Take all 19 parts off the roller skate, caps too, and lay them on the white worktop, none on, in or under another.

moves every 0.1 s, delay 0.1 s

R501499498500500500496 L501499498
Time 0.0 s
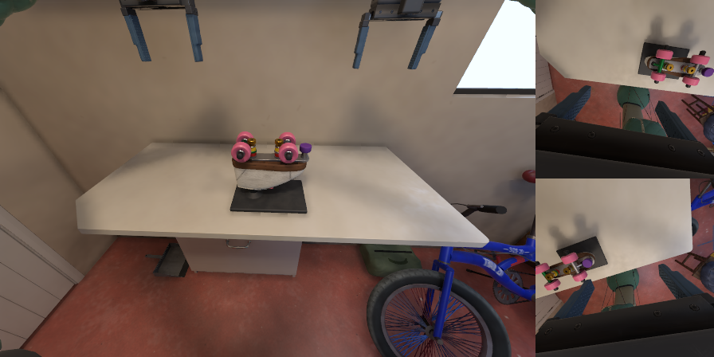C536 R566510369503600500599497487110e657511304 L447506364501600500599499487110e345508320

R497501497502500500500e499498500
R492505494504500500487e500491494
R483511488508499499500e502481486
R474517483512498499490e502473479
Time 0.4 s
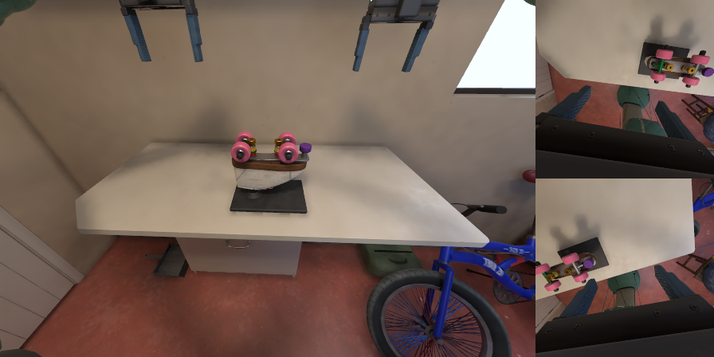C536 R564512368503600504599498487097e658508302 L447506364501600499599499487110e345508319

R469520480514498499500e501476482 L500498498
R467522479515498499491
R467522480515498500500
R466523481514498500490e494498506
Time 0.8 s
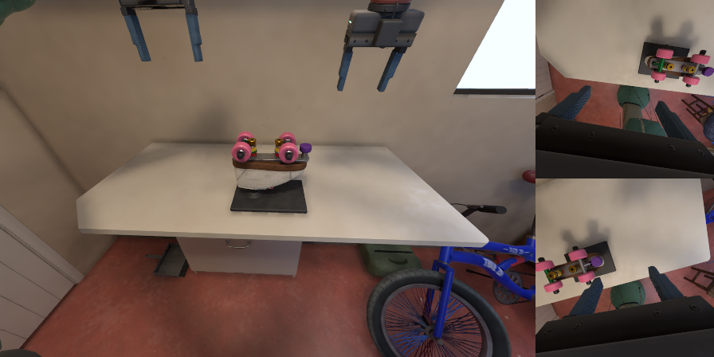C536 R551521361505597524599498490078e659499295 L447506364501600500599499487110e345508320

R466523480515498499500
R466521479515498499491
R466521478515498499500
R465521478515498500490
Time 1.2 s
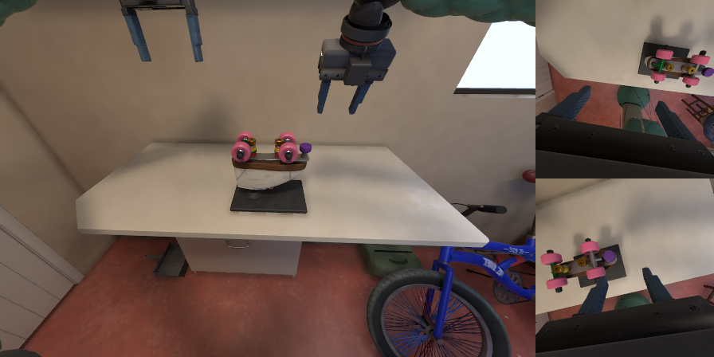C536 R536531353505590544600498492059e656496297 L447506364501600499599499487110e345508320

R465521479515498499500e478490518
R466520480514498499491
R468519482514498499500
R472521486514498500500
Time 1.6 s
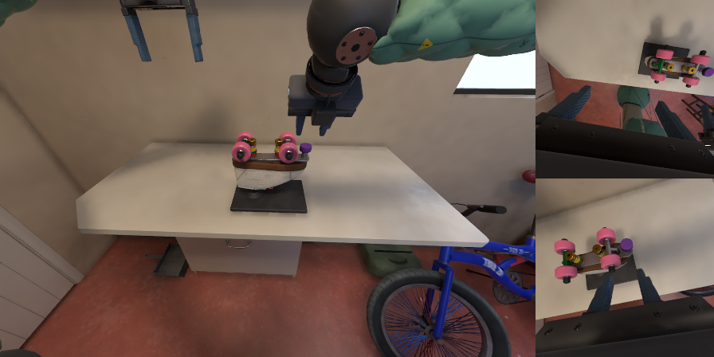C536 R522540345505578562600498494040e646491303 L447506364501600499599499487110e345508320

R480522495510499500500e476498521
R488522503505499500500
R495519511
R500517515
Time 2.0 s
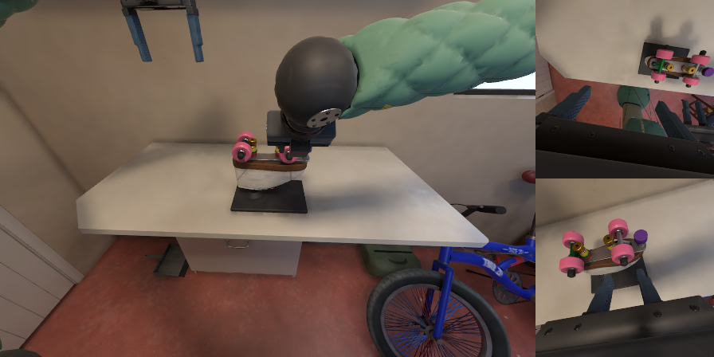C536 R514550344505570571600498495040e636489311 L448506364501600500599499487110e346508320

R502514514
R502510510
R501504505
R501501501
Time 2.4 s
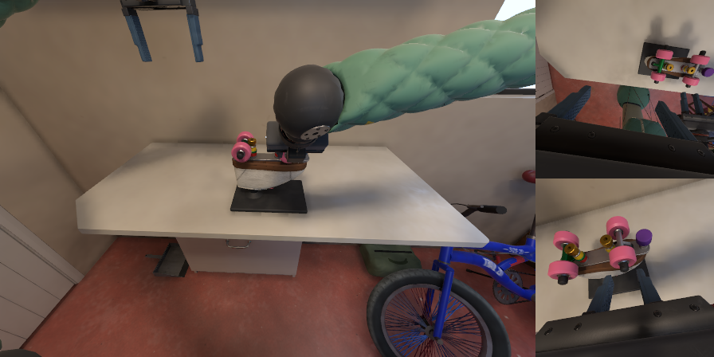C536 R514555350504570571600498495040e636494315 L447506364501600499599499487110e346508320

hold
hold
hold
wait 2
R501497498
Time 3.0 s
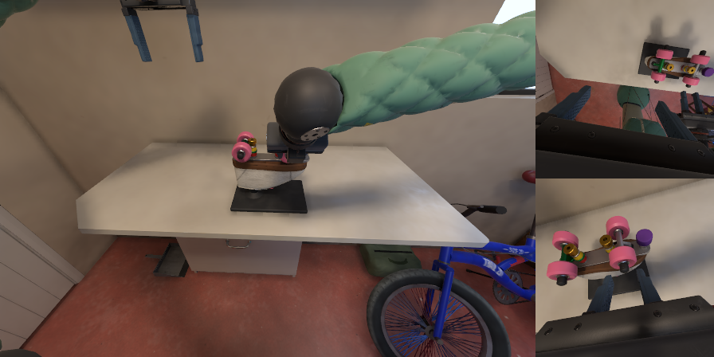C536 R514556350504570571600498495040e636494315 L447506364501600499599499487110e346508320

hold
hold
R501499498
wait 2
R501501500
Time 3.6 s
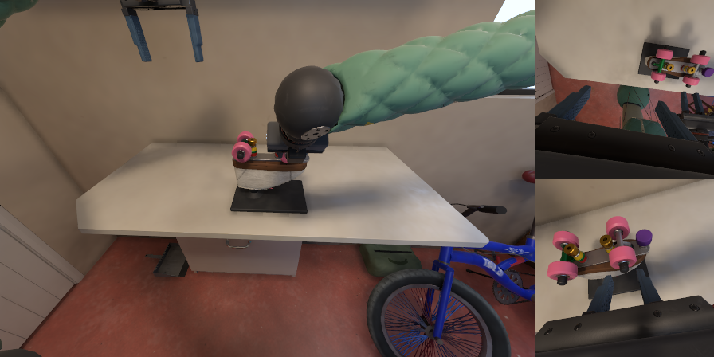C536 R515555350504570571600498495040e636494315 L447506364501600500599499487110e346508320

R501503502500500500497
R501506506500500500507
R501508508500500500505
R502510508
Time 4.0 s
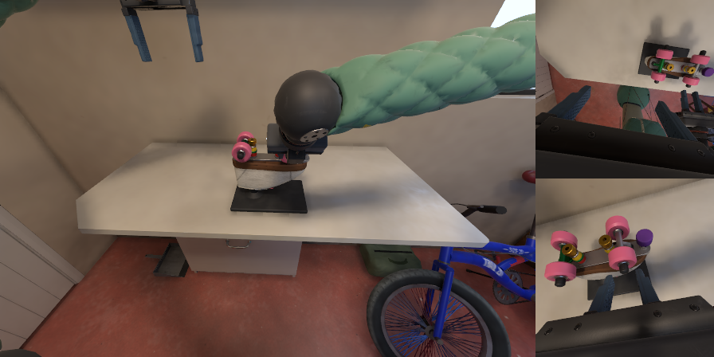C536 R515557351505570571600498495037e636495316 L447506364501600500599499487110e346508320

R502509507
R501506505
R500503503
R500501501
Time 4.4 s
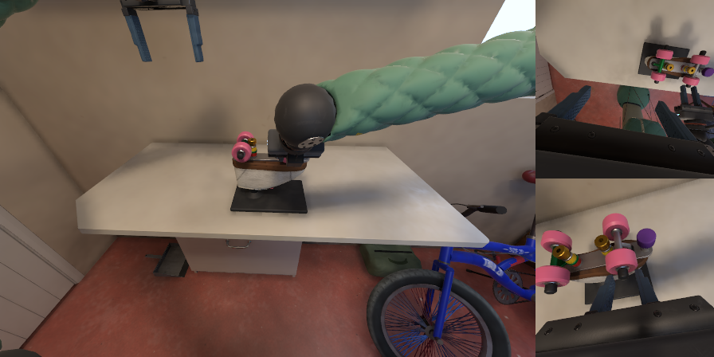C536 R515561355505570571600498495035e636499317 L447506364501600499599499487110e346508320

hold
R501499499500500500503
hold
hold
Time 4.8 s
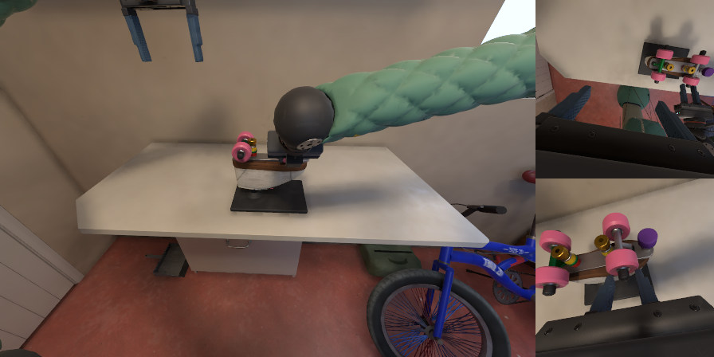C536 R515562355505570571600498495035e636499318 L447506364501600500599499487110e346508320

R501498498500500500496
hold
hold
R501499499501500500495
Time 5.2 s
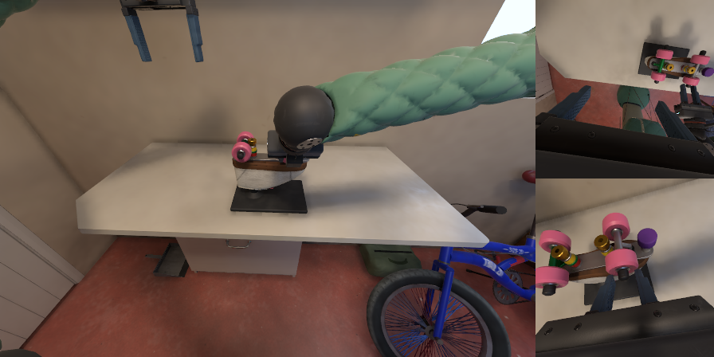C536 R515562355505571571600498495034e636499318 L447506364501600500599499487110e346508320

Re500501501
R501499499500500500495
hold
R500498498500500501495
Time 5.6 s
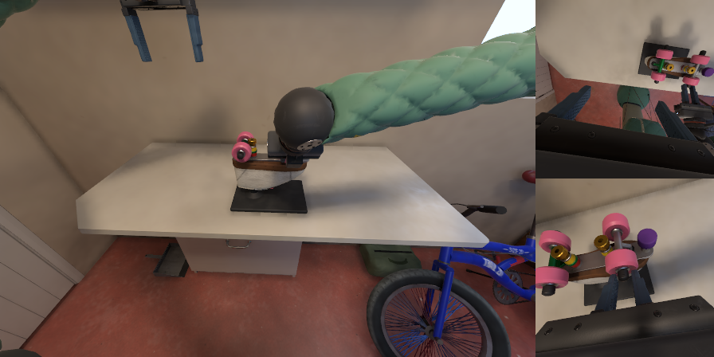C536 R515562355505570571600498495024e636498318 L447506364501600499599499487110e346508320

hold
R501499499500500500495
hold
hold
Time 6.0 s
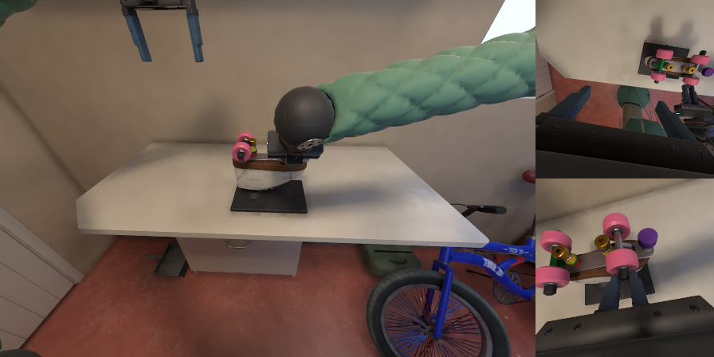C536 R515562355504570571600498496018e636498318 L447506364501600500599499487110e346508320

hold
R501499498500500500495
R501499497
R501499496
R501499495
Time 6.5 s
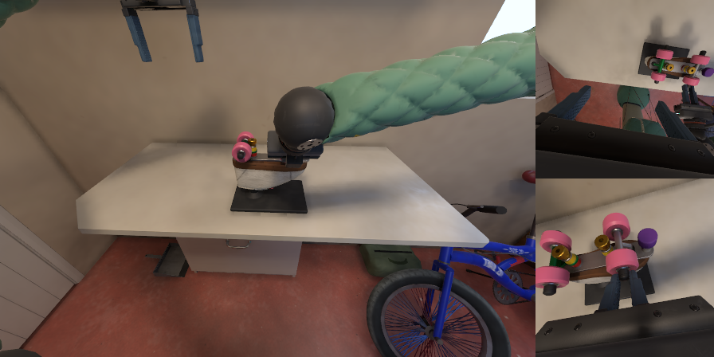C536 R515562355504570571600498495017e636498318 L448506364501600499599499487110e346508320

R501499494
R501499494
R501499495
R501499496
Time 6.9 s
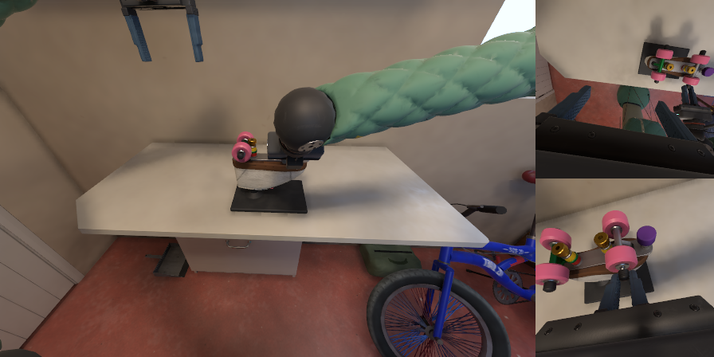C536 R515562354505570571600498495017e636498318 L448506364501600500599499487110e346508320

hold
hold
hold
R501499497
R501499496
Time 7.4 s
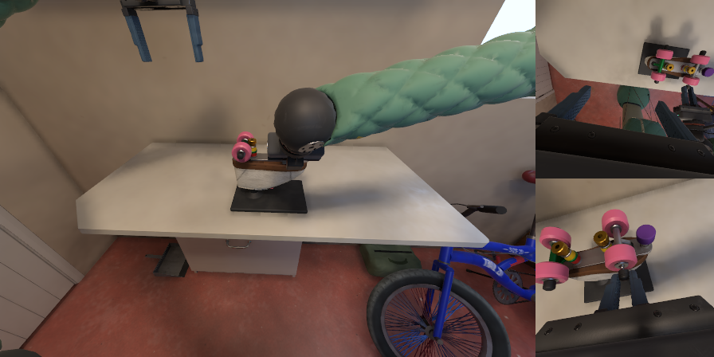C536 R515562353505570571600498495017e636498317 L447506364501600499599499487110e346508320

R500499494
R500498492
R500498491
R501499491
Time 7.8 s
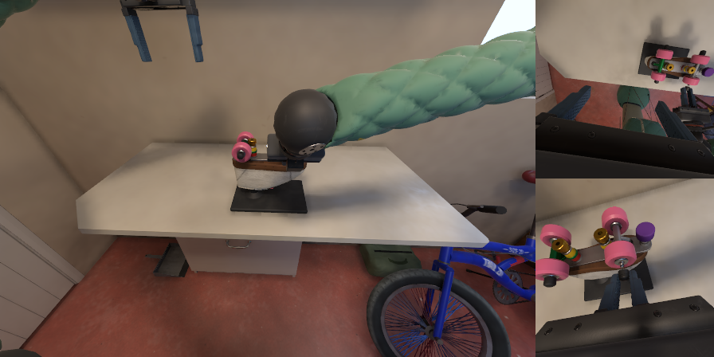C536 R515562351505570571600498496017e636498317 L447506364501600500599499487110e346508320

R501499493
R501499495
hold
hold
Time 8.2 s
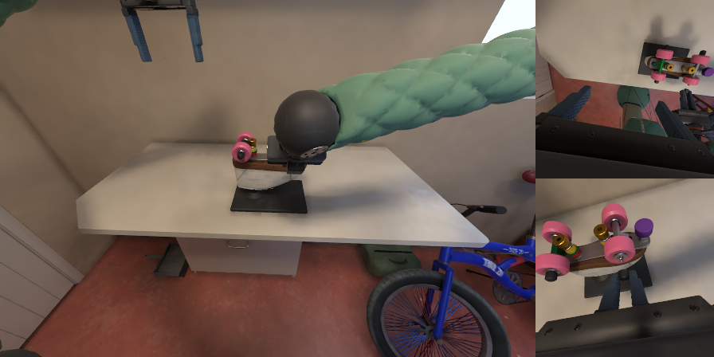C536 R515562349505570571600498495017e635497317 L447506364501600500599499487110e346508320

hold
R507500497497500500500
R516502496494500500500
R528504495489500501500
R537505493484500501500e540519475
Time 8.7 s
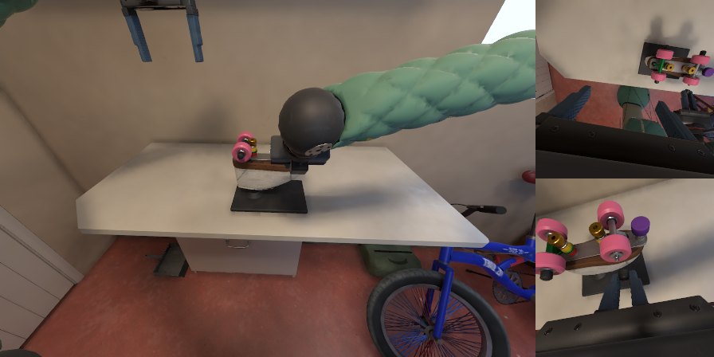C536 R518562348505573568600498496017e639498315 L448506364501600499599499487110e346508320

R542505492482501501500
R543506492481501501500
R541510495482500501500
R543512497481500501500e534527473
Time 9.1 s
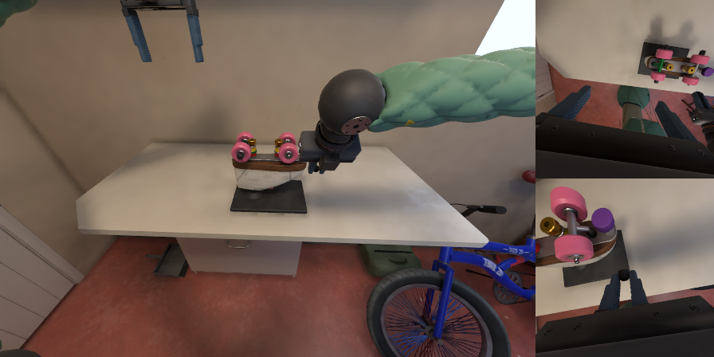C536 R533565346504587549600498496017e655506304 L447506364501600500599499487110e345508320

R542513497481500500500
R540513498482500500500
R540515499482500500500
R540514501482500501500e517521484
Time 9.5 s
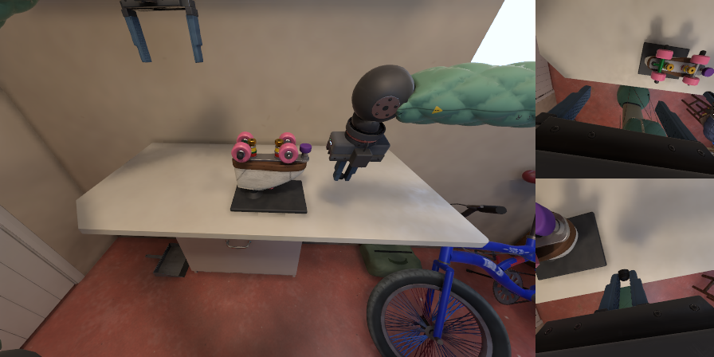C536 R550571345503597523600498497017e668517293 L447506364501600500599499487110e345508320

R540515501482500501500
R540514501482500500500
R540515501481500500500
R541514502481501500500e508516492
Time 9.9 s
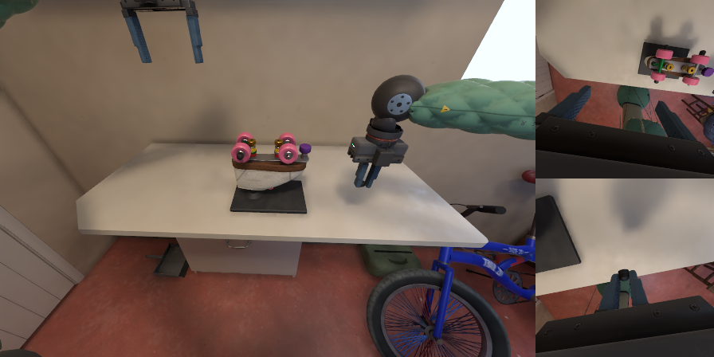C536 R566578346502600498600498497017e676525286 L447506364501600500599499487110e345509320

R542514502482500500500
R542512502482500500500
R541512501482500500500e504513499
R540512500482500500500
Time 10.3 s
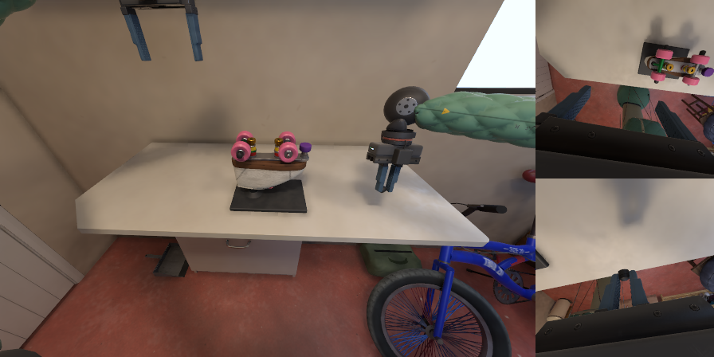C536 R584583347501596471600498497017e679531281 L447505364501600500599499487110e345508320

R540512500482500500500
R539512501482500500500e499509505
R538512501482500500500e496498507
R535513501483499500500e493489510
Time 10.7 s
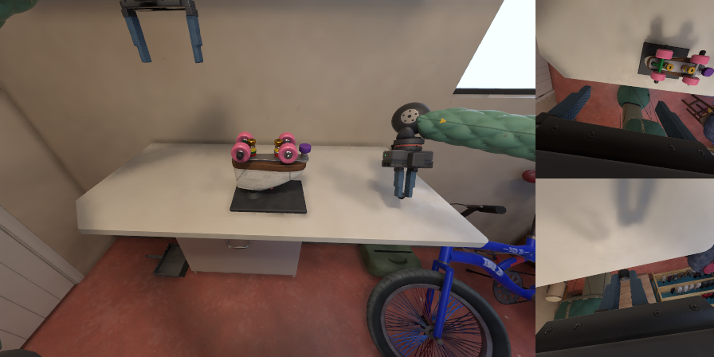C536 R600589348500585447600499498017e681536279 L447506364501600500599499487110e345508320

R527513501486499500500e492488512
R520513501490500500500
R512514500495500499500
R508515499e497505508
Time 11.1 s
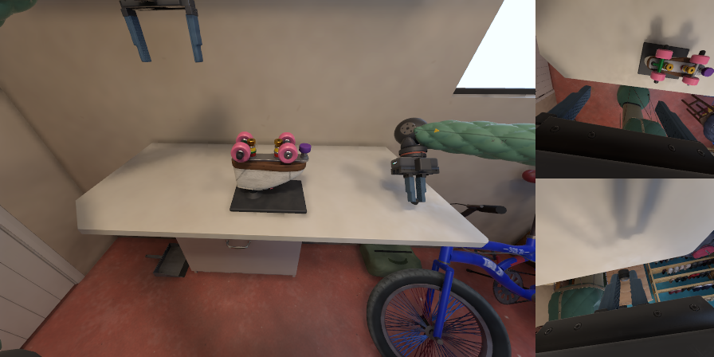C536 R613595349499572431600499498017e680533281 L447506364501600500599499487110e345508320

R504516499
R501516500
R499513500
R499508500
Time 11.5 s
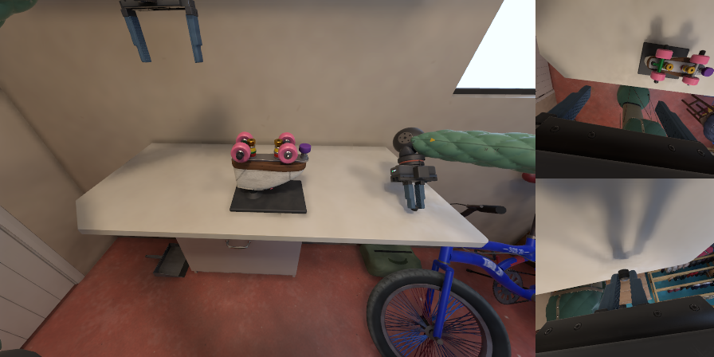C536 R615602349500571429600498498017e680536282 L447506364501600500599499487110e345508320

R499503499
R499500499
hold
hold
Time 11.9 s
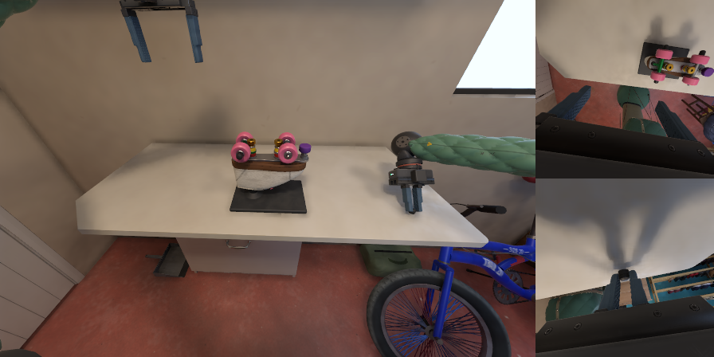C536 R615605349500571430600498498017e679537282 L447506364501600500599499487110e345508320

hold
hold
R498499499
hold
R498498499
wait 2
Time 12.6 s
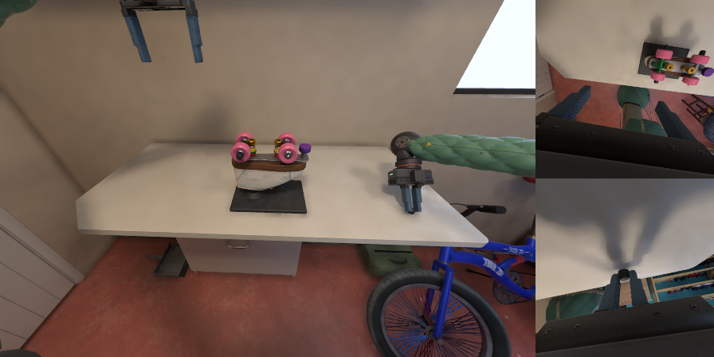C536 R614605349500571430600498498017e679537283 L447506364501600500599499487110e345508320

hold
R500500499
R500502498
R500502498
R500501499
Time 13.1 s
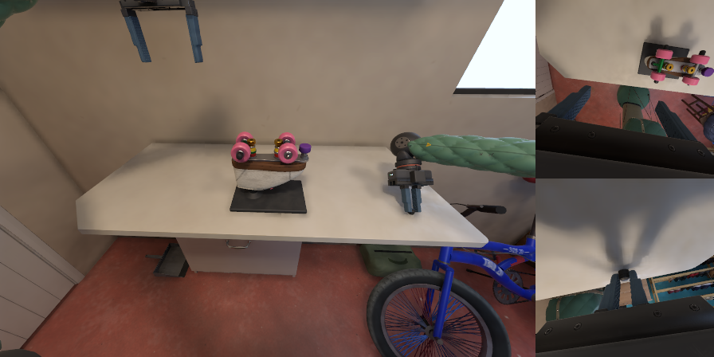C536 R614605349500571430600498498017e679537283 L447506364501600500599499487110e345508320

R500500499
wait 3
R499499499
R500500499
R500500499
hold
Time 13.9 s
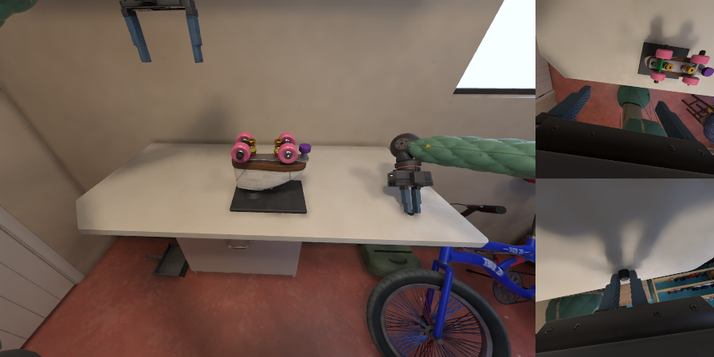C536 R615606349500571430600498498017e680537283 L447506364501600500599499487110e345508320

hold
R500500499501500500519
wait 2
R500500499500500500500
hold
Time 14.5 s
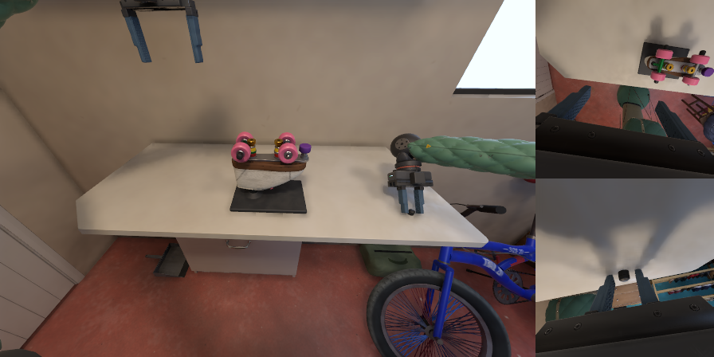C536 R615606349500571430600498498036e680538283 L447506364501600499599499487110e345508320

R499498499
hold
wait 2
R500494500
R500489501e496494506
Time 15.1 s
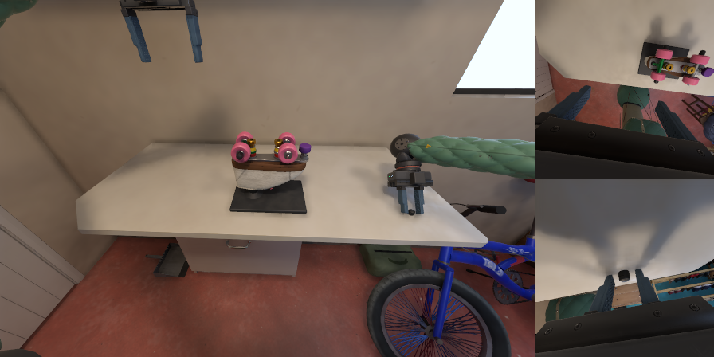C536 R615606349500571430600498498036e680538283 L447506364501600500599499487110e345508320

R499481503
R497475505
R492473508
R485472511e487488519
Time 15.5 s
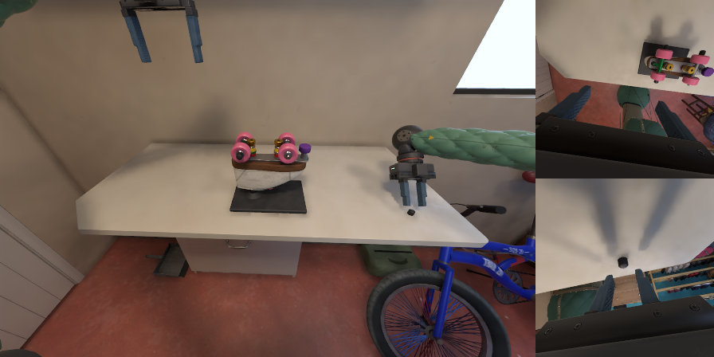C536 R614599351500571430600498498036e679535283 L447506364501600500599499487110e345508320

R473473515
R464476517
R458477519e474487537
R458478519
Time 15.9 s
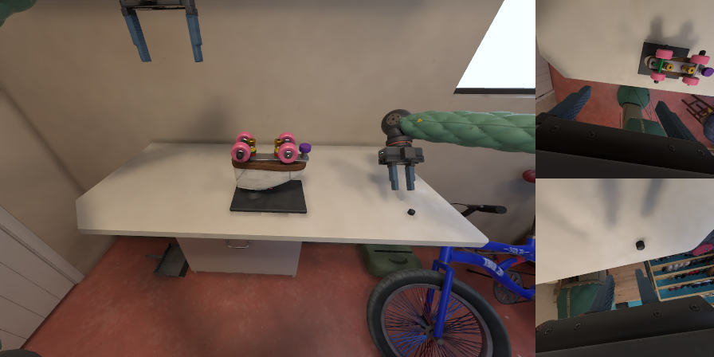C536 R602588357500571430600498499036e673529291 L447506364501600500599499487110e345508320

R459479519e470484535
R459480518e464474534
R459479519e463473533
R459478520
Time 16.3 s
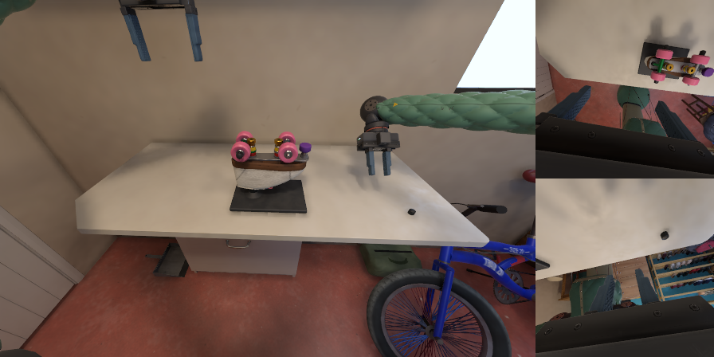C536 R585580366500571430600498499036e662520303 L447506364501600499599499487110e345508319

R459479521e465490534
R459481520 L501499499
R459479519e462491531
R458479518
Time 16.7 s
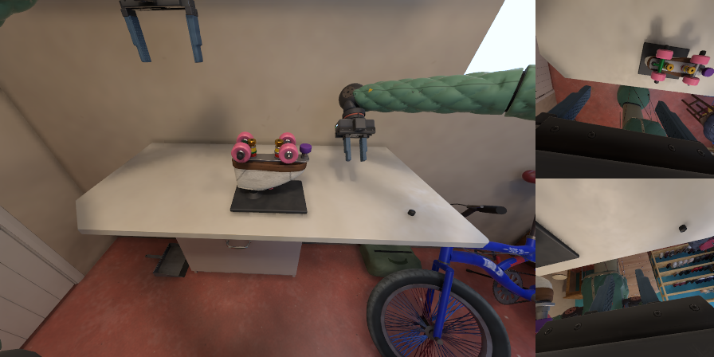C536 R568572375500571430600498498036e649514314 L447506364501600499599499487110e345508319

R459477517e461493528
R458478517
R459479517e459495527
R459481518
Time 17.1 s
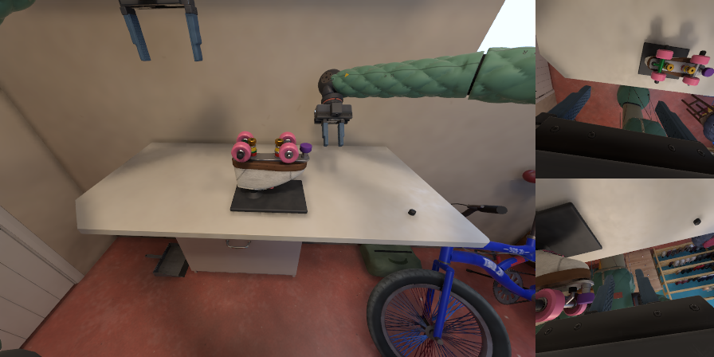C536 R550563382500571430600498499036e635509324 L447506364501600500599499487110e345508319

R460480519e456497525
R460480519
R458480517e453499523
R459485514
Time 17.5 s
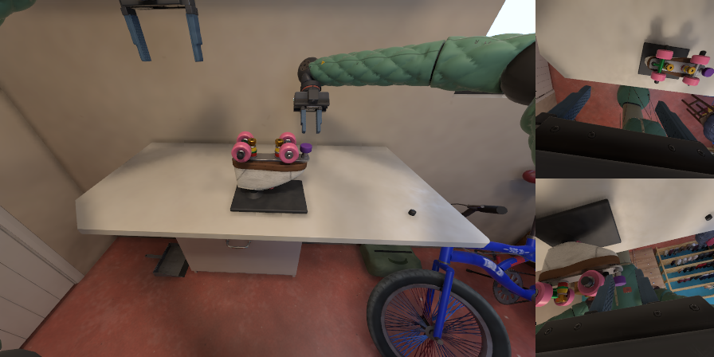C536 R533555391500571430600498498036e619506332 L447506364501600499599499487110e346508319

R465492507e462503518
R476501500
R484505493
R487508489
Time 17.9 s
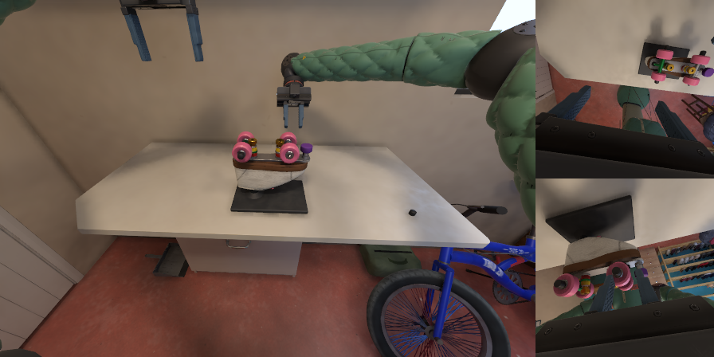C536 R520554393500571430600498498036e606505337 L448506364501600499599499487110e346508319

R490507490
R492505493
hold
hold
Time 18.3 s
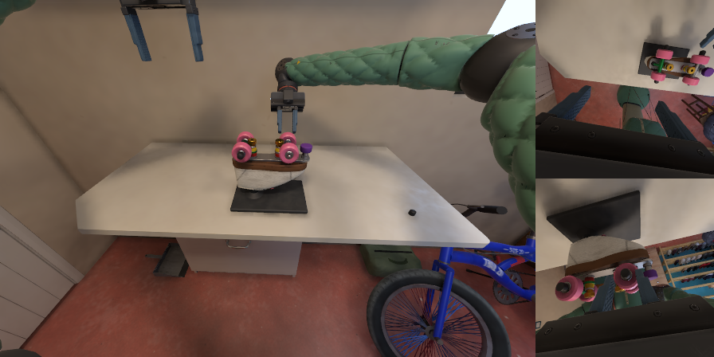C536 R516557390500571430600498498036e605506338 L448506364501600500599499487110e346508319

hold
hold
hold
hold
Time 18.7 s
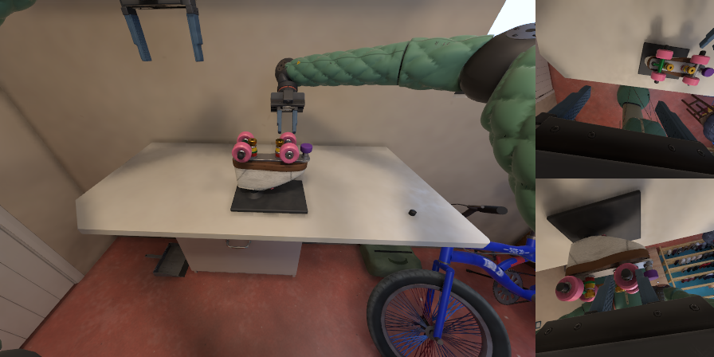C536 R516557390500571430600498498036e605506338 L448506364501600500599499487110e346508319

R502499498
hold
hold
hold
R501503494500500500503e495504503
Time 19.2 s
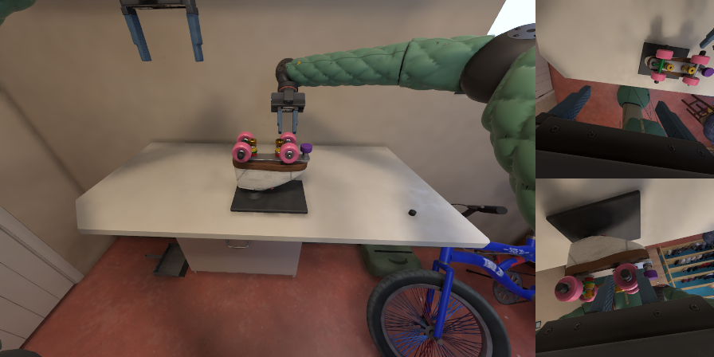C536 R516557390500571430600498498036e605506338 L448506364501600500599499487110e346508319

R501507490
R501508488
R501507490500500500495
R501504493
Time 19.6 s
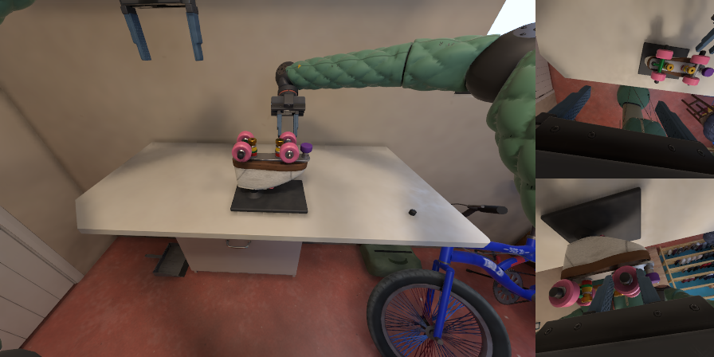C536 R516560387500571430600498498039e607506337 L448506364501600500599499487110e346508319

hold
R501499498500500501505
hold
hold
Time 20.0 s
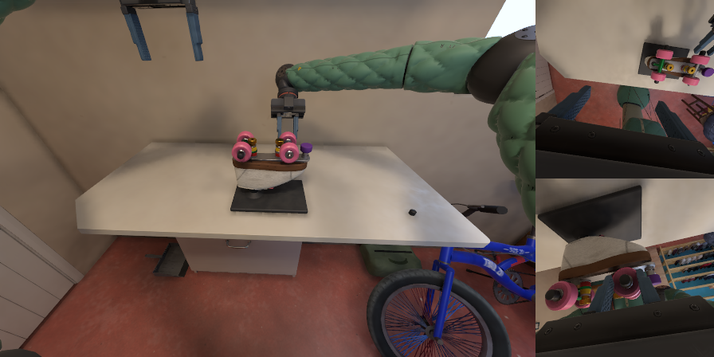C536 R516561386500571430600499499039e608506337 L448506364501600499599499487110e346508319

hold
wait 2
R501499499500500500495
hold
hold
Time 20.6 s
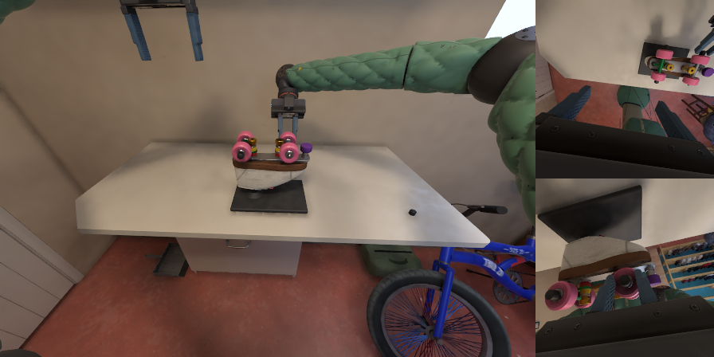C536 R516561386500571429600499498033e608506337 L448506364501600500599499487110e346508319

R501498498501500500495
hold
R501498498500500500495
R501499499
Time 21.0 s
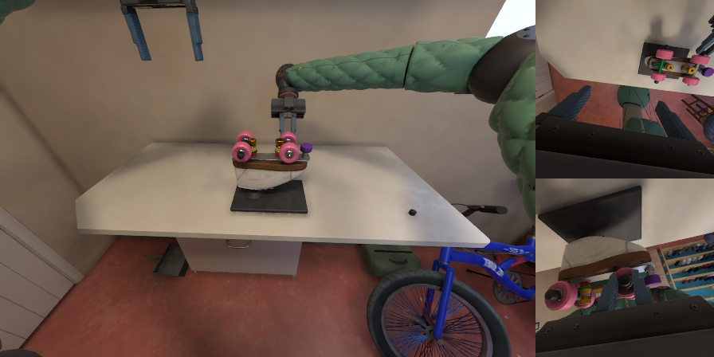C536 R516560386500571430600499498020e608506337 L448506364501600500599499487110e346508319

R501499499500500500495
hold
hold
hold
R502499499500500500495
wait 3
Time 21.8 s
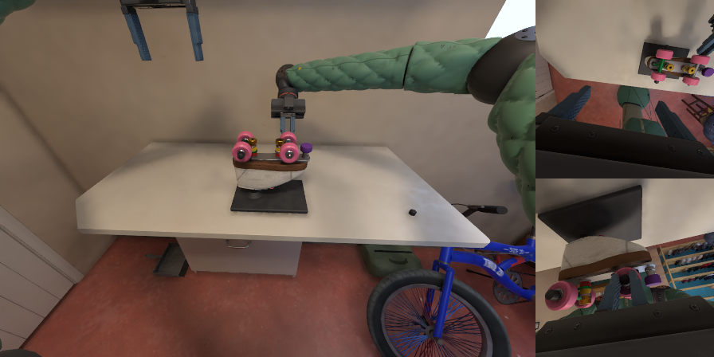C536 R516561386500571430600499499017e608507337 L448506364501600500599499487110e346508319

R501499500
R502499502
R502499503
R501498503
R501498502
R501498504
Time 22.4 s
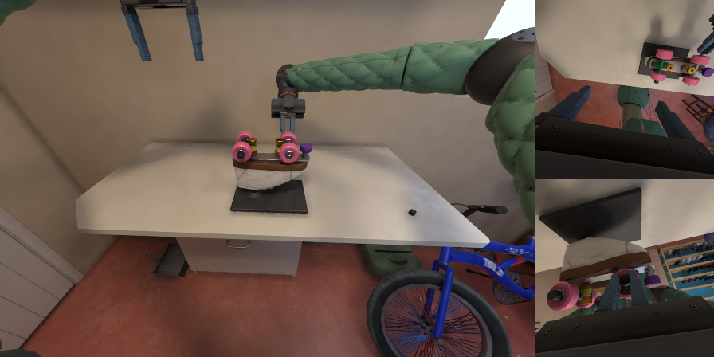C536 R516561387500571430600499498017e608507338 L448506364501600499599499487110e346508319

R500498506e487505507
R500499507
R501499508
R502499507
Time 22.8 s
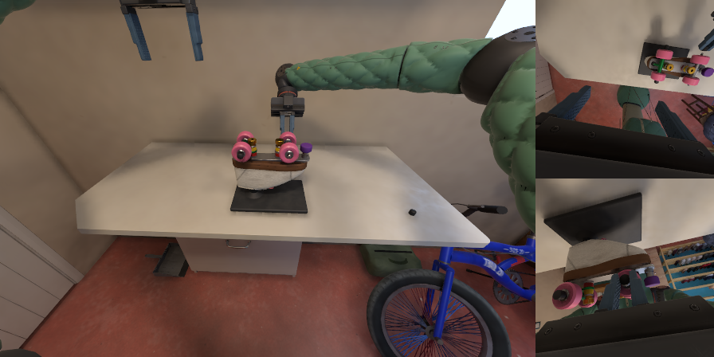C536 R516560390500571430600499499017e605507339 L448506364501600500599499487110e346508319

R502499504
R501499501
hold
R501498499
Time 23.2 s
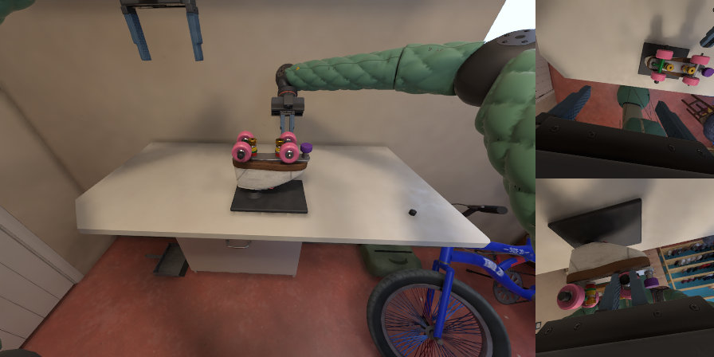C536 R516561392500571430600499499017e604508339 L448506364501600499599499487110e346508319

hold
R502499499501500500500
R508500500503500500500
R516501501506500500500
R528503503512500500500e517495491
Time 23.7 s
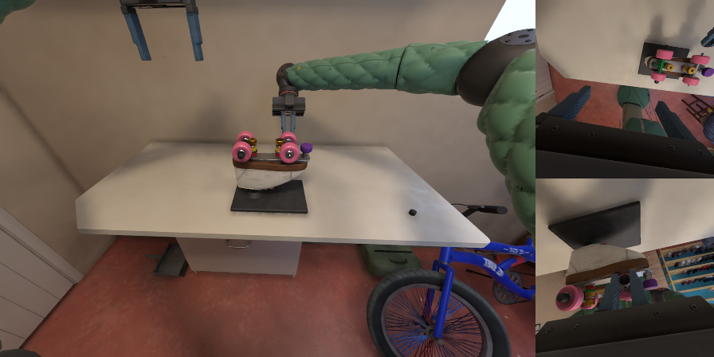C536 R518561393500573432600498499017e605508339 L448506364501600499599499487110e346508319

R537505505516500499500
R541505506518500499500
R541507505519500500500e532495482
R542508504519500500500
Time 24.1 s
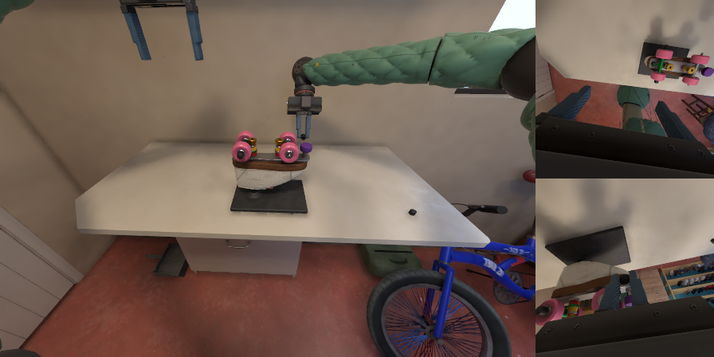C536 R533564395501586449600498498017e617504332 L448505364501600500599499487110e346508319

R543508504518500499500
R544511503518500499500e535501477
R541512502518500499500
R542513500519500499500
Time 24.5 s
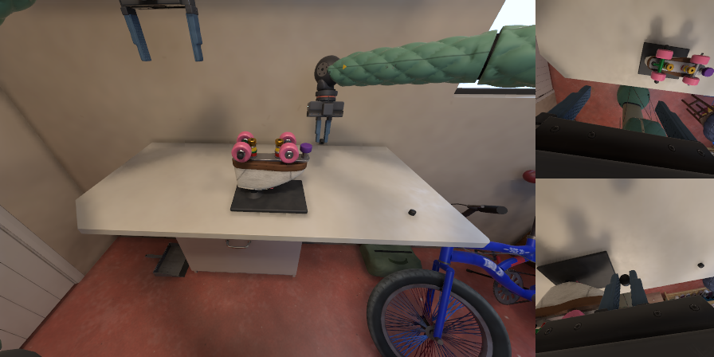C536 R550569397501596474600498498017e633502321 L447506364501600499599499487110e345508319

R541515499518500499500e535507474
R541516500519500500500
R541517500519500500500
R542517499518500499500e533514471
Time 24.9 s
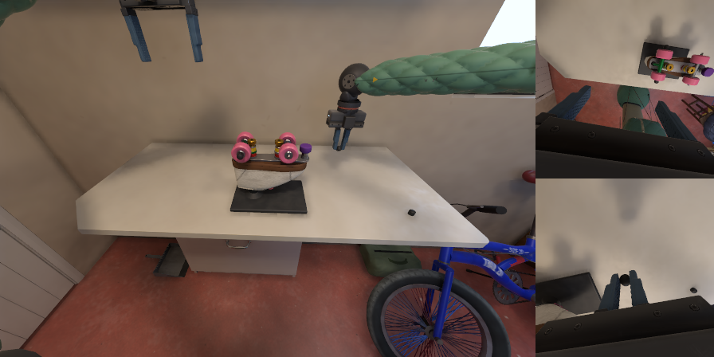C536 R566576398502600500600498497017e649503308 L447506364501600500599499487110e345508319

R542516498518500499500
R541514497518500499500
R541514498518500500500e531519468
R541514499519500500500
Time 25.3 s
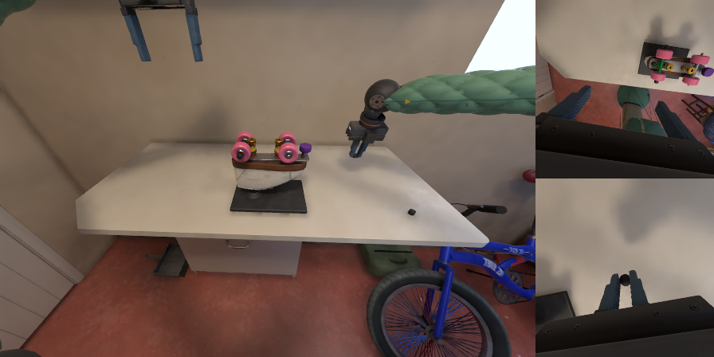C536 R583583398503597526600498497017e665509294 L447506364501600500599499487110e345508320

R540514499518500499500
R539513498518500499500
R539511498518500499500e524525467
R539511499519500499500
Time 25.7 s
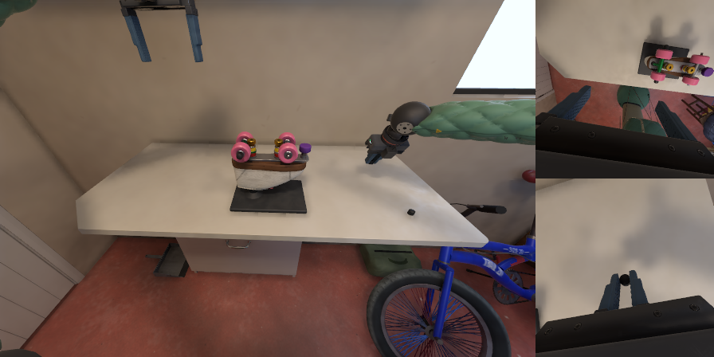C536 R600589398504587550600498496017e677519278 L447506364501600500599499487110e345508320

R537511499518500499500
R530513499515500500500
R521513499511500500500
R513514499507500500500
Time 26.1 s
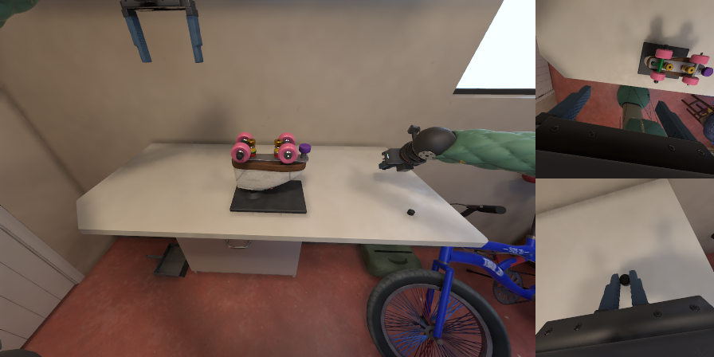C536 R614595399504573568600499496017e686530263 L447506365501600500599499487110e344508320

R507515499
R502514500e498502508
R499515499
R499511499
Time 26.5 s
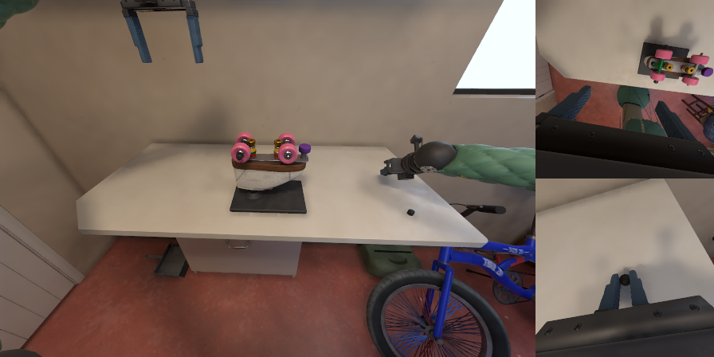C536 R617602399504570571600499496017e688535260 L447506365501600500599499487110e345509320

R499508499
hold
hold
hold
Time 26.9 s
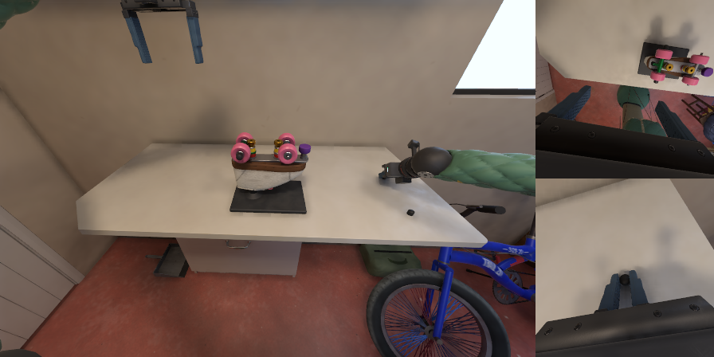C536 R617606399504570571600499496017e688536261 L447507365501600500599499487110e344509320

hold
hold
R498498499
R497498499
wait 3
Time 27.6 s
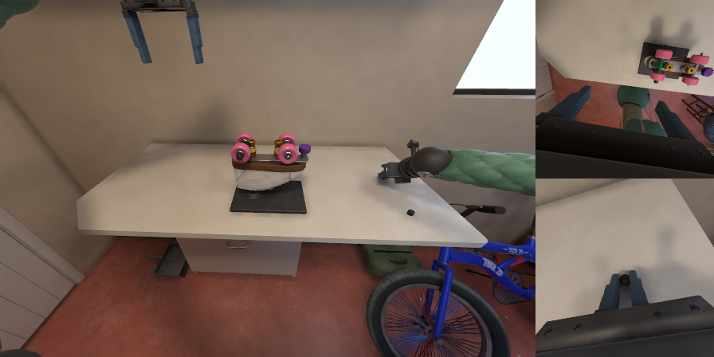C536 R616606399504570571600499496017e688536261 L447507365501600500599499487110e345509320

R499500500
R500502501
R500504501
R500503500
R499501499
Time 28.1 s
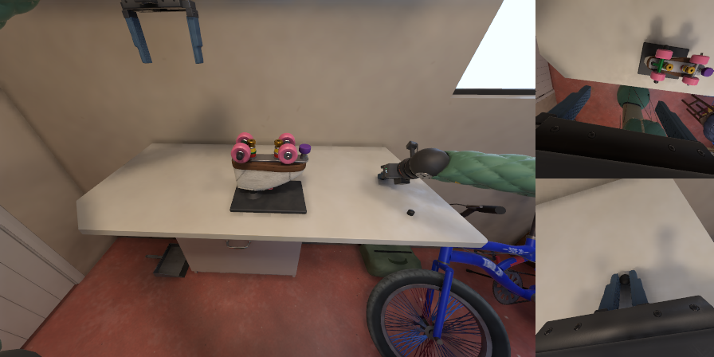C536 R616607399504570571600499496017e688537262 L447507365501600500599499487110e345509320

hold
hold
R499499499500500500519
hold
hold
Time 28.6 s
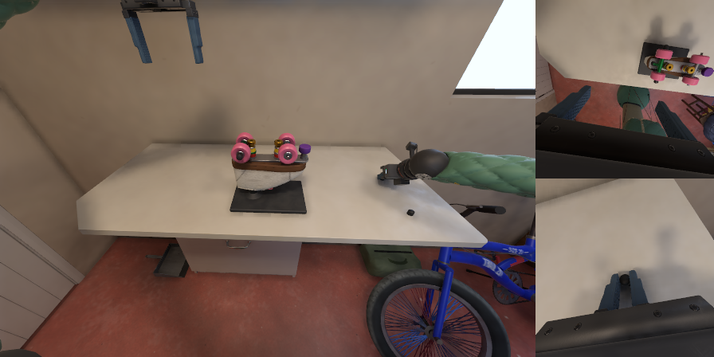C536 R616608399504570571600499496022e688537262 L447507365501600500599499487110e345509320

hold
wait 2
R499494498
R499488497
R498479495
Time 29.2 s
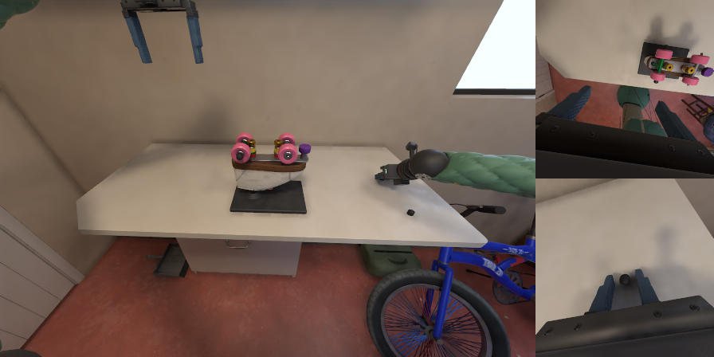C536 R616607399504570571600499496036e688537262 L447507365501600500599499487110e345509320

R497473494
R491470491e497488501
R483469487
R472470484
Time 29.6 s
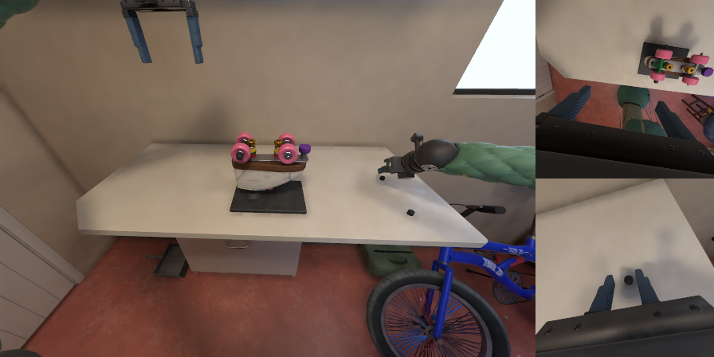C536 R615598397504570571600499496036e688534259 L447506364501600500599499487110e344509320

R465472482
R459472480
R458472479e489479517
R458472480
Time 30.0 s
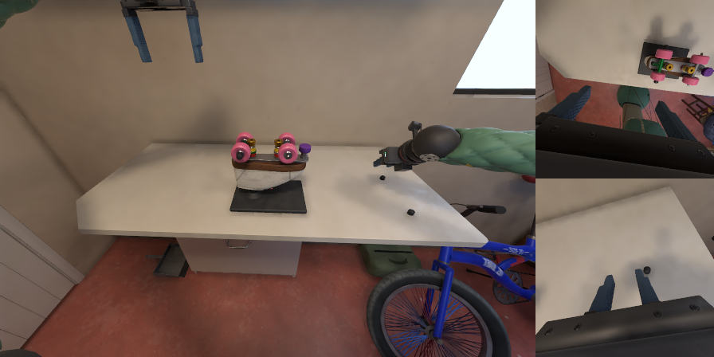C536 R602586390504570571600499496036e687529261 L447506365501600500599499487110e345508320

R459472481
R458473481
R459473481e483475523
R458472481
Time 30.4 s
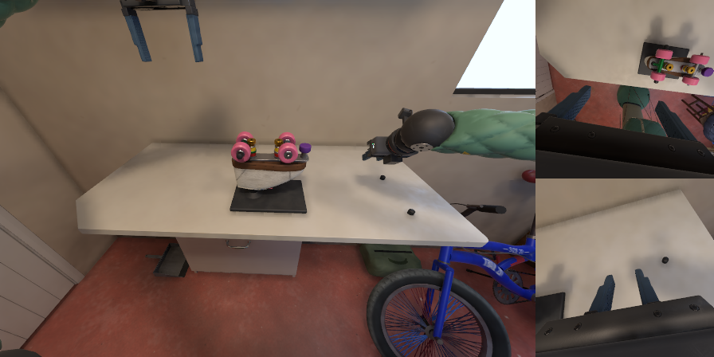C536 R585575382504570571600499496036e683520267 L447506365501600500599499487110e345508320

R457472480
R458474480e478472523
R460473481
R460472479
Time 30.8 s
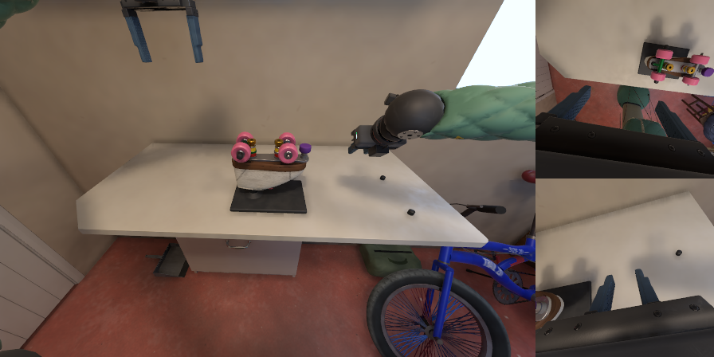C536 R567564374504570571600499496036e675508275 L447506365501600499599499487110e345508320

R460472479
R459474481e471469521
R456477482
R455483484
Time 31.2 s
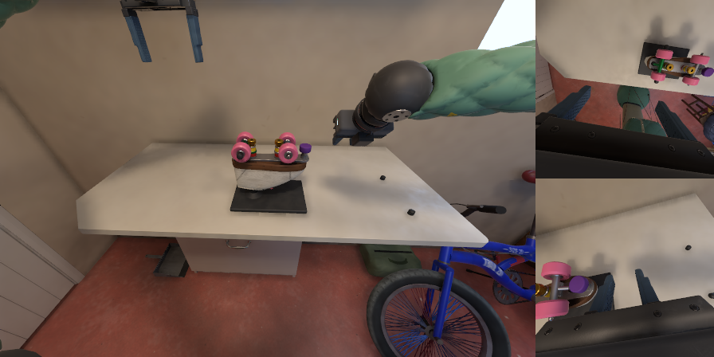C536 R550553366504570571600499496036e665495282 L447506365501600500599499487110e345508320

R454487485e461473528
R452491485
R451494485500500500500
R451499485e452479531
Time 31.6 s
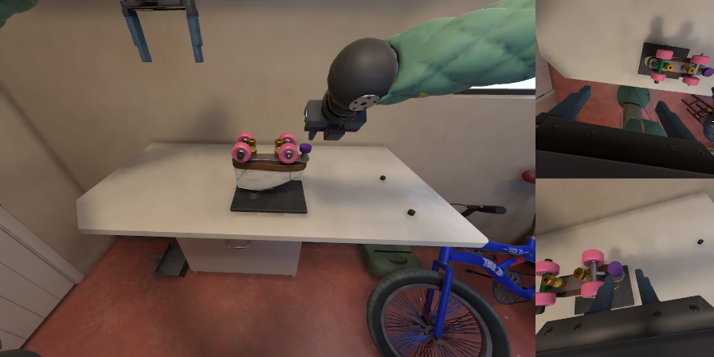C536 R532548360504570571600498496036e649483292 L447506365501600499599499487110e345508320

R451501487
R450503487
R449504486e445485529
R450505486
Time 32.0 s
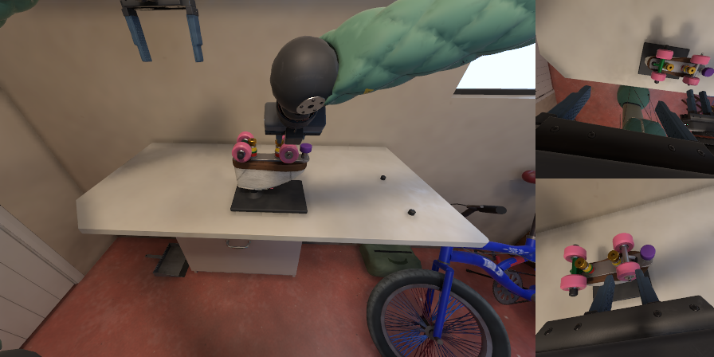C536 R511548354505570571600498495036e629473303 L447506365501600499599499487110e346508320

R451504486
R456506490e450495523
R465509496
R475512503
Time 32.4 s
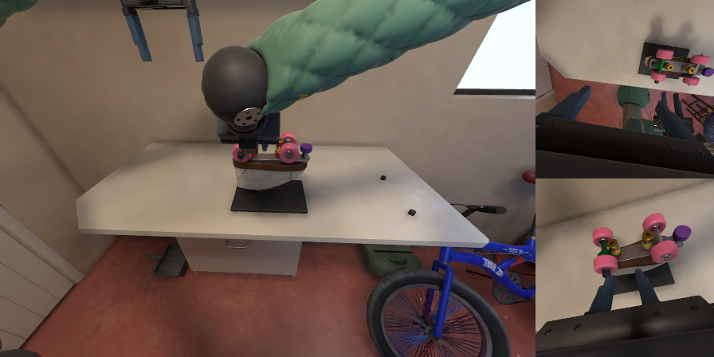C536 R491551349505570571600498495036e607467312 L448506364501600499599499487110e346508320

R484513506
R491511506
R495507503500500500500
R498503501
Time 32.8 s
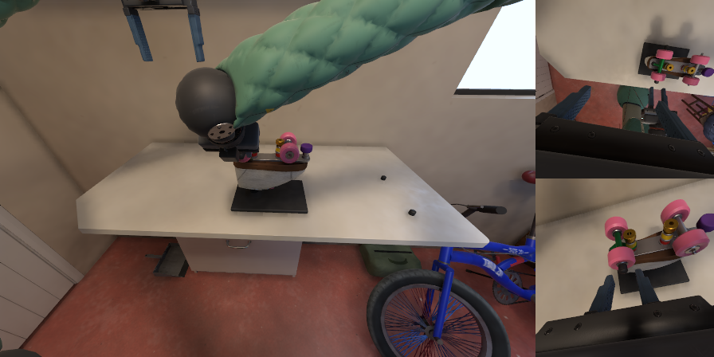C536 R482556352505570571600498495036e597469318 L448506364501600499599499487110e347508320

hold
hold
hold
hold
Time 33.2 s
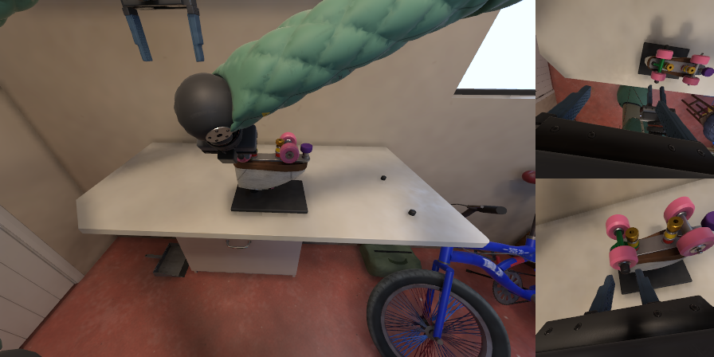C536 R481557352505570571600498495036e596469319 L448506364501600500599499487110e346508320

hold
hold
R503499498
hold
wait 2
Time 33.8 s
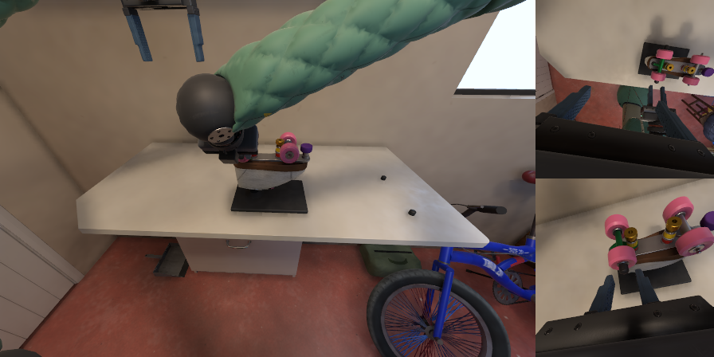C536 R482558352505570571600498495036e596469319 L448506364501600500599499487110e346508320

R501502502500500500503
R502506506
R502508509
R502507509500500500495
R501504505
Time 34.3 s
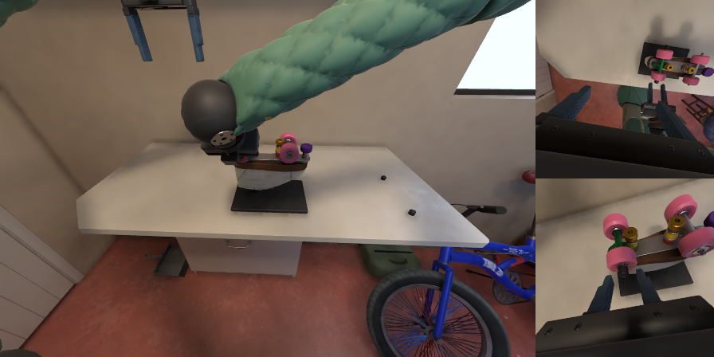C536 R482560355505570571600498495039e596471320 L448506364501600500599499487110e346508320

hold
hold
hold
hold
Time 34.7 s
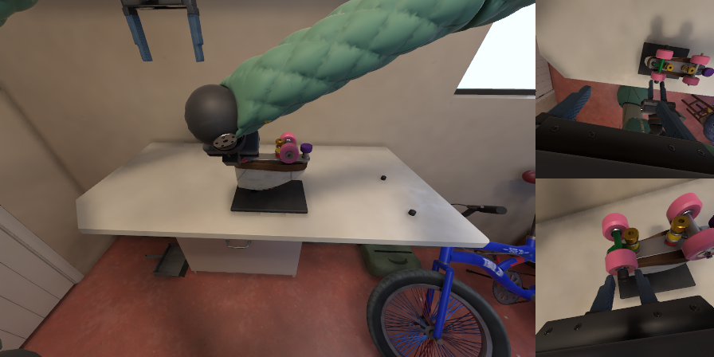C536 R482561356505570571600498495034e596472321 L448506364501600500599499487110e346508320

hold
R501499499500500500495
R501499499e499502502
R501499499500500500495
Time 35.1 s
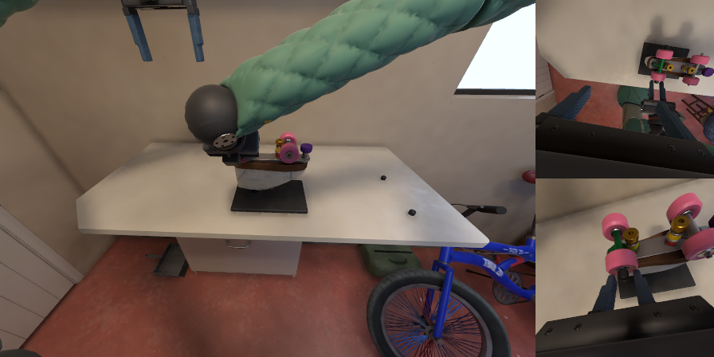C536 R482561356505571571600498495029e596472321 L448506364501600499599499487110e346508320

hold
R501498498500500501495
hold
R501498499500500500495
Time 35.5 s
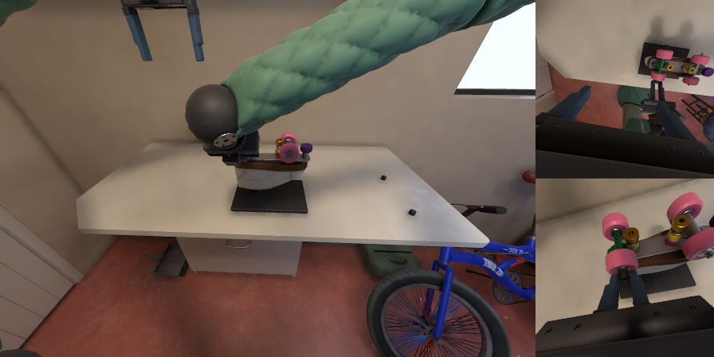C536 R482561356505571571600498495020e596472321 L448506364501600500599499487110e347508320

hold
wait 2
R502498498501500500495
hold
R502498497
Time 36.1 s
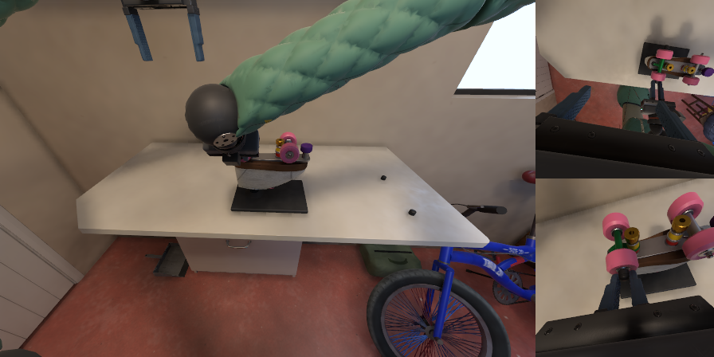C536 R482561356504571571600498495017e596472321 L448506364501600500599499487110e347508320

R502498496
R502498495
R501498493
R501498491
R501498491
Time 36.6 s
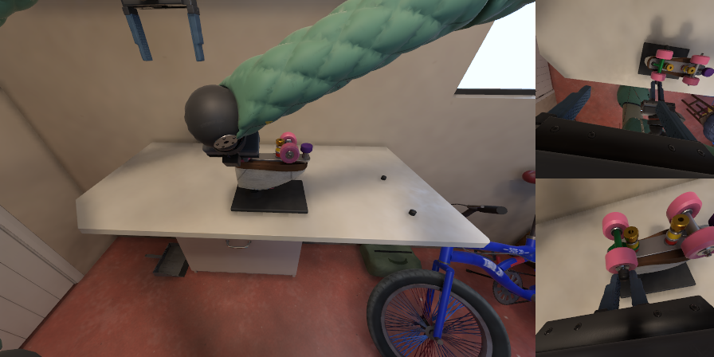C536 R482561355504570571600498496017e596471320 L448506364501600500599499487110e347508320

R501498490
R500499490
R500500491
R500499494
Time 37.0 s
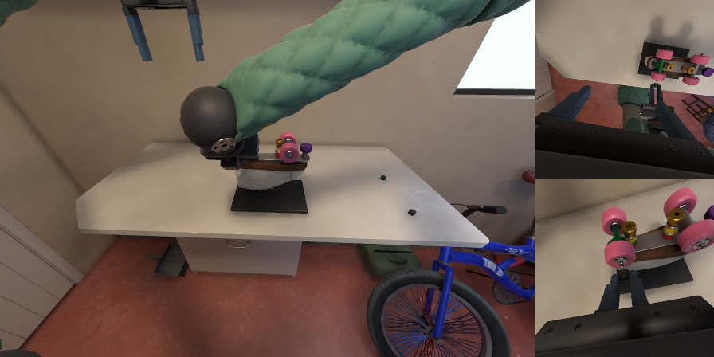C536 R482561352505570571600498495017e595471320 L448506364501600500599499487110e346508320

hold
R501498498
hold
hold
R509499497497500500500
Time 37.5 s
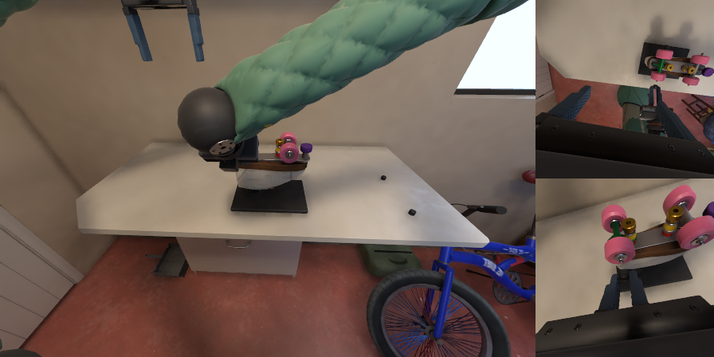C536 R482561350505570571600498495017e595470320 L448506364501600499599499487110e346508320

R519499496494500500500
R535498495490500501500e544512493
R547498494487500501500
R553498492485500501500
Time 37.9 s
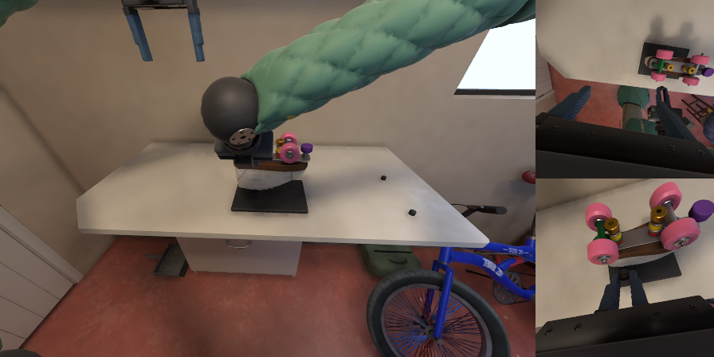C536 R492561349504577563600498496017e605473318 L448506364501600499599499487110e347508320

R553499491484500501500e561525482
R551501491483500500500
R550503492483500500500
R551506495483500500500e550531482
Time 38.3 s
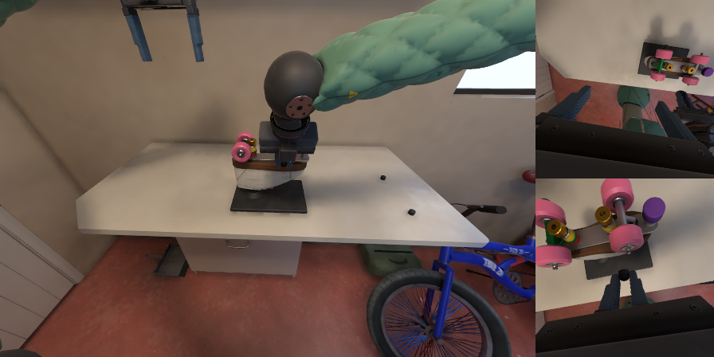C536 R513562346503590544600498496017e630481309 L448506364501600500599499487110e346508320

R551510497482500500500
R550514498481501500500
R548516499481501500500e535534486
R548517501481500501500
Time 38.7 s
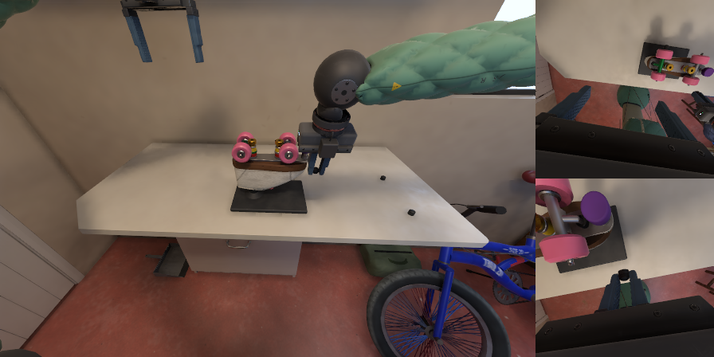C536 R534567345503598520600498496017e650494301 L447506365501600500599499487110e345508320

R547516502481500501500e527531488
R547518501481500500500
R546519501482500500500
R547520501481500500500e518528492
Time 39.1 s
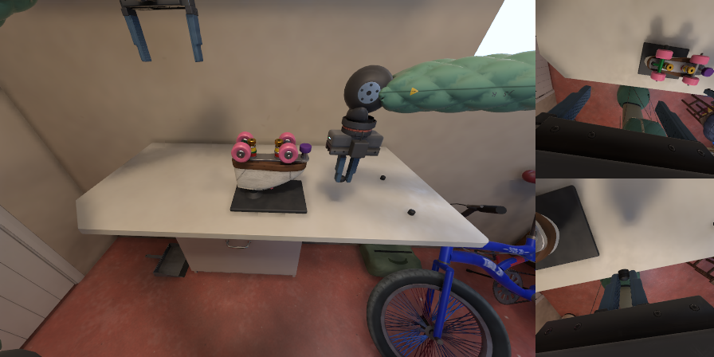C536 R553574346502600492600498497017e663507294 L447506364501600500599499487110e345508320

R547517501481500500500
R546516501481500500500
R546516501481500500500e509521498
R546516502482500500500
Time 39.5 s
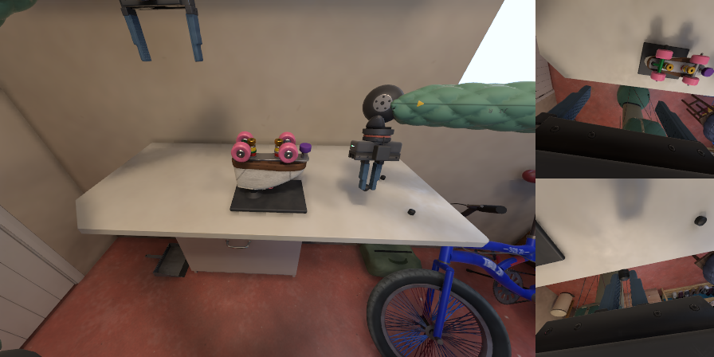C536 R572582347501594465600499498017e671518290 L447506364501600500599499487110e345508320

R546516503482500500500e505517501
R546517502481500500500
R544516501482499500500
R538516501484499500500e500515507
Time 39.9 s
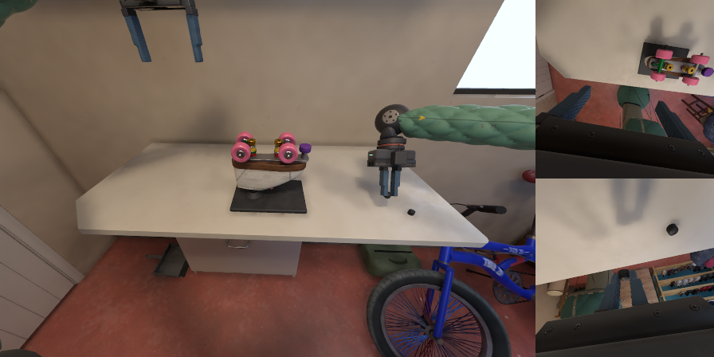C536 R591589349500581441600499498017e674525287 L447506364501600500599499487110e345508320

R529516500487500500500
R518516500492500499500
R510517500
R504516500
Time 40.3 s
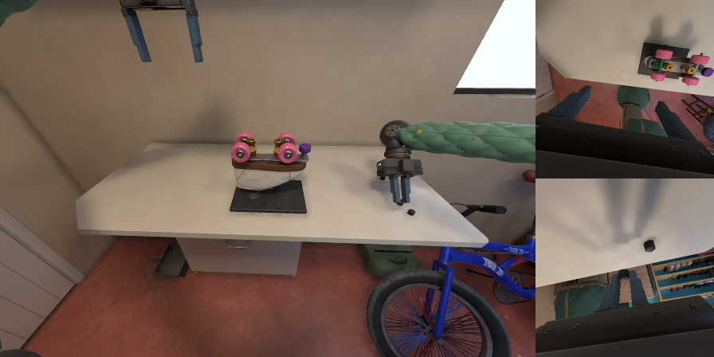C536 R602596349500571429600499498017e675531288 L447506364501600500599499487110e345508320

R501517499e497506508
R499514499
R499509499
hold
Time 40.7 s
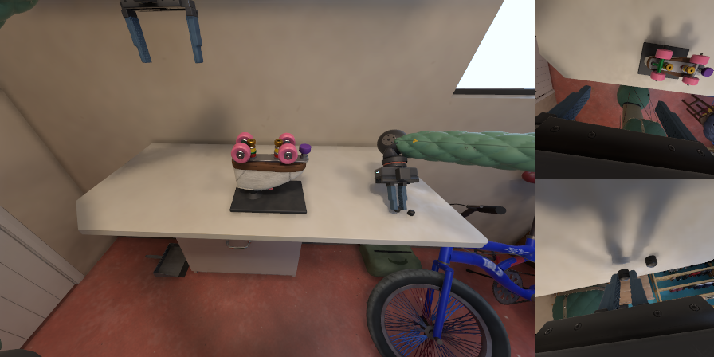C536 R603604349500571429600498499017e675534289 L447506364501600500599499487110e345508320

R500500499
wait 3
R499499499
R498499499
hold
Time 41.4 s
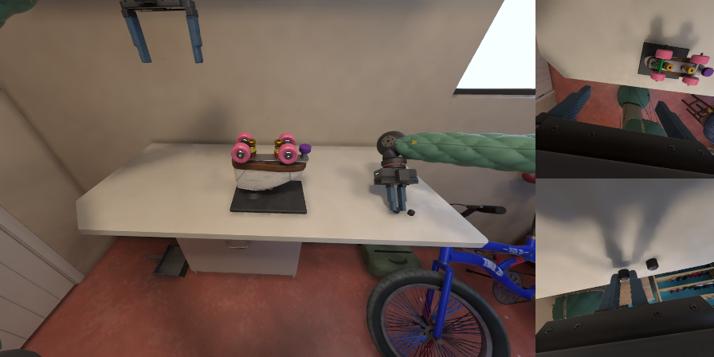C536 R603604349500571429600498499017e675534289 L447506364501600500599499487110e345508320

hold
hold
R500501499
R500503499
R500505498
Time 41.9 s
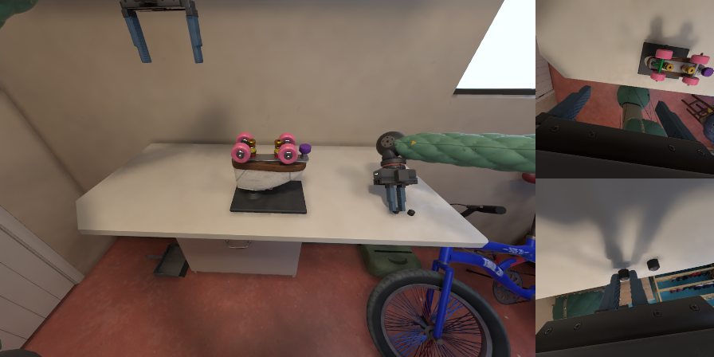C536 R602605349500571429600498499017e675534289 L447506364501600500599499487110e345508320

R500504498
hold
hold
R500501499501500500519
hold
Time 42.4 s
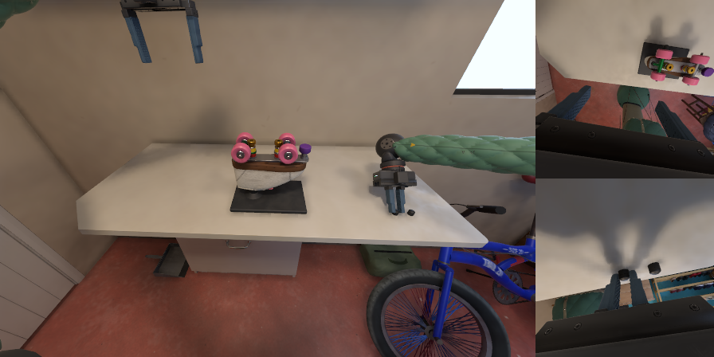C536 R603606349500571429600498499017e675535290 L447506364501600500599499487110e345509320

hold
R500500499
hold
hold
R500498499500500500500
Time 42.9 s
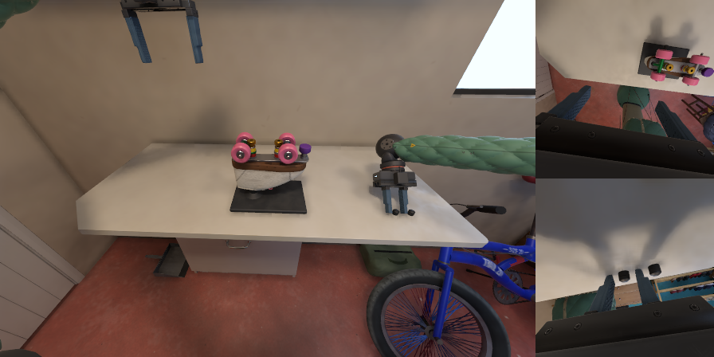C536 R603607349500571430600498499036e676536289 L447506364501600499599499487110e345508320

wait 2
R499495500
R499489501
R499481503e495493506
R497475505
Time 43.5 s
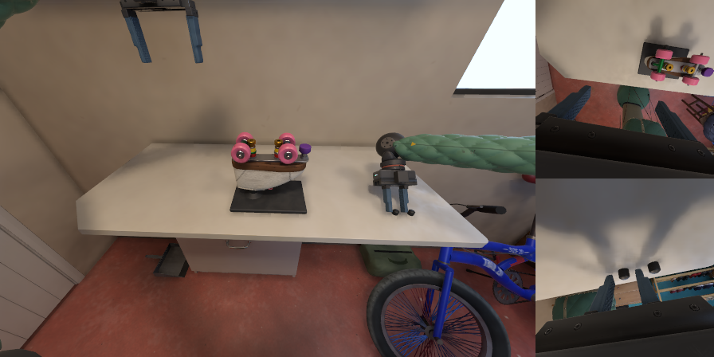C536 R602605350500571430600498499036e675535289 L447506364501600500599499487110e345508320

R491472509
R484473512e485488519
R473473517
R465475520
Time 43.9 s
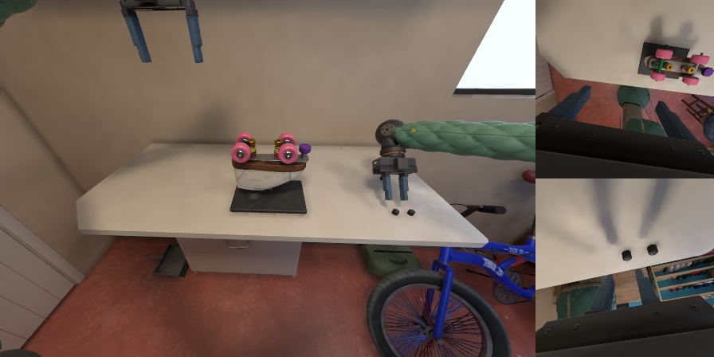C536 R599595354500571430600498498036e672530292 L447506364501600500599499487110e345508320

R461477522e470488536
R460479522
R461479522e467489535
R463479521
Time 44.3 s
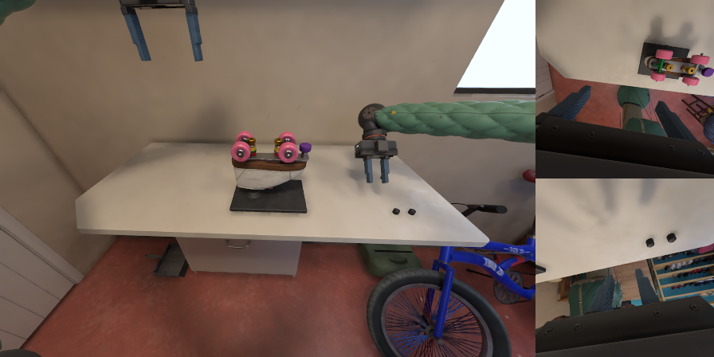C536 R584585363500571430600498499036e662523304 L447505364501600499599499487110e345508320

R463479522e467491533
R463479523
R463478523e463492532
R464479522e459484528
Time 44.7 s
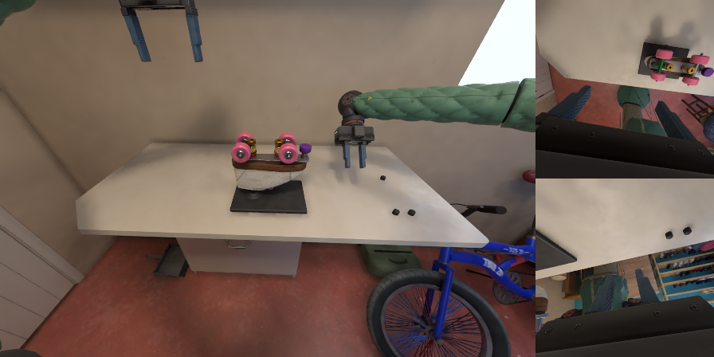C536 R568577372500571430600498499036e650519316 L447506364501600500599499487110e345508319

R461477523e453475527
R461477522
R459478521e455491527
R460479520
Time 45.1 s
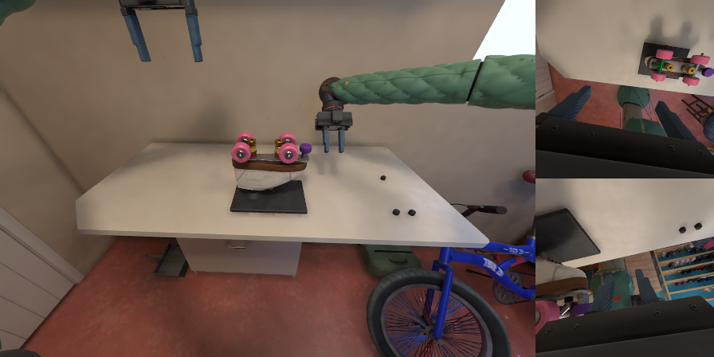C536 R552568382500571429600498499036e634510325 L447506364501600500599499487110e345508319

R460480518e456498524
R459481517
R457482515e454500523
R455484512
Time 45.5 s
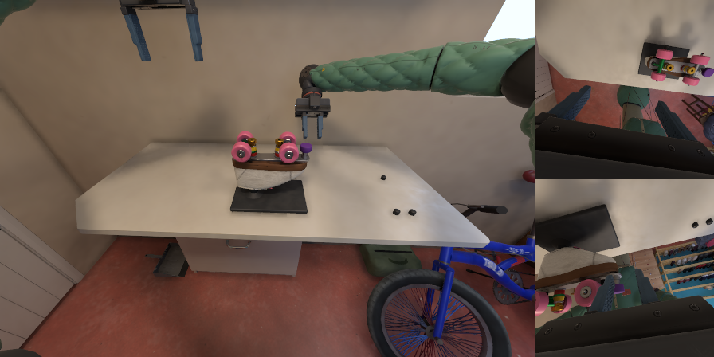C536 R535560390500571429600498499036e617507333 L447506364501600499599499487110e346508319

R453485509e452501520
R454489506
R454490502e455504516
R453491499
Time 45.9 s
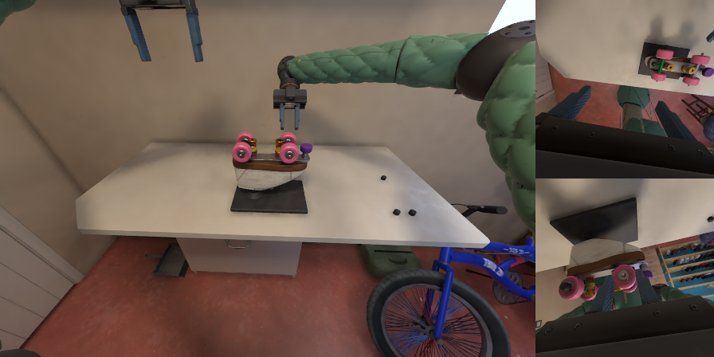C536 R516554395500571430600498499036e601505339 L448506364501600499599499487110e346508319

R452493498e455505513
R454495497
R461499495
R473503494e473509508
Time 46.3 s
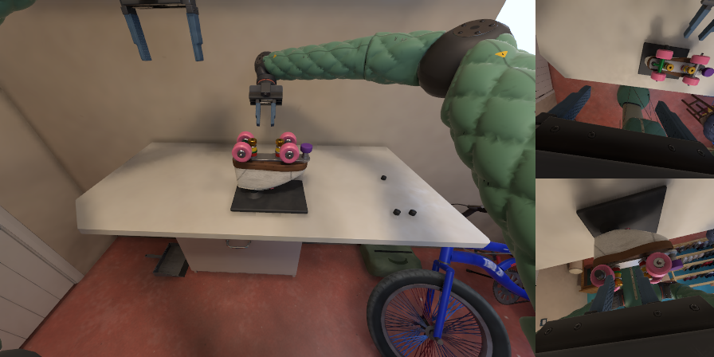C536 R495552395501571429600498499036e585505343 L448506364501600500599499487110e346508319

R480506492
R483507491
R488507492
R492504494
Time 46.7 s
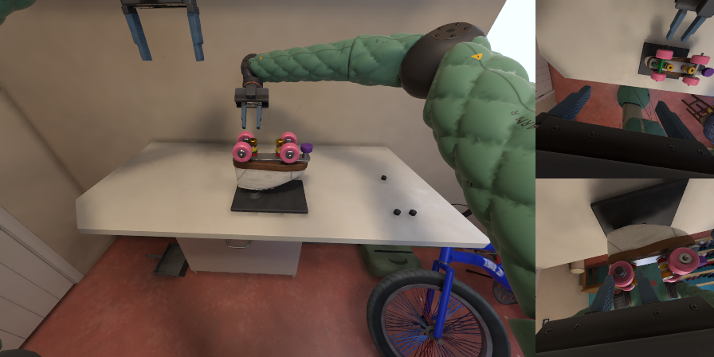C536 R485554392500571430600498499036e579506345 L448506364501600500599499487110e347508319

R496501496
hold
hold
hold
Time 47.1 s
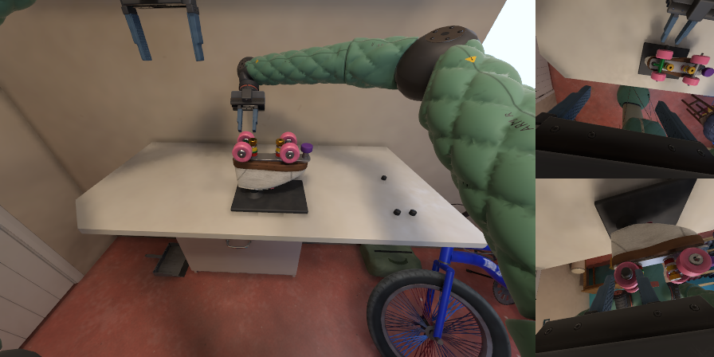C536 R483556391500571430600498499036e578506345 L448506364501600500599499487110e347508319

hold
hold
R502498498
R503498498
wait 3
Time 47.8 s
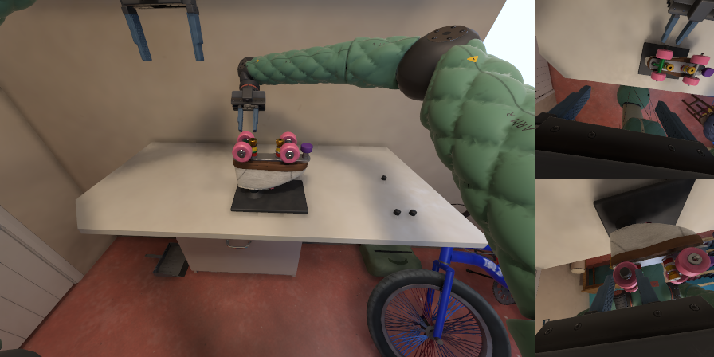C536 R483556391500571430600498499036e579506345 L448506364501600500599499487110e346508319

R501504495500500500503
R501508491e497507503
R502511490
R501509491501500501495
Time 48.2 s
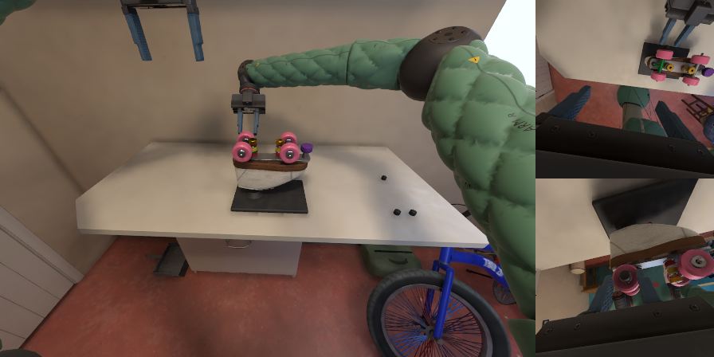C536 R483558389500571429600498499039e580506345 L448506364501600499599499487110e346508319

R501506494
R501501496500500500500
hold
hold
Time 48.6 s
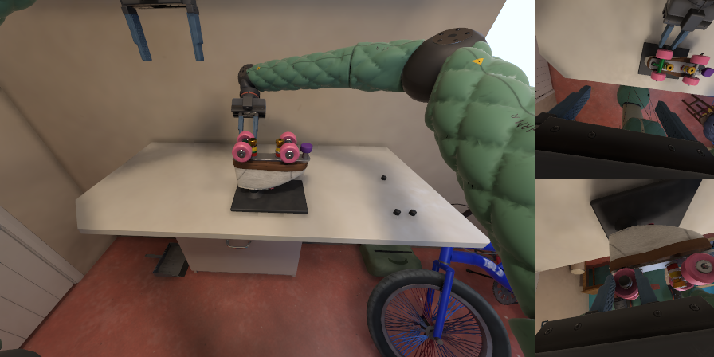C536 R484561387500571430600498499034e581507345 L448506364501600500599499487110e346508319

R500498499
hold
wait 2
R501499499500500500495
hold
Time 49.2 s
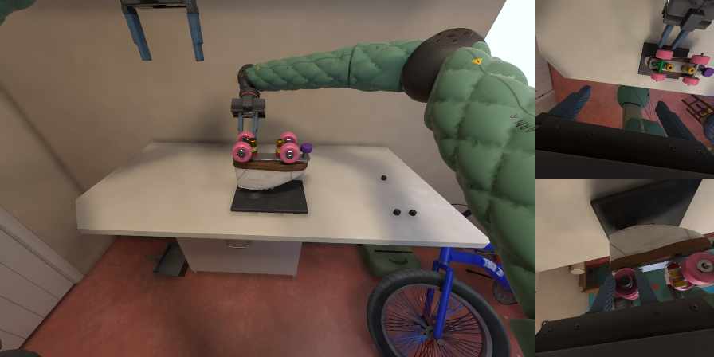C536 R483561387500571430600498499034e581507345 L448506364501600500599499487110e346508319

hold
R501498498500500500495
hold
R501498498501500501495
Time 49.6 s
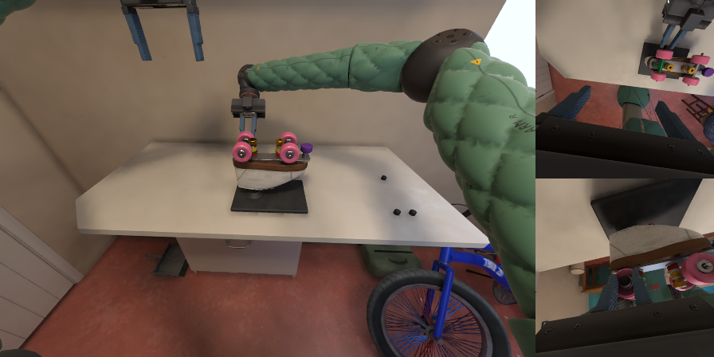C536 R483561387500571429600498499024e581507345 L448506364501600500599499487110e346508319

hold
R502498499500500500495
hold
hold
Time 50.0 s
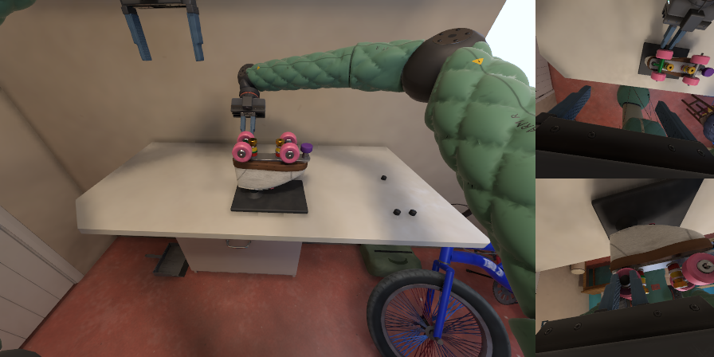C536 R483561387500571430600499499018e581507345 L448506364501600500599499487110e346508319

hold
R502499499500500500495
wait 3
R502499500
R502499501
R502499502
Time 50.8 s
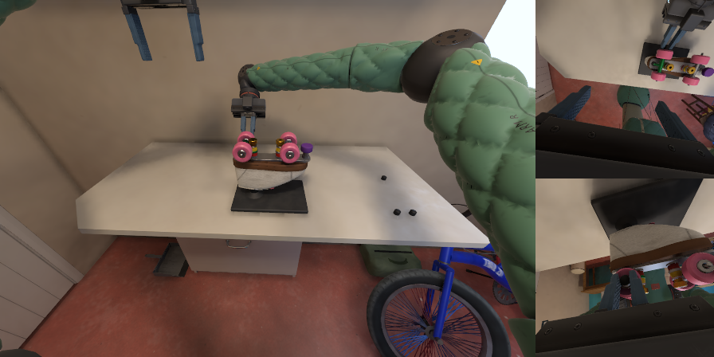C536 R483561387500571429600499499017e581507345 L448506364501600500599499487110e347508320

R502499503
R502499504
R501499504
R501498505e487506504
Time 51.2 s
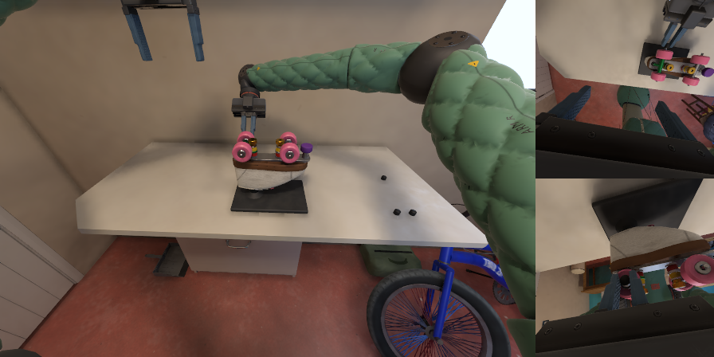C536 R483561389500571429600499498017e581508345 L448506364501600499599499487110e347508319

R502498507
R502498507
R501499506
R501498504
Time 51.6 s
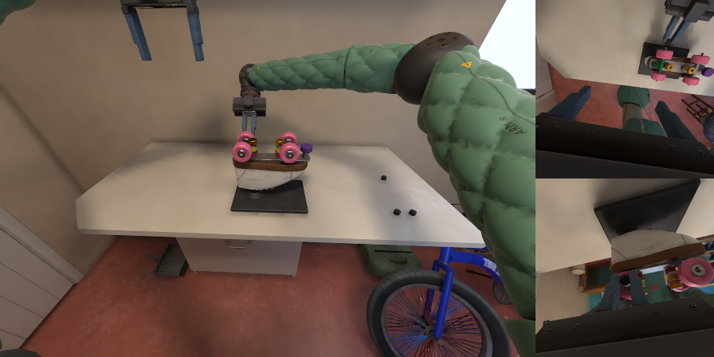C536 R484561392500571430600499499017e579508346 L448506364501600500599499487110e346508319

hold
R501498499
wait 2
R509499500503500500500
R520499501505500500500
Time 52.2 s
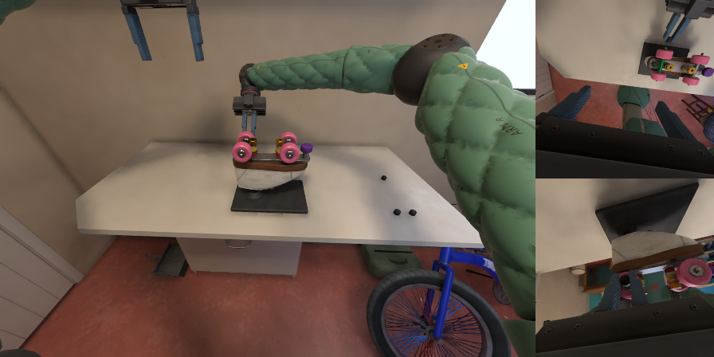C536 R484561393500571430600499499017e578509346 L448506364501600500599499487110e346508319

R535497501509500500500e523492493
R545497502512500500500
R550496503514500500500e536486486
R553498504515500499500
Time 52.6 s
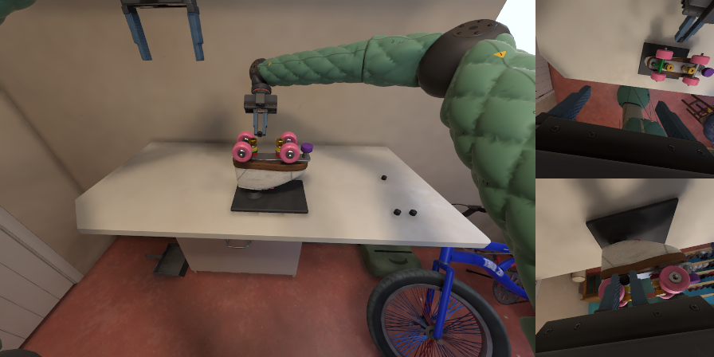C536 R496560394500579438600499499017e589504342 L448506364501600499599499487110e347507319

R552499504515500499500e537490483
R551501504514500499500
R551503504515500499500e538495481
R550507503516500499500
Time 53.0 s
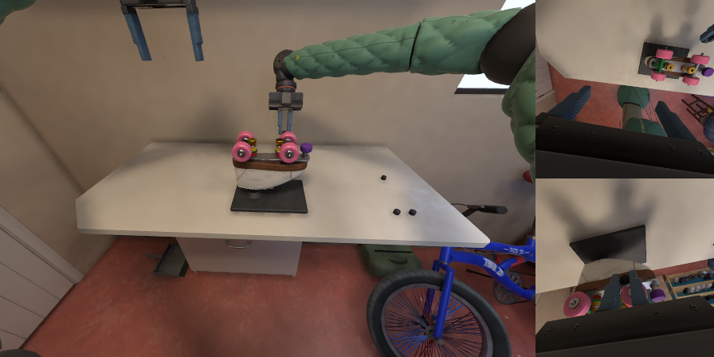C536 R517561397501590456600498498017e608497333 L448506364501600500599499487110e346508319

R548511501518500499500e540498478
R547514500519500500500
R545516500519500500500e539502476
R546518500519500499500
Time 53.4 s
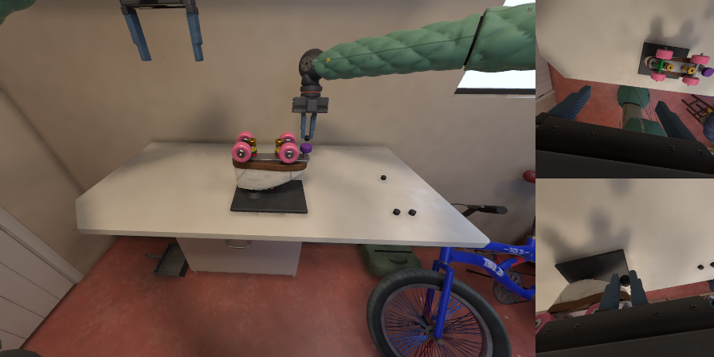C536 R537566398502598479600498498017e627495322 L448506364501600500599499487110e346508319

R545517500519500499500
R545518500518500499500e537509474
R544517500518500499500
R544516500519500499500
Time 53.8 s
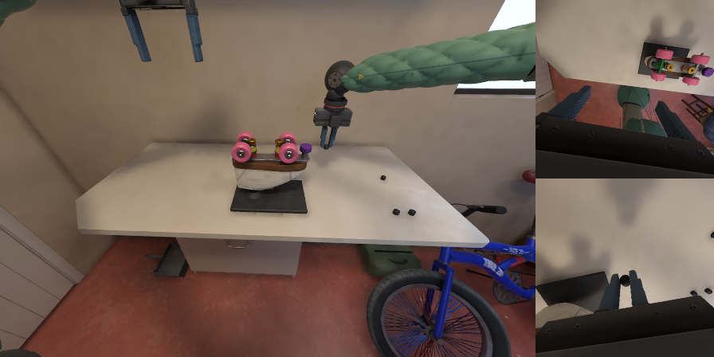C536 R555574399502600506600498497017e644497309 L447506364501600499599499487110e345508319

R545517499519500500500e535515470
R546518499519500500500
R545516498519500499500
R544515498519500499500
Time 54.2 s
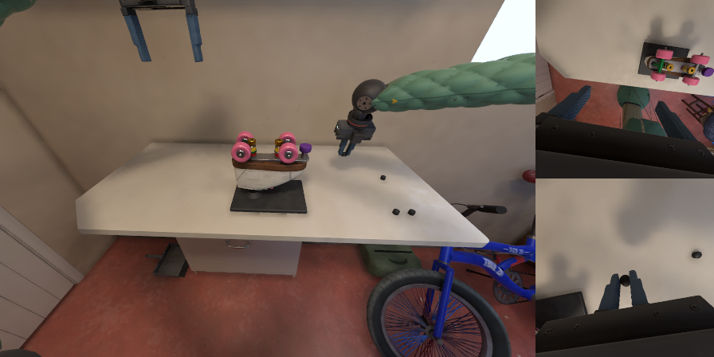C536 R573582400503595532600498497017e660501295 L447506364501600500599499487110e345508320

R545515498519500499500e538541468
R546516498519500499500
R544517498519500499500
R537516498518500500500
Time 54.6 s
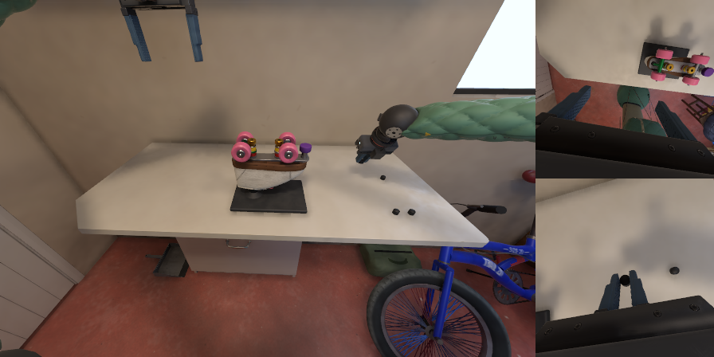C536 R592589400504583556600498496017e676516280 L447506364501600500599499487110e345508320

R526516498513500500500
R516514498507500500500
R508513499
R504513500
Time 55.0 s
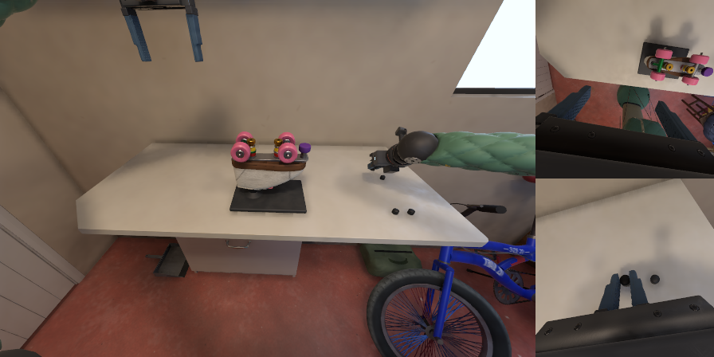C536 R603596399504571571600499496017e683528269 L447506364501600500599499487110e344508320

R501514500
R500513499e499511509
R499510499
R499507498e500513507
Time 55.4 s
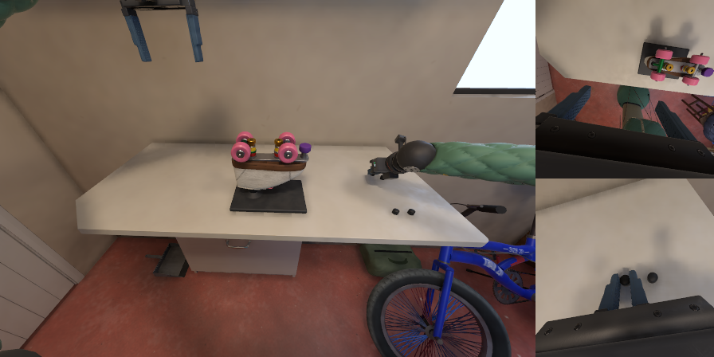C536 R605602400504570571600498496017e685531269 L447506365501600499599499487110e345508320

hold
R500500499
hold
hold
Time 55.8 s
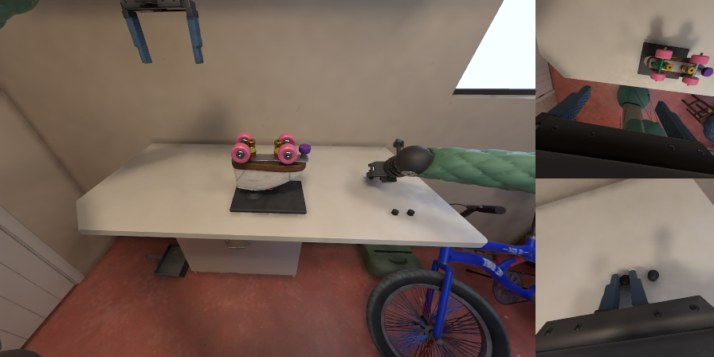C536 R605605400504570571600499496017e685535270 L447507364501600500599499487110e345509320

hold
hold
R498498499
R497498499
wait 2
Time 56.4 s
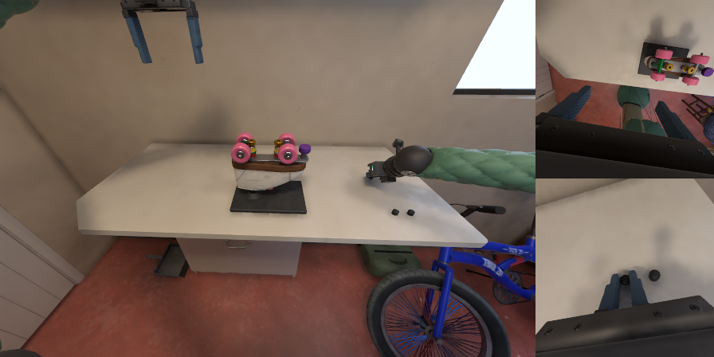C536 R604605400504570571600499496017e685535270 L447507364501600500599499487110e345509320

hold
R500499499
R500500499
R499501499
R499502500
R499502500
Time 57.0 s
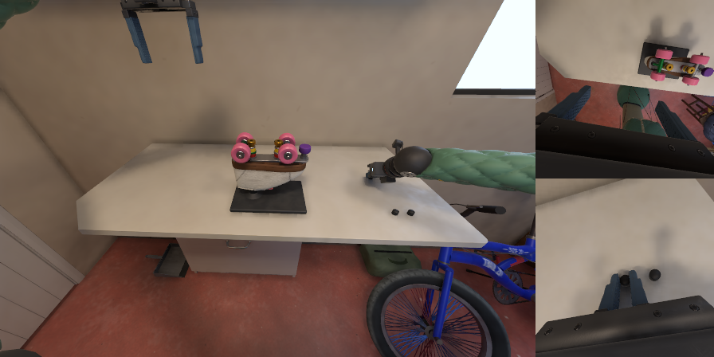C536 R604606400504570571600499496017e685535270 L447507364501600500599499487110e345509320

R499502499
R499501499
R499500499
hold
hold
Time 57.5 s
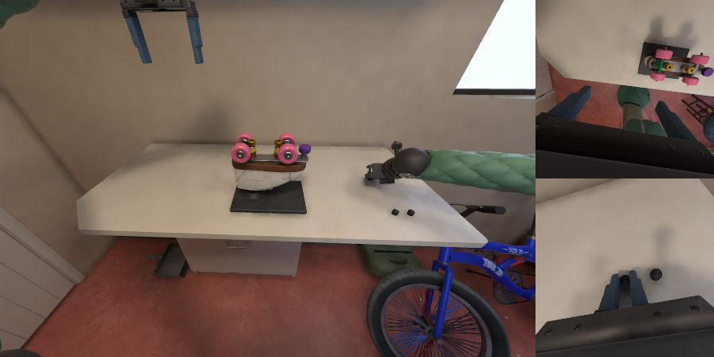C536 R604607400504570571600499496017e685536271 L447507364501600500599499487110e345509320

R500500499500500500519
hold
hold
hold
hold
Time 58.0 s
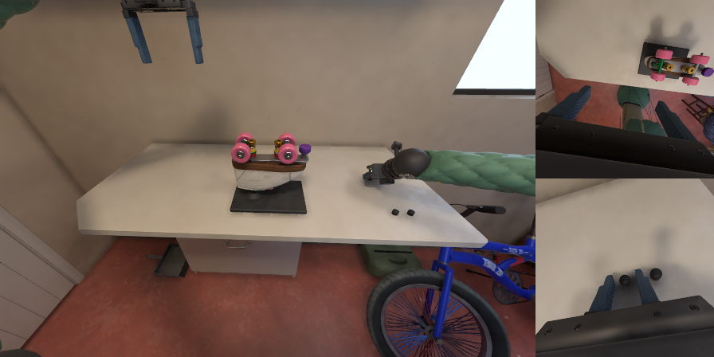C536 R604608400504570571600499496036e685536271 L447507365501600499599499487110e345509320

hold
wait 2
R499494498
R499489497
R499481495
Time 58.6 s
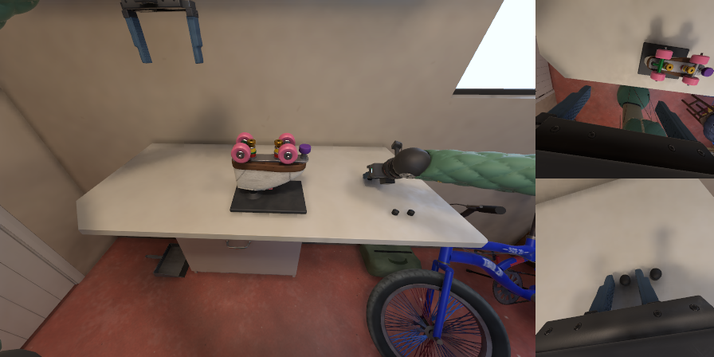C536 R604606399504570571600499496036e685536270 L447507364501600500599499487110e345509320

R498474493500500500504
R493471490
R486469487e496487502
R476470484
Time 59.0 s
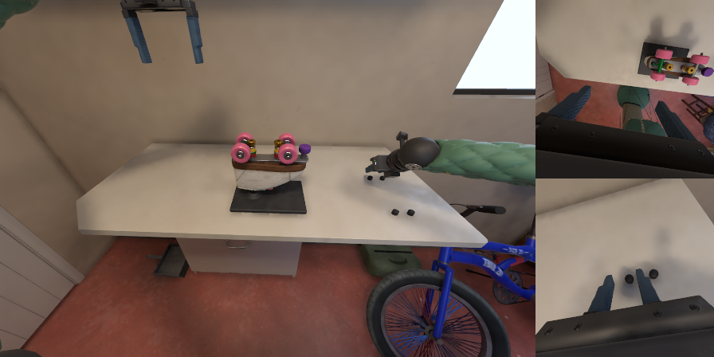C536 R602597396504570571600499496040e686534267 L447506364501600500599499487110e344509320

R469471482500500499503
R464471479
R463471479500500500503e489481515
R464471480
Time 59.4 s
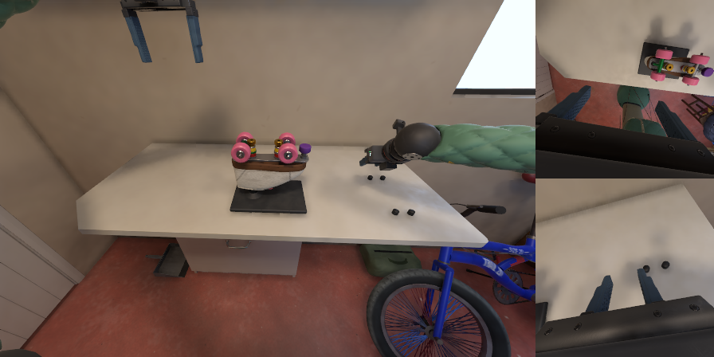C536 R589584389505570571600498496046e684527269 L447506365501600499599499487110e345508320

R465471480500500500503
R464471479
R465472480500500500504e485477517
R465472480
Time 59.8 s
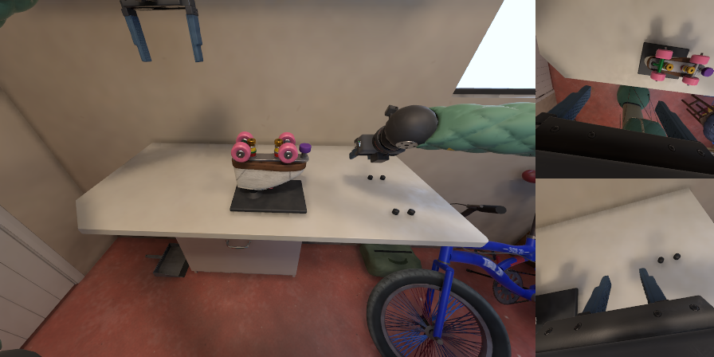C536 R575573380504570571600498496053e679518274 L447506365501600500599499487110e345508320

R465471479
R465472479
R463471480500500500506e478472519
R462473480
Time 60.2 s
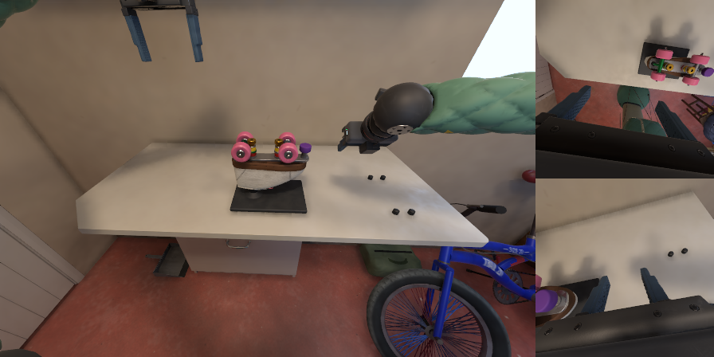C536 R560561372505570571600498496059e673508280 L447506365501600499599499487110e345508320

R462475480500500500503
R461480480e472474521
R460483480500500500504
R460488480
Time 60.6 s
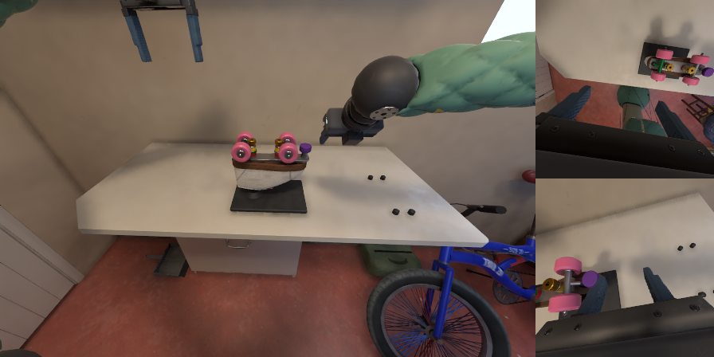C536 R544552364505570571600498495066e662496287 L447506365501600499599499487110e345508320

R460492481500500500503e467478524
R459494481
R459495482500500500503
R462499485e464484524
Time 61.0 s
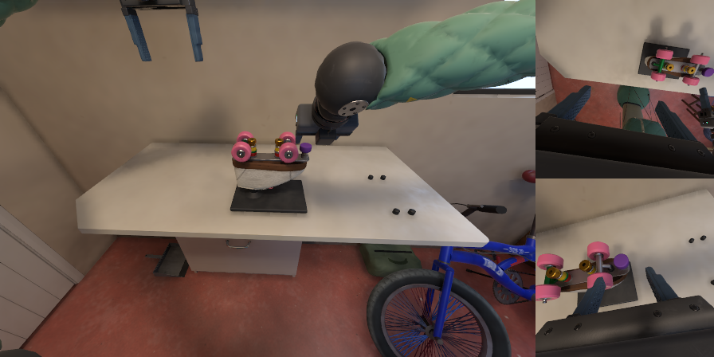C536 R527549357505570571600498495072e648485295 L447506365501600499599499487110e345508320

R469503489
R480508496
R489511502
R496510505
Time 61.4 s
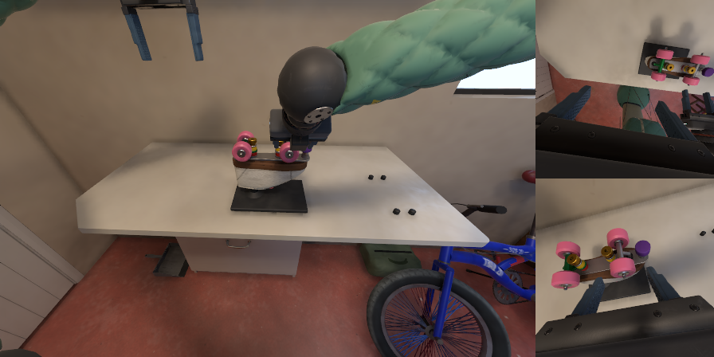C536 R516551354505570571600497495072e635478304 L448506365501600500599499487110e346508320

R499507503
R500503501
hold
hold
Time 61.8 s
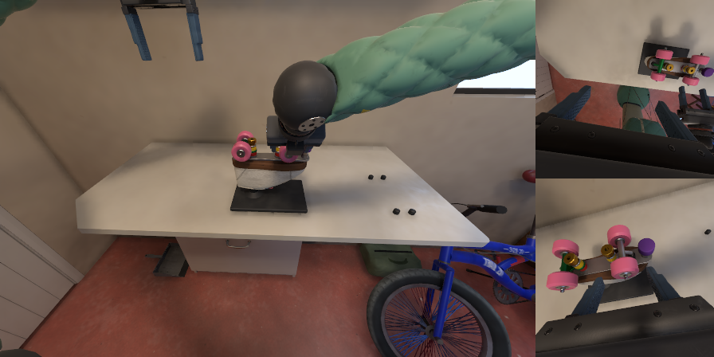C536 R514554355505570571600498495072e633480306 L448506364501600499599499487110e346508320

hold
hold
hold
R502499499
R503499498
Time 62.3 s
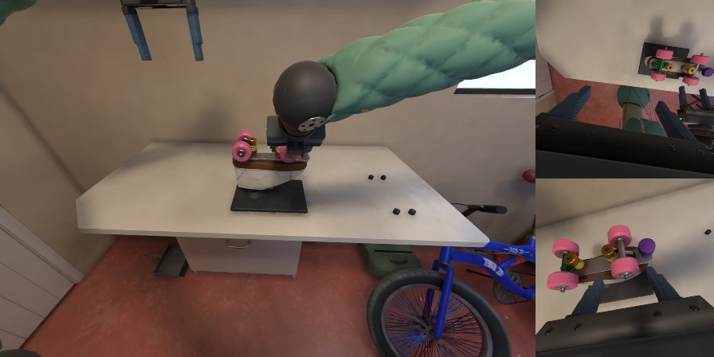C536 R515554355505570571600498495072e633480307 L448506364501600499599499487110e346508320

hold
hold
hold
R500500501
R500501502
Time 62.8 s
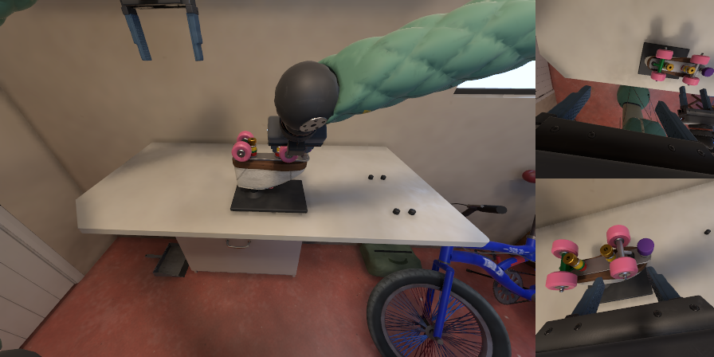C536 R515554355505570571600498495072e633480306 L448506364501600500599499487110e346508320

R501504504e499504506
R501506506500500501503
R501507508
R501508508500500500496
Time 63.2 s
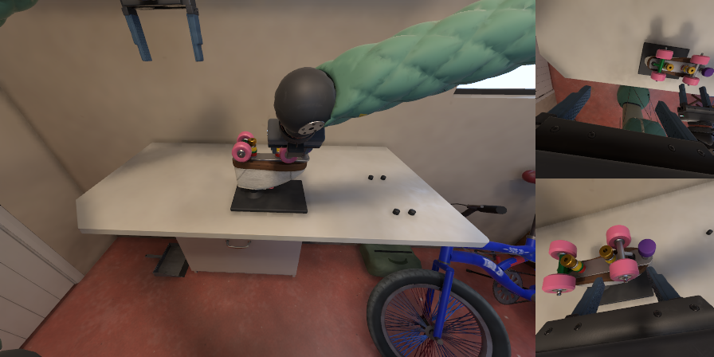C536 R515556357505570571600498495075e633481308 L448506364501600500599499487110e346508320

R502508508
R501508507
R501505505
R501503503
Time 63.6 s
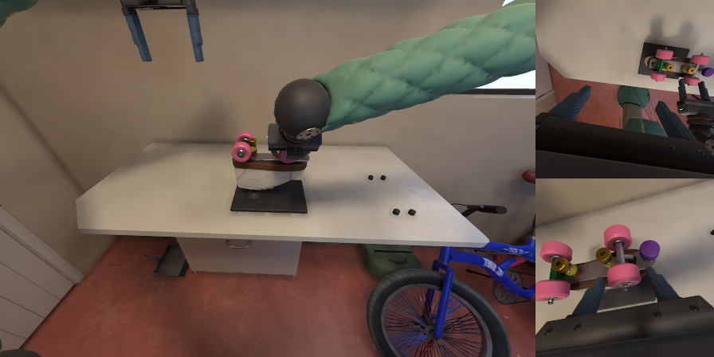C536 R515560361505570571600498495071e633484310 L448506364501600499599499487110e346508320

hold
hold
hold
hold
hold
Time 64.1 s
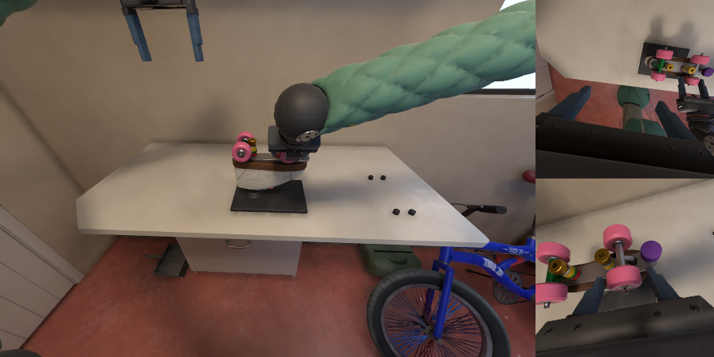C536 R515561362505570571600498495071e633485311 L448506364501600500599499487110e346508320

R500498498
hold
hold
R501499499
hold
R501499499500500500495
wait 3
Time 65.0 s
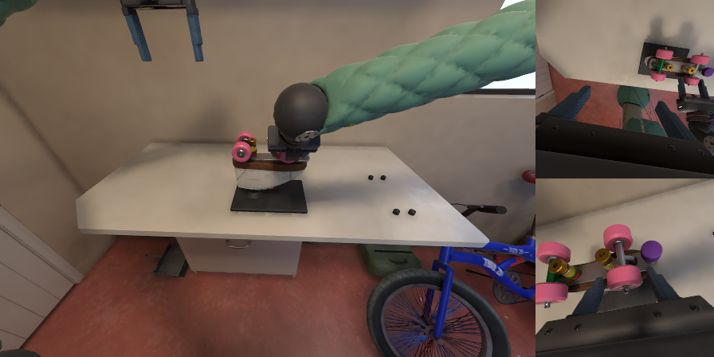C536 R515561362505570571600498495071e632485311 L448506364501600500599499487110e346508320

R501499498500500500495
hold
R501498499500500501495
hold
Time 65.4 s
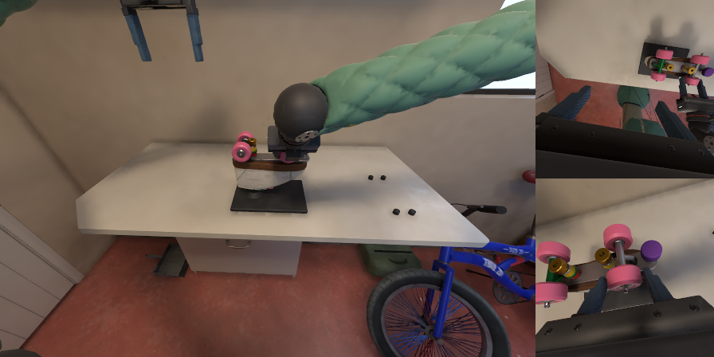C536 R515562362505570571600498495061e632485311 L448506364501600500599499487110e346508320

R501499499500500500495
hold
R501499498500500500495
hold
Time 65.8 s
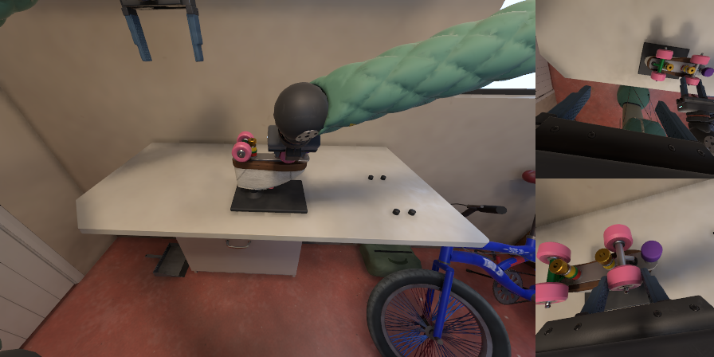C536 R515561362505570571600498495054e633485311 L448506364501600500599499487110e346508320

hold
R501499499
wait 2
R501499498
R501498497
R501498496
R501498495
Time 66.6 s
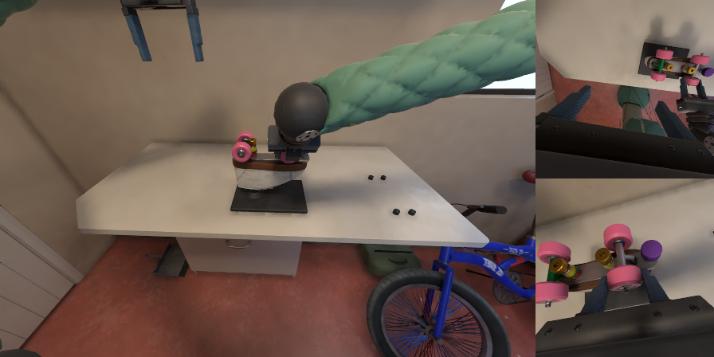C536 R515561362505571571600498495053e633485311 L448506364501600499599499487110e346508320

R501498494
R501498494
R501499495
hold
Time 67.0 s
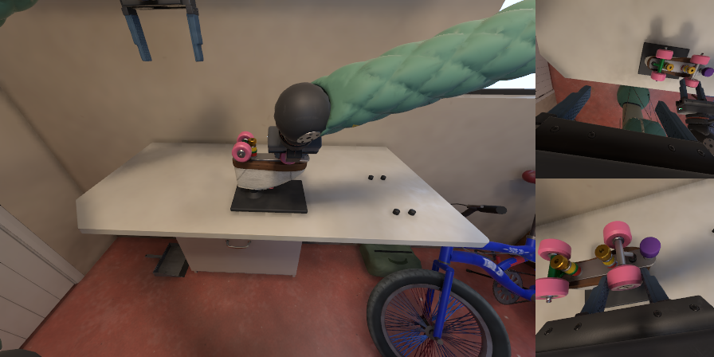C536 R515561360505571571600498495053e633485311 L448506364501600500599499487110e346508320

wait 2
R501498497
R501498495
R501498492
R501498489e499498500
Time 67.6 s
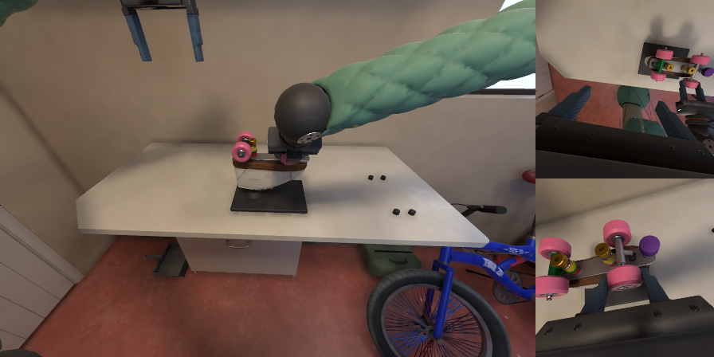C536 R515561359505571571600498495053e633485310 L448506364501600499599499487110e346508320

R501499489
R500499489
R500498489
R500498489
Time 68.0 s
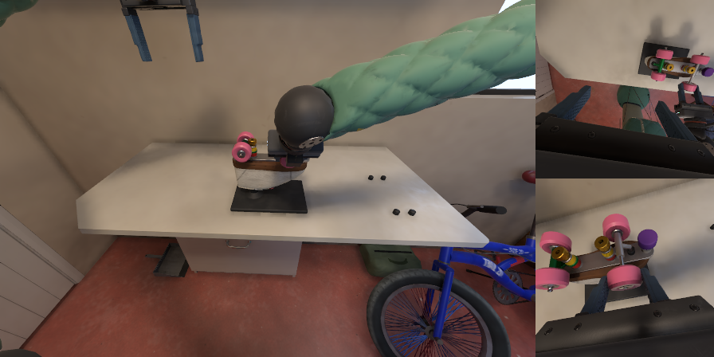C536 R515561355504570571600498495053e632483310 L448506364501600500599499487110e346508320

R500498489
R500499489
R500498491
R501498494
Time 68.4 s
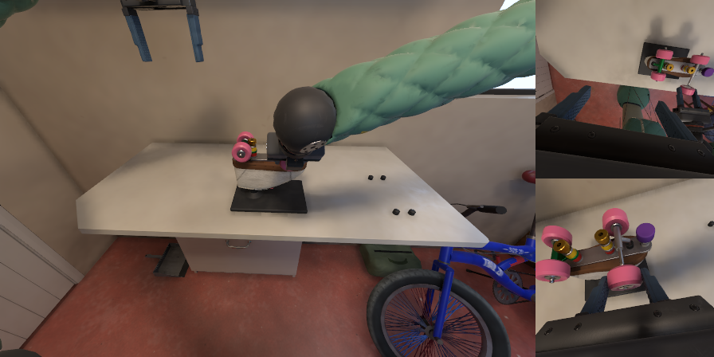C536 R514561351505570571600498495053e632482309 L448506364501600499599499487110e346508320

hold
R501499498
hold
hold
R506500497498500500500
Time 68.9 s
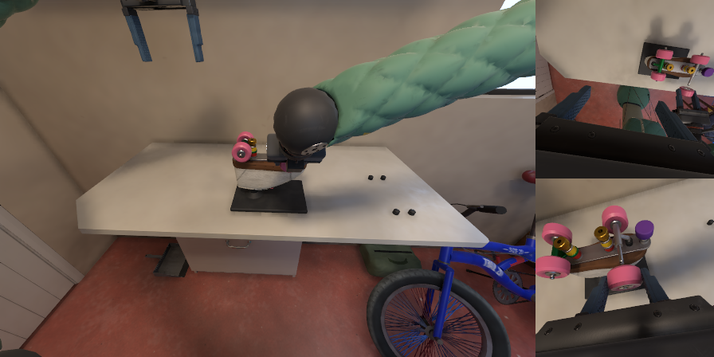C536 R515561350505571571600498495053e632482309 L448506364501600500599499487110e346508320

R513501496494500500500
R524503493488500501500e529514486
R532505490484500501500
R537506490482500501500
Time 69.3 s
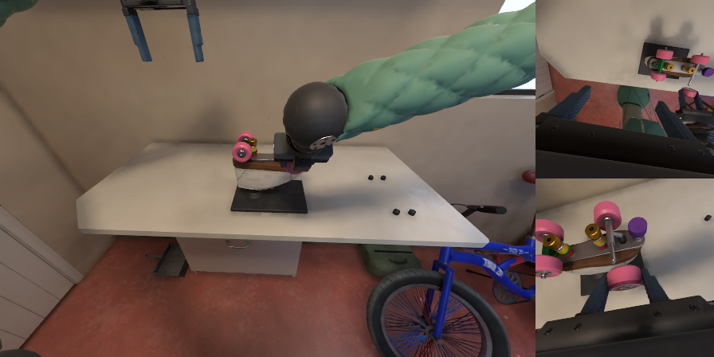C536 R520562349505577564600498495053e638484306 L448506364501600500599499487110e346508320

R537508491481500501500
R536509493480500501500e533525483
R534510495481500500500
R531511496481500500500
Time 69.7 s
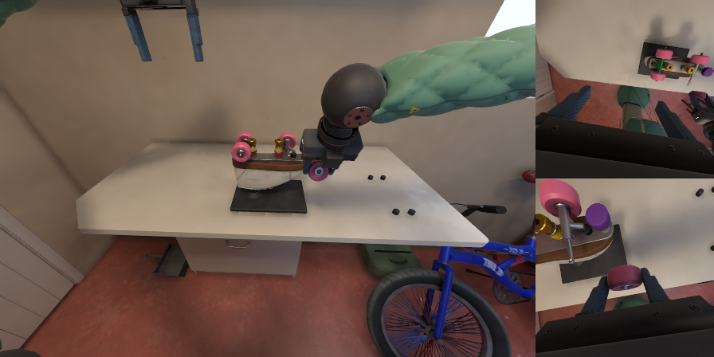C536 R534566346503591542600498496053e654494297 L447506365501600500599499487110e345508320

R528514497481500500500
R526514499481500501500
R526514500482500501500e511520499
R526515500481500501500
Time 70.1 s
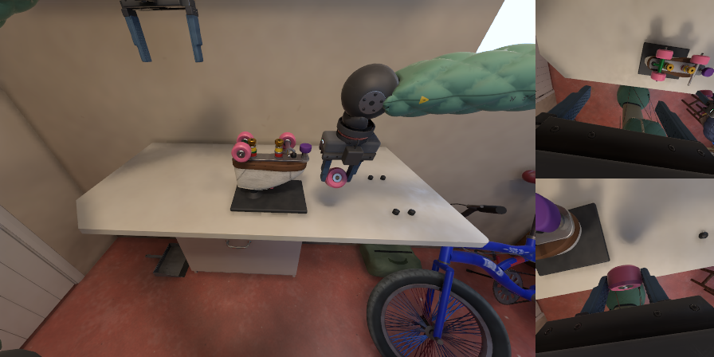C536 R546572345503599516600498497053e662503293 L447506365501600500599499487110e345508320

R525515500482500500500
R525516502482500500500
R526516503481500500500
R526515503481500500500e502517508
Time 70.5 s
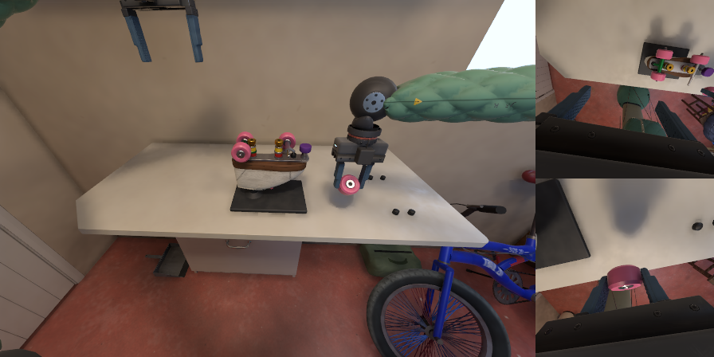C536 R556578346502599489600498498053e666511293 L447506364501600500599499487110e345508320

R525514503481500500500
R525513502481500500500
R524513502482500501500
R524513502482500501500e498515511
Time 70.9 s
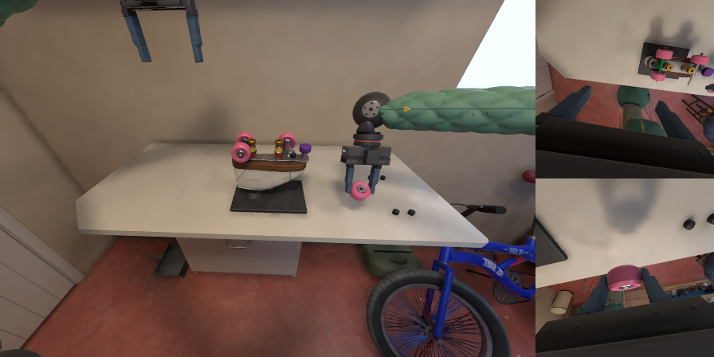C536 R567585347501592462600498498053e668518295 L447506364501600500599499487110e345508320

R524513503482500500500
R521512503482500500500
R519513502482500500500
R514513502487500500500
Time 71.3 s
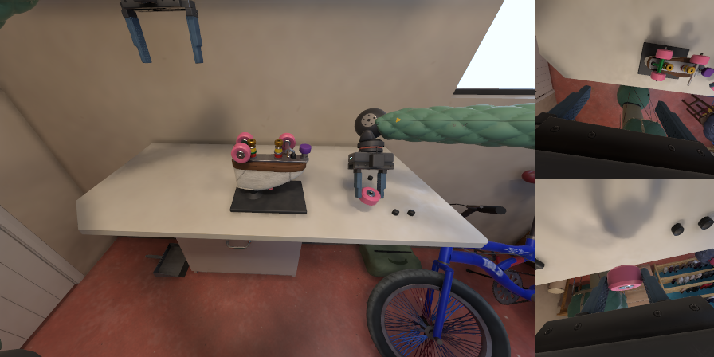C536 R576591349500579439600499498053e668525298 L447507364501600500599499487110e345509320

R511513501494500500500e495509509
R507513500
R504513500500500500500
R501514500
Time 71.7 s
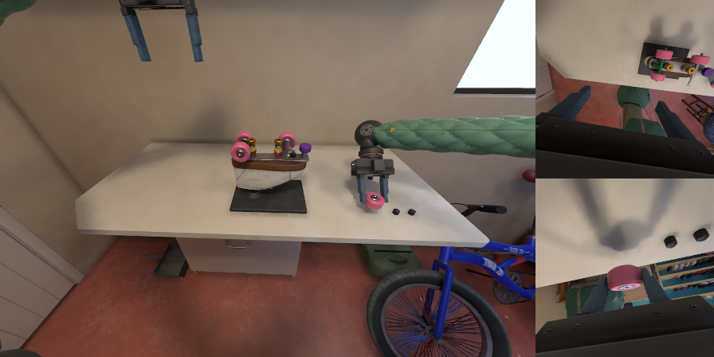C536 R581596349500571430600499498053e667528299 L447506364501600499599499487110e345508319

R500515500
R500511499
R501507499
R501503498
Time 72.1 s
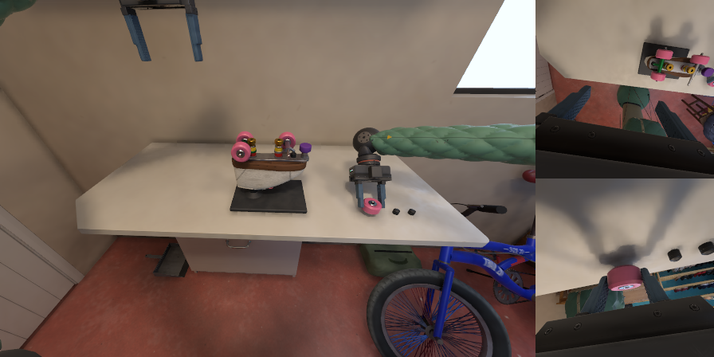C536 R581602350500571430600499498053e667531301 L447506364501600499599499487110e345508320

hold
hold
hold
hold
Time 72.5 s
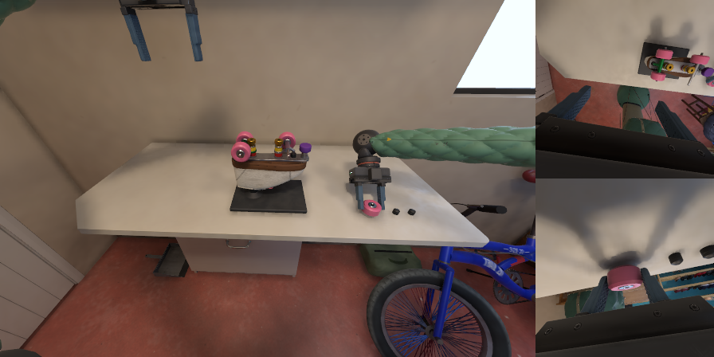C536 R582603350500571430600499498053e667532301 L447506364501600500599499487110e345508320

hold
R499498500
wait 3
R500499499
R500500499e496499506
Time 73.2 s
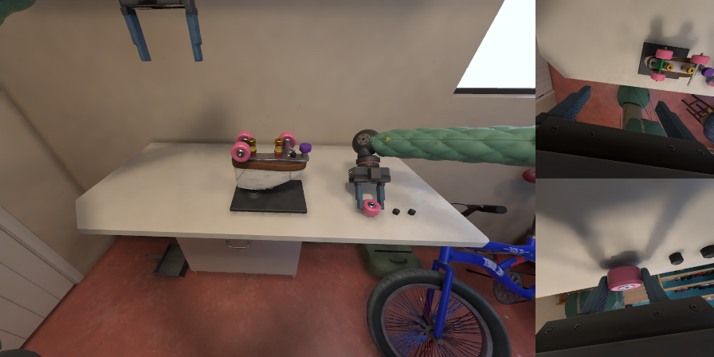C536 R581603350500571430600499498053e667532301 L447506364501600500599499487110e345508320

R501501499
R501502499
R501503498
R500502498
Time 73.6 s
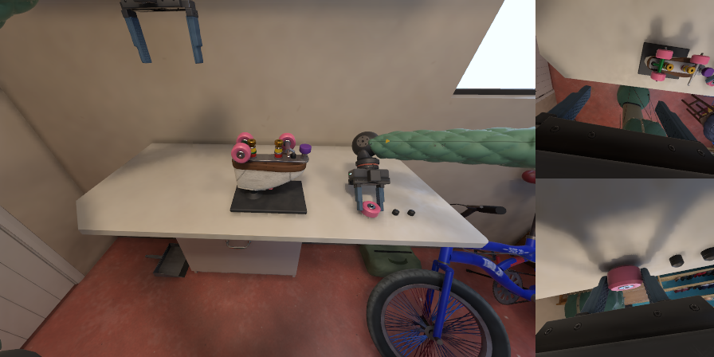C536 R582605350500571430600499499053e667532301 L447507364501600500599499487110e345508320

hold
R499500499
hold
R500499499
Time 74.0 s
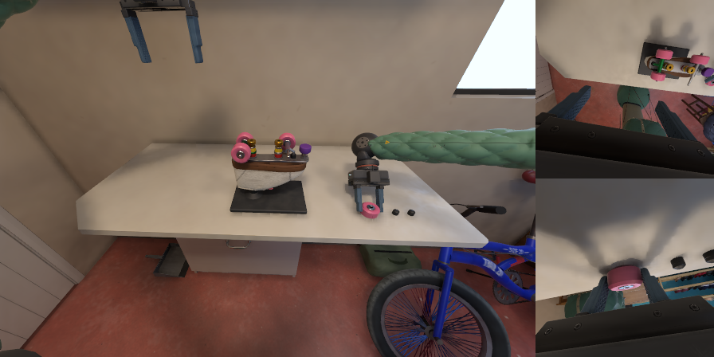C536 R581606350500571430600499499053e667533301 L447506364501600500599499487110e345508320

hold
hold
R500499499500500500515
hold
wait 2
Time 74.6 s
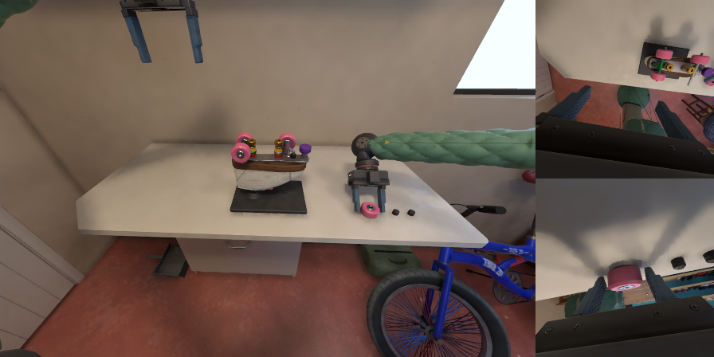C536 R581606350500571430600499499068e667533301 L447506364501600500599499487110e345508320

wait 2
R500494500
R500489501
R500481503
R500475504e494491504
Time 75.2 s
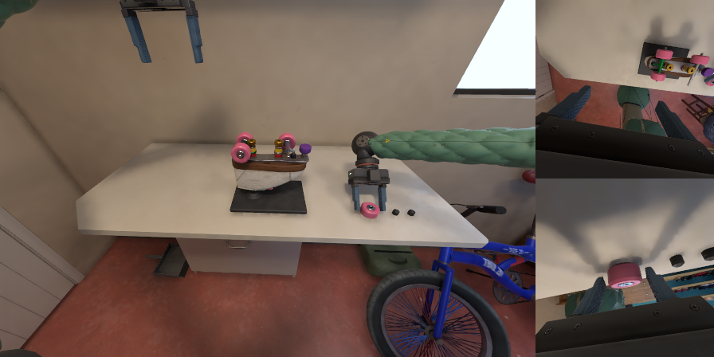C536 R581604350500571430600499498068e667532301 L447506364501600499599499487110e345508319

R497471507
R493470512
R485468521e480487521
R477467527500500500504
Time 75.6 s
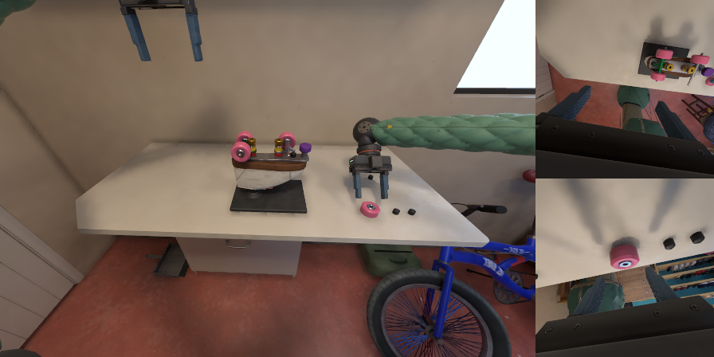C536 R580593354500571430600499498068e665527302 L447506364501600500599499487110e345508320

R472468530
R472470529e467488531
R472469531
R472468531
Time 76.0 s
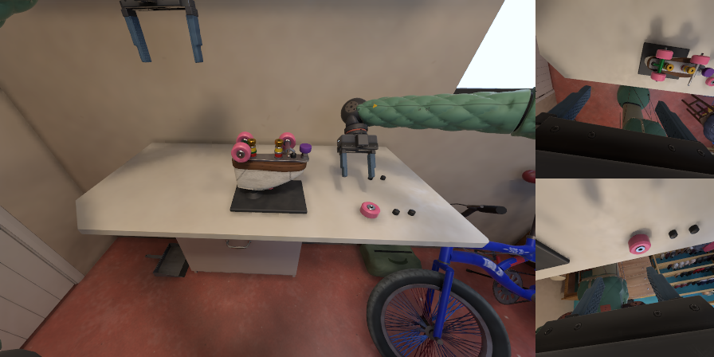C536 R570581366500571430600499498072e654521312 L447506364501600499599499487110e345508319

R473470530e459481528
R474471528e455472524
R472470527
R469471526e457490526
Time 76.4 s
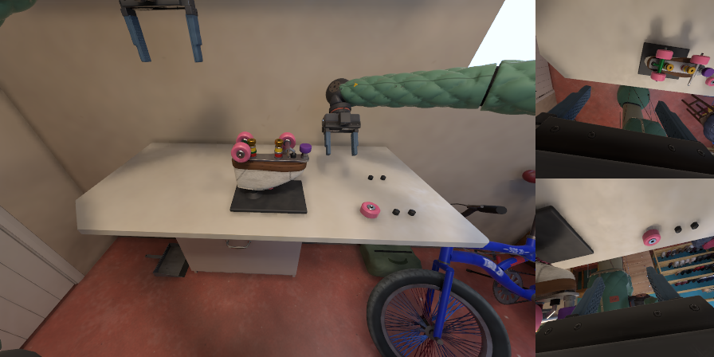C536 R558568379500571430600499498072e639511321 L447506364501600499599499487110e345508319

R467474522
R463475518e457494524
R461479512
R458481508e459497521
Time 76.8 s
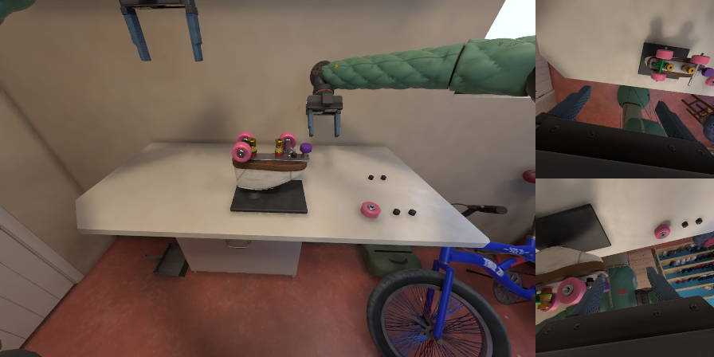C536 R544557389500571430600499498072e624506329 L447506364501600499599499487110e345508319

R457485503
R456488499e462500517
R458492495
R465496492e472502512
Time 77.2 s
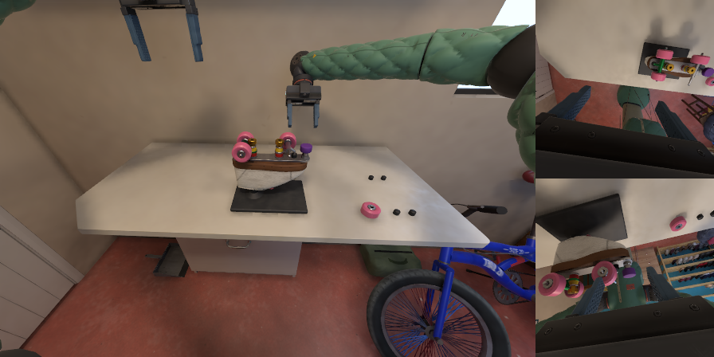C536 R526551391500571430600498499072e611503335 L448506364501600500599499487110e346508319

R479503488
R492510485
R500512485
R501510488
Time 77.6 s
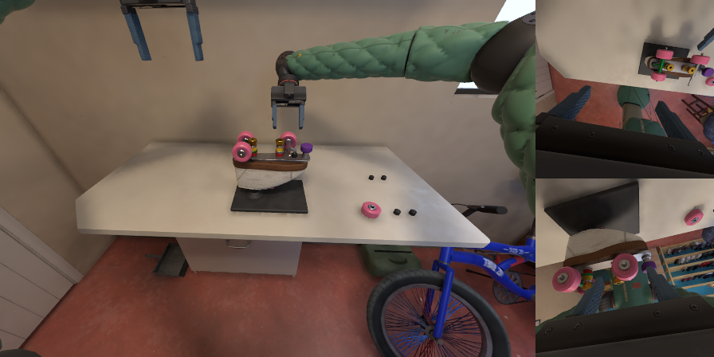C536 R516553387500571430600498499072e607502336 L448506364501600500599499487110e346508319

R500508489
R500508489e499505503
R501508489
R501508488
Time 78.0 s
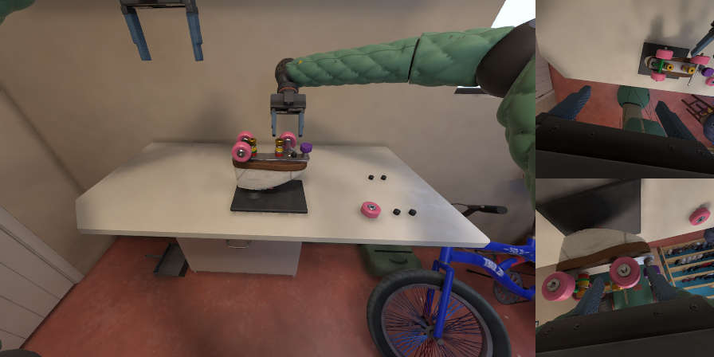C536 R515557383500571430600499498072e609503335 L448506364501600499599499487110e346508319

R501506491
R501504494
hold
hold
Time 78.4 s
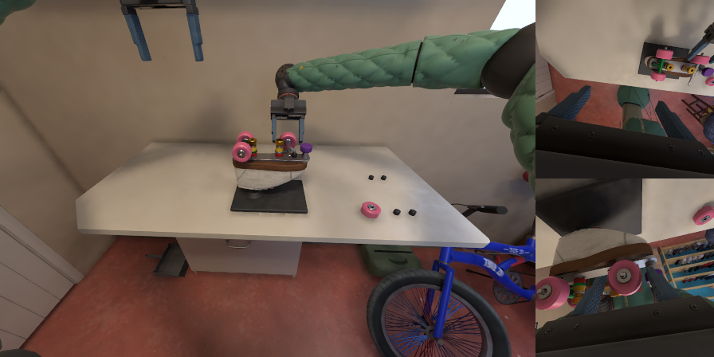C536 R515560379500571430600499498072e611504335 L448506364501600500599499487110e346508319

hold
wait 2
R502498498
hold
hold
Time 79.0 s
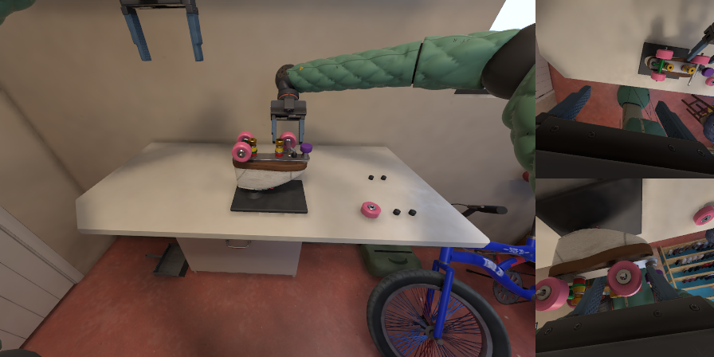C536 R516560379500571430600499498072e611504335 L448506364501600500599499487110e346508319

hold
R501499499500500500495
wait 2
R501499498500500500495
hold
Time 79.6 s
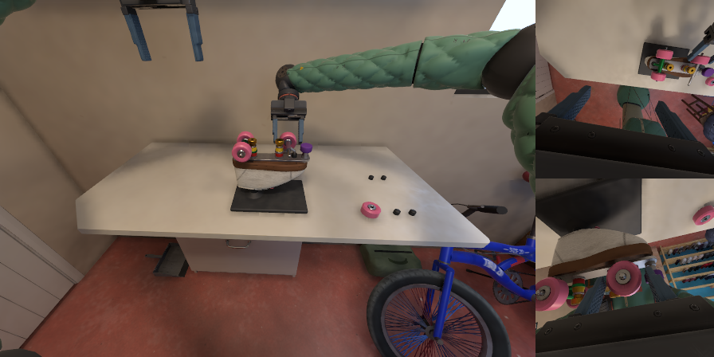C536 R516560379500571430600499498067e611504335 L448506364501600500599499487110e346508319

R501498498500500500495
R501498499
R501498499500500500495
R501499499
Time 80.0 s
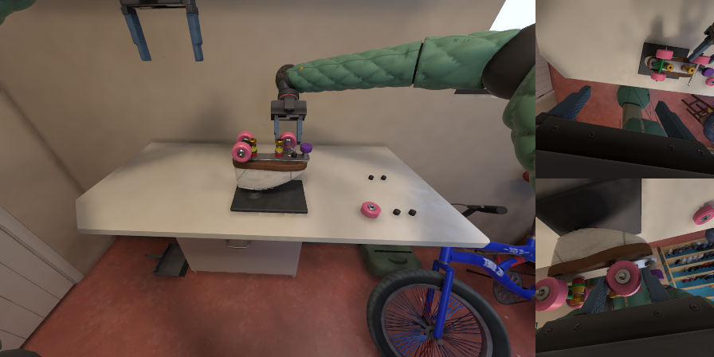C536 R516560379500571430600498498057e611504335 L448506364501600500599499487110e346508319

R501499499501500500495
hold
hold
hold
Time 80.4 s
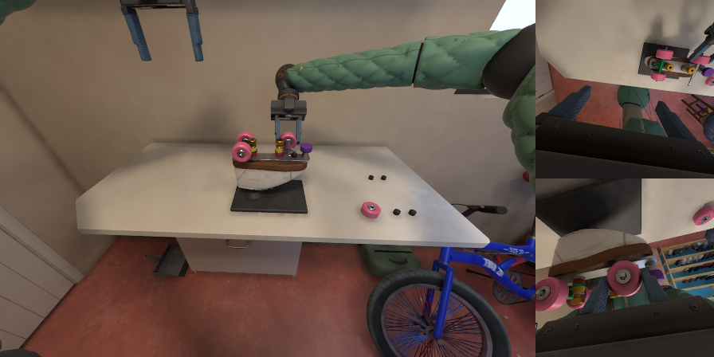C536 R516560379500571430600498498053e611504335 L448506364501600500599499487110e346508319

hold
R501499499
R501499500
R501499502
R501499504
R501499507e489506507
R501499509
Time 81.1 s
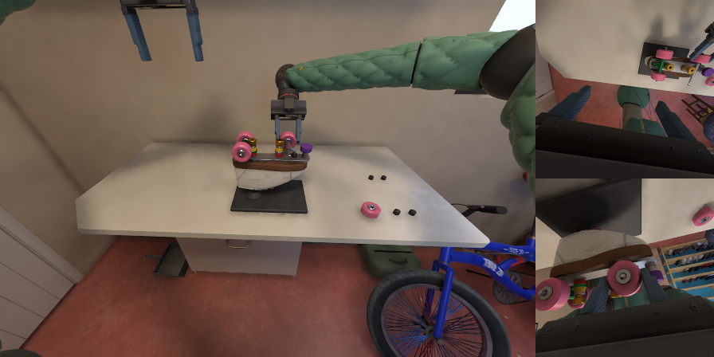C536 R516560381500571430600498498053e611504335 L448506364501600500599499487110e346508319

R501499510
R502499510
R502499509
R502499509e488506508
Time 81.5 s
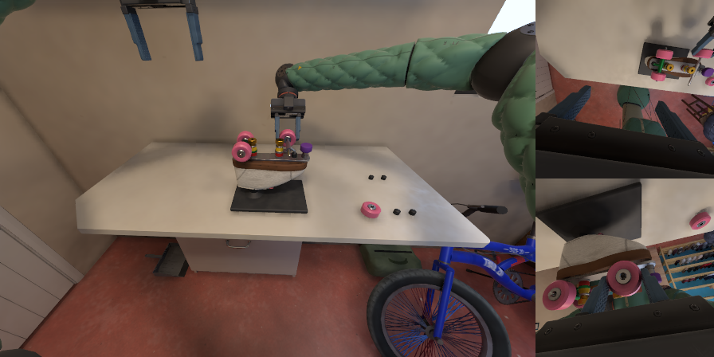C536 R516560385500571430600498498053e608505337 L448506364501600500599499487110e346508319

R502499510
R501499509
R501499507
R500497504
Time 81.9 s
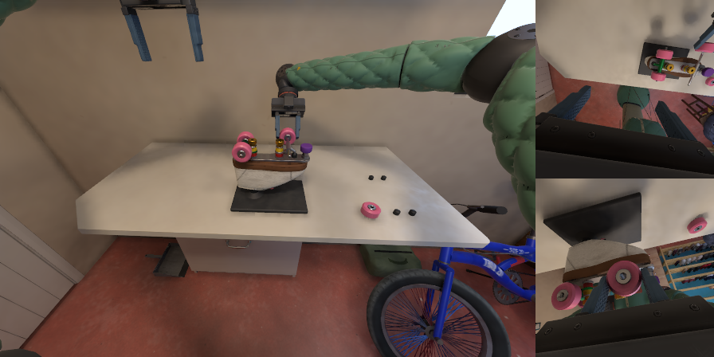C536 R516561389500571430600498498053e606506338 L448506364501600500599499487110e346508319

hold
hold
hold
hold
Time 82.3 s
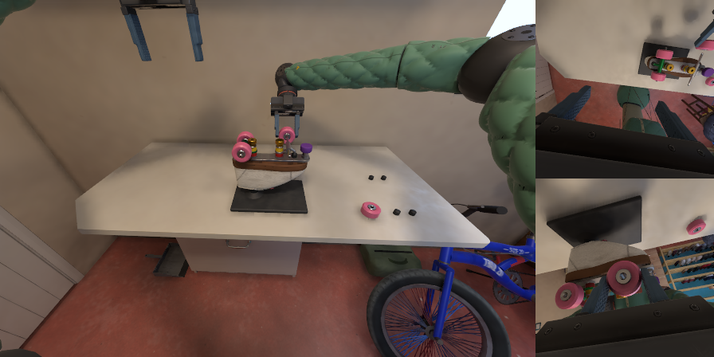C536 R516560391500572430600498498053e605506339 L448506364501600500599499487110e346508319

R508500500503500500500
R515502502506500500500
R525504504512500500500e515496492
R533506505517500500500
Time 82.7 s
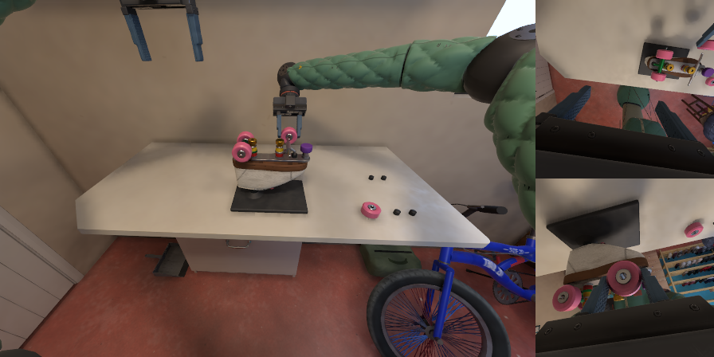C536 R519561391500574433600498498053e608506337 L448506364501600499599499487110e346508319

R537505505519500499500
R538506506519500499500e528494483
R537507507519500499500
R535510507519500499500
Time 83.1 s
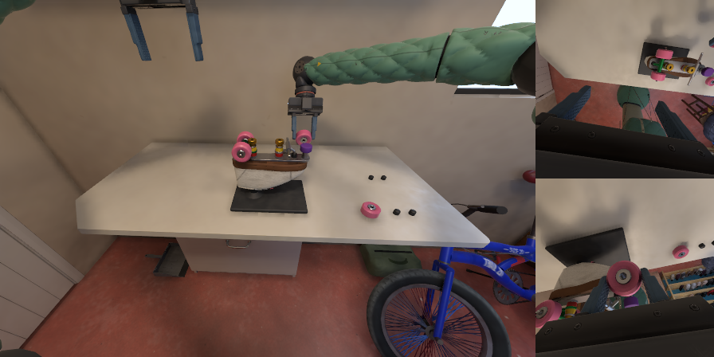C536 R532564394501589453600498498053e620501329 L448506364501600500599499487110e346508319

R532511506519500499500e528499482
R529512504519500500500
R527512503519500500500
R527514503519500499500e525503481
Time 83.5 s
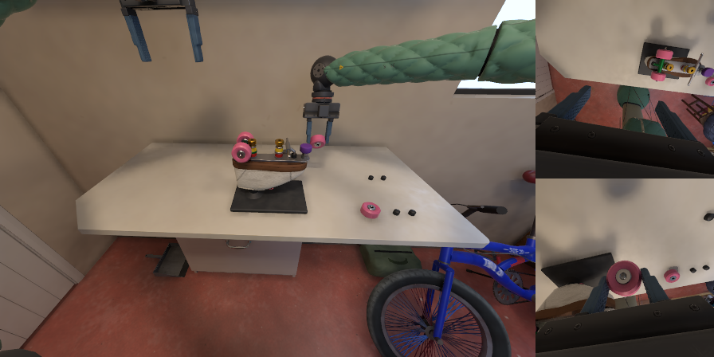C536 R545570397502598478600498497053e634499320 L447506364501600499599499487110e345508319

R526513502519500499500
R524513501519500499500
R525514501519500499500
R525515502519500500500e523508481
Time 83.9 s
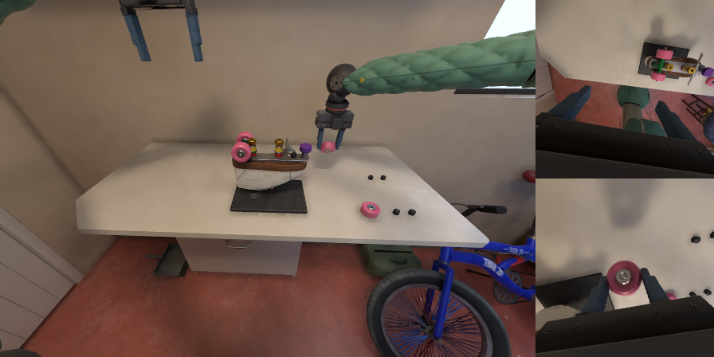C536 R556576399503600506600497497053e646499310 L447506364501600500599499487110e345508319

R525515502519500500500
R526515502519500499500
R526515501519500499500
R526515501519500499500
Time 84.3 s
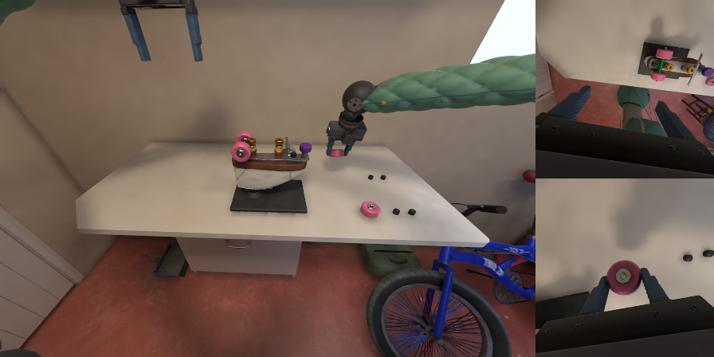C536 R566583400504594533600498496053e656502300 L447506364501600500599499487110e345508320

R526515501519500499500
R525514502519500500500e521520484
R522513502519500500500
R518512501518500499500
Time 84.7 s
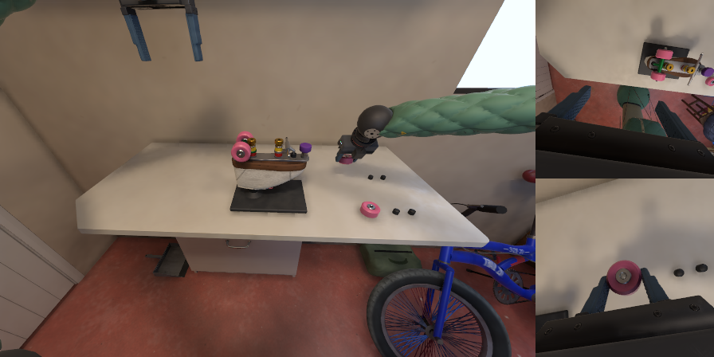C536 R576590402504583556600498495053e666509291 L447506364501600500599499487110e345508320

R513513500513500499500
R510512500507499500500
R506513499
R503514498501500500500e503517505
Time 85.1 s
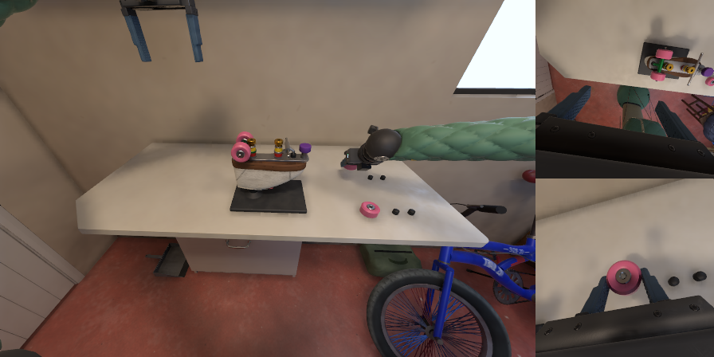C536 R582596403504571571600498496053e672518287 L447506364501600500599499487110e345508320

R502514498e503523507
R502515499
R500512499
R499507499
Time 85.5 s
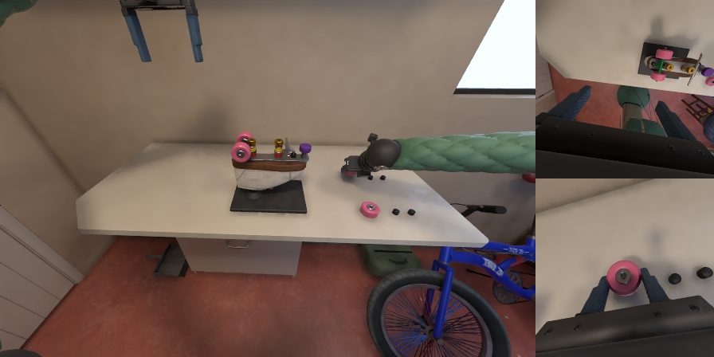C536 R583602402504570571600498495053e675525287 L447506364501600500599499487110e345508320

R499502499
hold
hold
hold
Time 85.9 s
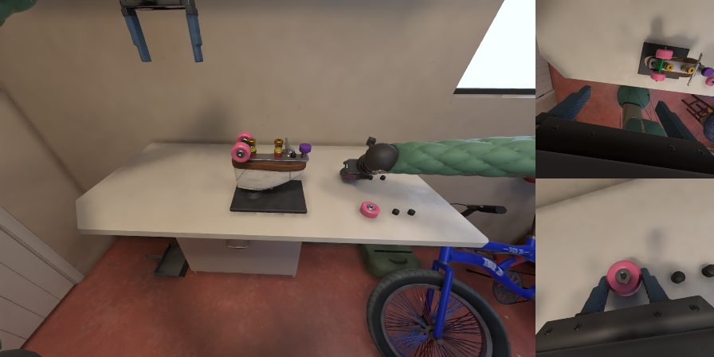C536 R583605403504570571600498496053e675526288 L447506364501600500599499487110e345508320

hold
hold
R499498499
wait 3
R500499499
R500500499
R500501499
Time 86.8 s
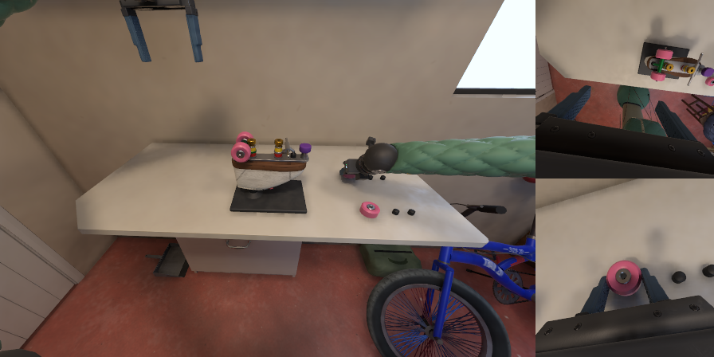C536 R583605403504570571600498496053e674526288 L447506364501600500599499487110e345508320

R500502499
R500502499
R500502498
R500501498
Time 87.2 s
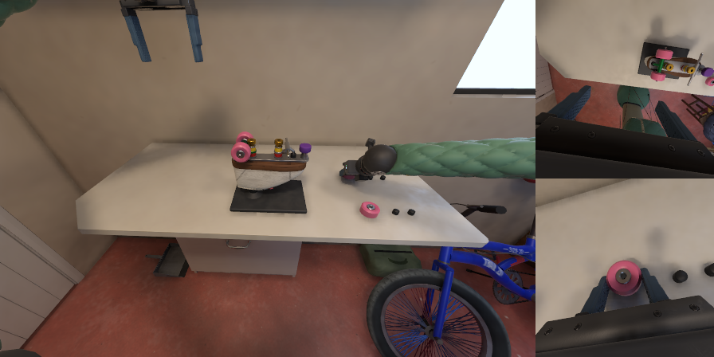C536 R583606403504570571600498496053e674527288 L447506364501600500599499487110e345508320

R500501499
hold
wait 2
R500500499500500500515
hold
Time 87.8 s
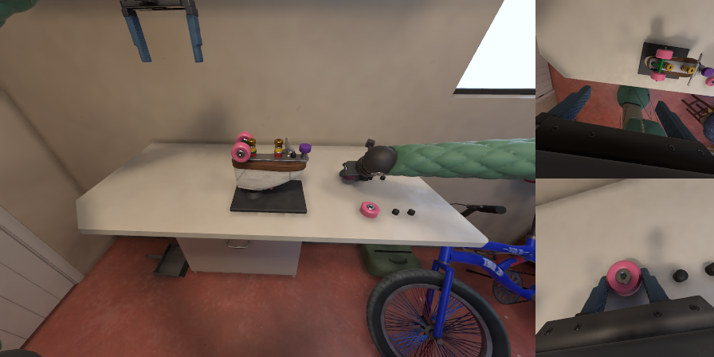C536 R583607403504570571600498496053e674527288 L447506364501600500599499487110e345508320

hold
hold
hold
hold
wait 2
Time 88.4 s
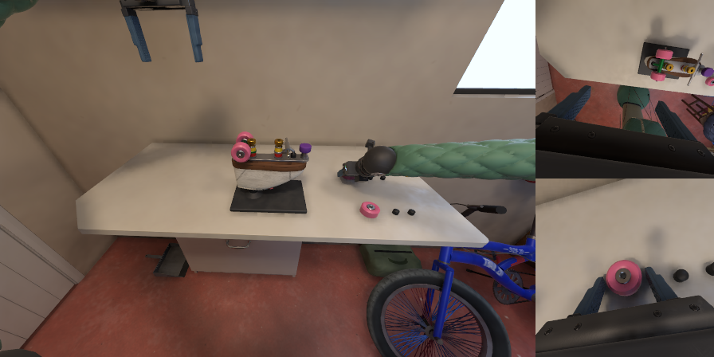C536 R583607403504570571600498496068e674527288 L447506364501600500599499487110e345508320

R500494498
R500489497
R500480496
R499474494
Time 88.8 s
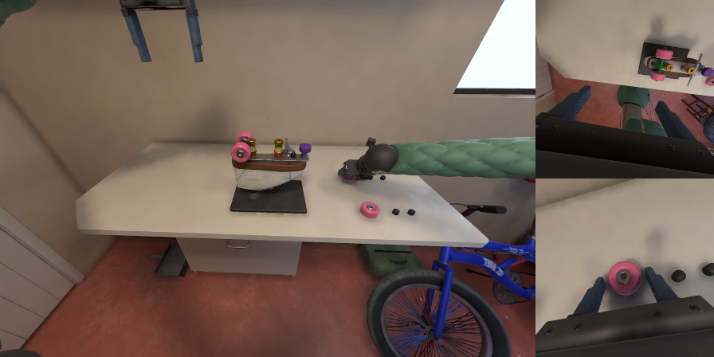C536 R583604402504570571600498496068e675527287 L447506364501600499599499487110e345508320

R496469492
R492467490
R485464486e494481500
R479462481500500500504
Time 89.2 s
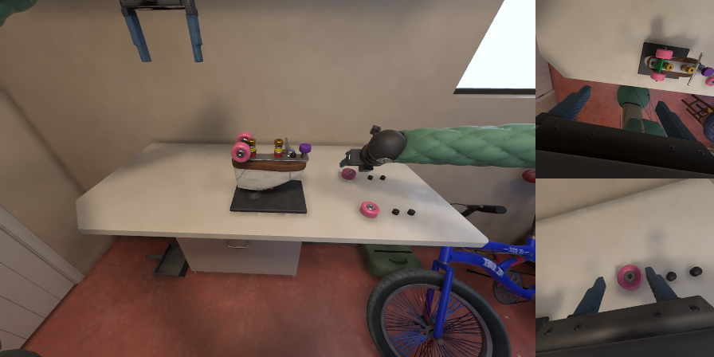C536 R581592399504570571600498496068e675522284 L447506364501600500599499487110e345508320

R475460478
R475461478
R474460478e488476505
R474461479
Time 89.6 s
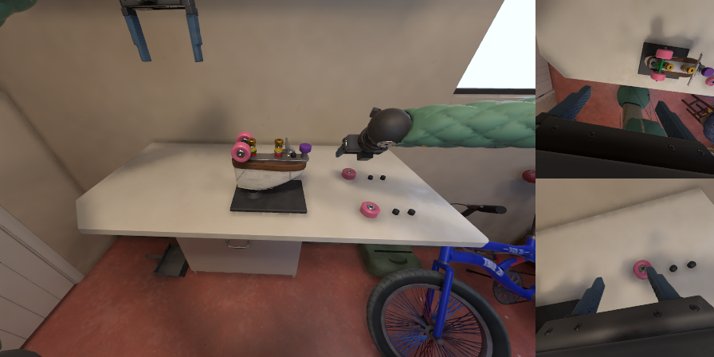C536 R571576390504570571600498496072e673513283 L447506364501600500599499487110e345508320

R472459479
R471460478e483474506
R469461477
R467462477
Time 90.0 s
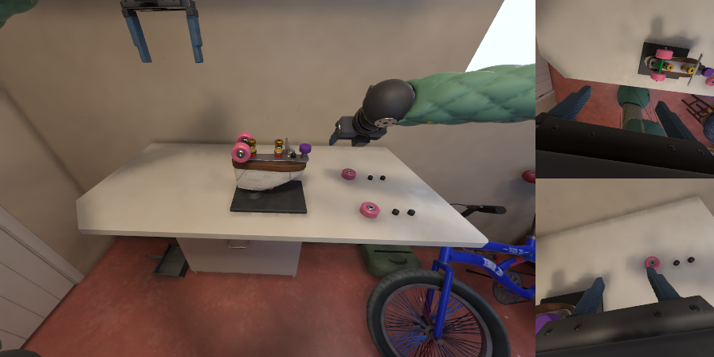C536 R559560382504570571600498496072e668503284 L447506365501600499599499487110e345508320

R465468478
R461472479e472472515
R460480481
R459486482
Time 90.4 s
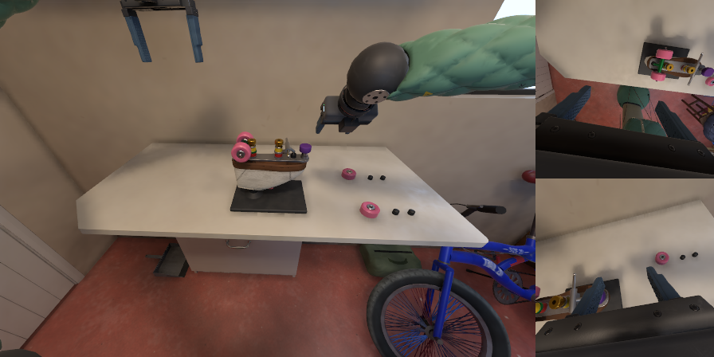C536 R544548373504570571600498496072e659491287 L447506365501600499599499487110e345508320

R459494483e466480524
R457499484
R456501484
R457503483e459485526
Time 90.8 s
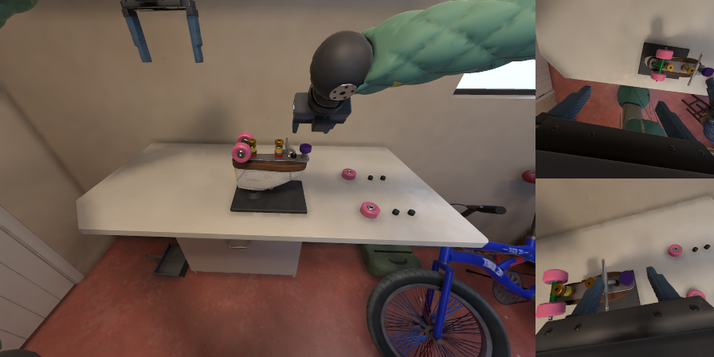C536 R526546366505570571600498495072e645481295 L447506365501600499599499487110e345508320

R456502483
R456501484500500500500
R456501485e454487523
R455502485
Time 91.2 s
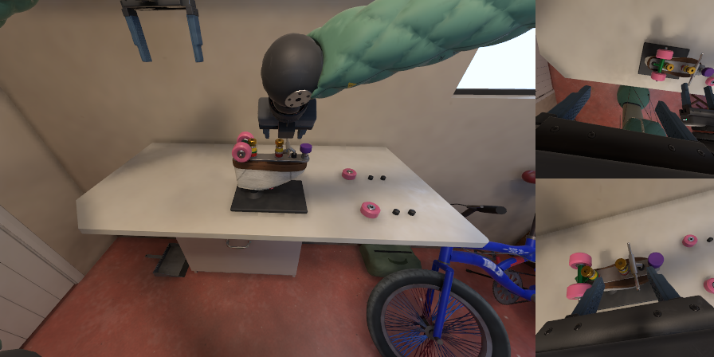C536 R508547360505570571600498495072e628473304 L447506364501600500599499487110e346508320

R454501485
R457502487e453492520
R461504490
R467508494
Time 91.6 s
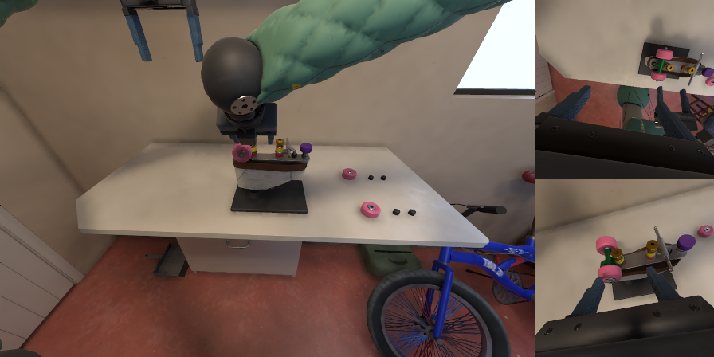C536 R489549355505570571600498495072e608467311 L448506364501600499599499487110e346508320

R481513502
R494515509
R502514511
R502511509
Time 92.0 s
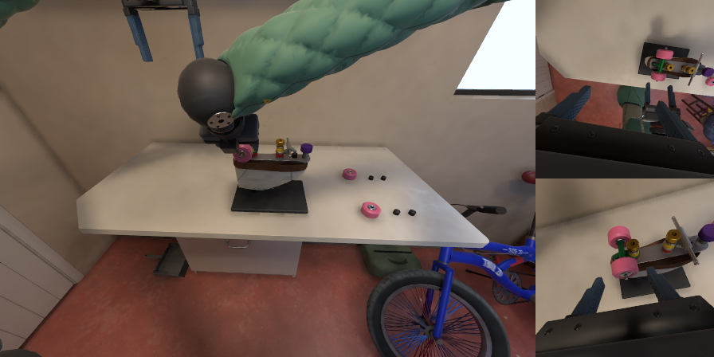C536 R483554356505570571600498495072e598468317 L448506364501600499599499487110e347508320

R501509507e497508508
R501508507
R501508509
R502508509
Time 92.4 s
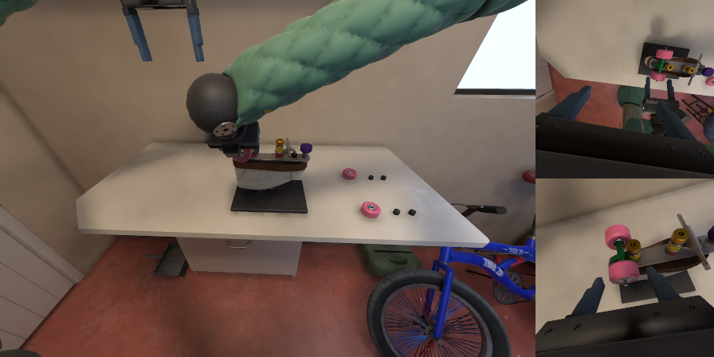C536 R482558360505570571600498495072e597470319 L448506364501600500599499487110e346508320

R502506507
R502504504
hold
hold
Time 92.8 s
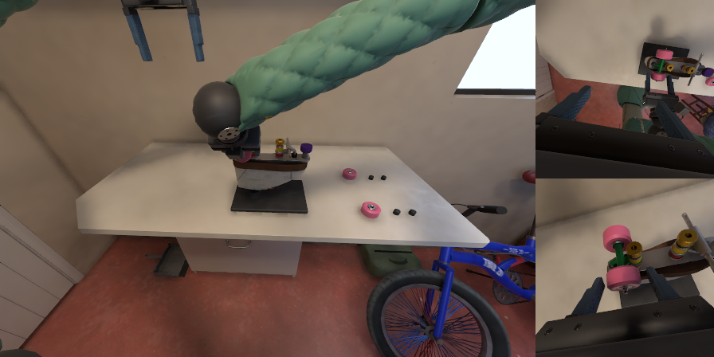C536 R483561363505570571600498495072e597473321 L448506364501600499599499487110e346508320

R500498498
hold
R501499499500500500495
R501499499
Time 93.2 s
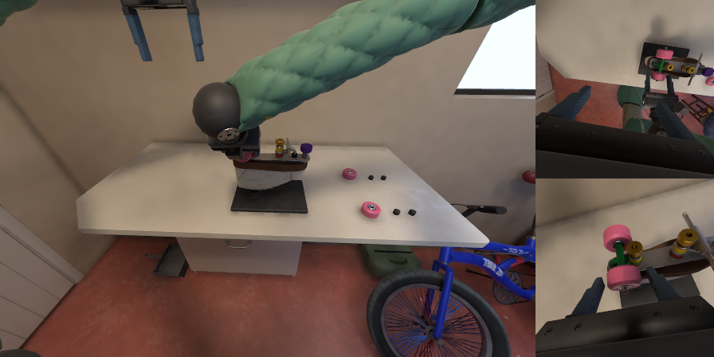C536 R483561363505570571600498495072e597473321 L448506364501600500599499487110e346508320

R501499499500500500495
hold
R501498498500500500495
hold
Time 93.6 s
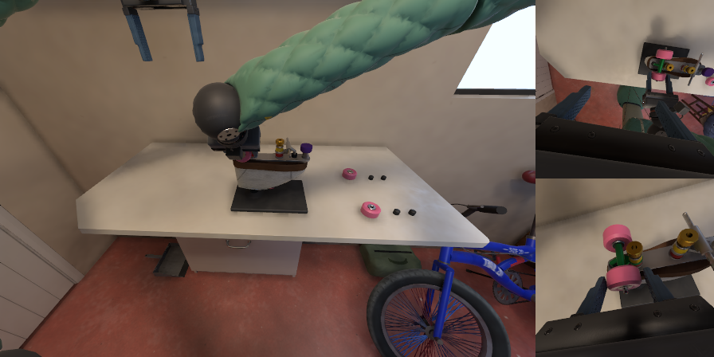C536 R483562363505570571600498495057e597473321 L448506364501600499599499487110e346508320

R501498499500500500495
R501499499
R501499499500500501495
hold
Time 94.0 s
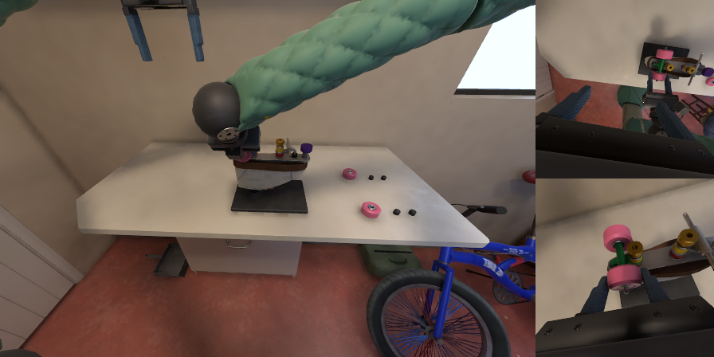C536 R483561363505570571600498495054e597473321 L448506364501600500599499487110e347508320

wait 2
R501499498
R501498496
R502498495
R502499493
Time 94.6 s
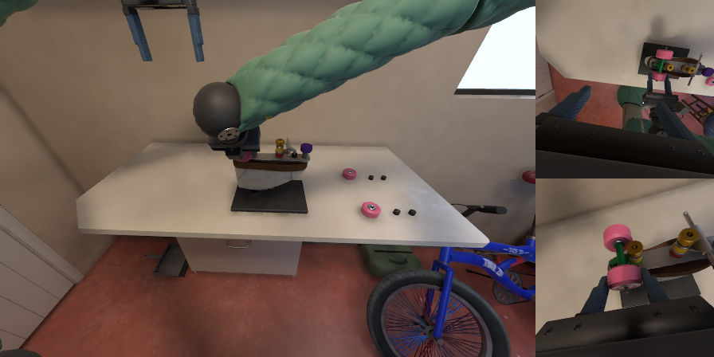C536 R482561363504570571600499495053e597473321 L448506364501600499599499487110e346508320

R501499491
R501499489
R501499488
R501499487
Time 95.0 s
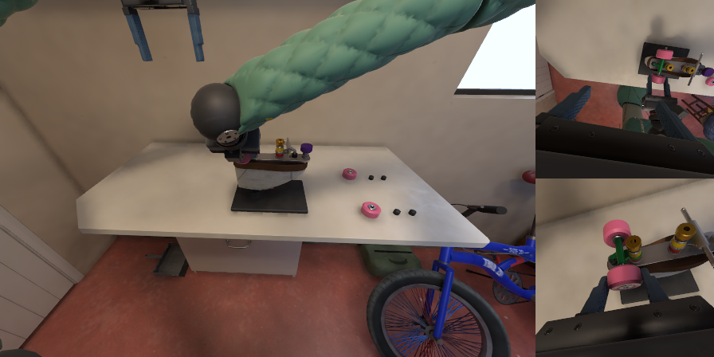C536 R482561360504570571600499496053e597472321 L448506364501600500599499487110e347508320

R501499487
R501499487
R501499487e495498500
R502499487
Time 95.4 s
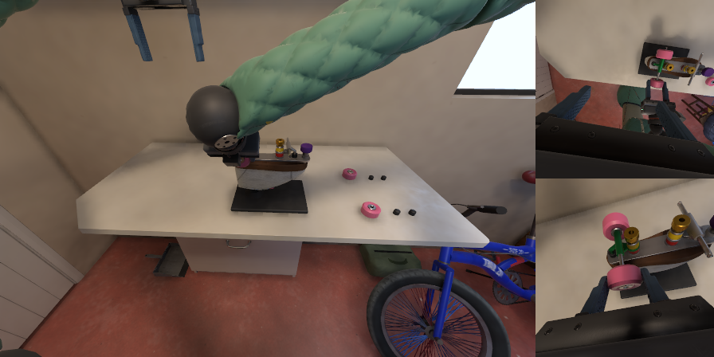C536 R482561355504570571600499496053e596471320 L448506364501600500599499487110e347508320

R501499489
R500498492
hold
hold
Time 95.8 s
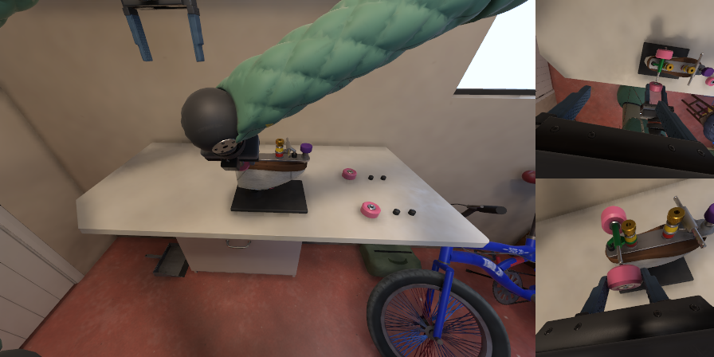C536 R482562352504570571600498495053e595470319 L448506364501600500599499487110e346508320

hold
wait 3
R502498498
hold
hold
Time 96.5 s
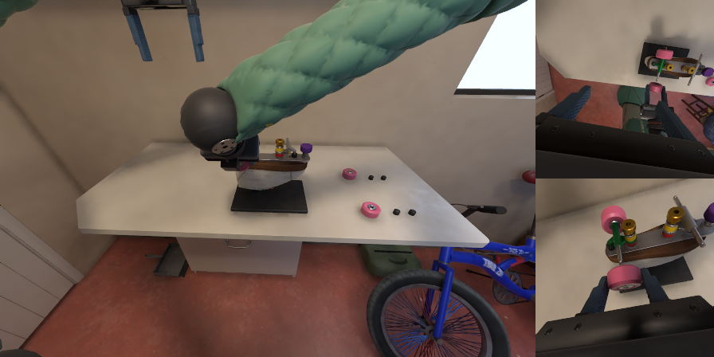C536 R483561351504570571600498495053e595469319 L448506364501600500599499487110e346508320

hold
R509499498498500500500
R519500496494500500500
R534501494489500500500
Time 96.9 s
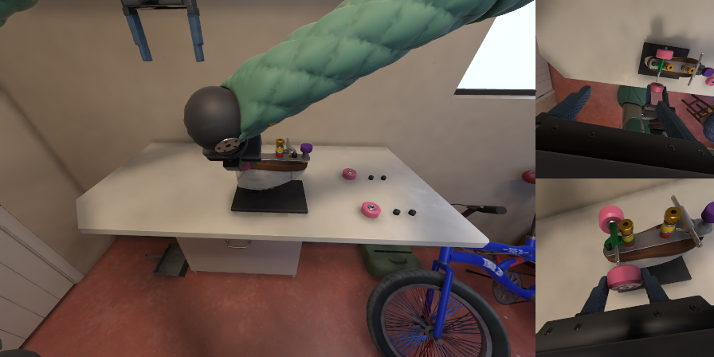C536 R485562351504572569600498495053e597470319 L448506364501600500599499487110e347508320

R545501492486500501500e554519491
R551500491484500501500
R550500490483500501500
R549501490483500500500e554526483
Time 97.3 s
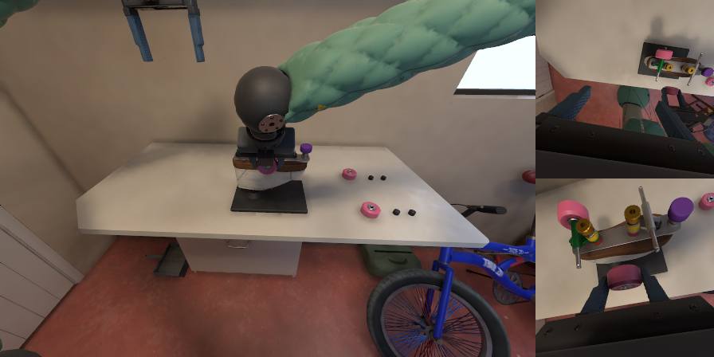C536 R502563348503584554600498496053e618476314 L448506364501600500599499487110e346508320

R549502491483500500500
R548501491483500500500
R550501490483501500500e547528479
R551500490483501500500
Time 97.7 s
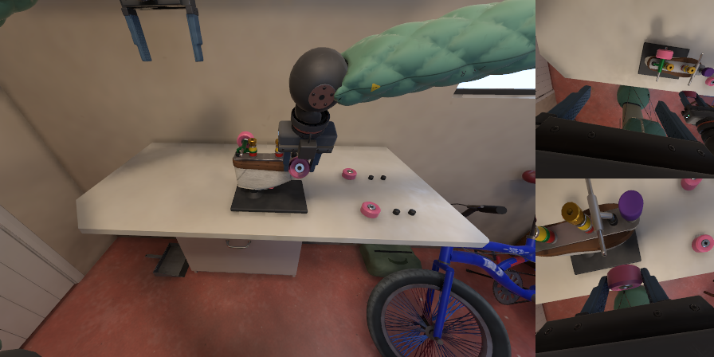C536 R522563345503595532600498497053e641487305 L447506364501600500599499487110e346508320

R552499490483500500500e541527476
R551500491483500500500
R551501492482500500500e533527478
R546506494482500500500
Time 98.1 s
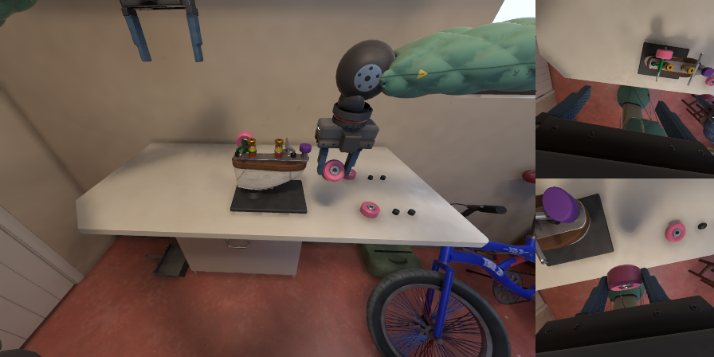C536 R543564341502600508600498497053e658497294 L447506364501600500599499487110e345508320

R539511497481500500500
R528515500481500500500e508521505
R518517503481500500500
R511519505482500500500
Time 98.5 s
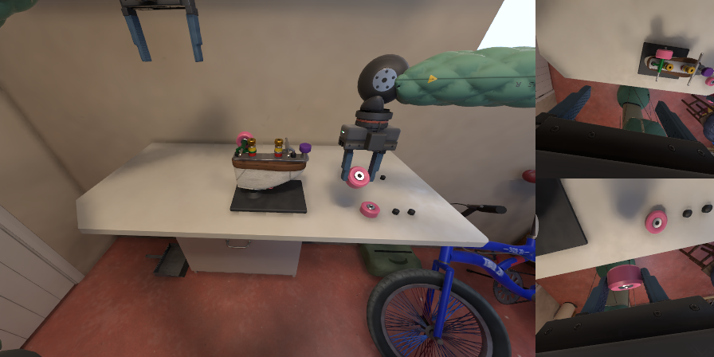C536 R557569341501598481600498497053e666507289 L447506365501600500599499487110e345508320

R507523506482500500500
R504526508482500500500e488517527
R501527510481500501500
R500527511482500501500
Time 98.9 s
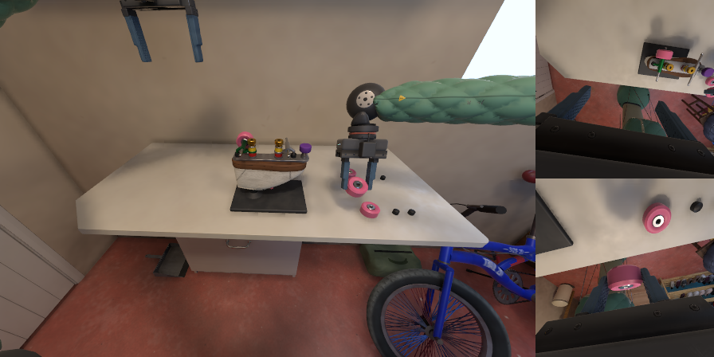C536 R560579344501590456600498498053e664514297 L447506364501600500599499487110e345508320

R499526511482500500500e482521532
R499526509482500500500
R499523507484500501500
R499519505490500501500
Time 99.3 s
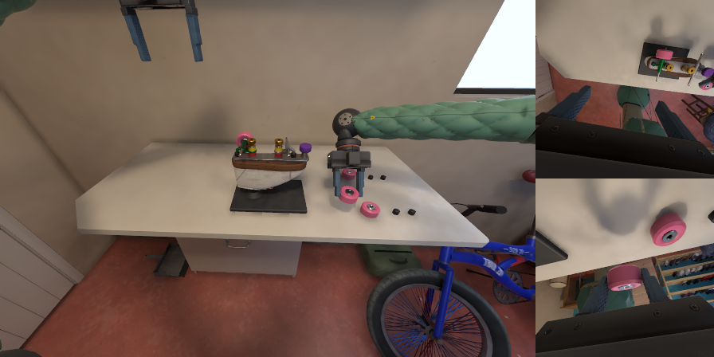C536 R559590349500575434600498499053e658522308 L447506364501600500599499487110e345508319

R500515504e491510513
R501513501
R501514500
R501515500
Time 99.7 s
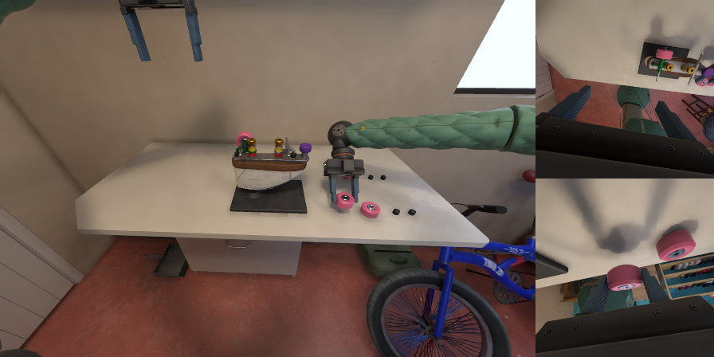C536 R559597350500571429600499499053e656527313 L447506364501600500599499487110e345508319

R501515500
R501510500
R501506499
R500502498
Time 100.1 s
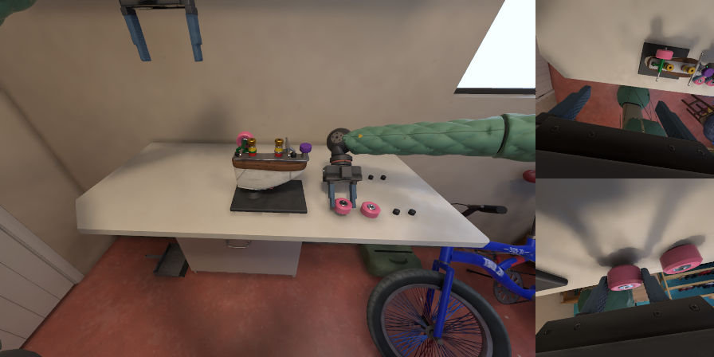C536 R559603351500571430600499499053e656530314 L447506364501600499599499487110e345508319

R500500498
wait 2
R501499499
R501500499
R501501499
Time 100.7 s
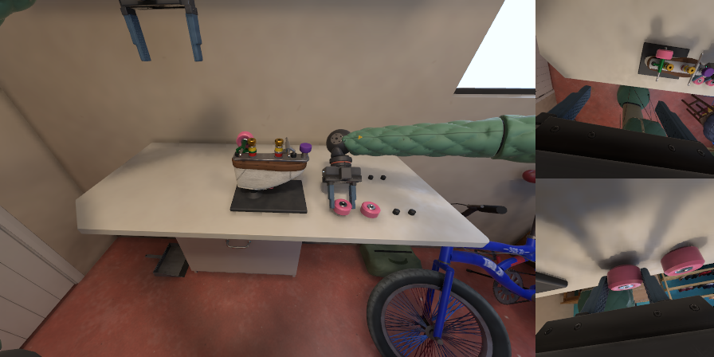C536 R559603350500571430600499499053e656531314 L447506364501600500599499487110e345508319

R501502499e495501505
R501503499
R501502499
R500501499
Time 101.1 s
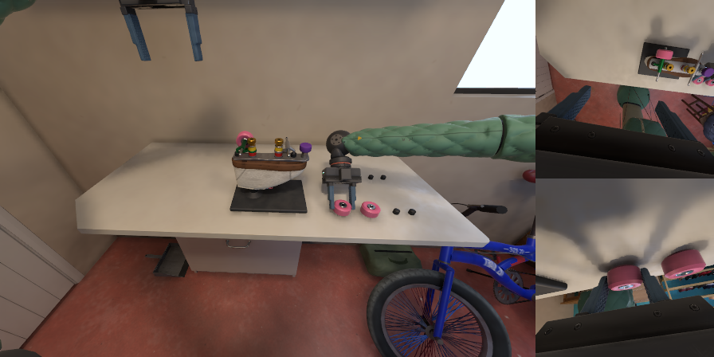C536 R559605351500571430600499499053e655530314 L447506364501600500599499487110e345508319

R500501499
hold
hold
R501500499500500500515
hold
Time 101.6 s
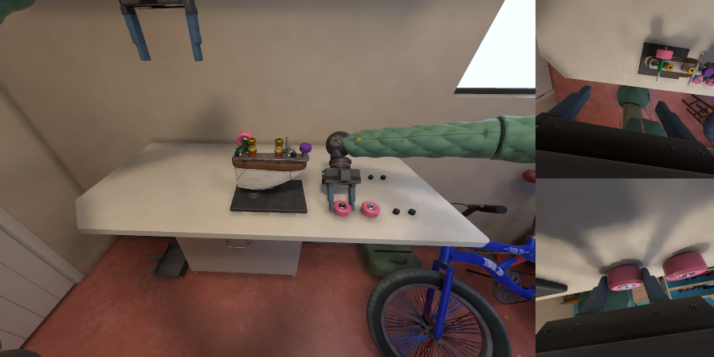C536 R559605351500571430600499499053e655531315 L447506364501600500599499487110e345508320

hold
hold
hold
hold
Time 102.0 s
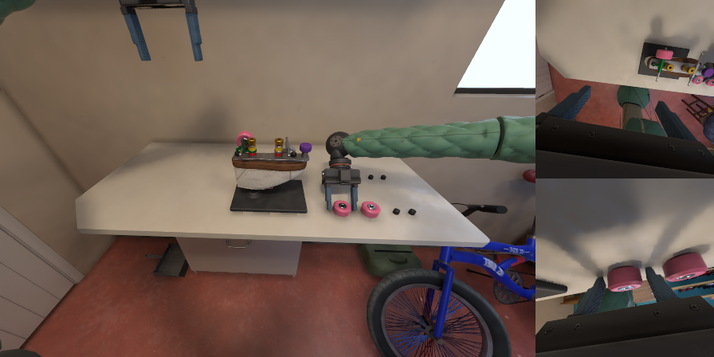C536 R559606351500571429600499499068e655531314 L447506364501600499599499487110e345508319

R501494499
R500489501
R500481503
R500476504e494491503
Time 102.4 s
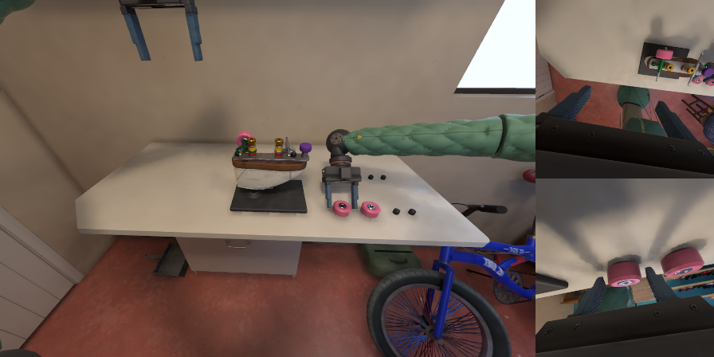C536 R559603351500571430600499499068e655530314 L447506364501600500599499487110e345508319

R500473508
R498470512
R496468521e485489512
R494465529500500500504
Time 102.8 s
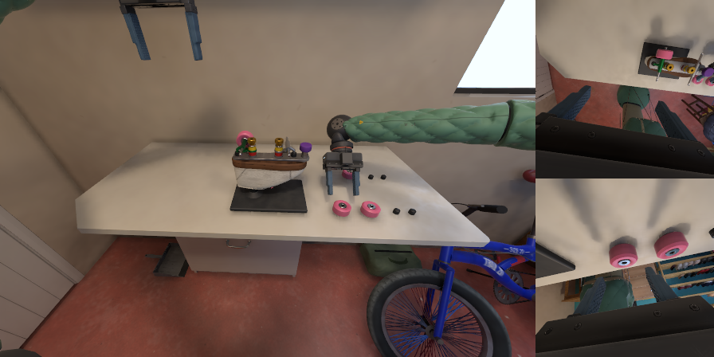C536 R558591356500571430600499499068e654525314 L447505364501600500599499487110e345508320

R493465534
R492466535e473490520
R492466533
R492465533e470487519
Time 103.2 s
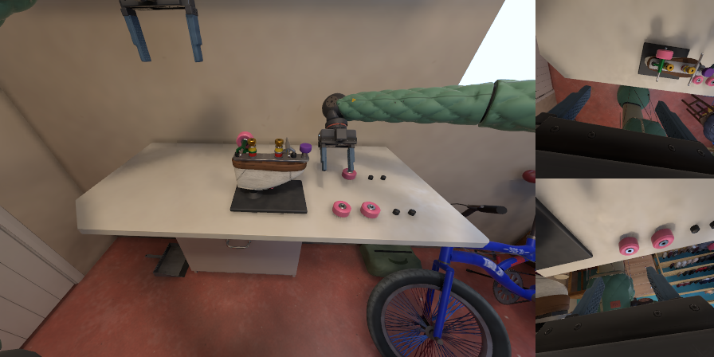C536 R555578370500571429600499498072e646520320 L447506364501600499599499487110e345508319

R491465533e463476518
R487466533e459475519
R481468531
R475471528
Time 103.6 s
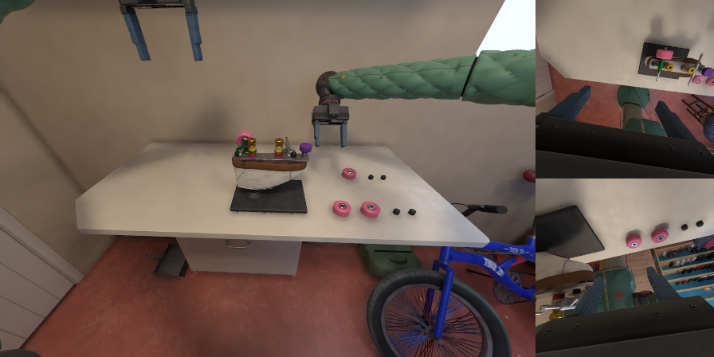C536 R550564384500571429600499498072e633510325 L447506364501600500599499487110e345508319

R468475522e457493523
R464481514e456490520
R459484507
R458490503e460500518
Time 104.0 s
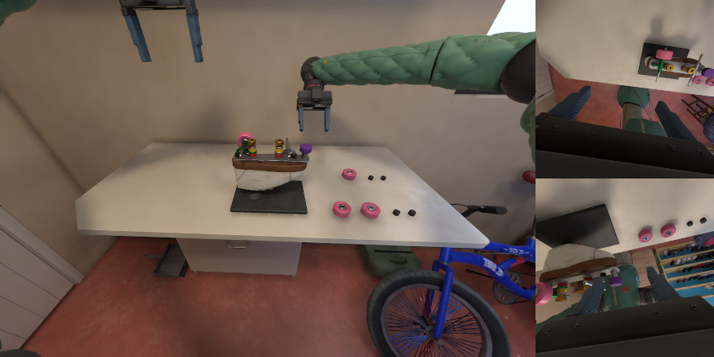C536 R536555393500571429600499498072e618505332 L447506364501600499599499487110e345508319

R457493500
R456495499e461503516
R455496498
R456495498e461505515
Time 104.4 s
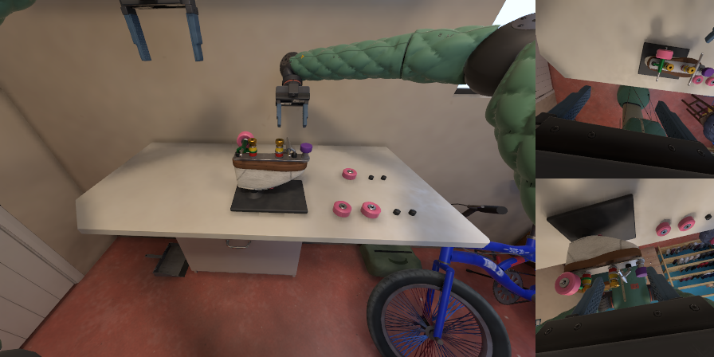C536 R517552394500571429600498499072e604503337 L448506364501600500599499487110e346508319

R456495497
R456495498e458505514
R455495498
R456495497
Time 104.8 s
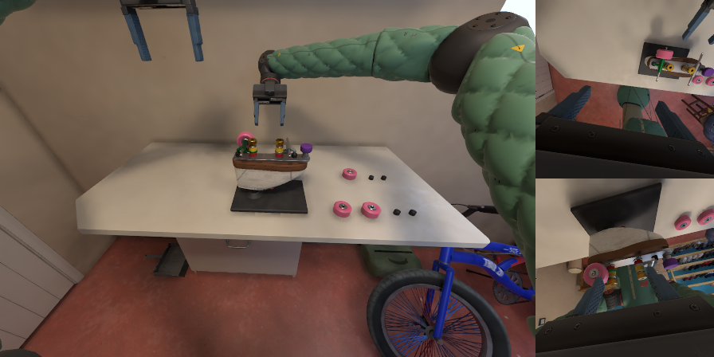C536 R499551393500571429600498499072e590503341 L448506364501600500599499487110e346508319

R462499492e465508509
R471502488
R484506485
R495509484
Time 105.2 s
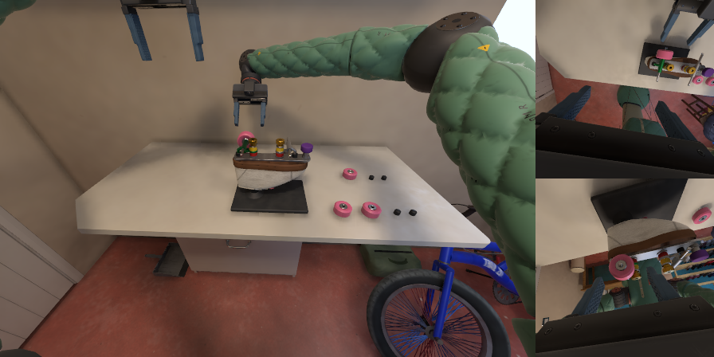C536 R484551390500571429600498499072e579502343 L448506364501600499599499487110e347508319

R501510486
R501510488
R500509489e497506503
R500509489
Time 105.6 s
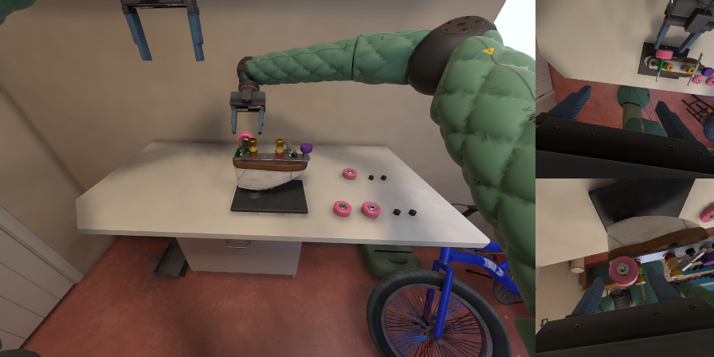C536 R483556385500571429600499499072e581503344 L448506364501600500599499487110e346508319

R500507489
R501507489
R501505491
R501503494
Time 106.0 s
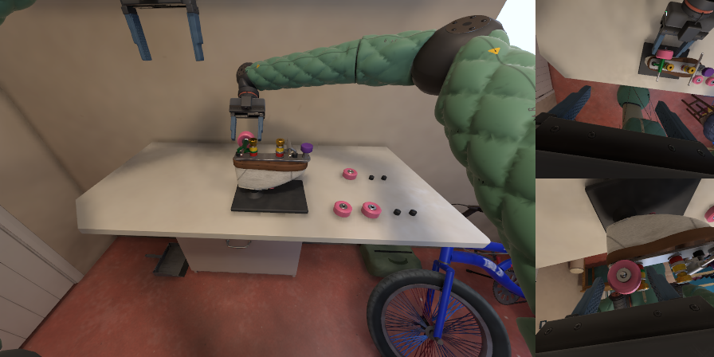C536 R483560381500571430600499499072e584503343 L448506364501600500599499487110e347508319

hold
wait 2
R501498498500500500495
hold
hold
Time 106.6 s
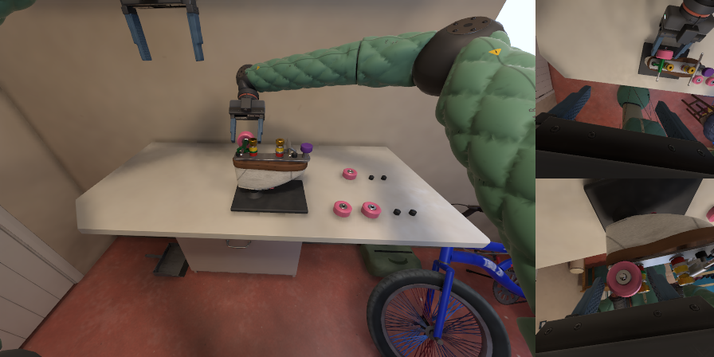C536 R483560380500571429600499499072e584504343 L448506364501600499599499487110e346508319

hold
R501499499501500500495
hold
R501498499500500500495
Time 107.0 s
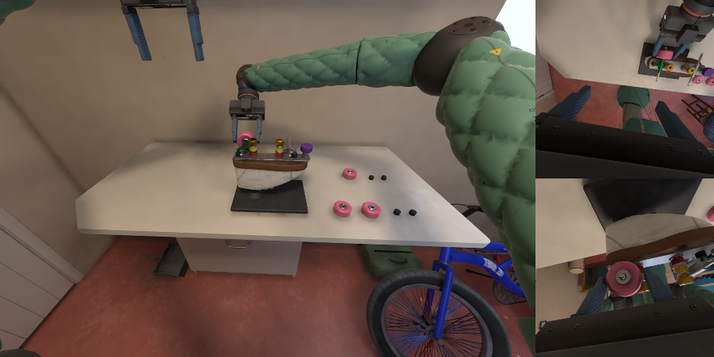C536 R483560380500571430600498499062e584504343 L448506364501600500599499487110e346508319

hold
R501499498500500500495
R501499498
R501499498500500500495
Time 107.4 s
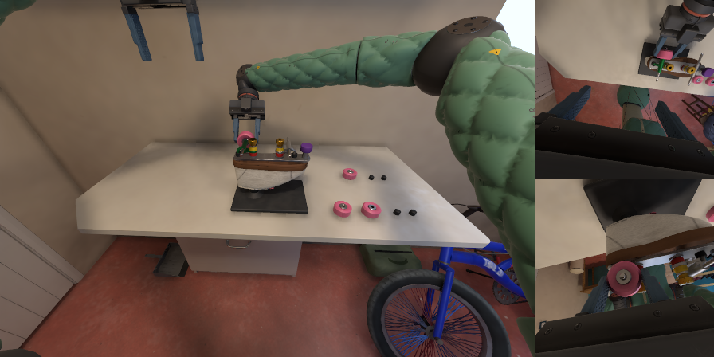C536 R483560380500571430600498499054e584504343 L448506364501600500599499487110e346508319

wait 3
R501499499
R501499500
R501499502
R502499504
R502498507
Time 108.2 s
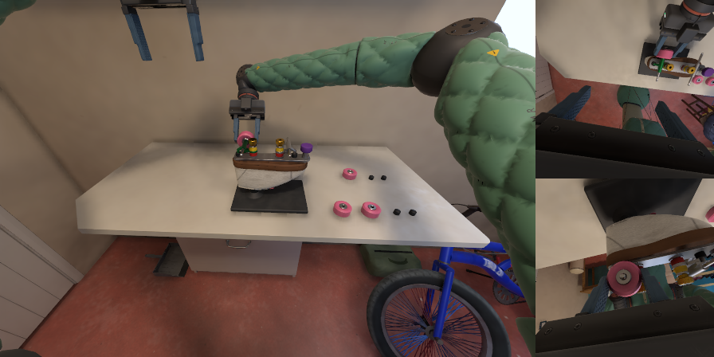C536 R483560381500571430600498499053e584504343 L448506364501600500599499487110e346508320

R502498509e487507505
R502498510
R501498510
R501499510
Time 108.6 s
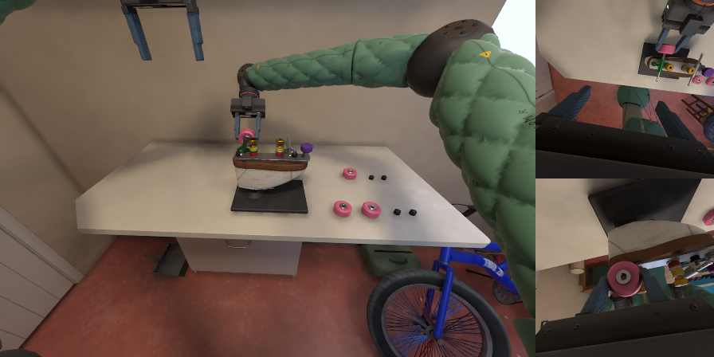C536 R483560385500571429600498498053e582505344 L448506364501600499599499487110e347508319

R501499509
R502499509
R501499509
R502499508
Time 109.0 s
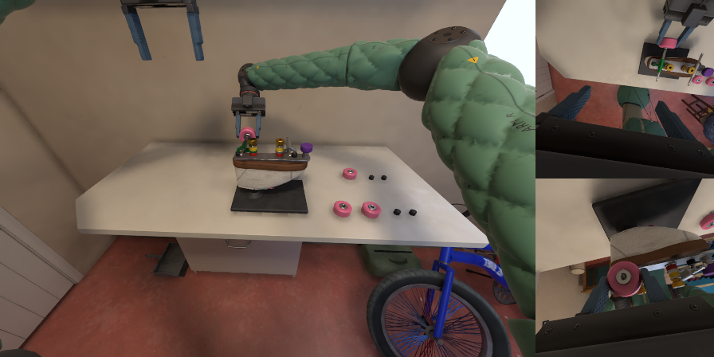C536 R483560390500571430600498498053e579507345 L448506364501600500599499487110e347508319

R502498504
hold
R501498499
hold
hold
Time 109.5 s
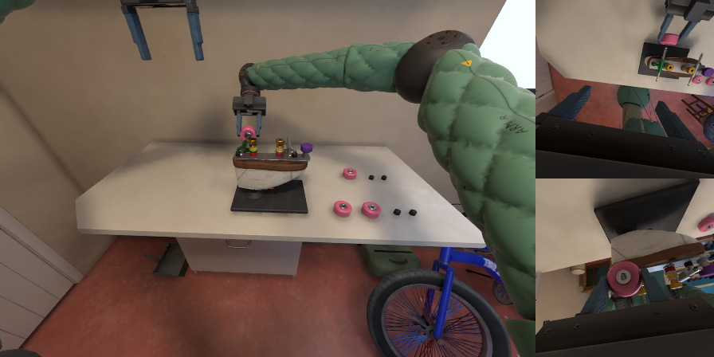C536 R484560392500571430600498499053e578508346 L448506364501600500599499487110e347507319

R508499500503500500500e498500501
R519499500506500500500
R534499501511500500500
R546502502515500500500e535488487
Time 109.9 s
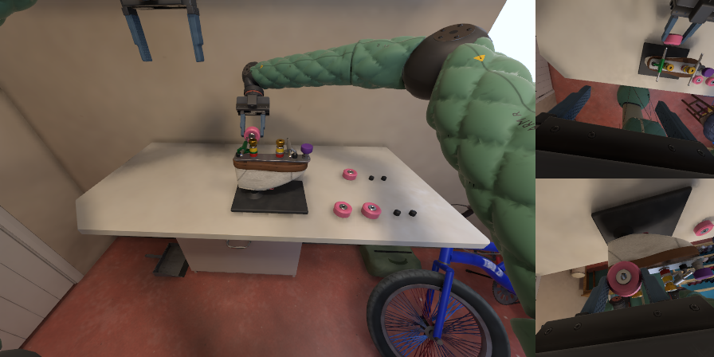C536 R489561392500575434600498499053e582506344 L448506364501600499599499487110e347508319

R551501503517500499500
R551500504517500499500e538487482
R552501505517500499500
R552502505517500499500e540491480
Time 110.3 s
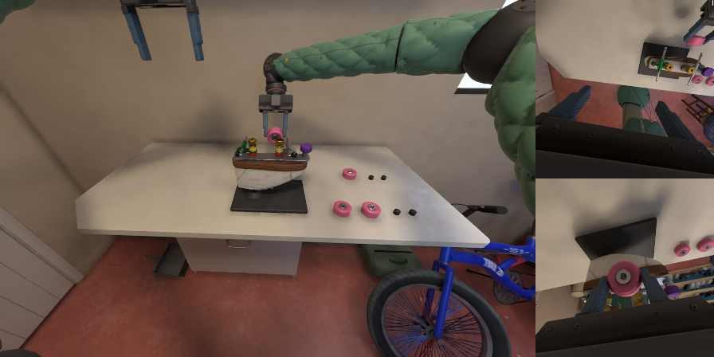C536 R509562395501588453600498498053e600498336 L448506364501600500599499487110e346508319

R551501504517500499500
R551499503517500499500e539493477
R550500504516500500500
R550499505517500500500e537497475
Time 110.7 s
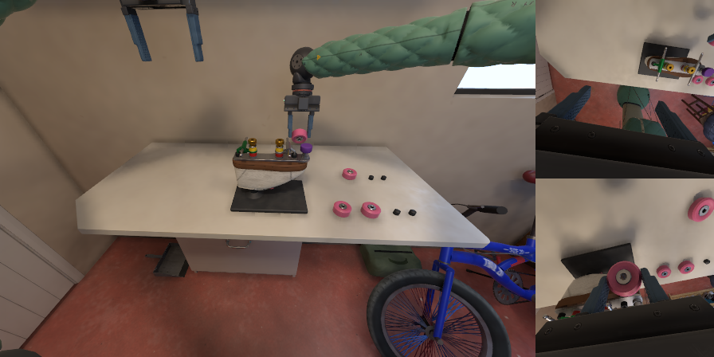C536 R530564397502597476600497497053e619493325 L448506364501600499599499487110e346508319

R551500504517500499500
R550500504517500499500e536501473
R545505504517500499500
R539509505518500499500
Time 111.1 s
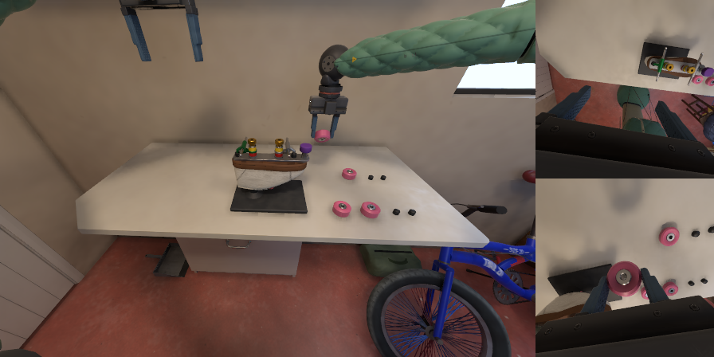C536 R550565400502600501600498497053e636491312 L447506364501600500599499487110e345508319

R528515503518500499500e524507482
R520517502519500499500
R513519501519500499500
R508520501519500500500
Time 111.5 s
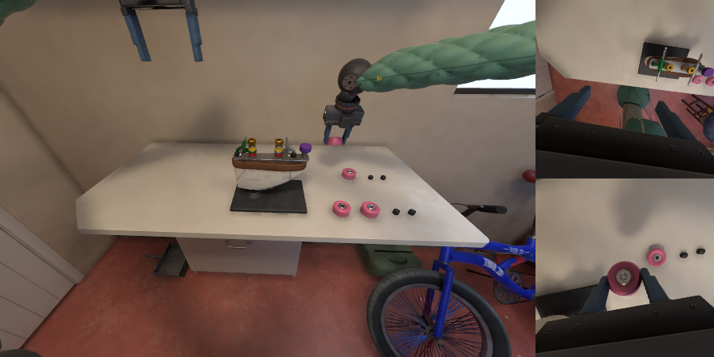C536 R561571402504596527600497496053e648492302 L447506364501600499599499487110e345508319

R504524501519500500500
R501526501519500499500e506510501
R499528501518500499500e506517506
R499527500518500499500e513534509
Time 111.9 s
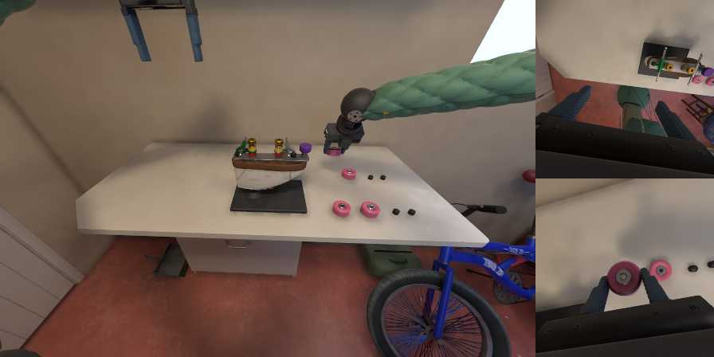C536 R562582403505586551600497496053e653495299 L447506364501600500599499487110e345508320

R499524500518500500500
R499521500517500500500
R499518499511500500500
R500516498
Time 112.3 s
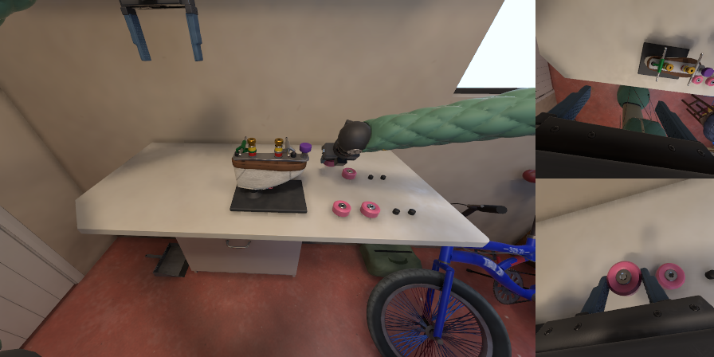C536 R561593403505571570600498495053e658507300 L447506364501600499599499487110e345508320

R500515498
R500514498
R500515498
R501514498
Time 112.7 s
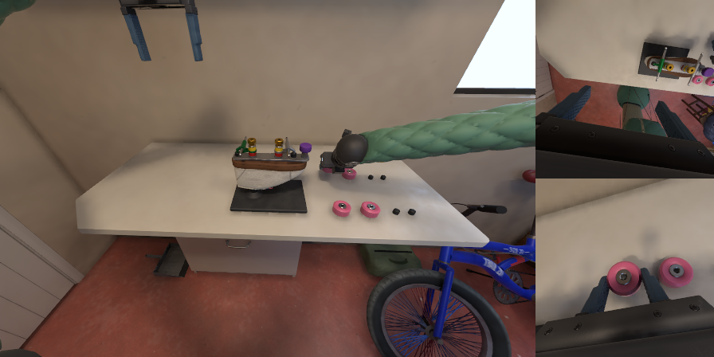C536 R561599403505570571600498495053e659512303 L447506364501600500599499487110e345508320

R501511499
R501506499
hold
R500499499
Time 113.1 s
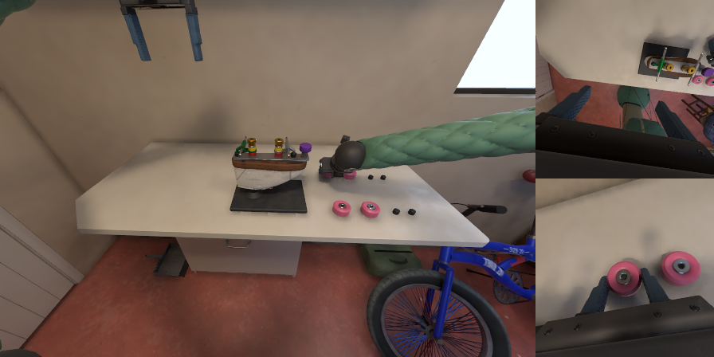C536 R561604403505570571600498495053e659515304 L447506364501600499599499487110e345508320

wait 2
R501500499
R500501498
R500501498
R500501499
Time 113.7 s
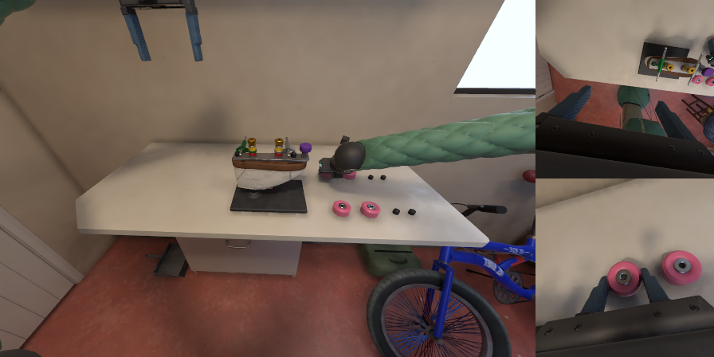C536 R561604403505570571600498495053e659516305 L447506364501600500599499487110e345508320

R500502499
R500502499
R500502498
hold
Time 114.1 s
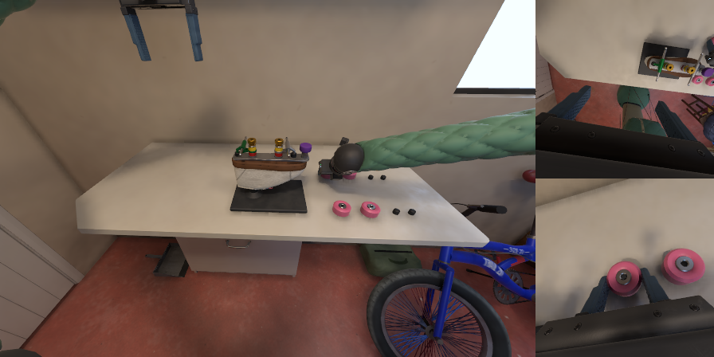C536 R561606403505570571600498495053e659516305 L447506364501600500599499487110e345508320

hold
hold
R500500499500500500515
hold
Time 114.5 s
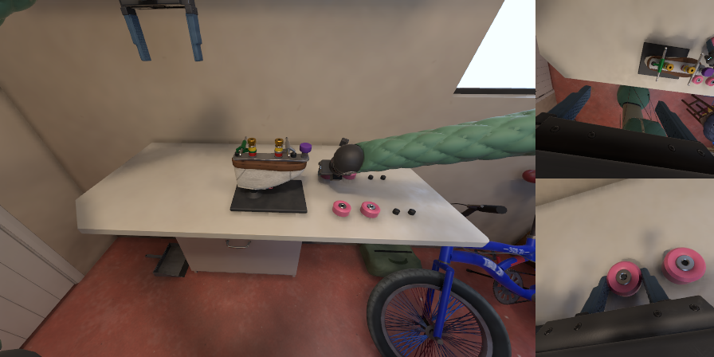C536 R561606403505570571600498495053e659517305 L447506364501600500599499487110e345508320

hold
hold
R501498499
Re497499504
hold
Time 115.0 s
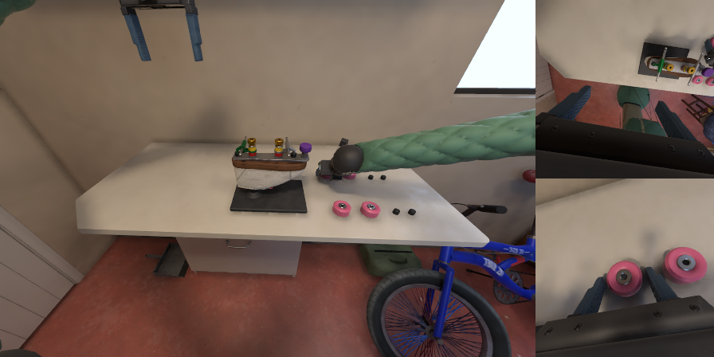C536 R561606403505570571600498495068e659517305 L447506364501600499599499487110e345508320

hold
hold
R500494498
R500488498
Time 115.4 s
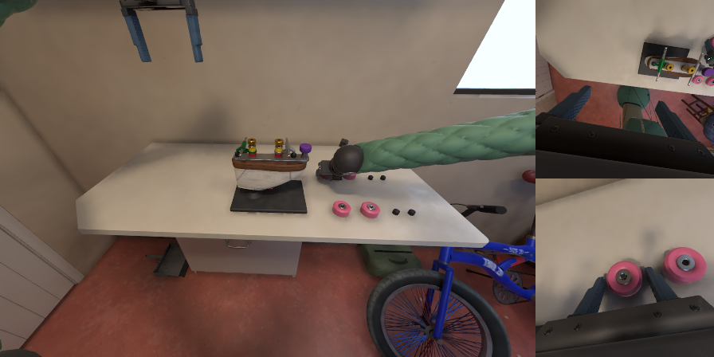C536 R561607403505570571600498495068e659516306 L447506364501600500599499487110e345508320

R500480497
R500474496
R499473495e498487495
R499473495499502502503
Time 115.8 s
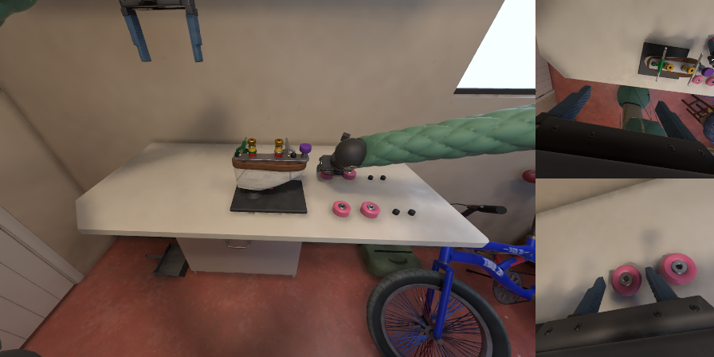C536 R561600402505570571600498495068e659513303 L447506364501600500599499487110e345508320

R499475494496507504500
R499475493493512506496
R498476492492514507500
R498476490492515508495e491486503
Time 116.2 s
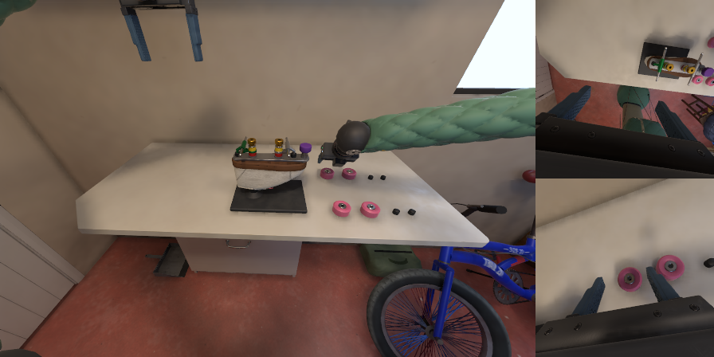C536 R560589400508574567599503486071e658507301 L447506364501600500599499487110e345508320

R498476489492515508500
R498476490491515508495
R498476491491515508500
R498476491492515508500
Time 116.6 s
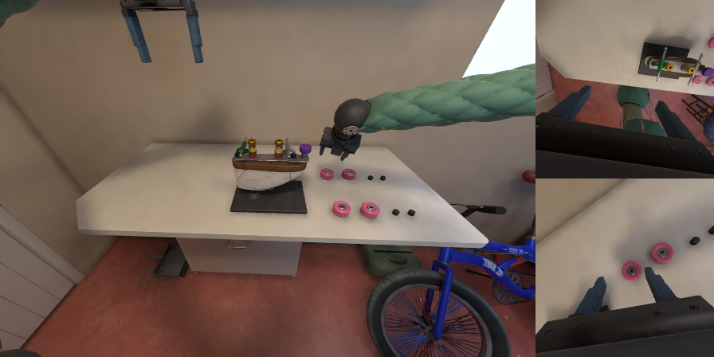C536 R559580396512583555593511464066e656501300 L447506364501600500599499487110e345508320

R497478491492514508500
R497477490492514508497e492492502
R497476490492514508500
R496476490492515508500
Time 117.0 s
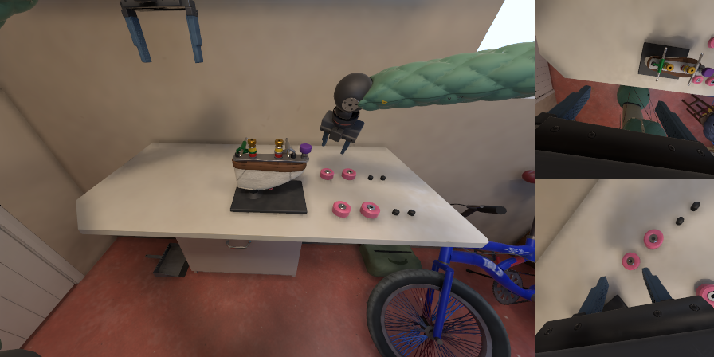C536 R557571393512590542582515444058e654497299 L447506364501600499599499487110e345508320

R495479490491515508500
R494480490491515508497
R493482490492514508500
R491482490492514508500e492495505
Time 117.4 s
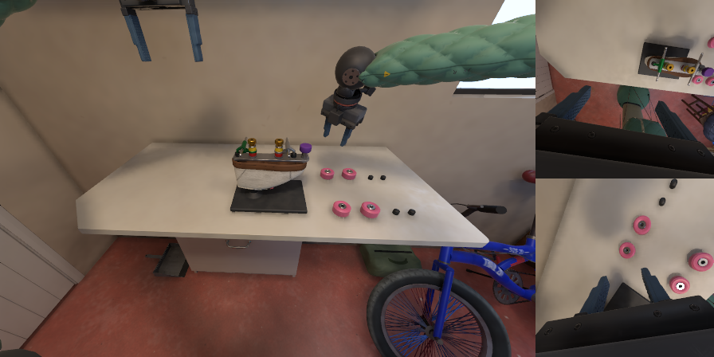C536 R554562389509595528566516426055e652494299 L447506364501600500599499487110e345508320

R490483489492514507500
R488482487492515506500
R485483484493516505500
R481483482494517503503
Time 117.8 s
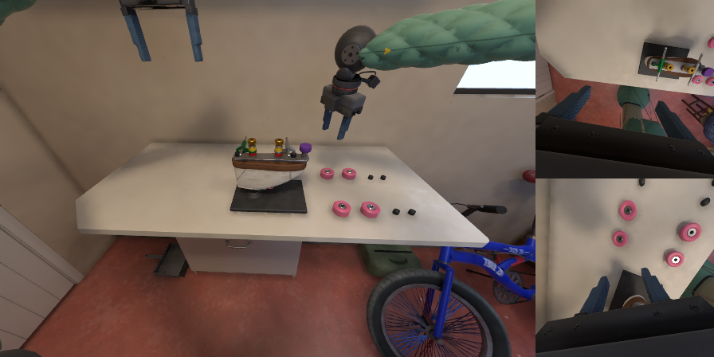C536 R550555384504599516547512413055e649491299 L447506364501600500599499487110e345508320

R477487482495517502500e480485509
R473490482495518502500
R472494481494518502496
R472495481494517502500
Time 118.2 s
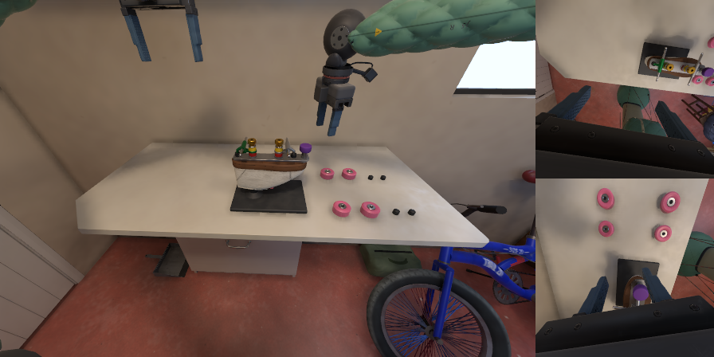C536 R540550378503600507524506403058e643484301 L447506364501600500599499487110e345508320

R475497483495516502500
R479500485495514502500e482493510
R487507489497509501500
R494512494
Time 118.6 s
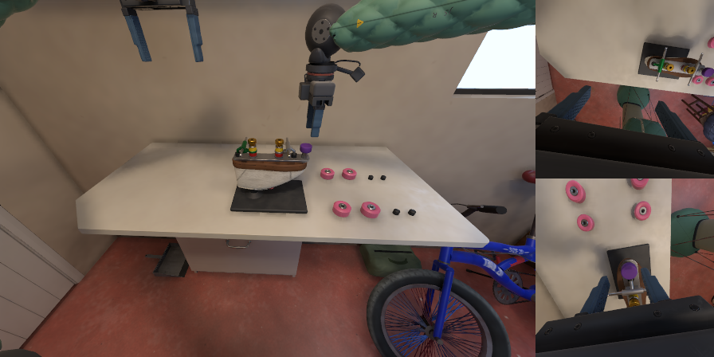C536 R529549371501600499500499400054e636479303 L447506364501600499599499487110e346508320

R499512497
R500508499
R501504499
hold
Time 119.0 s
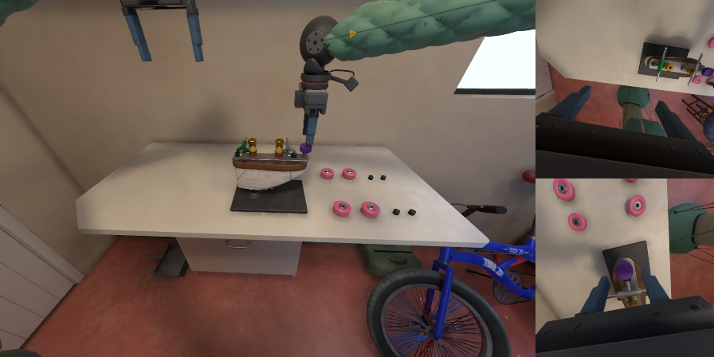C536 R527554370501600498497498400054e635480305 L448506364501600499599499487110e346508320

hold
hold
R500501499
R500503499500500500503
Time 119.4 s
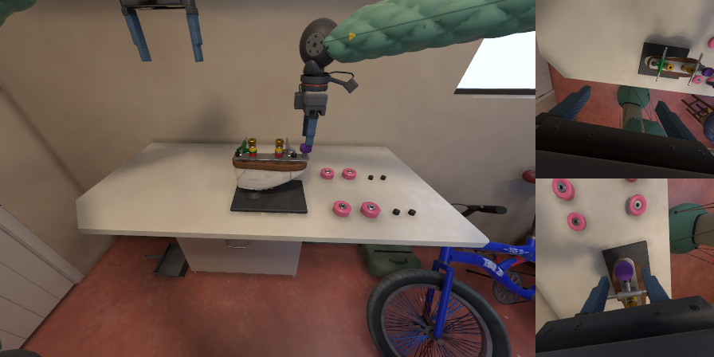C536 R527554370501600498497498400054e635480305 L447506364501600500599499487110e346508320

R500507499
R501509499500500500495
R501512499
R500511499
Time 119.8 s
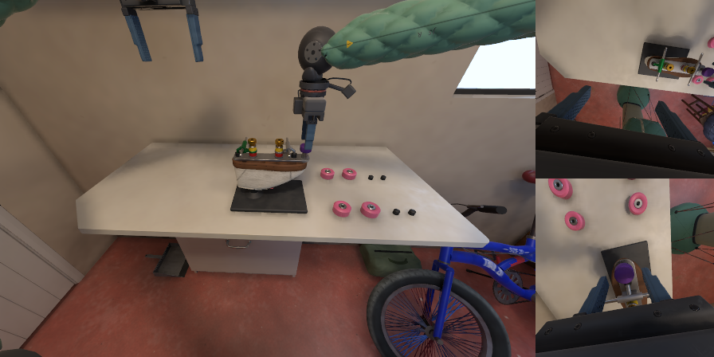C536 R527558370501600497497497400052e635481306 L447506364501600499599499487110e346508320

R500509499e496505507
R500506499
hold
hold
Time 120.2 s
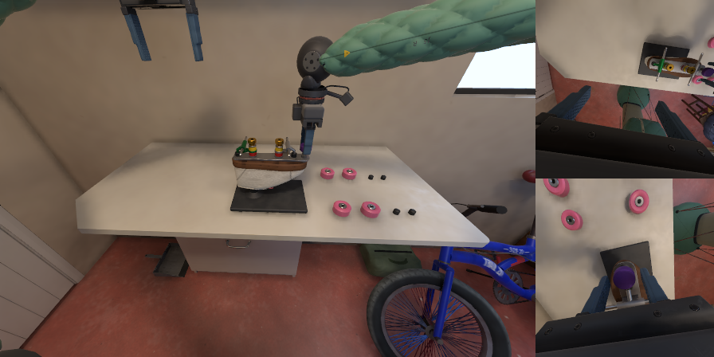C536 R527562370501600498497498400052e634482307 L447506364501600500599499487110e346508320

R501499499500500501503
hold
R501499499500500500495
hold
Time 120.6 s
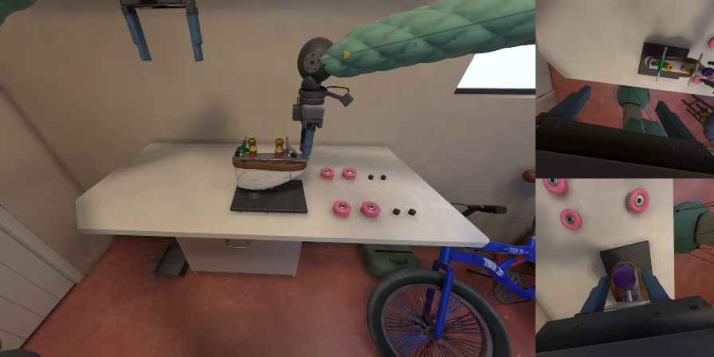C536 R527562370500600497497497400055e634483307 L447506364501600500599499487110e346508320

hold
hold
hold
R501499498500500500496
hold
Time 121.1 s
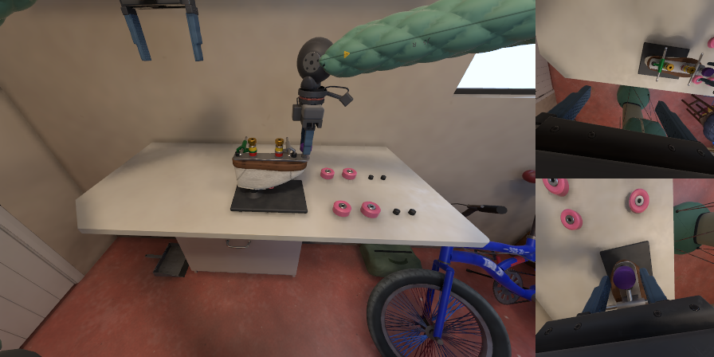C536 R526562370501600497497497400050e634483307 L447506364501600500599499487110e346508320

R501499499500500500496
R501498499
R501498499500500500496
hold
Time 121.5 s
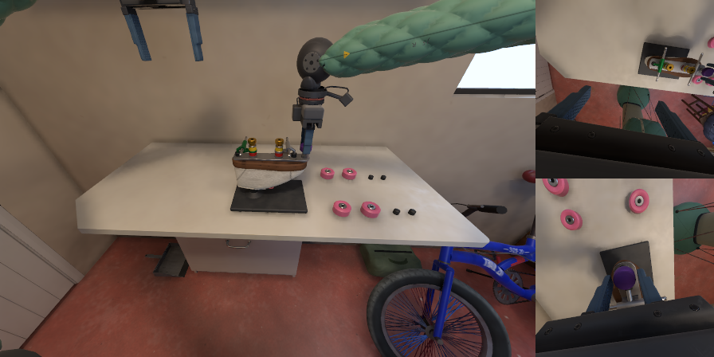C536 R527562370501600497497497400042e634483307 L447506364501600500599499487110e346508320

R501499498501500500496
hold
R501499498500500500496
hold
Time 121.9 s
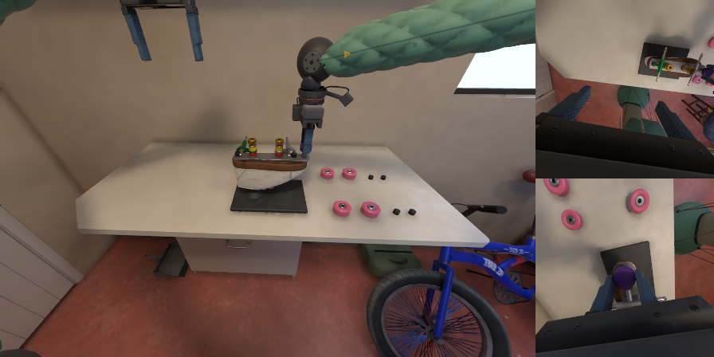C536 R527562370501600498497498400034e634482307 L447506364501600499599499487110e346508320

R501499498500500500496
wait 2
R501498498
R501497498
R501495498
R501494498
R501493498
R501492498
hold
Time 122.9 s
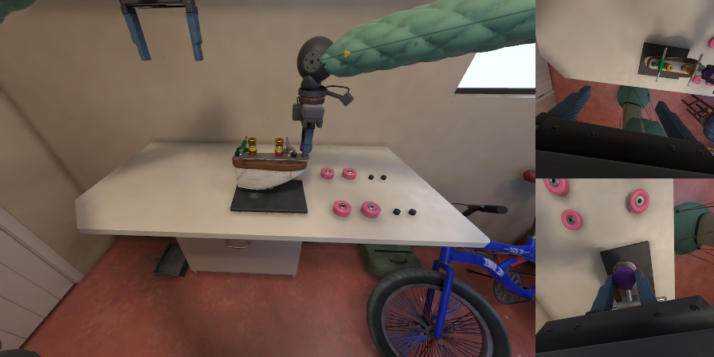C536 R527562369501600498497498400033e634482307 L447506364501600499599499487110e346508319

hold
R501493498500495500504
R501494498500491500500
R501495498500488500500
R501495498500487500500e499507507
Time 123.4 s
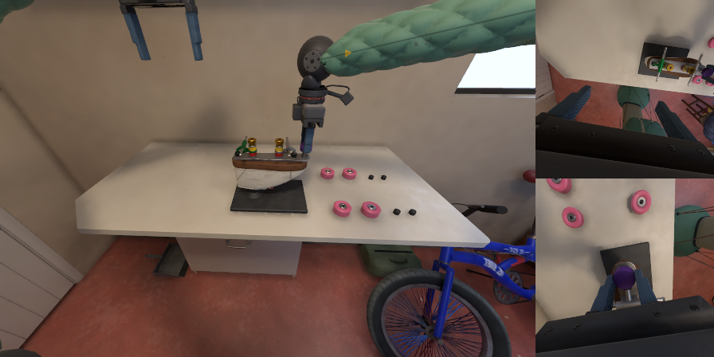C536 R527561369501600498503498400033e635483307 L447506364501600500599499487110e346508319

R501496498500486500500
R501496498500487500500
R501496498500487500500
R501497498500487500500
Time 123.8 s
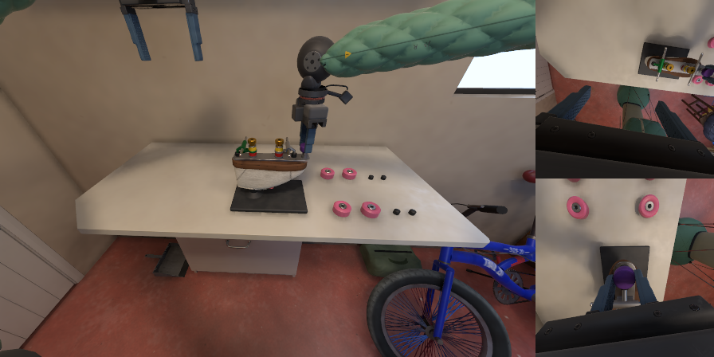C536 R527561369502600498520498402033e636485308 L447506364501600500599499487110e345508319

R501497498500487500500e500508507
R501498498500488500500
R501498498500492500500
hold
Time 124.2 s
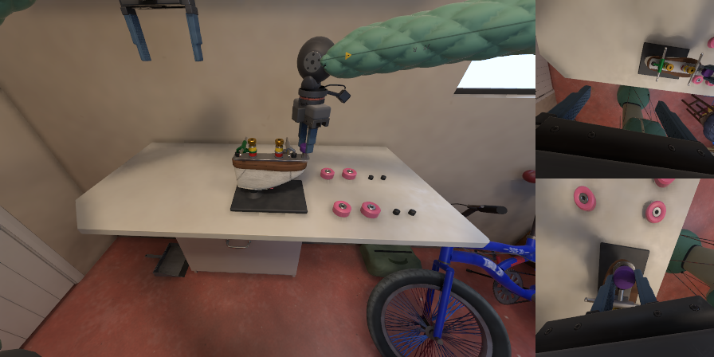C536 R527562369502600498537498407033e637488309 L447506364501600500599499487110e345508319

hold
R501498498500489500500
R501497498500478500500e501512508
R502497498500474500500
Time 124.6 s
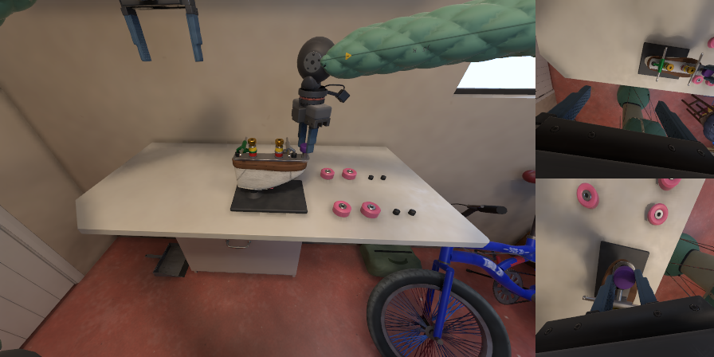C536 R527562369502600499544498410033e637489310 L447506364501600500599499487110e346508319

R502497497500473500500e502513508
R502497497500473500500
R501497497499473500500
R502497498499474500500e500513508
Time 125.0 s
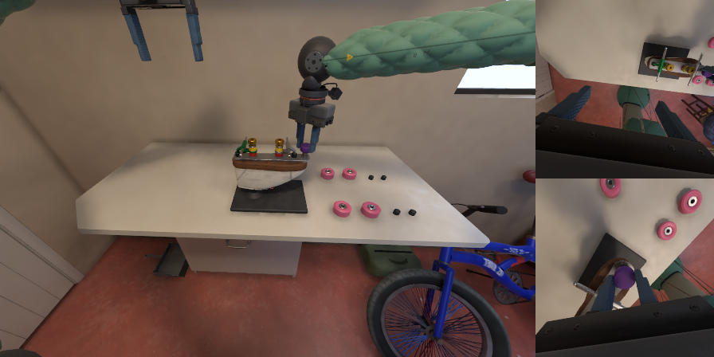C536 R528562369503600500575498434033e639493311 L447506364501600499599499487110e346508319

R502497498500473500500
R502497498500473500500
R502497498500474500500e501512509
R502497498500474500500
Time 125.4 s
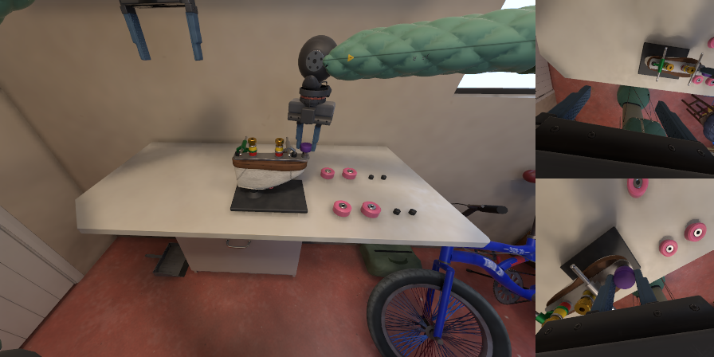C536 R528561369503600500594498466033e641497313 L447505364501600500599499487110e346508319

R502497498500473500500
R502497498500473500500e499513507
R502496498500473500500
R502496498500473500500
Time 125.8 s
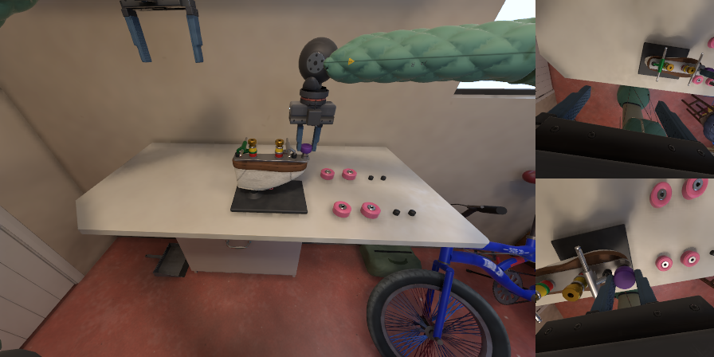C536 R528562369502600501600498504033e642502315 L447506364501600499599499487110e346508319

R502496498500473500500e499512508
R502496498500473500500
R502496498500473500500
R502496498500474500500e498511507
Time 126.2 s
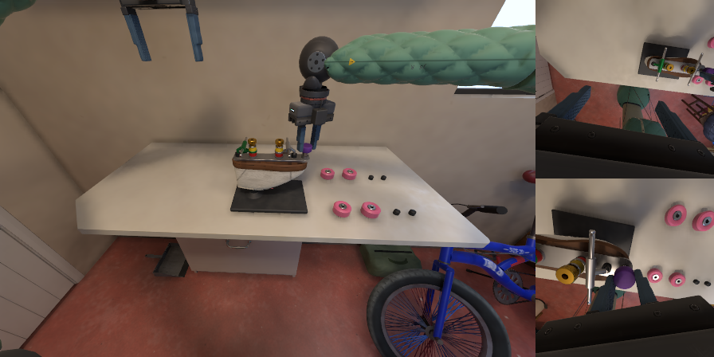C536 R529562370502600502591498541033e643506316 L448506364501600500599499487110e346508319

R502496498500475500500
R502496498500484500500
hold
hold
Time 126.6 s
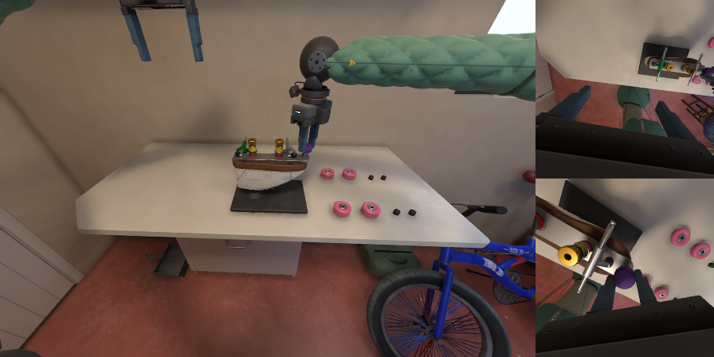C536 R529562370501600503573498568033e643509317 L447506364501600499599499487110e346508319

R502496497499500500514
R502496497499500500510
hold
R501498498500500500500
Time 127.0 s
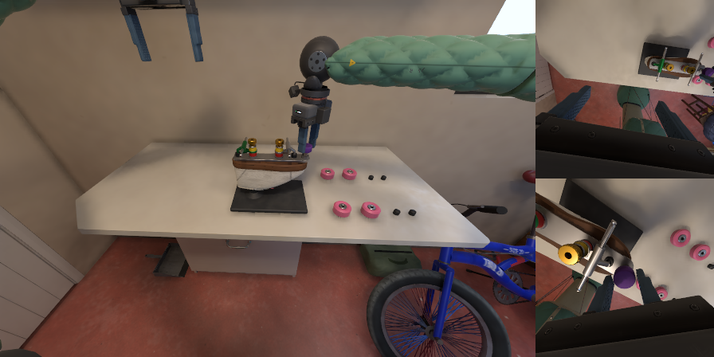C536 R529561370501600502573498569047e644509317 L447506364501600499599499487110e346508319

hold
hold
hold
hold
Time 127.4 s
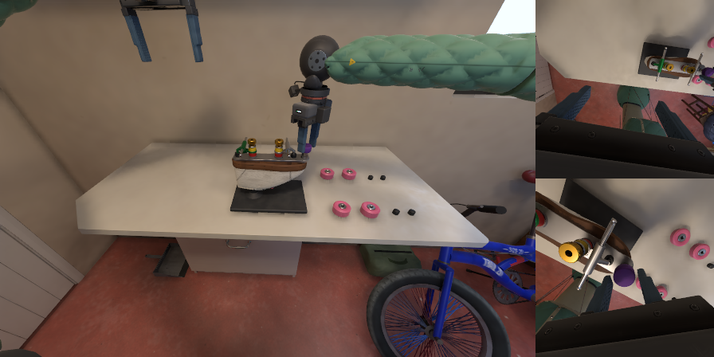C536 R529561370501600502573498569043e643509318 L447506364501600499599499487110e345508320

hold
R501498499500510500500
R500499500500521500500e495494501
R499500500500534500500
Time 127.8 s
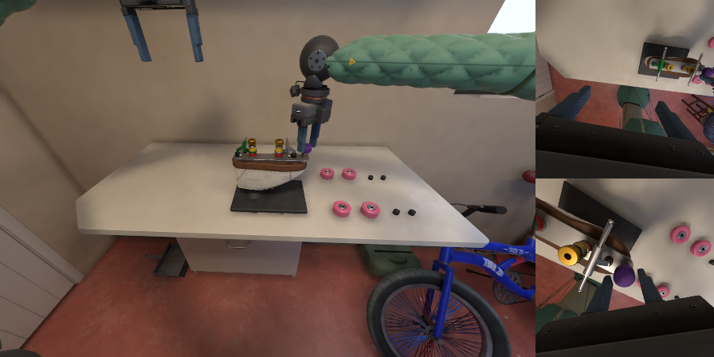C536 R529561370501600502579498562043e643509317 L447506364501600500599499487110e345508320

R500500500500543500500e494488499
R500499500500547500500
R501498499500549500500e493485497
R501498499500548500500
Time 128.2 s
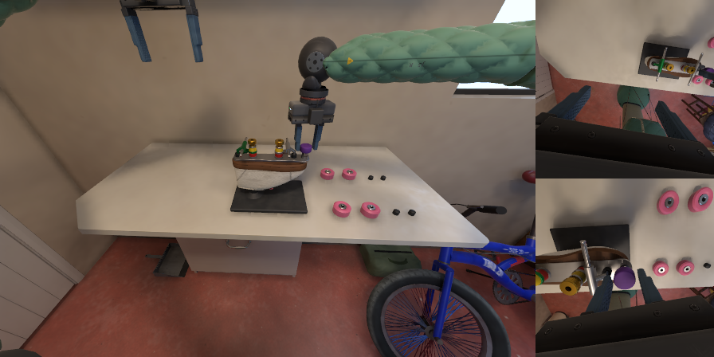C536 R528562370502600500600498506043e642503316 L447506364501600500599499487110e345508320

R501497499501549500500e493485496
R501498499500548500500
R501499498500548500500e492484496
R501499499500548500500
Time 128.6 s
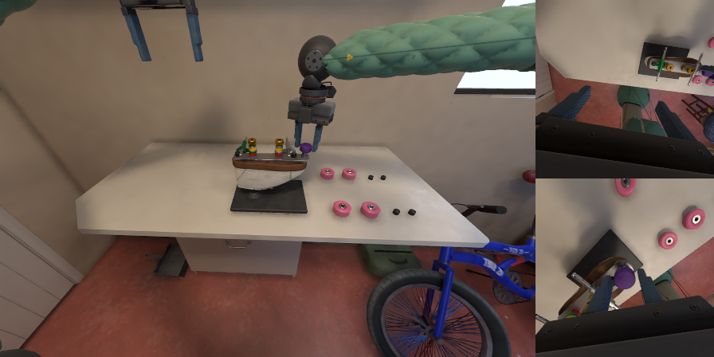C536 R528561370502600499580497440043e640495313 L447506364501600500599499487110e346508320

R501498499501549500500e491482495
R501498499500549500500
R501498498500549500500e489481495
R501499498500548500500
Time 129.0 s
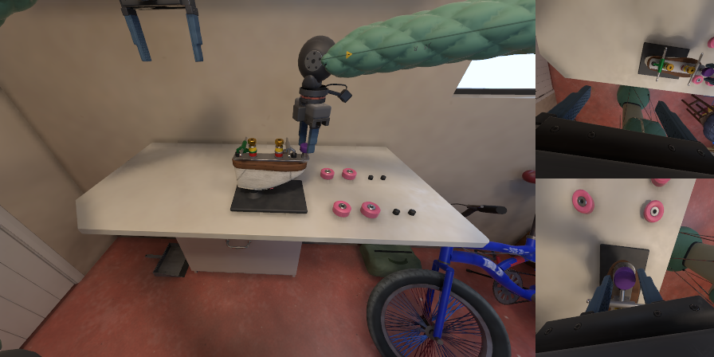C536 R527561370501600497522497403043e637487309 L447506364501600500599499487110e346508320

R501498499501548500500e487482495
R501499499501548500500
R501498498500548500500e485480494
R501498498500548500500
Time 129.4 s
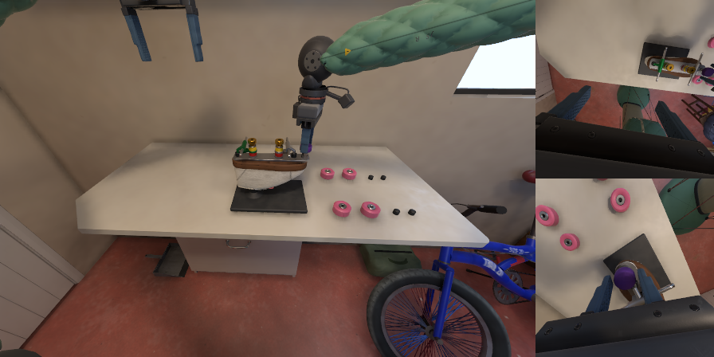C536 R527561370500600497454498411043e633478305 L447506364501600499599499487110e346508320

R501498499500548500500e482479494
R501499499500548500500
R501498499501548500500
R501499499501549500500e477478493
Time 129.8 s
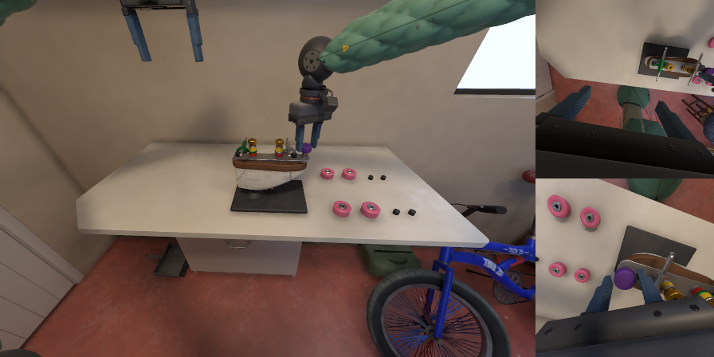C536 R527561371498600498408497460043e627469300 L447506364501600500599499487110e346508320

R501498498500549500500e482485497
R501498498500548500500e490495502
R502499499500548500500e497504506
R502499499500549500500e498504507
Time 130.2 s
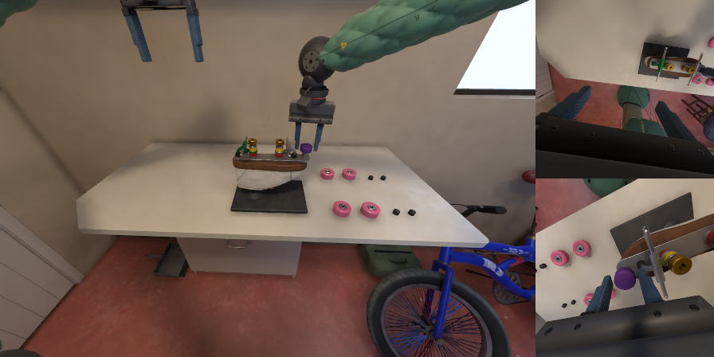C536 R527561371498600500404498529043e621462296 L448506364501600500599499487110e346508320

R501499499500549500500e497504507
R500498499500548500500e498505508
R500498498500548500500e497504507
R501498499500548500500e498504507
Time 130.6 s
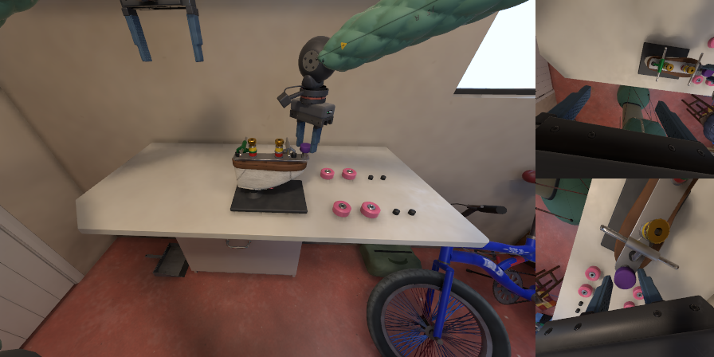C536 R528561372498600501445498583043e621462296 L447506364501600499599499487110e346508320

R501499498500548500500
R502500498500539500500
R501498498500528500500
R500498499500515500500
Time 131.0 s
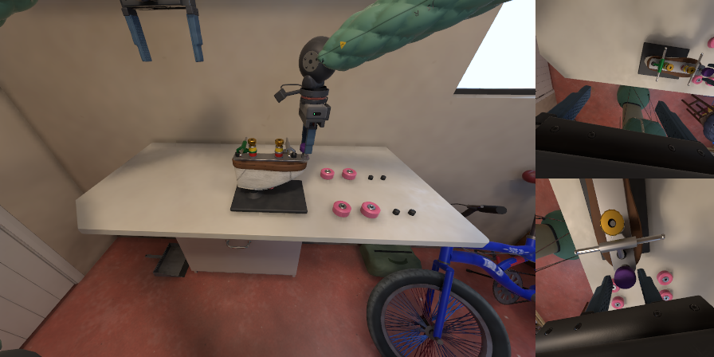C536 R528561371499600502503498600043e618458294 L447506364501600499599499487110e346508320

hold
R502499499
hold
hold
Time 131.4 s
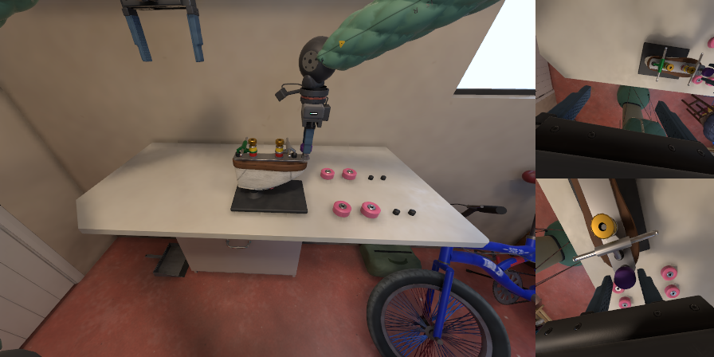C536 R529561371499600502511498599043e616457293 L448506364501600499599499487110e346508320

hold
R500498499500500500495
hold
R501499499
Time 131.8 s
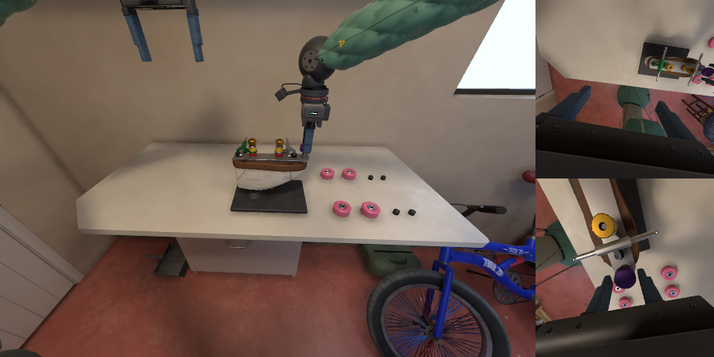C536 R528561371500600502511498599043e616457293 L448506364501600500599499487110e346508320

R501499498501500500495
hold
R501499498500500500495
hold
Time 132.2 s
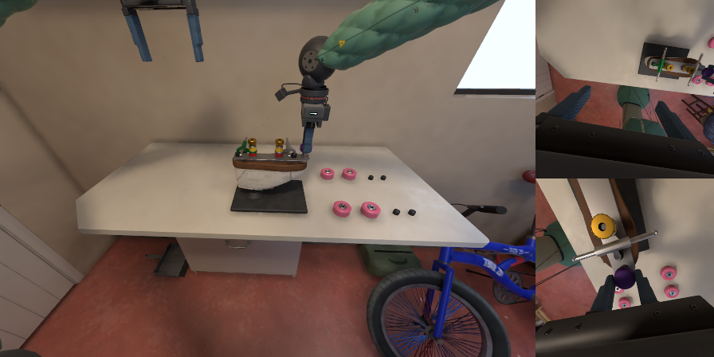C536 R528561371500600503511497599033e616456293 L448506364501600499599499487110e346508320

R501499498500500500495
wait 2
R501499498500491500500
R501499498500481500500
R502499498500470500500
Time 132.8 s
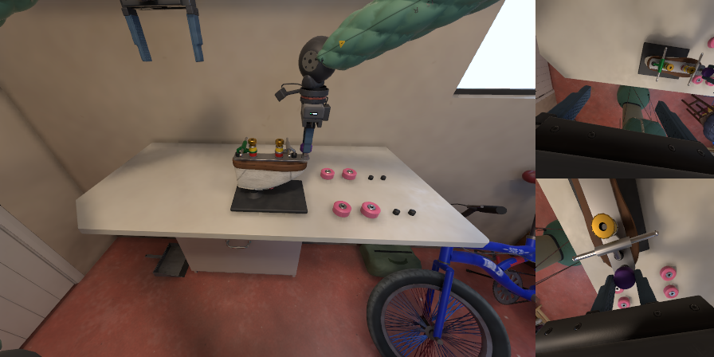C536 R528561371500600503507497600033e617457293 L448506364501600500599499487110e346508320

R502499498500462500500
R501499498499458500500
R501499498499457500500
R501499498500456500500
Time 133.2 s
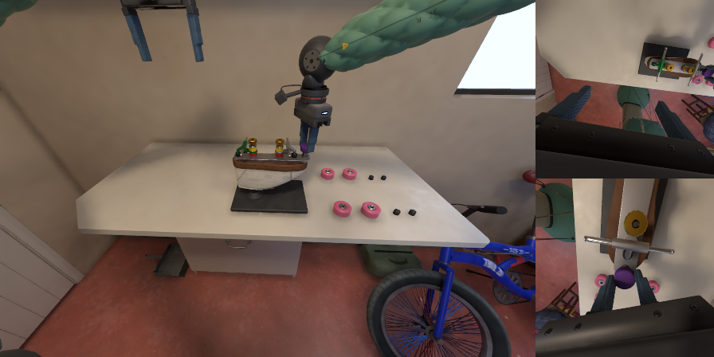C536 R528561371499600502459498591033e624465298 L448506364501600499599499487110e346508320

R501499498500457500500
R501498498499456500500e511525517
R501498498499456500500
R501498498499456500500
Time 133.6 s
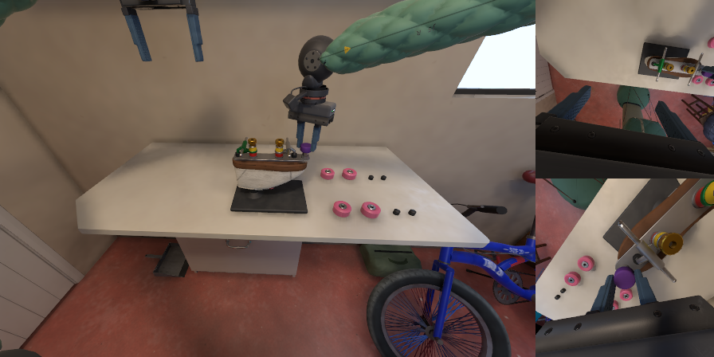C536 R527561371498600501414498550033e631474303 L448506364501600500599499487110e346508320

R501498498500457500500e508524515
R501498498500457500500
R501498498500456500500e506522514
R501498498499456500500
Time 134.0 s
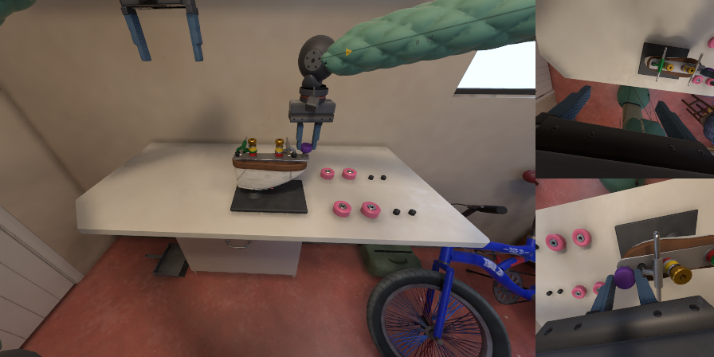C536 R527561371498600499400498490033e635483307 L448506364501600500599499487110e346508319

R501498498499458500500
R502497498500457500500e505521512
R502497498500457500500
R502497498500456500500e503520511
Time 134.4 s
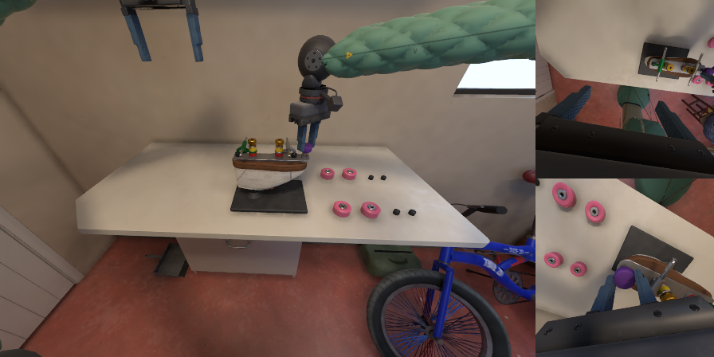C536 R527561370499600498424498435033e638490310 L448506364501600499599499487110e346508319

R502498498500458500500
R502498498500457500500e502519511
R502498498499456500500
R502498498499456500500
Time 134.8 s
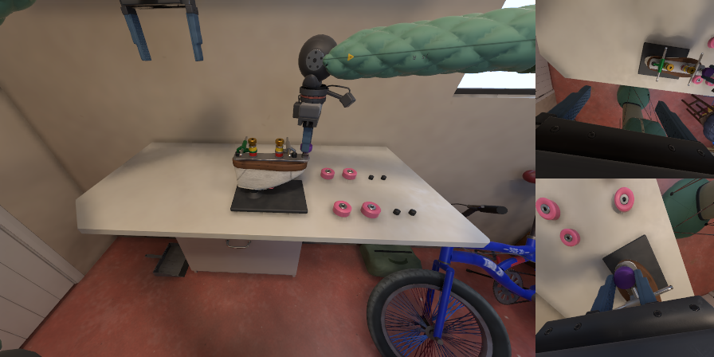C536 R527561370500600498477498403033e641497313 L448506364501600500599499487110e346508319

R502498498500457500500e500518510
R502498498500457500500
R502498498500457500500
R502498499500458500500e499517510
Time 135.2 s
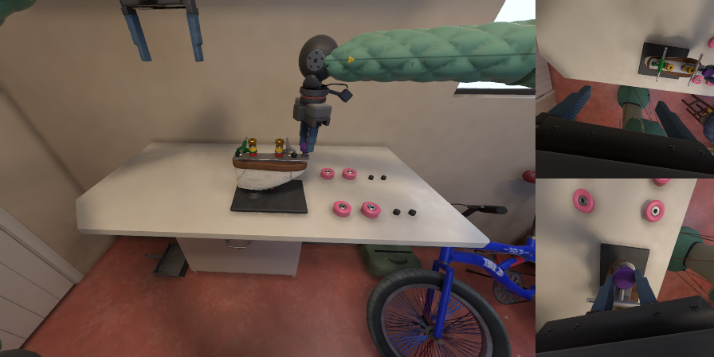C536 R528561369501600499539498408033e642504316 L448506364501600499599499487110e346508319

R502498499500456500500
R502497499500456500500
R502497499500457499500e498516509
R502497498500457499500
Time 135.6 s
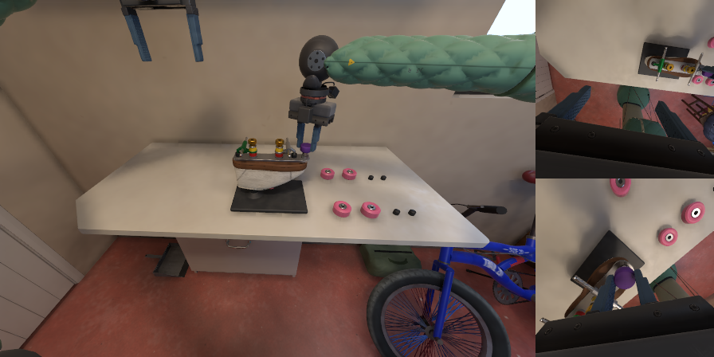C536 R528561370502600500585498447033e643511318 L448506364501600500599499487110e346508320

R502497498500457500500e498514508
R502497499500456500500
R502497498500457500500
R502497499500457500500e497514508
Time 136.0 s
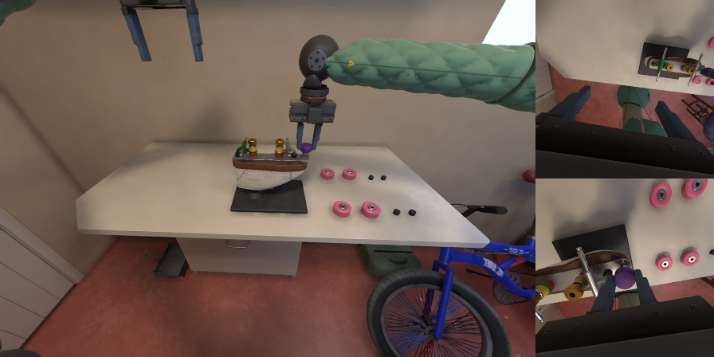C536 R529561370502600501600498506033e644516320 L448506364501600500599499487110e346508319

R502497499500459500500
R502497499500466500500
R502497499500474500500
R501497499500486500500
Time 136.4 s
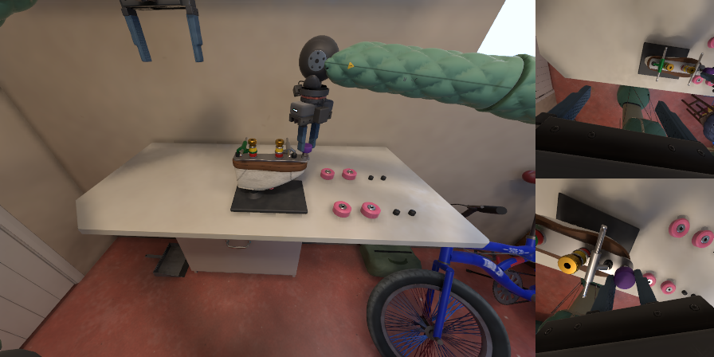C536 R529561370501600502581498559033e644521322 L448506364501600500599499487110e346508319

hold
hold
hold
R502497499500500500514
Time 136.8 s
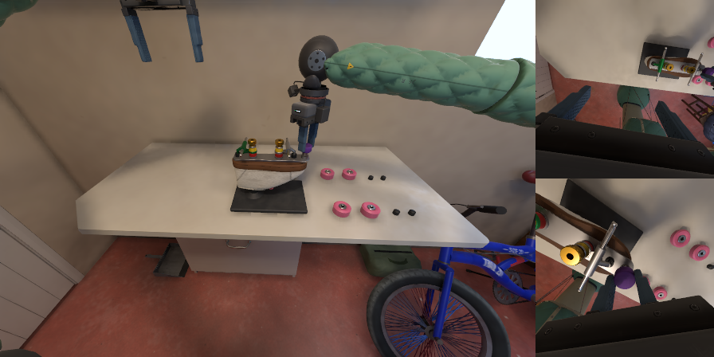C536 R529561371501600502572498569033e643522323 L448506364501600500599499487110e346508320

R502497499501500500510
hold
hold
hold
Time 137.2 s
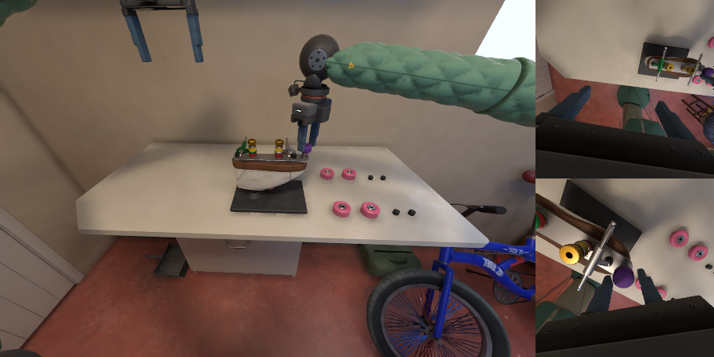C536 R529561371501600503572498569043e644522323 L447506364501600500599499487110e345508320

hold
hold
R500499498500510500500e497498501
R500500498500521500500
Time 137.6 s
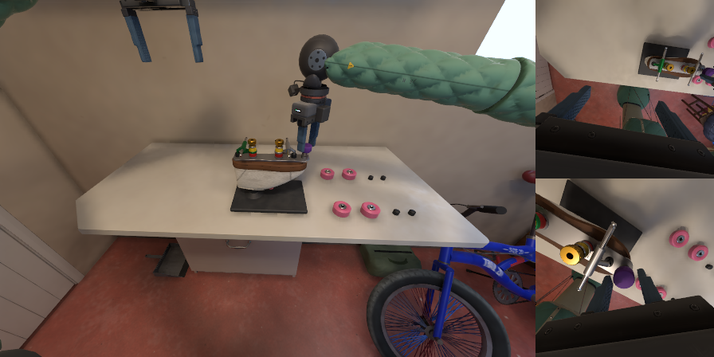C536 R529561371501600502573498568043e644522323 L447506364501600499599499487110e345508319

R500500498500534500500
R501500499500542500500e498491499
R501499499500548500500
R501498499500548500500e497487497
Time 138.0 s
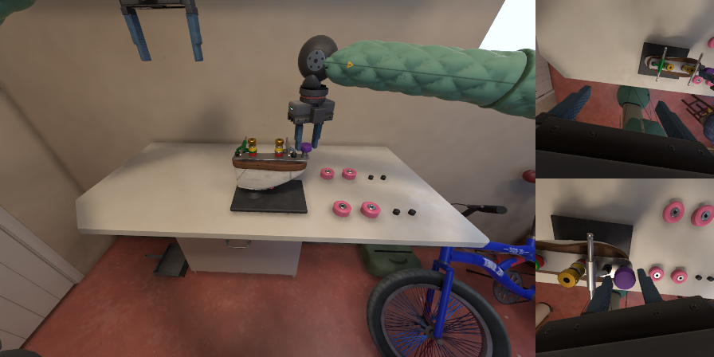C536 R529561370503600501597497523043e643518321 L447506364501600499599499487110e345508319

R501499499500548501500
R501498499500549500500e497488497
R501498499500548500500
R501498498501548500500e496486497
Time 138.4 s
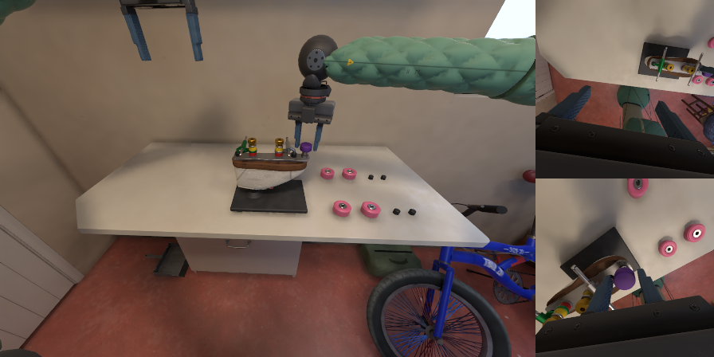C536 R528561370503600499589497454043e643512319 L447506364501600500599499487110e345508320

R501499498500548500500
R501498498500549500500e495486497
R501499499500548500500
R501498499501548500500e495486497
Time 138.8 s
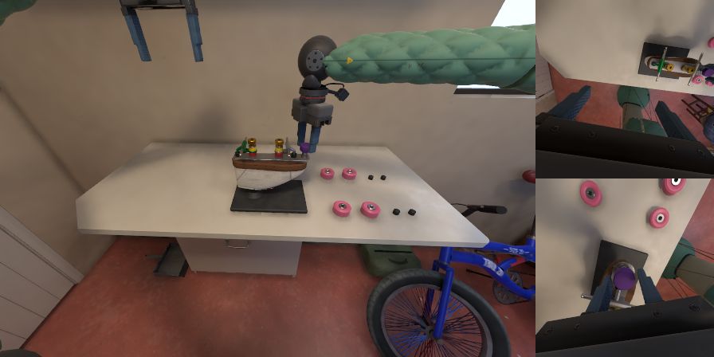C536 R528561370502600498539497408043e642505317 L447506364501600499599499487110e345508320

R501498499501548500500
R501498499501548500500e493485496
R501499498500549500500
R500498498500548501500e493484496
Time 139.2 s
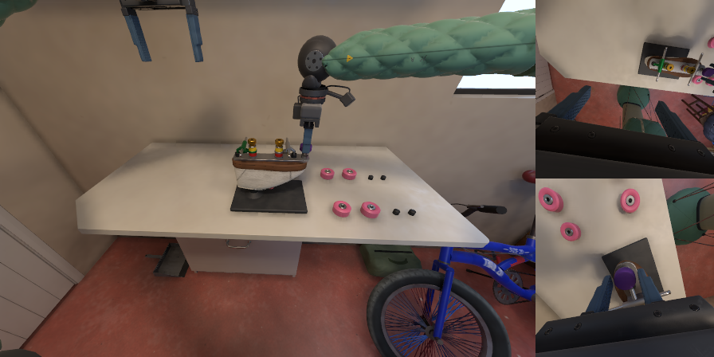C536 R527561370501600498472498404043e640498314 L447506364501600499599499487110e345508320

R501498499500549501500
R501499499500548500500
R501499499500549500500e489484496
R500498499501548500500
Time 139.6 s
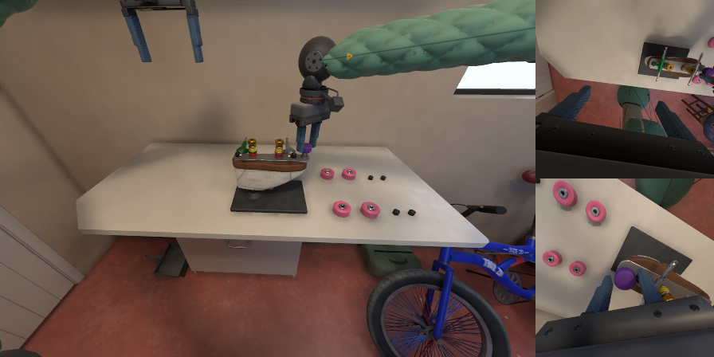C536 R527561371498600497417497445043e638491311 L447506364501600500599499487110e345508320

R501498498500548500500
R502499498500548500500e488482496
R502499499500548500500
R501498499500548500500
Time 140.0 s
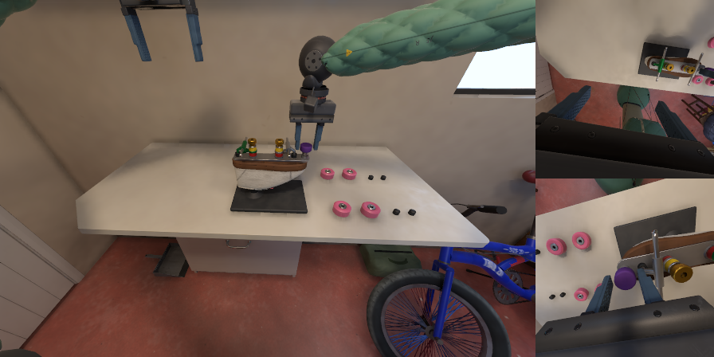C536 R527561371497600499401497512043e635482306 L447506364501600499599499487110e346508320

R500499499500548500500e483480494
R501498499500548500500
R501498498500548500500
R501498498500548500500
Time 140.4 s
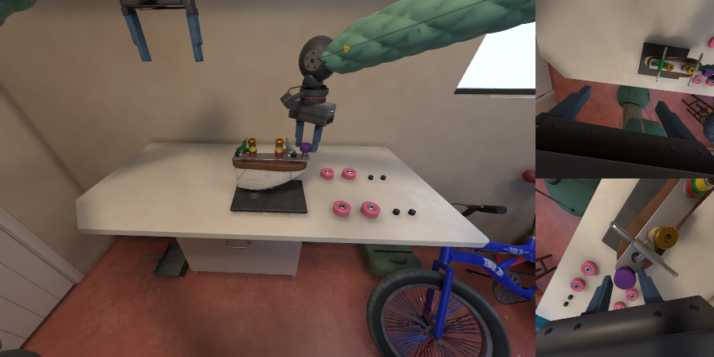C536 R528561372497600501431498573043e629472302 L447506364501600499599499487110e346508320

R501499499500549499500e477477493
R501498499500547499500
R500498499500539500500
R500499499500528500500
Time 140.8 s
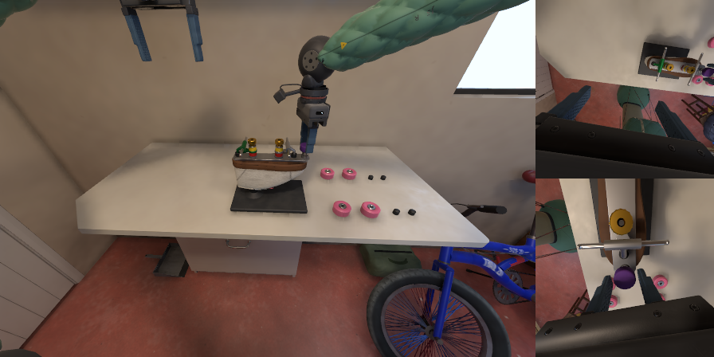C536 R528561372499600502493498600043e621462297 L447506364501600499599499487110e346508320

R502499499500515500500
hold
hold
hold
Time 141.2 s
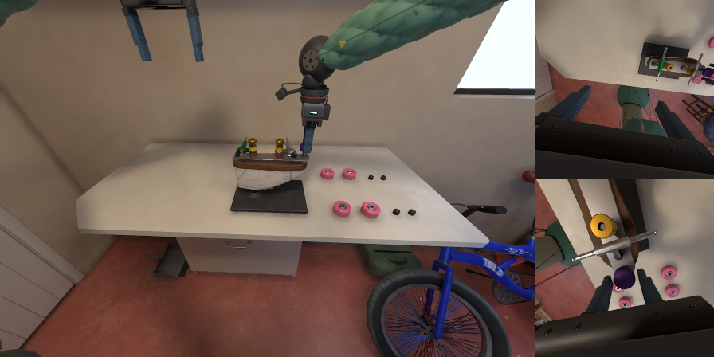C536 R529561372500600502512498599043e618458294 L448506364501600499599499487110e346508320

R500499498501500500495
hold
R501499499500500500500
R501499499500500500495
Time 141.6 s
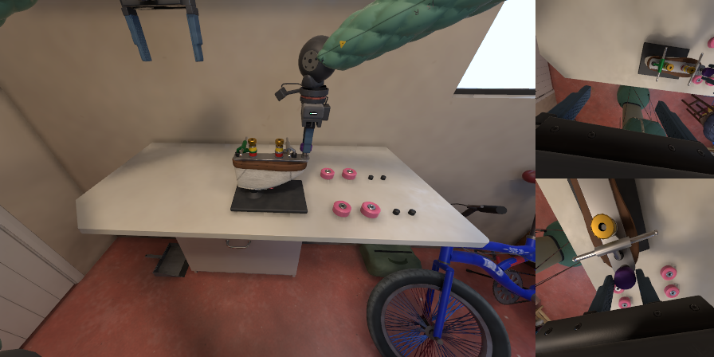C536 R528561371500600503512497599038e618458294 L448506364501600500599499487110e346508320

hold
R501499499500500500495
hold
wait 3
R501499498500491500500
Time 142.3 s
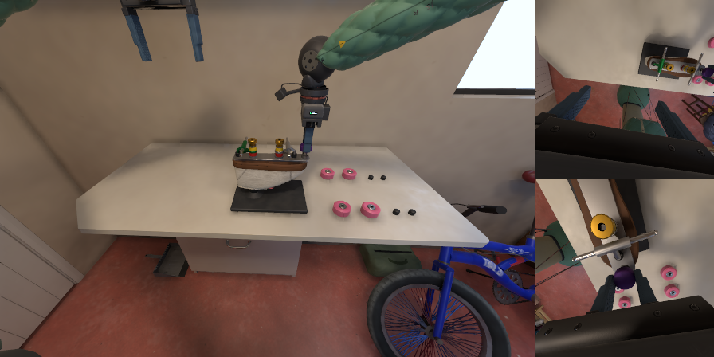C536 R528561372500600502512498599033e618458294 L448506364501600500599499487110e346508320

R501499498500481500500
R501498498500470501500
R501498498500462501500
R501498498500458500500e515524517
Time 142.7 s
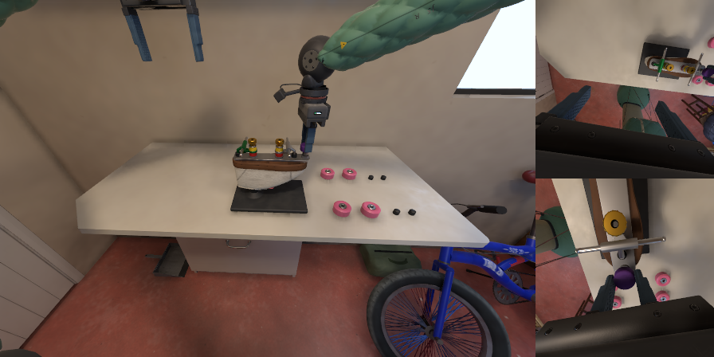C536 R528561371499600502487498599033e622462296 L448506364501600499599499487110e346508320

R501498497500456500500
R501498498500457500500
R501498498499457500500e511525517
R501497498499457500500
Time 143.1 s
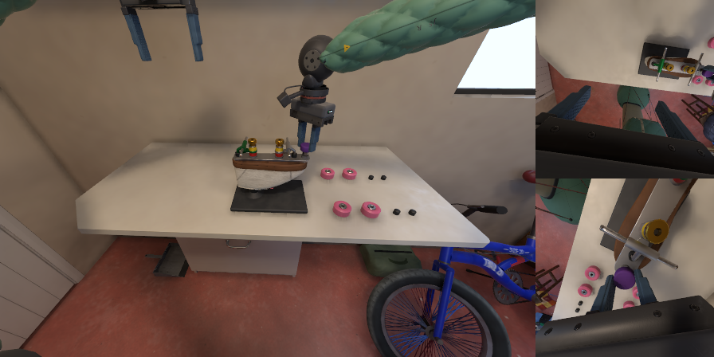C536 R528561371498600502432498573033e629471301 L448506364501600499599499487110e346508319

R501497498500456500500
R501497498500458500500e509523516
R501498498500457500500
R501498498499458500500e506522514
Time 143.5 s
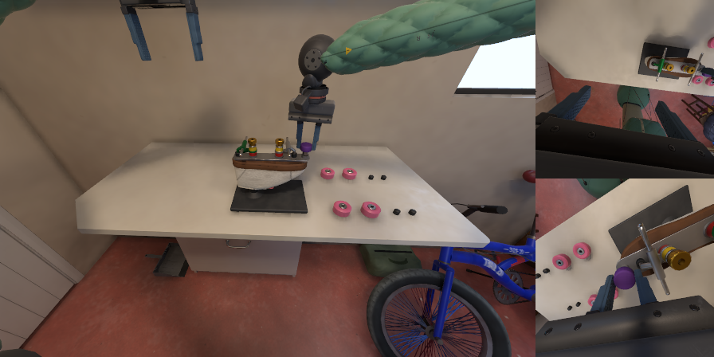C536 R527561371498600500402498520033e634480305 L448506364501600500599499487110e346508319

R501498498499458500500
R501498498500457500500
R501497498500457500500e505521512
R502497498500457500500
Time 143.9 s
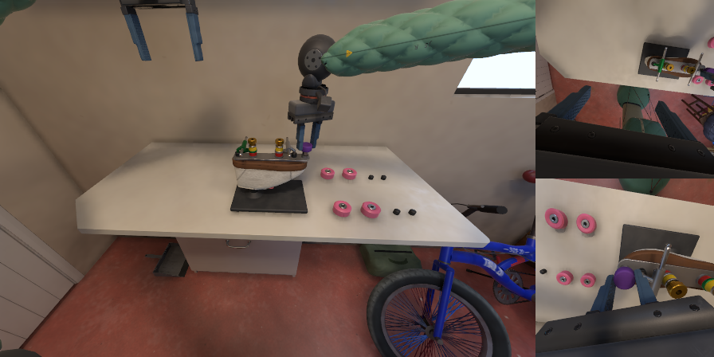C536 R527561371499600499408498460033e637488309 L447506364501600500599499487110e346508319

R501497498499457500500e503519512
R501497498499456500500
R501497498500457500500
R502497498500458501500e502519510
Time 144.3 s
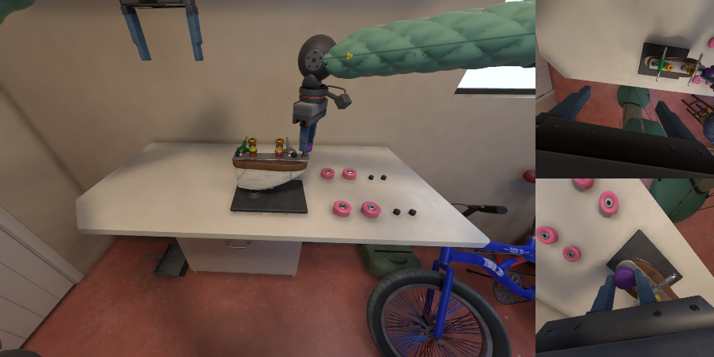C536 R527561370500600498449498414033e640495312 L448506364501600500599499487110e346508319

R502497498500457500500
R502497498500457500500
R502497499499457500500e500518511
R502497499499458500500
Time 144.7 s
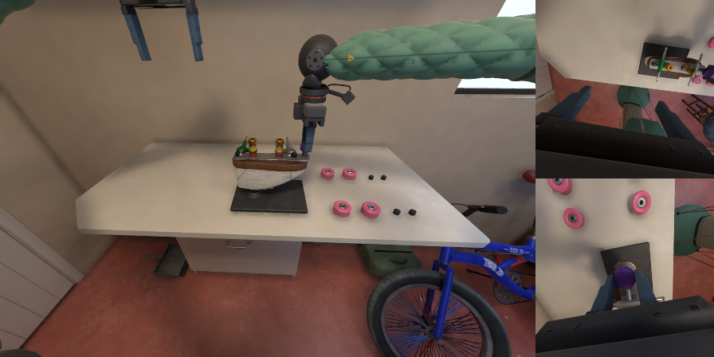C536 R527561370501600498509498400033e642502315 L448506364501600500599499487110e346508319

R502497499500458500500
R502497499500456500500e499516509
R502497499500456500500
R502497498500457499505
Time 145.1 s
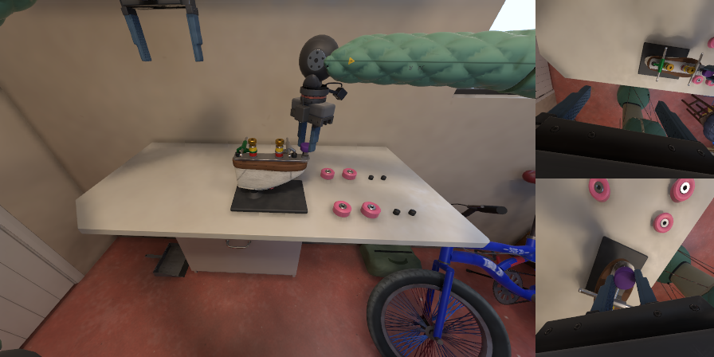C536 R528561369502600498565498424033e643508317 L448506364501600499599499487110e346508319

R502496498500457499500e498516509
R501496498500457500500
R501496498500457500500e498514508
R501496498500458500500
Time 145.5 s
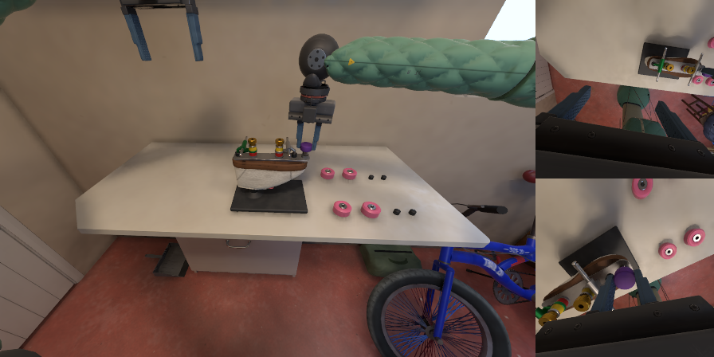C536 R528560370502600500597498476033e643514319 L448506364501600499599499487110e346508319

R501496498500457500500
R502496498500457500500e498514507
R502496498500459500500
R502496498500465500500
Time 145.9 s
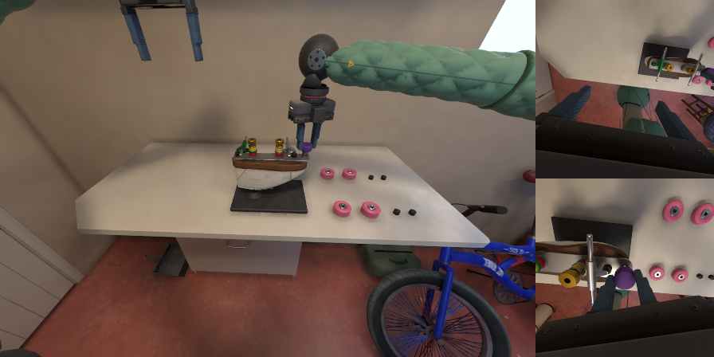C536 R529561370502600501593498536033e644519321 L447506364501600499599499487110e346508319

R502496499500474500500
R502496499500486500500
hold
hold
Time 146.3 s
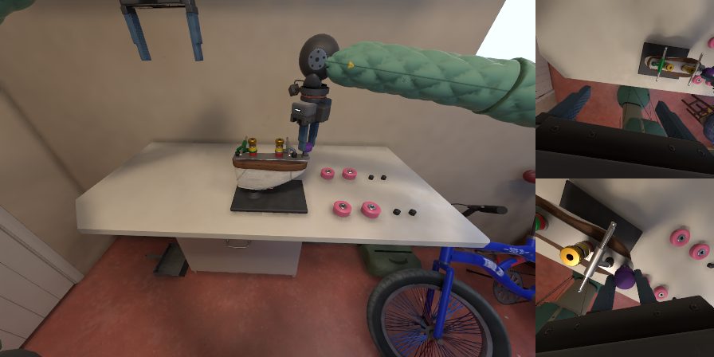C536 R529561370501600502573498569033e644523323 L448506364501600500599499487110e346508319

R502496498500500500514
R502496498500500500510
hold
R502496498500501500500
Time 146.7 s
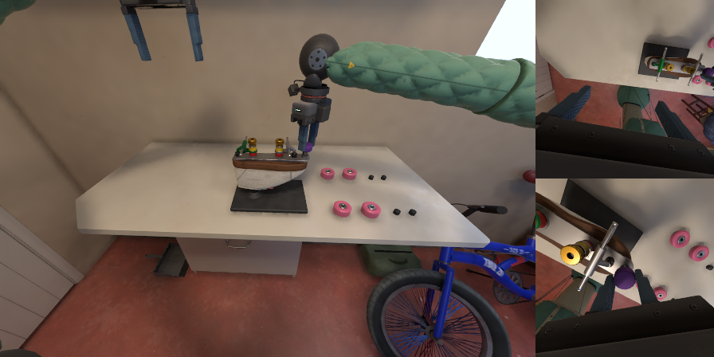C536 R529560370501600502572498569043e644523323 L448506364501600499599499487110e346508319

R500499499
hold
hold
hold
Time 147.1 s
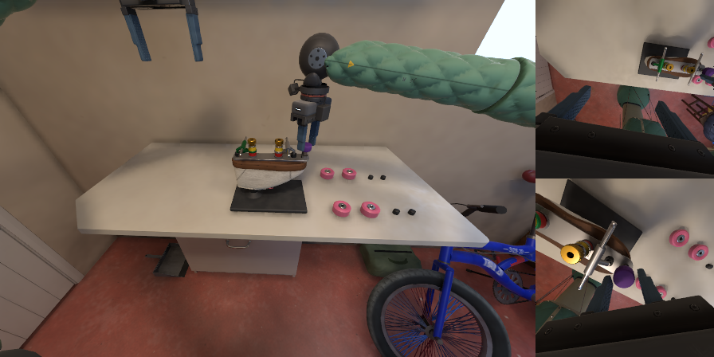C536 R529560371501600502572498569043e643523323 L447506364501600500599499487110e345508320

hold
R501499498500509500500e498497501
R501500498500520500500
R501500498500533500500
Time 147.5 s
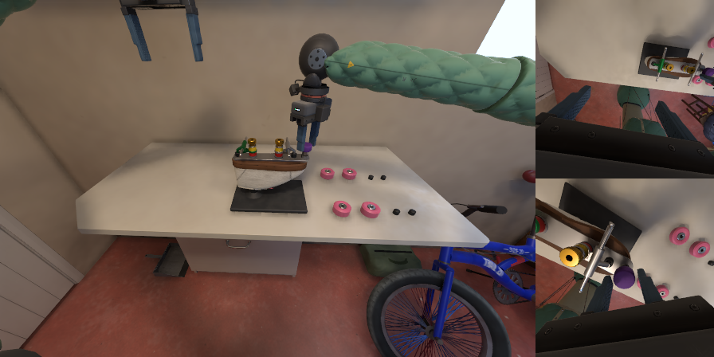C536 R529561370501600502578498562043e643522323 L447506364501600500599499487110e345508319

R501500499500541500500e498492499
R501499500500547500500
R501498499501547500500e497488497
R501499498500547500500
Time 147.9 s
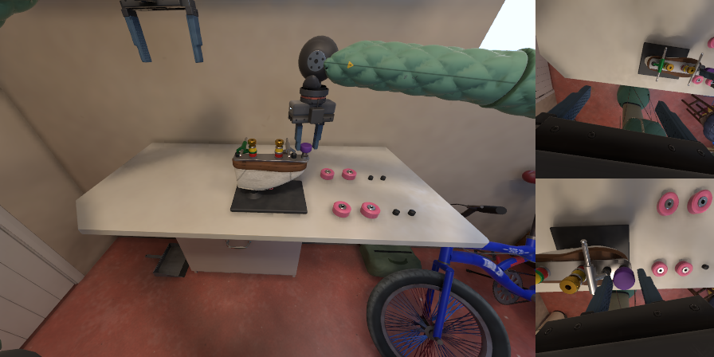C536 R529561370503600501600497507043e643518321 L447506364501600499599499487110e345508320

R501498498500546500500e497489498
R501498499500547500500
R501498499501547500500e496487497
R501499499501546500500
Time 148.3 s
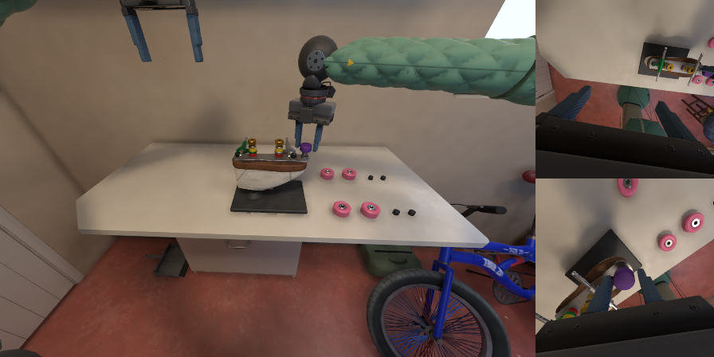C536 R528561370503600499582497443043e643511319 L447506364501600500599499487110e345508320

R501498498500547500500e496487497
R500498498500546501500
R500498499500547500500e495486497
R501499499500547500500
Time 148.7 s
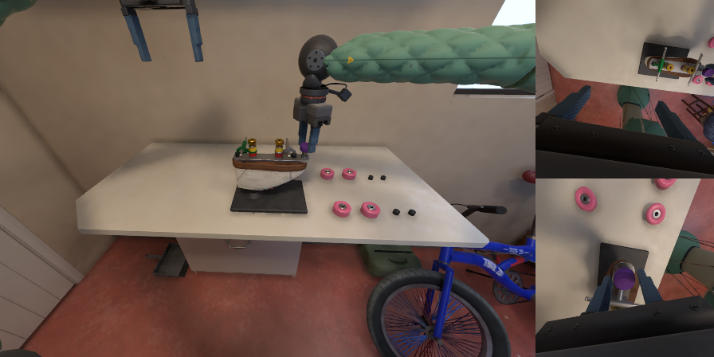C536 R527561370501600498530498405043e642505316 L447506364501600500599499487110e345508320

R501498499500548500500
R501499499501547500500e494486496
R501499499501546500500
R501498498500547500500e493484496
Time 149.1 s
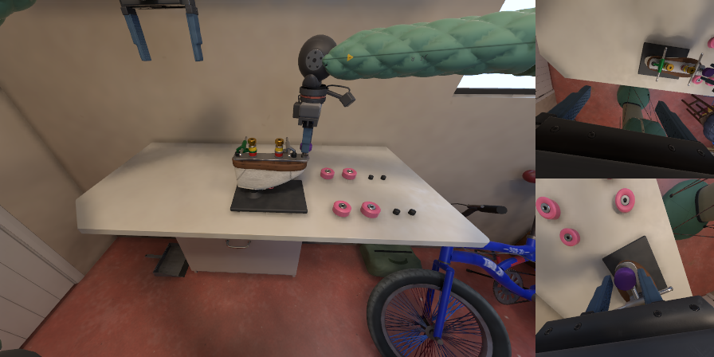C536 R527561370500600497462498407043e640498314 L447506364501600499599499487110e345508320

R501498498500546500500
R501498499500546500500
R501499499500548500500e490484496
R501499499501547500500
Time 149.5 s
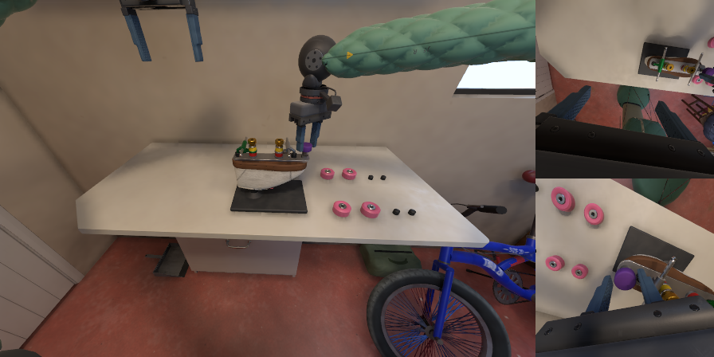C536 R527561371499600498413497451043e638491311 L447506364501600500599499487110e346508320

R501498498501547500500
R501498498500547500500e489483496
R501498499500546500500
R501498499500546500500e485481495
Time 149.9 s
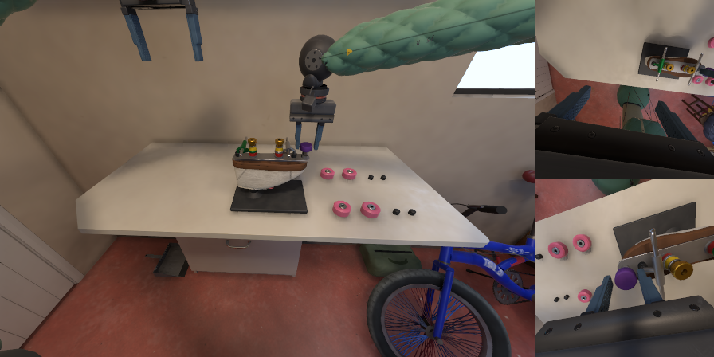C536 R527561371498600499402498517043e635482306 L447506364501600500599499487110e346508320

R501499499500546500500
R501498499500547500500
R500499499500547500500e482480495
R501499499500547500500
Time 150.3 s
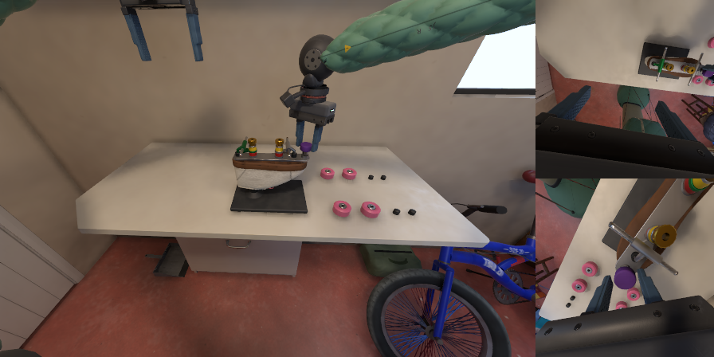C536 R528561372498600501434498575043e630473302 L447506364501600499599499487110e346508320

R501498498501547500500
R501498498500547500500
R500498499500544500500
R501499499500537500500e477483496
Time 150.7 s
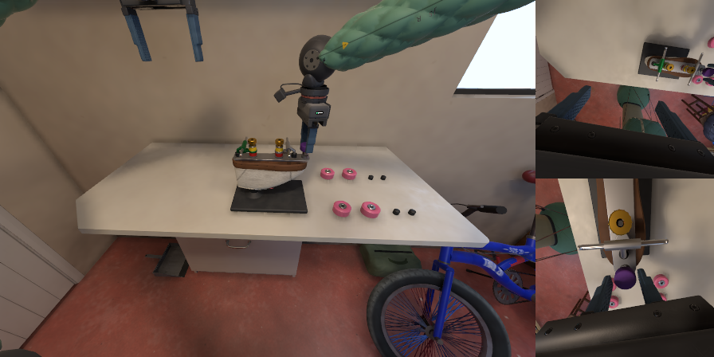C536 R528561371499600502496498600043e623463297 L447506364501600500599499487110e346508320

R501498499500527500500
R501498498500514500500
R501499499500505500500
hold
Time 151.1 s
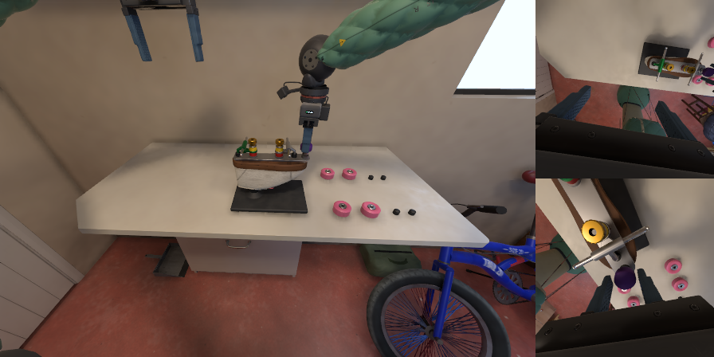C536 R529561371500600502528498596043e617457293 L448506364501600500599499487110e346508320

hold
R501498498500500500495
hold
hold
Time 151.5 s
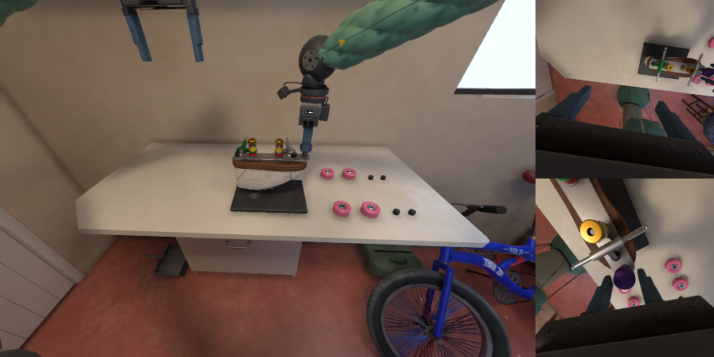C536 R528561371500600502529498596043e616457293 L448506364501600499599499487110e346508320

R501499499500500500495
R501499499
R501499498500500500495
hold
R501499498500500500495
hold
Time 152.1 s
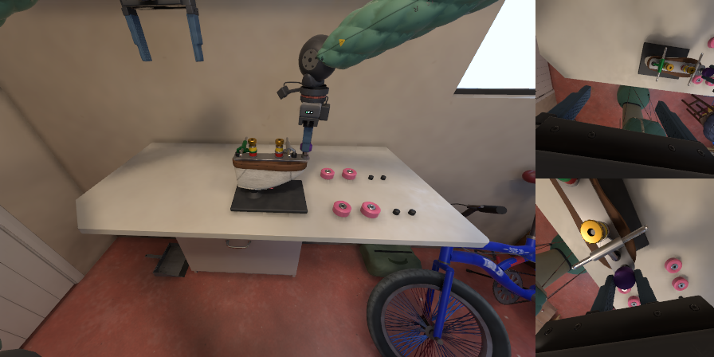C536 R529561371500600502529498596033e616456293 L448506364501600499599499487110e346508320

hold
R501499498500491500500
R501499498500481500500
R501499498500470500500
R501499498500463500500
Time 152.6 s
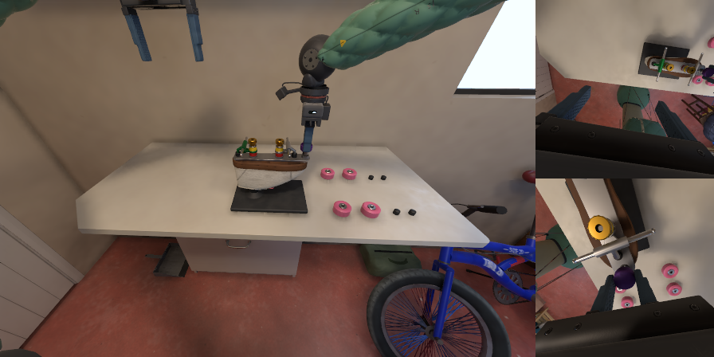C536 R529561371500600502512498599033e619458294 L448506364501600499599499487110e346508320

R501499498500459501500
R501499498500457501500
R501498498500458500500e513524517
R501498498500458500500
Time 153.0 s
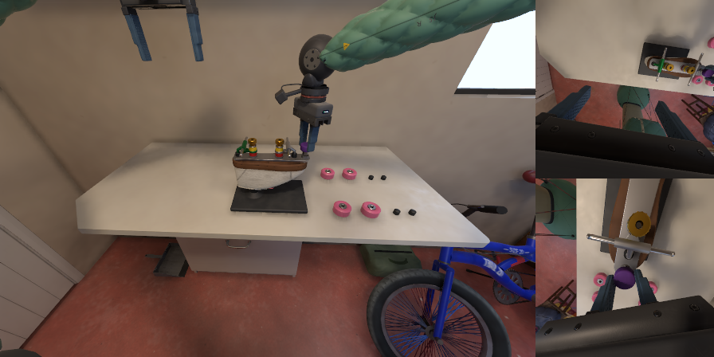C536 R528561371498600501455498589033e626467299 L448506364501600500599499487110e346508320

R501498498500457500500
R501498497500457501500e511524516
R501498498500457501500
R501498498500458500500
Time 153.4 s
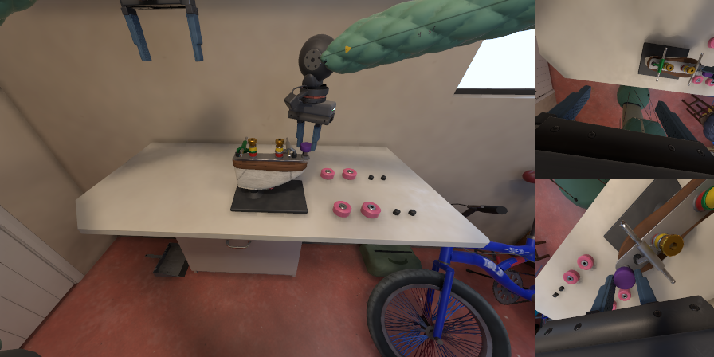C536 R527561371498600501412498548033e632476303 L448506364501600499599499487110e346508319

R501498498500457500500
R501498498500457500500e506523514
R501498498499458500500
R502498498499458500500
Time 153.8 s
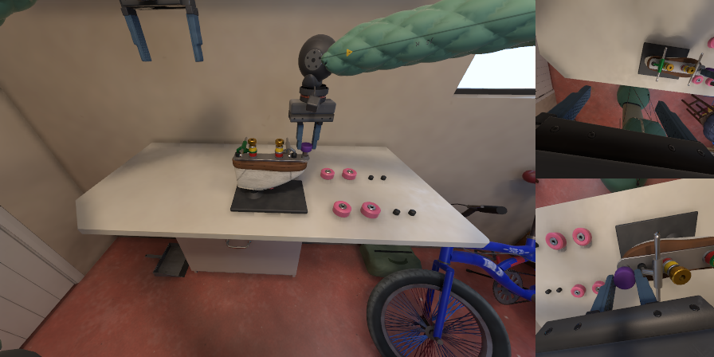C536 R527561371498600499401498489033e636484307 L448506364501600499599499487110e346508319

R502498498500458500500e505521512
R502498498500457500500
R502498498500457500500
R502497498500457500500e502519512
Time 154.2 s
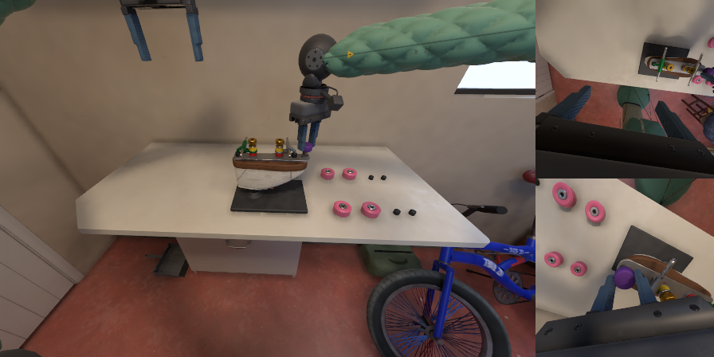C536 R527560370499600498425498434033e639491310 L448506364501600500599499487110e346508319

R502497498500457500500
R502497498500457500500
R502497498499458500500e501519511
R502497498499457500500
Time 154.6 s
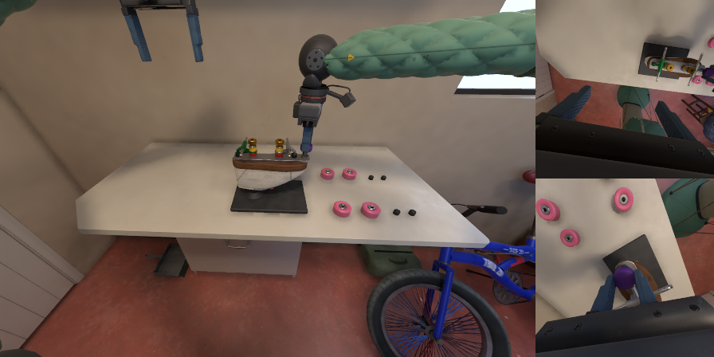C536 R527561370500600498475498403033e641498313 L448506364501600499599499487110e346508319

R502497498500457500500e500517510
R502497498500457500500
R502497499500458500500
R502497499500458500500e499517509
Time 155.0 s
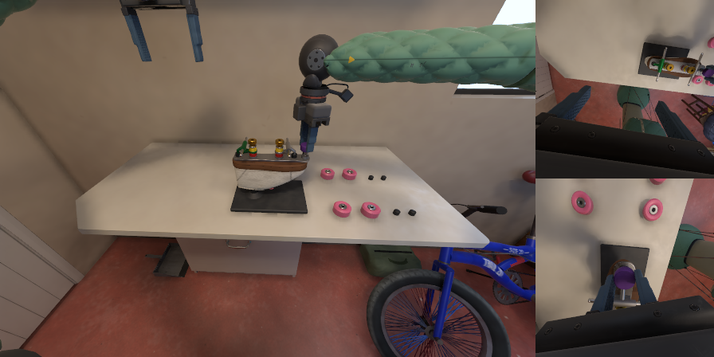C536 R527561369501600498535498406033e642505316 L448506364501600500599499487110e346508319

R502497499500457500500
R502497499500457499500
R502497499500458499500e498515509
R502497499500458500500
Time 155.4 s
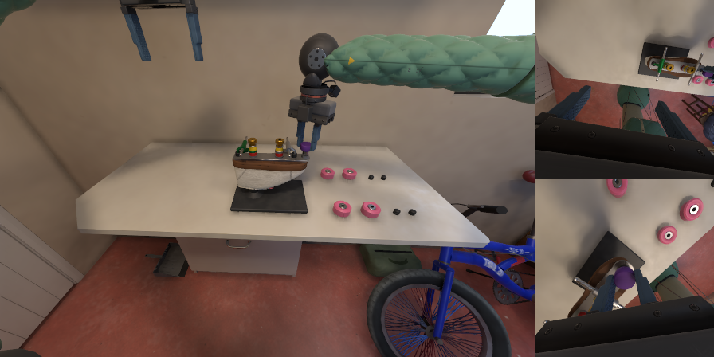C536 R528560370502600499582498443033e643511318 L448506364501600500599499487110e346508319

R502497499500457500500e498514508
R502497499500457500500
R501497499500457500500
R501497498500458500500e497514508
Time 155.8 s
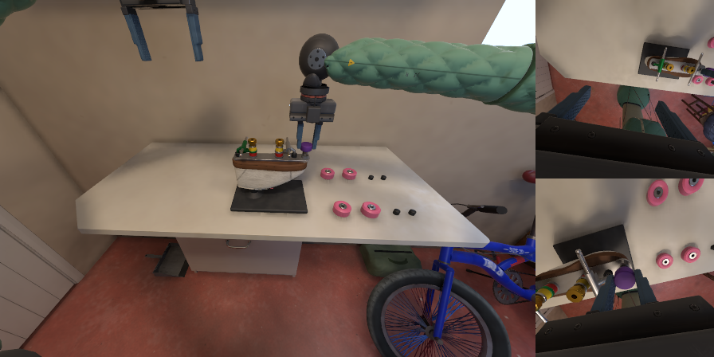C536 R529560370502600500600498500033e644516320 L448506364501600500599499487110e346508320

R501497498501458500500
R502497498501459500500
R502496498500465500500
R502496498500475500500e497507505
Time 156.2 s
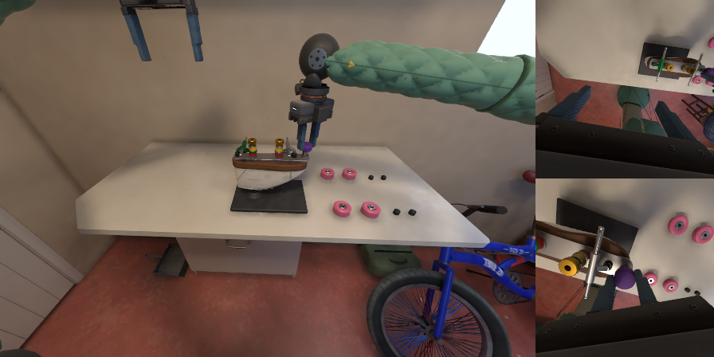C536 R529560370501600502583498556033e644521322 L447506364501600499599499487110e346508319

R502496498500486500500
hold
hold
R502496498500500500515
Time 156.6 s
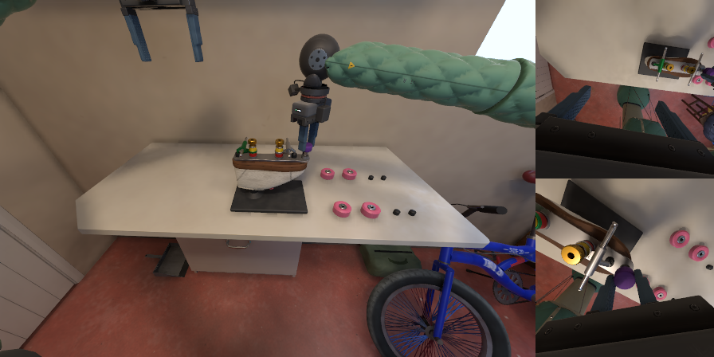C536 R529561370501600502572498569033e644523322 L448506364501600500599499487110e346508319

R502496498500500500510
hold
hold
hold
hold
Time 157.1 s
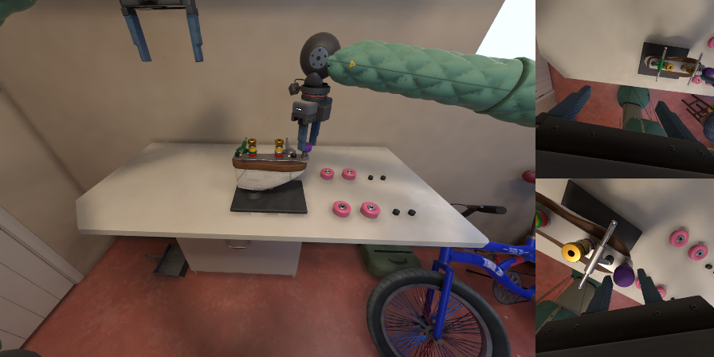C536 R529560370501600503572498569043e644523323 L447506364501600500599499487110e345508320

hold
hold
hold
R500499498500510500500
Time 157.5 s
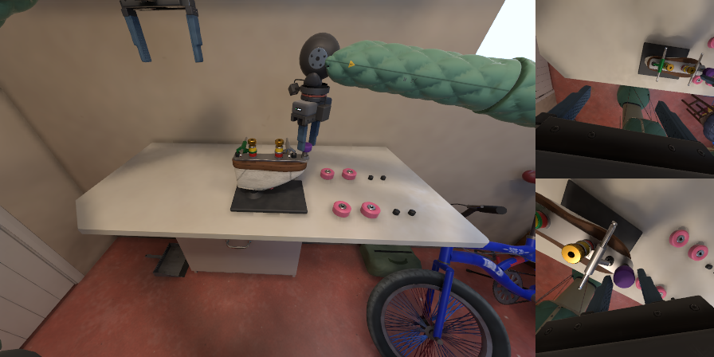C536 R529560371501600502572498569043e644523323 L447506364501600499599499487110e345508319

R500500499500521500500
R500500499500533500500e497494500
R501500499500542500500
R501499499500547500500e498489498
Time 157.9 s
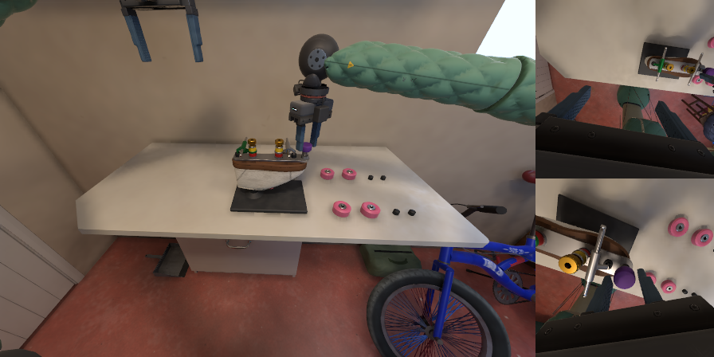C536 R529560370502600502588498547043e643521322 L447506364501600500599499487110e345508319

R501499499500548500500
R501498499500548500500e497488497
R501499499500548500500
R501498499500547500500
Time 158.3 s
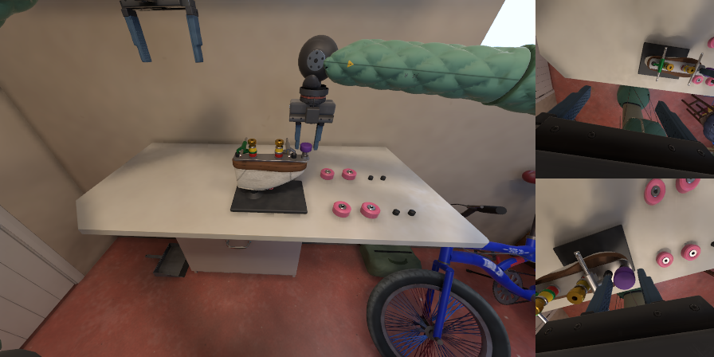C536 R528561370503600500598497481043e643515320 L447506364501600500599499487110e345508320

R501498499501548500500e497487498
R501499499501548500500
R501498498500549500500e496486497
R501499498500547501500
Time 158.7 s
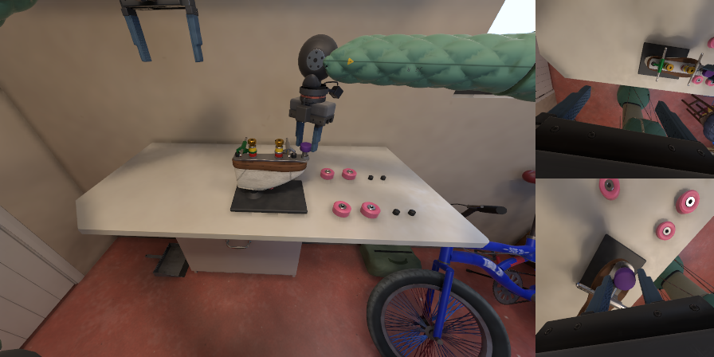C536 R528561370503600499563497423043e642509318 L447506364501600500599499487110e345508319

R501498499500548500500e495486496
R501498499500547500500
R500498499500547500500e493485497
R501499499501548500500
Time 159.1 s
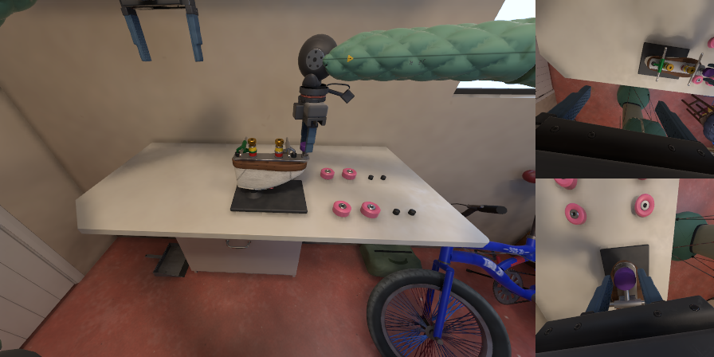C536 R527560370501600497501497400043e641502315 L447506364501600499599499487110e345508320

R501498498501548500500
R501499498500549500500e493485496
R501498498500548500500
R501498498500548500500
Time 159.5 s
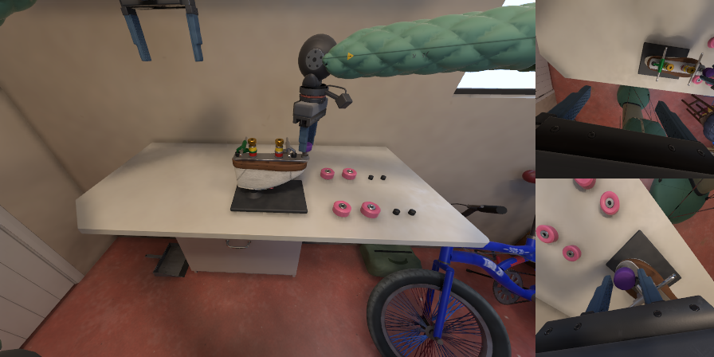C536 R527561370499600497437498422043e639495312 L447506364501600500599499487110e345508320

R501498498500548500500e491484496
R501499499500548500500
R500498499501548500500e488481495
R501499499501547500500
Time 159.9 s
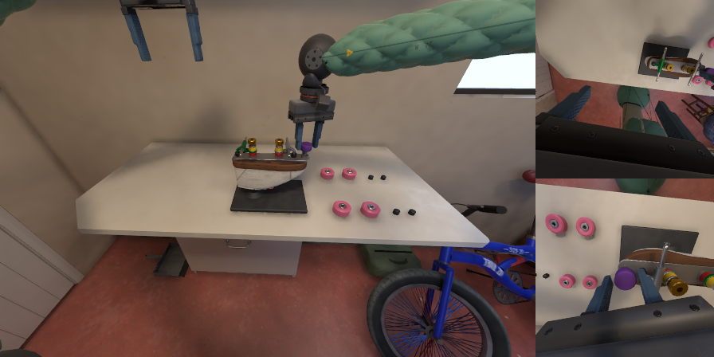C536 R527560371498600498402498481043e637486309 L447506364501600499599499487110e346508320

R501498499500548500500e487481495
R501499499500548500500
R501498499500548500500
R501499498500548500500e484480494
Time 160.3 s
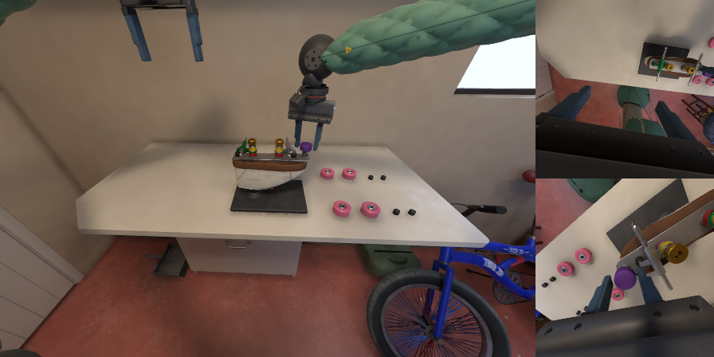C536 R527561371498600500412498547043e632478304 L447506364501600500599499487110e346508320

R501498498500547500500
R500498498500547500500
R501499499500547500500
R501499500500548500500e476478493
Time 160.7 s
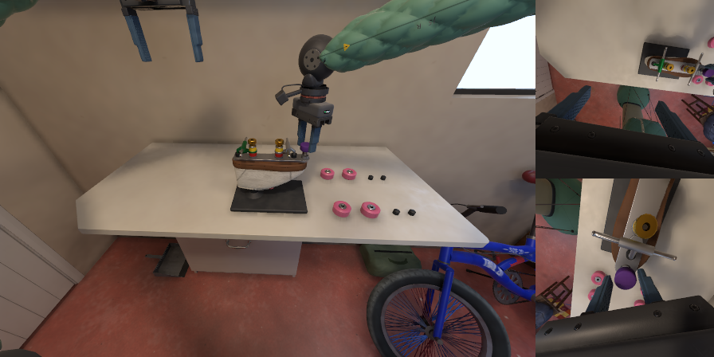C536 R528561371498600501461498592043e627468300 L447506364501600500599499487110e346508320

R501499499500546500500
R501498499500538500500
R502499499500527500500
R502499499500514500500
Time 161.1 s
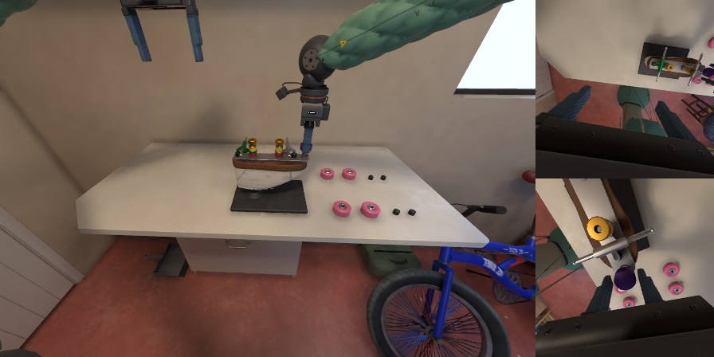C536 R528561371499600502524498597043e618458294 L447506364501600499599499487110e346508320

R502499498500505500500
hold
hold
R500498499500500500495
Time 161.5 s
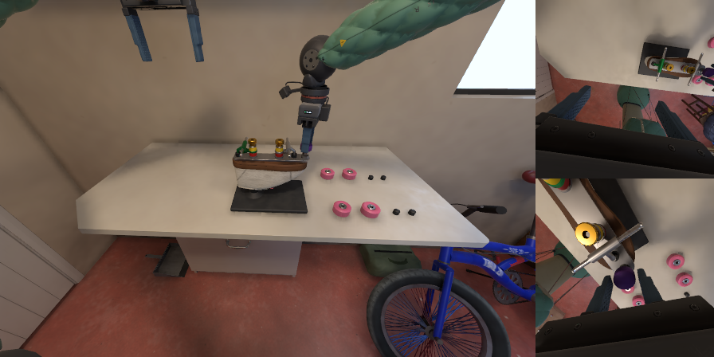C536 R529561371500600502537498593043e617457293 L448506364501600499599499487110e346508320

hold
hold
R501499498501500500495
hold
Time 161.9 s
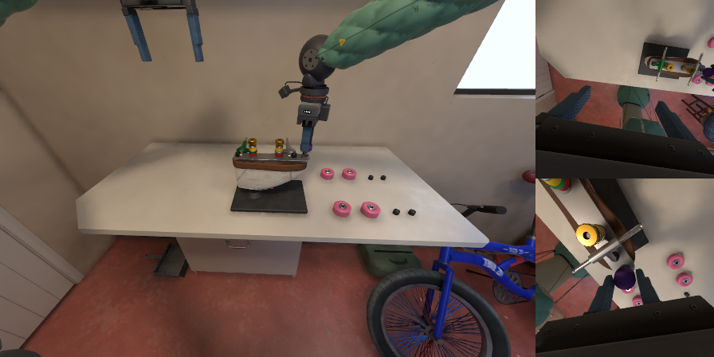C536 R529561371500600502537498593038e616457293 L448506364501600500599499487110e346508320

R501499498500500500495
hold
R501499498500500500495
hold
hold
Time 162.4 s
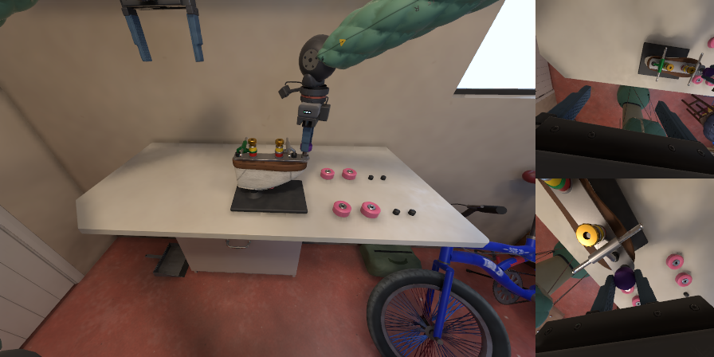C536 R529561371500600503537497593033e616456293 L448506364501600499599499487110e346508320

R502499498500491500500
R502499499500481500500
R502499498500471500500
R502499498500463500500
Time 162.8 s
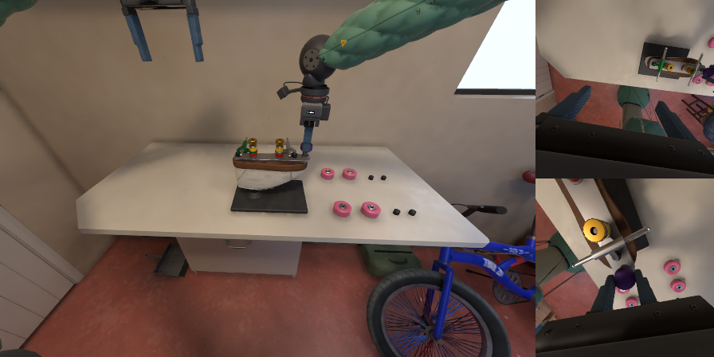C536 R529561371500600503520498598033e619458294 L448506364501600500599499487110e346508320

R502499498500457500500
R502499498500457500500
R502498498500457500500e512525518
R502498498500457500500
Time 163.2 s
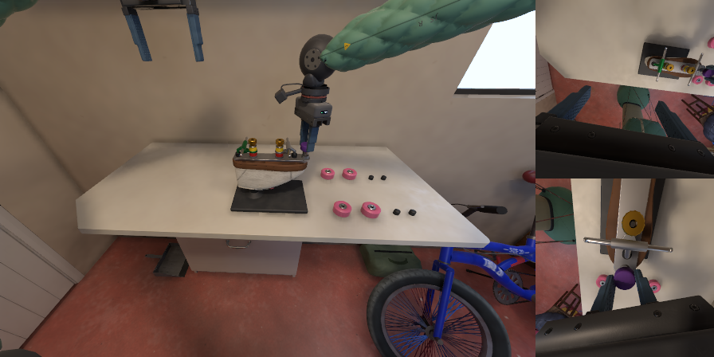C536 R528561371498600502462497592033e627467299 L448506364501600499599499487110e346508320

R501498498500457500500
R501498498500457500500
R501497498500458500500e507522516
R501497498500458500500
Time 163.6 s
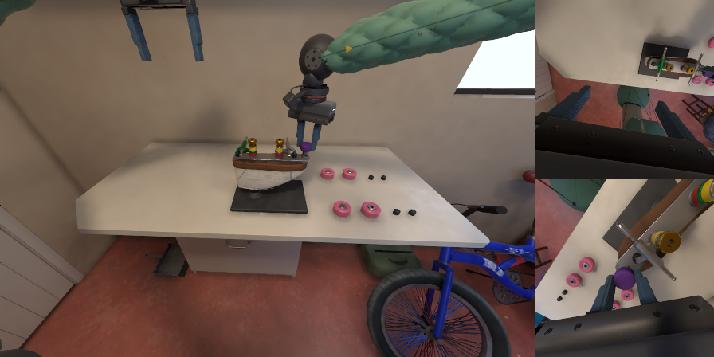C536 R527561371497600501416497554033e632476303 L448506364501600500599499487110e346508319

R501497498500456500500
R501497498500457500500e506523514
R501497497500456500500
R501497497500457500500
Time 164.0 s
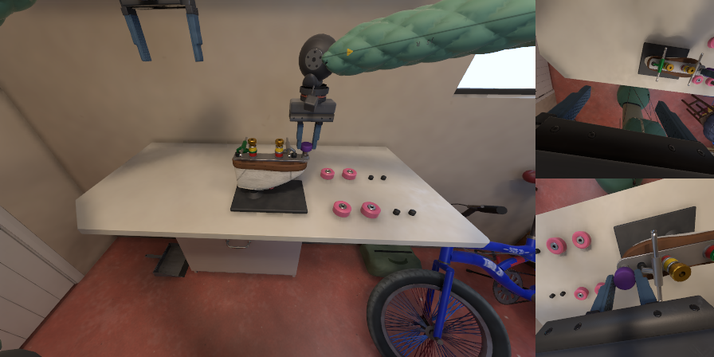C536 R527560371498600499400498495033e636484307 L448506364501600499599499487110e346508319

R501497497500457500500e504520513
R502497497500457500500
R502497498500457500500
R502497498499457500500e502520512
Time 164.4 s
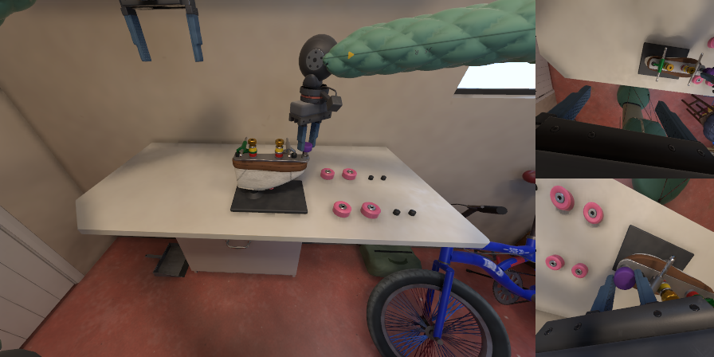C536 R527561370498600499421498438033e639492310 L448506364501600500599499487110e346508319

R502496498499457499500
R502496498500457499500
R502497498500457500500e501519511
R502497498500458500500
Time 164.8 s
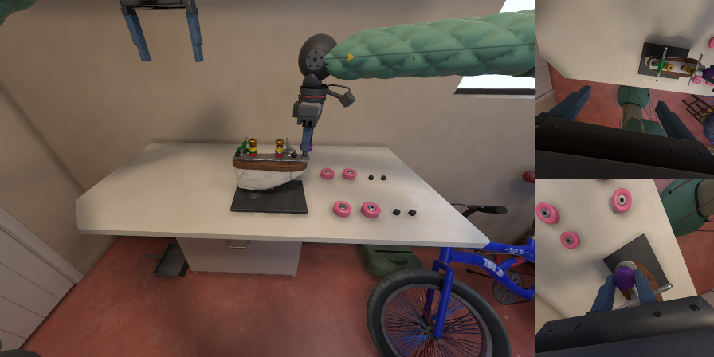C536 R527561370500600498472498404033e641499313 L448506364501600499599499487110e346508319

R502497498500457500500
R502497498500457500500e500518510
R502497498500457500500
R502496498500457500500
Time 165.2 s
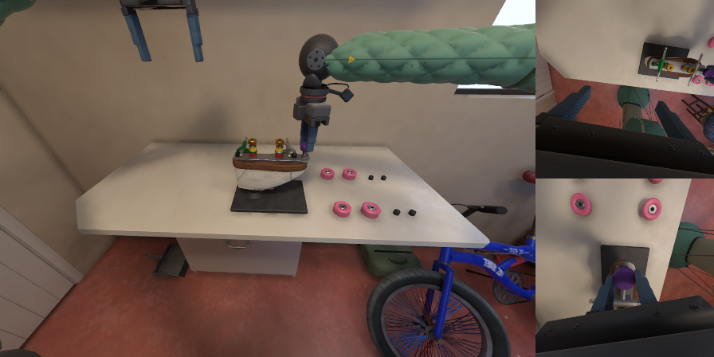C536 R528561369501600498533498406033e642505316 L448506364501600499599499487110e346508319

R502496498500458500500e498516509
R502496498500458500500
R502496498500457500500e498514508
R502496498500457500500
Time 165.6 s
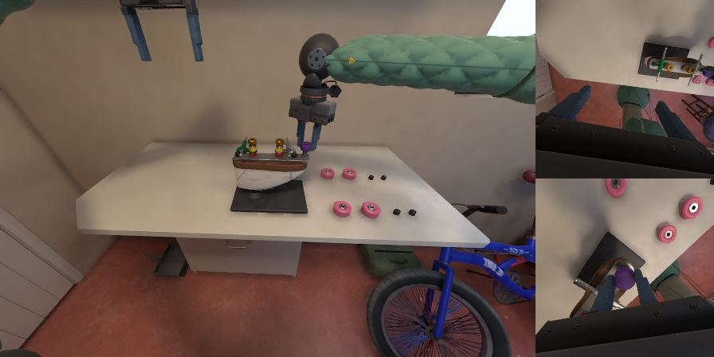C536 R528560369502600499581498441033e643511318 L448506364501600499599499487110e346508319

R501496498500457500500
R501496498500458500500e497515509
R501496498500456500500
R501496498500456500500
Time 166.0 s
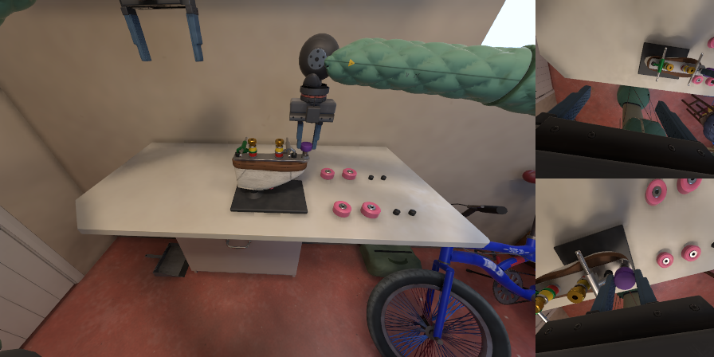C536 R528561370502600501600498498033e644517320 L448506364501600499599499487110e346508319

R502496498500457500500e497514507
R502496498500458500500
R502496498500466500500
R501496499500475500500
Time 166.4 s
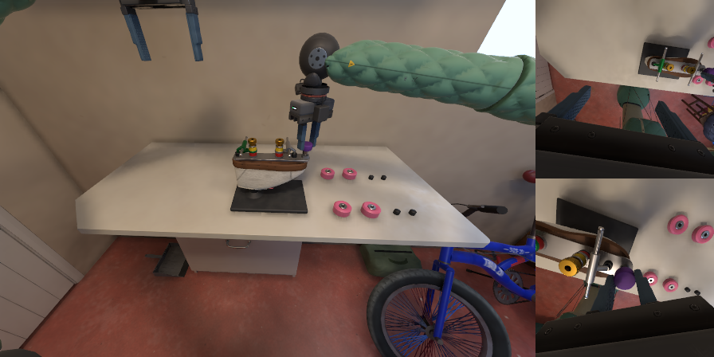C536 R529560370501600502583498555033e644521322 L447506364501600500599499487110e346508319

R501496499500486500500
hold
hold
R502496498500500500515
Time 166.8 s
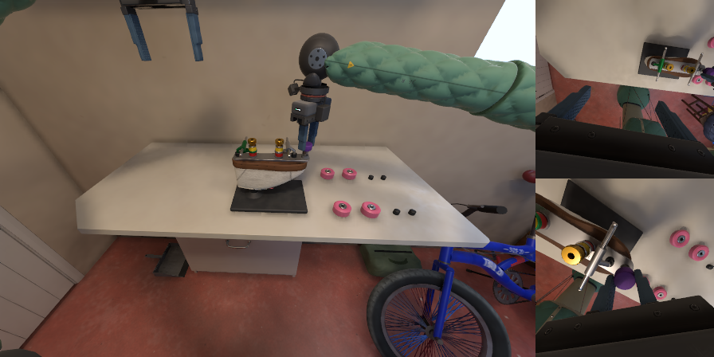C536 R529560371501600502572498569033e643524323 L448506364501600500599499487110e346508319

R502496498500500500510
hold
R501496499
hold
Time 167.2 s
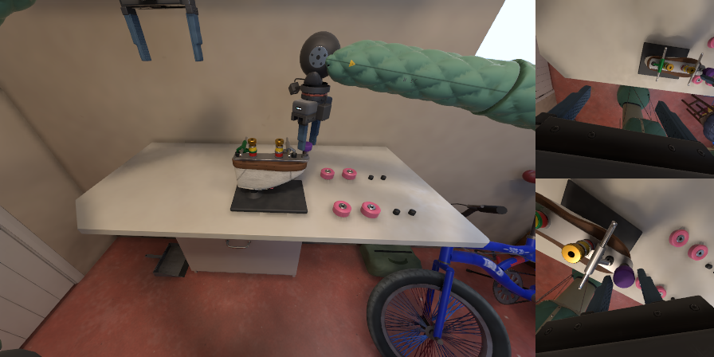C536 R529559370501600502572498569043e644524323 L448506364501600500599499487110e346508320

hold
hold
hold
R501499498
R501499498500502500500
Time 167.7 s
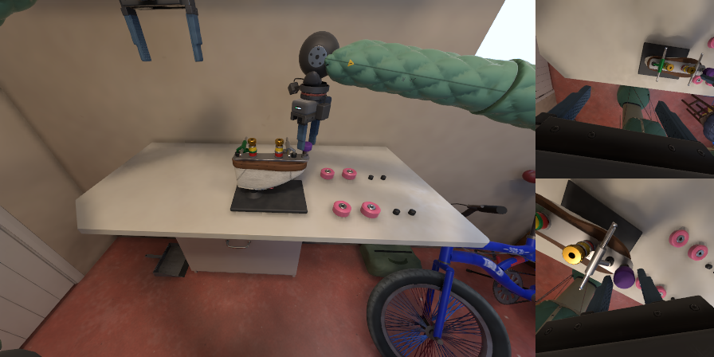C536 R529559371501600502572498569043e643524323 L447506364501600499599499487110e346508319

R501499498500511500500e498497501
R501500499500521500500
R501500499500535500500
R501501498500545500500e498491498
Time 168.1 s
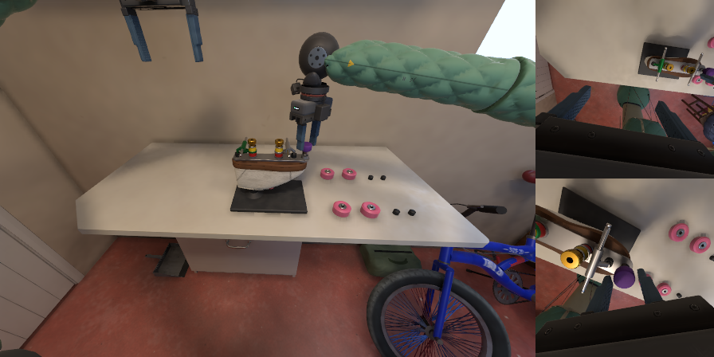C536 R529560371501600502582498558043e643522323 L447506364501600500599499487110e345508319

R501499498501549500500
R501499498501551500500
R501498499500551500500e497488498
R501499499500551500500
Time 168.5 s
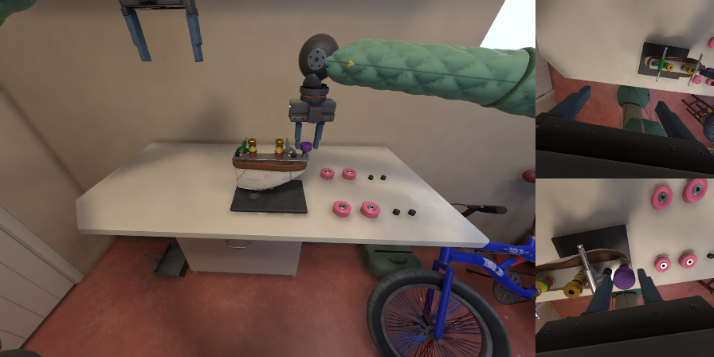C536 R528560370503600501600497494043e643517321 L447506364501600500599499487110e345508320

R500498499500550500500e496486497
R500499498500550500500
R501498499500551500500e496486496
R501498498500552500500
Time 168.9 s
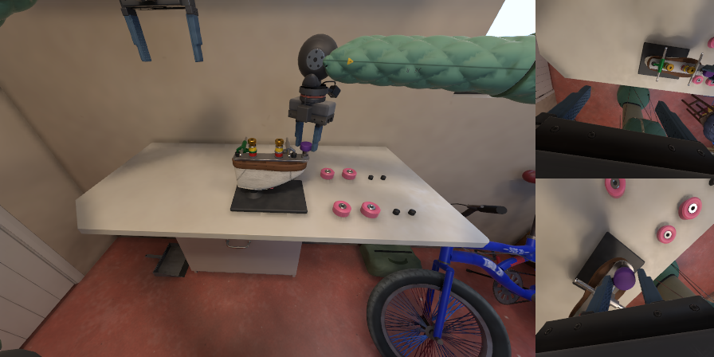C536 R528560370503600499570497429043e642510319 L447506364501600499599499487110e345508320

R501498499501551500500e496485496
R501499499501550500500
R501498499501551500500e495485496
R501498498500550500500
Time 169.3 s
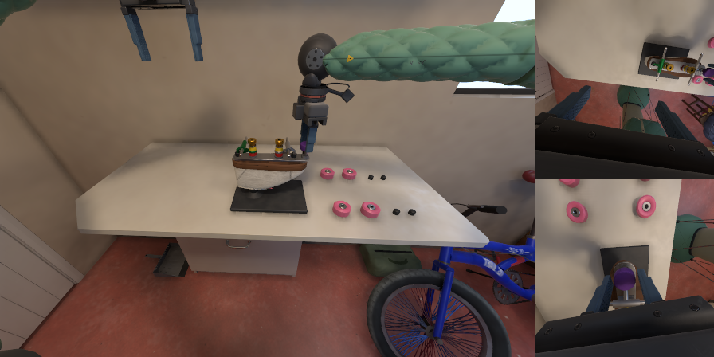C536 R527560370501600498504498400043e641503316 L447506364501600500599499487110e345508320

R501498499500551501500e493484496
R501499499500551501500
R501498499501551500500
R501498498500551500500e491483496
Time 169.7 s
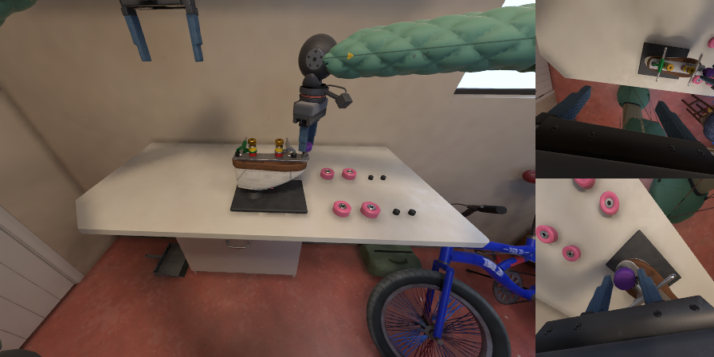C536 R527560370499600497437497423043e640495312 L447506364501600499599499487110e346508320

R501498499500551500500
R501498499500551500500
R501499499500551500500e488482495
R501498499500550500500
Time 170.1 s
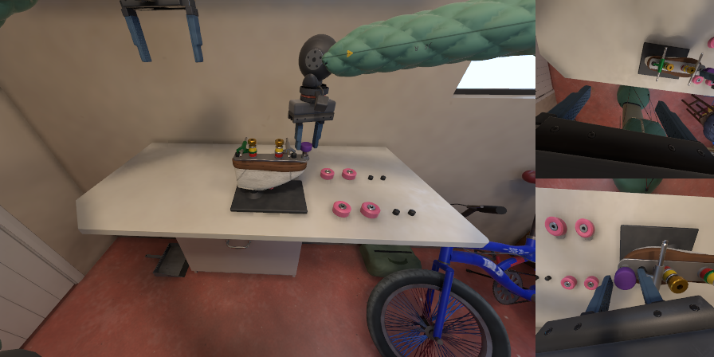C536 R527561371498600499401498485043e637487309 L447506364501600500599499487110e345508320

R501498498500550500500
R501498498500550500500e485479494
R501499498500550500500
R501498499500551499500
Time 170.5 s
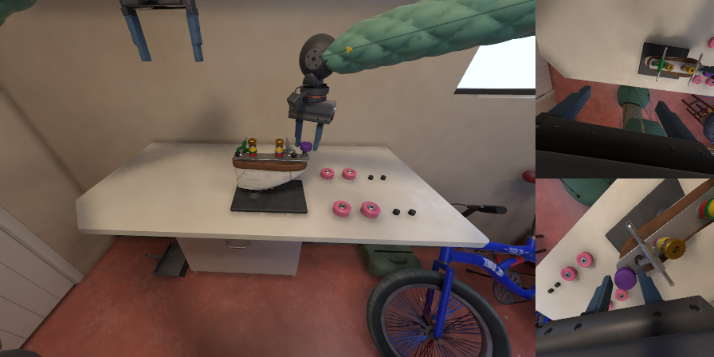C536 R527560371497600500416498555043e633478304 L447506364501600499599499487110e346508320

R501498499500550499500
R501498499500550500500e479478492
R502499499501551500500
R501498498501549500500
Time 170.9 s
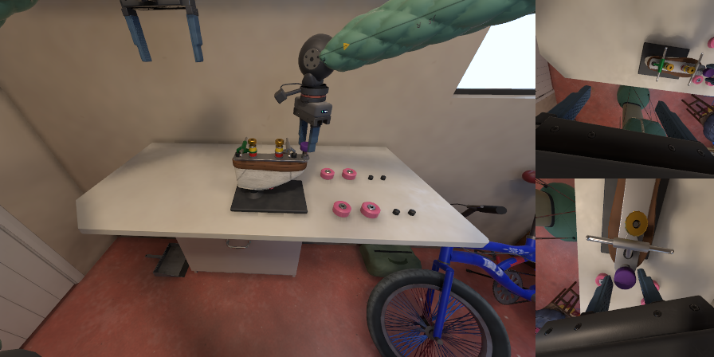C536 R528560371499600501474498597043e626467299 L447506364501600499599499487110e346508320

R500498498500541500500
R500498499500530500500
R502499500500516500500
R502499499500505500500
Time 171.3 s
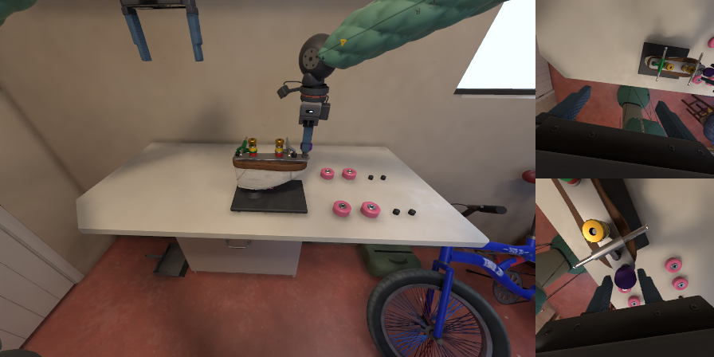C536 R529560371500600502533498595043e618458294 L448506364501600500599499487110e346508320

hold
hold
R500498499500500500495
hold
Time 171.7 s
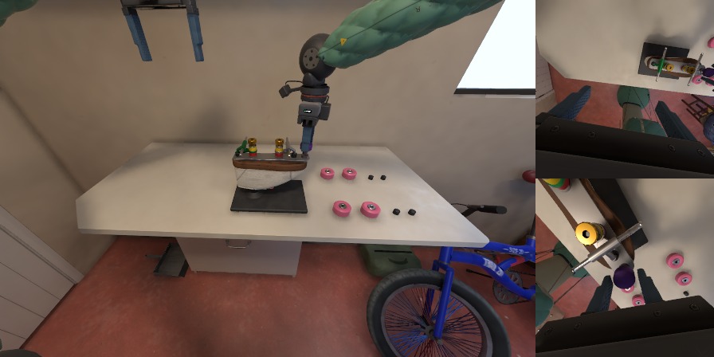C536 R529560371500600502537498593043e618458293 L448506364501600499599499487110e346508320

hold
R501499499500500500495
hold
R501499498501500500495
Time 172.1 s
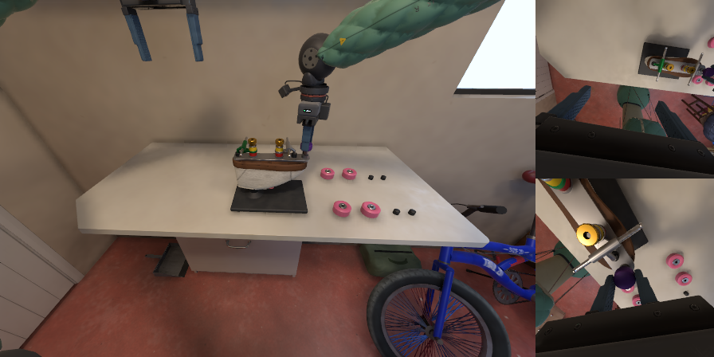C536 R529560371501600502537498593034e618458294 L448506364501600500599499487110e346508320

hold
R501499499500500500495
hold
hold
R501499498500490500500
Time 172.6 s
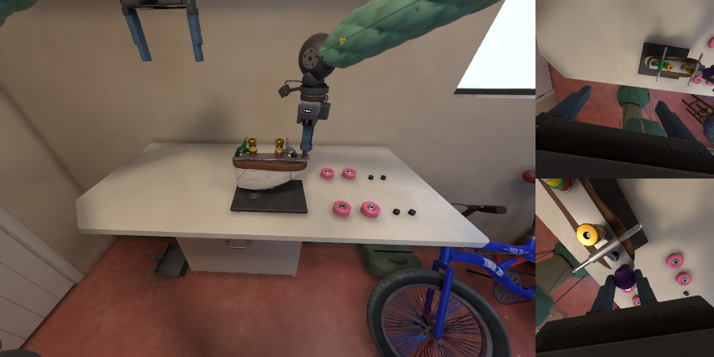C536 R529560371501600502537498593033e618457294 L448506364501600500599499487110e346508320

R501499498500479500500
R501499499500467501500
R501499499500458501500
R501499499500453500500e516527519
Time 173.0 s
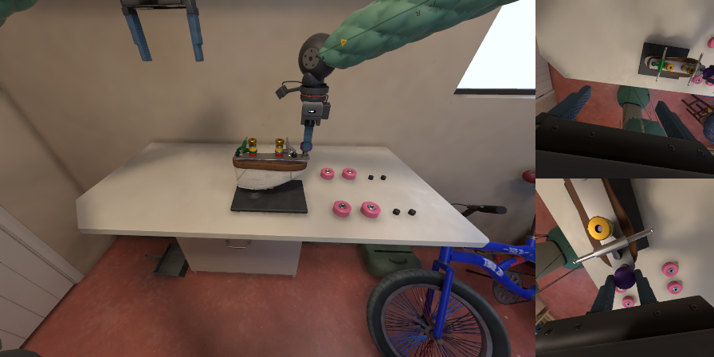C536 R528560371500600502511498599033e622462296 L448506364501600500599499487110e346508320

R501499499500452500500
R500499498500452500500
R501499498500454500500e512526517
R501499499500452500500
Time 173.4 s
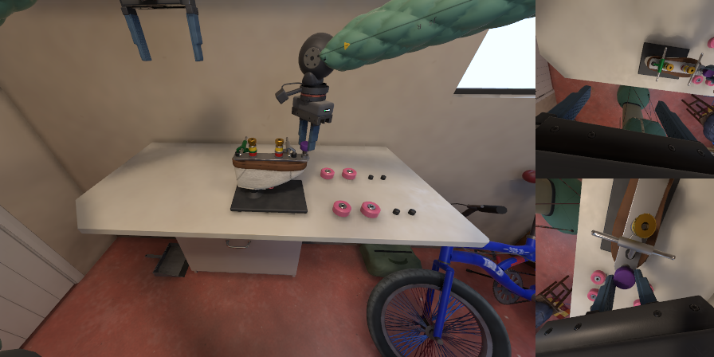C536 R528560372498600501446498584033e629472302 L447506364501600500599499487110e346508320

R501499499500453500500
R501499498500452500500e509525516
R501498498500452501500
R501498498500452500500e506523514
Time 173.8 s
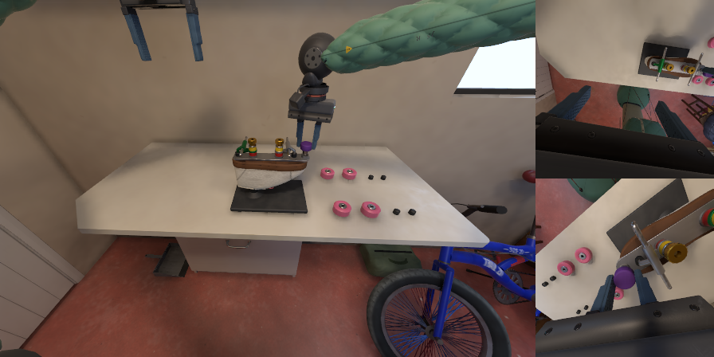C536 R527560371498600500405498531033e634481306 L447506364501600500599499487110e346508320

R501498498500453500500
R501498498500453500500
R502498498499453500500e504522513
R501499498499453500500
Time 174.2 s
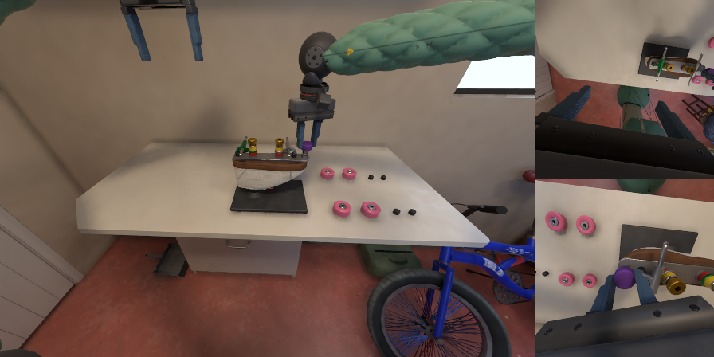C536 R527559371498600499407498462033e638490310 L447506364501600500599499487110e346508320

R501499498500452500500
R501499498500452500500e502520512
R502499498500453500500
R502498498500453500500
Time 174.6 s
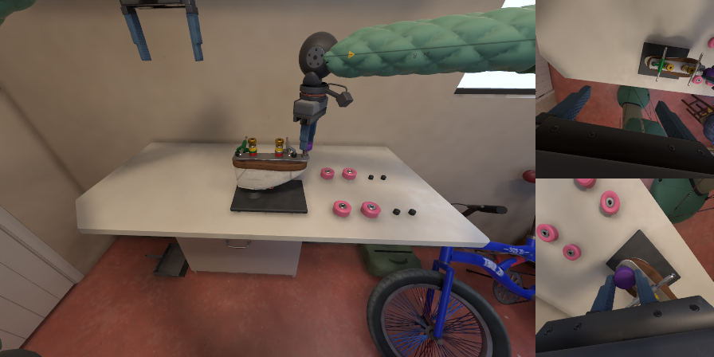C536 R527560370499600498452498412033e641498313 L447506364501600500599499487110e346508320

R502499498500453500500e501519511
R502499498500453499500
R501499498500453499500
R501499499500452499500e498519511
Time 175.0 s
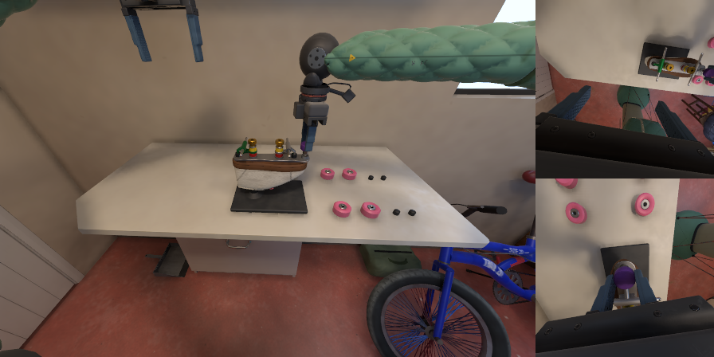C536 R527560370501600498518498402033e643505316 L448506364501600500599499487110e346508320

R501498499500453499500
R501498499500452500500e499517509
R502498498500452500500
R502499498500452500500
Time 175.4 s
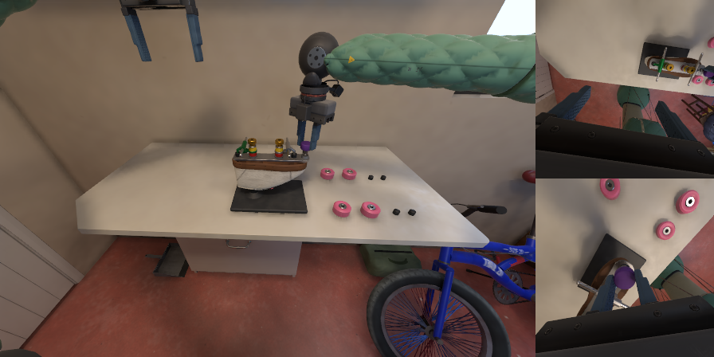C536 R528560370502600499576498436033e643511319 L447506364501600500599499487110e346508320

R501499498500453499500e498517509
R501499498499453499500
R501498498500452499500e497515508
R501499499500452500500
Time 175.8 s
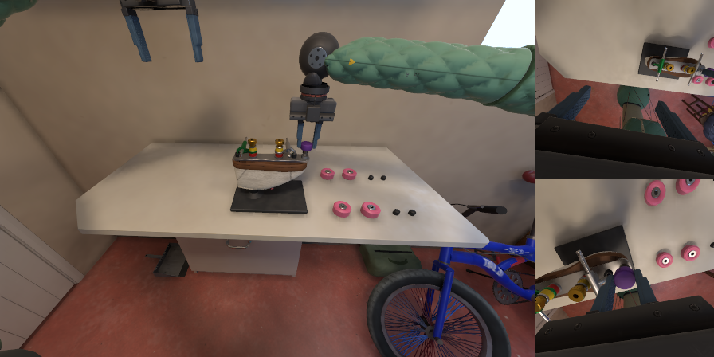C536 R529560370502600501600498499033e643518321 L447506364501600499599499487110e346508319

R501499498500454500500e497515508
R501499498499463500500
R501498499500473500500
R501499499500485500500
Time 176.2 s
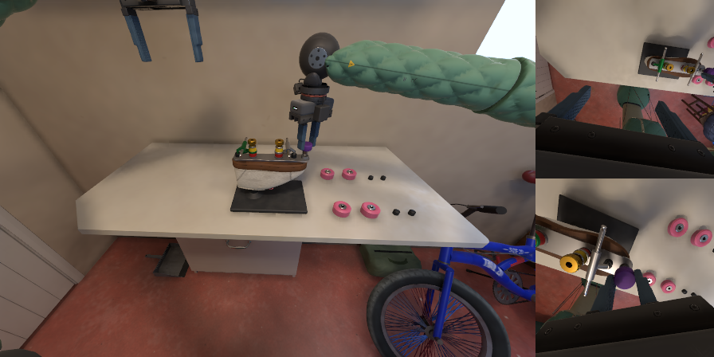C536 R529560370501600502581498558033e643523323 L447506364501600500599499487110e345508319

hold
hold
R501497499
R501495499
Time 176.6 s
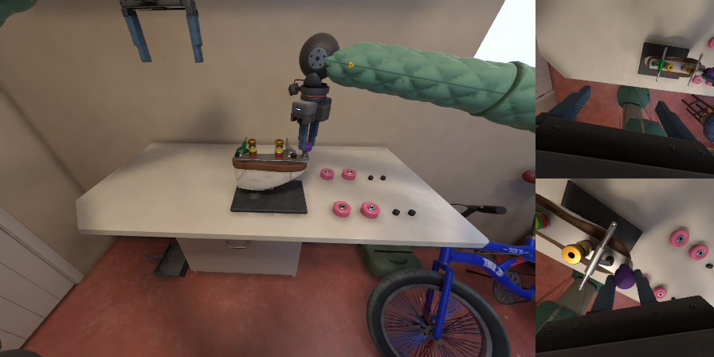C536 R529560371501600502573498569033e643525324 L447506364501600500599499487110e345508319

R501495498
R501496498
R501497498
hold
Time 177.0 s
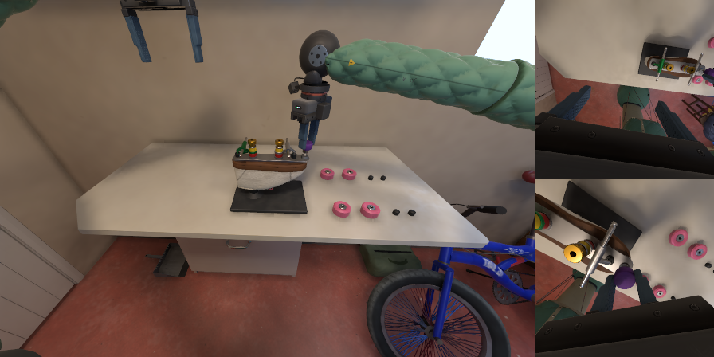C536 R529559371501600502573498568033e643524323 L447506364501600500599499487110e345508320

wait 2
R501497499
R501495499
R500491499
R500489499
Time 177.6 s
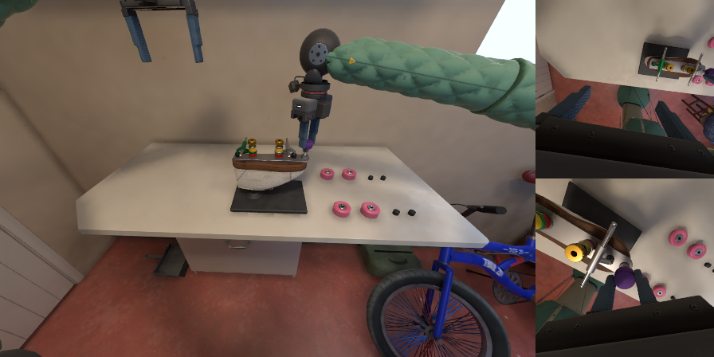C536 R529558371501600502573498568033e643524323 L447506364501600499599499487110e345508319

R501488498
R501489498
R501491498
R501493499e497497501
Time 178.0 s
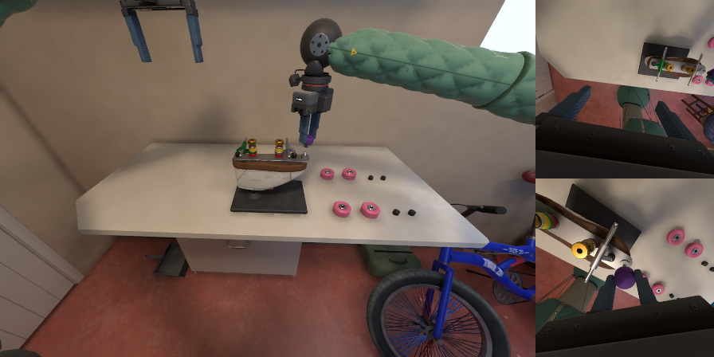C536 R529554370501600502573498568033e643522323 L447506364501600500599499487110e345508319

R501495499
hold
hold
hold
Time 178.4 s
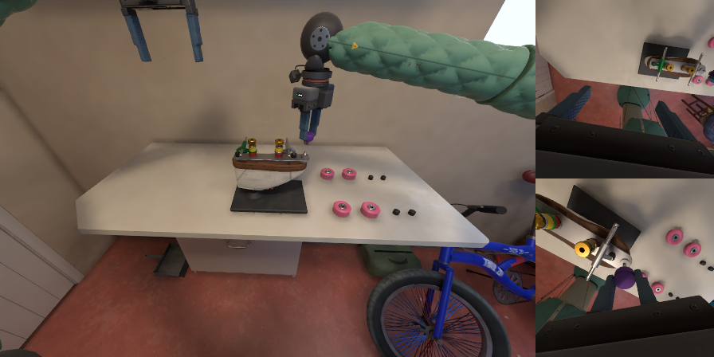C536 R529552371501600502573498568033e642520323 L447506364501600500599499487110e345508320

R510499499
R521498500
R536498502
R546498503e526511480
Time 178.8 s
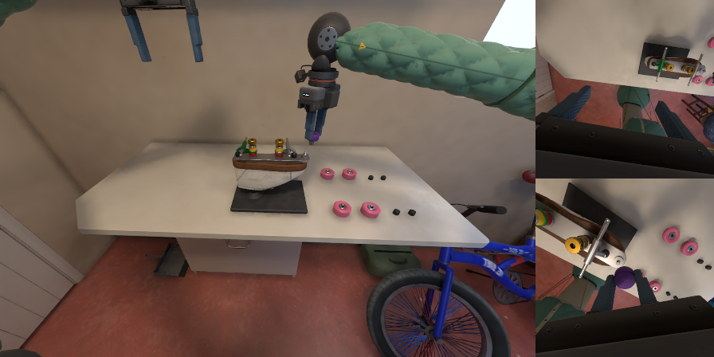C536 R534552371501600502573498569033e645521321 L447506364501600499599499487110e346508320

R552499503
R551501503
R548511504e526516478
R544522505
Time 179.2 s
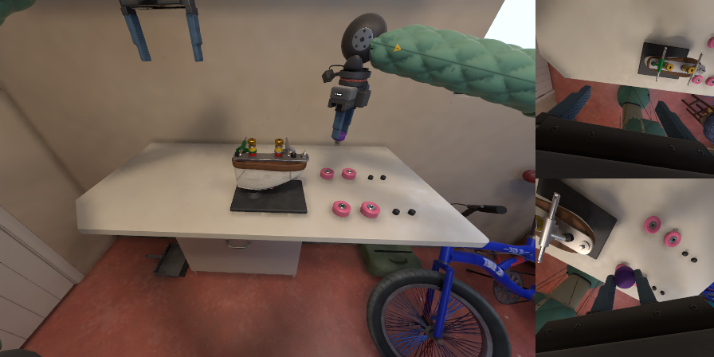C536 R554553373501600502573498568033e657525311 L447506364501600500599499487110e345508320

R536534504
R528542504
R518548503e510525493
R511550502
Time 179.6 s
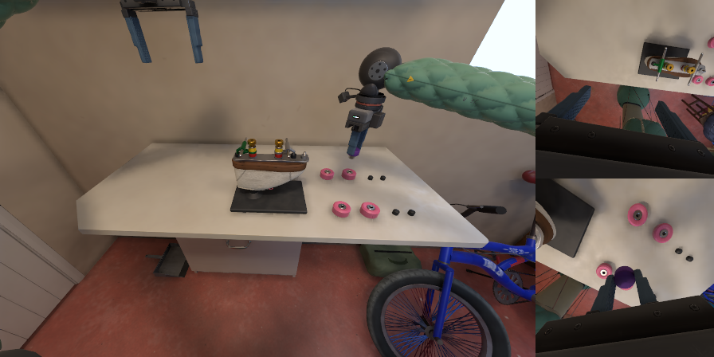C536 R568568376501600502573498568033e667535303 L447506364501600499599499487110e345508320

R507551502
R506548502e503523500
R504538500
R502523499
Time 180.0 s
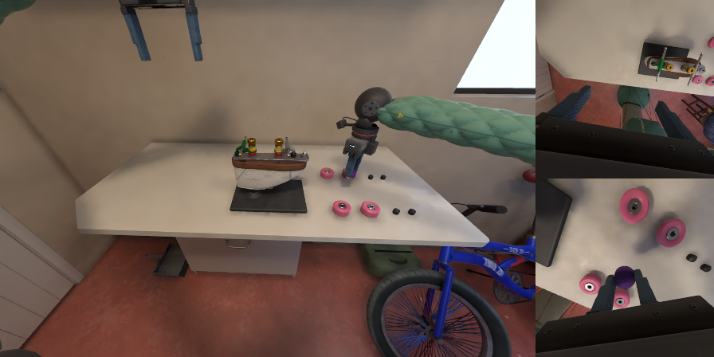C536 R571589377501600502573498568033e670543300 L447505364501600500599499487110e345508320

R501515499
R500515499
R500515499
R500515499
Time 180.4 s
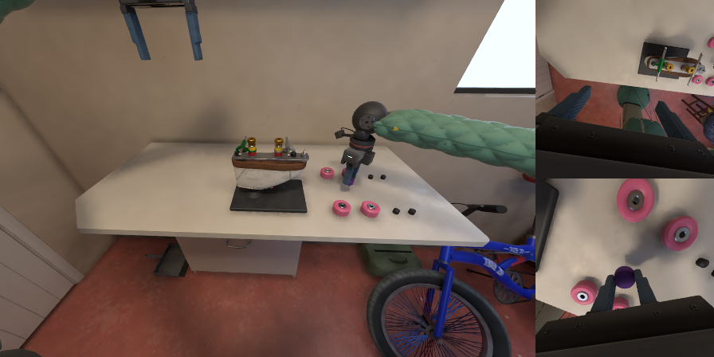C536 R571596377501600502573498568033e671547300 L447505364501600500599499487110e345508320

R500512499
R500507499
R500502499
hold
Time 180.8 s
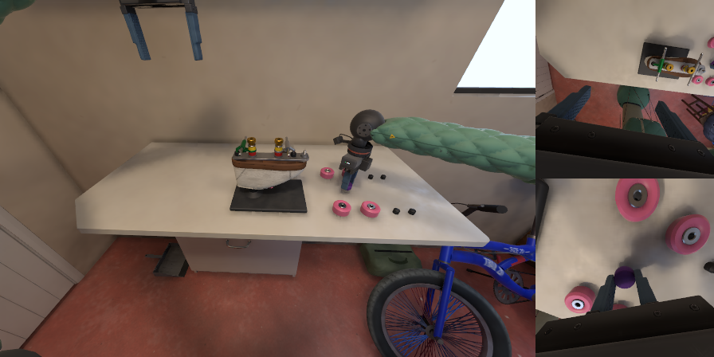C536 R571601377501600502573498568033e671549300 L447505364501600499599499487110e345508320

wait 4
R499499499
hold
hold
hold
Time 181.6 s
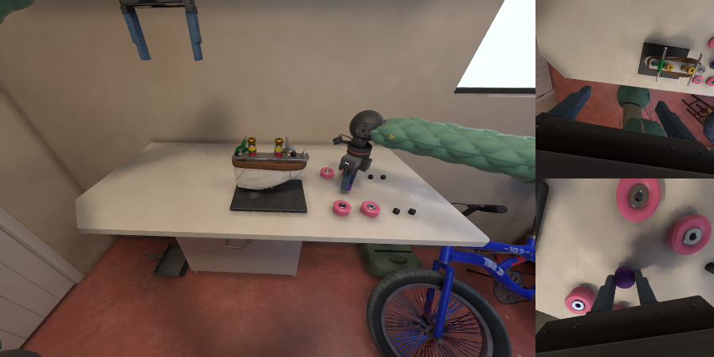C536 R571601377501600502573498568033e671550300 L447505364501600500599499487110e345508320

R501499499
hold
R501500500
R500501500
R500502499
R500502499
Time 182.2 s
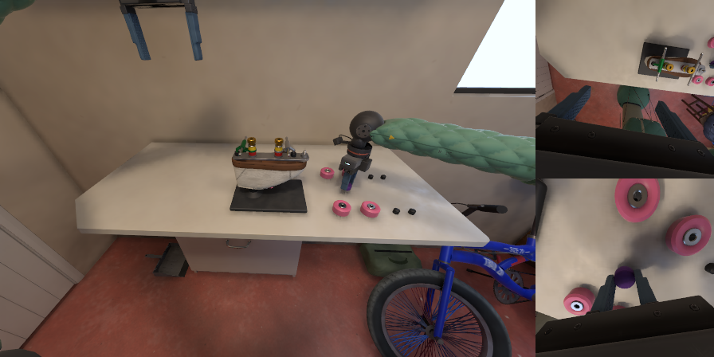C536 R571602377501600502573498568033e671550300 L447505364501600500599499487110e345508320

R501502499
hold
hold
hold
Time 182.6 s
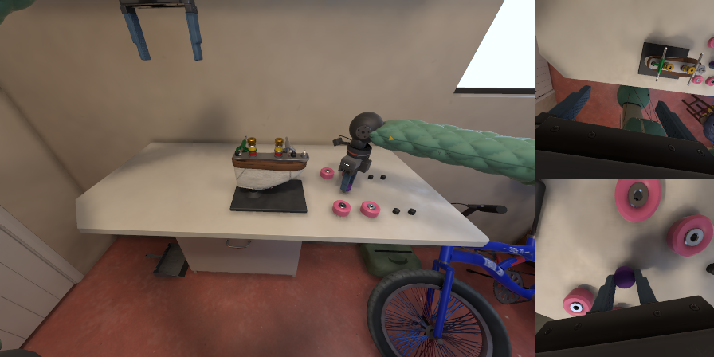C536 R571603377501600502573498568033e671550300 L447505364501600500599499487110e345508320

R500501499500499500520
hold
hold
hold
hold
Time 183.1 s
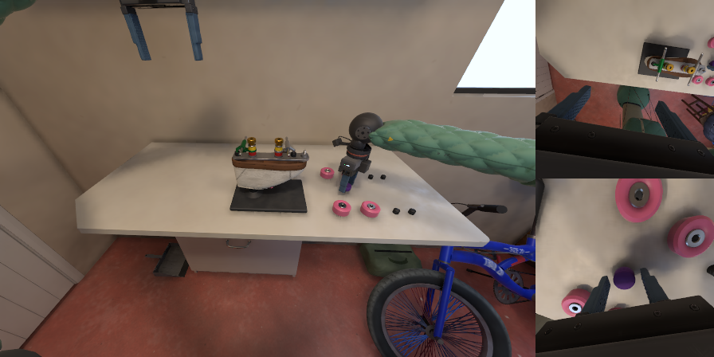C536 R571603377501600502572498569053e671551300 L447505364501600499599499487110e345508320

hold
R501495499
R501491499
R501484499e497491503
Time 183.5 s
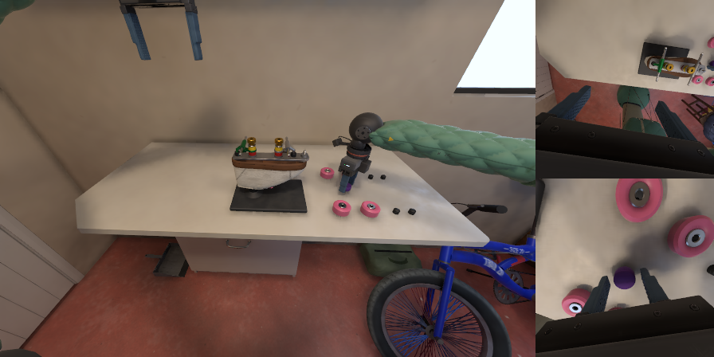C536 R571603377501600502572498569053e671550300 L447505364501600500599499487110e345508320

R500478499
R501474499
R502474499500501500500
R505468498500507500500
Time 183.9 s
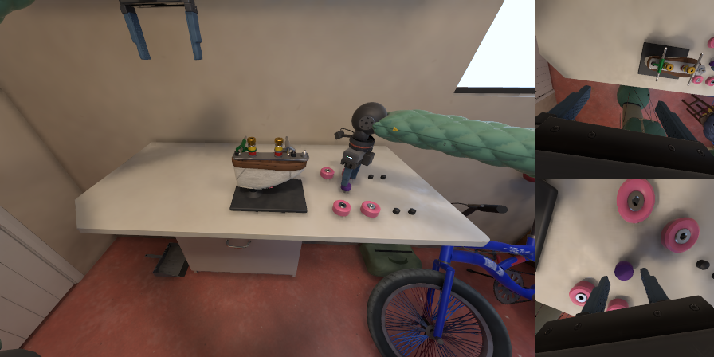C536 R571595377501600502572498569053e671546300 L447505364501600500599499487110e345508320

R508462497500512500500
R512458496500516500500
R514455495500518500500e502482494
R516453494500519500500
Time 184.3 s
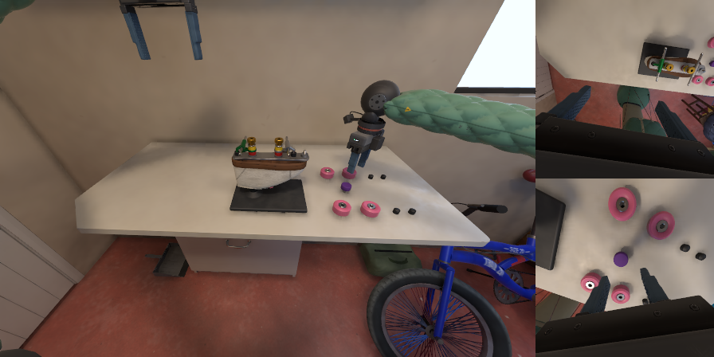C536 R574581376501600502582498558053e671541297 L447505364501600499599499487110e345508320

R515455494500518500500
R512465496500514499500
R508476498500510500500
R504488499
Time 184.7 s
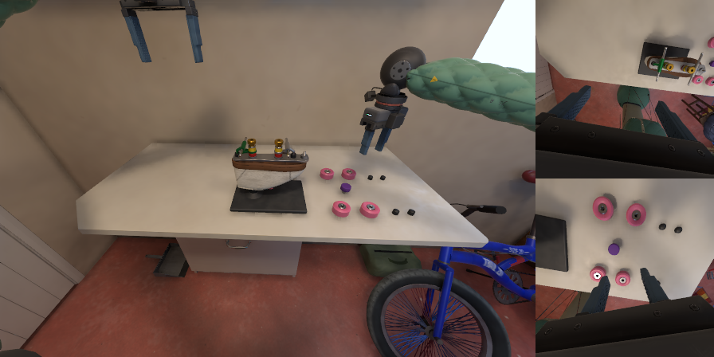C536 R580564375502600502593498536053e673535294 L447506364501600500599499487110e345508320

hold
R500498498
hold
hold
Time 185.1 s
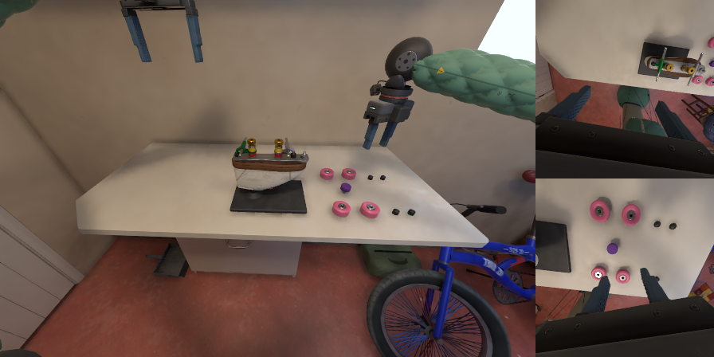C536 R581562374502600502595498532053e673534293 L447506364501600499599499487110e345508320

R500499499
L501500499500502500497
L504502500500504500500e504498503
L509505501500509500492e506494503
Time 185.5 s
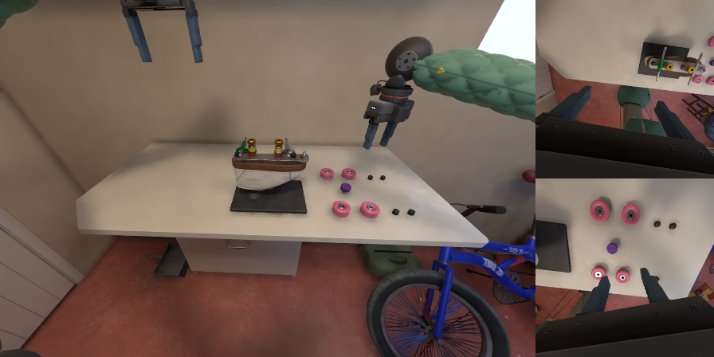C536 R581561374502600502595498532053e673534293 L447506364501600499599499486107e345508320

L515509501500514500500e508491503
Re497498504 L518512502500518500493e510490505
L519512502501519500500e510490505
L519512502501519500493e511493508
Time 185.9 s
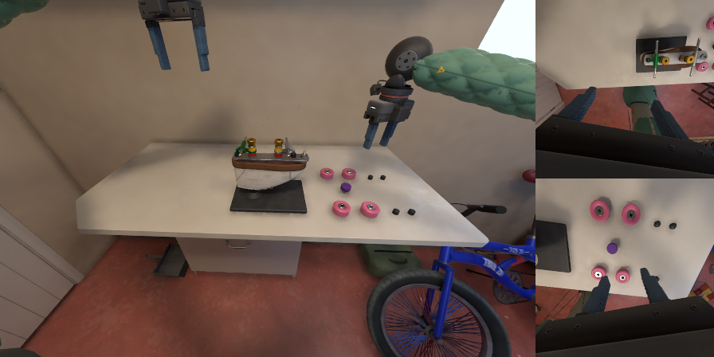C536 R581561374502600501595498532053e673533293 L454511366501600499594499466093e347505320

L518512502500518500500
L519512503500518500492
L518511504500518499500
L518512504500519499493e513505516
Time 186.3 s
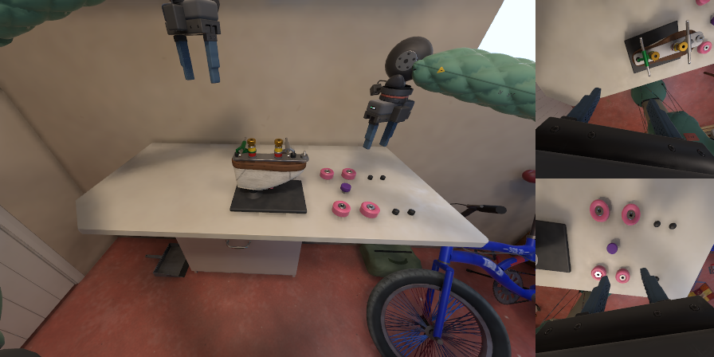C536 R581561374502600502595498532053e673533293 L462516368500600499581499442078e351503323

L518512502500519500500
L518512501501518500493
L518512502500518500500
L517512503500519499493
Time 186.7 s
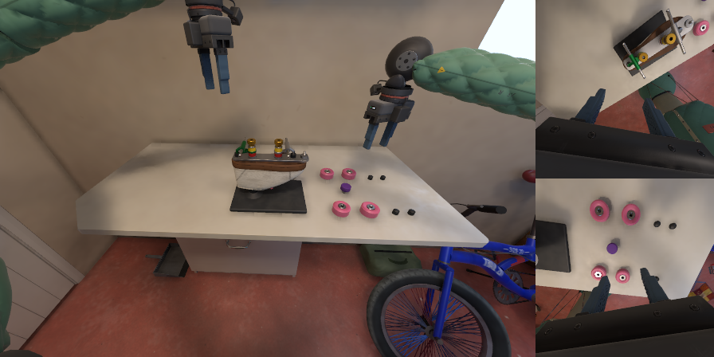C536 R581561374502600502595498532053e673533292 L469522370501600499563499422064e355505329

L517512503500519500500
L515512502500519500493
L515512501500518500500e513508514
L514513501500518499493
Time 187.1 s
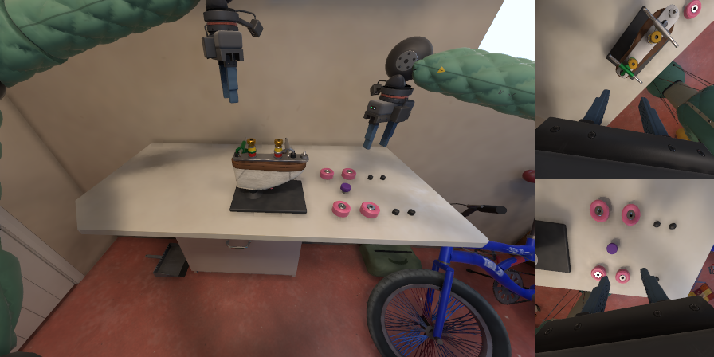C536 R581561374502600502595498532053e673533292 L476527371500600499540499408050e360508335

L513513501501519499500
L512512501501517500500
L511514500500512500500
L510515500500508500500
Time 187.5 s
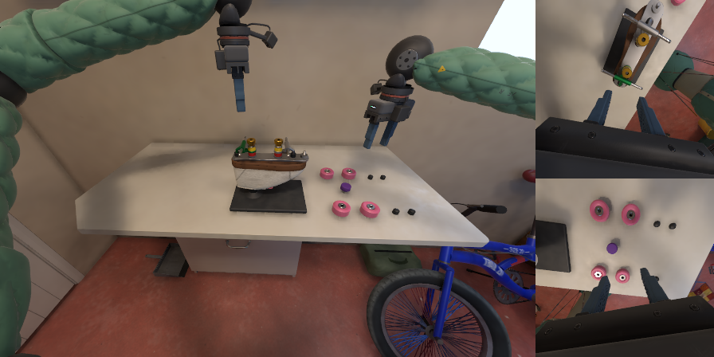C536 R581561374502600502595498532053e673533292 L482533372500600499516499401043e364511339

L508517500500507500500e507509509
L506518500500506500503
L504518499500506499500
L503519499500506499500
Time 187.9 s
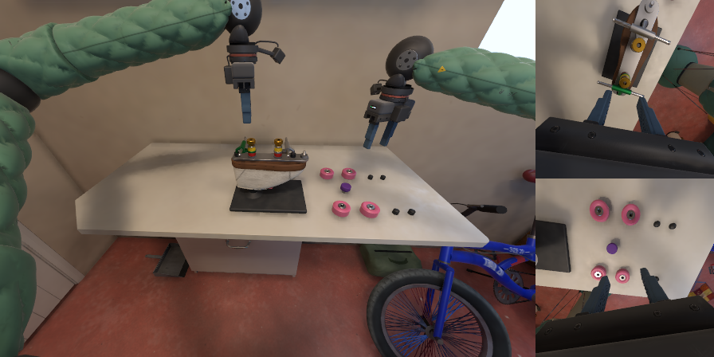C536 R581561374502600502595498532053e673533292 L486541372500600499506499400043e366514342

L503519499500506500500
L502516499500505500503
L501512499500504500503
L500506499500502500503
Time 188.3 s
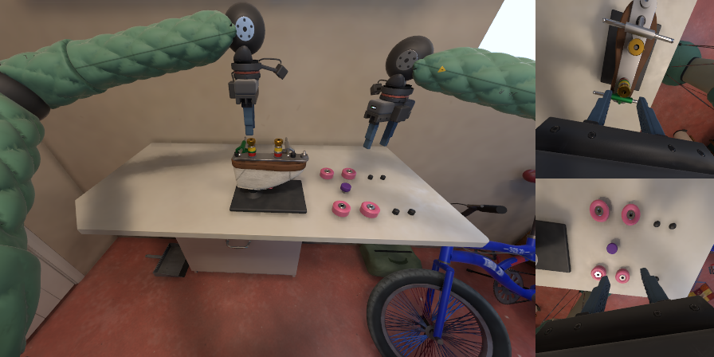C536 R581561374502600502595498532053e673533292 L487548372500600499498499400044e367518344

L500502498500501500496
hold
hold
hold
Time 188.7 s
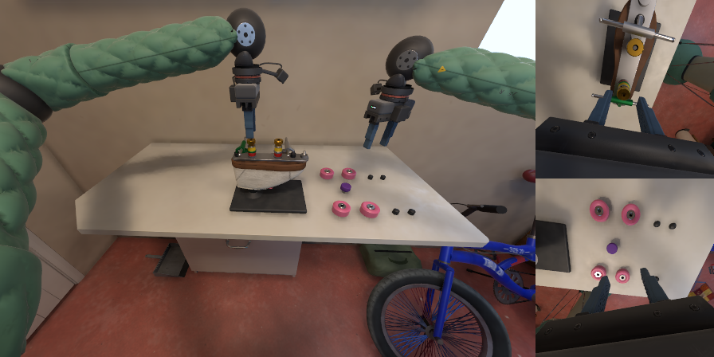C536 R581561374502600502595498532053e673533292 L488550372500600498497498400042e367519344

hold
hold
hold
L499498499
L498497498e501499501
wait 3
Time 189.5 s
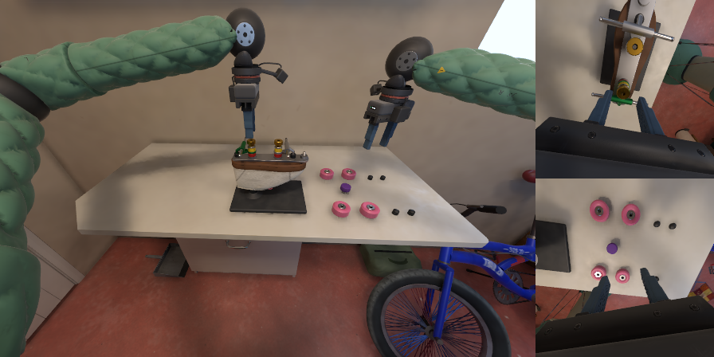C536 R581562374502600502595498532053e673533292 L487550372500600498497498400042e366519344

hold
L499500499501500500503
L499503499501500500497
L498506499
L498508499500500500491
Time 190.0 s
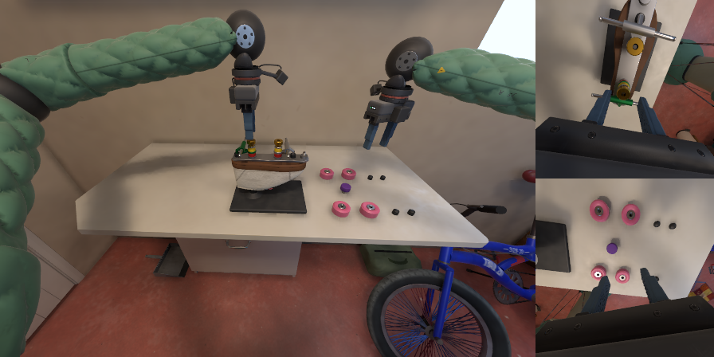C536 R581562374502600502595498532053e673533292 L487551372500600499497499400045e366519344

L499509500
L499510500
L499508500
L499504499
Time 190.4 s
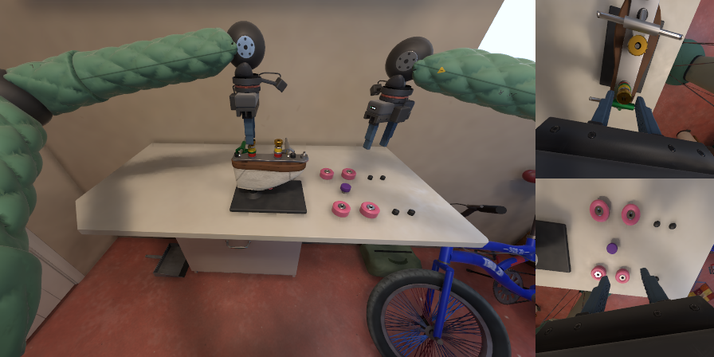C536 R581562374502600502595498532053e673533292 L487555373500600499497499400036e366521344

L499501499
hold
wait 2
L500499499500499500495
hold
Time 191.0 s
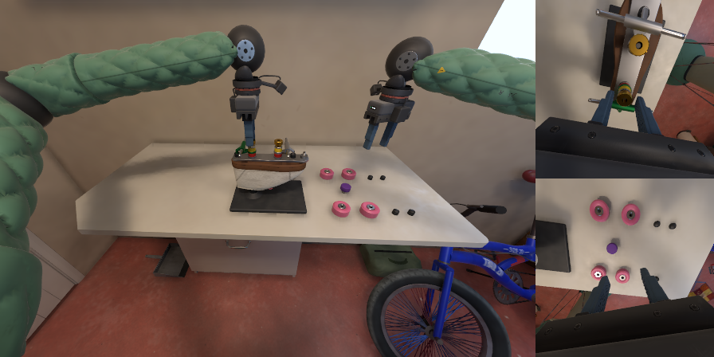C536 R581562374502600502595498532053e673533292 L487556373500600499497499400036e365522344

hold
L499498499500500500495
hold
L499499499500501500495
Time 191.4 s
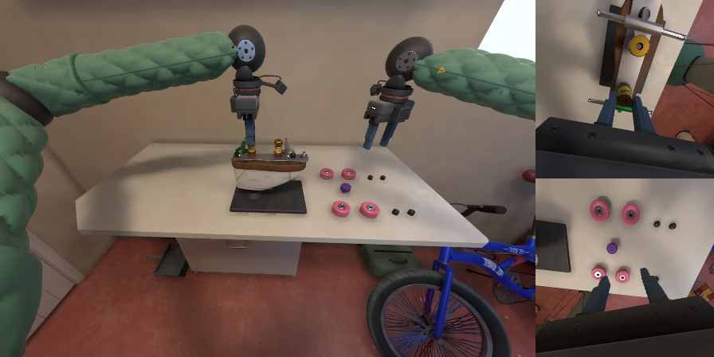C536 R581562374502600502595498532053e673533292 L487556373500600499498499400026e366522344

hold
L499499498500500499495
hold
L499499498500500500500
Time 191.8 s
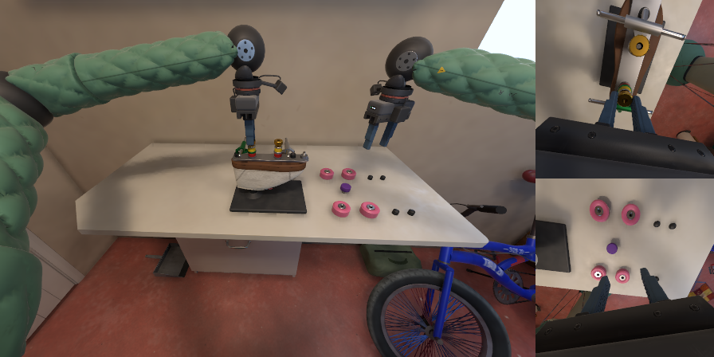C536 R581562374502600502595498532053e673533292 L487556373500600499497499400024e365522344

hold
hold
L499499498500496500500
L499499498500492500500
L499499498500486500500
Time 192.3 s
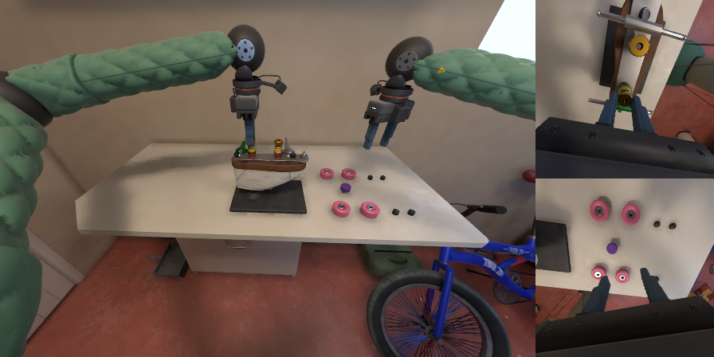C536 R581562374502600502595498532053e673533292 L487556373500600499499499400024e365522344

L498499498500482500500e502496500
L498499498500480500500
L498499498500480500500
L499499498500480500500
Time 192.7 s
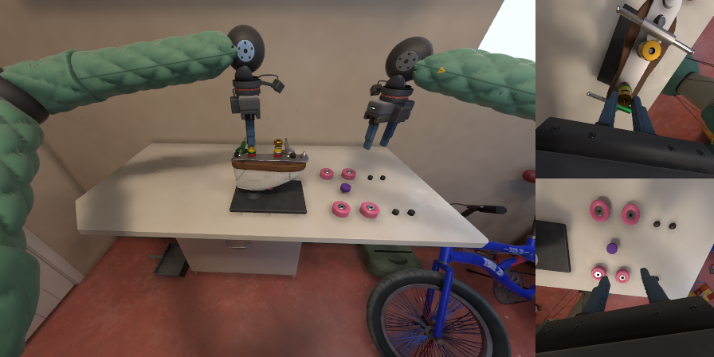C536 R581562374502600502595498532053e673533292 L487556373500600500521499402024e365520343

L499499498500480500500
L499499498500480500500e503496500
L499499498500481500500
L499499498499484500500
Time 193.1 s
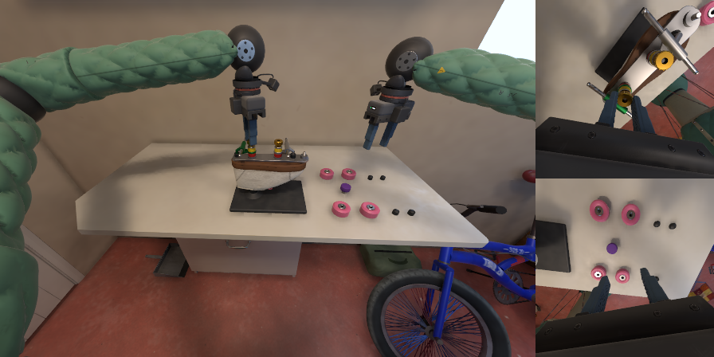C536 R581562374502600502595498532053e673533292 L487556373501600500548499412024e365518342

L499498498499488500500
hold
L499498498500498500500
hold
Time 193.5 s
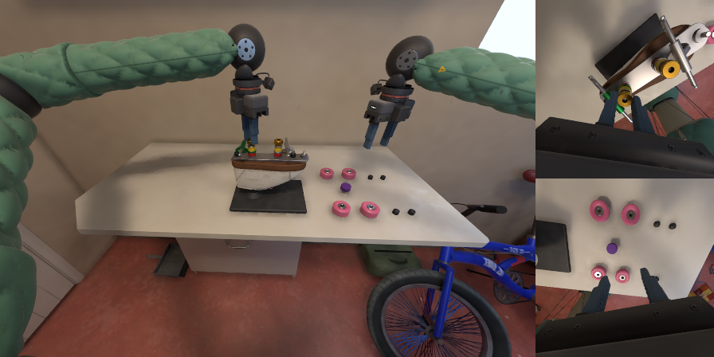C536 R581561374502600502595498532053e673533292 L486556372501600499562499421024e365517342

hold
L499498498500490500500
L499498498500479500500
L499498498500466500500e502492498
L499498498500457500500
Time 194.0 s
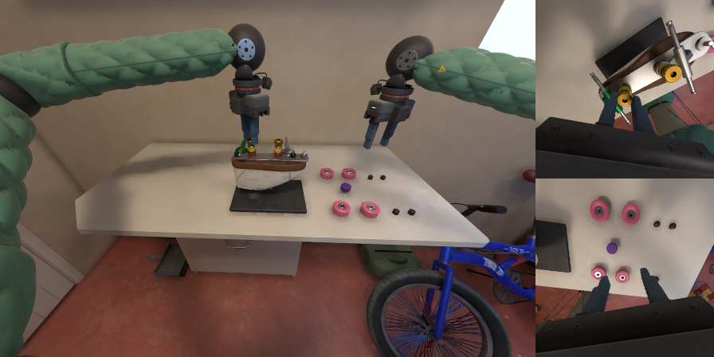C536 R581561374502600502595498532053e673533292 L486556372501600499572499431024e365516342

L498498498500452500500e503488497
L498498499500451500500
L498497498500451500500e503488497
L498497498500451500500
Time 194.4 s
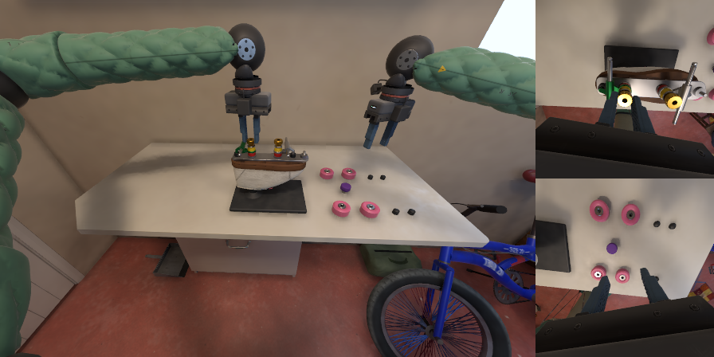C536 R581561374502600502595498532053e673533292 L486556372501600500599499488024e365510339

L498497498500452500500e504487496
L498497498500451500500
L498496498500450500500
L497496498500450500500e505486497
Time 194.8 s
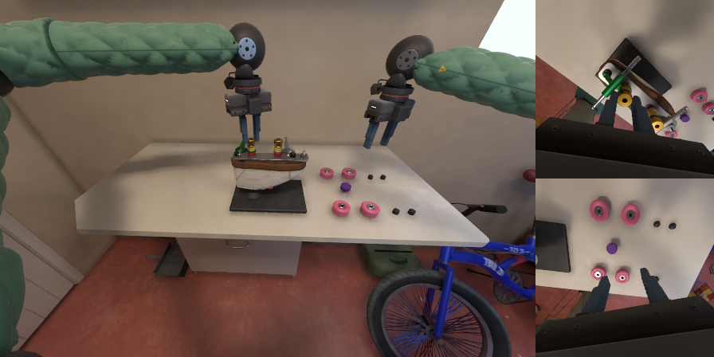C536 R581561374502600502595498532053e673532292 L486555371501600501584499554024e365504336

L498496498500452500500
L498496498500453500500e507485496
L498496498500461501500
L498496498500472501500
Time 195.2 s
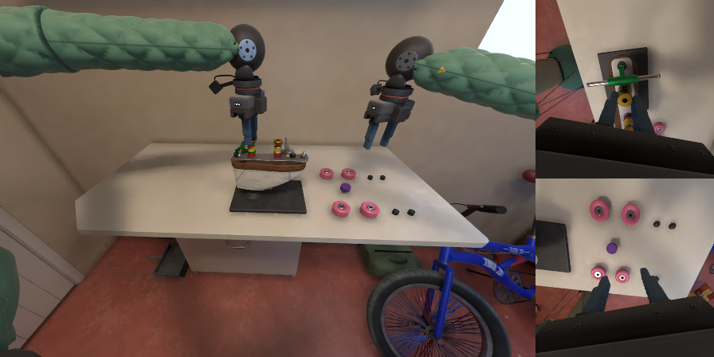C536 R581562374502600502595498532053e673533292 L487556371501600501529499596024e366498334

L497496498500484500500
L497496498500493500500
hold
hold
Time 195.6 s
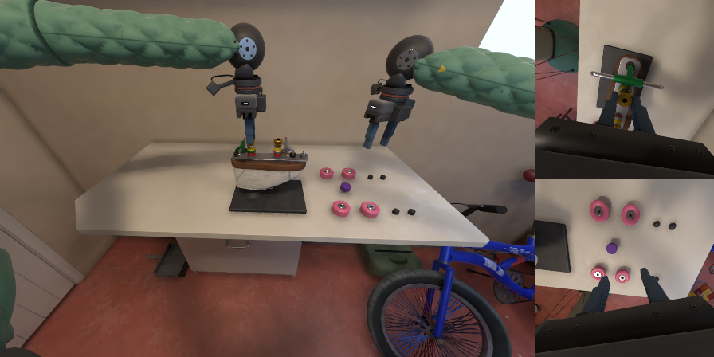C536 R581561374502600502595498532053e673532292 L487556371500600501503499600024e366496332

L498496498499500500515
L498496498499500500510
hold
hold
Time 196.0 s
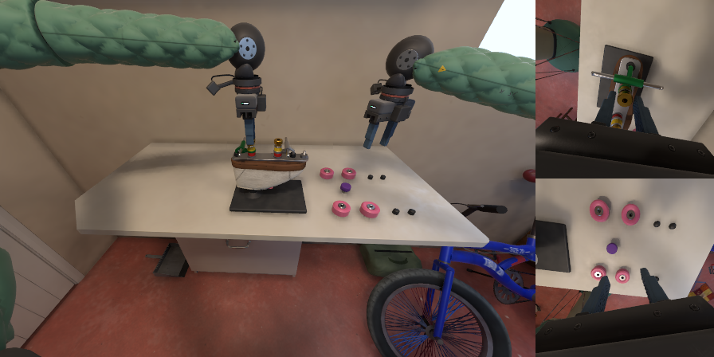C536 R581561374502600502595498532053e673532292 L487555371500600501503499600038e366496332

L499499499
hold
hold
hold
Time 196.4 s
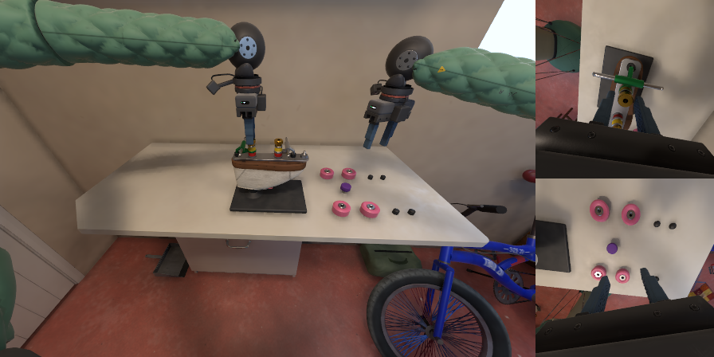C536 R581561374502600502595498532053e673533292 L487555371500600500503500600034e367496333

hold
L499499499501510500500
L499500499501522500500e503508507
L499501499500535500500
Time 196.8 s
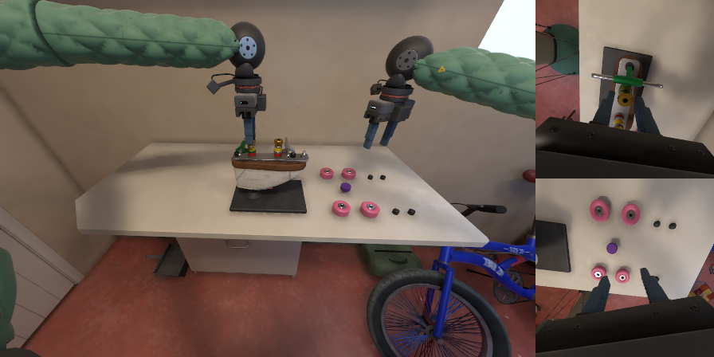C536 R581561374502600502595498532053e673533292 L487555371500600501512499599034e366496333

L498501499500544500500
L498500499500550500500e501519511
L499500499500551500500
L500499498500551500500e503516511
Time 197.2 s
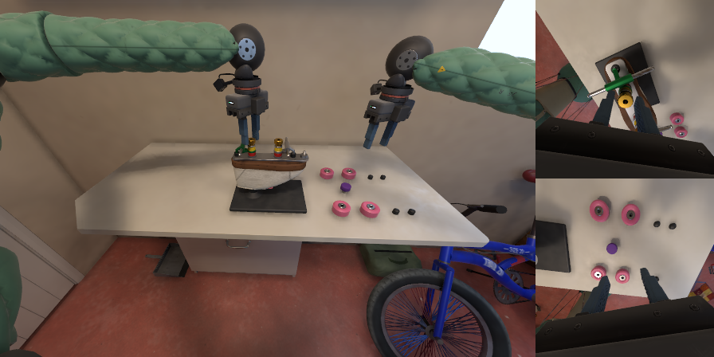C536 R581561374502600502595498532053e673533292 L486556371501600501569499572034e366502335

L499499498500550500500
L499498499500550500500
L499499499500550500500e503517510
L499499499500551500500
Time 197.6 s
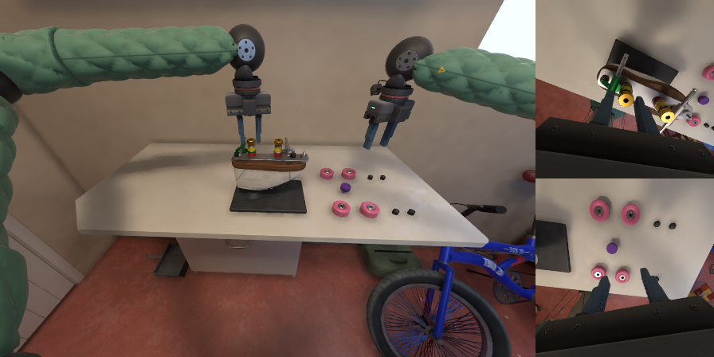C536 R581561374502600502595498532053e673533292 L486556372501600500600499508034e365508339

L499498499500550500500e503515508
L499499499500551500500
L499499499500550500500
L499499499500550500500e503515509
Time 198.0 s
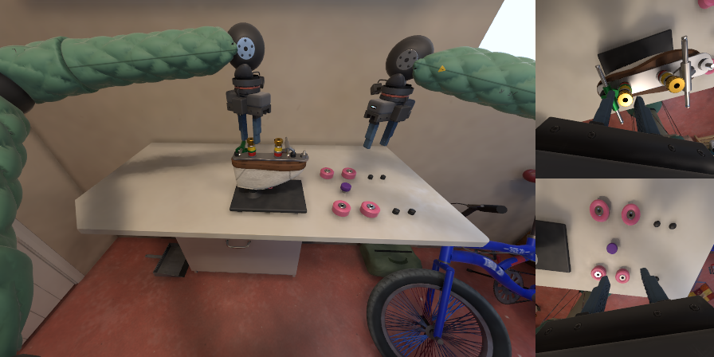C536 R581561374502600502595498532053e673533292 L486555372501600499579499439034e365514341

L499499499500551500500
L500498498500551500500
L500500498500550500500e505516508
L500499499500551500500
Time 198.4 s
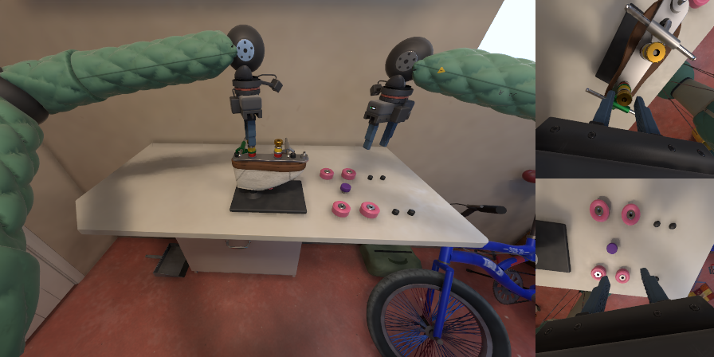C536 R581562374502600502595498532053e673533292 L487556372500600499519499402034e365520343

L499499499501551500500e504514507
L499499499500551500500
L499499499500550500500e504514507
L499500499500551500500
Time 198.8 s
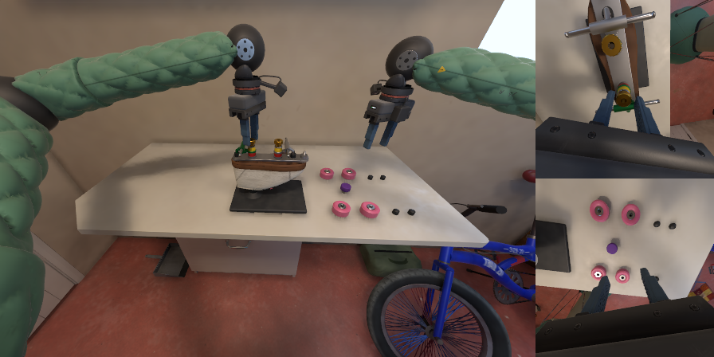C536 R581561374502600502595498532053e673533292 L487556372499600499448499415034e366525345

L499498499500551500500e504514506
L499499499500550500500
L499499499500550500500
L500499499500550500500e504509506
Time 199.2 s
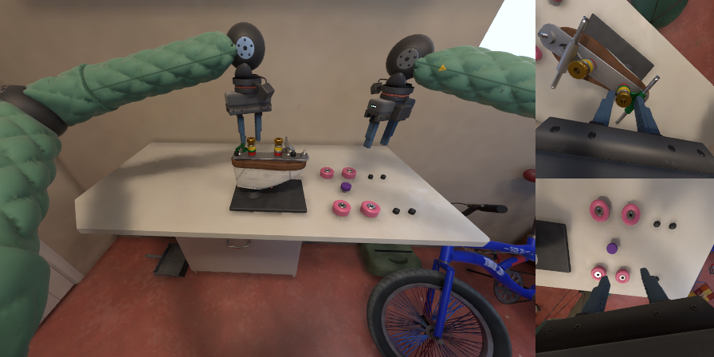C536 R581561374502600502595498532053e673532292 L488555372499600499404499471034e367529347

L500498499500550500500e501494500
L499498498500551499500e501496500
L499499498500551499500
L499499499500550500500e505514506
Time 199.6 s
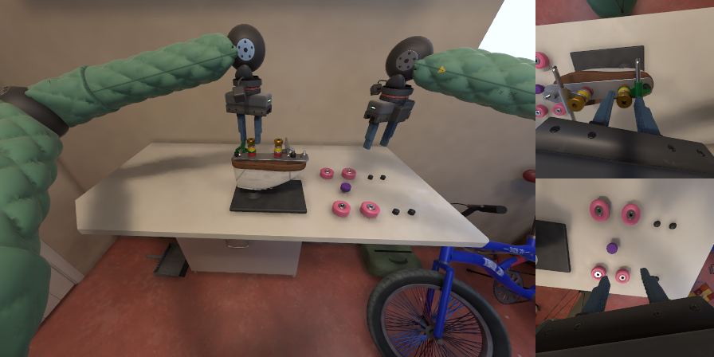C536 R581561374502600502595498532053e673533292 L487556371499600500409499542034e367530347

L499500500500549500500
L499499500500541500500
L499498499500530500500e504508505
L499498498500516500500
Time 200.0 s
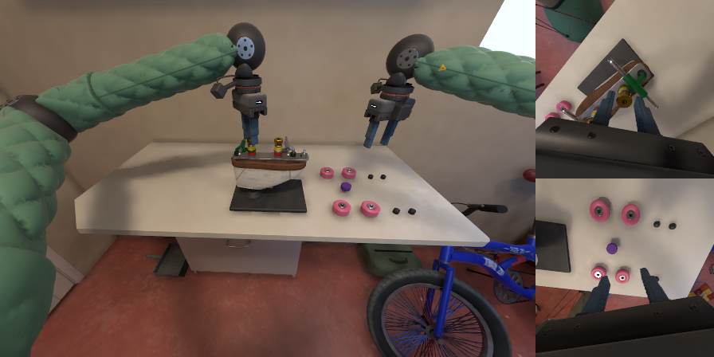C536 R581561374502600502595498532053e673532292 L487555371499600500452499588034e368534349

hold
L499500499500501500500
hold
hold
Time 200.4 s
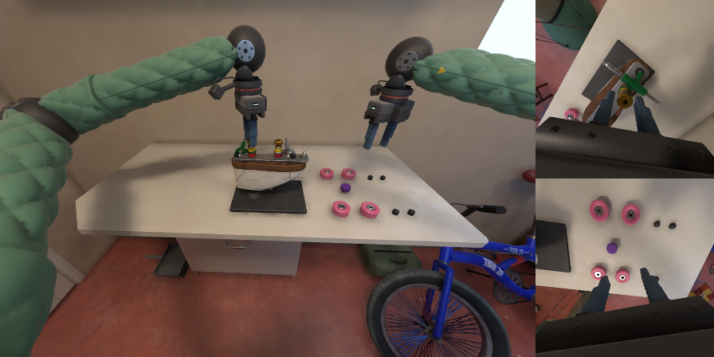C536 R581562374502600502595498532053e673533292 L487556371499600500461499592034e368535349

L499498498500500500495
L499498498
hold
L500499499501499499495
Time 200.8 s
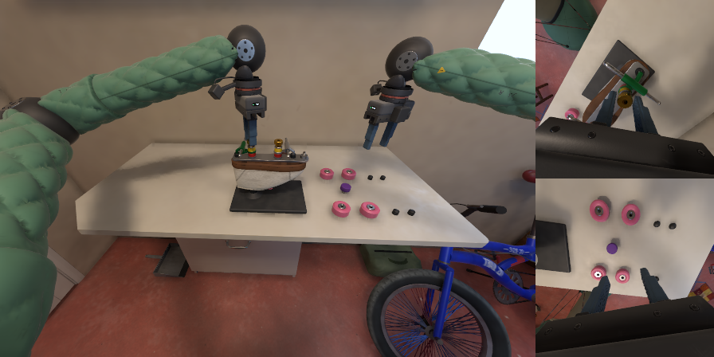C536 R581562374502600502595498532053e673533292 L487556371499600500461499592029e368535349

hold
L499499499500500500495
hold
hold
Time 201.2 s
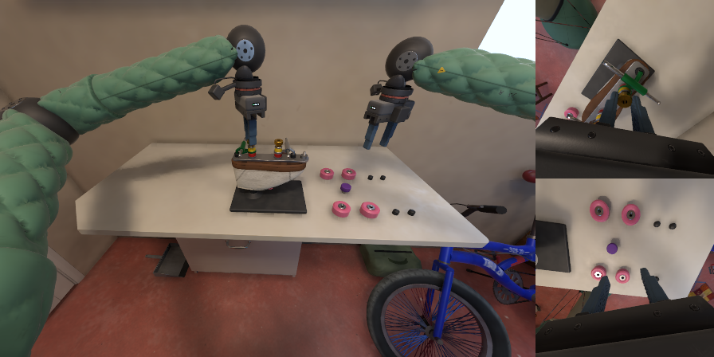C536 R581562374502600502595498532053e673533292 L487556371500600501460499592022e368535349

hold
L499499498500500500495
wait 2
L499499498500491500500
L499499498500479500500
L499499498500467500500e501495499
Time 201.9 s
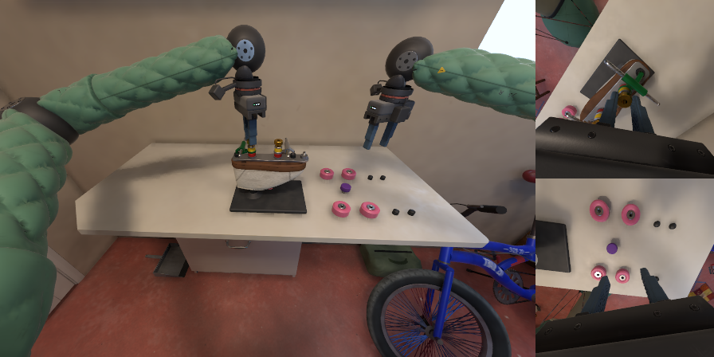C536 R581562374502600502595498532053e673533292 L487556371499600501453499588022e368535349

L499499498500458500500
L499498498500453500500e500491498
L499498498500451500500
L499498498500451500500e500490498
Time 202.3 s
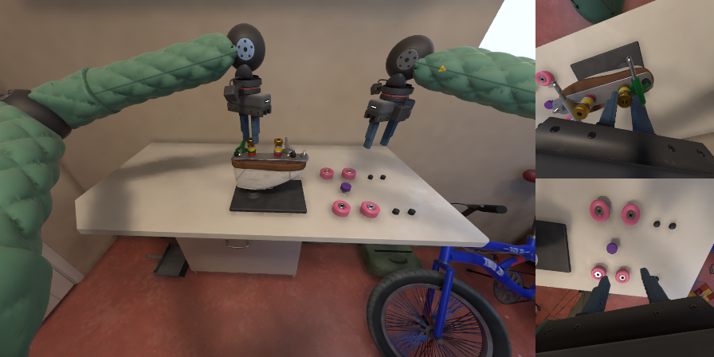C536 R581561374502600502595498532053e673533292 L488556371499600500411499546022e367531348

L499498498500452500500
L499498498500451500500e500490498
L499498498500451500500
L499498498500451500500e501490497
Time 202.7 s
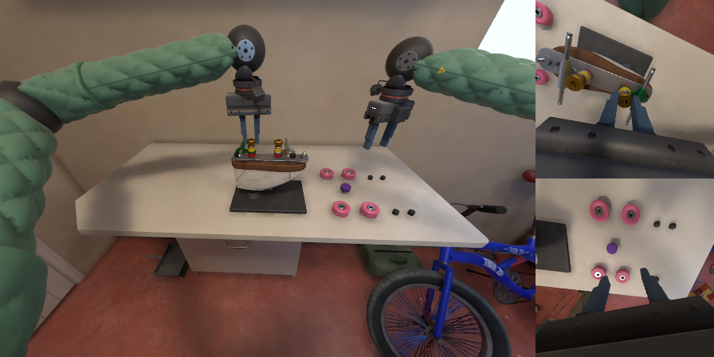C536 R581562374502600502595498532053e673533292 L488556372499600500402499479022e366527346

L499498499500452500500
L498498499500452500500e501491498
L498498499500452500500
L498498498500452500500e501489497
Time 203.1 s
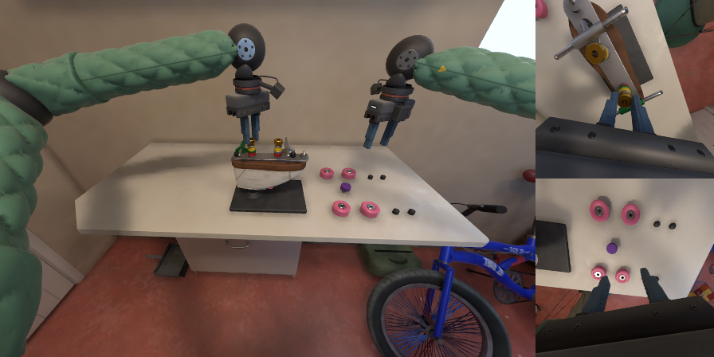C536 R581561374502600502595498532053e673533292 L488556372500600499438499422022e365522344

L498498498500452500500
L498498498500451500500e502489497
L498497498500452500500
L498497498500451500500e502488497
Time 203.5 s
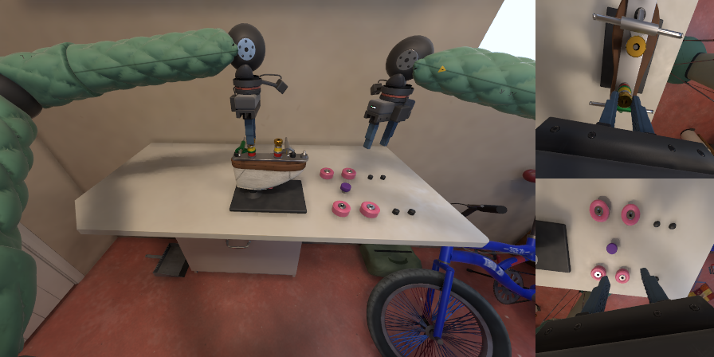C536 R581561374502600502595498532053e673533292 L487556373500600499501499400022e365517342

L498497498500451500500
L498497498500452500500e503488497
L498497498500452500500
L498497497500452500500e503488497
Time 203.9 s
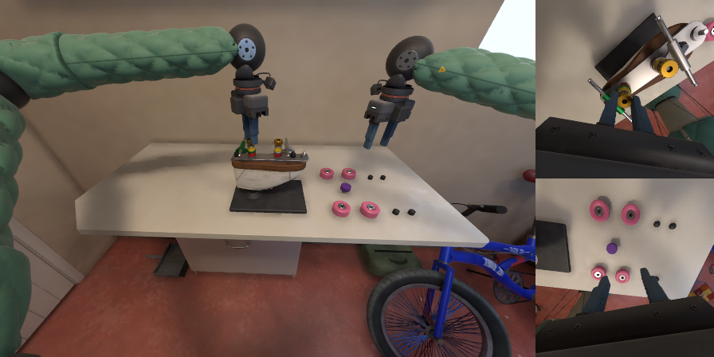C536 R581561374502600502595498532053e673533292 L487556373501600500565499424022e365511340

L498497497500452500500
L498497497499453500500e504487496
L498497497499452500500
L499497496500452500500
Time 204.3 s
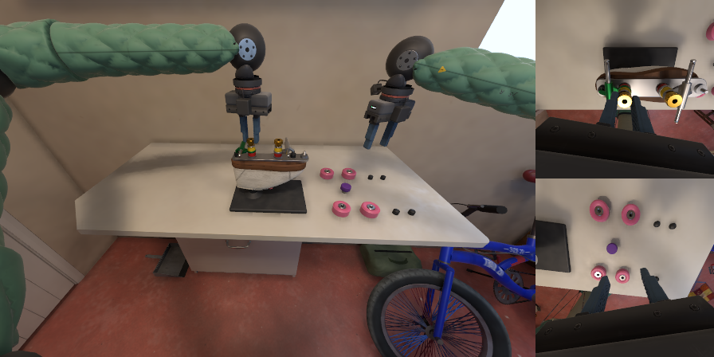C536 R581561374502600502595498532053e673532292 L486556372501600500598499482022e365505337

L499496496500452500500e505487497
L499497496499453500500
L499497496499453500500e506486496
L499497497499452500500
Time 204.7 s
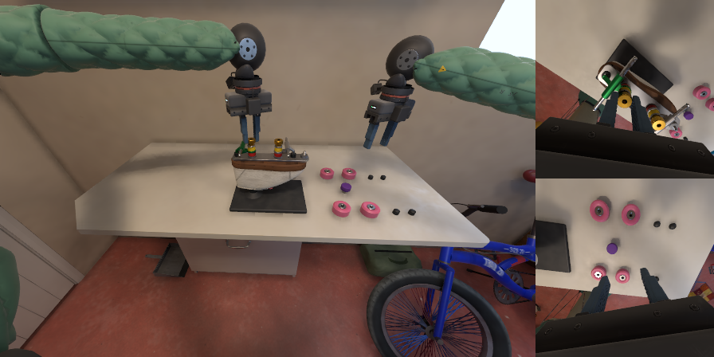C536 R581561374502600502595498532053e673532292 L486556371501600501587499549022e366499334

L499497497500452500500e507485496
L499496497500451500500
L499496497500454500500e507485496
L499496497499462500500
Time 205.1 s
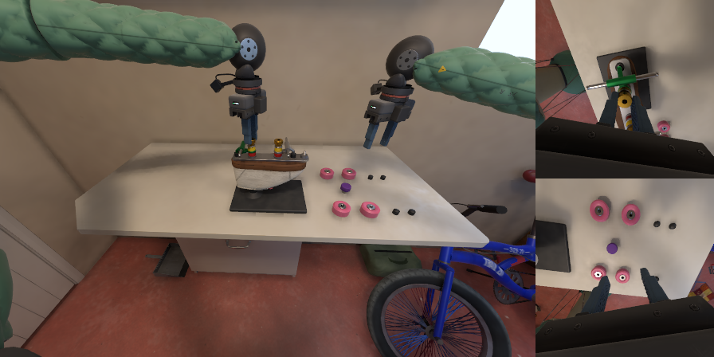C536 R581561374502600502595498532053e673532292 L486556371500600501537499593022e367492331

L499496497500472500500
L499496498500485500500
hold
L499497498500499499500
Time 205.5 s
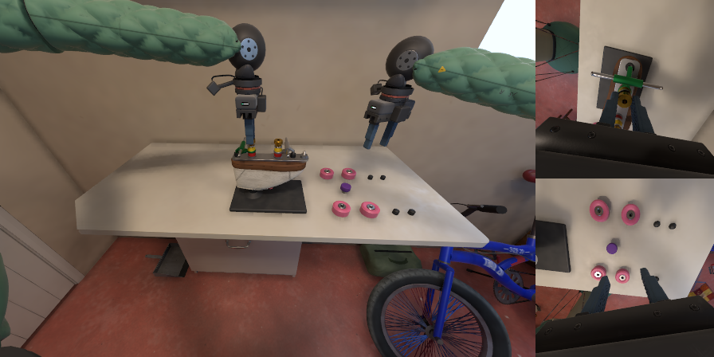C536 R581561374502600502595498532053e673533292 L487556371499600501503499600022e368488329

hold
hold
L499497498500500500514
L499497498500500500512
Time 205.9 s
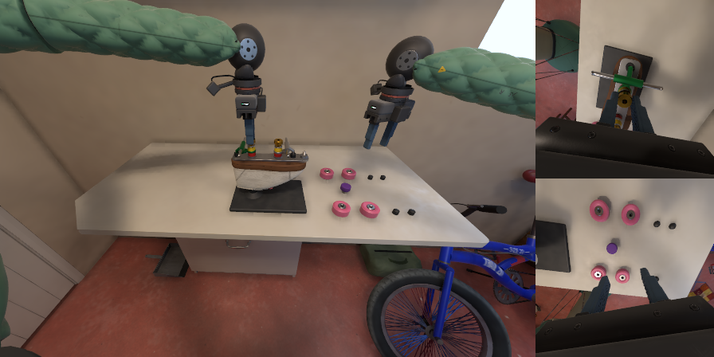C536 R581561374502600502595498532053e673533292 L487556371500600501503499600022e368489329

hold
hold
hold
L500499499
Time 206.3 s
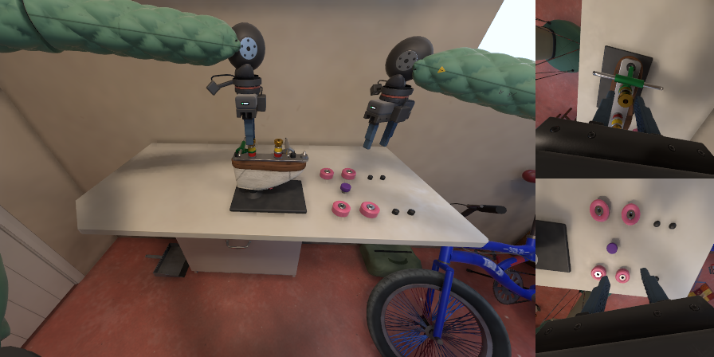C536 R581561374502600502595498532053e673533293 L487555371500600501502499600034e368488329

hold
hold
hold
L499499499500510500500e504504505
L499500499500522500500
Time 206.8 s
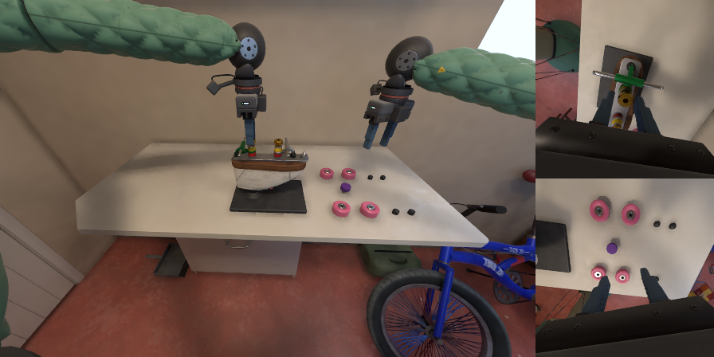C536 R581561374502600502595498532053e673533292 L487555371500600501503499600034e368488329

L499501499500535500500
L499501499500544500500e500519513
L498500499500550500500
L498499499500551500500e500519512
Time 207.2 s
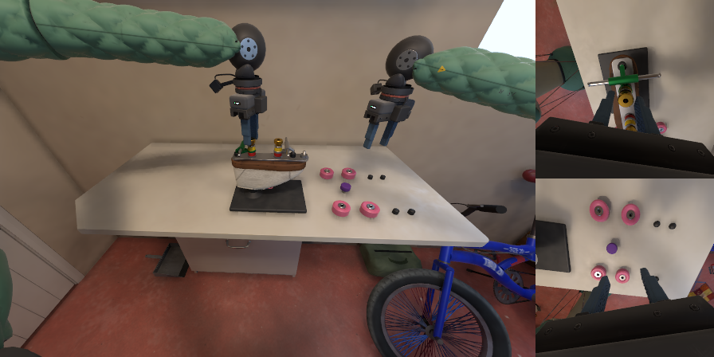C536 R581561374502600502595498532053e673533292 L486556371500600501546499589034e367493331

L499499499500552500500
L500498499500551500500e502518512
L500499499500550500500
L499499498500551500500e502518511
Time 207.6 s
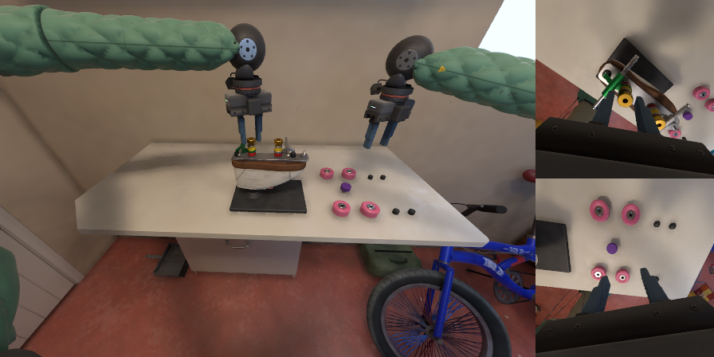C536 R581561374502600502595498532053e673533292 L486556372501600501594499535034e366500335

L499499498500551500500
L499499499500551500500e502517511
L499499499500551500500
L498499499500550500500e502516509
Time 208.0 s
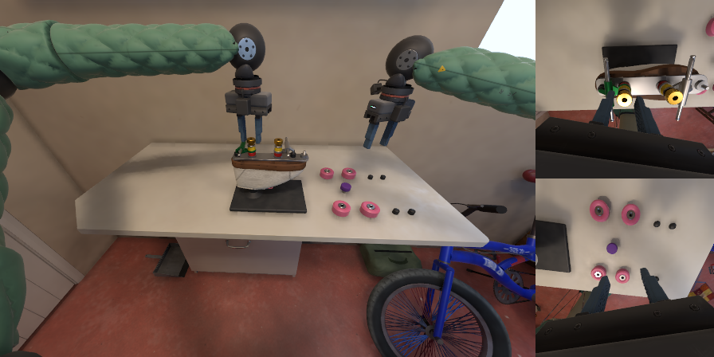C536 R581561374502600502595498532053e673533292 L486556372501600500593499463034e365507338

L498500499500550500500
L499498499500550500500
L499499499500550500500e504516509
L500499499500550500500
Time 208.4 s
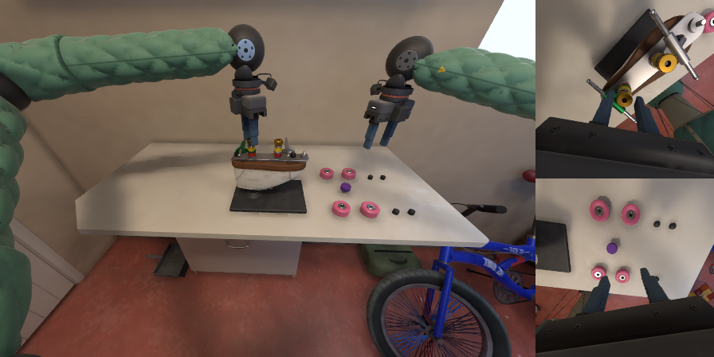C536 R581561374502600502595498532053e673533292 L487556372501600499544499410034e365513340

L499498499500550500500e504514508
L499499499500551500500
L499499499501552500500e504515508
L500499499500551500500
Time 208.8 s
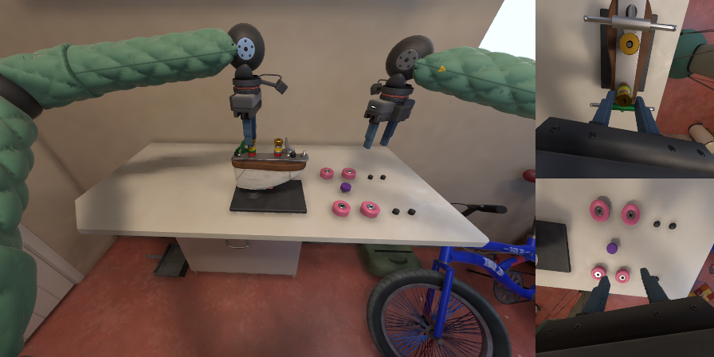C536 R581561374502600502595498532053e673533292 L487556372500600499474499403034e365518343

L500498499500551500500e505514508
L499499499500550500500
L499499499500551500500e504515507
L499499498500551500500
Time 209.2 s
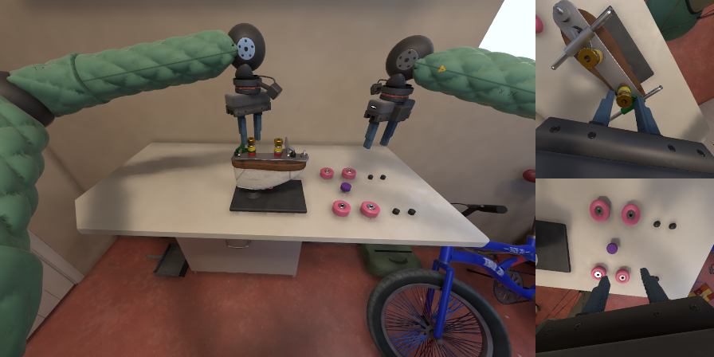C536 R581561374502600502595498532053e673533292 L488556372499600499416499446034e366523345

L499498498500550500500e504514507
L499498499500551499500
L499499499500551499500e504514507
L499500499500551500500
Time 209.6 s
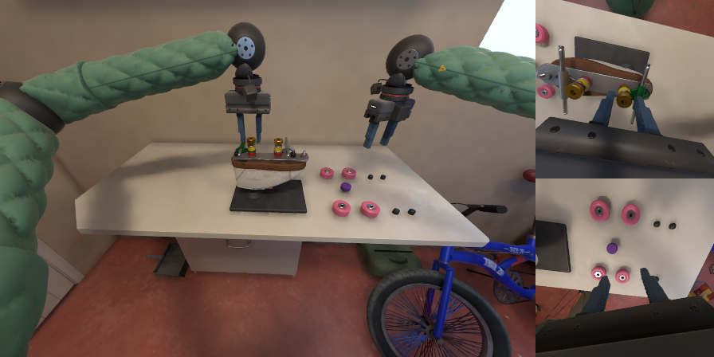C536 R581561374502600502595498532053e673532292 L488555371499600500401499516034e367528347

L500498499501551500500
L500499499500549500500e506514506
L499499499500542500500
L499499499500530500500
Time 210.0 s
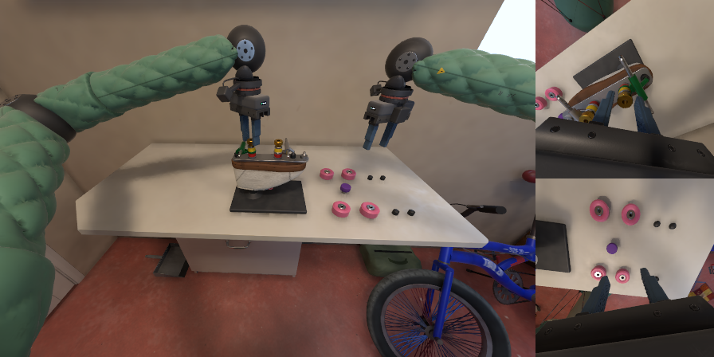C536 R581562374502600502595498532053e673533292 L487556371499600501436499577034e368534349

L499498499500516500500
hold
hold
hold
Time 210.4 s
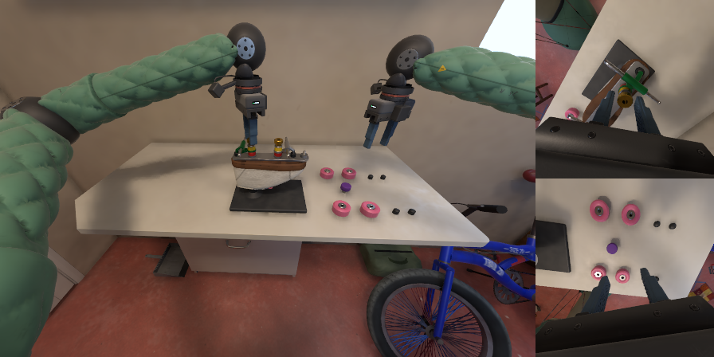C536 R581561374502600502595498532053e673532292 L487555371499600501461499592034e368535349

L500499499500499500495
hold
hold
L499499499500500500495
hold
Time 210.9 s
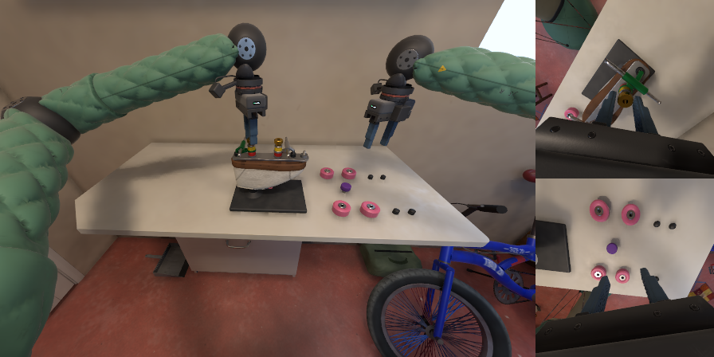C536 R581561374502600502595498532053e673532292 L487555371499600500460499592029e369535350

L499498498500500500495
hold
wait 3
L499498498500491499500
L499498498500480499500e500497499
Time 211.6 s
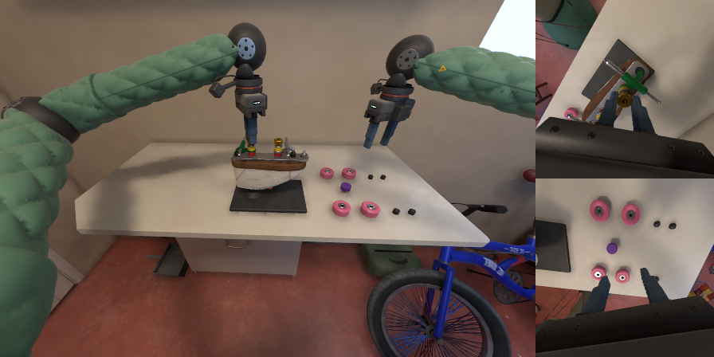C536 R581561374502600502595498532053e673532292 L487555371499600500459499591024e368535349

L499498498500467500500
L499498498500458500500
L499498497500452500500e500491498
L499498497500452500500
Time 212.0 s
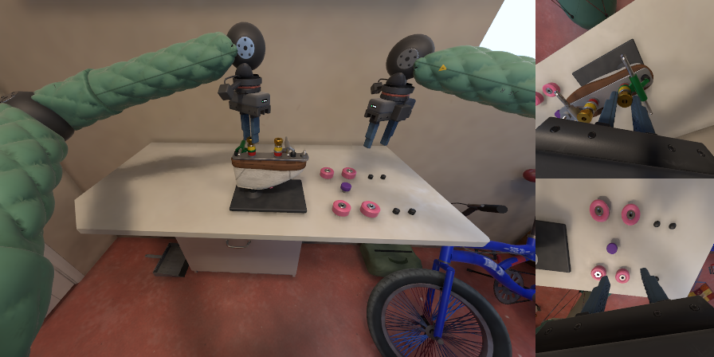C536 R581561374502600502595498532053e673532292 L488555371500600501421499561024e367532348

L499498497500451500500e500489498
L499498497499452500500
L499498497499451500500
L499498497499453500500e501491498
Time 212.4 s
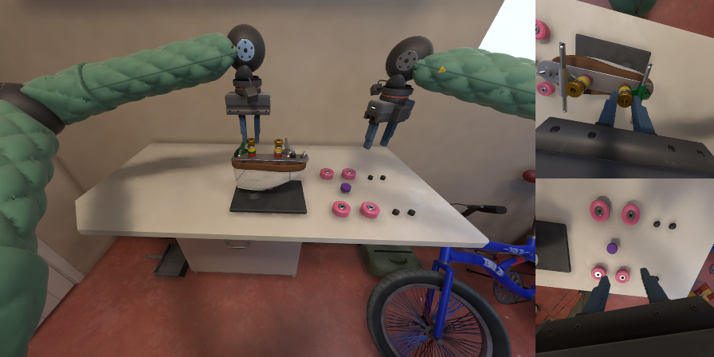C536 R581562374502600502595498532053e673533292 L488556372499600500400499496024e366528346

L499498497500452500500
L498498498500451500500
L498498498500451500500e501490497
L497498499499451500505
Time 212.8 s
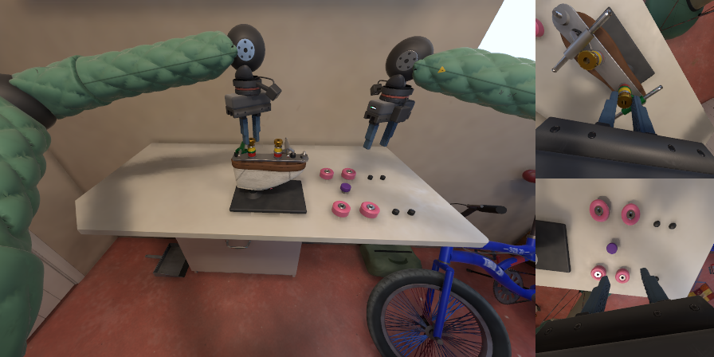C536 R581561374502600502595498532053e673533292 L488556372500600500426500433023e365524345

L497497498499453500505e502489497
L498497498500452500500
L498497498500451501500e503488498
L497497498500452501500
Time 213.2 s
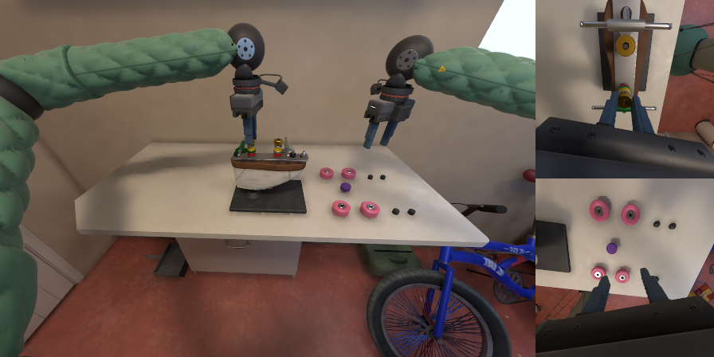C536 R581561374502600502595498532053e673532292 L487556372501600499485499401022e365518342

L497497497500452500500e502488497
L497497497500451500500
L497497497499452500500e503488497
L497497497499452500500
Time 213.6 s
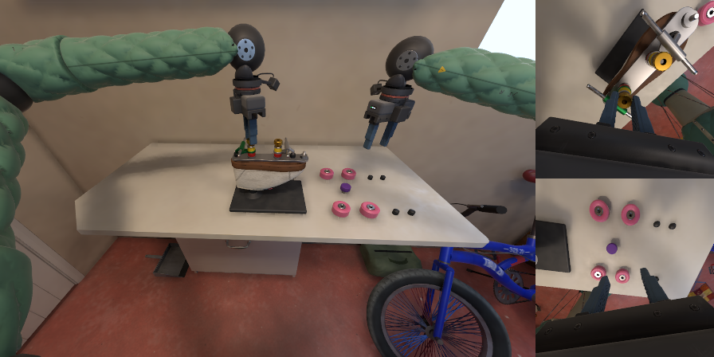C536 R581562374502600502595498532053e673533292 L487556373501600500551500414022e365513340

L498497497499452500500e504488497
L498497497499452500500
L498497497499452500500
L498497497499451500500e505487497
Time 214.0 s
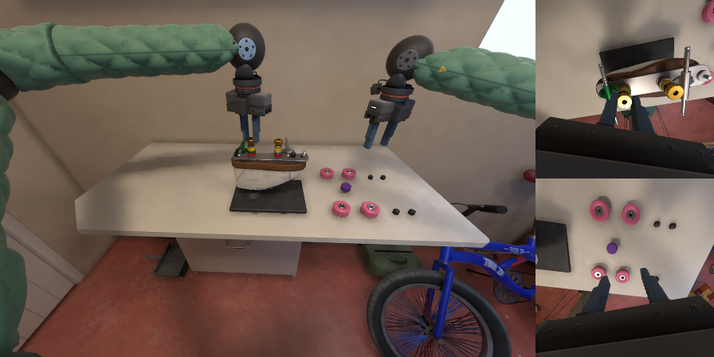C536 R581561374502600502595498532053e673532292 L486556372501600501594499465022e365507338

L498497496499451500500
L498497496499452500500e506486496
L499497496499451500500
L499497496499451500500
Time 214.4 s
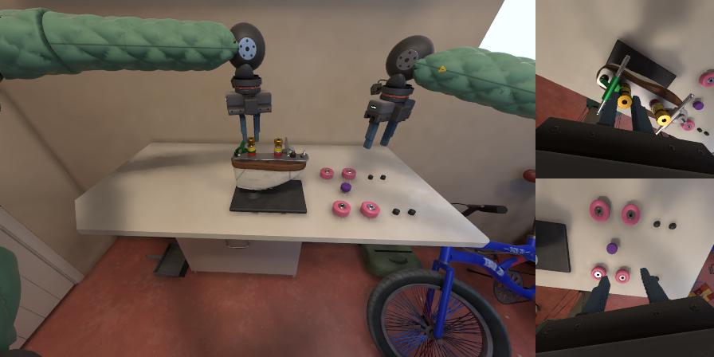C536 R581561374502600502595498532053e673532292 L486555372501600501594499533022e366501335

L499497496499452500500e507485497
L499497496499453500500
L500496497500451500500
L500496497500453500500e508486496
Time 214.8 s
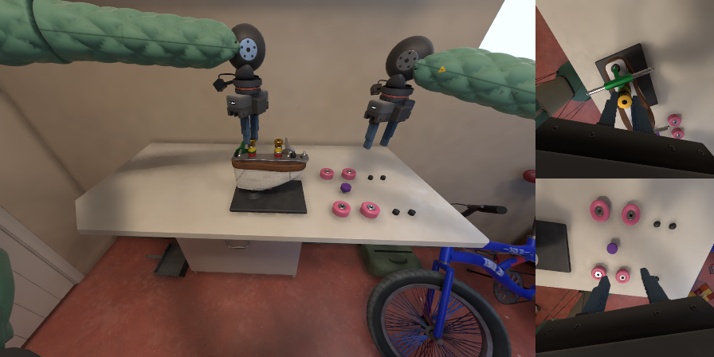C536 R581561374502600502595498532053e673533292 L486556371500600501552499585022e367494332

L500496497500461500500
L500496497500471500500
L500496497500484499500
hold
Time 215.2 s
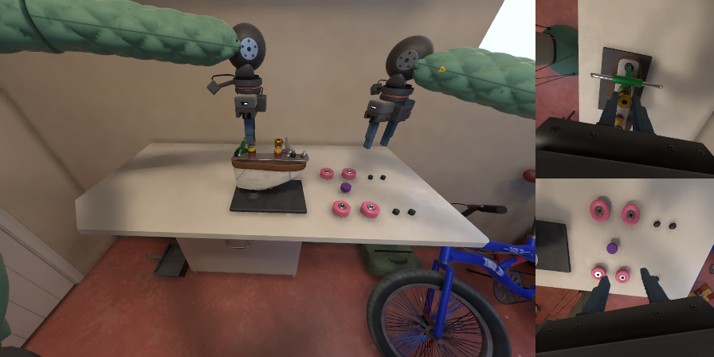C536 R581561374502600502595498532053e673533292 L487556371499600501505499600022e368489329

hold
L500496497500500500515
L500496497500500500512
hold
hold
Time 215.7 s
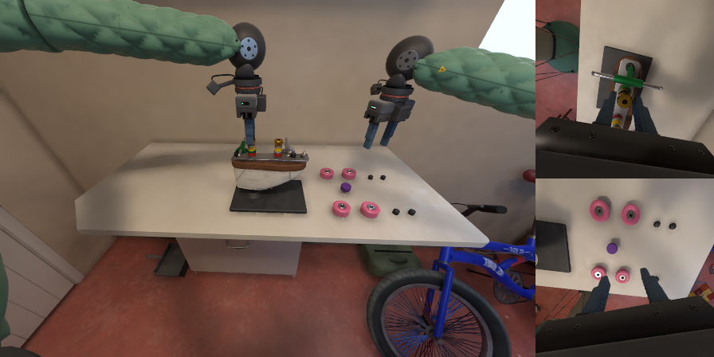C536 R581561374502600502595498532053e673533292 L487555371499600501503499600037e368488329

hold
hold
L499500500500500500507
hold
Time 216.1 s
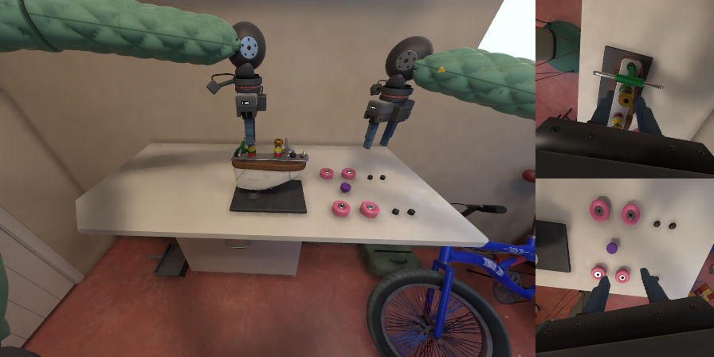C536 R581561374502600502595498532053e673533292 L487555371500600501503499600034e368488329

hold
hold
hold
L499499499500510500500e503504505
L499500499500522500500
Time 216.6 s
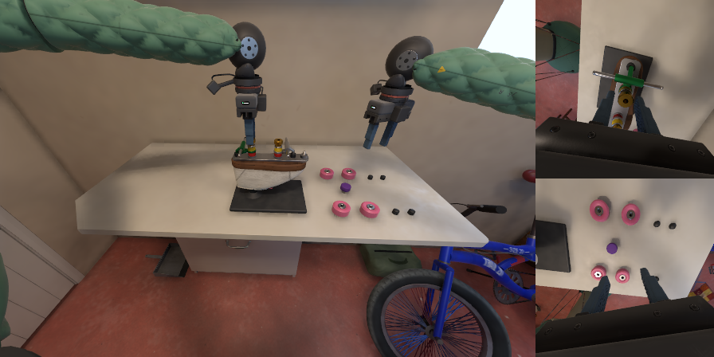C536 R581561374502600502595498532053e673533292 L487555371499600501503499600034e368488329

L499500499500535500500
L499500499499544500500e499519513
L499500499499550500500
L499499499500551500500e499519512
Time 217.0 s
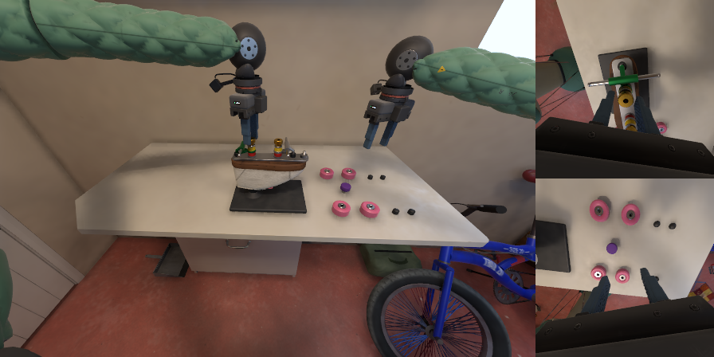C536 R581561374502600502595498532053e673533292 L486555371500600501547499588034e367493331

L499500499500551500500
L499499499500551500500e500518511
L499499499500551500500
L499498499500551500500e501518511
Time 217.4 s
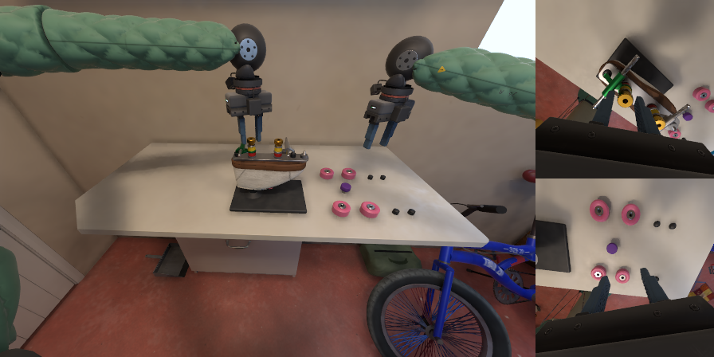C536 R581561374502600502595498532053e673533292 L486556372500600501594499535034e366500335

L499499499500550500500
L499499499500551500500e502517510
L499499499500551500500
L499498499500550500500e502516509
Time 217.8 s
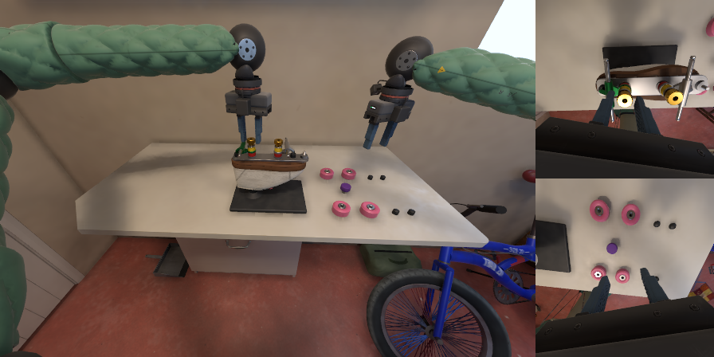C536 R581561374502600502595498532053e673533292 L486556372501600500593499463034e365507338

L499499499499551500500
L499499499500551500500e503516509
L500500499500551500500
L500499499500550500500
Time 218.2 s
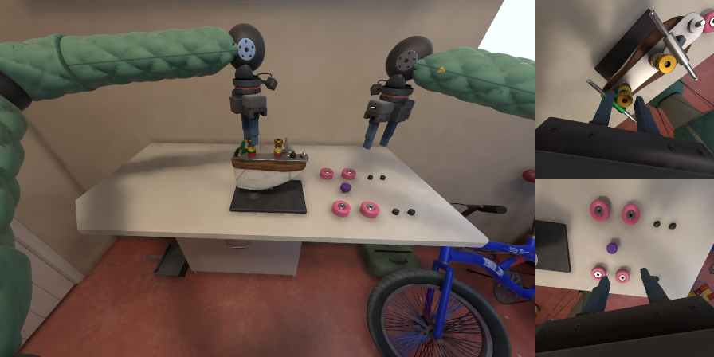C536 R581561374502600502595498532053e673533292 L487556373501600499544499410034e365513340

L499499498500551500500e504516509
L499499498500550500500
L499499498500550500500e503514507
L499499499500550500500
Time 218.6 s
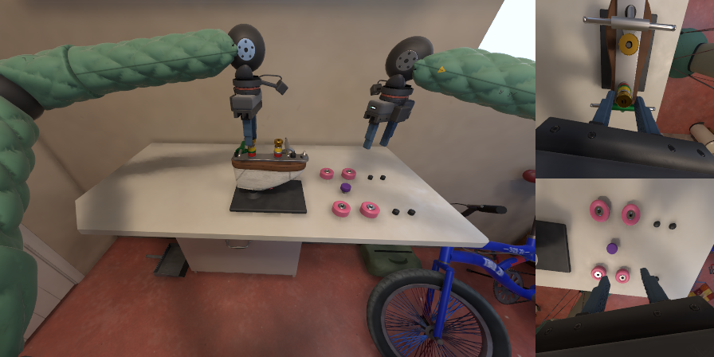C536 R581561374502600502595498532053e673533292 L487556372500600499473499404034e365518343

L499499500500550500500e504515508
L499499499500550500500
L499499499500551500500e504515507
L499499498500551500500
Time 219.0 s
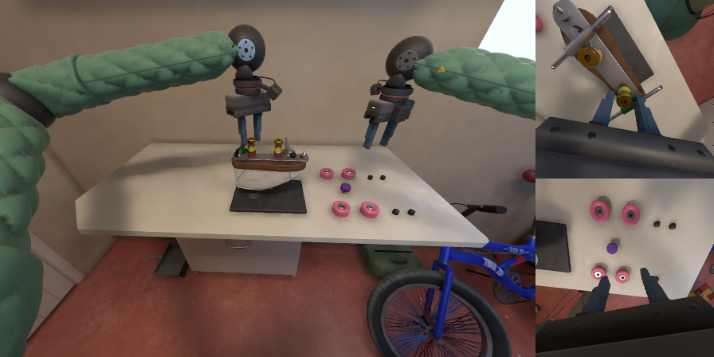C536 R581561374502600502595498532053e673533292 L488556372499600499416499445034e366524345

L499498498500550500500e504514507
L500498499500551499500
L500498499500550499500e504514507
L499500499500550500500
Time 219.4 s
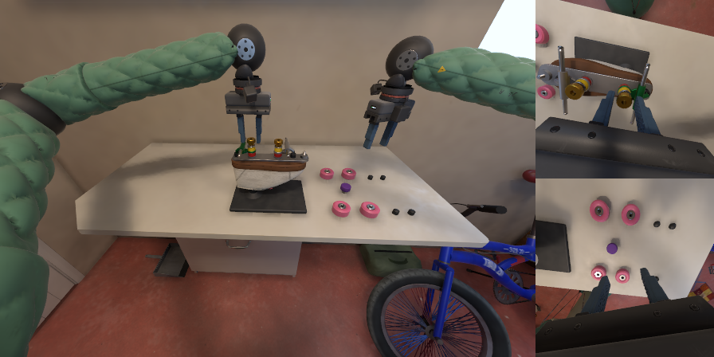C536 R581561374502600502595498532053e673533292 L488556371499600500401499516034e367529347

L499498498500551500500e505513506
L499499498500549500500
L499498499500540500500
L500499499500529500500e504509504
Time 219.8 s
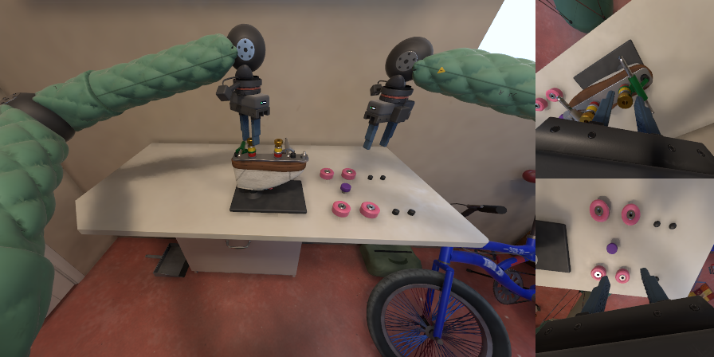C536 R581562374502600502595498532053e673533292 L487556371499600500437499578034e368534349

L499499499500516500500
L499499499
L499498499500501500500
hold
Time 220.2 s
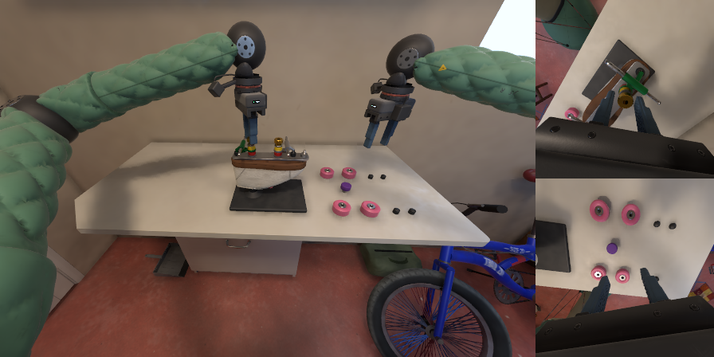C536 R581560374502600502595498532053e673532292 L487555371499600500460499592034e368534349

L499499499
L499499499500500500495
hold
L499499499500500500495
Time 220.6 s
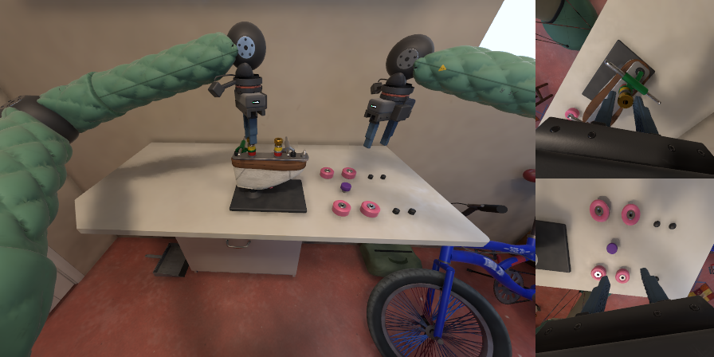C536 R581561374502600502595498532053e673532292 L487555371499600500461499592029e368534349

hold
L499499498500500499495
hold
hold
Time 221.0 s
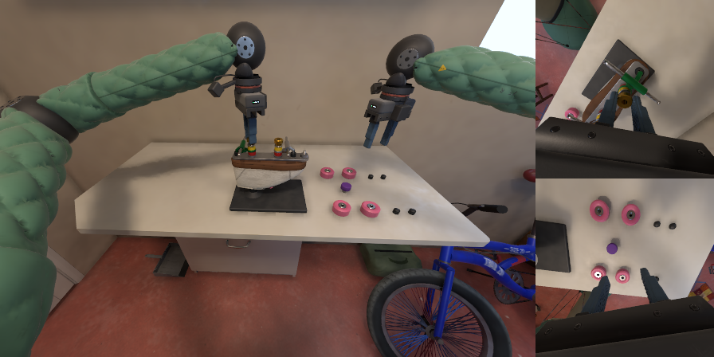C536 R581561374502600502595498532053e673532292 L487555371500600501461499592024e368535349

hold
L500499498500490500495
L500498498500479500500
L500498498500467500500e501494500
L500498498500457500500
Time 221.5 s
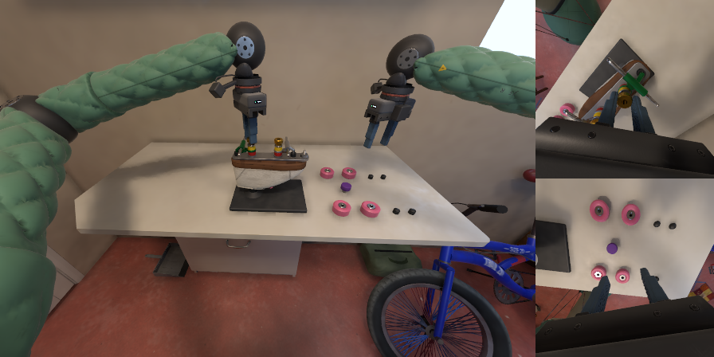C536 R581561374502600502595498532053e673532292 L487555371500600501448499586024e368534349

L500498498500452500500
L500498498500452500500e501491498
L500498498500453500500
L499498498500452500500e500490498
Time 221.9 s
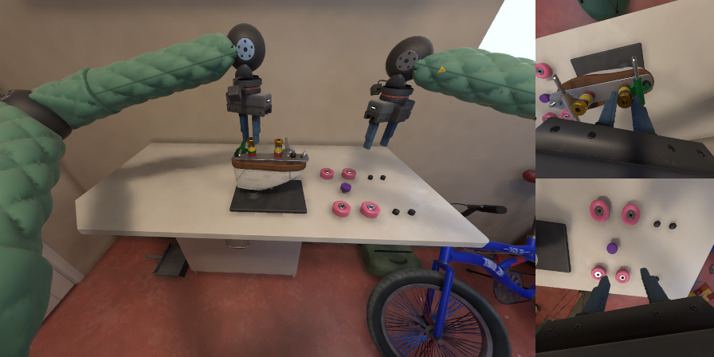C536 R581561374502600502595498532053e673533292 L488556371499600500408499538024e367530347

L499498498500452500500
L499498498500452500500e501490498
L499499498500451500500
L498499498500451500500e501490497
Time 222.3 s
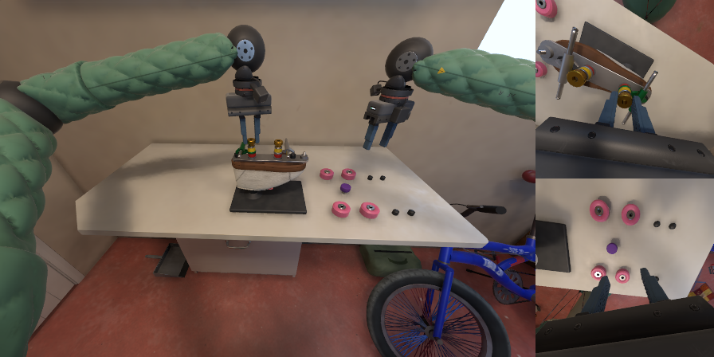C536 R581562374502600502595498532053e673533292 L488556372499600500404499471024e366526346

L498498498499453500500
L498498498499452500500e502490498
L498498498500453500500
L498498498500452500500e502489498
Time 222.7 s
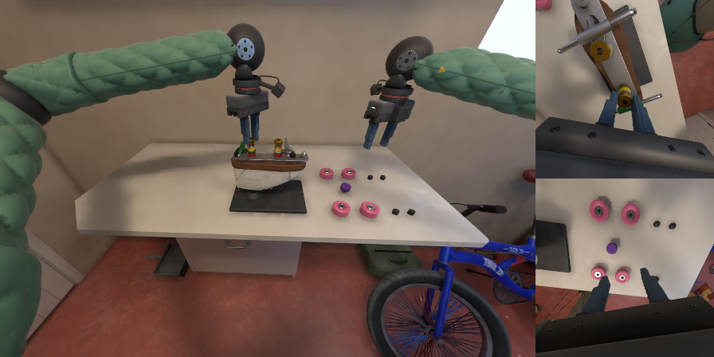C536 R581561374502600502595498532053e673533292 L488556372500600499445499417024e365521344

L498498498499452500500
L498498498499452500500e503489497
L498498498499451500500
L498498498499451501500
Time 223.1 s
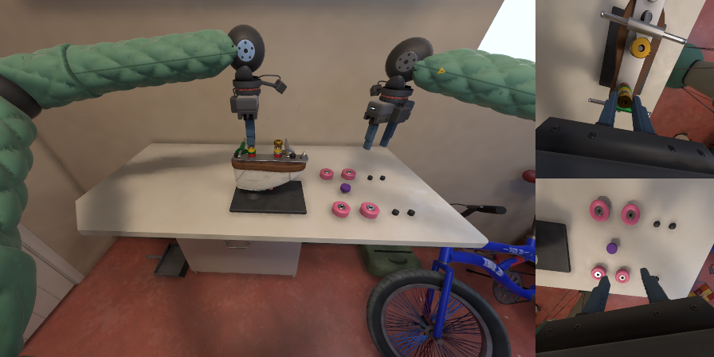C536 R581562374502600502595498532053e673533292 L487556373501600499510499400024e365516341

L498498497499452501500e504488498
L498498497500453500500
L498497497500452500500e503487496
L498497497499452500500
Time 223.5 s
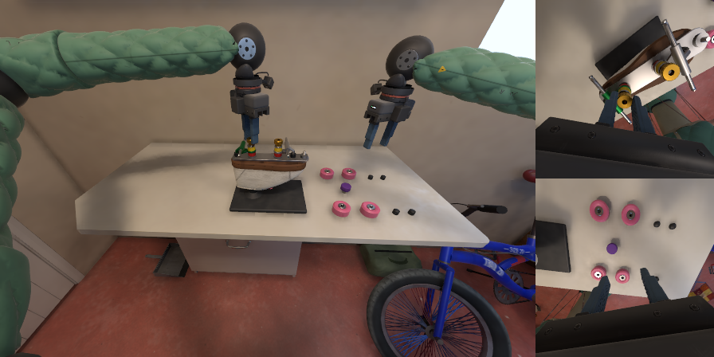C536 R581561374502600502595498532053e673533292 L487556373501600500571499430024e365510339

L498497497499453500500e504488497
L498497498500452500500
L499497499500452500500e505487497
L499497500500452500505
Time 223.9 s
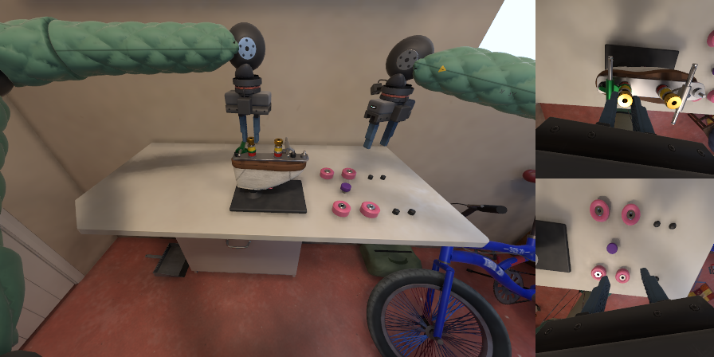C536 R581561374502600502595498532053e673533292 L486555372501600500600499491023e365504336

L498497499500452500500e506486496
L498497499500453500500
L498497499500452501500
L498497499500451501500e507485496
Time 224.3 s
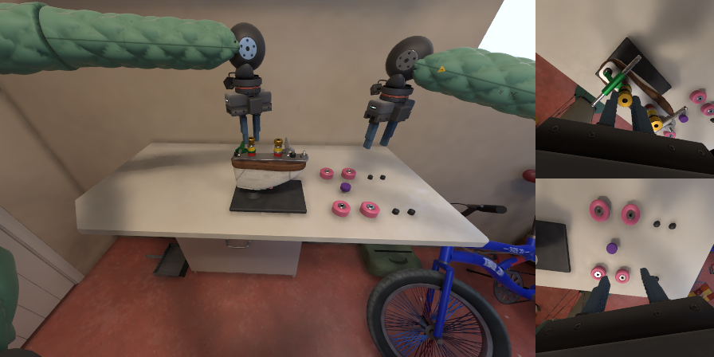C536 R581561374502600502595498532053e673533292 L486555371501600500583499556022e366498334

L497496499500452500500
L497496499500454501500e507483495
L497496498500462501500
L497496498500473501500
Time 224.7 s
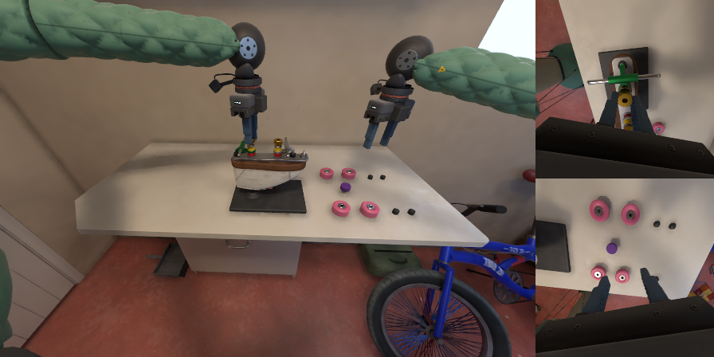C536 R581561374502600502595498532053e673533292 L487555371501600501528499596022e367491330

L497496498500485501500
hold
hold
hold
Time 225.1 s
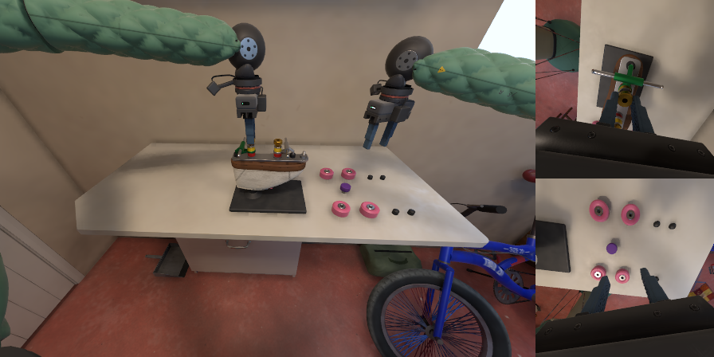C536 R581562374502600502595498532053e672533292 L487556371500600501502499600022e368489329

L497496498500500501514
L497496498500500501512
hold
L498498499500501500500
hold
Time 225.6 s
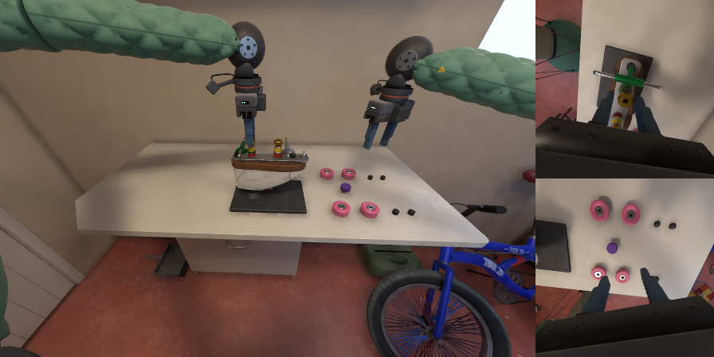C536 R581561374502600502595498532053e673533292 L486555371500600501502499600034e368488329

hold
L500499499
hold
hold
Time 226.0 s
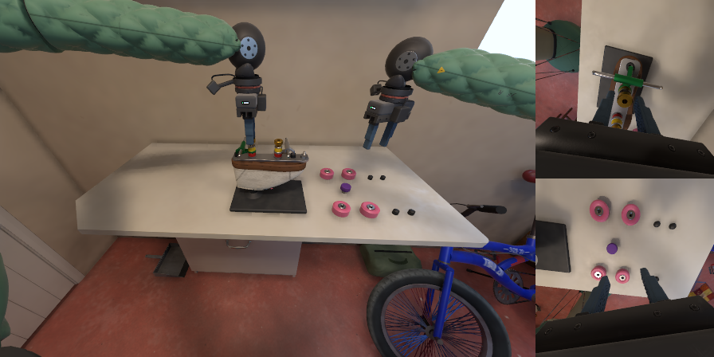C536 R581562374502600502595498532053e673533292 L487555371500600501503499600034e368488329

hold
hold
hold
L499499499500510500500
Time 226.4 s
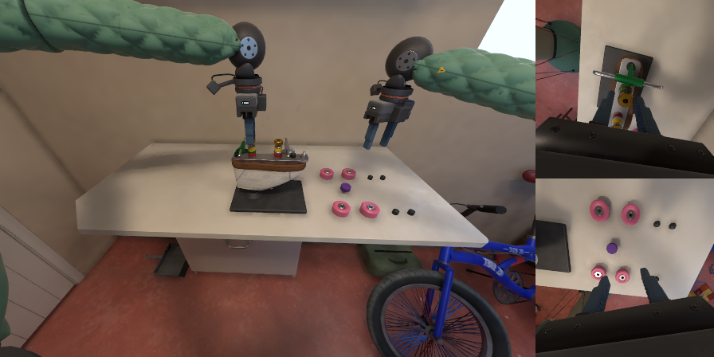C536 R581561374502600502595498532053e673533292 L487555371500600501503499600034e368488329

L499500499500522500500e502510508
L499501499500535500500
L499501499500545500500e500518512
L499500499500549500500
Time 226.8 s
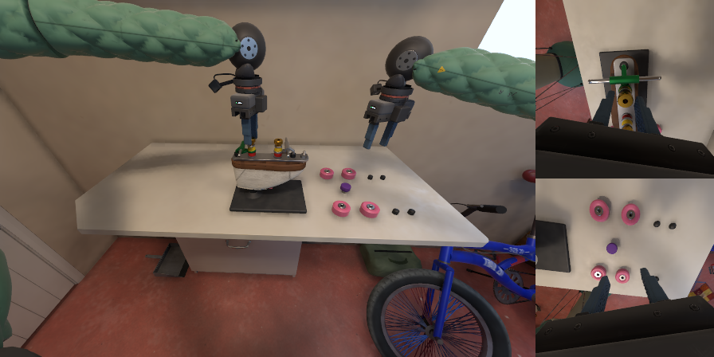C536 R581561374502600502595498532053e673533292 L487555371500600501539499592034e368491331

L499499499500550500500e500519512
L498499499500551500500
L499499499500551500500e500519512
L499499499500551500500
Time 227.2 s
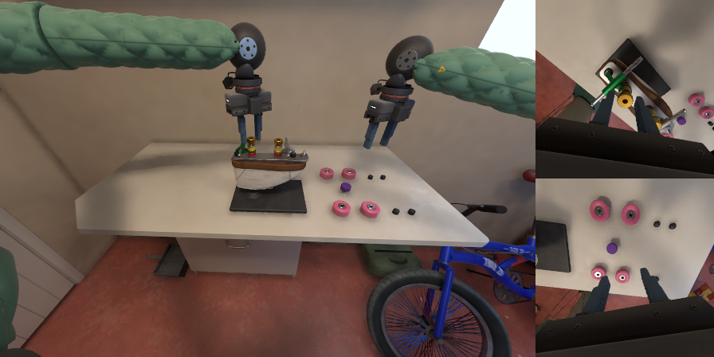C536 R581561374502600502595498532053e673533292 L486555372501600501590499543034e366498334

L499499499500550500500e501518511
L499500499500550500500
L499499499500550500500e502517510
L499499498500551500500
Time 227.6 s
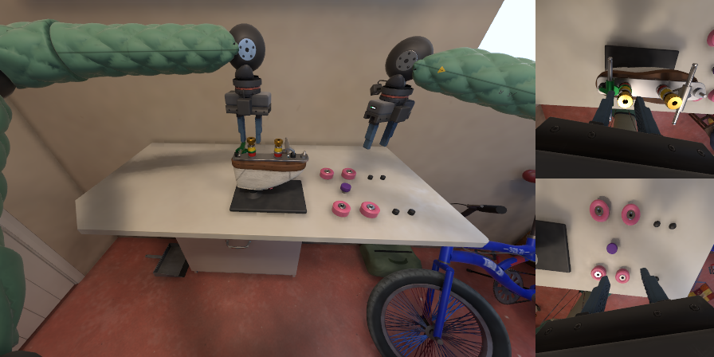C536 R581561374502600502595498532053e673533292 L486556372501600500596499472034e365505337

L499498498500550500500e502516509
L499499499500551500500
L499498499500551500500e503516509
L499499499500551500500
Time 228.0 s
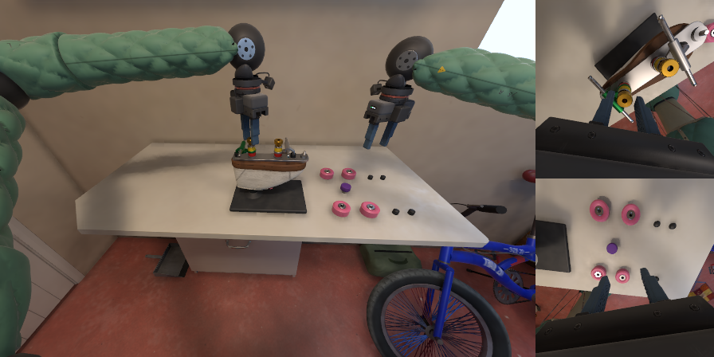C536 R581561374502600502595498532053e673533292 L486556373501600499553499415034e365511340

L499499499500551500500e504515509
L499499499500550500500
L500499498500551500500e504515508
L500499498500551500500
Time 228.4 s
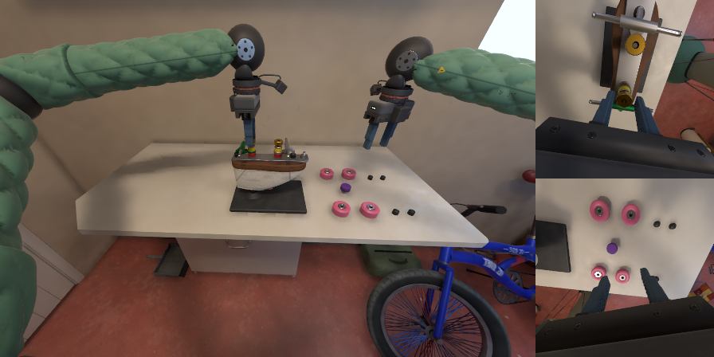C536 R581562374502600502595498532053e673533292 L487556373500600499483499401034e365517342

L499498499500551500500e504515508
L499499500500551500500
L499499499500551500500e504515508
L499500499500551500500
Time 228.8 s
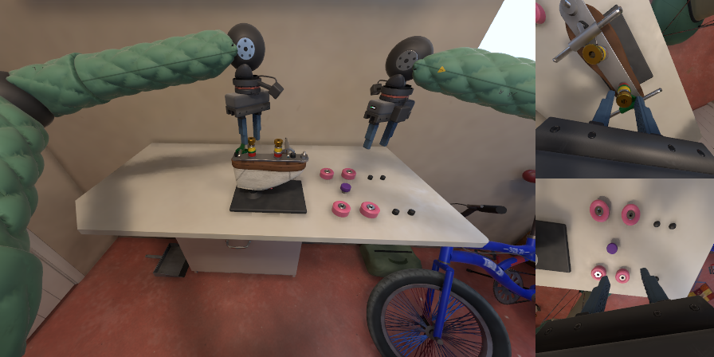C536 R581561374502600502595498532053e673533292 L488556372499600499421499439034e366522344

L499498499500550500500e504514507
L499499499500551500500
L500499499500551499500e504514506
L500499499500551499500
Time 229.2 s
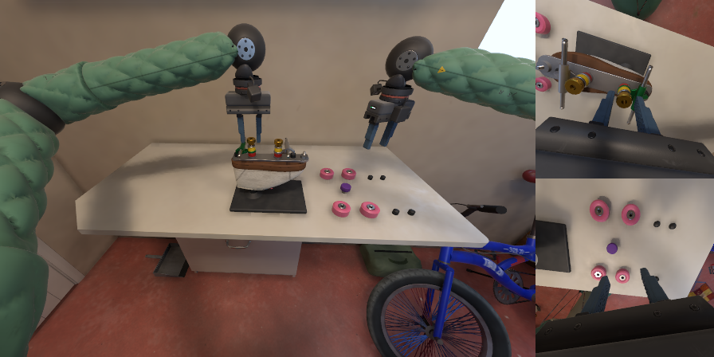C536 R581561374502600502595498532053e673533292 L488556371499600499400499506034e367528347

L499499499500551500500
L499499499501552500500e505515507
L499499499500549500500
L499499498500540500500
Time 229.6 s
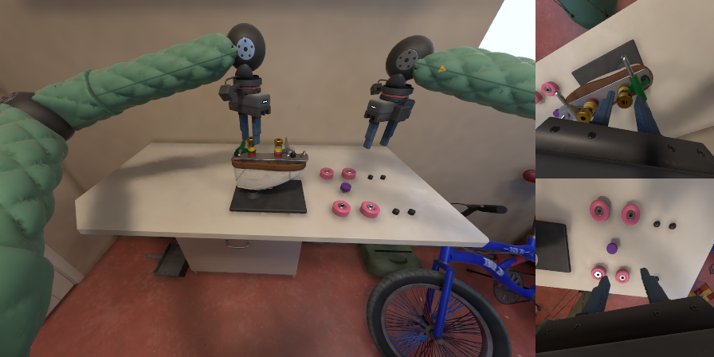C536 R581561374502600502595498532053e673533292 L487556371499600501431499572034e367533348

L500500498500529500500e504509504
L499499499500516500500
L499498499
hold
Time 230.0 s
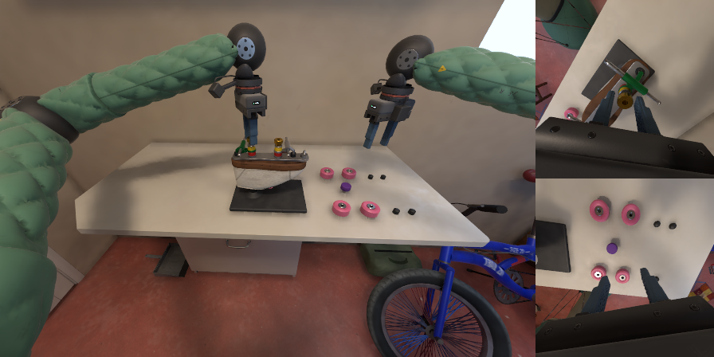C536 R581561374502600502595498532053e673532292 L487555371499600501460499592034e368535349

hold
L499499499500500500495
hold
hold
L499499499500500500495
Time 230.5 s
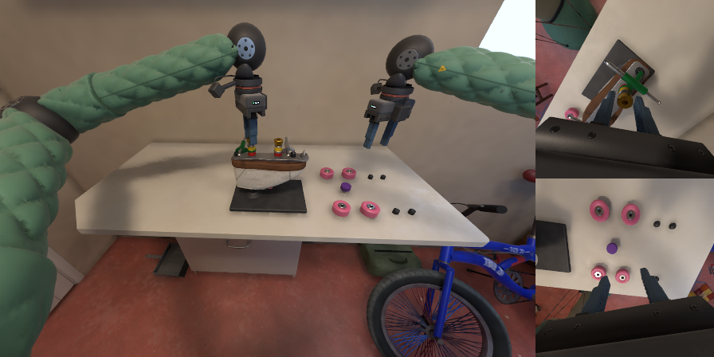C536 R581561374502600502595498532053e673532292 L487555371499600500460499592029e368535349

hold
L500499498500500500495
hold
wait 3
L499499498500490499500
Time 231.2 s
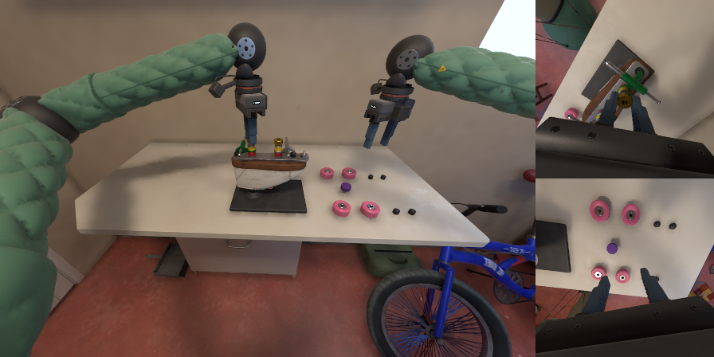C536 R581561374502600502595498532053e673532292 L487555371499600501460499592024e368535349

L499499498500479499500
L499499498500467500500e500495499
L499499498500457500500
L499498498500452500500
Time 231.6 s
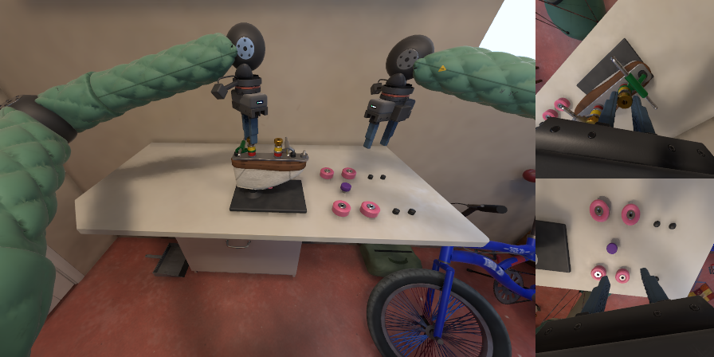C536 R581561374502600502595498532053e673532292 L487555371499600501438499578024e368533349

L499498498500452500500e500491498
L499498498500452500500
L499498498500452500500e501490498
L499498498500452500500
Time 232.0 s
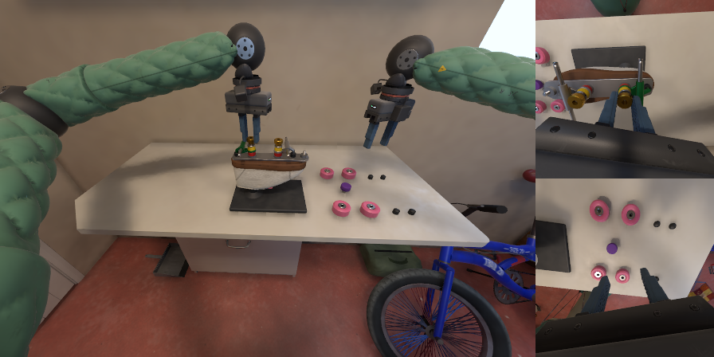C536 R581561374502600502595498532053e673532292 L488555371499600500402499521024e367529347

L499498498500451500500e501490498
L499498498500451500500
L498498498500452500500e501490498
L498498498499452500500
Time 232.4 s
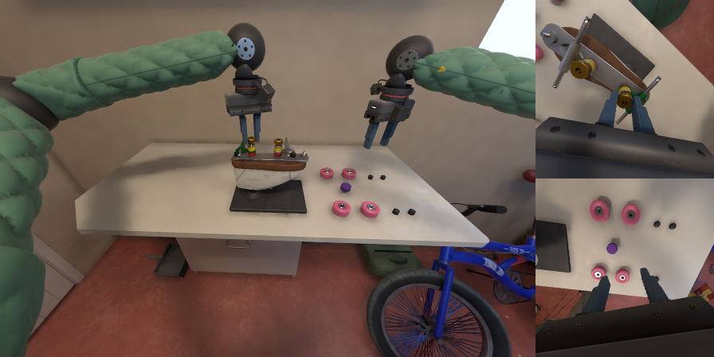C536 R581561374502600502595498532053e673533292 L488556372499600500411499454024e366524345

L498497498499452500500e501489497
L498497498500452500500
L498497498500452500500
L498497498500452500500e502488498
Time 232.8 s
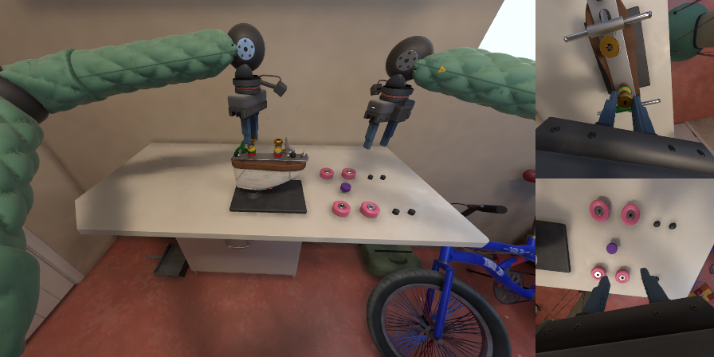C536 R581561374502600502595498532053e673533292 L488556372500600499460499408024e365519343

L498497498500452500500
L498497498500451500500e503488497
L498497498499451500500
L498497498499452500500e503488497
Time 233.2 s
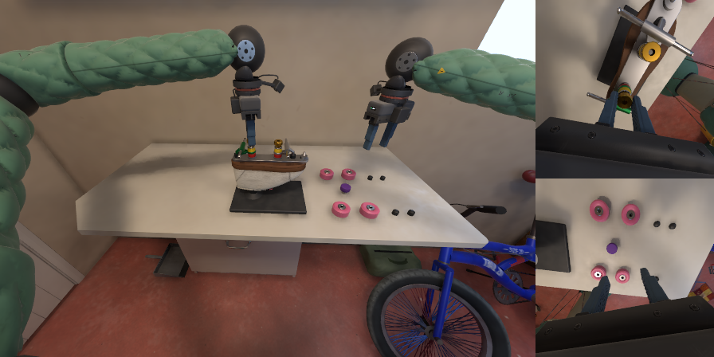C536 R581562374502600502595498532053e673533292 L487556373501600500528499404024e365515341

L498497497500452500500
L498497497500451500500
L498497497499451500500e505488497
L499497497499451500500
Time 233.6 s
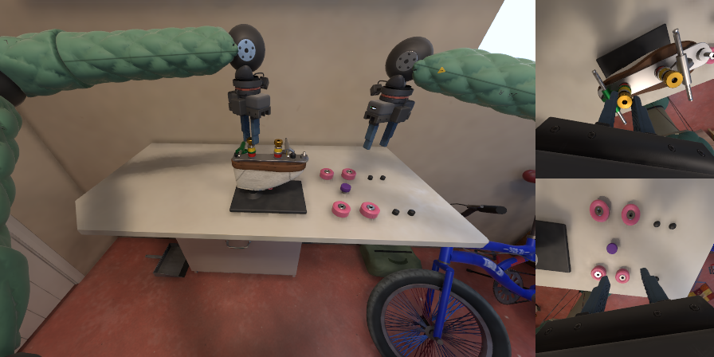C536 R581562374502600502595498532053e673533292 L486556372501600500582499443024e365509339

L499497497500453500500e505487496
L499497498500452500500
L498497498500452500500e505487497
L498497498500452500505
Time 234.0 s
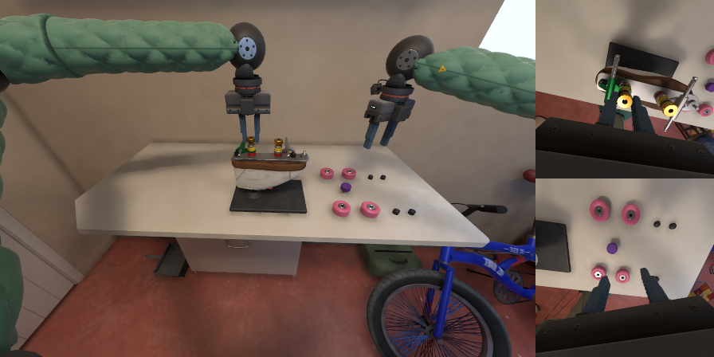C536 R581561374502600502595498532053e673532292 L486555372501600501600499509024e366502336

L498496498500453500500e506486496
L498496498500453500500
L498496498500453500500e507485495
L498496498500452500500
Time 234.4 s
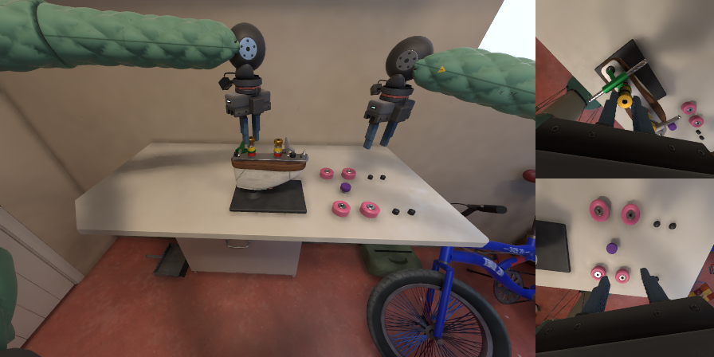C536 R581561374502600502595498532053e673533292 L486555371501600501572499570024e366496333

L498496498500453500500e508484495
L498497498500461500500
L498498498500472500500
L498498498500484500500
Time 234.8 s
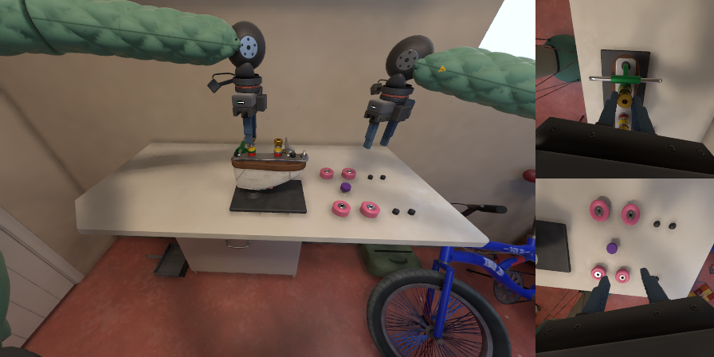C536 R581561374502600502595498532053e673533292 L487555371500600501517499599024e368489329

hold
hold
hold
L498498498499500500515
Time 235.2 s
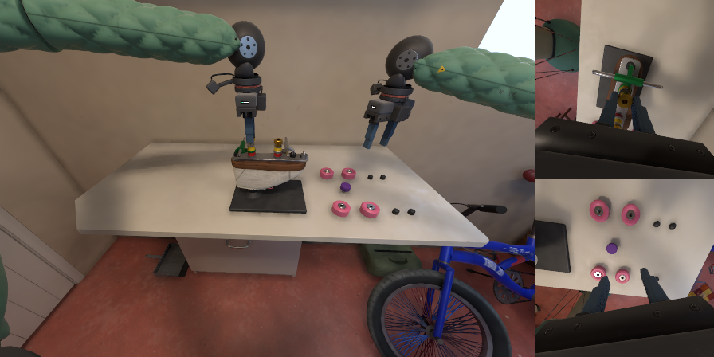C536 R581561374502600502595498532053e673533292 L487555371500600502502498600024e368488328

L498498498499500500510
hold
L498498498500501501500
hold
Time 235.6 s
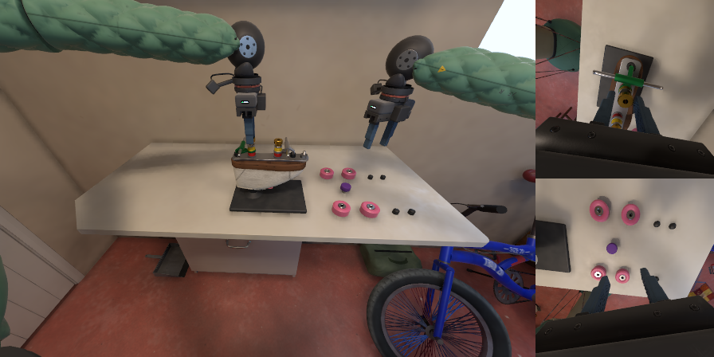C536 R581561374502600502595498532053e673533292 L487555371500600501502499600034e368488328

hold
hold
hold
hold
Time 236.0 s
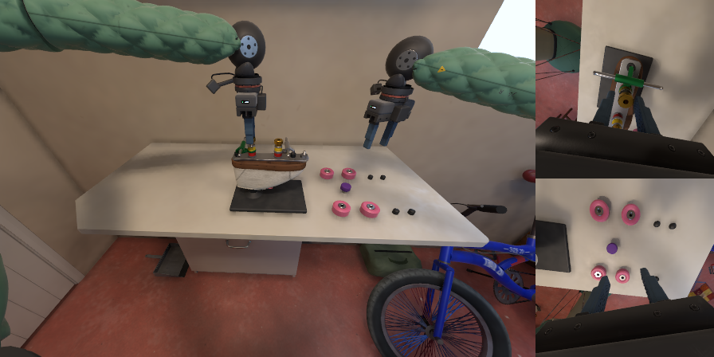C536 R581561374502600502595498532053e673533292 L487555371500600501503499600034e368488329

L499500498500510500500
L499500499500522500500e502509508
L499501499500535500500
L499500499500544500500
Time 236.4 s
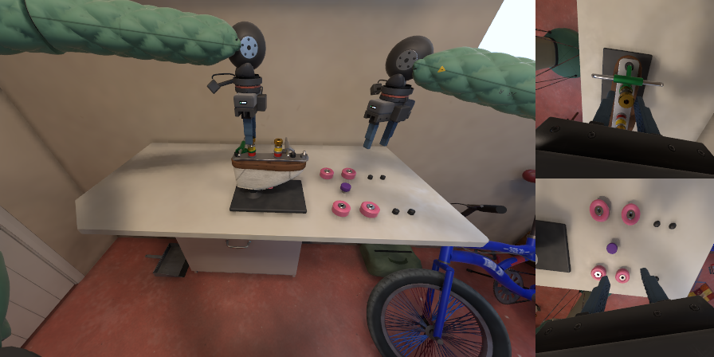C536 R581561374502600502595498532053e673533292 L487555371500600501517499598034e368490330

L499500499500549499500e499520513
L499500499500551499500
L499499498500552500500
L499499498500551500500e501519512
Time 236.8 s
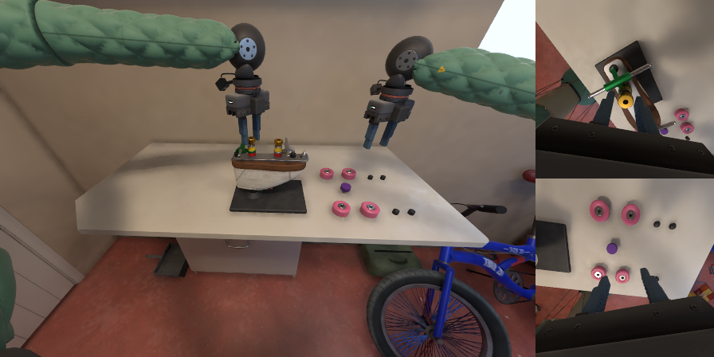C536 R581561374502600502595498532053e673533292 L486556371501600501575499566034e366497333

L499499499500550500500
L499499499500551500500e502517510
L499499499500550500500
L499498499500550500500e502517510
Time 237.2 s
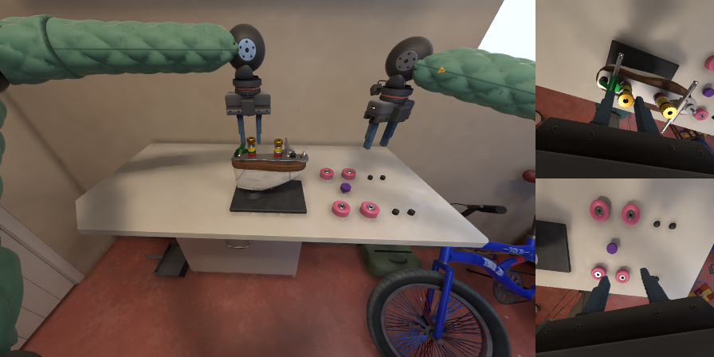C536 R581561374502600502595498532053e673533292 L486556372501600500600499498034e365504336

L500499499500550500500
L500499499500551500500e503516510
L499499499500550500500
L499498499500551500500
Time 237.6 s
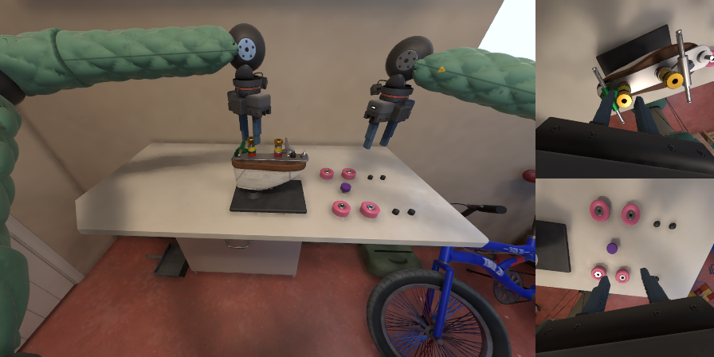C536 R581561374502600502595498532053e673533292 L487556372501600499574499432034e365510339

L499499499500550500500e503516509
L499499500500551500500
L499499499500550500500e503514508
L499500499500550500500
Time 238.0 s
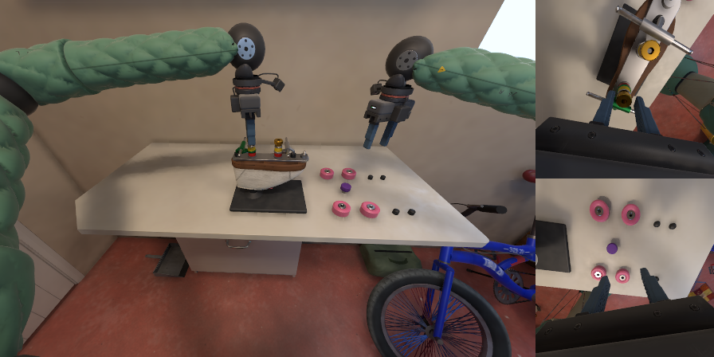C536 R581561374502600502595498532053e673533292 L487555373500600499509499400034e365516342

L499498498500550500500
L499499498500551500500e504516508
L500499499500551500500
L499499499500551500500e504514507
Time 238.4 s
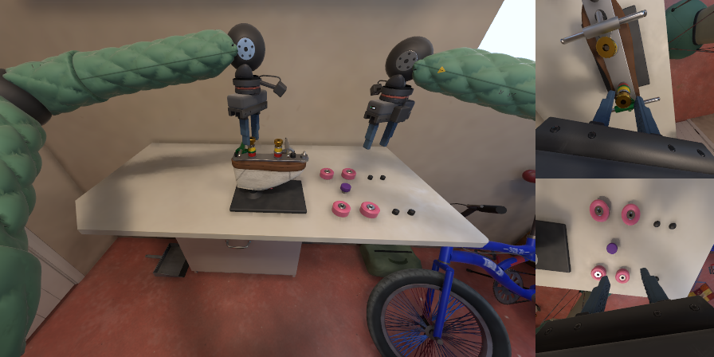C536 R581561374502600502595498532053e673533292 L488556372499600499441499419034e366521344

L499498499500551499500
L499499499500550499500e504515507
L499499499500550500500
L499499498501550500500e505514507
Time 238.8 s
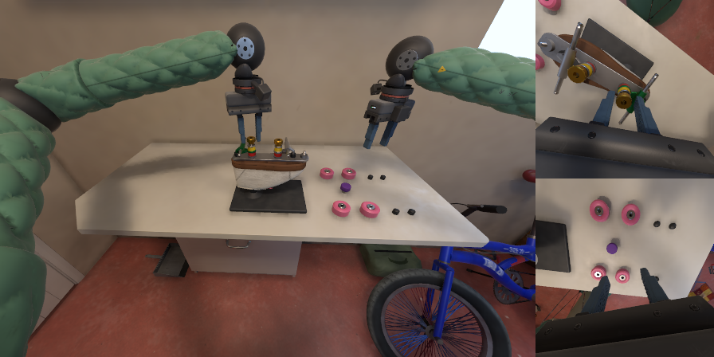C536 R581561374502600502595498532053e673533292 L488555372499600499402499480034e366526346

L499499498501551500500
L499499499500551500500e505514506
L499499499500550500500
L499499499500549500500e505514506
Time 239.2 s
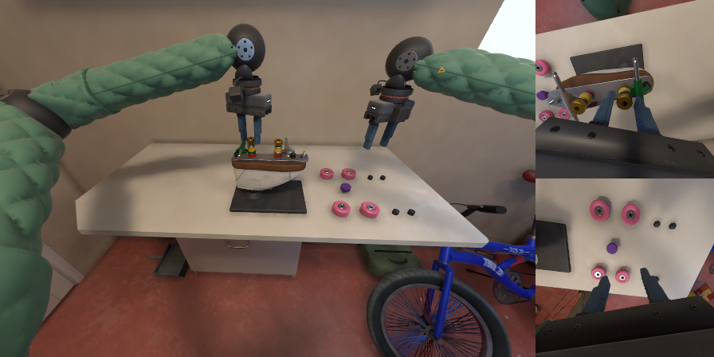C536 R581561374502600502595498532053e673533292 L487556371499600500413499550034e367531348

L500499499500541500500
L500498499500530500500
L499499499500517500500
hold
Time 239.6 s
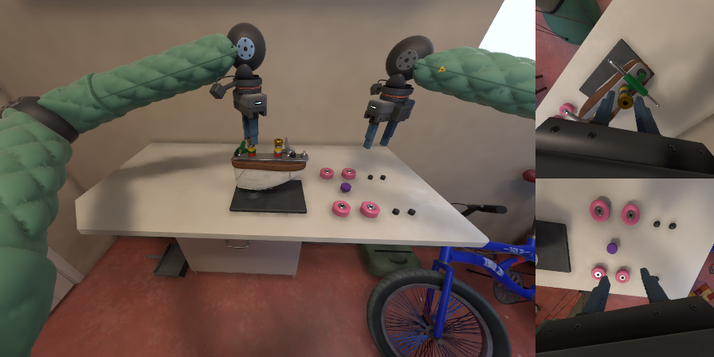C536 R581561374502600502595498532053e673533292 L487555371499600501456499590034e368535349

hold
hold
L499498499500500500495
hold
hold
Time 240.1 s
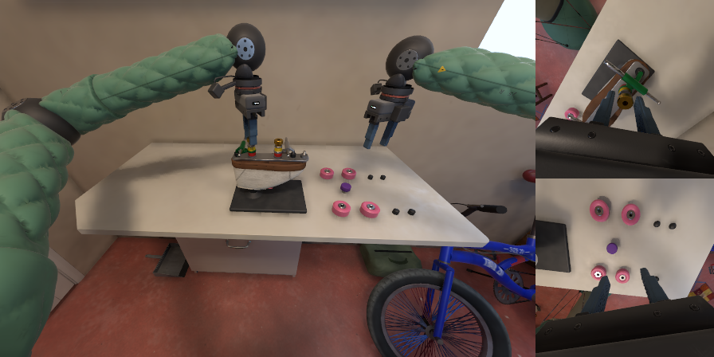C536 R581561374502600502595498532053e673533292 L487555371499600501461499592034e368536350

L499499499500499500495
hold
L499499498500500500495
hold
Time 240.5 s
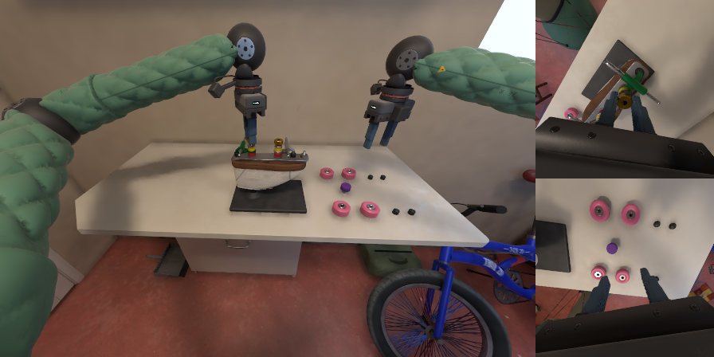C536 R581561374502600502595498532053e673533292 L487555371499600501460499592023e368536350

hold
L500499498500500499505
hold
L499499498500500500500
hold
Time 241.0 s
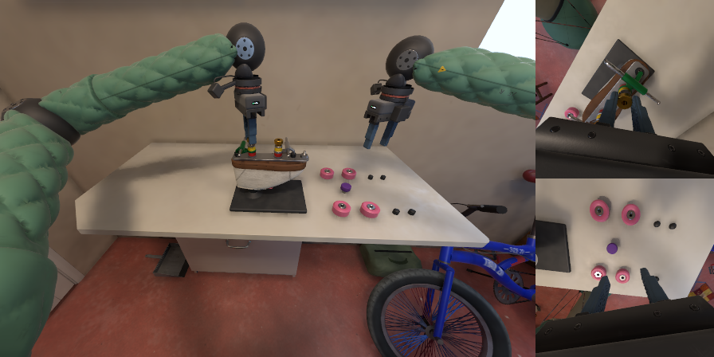C536 R581561374502600502595498532053e673533292 L487555371500600501460499592023e368536349

L500499499
L500499499500495500505
L499499499500486500500e501497500
L499499499500474499500
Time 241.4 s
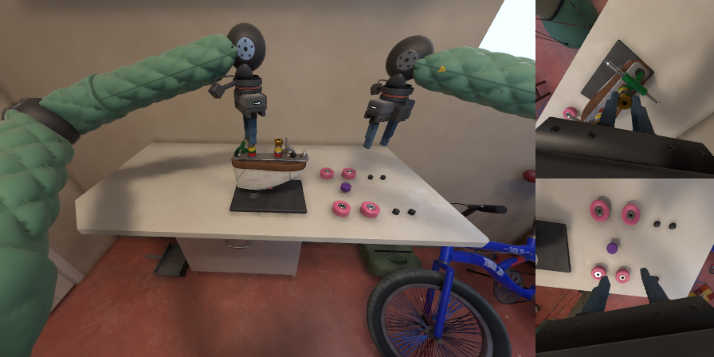C536 R581561374502600502595498532053e673533292 L487555371499600501456499590022e368536350

L500499499500462499500
L500499499500454500500e500492499
L500498499500453500500
L500498499500452500500
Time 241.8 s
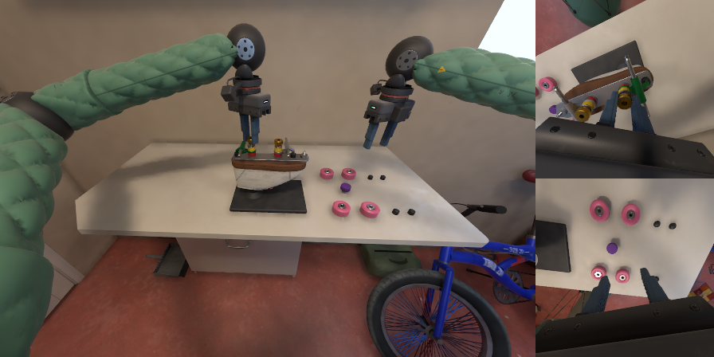C536 R581562374502600502595498532053e673533292 L488556371499600500415499553022e367533348

L499499499500453500500e500492498
L499498499500452500500
L499497499501452500500e500489497
L499498499501452500500
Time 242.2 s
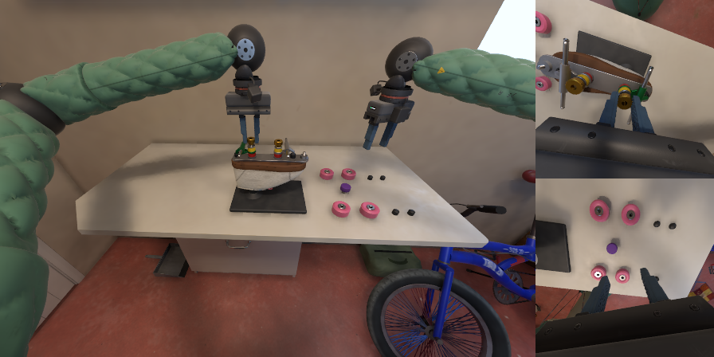C536 R581562374502600502595498532053e673533292 L488556371499600499401499487022e366528347

L499498499500453500500e501491497
L498499499500451500500
L498498499500451500500e501490497
L498498498500453500500
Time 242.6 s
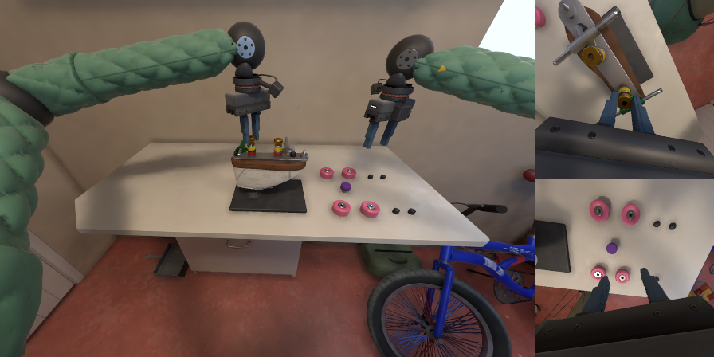C536 R581561374501600502595498532053e673532292 L488555372500600499432499427022e366522344

L498498498500453500500e501489498
L497498498500452500500
L497498498499452500500e502489498
L497498498499452501500
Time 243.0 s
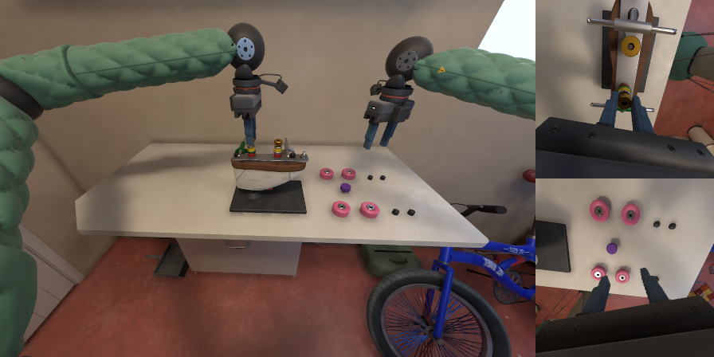C536 R581562374502600502595498532053e673533292 L487556372501600500494500400022e365518342

L497498498499452501500
L497499498500453501500e504489497
L497498497500453500500
L497498497499453500500e504488497
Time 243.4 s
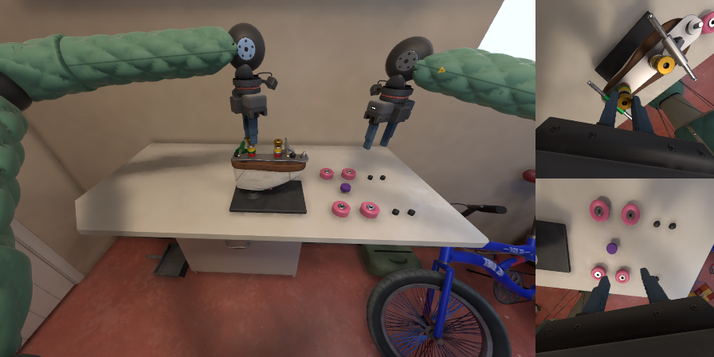C536 R581561374502600502595498532053e673532292 L487555373501600500558500419022e365512340

L497498497499452500500
L497498497499452501500
L498498497499452501500e505488497
L498498497499452500500
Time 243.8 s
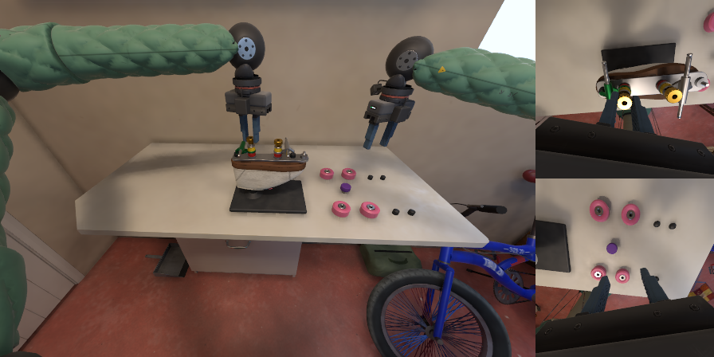C536 R581561374502600502595498532053e673533292 L486555372501600501596499474022e365507337

L498498496499451500500e505486496
L498498496499453500500
L499498496499452500500
L499498496499453500500e507487497
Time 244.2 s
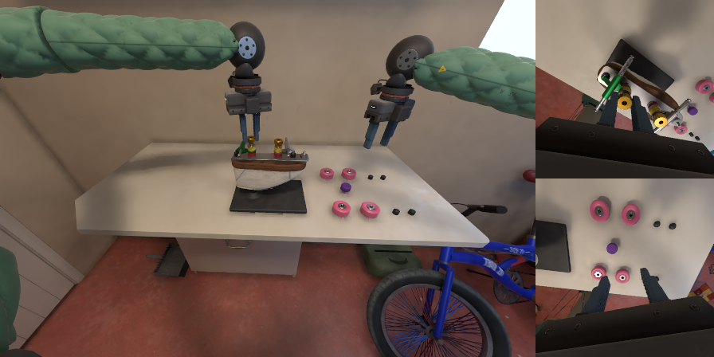C536 R581561374502600502595498532053e673532292 L486555372501600501591499541022e366500334

L499498496499452500500
L499497496500453500500
L499497497500452500500e508485496
L499498497499458500500
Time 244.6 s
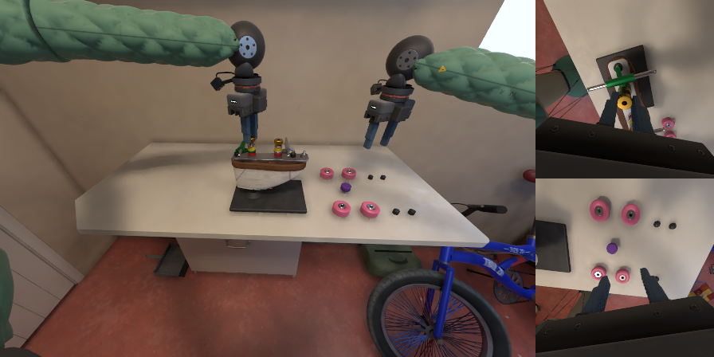C536 R581561374502600502595498532053e673533292 L486555371500600502543498590022e367494331

L500498497499467500500
R499499499 L500499498499478500500
hold
L499498498500498500500
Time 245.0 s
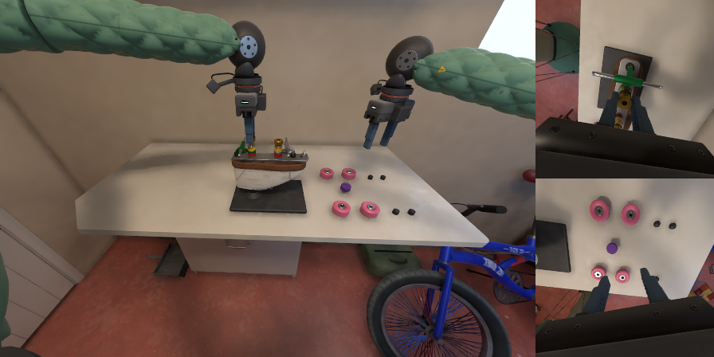C536 R581561374502600502595498532053e673533292 L487555371500600501503499600022e368489329

hold
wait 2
L500497498
L500496498e505499503
L500496498
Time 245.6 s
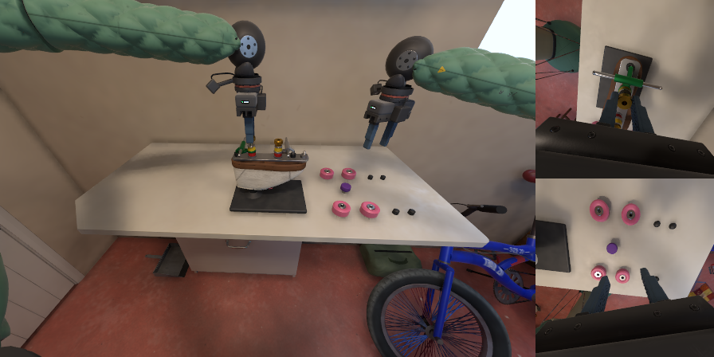C536 R581561374502600502595498532053e673533292 L487554371500600501502499600022e368489329

hold
hold
hold
hold
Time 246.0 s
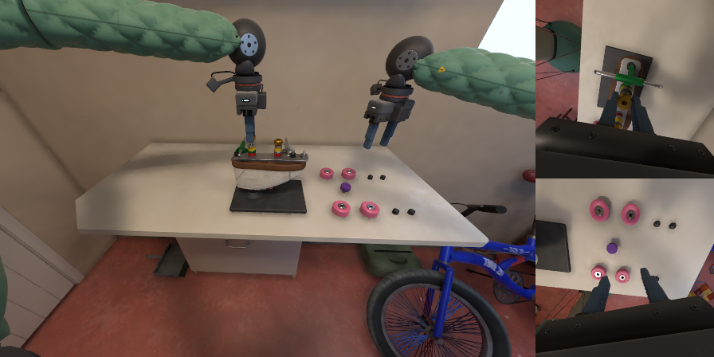C536 R581561374502600502595498532053e673533292 L487554371499600501503499600022e369488329

hold
L499497499
L498494499
L498492499
L499490499
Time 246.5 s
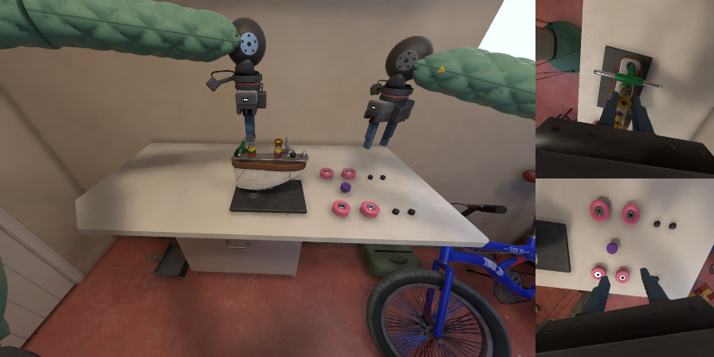C536 R581561374502600502595498532053e673533292 L487553371499600501503499600022e368487328

L500488499
L500488499
L499490499
L498493499
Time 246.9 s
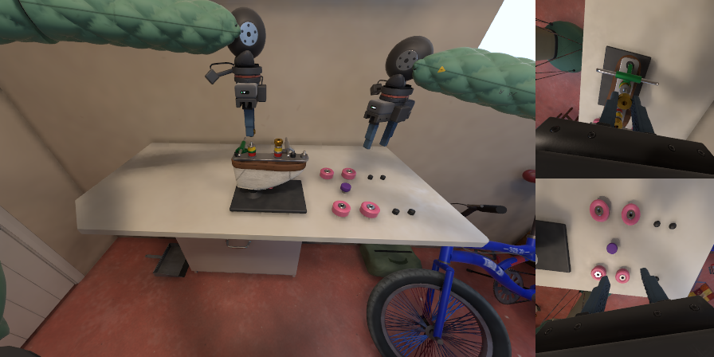C536 R581561374502600502595498532053e673533292 L487549371500600501503499600022e369486328

hold
hold
hold
L491500500
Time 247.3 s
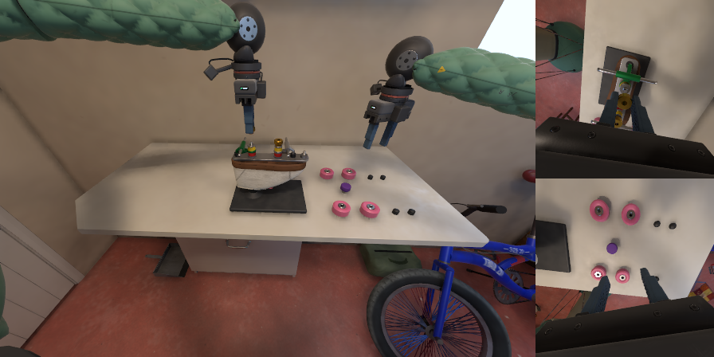C536 R581561374502600502595498532053e673533292 L487548371500600501503499600022e369486327

L481500502
L466499505e478512492
L455498508
L449498509
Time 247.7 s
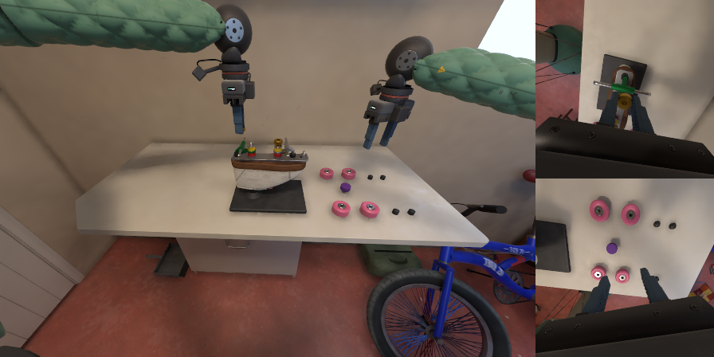C536 R581562374501600502595498532053e673533292 L477548373500600501503499600022e362489324

L448499509e469521483
L449502509
L450505510
L453509512e476521487
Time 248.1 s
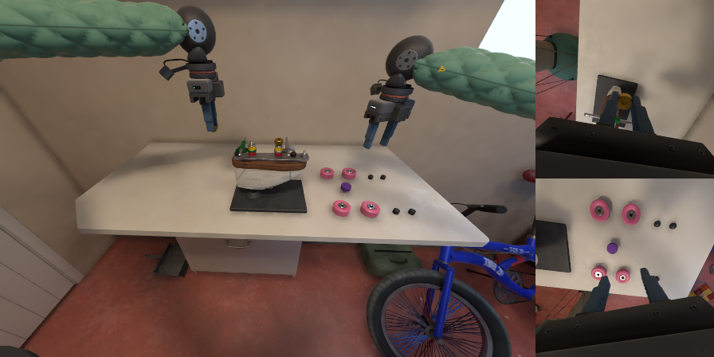C536 R581561374502600502595498532053e673533293 L456548377500600501503499600022e348497316

L454513514
L457516515
L458520516e483522493
L460524517
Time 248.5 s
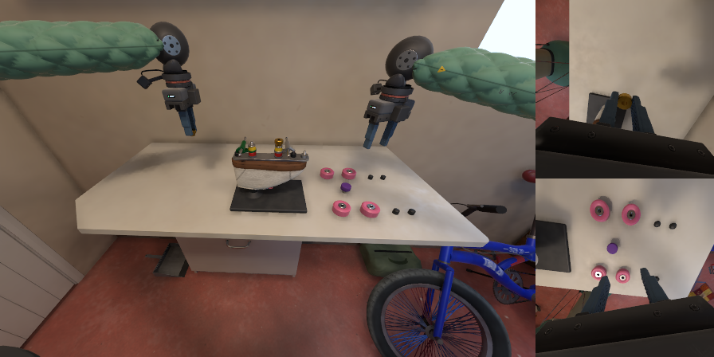C536 R581561374502600502595498532053e673533293 L438555383500600501503499600022e337507309

L463528518
L466531518
L469531518e494516500
L470532518
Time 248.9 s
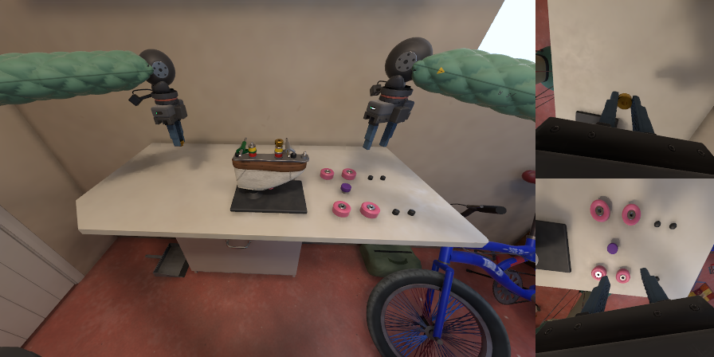C536 R581562374502600502595498532053e673533293 L422568391500600501503499600022e331517305

L470533518
L470534518
L469534518e498514503
L471533518
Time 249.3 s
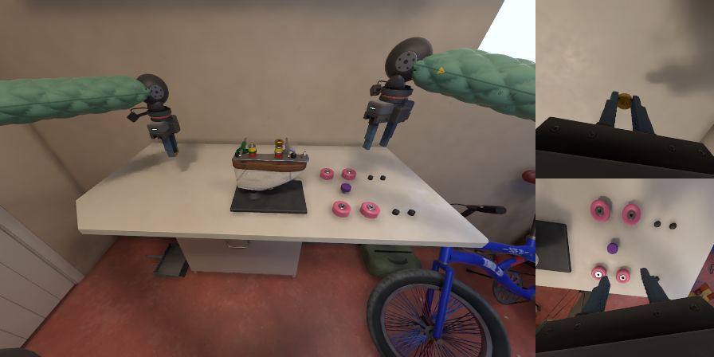C536 R581562374502600502595498532053e673533293 L409583399500600500503500600022e327524304

L473533517
L481527512
L489518507e501515508
L496513503
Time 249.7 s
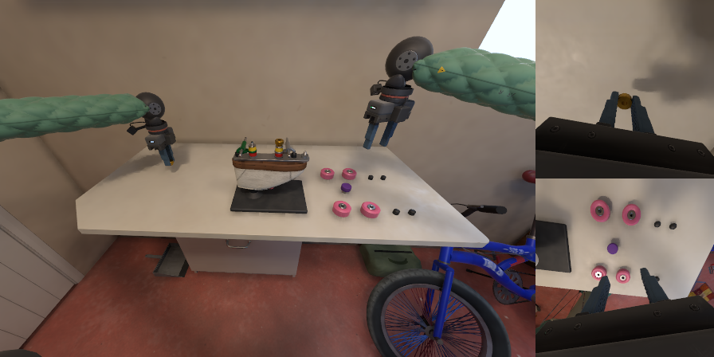C536 R581561374502600502595498532053e674533292 L399596405500600501503499600022e326529303

L498514500
L500514499
L501513499
L501510499
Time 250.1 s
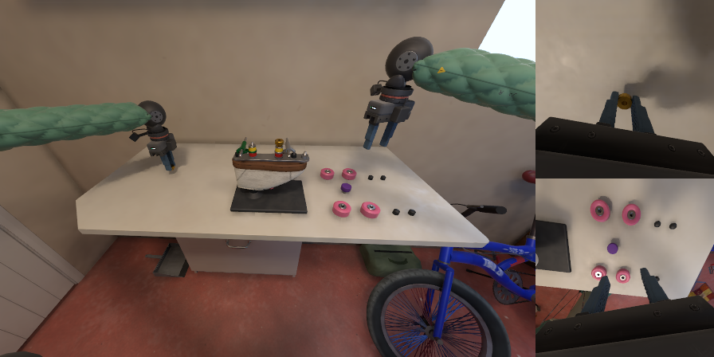C536 R581561374502600502595498532053e674533292 L398602406500600501503499600022e325534304

L500506499
L500502499
hold
hold
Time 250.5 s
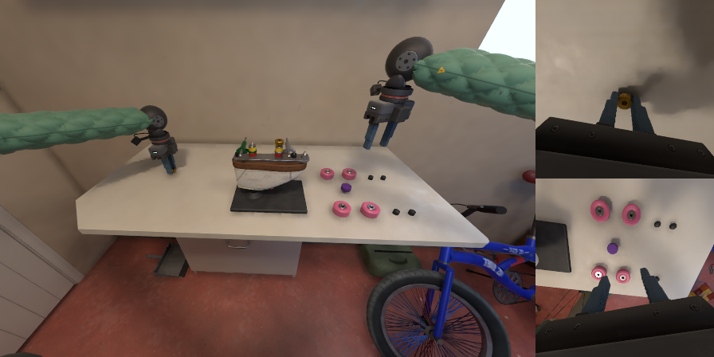C536 R581561374502600502595498532053e674533292 L398605406500600501503499600022e325535304

hold
hold
hold
L503497499
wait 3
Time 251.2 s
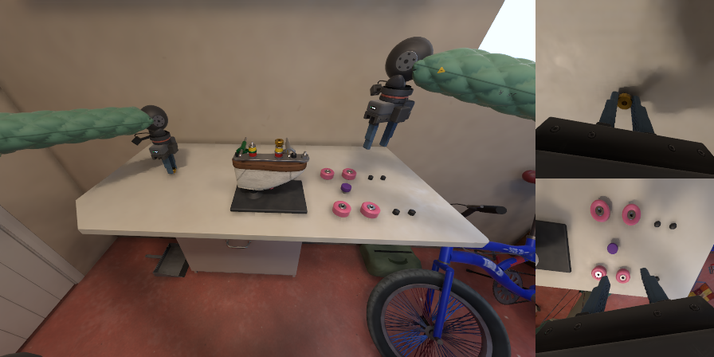C536 R581561374502600502595498532053e674533292 L399605406500600501503499600022e325535304

L501500499
L501502499
L500503499
L500503498
L500501498
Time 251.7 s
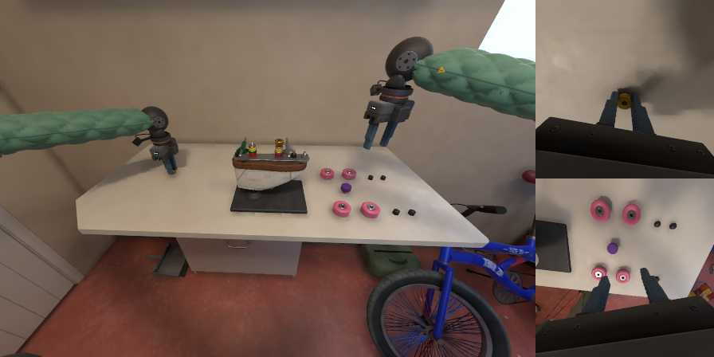C536 R581561374502600502595498532053e674533292 L399606406500600501503499600022e325535305

hold
hold
L501500498499500500514
hold
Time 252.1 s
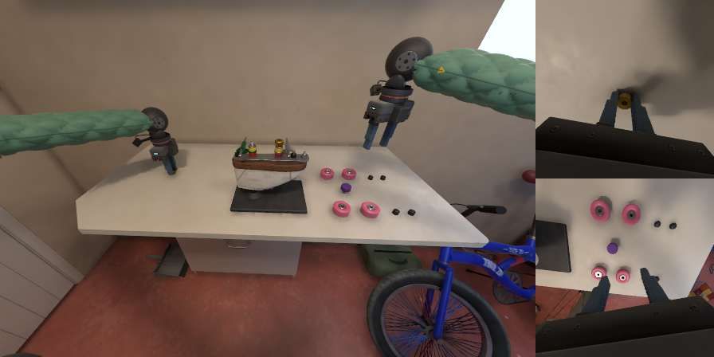C536 R581561374502600502595498532053e673533293 L398607406500600501503499600022e325536305

L500500498500500500500
hold
hold
hold
L501498499
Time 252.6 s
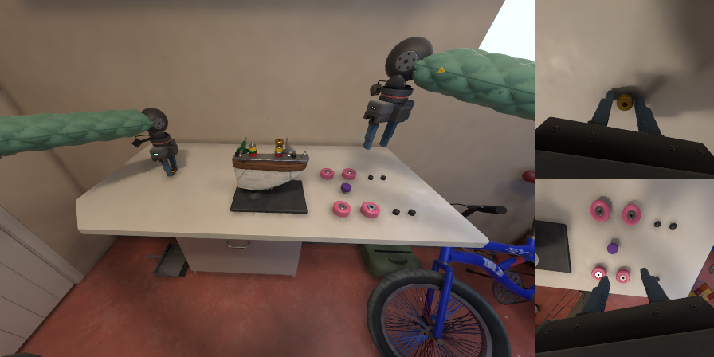C536 R581561374502600502595498532053e674533292 L398607406500600501503499600036e325536304

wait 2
L501494498
L500488498
L500480498
L501474498e505490504
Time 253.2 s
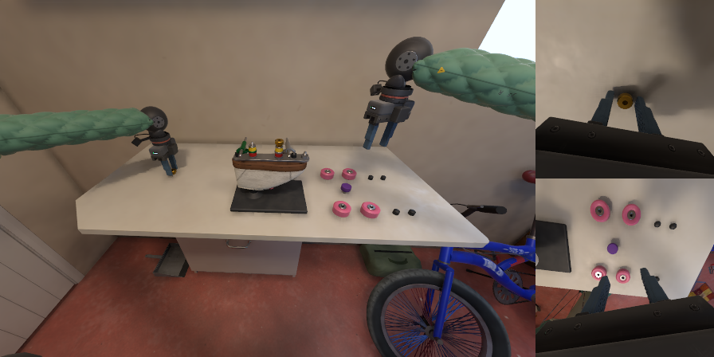C536 R581561374502600502595498532053e674533292 L398605406500600501503499600036e325535304

L506469495
L512466492
L520464487
L528462482
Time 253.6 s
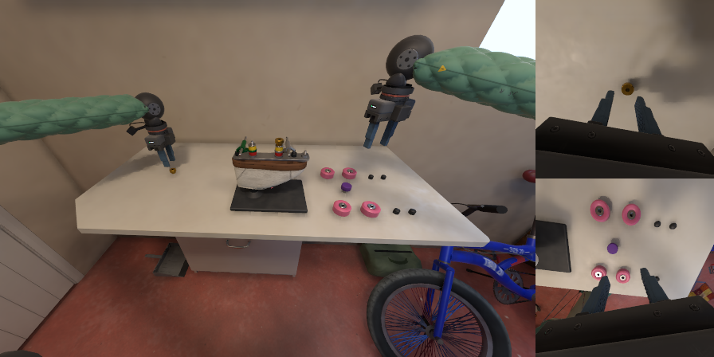C536 R581561374502600502595498532053e674532292 L400593404500600501503499600036e325531303

L532463480e509483509
L534463479
L534462479
L534462478500500500503e513481511
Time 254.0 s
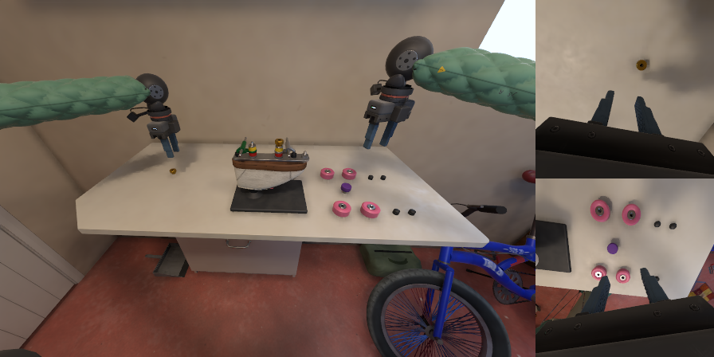C536 R581561374502600502595498532053e674533292 L413579397500600501503499600036e327526304

L534461478
L534462478
L533464478499500500496e516478512
L533464478
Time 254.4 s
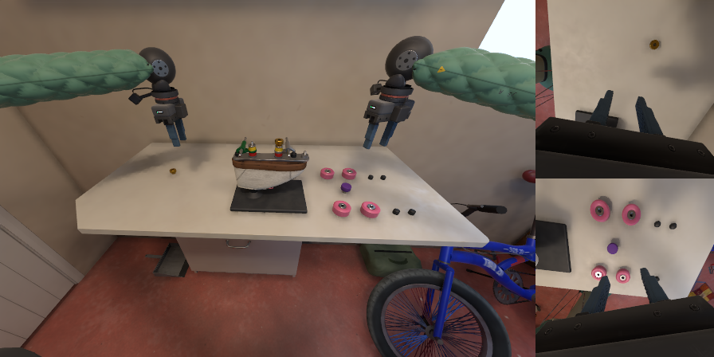C536 R581561374502600502595498532053e673533293 L426564389500600502503498600039e331518307

L535465480
L538468481
L541475483e525475518
L545482483
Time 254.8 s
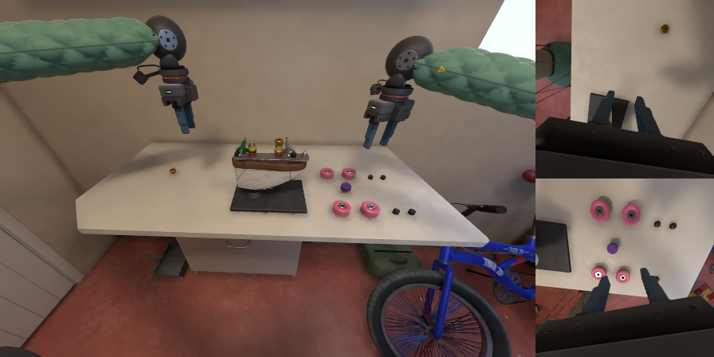C536 R581561374502600502595498532053e673533293 L441550381500600501502499600035e337509310

L546489486
L547493488e532481524
L547498490500500499500
L548501491e536483525
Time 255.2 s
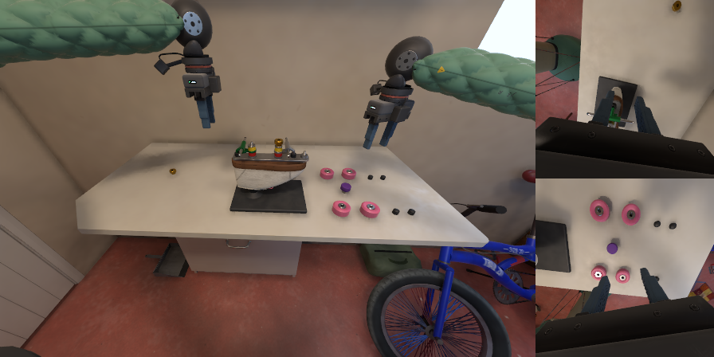C536 R581561374502600502595498532053e673533293 L459545375499600501502499600035e348499318

L548503492
L545503493
L538507494
L529511495e526496518
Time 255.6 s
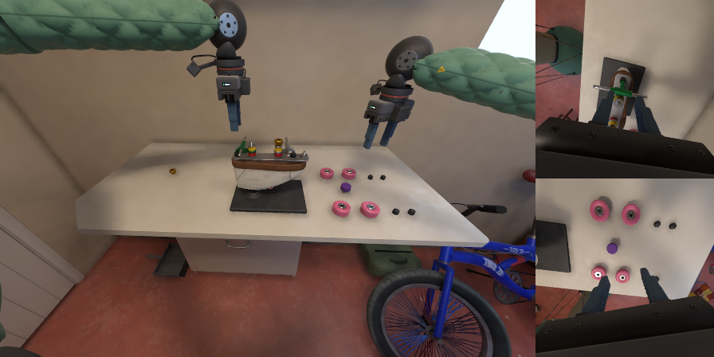C536 R581561374502600502595498532053e673533293 L479546373500600501502499600035e362492326

L515514497
L505515498
L500516498
L499515499
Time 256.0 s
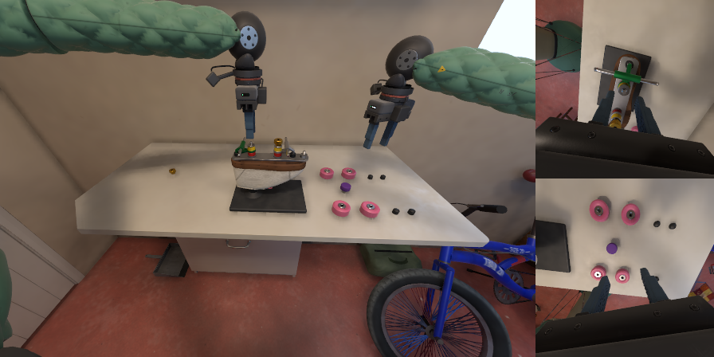C536 R581561374502600502595498532053e673533292 L487552372500600501502499600035e368491331

L499511499
L499507499
hold
hold
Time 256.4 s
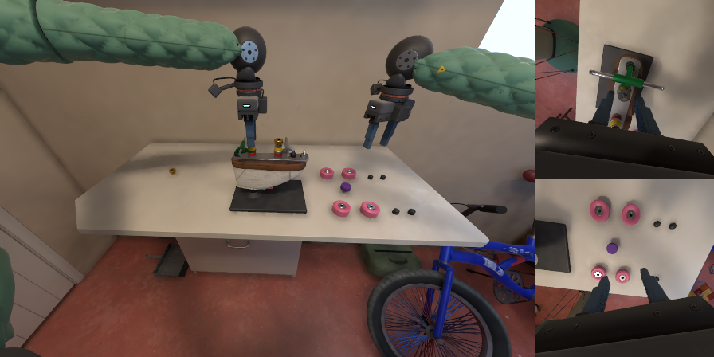C536 R581561374502600502595498532053e673533292 L487557371500600501503499600035e368494332

hold
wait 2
L498500499
L497500499
hold
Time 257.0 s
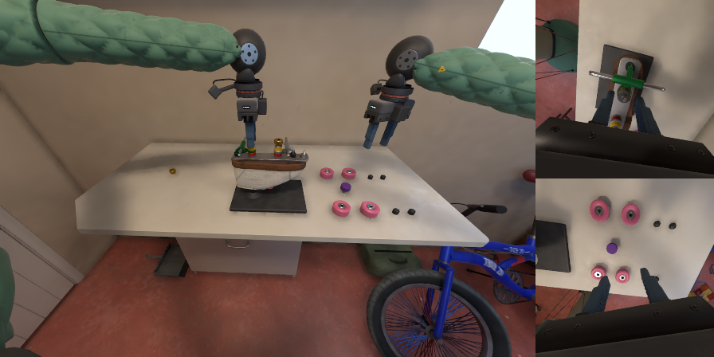C536 R581561374502600502595498532053e673533292 L487558371500600501502499600035e367494332

hold
hold
L499500498500500500503
L499502498
L499503498
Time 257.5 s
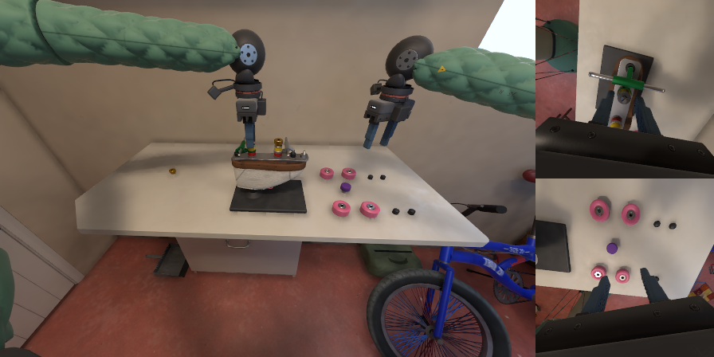C536 R581561374502600502595498532053e673533292 L487558371500600501503499600038e367494332

L499502498500500500495
L499501498
hold
hold
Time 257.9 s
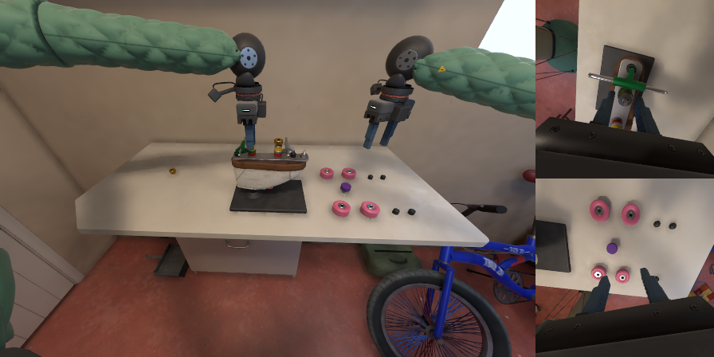C536 R581561374502600502595498532053e673533292 L487559371500600501503499600033e367495332

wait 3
L499499499500500500497
hold
hold
L499498499500500500497
hold
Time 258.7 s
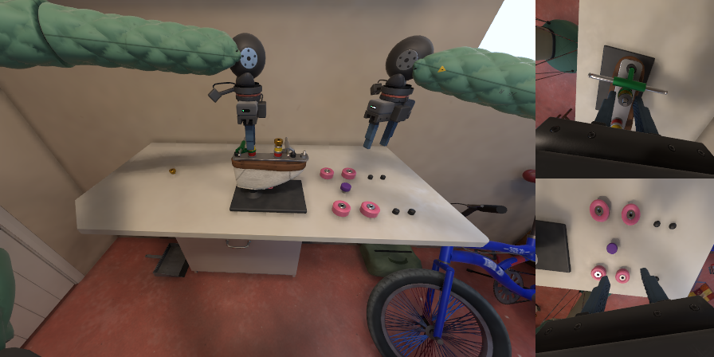C536 R581561374502600502595498532053e673533292 L487559371500600501503499600030e367495332

L499499499500500500497
hold
L499499499500500500497
hold
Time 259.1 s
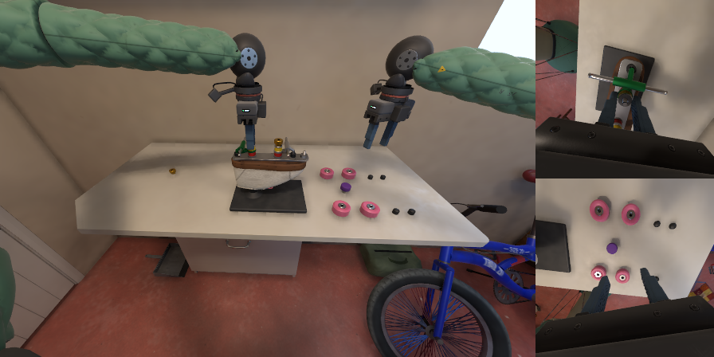C536 R581561374502600502595498532053e673533292 L487559371500600501503499600024e367495332

L499498499501500499497
hold
L499499498500500500500
L499499499
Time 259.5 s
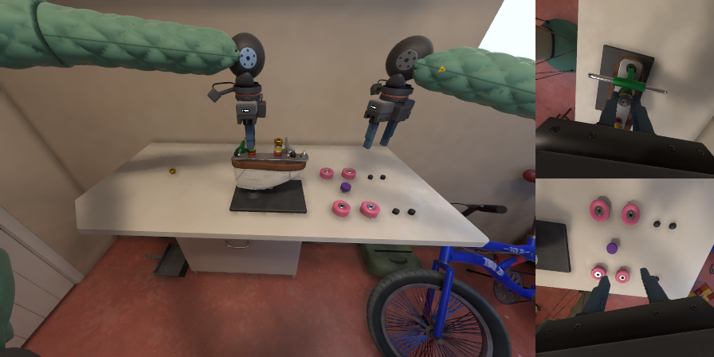C536 R581561374502600502595498532053e673533292 L487559371500600501503499600022e367495332

hold
hold
hold
L499497498
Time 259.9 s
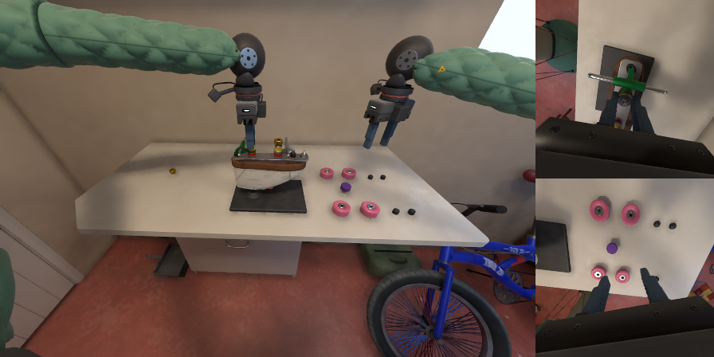C536 R581561374502600502595498532053e673533292 L487559371500600501503499600022e367495332

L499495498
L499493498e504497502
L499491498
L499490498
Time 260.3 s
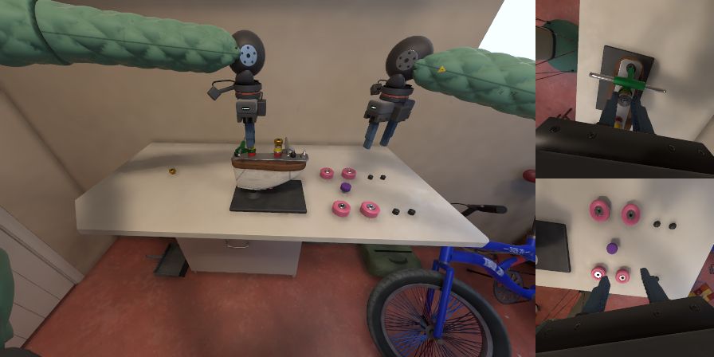C536 R581561374502600502595498532053e673533292 L487558371500600501503499600022e367494332

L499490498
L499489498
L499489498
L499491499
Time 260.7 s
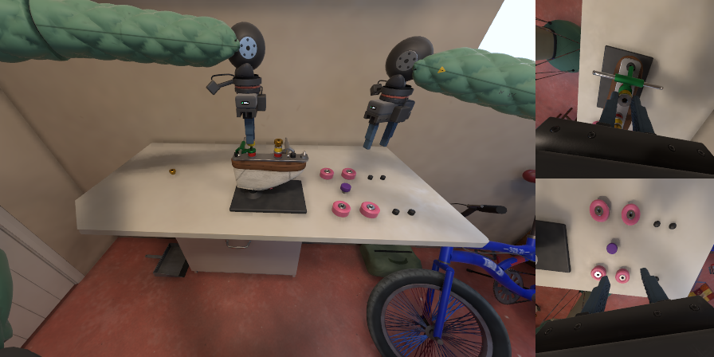C536 R581562374502600502595498532053e673533292 L487555371500600501503499600022e367493331

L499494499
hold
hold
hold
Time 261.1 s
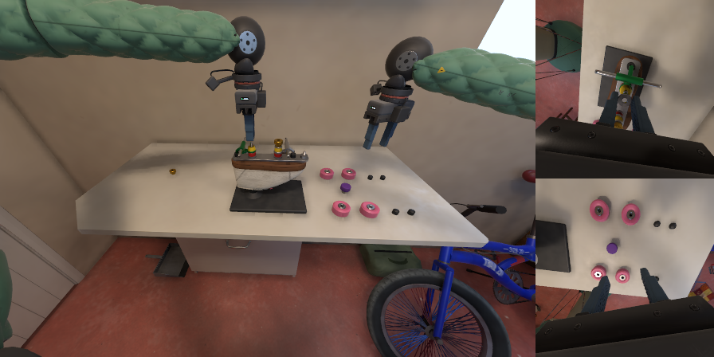C536 R581562374502600502595498532053e673533292 L487553371500600501503499600023e367492331

hold
L491498501
L481498503
L465497505e477512489
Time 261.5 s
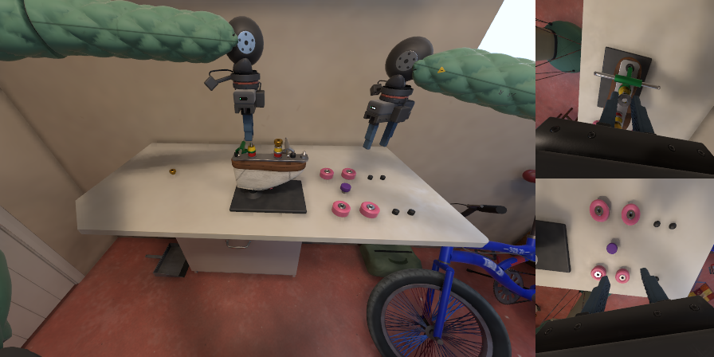C536 R581562374501600502595498532053e673533292 L484553371500600501503499600022e366492330

L454495507
L449494508
L449494509e469518482
L451497510
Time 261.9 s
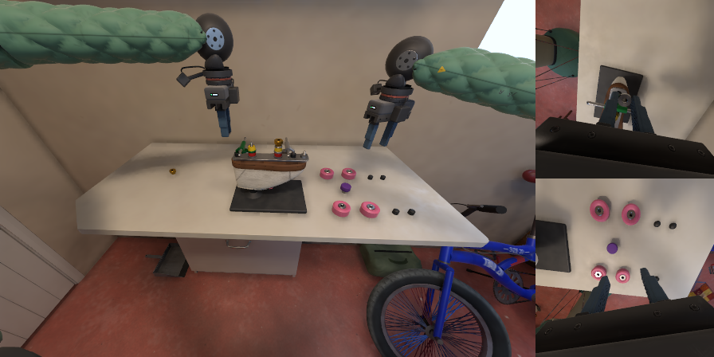C536 R581561374502600502595498532053e673533292 L467551375501600501503499600022e354498323

L451500512
L451507514e476521485
L453514516
L458521517
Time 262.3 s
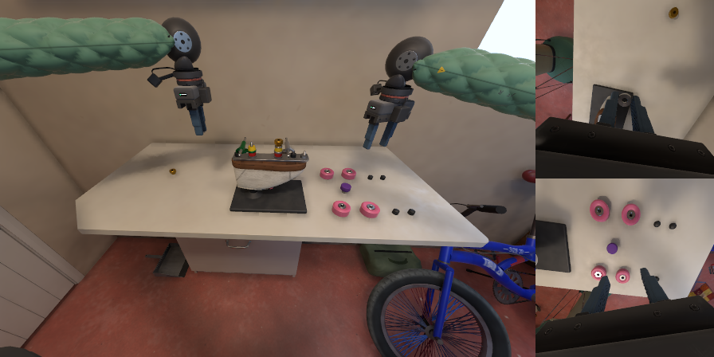C536 R581561374502600502595498532053e673533293 L446553380501600501503499600022e341506314

L461527519
L468531520e491518498
L472535521
L477536520
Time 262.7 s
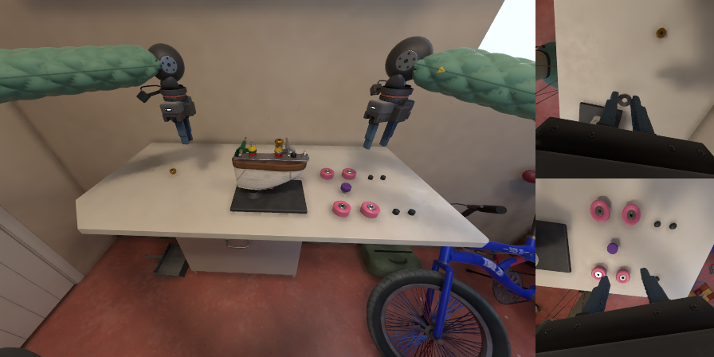C536 R581561374502600502595498532053e673533293 L431565389500600500503499600022e334516309

L478537520
L478537521e500514507
L478537521
L478538521
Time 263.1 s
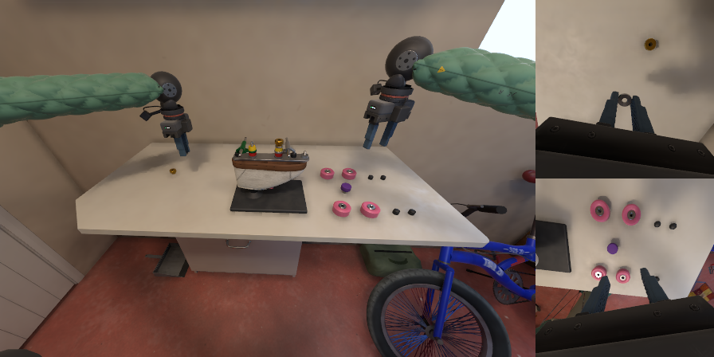C536 R581561374502600502595498532053e673533292 L421581398500600500503500600022e331523309

L480538520
L485530514e504509509
L491521507
L497515502
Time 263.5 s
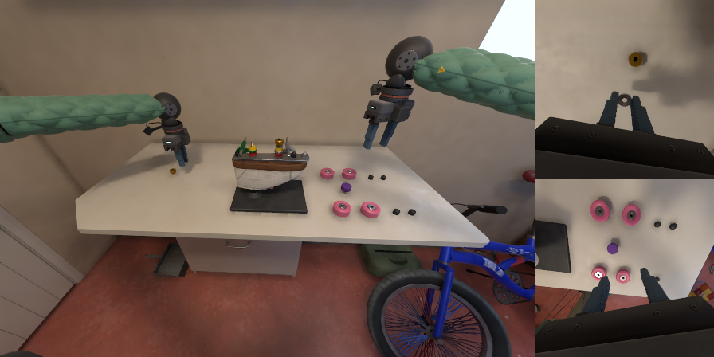C536 R581561374502600502595498532053e674533292 L414596405500600500503500600022e331528310

L499514500
L500514499
L500514499
L501511499
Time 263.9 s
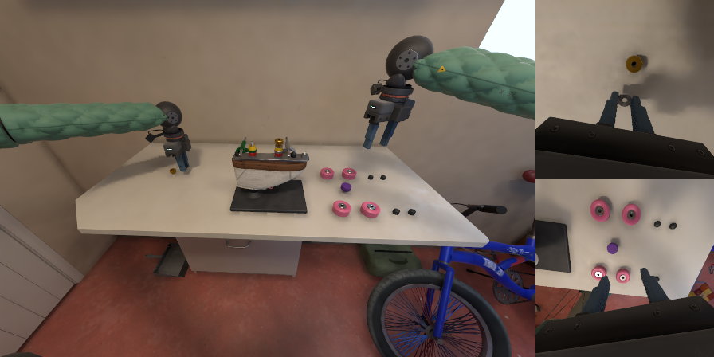C536 R581561374502600502595498532053e673533292 L413603406500600501503499600022e330531311

L501507499
hold
hold
hold
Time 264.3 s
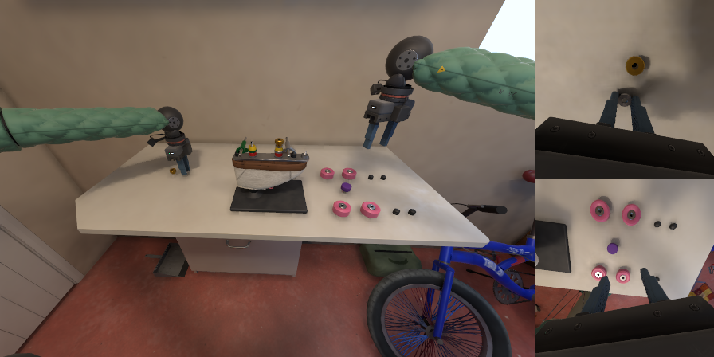C536 R581561374502600502595498532053e673533292 L413606406500600501503499600022e330532312

hold
L501498499
L503498499
hold
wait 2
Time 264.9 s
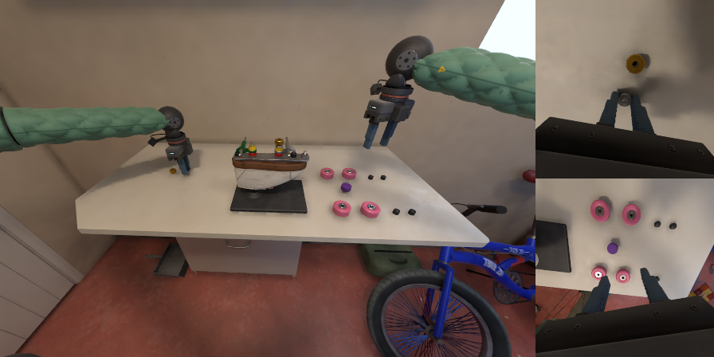C536 R581561374502600502595498532053e673533292 L413606406500600501503499600022e331532312

hold
L501499499
L501501499e505497507
L501502498
L501501498
L500502498
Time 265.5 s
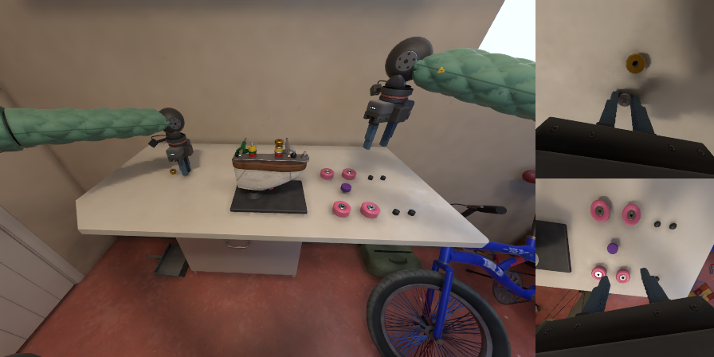C536 R581562374502600502595498532053e673533292 L414607406500600501503499600022e331532312

hold
L500500499
L501499499
hold
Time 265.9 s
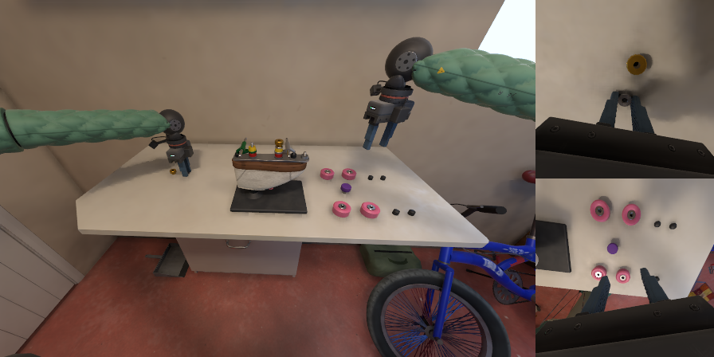C536 R581562374502600502595498532053e673533292 L413608405500600501503499600022e331532312

hold
L501498499500500500514
hold
hold
hold
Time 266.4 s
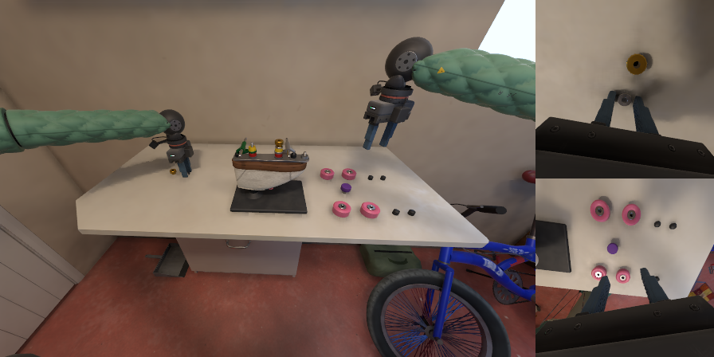C536 R581562374502600502595498532053e673533292 L414608405500600501503499600036e331532312

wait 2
L500494499
L500488499
L500479498
L501473498
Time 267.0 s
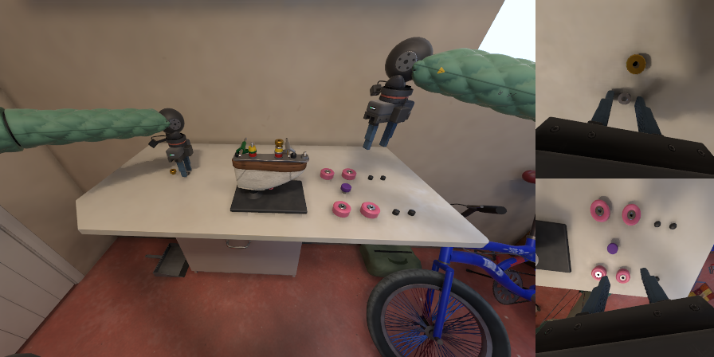C536 R581562374502600502595498532053e673533292 L413607405500600501503499600036e331532312

L504469496e505489503
L508466493
L514461487
L520458481
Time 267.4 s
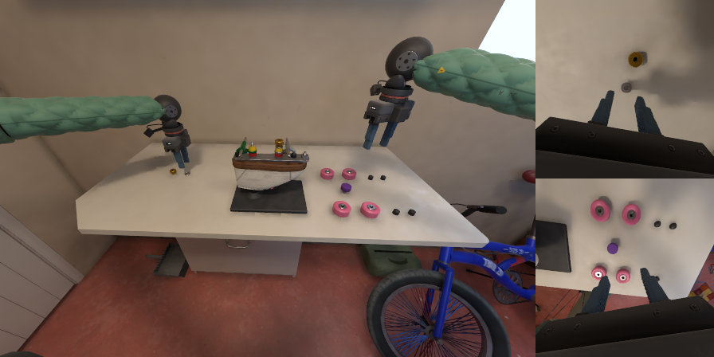C536 R581561374502600502595498532053e674533292 L415595404500600501503499600036e331528310

L523458477e507483503
L524458477
L525458476
L526460477
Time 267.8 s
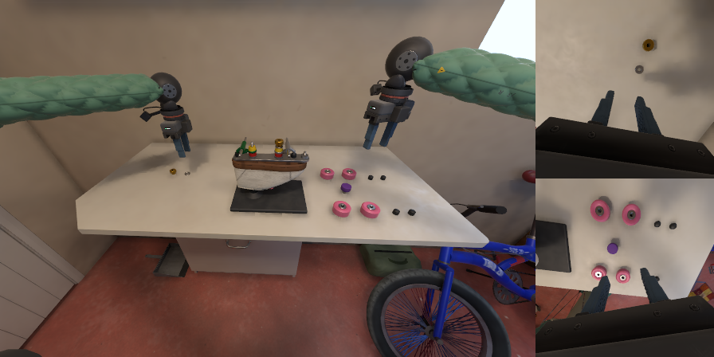C536 R581561374502600502595498532053e673533292 L423578396500600501503499600036e332522309

L527459477e512479506
L526460477
L528459476
L530461475
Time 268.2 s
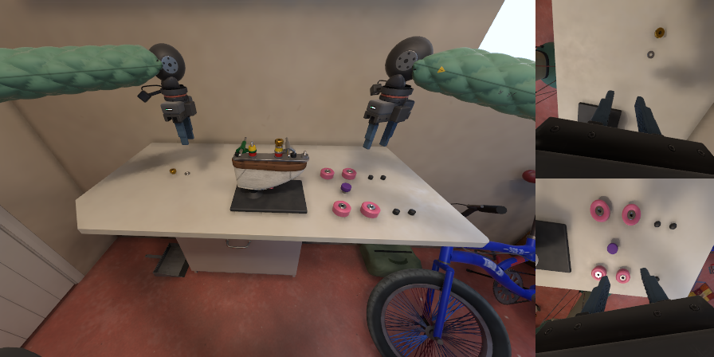C536 R581561374502600502595498532053e673533292 L434561387500600501502499600036e334514309

L534466477e519476511
L538472480
L542479483
L544487485e529479521
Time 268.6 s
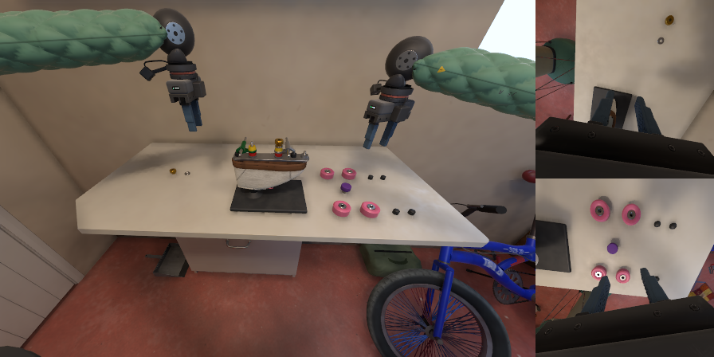C536 R581561374502600502595498532053e673533293 L447548378500600501503499600036e341505312

L546495488
L547501490
L547504492e536485526
L546503493
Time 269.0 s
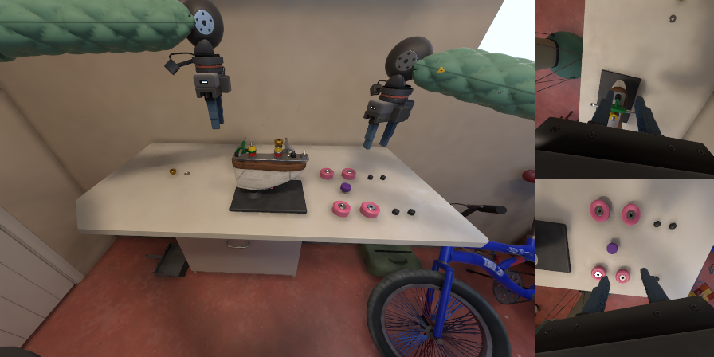C536 R581561374502600502595498532053e673533293 L466545374500600501503499600036e352497321

L543505493
L536509493
L523512494e521498515
L510513497
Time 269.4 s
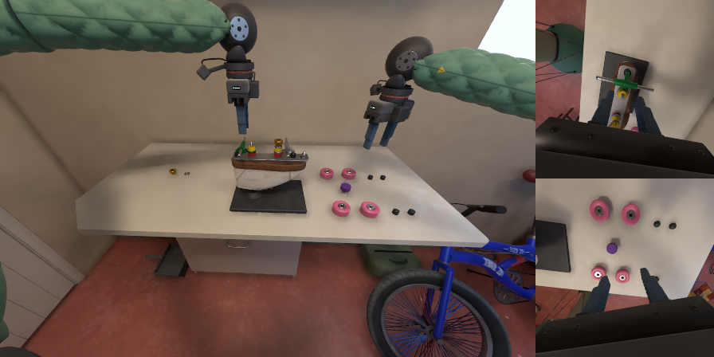C536 R581561374502600502595498532053e673533292 L484548371500600501503499600036e365491329

L501513499
L499514499
L499515499
L499515499
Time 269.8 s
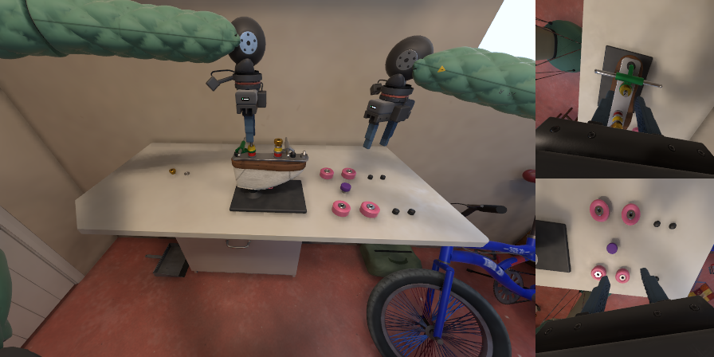C536 R581561374502600502595498532053e673533292 L487554371500600501503499600036e367492331

L499512498
L499508498
L499503498
hold
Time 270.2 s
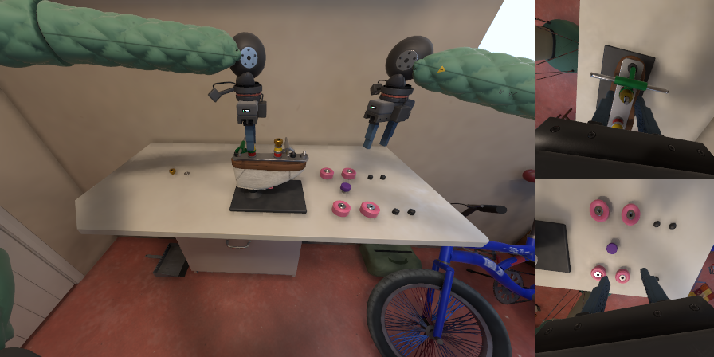C536 R581561374502600502595498532053e673533292 L487560370500600501503499600036e367494332

L499499499
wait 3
L498499499
L497499499
hold
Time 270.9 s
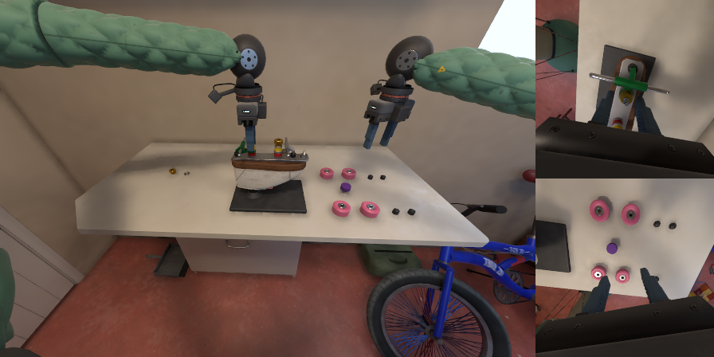C536 R581561374502600502595498532053e673533292 L487560370500600501503499600036e367495332

hold
L499499499
hold
L499500499
L499501499
L500503500500500500503
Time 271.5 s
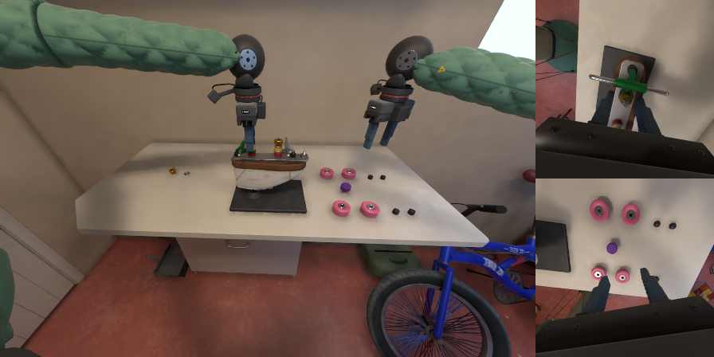C536 R581561374502600502595498532053e673533292 L486560370500600501503499600036e367495332

L500503500
L500502500
L499500500501500500497
L499499499
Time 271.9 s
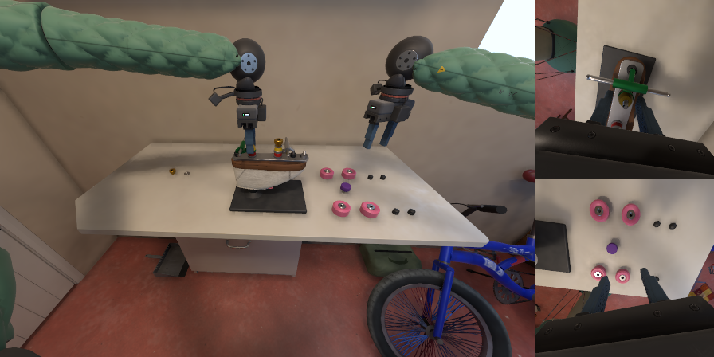C536 R581561374502600502595498532053e673533292 L487562371500600501503499600039e367495333

hold
hold
hold
hold
L499499499500500500497
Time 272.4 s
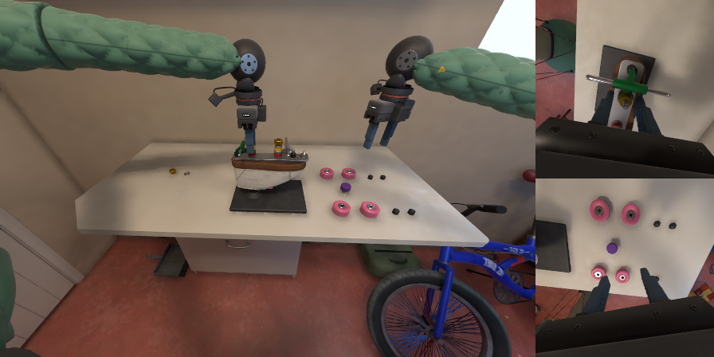C536 R581561374502600502595498532053e673533292 L487562371500600501503499600036e367495333

hold
L499499499500500500497
hold
L499498499500500499497
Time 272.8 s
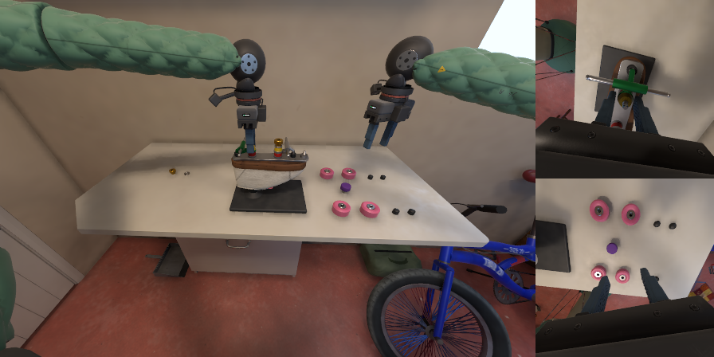C536 R581561374502600502595498532053e673533292 L487562371500600501503499600030e367495333

hold
L499499499500500500497
hold
L499499499500500500497
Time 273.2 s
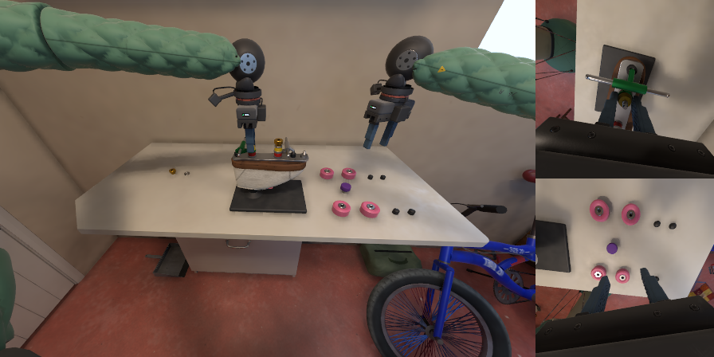C536 R581561374502600502595498532053e673533292 L487562371500600501503499600024e367496333

hold
L499498499500500500497
hold
hold
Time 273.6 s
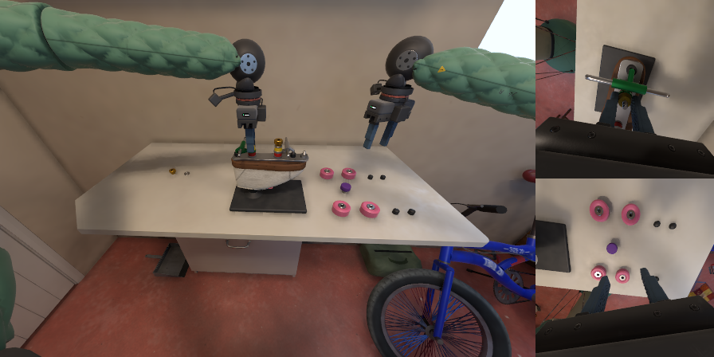C536 R581561374502600502595498532053e673533292 L487562371500600501503499600022e367496333

hold
L499498499
L499496499
L499494499e504498502
L499492499
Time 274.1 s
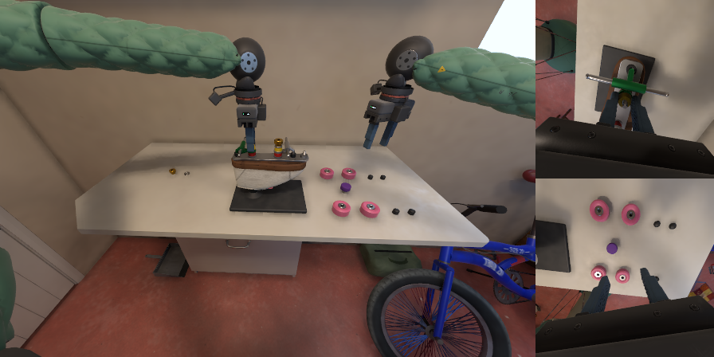C536 R581561374502600502595498532053e673533292 L487561371500600501503499600022e367495333

L499491499
L500490499
L499490499
L499490499
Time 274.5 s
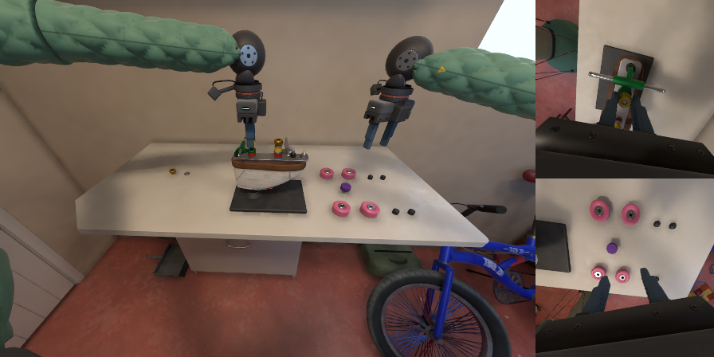C536 R581561374502600502595498532053e673533292 L487558371500600501503499600022e367494332

L499490499
L499491498
L500490498
L500490499
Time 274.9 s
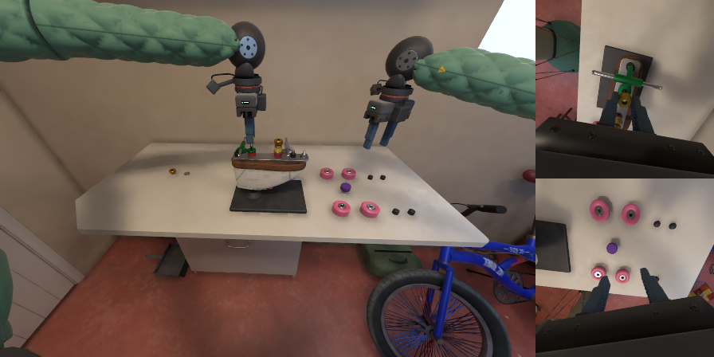C536 R581561374502600502595498532053e673533292 L487555371500600501503499600022e367493331

L499492500
L499495500
hold
L499498499
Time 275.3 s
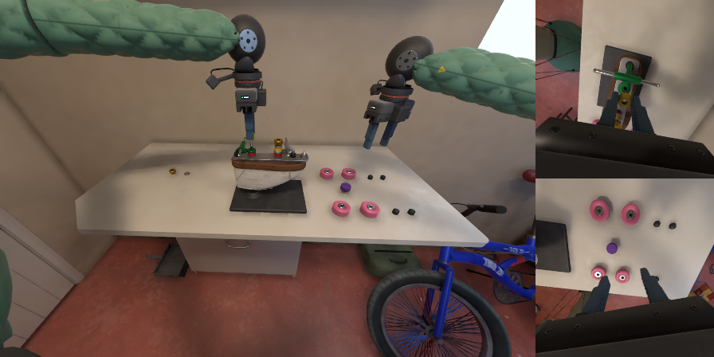C536 R581561374502600502595498532053e673533292 L487552371500600501503499600022e367492331

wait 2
L491498500
L481498502e489506496
L468496505
L458495507
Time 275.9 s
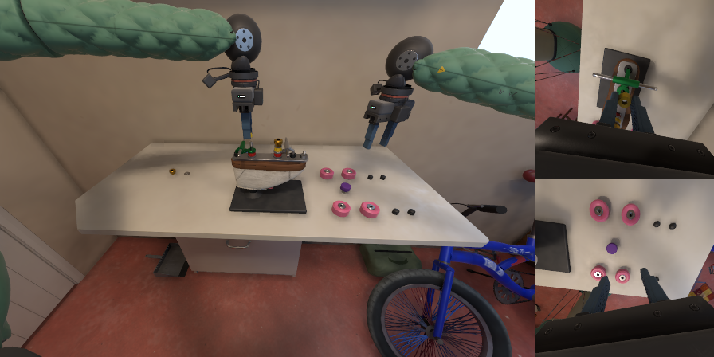C536 R581561374501600502595498532053e673533292 L483552372500600501503499600022e364493329

L450494507e468517482
L449495507
L450496508
L452500508e473519483
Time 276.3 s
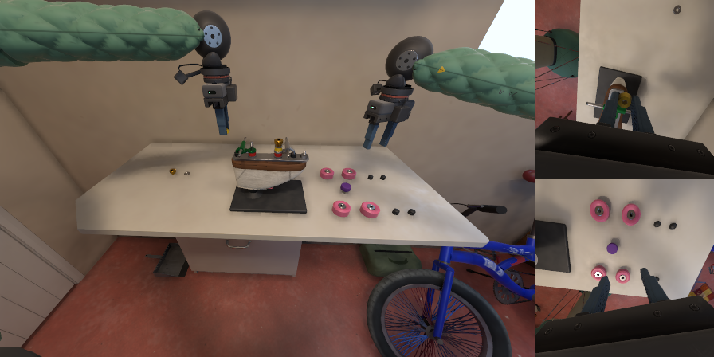C536 R581561374502600502595498532053e673533292 L465550375500600501503499600022e351499320

L451505509
L452509509
L455515508
L456520508e480523486
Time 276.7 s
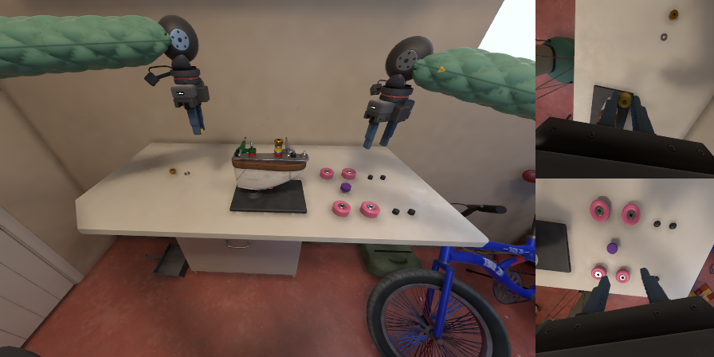C536 R581561374502600502595498532053e673533293 L445552379501600501503499600022e339508312

L459526507
L462529506
L463533506e484524488
L464534506
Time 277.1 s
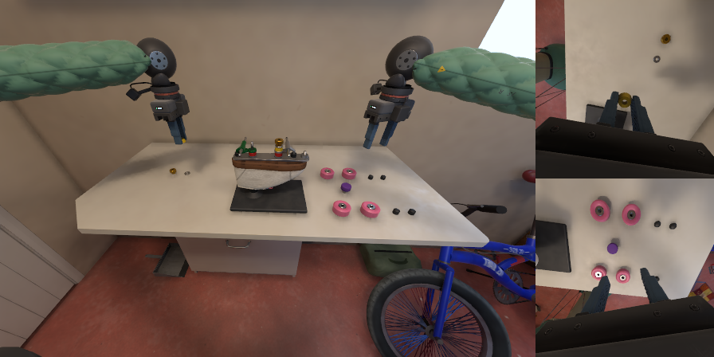C536 R581561374502600502595498532053e673533293 L428563382500600501503499600022e329518304

L465534506
L467534505
L468534505e490518491
L468535505
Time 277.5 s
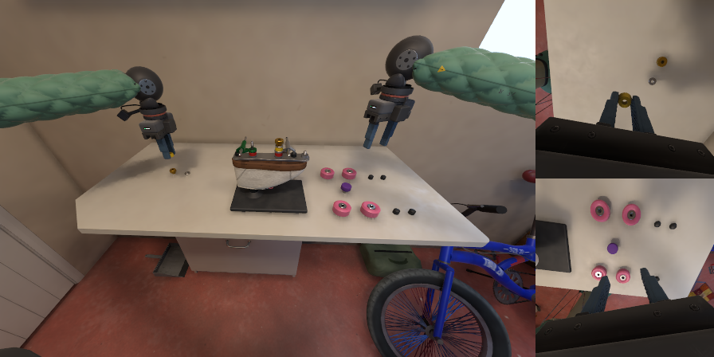C536 R581561374502600502595498532053e673533293 L413577385500600501503499600022e323529297

L471534505
L474535505
L482527504
L491517502
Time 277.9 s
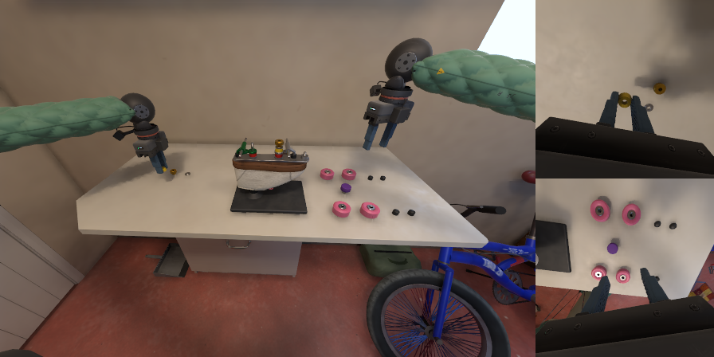C536 R581562374502600502595498532053e674533293 L400594388500600501503499600022e319537292

L498513500
L500512499e503499506
L500513499
L500513499
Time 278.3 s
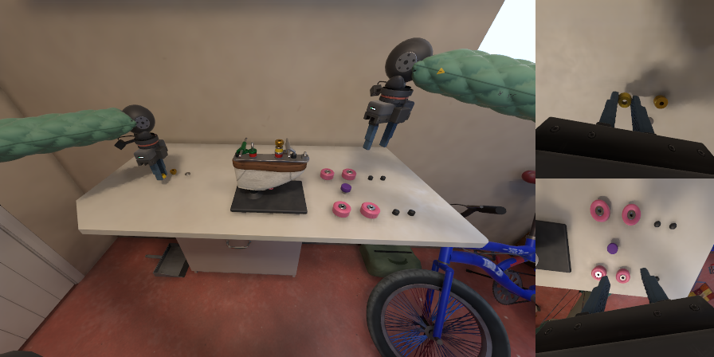C536 R582562374502600502595498532053e674533293 L398601389500600501503499600022e318540291

L500510499
L500506498
L501502499
hold
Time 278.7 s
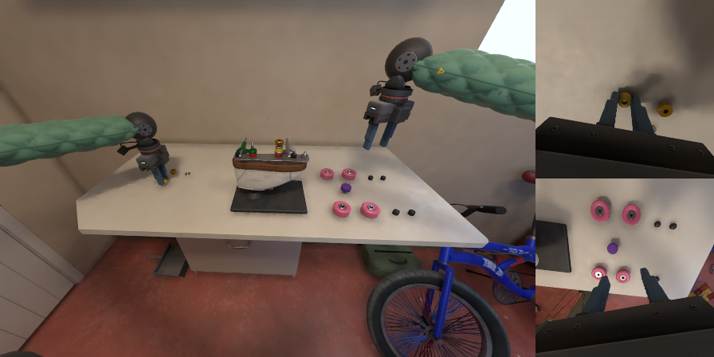C536 R581562374502600502595498532053e674533293 L397606389500600501503499600022e318540291

hold
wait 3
L502497498
hold
hold
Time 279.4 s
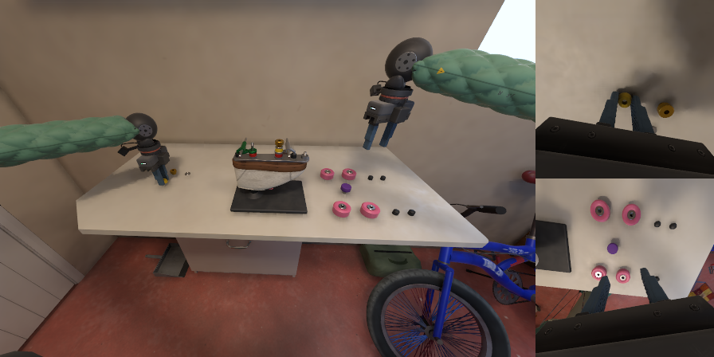C536 R581562374502600502595498532053e674533293 L398606389500600501503499600022e318540292

hold
L501499499
hold
L501500499
L501501499
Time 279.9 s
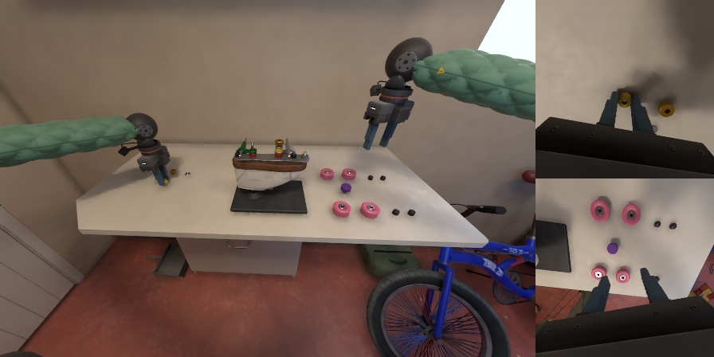C536 R581562374502600502595498532053e674533293 L398606388500600501503499600022e318540292

L501502499
L501502499
L501501499
L501500499
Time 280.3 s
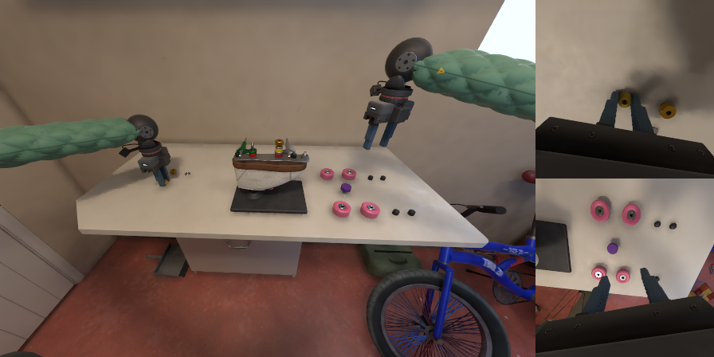C536 R581562374502600502595498532053e674533293 L398608389500600501503499600022e318541292

hold
L500499499
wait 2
L501499499500500500514
hold
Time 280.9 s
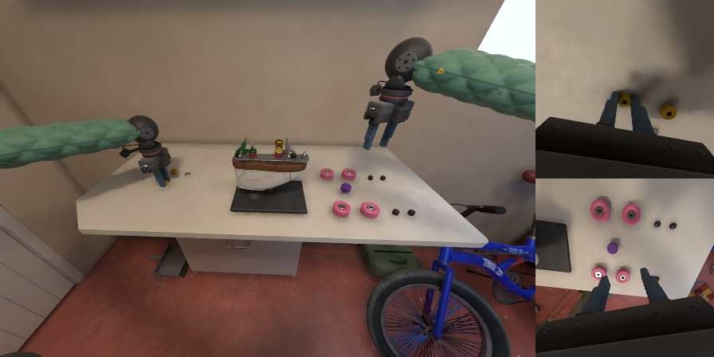C536 R581562374502600502595498532053e674533293 L398608389500600501503499600022e318541292

hold
hold
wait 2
L501493499
L501487499
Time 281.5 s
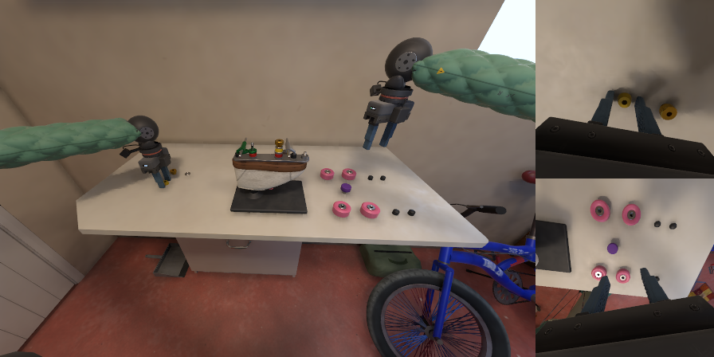C536 R581562374502600502595498532053e674533293 L398608389500600501503499600036e318541292

L501479499
L502474498e504490505
L505471497500502500500
L509471496500505500503
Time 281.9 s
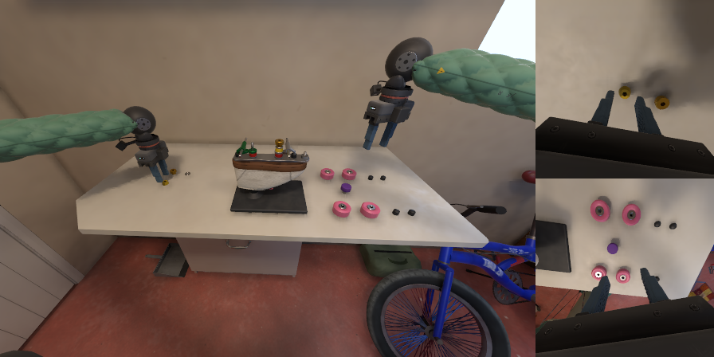C536 R581562374502600502595498532053e674533293 L399600388500600501503499600036e318539291

L513471494500511500500
L517471492500516500497
L521470491500519500497
L523471491500519500500e510483513
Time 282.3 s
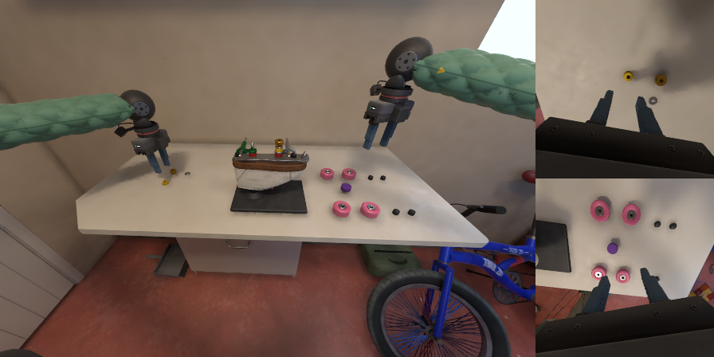C536 R581561374502600502595498532053e674533293 L404588386501600501520499598033e319536293

L523472491500519500500
L523471490500519500497
L524472491500519500500
L524473492500519500497
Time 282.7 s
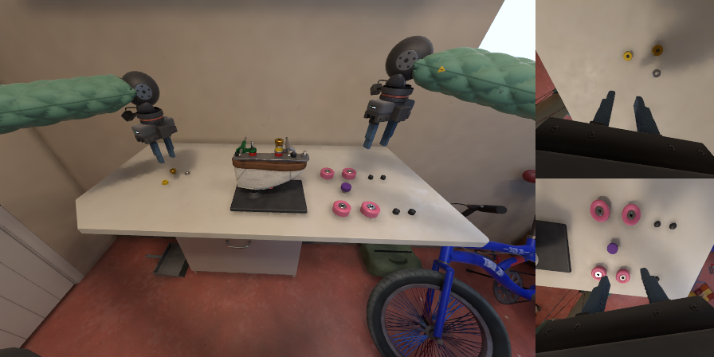C536 R581561374502600502595498532053e673533293 L413577383501600501546499589033e322530296

L524472491500520500500
L524472490500520500500e513482514
L523472490500519500500
L523471490500519500500
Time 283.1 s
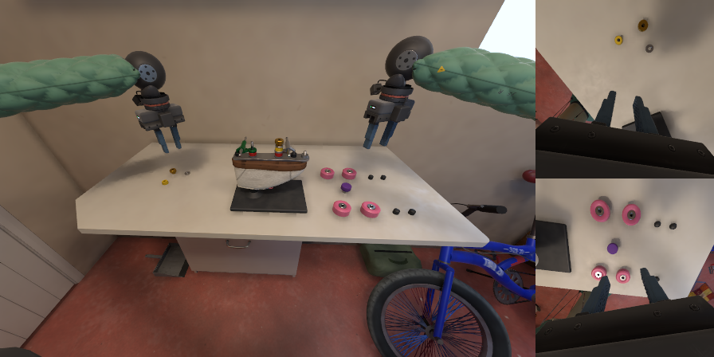C536 R581561374502600502595498532053e673533293 L422566380501600501569499572030e325524300

L523471490500519500500
L523473491500519500497
L525475491499519500507
L526478491499519500500e517482517
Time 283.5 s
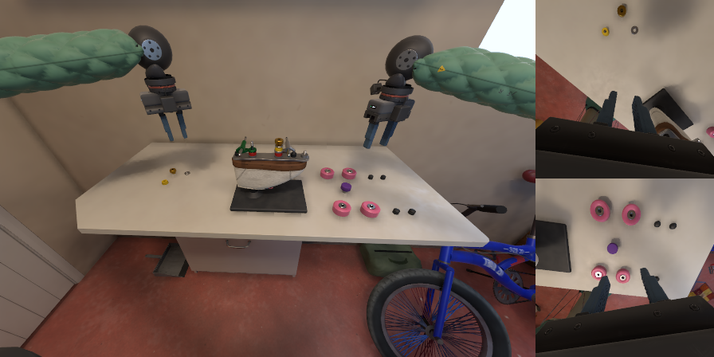C536 R581561374502600502595498532053e673533293 L432554377501600501587498550027e329518304

L526481491500518500500
L528481491500518500500
L533484490500516500500
L539487490500513500503e526481523
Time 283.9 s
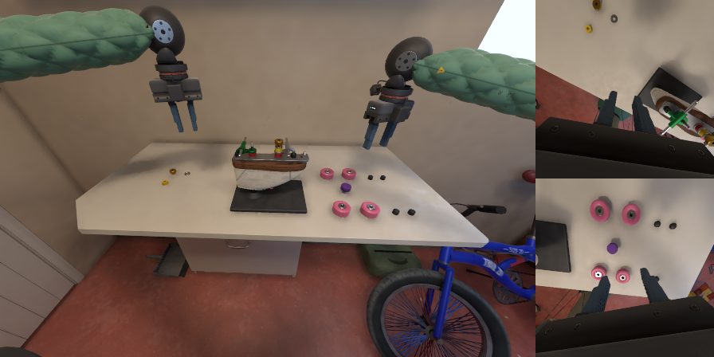C536 R581561374502600502595498532053e673533293 L443547374501600500597499526027e335512309

L543492490500511500500
L546496490500510500497
L547501491500509499500e533486527
L547503491500509499500
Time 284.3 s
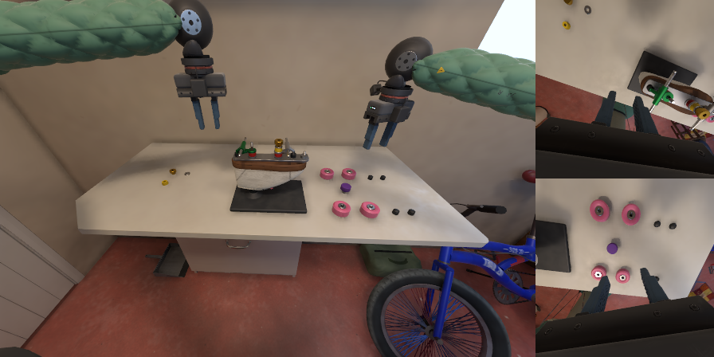C536 R581561374502600502595498532053e673533293 L461545371501600500599499510030e345504318

L543506492500509500500
L538510493500509500500
L525512495e521498518
L512513497
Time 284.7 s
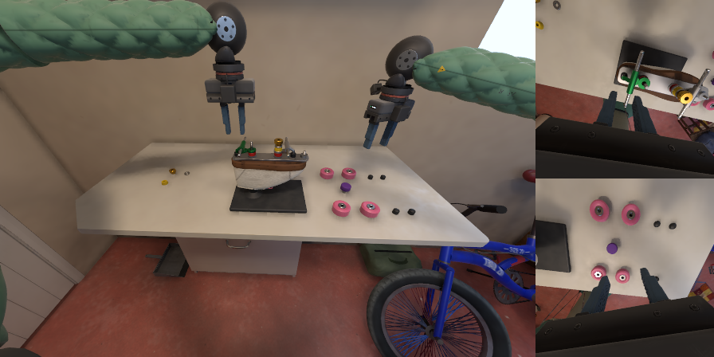C536 R581561374502600502595498532053e673533293 L478549368501600499600499498027e358499327

L503513498
L500514498500500499503
L499511498
L499507499
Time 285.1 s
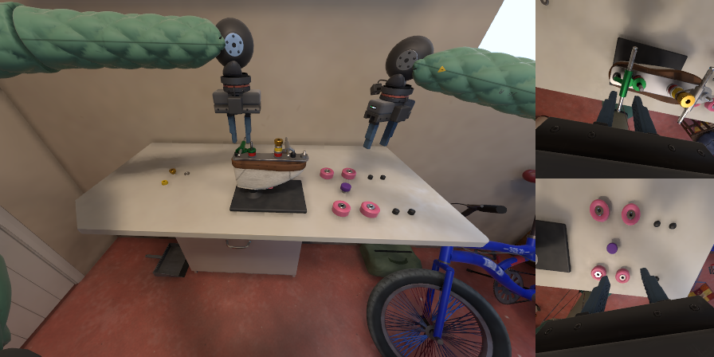C536 R581561374502600502595498532053e673533292 L480555368501600499600499497027e360500330

L499503499500500500497
hold
hold
L500498499
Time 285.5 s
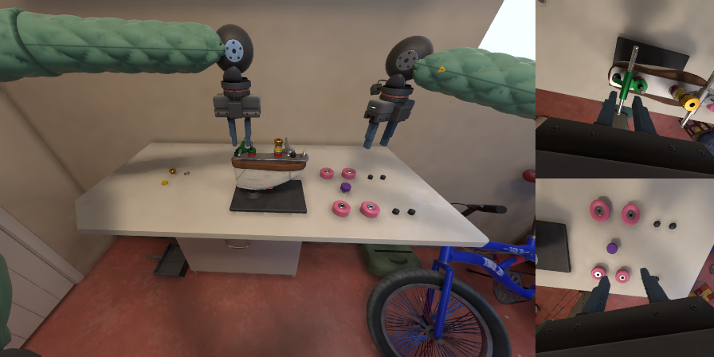C536 R581561374502600502595498532053e673533292 L480556368501600499600499497027e360501330

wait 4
L499499499
L498499499
hold
L498499499
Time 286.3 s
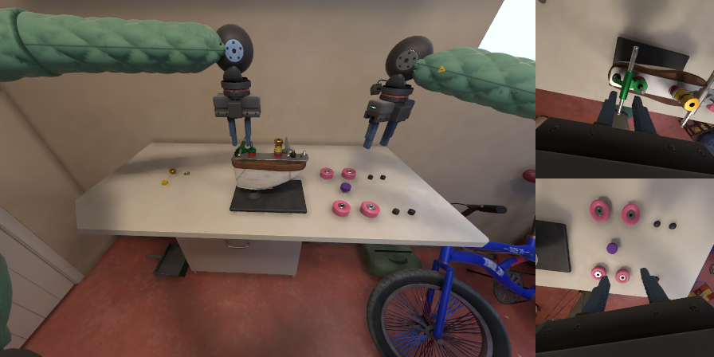C536 R581561374502600502595498532053e673533292 L480556368501600499600499497027e360501330

hold
hold
L499503498501500500503
L499507498501500500497
L499509498
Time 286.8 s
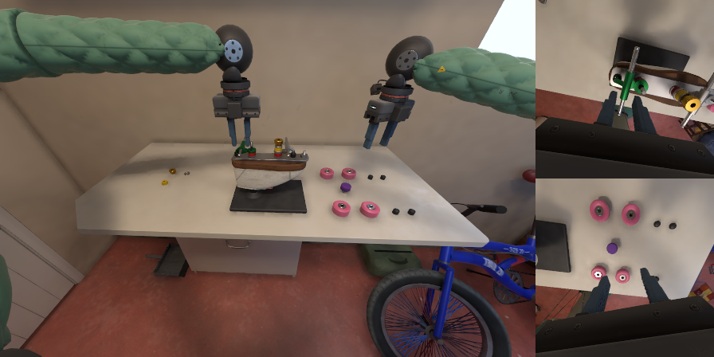C536 R581561374502600502595498532053e673533292 L479557368501600500600499497027e359502330

L498508498500500500497
L498505498
L499501499
hold
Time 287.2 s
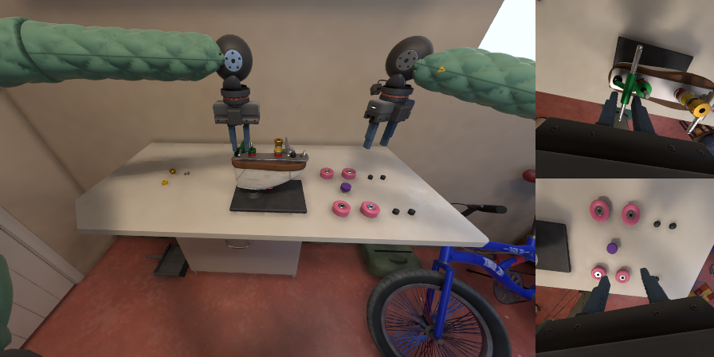C536 R581561374502600502595498532053e673533292 L479560367501600500600499497026e359503331

L500498499500500500497
hold
L499499499
Le503499503
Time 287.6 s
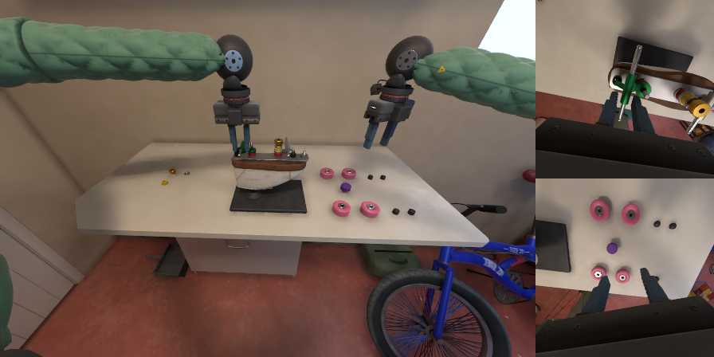C536 R581561374502600502595498532053e673533292 L479560367501600500600499497023e359503331

hold
hold
L500499499500500500496
hold
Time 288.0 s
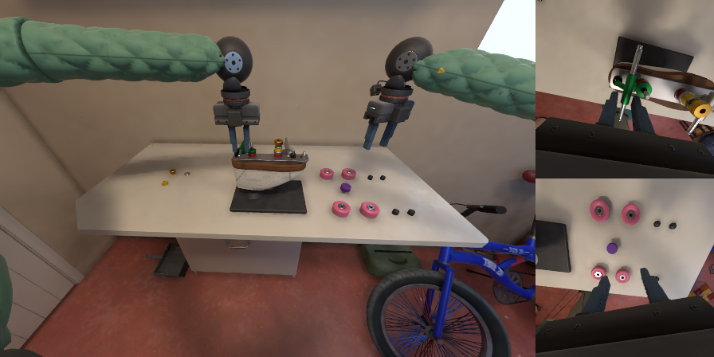C536 R581562374502600502595498532053e673533292 L479561367501600500600499497019e359503331

L499498499500500500496
hold
L499499498500500500496
hold
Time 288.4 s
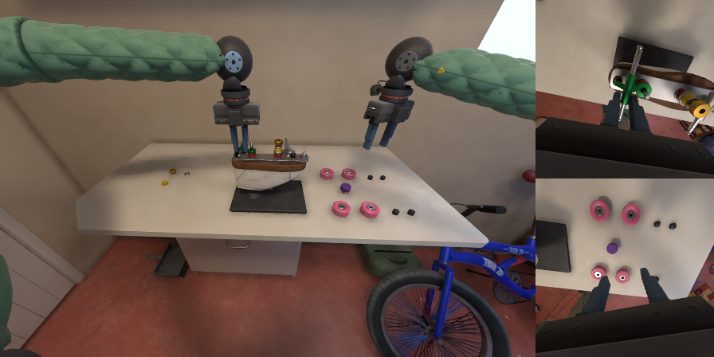C536 R581562374502600502595498532053e673533292 L479561367501600500600499497013e359503331

L499499499500500500496
hold
hold
hold
L499498499
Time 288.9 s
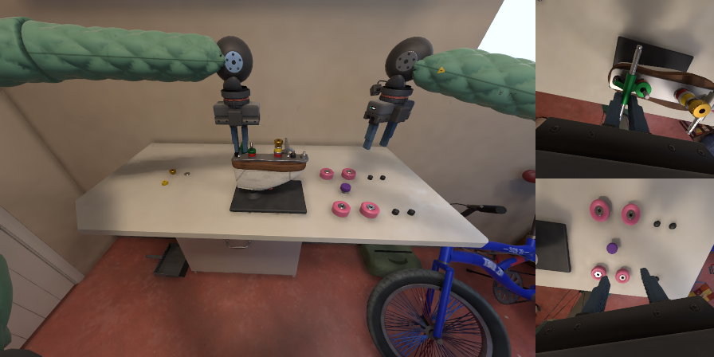C536 R581562374502600502595498532053e673533292 L479561367501600500600499497013e359503331

L500497499
L500496498
L500494498
L499494498
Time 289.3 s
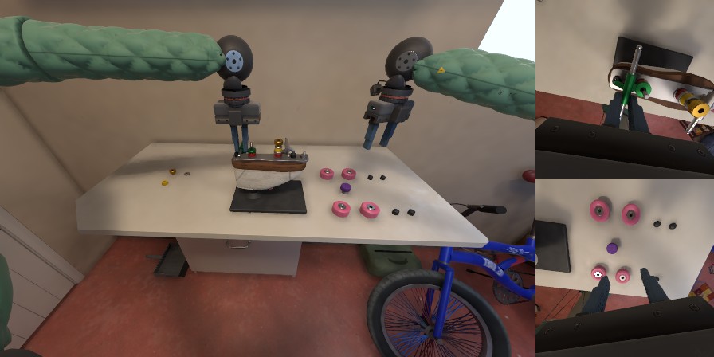C536 R581562374502600502595498532053e673533292 L479560367501600500600499497013e359502331

L499494499
L499494499
L499493499
hold
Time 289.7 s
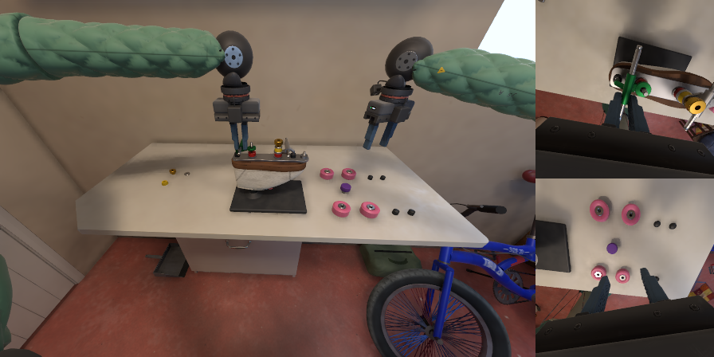C536 R581562374502600502595498532053e673533292 L479559367501600500600499497013e359502330

L499496498
hold
hold
hold
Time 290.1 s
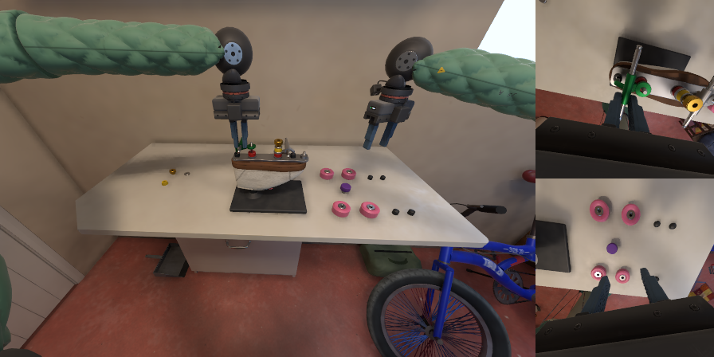C536 R581562374502600502595498532053e673533292 L479557367501600500600499498013e359502330

L499496499
L499494499
L500491498
L500489498
L500487498
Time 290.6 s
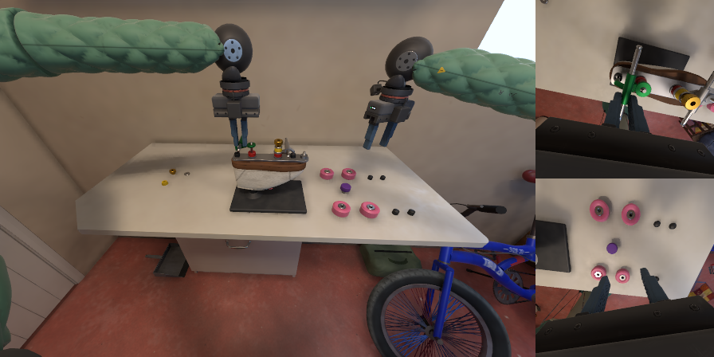C536 R581562374502600502595498532053e673533292 L479556367501600500600499498013e359501330

L500487499
L500487499
L499488499e504497500
L499490499
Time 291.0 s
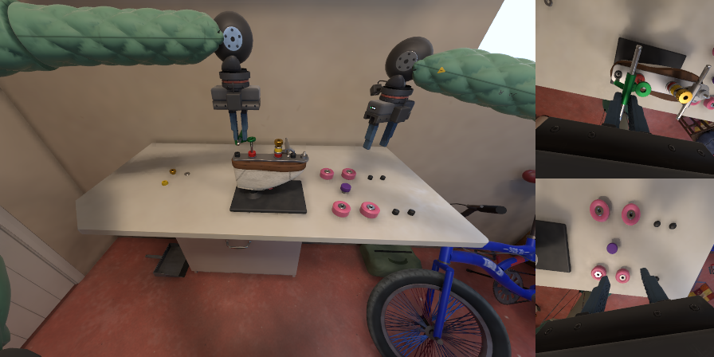C536 R581562374502600502595498532053e673533292 L480551367501600500600499497013e360500329

L499493499
hold
hold
hold
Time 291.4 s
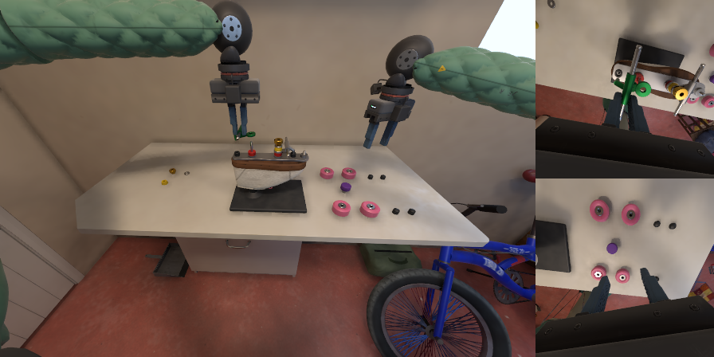C536 R581561374502600502595498532053e673533292 L479548367501600500600499497013e360497328

L492498502
L482498505
L468498510
L458498515e475516487
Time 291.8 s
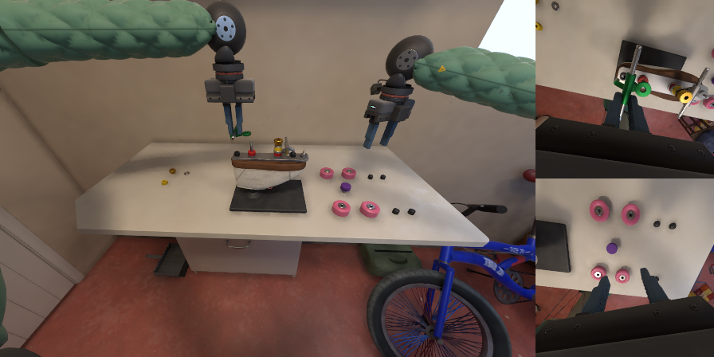C536 R581561374501600502595498532053e673533292 L475548369501600500600499497013e357499327

L453499518
L453501519
L456508519e478519488
L459514520499500501500
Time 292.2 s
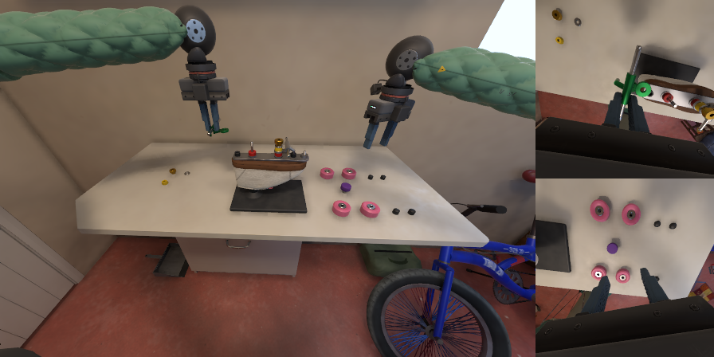C536 R581561374502600502595498532053e673533293 L456549377501600500600499497013e346506320

L466523518495500504500
L472532518490500508500
L480539517487500510500e515508522
L487541517487500509500
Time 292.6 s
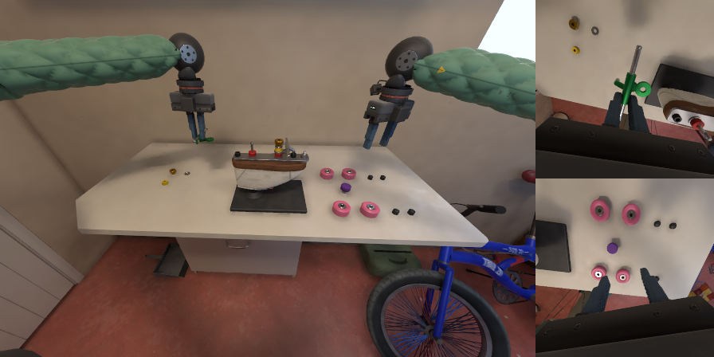C536 R581561374502600502595498532053e673533293 L443560385495599490600505497013e342514319

L491542517487500509500
L493543516488500509500e525511530
L493542514488500509500
L493539512488501508500
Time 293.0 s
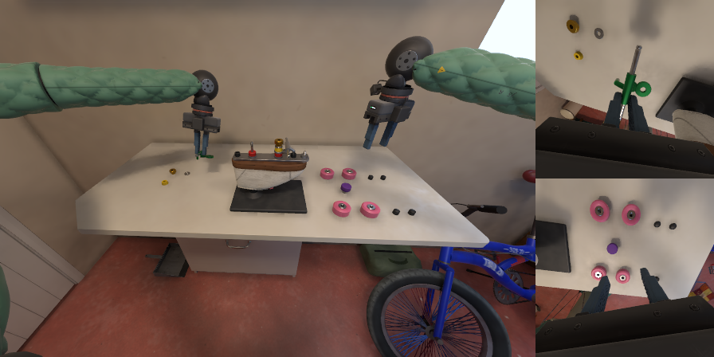C536 R581561374502600502595498532053e673532292 L438578392482594471598517495013e349517328

L495531508492501505500e520510523
L498519504498500502500
L499513501
L500513500
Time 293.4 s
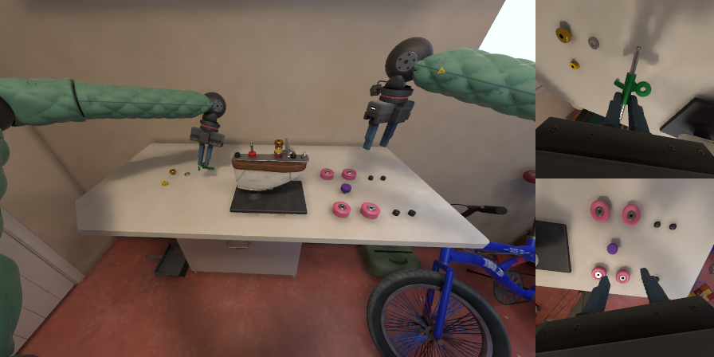C536 R581562374502600502595498532053e673533292 L437591395476590462597523493013e354521334

L500514500
L500514499
L500511499
L500506499
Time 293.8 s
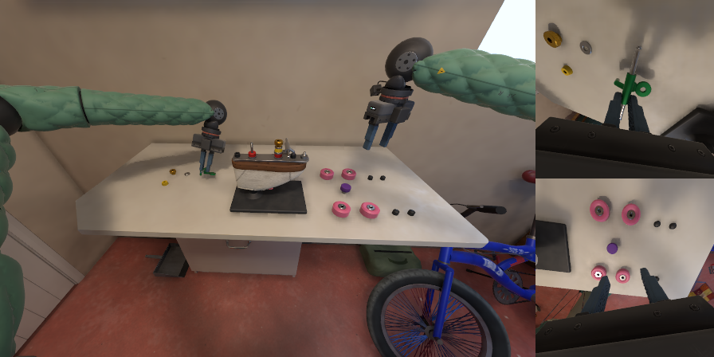C536 R581562374502600502595498532053e673533292 L437597395476590462597523493013e354524336

hold
hold
hold
hold
hold
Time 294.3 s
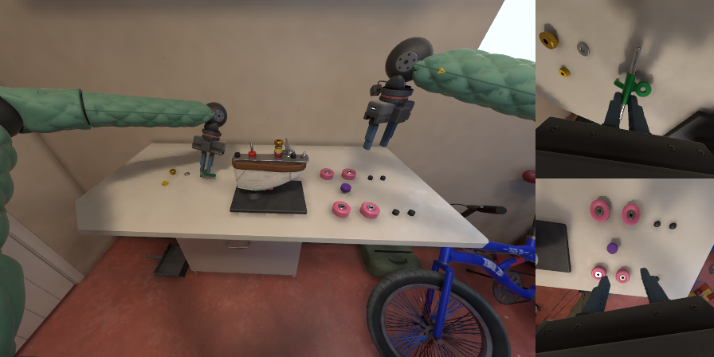C536 R581562374502600502595498532053e673533292 L437599395477590463597522493013e354525336

hold
hold
L501498499
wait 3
L500499499
L500500499
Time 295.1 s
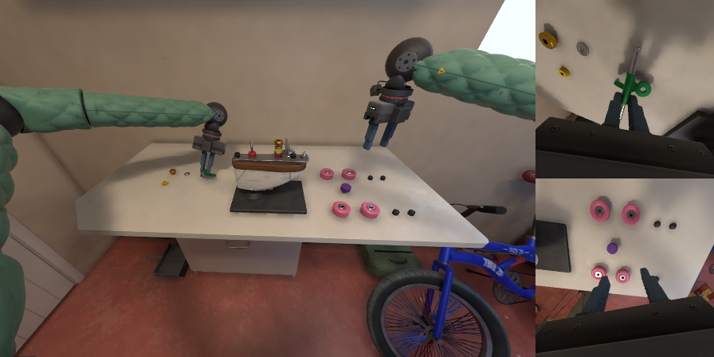C536 R581562374502600502595498532053e673533292 L437599396477590463597522493013e354525336

L500502499
L500503499
L500503499
L500502499
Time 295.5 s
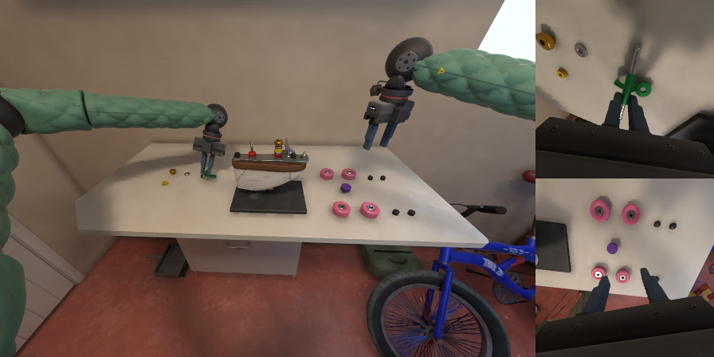C536 R581562374502600502595498532053e673533292 L437600396477590463597522493013e354526337

L500502499
hold
hold
L500500499500500500515
hold
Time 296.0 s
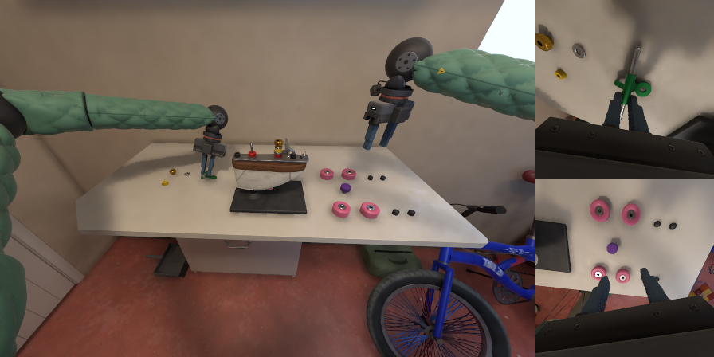C536 R581562374502600502595498532053e673533292 L437601396476590463597523493013e355526337

hold
hold
L500498499
hold
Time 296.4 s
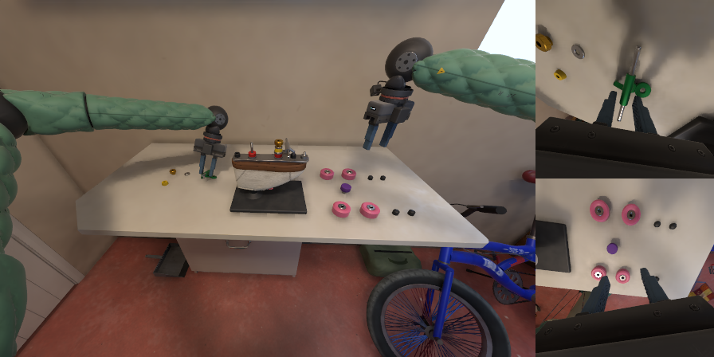C536 R581562374502600502595498532053e673533292 L437602396476590463597523493028e355526337

hold
hold
L500495500
L501492501e508496505
L503486503
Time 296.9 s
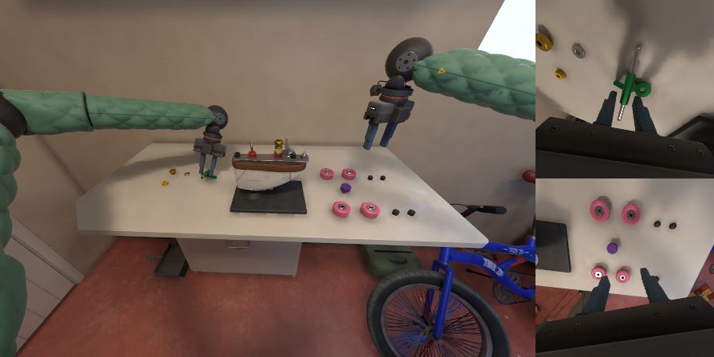C536 R581562374502600502595498532053e673533292 L437601396476590463597523493028e355526337

L505483505
L505480506
L505480504501500500504
L505474498503500498500
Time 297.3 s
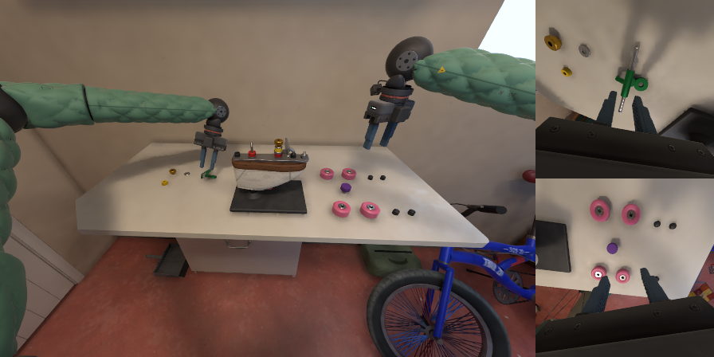C536 R581562374502600502595498532053e673533292 L438595398477590463597523493028e357523338

L506467492506500496500e497489493
L506459486508500494500
L508454482510500493500
L507454481511500492500e485489482
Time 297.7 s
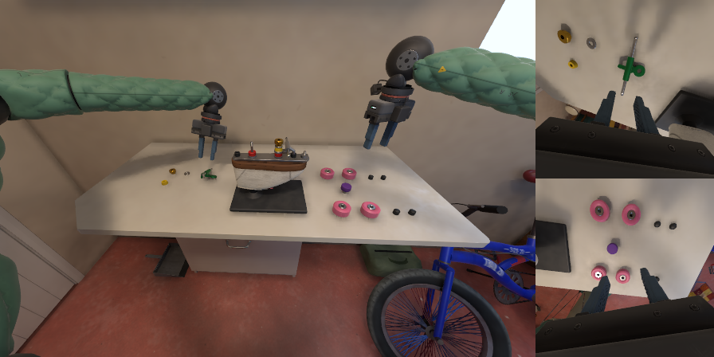C536 R581561374502600502595498532053e673533292 L441581396481593470598518495032e354518333

L506454481511500492503
L508453480512500492500
L513454479512500492505e490489484
L522456478511500492500
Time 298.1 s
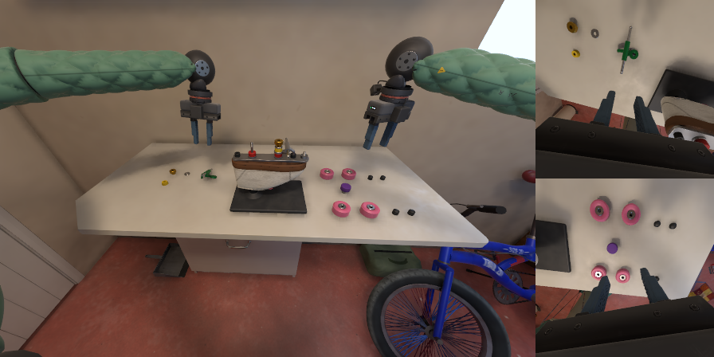C536 R581562374502600502595498532053e673533292 L444563388492599486600508497035e346514324

L530463478510500493500
L537474481506500496500
L541484483502500498500e524482515
L544493486
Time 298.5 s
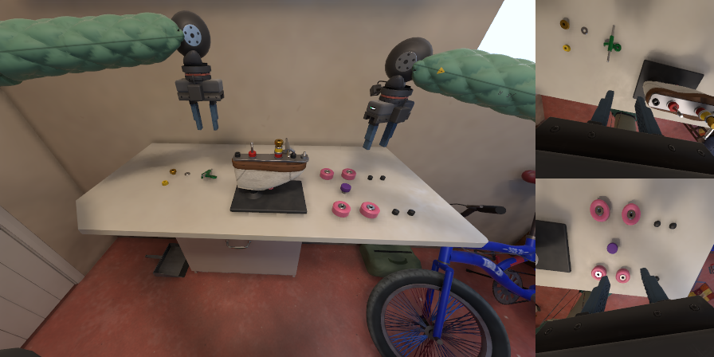C536 R581562374502600502595498532053e673533293 L455548380501600500600499497037e346508321

L544498487
L545501487500500500500e535487524
L545503487
L537507489
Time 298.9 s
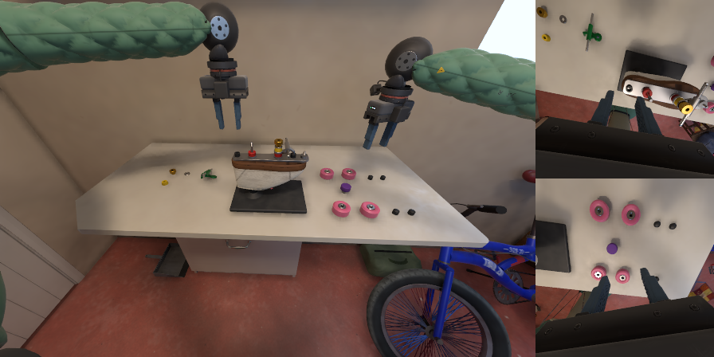C536 R581562374502600502595498532053e673533292 L474547375501600500600499497037e357500328

L527511492
L514515496e514502512
L505515498
L499515499
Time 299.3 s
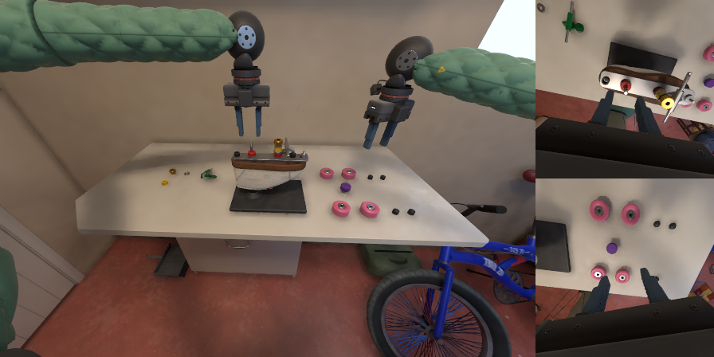C536 R581561374502600502595498532053e673533292 L486552372501600500600499497037e366498334

L498516499
L498517499
L499516498
L500512498
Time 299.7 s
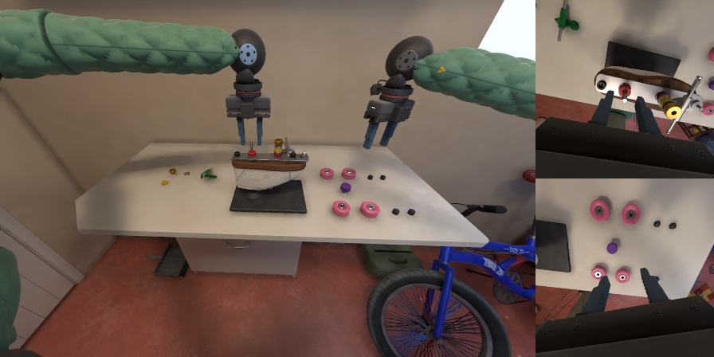C536 R581561374502600502595498532053e673533292 L486559372501600500600499497037e366500335

L500507498
hold
hold
hold
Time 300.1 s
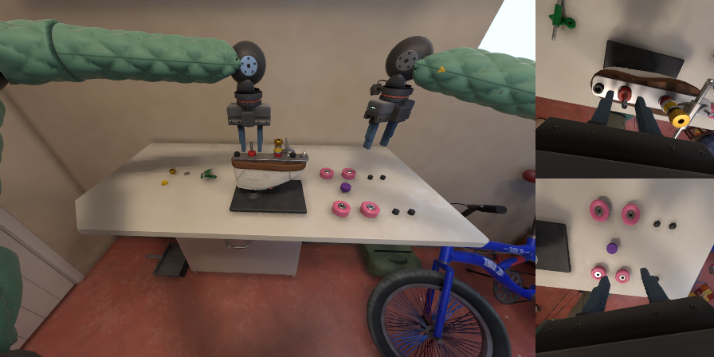C536 R581561374502600502595498532053e673533292 L486563372501600500600499497037e366502336

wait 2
L498499500
hold
L498499499
hold
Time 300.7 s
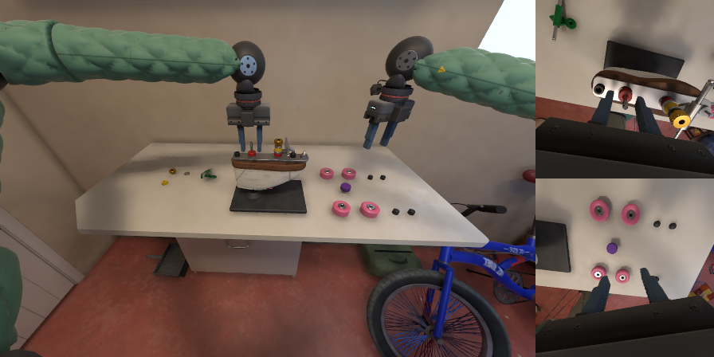C536 R581561374502600502595498532053e673533292 L486563372501600500600499497037e366502336

hold
L499501499500500500503
L500504499500500500497
L500506499500500500496e504502504
L499505499
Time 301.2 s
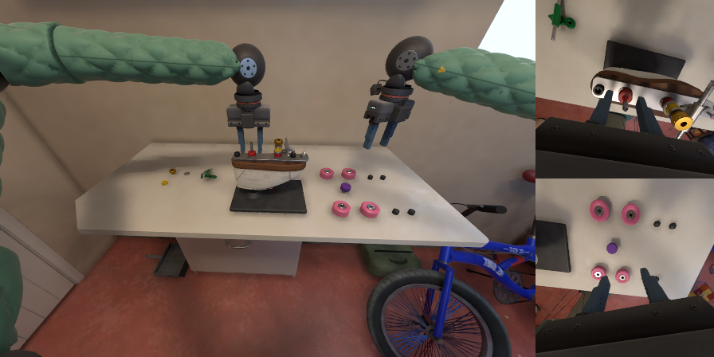C536 R581561374502600502595498532053e673533292 L486564372501600500600499497034e366503336

L499502499
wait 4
L499499499500500500503
hold
hold
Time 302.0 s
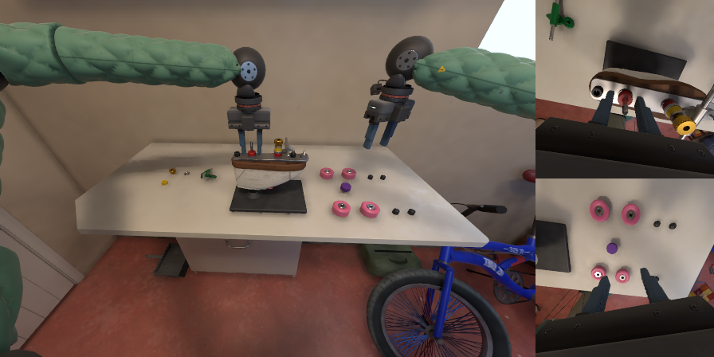C536 R581561374502600502595498532053e673533292 L486565372501600500600499497036e366503336

L499499499501500500497
hold
hold
L499499499500500499497
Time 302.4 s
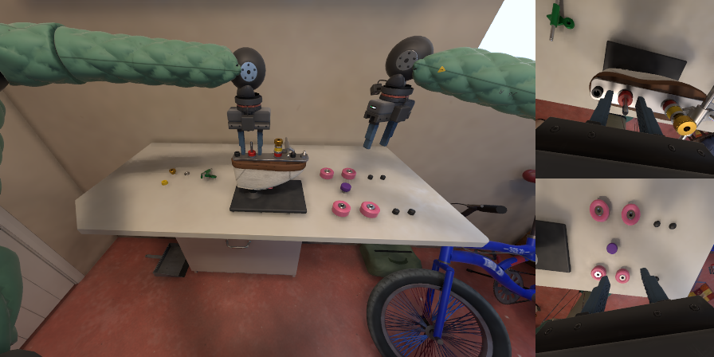C536 R581561374502600502595498532053e673533292 L486566372501600500600499497037e366502336

L499499499500500499497
L499499498500500500497
L499498498500500500497
L500498499500500500497
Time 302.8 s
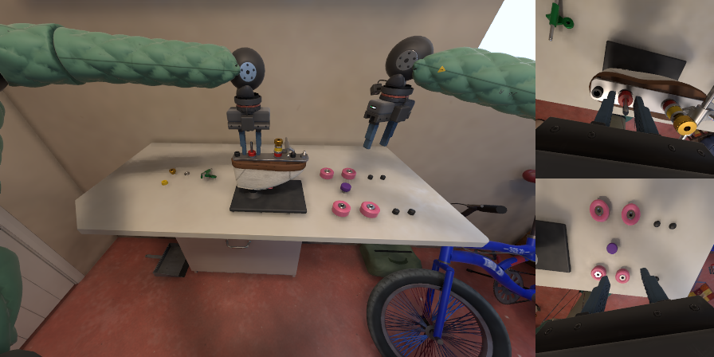C536 R581561374502600502595498532053e673533292 L486566372501600500600499497031e366503336

L500499499500500500497
L499499499500500500497
L499499499500500500497
L499498499500500500497
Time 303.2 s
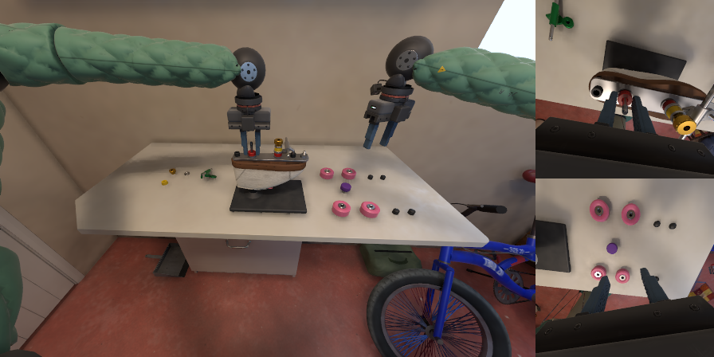C536 R581561374502600502595498532053e673533292 L486566372501600500600499497025e366503336

L499499499500500500497
hold
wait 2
L499497499
L500495499
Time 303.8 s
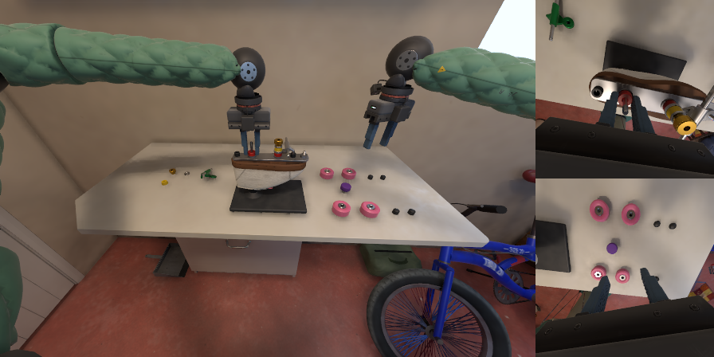C536 R581561374502600502595498532053e673533292 L486566372501600500600499497023e366503336

L500491499
L499489499
L499487499
L498486499
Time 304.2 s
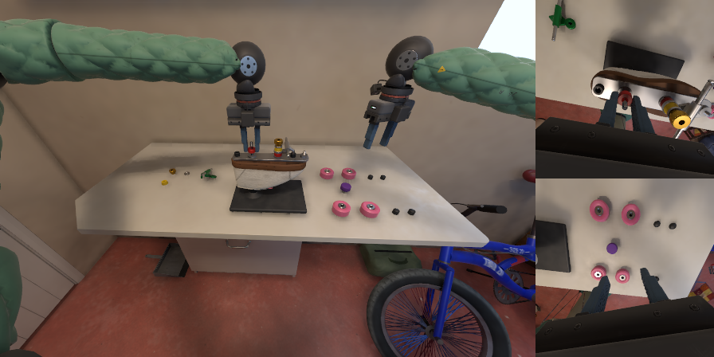C536 R581561374502600502595498532053e673533292 L486562372501600500600499497023e366502336

L499486499
L499487499
L499488499
L499488499e504496501
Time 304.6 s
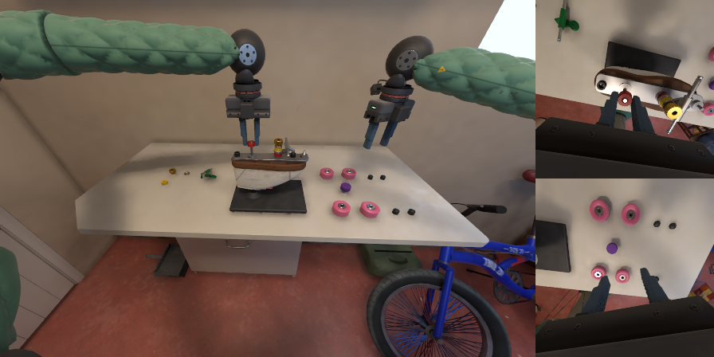C536 R581561374502600502595498532053e673533292 L486557372501600500600499497023e366500335

L499488498
L499488498
L499490499
L500493500
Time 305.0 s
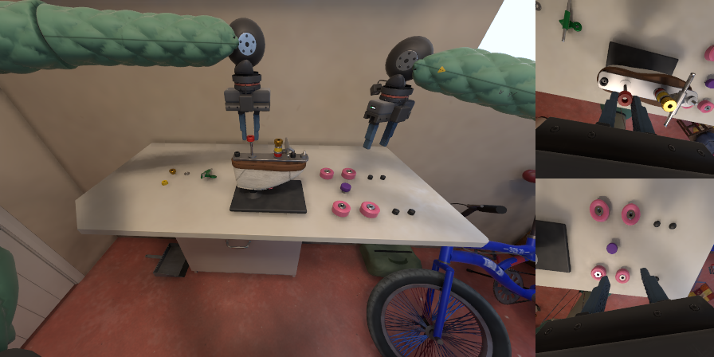C536 R581561374502600502595498532053e673533292 L486553372501600500600499497023e366498334

hold
L499498499
hold
hold
L491498500
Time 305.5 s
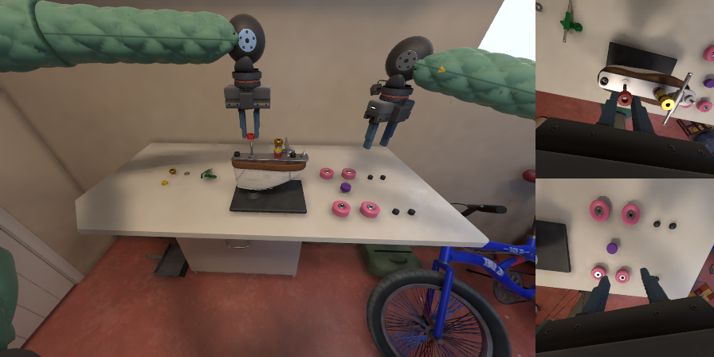C536 R581561374502600502595498532053e673533292 L486552372501600500600499497023e366498334

L481497502
L467496505e479511489
L456495508
L449495509
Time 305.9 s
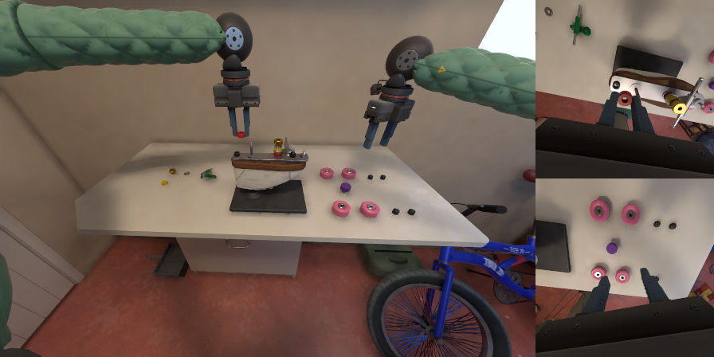C536 R581561374501600502595498532053e673532292 L477551374501600500600499497023e360500330

L449496509e470517482
L450498510
L453500509
L453507510e476520483
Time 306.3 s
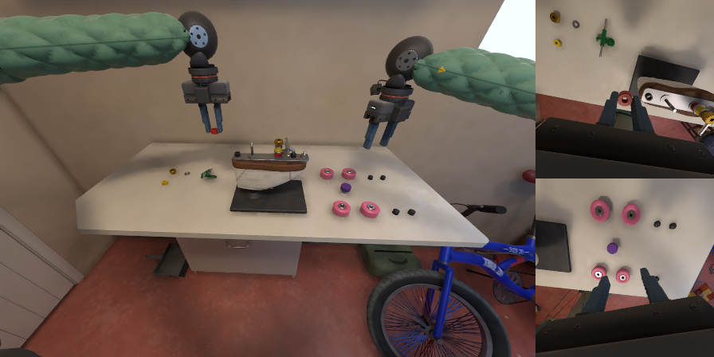C536 R581561374502600502595498532053e673533292 L456550378501600500600499497023e347507321

L456513510
L457520509
L461525507e482522487
L466532507
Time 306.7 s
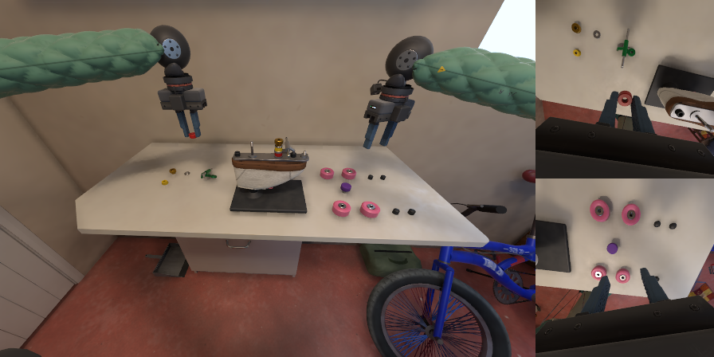C536 R581561374502600502595498532053e673533293 L438557382502600500600498497023e336516312

L470535507
L474538506
L475540505e490519494
L477540506
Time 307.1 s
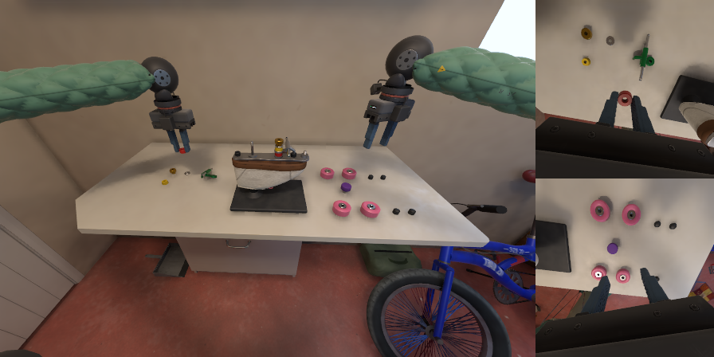C536 R581561374502600502595498532053e673533293 L426572385501600500600499497023e329525306

L478539506
L480540506
L482538506e497514499
L487529504
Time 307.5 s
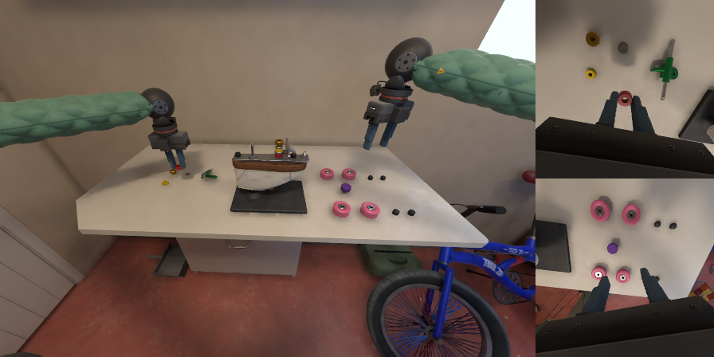C536 R581562374502600502595498532053e674533293 L417591388501600500600499497023e324534303

L493519502
L498514500
L499513499
L500512499
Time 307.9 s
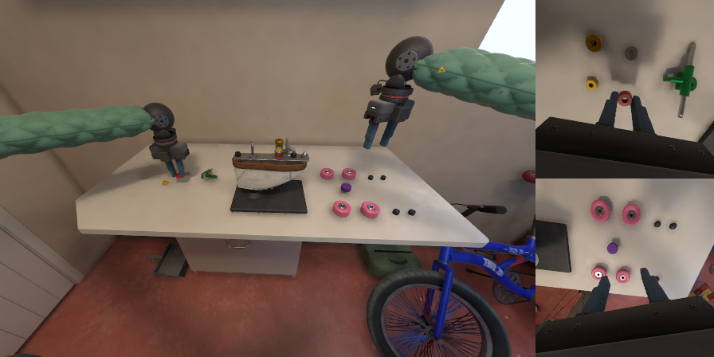C536 R581561374502600502595498532053e674533293 L414600389501600500600499497023e323537301

L500512499
L500510499
L500506499
L501502499
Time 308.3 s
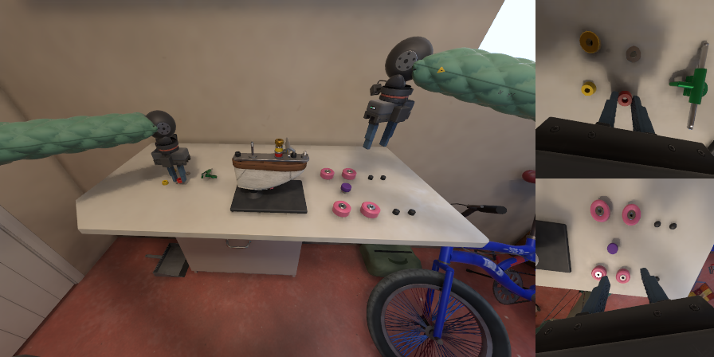C536 R581561374502600502595498532053e673533293 L413605389501600500600499497023e323539301

hold
hold
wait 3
L502498499
hold
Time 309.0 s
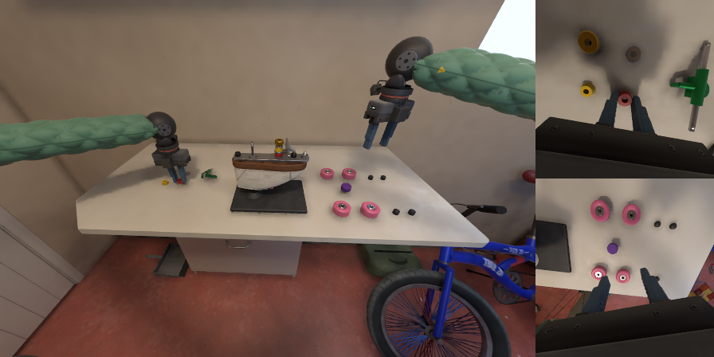C536 R581561374502600502595498532053e673533293 L413605389501600500600499497023e323540302

hold
L501498499
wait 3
L501499499
L501501499
L501502499e504496506
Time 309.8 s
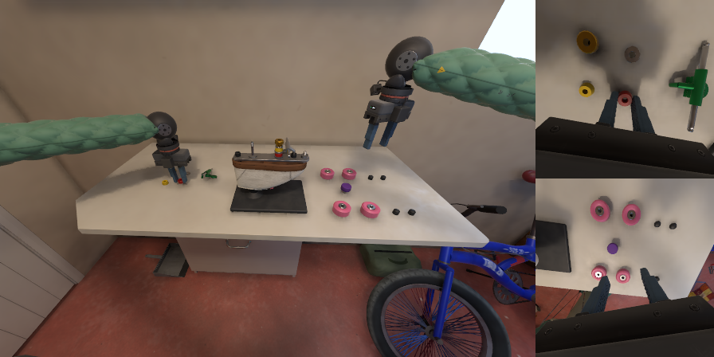C536 R581561374502600502595498532053e673533293 L414606390501600500600499497023e323539302

L500502499
L500501498
hold
hold
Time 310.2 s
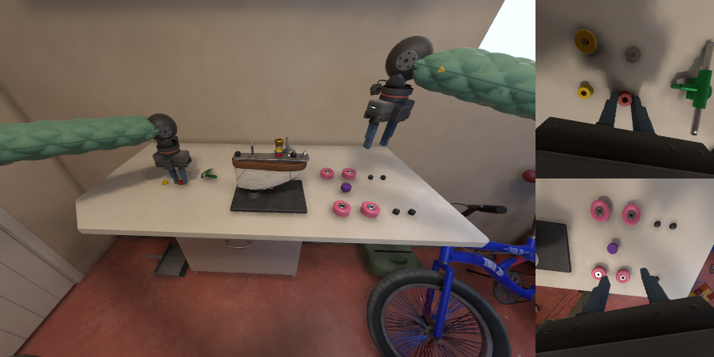C536 R581561374502600502595498532053e673533293 L414607389501600500600499497023e323539302

L501500499
hold
hold
L501500499500500500513
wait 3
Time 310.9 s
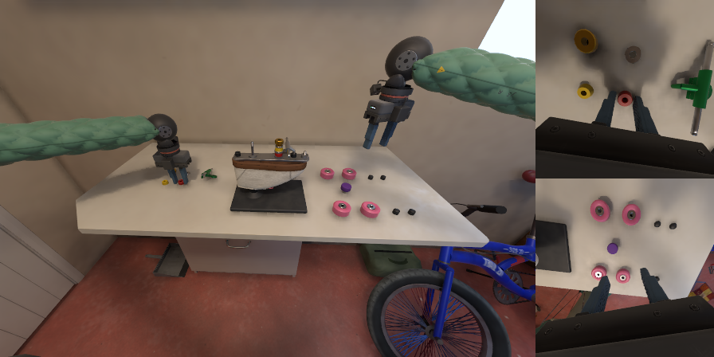C536 R581561374502600502595498532053e673533293 L414607390501600500600499497036e323539302

hold
hold
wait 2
L500493499
L500488499
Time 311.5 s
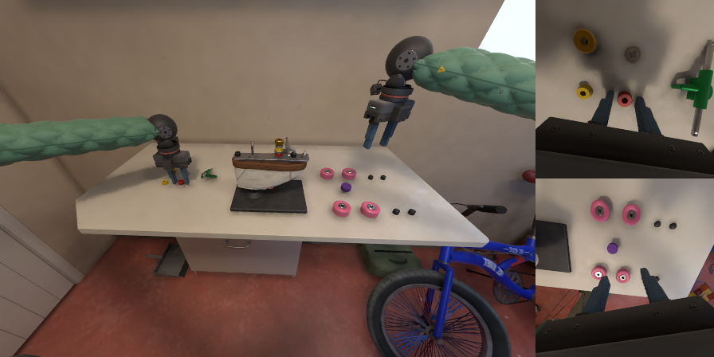C536 R581561374502600502595498532053e673533293 L414607389501600500600499497036e323539302

L501480498
L502474498
L504470498500502500500
L507469497500504500500
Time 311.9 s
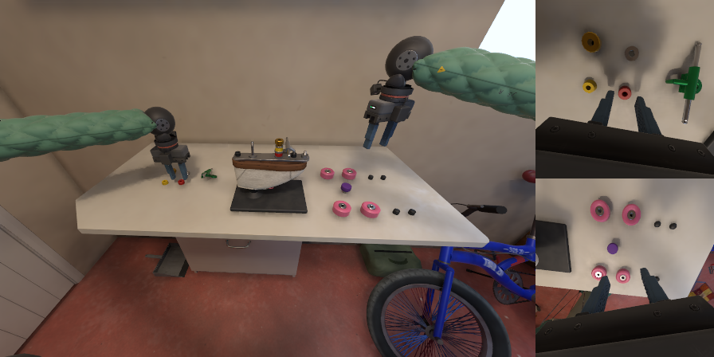C536 R581561374502600502595498532053e673533293 L414600389501600500600499497036e323538301

L512466495500510500500e508486510
L516464493500515501504
L520463492500518500500
L522464491500519500500
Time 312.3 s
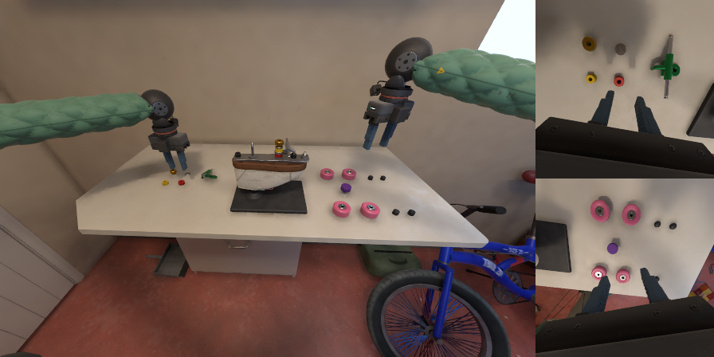C536 R581562374502600502595498532053e674533293 L418588388501600500599499484036e325534303

L522465491500519500500e513483514
L522465491500519500505
L521464491500518500500
L521464491500518500500
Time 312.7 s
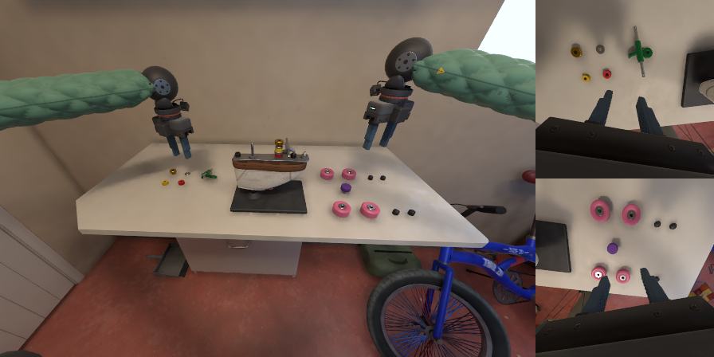C536 R581562374502600502595498532053e673533293 L427573385501600500591499458041e328527306

L522464491500519500500e516482514
L522464491500519500500
L523467492500519501500
L525469493500519500503
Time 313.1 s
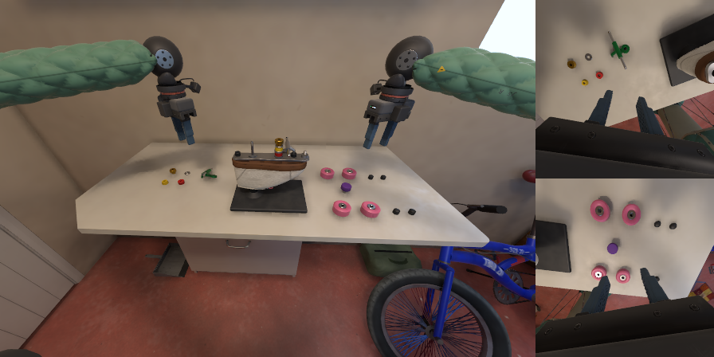C536 R581561374502600502595498532053e673533293 L435558382501600500576499435041e333520310

L527473493500518500500
L529476492499518500500e521482519
L532481492500519500497
L535484492500519500500
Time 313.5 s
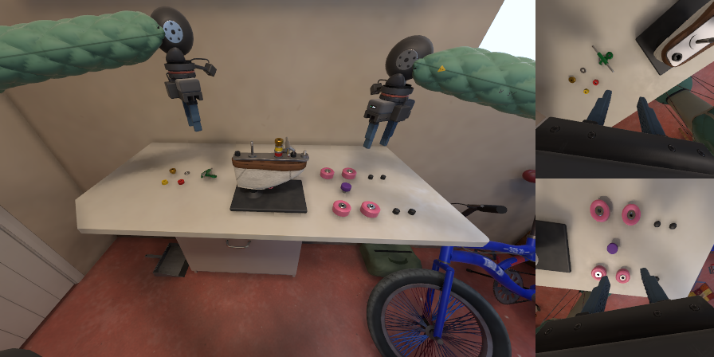C536 R581561374502600502595498532053e673533293 L447547380500600499556499417044e339513316

L537488492500518500500
L539491494500518500500e529487524
L541494494500519500500
L542496495500519500500
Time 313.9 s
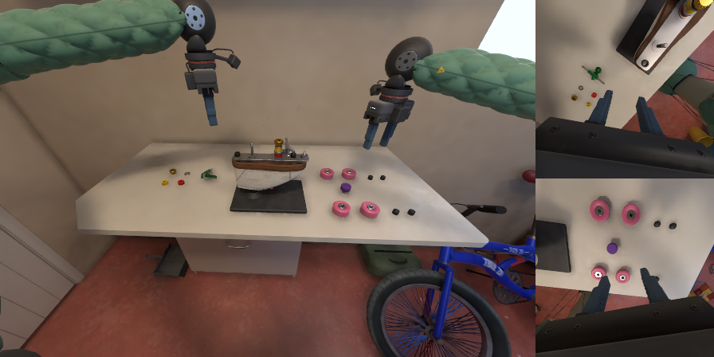C536 R581561374502600502595498532053e673533293 L462543377500600499532499405041e349508324

L542498495500518499500e533494526
L542499494500518499503
L540499493500518500500
L541499493500519500500e537496525
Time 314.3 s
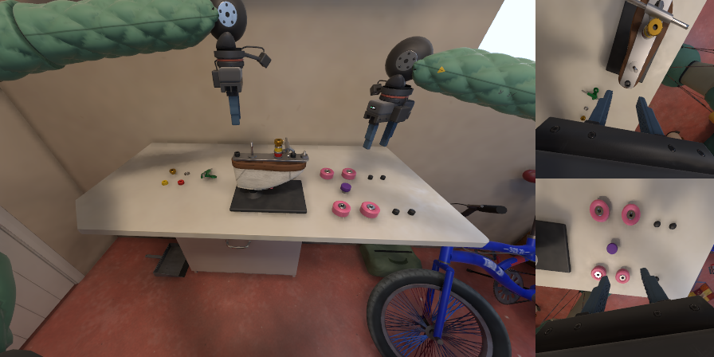C536 R581561374502600502595498532053e673533292 L479542376500600499506499400041e361503333

L542498494500519499497
L542498493500519499500e538496523
L538500494500518500500
L532503494501516500500
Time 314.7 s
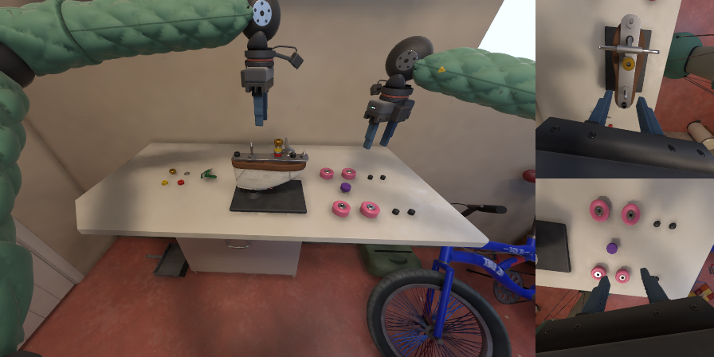C536 R581561374502600502595498532053e673533292 L497542373499600498478498402041e375501342

L520508496500510499500
L510511497
L502513499
L499514499501500500503e503507504
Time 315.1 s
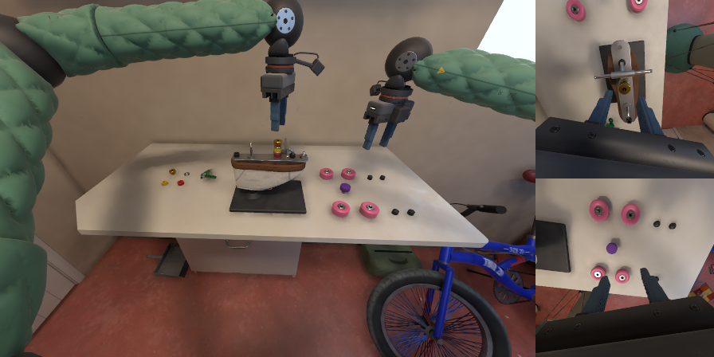C536 R581562374502600502595498532053e672533292 L507546372499600498463498407041e383502347

L499511499
L499507498
L500502499500500500497
L499500499
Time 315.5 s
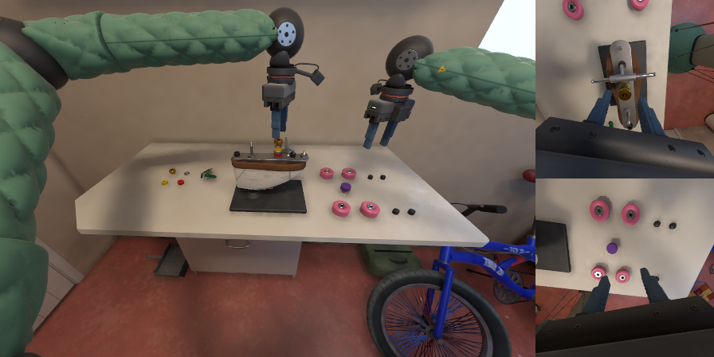C536 R581561374502600502595498532053e673533292 L508550372499600499463499407044e384503347

hold
hold
hold
hold
hold
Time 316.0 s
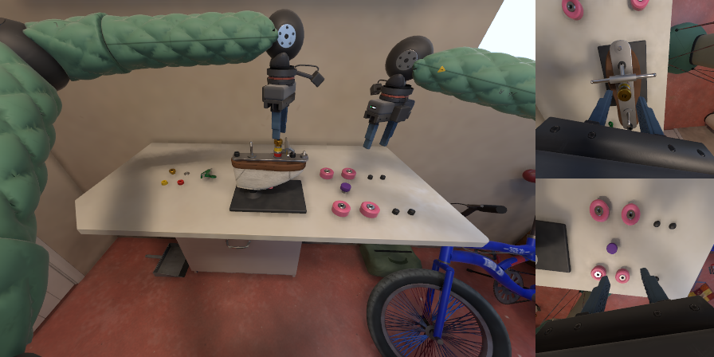C536 R581561374502600502595498532053e673533292 L508550372499600499463499407041e384503348

L498499499500500500503
L497499499
L497499499
L498499499500500499497
hold
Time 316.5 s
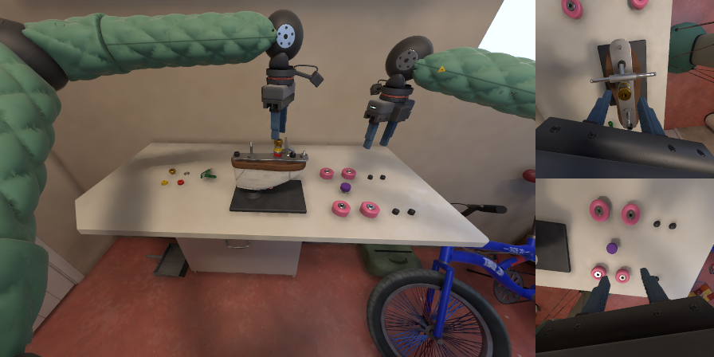C536 R581561374502600502595498532053e673533292 L507551372499600499463499407044e383503347

hold
hold
hold
hold
hold
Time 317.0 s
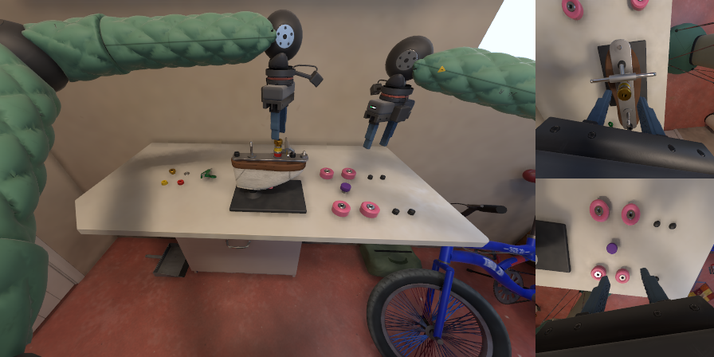C536 R581561374502600502595498532053e673533292 L507551372500600499463499407041e383504347

hold
hold
L498503499500500500497
L498508499
L499512499
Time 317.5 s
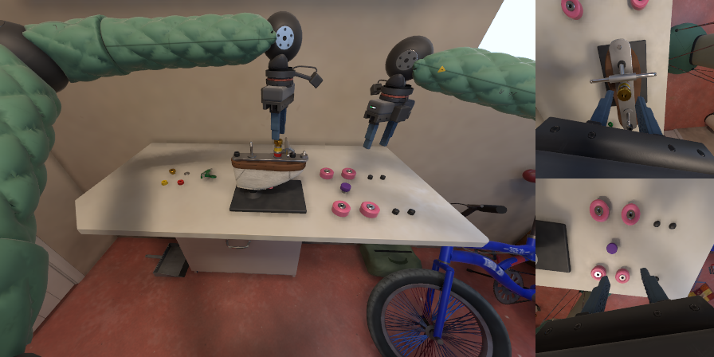C536 R581561374502600502595498532053e673533292 L507552372500600499463499407038e383504348

L499511499
L499506499
hold
L499499498500500500503
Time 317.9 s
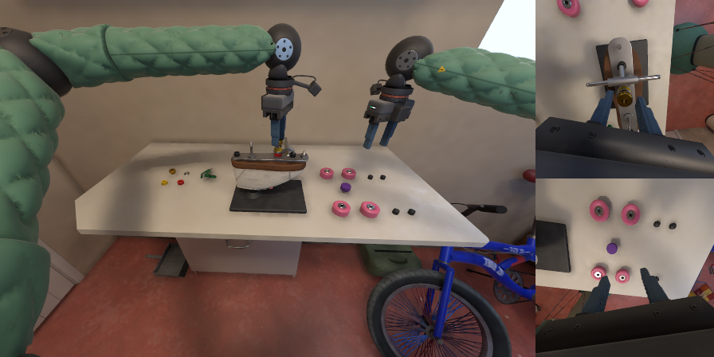C536 R581561374502600502595498532053e673533292 L507556372500600499463499407038e382506348

hold
L499498499500500500497
hold
hold
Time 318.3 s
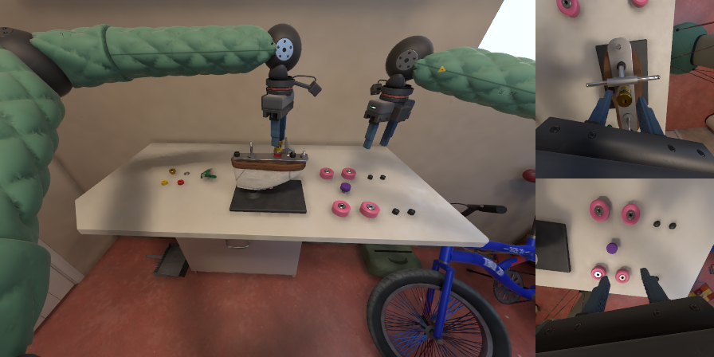C536 R581561374502600502595498532053e673533292 L507556372499600499463499407040e383506349

hold
L499499499500500500495
hold
L498499499500500500495
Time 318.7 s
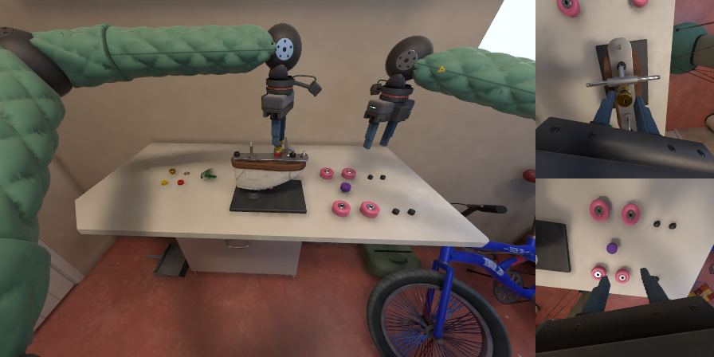C536 R581561374502600502595498532053e673533292 L507556372499600499463499407033e383506349

hold
L499499498500500500495
hold
L499498498500500500495
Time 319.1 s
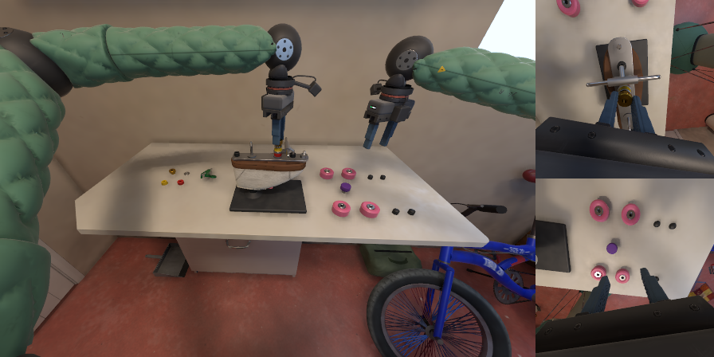C536 R581561374502600502595498532053e673533292 L507556372499600499463499407023e383506348

hold
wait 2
L498498498500493500505e503498501
L498498499500484500500
L498498498500474500500
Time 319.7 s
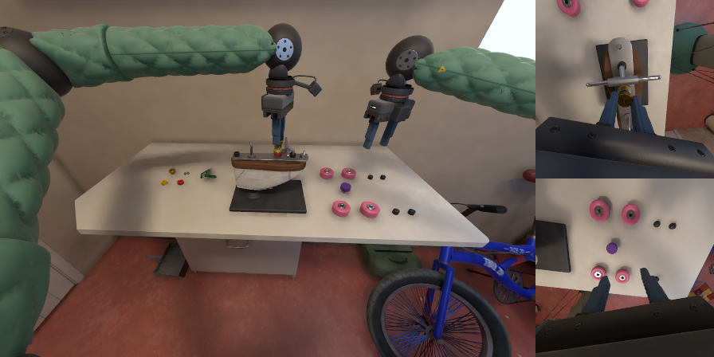C536 R581561374502600502595498532053e673533292 L507556372499600499466499406022e383506348

L498498498500466500500e503491497
L498498498500463500500
L499498499500462500500
L499498499500462500500e505489497
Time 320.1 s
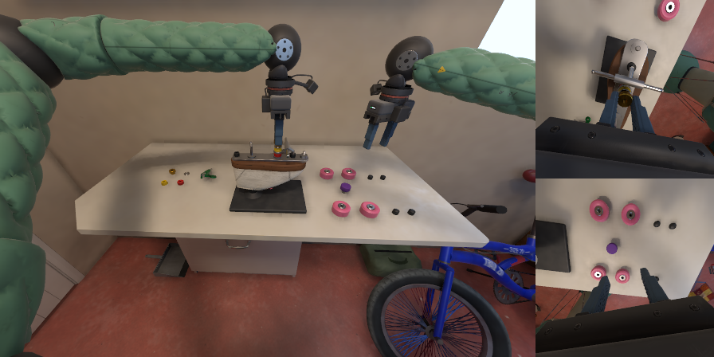C536 R581561374502600502595498532053e673533292 L507556372500600499508499400022e383501346

L499498499500462500500
L498498499500463500500
L498498499500463500500e506488496
L498498499500463500500
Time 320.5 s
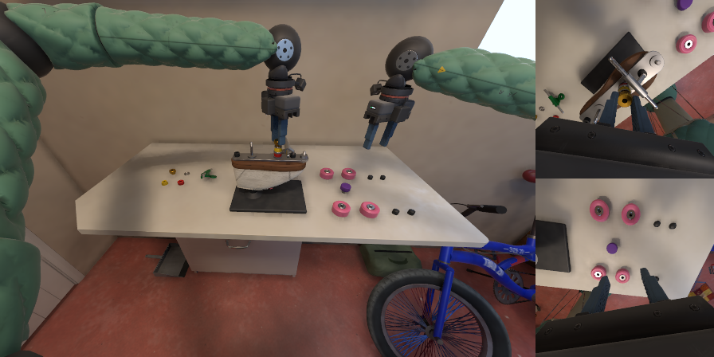C536 R581561374502600502595498532053e673533292 L506556372501600499559499419022e383496344

L499498499500462500500
L499497499500462501500e508488496
L499497499500463500500
L499497499500463500500e508485494
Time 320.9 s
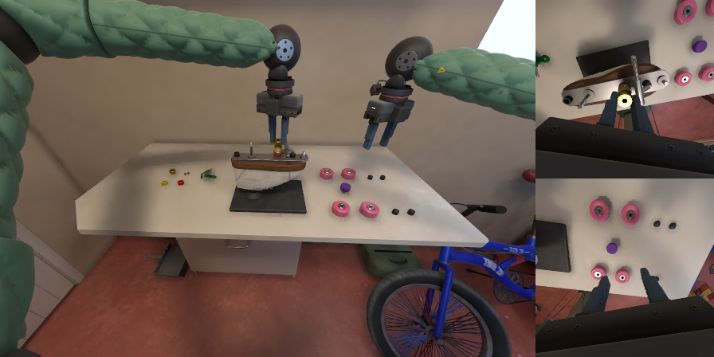C536 R581561374502600502595498532053e673533292 L506556372501600499592499461022e384490340

L499497499500463500500
L499497499500463500500
L499497499500463500500e509486495
L499497499500463500500
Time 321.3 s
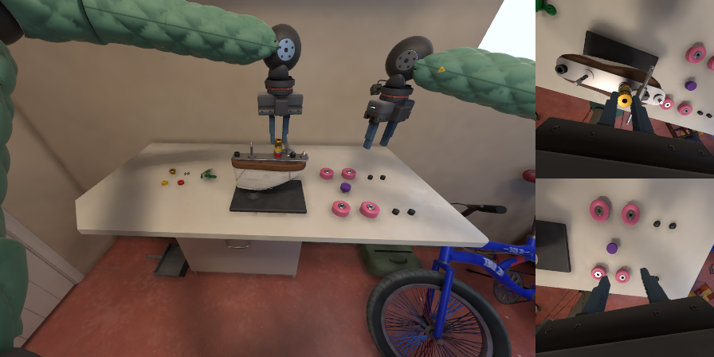C536 R581561374502600502595498532053e673533292 L506556371501600500599499513022e386483337

L499497499500462500500
L499497499500463501500e511485493
L498497499500463501500
L498498499500463500500
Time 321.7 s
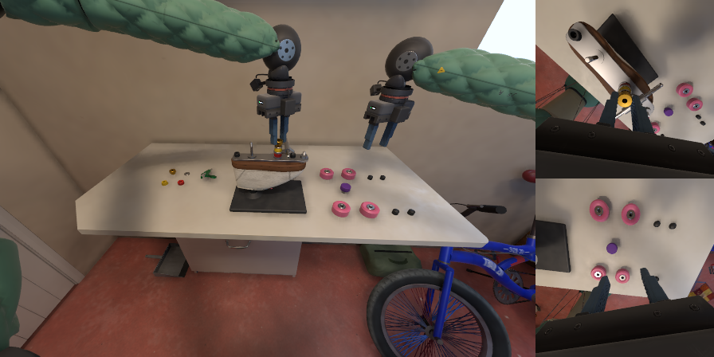C536 R581562374502600502595498532053e673533292 L506556371501600500578499562022e389476333

L498498499501463500500e512484492
L498498499501463500500
L499498499500464500500
L499497499500471500500e513488494
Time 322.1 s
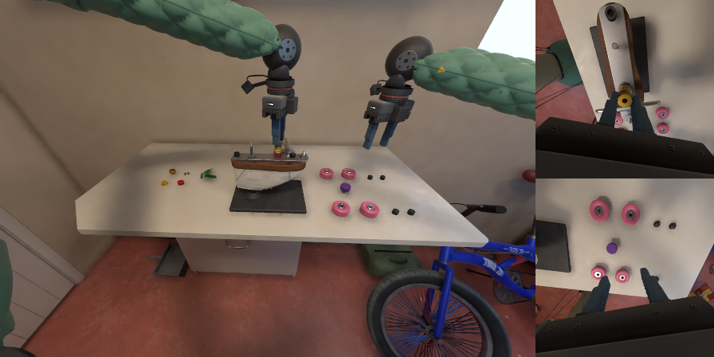C536 R581561374502600502595498532053e673533293 L506556371501600501535499594022e392469327

L499497499500479500500
L498497499500488500500
hold
hold
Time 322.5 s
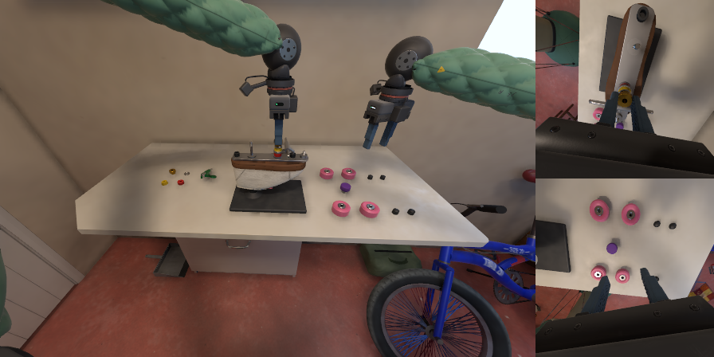C536 R581561374502600502595498532053e672533293 L507556371501600501503499600022e394464324

hold
L499497499500500500514
L499497499500500500512
hold
hold
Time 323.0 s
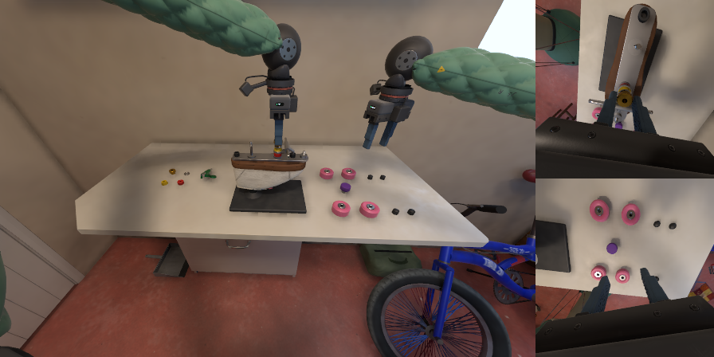C536 R581561374502600502595498532053e672533292 L507556370501600501503499600036e395464324

hold
hold
hold
L498499499
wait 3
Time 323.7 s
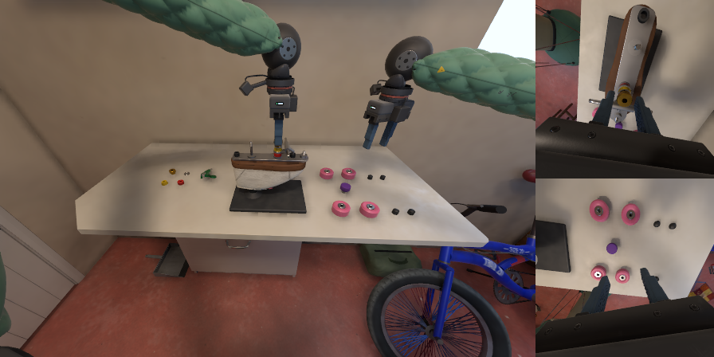C536 R581561374502600502595498532053e672533293 L506555371500600501503499600034e394464324

L499499499500510500500
L499499499500522500500
L499500499500535500500e495521519
L498501499500545500500
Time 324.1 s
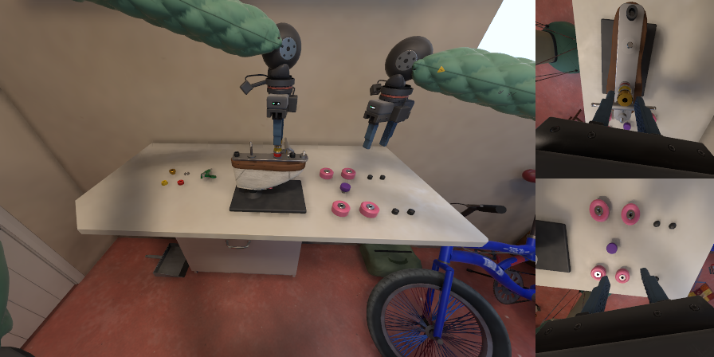C536 R581561374502600502595498532053e672533293 L506555371500600501523499597034e393466326

L498500499500550500500e493528522
L498500499500550500500
L499499499500551500500e495526519
L499500499500551500500
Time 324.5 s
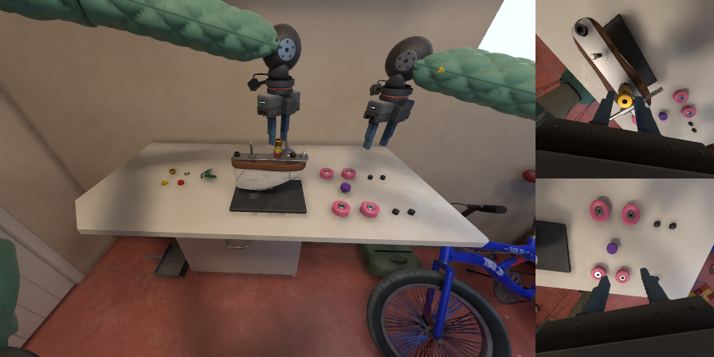C536 R581561374502600502595498532053e673533292 L506556371501600500581499558034e389476332

L499499499500550500500e497526518
L499499498500550500500
L499499499500550500500e498524516
L499499499500551500500
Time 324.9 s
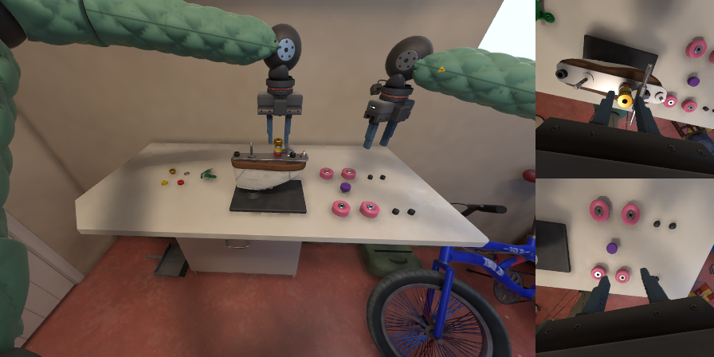C536 R581561374502600502595498532053e673533292 L506556371501600500599499489034e385485338

L499499499500550500500e500523515
L499499499500550500500
L499498499500551500500e501522513
L499499499500551500500
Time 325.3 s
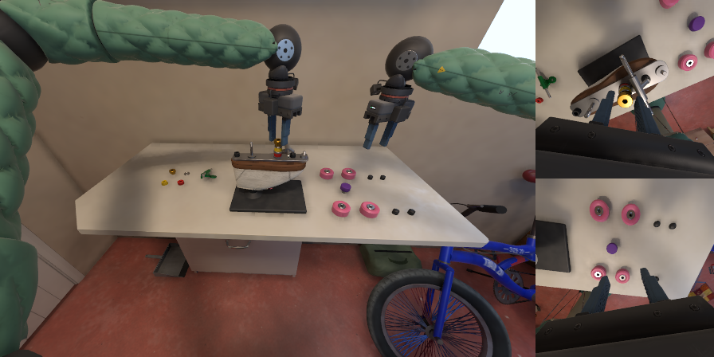C536 R581561374502600502595498532053e673533292 L506556372500600499567499426034e384494343

L499499499500551500500e501521512
L498499499500550500500
L498498499500550500500e502520511
L498499499500550500500
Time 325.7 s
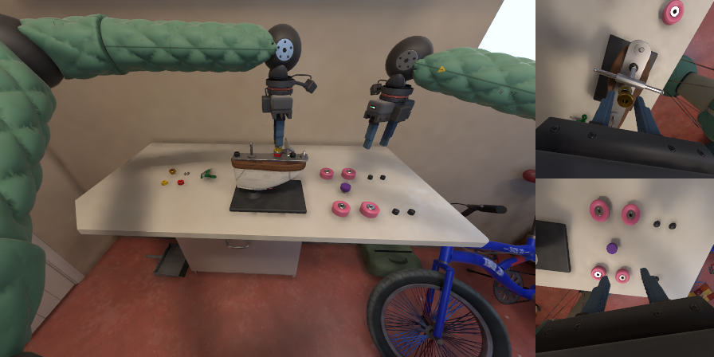C536 R581561374502600502595498532053e673533292 L507556372500600499501499400034e383502346

L499498499500551500500e503520511
L499499499500552500500
L499498498500550500500e504518509
L499500498500550500500
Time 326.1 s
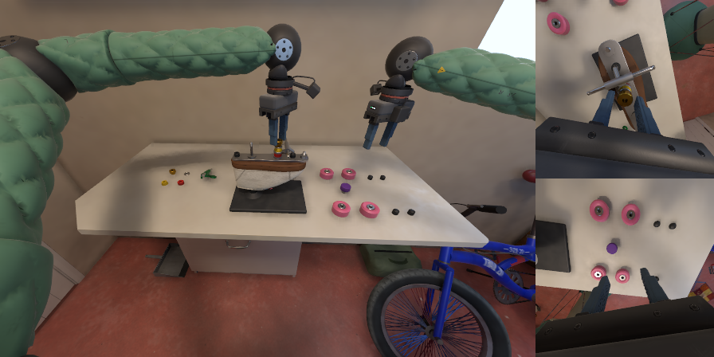C536 R581562374502600502595498532053e673533292 L507556372499600499433499426034e382509350

L499499498500550500500e504518509
L499499499500551500500
L499498499500551500500e504518508
L499499499500550500500
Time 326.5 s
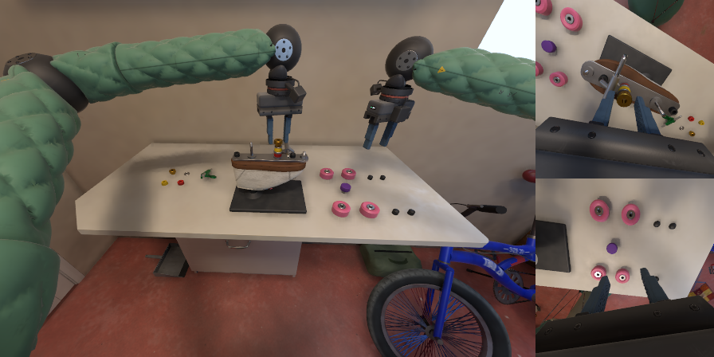C536 R581561374502600502595498532053e673533292 L508556371499600500401499489034e383516352

L499498499500550500500e504517508
L499499499500551500500
L499499499500550500500e504517507
L499500499500549499500
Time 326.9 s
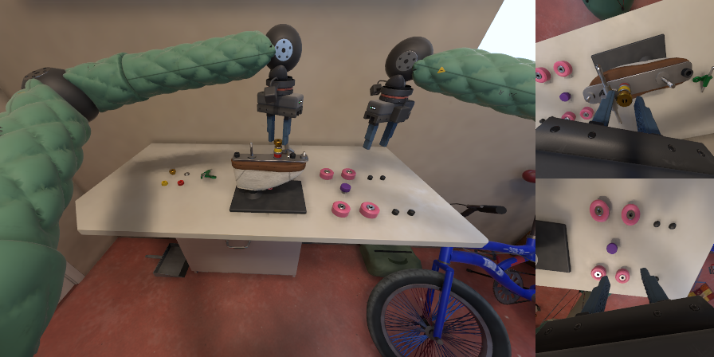C536 R581562374502600502595498532053e673533292 L507556370499600501419499558034e384522355

L499499499500540499500e504514505
L498498499500530500500
L499498498500516500500
L499499498
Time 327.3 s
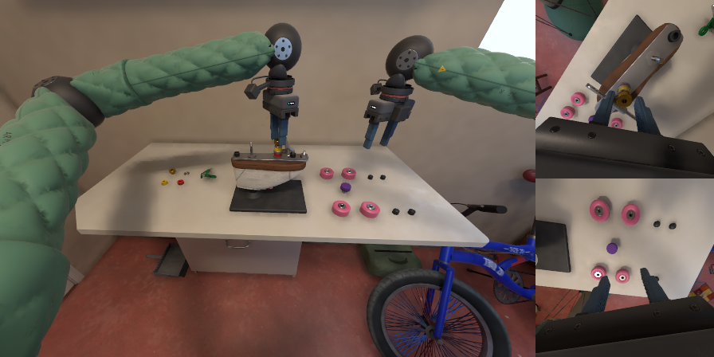C536 R581561374502600502595498532053e673533292 L507556370500600501458499591034e384526356

L499499499
hold
L499499499500500500495
hold
hold
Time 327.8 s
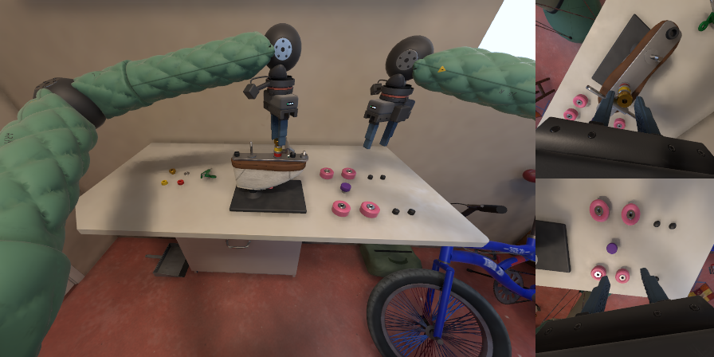C536 R581561374502600502595498532053e673533292 L507556370500600501461499592032e384527356

L499498499500500500495
hold
L499498499500500500495
hold
hold
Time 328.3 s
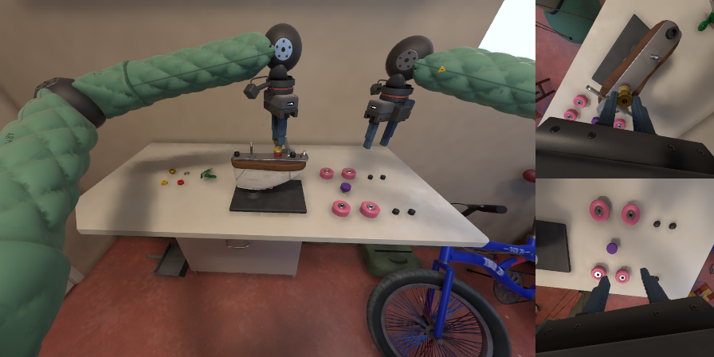C536 R581561374502600502595498532053e673533292 L507556370499600501461499592024e385527356

hold
L499498499500500500505
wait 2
L499498499501490500500
L499498499501479500500
L499498499500467500500e500493498
L499498499500458500500
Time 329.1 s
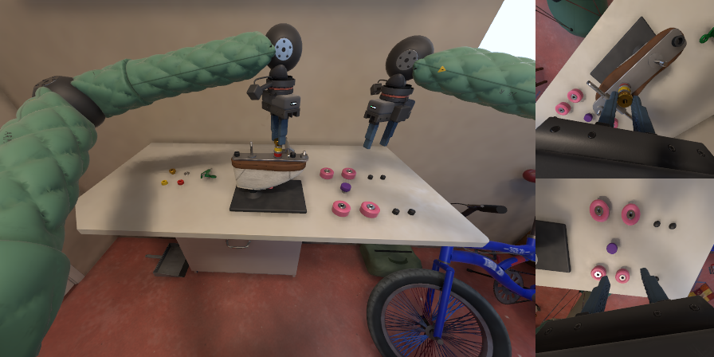C536 R581561374502600502595498532053e673533292 L507556370499600501443499582024e385526356

L499498499500453500500e500489497
L499498499500452500500
L499498499501452500500e500489497
L499498499501452500500
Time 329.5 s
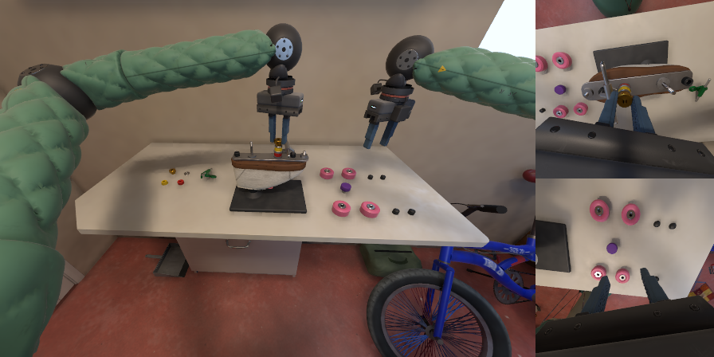C536 R581561374502600502595498532053e673532292 L508556371499600500405499530024e384520354

L499498499500452500500e501488496
L498498499500453500500
L498498499500452500500e501487496
L498498499500452500500
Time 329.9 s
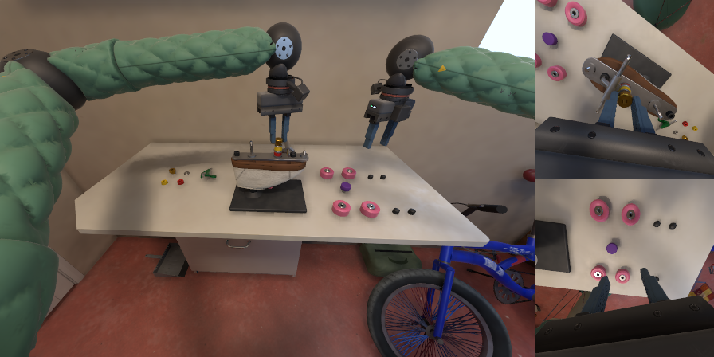C536 R581561374502600502595498532053e673532292 L508555371499600500407499462024e383514352

L498498499500453500500e503487497
L498498499500451500500
L498498499500451500500e504486496
L498498499500452501500
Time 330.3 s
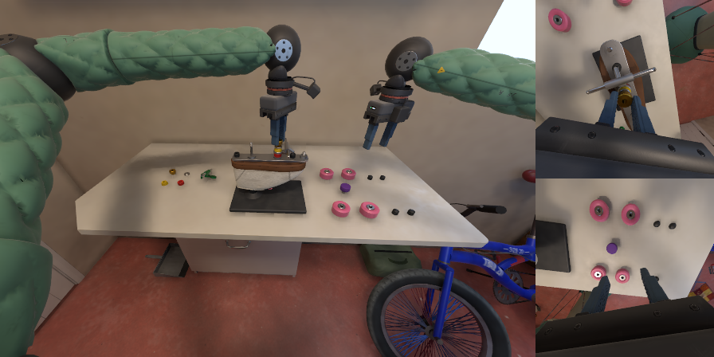C536 R581562374502600502595498532053e673533292 L507556372500600499452499412024e382509349

L498498499500452501500e505486495
L498497499500452500500
L498497499500453500500e505486495
L498497499500452500500
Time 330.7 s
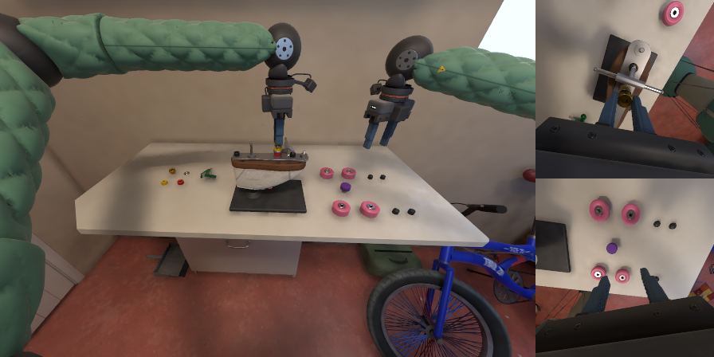C536 R581561374502600502595498532053e672533292 L507555372500600499519499402024e382501346

L498497499500453500500e506484495
L498497499500452500500
L498497499500452500500e507483493
L498497499500453501500
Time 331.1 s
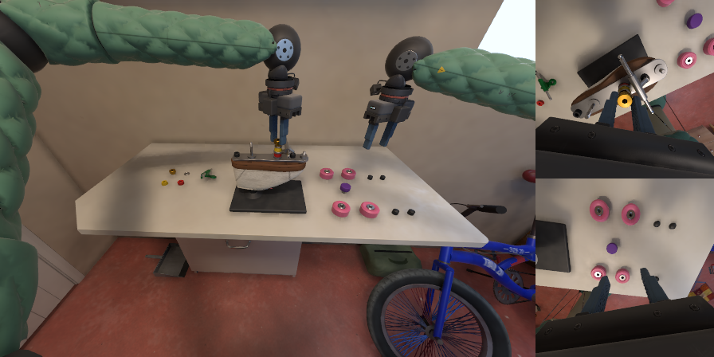C536 R581562374502600502595498532053e673533292 L506556372501600499577499436024e383495343

L498497499500453501500e509483493
L498497499500452500500
L498497499500451500500e509481492
L498497499500452500500
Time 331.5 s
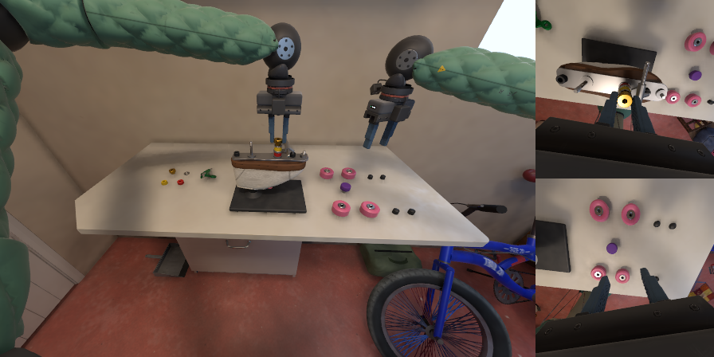C536 R581561374502600502595498532053e672533292 L506555371501600500600499499024e385486338

L498497499500452500500e511480491
L498497499500452501500
L498497499500451501500e514479490
L498497499501452501500
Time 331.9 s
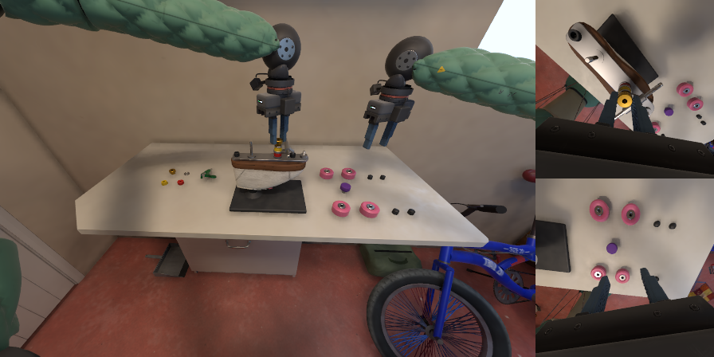C536 R581561374502600502595498532053e672533292 L506556371501600500577499563024e388478333

L498497499501453500500e515479489
L498496499500454500500
L498496499500461500500
L498496499500472501500e515487494
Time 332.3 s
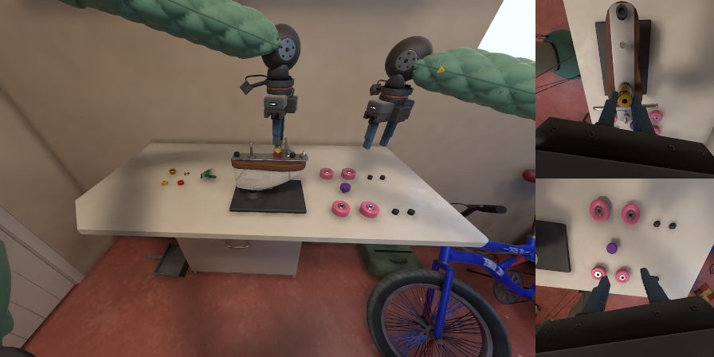C536 R581561374502600502595498532053e672533293 L506556371501600501522499598024e391468327

L498497499500485501500
hold
hold
hold
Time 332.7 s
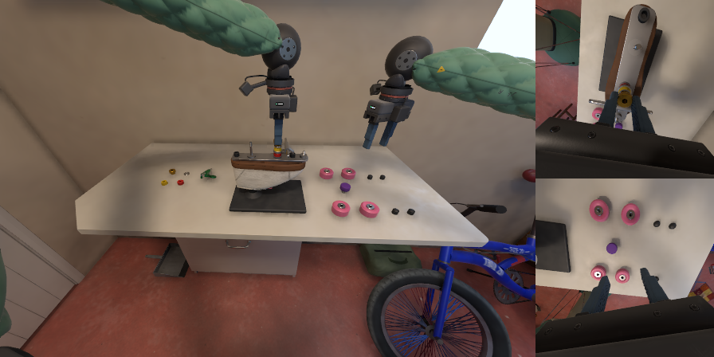C536 R581561374502600502595498532053e672533293 L506556370500600501503499600024e394464324

L498497499500500500515
L498497499500500500510
hold
L499497499
hold
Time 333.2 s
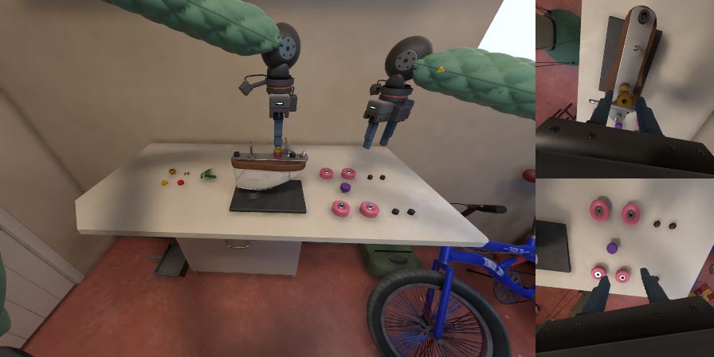C536 R581561374502600502595498532053e672533293 L506555371500600501502499600034e394464324

hold
hold
L499499499
hold
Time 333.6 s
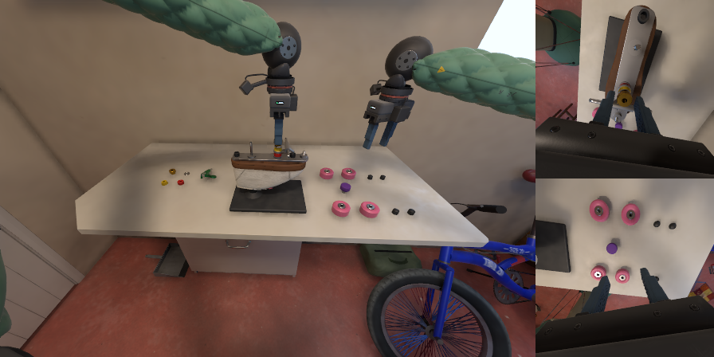C536 R581561374502600502595498532053e672533293 L506555371500600501503499600034e394464324

hold
L499499499501511500500
L499500499501522500500
L498501499500535500500e494522519
L498501499499544500500
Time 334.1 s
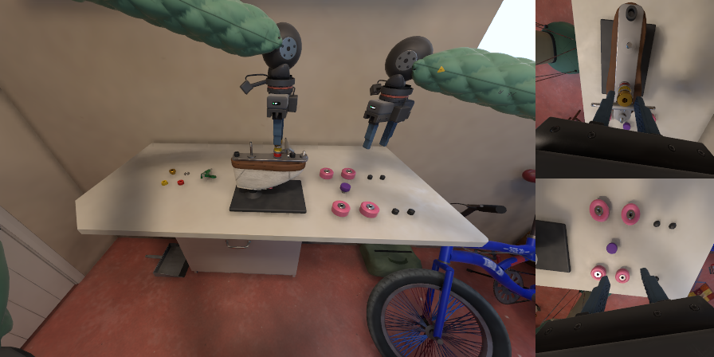C536 R581561374502600502595498532053e672533293 L506555371500600501523499597034e393466326

L499500499500550500500e493528522
L499500499500551500500
L499499498500551500500e495526519
L499499498500551500500
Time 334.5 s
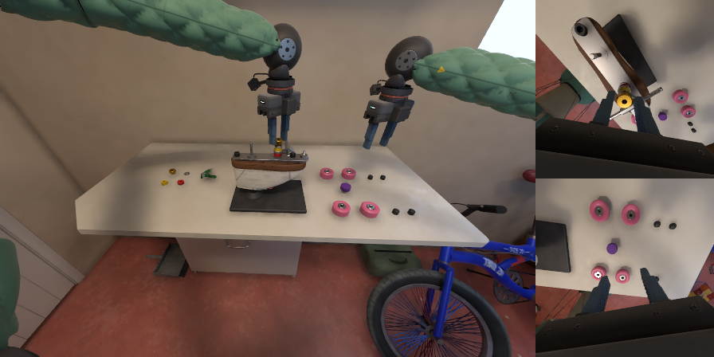C536 R581561374502600502595498532053e673533292 L506556371501600501581499558034e389476332

L499498499500550500500e496526518
L499499499500550500500
L499499499500551500500e498525516
L498500499500551500500
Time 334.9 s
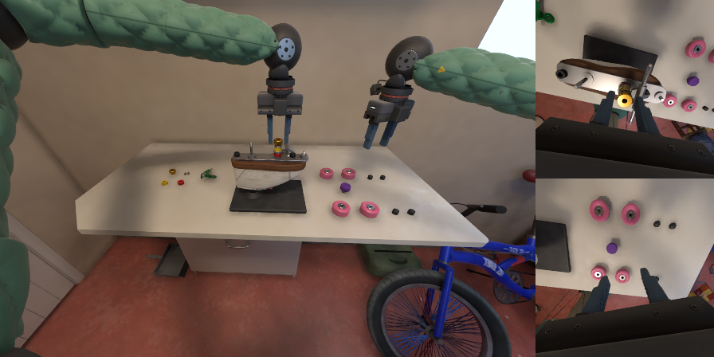C536 R581561374502600502595498532053e673533292 L506556372501600500599499490034e385486338

L499499499500551500500e500523515
L499499498499550500500
L499498498500550500500e502521513
L499500499500551500500
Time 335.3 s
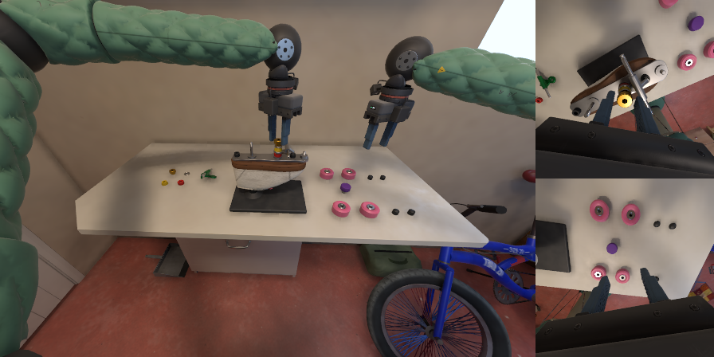C536 R581562374502600502595498532053e673533292 L506556372501600499568499426034e384494343

L499499499500551500500e502521512
L498499499500550500500
L498498499500551500500e502520511
L499499499500551500500
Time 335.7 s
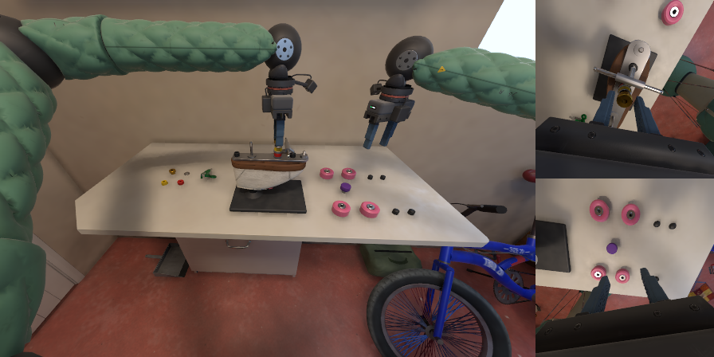C536 R581561374502600502595498532053e673533292 L507556372500600499500499400034e383502346

L499499499500550500500e503519510
L499500499500551500500
L499498499500551500500e503519509
L499499499500551500500
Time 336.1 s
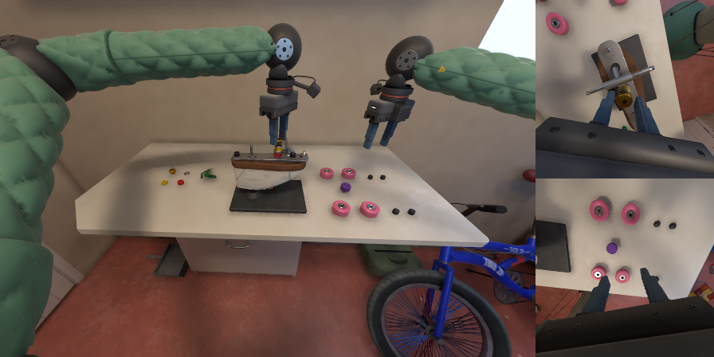C536 R581561374502600502595498532053e673533292 L508556372499600499433499426034e383509350

L499499499500550500500e503518509
L499499499500551500500
L499499499500551499500e503518508
L498500499500550499500
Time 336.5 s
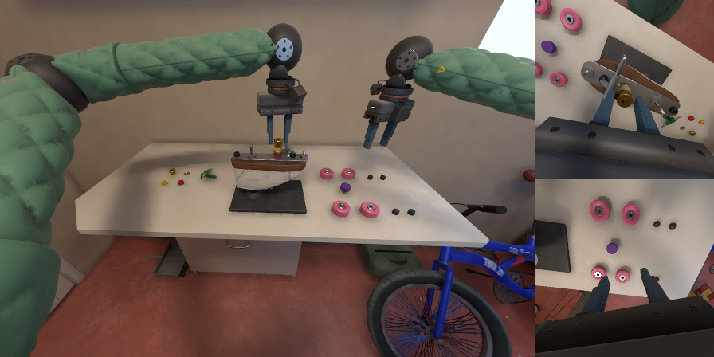C536 R581561374502600502595498532053e673533292 L508556371498600500401498489034e383516353

L498499499500551500500e503518507
L499499499500551500500
L499498499500551500500e505517508
L499498499500550500500
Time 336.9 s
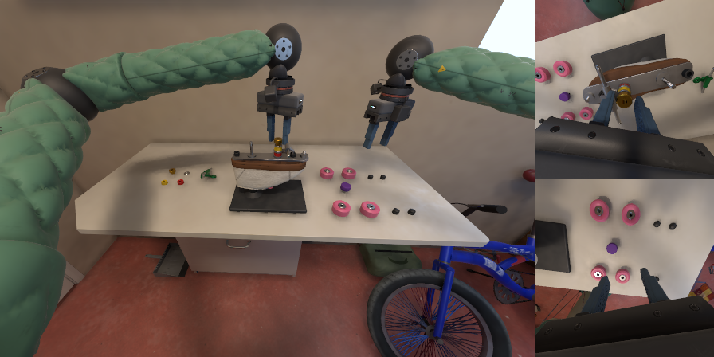C536 R581561374502600502595498532053e673533292 L507556371499600500418499557034e384522355

L499499498500541500500
L498499498500530500500e503512504
L498499499500516500500
hold
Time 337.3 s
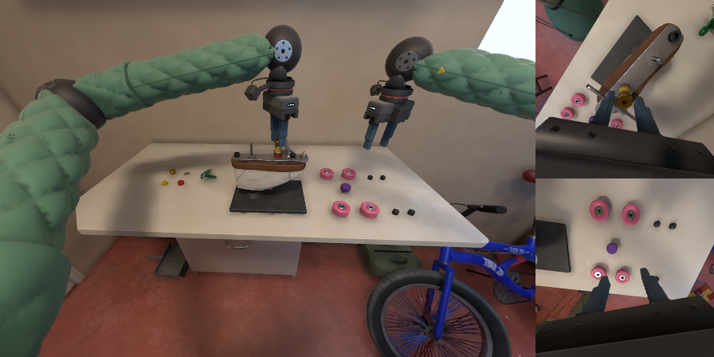C536 R581562374502600502595498532053e673533292 L507556370499600501459499591034e384527357

hold
L499498499
L499498499500500499495
hold
L499499499500500500495
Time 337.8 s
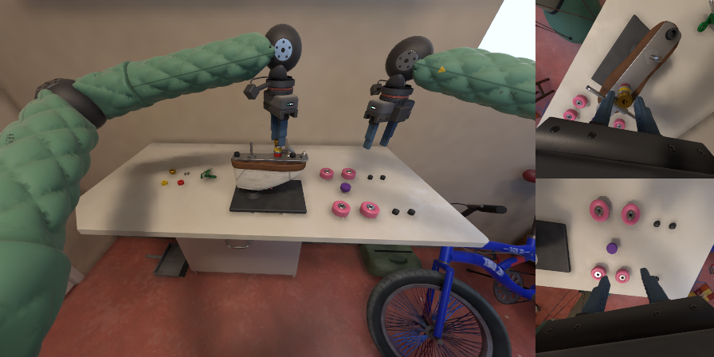C536 R581561374502600502595498532053e673533292 L507556370500600501460499592029e384527357

hold
L499499499500500500495
hold
L499499499500500500495
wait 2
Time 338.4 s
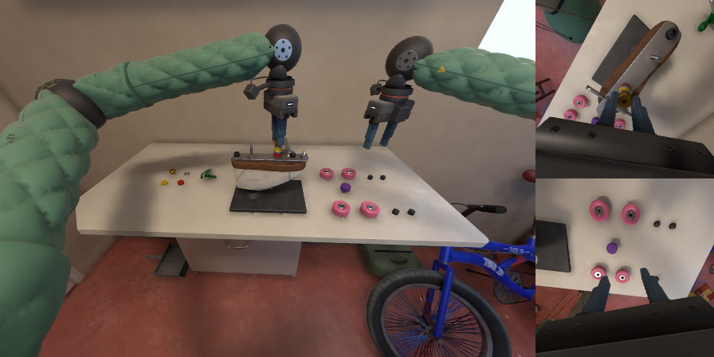C536 R581561374502600502595498532053e673533292 L507556370499600501461499592023e385527357

L499498499501490500500
L498498499501479500500
L498498499500467500500e499493498
L498498499500458500500
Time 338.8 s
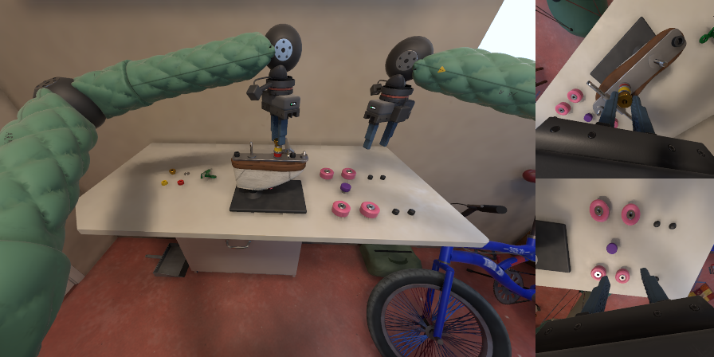C536 R581561374502600502595498532053e673533292 L507556370499600501444499583023e384527356

L498498499500452500500e500488497
L498498499501452500505
L498498499501453500500e501488497
L499498499500453500500
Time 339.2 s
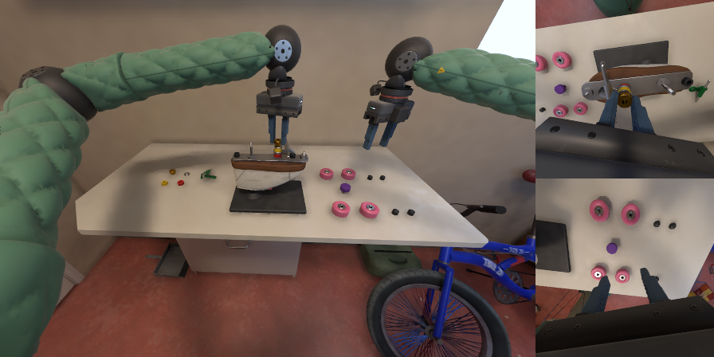C536 R581562374502600502595498532053e673533292 L507556371499600500405499530022e383521354

L499498499500452500500e502488496
L499498500500452500500
L498498500500452500500e502487496
L498498500500453500500
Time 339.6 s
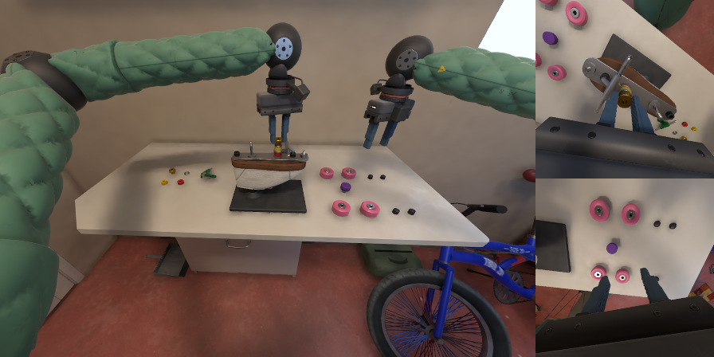C536 R581561374502600502595498532053e673533292 L508555371499600500407499463022e383515352

L498497499500452500500e503486496
L498497499500452501500
L498497499500452501500e504486496
L498497499500452500500
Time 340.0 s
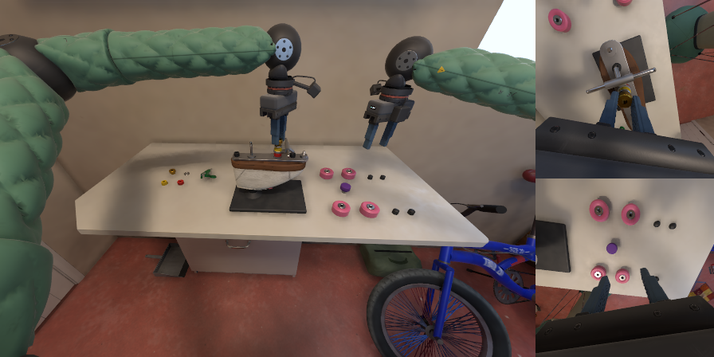C536 R581561374502600502595498532053e672533292 L507556372499600499453499412022e382509349

L498497499500453500500e504485495
L498497499500452500500
L498497499500451500500e505484495
L498497499500452500500
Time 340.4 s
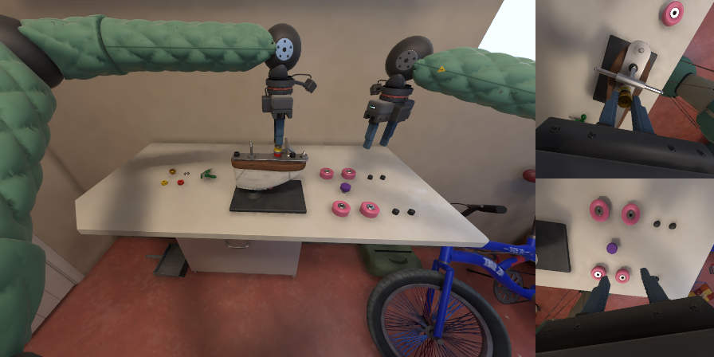C536 R581561374502600502595498532053e673533292 L507556372500600499519499402022e383502346

L498497499500453500500e506484494
L498497499500453500500
L498497499500452500500e507483494
L498497499500452500500
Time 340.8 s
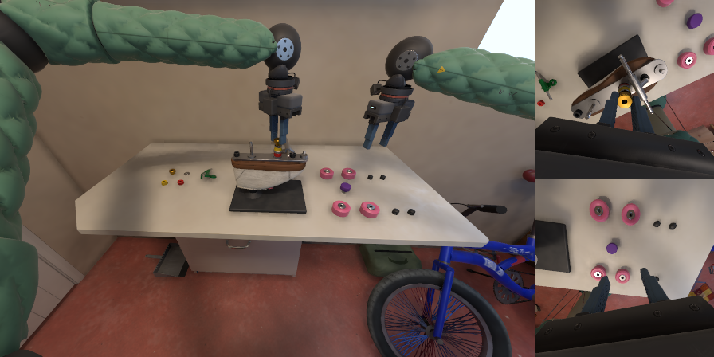C536 R581561374502600502595498532053e673533292 L506556372501600499577499436022e383495343

L498497498500452500500e508483493
L498497498500453500500
L498497498500452500500e510481492
L498497498499453500500
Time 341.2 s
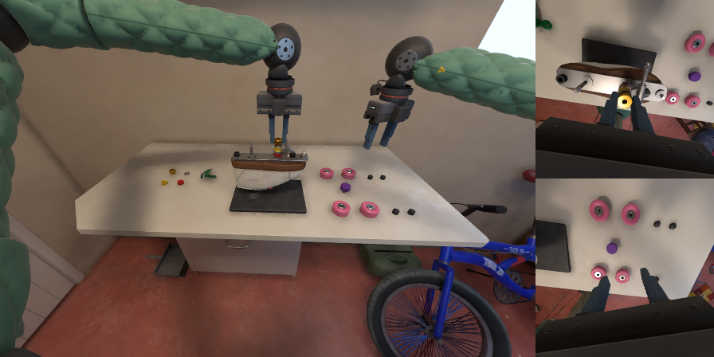C536 R581561374502600502595498532053e672533292 L506556371501600500600499499022e385487338

L498497498500452500500e512480491
L498496498500452500500
L498496498500452500500e514480490
L498496498500452500500
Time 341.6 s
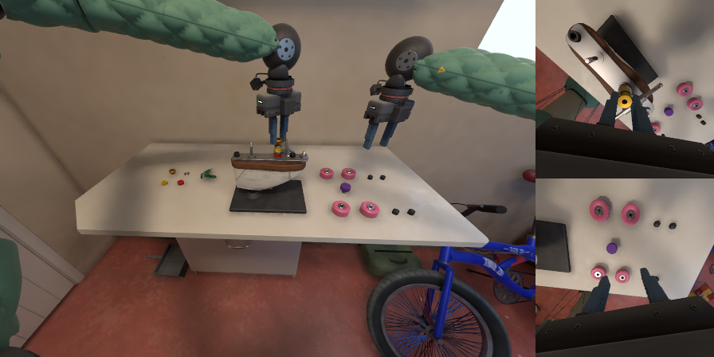C536 R581561374502600502595498532053e673533292 L506556371501600501578499563022e387478333

L499496498500452500500e516478489
L499496498500454500500
L499496498500462500500e516483491
L499496499500472500500
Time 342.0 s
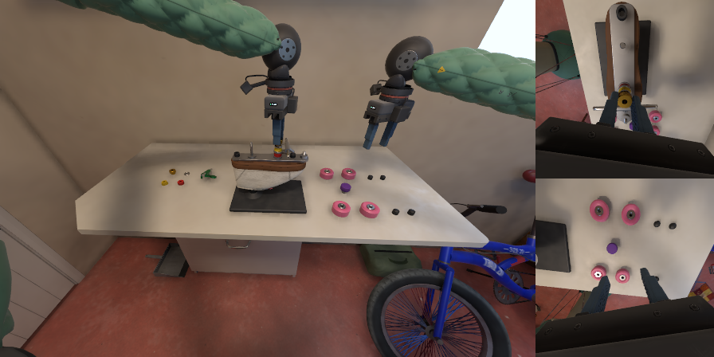C536 R581561374502600502595498532053e673533292 L506556370501600501522498597022e392468327

L499496499500484500500
hold
hold
L499496499500500500514
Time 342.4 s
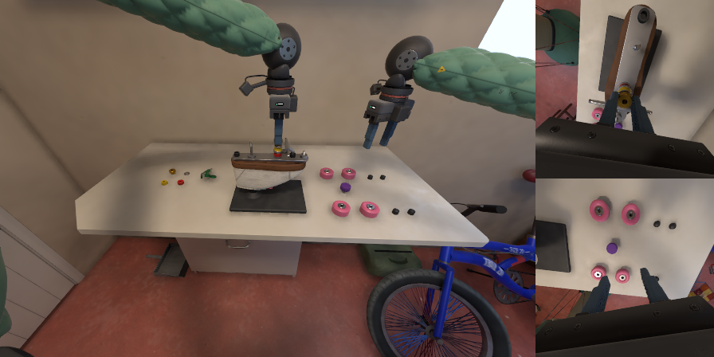C536 R581561374502600502595498532053e672533292 L506556370500600501503499600022e394464324

L499496499500500500512
hold
hold
L498499499
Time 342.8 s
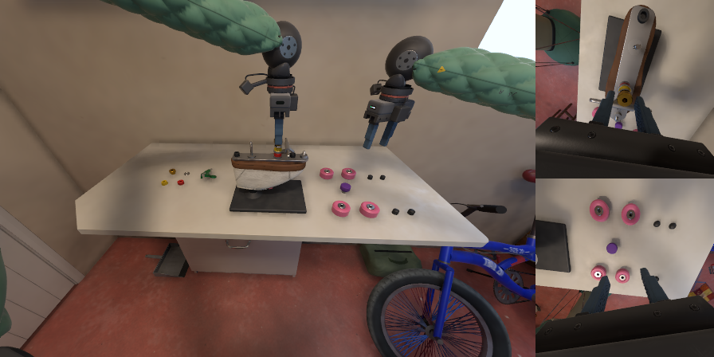C536 R581561374502600502595498532053e673533293 L507555370500600501503499600034e394464324

hold
hold
hold
L499499498500510500500
L499500499500522500500e499514514
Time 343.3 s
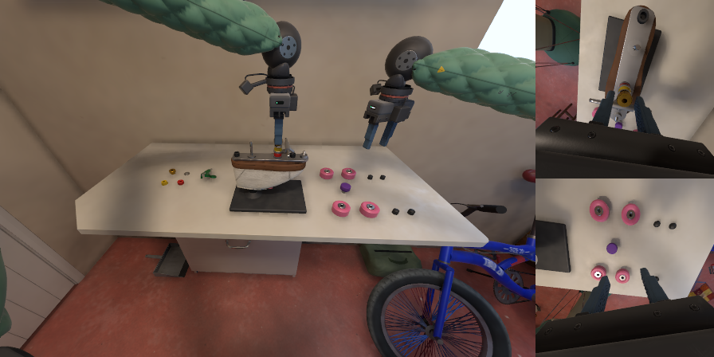C536 R581561374502600502595498532053e672533293 L506555370500600501504499600034e394464324

L499501500500535500500
L499500500500545500500e494526521
L498500499500549500500
L499499499500551500500e493528521
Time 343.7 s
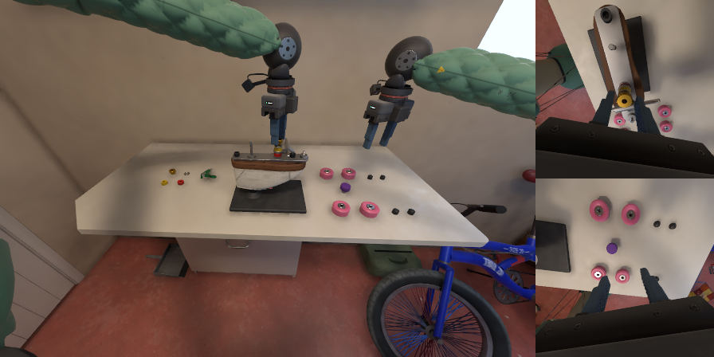C536 R581561374502600502595498532053e672533293 L506555371501600501554499584034e391471329

L499499498500551500500
L499498498500550500500e496526519
L499499499500551500500
L499499499500551500500e499524517
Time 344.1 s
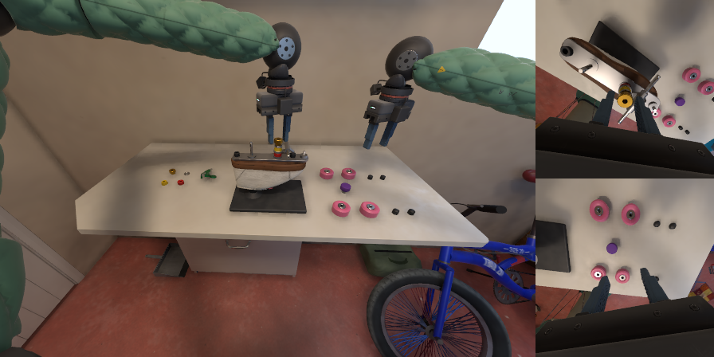C536 R581561374502600502595498532053e673533292 L506555371501600500597499526034e386481335

L499499499500550500500
L499499498500550500500e499523515
L498500498500551500500
L498499499500550500500e501523514
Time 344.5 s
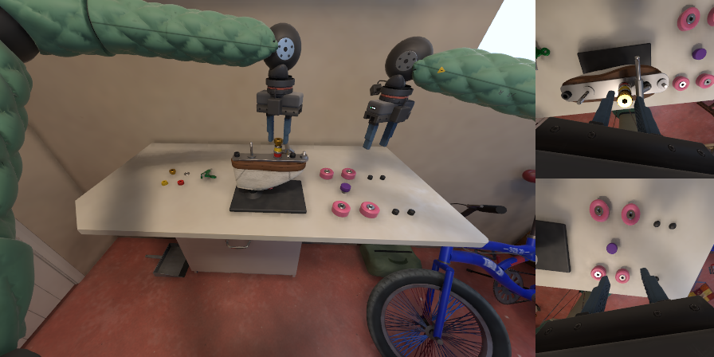C536 R581562374502600502595498532053e673533292 L506556372501600500589499454034e384490341

L499499499500550500500
L499499499500551500500e502522513
L499499499500551500500
L499499499500550500500e503520511
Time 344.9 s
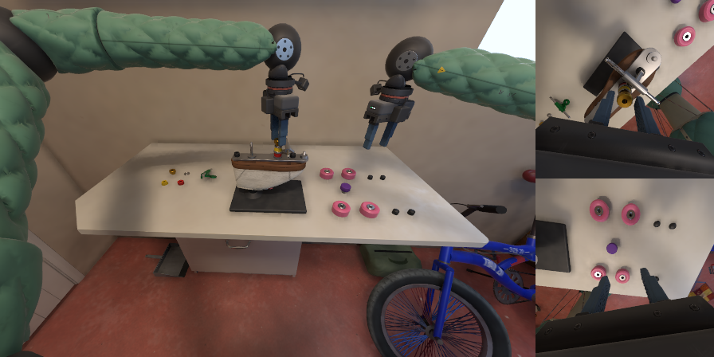C536 R581562374502600502595498532053e673533292 L507556372500600499537499407034e383499345

L499499499500551500500
L498499499500551500500e503520511
L498498499500550500500
L499499498500551500500e503520510
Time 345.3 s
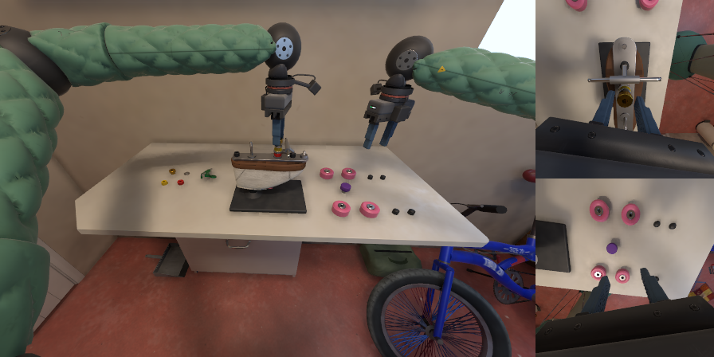C536 R581561374502600502595498532053e673533292 L507556372499600499464499407034e382506348

L500499499500550500500
L499498499500550500500e504518509
L499499499500550500500
L499499499500550500500e503518508
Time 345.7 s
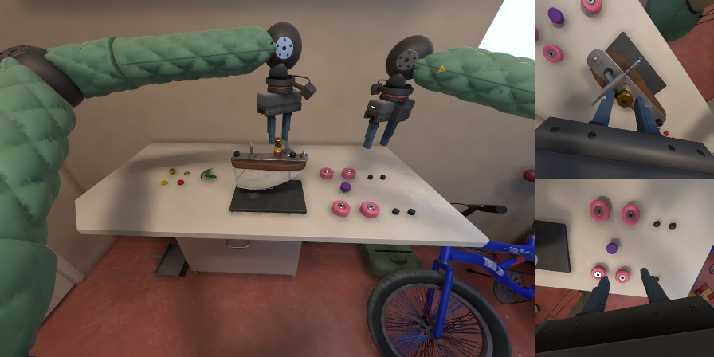C536 R581561374502600502595498532053e673533292 L508555371499600499411499454034e383513351

L499499499500551500500
L499498499500550500500e503518508
L499499499500550499500
L499499498500550499500e503517507
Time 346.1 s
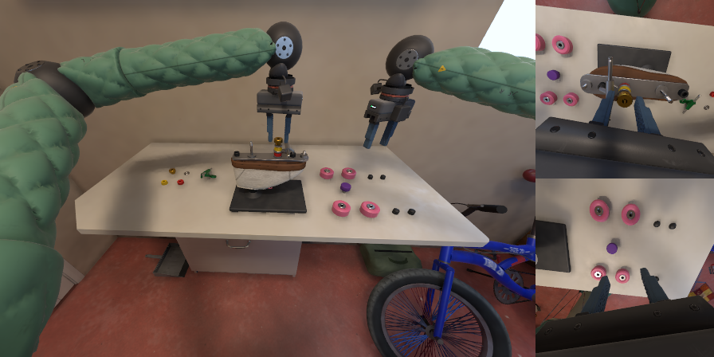C536 R581561374502600502595498532053e673533292 L508555371499600500403499525034e384519354

L498500499500550500500
L499498499501548500500e505516507
L499499499500540500500
L499498498500531500500
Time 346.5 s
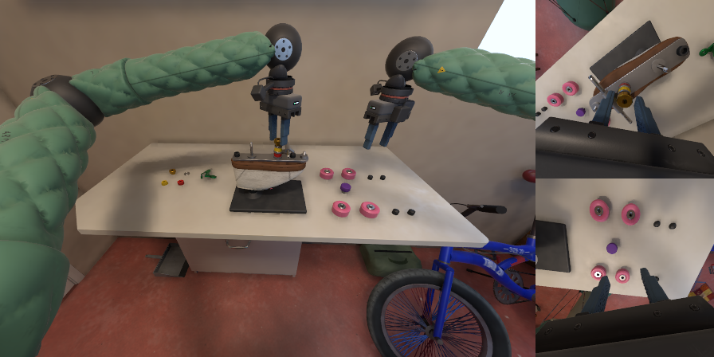C536 R581562374502600502595498532053e673533292 L507556370499600501442499582034e384526356

L498499499500516500500
hold
L499499499
L499499498500500500500
L499499499500500500495
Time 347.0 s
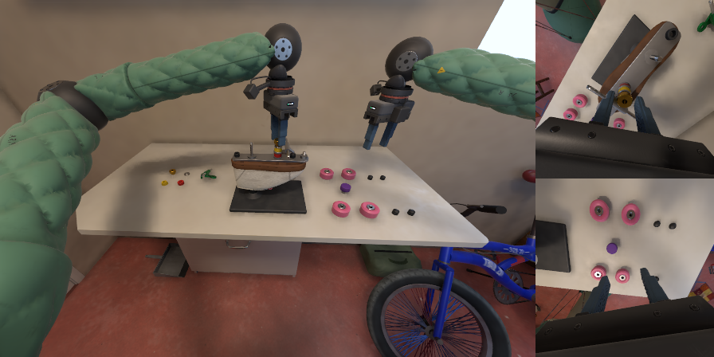C536 R581562374502600502595498532053e673533292 L507556370499600501460499592034e385528357

hold
hold
L499499499500500500495
hold
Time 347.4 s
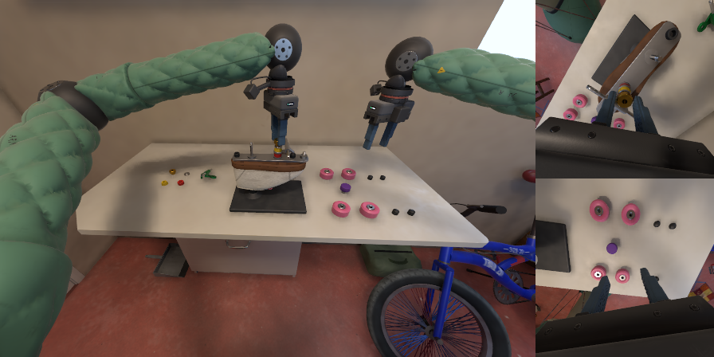C536 R581562374502600502595498532053e673533292 L507556370499600501460499592025e385528357

L499498499500500500495
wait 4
L499498498500491499505e500498499
L499498498500480499500
L499498498500467500500
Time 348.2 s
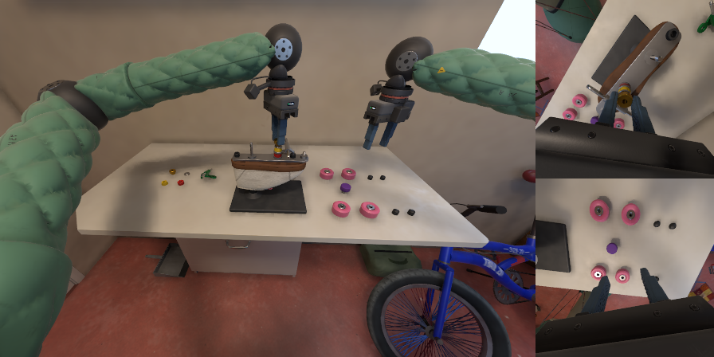C536 R581562374502600502595498532053e673533292 L507556370500600501456499590024e385527357

L499498498500458500500e501491498
L499498499500453500500
L499498499500451500500e501489497
L499498499500451500500
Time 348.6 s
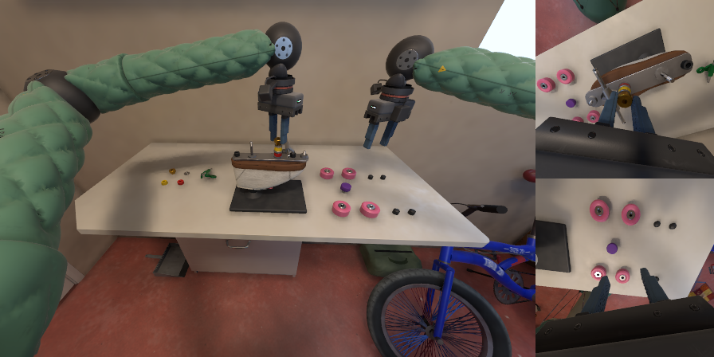C536 R581561374502600502595498532053e673533292 L508555370499600501416499554024e384522355

L498498499500452500500e501488497
L498498499500452500500
L498498499500453500500e501488497
L498498499500452500500
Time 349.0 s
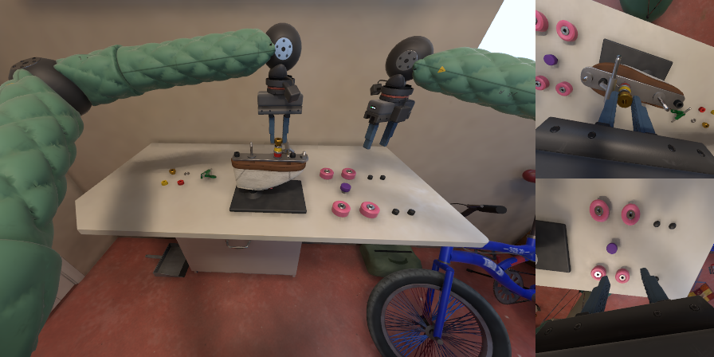C536 R581562374502600502595498532053e673533292 L508556371499600500401499488024e383517353

L499498499500452500500e503487496
L498498499500453500500
L498497499500452501500e503486496
L498497499500452501500
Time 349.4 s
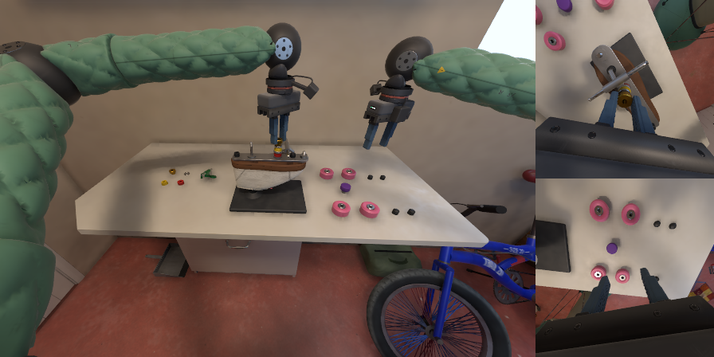C536 R581561374502600502595498532053e673533292 L508555372500600499431499427024e382511350

L499497499500453500500e504486496
L499497499500452500500
L499497499500452500500e505485495
L498497499500451500500
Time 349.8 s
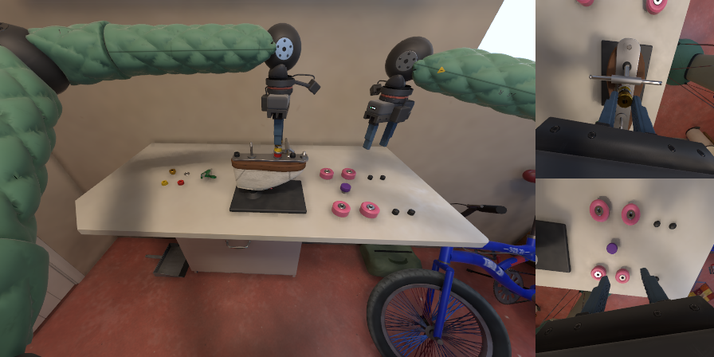C536 R581562374502600502595498532053e673533292 L507556372500600499493499400024e383504347

L498497499500453500500e505485494
L498496499500452501500
L498496499500453501500e507484494
L498497499500451500500
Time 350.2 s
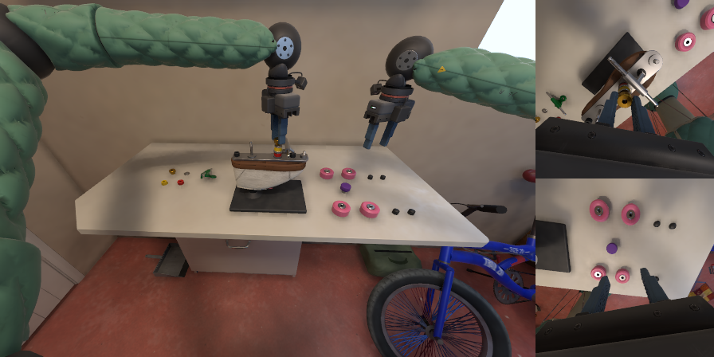C536 R581561374502600502595498532053e673533292 L506555372501600499557499418024e383497344

L498497499500453500500e506484494
L498497499500452500500
L498497499500453500500e508483493
L498497499500453500500
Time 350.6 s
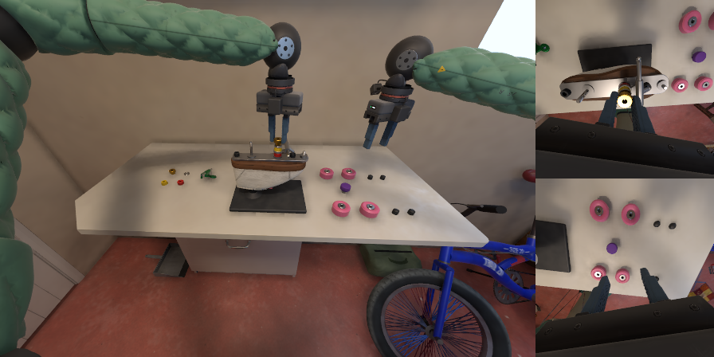C536 R581561374502600502595498532053e673533292 L506555372501600499597499475024e384489340

L498497499500453500500e510482492
L498497499500451500500
L498497499500452501500
L498496499500453501500e513480491
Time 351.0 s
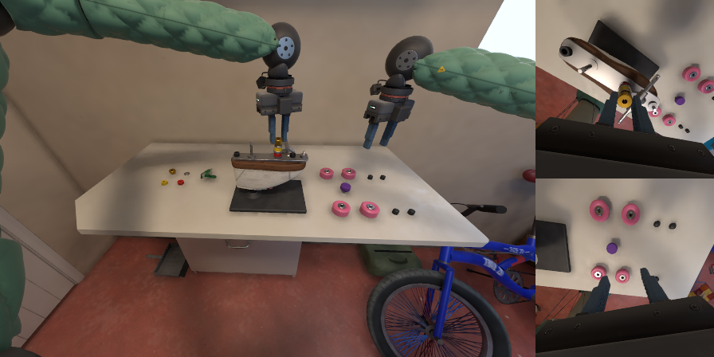C536 R581561374502600502595498532053e672533292 L506555371502600500591499542024e386480335

L498496499501453501500
L498496499501452500500e515477488
L499496499500454500500
L499496499500462500500
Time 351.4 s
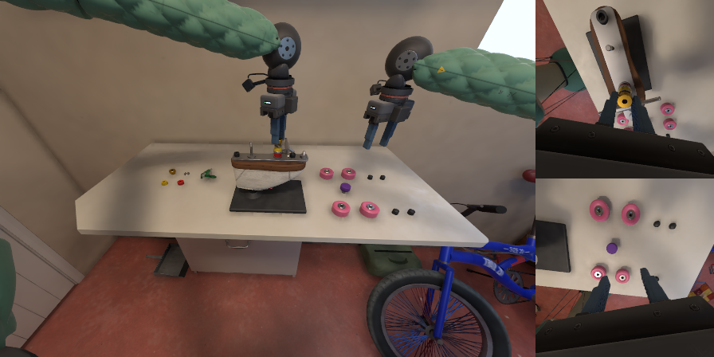C536 R581562374502600502595498532053e672533292 L506555371501600501544499590024e390471329

L499496499500472501500e513488494
L499496499500485500500
hold
hold
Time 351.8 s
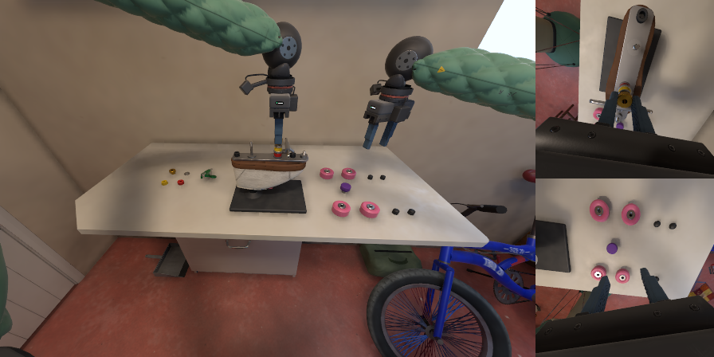C536 R581561374502600502595498532053e672533292 L506555370500600501503499600024e394465325

hold
L498496499501500500514
L499496499501500500510
hold
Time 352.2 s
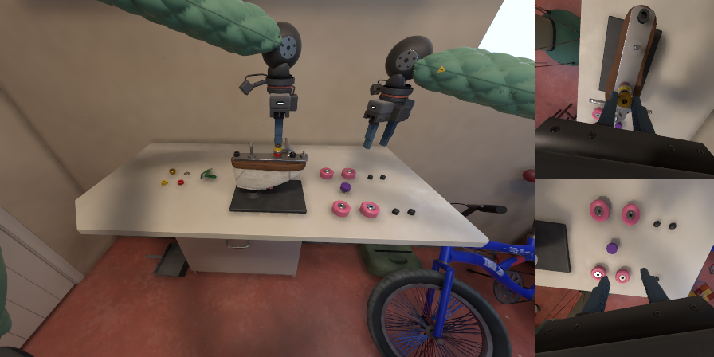C536 R581561374502600502595498532053e672533292 L506555370500600501502499600024e394465324

hold
hold
L498500499
hold
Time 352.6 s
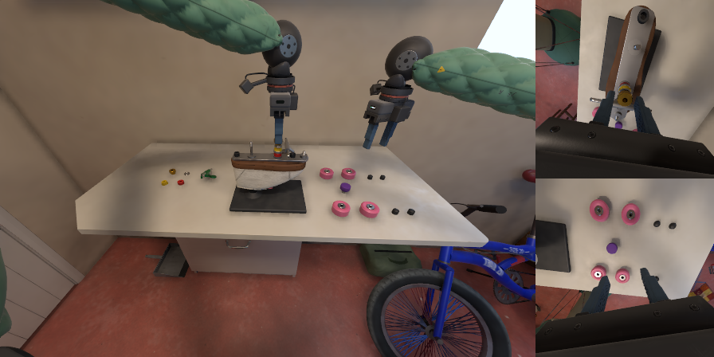C536 R581561374502600502595498532053e673533293 L507554371500600501503499600034e394464324

hold
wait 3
L499499499500510500500
L499500499500522500500
L499501499500536500500e495522519
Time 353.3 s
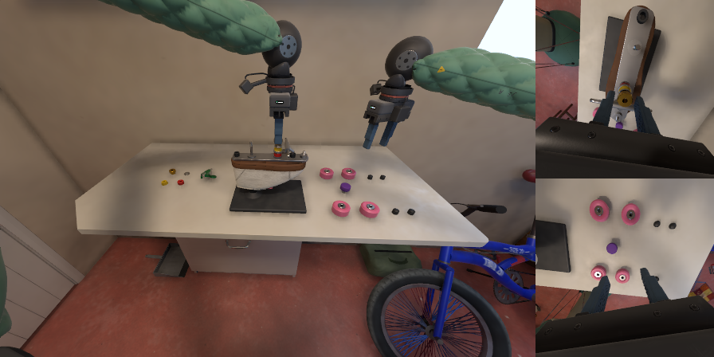C536 R581561374502600502595498532053e672533293 L506554370500600501507499600034e393465325

L498501499500545500500
L498499499500549500500e494527521
L499498499500550500500
L500498498500551500500e496527520
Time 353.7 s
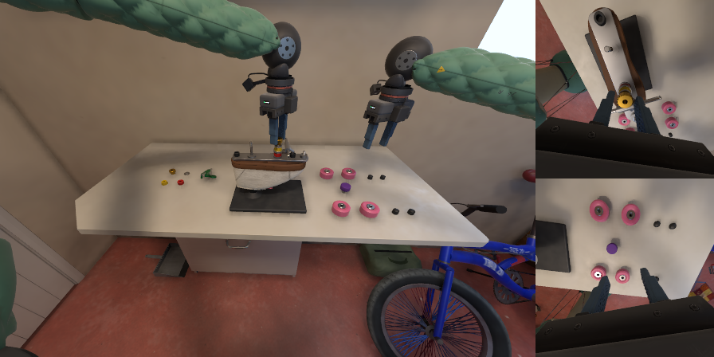C536 R581561374502600502595498532053e673533293 L506555371501600501562499579034e389474331

L499499498499551500500
L499499499500551500500e497526518
L499499499500551500500
L499499499500552500500e499523516
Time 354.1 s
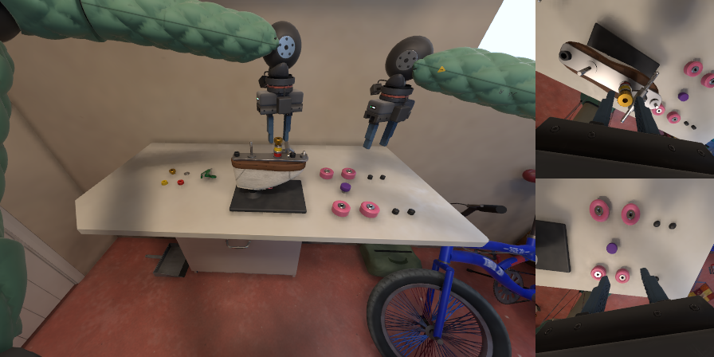C536 R581561374502600502595498532053e673533292 L506555371501600500598499518034e386484337

L499499499500551500500
L499498499500550500500e500523514
L499499499500551500500
L499499500500551500500e501522513
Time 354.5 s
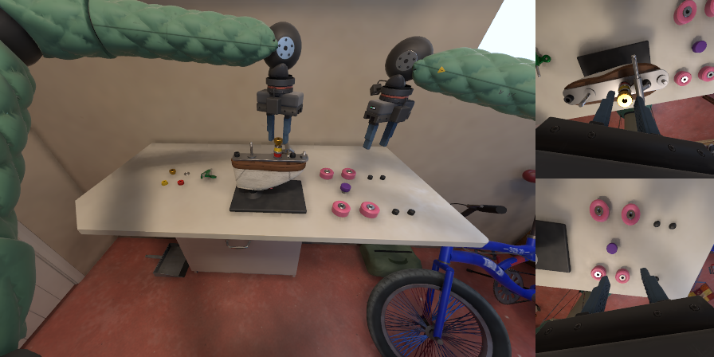C536 R581561374502600502595498532053e673533292 L506555372501600499585499447034e384493342

L498499500500550500500
L498498499500550500500e502521512
L498499498500550500500
L499499498500550500500e503520511
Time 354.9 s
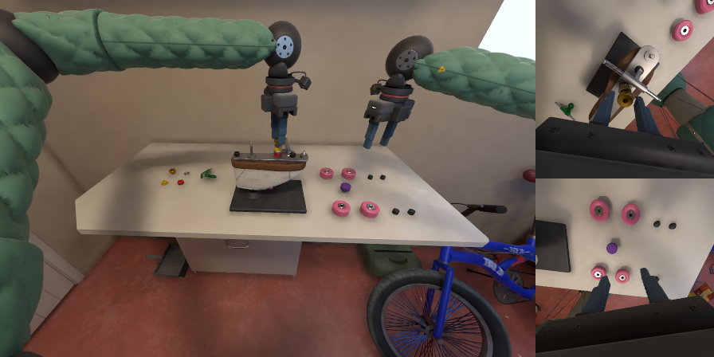C536 R581561374502600502595498532053e673533292 L507555372500600499527499404034e383501346

L499499499500552500500
L499498499500551500500e504519511
L499499499500550500500
L499499498500551500500e504519510
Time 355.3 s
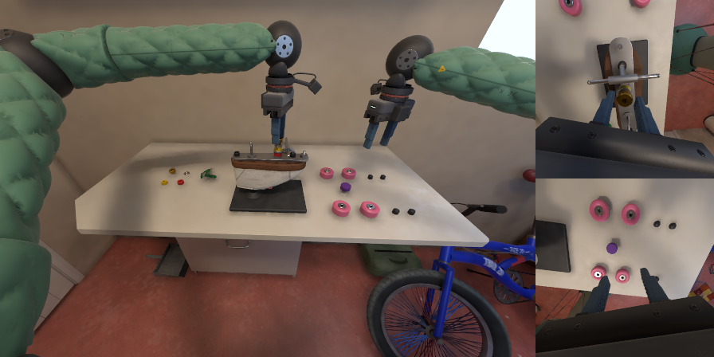C536 R581561374502600502595498532053e673533292 L507555372499600499457499410034e383508349

L499500499500552500500
L499499499500550500500e504518508
L499499499500551500500
L499498499500551500500e503518508
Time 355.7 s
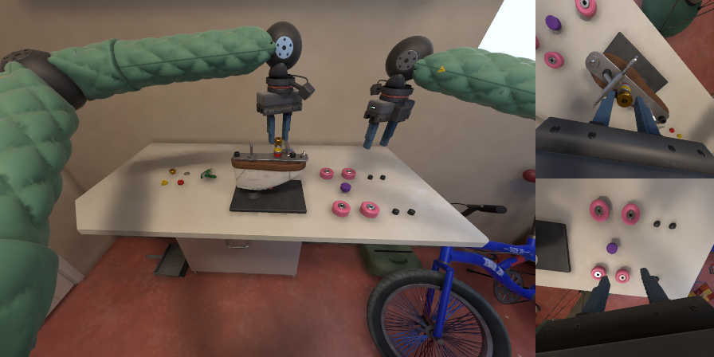C536 R581561374502600502595498532053e673533292 L508555371499600499407498462034e383515352

L498499499500550500500
L498499499500551499500e503517507
L499499499500550499500
L499498499500550500500
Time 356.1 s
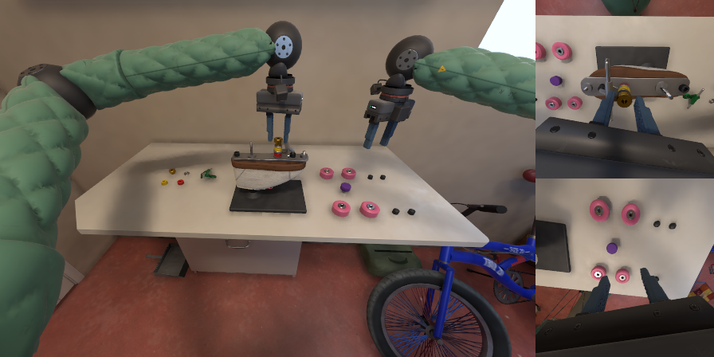C536 R581561374502600502595498532053e673533292 L507555371499600500406499534034e383521354

L499499499500548500500e506517507
L499499499500541500500
L499499499500530500500
L499499498500516500500
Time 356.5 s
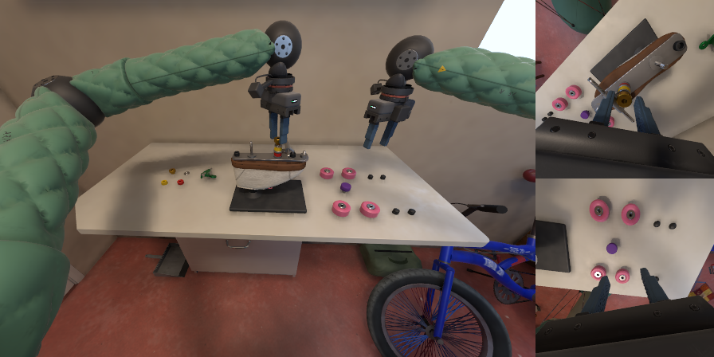C536 R581561374502600502595498532053e673532292 L507555370499600501448499585034e384526356

hold
hold
hold
L498498499500500500495
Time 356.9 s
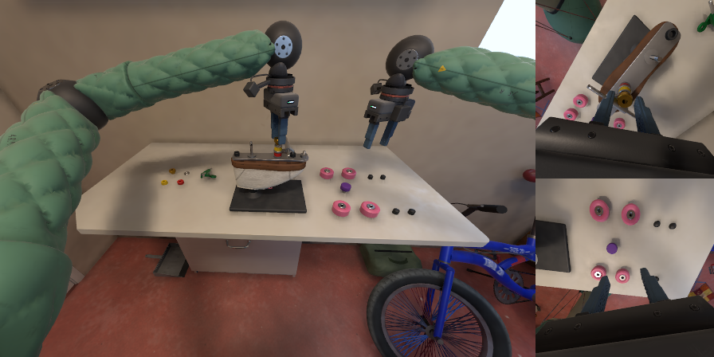C536 R581561374502600502595498532053e673532292 L507555370499600501460499592034e385528357

hold
L499499499500500500495
hold
L499499499500500499495
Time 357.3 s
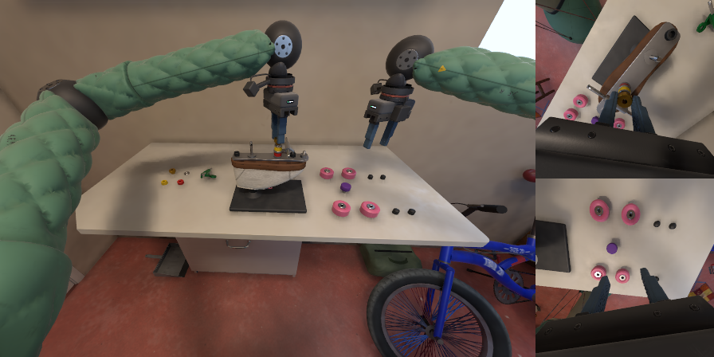C536 R581561374502600502595498532053e673532292 L507555370499600501460499592024e385528357

hold
L499499499500500500495
hold
hold
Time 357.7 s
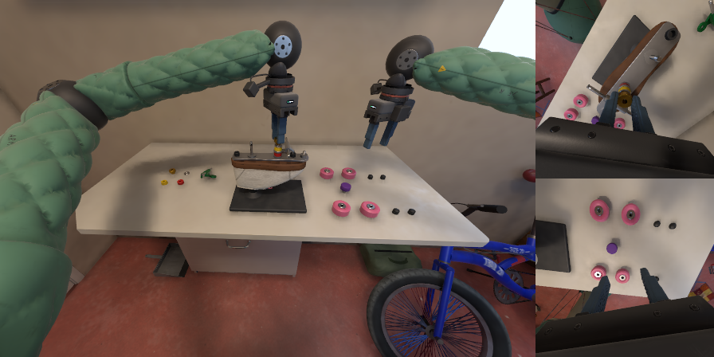C536 R581561374502600502595498532053e673532292 L507555370499600501460499592023e385528357

L499499499501490500500e501498500
L499499499501479500500
L499498499500467500500
L498498499500458500505e500491498
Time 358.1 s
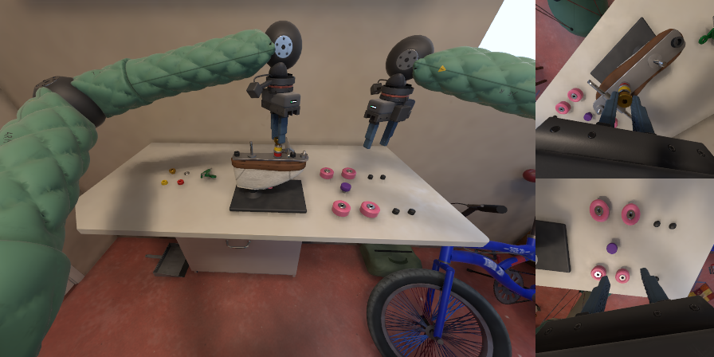C536 R581561374502600502595498532053e673532292 L507555370499600501443499582022e385526356

L498498499500454500500
L498498499500453500500e500488497
L498498500500453500500
L498498500501452500500e501488496
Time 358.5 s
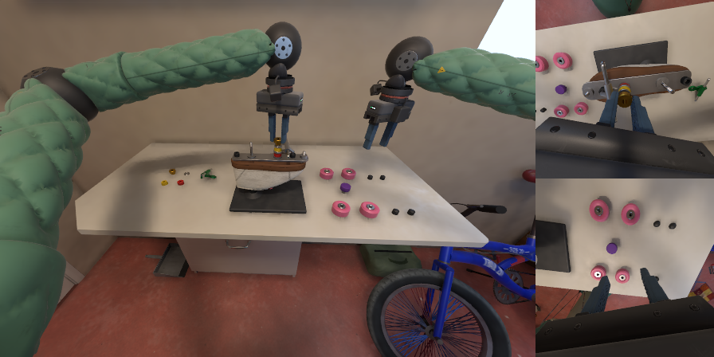C536 R581562374502600502595498532053e673533292 L507555371499600500405499530022e383522355

L498498500501452500500
L498498499500452500500e502487496
L498498499500453500500
L498498499500453500500e503486497
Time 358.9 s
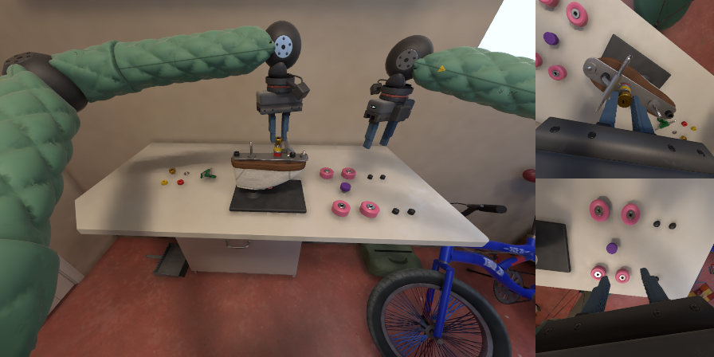C536 R581561374502600502595498532053e672533292 L508555371499600499408499462022e383516352

L498497499500453501500
L498497499500451501500e503486496
L498497499500452501500
L498497499500452501500e504486495
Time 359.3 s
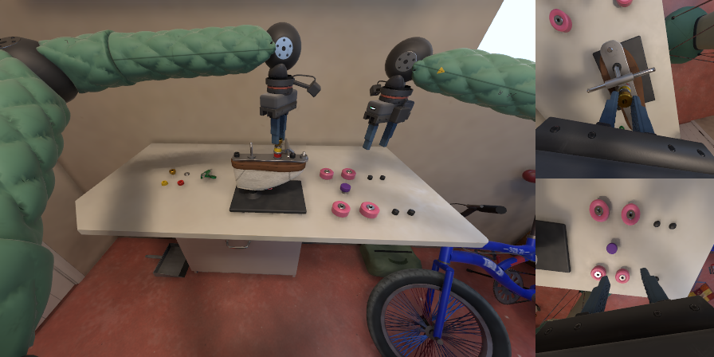C536 R581562374502600502595498532053e673533292 L507555372500600499452499412022e382509350

L498497499500452500500
L498497498500452500500e504484495
L498497499500452500500
L498497499500453501500e506484495
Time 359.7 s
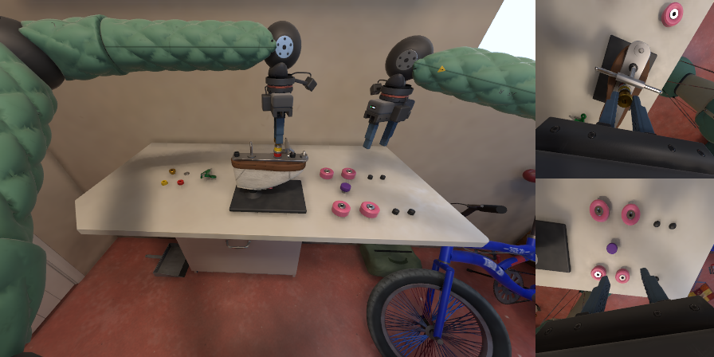C536 R581561374502600502595498532053e673533292 L507555372500600499518499402022e382503347

L498497498500451501500
L498497498500451500500e506484493
L498497498500452500500
L498497498500452500500e507483494
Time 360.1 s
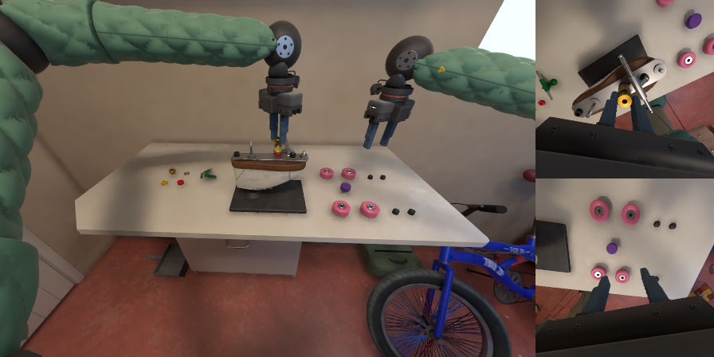C536 R581561374502600502595498532053e673532292 L506555372501600499577499437022e383495343

L498497498500453500500
L498497498500452500500e509481493
L499497498500453500500
L499497498500453500500e511482492
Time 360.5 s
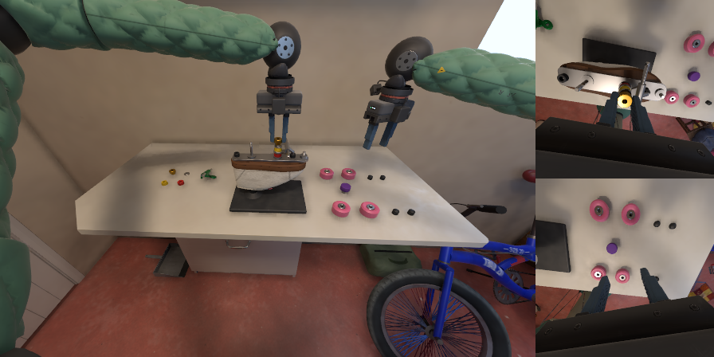C536 R581562374502600502595498532053e673533292 L506555371501600500600499500022e384487339

L499498499499452500500
L498498499500453500500e511482491
L498498499500452500500
L499497499500452500500e513479490
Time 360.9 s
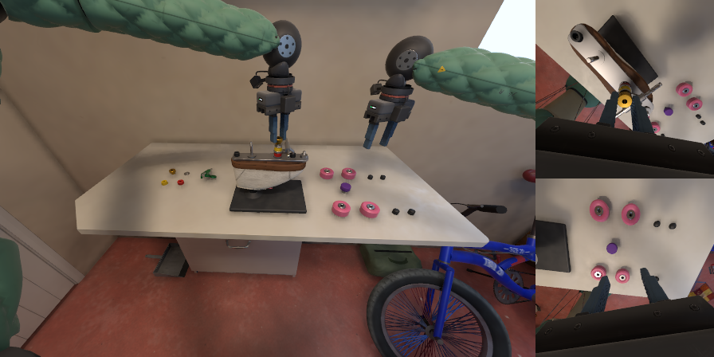C536 R581561374502600502595498532053e673533292 L506554371501600501577499563022e387479334

L499498499500452500500
L499498499500454500500e515480489
L498499498500462500500
L498498499501473500500
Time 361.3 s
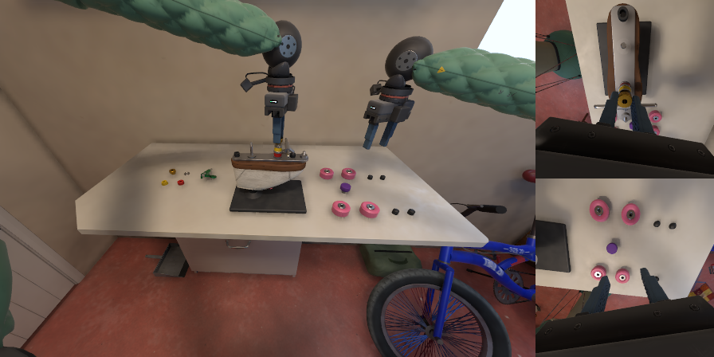C536 R581561374502600502595498532053e673533292 L506554371500600500521499598022e391469328

L498498499501486500500
L499498499500495500500
L499499499
L499499499500500500500
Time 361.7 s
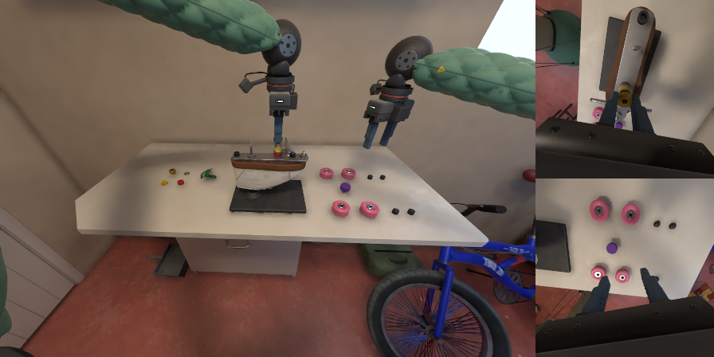C536 R581561374502600502595498532053e672533293 L506554370500600501503499600022e393465325

hold
hold
L499497499
L499495499
L499493499
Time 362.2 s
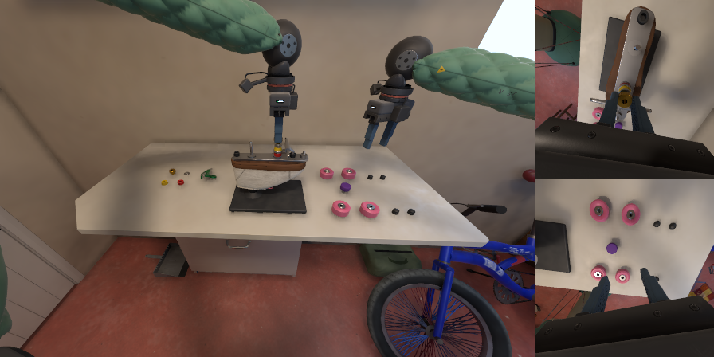C536 R581561374502600502595498532053e672533293 L506554370500600501503499600022e393465325

L498490499
L498488499
L499487499
L499488499e505498502
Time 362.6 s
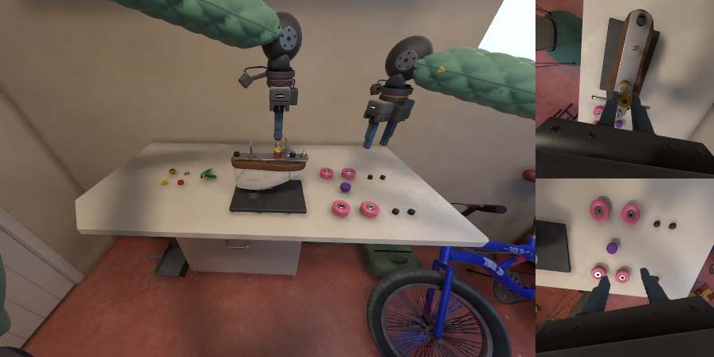C536 R581561374502600502595498532053e672533293 L506551370500600501503499600022e393465324

L499491499
L499494498
L499496498
hold
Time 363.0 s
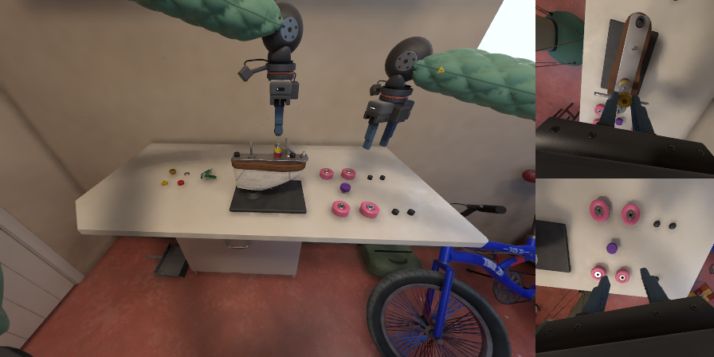C536 R581562374502600502595498532053e672533293 L506548370500600501503499600022e393463323

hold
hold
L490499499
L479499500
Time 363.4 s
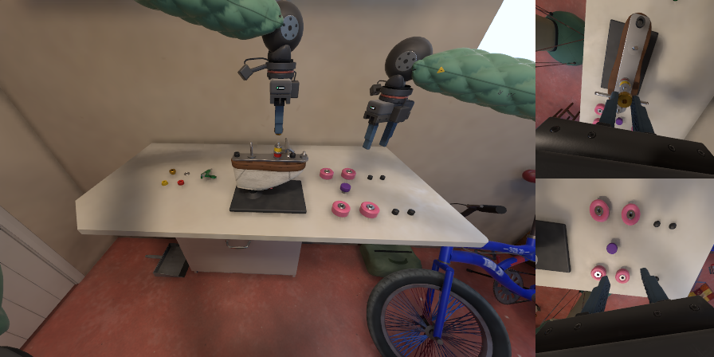C536 R581562374502600502595498532053e672533293 L506547370500600501503499600022e393463322

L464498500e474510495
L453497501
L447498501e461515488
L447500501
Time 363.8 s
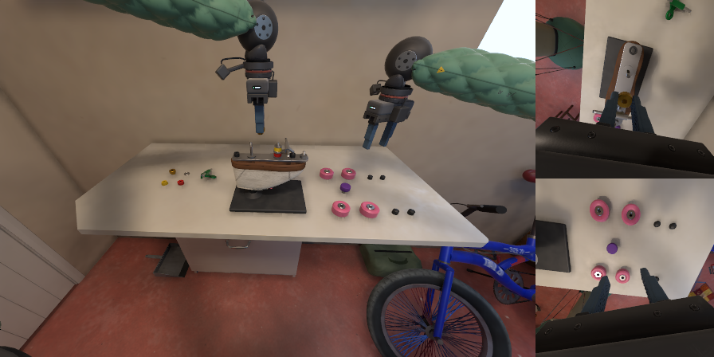C536 R581561374502600502595498532053e672533293 L491547371500600501503499600022e381466318

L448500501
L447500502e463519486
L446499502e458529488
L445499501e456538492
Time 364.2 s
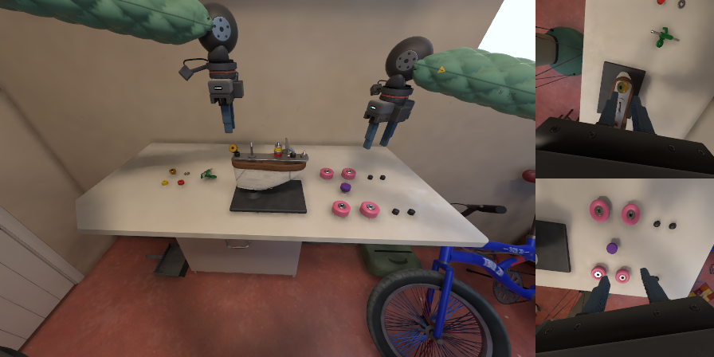C536 R581561374502600502595498532053e673533292 L470547372500600501503499600018e363473310

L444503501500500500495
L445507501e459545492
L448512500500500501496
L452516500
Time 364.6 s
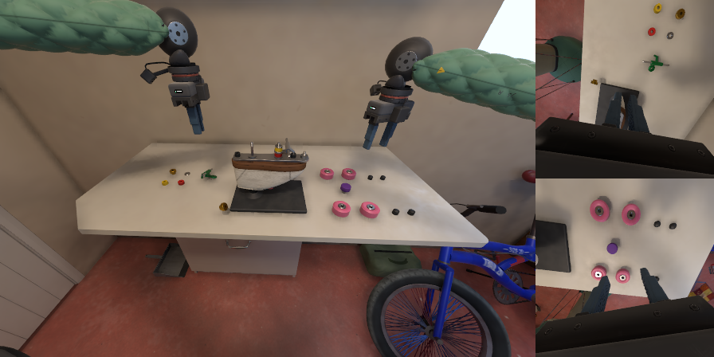C536 R581562374502600502595498532053e673533293 L447550373501600501503499600009e343490304

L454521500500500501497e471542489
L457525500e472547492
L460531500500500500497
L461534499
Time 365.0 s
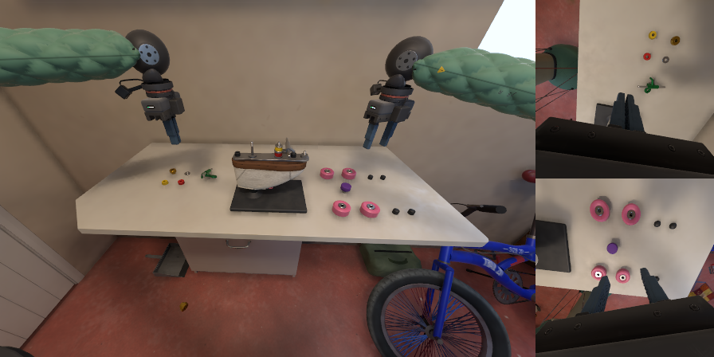C536 R581561374502600502595498532053e673533293 L428560373501600501503499600000e329509298

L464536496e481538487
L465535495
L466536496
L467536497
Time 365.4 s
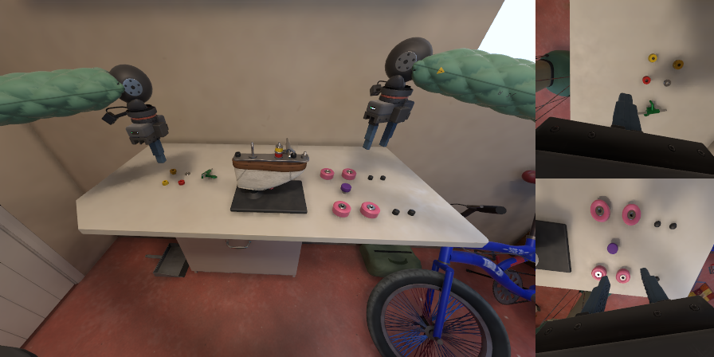C536 R581562374502600502595498532053e674533293 L413575372501600501503499600000e320526289

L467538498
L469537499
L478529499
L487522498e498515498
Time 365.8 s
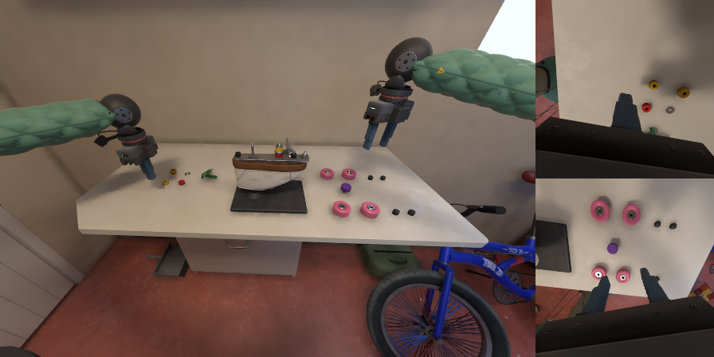C536 R581562375502600502595498532053e674533293 L400592372501600501503499600000e314540281

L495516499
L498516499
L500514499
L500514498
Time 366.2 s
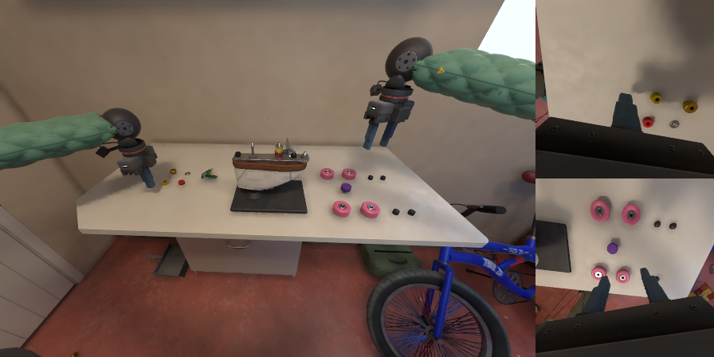C536 R582561375502600502595498532053e674533293 L397599372501600501503499600000e312545279

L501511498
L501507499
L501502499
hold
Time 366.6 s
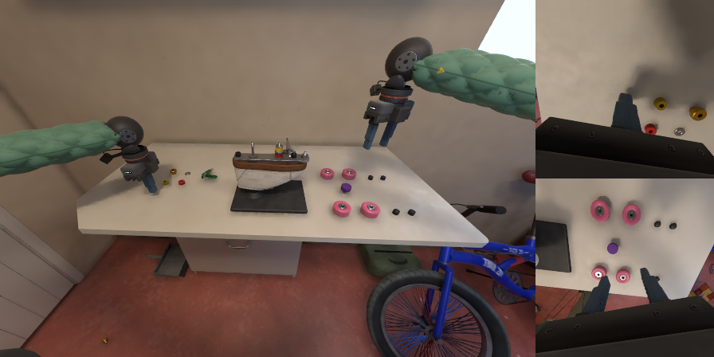C536 R581561375502600502595498532053e674533293 L397604372501600501503499600000e312546278

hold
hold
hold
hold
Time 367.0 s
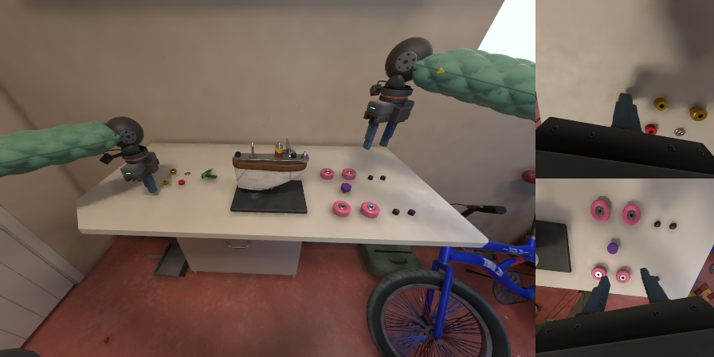C536 R581561375502600502595498532053e674533293 L397604372501600501503499600000e312546278

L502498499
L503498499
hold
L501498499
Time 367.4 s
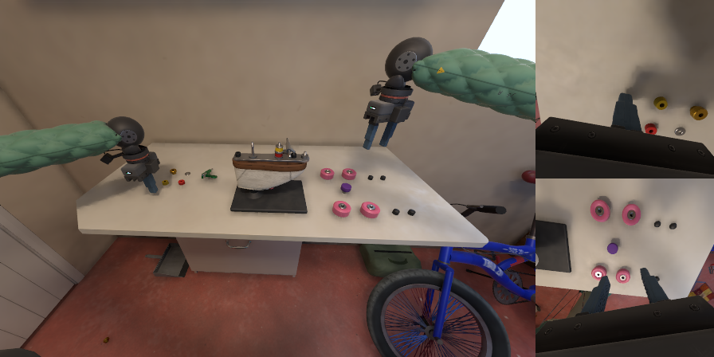C536 R581561375502600502595498532053e674533293 L398604372501600501503499600000e312546279

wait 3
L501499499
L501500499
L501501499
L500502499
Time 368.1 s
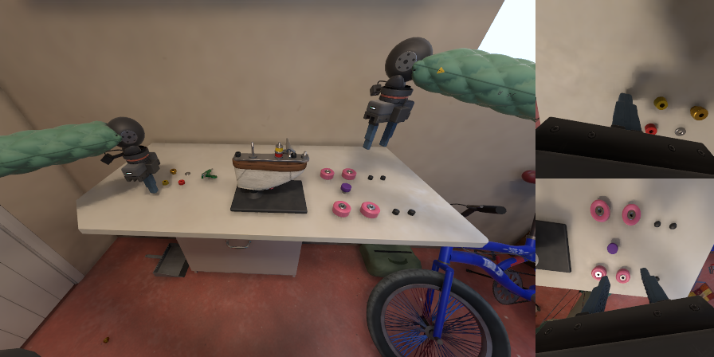C536 R581561375502600502595498532053e674533293 L398605372501600501503499600000e312546279

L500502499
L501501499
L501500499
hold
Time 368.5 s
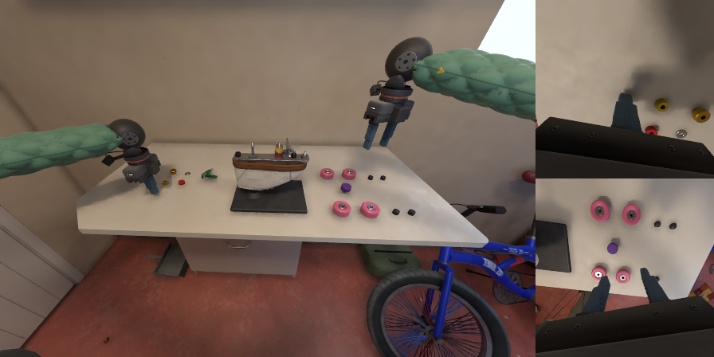C536 R581561375502600502595498532053e674533293 L398606372501600501503499600000e312546279

hold
hold
L501498499500500500536
hold
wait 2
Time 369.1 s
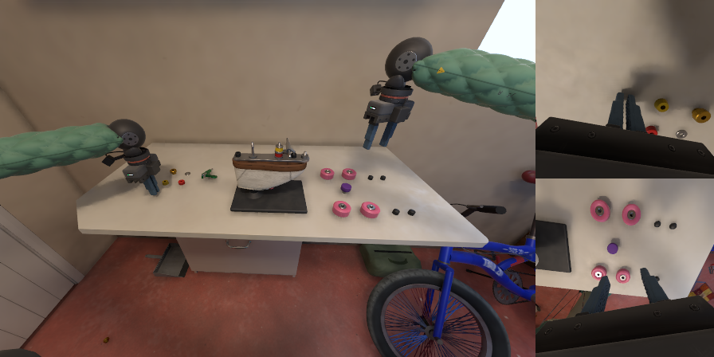C536 R581561375502600502595498532053e674533293 L398606372501600501503499600017e312546279

hold
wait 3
L501494498
L501489498
L501480499
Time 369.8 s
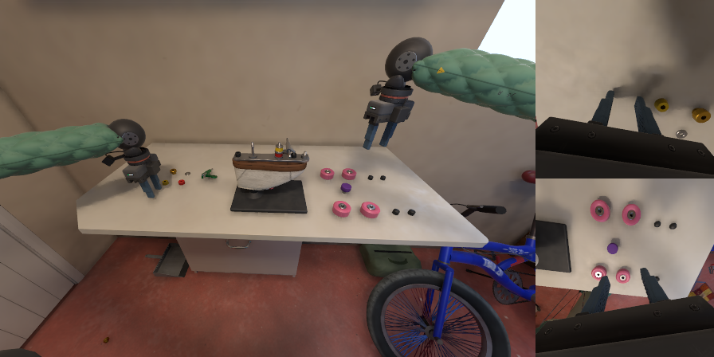C536 R581561375502600502595498532053e674533293 L398605372501600501503499600036e312546279

L502472500
L506468500
L512467500
L521465501
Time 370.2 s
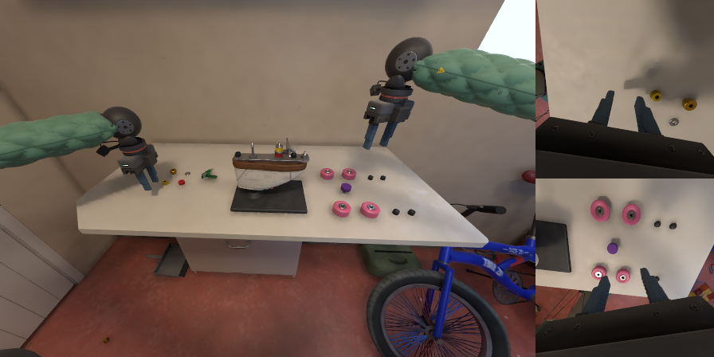C536 R582561375502600502595498532053e674533293 L398596372501600501503499600036e313544279

L530463502
L535461503
L536462503
L535463502e520468529
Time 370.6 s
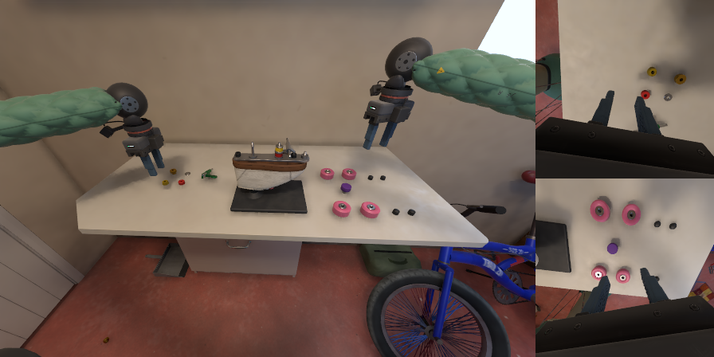C536 R582562375502600502595498532053e674533293 L409581373500600501503499600036e317536288

L535461502
L535460502
L535461502
L535463502e526468526
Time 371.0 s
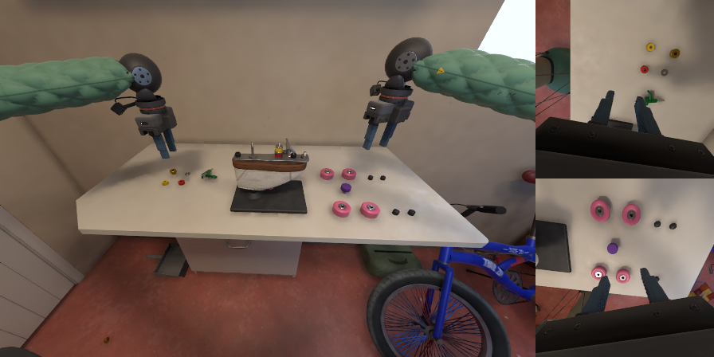C536 R581562374502600502595498532053e673533293 L423566375500600501503499600036e324524298

L536464502
L539467502
L542471501
L543477500e533472527
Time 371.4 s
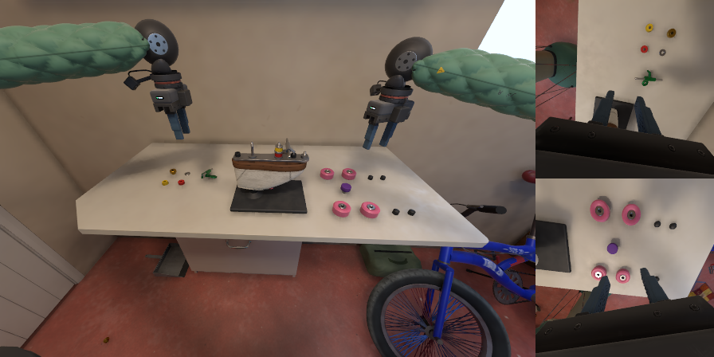C536 R581561374502600502595498532053e673533293 L438552376500600501503499600036e334511307

L545482498500500500500
L546488496
L547494494e535481526
L546498494
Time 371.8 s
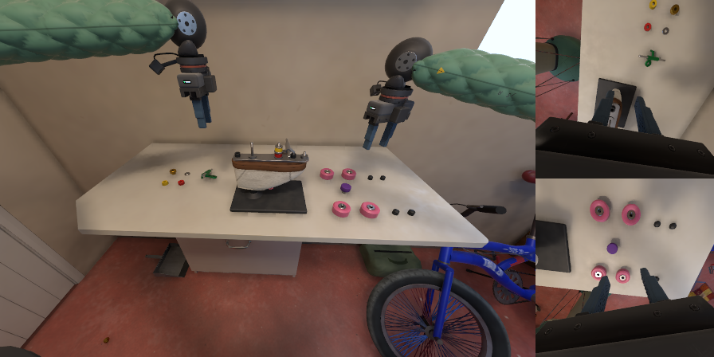C536 R581562374502600502595498532053e673533293 L456545376500600501503499600036e346501316

L546500494
L546502494e537486525
L546503493
L545502493
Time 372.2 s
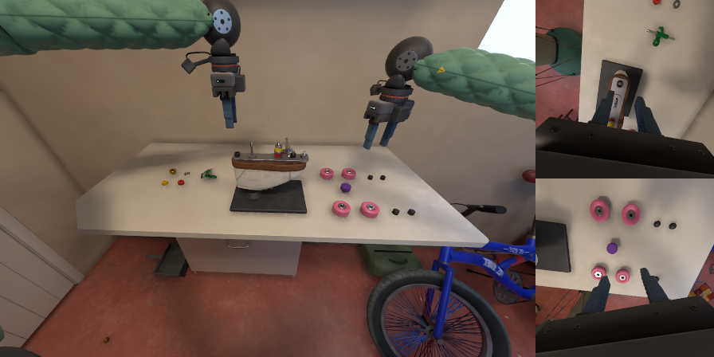C536 R581561374502600502595498532053e673533292 L476545374500600501503499600036e360493325

L545503493
L545503494e541490522
L543503493
L536506494
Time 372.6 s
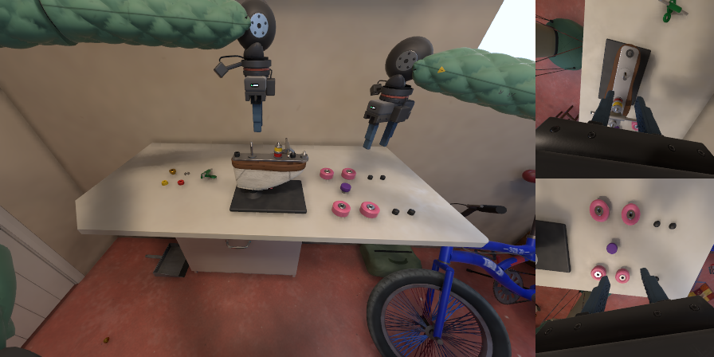C536 R581561374502600502595498532053e673533292 L495547372500600501503499600036e375488333

L526510495
L514513497
L505514498
L500515500e506507507
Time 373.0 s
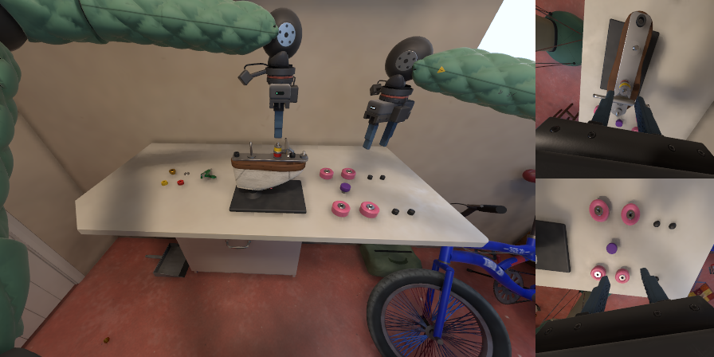C536 R581562374501600502595498532053e672533292 L507551370500600501503499600036e385486338

L499514500
L499510499
L498507499
hold
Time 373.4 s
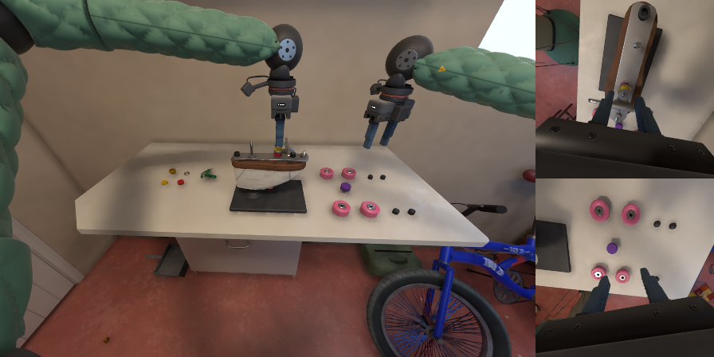C536 R581561374502600502595498532053e673533292 L507556370500600501503499600036e386488340

hold
L499498498
hold
hold
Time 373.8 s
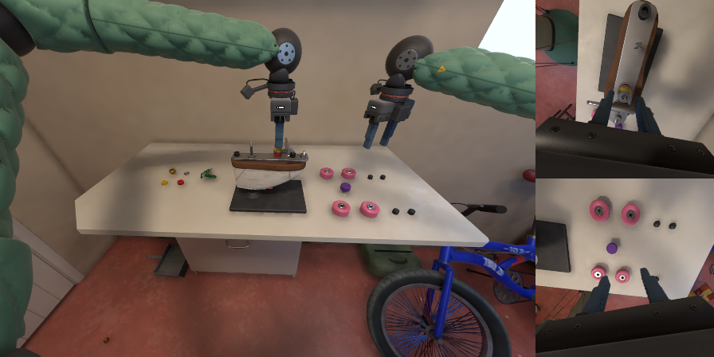C536 R581561374502600502595498532053e673533292 L507557370500600501503499600036e385488340

hold
L498499499
L497499499
L497499499
hold
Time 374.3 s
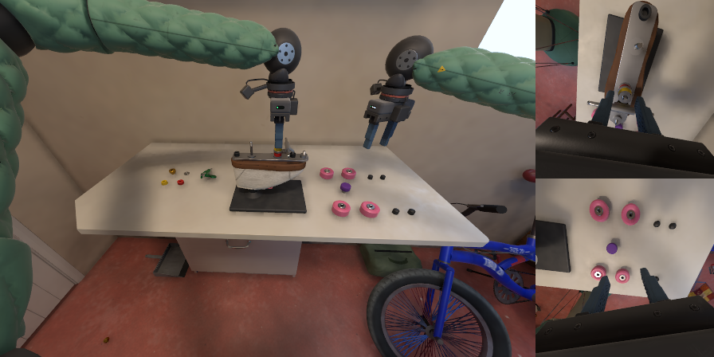C536 R581561374502600502595498532053e673533292 L507557370500600501503499600036e385488340

hold
L499501499500500500503
L499502499500500500497
L499503499
L498503499
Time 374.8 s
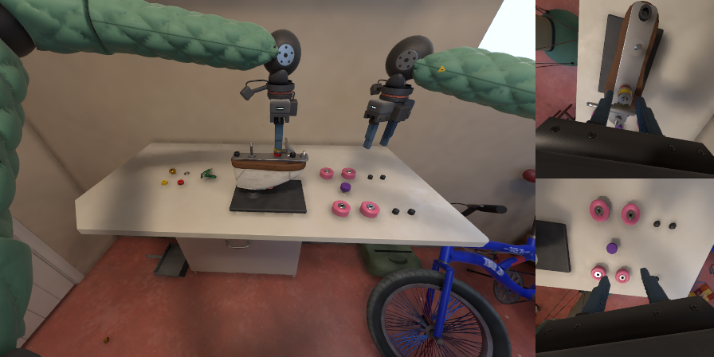C536 R581561374502600502595498532053e673533292 L507558370500600501503499600039e385488340

hold
hold
hold
hold
hold
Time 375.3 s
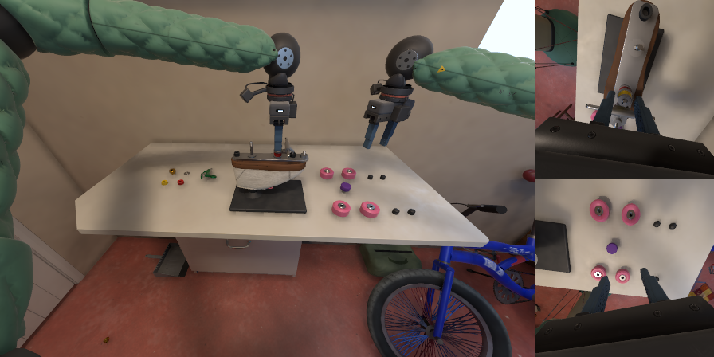C536 R581561374502600502595498532053e673533292 L506559370500600501503499600033e385489340

L499499499500500500497
hold
hold
L499499499500500500497
hold
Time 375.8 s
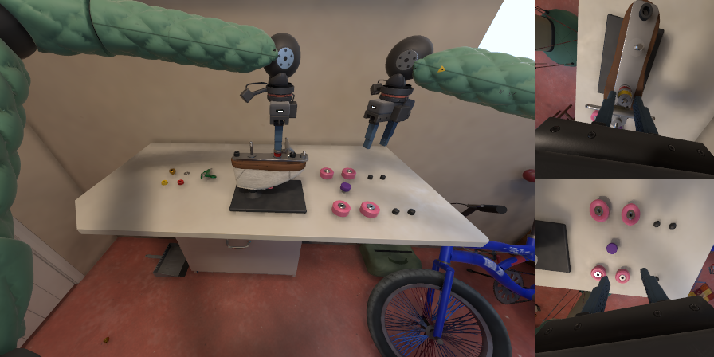C536 R581561374502600502595498532053e673533292 L507559370500600501503499600027e385489340

L499498499500500500497
hold
L499499499500500500497
hold
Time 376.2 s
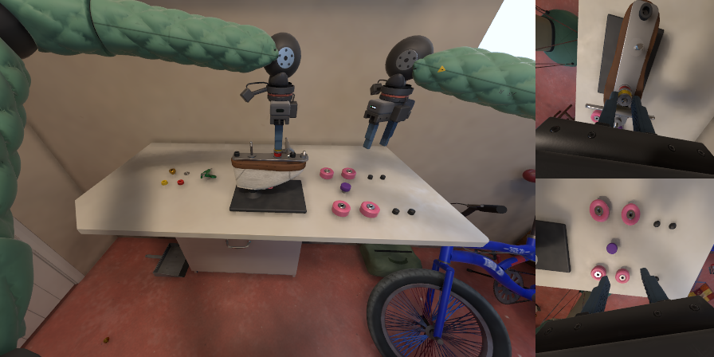C536 R581561374502600502595498532053e673533292 L507559370500600501503499600022e385489340

L499499499500500500497
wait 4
L499498499
L499496499
L499493499
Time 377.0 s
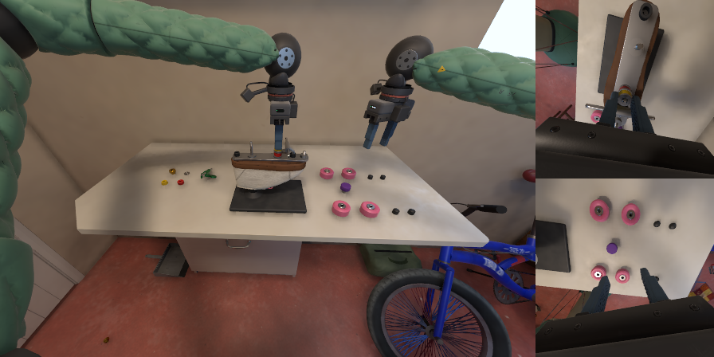C536 R581561374502600502595498532053e673533292 L507559370500600501503499600022e385489340

L499491499
L499490498
L499490498
L499490499
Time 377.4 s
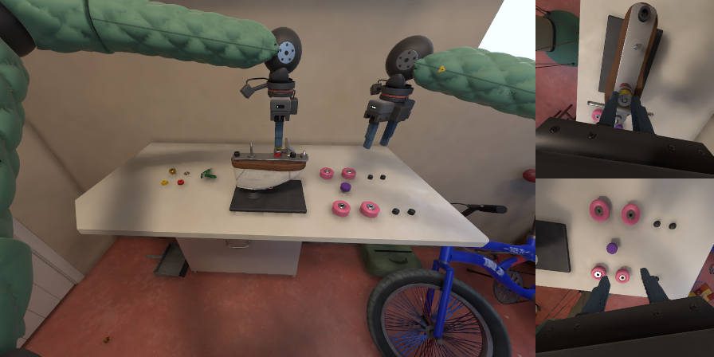C536 R581561374502600502595498532053e673533292 L507557370500600501503499600022e385488340

L500490500
L499490500
L499491499
L499493499
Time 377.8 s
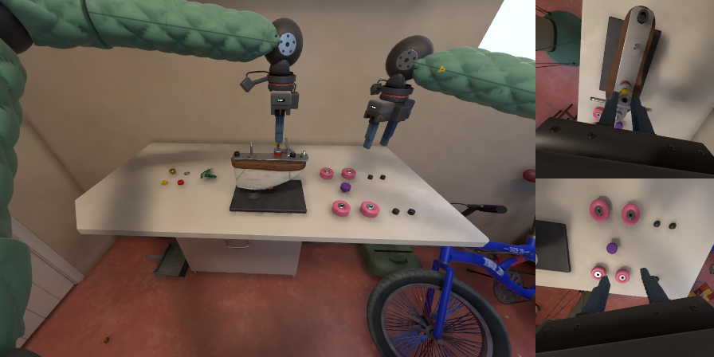C536 R581561374502600502595498532053e673533292 L507553370500600501503499600022e385487339

L499495499
hold
hold
hold
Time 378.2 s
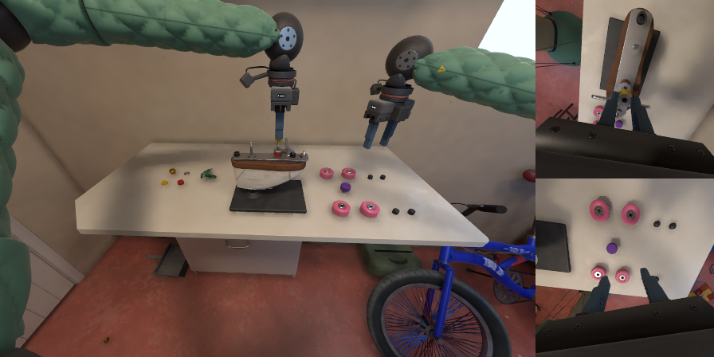C536 R581561374502600502595498532053e673533292 L507551371500600501503499600022e385486339

hold
L498500498
L498502498
L498503499
L498503499e503502504
L498503499
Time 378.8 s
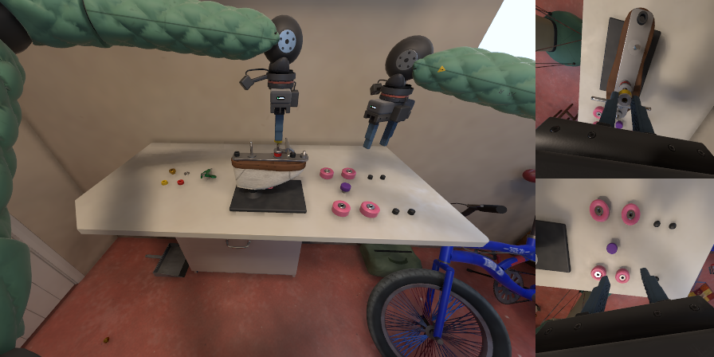C536 R581561374502600502595498532053e673533292 L507553370500600501503499600022e385487339

L499503499
L499505499
L499505499
L499506499
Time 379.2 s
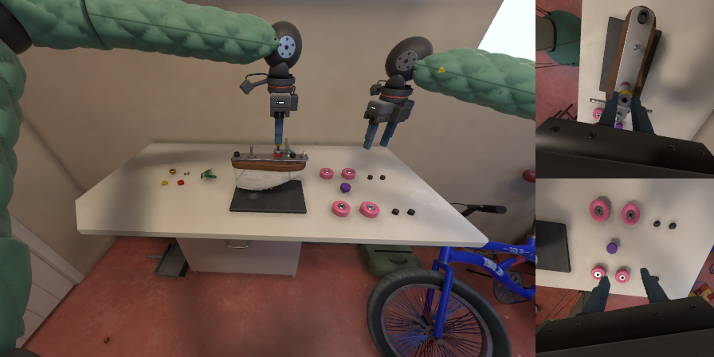C536 R581562374502600502595498532053e673533292 L507555370500600501503499600022e385487339

L499505499
L498505499
L498505498
L499505498
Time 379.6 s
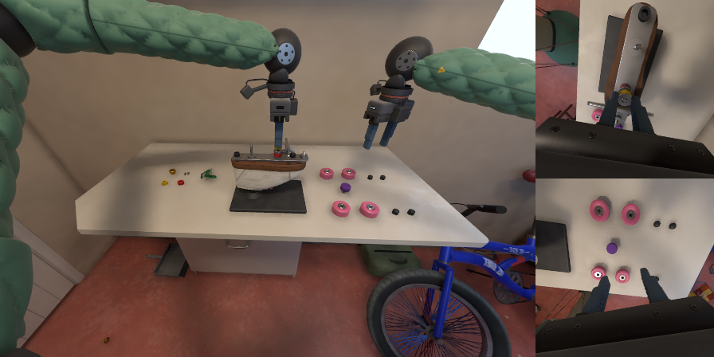C536 R581562374502600502595498532053e673533292 L506558370500600501503499600022e385488340

L499503499
L499501499
L499500499
hold
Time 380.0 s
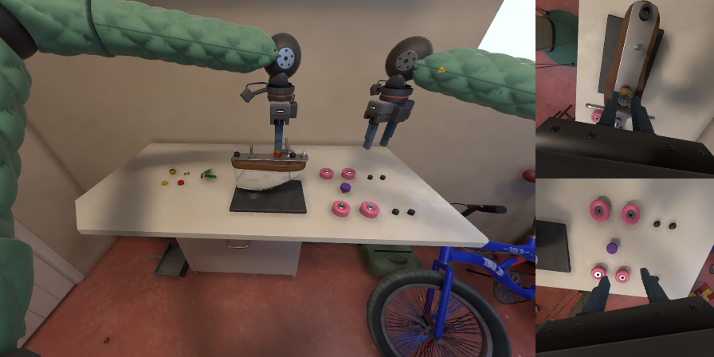C536 R581562374502600502595498532053e673533292 L507560370500600501503499600022e385489340

hold
hold
L499499499500500499510
hold
hold
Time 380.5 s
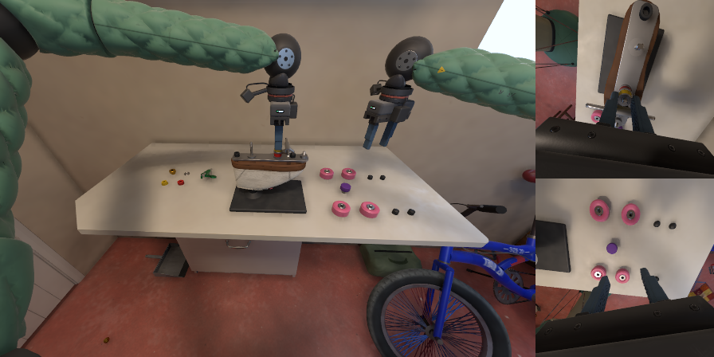C536 R581562374502600502595498532053e673533292 L507560370500600501503499600022e385489340

hold
hold
hold
L499501499
L499503499
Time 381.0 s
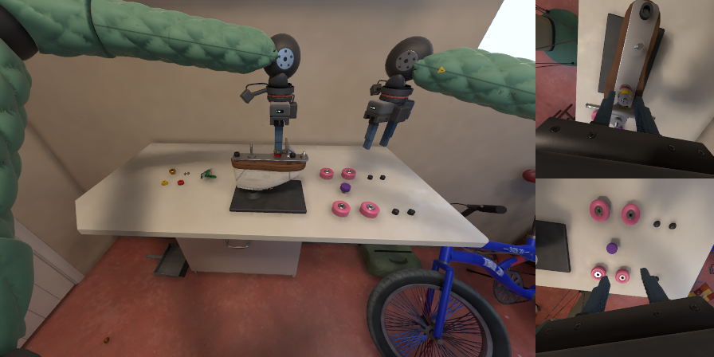C536 R581562374502600502595498532053e673533292 L507560370500600501503499600032e385490340

L498504499
L498503499
L498502499
hold
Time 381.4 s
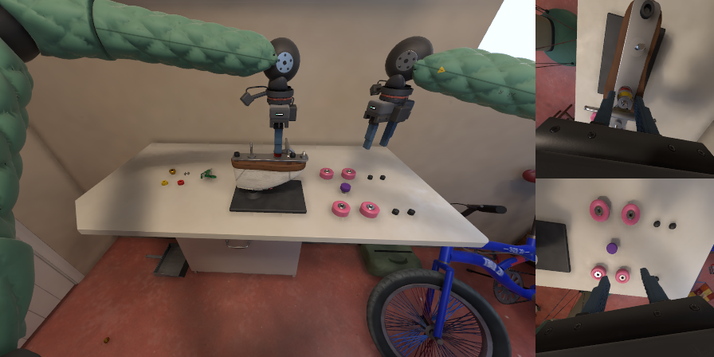C536 R581562374502600502595498532053e673533292 L507562370500600501503499600032e385490341

hold
L499498499
L499498499500500500497
hold
L499499499500500500497
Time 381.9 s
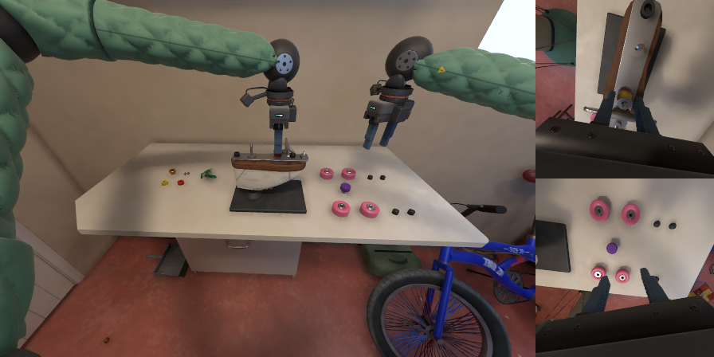C536 R581561374502600502595498532053e673533292 L506562370500600501503499600029e385491341

hold
L499499499501500500497
hold
L499498499500500500497
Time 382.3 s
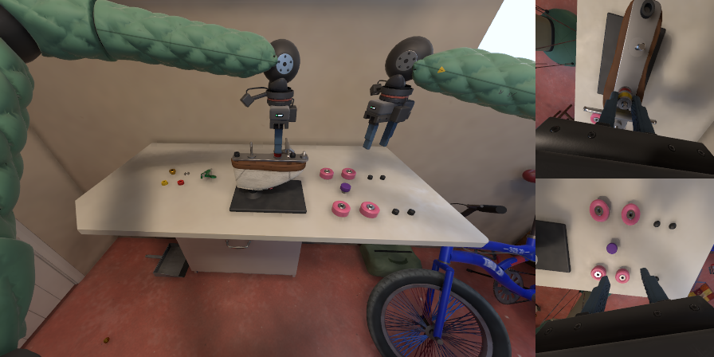C536 R581562374502600502595498532053e673533292 L507562370500600501503499600023e385490341

hold
hold
hold
L499497499
L499495499
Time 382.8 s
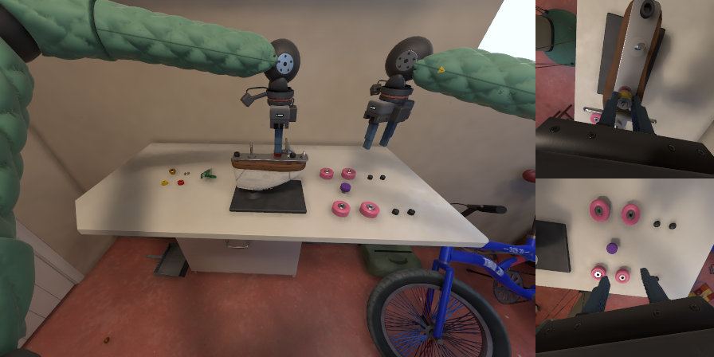C536 R581562374502600502595498532053e673533292 L507562370500600501503499600022e385490341

L498492499
L498490499
L499489499
L499489498e504497500
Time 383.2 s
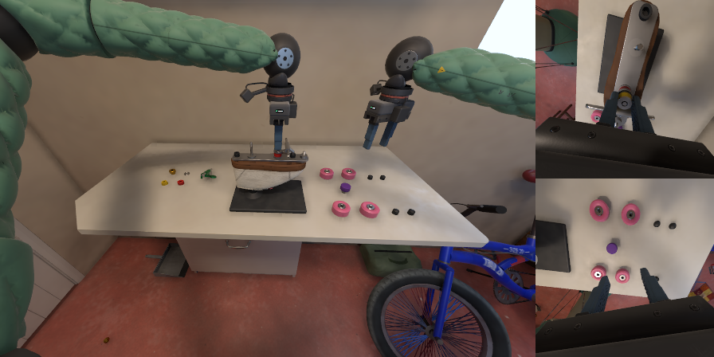C536 R581562374502600502595498532053e673533292 L506559370500600501503499600022e385490340

L498490498
L498490498
L498489499
L498489499
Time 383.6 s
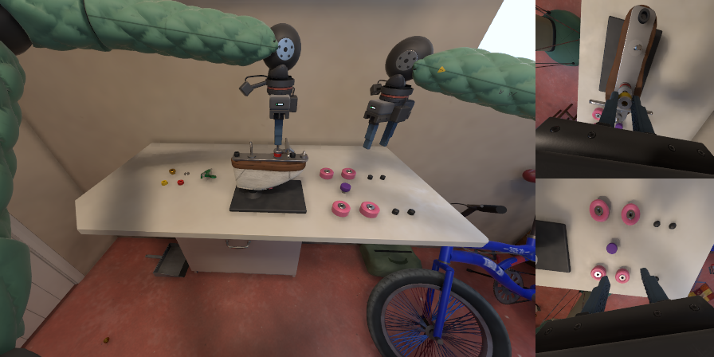C536 R581561374502600502595498532053e673533292 L506555370500600501503499600022e385488339

L499490499
L499490499
L499491499
L499494499
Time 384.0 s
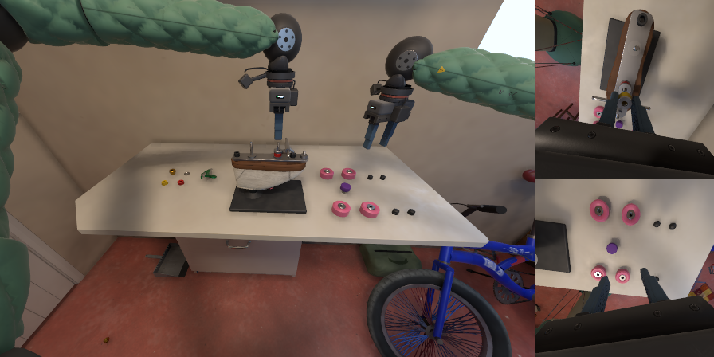C536 R581561374502600502595498532053e673533292 L506551370500600501503499600022e385486338

L499496499
hold
hold
hold
L493499499
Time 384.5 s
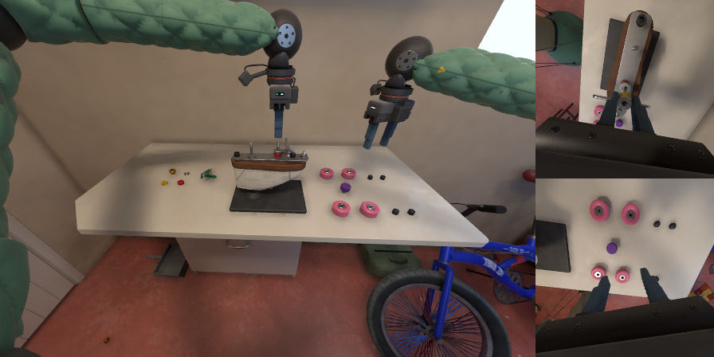C536 R581561374502600502595498532053e673533292 L506550370500600501503499600022e385486338

L487499500
L476499501
L468498502e478509493
L465498502
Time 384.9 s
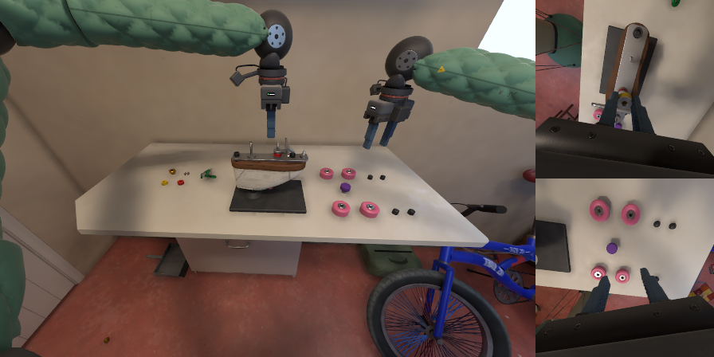C536 R581561374501600502595498532053e672533292 L500551371500600501503499600022e380488336

L465498501
L465498500
L465498501e476511489
L466499501
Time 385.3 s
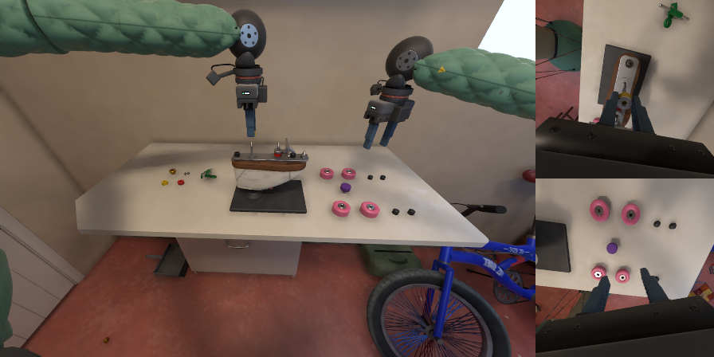C536 R581561374502600502595498532053e673533292 L486550372500600501503499600022e368491331

L465499502
L464498501
L463499501e477513487
L463499501
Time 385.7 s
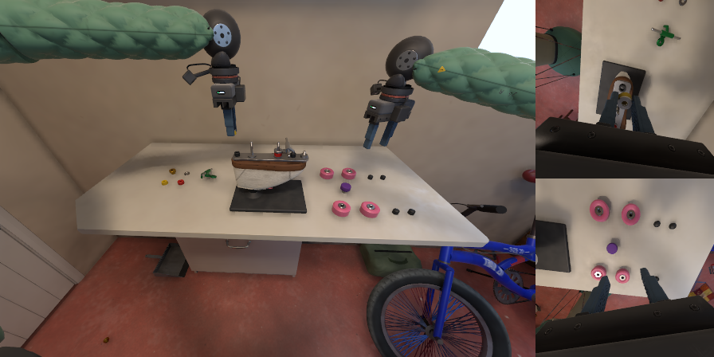C536 R581561374502600502595498532053e673533292 L472550372500600501503499600022e357496324

L464499501
L465500500
L466502500
L465505500e480515486
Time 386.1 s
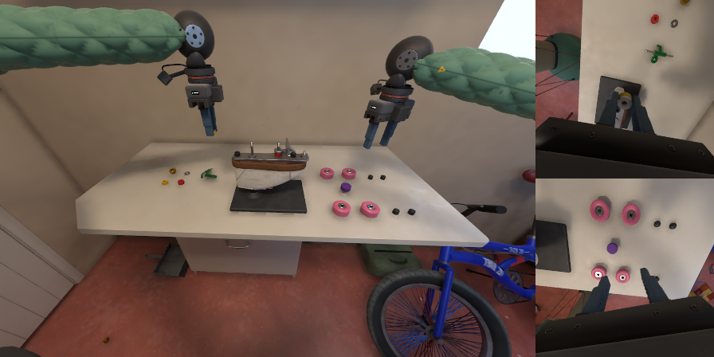C536 R581561374502600502595498532053e673533293 L457550373500600501503499600022e346502317

L465507500
L466508499
L468510499
L469512499500500500500
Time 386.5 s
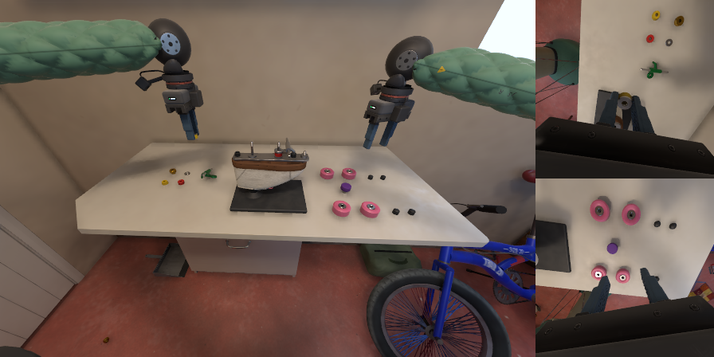C536 R581561374502600502595498532053e673533293 L443554373500600501503499600022e336509309

L471514499500500499500e485517487
L473517499
L474518499500500499500
L476520498500500499500
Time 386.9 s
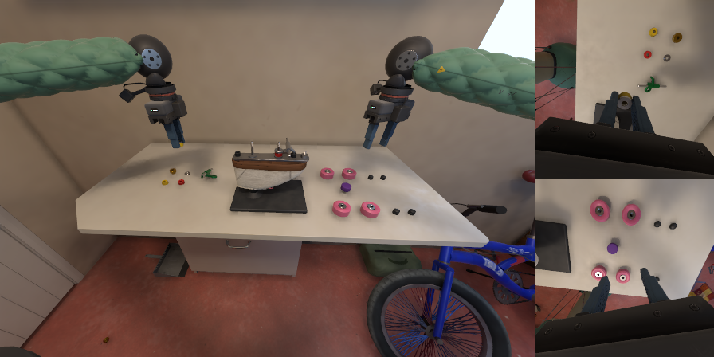C536 R581561374502600502595498532053e673533293 L431561374502600501503499600022e328517302

L475522497
L476522497500500499500
L477521497
L477523497500500499500
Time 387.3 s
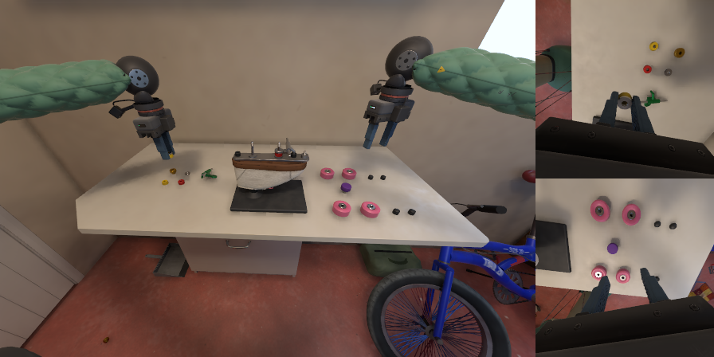C536 R581561374502600502595498532053e673533293 L420570373504600501503499600022e322527295

L477524498e490516487
L477524498500500499500
L478523497
L478524497500499499500
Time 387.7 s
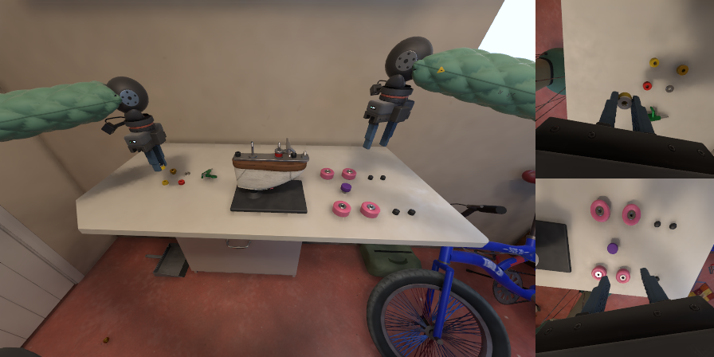C536 R581561374502600502595498532053e674533293 L410581372505600500503499600022e317535288

L478524498
L479524498501500499500
L481524498
L486520498500500499500
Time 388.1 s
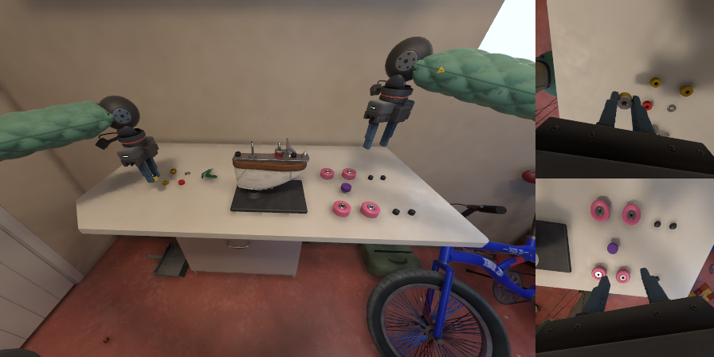C536 R581561374502600502595498532053e674533293 L401592372507600501502499600022e313544280

L492515499
L497513499
L499513499
L500514498
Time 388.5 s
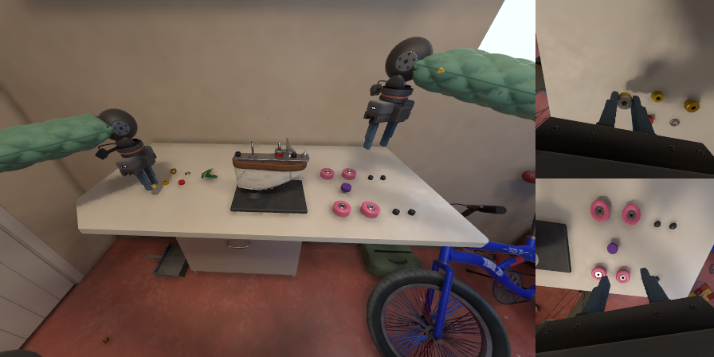C536 R582561375502600502595498532053e674533293 L398600372507600501502499600022e312548277

L500514498
L500510498
L501506499
L501502499
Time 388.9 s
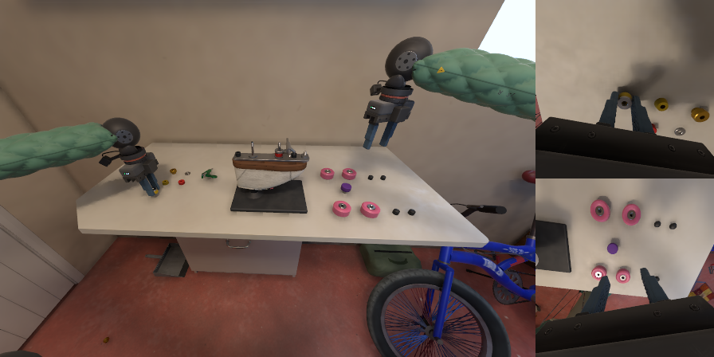C536 R582561375502600502595498532053e674533293 L397605372507600501502499600022e311549277

hold
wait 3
L502498499
Le503493507
L502498498
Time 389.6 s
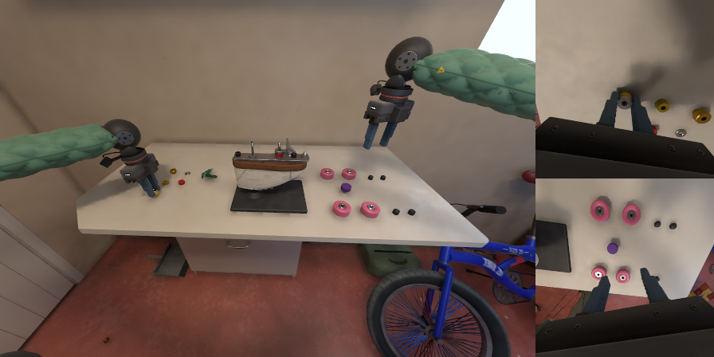C536 R582561375502600502595498532053e674533293 L398606372507600501502499600022e311549277

hold
hold
L501498499
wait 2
L501500499
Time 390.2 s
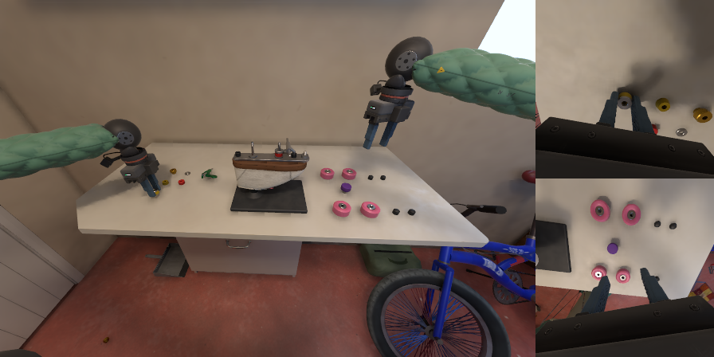C536 R581561375502600502595498532053e674533293 L398606372507600501502499600022e312548277

L501501499
L501502499
L501502499
L501501498
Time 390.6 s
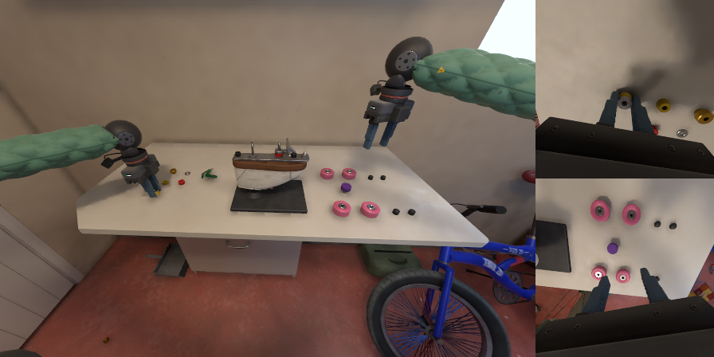C536 R581561375502600502595498532053e674533293 L398607372507600501502499600022e312548277

L501500498
hold
hold
hold
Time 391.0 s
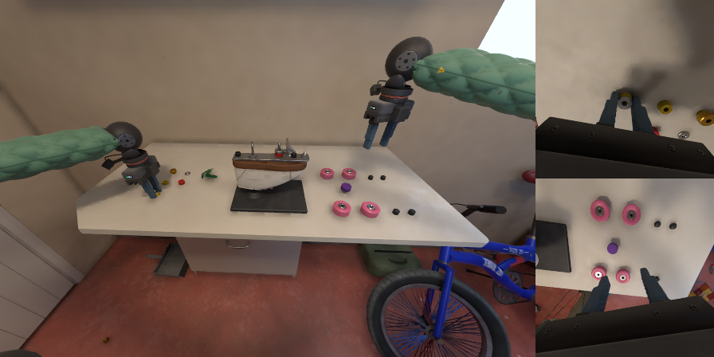C536 R582561375502600502595498532053e674533293 L398608371507600501502499600022e312548277

L501499499500500500509
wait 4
L500498499
hold
hold
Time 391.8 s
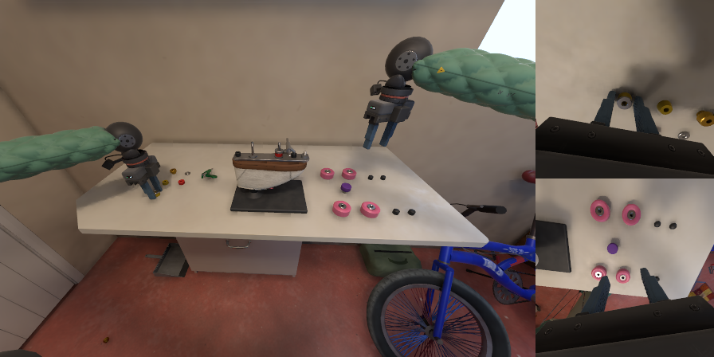C536 R581561375502600502595498532053e674533293 L398608372507600501502499600031e312548277

L501498499
L501496499500500501500
L501494499500500503500
L501492499501500505500
L501492498501500505500
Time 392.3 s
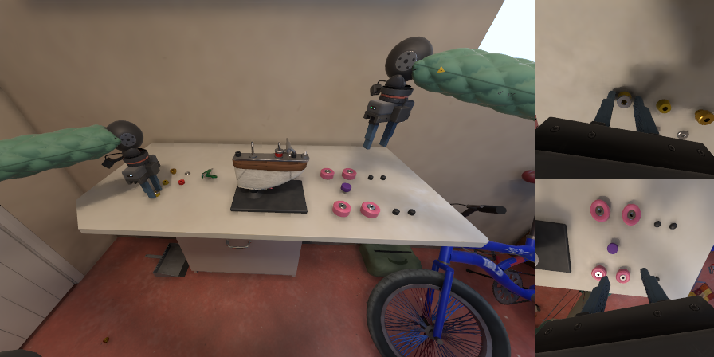C536 R582561375502600502595498532053e674533293 L398607372505600501502499600031e312548278

L501493498500500504500
hold
hold
hold
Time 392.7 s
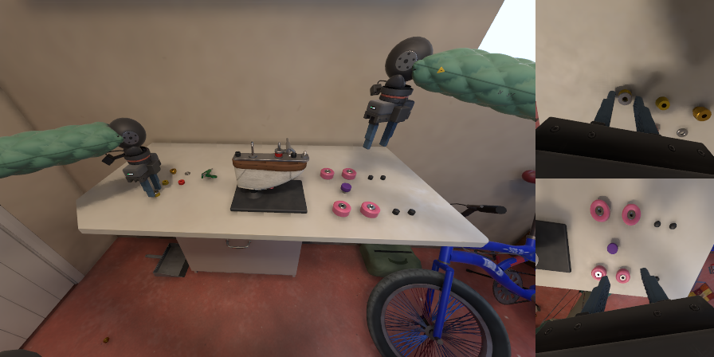C536 R581561375502600502595498532053e674533293 L398605371500600501503499600031e312546279

L500498499500500500497
hold
L501498499
L501498499501500500497
hold
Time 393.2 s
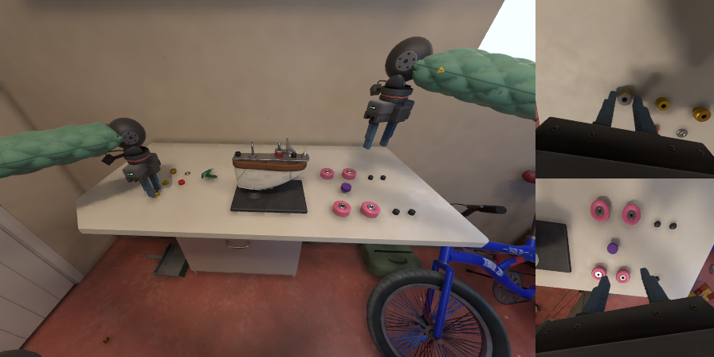C536 R581561375502600502595498532053e674533293 L398605371500600501503499600028e312546279

L501498499500500500497
hold
L501498499500500500497
hold
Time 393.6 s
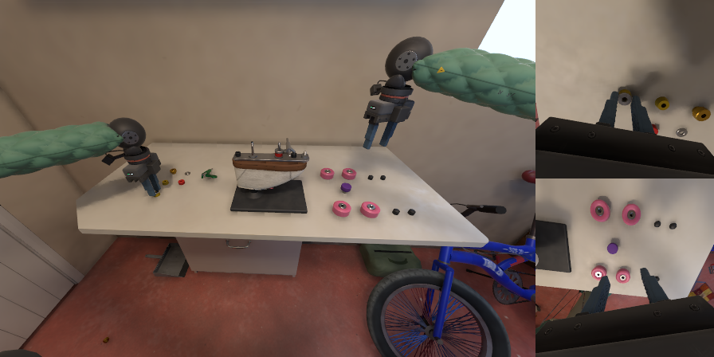C536 R581561375502600502595498532053e674533293 L398605372500600501503499600023e313546279

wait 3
L501497499
L501495499
L501494499
L501494499
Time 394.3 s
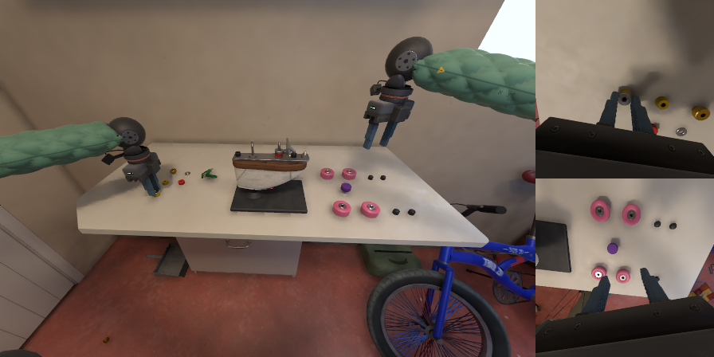C536 R581561375502600502595498532053e674533293 L398604372500600501503499600022e312546279

hold
hold
hold
L502498498
L505498498
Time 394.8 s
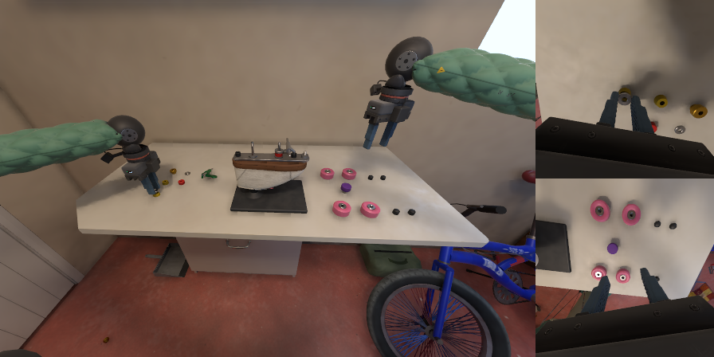C536 R581561375502600502595498532053e674533293 L398603372500600501503499600022e312546279

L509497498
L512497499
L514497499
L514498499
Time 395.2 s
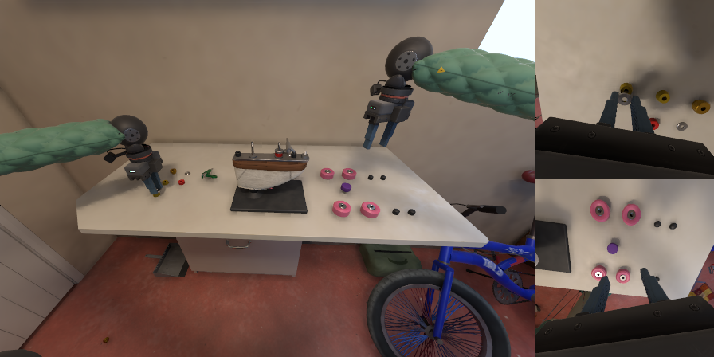C536 R582561375502600502595498532053e674533293 L401603371500600501502499600022e313545281

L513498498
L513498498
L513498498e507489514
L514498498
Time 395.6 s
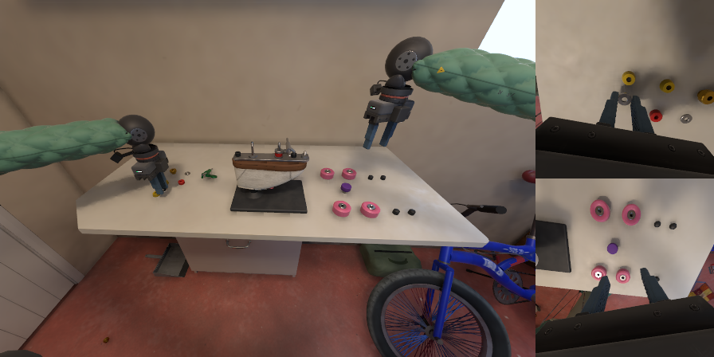C536 R581561374502600502595498532053e673533293 L407603371500600501503499600022e315543285

L513499498
L511502498
L509505499500500500497
L507506499
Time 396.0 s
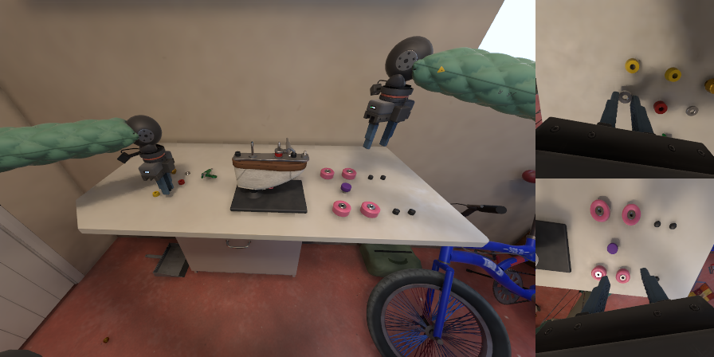C536 R581561374502600502595498532053e673533293 L412603371500600501503499600021e316540289

L506506499
L504504498
L502503498
L501502499
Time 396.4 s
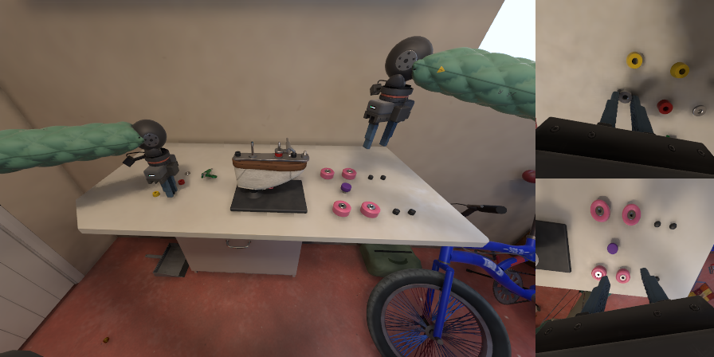C536 R581561374502600502595498532053e673533293 L414606371500600501503499600021e317540291

L501502499
hold
hold
L501499499500500500513
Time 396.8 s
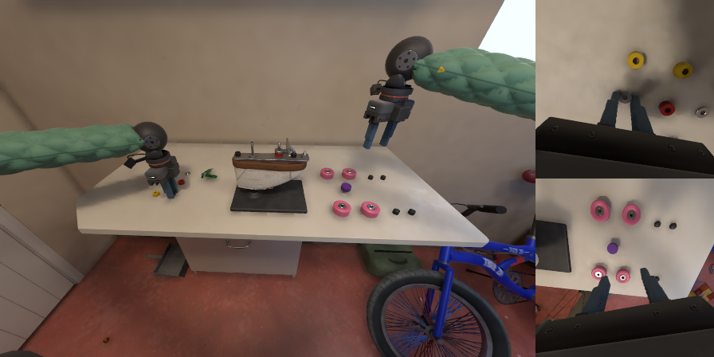C536 R581561374502600502595498532053e673533293 L414607371500600501503499600021e317540291

hold
hold
hold
hold
hold
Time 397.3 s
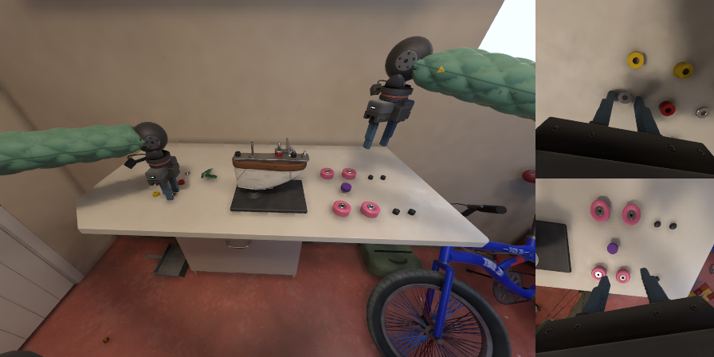C536 R581561374502600502595498532053e673533293 L414608371500600501503499600034e318540291

L500494499
L500488499
L501480499
L502474499
L505470499500502500500e505487507
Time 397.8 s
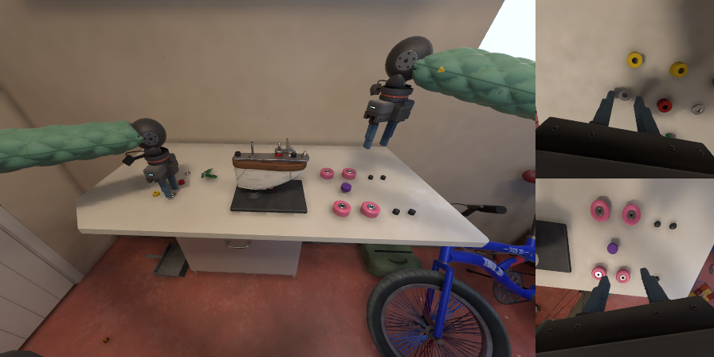C536 R581561374502600502595498532053e673533293 L414604371500600501503499600034e317540290

L508470499500504500503
L513467498500510501500
L516466498500515501497
L520464498500518500500
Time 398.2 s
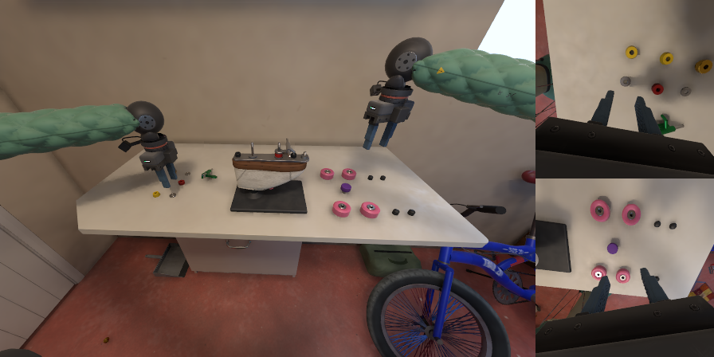C536 R581562374502600502595498532053e674533293 L417592371500600501509499600037e319535292

L521463498500518500500e513479517
L521463498500519500497
L522462498500519500500
L522462497500519500500e516477517
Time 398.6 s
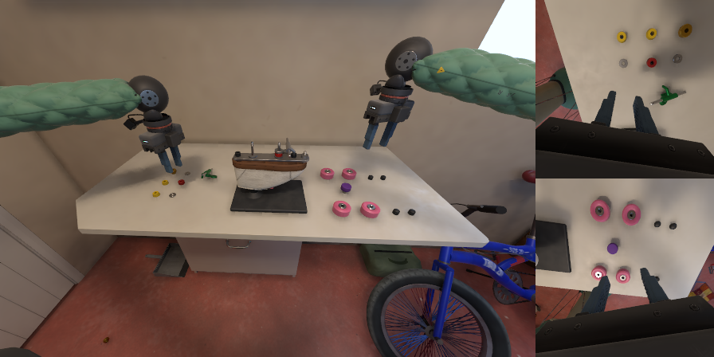C536 R581561374502600502595498532053e673533293 L424577371500600501535499594031e323528297

L521463497500518500500
L522463497500518500500
L523465498500519500497
L523468499500519500500
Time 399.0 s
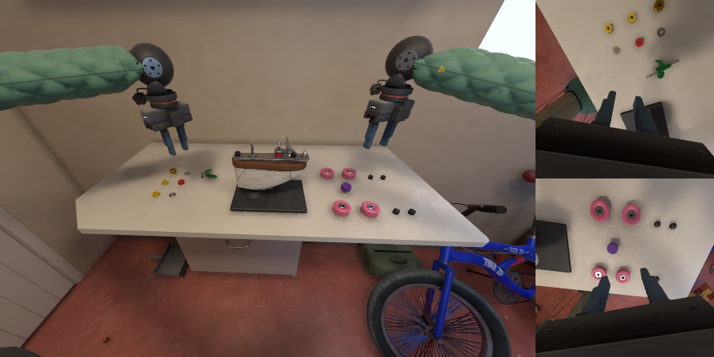C536 R581561374502600502595498532053e673533293 L433562370500600501559499581031e328519302

L525471499500518500500e520479519
L527475498500518500500
L531478496500518500500
L537482496500516500500
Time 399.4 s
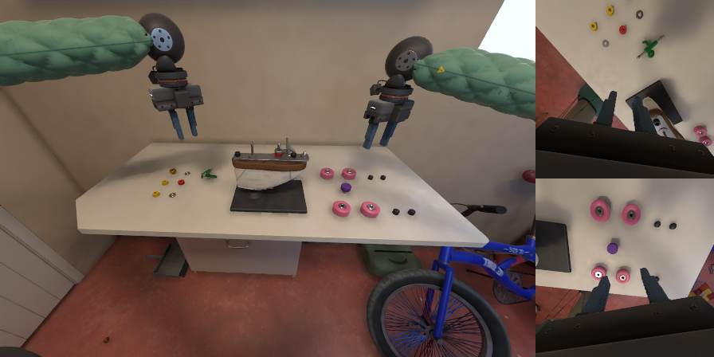C536 R581561374502600502595498532053e673533293 L443551370501600501578499562028e335511308

L542485496500514500503e531479527
L545490496500513500500
L546495496500513499500
L546499497500512499497e536487529
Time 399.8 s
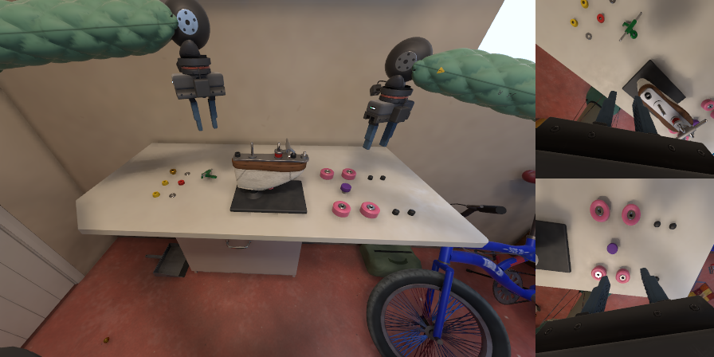C536 R581562374502600502595498532053e673533293 L459545369500600501590499544031e346503318

L546500497500512500500
L546500496500512500500
L547501496500512500500e541491528
L547502496500512499500
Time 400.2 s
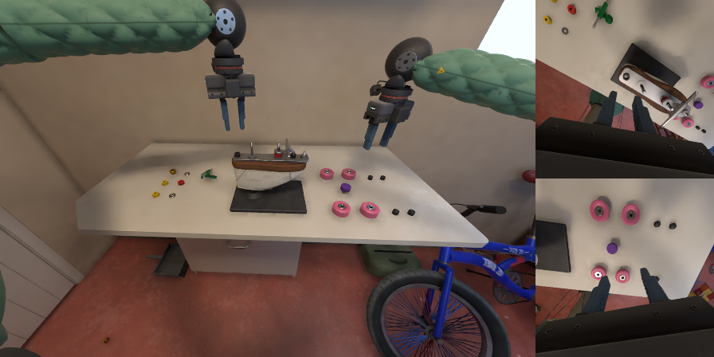C536 R581562374502600502595498532053e673533292 L478545369500600500596500528028e360497328

L546502495500511499500
L546502495500511499503e542495525
L544502495500512500500
L540504496500511500500
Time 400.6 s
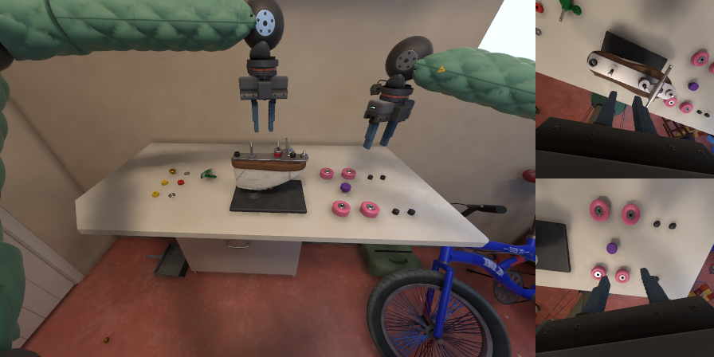C536 R581561374502600502595498532053e673533292 L498546367501600500599499511028e376493338

L534508496500510499497
L521511497501506499500e522505514
L509513499
L502513498
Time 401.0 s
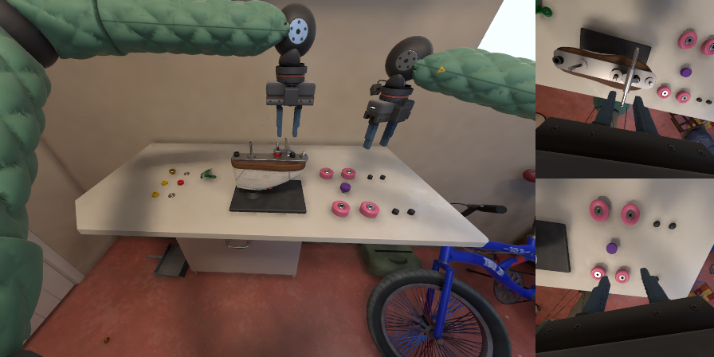C536 R581562374501600502595498532053e672533292 L512550367501600500600499498028e388493344

L499514498
L499511498
L499507498
L499503498500500500503
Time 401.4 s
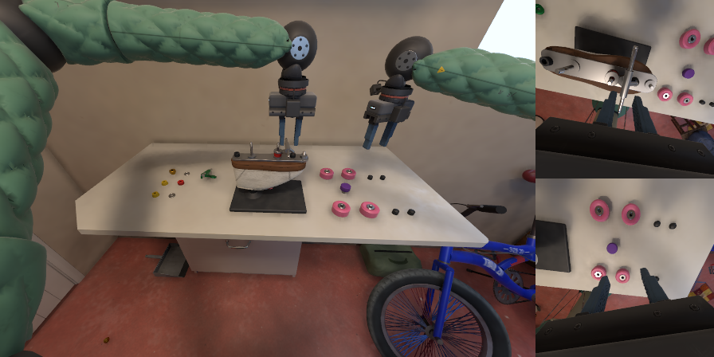C536 R581561374502600502595498532053e673533292 L513556366501600500600499498028e389495346

hold
hold
L498498499500500500497
hold
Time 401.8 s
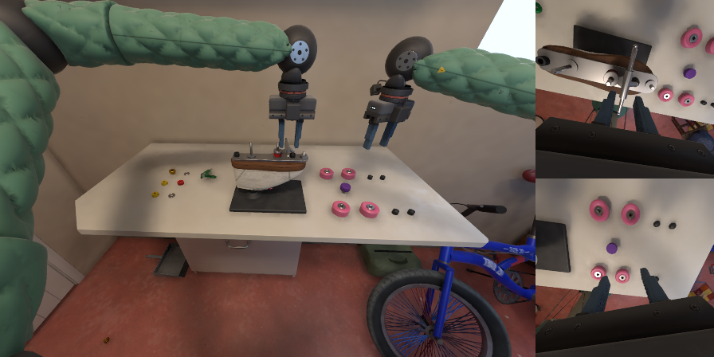C536 R581562374502600502595498532053e673533292 L513557366501600500600499497031e389495346

hold
hold
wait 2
L498499499500500500503
L497499499
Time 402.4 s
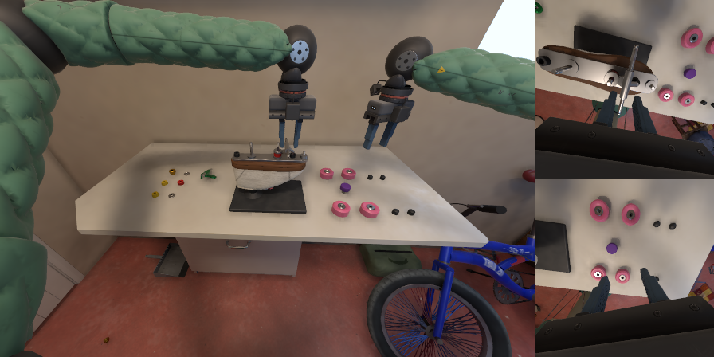C536 R581562374502600502595498532053e673533292 L513557366501600500600499497028e389495346

L497499499500500500497
hold
hold
hold
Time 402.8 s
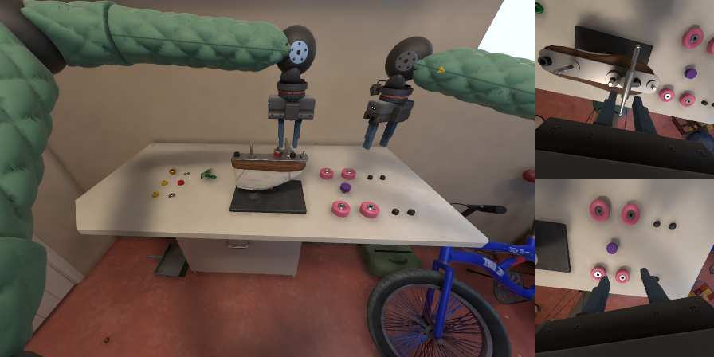C536 R581562374502600502595498532053e673533292 L513557366500600500600500497027e389495346

hold
L500502500500500499497
L500506500
L499508500e504505504
L499507500
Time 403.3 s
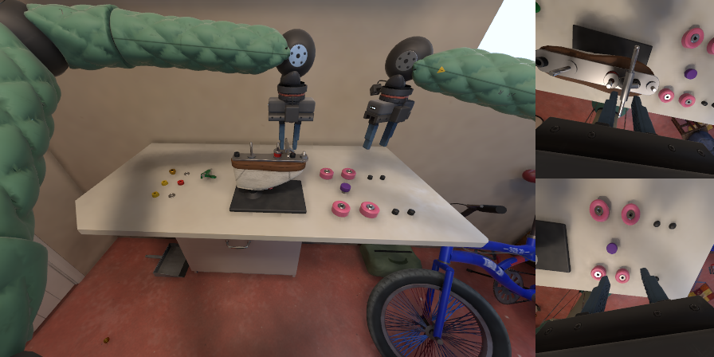C536 R581562374502600502595498532053e673533292 L513559366501600500600499497024e389496347

L499503499
hold
hold
L499499499500500500496
hold
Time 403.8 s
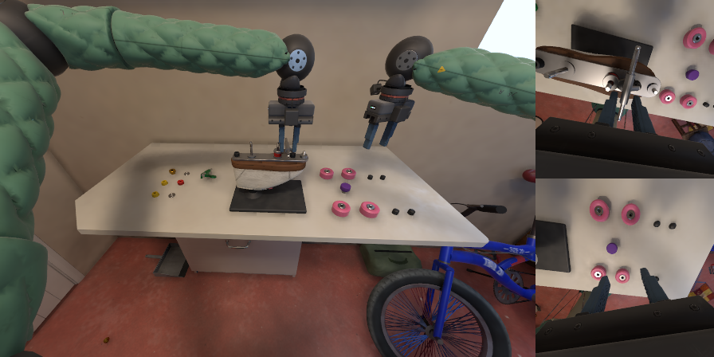C536 R581561374502600502595498532053e673533292 L513560367501600500600499497024e389496347

hold
L499499499500500500496
hold
L498498499500500500496
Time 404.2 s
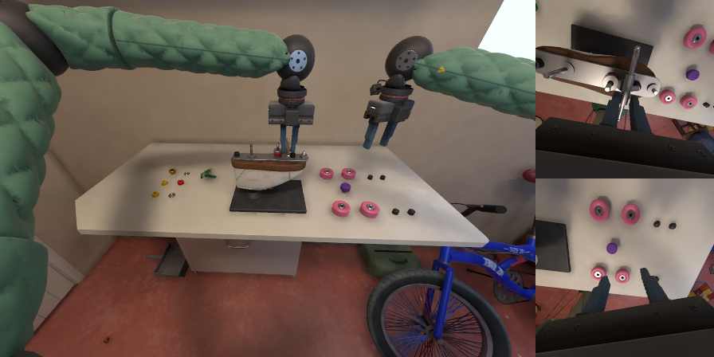C536 R581561374502600502595498532053e673533292 L513560367501600500600499497017e389496347

hold
L499498499500500500496
hold
L499499499500500500496
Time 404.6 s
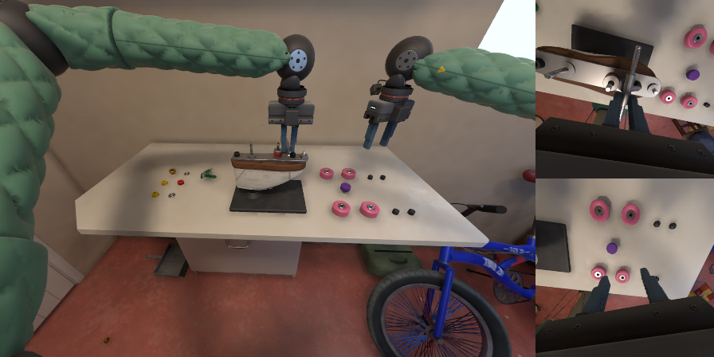C536 R581561374502600502595498532053e673533292 L513560367501600500600499497013e389496347

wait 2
L499498499
L499496499
L499494499
L499493499
L499493499
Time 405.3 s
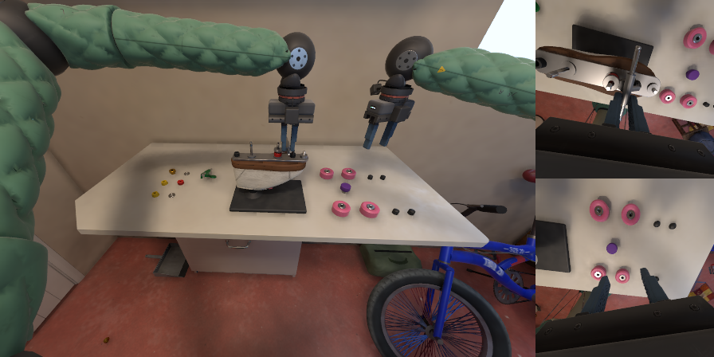C536 R581561374502600502595498532053e673533292 L513559367501600499600499498013e389496347

L498493499
L498491499
L498489499
L499488499
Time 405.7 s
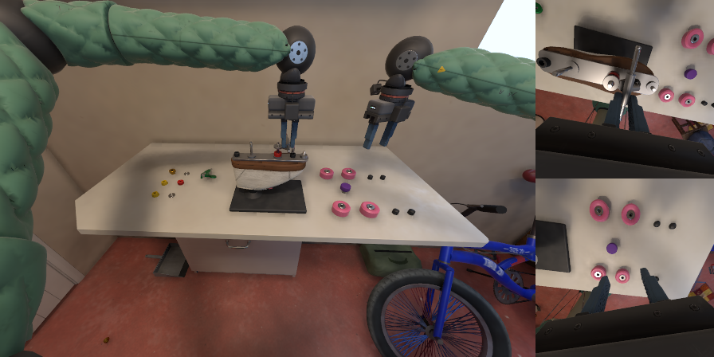C536 R581561374502600502595498532053e673533292 L513556367501600500600499497013e389495346

L499488499
L499488499
L499487499
L499488498
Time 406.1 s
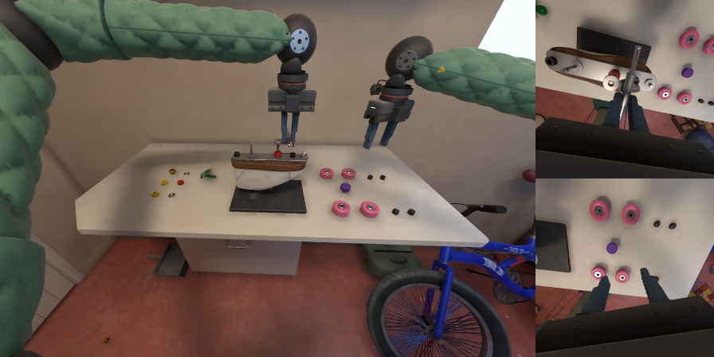C536 R581561374502600502595498532053e673533292 L513552367501600499600499497013e389494345

L499488498e503497500
L499487499
L500487499
L499490499
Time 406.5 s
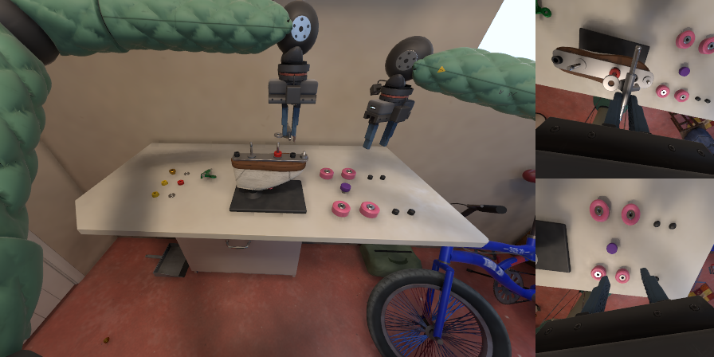C536 R581561374502600502595498532053e673533292 L513547367501600499600499497013e389492344

L499493499
hold
hold
hold
L493497498
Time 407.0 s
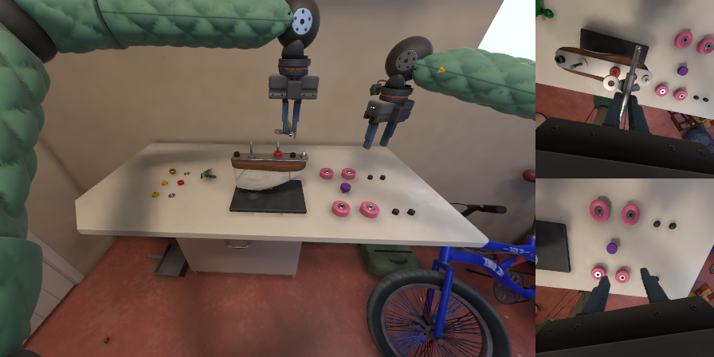C536 R581561374502600502595498532053e673533292 L513546367501600499600499497013e389491344

L487495497
L477492496
L470490496e477505491
L466490496
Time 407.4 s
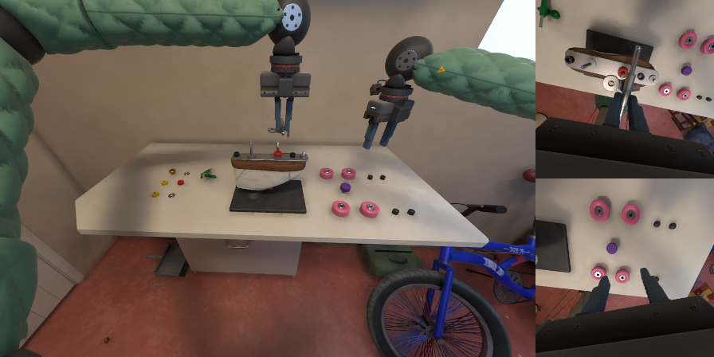C536 R581561374501600502595498532053e672533292 L506544366501600500600499497013e385491342

L466492495
L465494495
L464495496500500500500e471510487
L463497496
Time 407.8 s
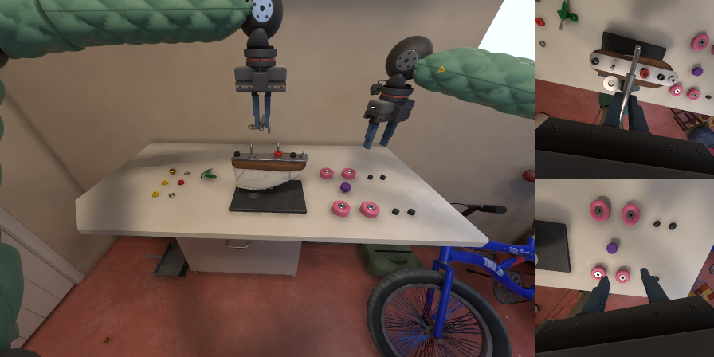C536 R581561374502600502595498532053e673533292 L493541364501600500600499497013e373494336

L464498497
L465499497
L465500497e475512486
L465501498
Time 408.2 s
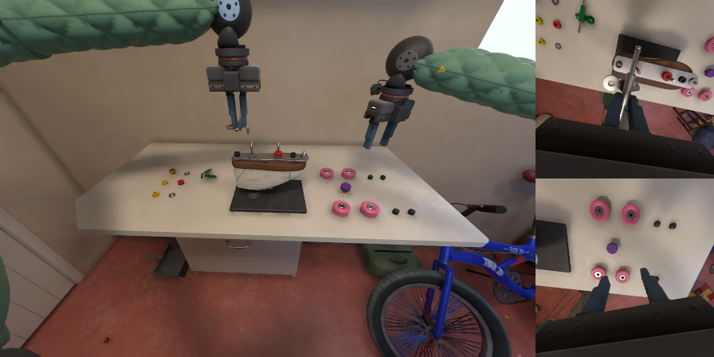C536 R581561374502600502595498532053e673533292 L478541363501600500600499497013e360498329

L465501498
L466500498
L466500498
L465502498e477515484
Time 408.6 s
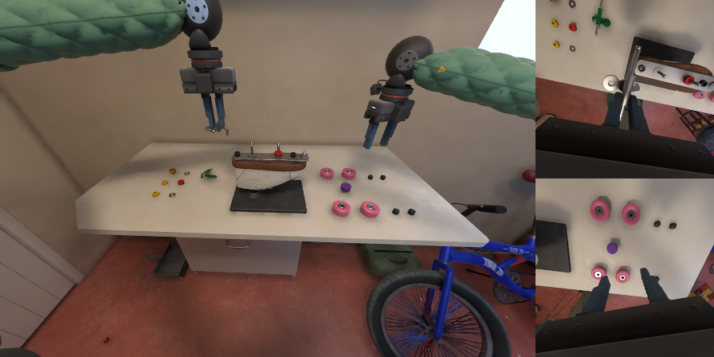C536 R581561374502600502595498532053e673533292 L464542363501600500600499497013e349504321

L466504498
L467507497
L469512497
L474518496497500498500
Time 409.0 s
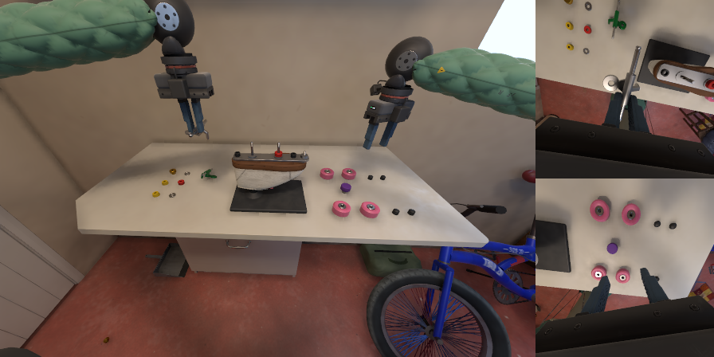C536 R581561374502600502595498532053e673533293 L450545362501600500600499497013e338511313

L480522495493500496500e485521490
L486527495490500495500
L492530495490500494500
L496532494490500494500
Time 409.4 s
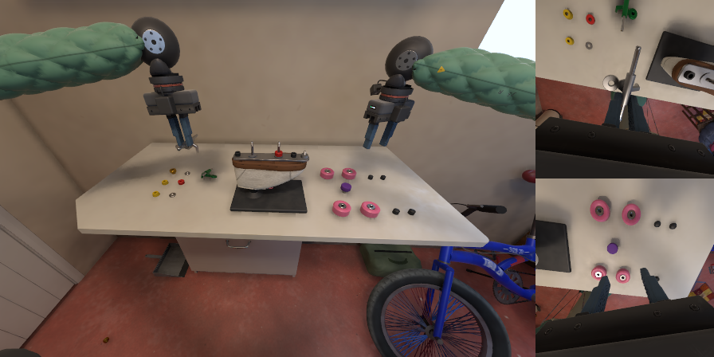C536 R581561374502600502595498532053e673533293 L443555361507599489600493498013e331520308

L498532494491500495500
L500532494491500495500e497515503
L500532495491500494500
L500531495491500494500
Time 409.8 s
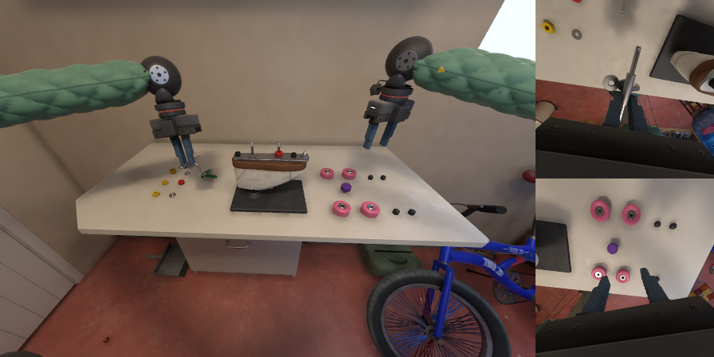C536 R581561374502600502595498532053e673533293 L442570359515596476599484499013e328528306

L500532495491500495500
L500532496491500495500
L501531496491500495500e500513505
L501525496494500496500
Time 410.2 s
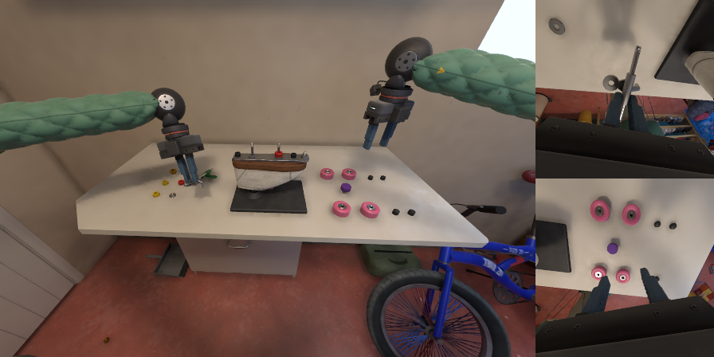C536 R581562374502600502595498532053e673533293 L442584358522590464597477502013e326536306

L501519497
L500514498
L500513498
L500514499
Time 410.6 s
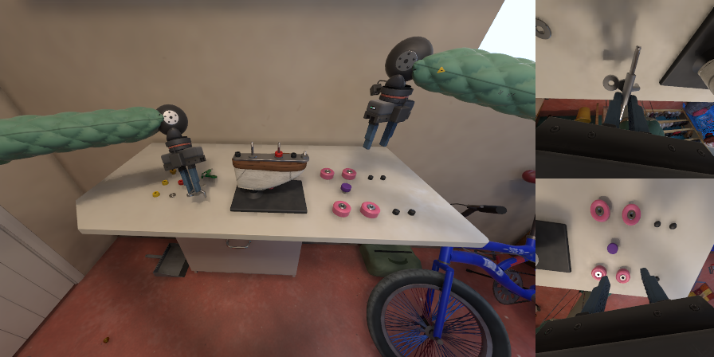C536 R581561374502600502595498532053e673533293 L442592357525588460597474503013e326539306

L500513499
L500510499
L500507499
hold
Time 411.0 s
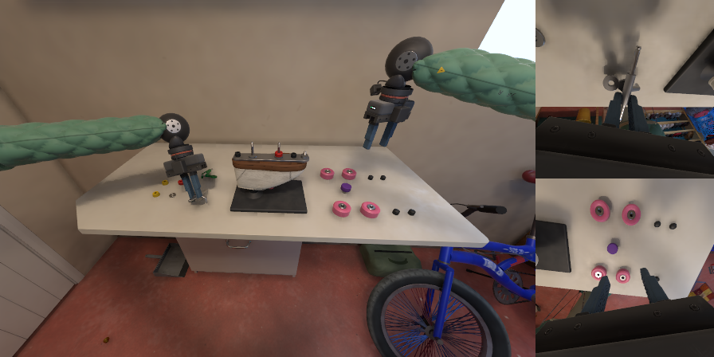C536 R581561374502600502595498532053e673533293 L441598357525588460597474503013e325541306

hold
L501498499
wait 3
L501498499
L502498499
hold
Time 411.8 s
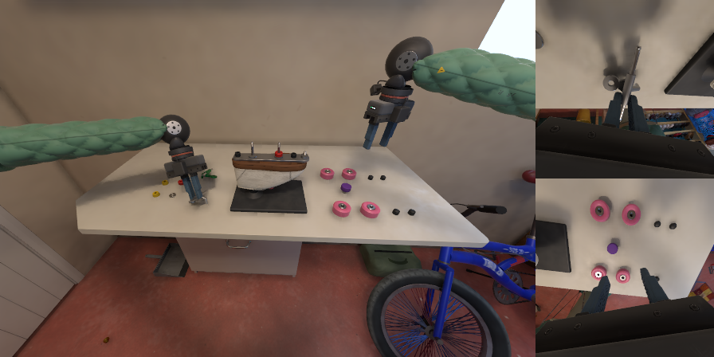C536 R581561374502600502595498532053e673533293 L441599357525588460597474503013e325541307

hold
hold
L501499499
L501500498e504497505
L500501499
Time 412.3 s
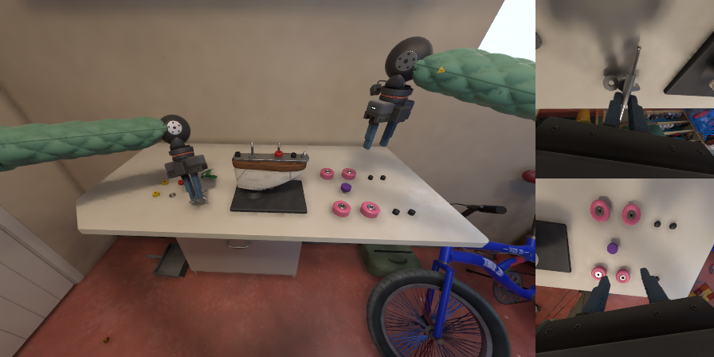C536 R581561374502600502595498532053e673533293 L442599357525588460597474503013e326541307

L500502499
L500503499
L500503499
L500502499
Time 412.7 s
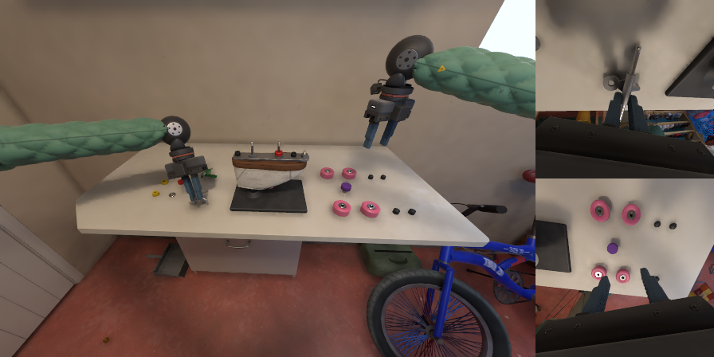C536 R581561374502600502595498532053e673533293 L442600357525588460597474503013e326540307

L501501499
hold
hold
hold
L501499499499500500515
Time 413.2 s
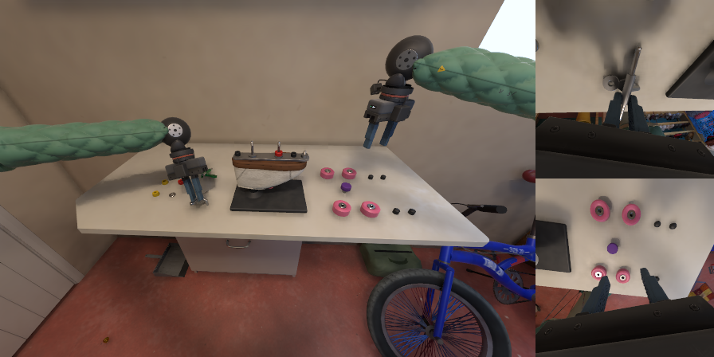C536 R581561374502600502595498532053e673533293 L442600357525588460597474503013e326541307

hold
hold
hold
hold
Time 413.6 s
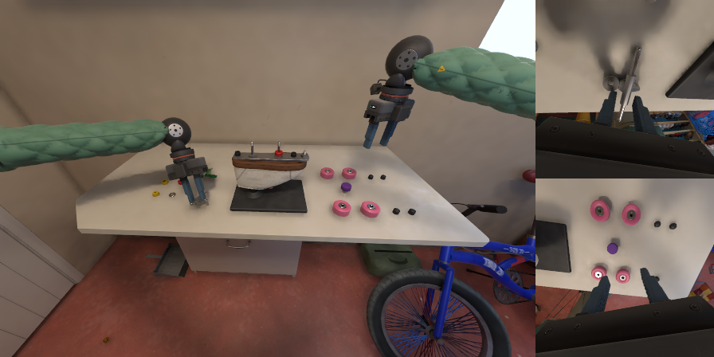C536 R581561374502600502595498532053e673533293 L442601357525588460597474503028e326541307

hold
hold
L500499499
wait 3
L500495500
L500492502
L498487503
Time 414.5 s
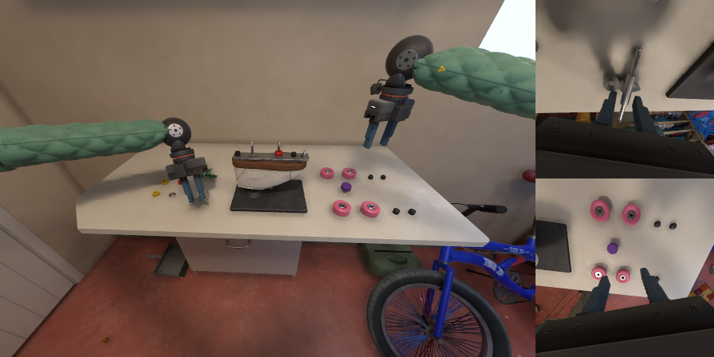C536 R581561374502600502595498532053e673533293 L442600357525588460597474503028e326541307

L497484504
L496481505
L497480506501500500504
L499474507504500502500e505488506
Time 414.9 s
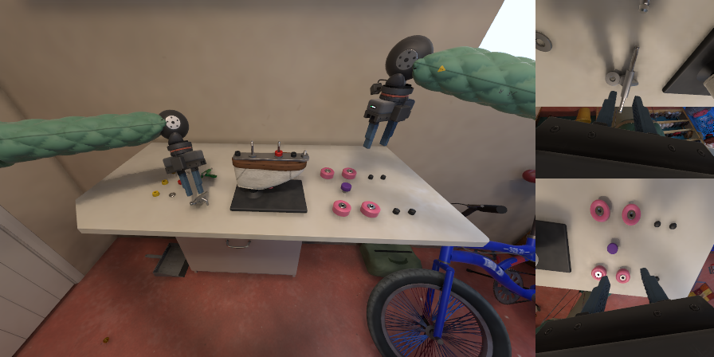C536 R581561374502600502595498532053e673533293 L440595359525588460597474503028e326540307

L502466507507500504500
L505457507510500506500
L507453507512500507500e512476510
L509449507513500508500
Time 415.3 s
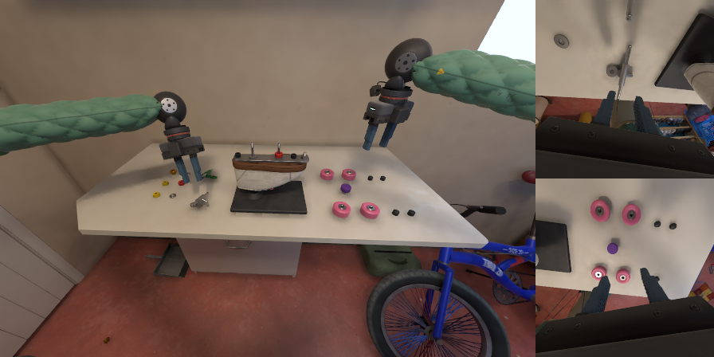C536 R581562374502600502595498532053e674533293 L440583363520592468598479501032e327535307

L512447506514500508504
L515450506514500508500e520468514
L519452507514500508505
L527459507512500507500
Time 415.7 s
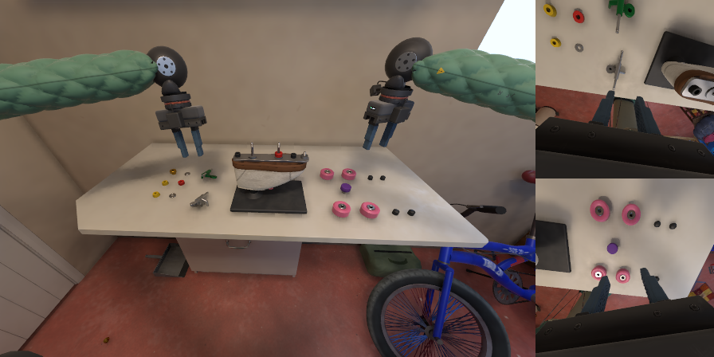C536 R581562374502600502595498532053e673533293 L445562366509599487599490498036e332522311

L535466506509500506500
L542478504505500503500e537471529
L545487503
L546494501
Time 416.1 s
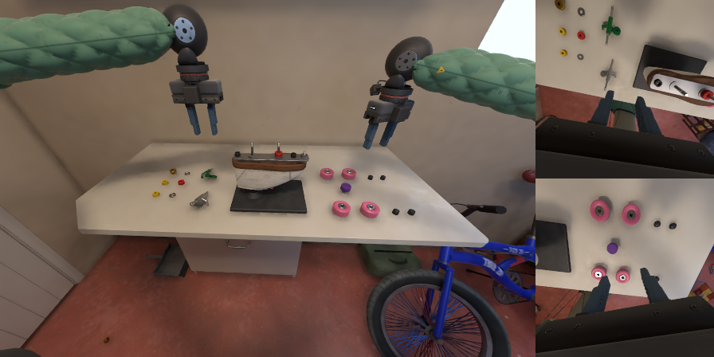C536 R581562374502600502595498532053e673533293 L458548369501600499600499497037e344509319

L546498500500500500500e539485529
L546499500
L547498501
L547499502e543488526
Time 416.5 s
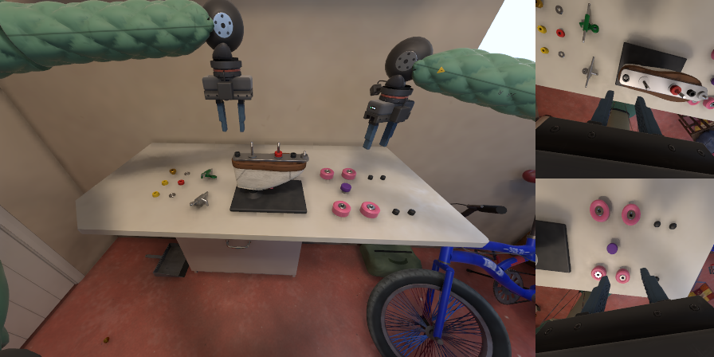C536 R581561374502600502595498532053e673533292 L477546370501600500600499497037e359501330

L548499503
L546501501
L543504499e541495522
L530509499
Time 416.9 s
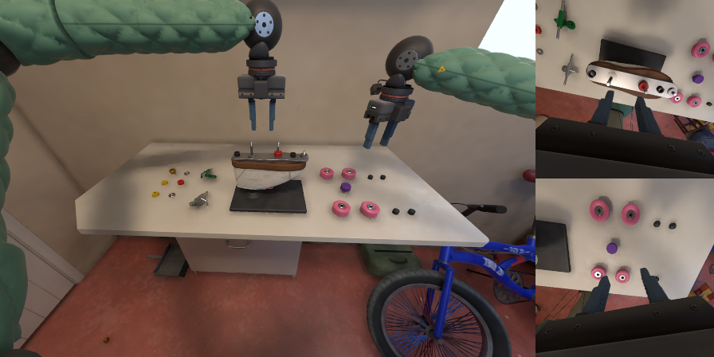C536 R581561374502600502595498532053e673533292 L497546371501600500600499497037e376496339

L516512500
L504515500
L500516499
L499516499
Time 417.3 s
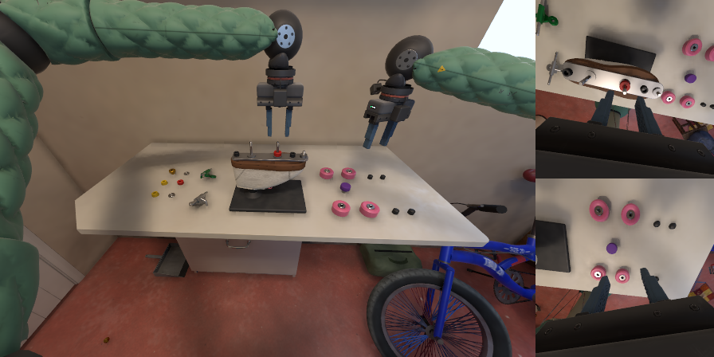C536 R581561374502600502595498532053e672532292 L506552371501600500600499497037e383496343

L499516499
L499516499e503508506
L499514499
L500511498
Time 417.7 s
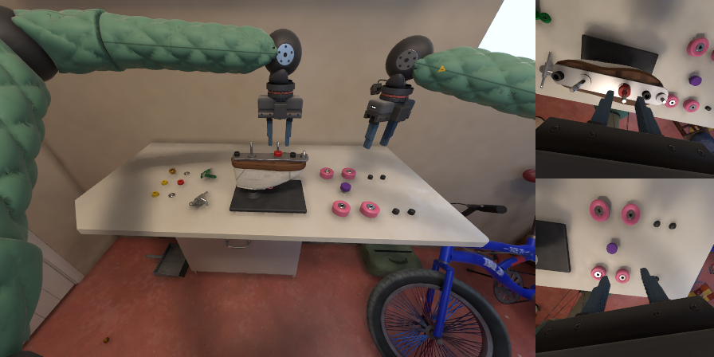C536 R581561374502600502595498532053e673533292 L506559371501600500600499497037e383498345

L499507499
L499503499
hold
hold
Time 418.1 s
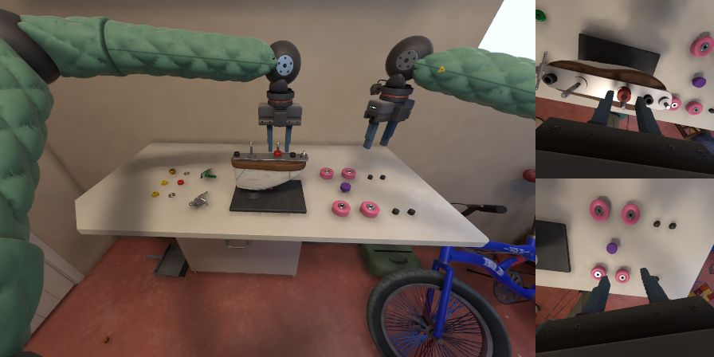C536 R581561374502600502595498532053e673533292 L506563371501600500600499497037e383500346

hold
hold
hold
L497498499
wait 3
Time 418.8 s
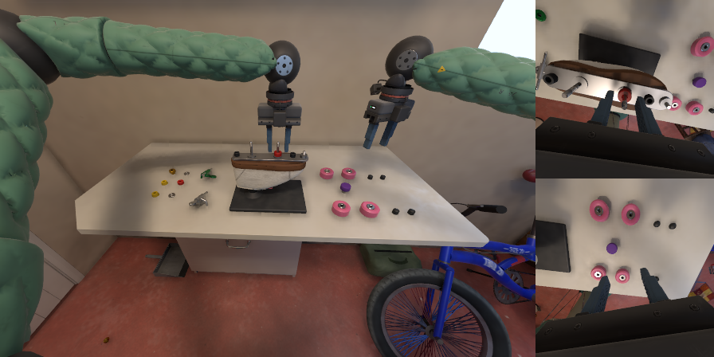C536 R581561374502600502595498532053e673533292 L506563371501600500600499497037e383500346

L499502500500500500503
L499505500500500500497
L498506500
L498505499
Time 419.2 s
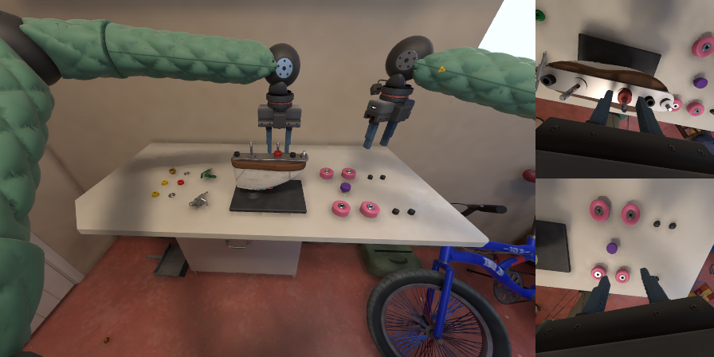C536 R581561374502600502595498532053e673533292 L506564371501600500600499497038e383501346

L498503499
hold
L499499499
hold
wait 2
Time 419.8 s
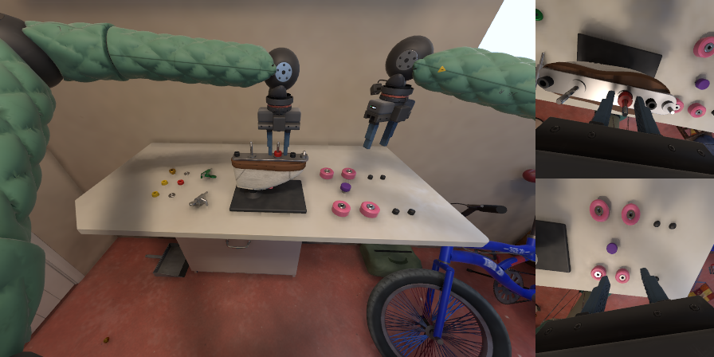C536 R581561374502600502595498532053e673533292 L506566372501600500600499497034e383501346

L499499499500500500497
hold
L499498499500500500497
L499498499500500500497
L499499499500500500497
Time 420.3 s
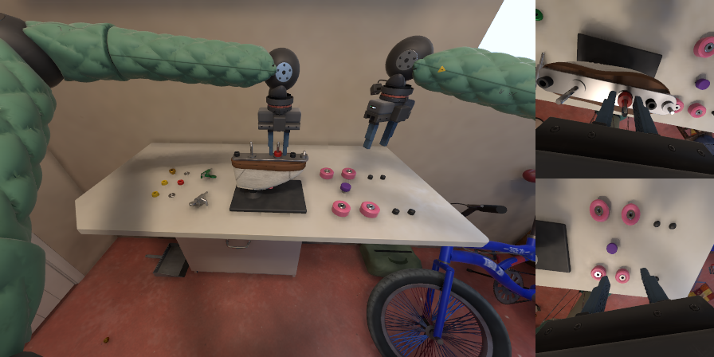C536 R581561374502600502595498532053e673533292 L506566372501600500600499497029e383501346

L499499499500500500497
L498499499500500499497
L498498499500500499497
L498499499500500500497
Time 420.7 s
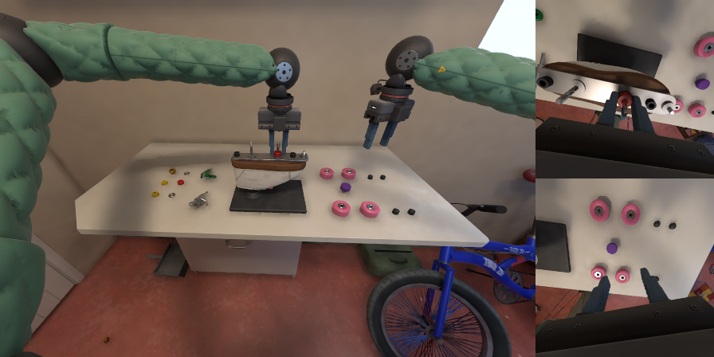C536 R581561374502600502595498532053e673533292 L506566372501600499600499497024e383502346

hold
hold
hold
L499497499
L499494499
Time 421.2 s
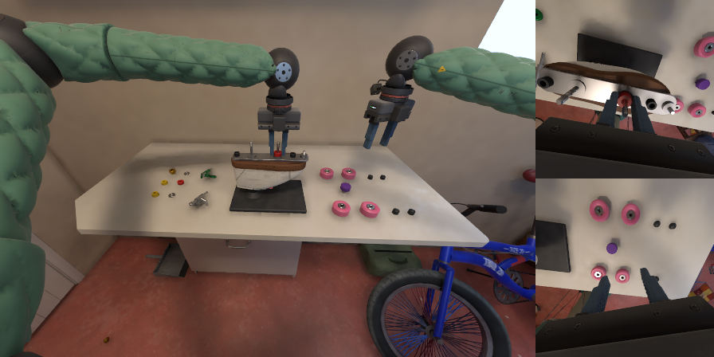C536 R581561374502600502595498532053e673533292 L506566372501600499600499497023e383502346

L499491498
L498489498
L498488498e503496500
L499486498
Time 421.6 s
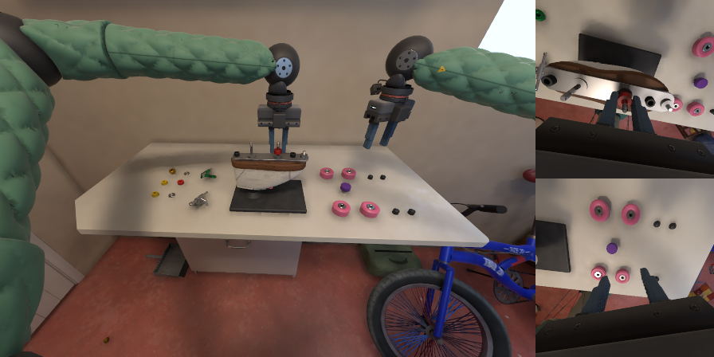C536 R581561374502600502595498532053e673533292 L506563371501600499600499497023e383501346

L499485498
L498487498
L498487499
L499486499
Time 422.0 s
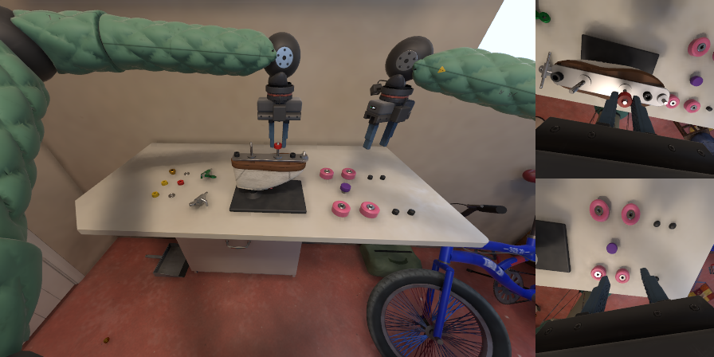C536 R581561374502600502595498532053e673533292 L506559371501600500600499497023e383498345

L499486499
L499487499
L499488499
L499488499
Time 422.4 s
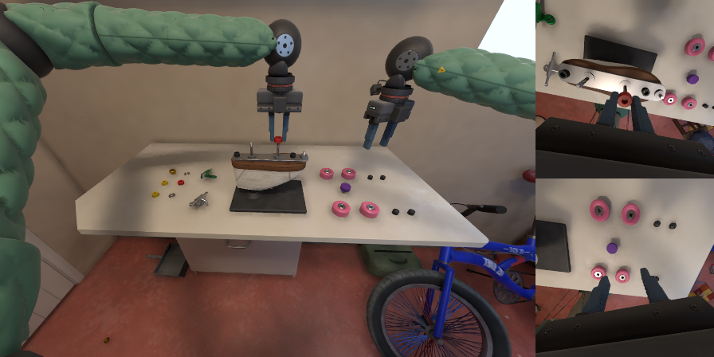C536 R581561374502600502595498532053e673533292 L506554371501600500600499497023e383497344

L499490499
L500493499
hold
L499498499
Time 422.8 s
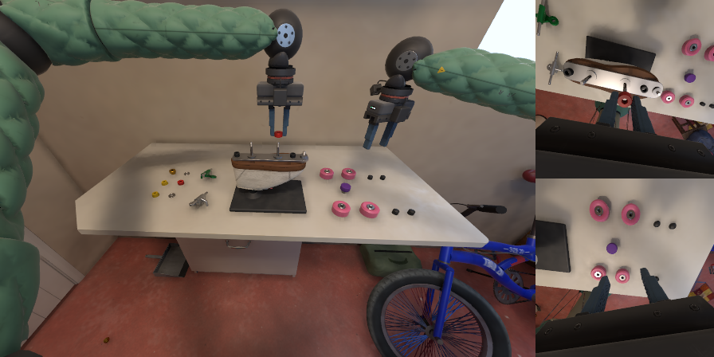C536 R581562374502600502595498532053e673533292 L506550371501600499600499497023e383496343

hold
hold
L493499498e498501499
L486498498
L476498498
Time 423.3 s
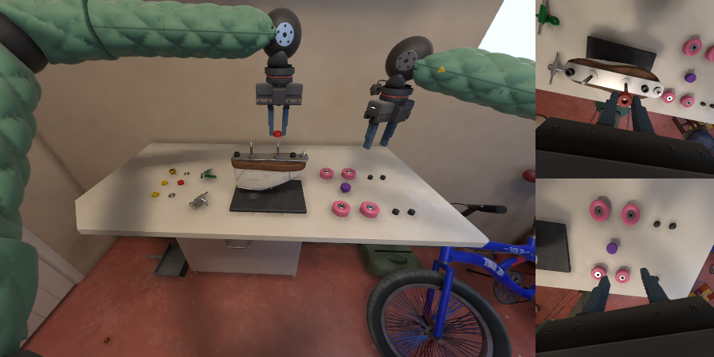C536 R581561374501600502595498532053e672532292 L504550371501600499600499497023e383495343

L469498498
L464499497
L464499496e473510488
L464498496
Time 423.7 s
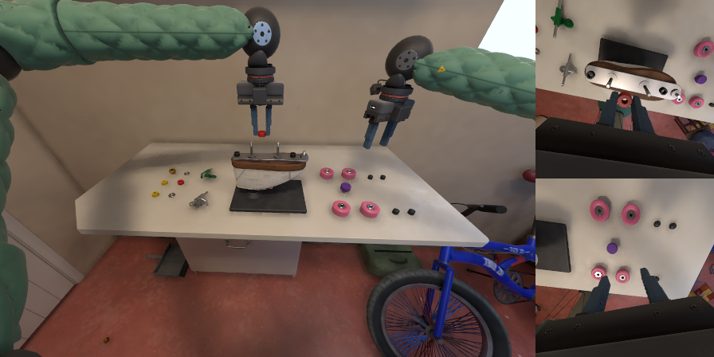C536 R581561374502600502595498532053e673533292 L492550370501600500600499497023e373498338

L464498496
L465499497
L465499497e475512486
L465499497
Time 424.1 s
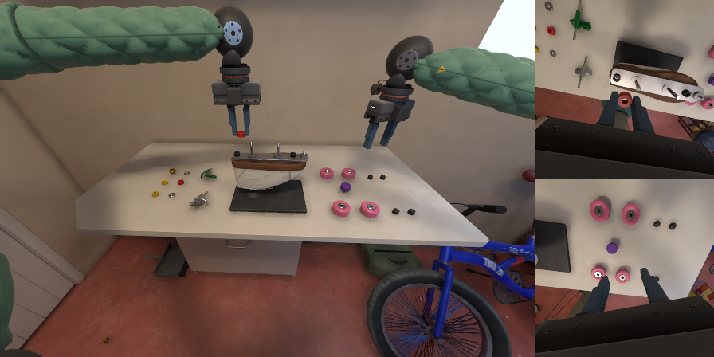C536 R581561374502600502595498532053e673533292 L478549369501600500600499497023e360502331

L464498496
L464498496
L464499495e476513483
L465500496
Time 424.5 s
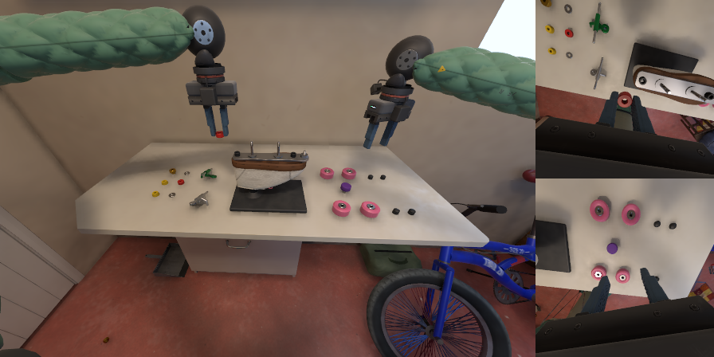C536 R581561374502600502595498532053e673533292 L463549368501600500600499497023e349507323

L465500496
L465501496
L464503496e478516480
L465507495
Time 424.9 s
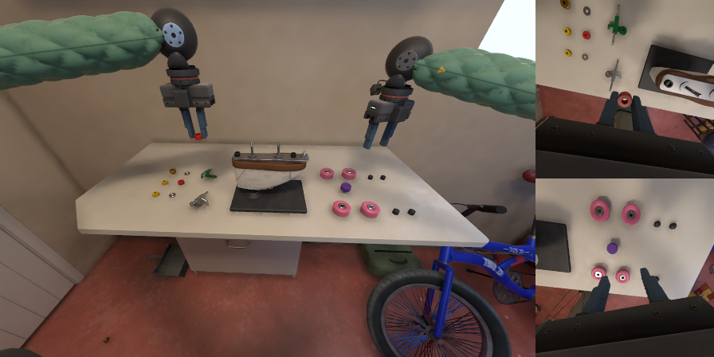C536 R581561374502600502595498532053e673533293 L449550367501600500600499497023e338513314

L466511494
L470514493
L471517493
L474520493
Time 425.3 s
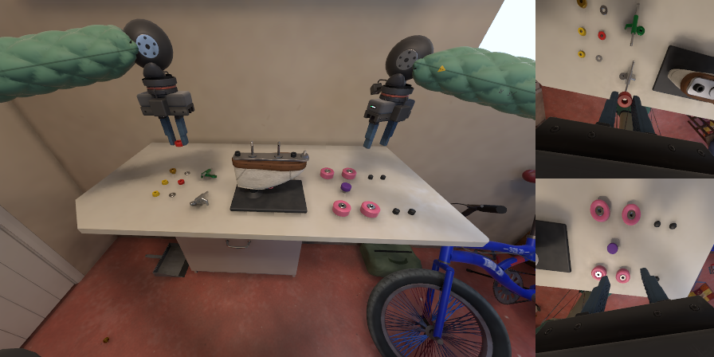C536 R581561374502600502595498532053e673533293 L435555365501600500600499497023e329521305

L477522493e486517484
L478524493
L480524493
L482526493
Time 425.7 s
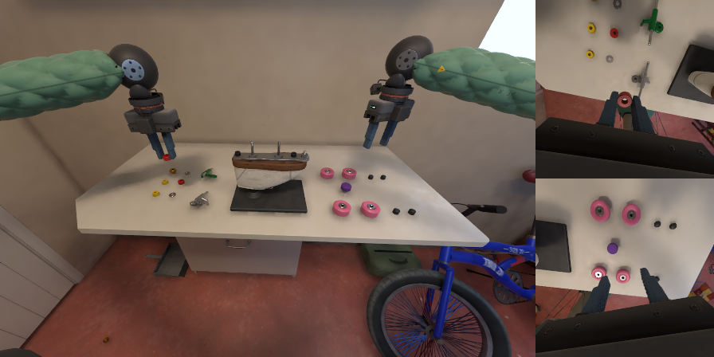C536 R581561374502600502595498532053e673533293 L425566362501600499600499497023e322529296

L484526493
L485528492
L486528492
L485529492e492514486
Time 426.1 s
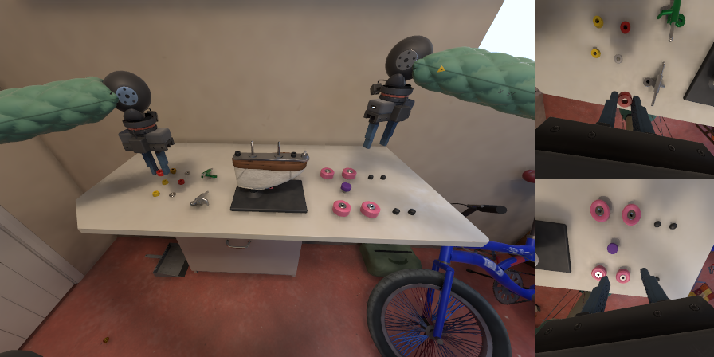C536 R581561374502600502595498532053e673533293 L418578360501600499600499497023e317538289

L485528492
L485529492
L487528494
L491524495
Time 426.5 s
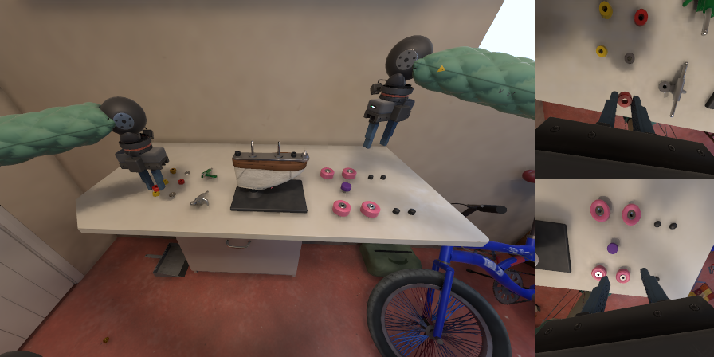C536 R581561375502600502595498532053e673533293 L412590357501600499600499497023e313545281

L495518497
L498515498501500500500
L499513498
L500514498
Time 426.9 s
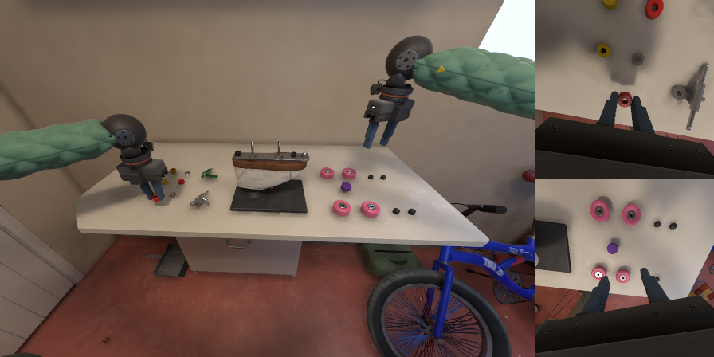C536 R581561375502600502595498532053e673533293 L410598356501600500600499497023e312549278

L500514499
L500510499
L500506499
L501502498
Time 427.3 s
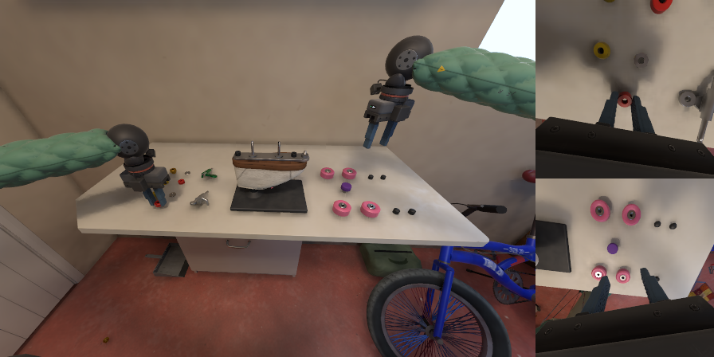C536 R581561375502600502595498532053e673533293 L409604356501600500600499497023e311550277

hold
hold
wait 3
L502498499
L503498499
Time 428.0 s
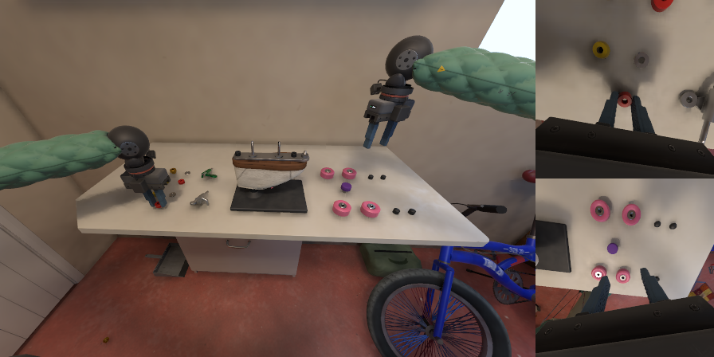C536 R581561375502600502595498532053e673533293 L409605356501600500600499497023e311550277

hold
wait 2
L501499499
L501500499
L501501499
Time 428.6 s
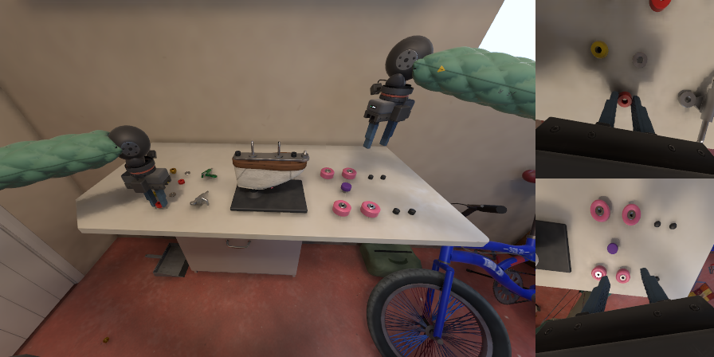C536 R581561375502600502595498532053e673533293 L410605356501600500600499497023e312550278

L501502499
L501502498
L500501498
L500501499e502495505
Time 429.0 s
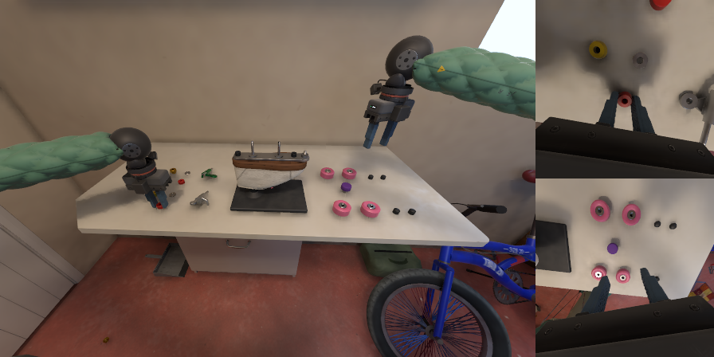C536 R581561375502600502595498532053e673533293 L410606356501600500600499497023e312550278

L501500499
hold
hold
hold
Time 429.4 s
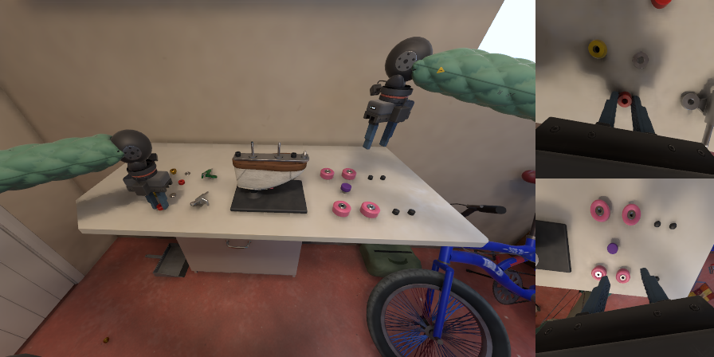C536 R581561375502600502595498532053e673533293 L410607356501600500600499497023e312550278

L501499499500500500513
hold
hold
hold
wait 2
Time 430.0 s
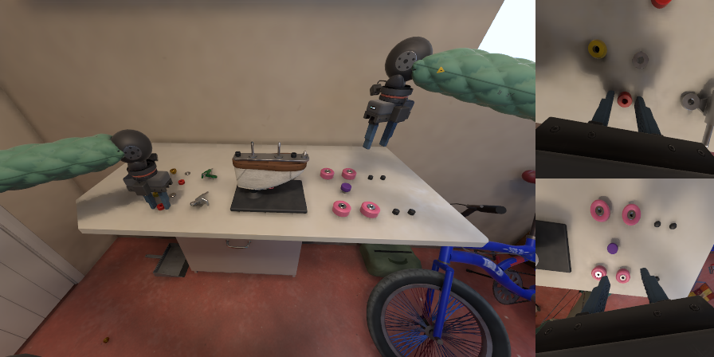C536 R581561375502600502595498532053e673533293 L410607356501600500600499497036e312550278

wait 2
L501493499
L501488499
L500480499
L500474498
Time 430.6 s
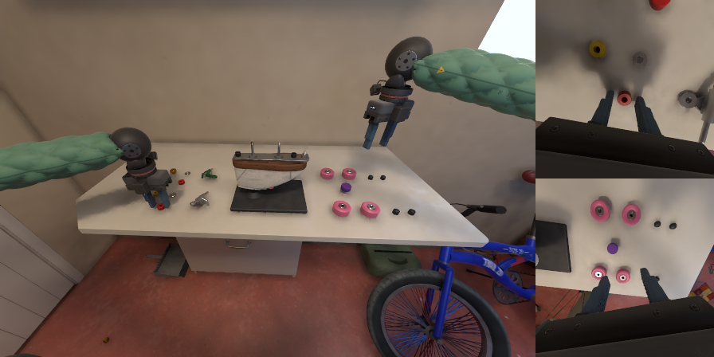C536 R581561375502600502595498532053e673533293 L410605356501600500600499497036e312550278

L501470498
L501470498
L502469499
L502470500
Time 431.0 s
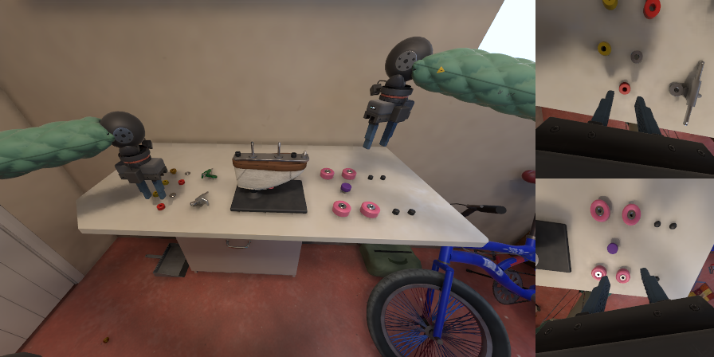C536 R581561375502600502595498532053e673533293 L410594356501600500600499497036e312548278

L501477500
L501484499
L501491498
hold
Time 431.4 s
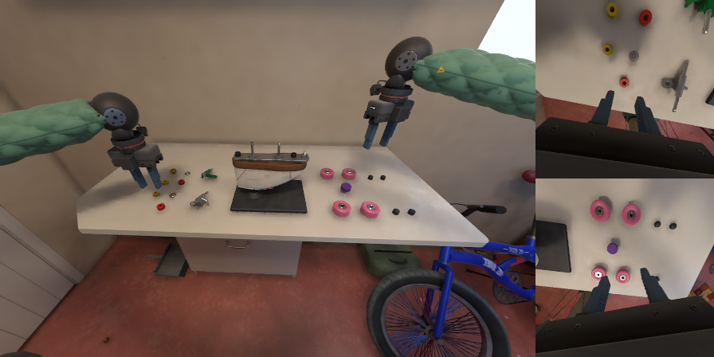C536 R581561375502600502595498532053e673533293 L410585356501600500600499497036e312546279

hold
hold
R503492498501501500500 L494498496500498500500
R506483497503503500500 L486496492500496500505
R510470495506505501500 L474494487500494500500
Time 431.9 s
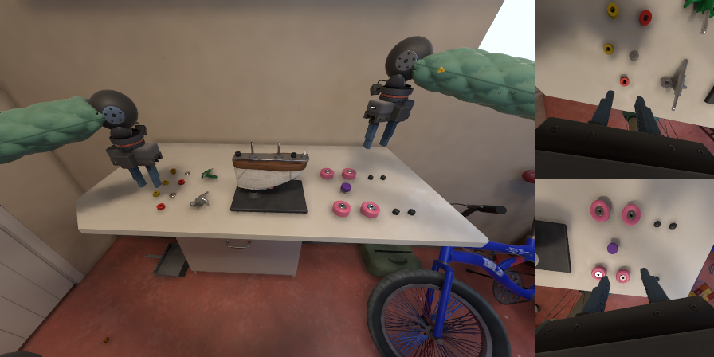C536 R582560374502600502595498531053e673533293 L409584355501600500600499498036e312547278

R513461494508506501500e505489487 L465492483500492500503
R515456494509506501500 L461492481500491500500
R516454495509507501500 L460492481500490501500
R517454496508507501500 L460493481500490501500
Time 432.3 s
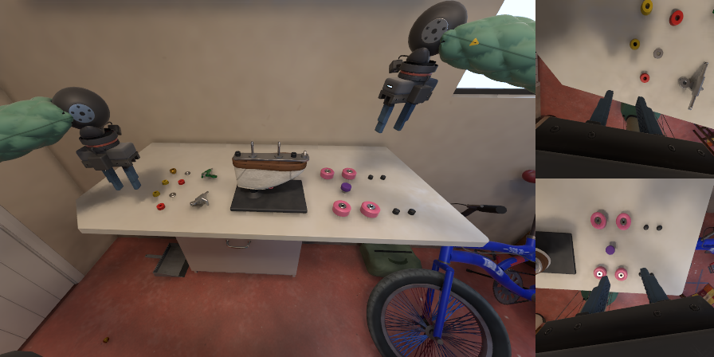C536 R586546373501599512597496524053e676528287 L396582350502600500600498509039e308555264

R516456496508507501500e503487489 L461493481500491501503
R515455495509507501500 L461492480500491500500e498524468
R515452494509507502500 L460490480500490500500
R514455494509507501500 L461492480500490500500
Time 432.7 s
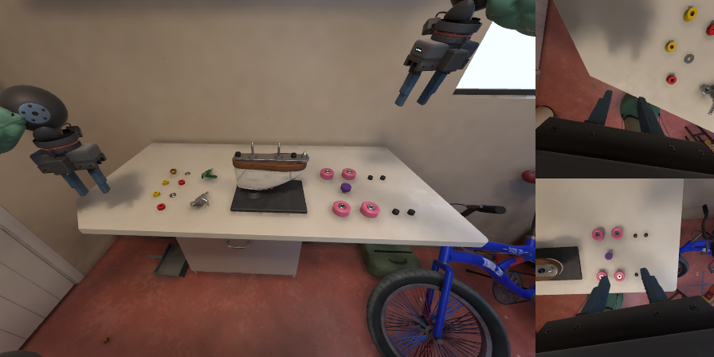C536 R593527372501597524599495513053e678523281 L379580342502600500597498523042e306565247

R515455494509507501500e501487491 L461494480499490501503e500511469
R516456494509507501500 L461497478499490501500e501503464
R516455493509507501500 L462499476498490500500e501496460
R513465494507505501500 L464501474497489498500
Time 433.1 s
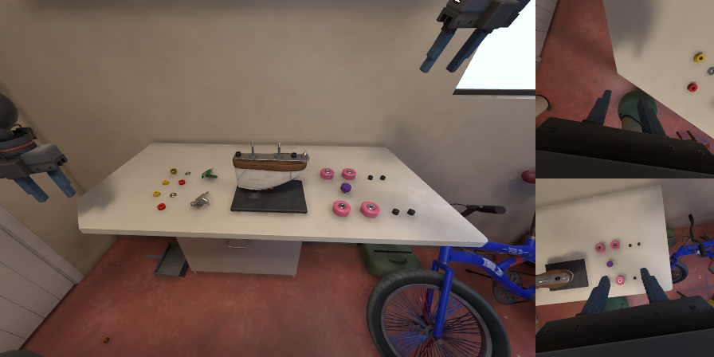C536 R599509370502593536600496502053e679518276 L363578334502600500593498537045e306572232

R509476496504503501500 L464503473495488497500
R505488499502502500500 L465504473494487496500
R502496500501501500500 L465506473493487496500e505500469
L466507472493487496500e506493467
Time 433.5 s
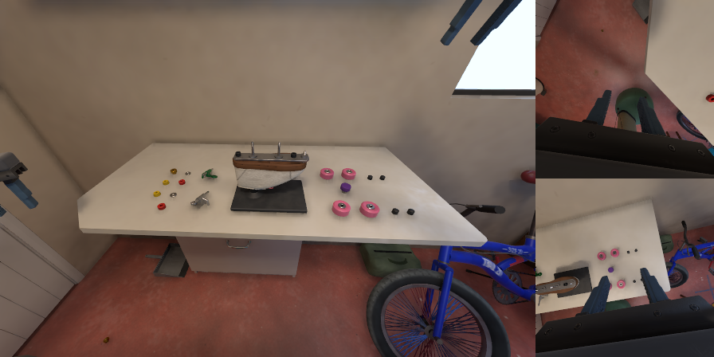C536 R602498369504590542600498497053e679515275 L347579323507600495586497552045e308574217

R502499498 L468507472493488496500e506490468
L468507471493488496500e506489468
L468508471494488496500e507489470
L474506477495490497500e506484475
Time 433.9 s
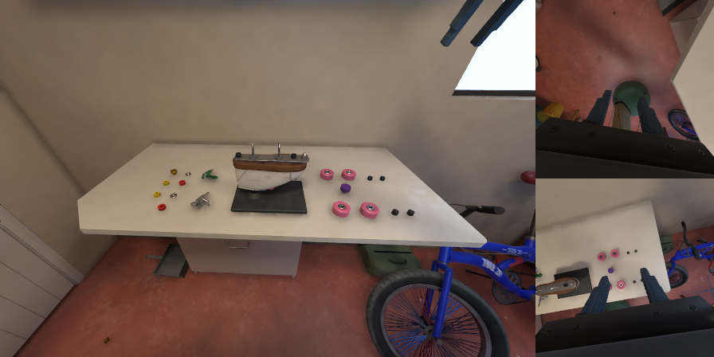C536 R602498369504590543600498496053e679516274 L333583311515598486575498567045e311571202

L483503484497493498500e504479484
L492502492
hold
hold
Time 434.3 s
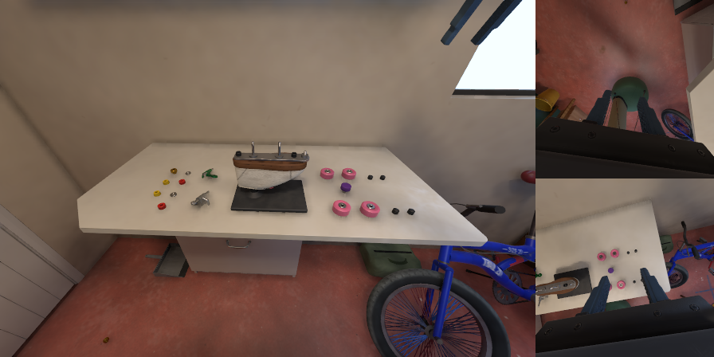C536 R602498369504590543600498496053e679515275 L325585305520597483567499574045e314565193

hold
L501498498
hold
R502499498
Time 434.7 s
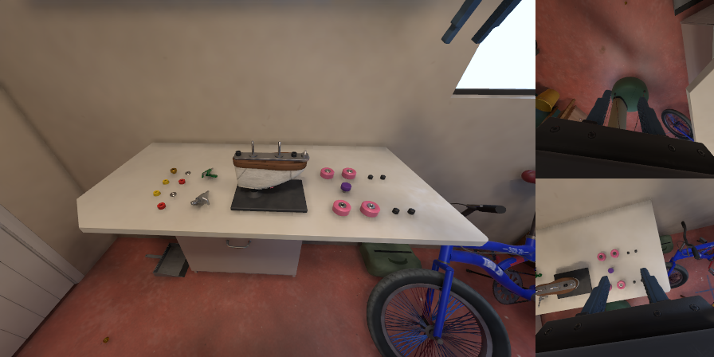C536 R602497369504590543600498496053e679515275 L325585305520597484567499574045e314565193

hold
R502500498
L501498498
hold
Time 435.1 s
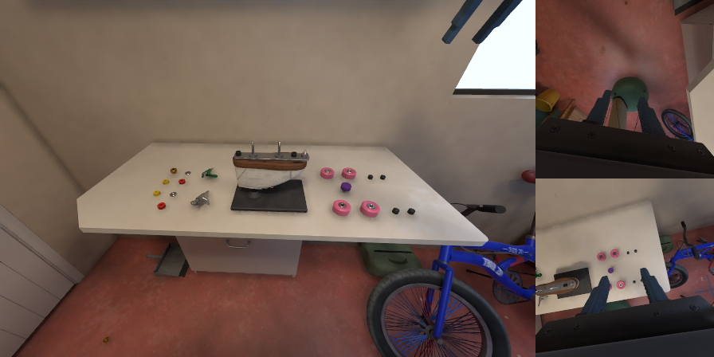C536 R603498369504590543600498496053e679515274 L325585305520597484567499574045e314565193

hold
B500502500
B500508500
B500517500
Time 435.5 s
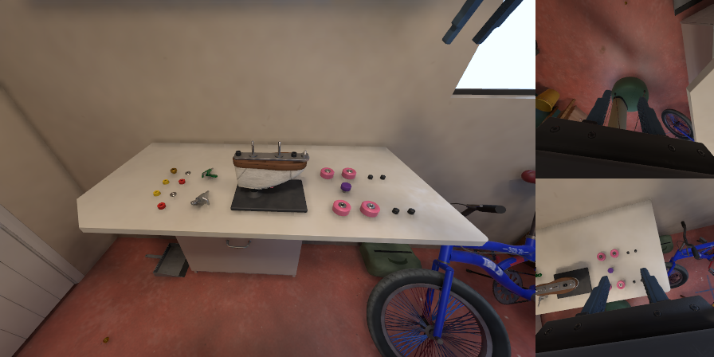C536 R603498369504590543600498496053e679515274 L325585304520597484567499574045e313565192

R498498499 B500527500
B500536500
B500542500
B500549500
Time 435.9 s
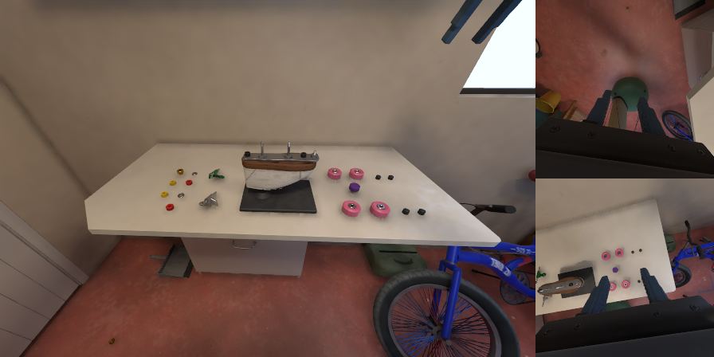C536 R602498369503590543600498496053e678515275 L325584304519597484567499574045e313565192

B500554499
B500558499
B500558500
B500559500
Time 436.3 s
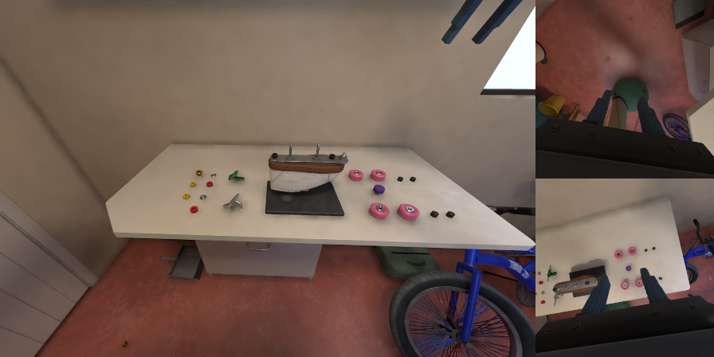C536 R602498369504590543600498496053e679515275 L325585304520597484567499574045e313565192

B500558500
B500556500
B500551500
B500544500
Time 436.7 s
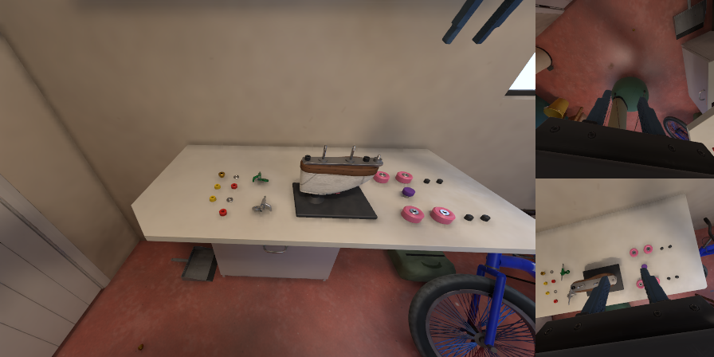C536 R603498369504590543600498496053e679515274 L325585304520597484567499574045e314565192

B500538500
B500528500
B500519500
B500510500
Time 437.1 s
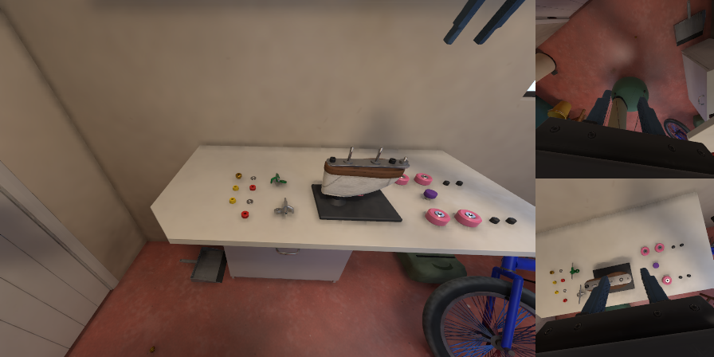C536 R603497369504590543600497496053e681516274 L326585304520597484567499574045e315565192

hold
hold
hold
hold
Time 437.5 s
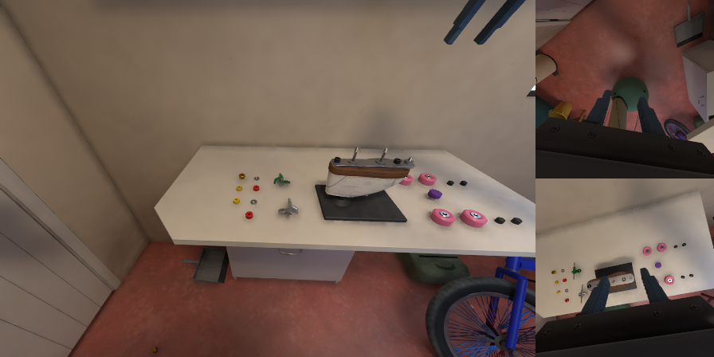C536 R603498369504590543600498496053e680516274 L326584304520597484567499574045e314565192

hold
R500501498 L500501499
R502505498e499507502 L501504499e499505503
R503511499e499513502 L502509499e499512504
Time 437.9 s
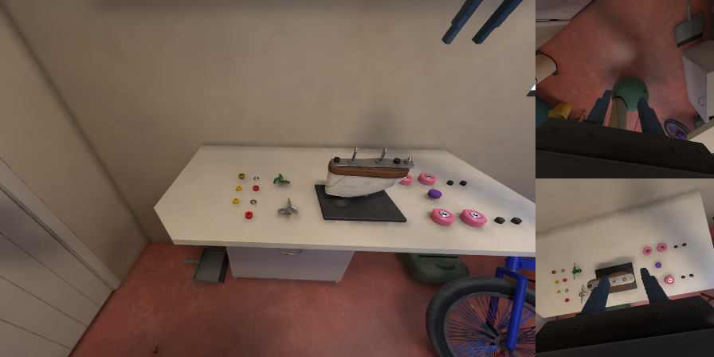C536 R602498369504590543600497496053e679515274 L325585304520597484567499574045e314565192

R502517499e499518503 L502515499e499519504
R501521499e500520502 L501520499e499518502
R501524498e500522501 L500523499e500518501
R501524498e500524501 L500524498e499520501
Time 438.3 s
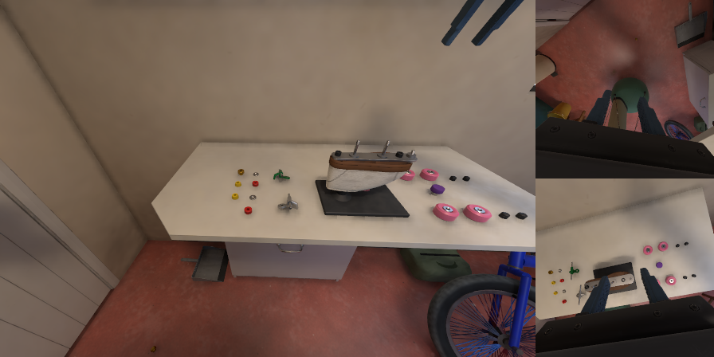C536 R603499369504590543600498496053e679516274 L325586304520597484567499574045e314565192

R501523498e499524502 L501523498e499523503
R501520499e498522503 L501520499e499523503
R501522499e499523503 L501521499e499523503
R501521498e499523503 L501520499e499522503
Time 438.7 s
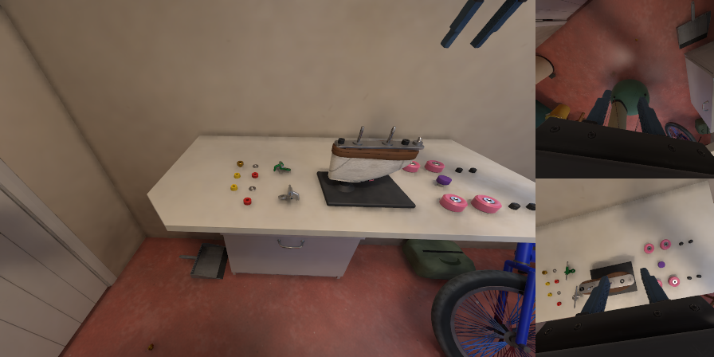C536 R603499369504590543600498496053e680516274 L325586304520597484567499574045e314565192

R501520498e499522502 L501520499e499521503
R501521498e499522502 L501520499e499522503
R501522499e499523502 L501521499e499521503
R501521499e499522503 L501520499e499521503
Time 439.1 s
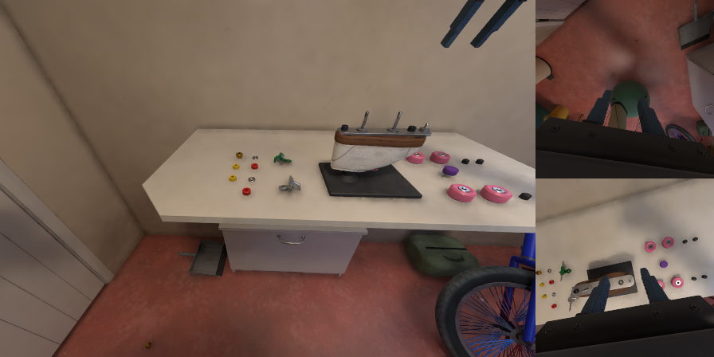C536 R603499369504590543600498496053e680516274 L325586304520597484567499574045e314565192

R501521499e499522502 L500520499e499521503
R501520498e499522502 L500520499e499522503
R501521498e499523502 L501521499e499522503
R501521499e499523502 L501521499e499522503
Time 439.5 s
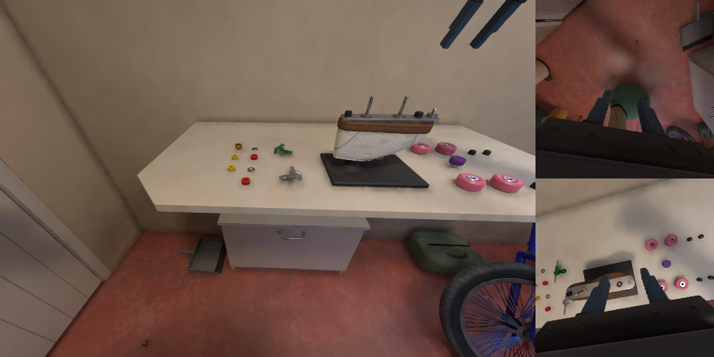C536 R603499369504590543600498496053e680516274 L325586304520597484567499574045e314565192

R501522499e499523502 L501521499e499522503
R501521499e499523502 L501520499e499523503
R501519498e498522503 L501518499e499523504
R501515499e498519503 L500514499e499522504
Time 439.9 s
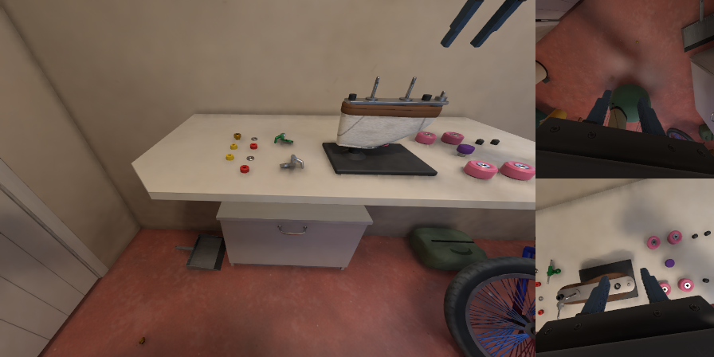C536 R603499369504590543600498496053e679516274 L325586304520597484567499574045e314565192

R501509499 L500509499
Re499505502 Le499505503
hold
hold
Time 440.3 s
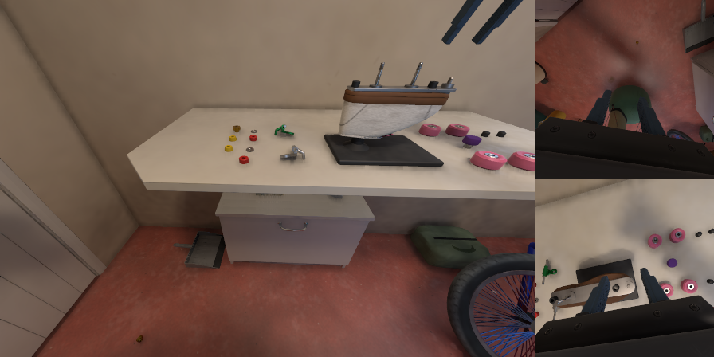C536 R603498369504590543600498496053e679515274 L325585304520597484567499574045e314565193

hold
hold
L501507500e500490500
L502517501499500499500e500482498
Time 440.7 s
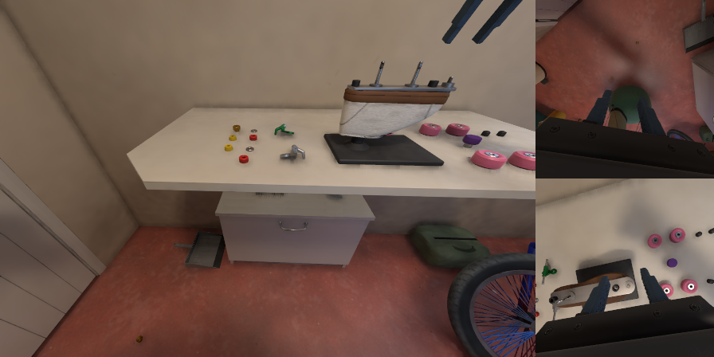C536 R603497369504590543600498496053e679515275 L325585305520597484567499574045e314565193

L504531502498499497500
L504543503497499497500
Re499500502 L504549505497499497500e498499507
L504549505497499496500
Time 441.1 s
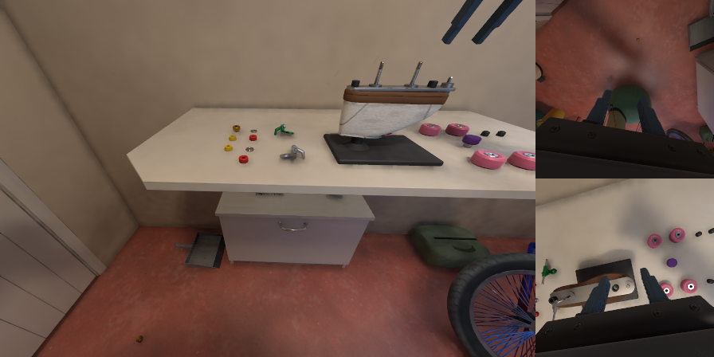C536 R603498369504590543600498496053e679515275 L326600306523595480566499575045e314560192

L504547506498499496500e496501513
L505547506498499497500
Re499501503 L505549505498499497500e495503516
L503549504497499497500
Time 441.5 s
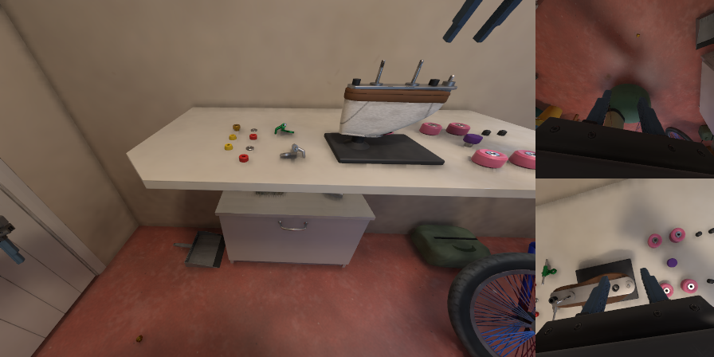C536 R603497369504590543600498496053e679515275 L328620309529593477565499576045e312559196

Re500500502 L501550504497499496500e494502521
L502547505497499496500
L503547505498499497500e494503525
L504547505498500497500
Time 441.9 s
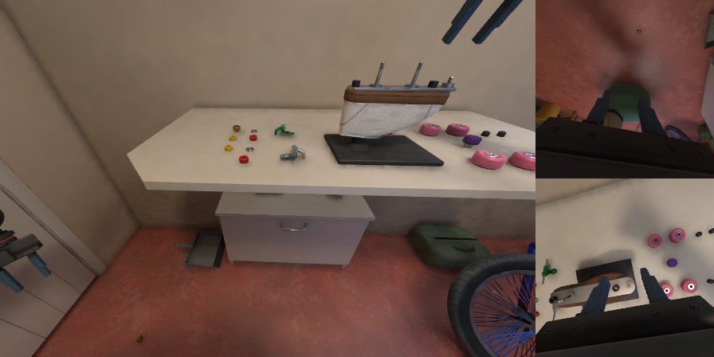C536 R603498369504590543600498496053e679515275 L329642311535590473564499577045e310560204

L503548505498499497500e494503530
L502547505497499497500
Re499500503 L502548505497499497500e495504535
L503548505498499497500
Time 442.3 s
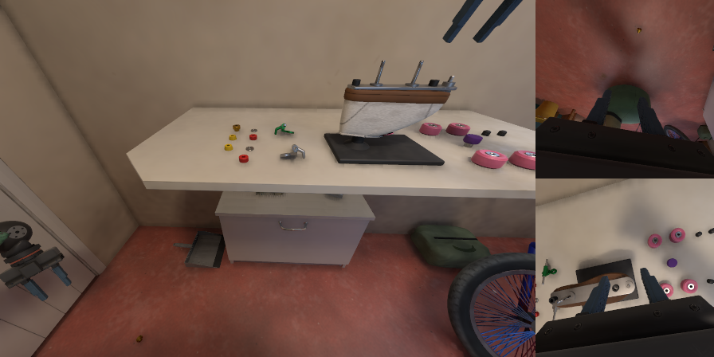C536 R603497369504590543600498496053e679515275 L330662313539587469563499577045e308560215

L503549505498499497500
L504549506498499496500
L504547506497499497500e499505549
L503546506497499497500
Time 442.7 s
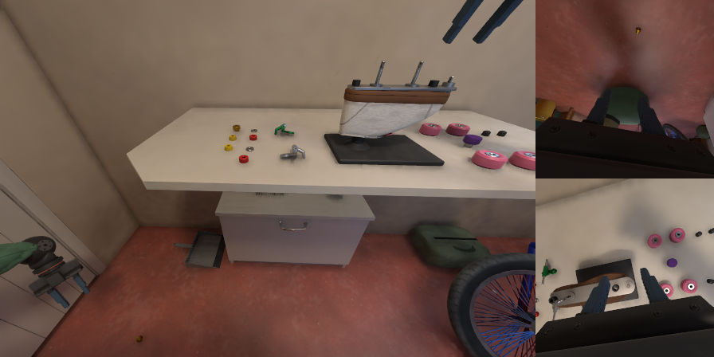C536 R603497369504590543600498496053e679516274 L331684315545583466562499578045e306561232

R501499498 L502545506498499497500
L502546505498499497500
L503546505498499497500
L504546506497499497500
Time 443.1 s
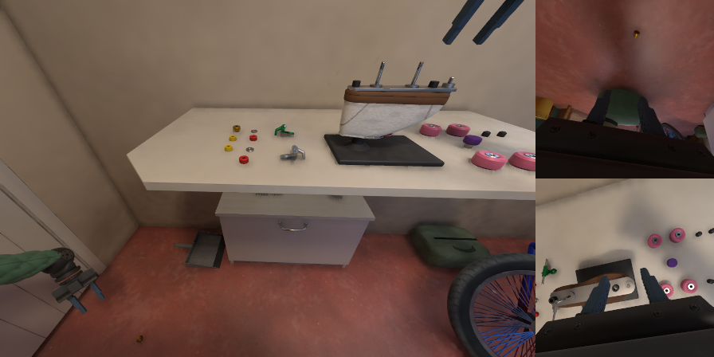C536 R603498369504590543600498496053e679516274 L332704318549579463561499579045e307564254

L504547506497499497500
L503548505498499497500
L503547503498500497500
L504544502498500498500e523534547
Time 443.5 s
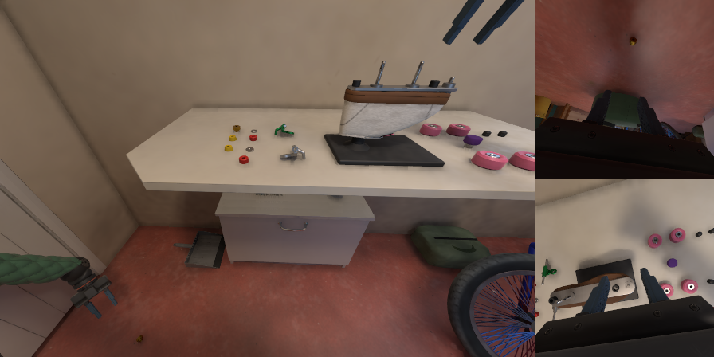C536 R603498368504590543600498496053e679516274 L333725320554574460560499580045e313571280

L504537501e518533530
L504532499e512532514
L504531497e510533505
L504530498e509534502
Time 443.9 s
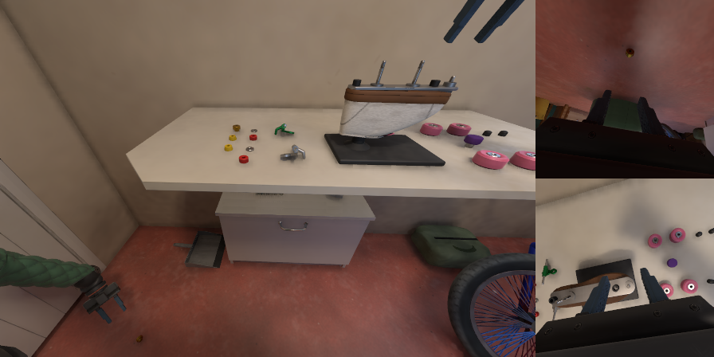C536 R603497368504590543600498496053e679515274 L335740320555573459560500580045e320583293

L504530497e510534500
L504531496e510535498
L505530496e511536497
L505530497e512536496
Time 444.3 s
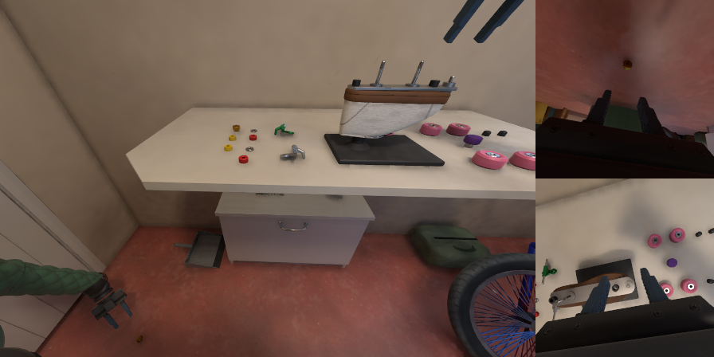C536 R603497368504590543600498496053e679515274 L337754319555573459560500580045e323597292

L505530497e513537495
L504529497
L505522497e511528497
L505515496
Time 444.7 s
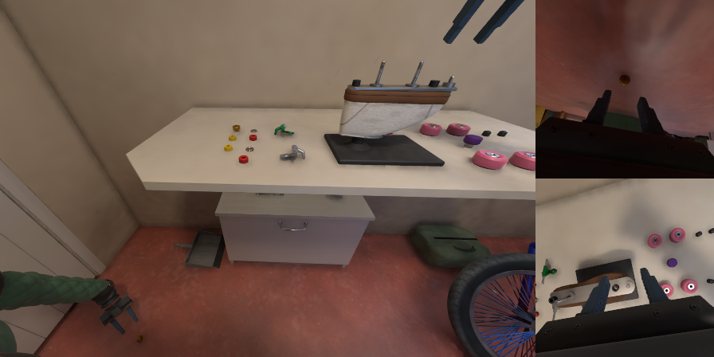C536 R603498368504590543600498496053e679516274 L339766317555573459560500580045e328611290

L506512494
L506509495
L506506496
L504504497
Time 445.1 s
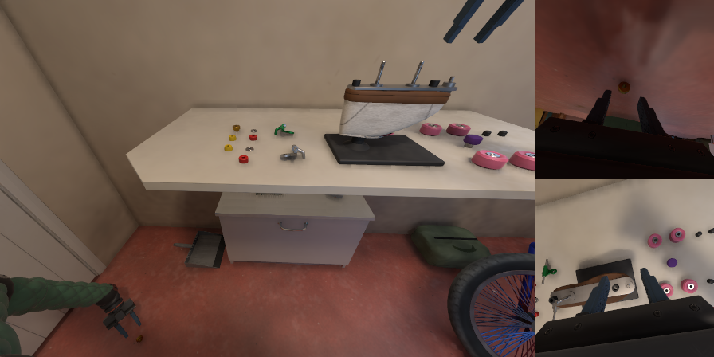C536 R603498368504590543600498496053e679515274 L341772315555573459560500580045e330616289

hold
hold
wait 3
L499498501
hold
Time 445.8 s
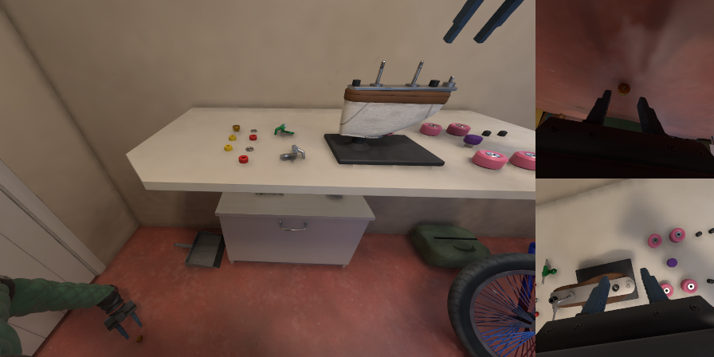C536 R603498368504590543600498496053e679515274 L342773315555573459560500580045e331617289

L499499501
hold
hold
hold
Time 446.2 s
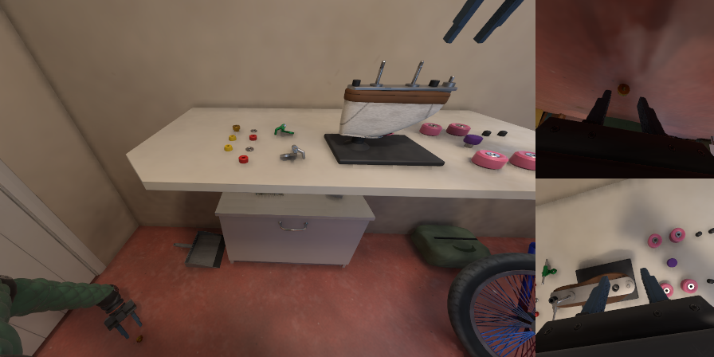C536 R603498368504590543600498496053e679515274 L341773315555573459560500580045e331618289

L501499499500499500503
L502500498500499500497
L504502495500499500500
L506504493500499500500
L507505492500498500500e501508493
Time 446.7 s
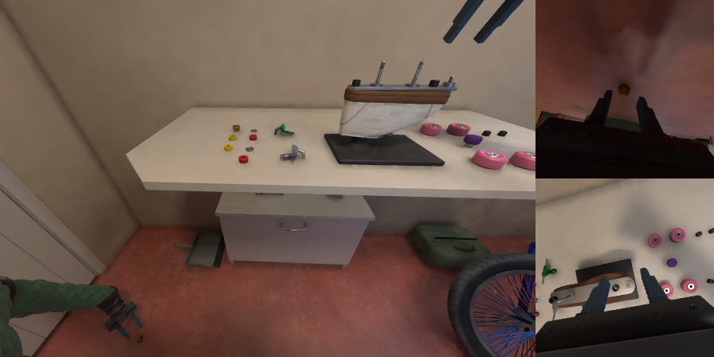C536 R603498368504590543600498496053e679515274 L342774314555573460559500581042e331618289

L507505494
L505505494
L505505496e503510495
L504505497500499500503
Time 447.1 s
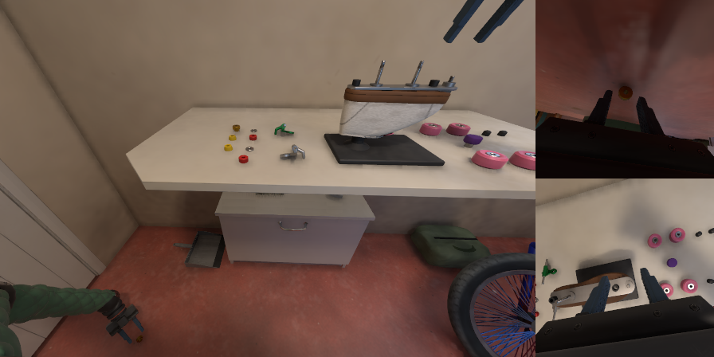C536 R603497368504590543600498496053e679515274 L345777312556573461558500582042e331620287

L504505497
L504505498
L504505497501500500497
L504503498
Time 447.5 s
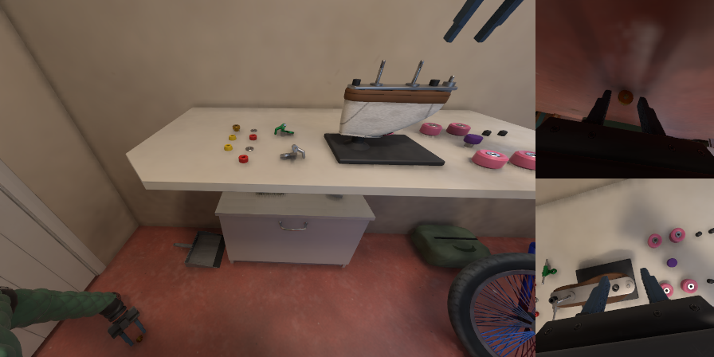C536 R603497368504590543600498496053e679515274 L347779310556573461557500582045e332623285

L502500499
L501499499
hold
hold
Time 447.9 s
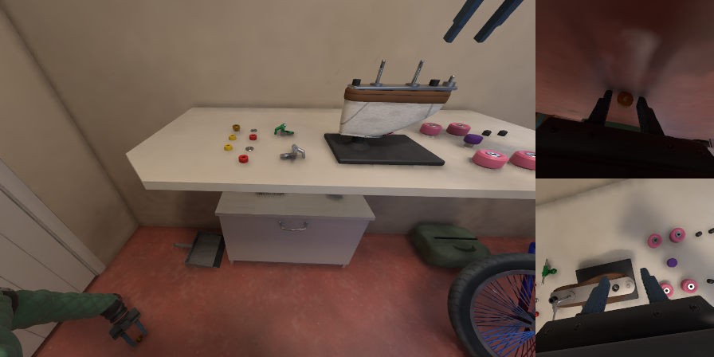C536 R603497368504590543600498496053e679515274 L347780310556573462557499582042e333624285

hold
L500498500500500500503
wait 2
L500499500500500500497
L500500500
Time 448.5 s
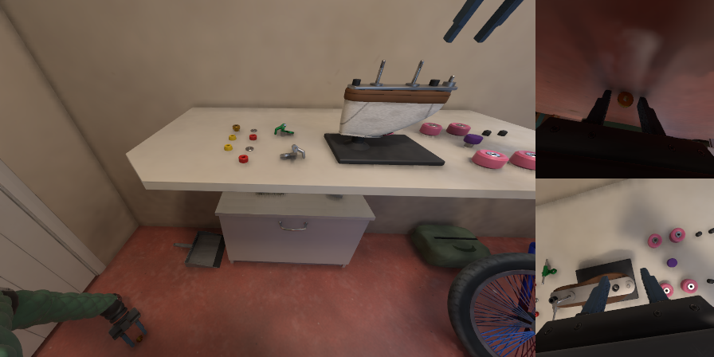C536 R603497368504590543600498496053e679515274 L347780310556573462557499582045e333624285

hold
hold
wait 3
L500498500500500500495
hold
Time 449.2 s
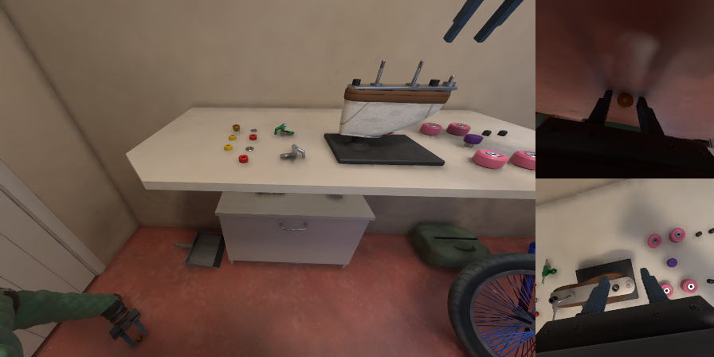C536 R603497368504590543600498496053e679515274 L347781310557573461557499582042e333625285

hold
L500498500500500500495
hold
L500499500500500500495
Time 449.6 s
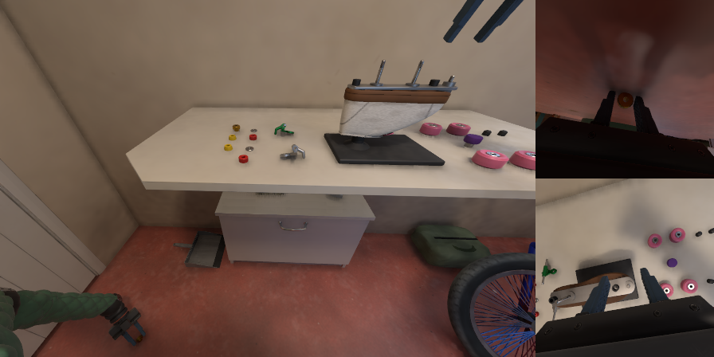C536 R603497368504590543600498496053e679515274 L347780310557573461557499582032e333625285

hold
L501498500500500501495
hold
L500498500500500500495
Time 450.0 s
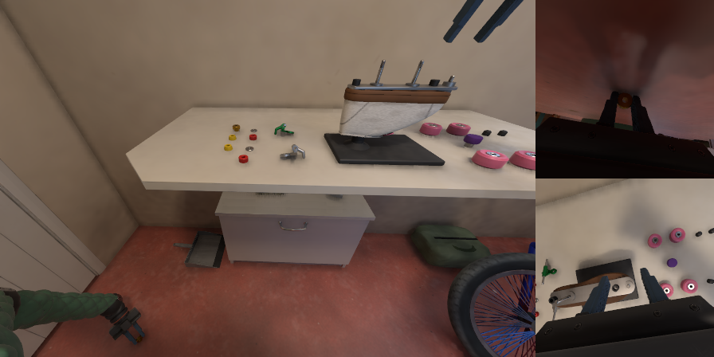C536 R603497368504590543600498496053e679515274 L348781310556573461557500582023e333625285

hold
hold
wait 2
L500496500
L500494500
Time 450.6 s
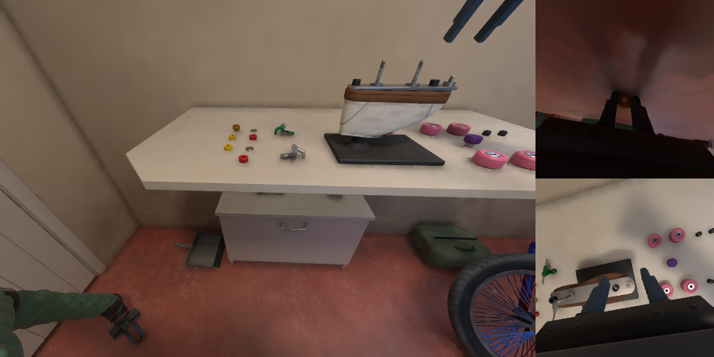C536 R603497368504590543600498496053e679515274 L348781310556573461557500582022e333625285

L500490500
L501487499
L501485499
L500485499
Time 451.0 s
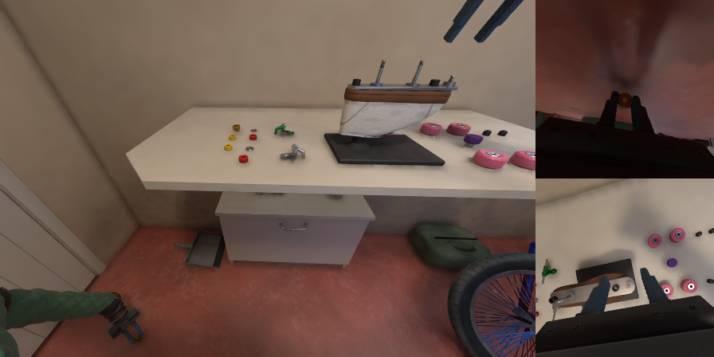C536 R603497368504590543600498496053e679515274 L348777310556573461557500582022e331621285

L500485500
L500485500
L499488501
L499492501
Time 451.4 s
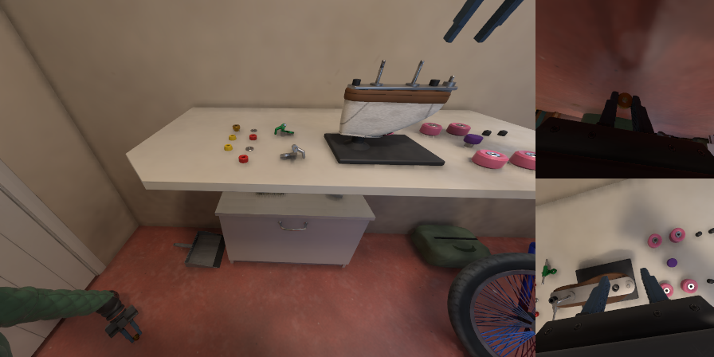C536 R603497368504590543600498496053e679515274 L347771310556573461557500582022e327616283

hold
L500497500
hold
hold
L500497500501500500507
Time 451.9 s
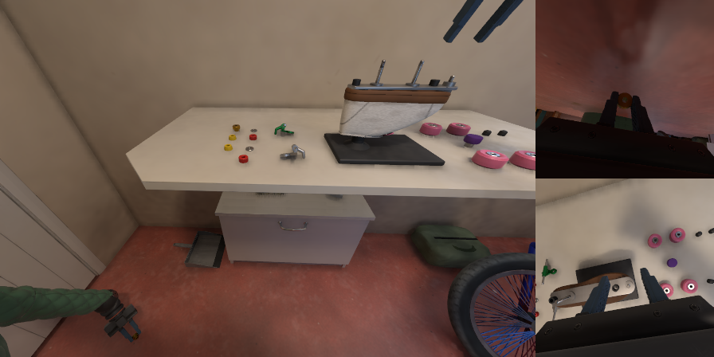C536 R603497368504590543600498496053e679515274 L347770310556573461557500582022e327614283

L501495499
L500490499e498493503
L500487500
L499485500
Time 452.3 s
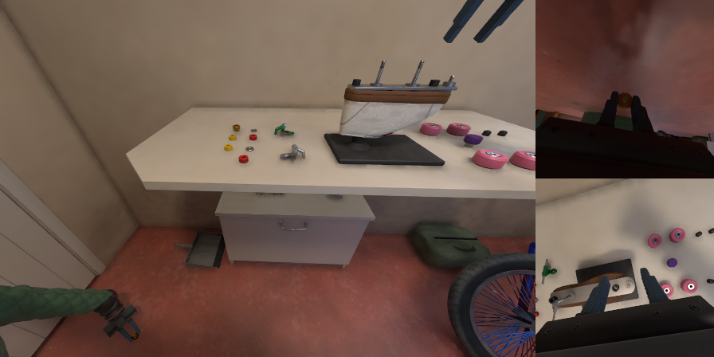C536 R603497368504590543600498496053e679516274 L348768310556573462557499582022e326613283

L500486499
L500485500
L500485500
L501488500
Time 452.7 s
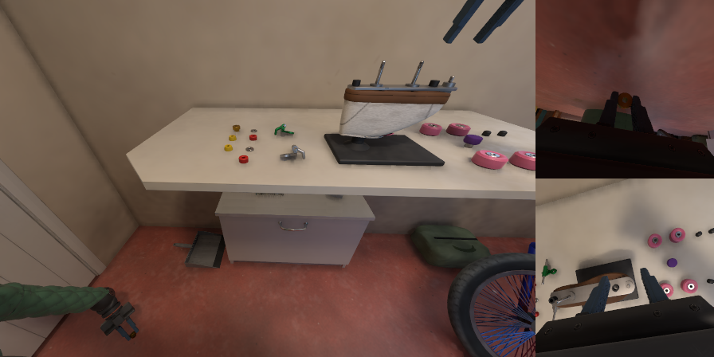C536 R603498368504590543600498496053e679515274 L347763310556573462557499582022e323608282

L500492500
hold
hold
hold
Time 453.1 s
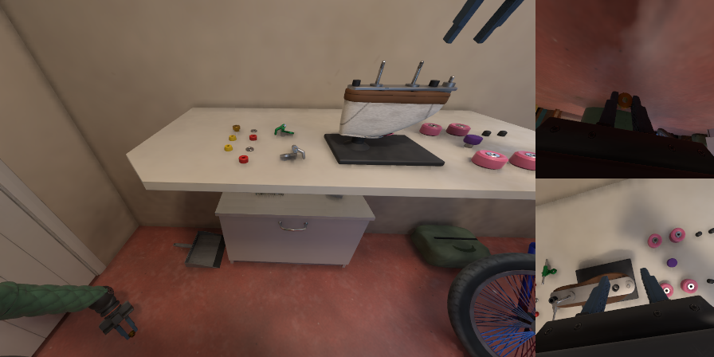C536 R603498368504590543600498496053e679515274 L348761310557573462557499582022e322605281

L499492501501501501500
L498485502502501503500
L497474504504501505500
L498466506505501506500
L497461507506501507500
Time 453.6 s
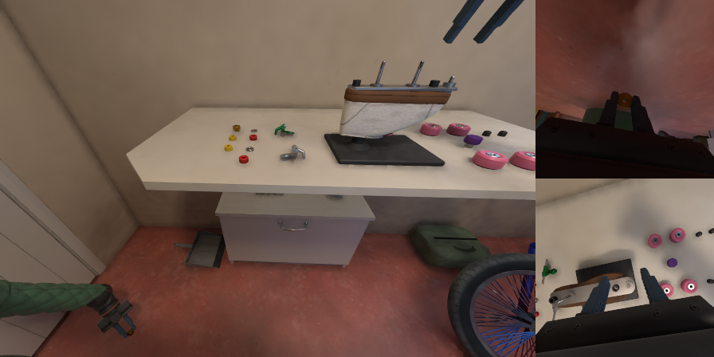C536 R603498368504590543600498496053e679516274 L347756311553576463558499581022e319599279

L497460507506501507500
L497461505506501507500
L497462505506501507500
L497463505506502507500
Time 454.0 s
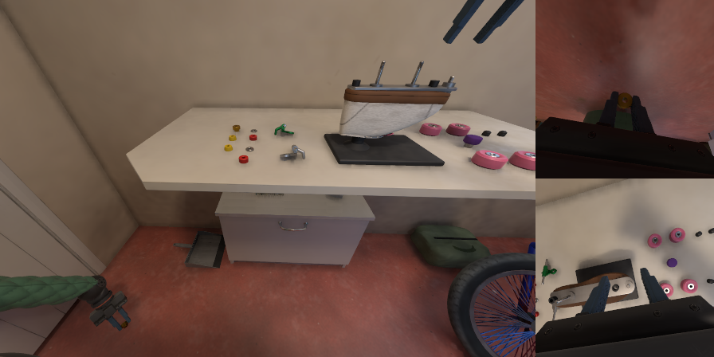C536 R603498368504590543600498496053e679516274 L346740314544584469559498580022e312583272

L498464506506502507500
L498464505506501507500
L498463505506501507500
L498461505506501508500
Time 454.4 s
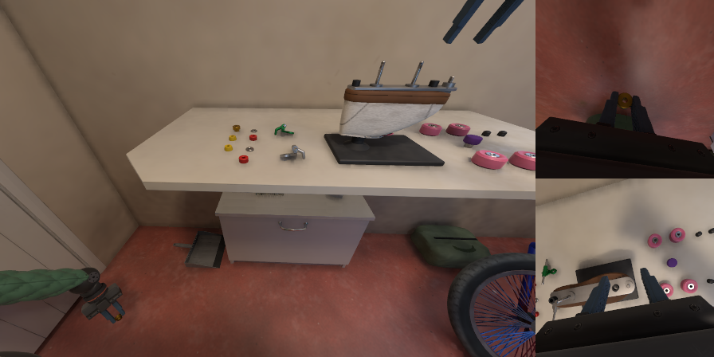C536 R603498369504590543600498496053e679516274 L345726316534591476561498579022e308570264

L497462504506502508500
L496463504506502507500
L496461505506502507500e497478478
L497461506506501507500
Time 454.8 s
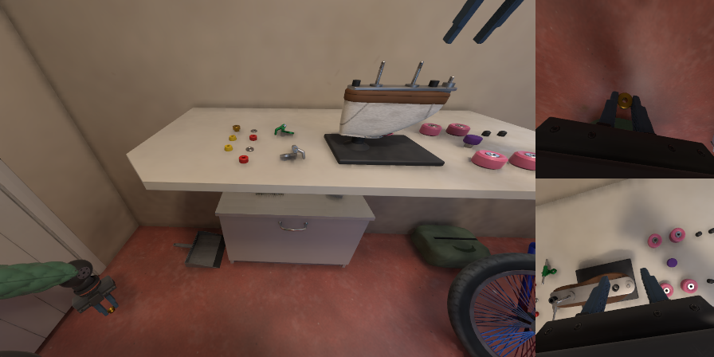C536 R603498369504590543600498496053e679516274 L343710318523596484564498577022e306558255

L497462505506501507500
L496461506506501507500
L496460507506502508500e500483479
L497461508506502508500
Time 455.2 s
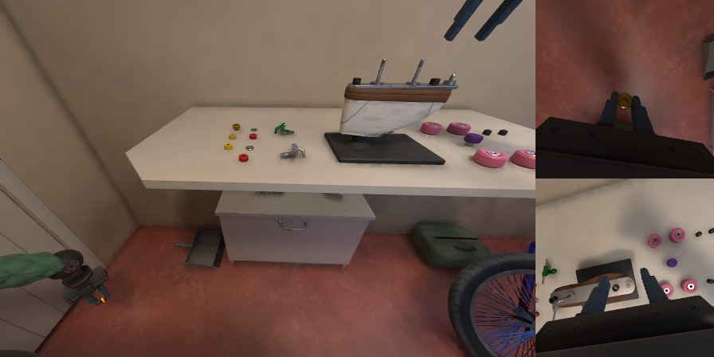C536 R603497369504590543600498496053e679515274 L342694320513599492565498576022e306547245

L498460509506501507500
L498461508505501506500
L499460508505502505500
L500461508504503504500
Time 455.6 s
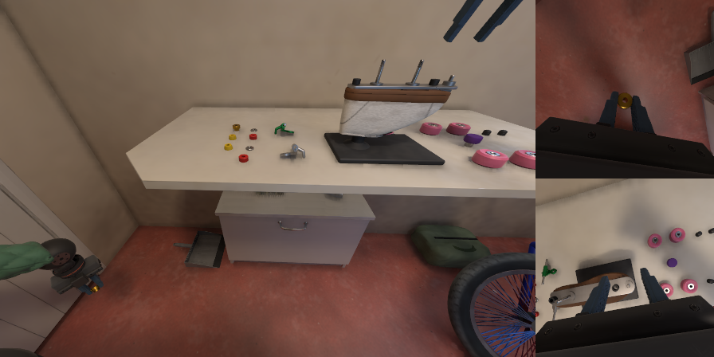C536 R603497369504590543600498496053e679515275 L340678324502600500567499574022e307540237

L500464507504503503500e501492484
L501476505
L500490501501500501500
hold
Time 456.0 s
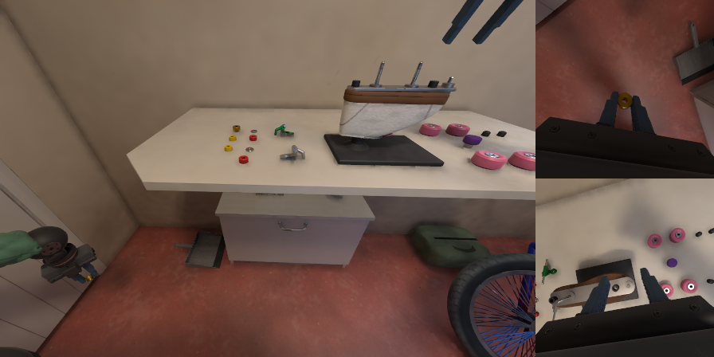C536 R602498369504590543600498496053e679516274 L340666327498600505569498572022e307536230

hold
hold
hold
hold
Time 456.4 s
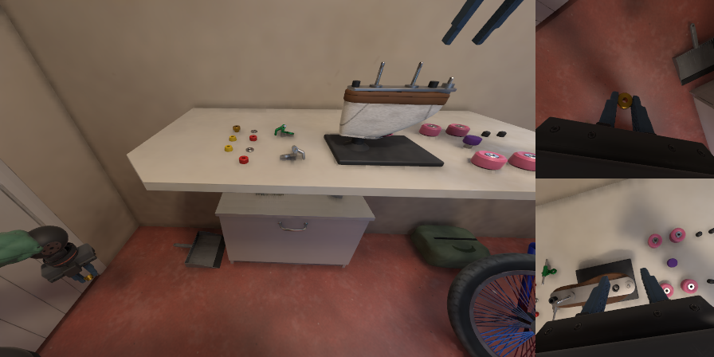C536 R603498369504590543600498496053e679516274 L340666327498600505569498572022e307536230

L501498499
hold
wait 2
L501483503502501501500
L501468507503503503500
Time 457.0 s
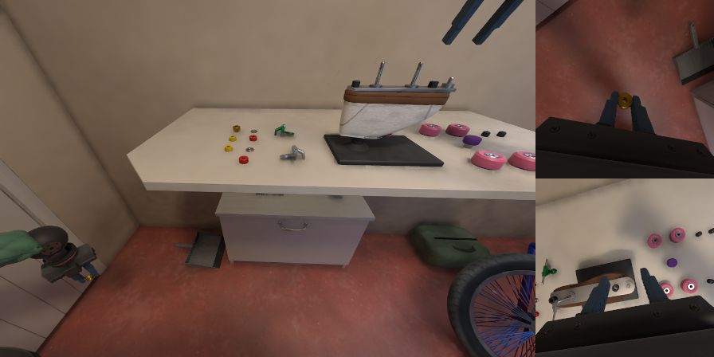C536 R603498369504590543600498496053e679516274 L340665327498600505569498572022e307536230

L501460508503503503500
L501461508504503503500
L501461508504503503500
L500461509504503503500
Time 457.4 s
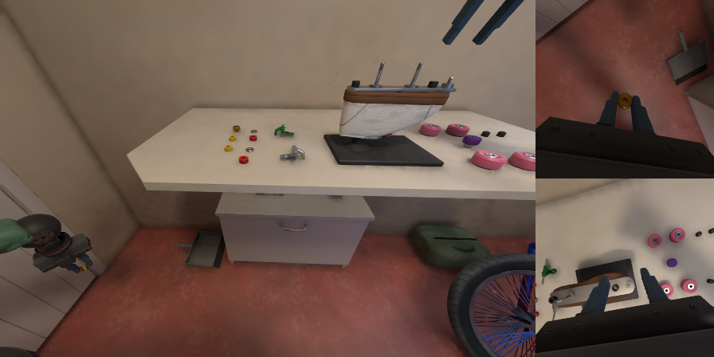C536 R603498369504590543600498496053e679516274 L341652330494599509572498569022e308532224

L501462509503502503500e502498490
L501461509504502503500
L502462508504503503500
L502461508504503503500
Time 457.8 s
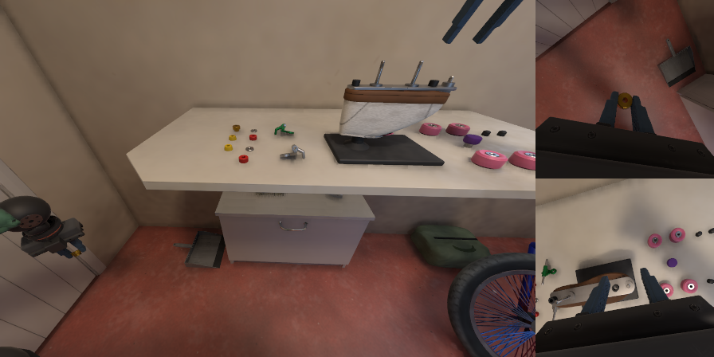C536 R603497369504590543600498496053e679515275 L341636334490598515575497567022e310528219

L501462508503503503500
L500461509503503503500e501500494
L501461509504503503500
L501462508504502503500
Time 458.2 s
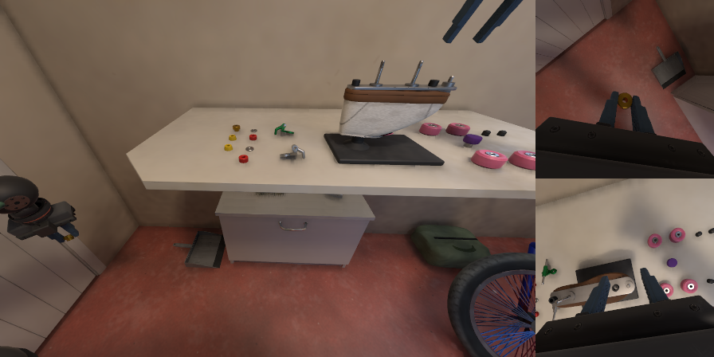C536 R603497369504590543600498496053e679515275 L341620338487597520578498563022e311526214

L501462509504502503500
L501462509504503503500e499503499
L501462509504503503500
L500460508504503503500
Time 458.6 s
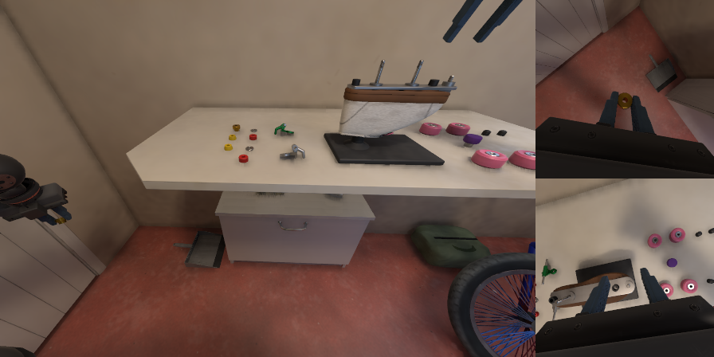C536 R603497369504590543600498496053e679515275 L341605342484595526580498560022e312526212

L501462508503502503500
L502462508503503503500
L502462508504503503500e498505504
L501463508504503503500
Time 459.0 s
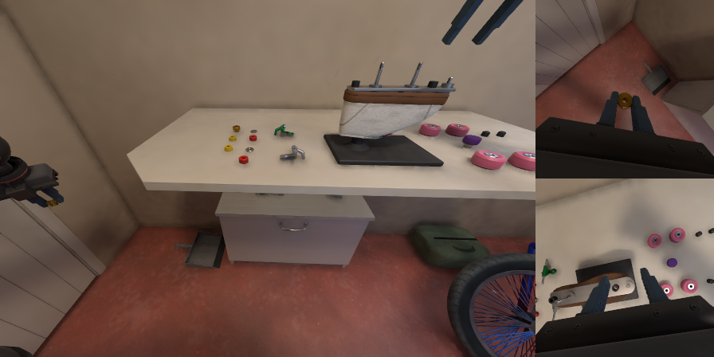C536 R603498369504590543600498496053e679516275 L341590346481593531582498557022e312526211

L501470506503502503500
L501480504502501502500
L500488502
hold
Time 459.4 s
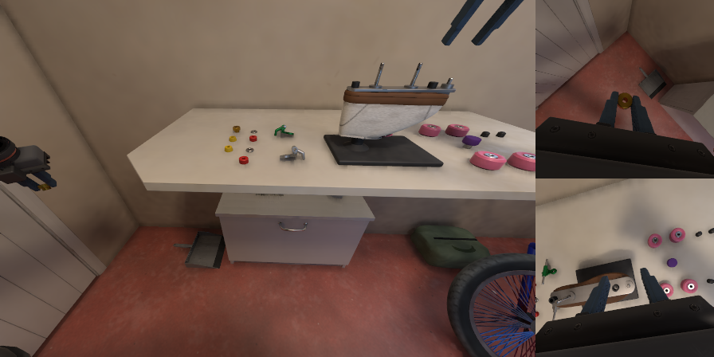C536 R603498369504590543600498496053e679516275 L342579348478591536584499554022e311528211

hold
L501498499
hold
R501496499 L501495499
R501491499e499493502 L501490499e499495504
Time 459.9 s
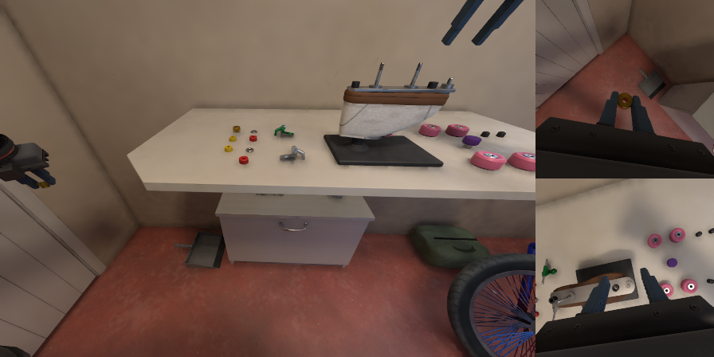C536 R603498369504590543600498496053e679516274 L342578349478591536584499554022e311528211

R501485498e499486501 L500484499e499488504
R501480498e499481501 L500479499e499481504
R501477498e498480503 L501476499e499480504
R501474499e498478504 L501473499e499480504
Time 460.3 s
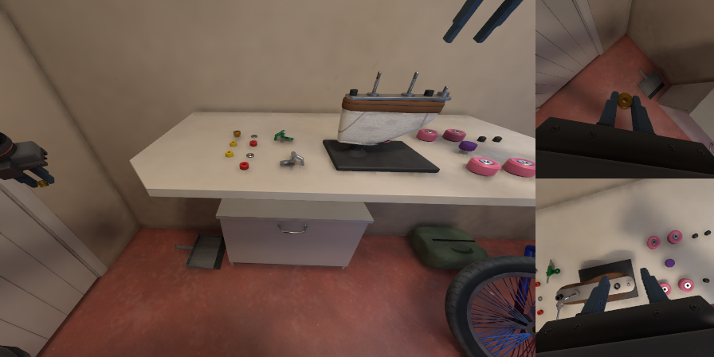C536 R603497369504590543600498496053e679516274 L342576349478591536584499554022e312528211

R501475499e498479504 L500475499e499481504
R501477499e499479503 L500476499e499482504
R501477499e499479503 L501476499e499481504
R501479499e499480502 L501478499e499481505
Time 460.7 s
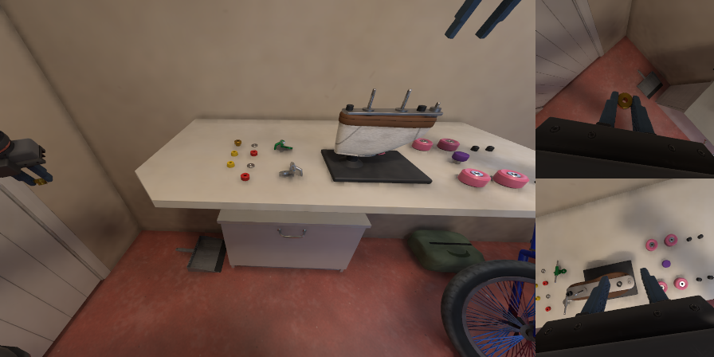C536 R603496369504590543600498496053e679515275 L341575349478591536584499554022e312528211

R501480498e499481502 L501480499e499481504
R501481498e500482502 L501480499e499482504
R501481498e500481503 L501479499e499482504
R501479499e499480503 L501477499e499481504
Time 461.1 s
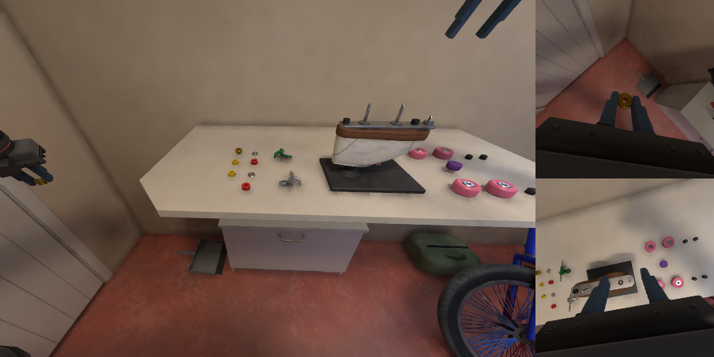C536 R603496369504590543600498496053e679515275 L342575349478591536584499554022e312528211

R501479499e499480503 L500478499e499481504
R501478499e499480503 L500478498e499481504
R501479498e500480502 L501478499e499481504
R501480498e499481502 L501479499e499481505
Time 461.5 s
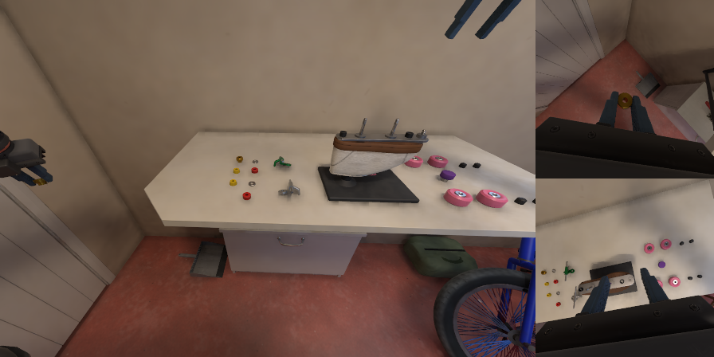C536 R603496369504590543600498496053e679516275 L341575349478591536584499554022e312528211

R501481499e499481502 L501480499e499482505
R501480499e499481503 L501479499e499483504
R501480498e499482503 L501479499e498483505
R501478498e499480503 L501477499e498481505
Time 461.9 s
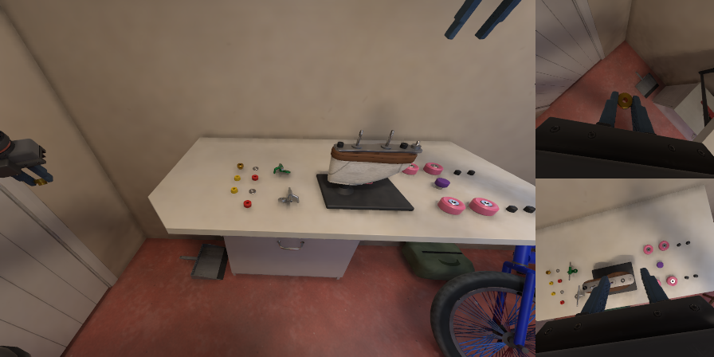C536 R603496369504590543600498496053e679515274 L342575349478591536584499554022e312528211

R501479498e499479502 L501478498e499480504
R501481499e500481502 L501480498e499481504
R501486499e501484501 L500486499e498483505
R501491499 L500491499
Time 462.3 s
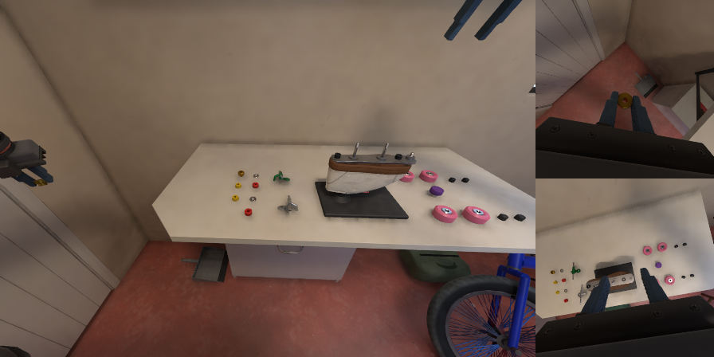C536 R603496369504590543600498496053e679516274 L342576348478591536584499554022e312528211

L501496499
hold
hold
hold
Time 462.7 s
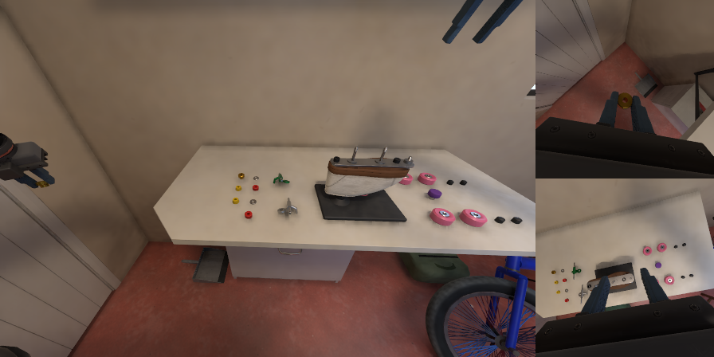C536 R603497369504590543600498496053e679515274 L342577349478591536584499554022e312528211

hold
L505498502501501500500
L511498505501502501500
L521498510502504501500
L529499514503505501500
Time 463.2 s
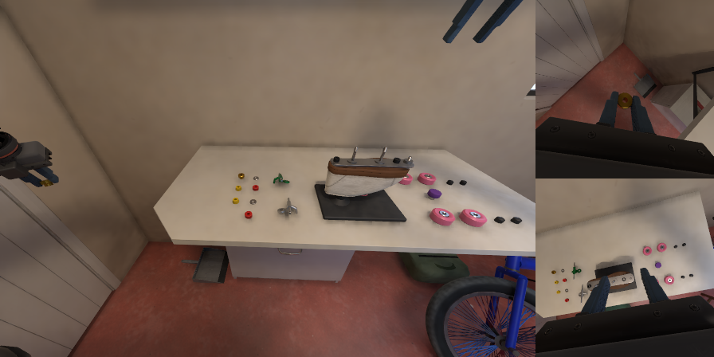C536 R603497369504590543600498496053e679515274 L344577350478590537585499552022e311528212

L533500517504506501500
L533499518504506501500
L532499518504506501500
L531499517504506501500
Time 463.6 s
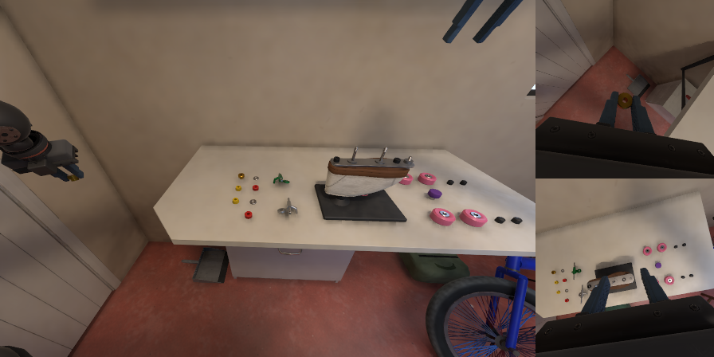C536 R603497369504590543600498496053e679515274 L357577358480588543589498545022e309532222

L532499518504507501500
L532499518504507501500
L532498518504506501500
L533498517504506500500
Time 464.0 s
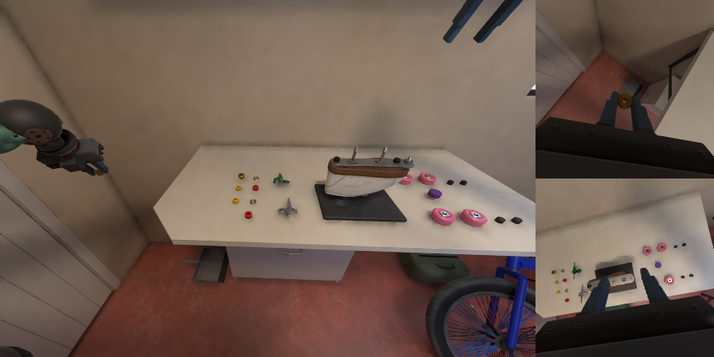C536 R602497369504590543600498496053e679515274 L370578366483585549593497536022e307538235

L533498517504506501500
L532498517504506501500
L533499517503506501500
L533499518503506501500
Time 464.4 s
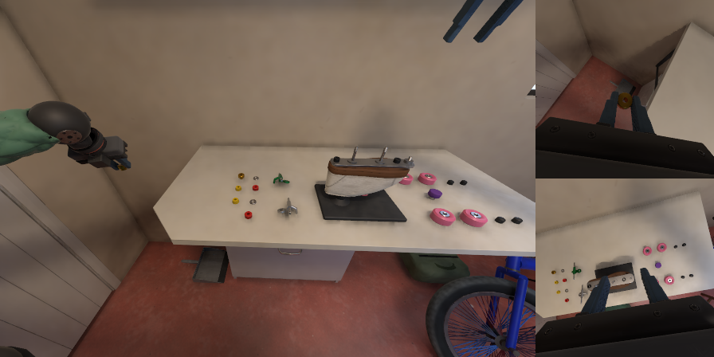C536 R602497368504590543600498496053e679515274 L383578374487582555596496528022e306546250

L533500517504506501500
L532500517504506501500
L531499516504506501500
L532499517504506501500e511524542
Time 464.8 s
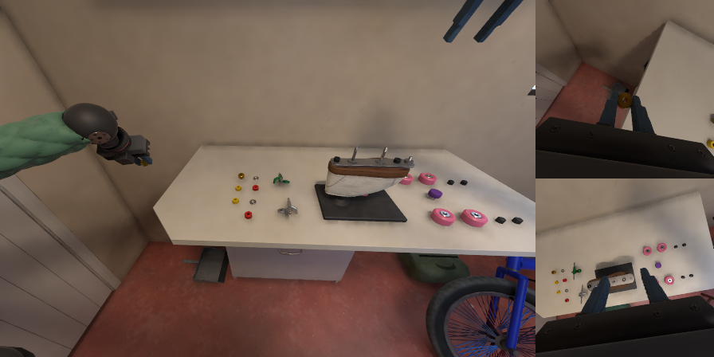C536 R602497368504590543600498496053e679515273 L396578381491580560598497520022e308556266

L533500517504506501500
L533499516504506501500
L533499515504506501500
R501499498 L533498516504506501500
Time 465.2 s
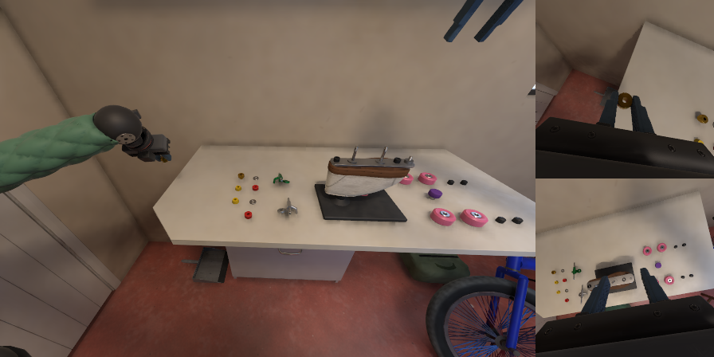C536 R602497368504590543600498496053e679515273 L409579389495576564599497511022e312565281

L532499516504506501500
L533501517504506501500
L533503516504507501500
L534504515504507501500
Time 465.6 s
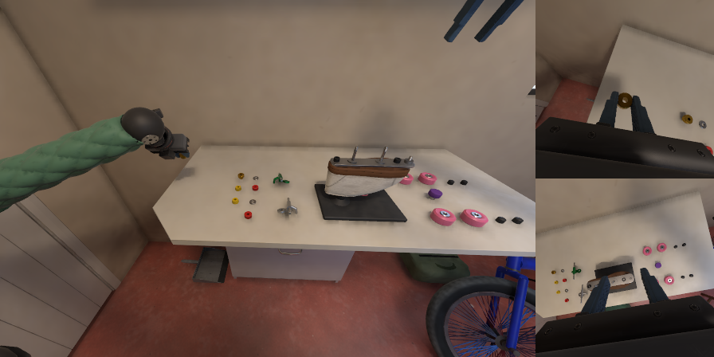C536 R602497368504590543600498496053e679515273 L423580396500573568600498502022e319573295

L533506513504504501500
L532509511e523517533
L531511510502500500500
L530512508
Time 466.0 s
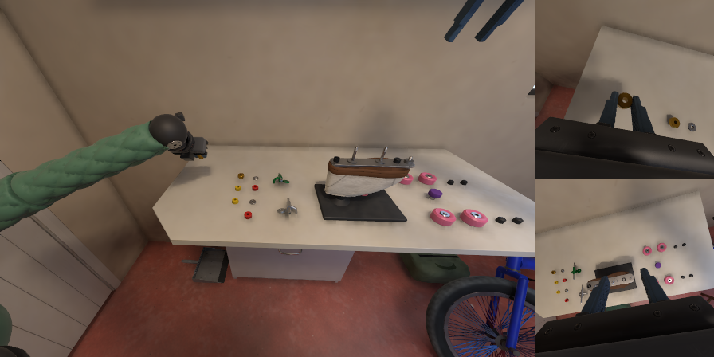C536 R602497368504590543600498496053e679515273 L436583402502570571600500497022e327580308

L529515506502500500500
L527518505
L521518503
L516517502501501499500
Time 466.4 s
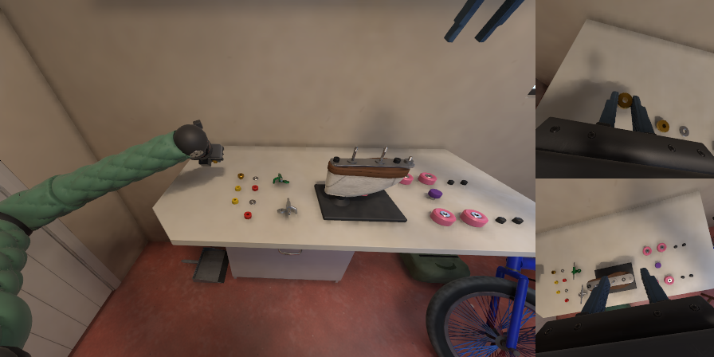C536 R602497368504590543600498496053e679515273 L448591405502569573600500497022e335587317

L509515501
L504514500
L501514499
L499514499
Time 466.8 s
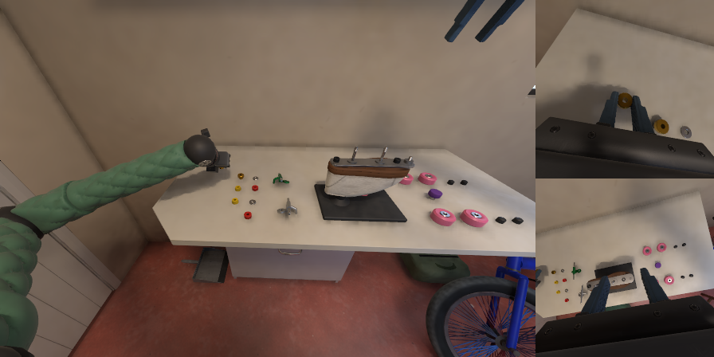C536 R602497368504590543600498496053e679515273 L451598406504568573600499496022e338592319

L499511499
L499507499
hold
hold
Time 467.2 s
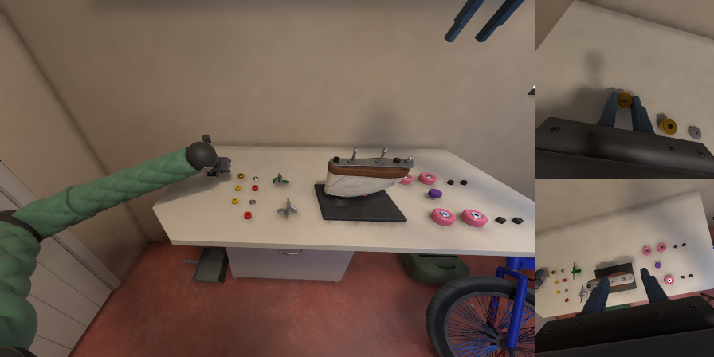C536 R602497368504590543600498496053e679515273 L451602406504568573600499496022e338594318

hold
hold
hold
L499499499
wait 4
L500500500
L500501500
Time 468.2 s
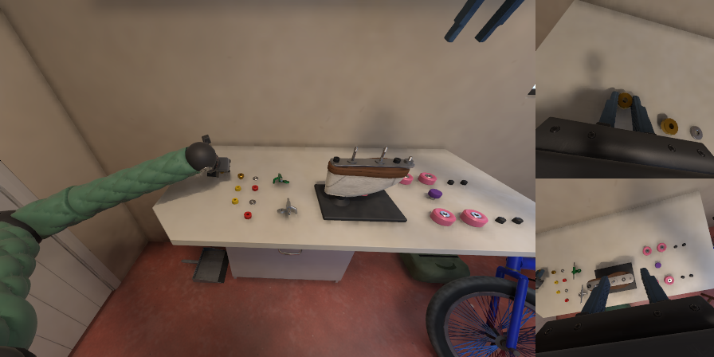C536 R602497368504590543600498496053e679515273 L451602406504568573600499496022e337594317

L500502499e502500503
L500503499
L499503499
hold
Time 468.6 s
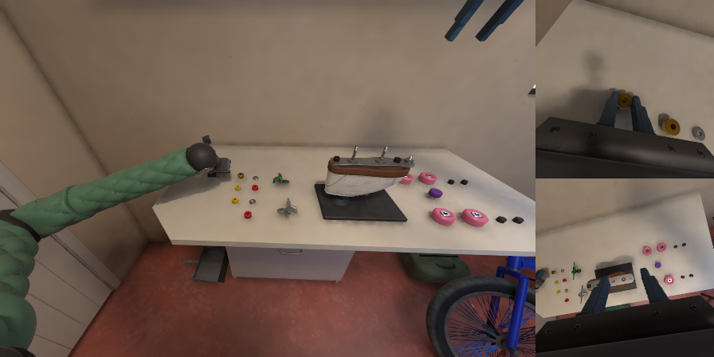C536 R602497368504590543600498496053e678515273 L451603406503568573600499496022e337593318

L499500499
hold
L500499499
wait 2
L500499499
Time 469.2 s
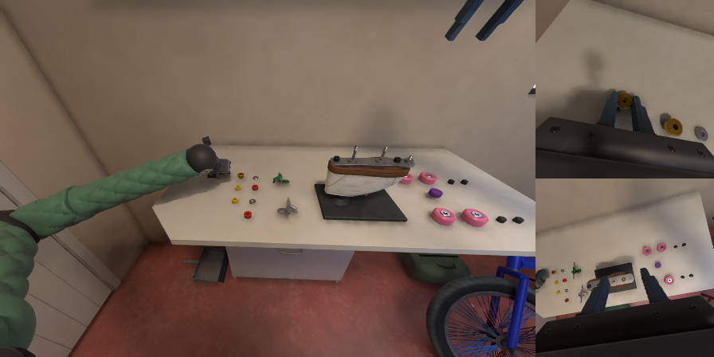C536 R602497368504590543600498496053e678515273 L451604406503568573600499496022e337593317

hold
hold
L500499499500499500517
hold
L500499499500500500500
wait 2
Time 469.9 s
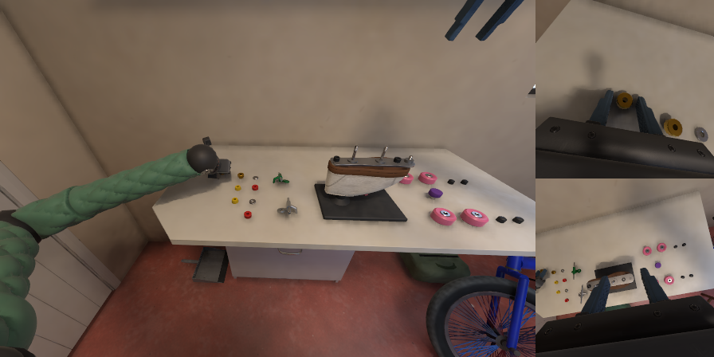C536 R602497368504590543600498496053e678515273 L451604406503568573600499497039e337593317

hold
hold
L500499499
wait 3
L500496499
L500492498
L500487498
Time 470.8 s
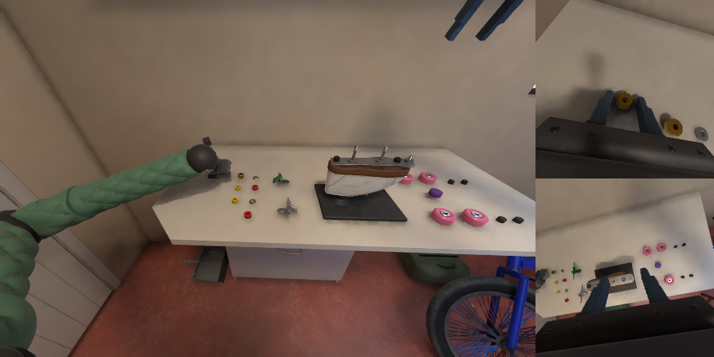C536 R602497368504590543600498496053e678515273 L451604406503568573600499497039e337593317

L499483497
L499481497
L499481497500500500503
L499479496499500500500
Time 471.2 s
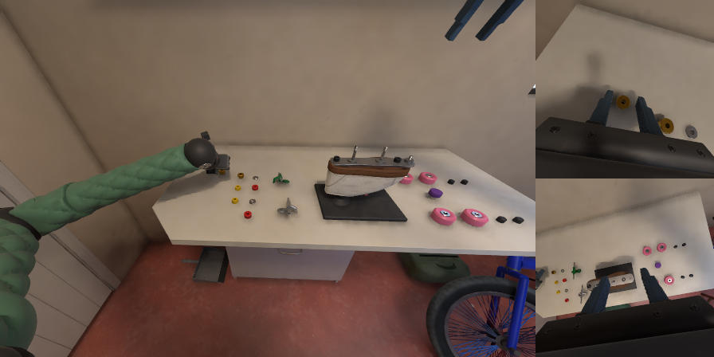C536 R602497368504590543600498496053e678515273 L451598405503568573600499497039e337592318

L497476495498500500513
L493469491495500500500e500484505
L488462488492500501513
L486458487491500501500
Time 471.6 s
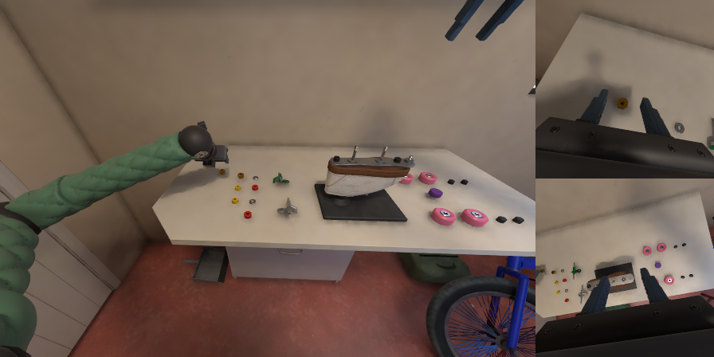C536 R602497368504590543600498496053e679515273 L449589403503571571600499497055e337587320

L487458487490500500512
L487458488490500500500
L487458487490500500512
L487459486491500501500
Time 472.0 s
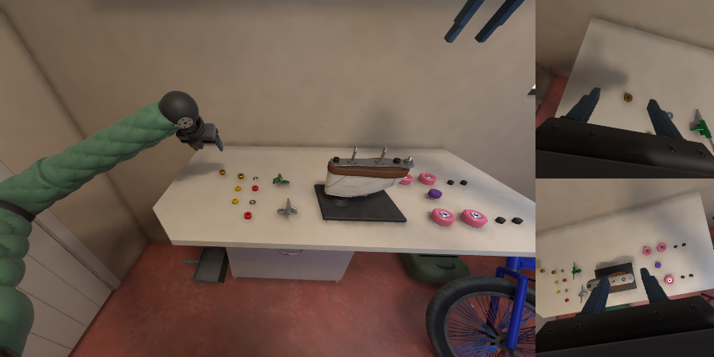C536 R602498368504590543600498496053e679515273 L444572398503580560600499496080e337579322

L487459486491500501513e502472507
L487459487490500501500e496461502
L486459487491499500505e494458498
L488468489493499500500e496465497
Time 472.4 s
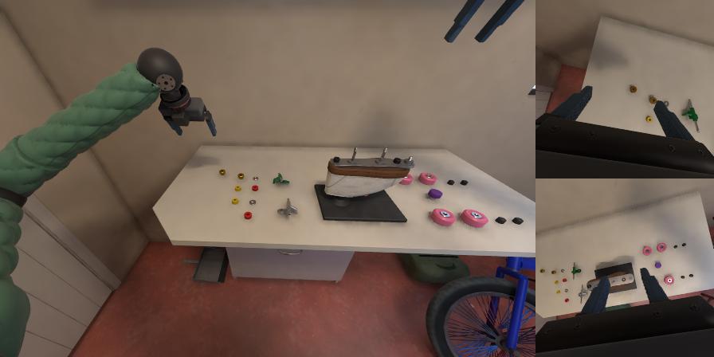C536 R602498368504590543600498496053e679515272 L439556393502587549600500496105e336567323

Re499500503 L492479492495500500500e497475497
L496488496
hold
hold
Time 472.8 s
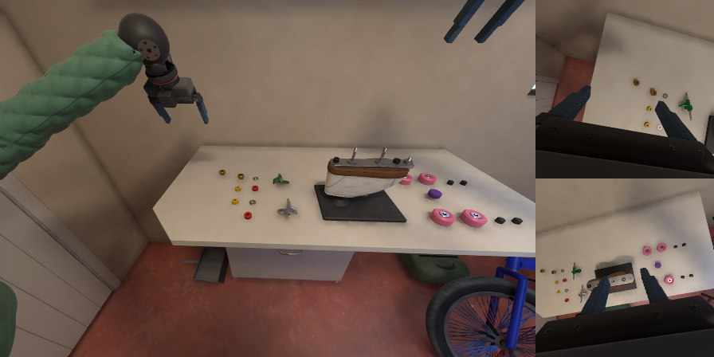C536 R602498368504590543600498496053e679515272 L435546390502591542600499497110e334555321

hold
R500498498500500500540
R500498498500500500540
R500498498500500500540
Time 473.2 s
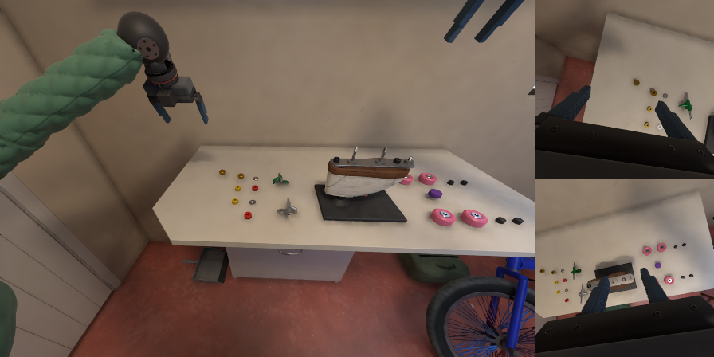C536 R602498368504590543600498496053e679515272 L435546390502591542600499497110e334555321

R500499499500500500540
R500499499500500500532
hold
hold
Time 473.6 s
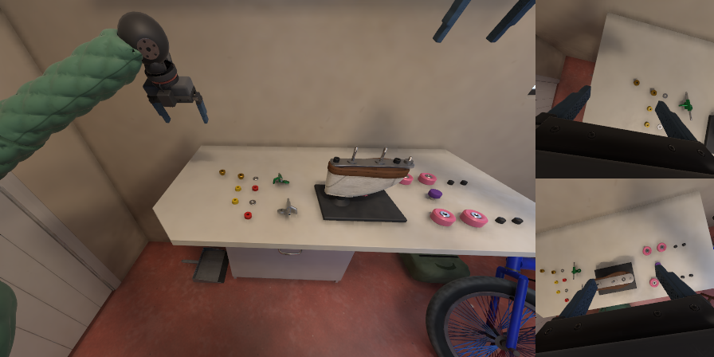C536 R602498368504590542600498496109e679515272 L435546390502591542600499497110e334555321

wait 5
R498499499
hold
hold
hold
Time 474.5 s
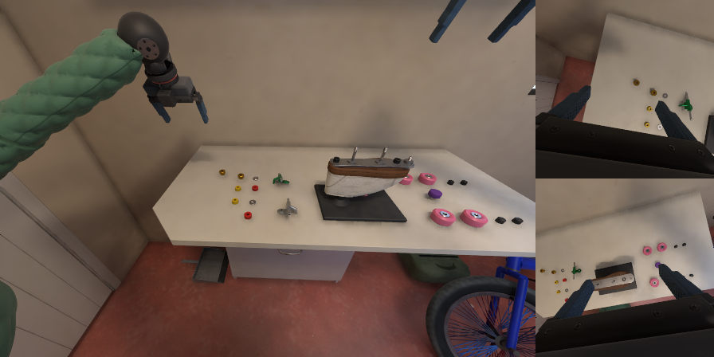C536 R602498368504590542600498496110e679515273 L435546390502591542600499497110e334555321

hold
hold
hold
hold
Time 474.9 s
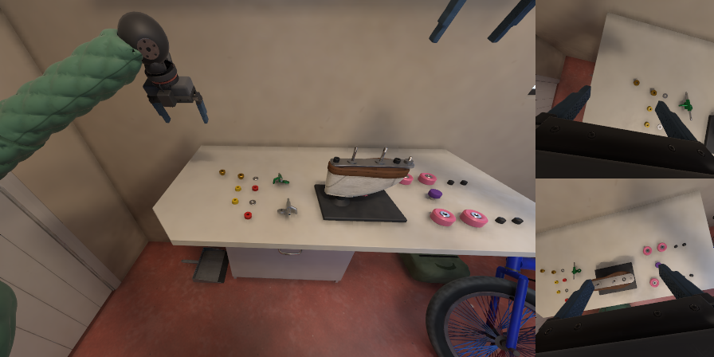C536 R602498368504590542600498496110e679515273 L435546390502591542600499497110e334555321

hold
hold
hold
hold
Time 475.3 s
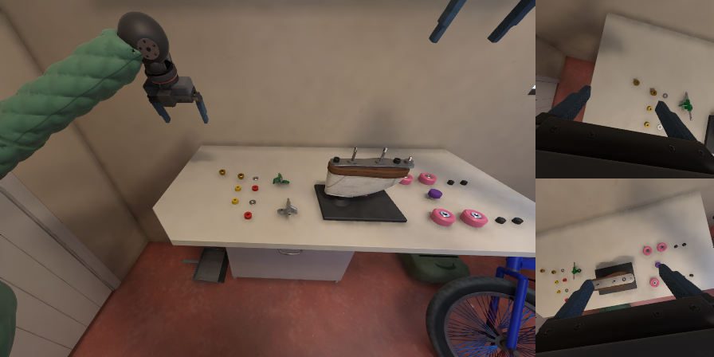C536 R602498368504590542600498496110e679515273 L435546390502591542600499497110e334555321

done
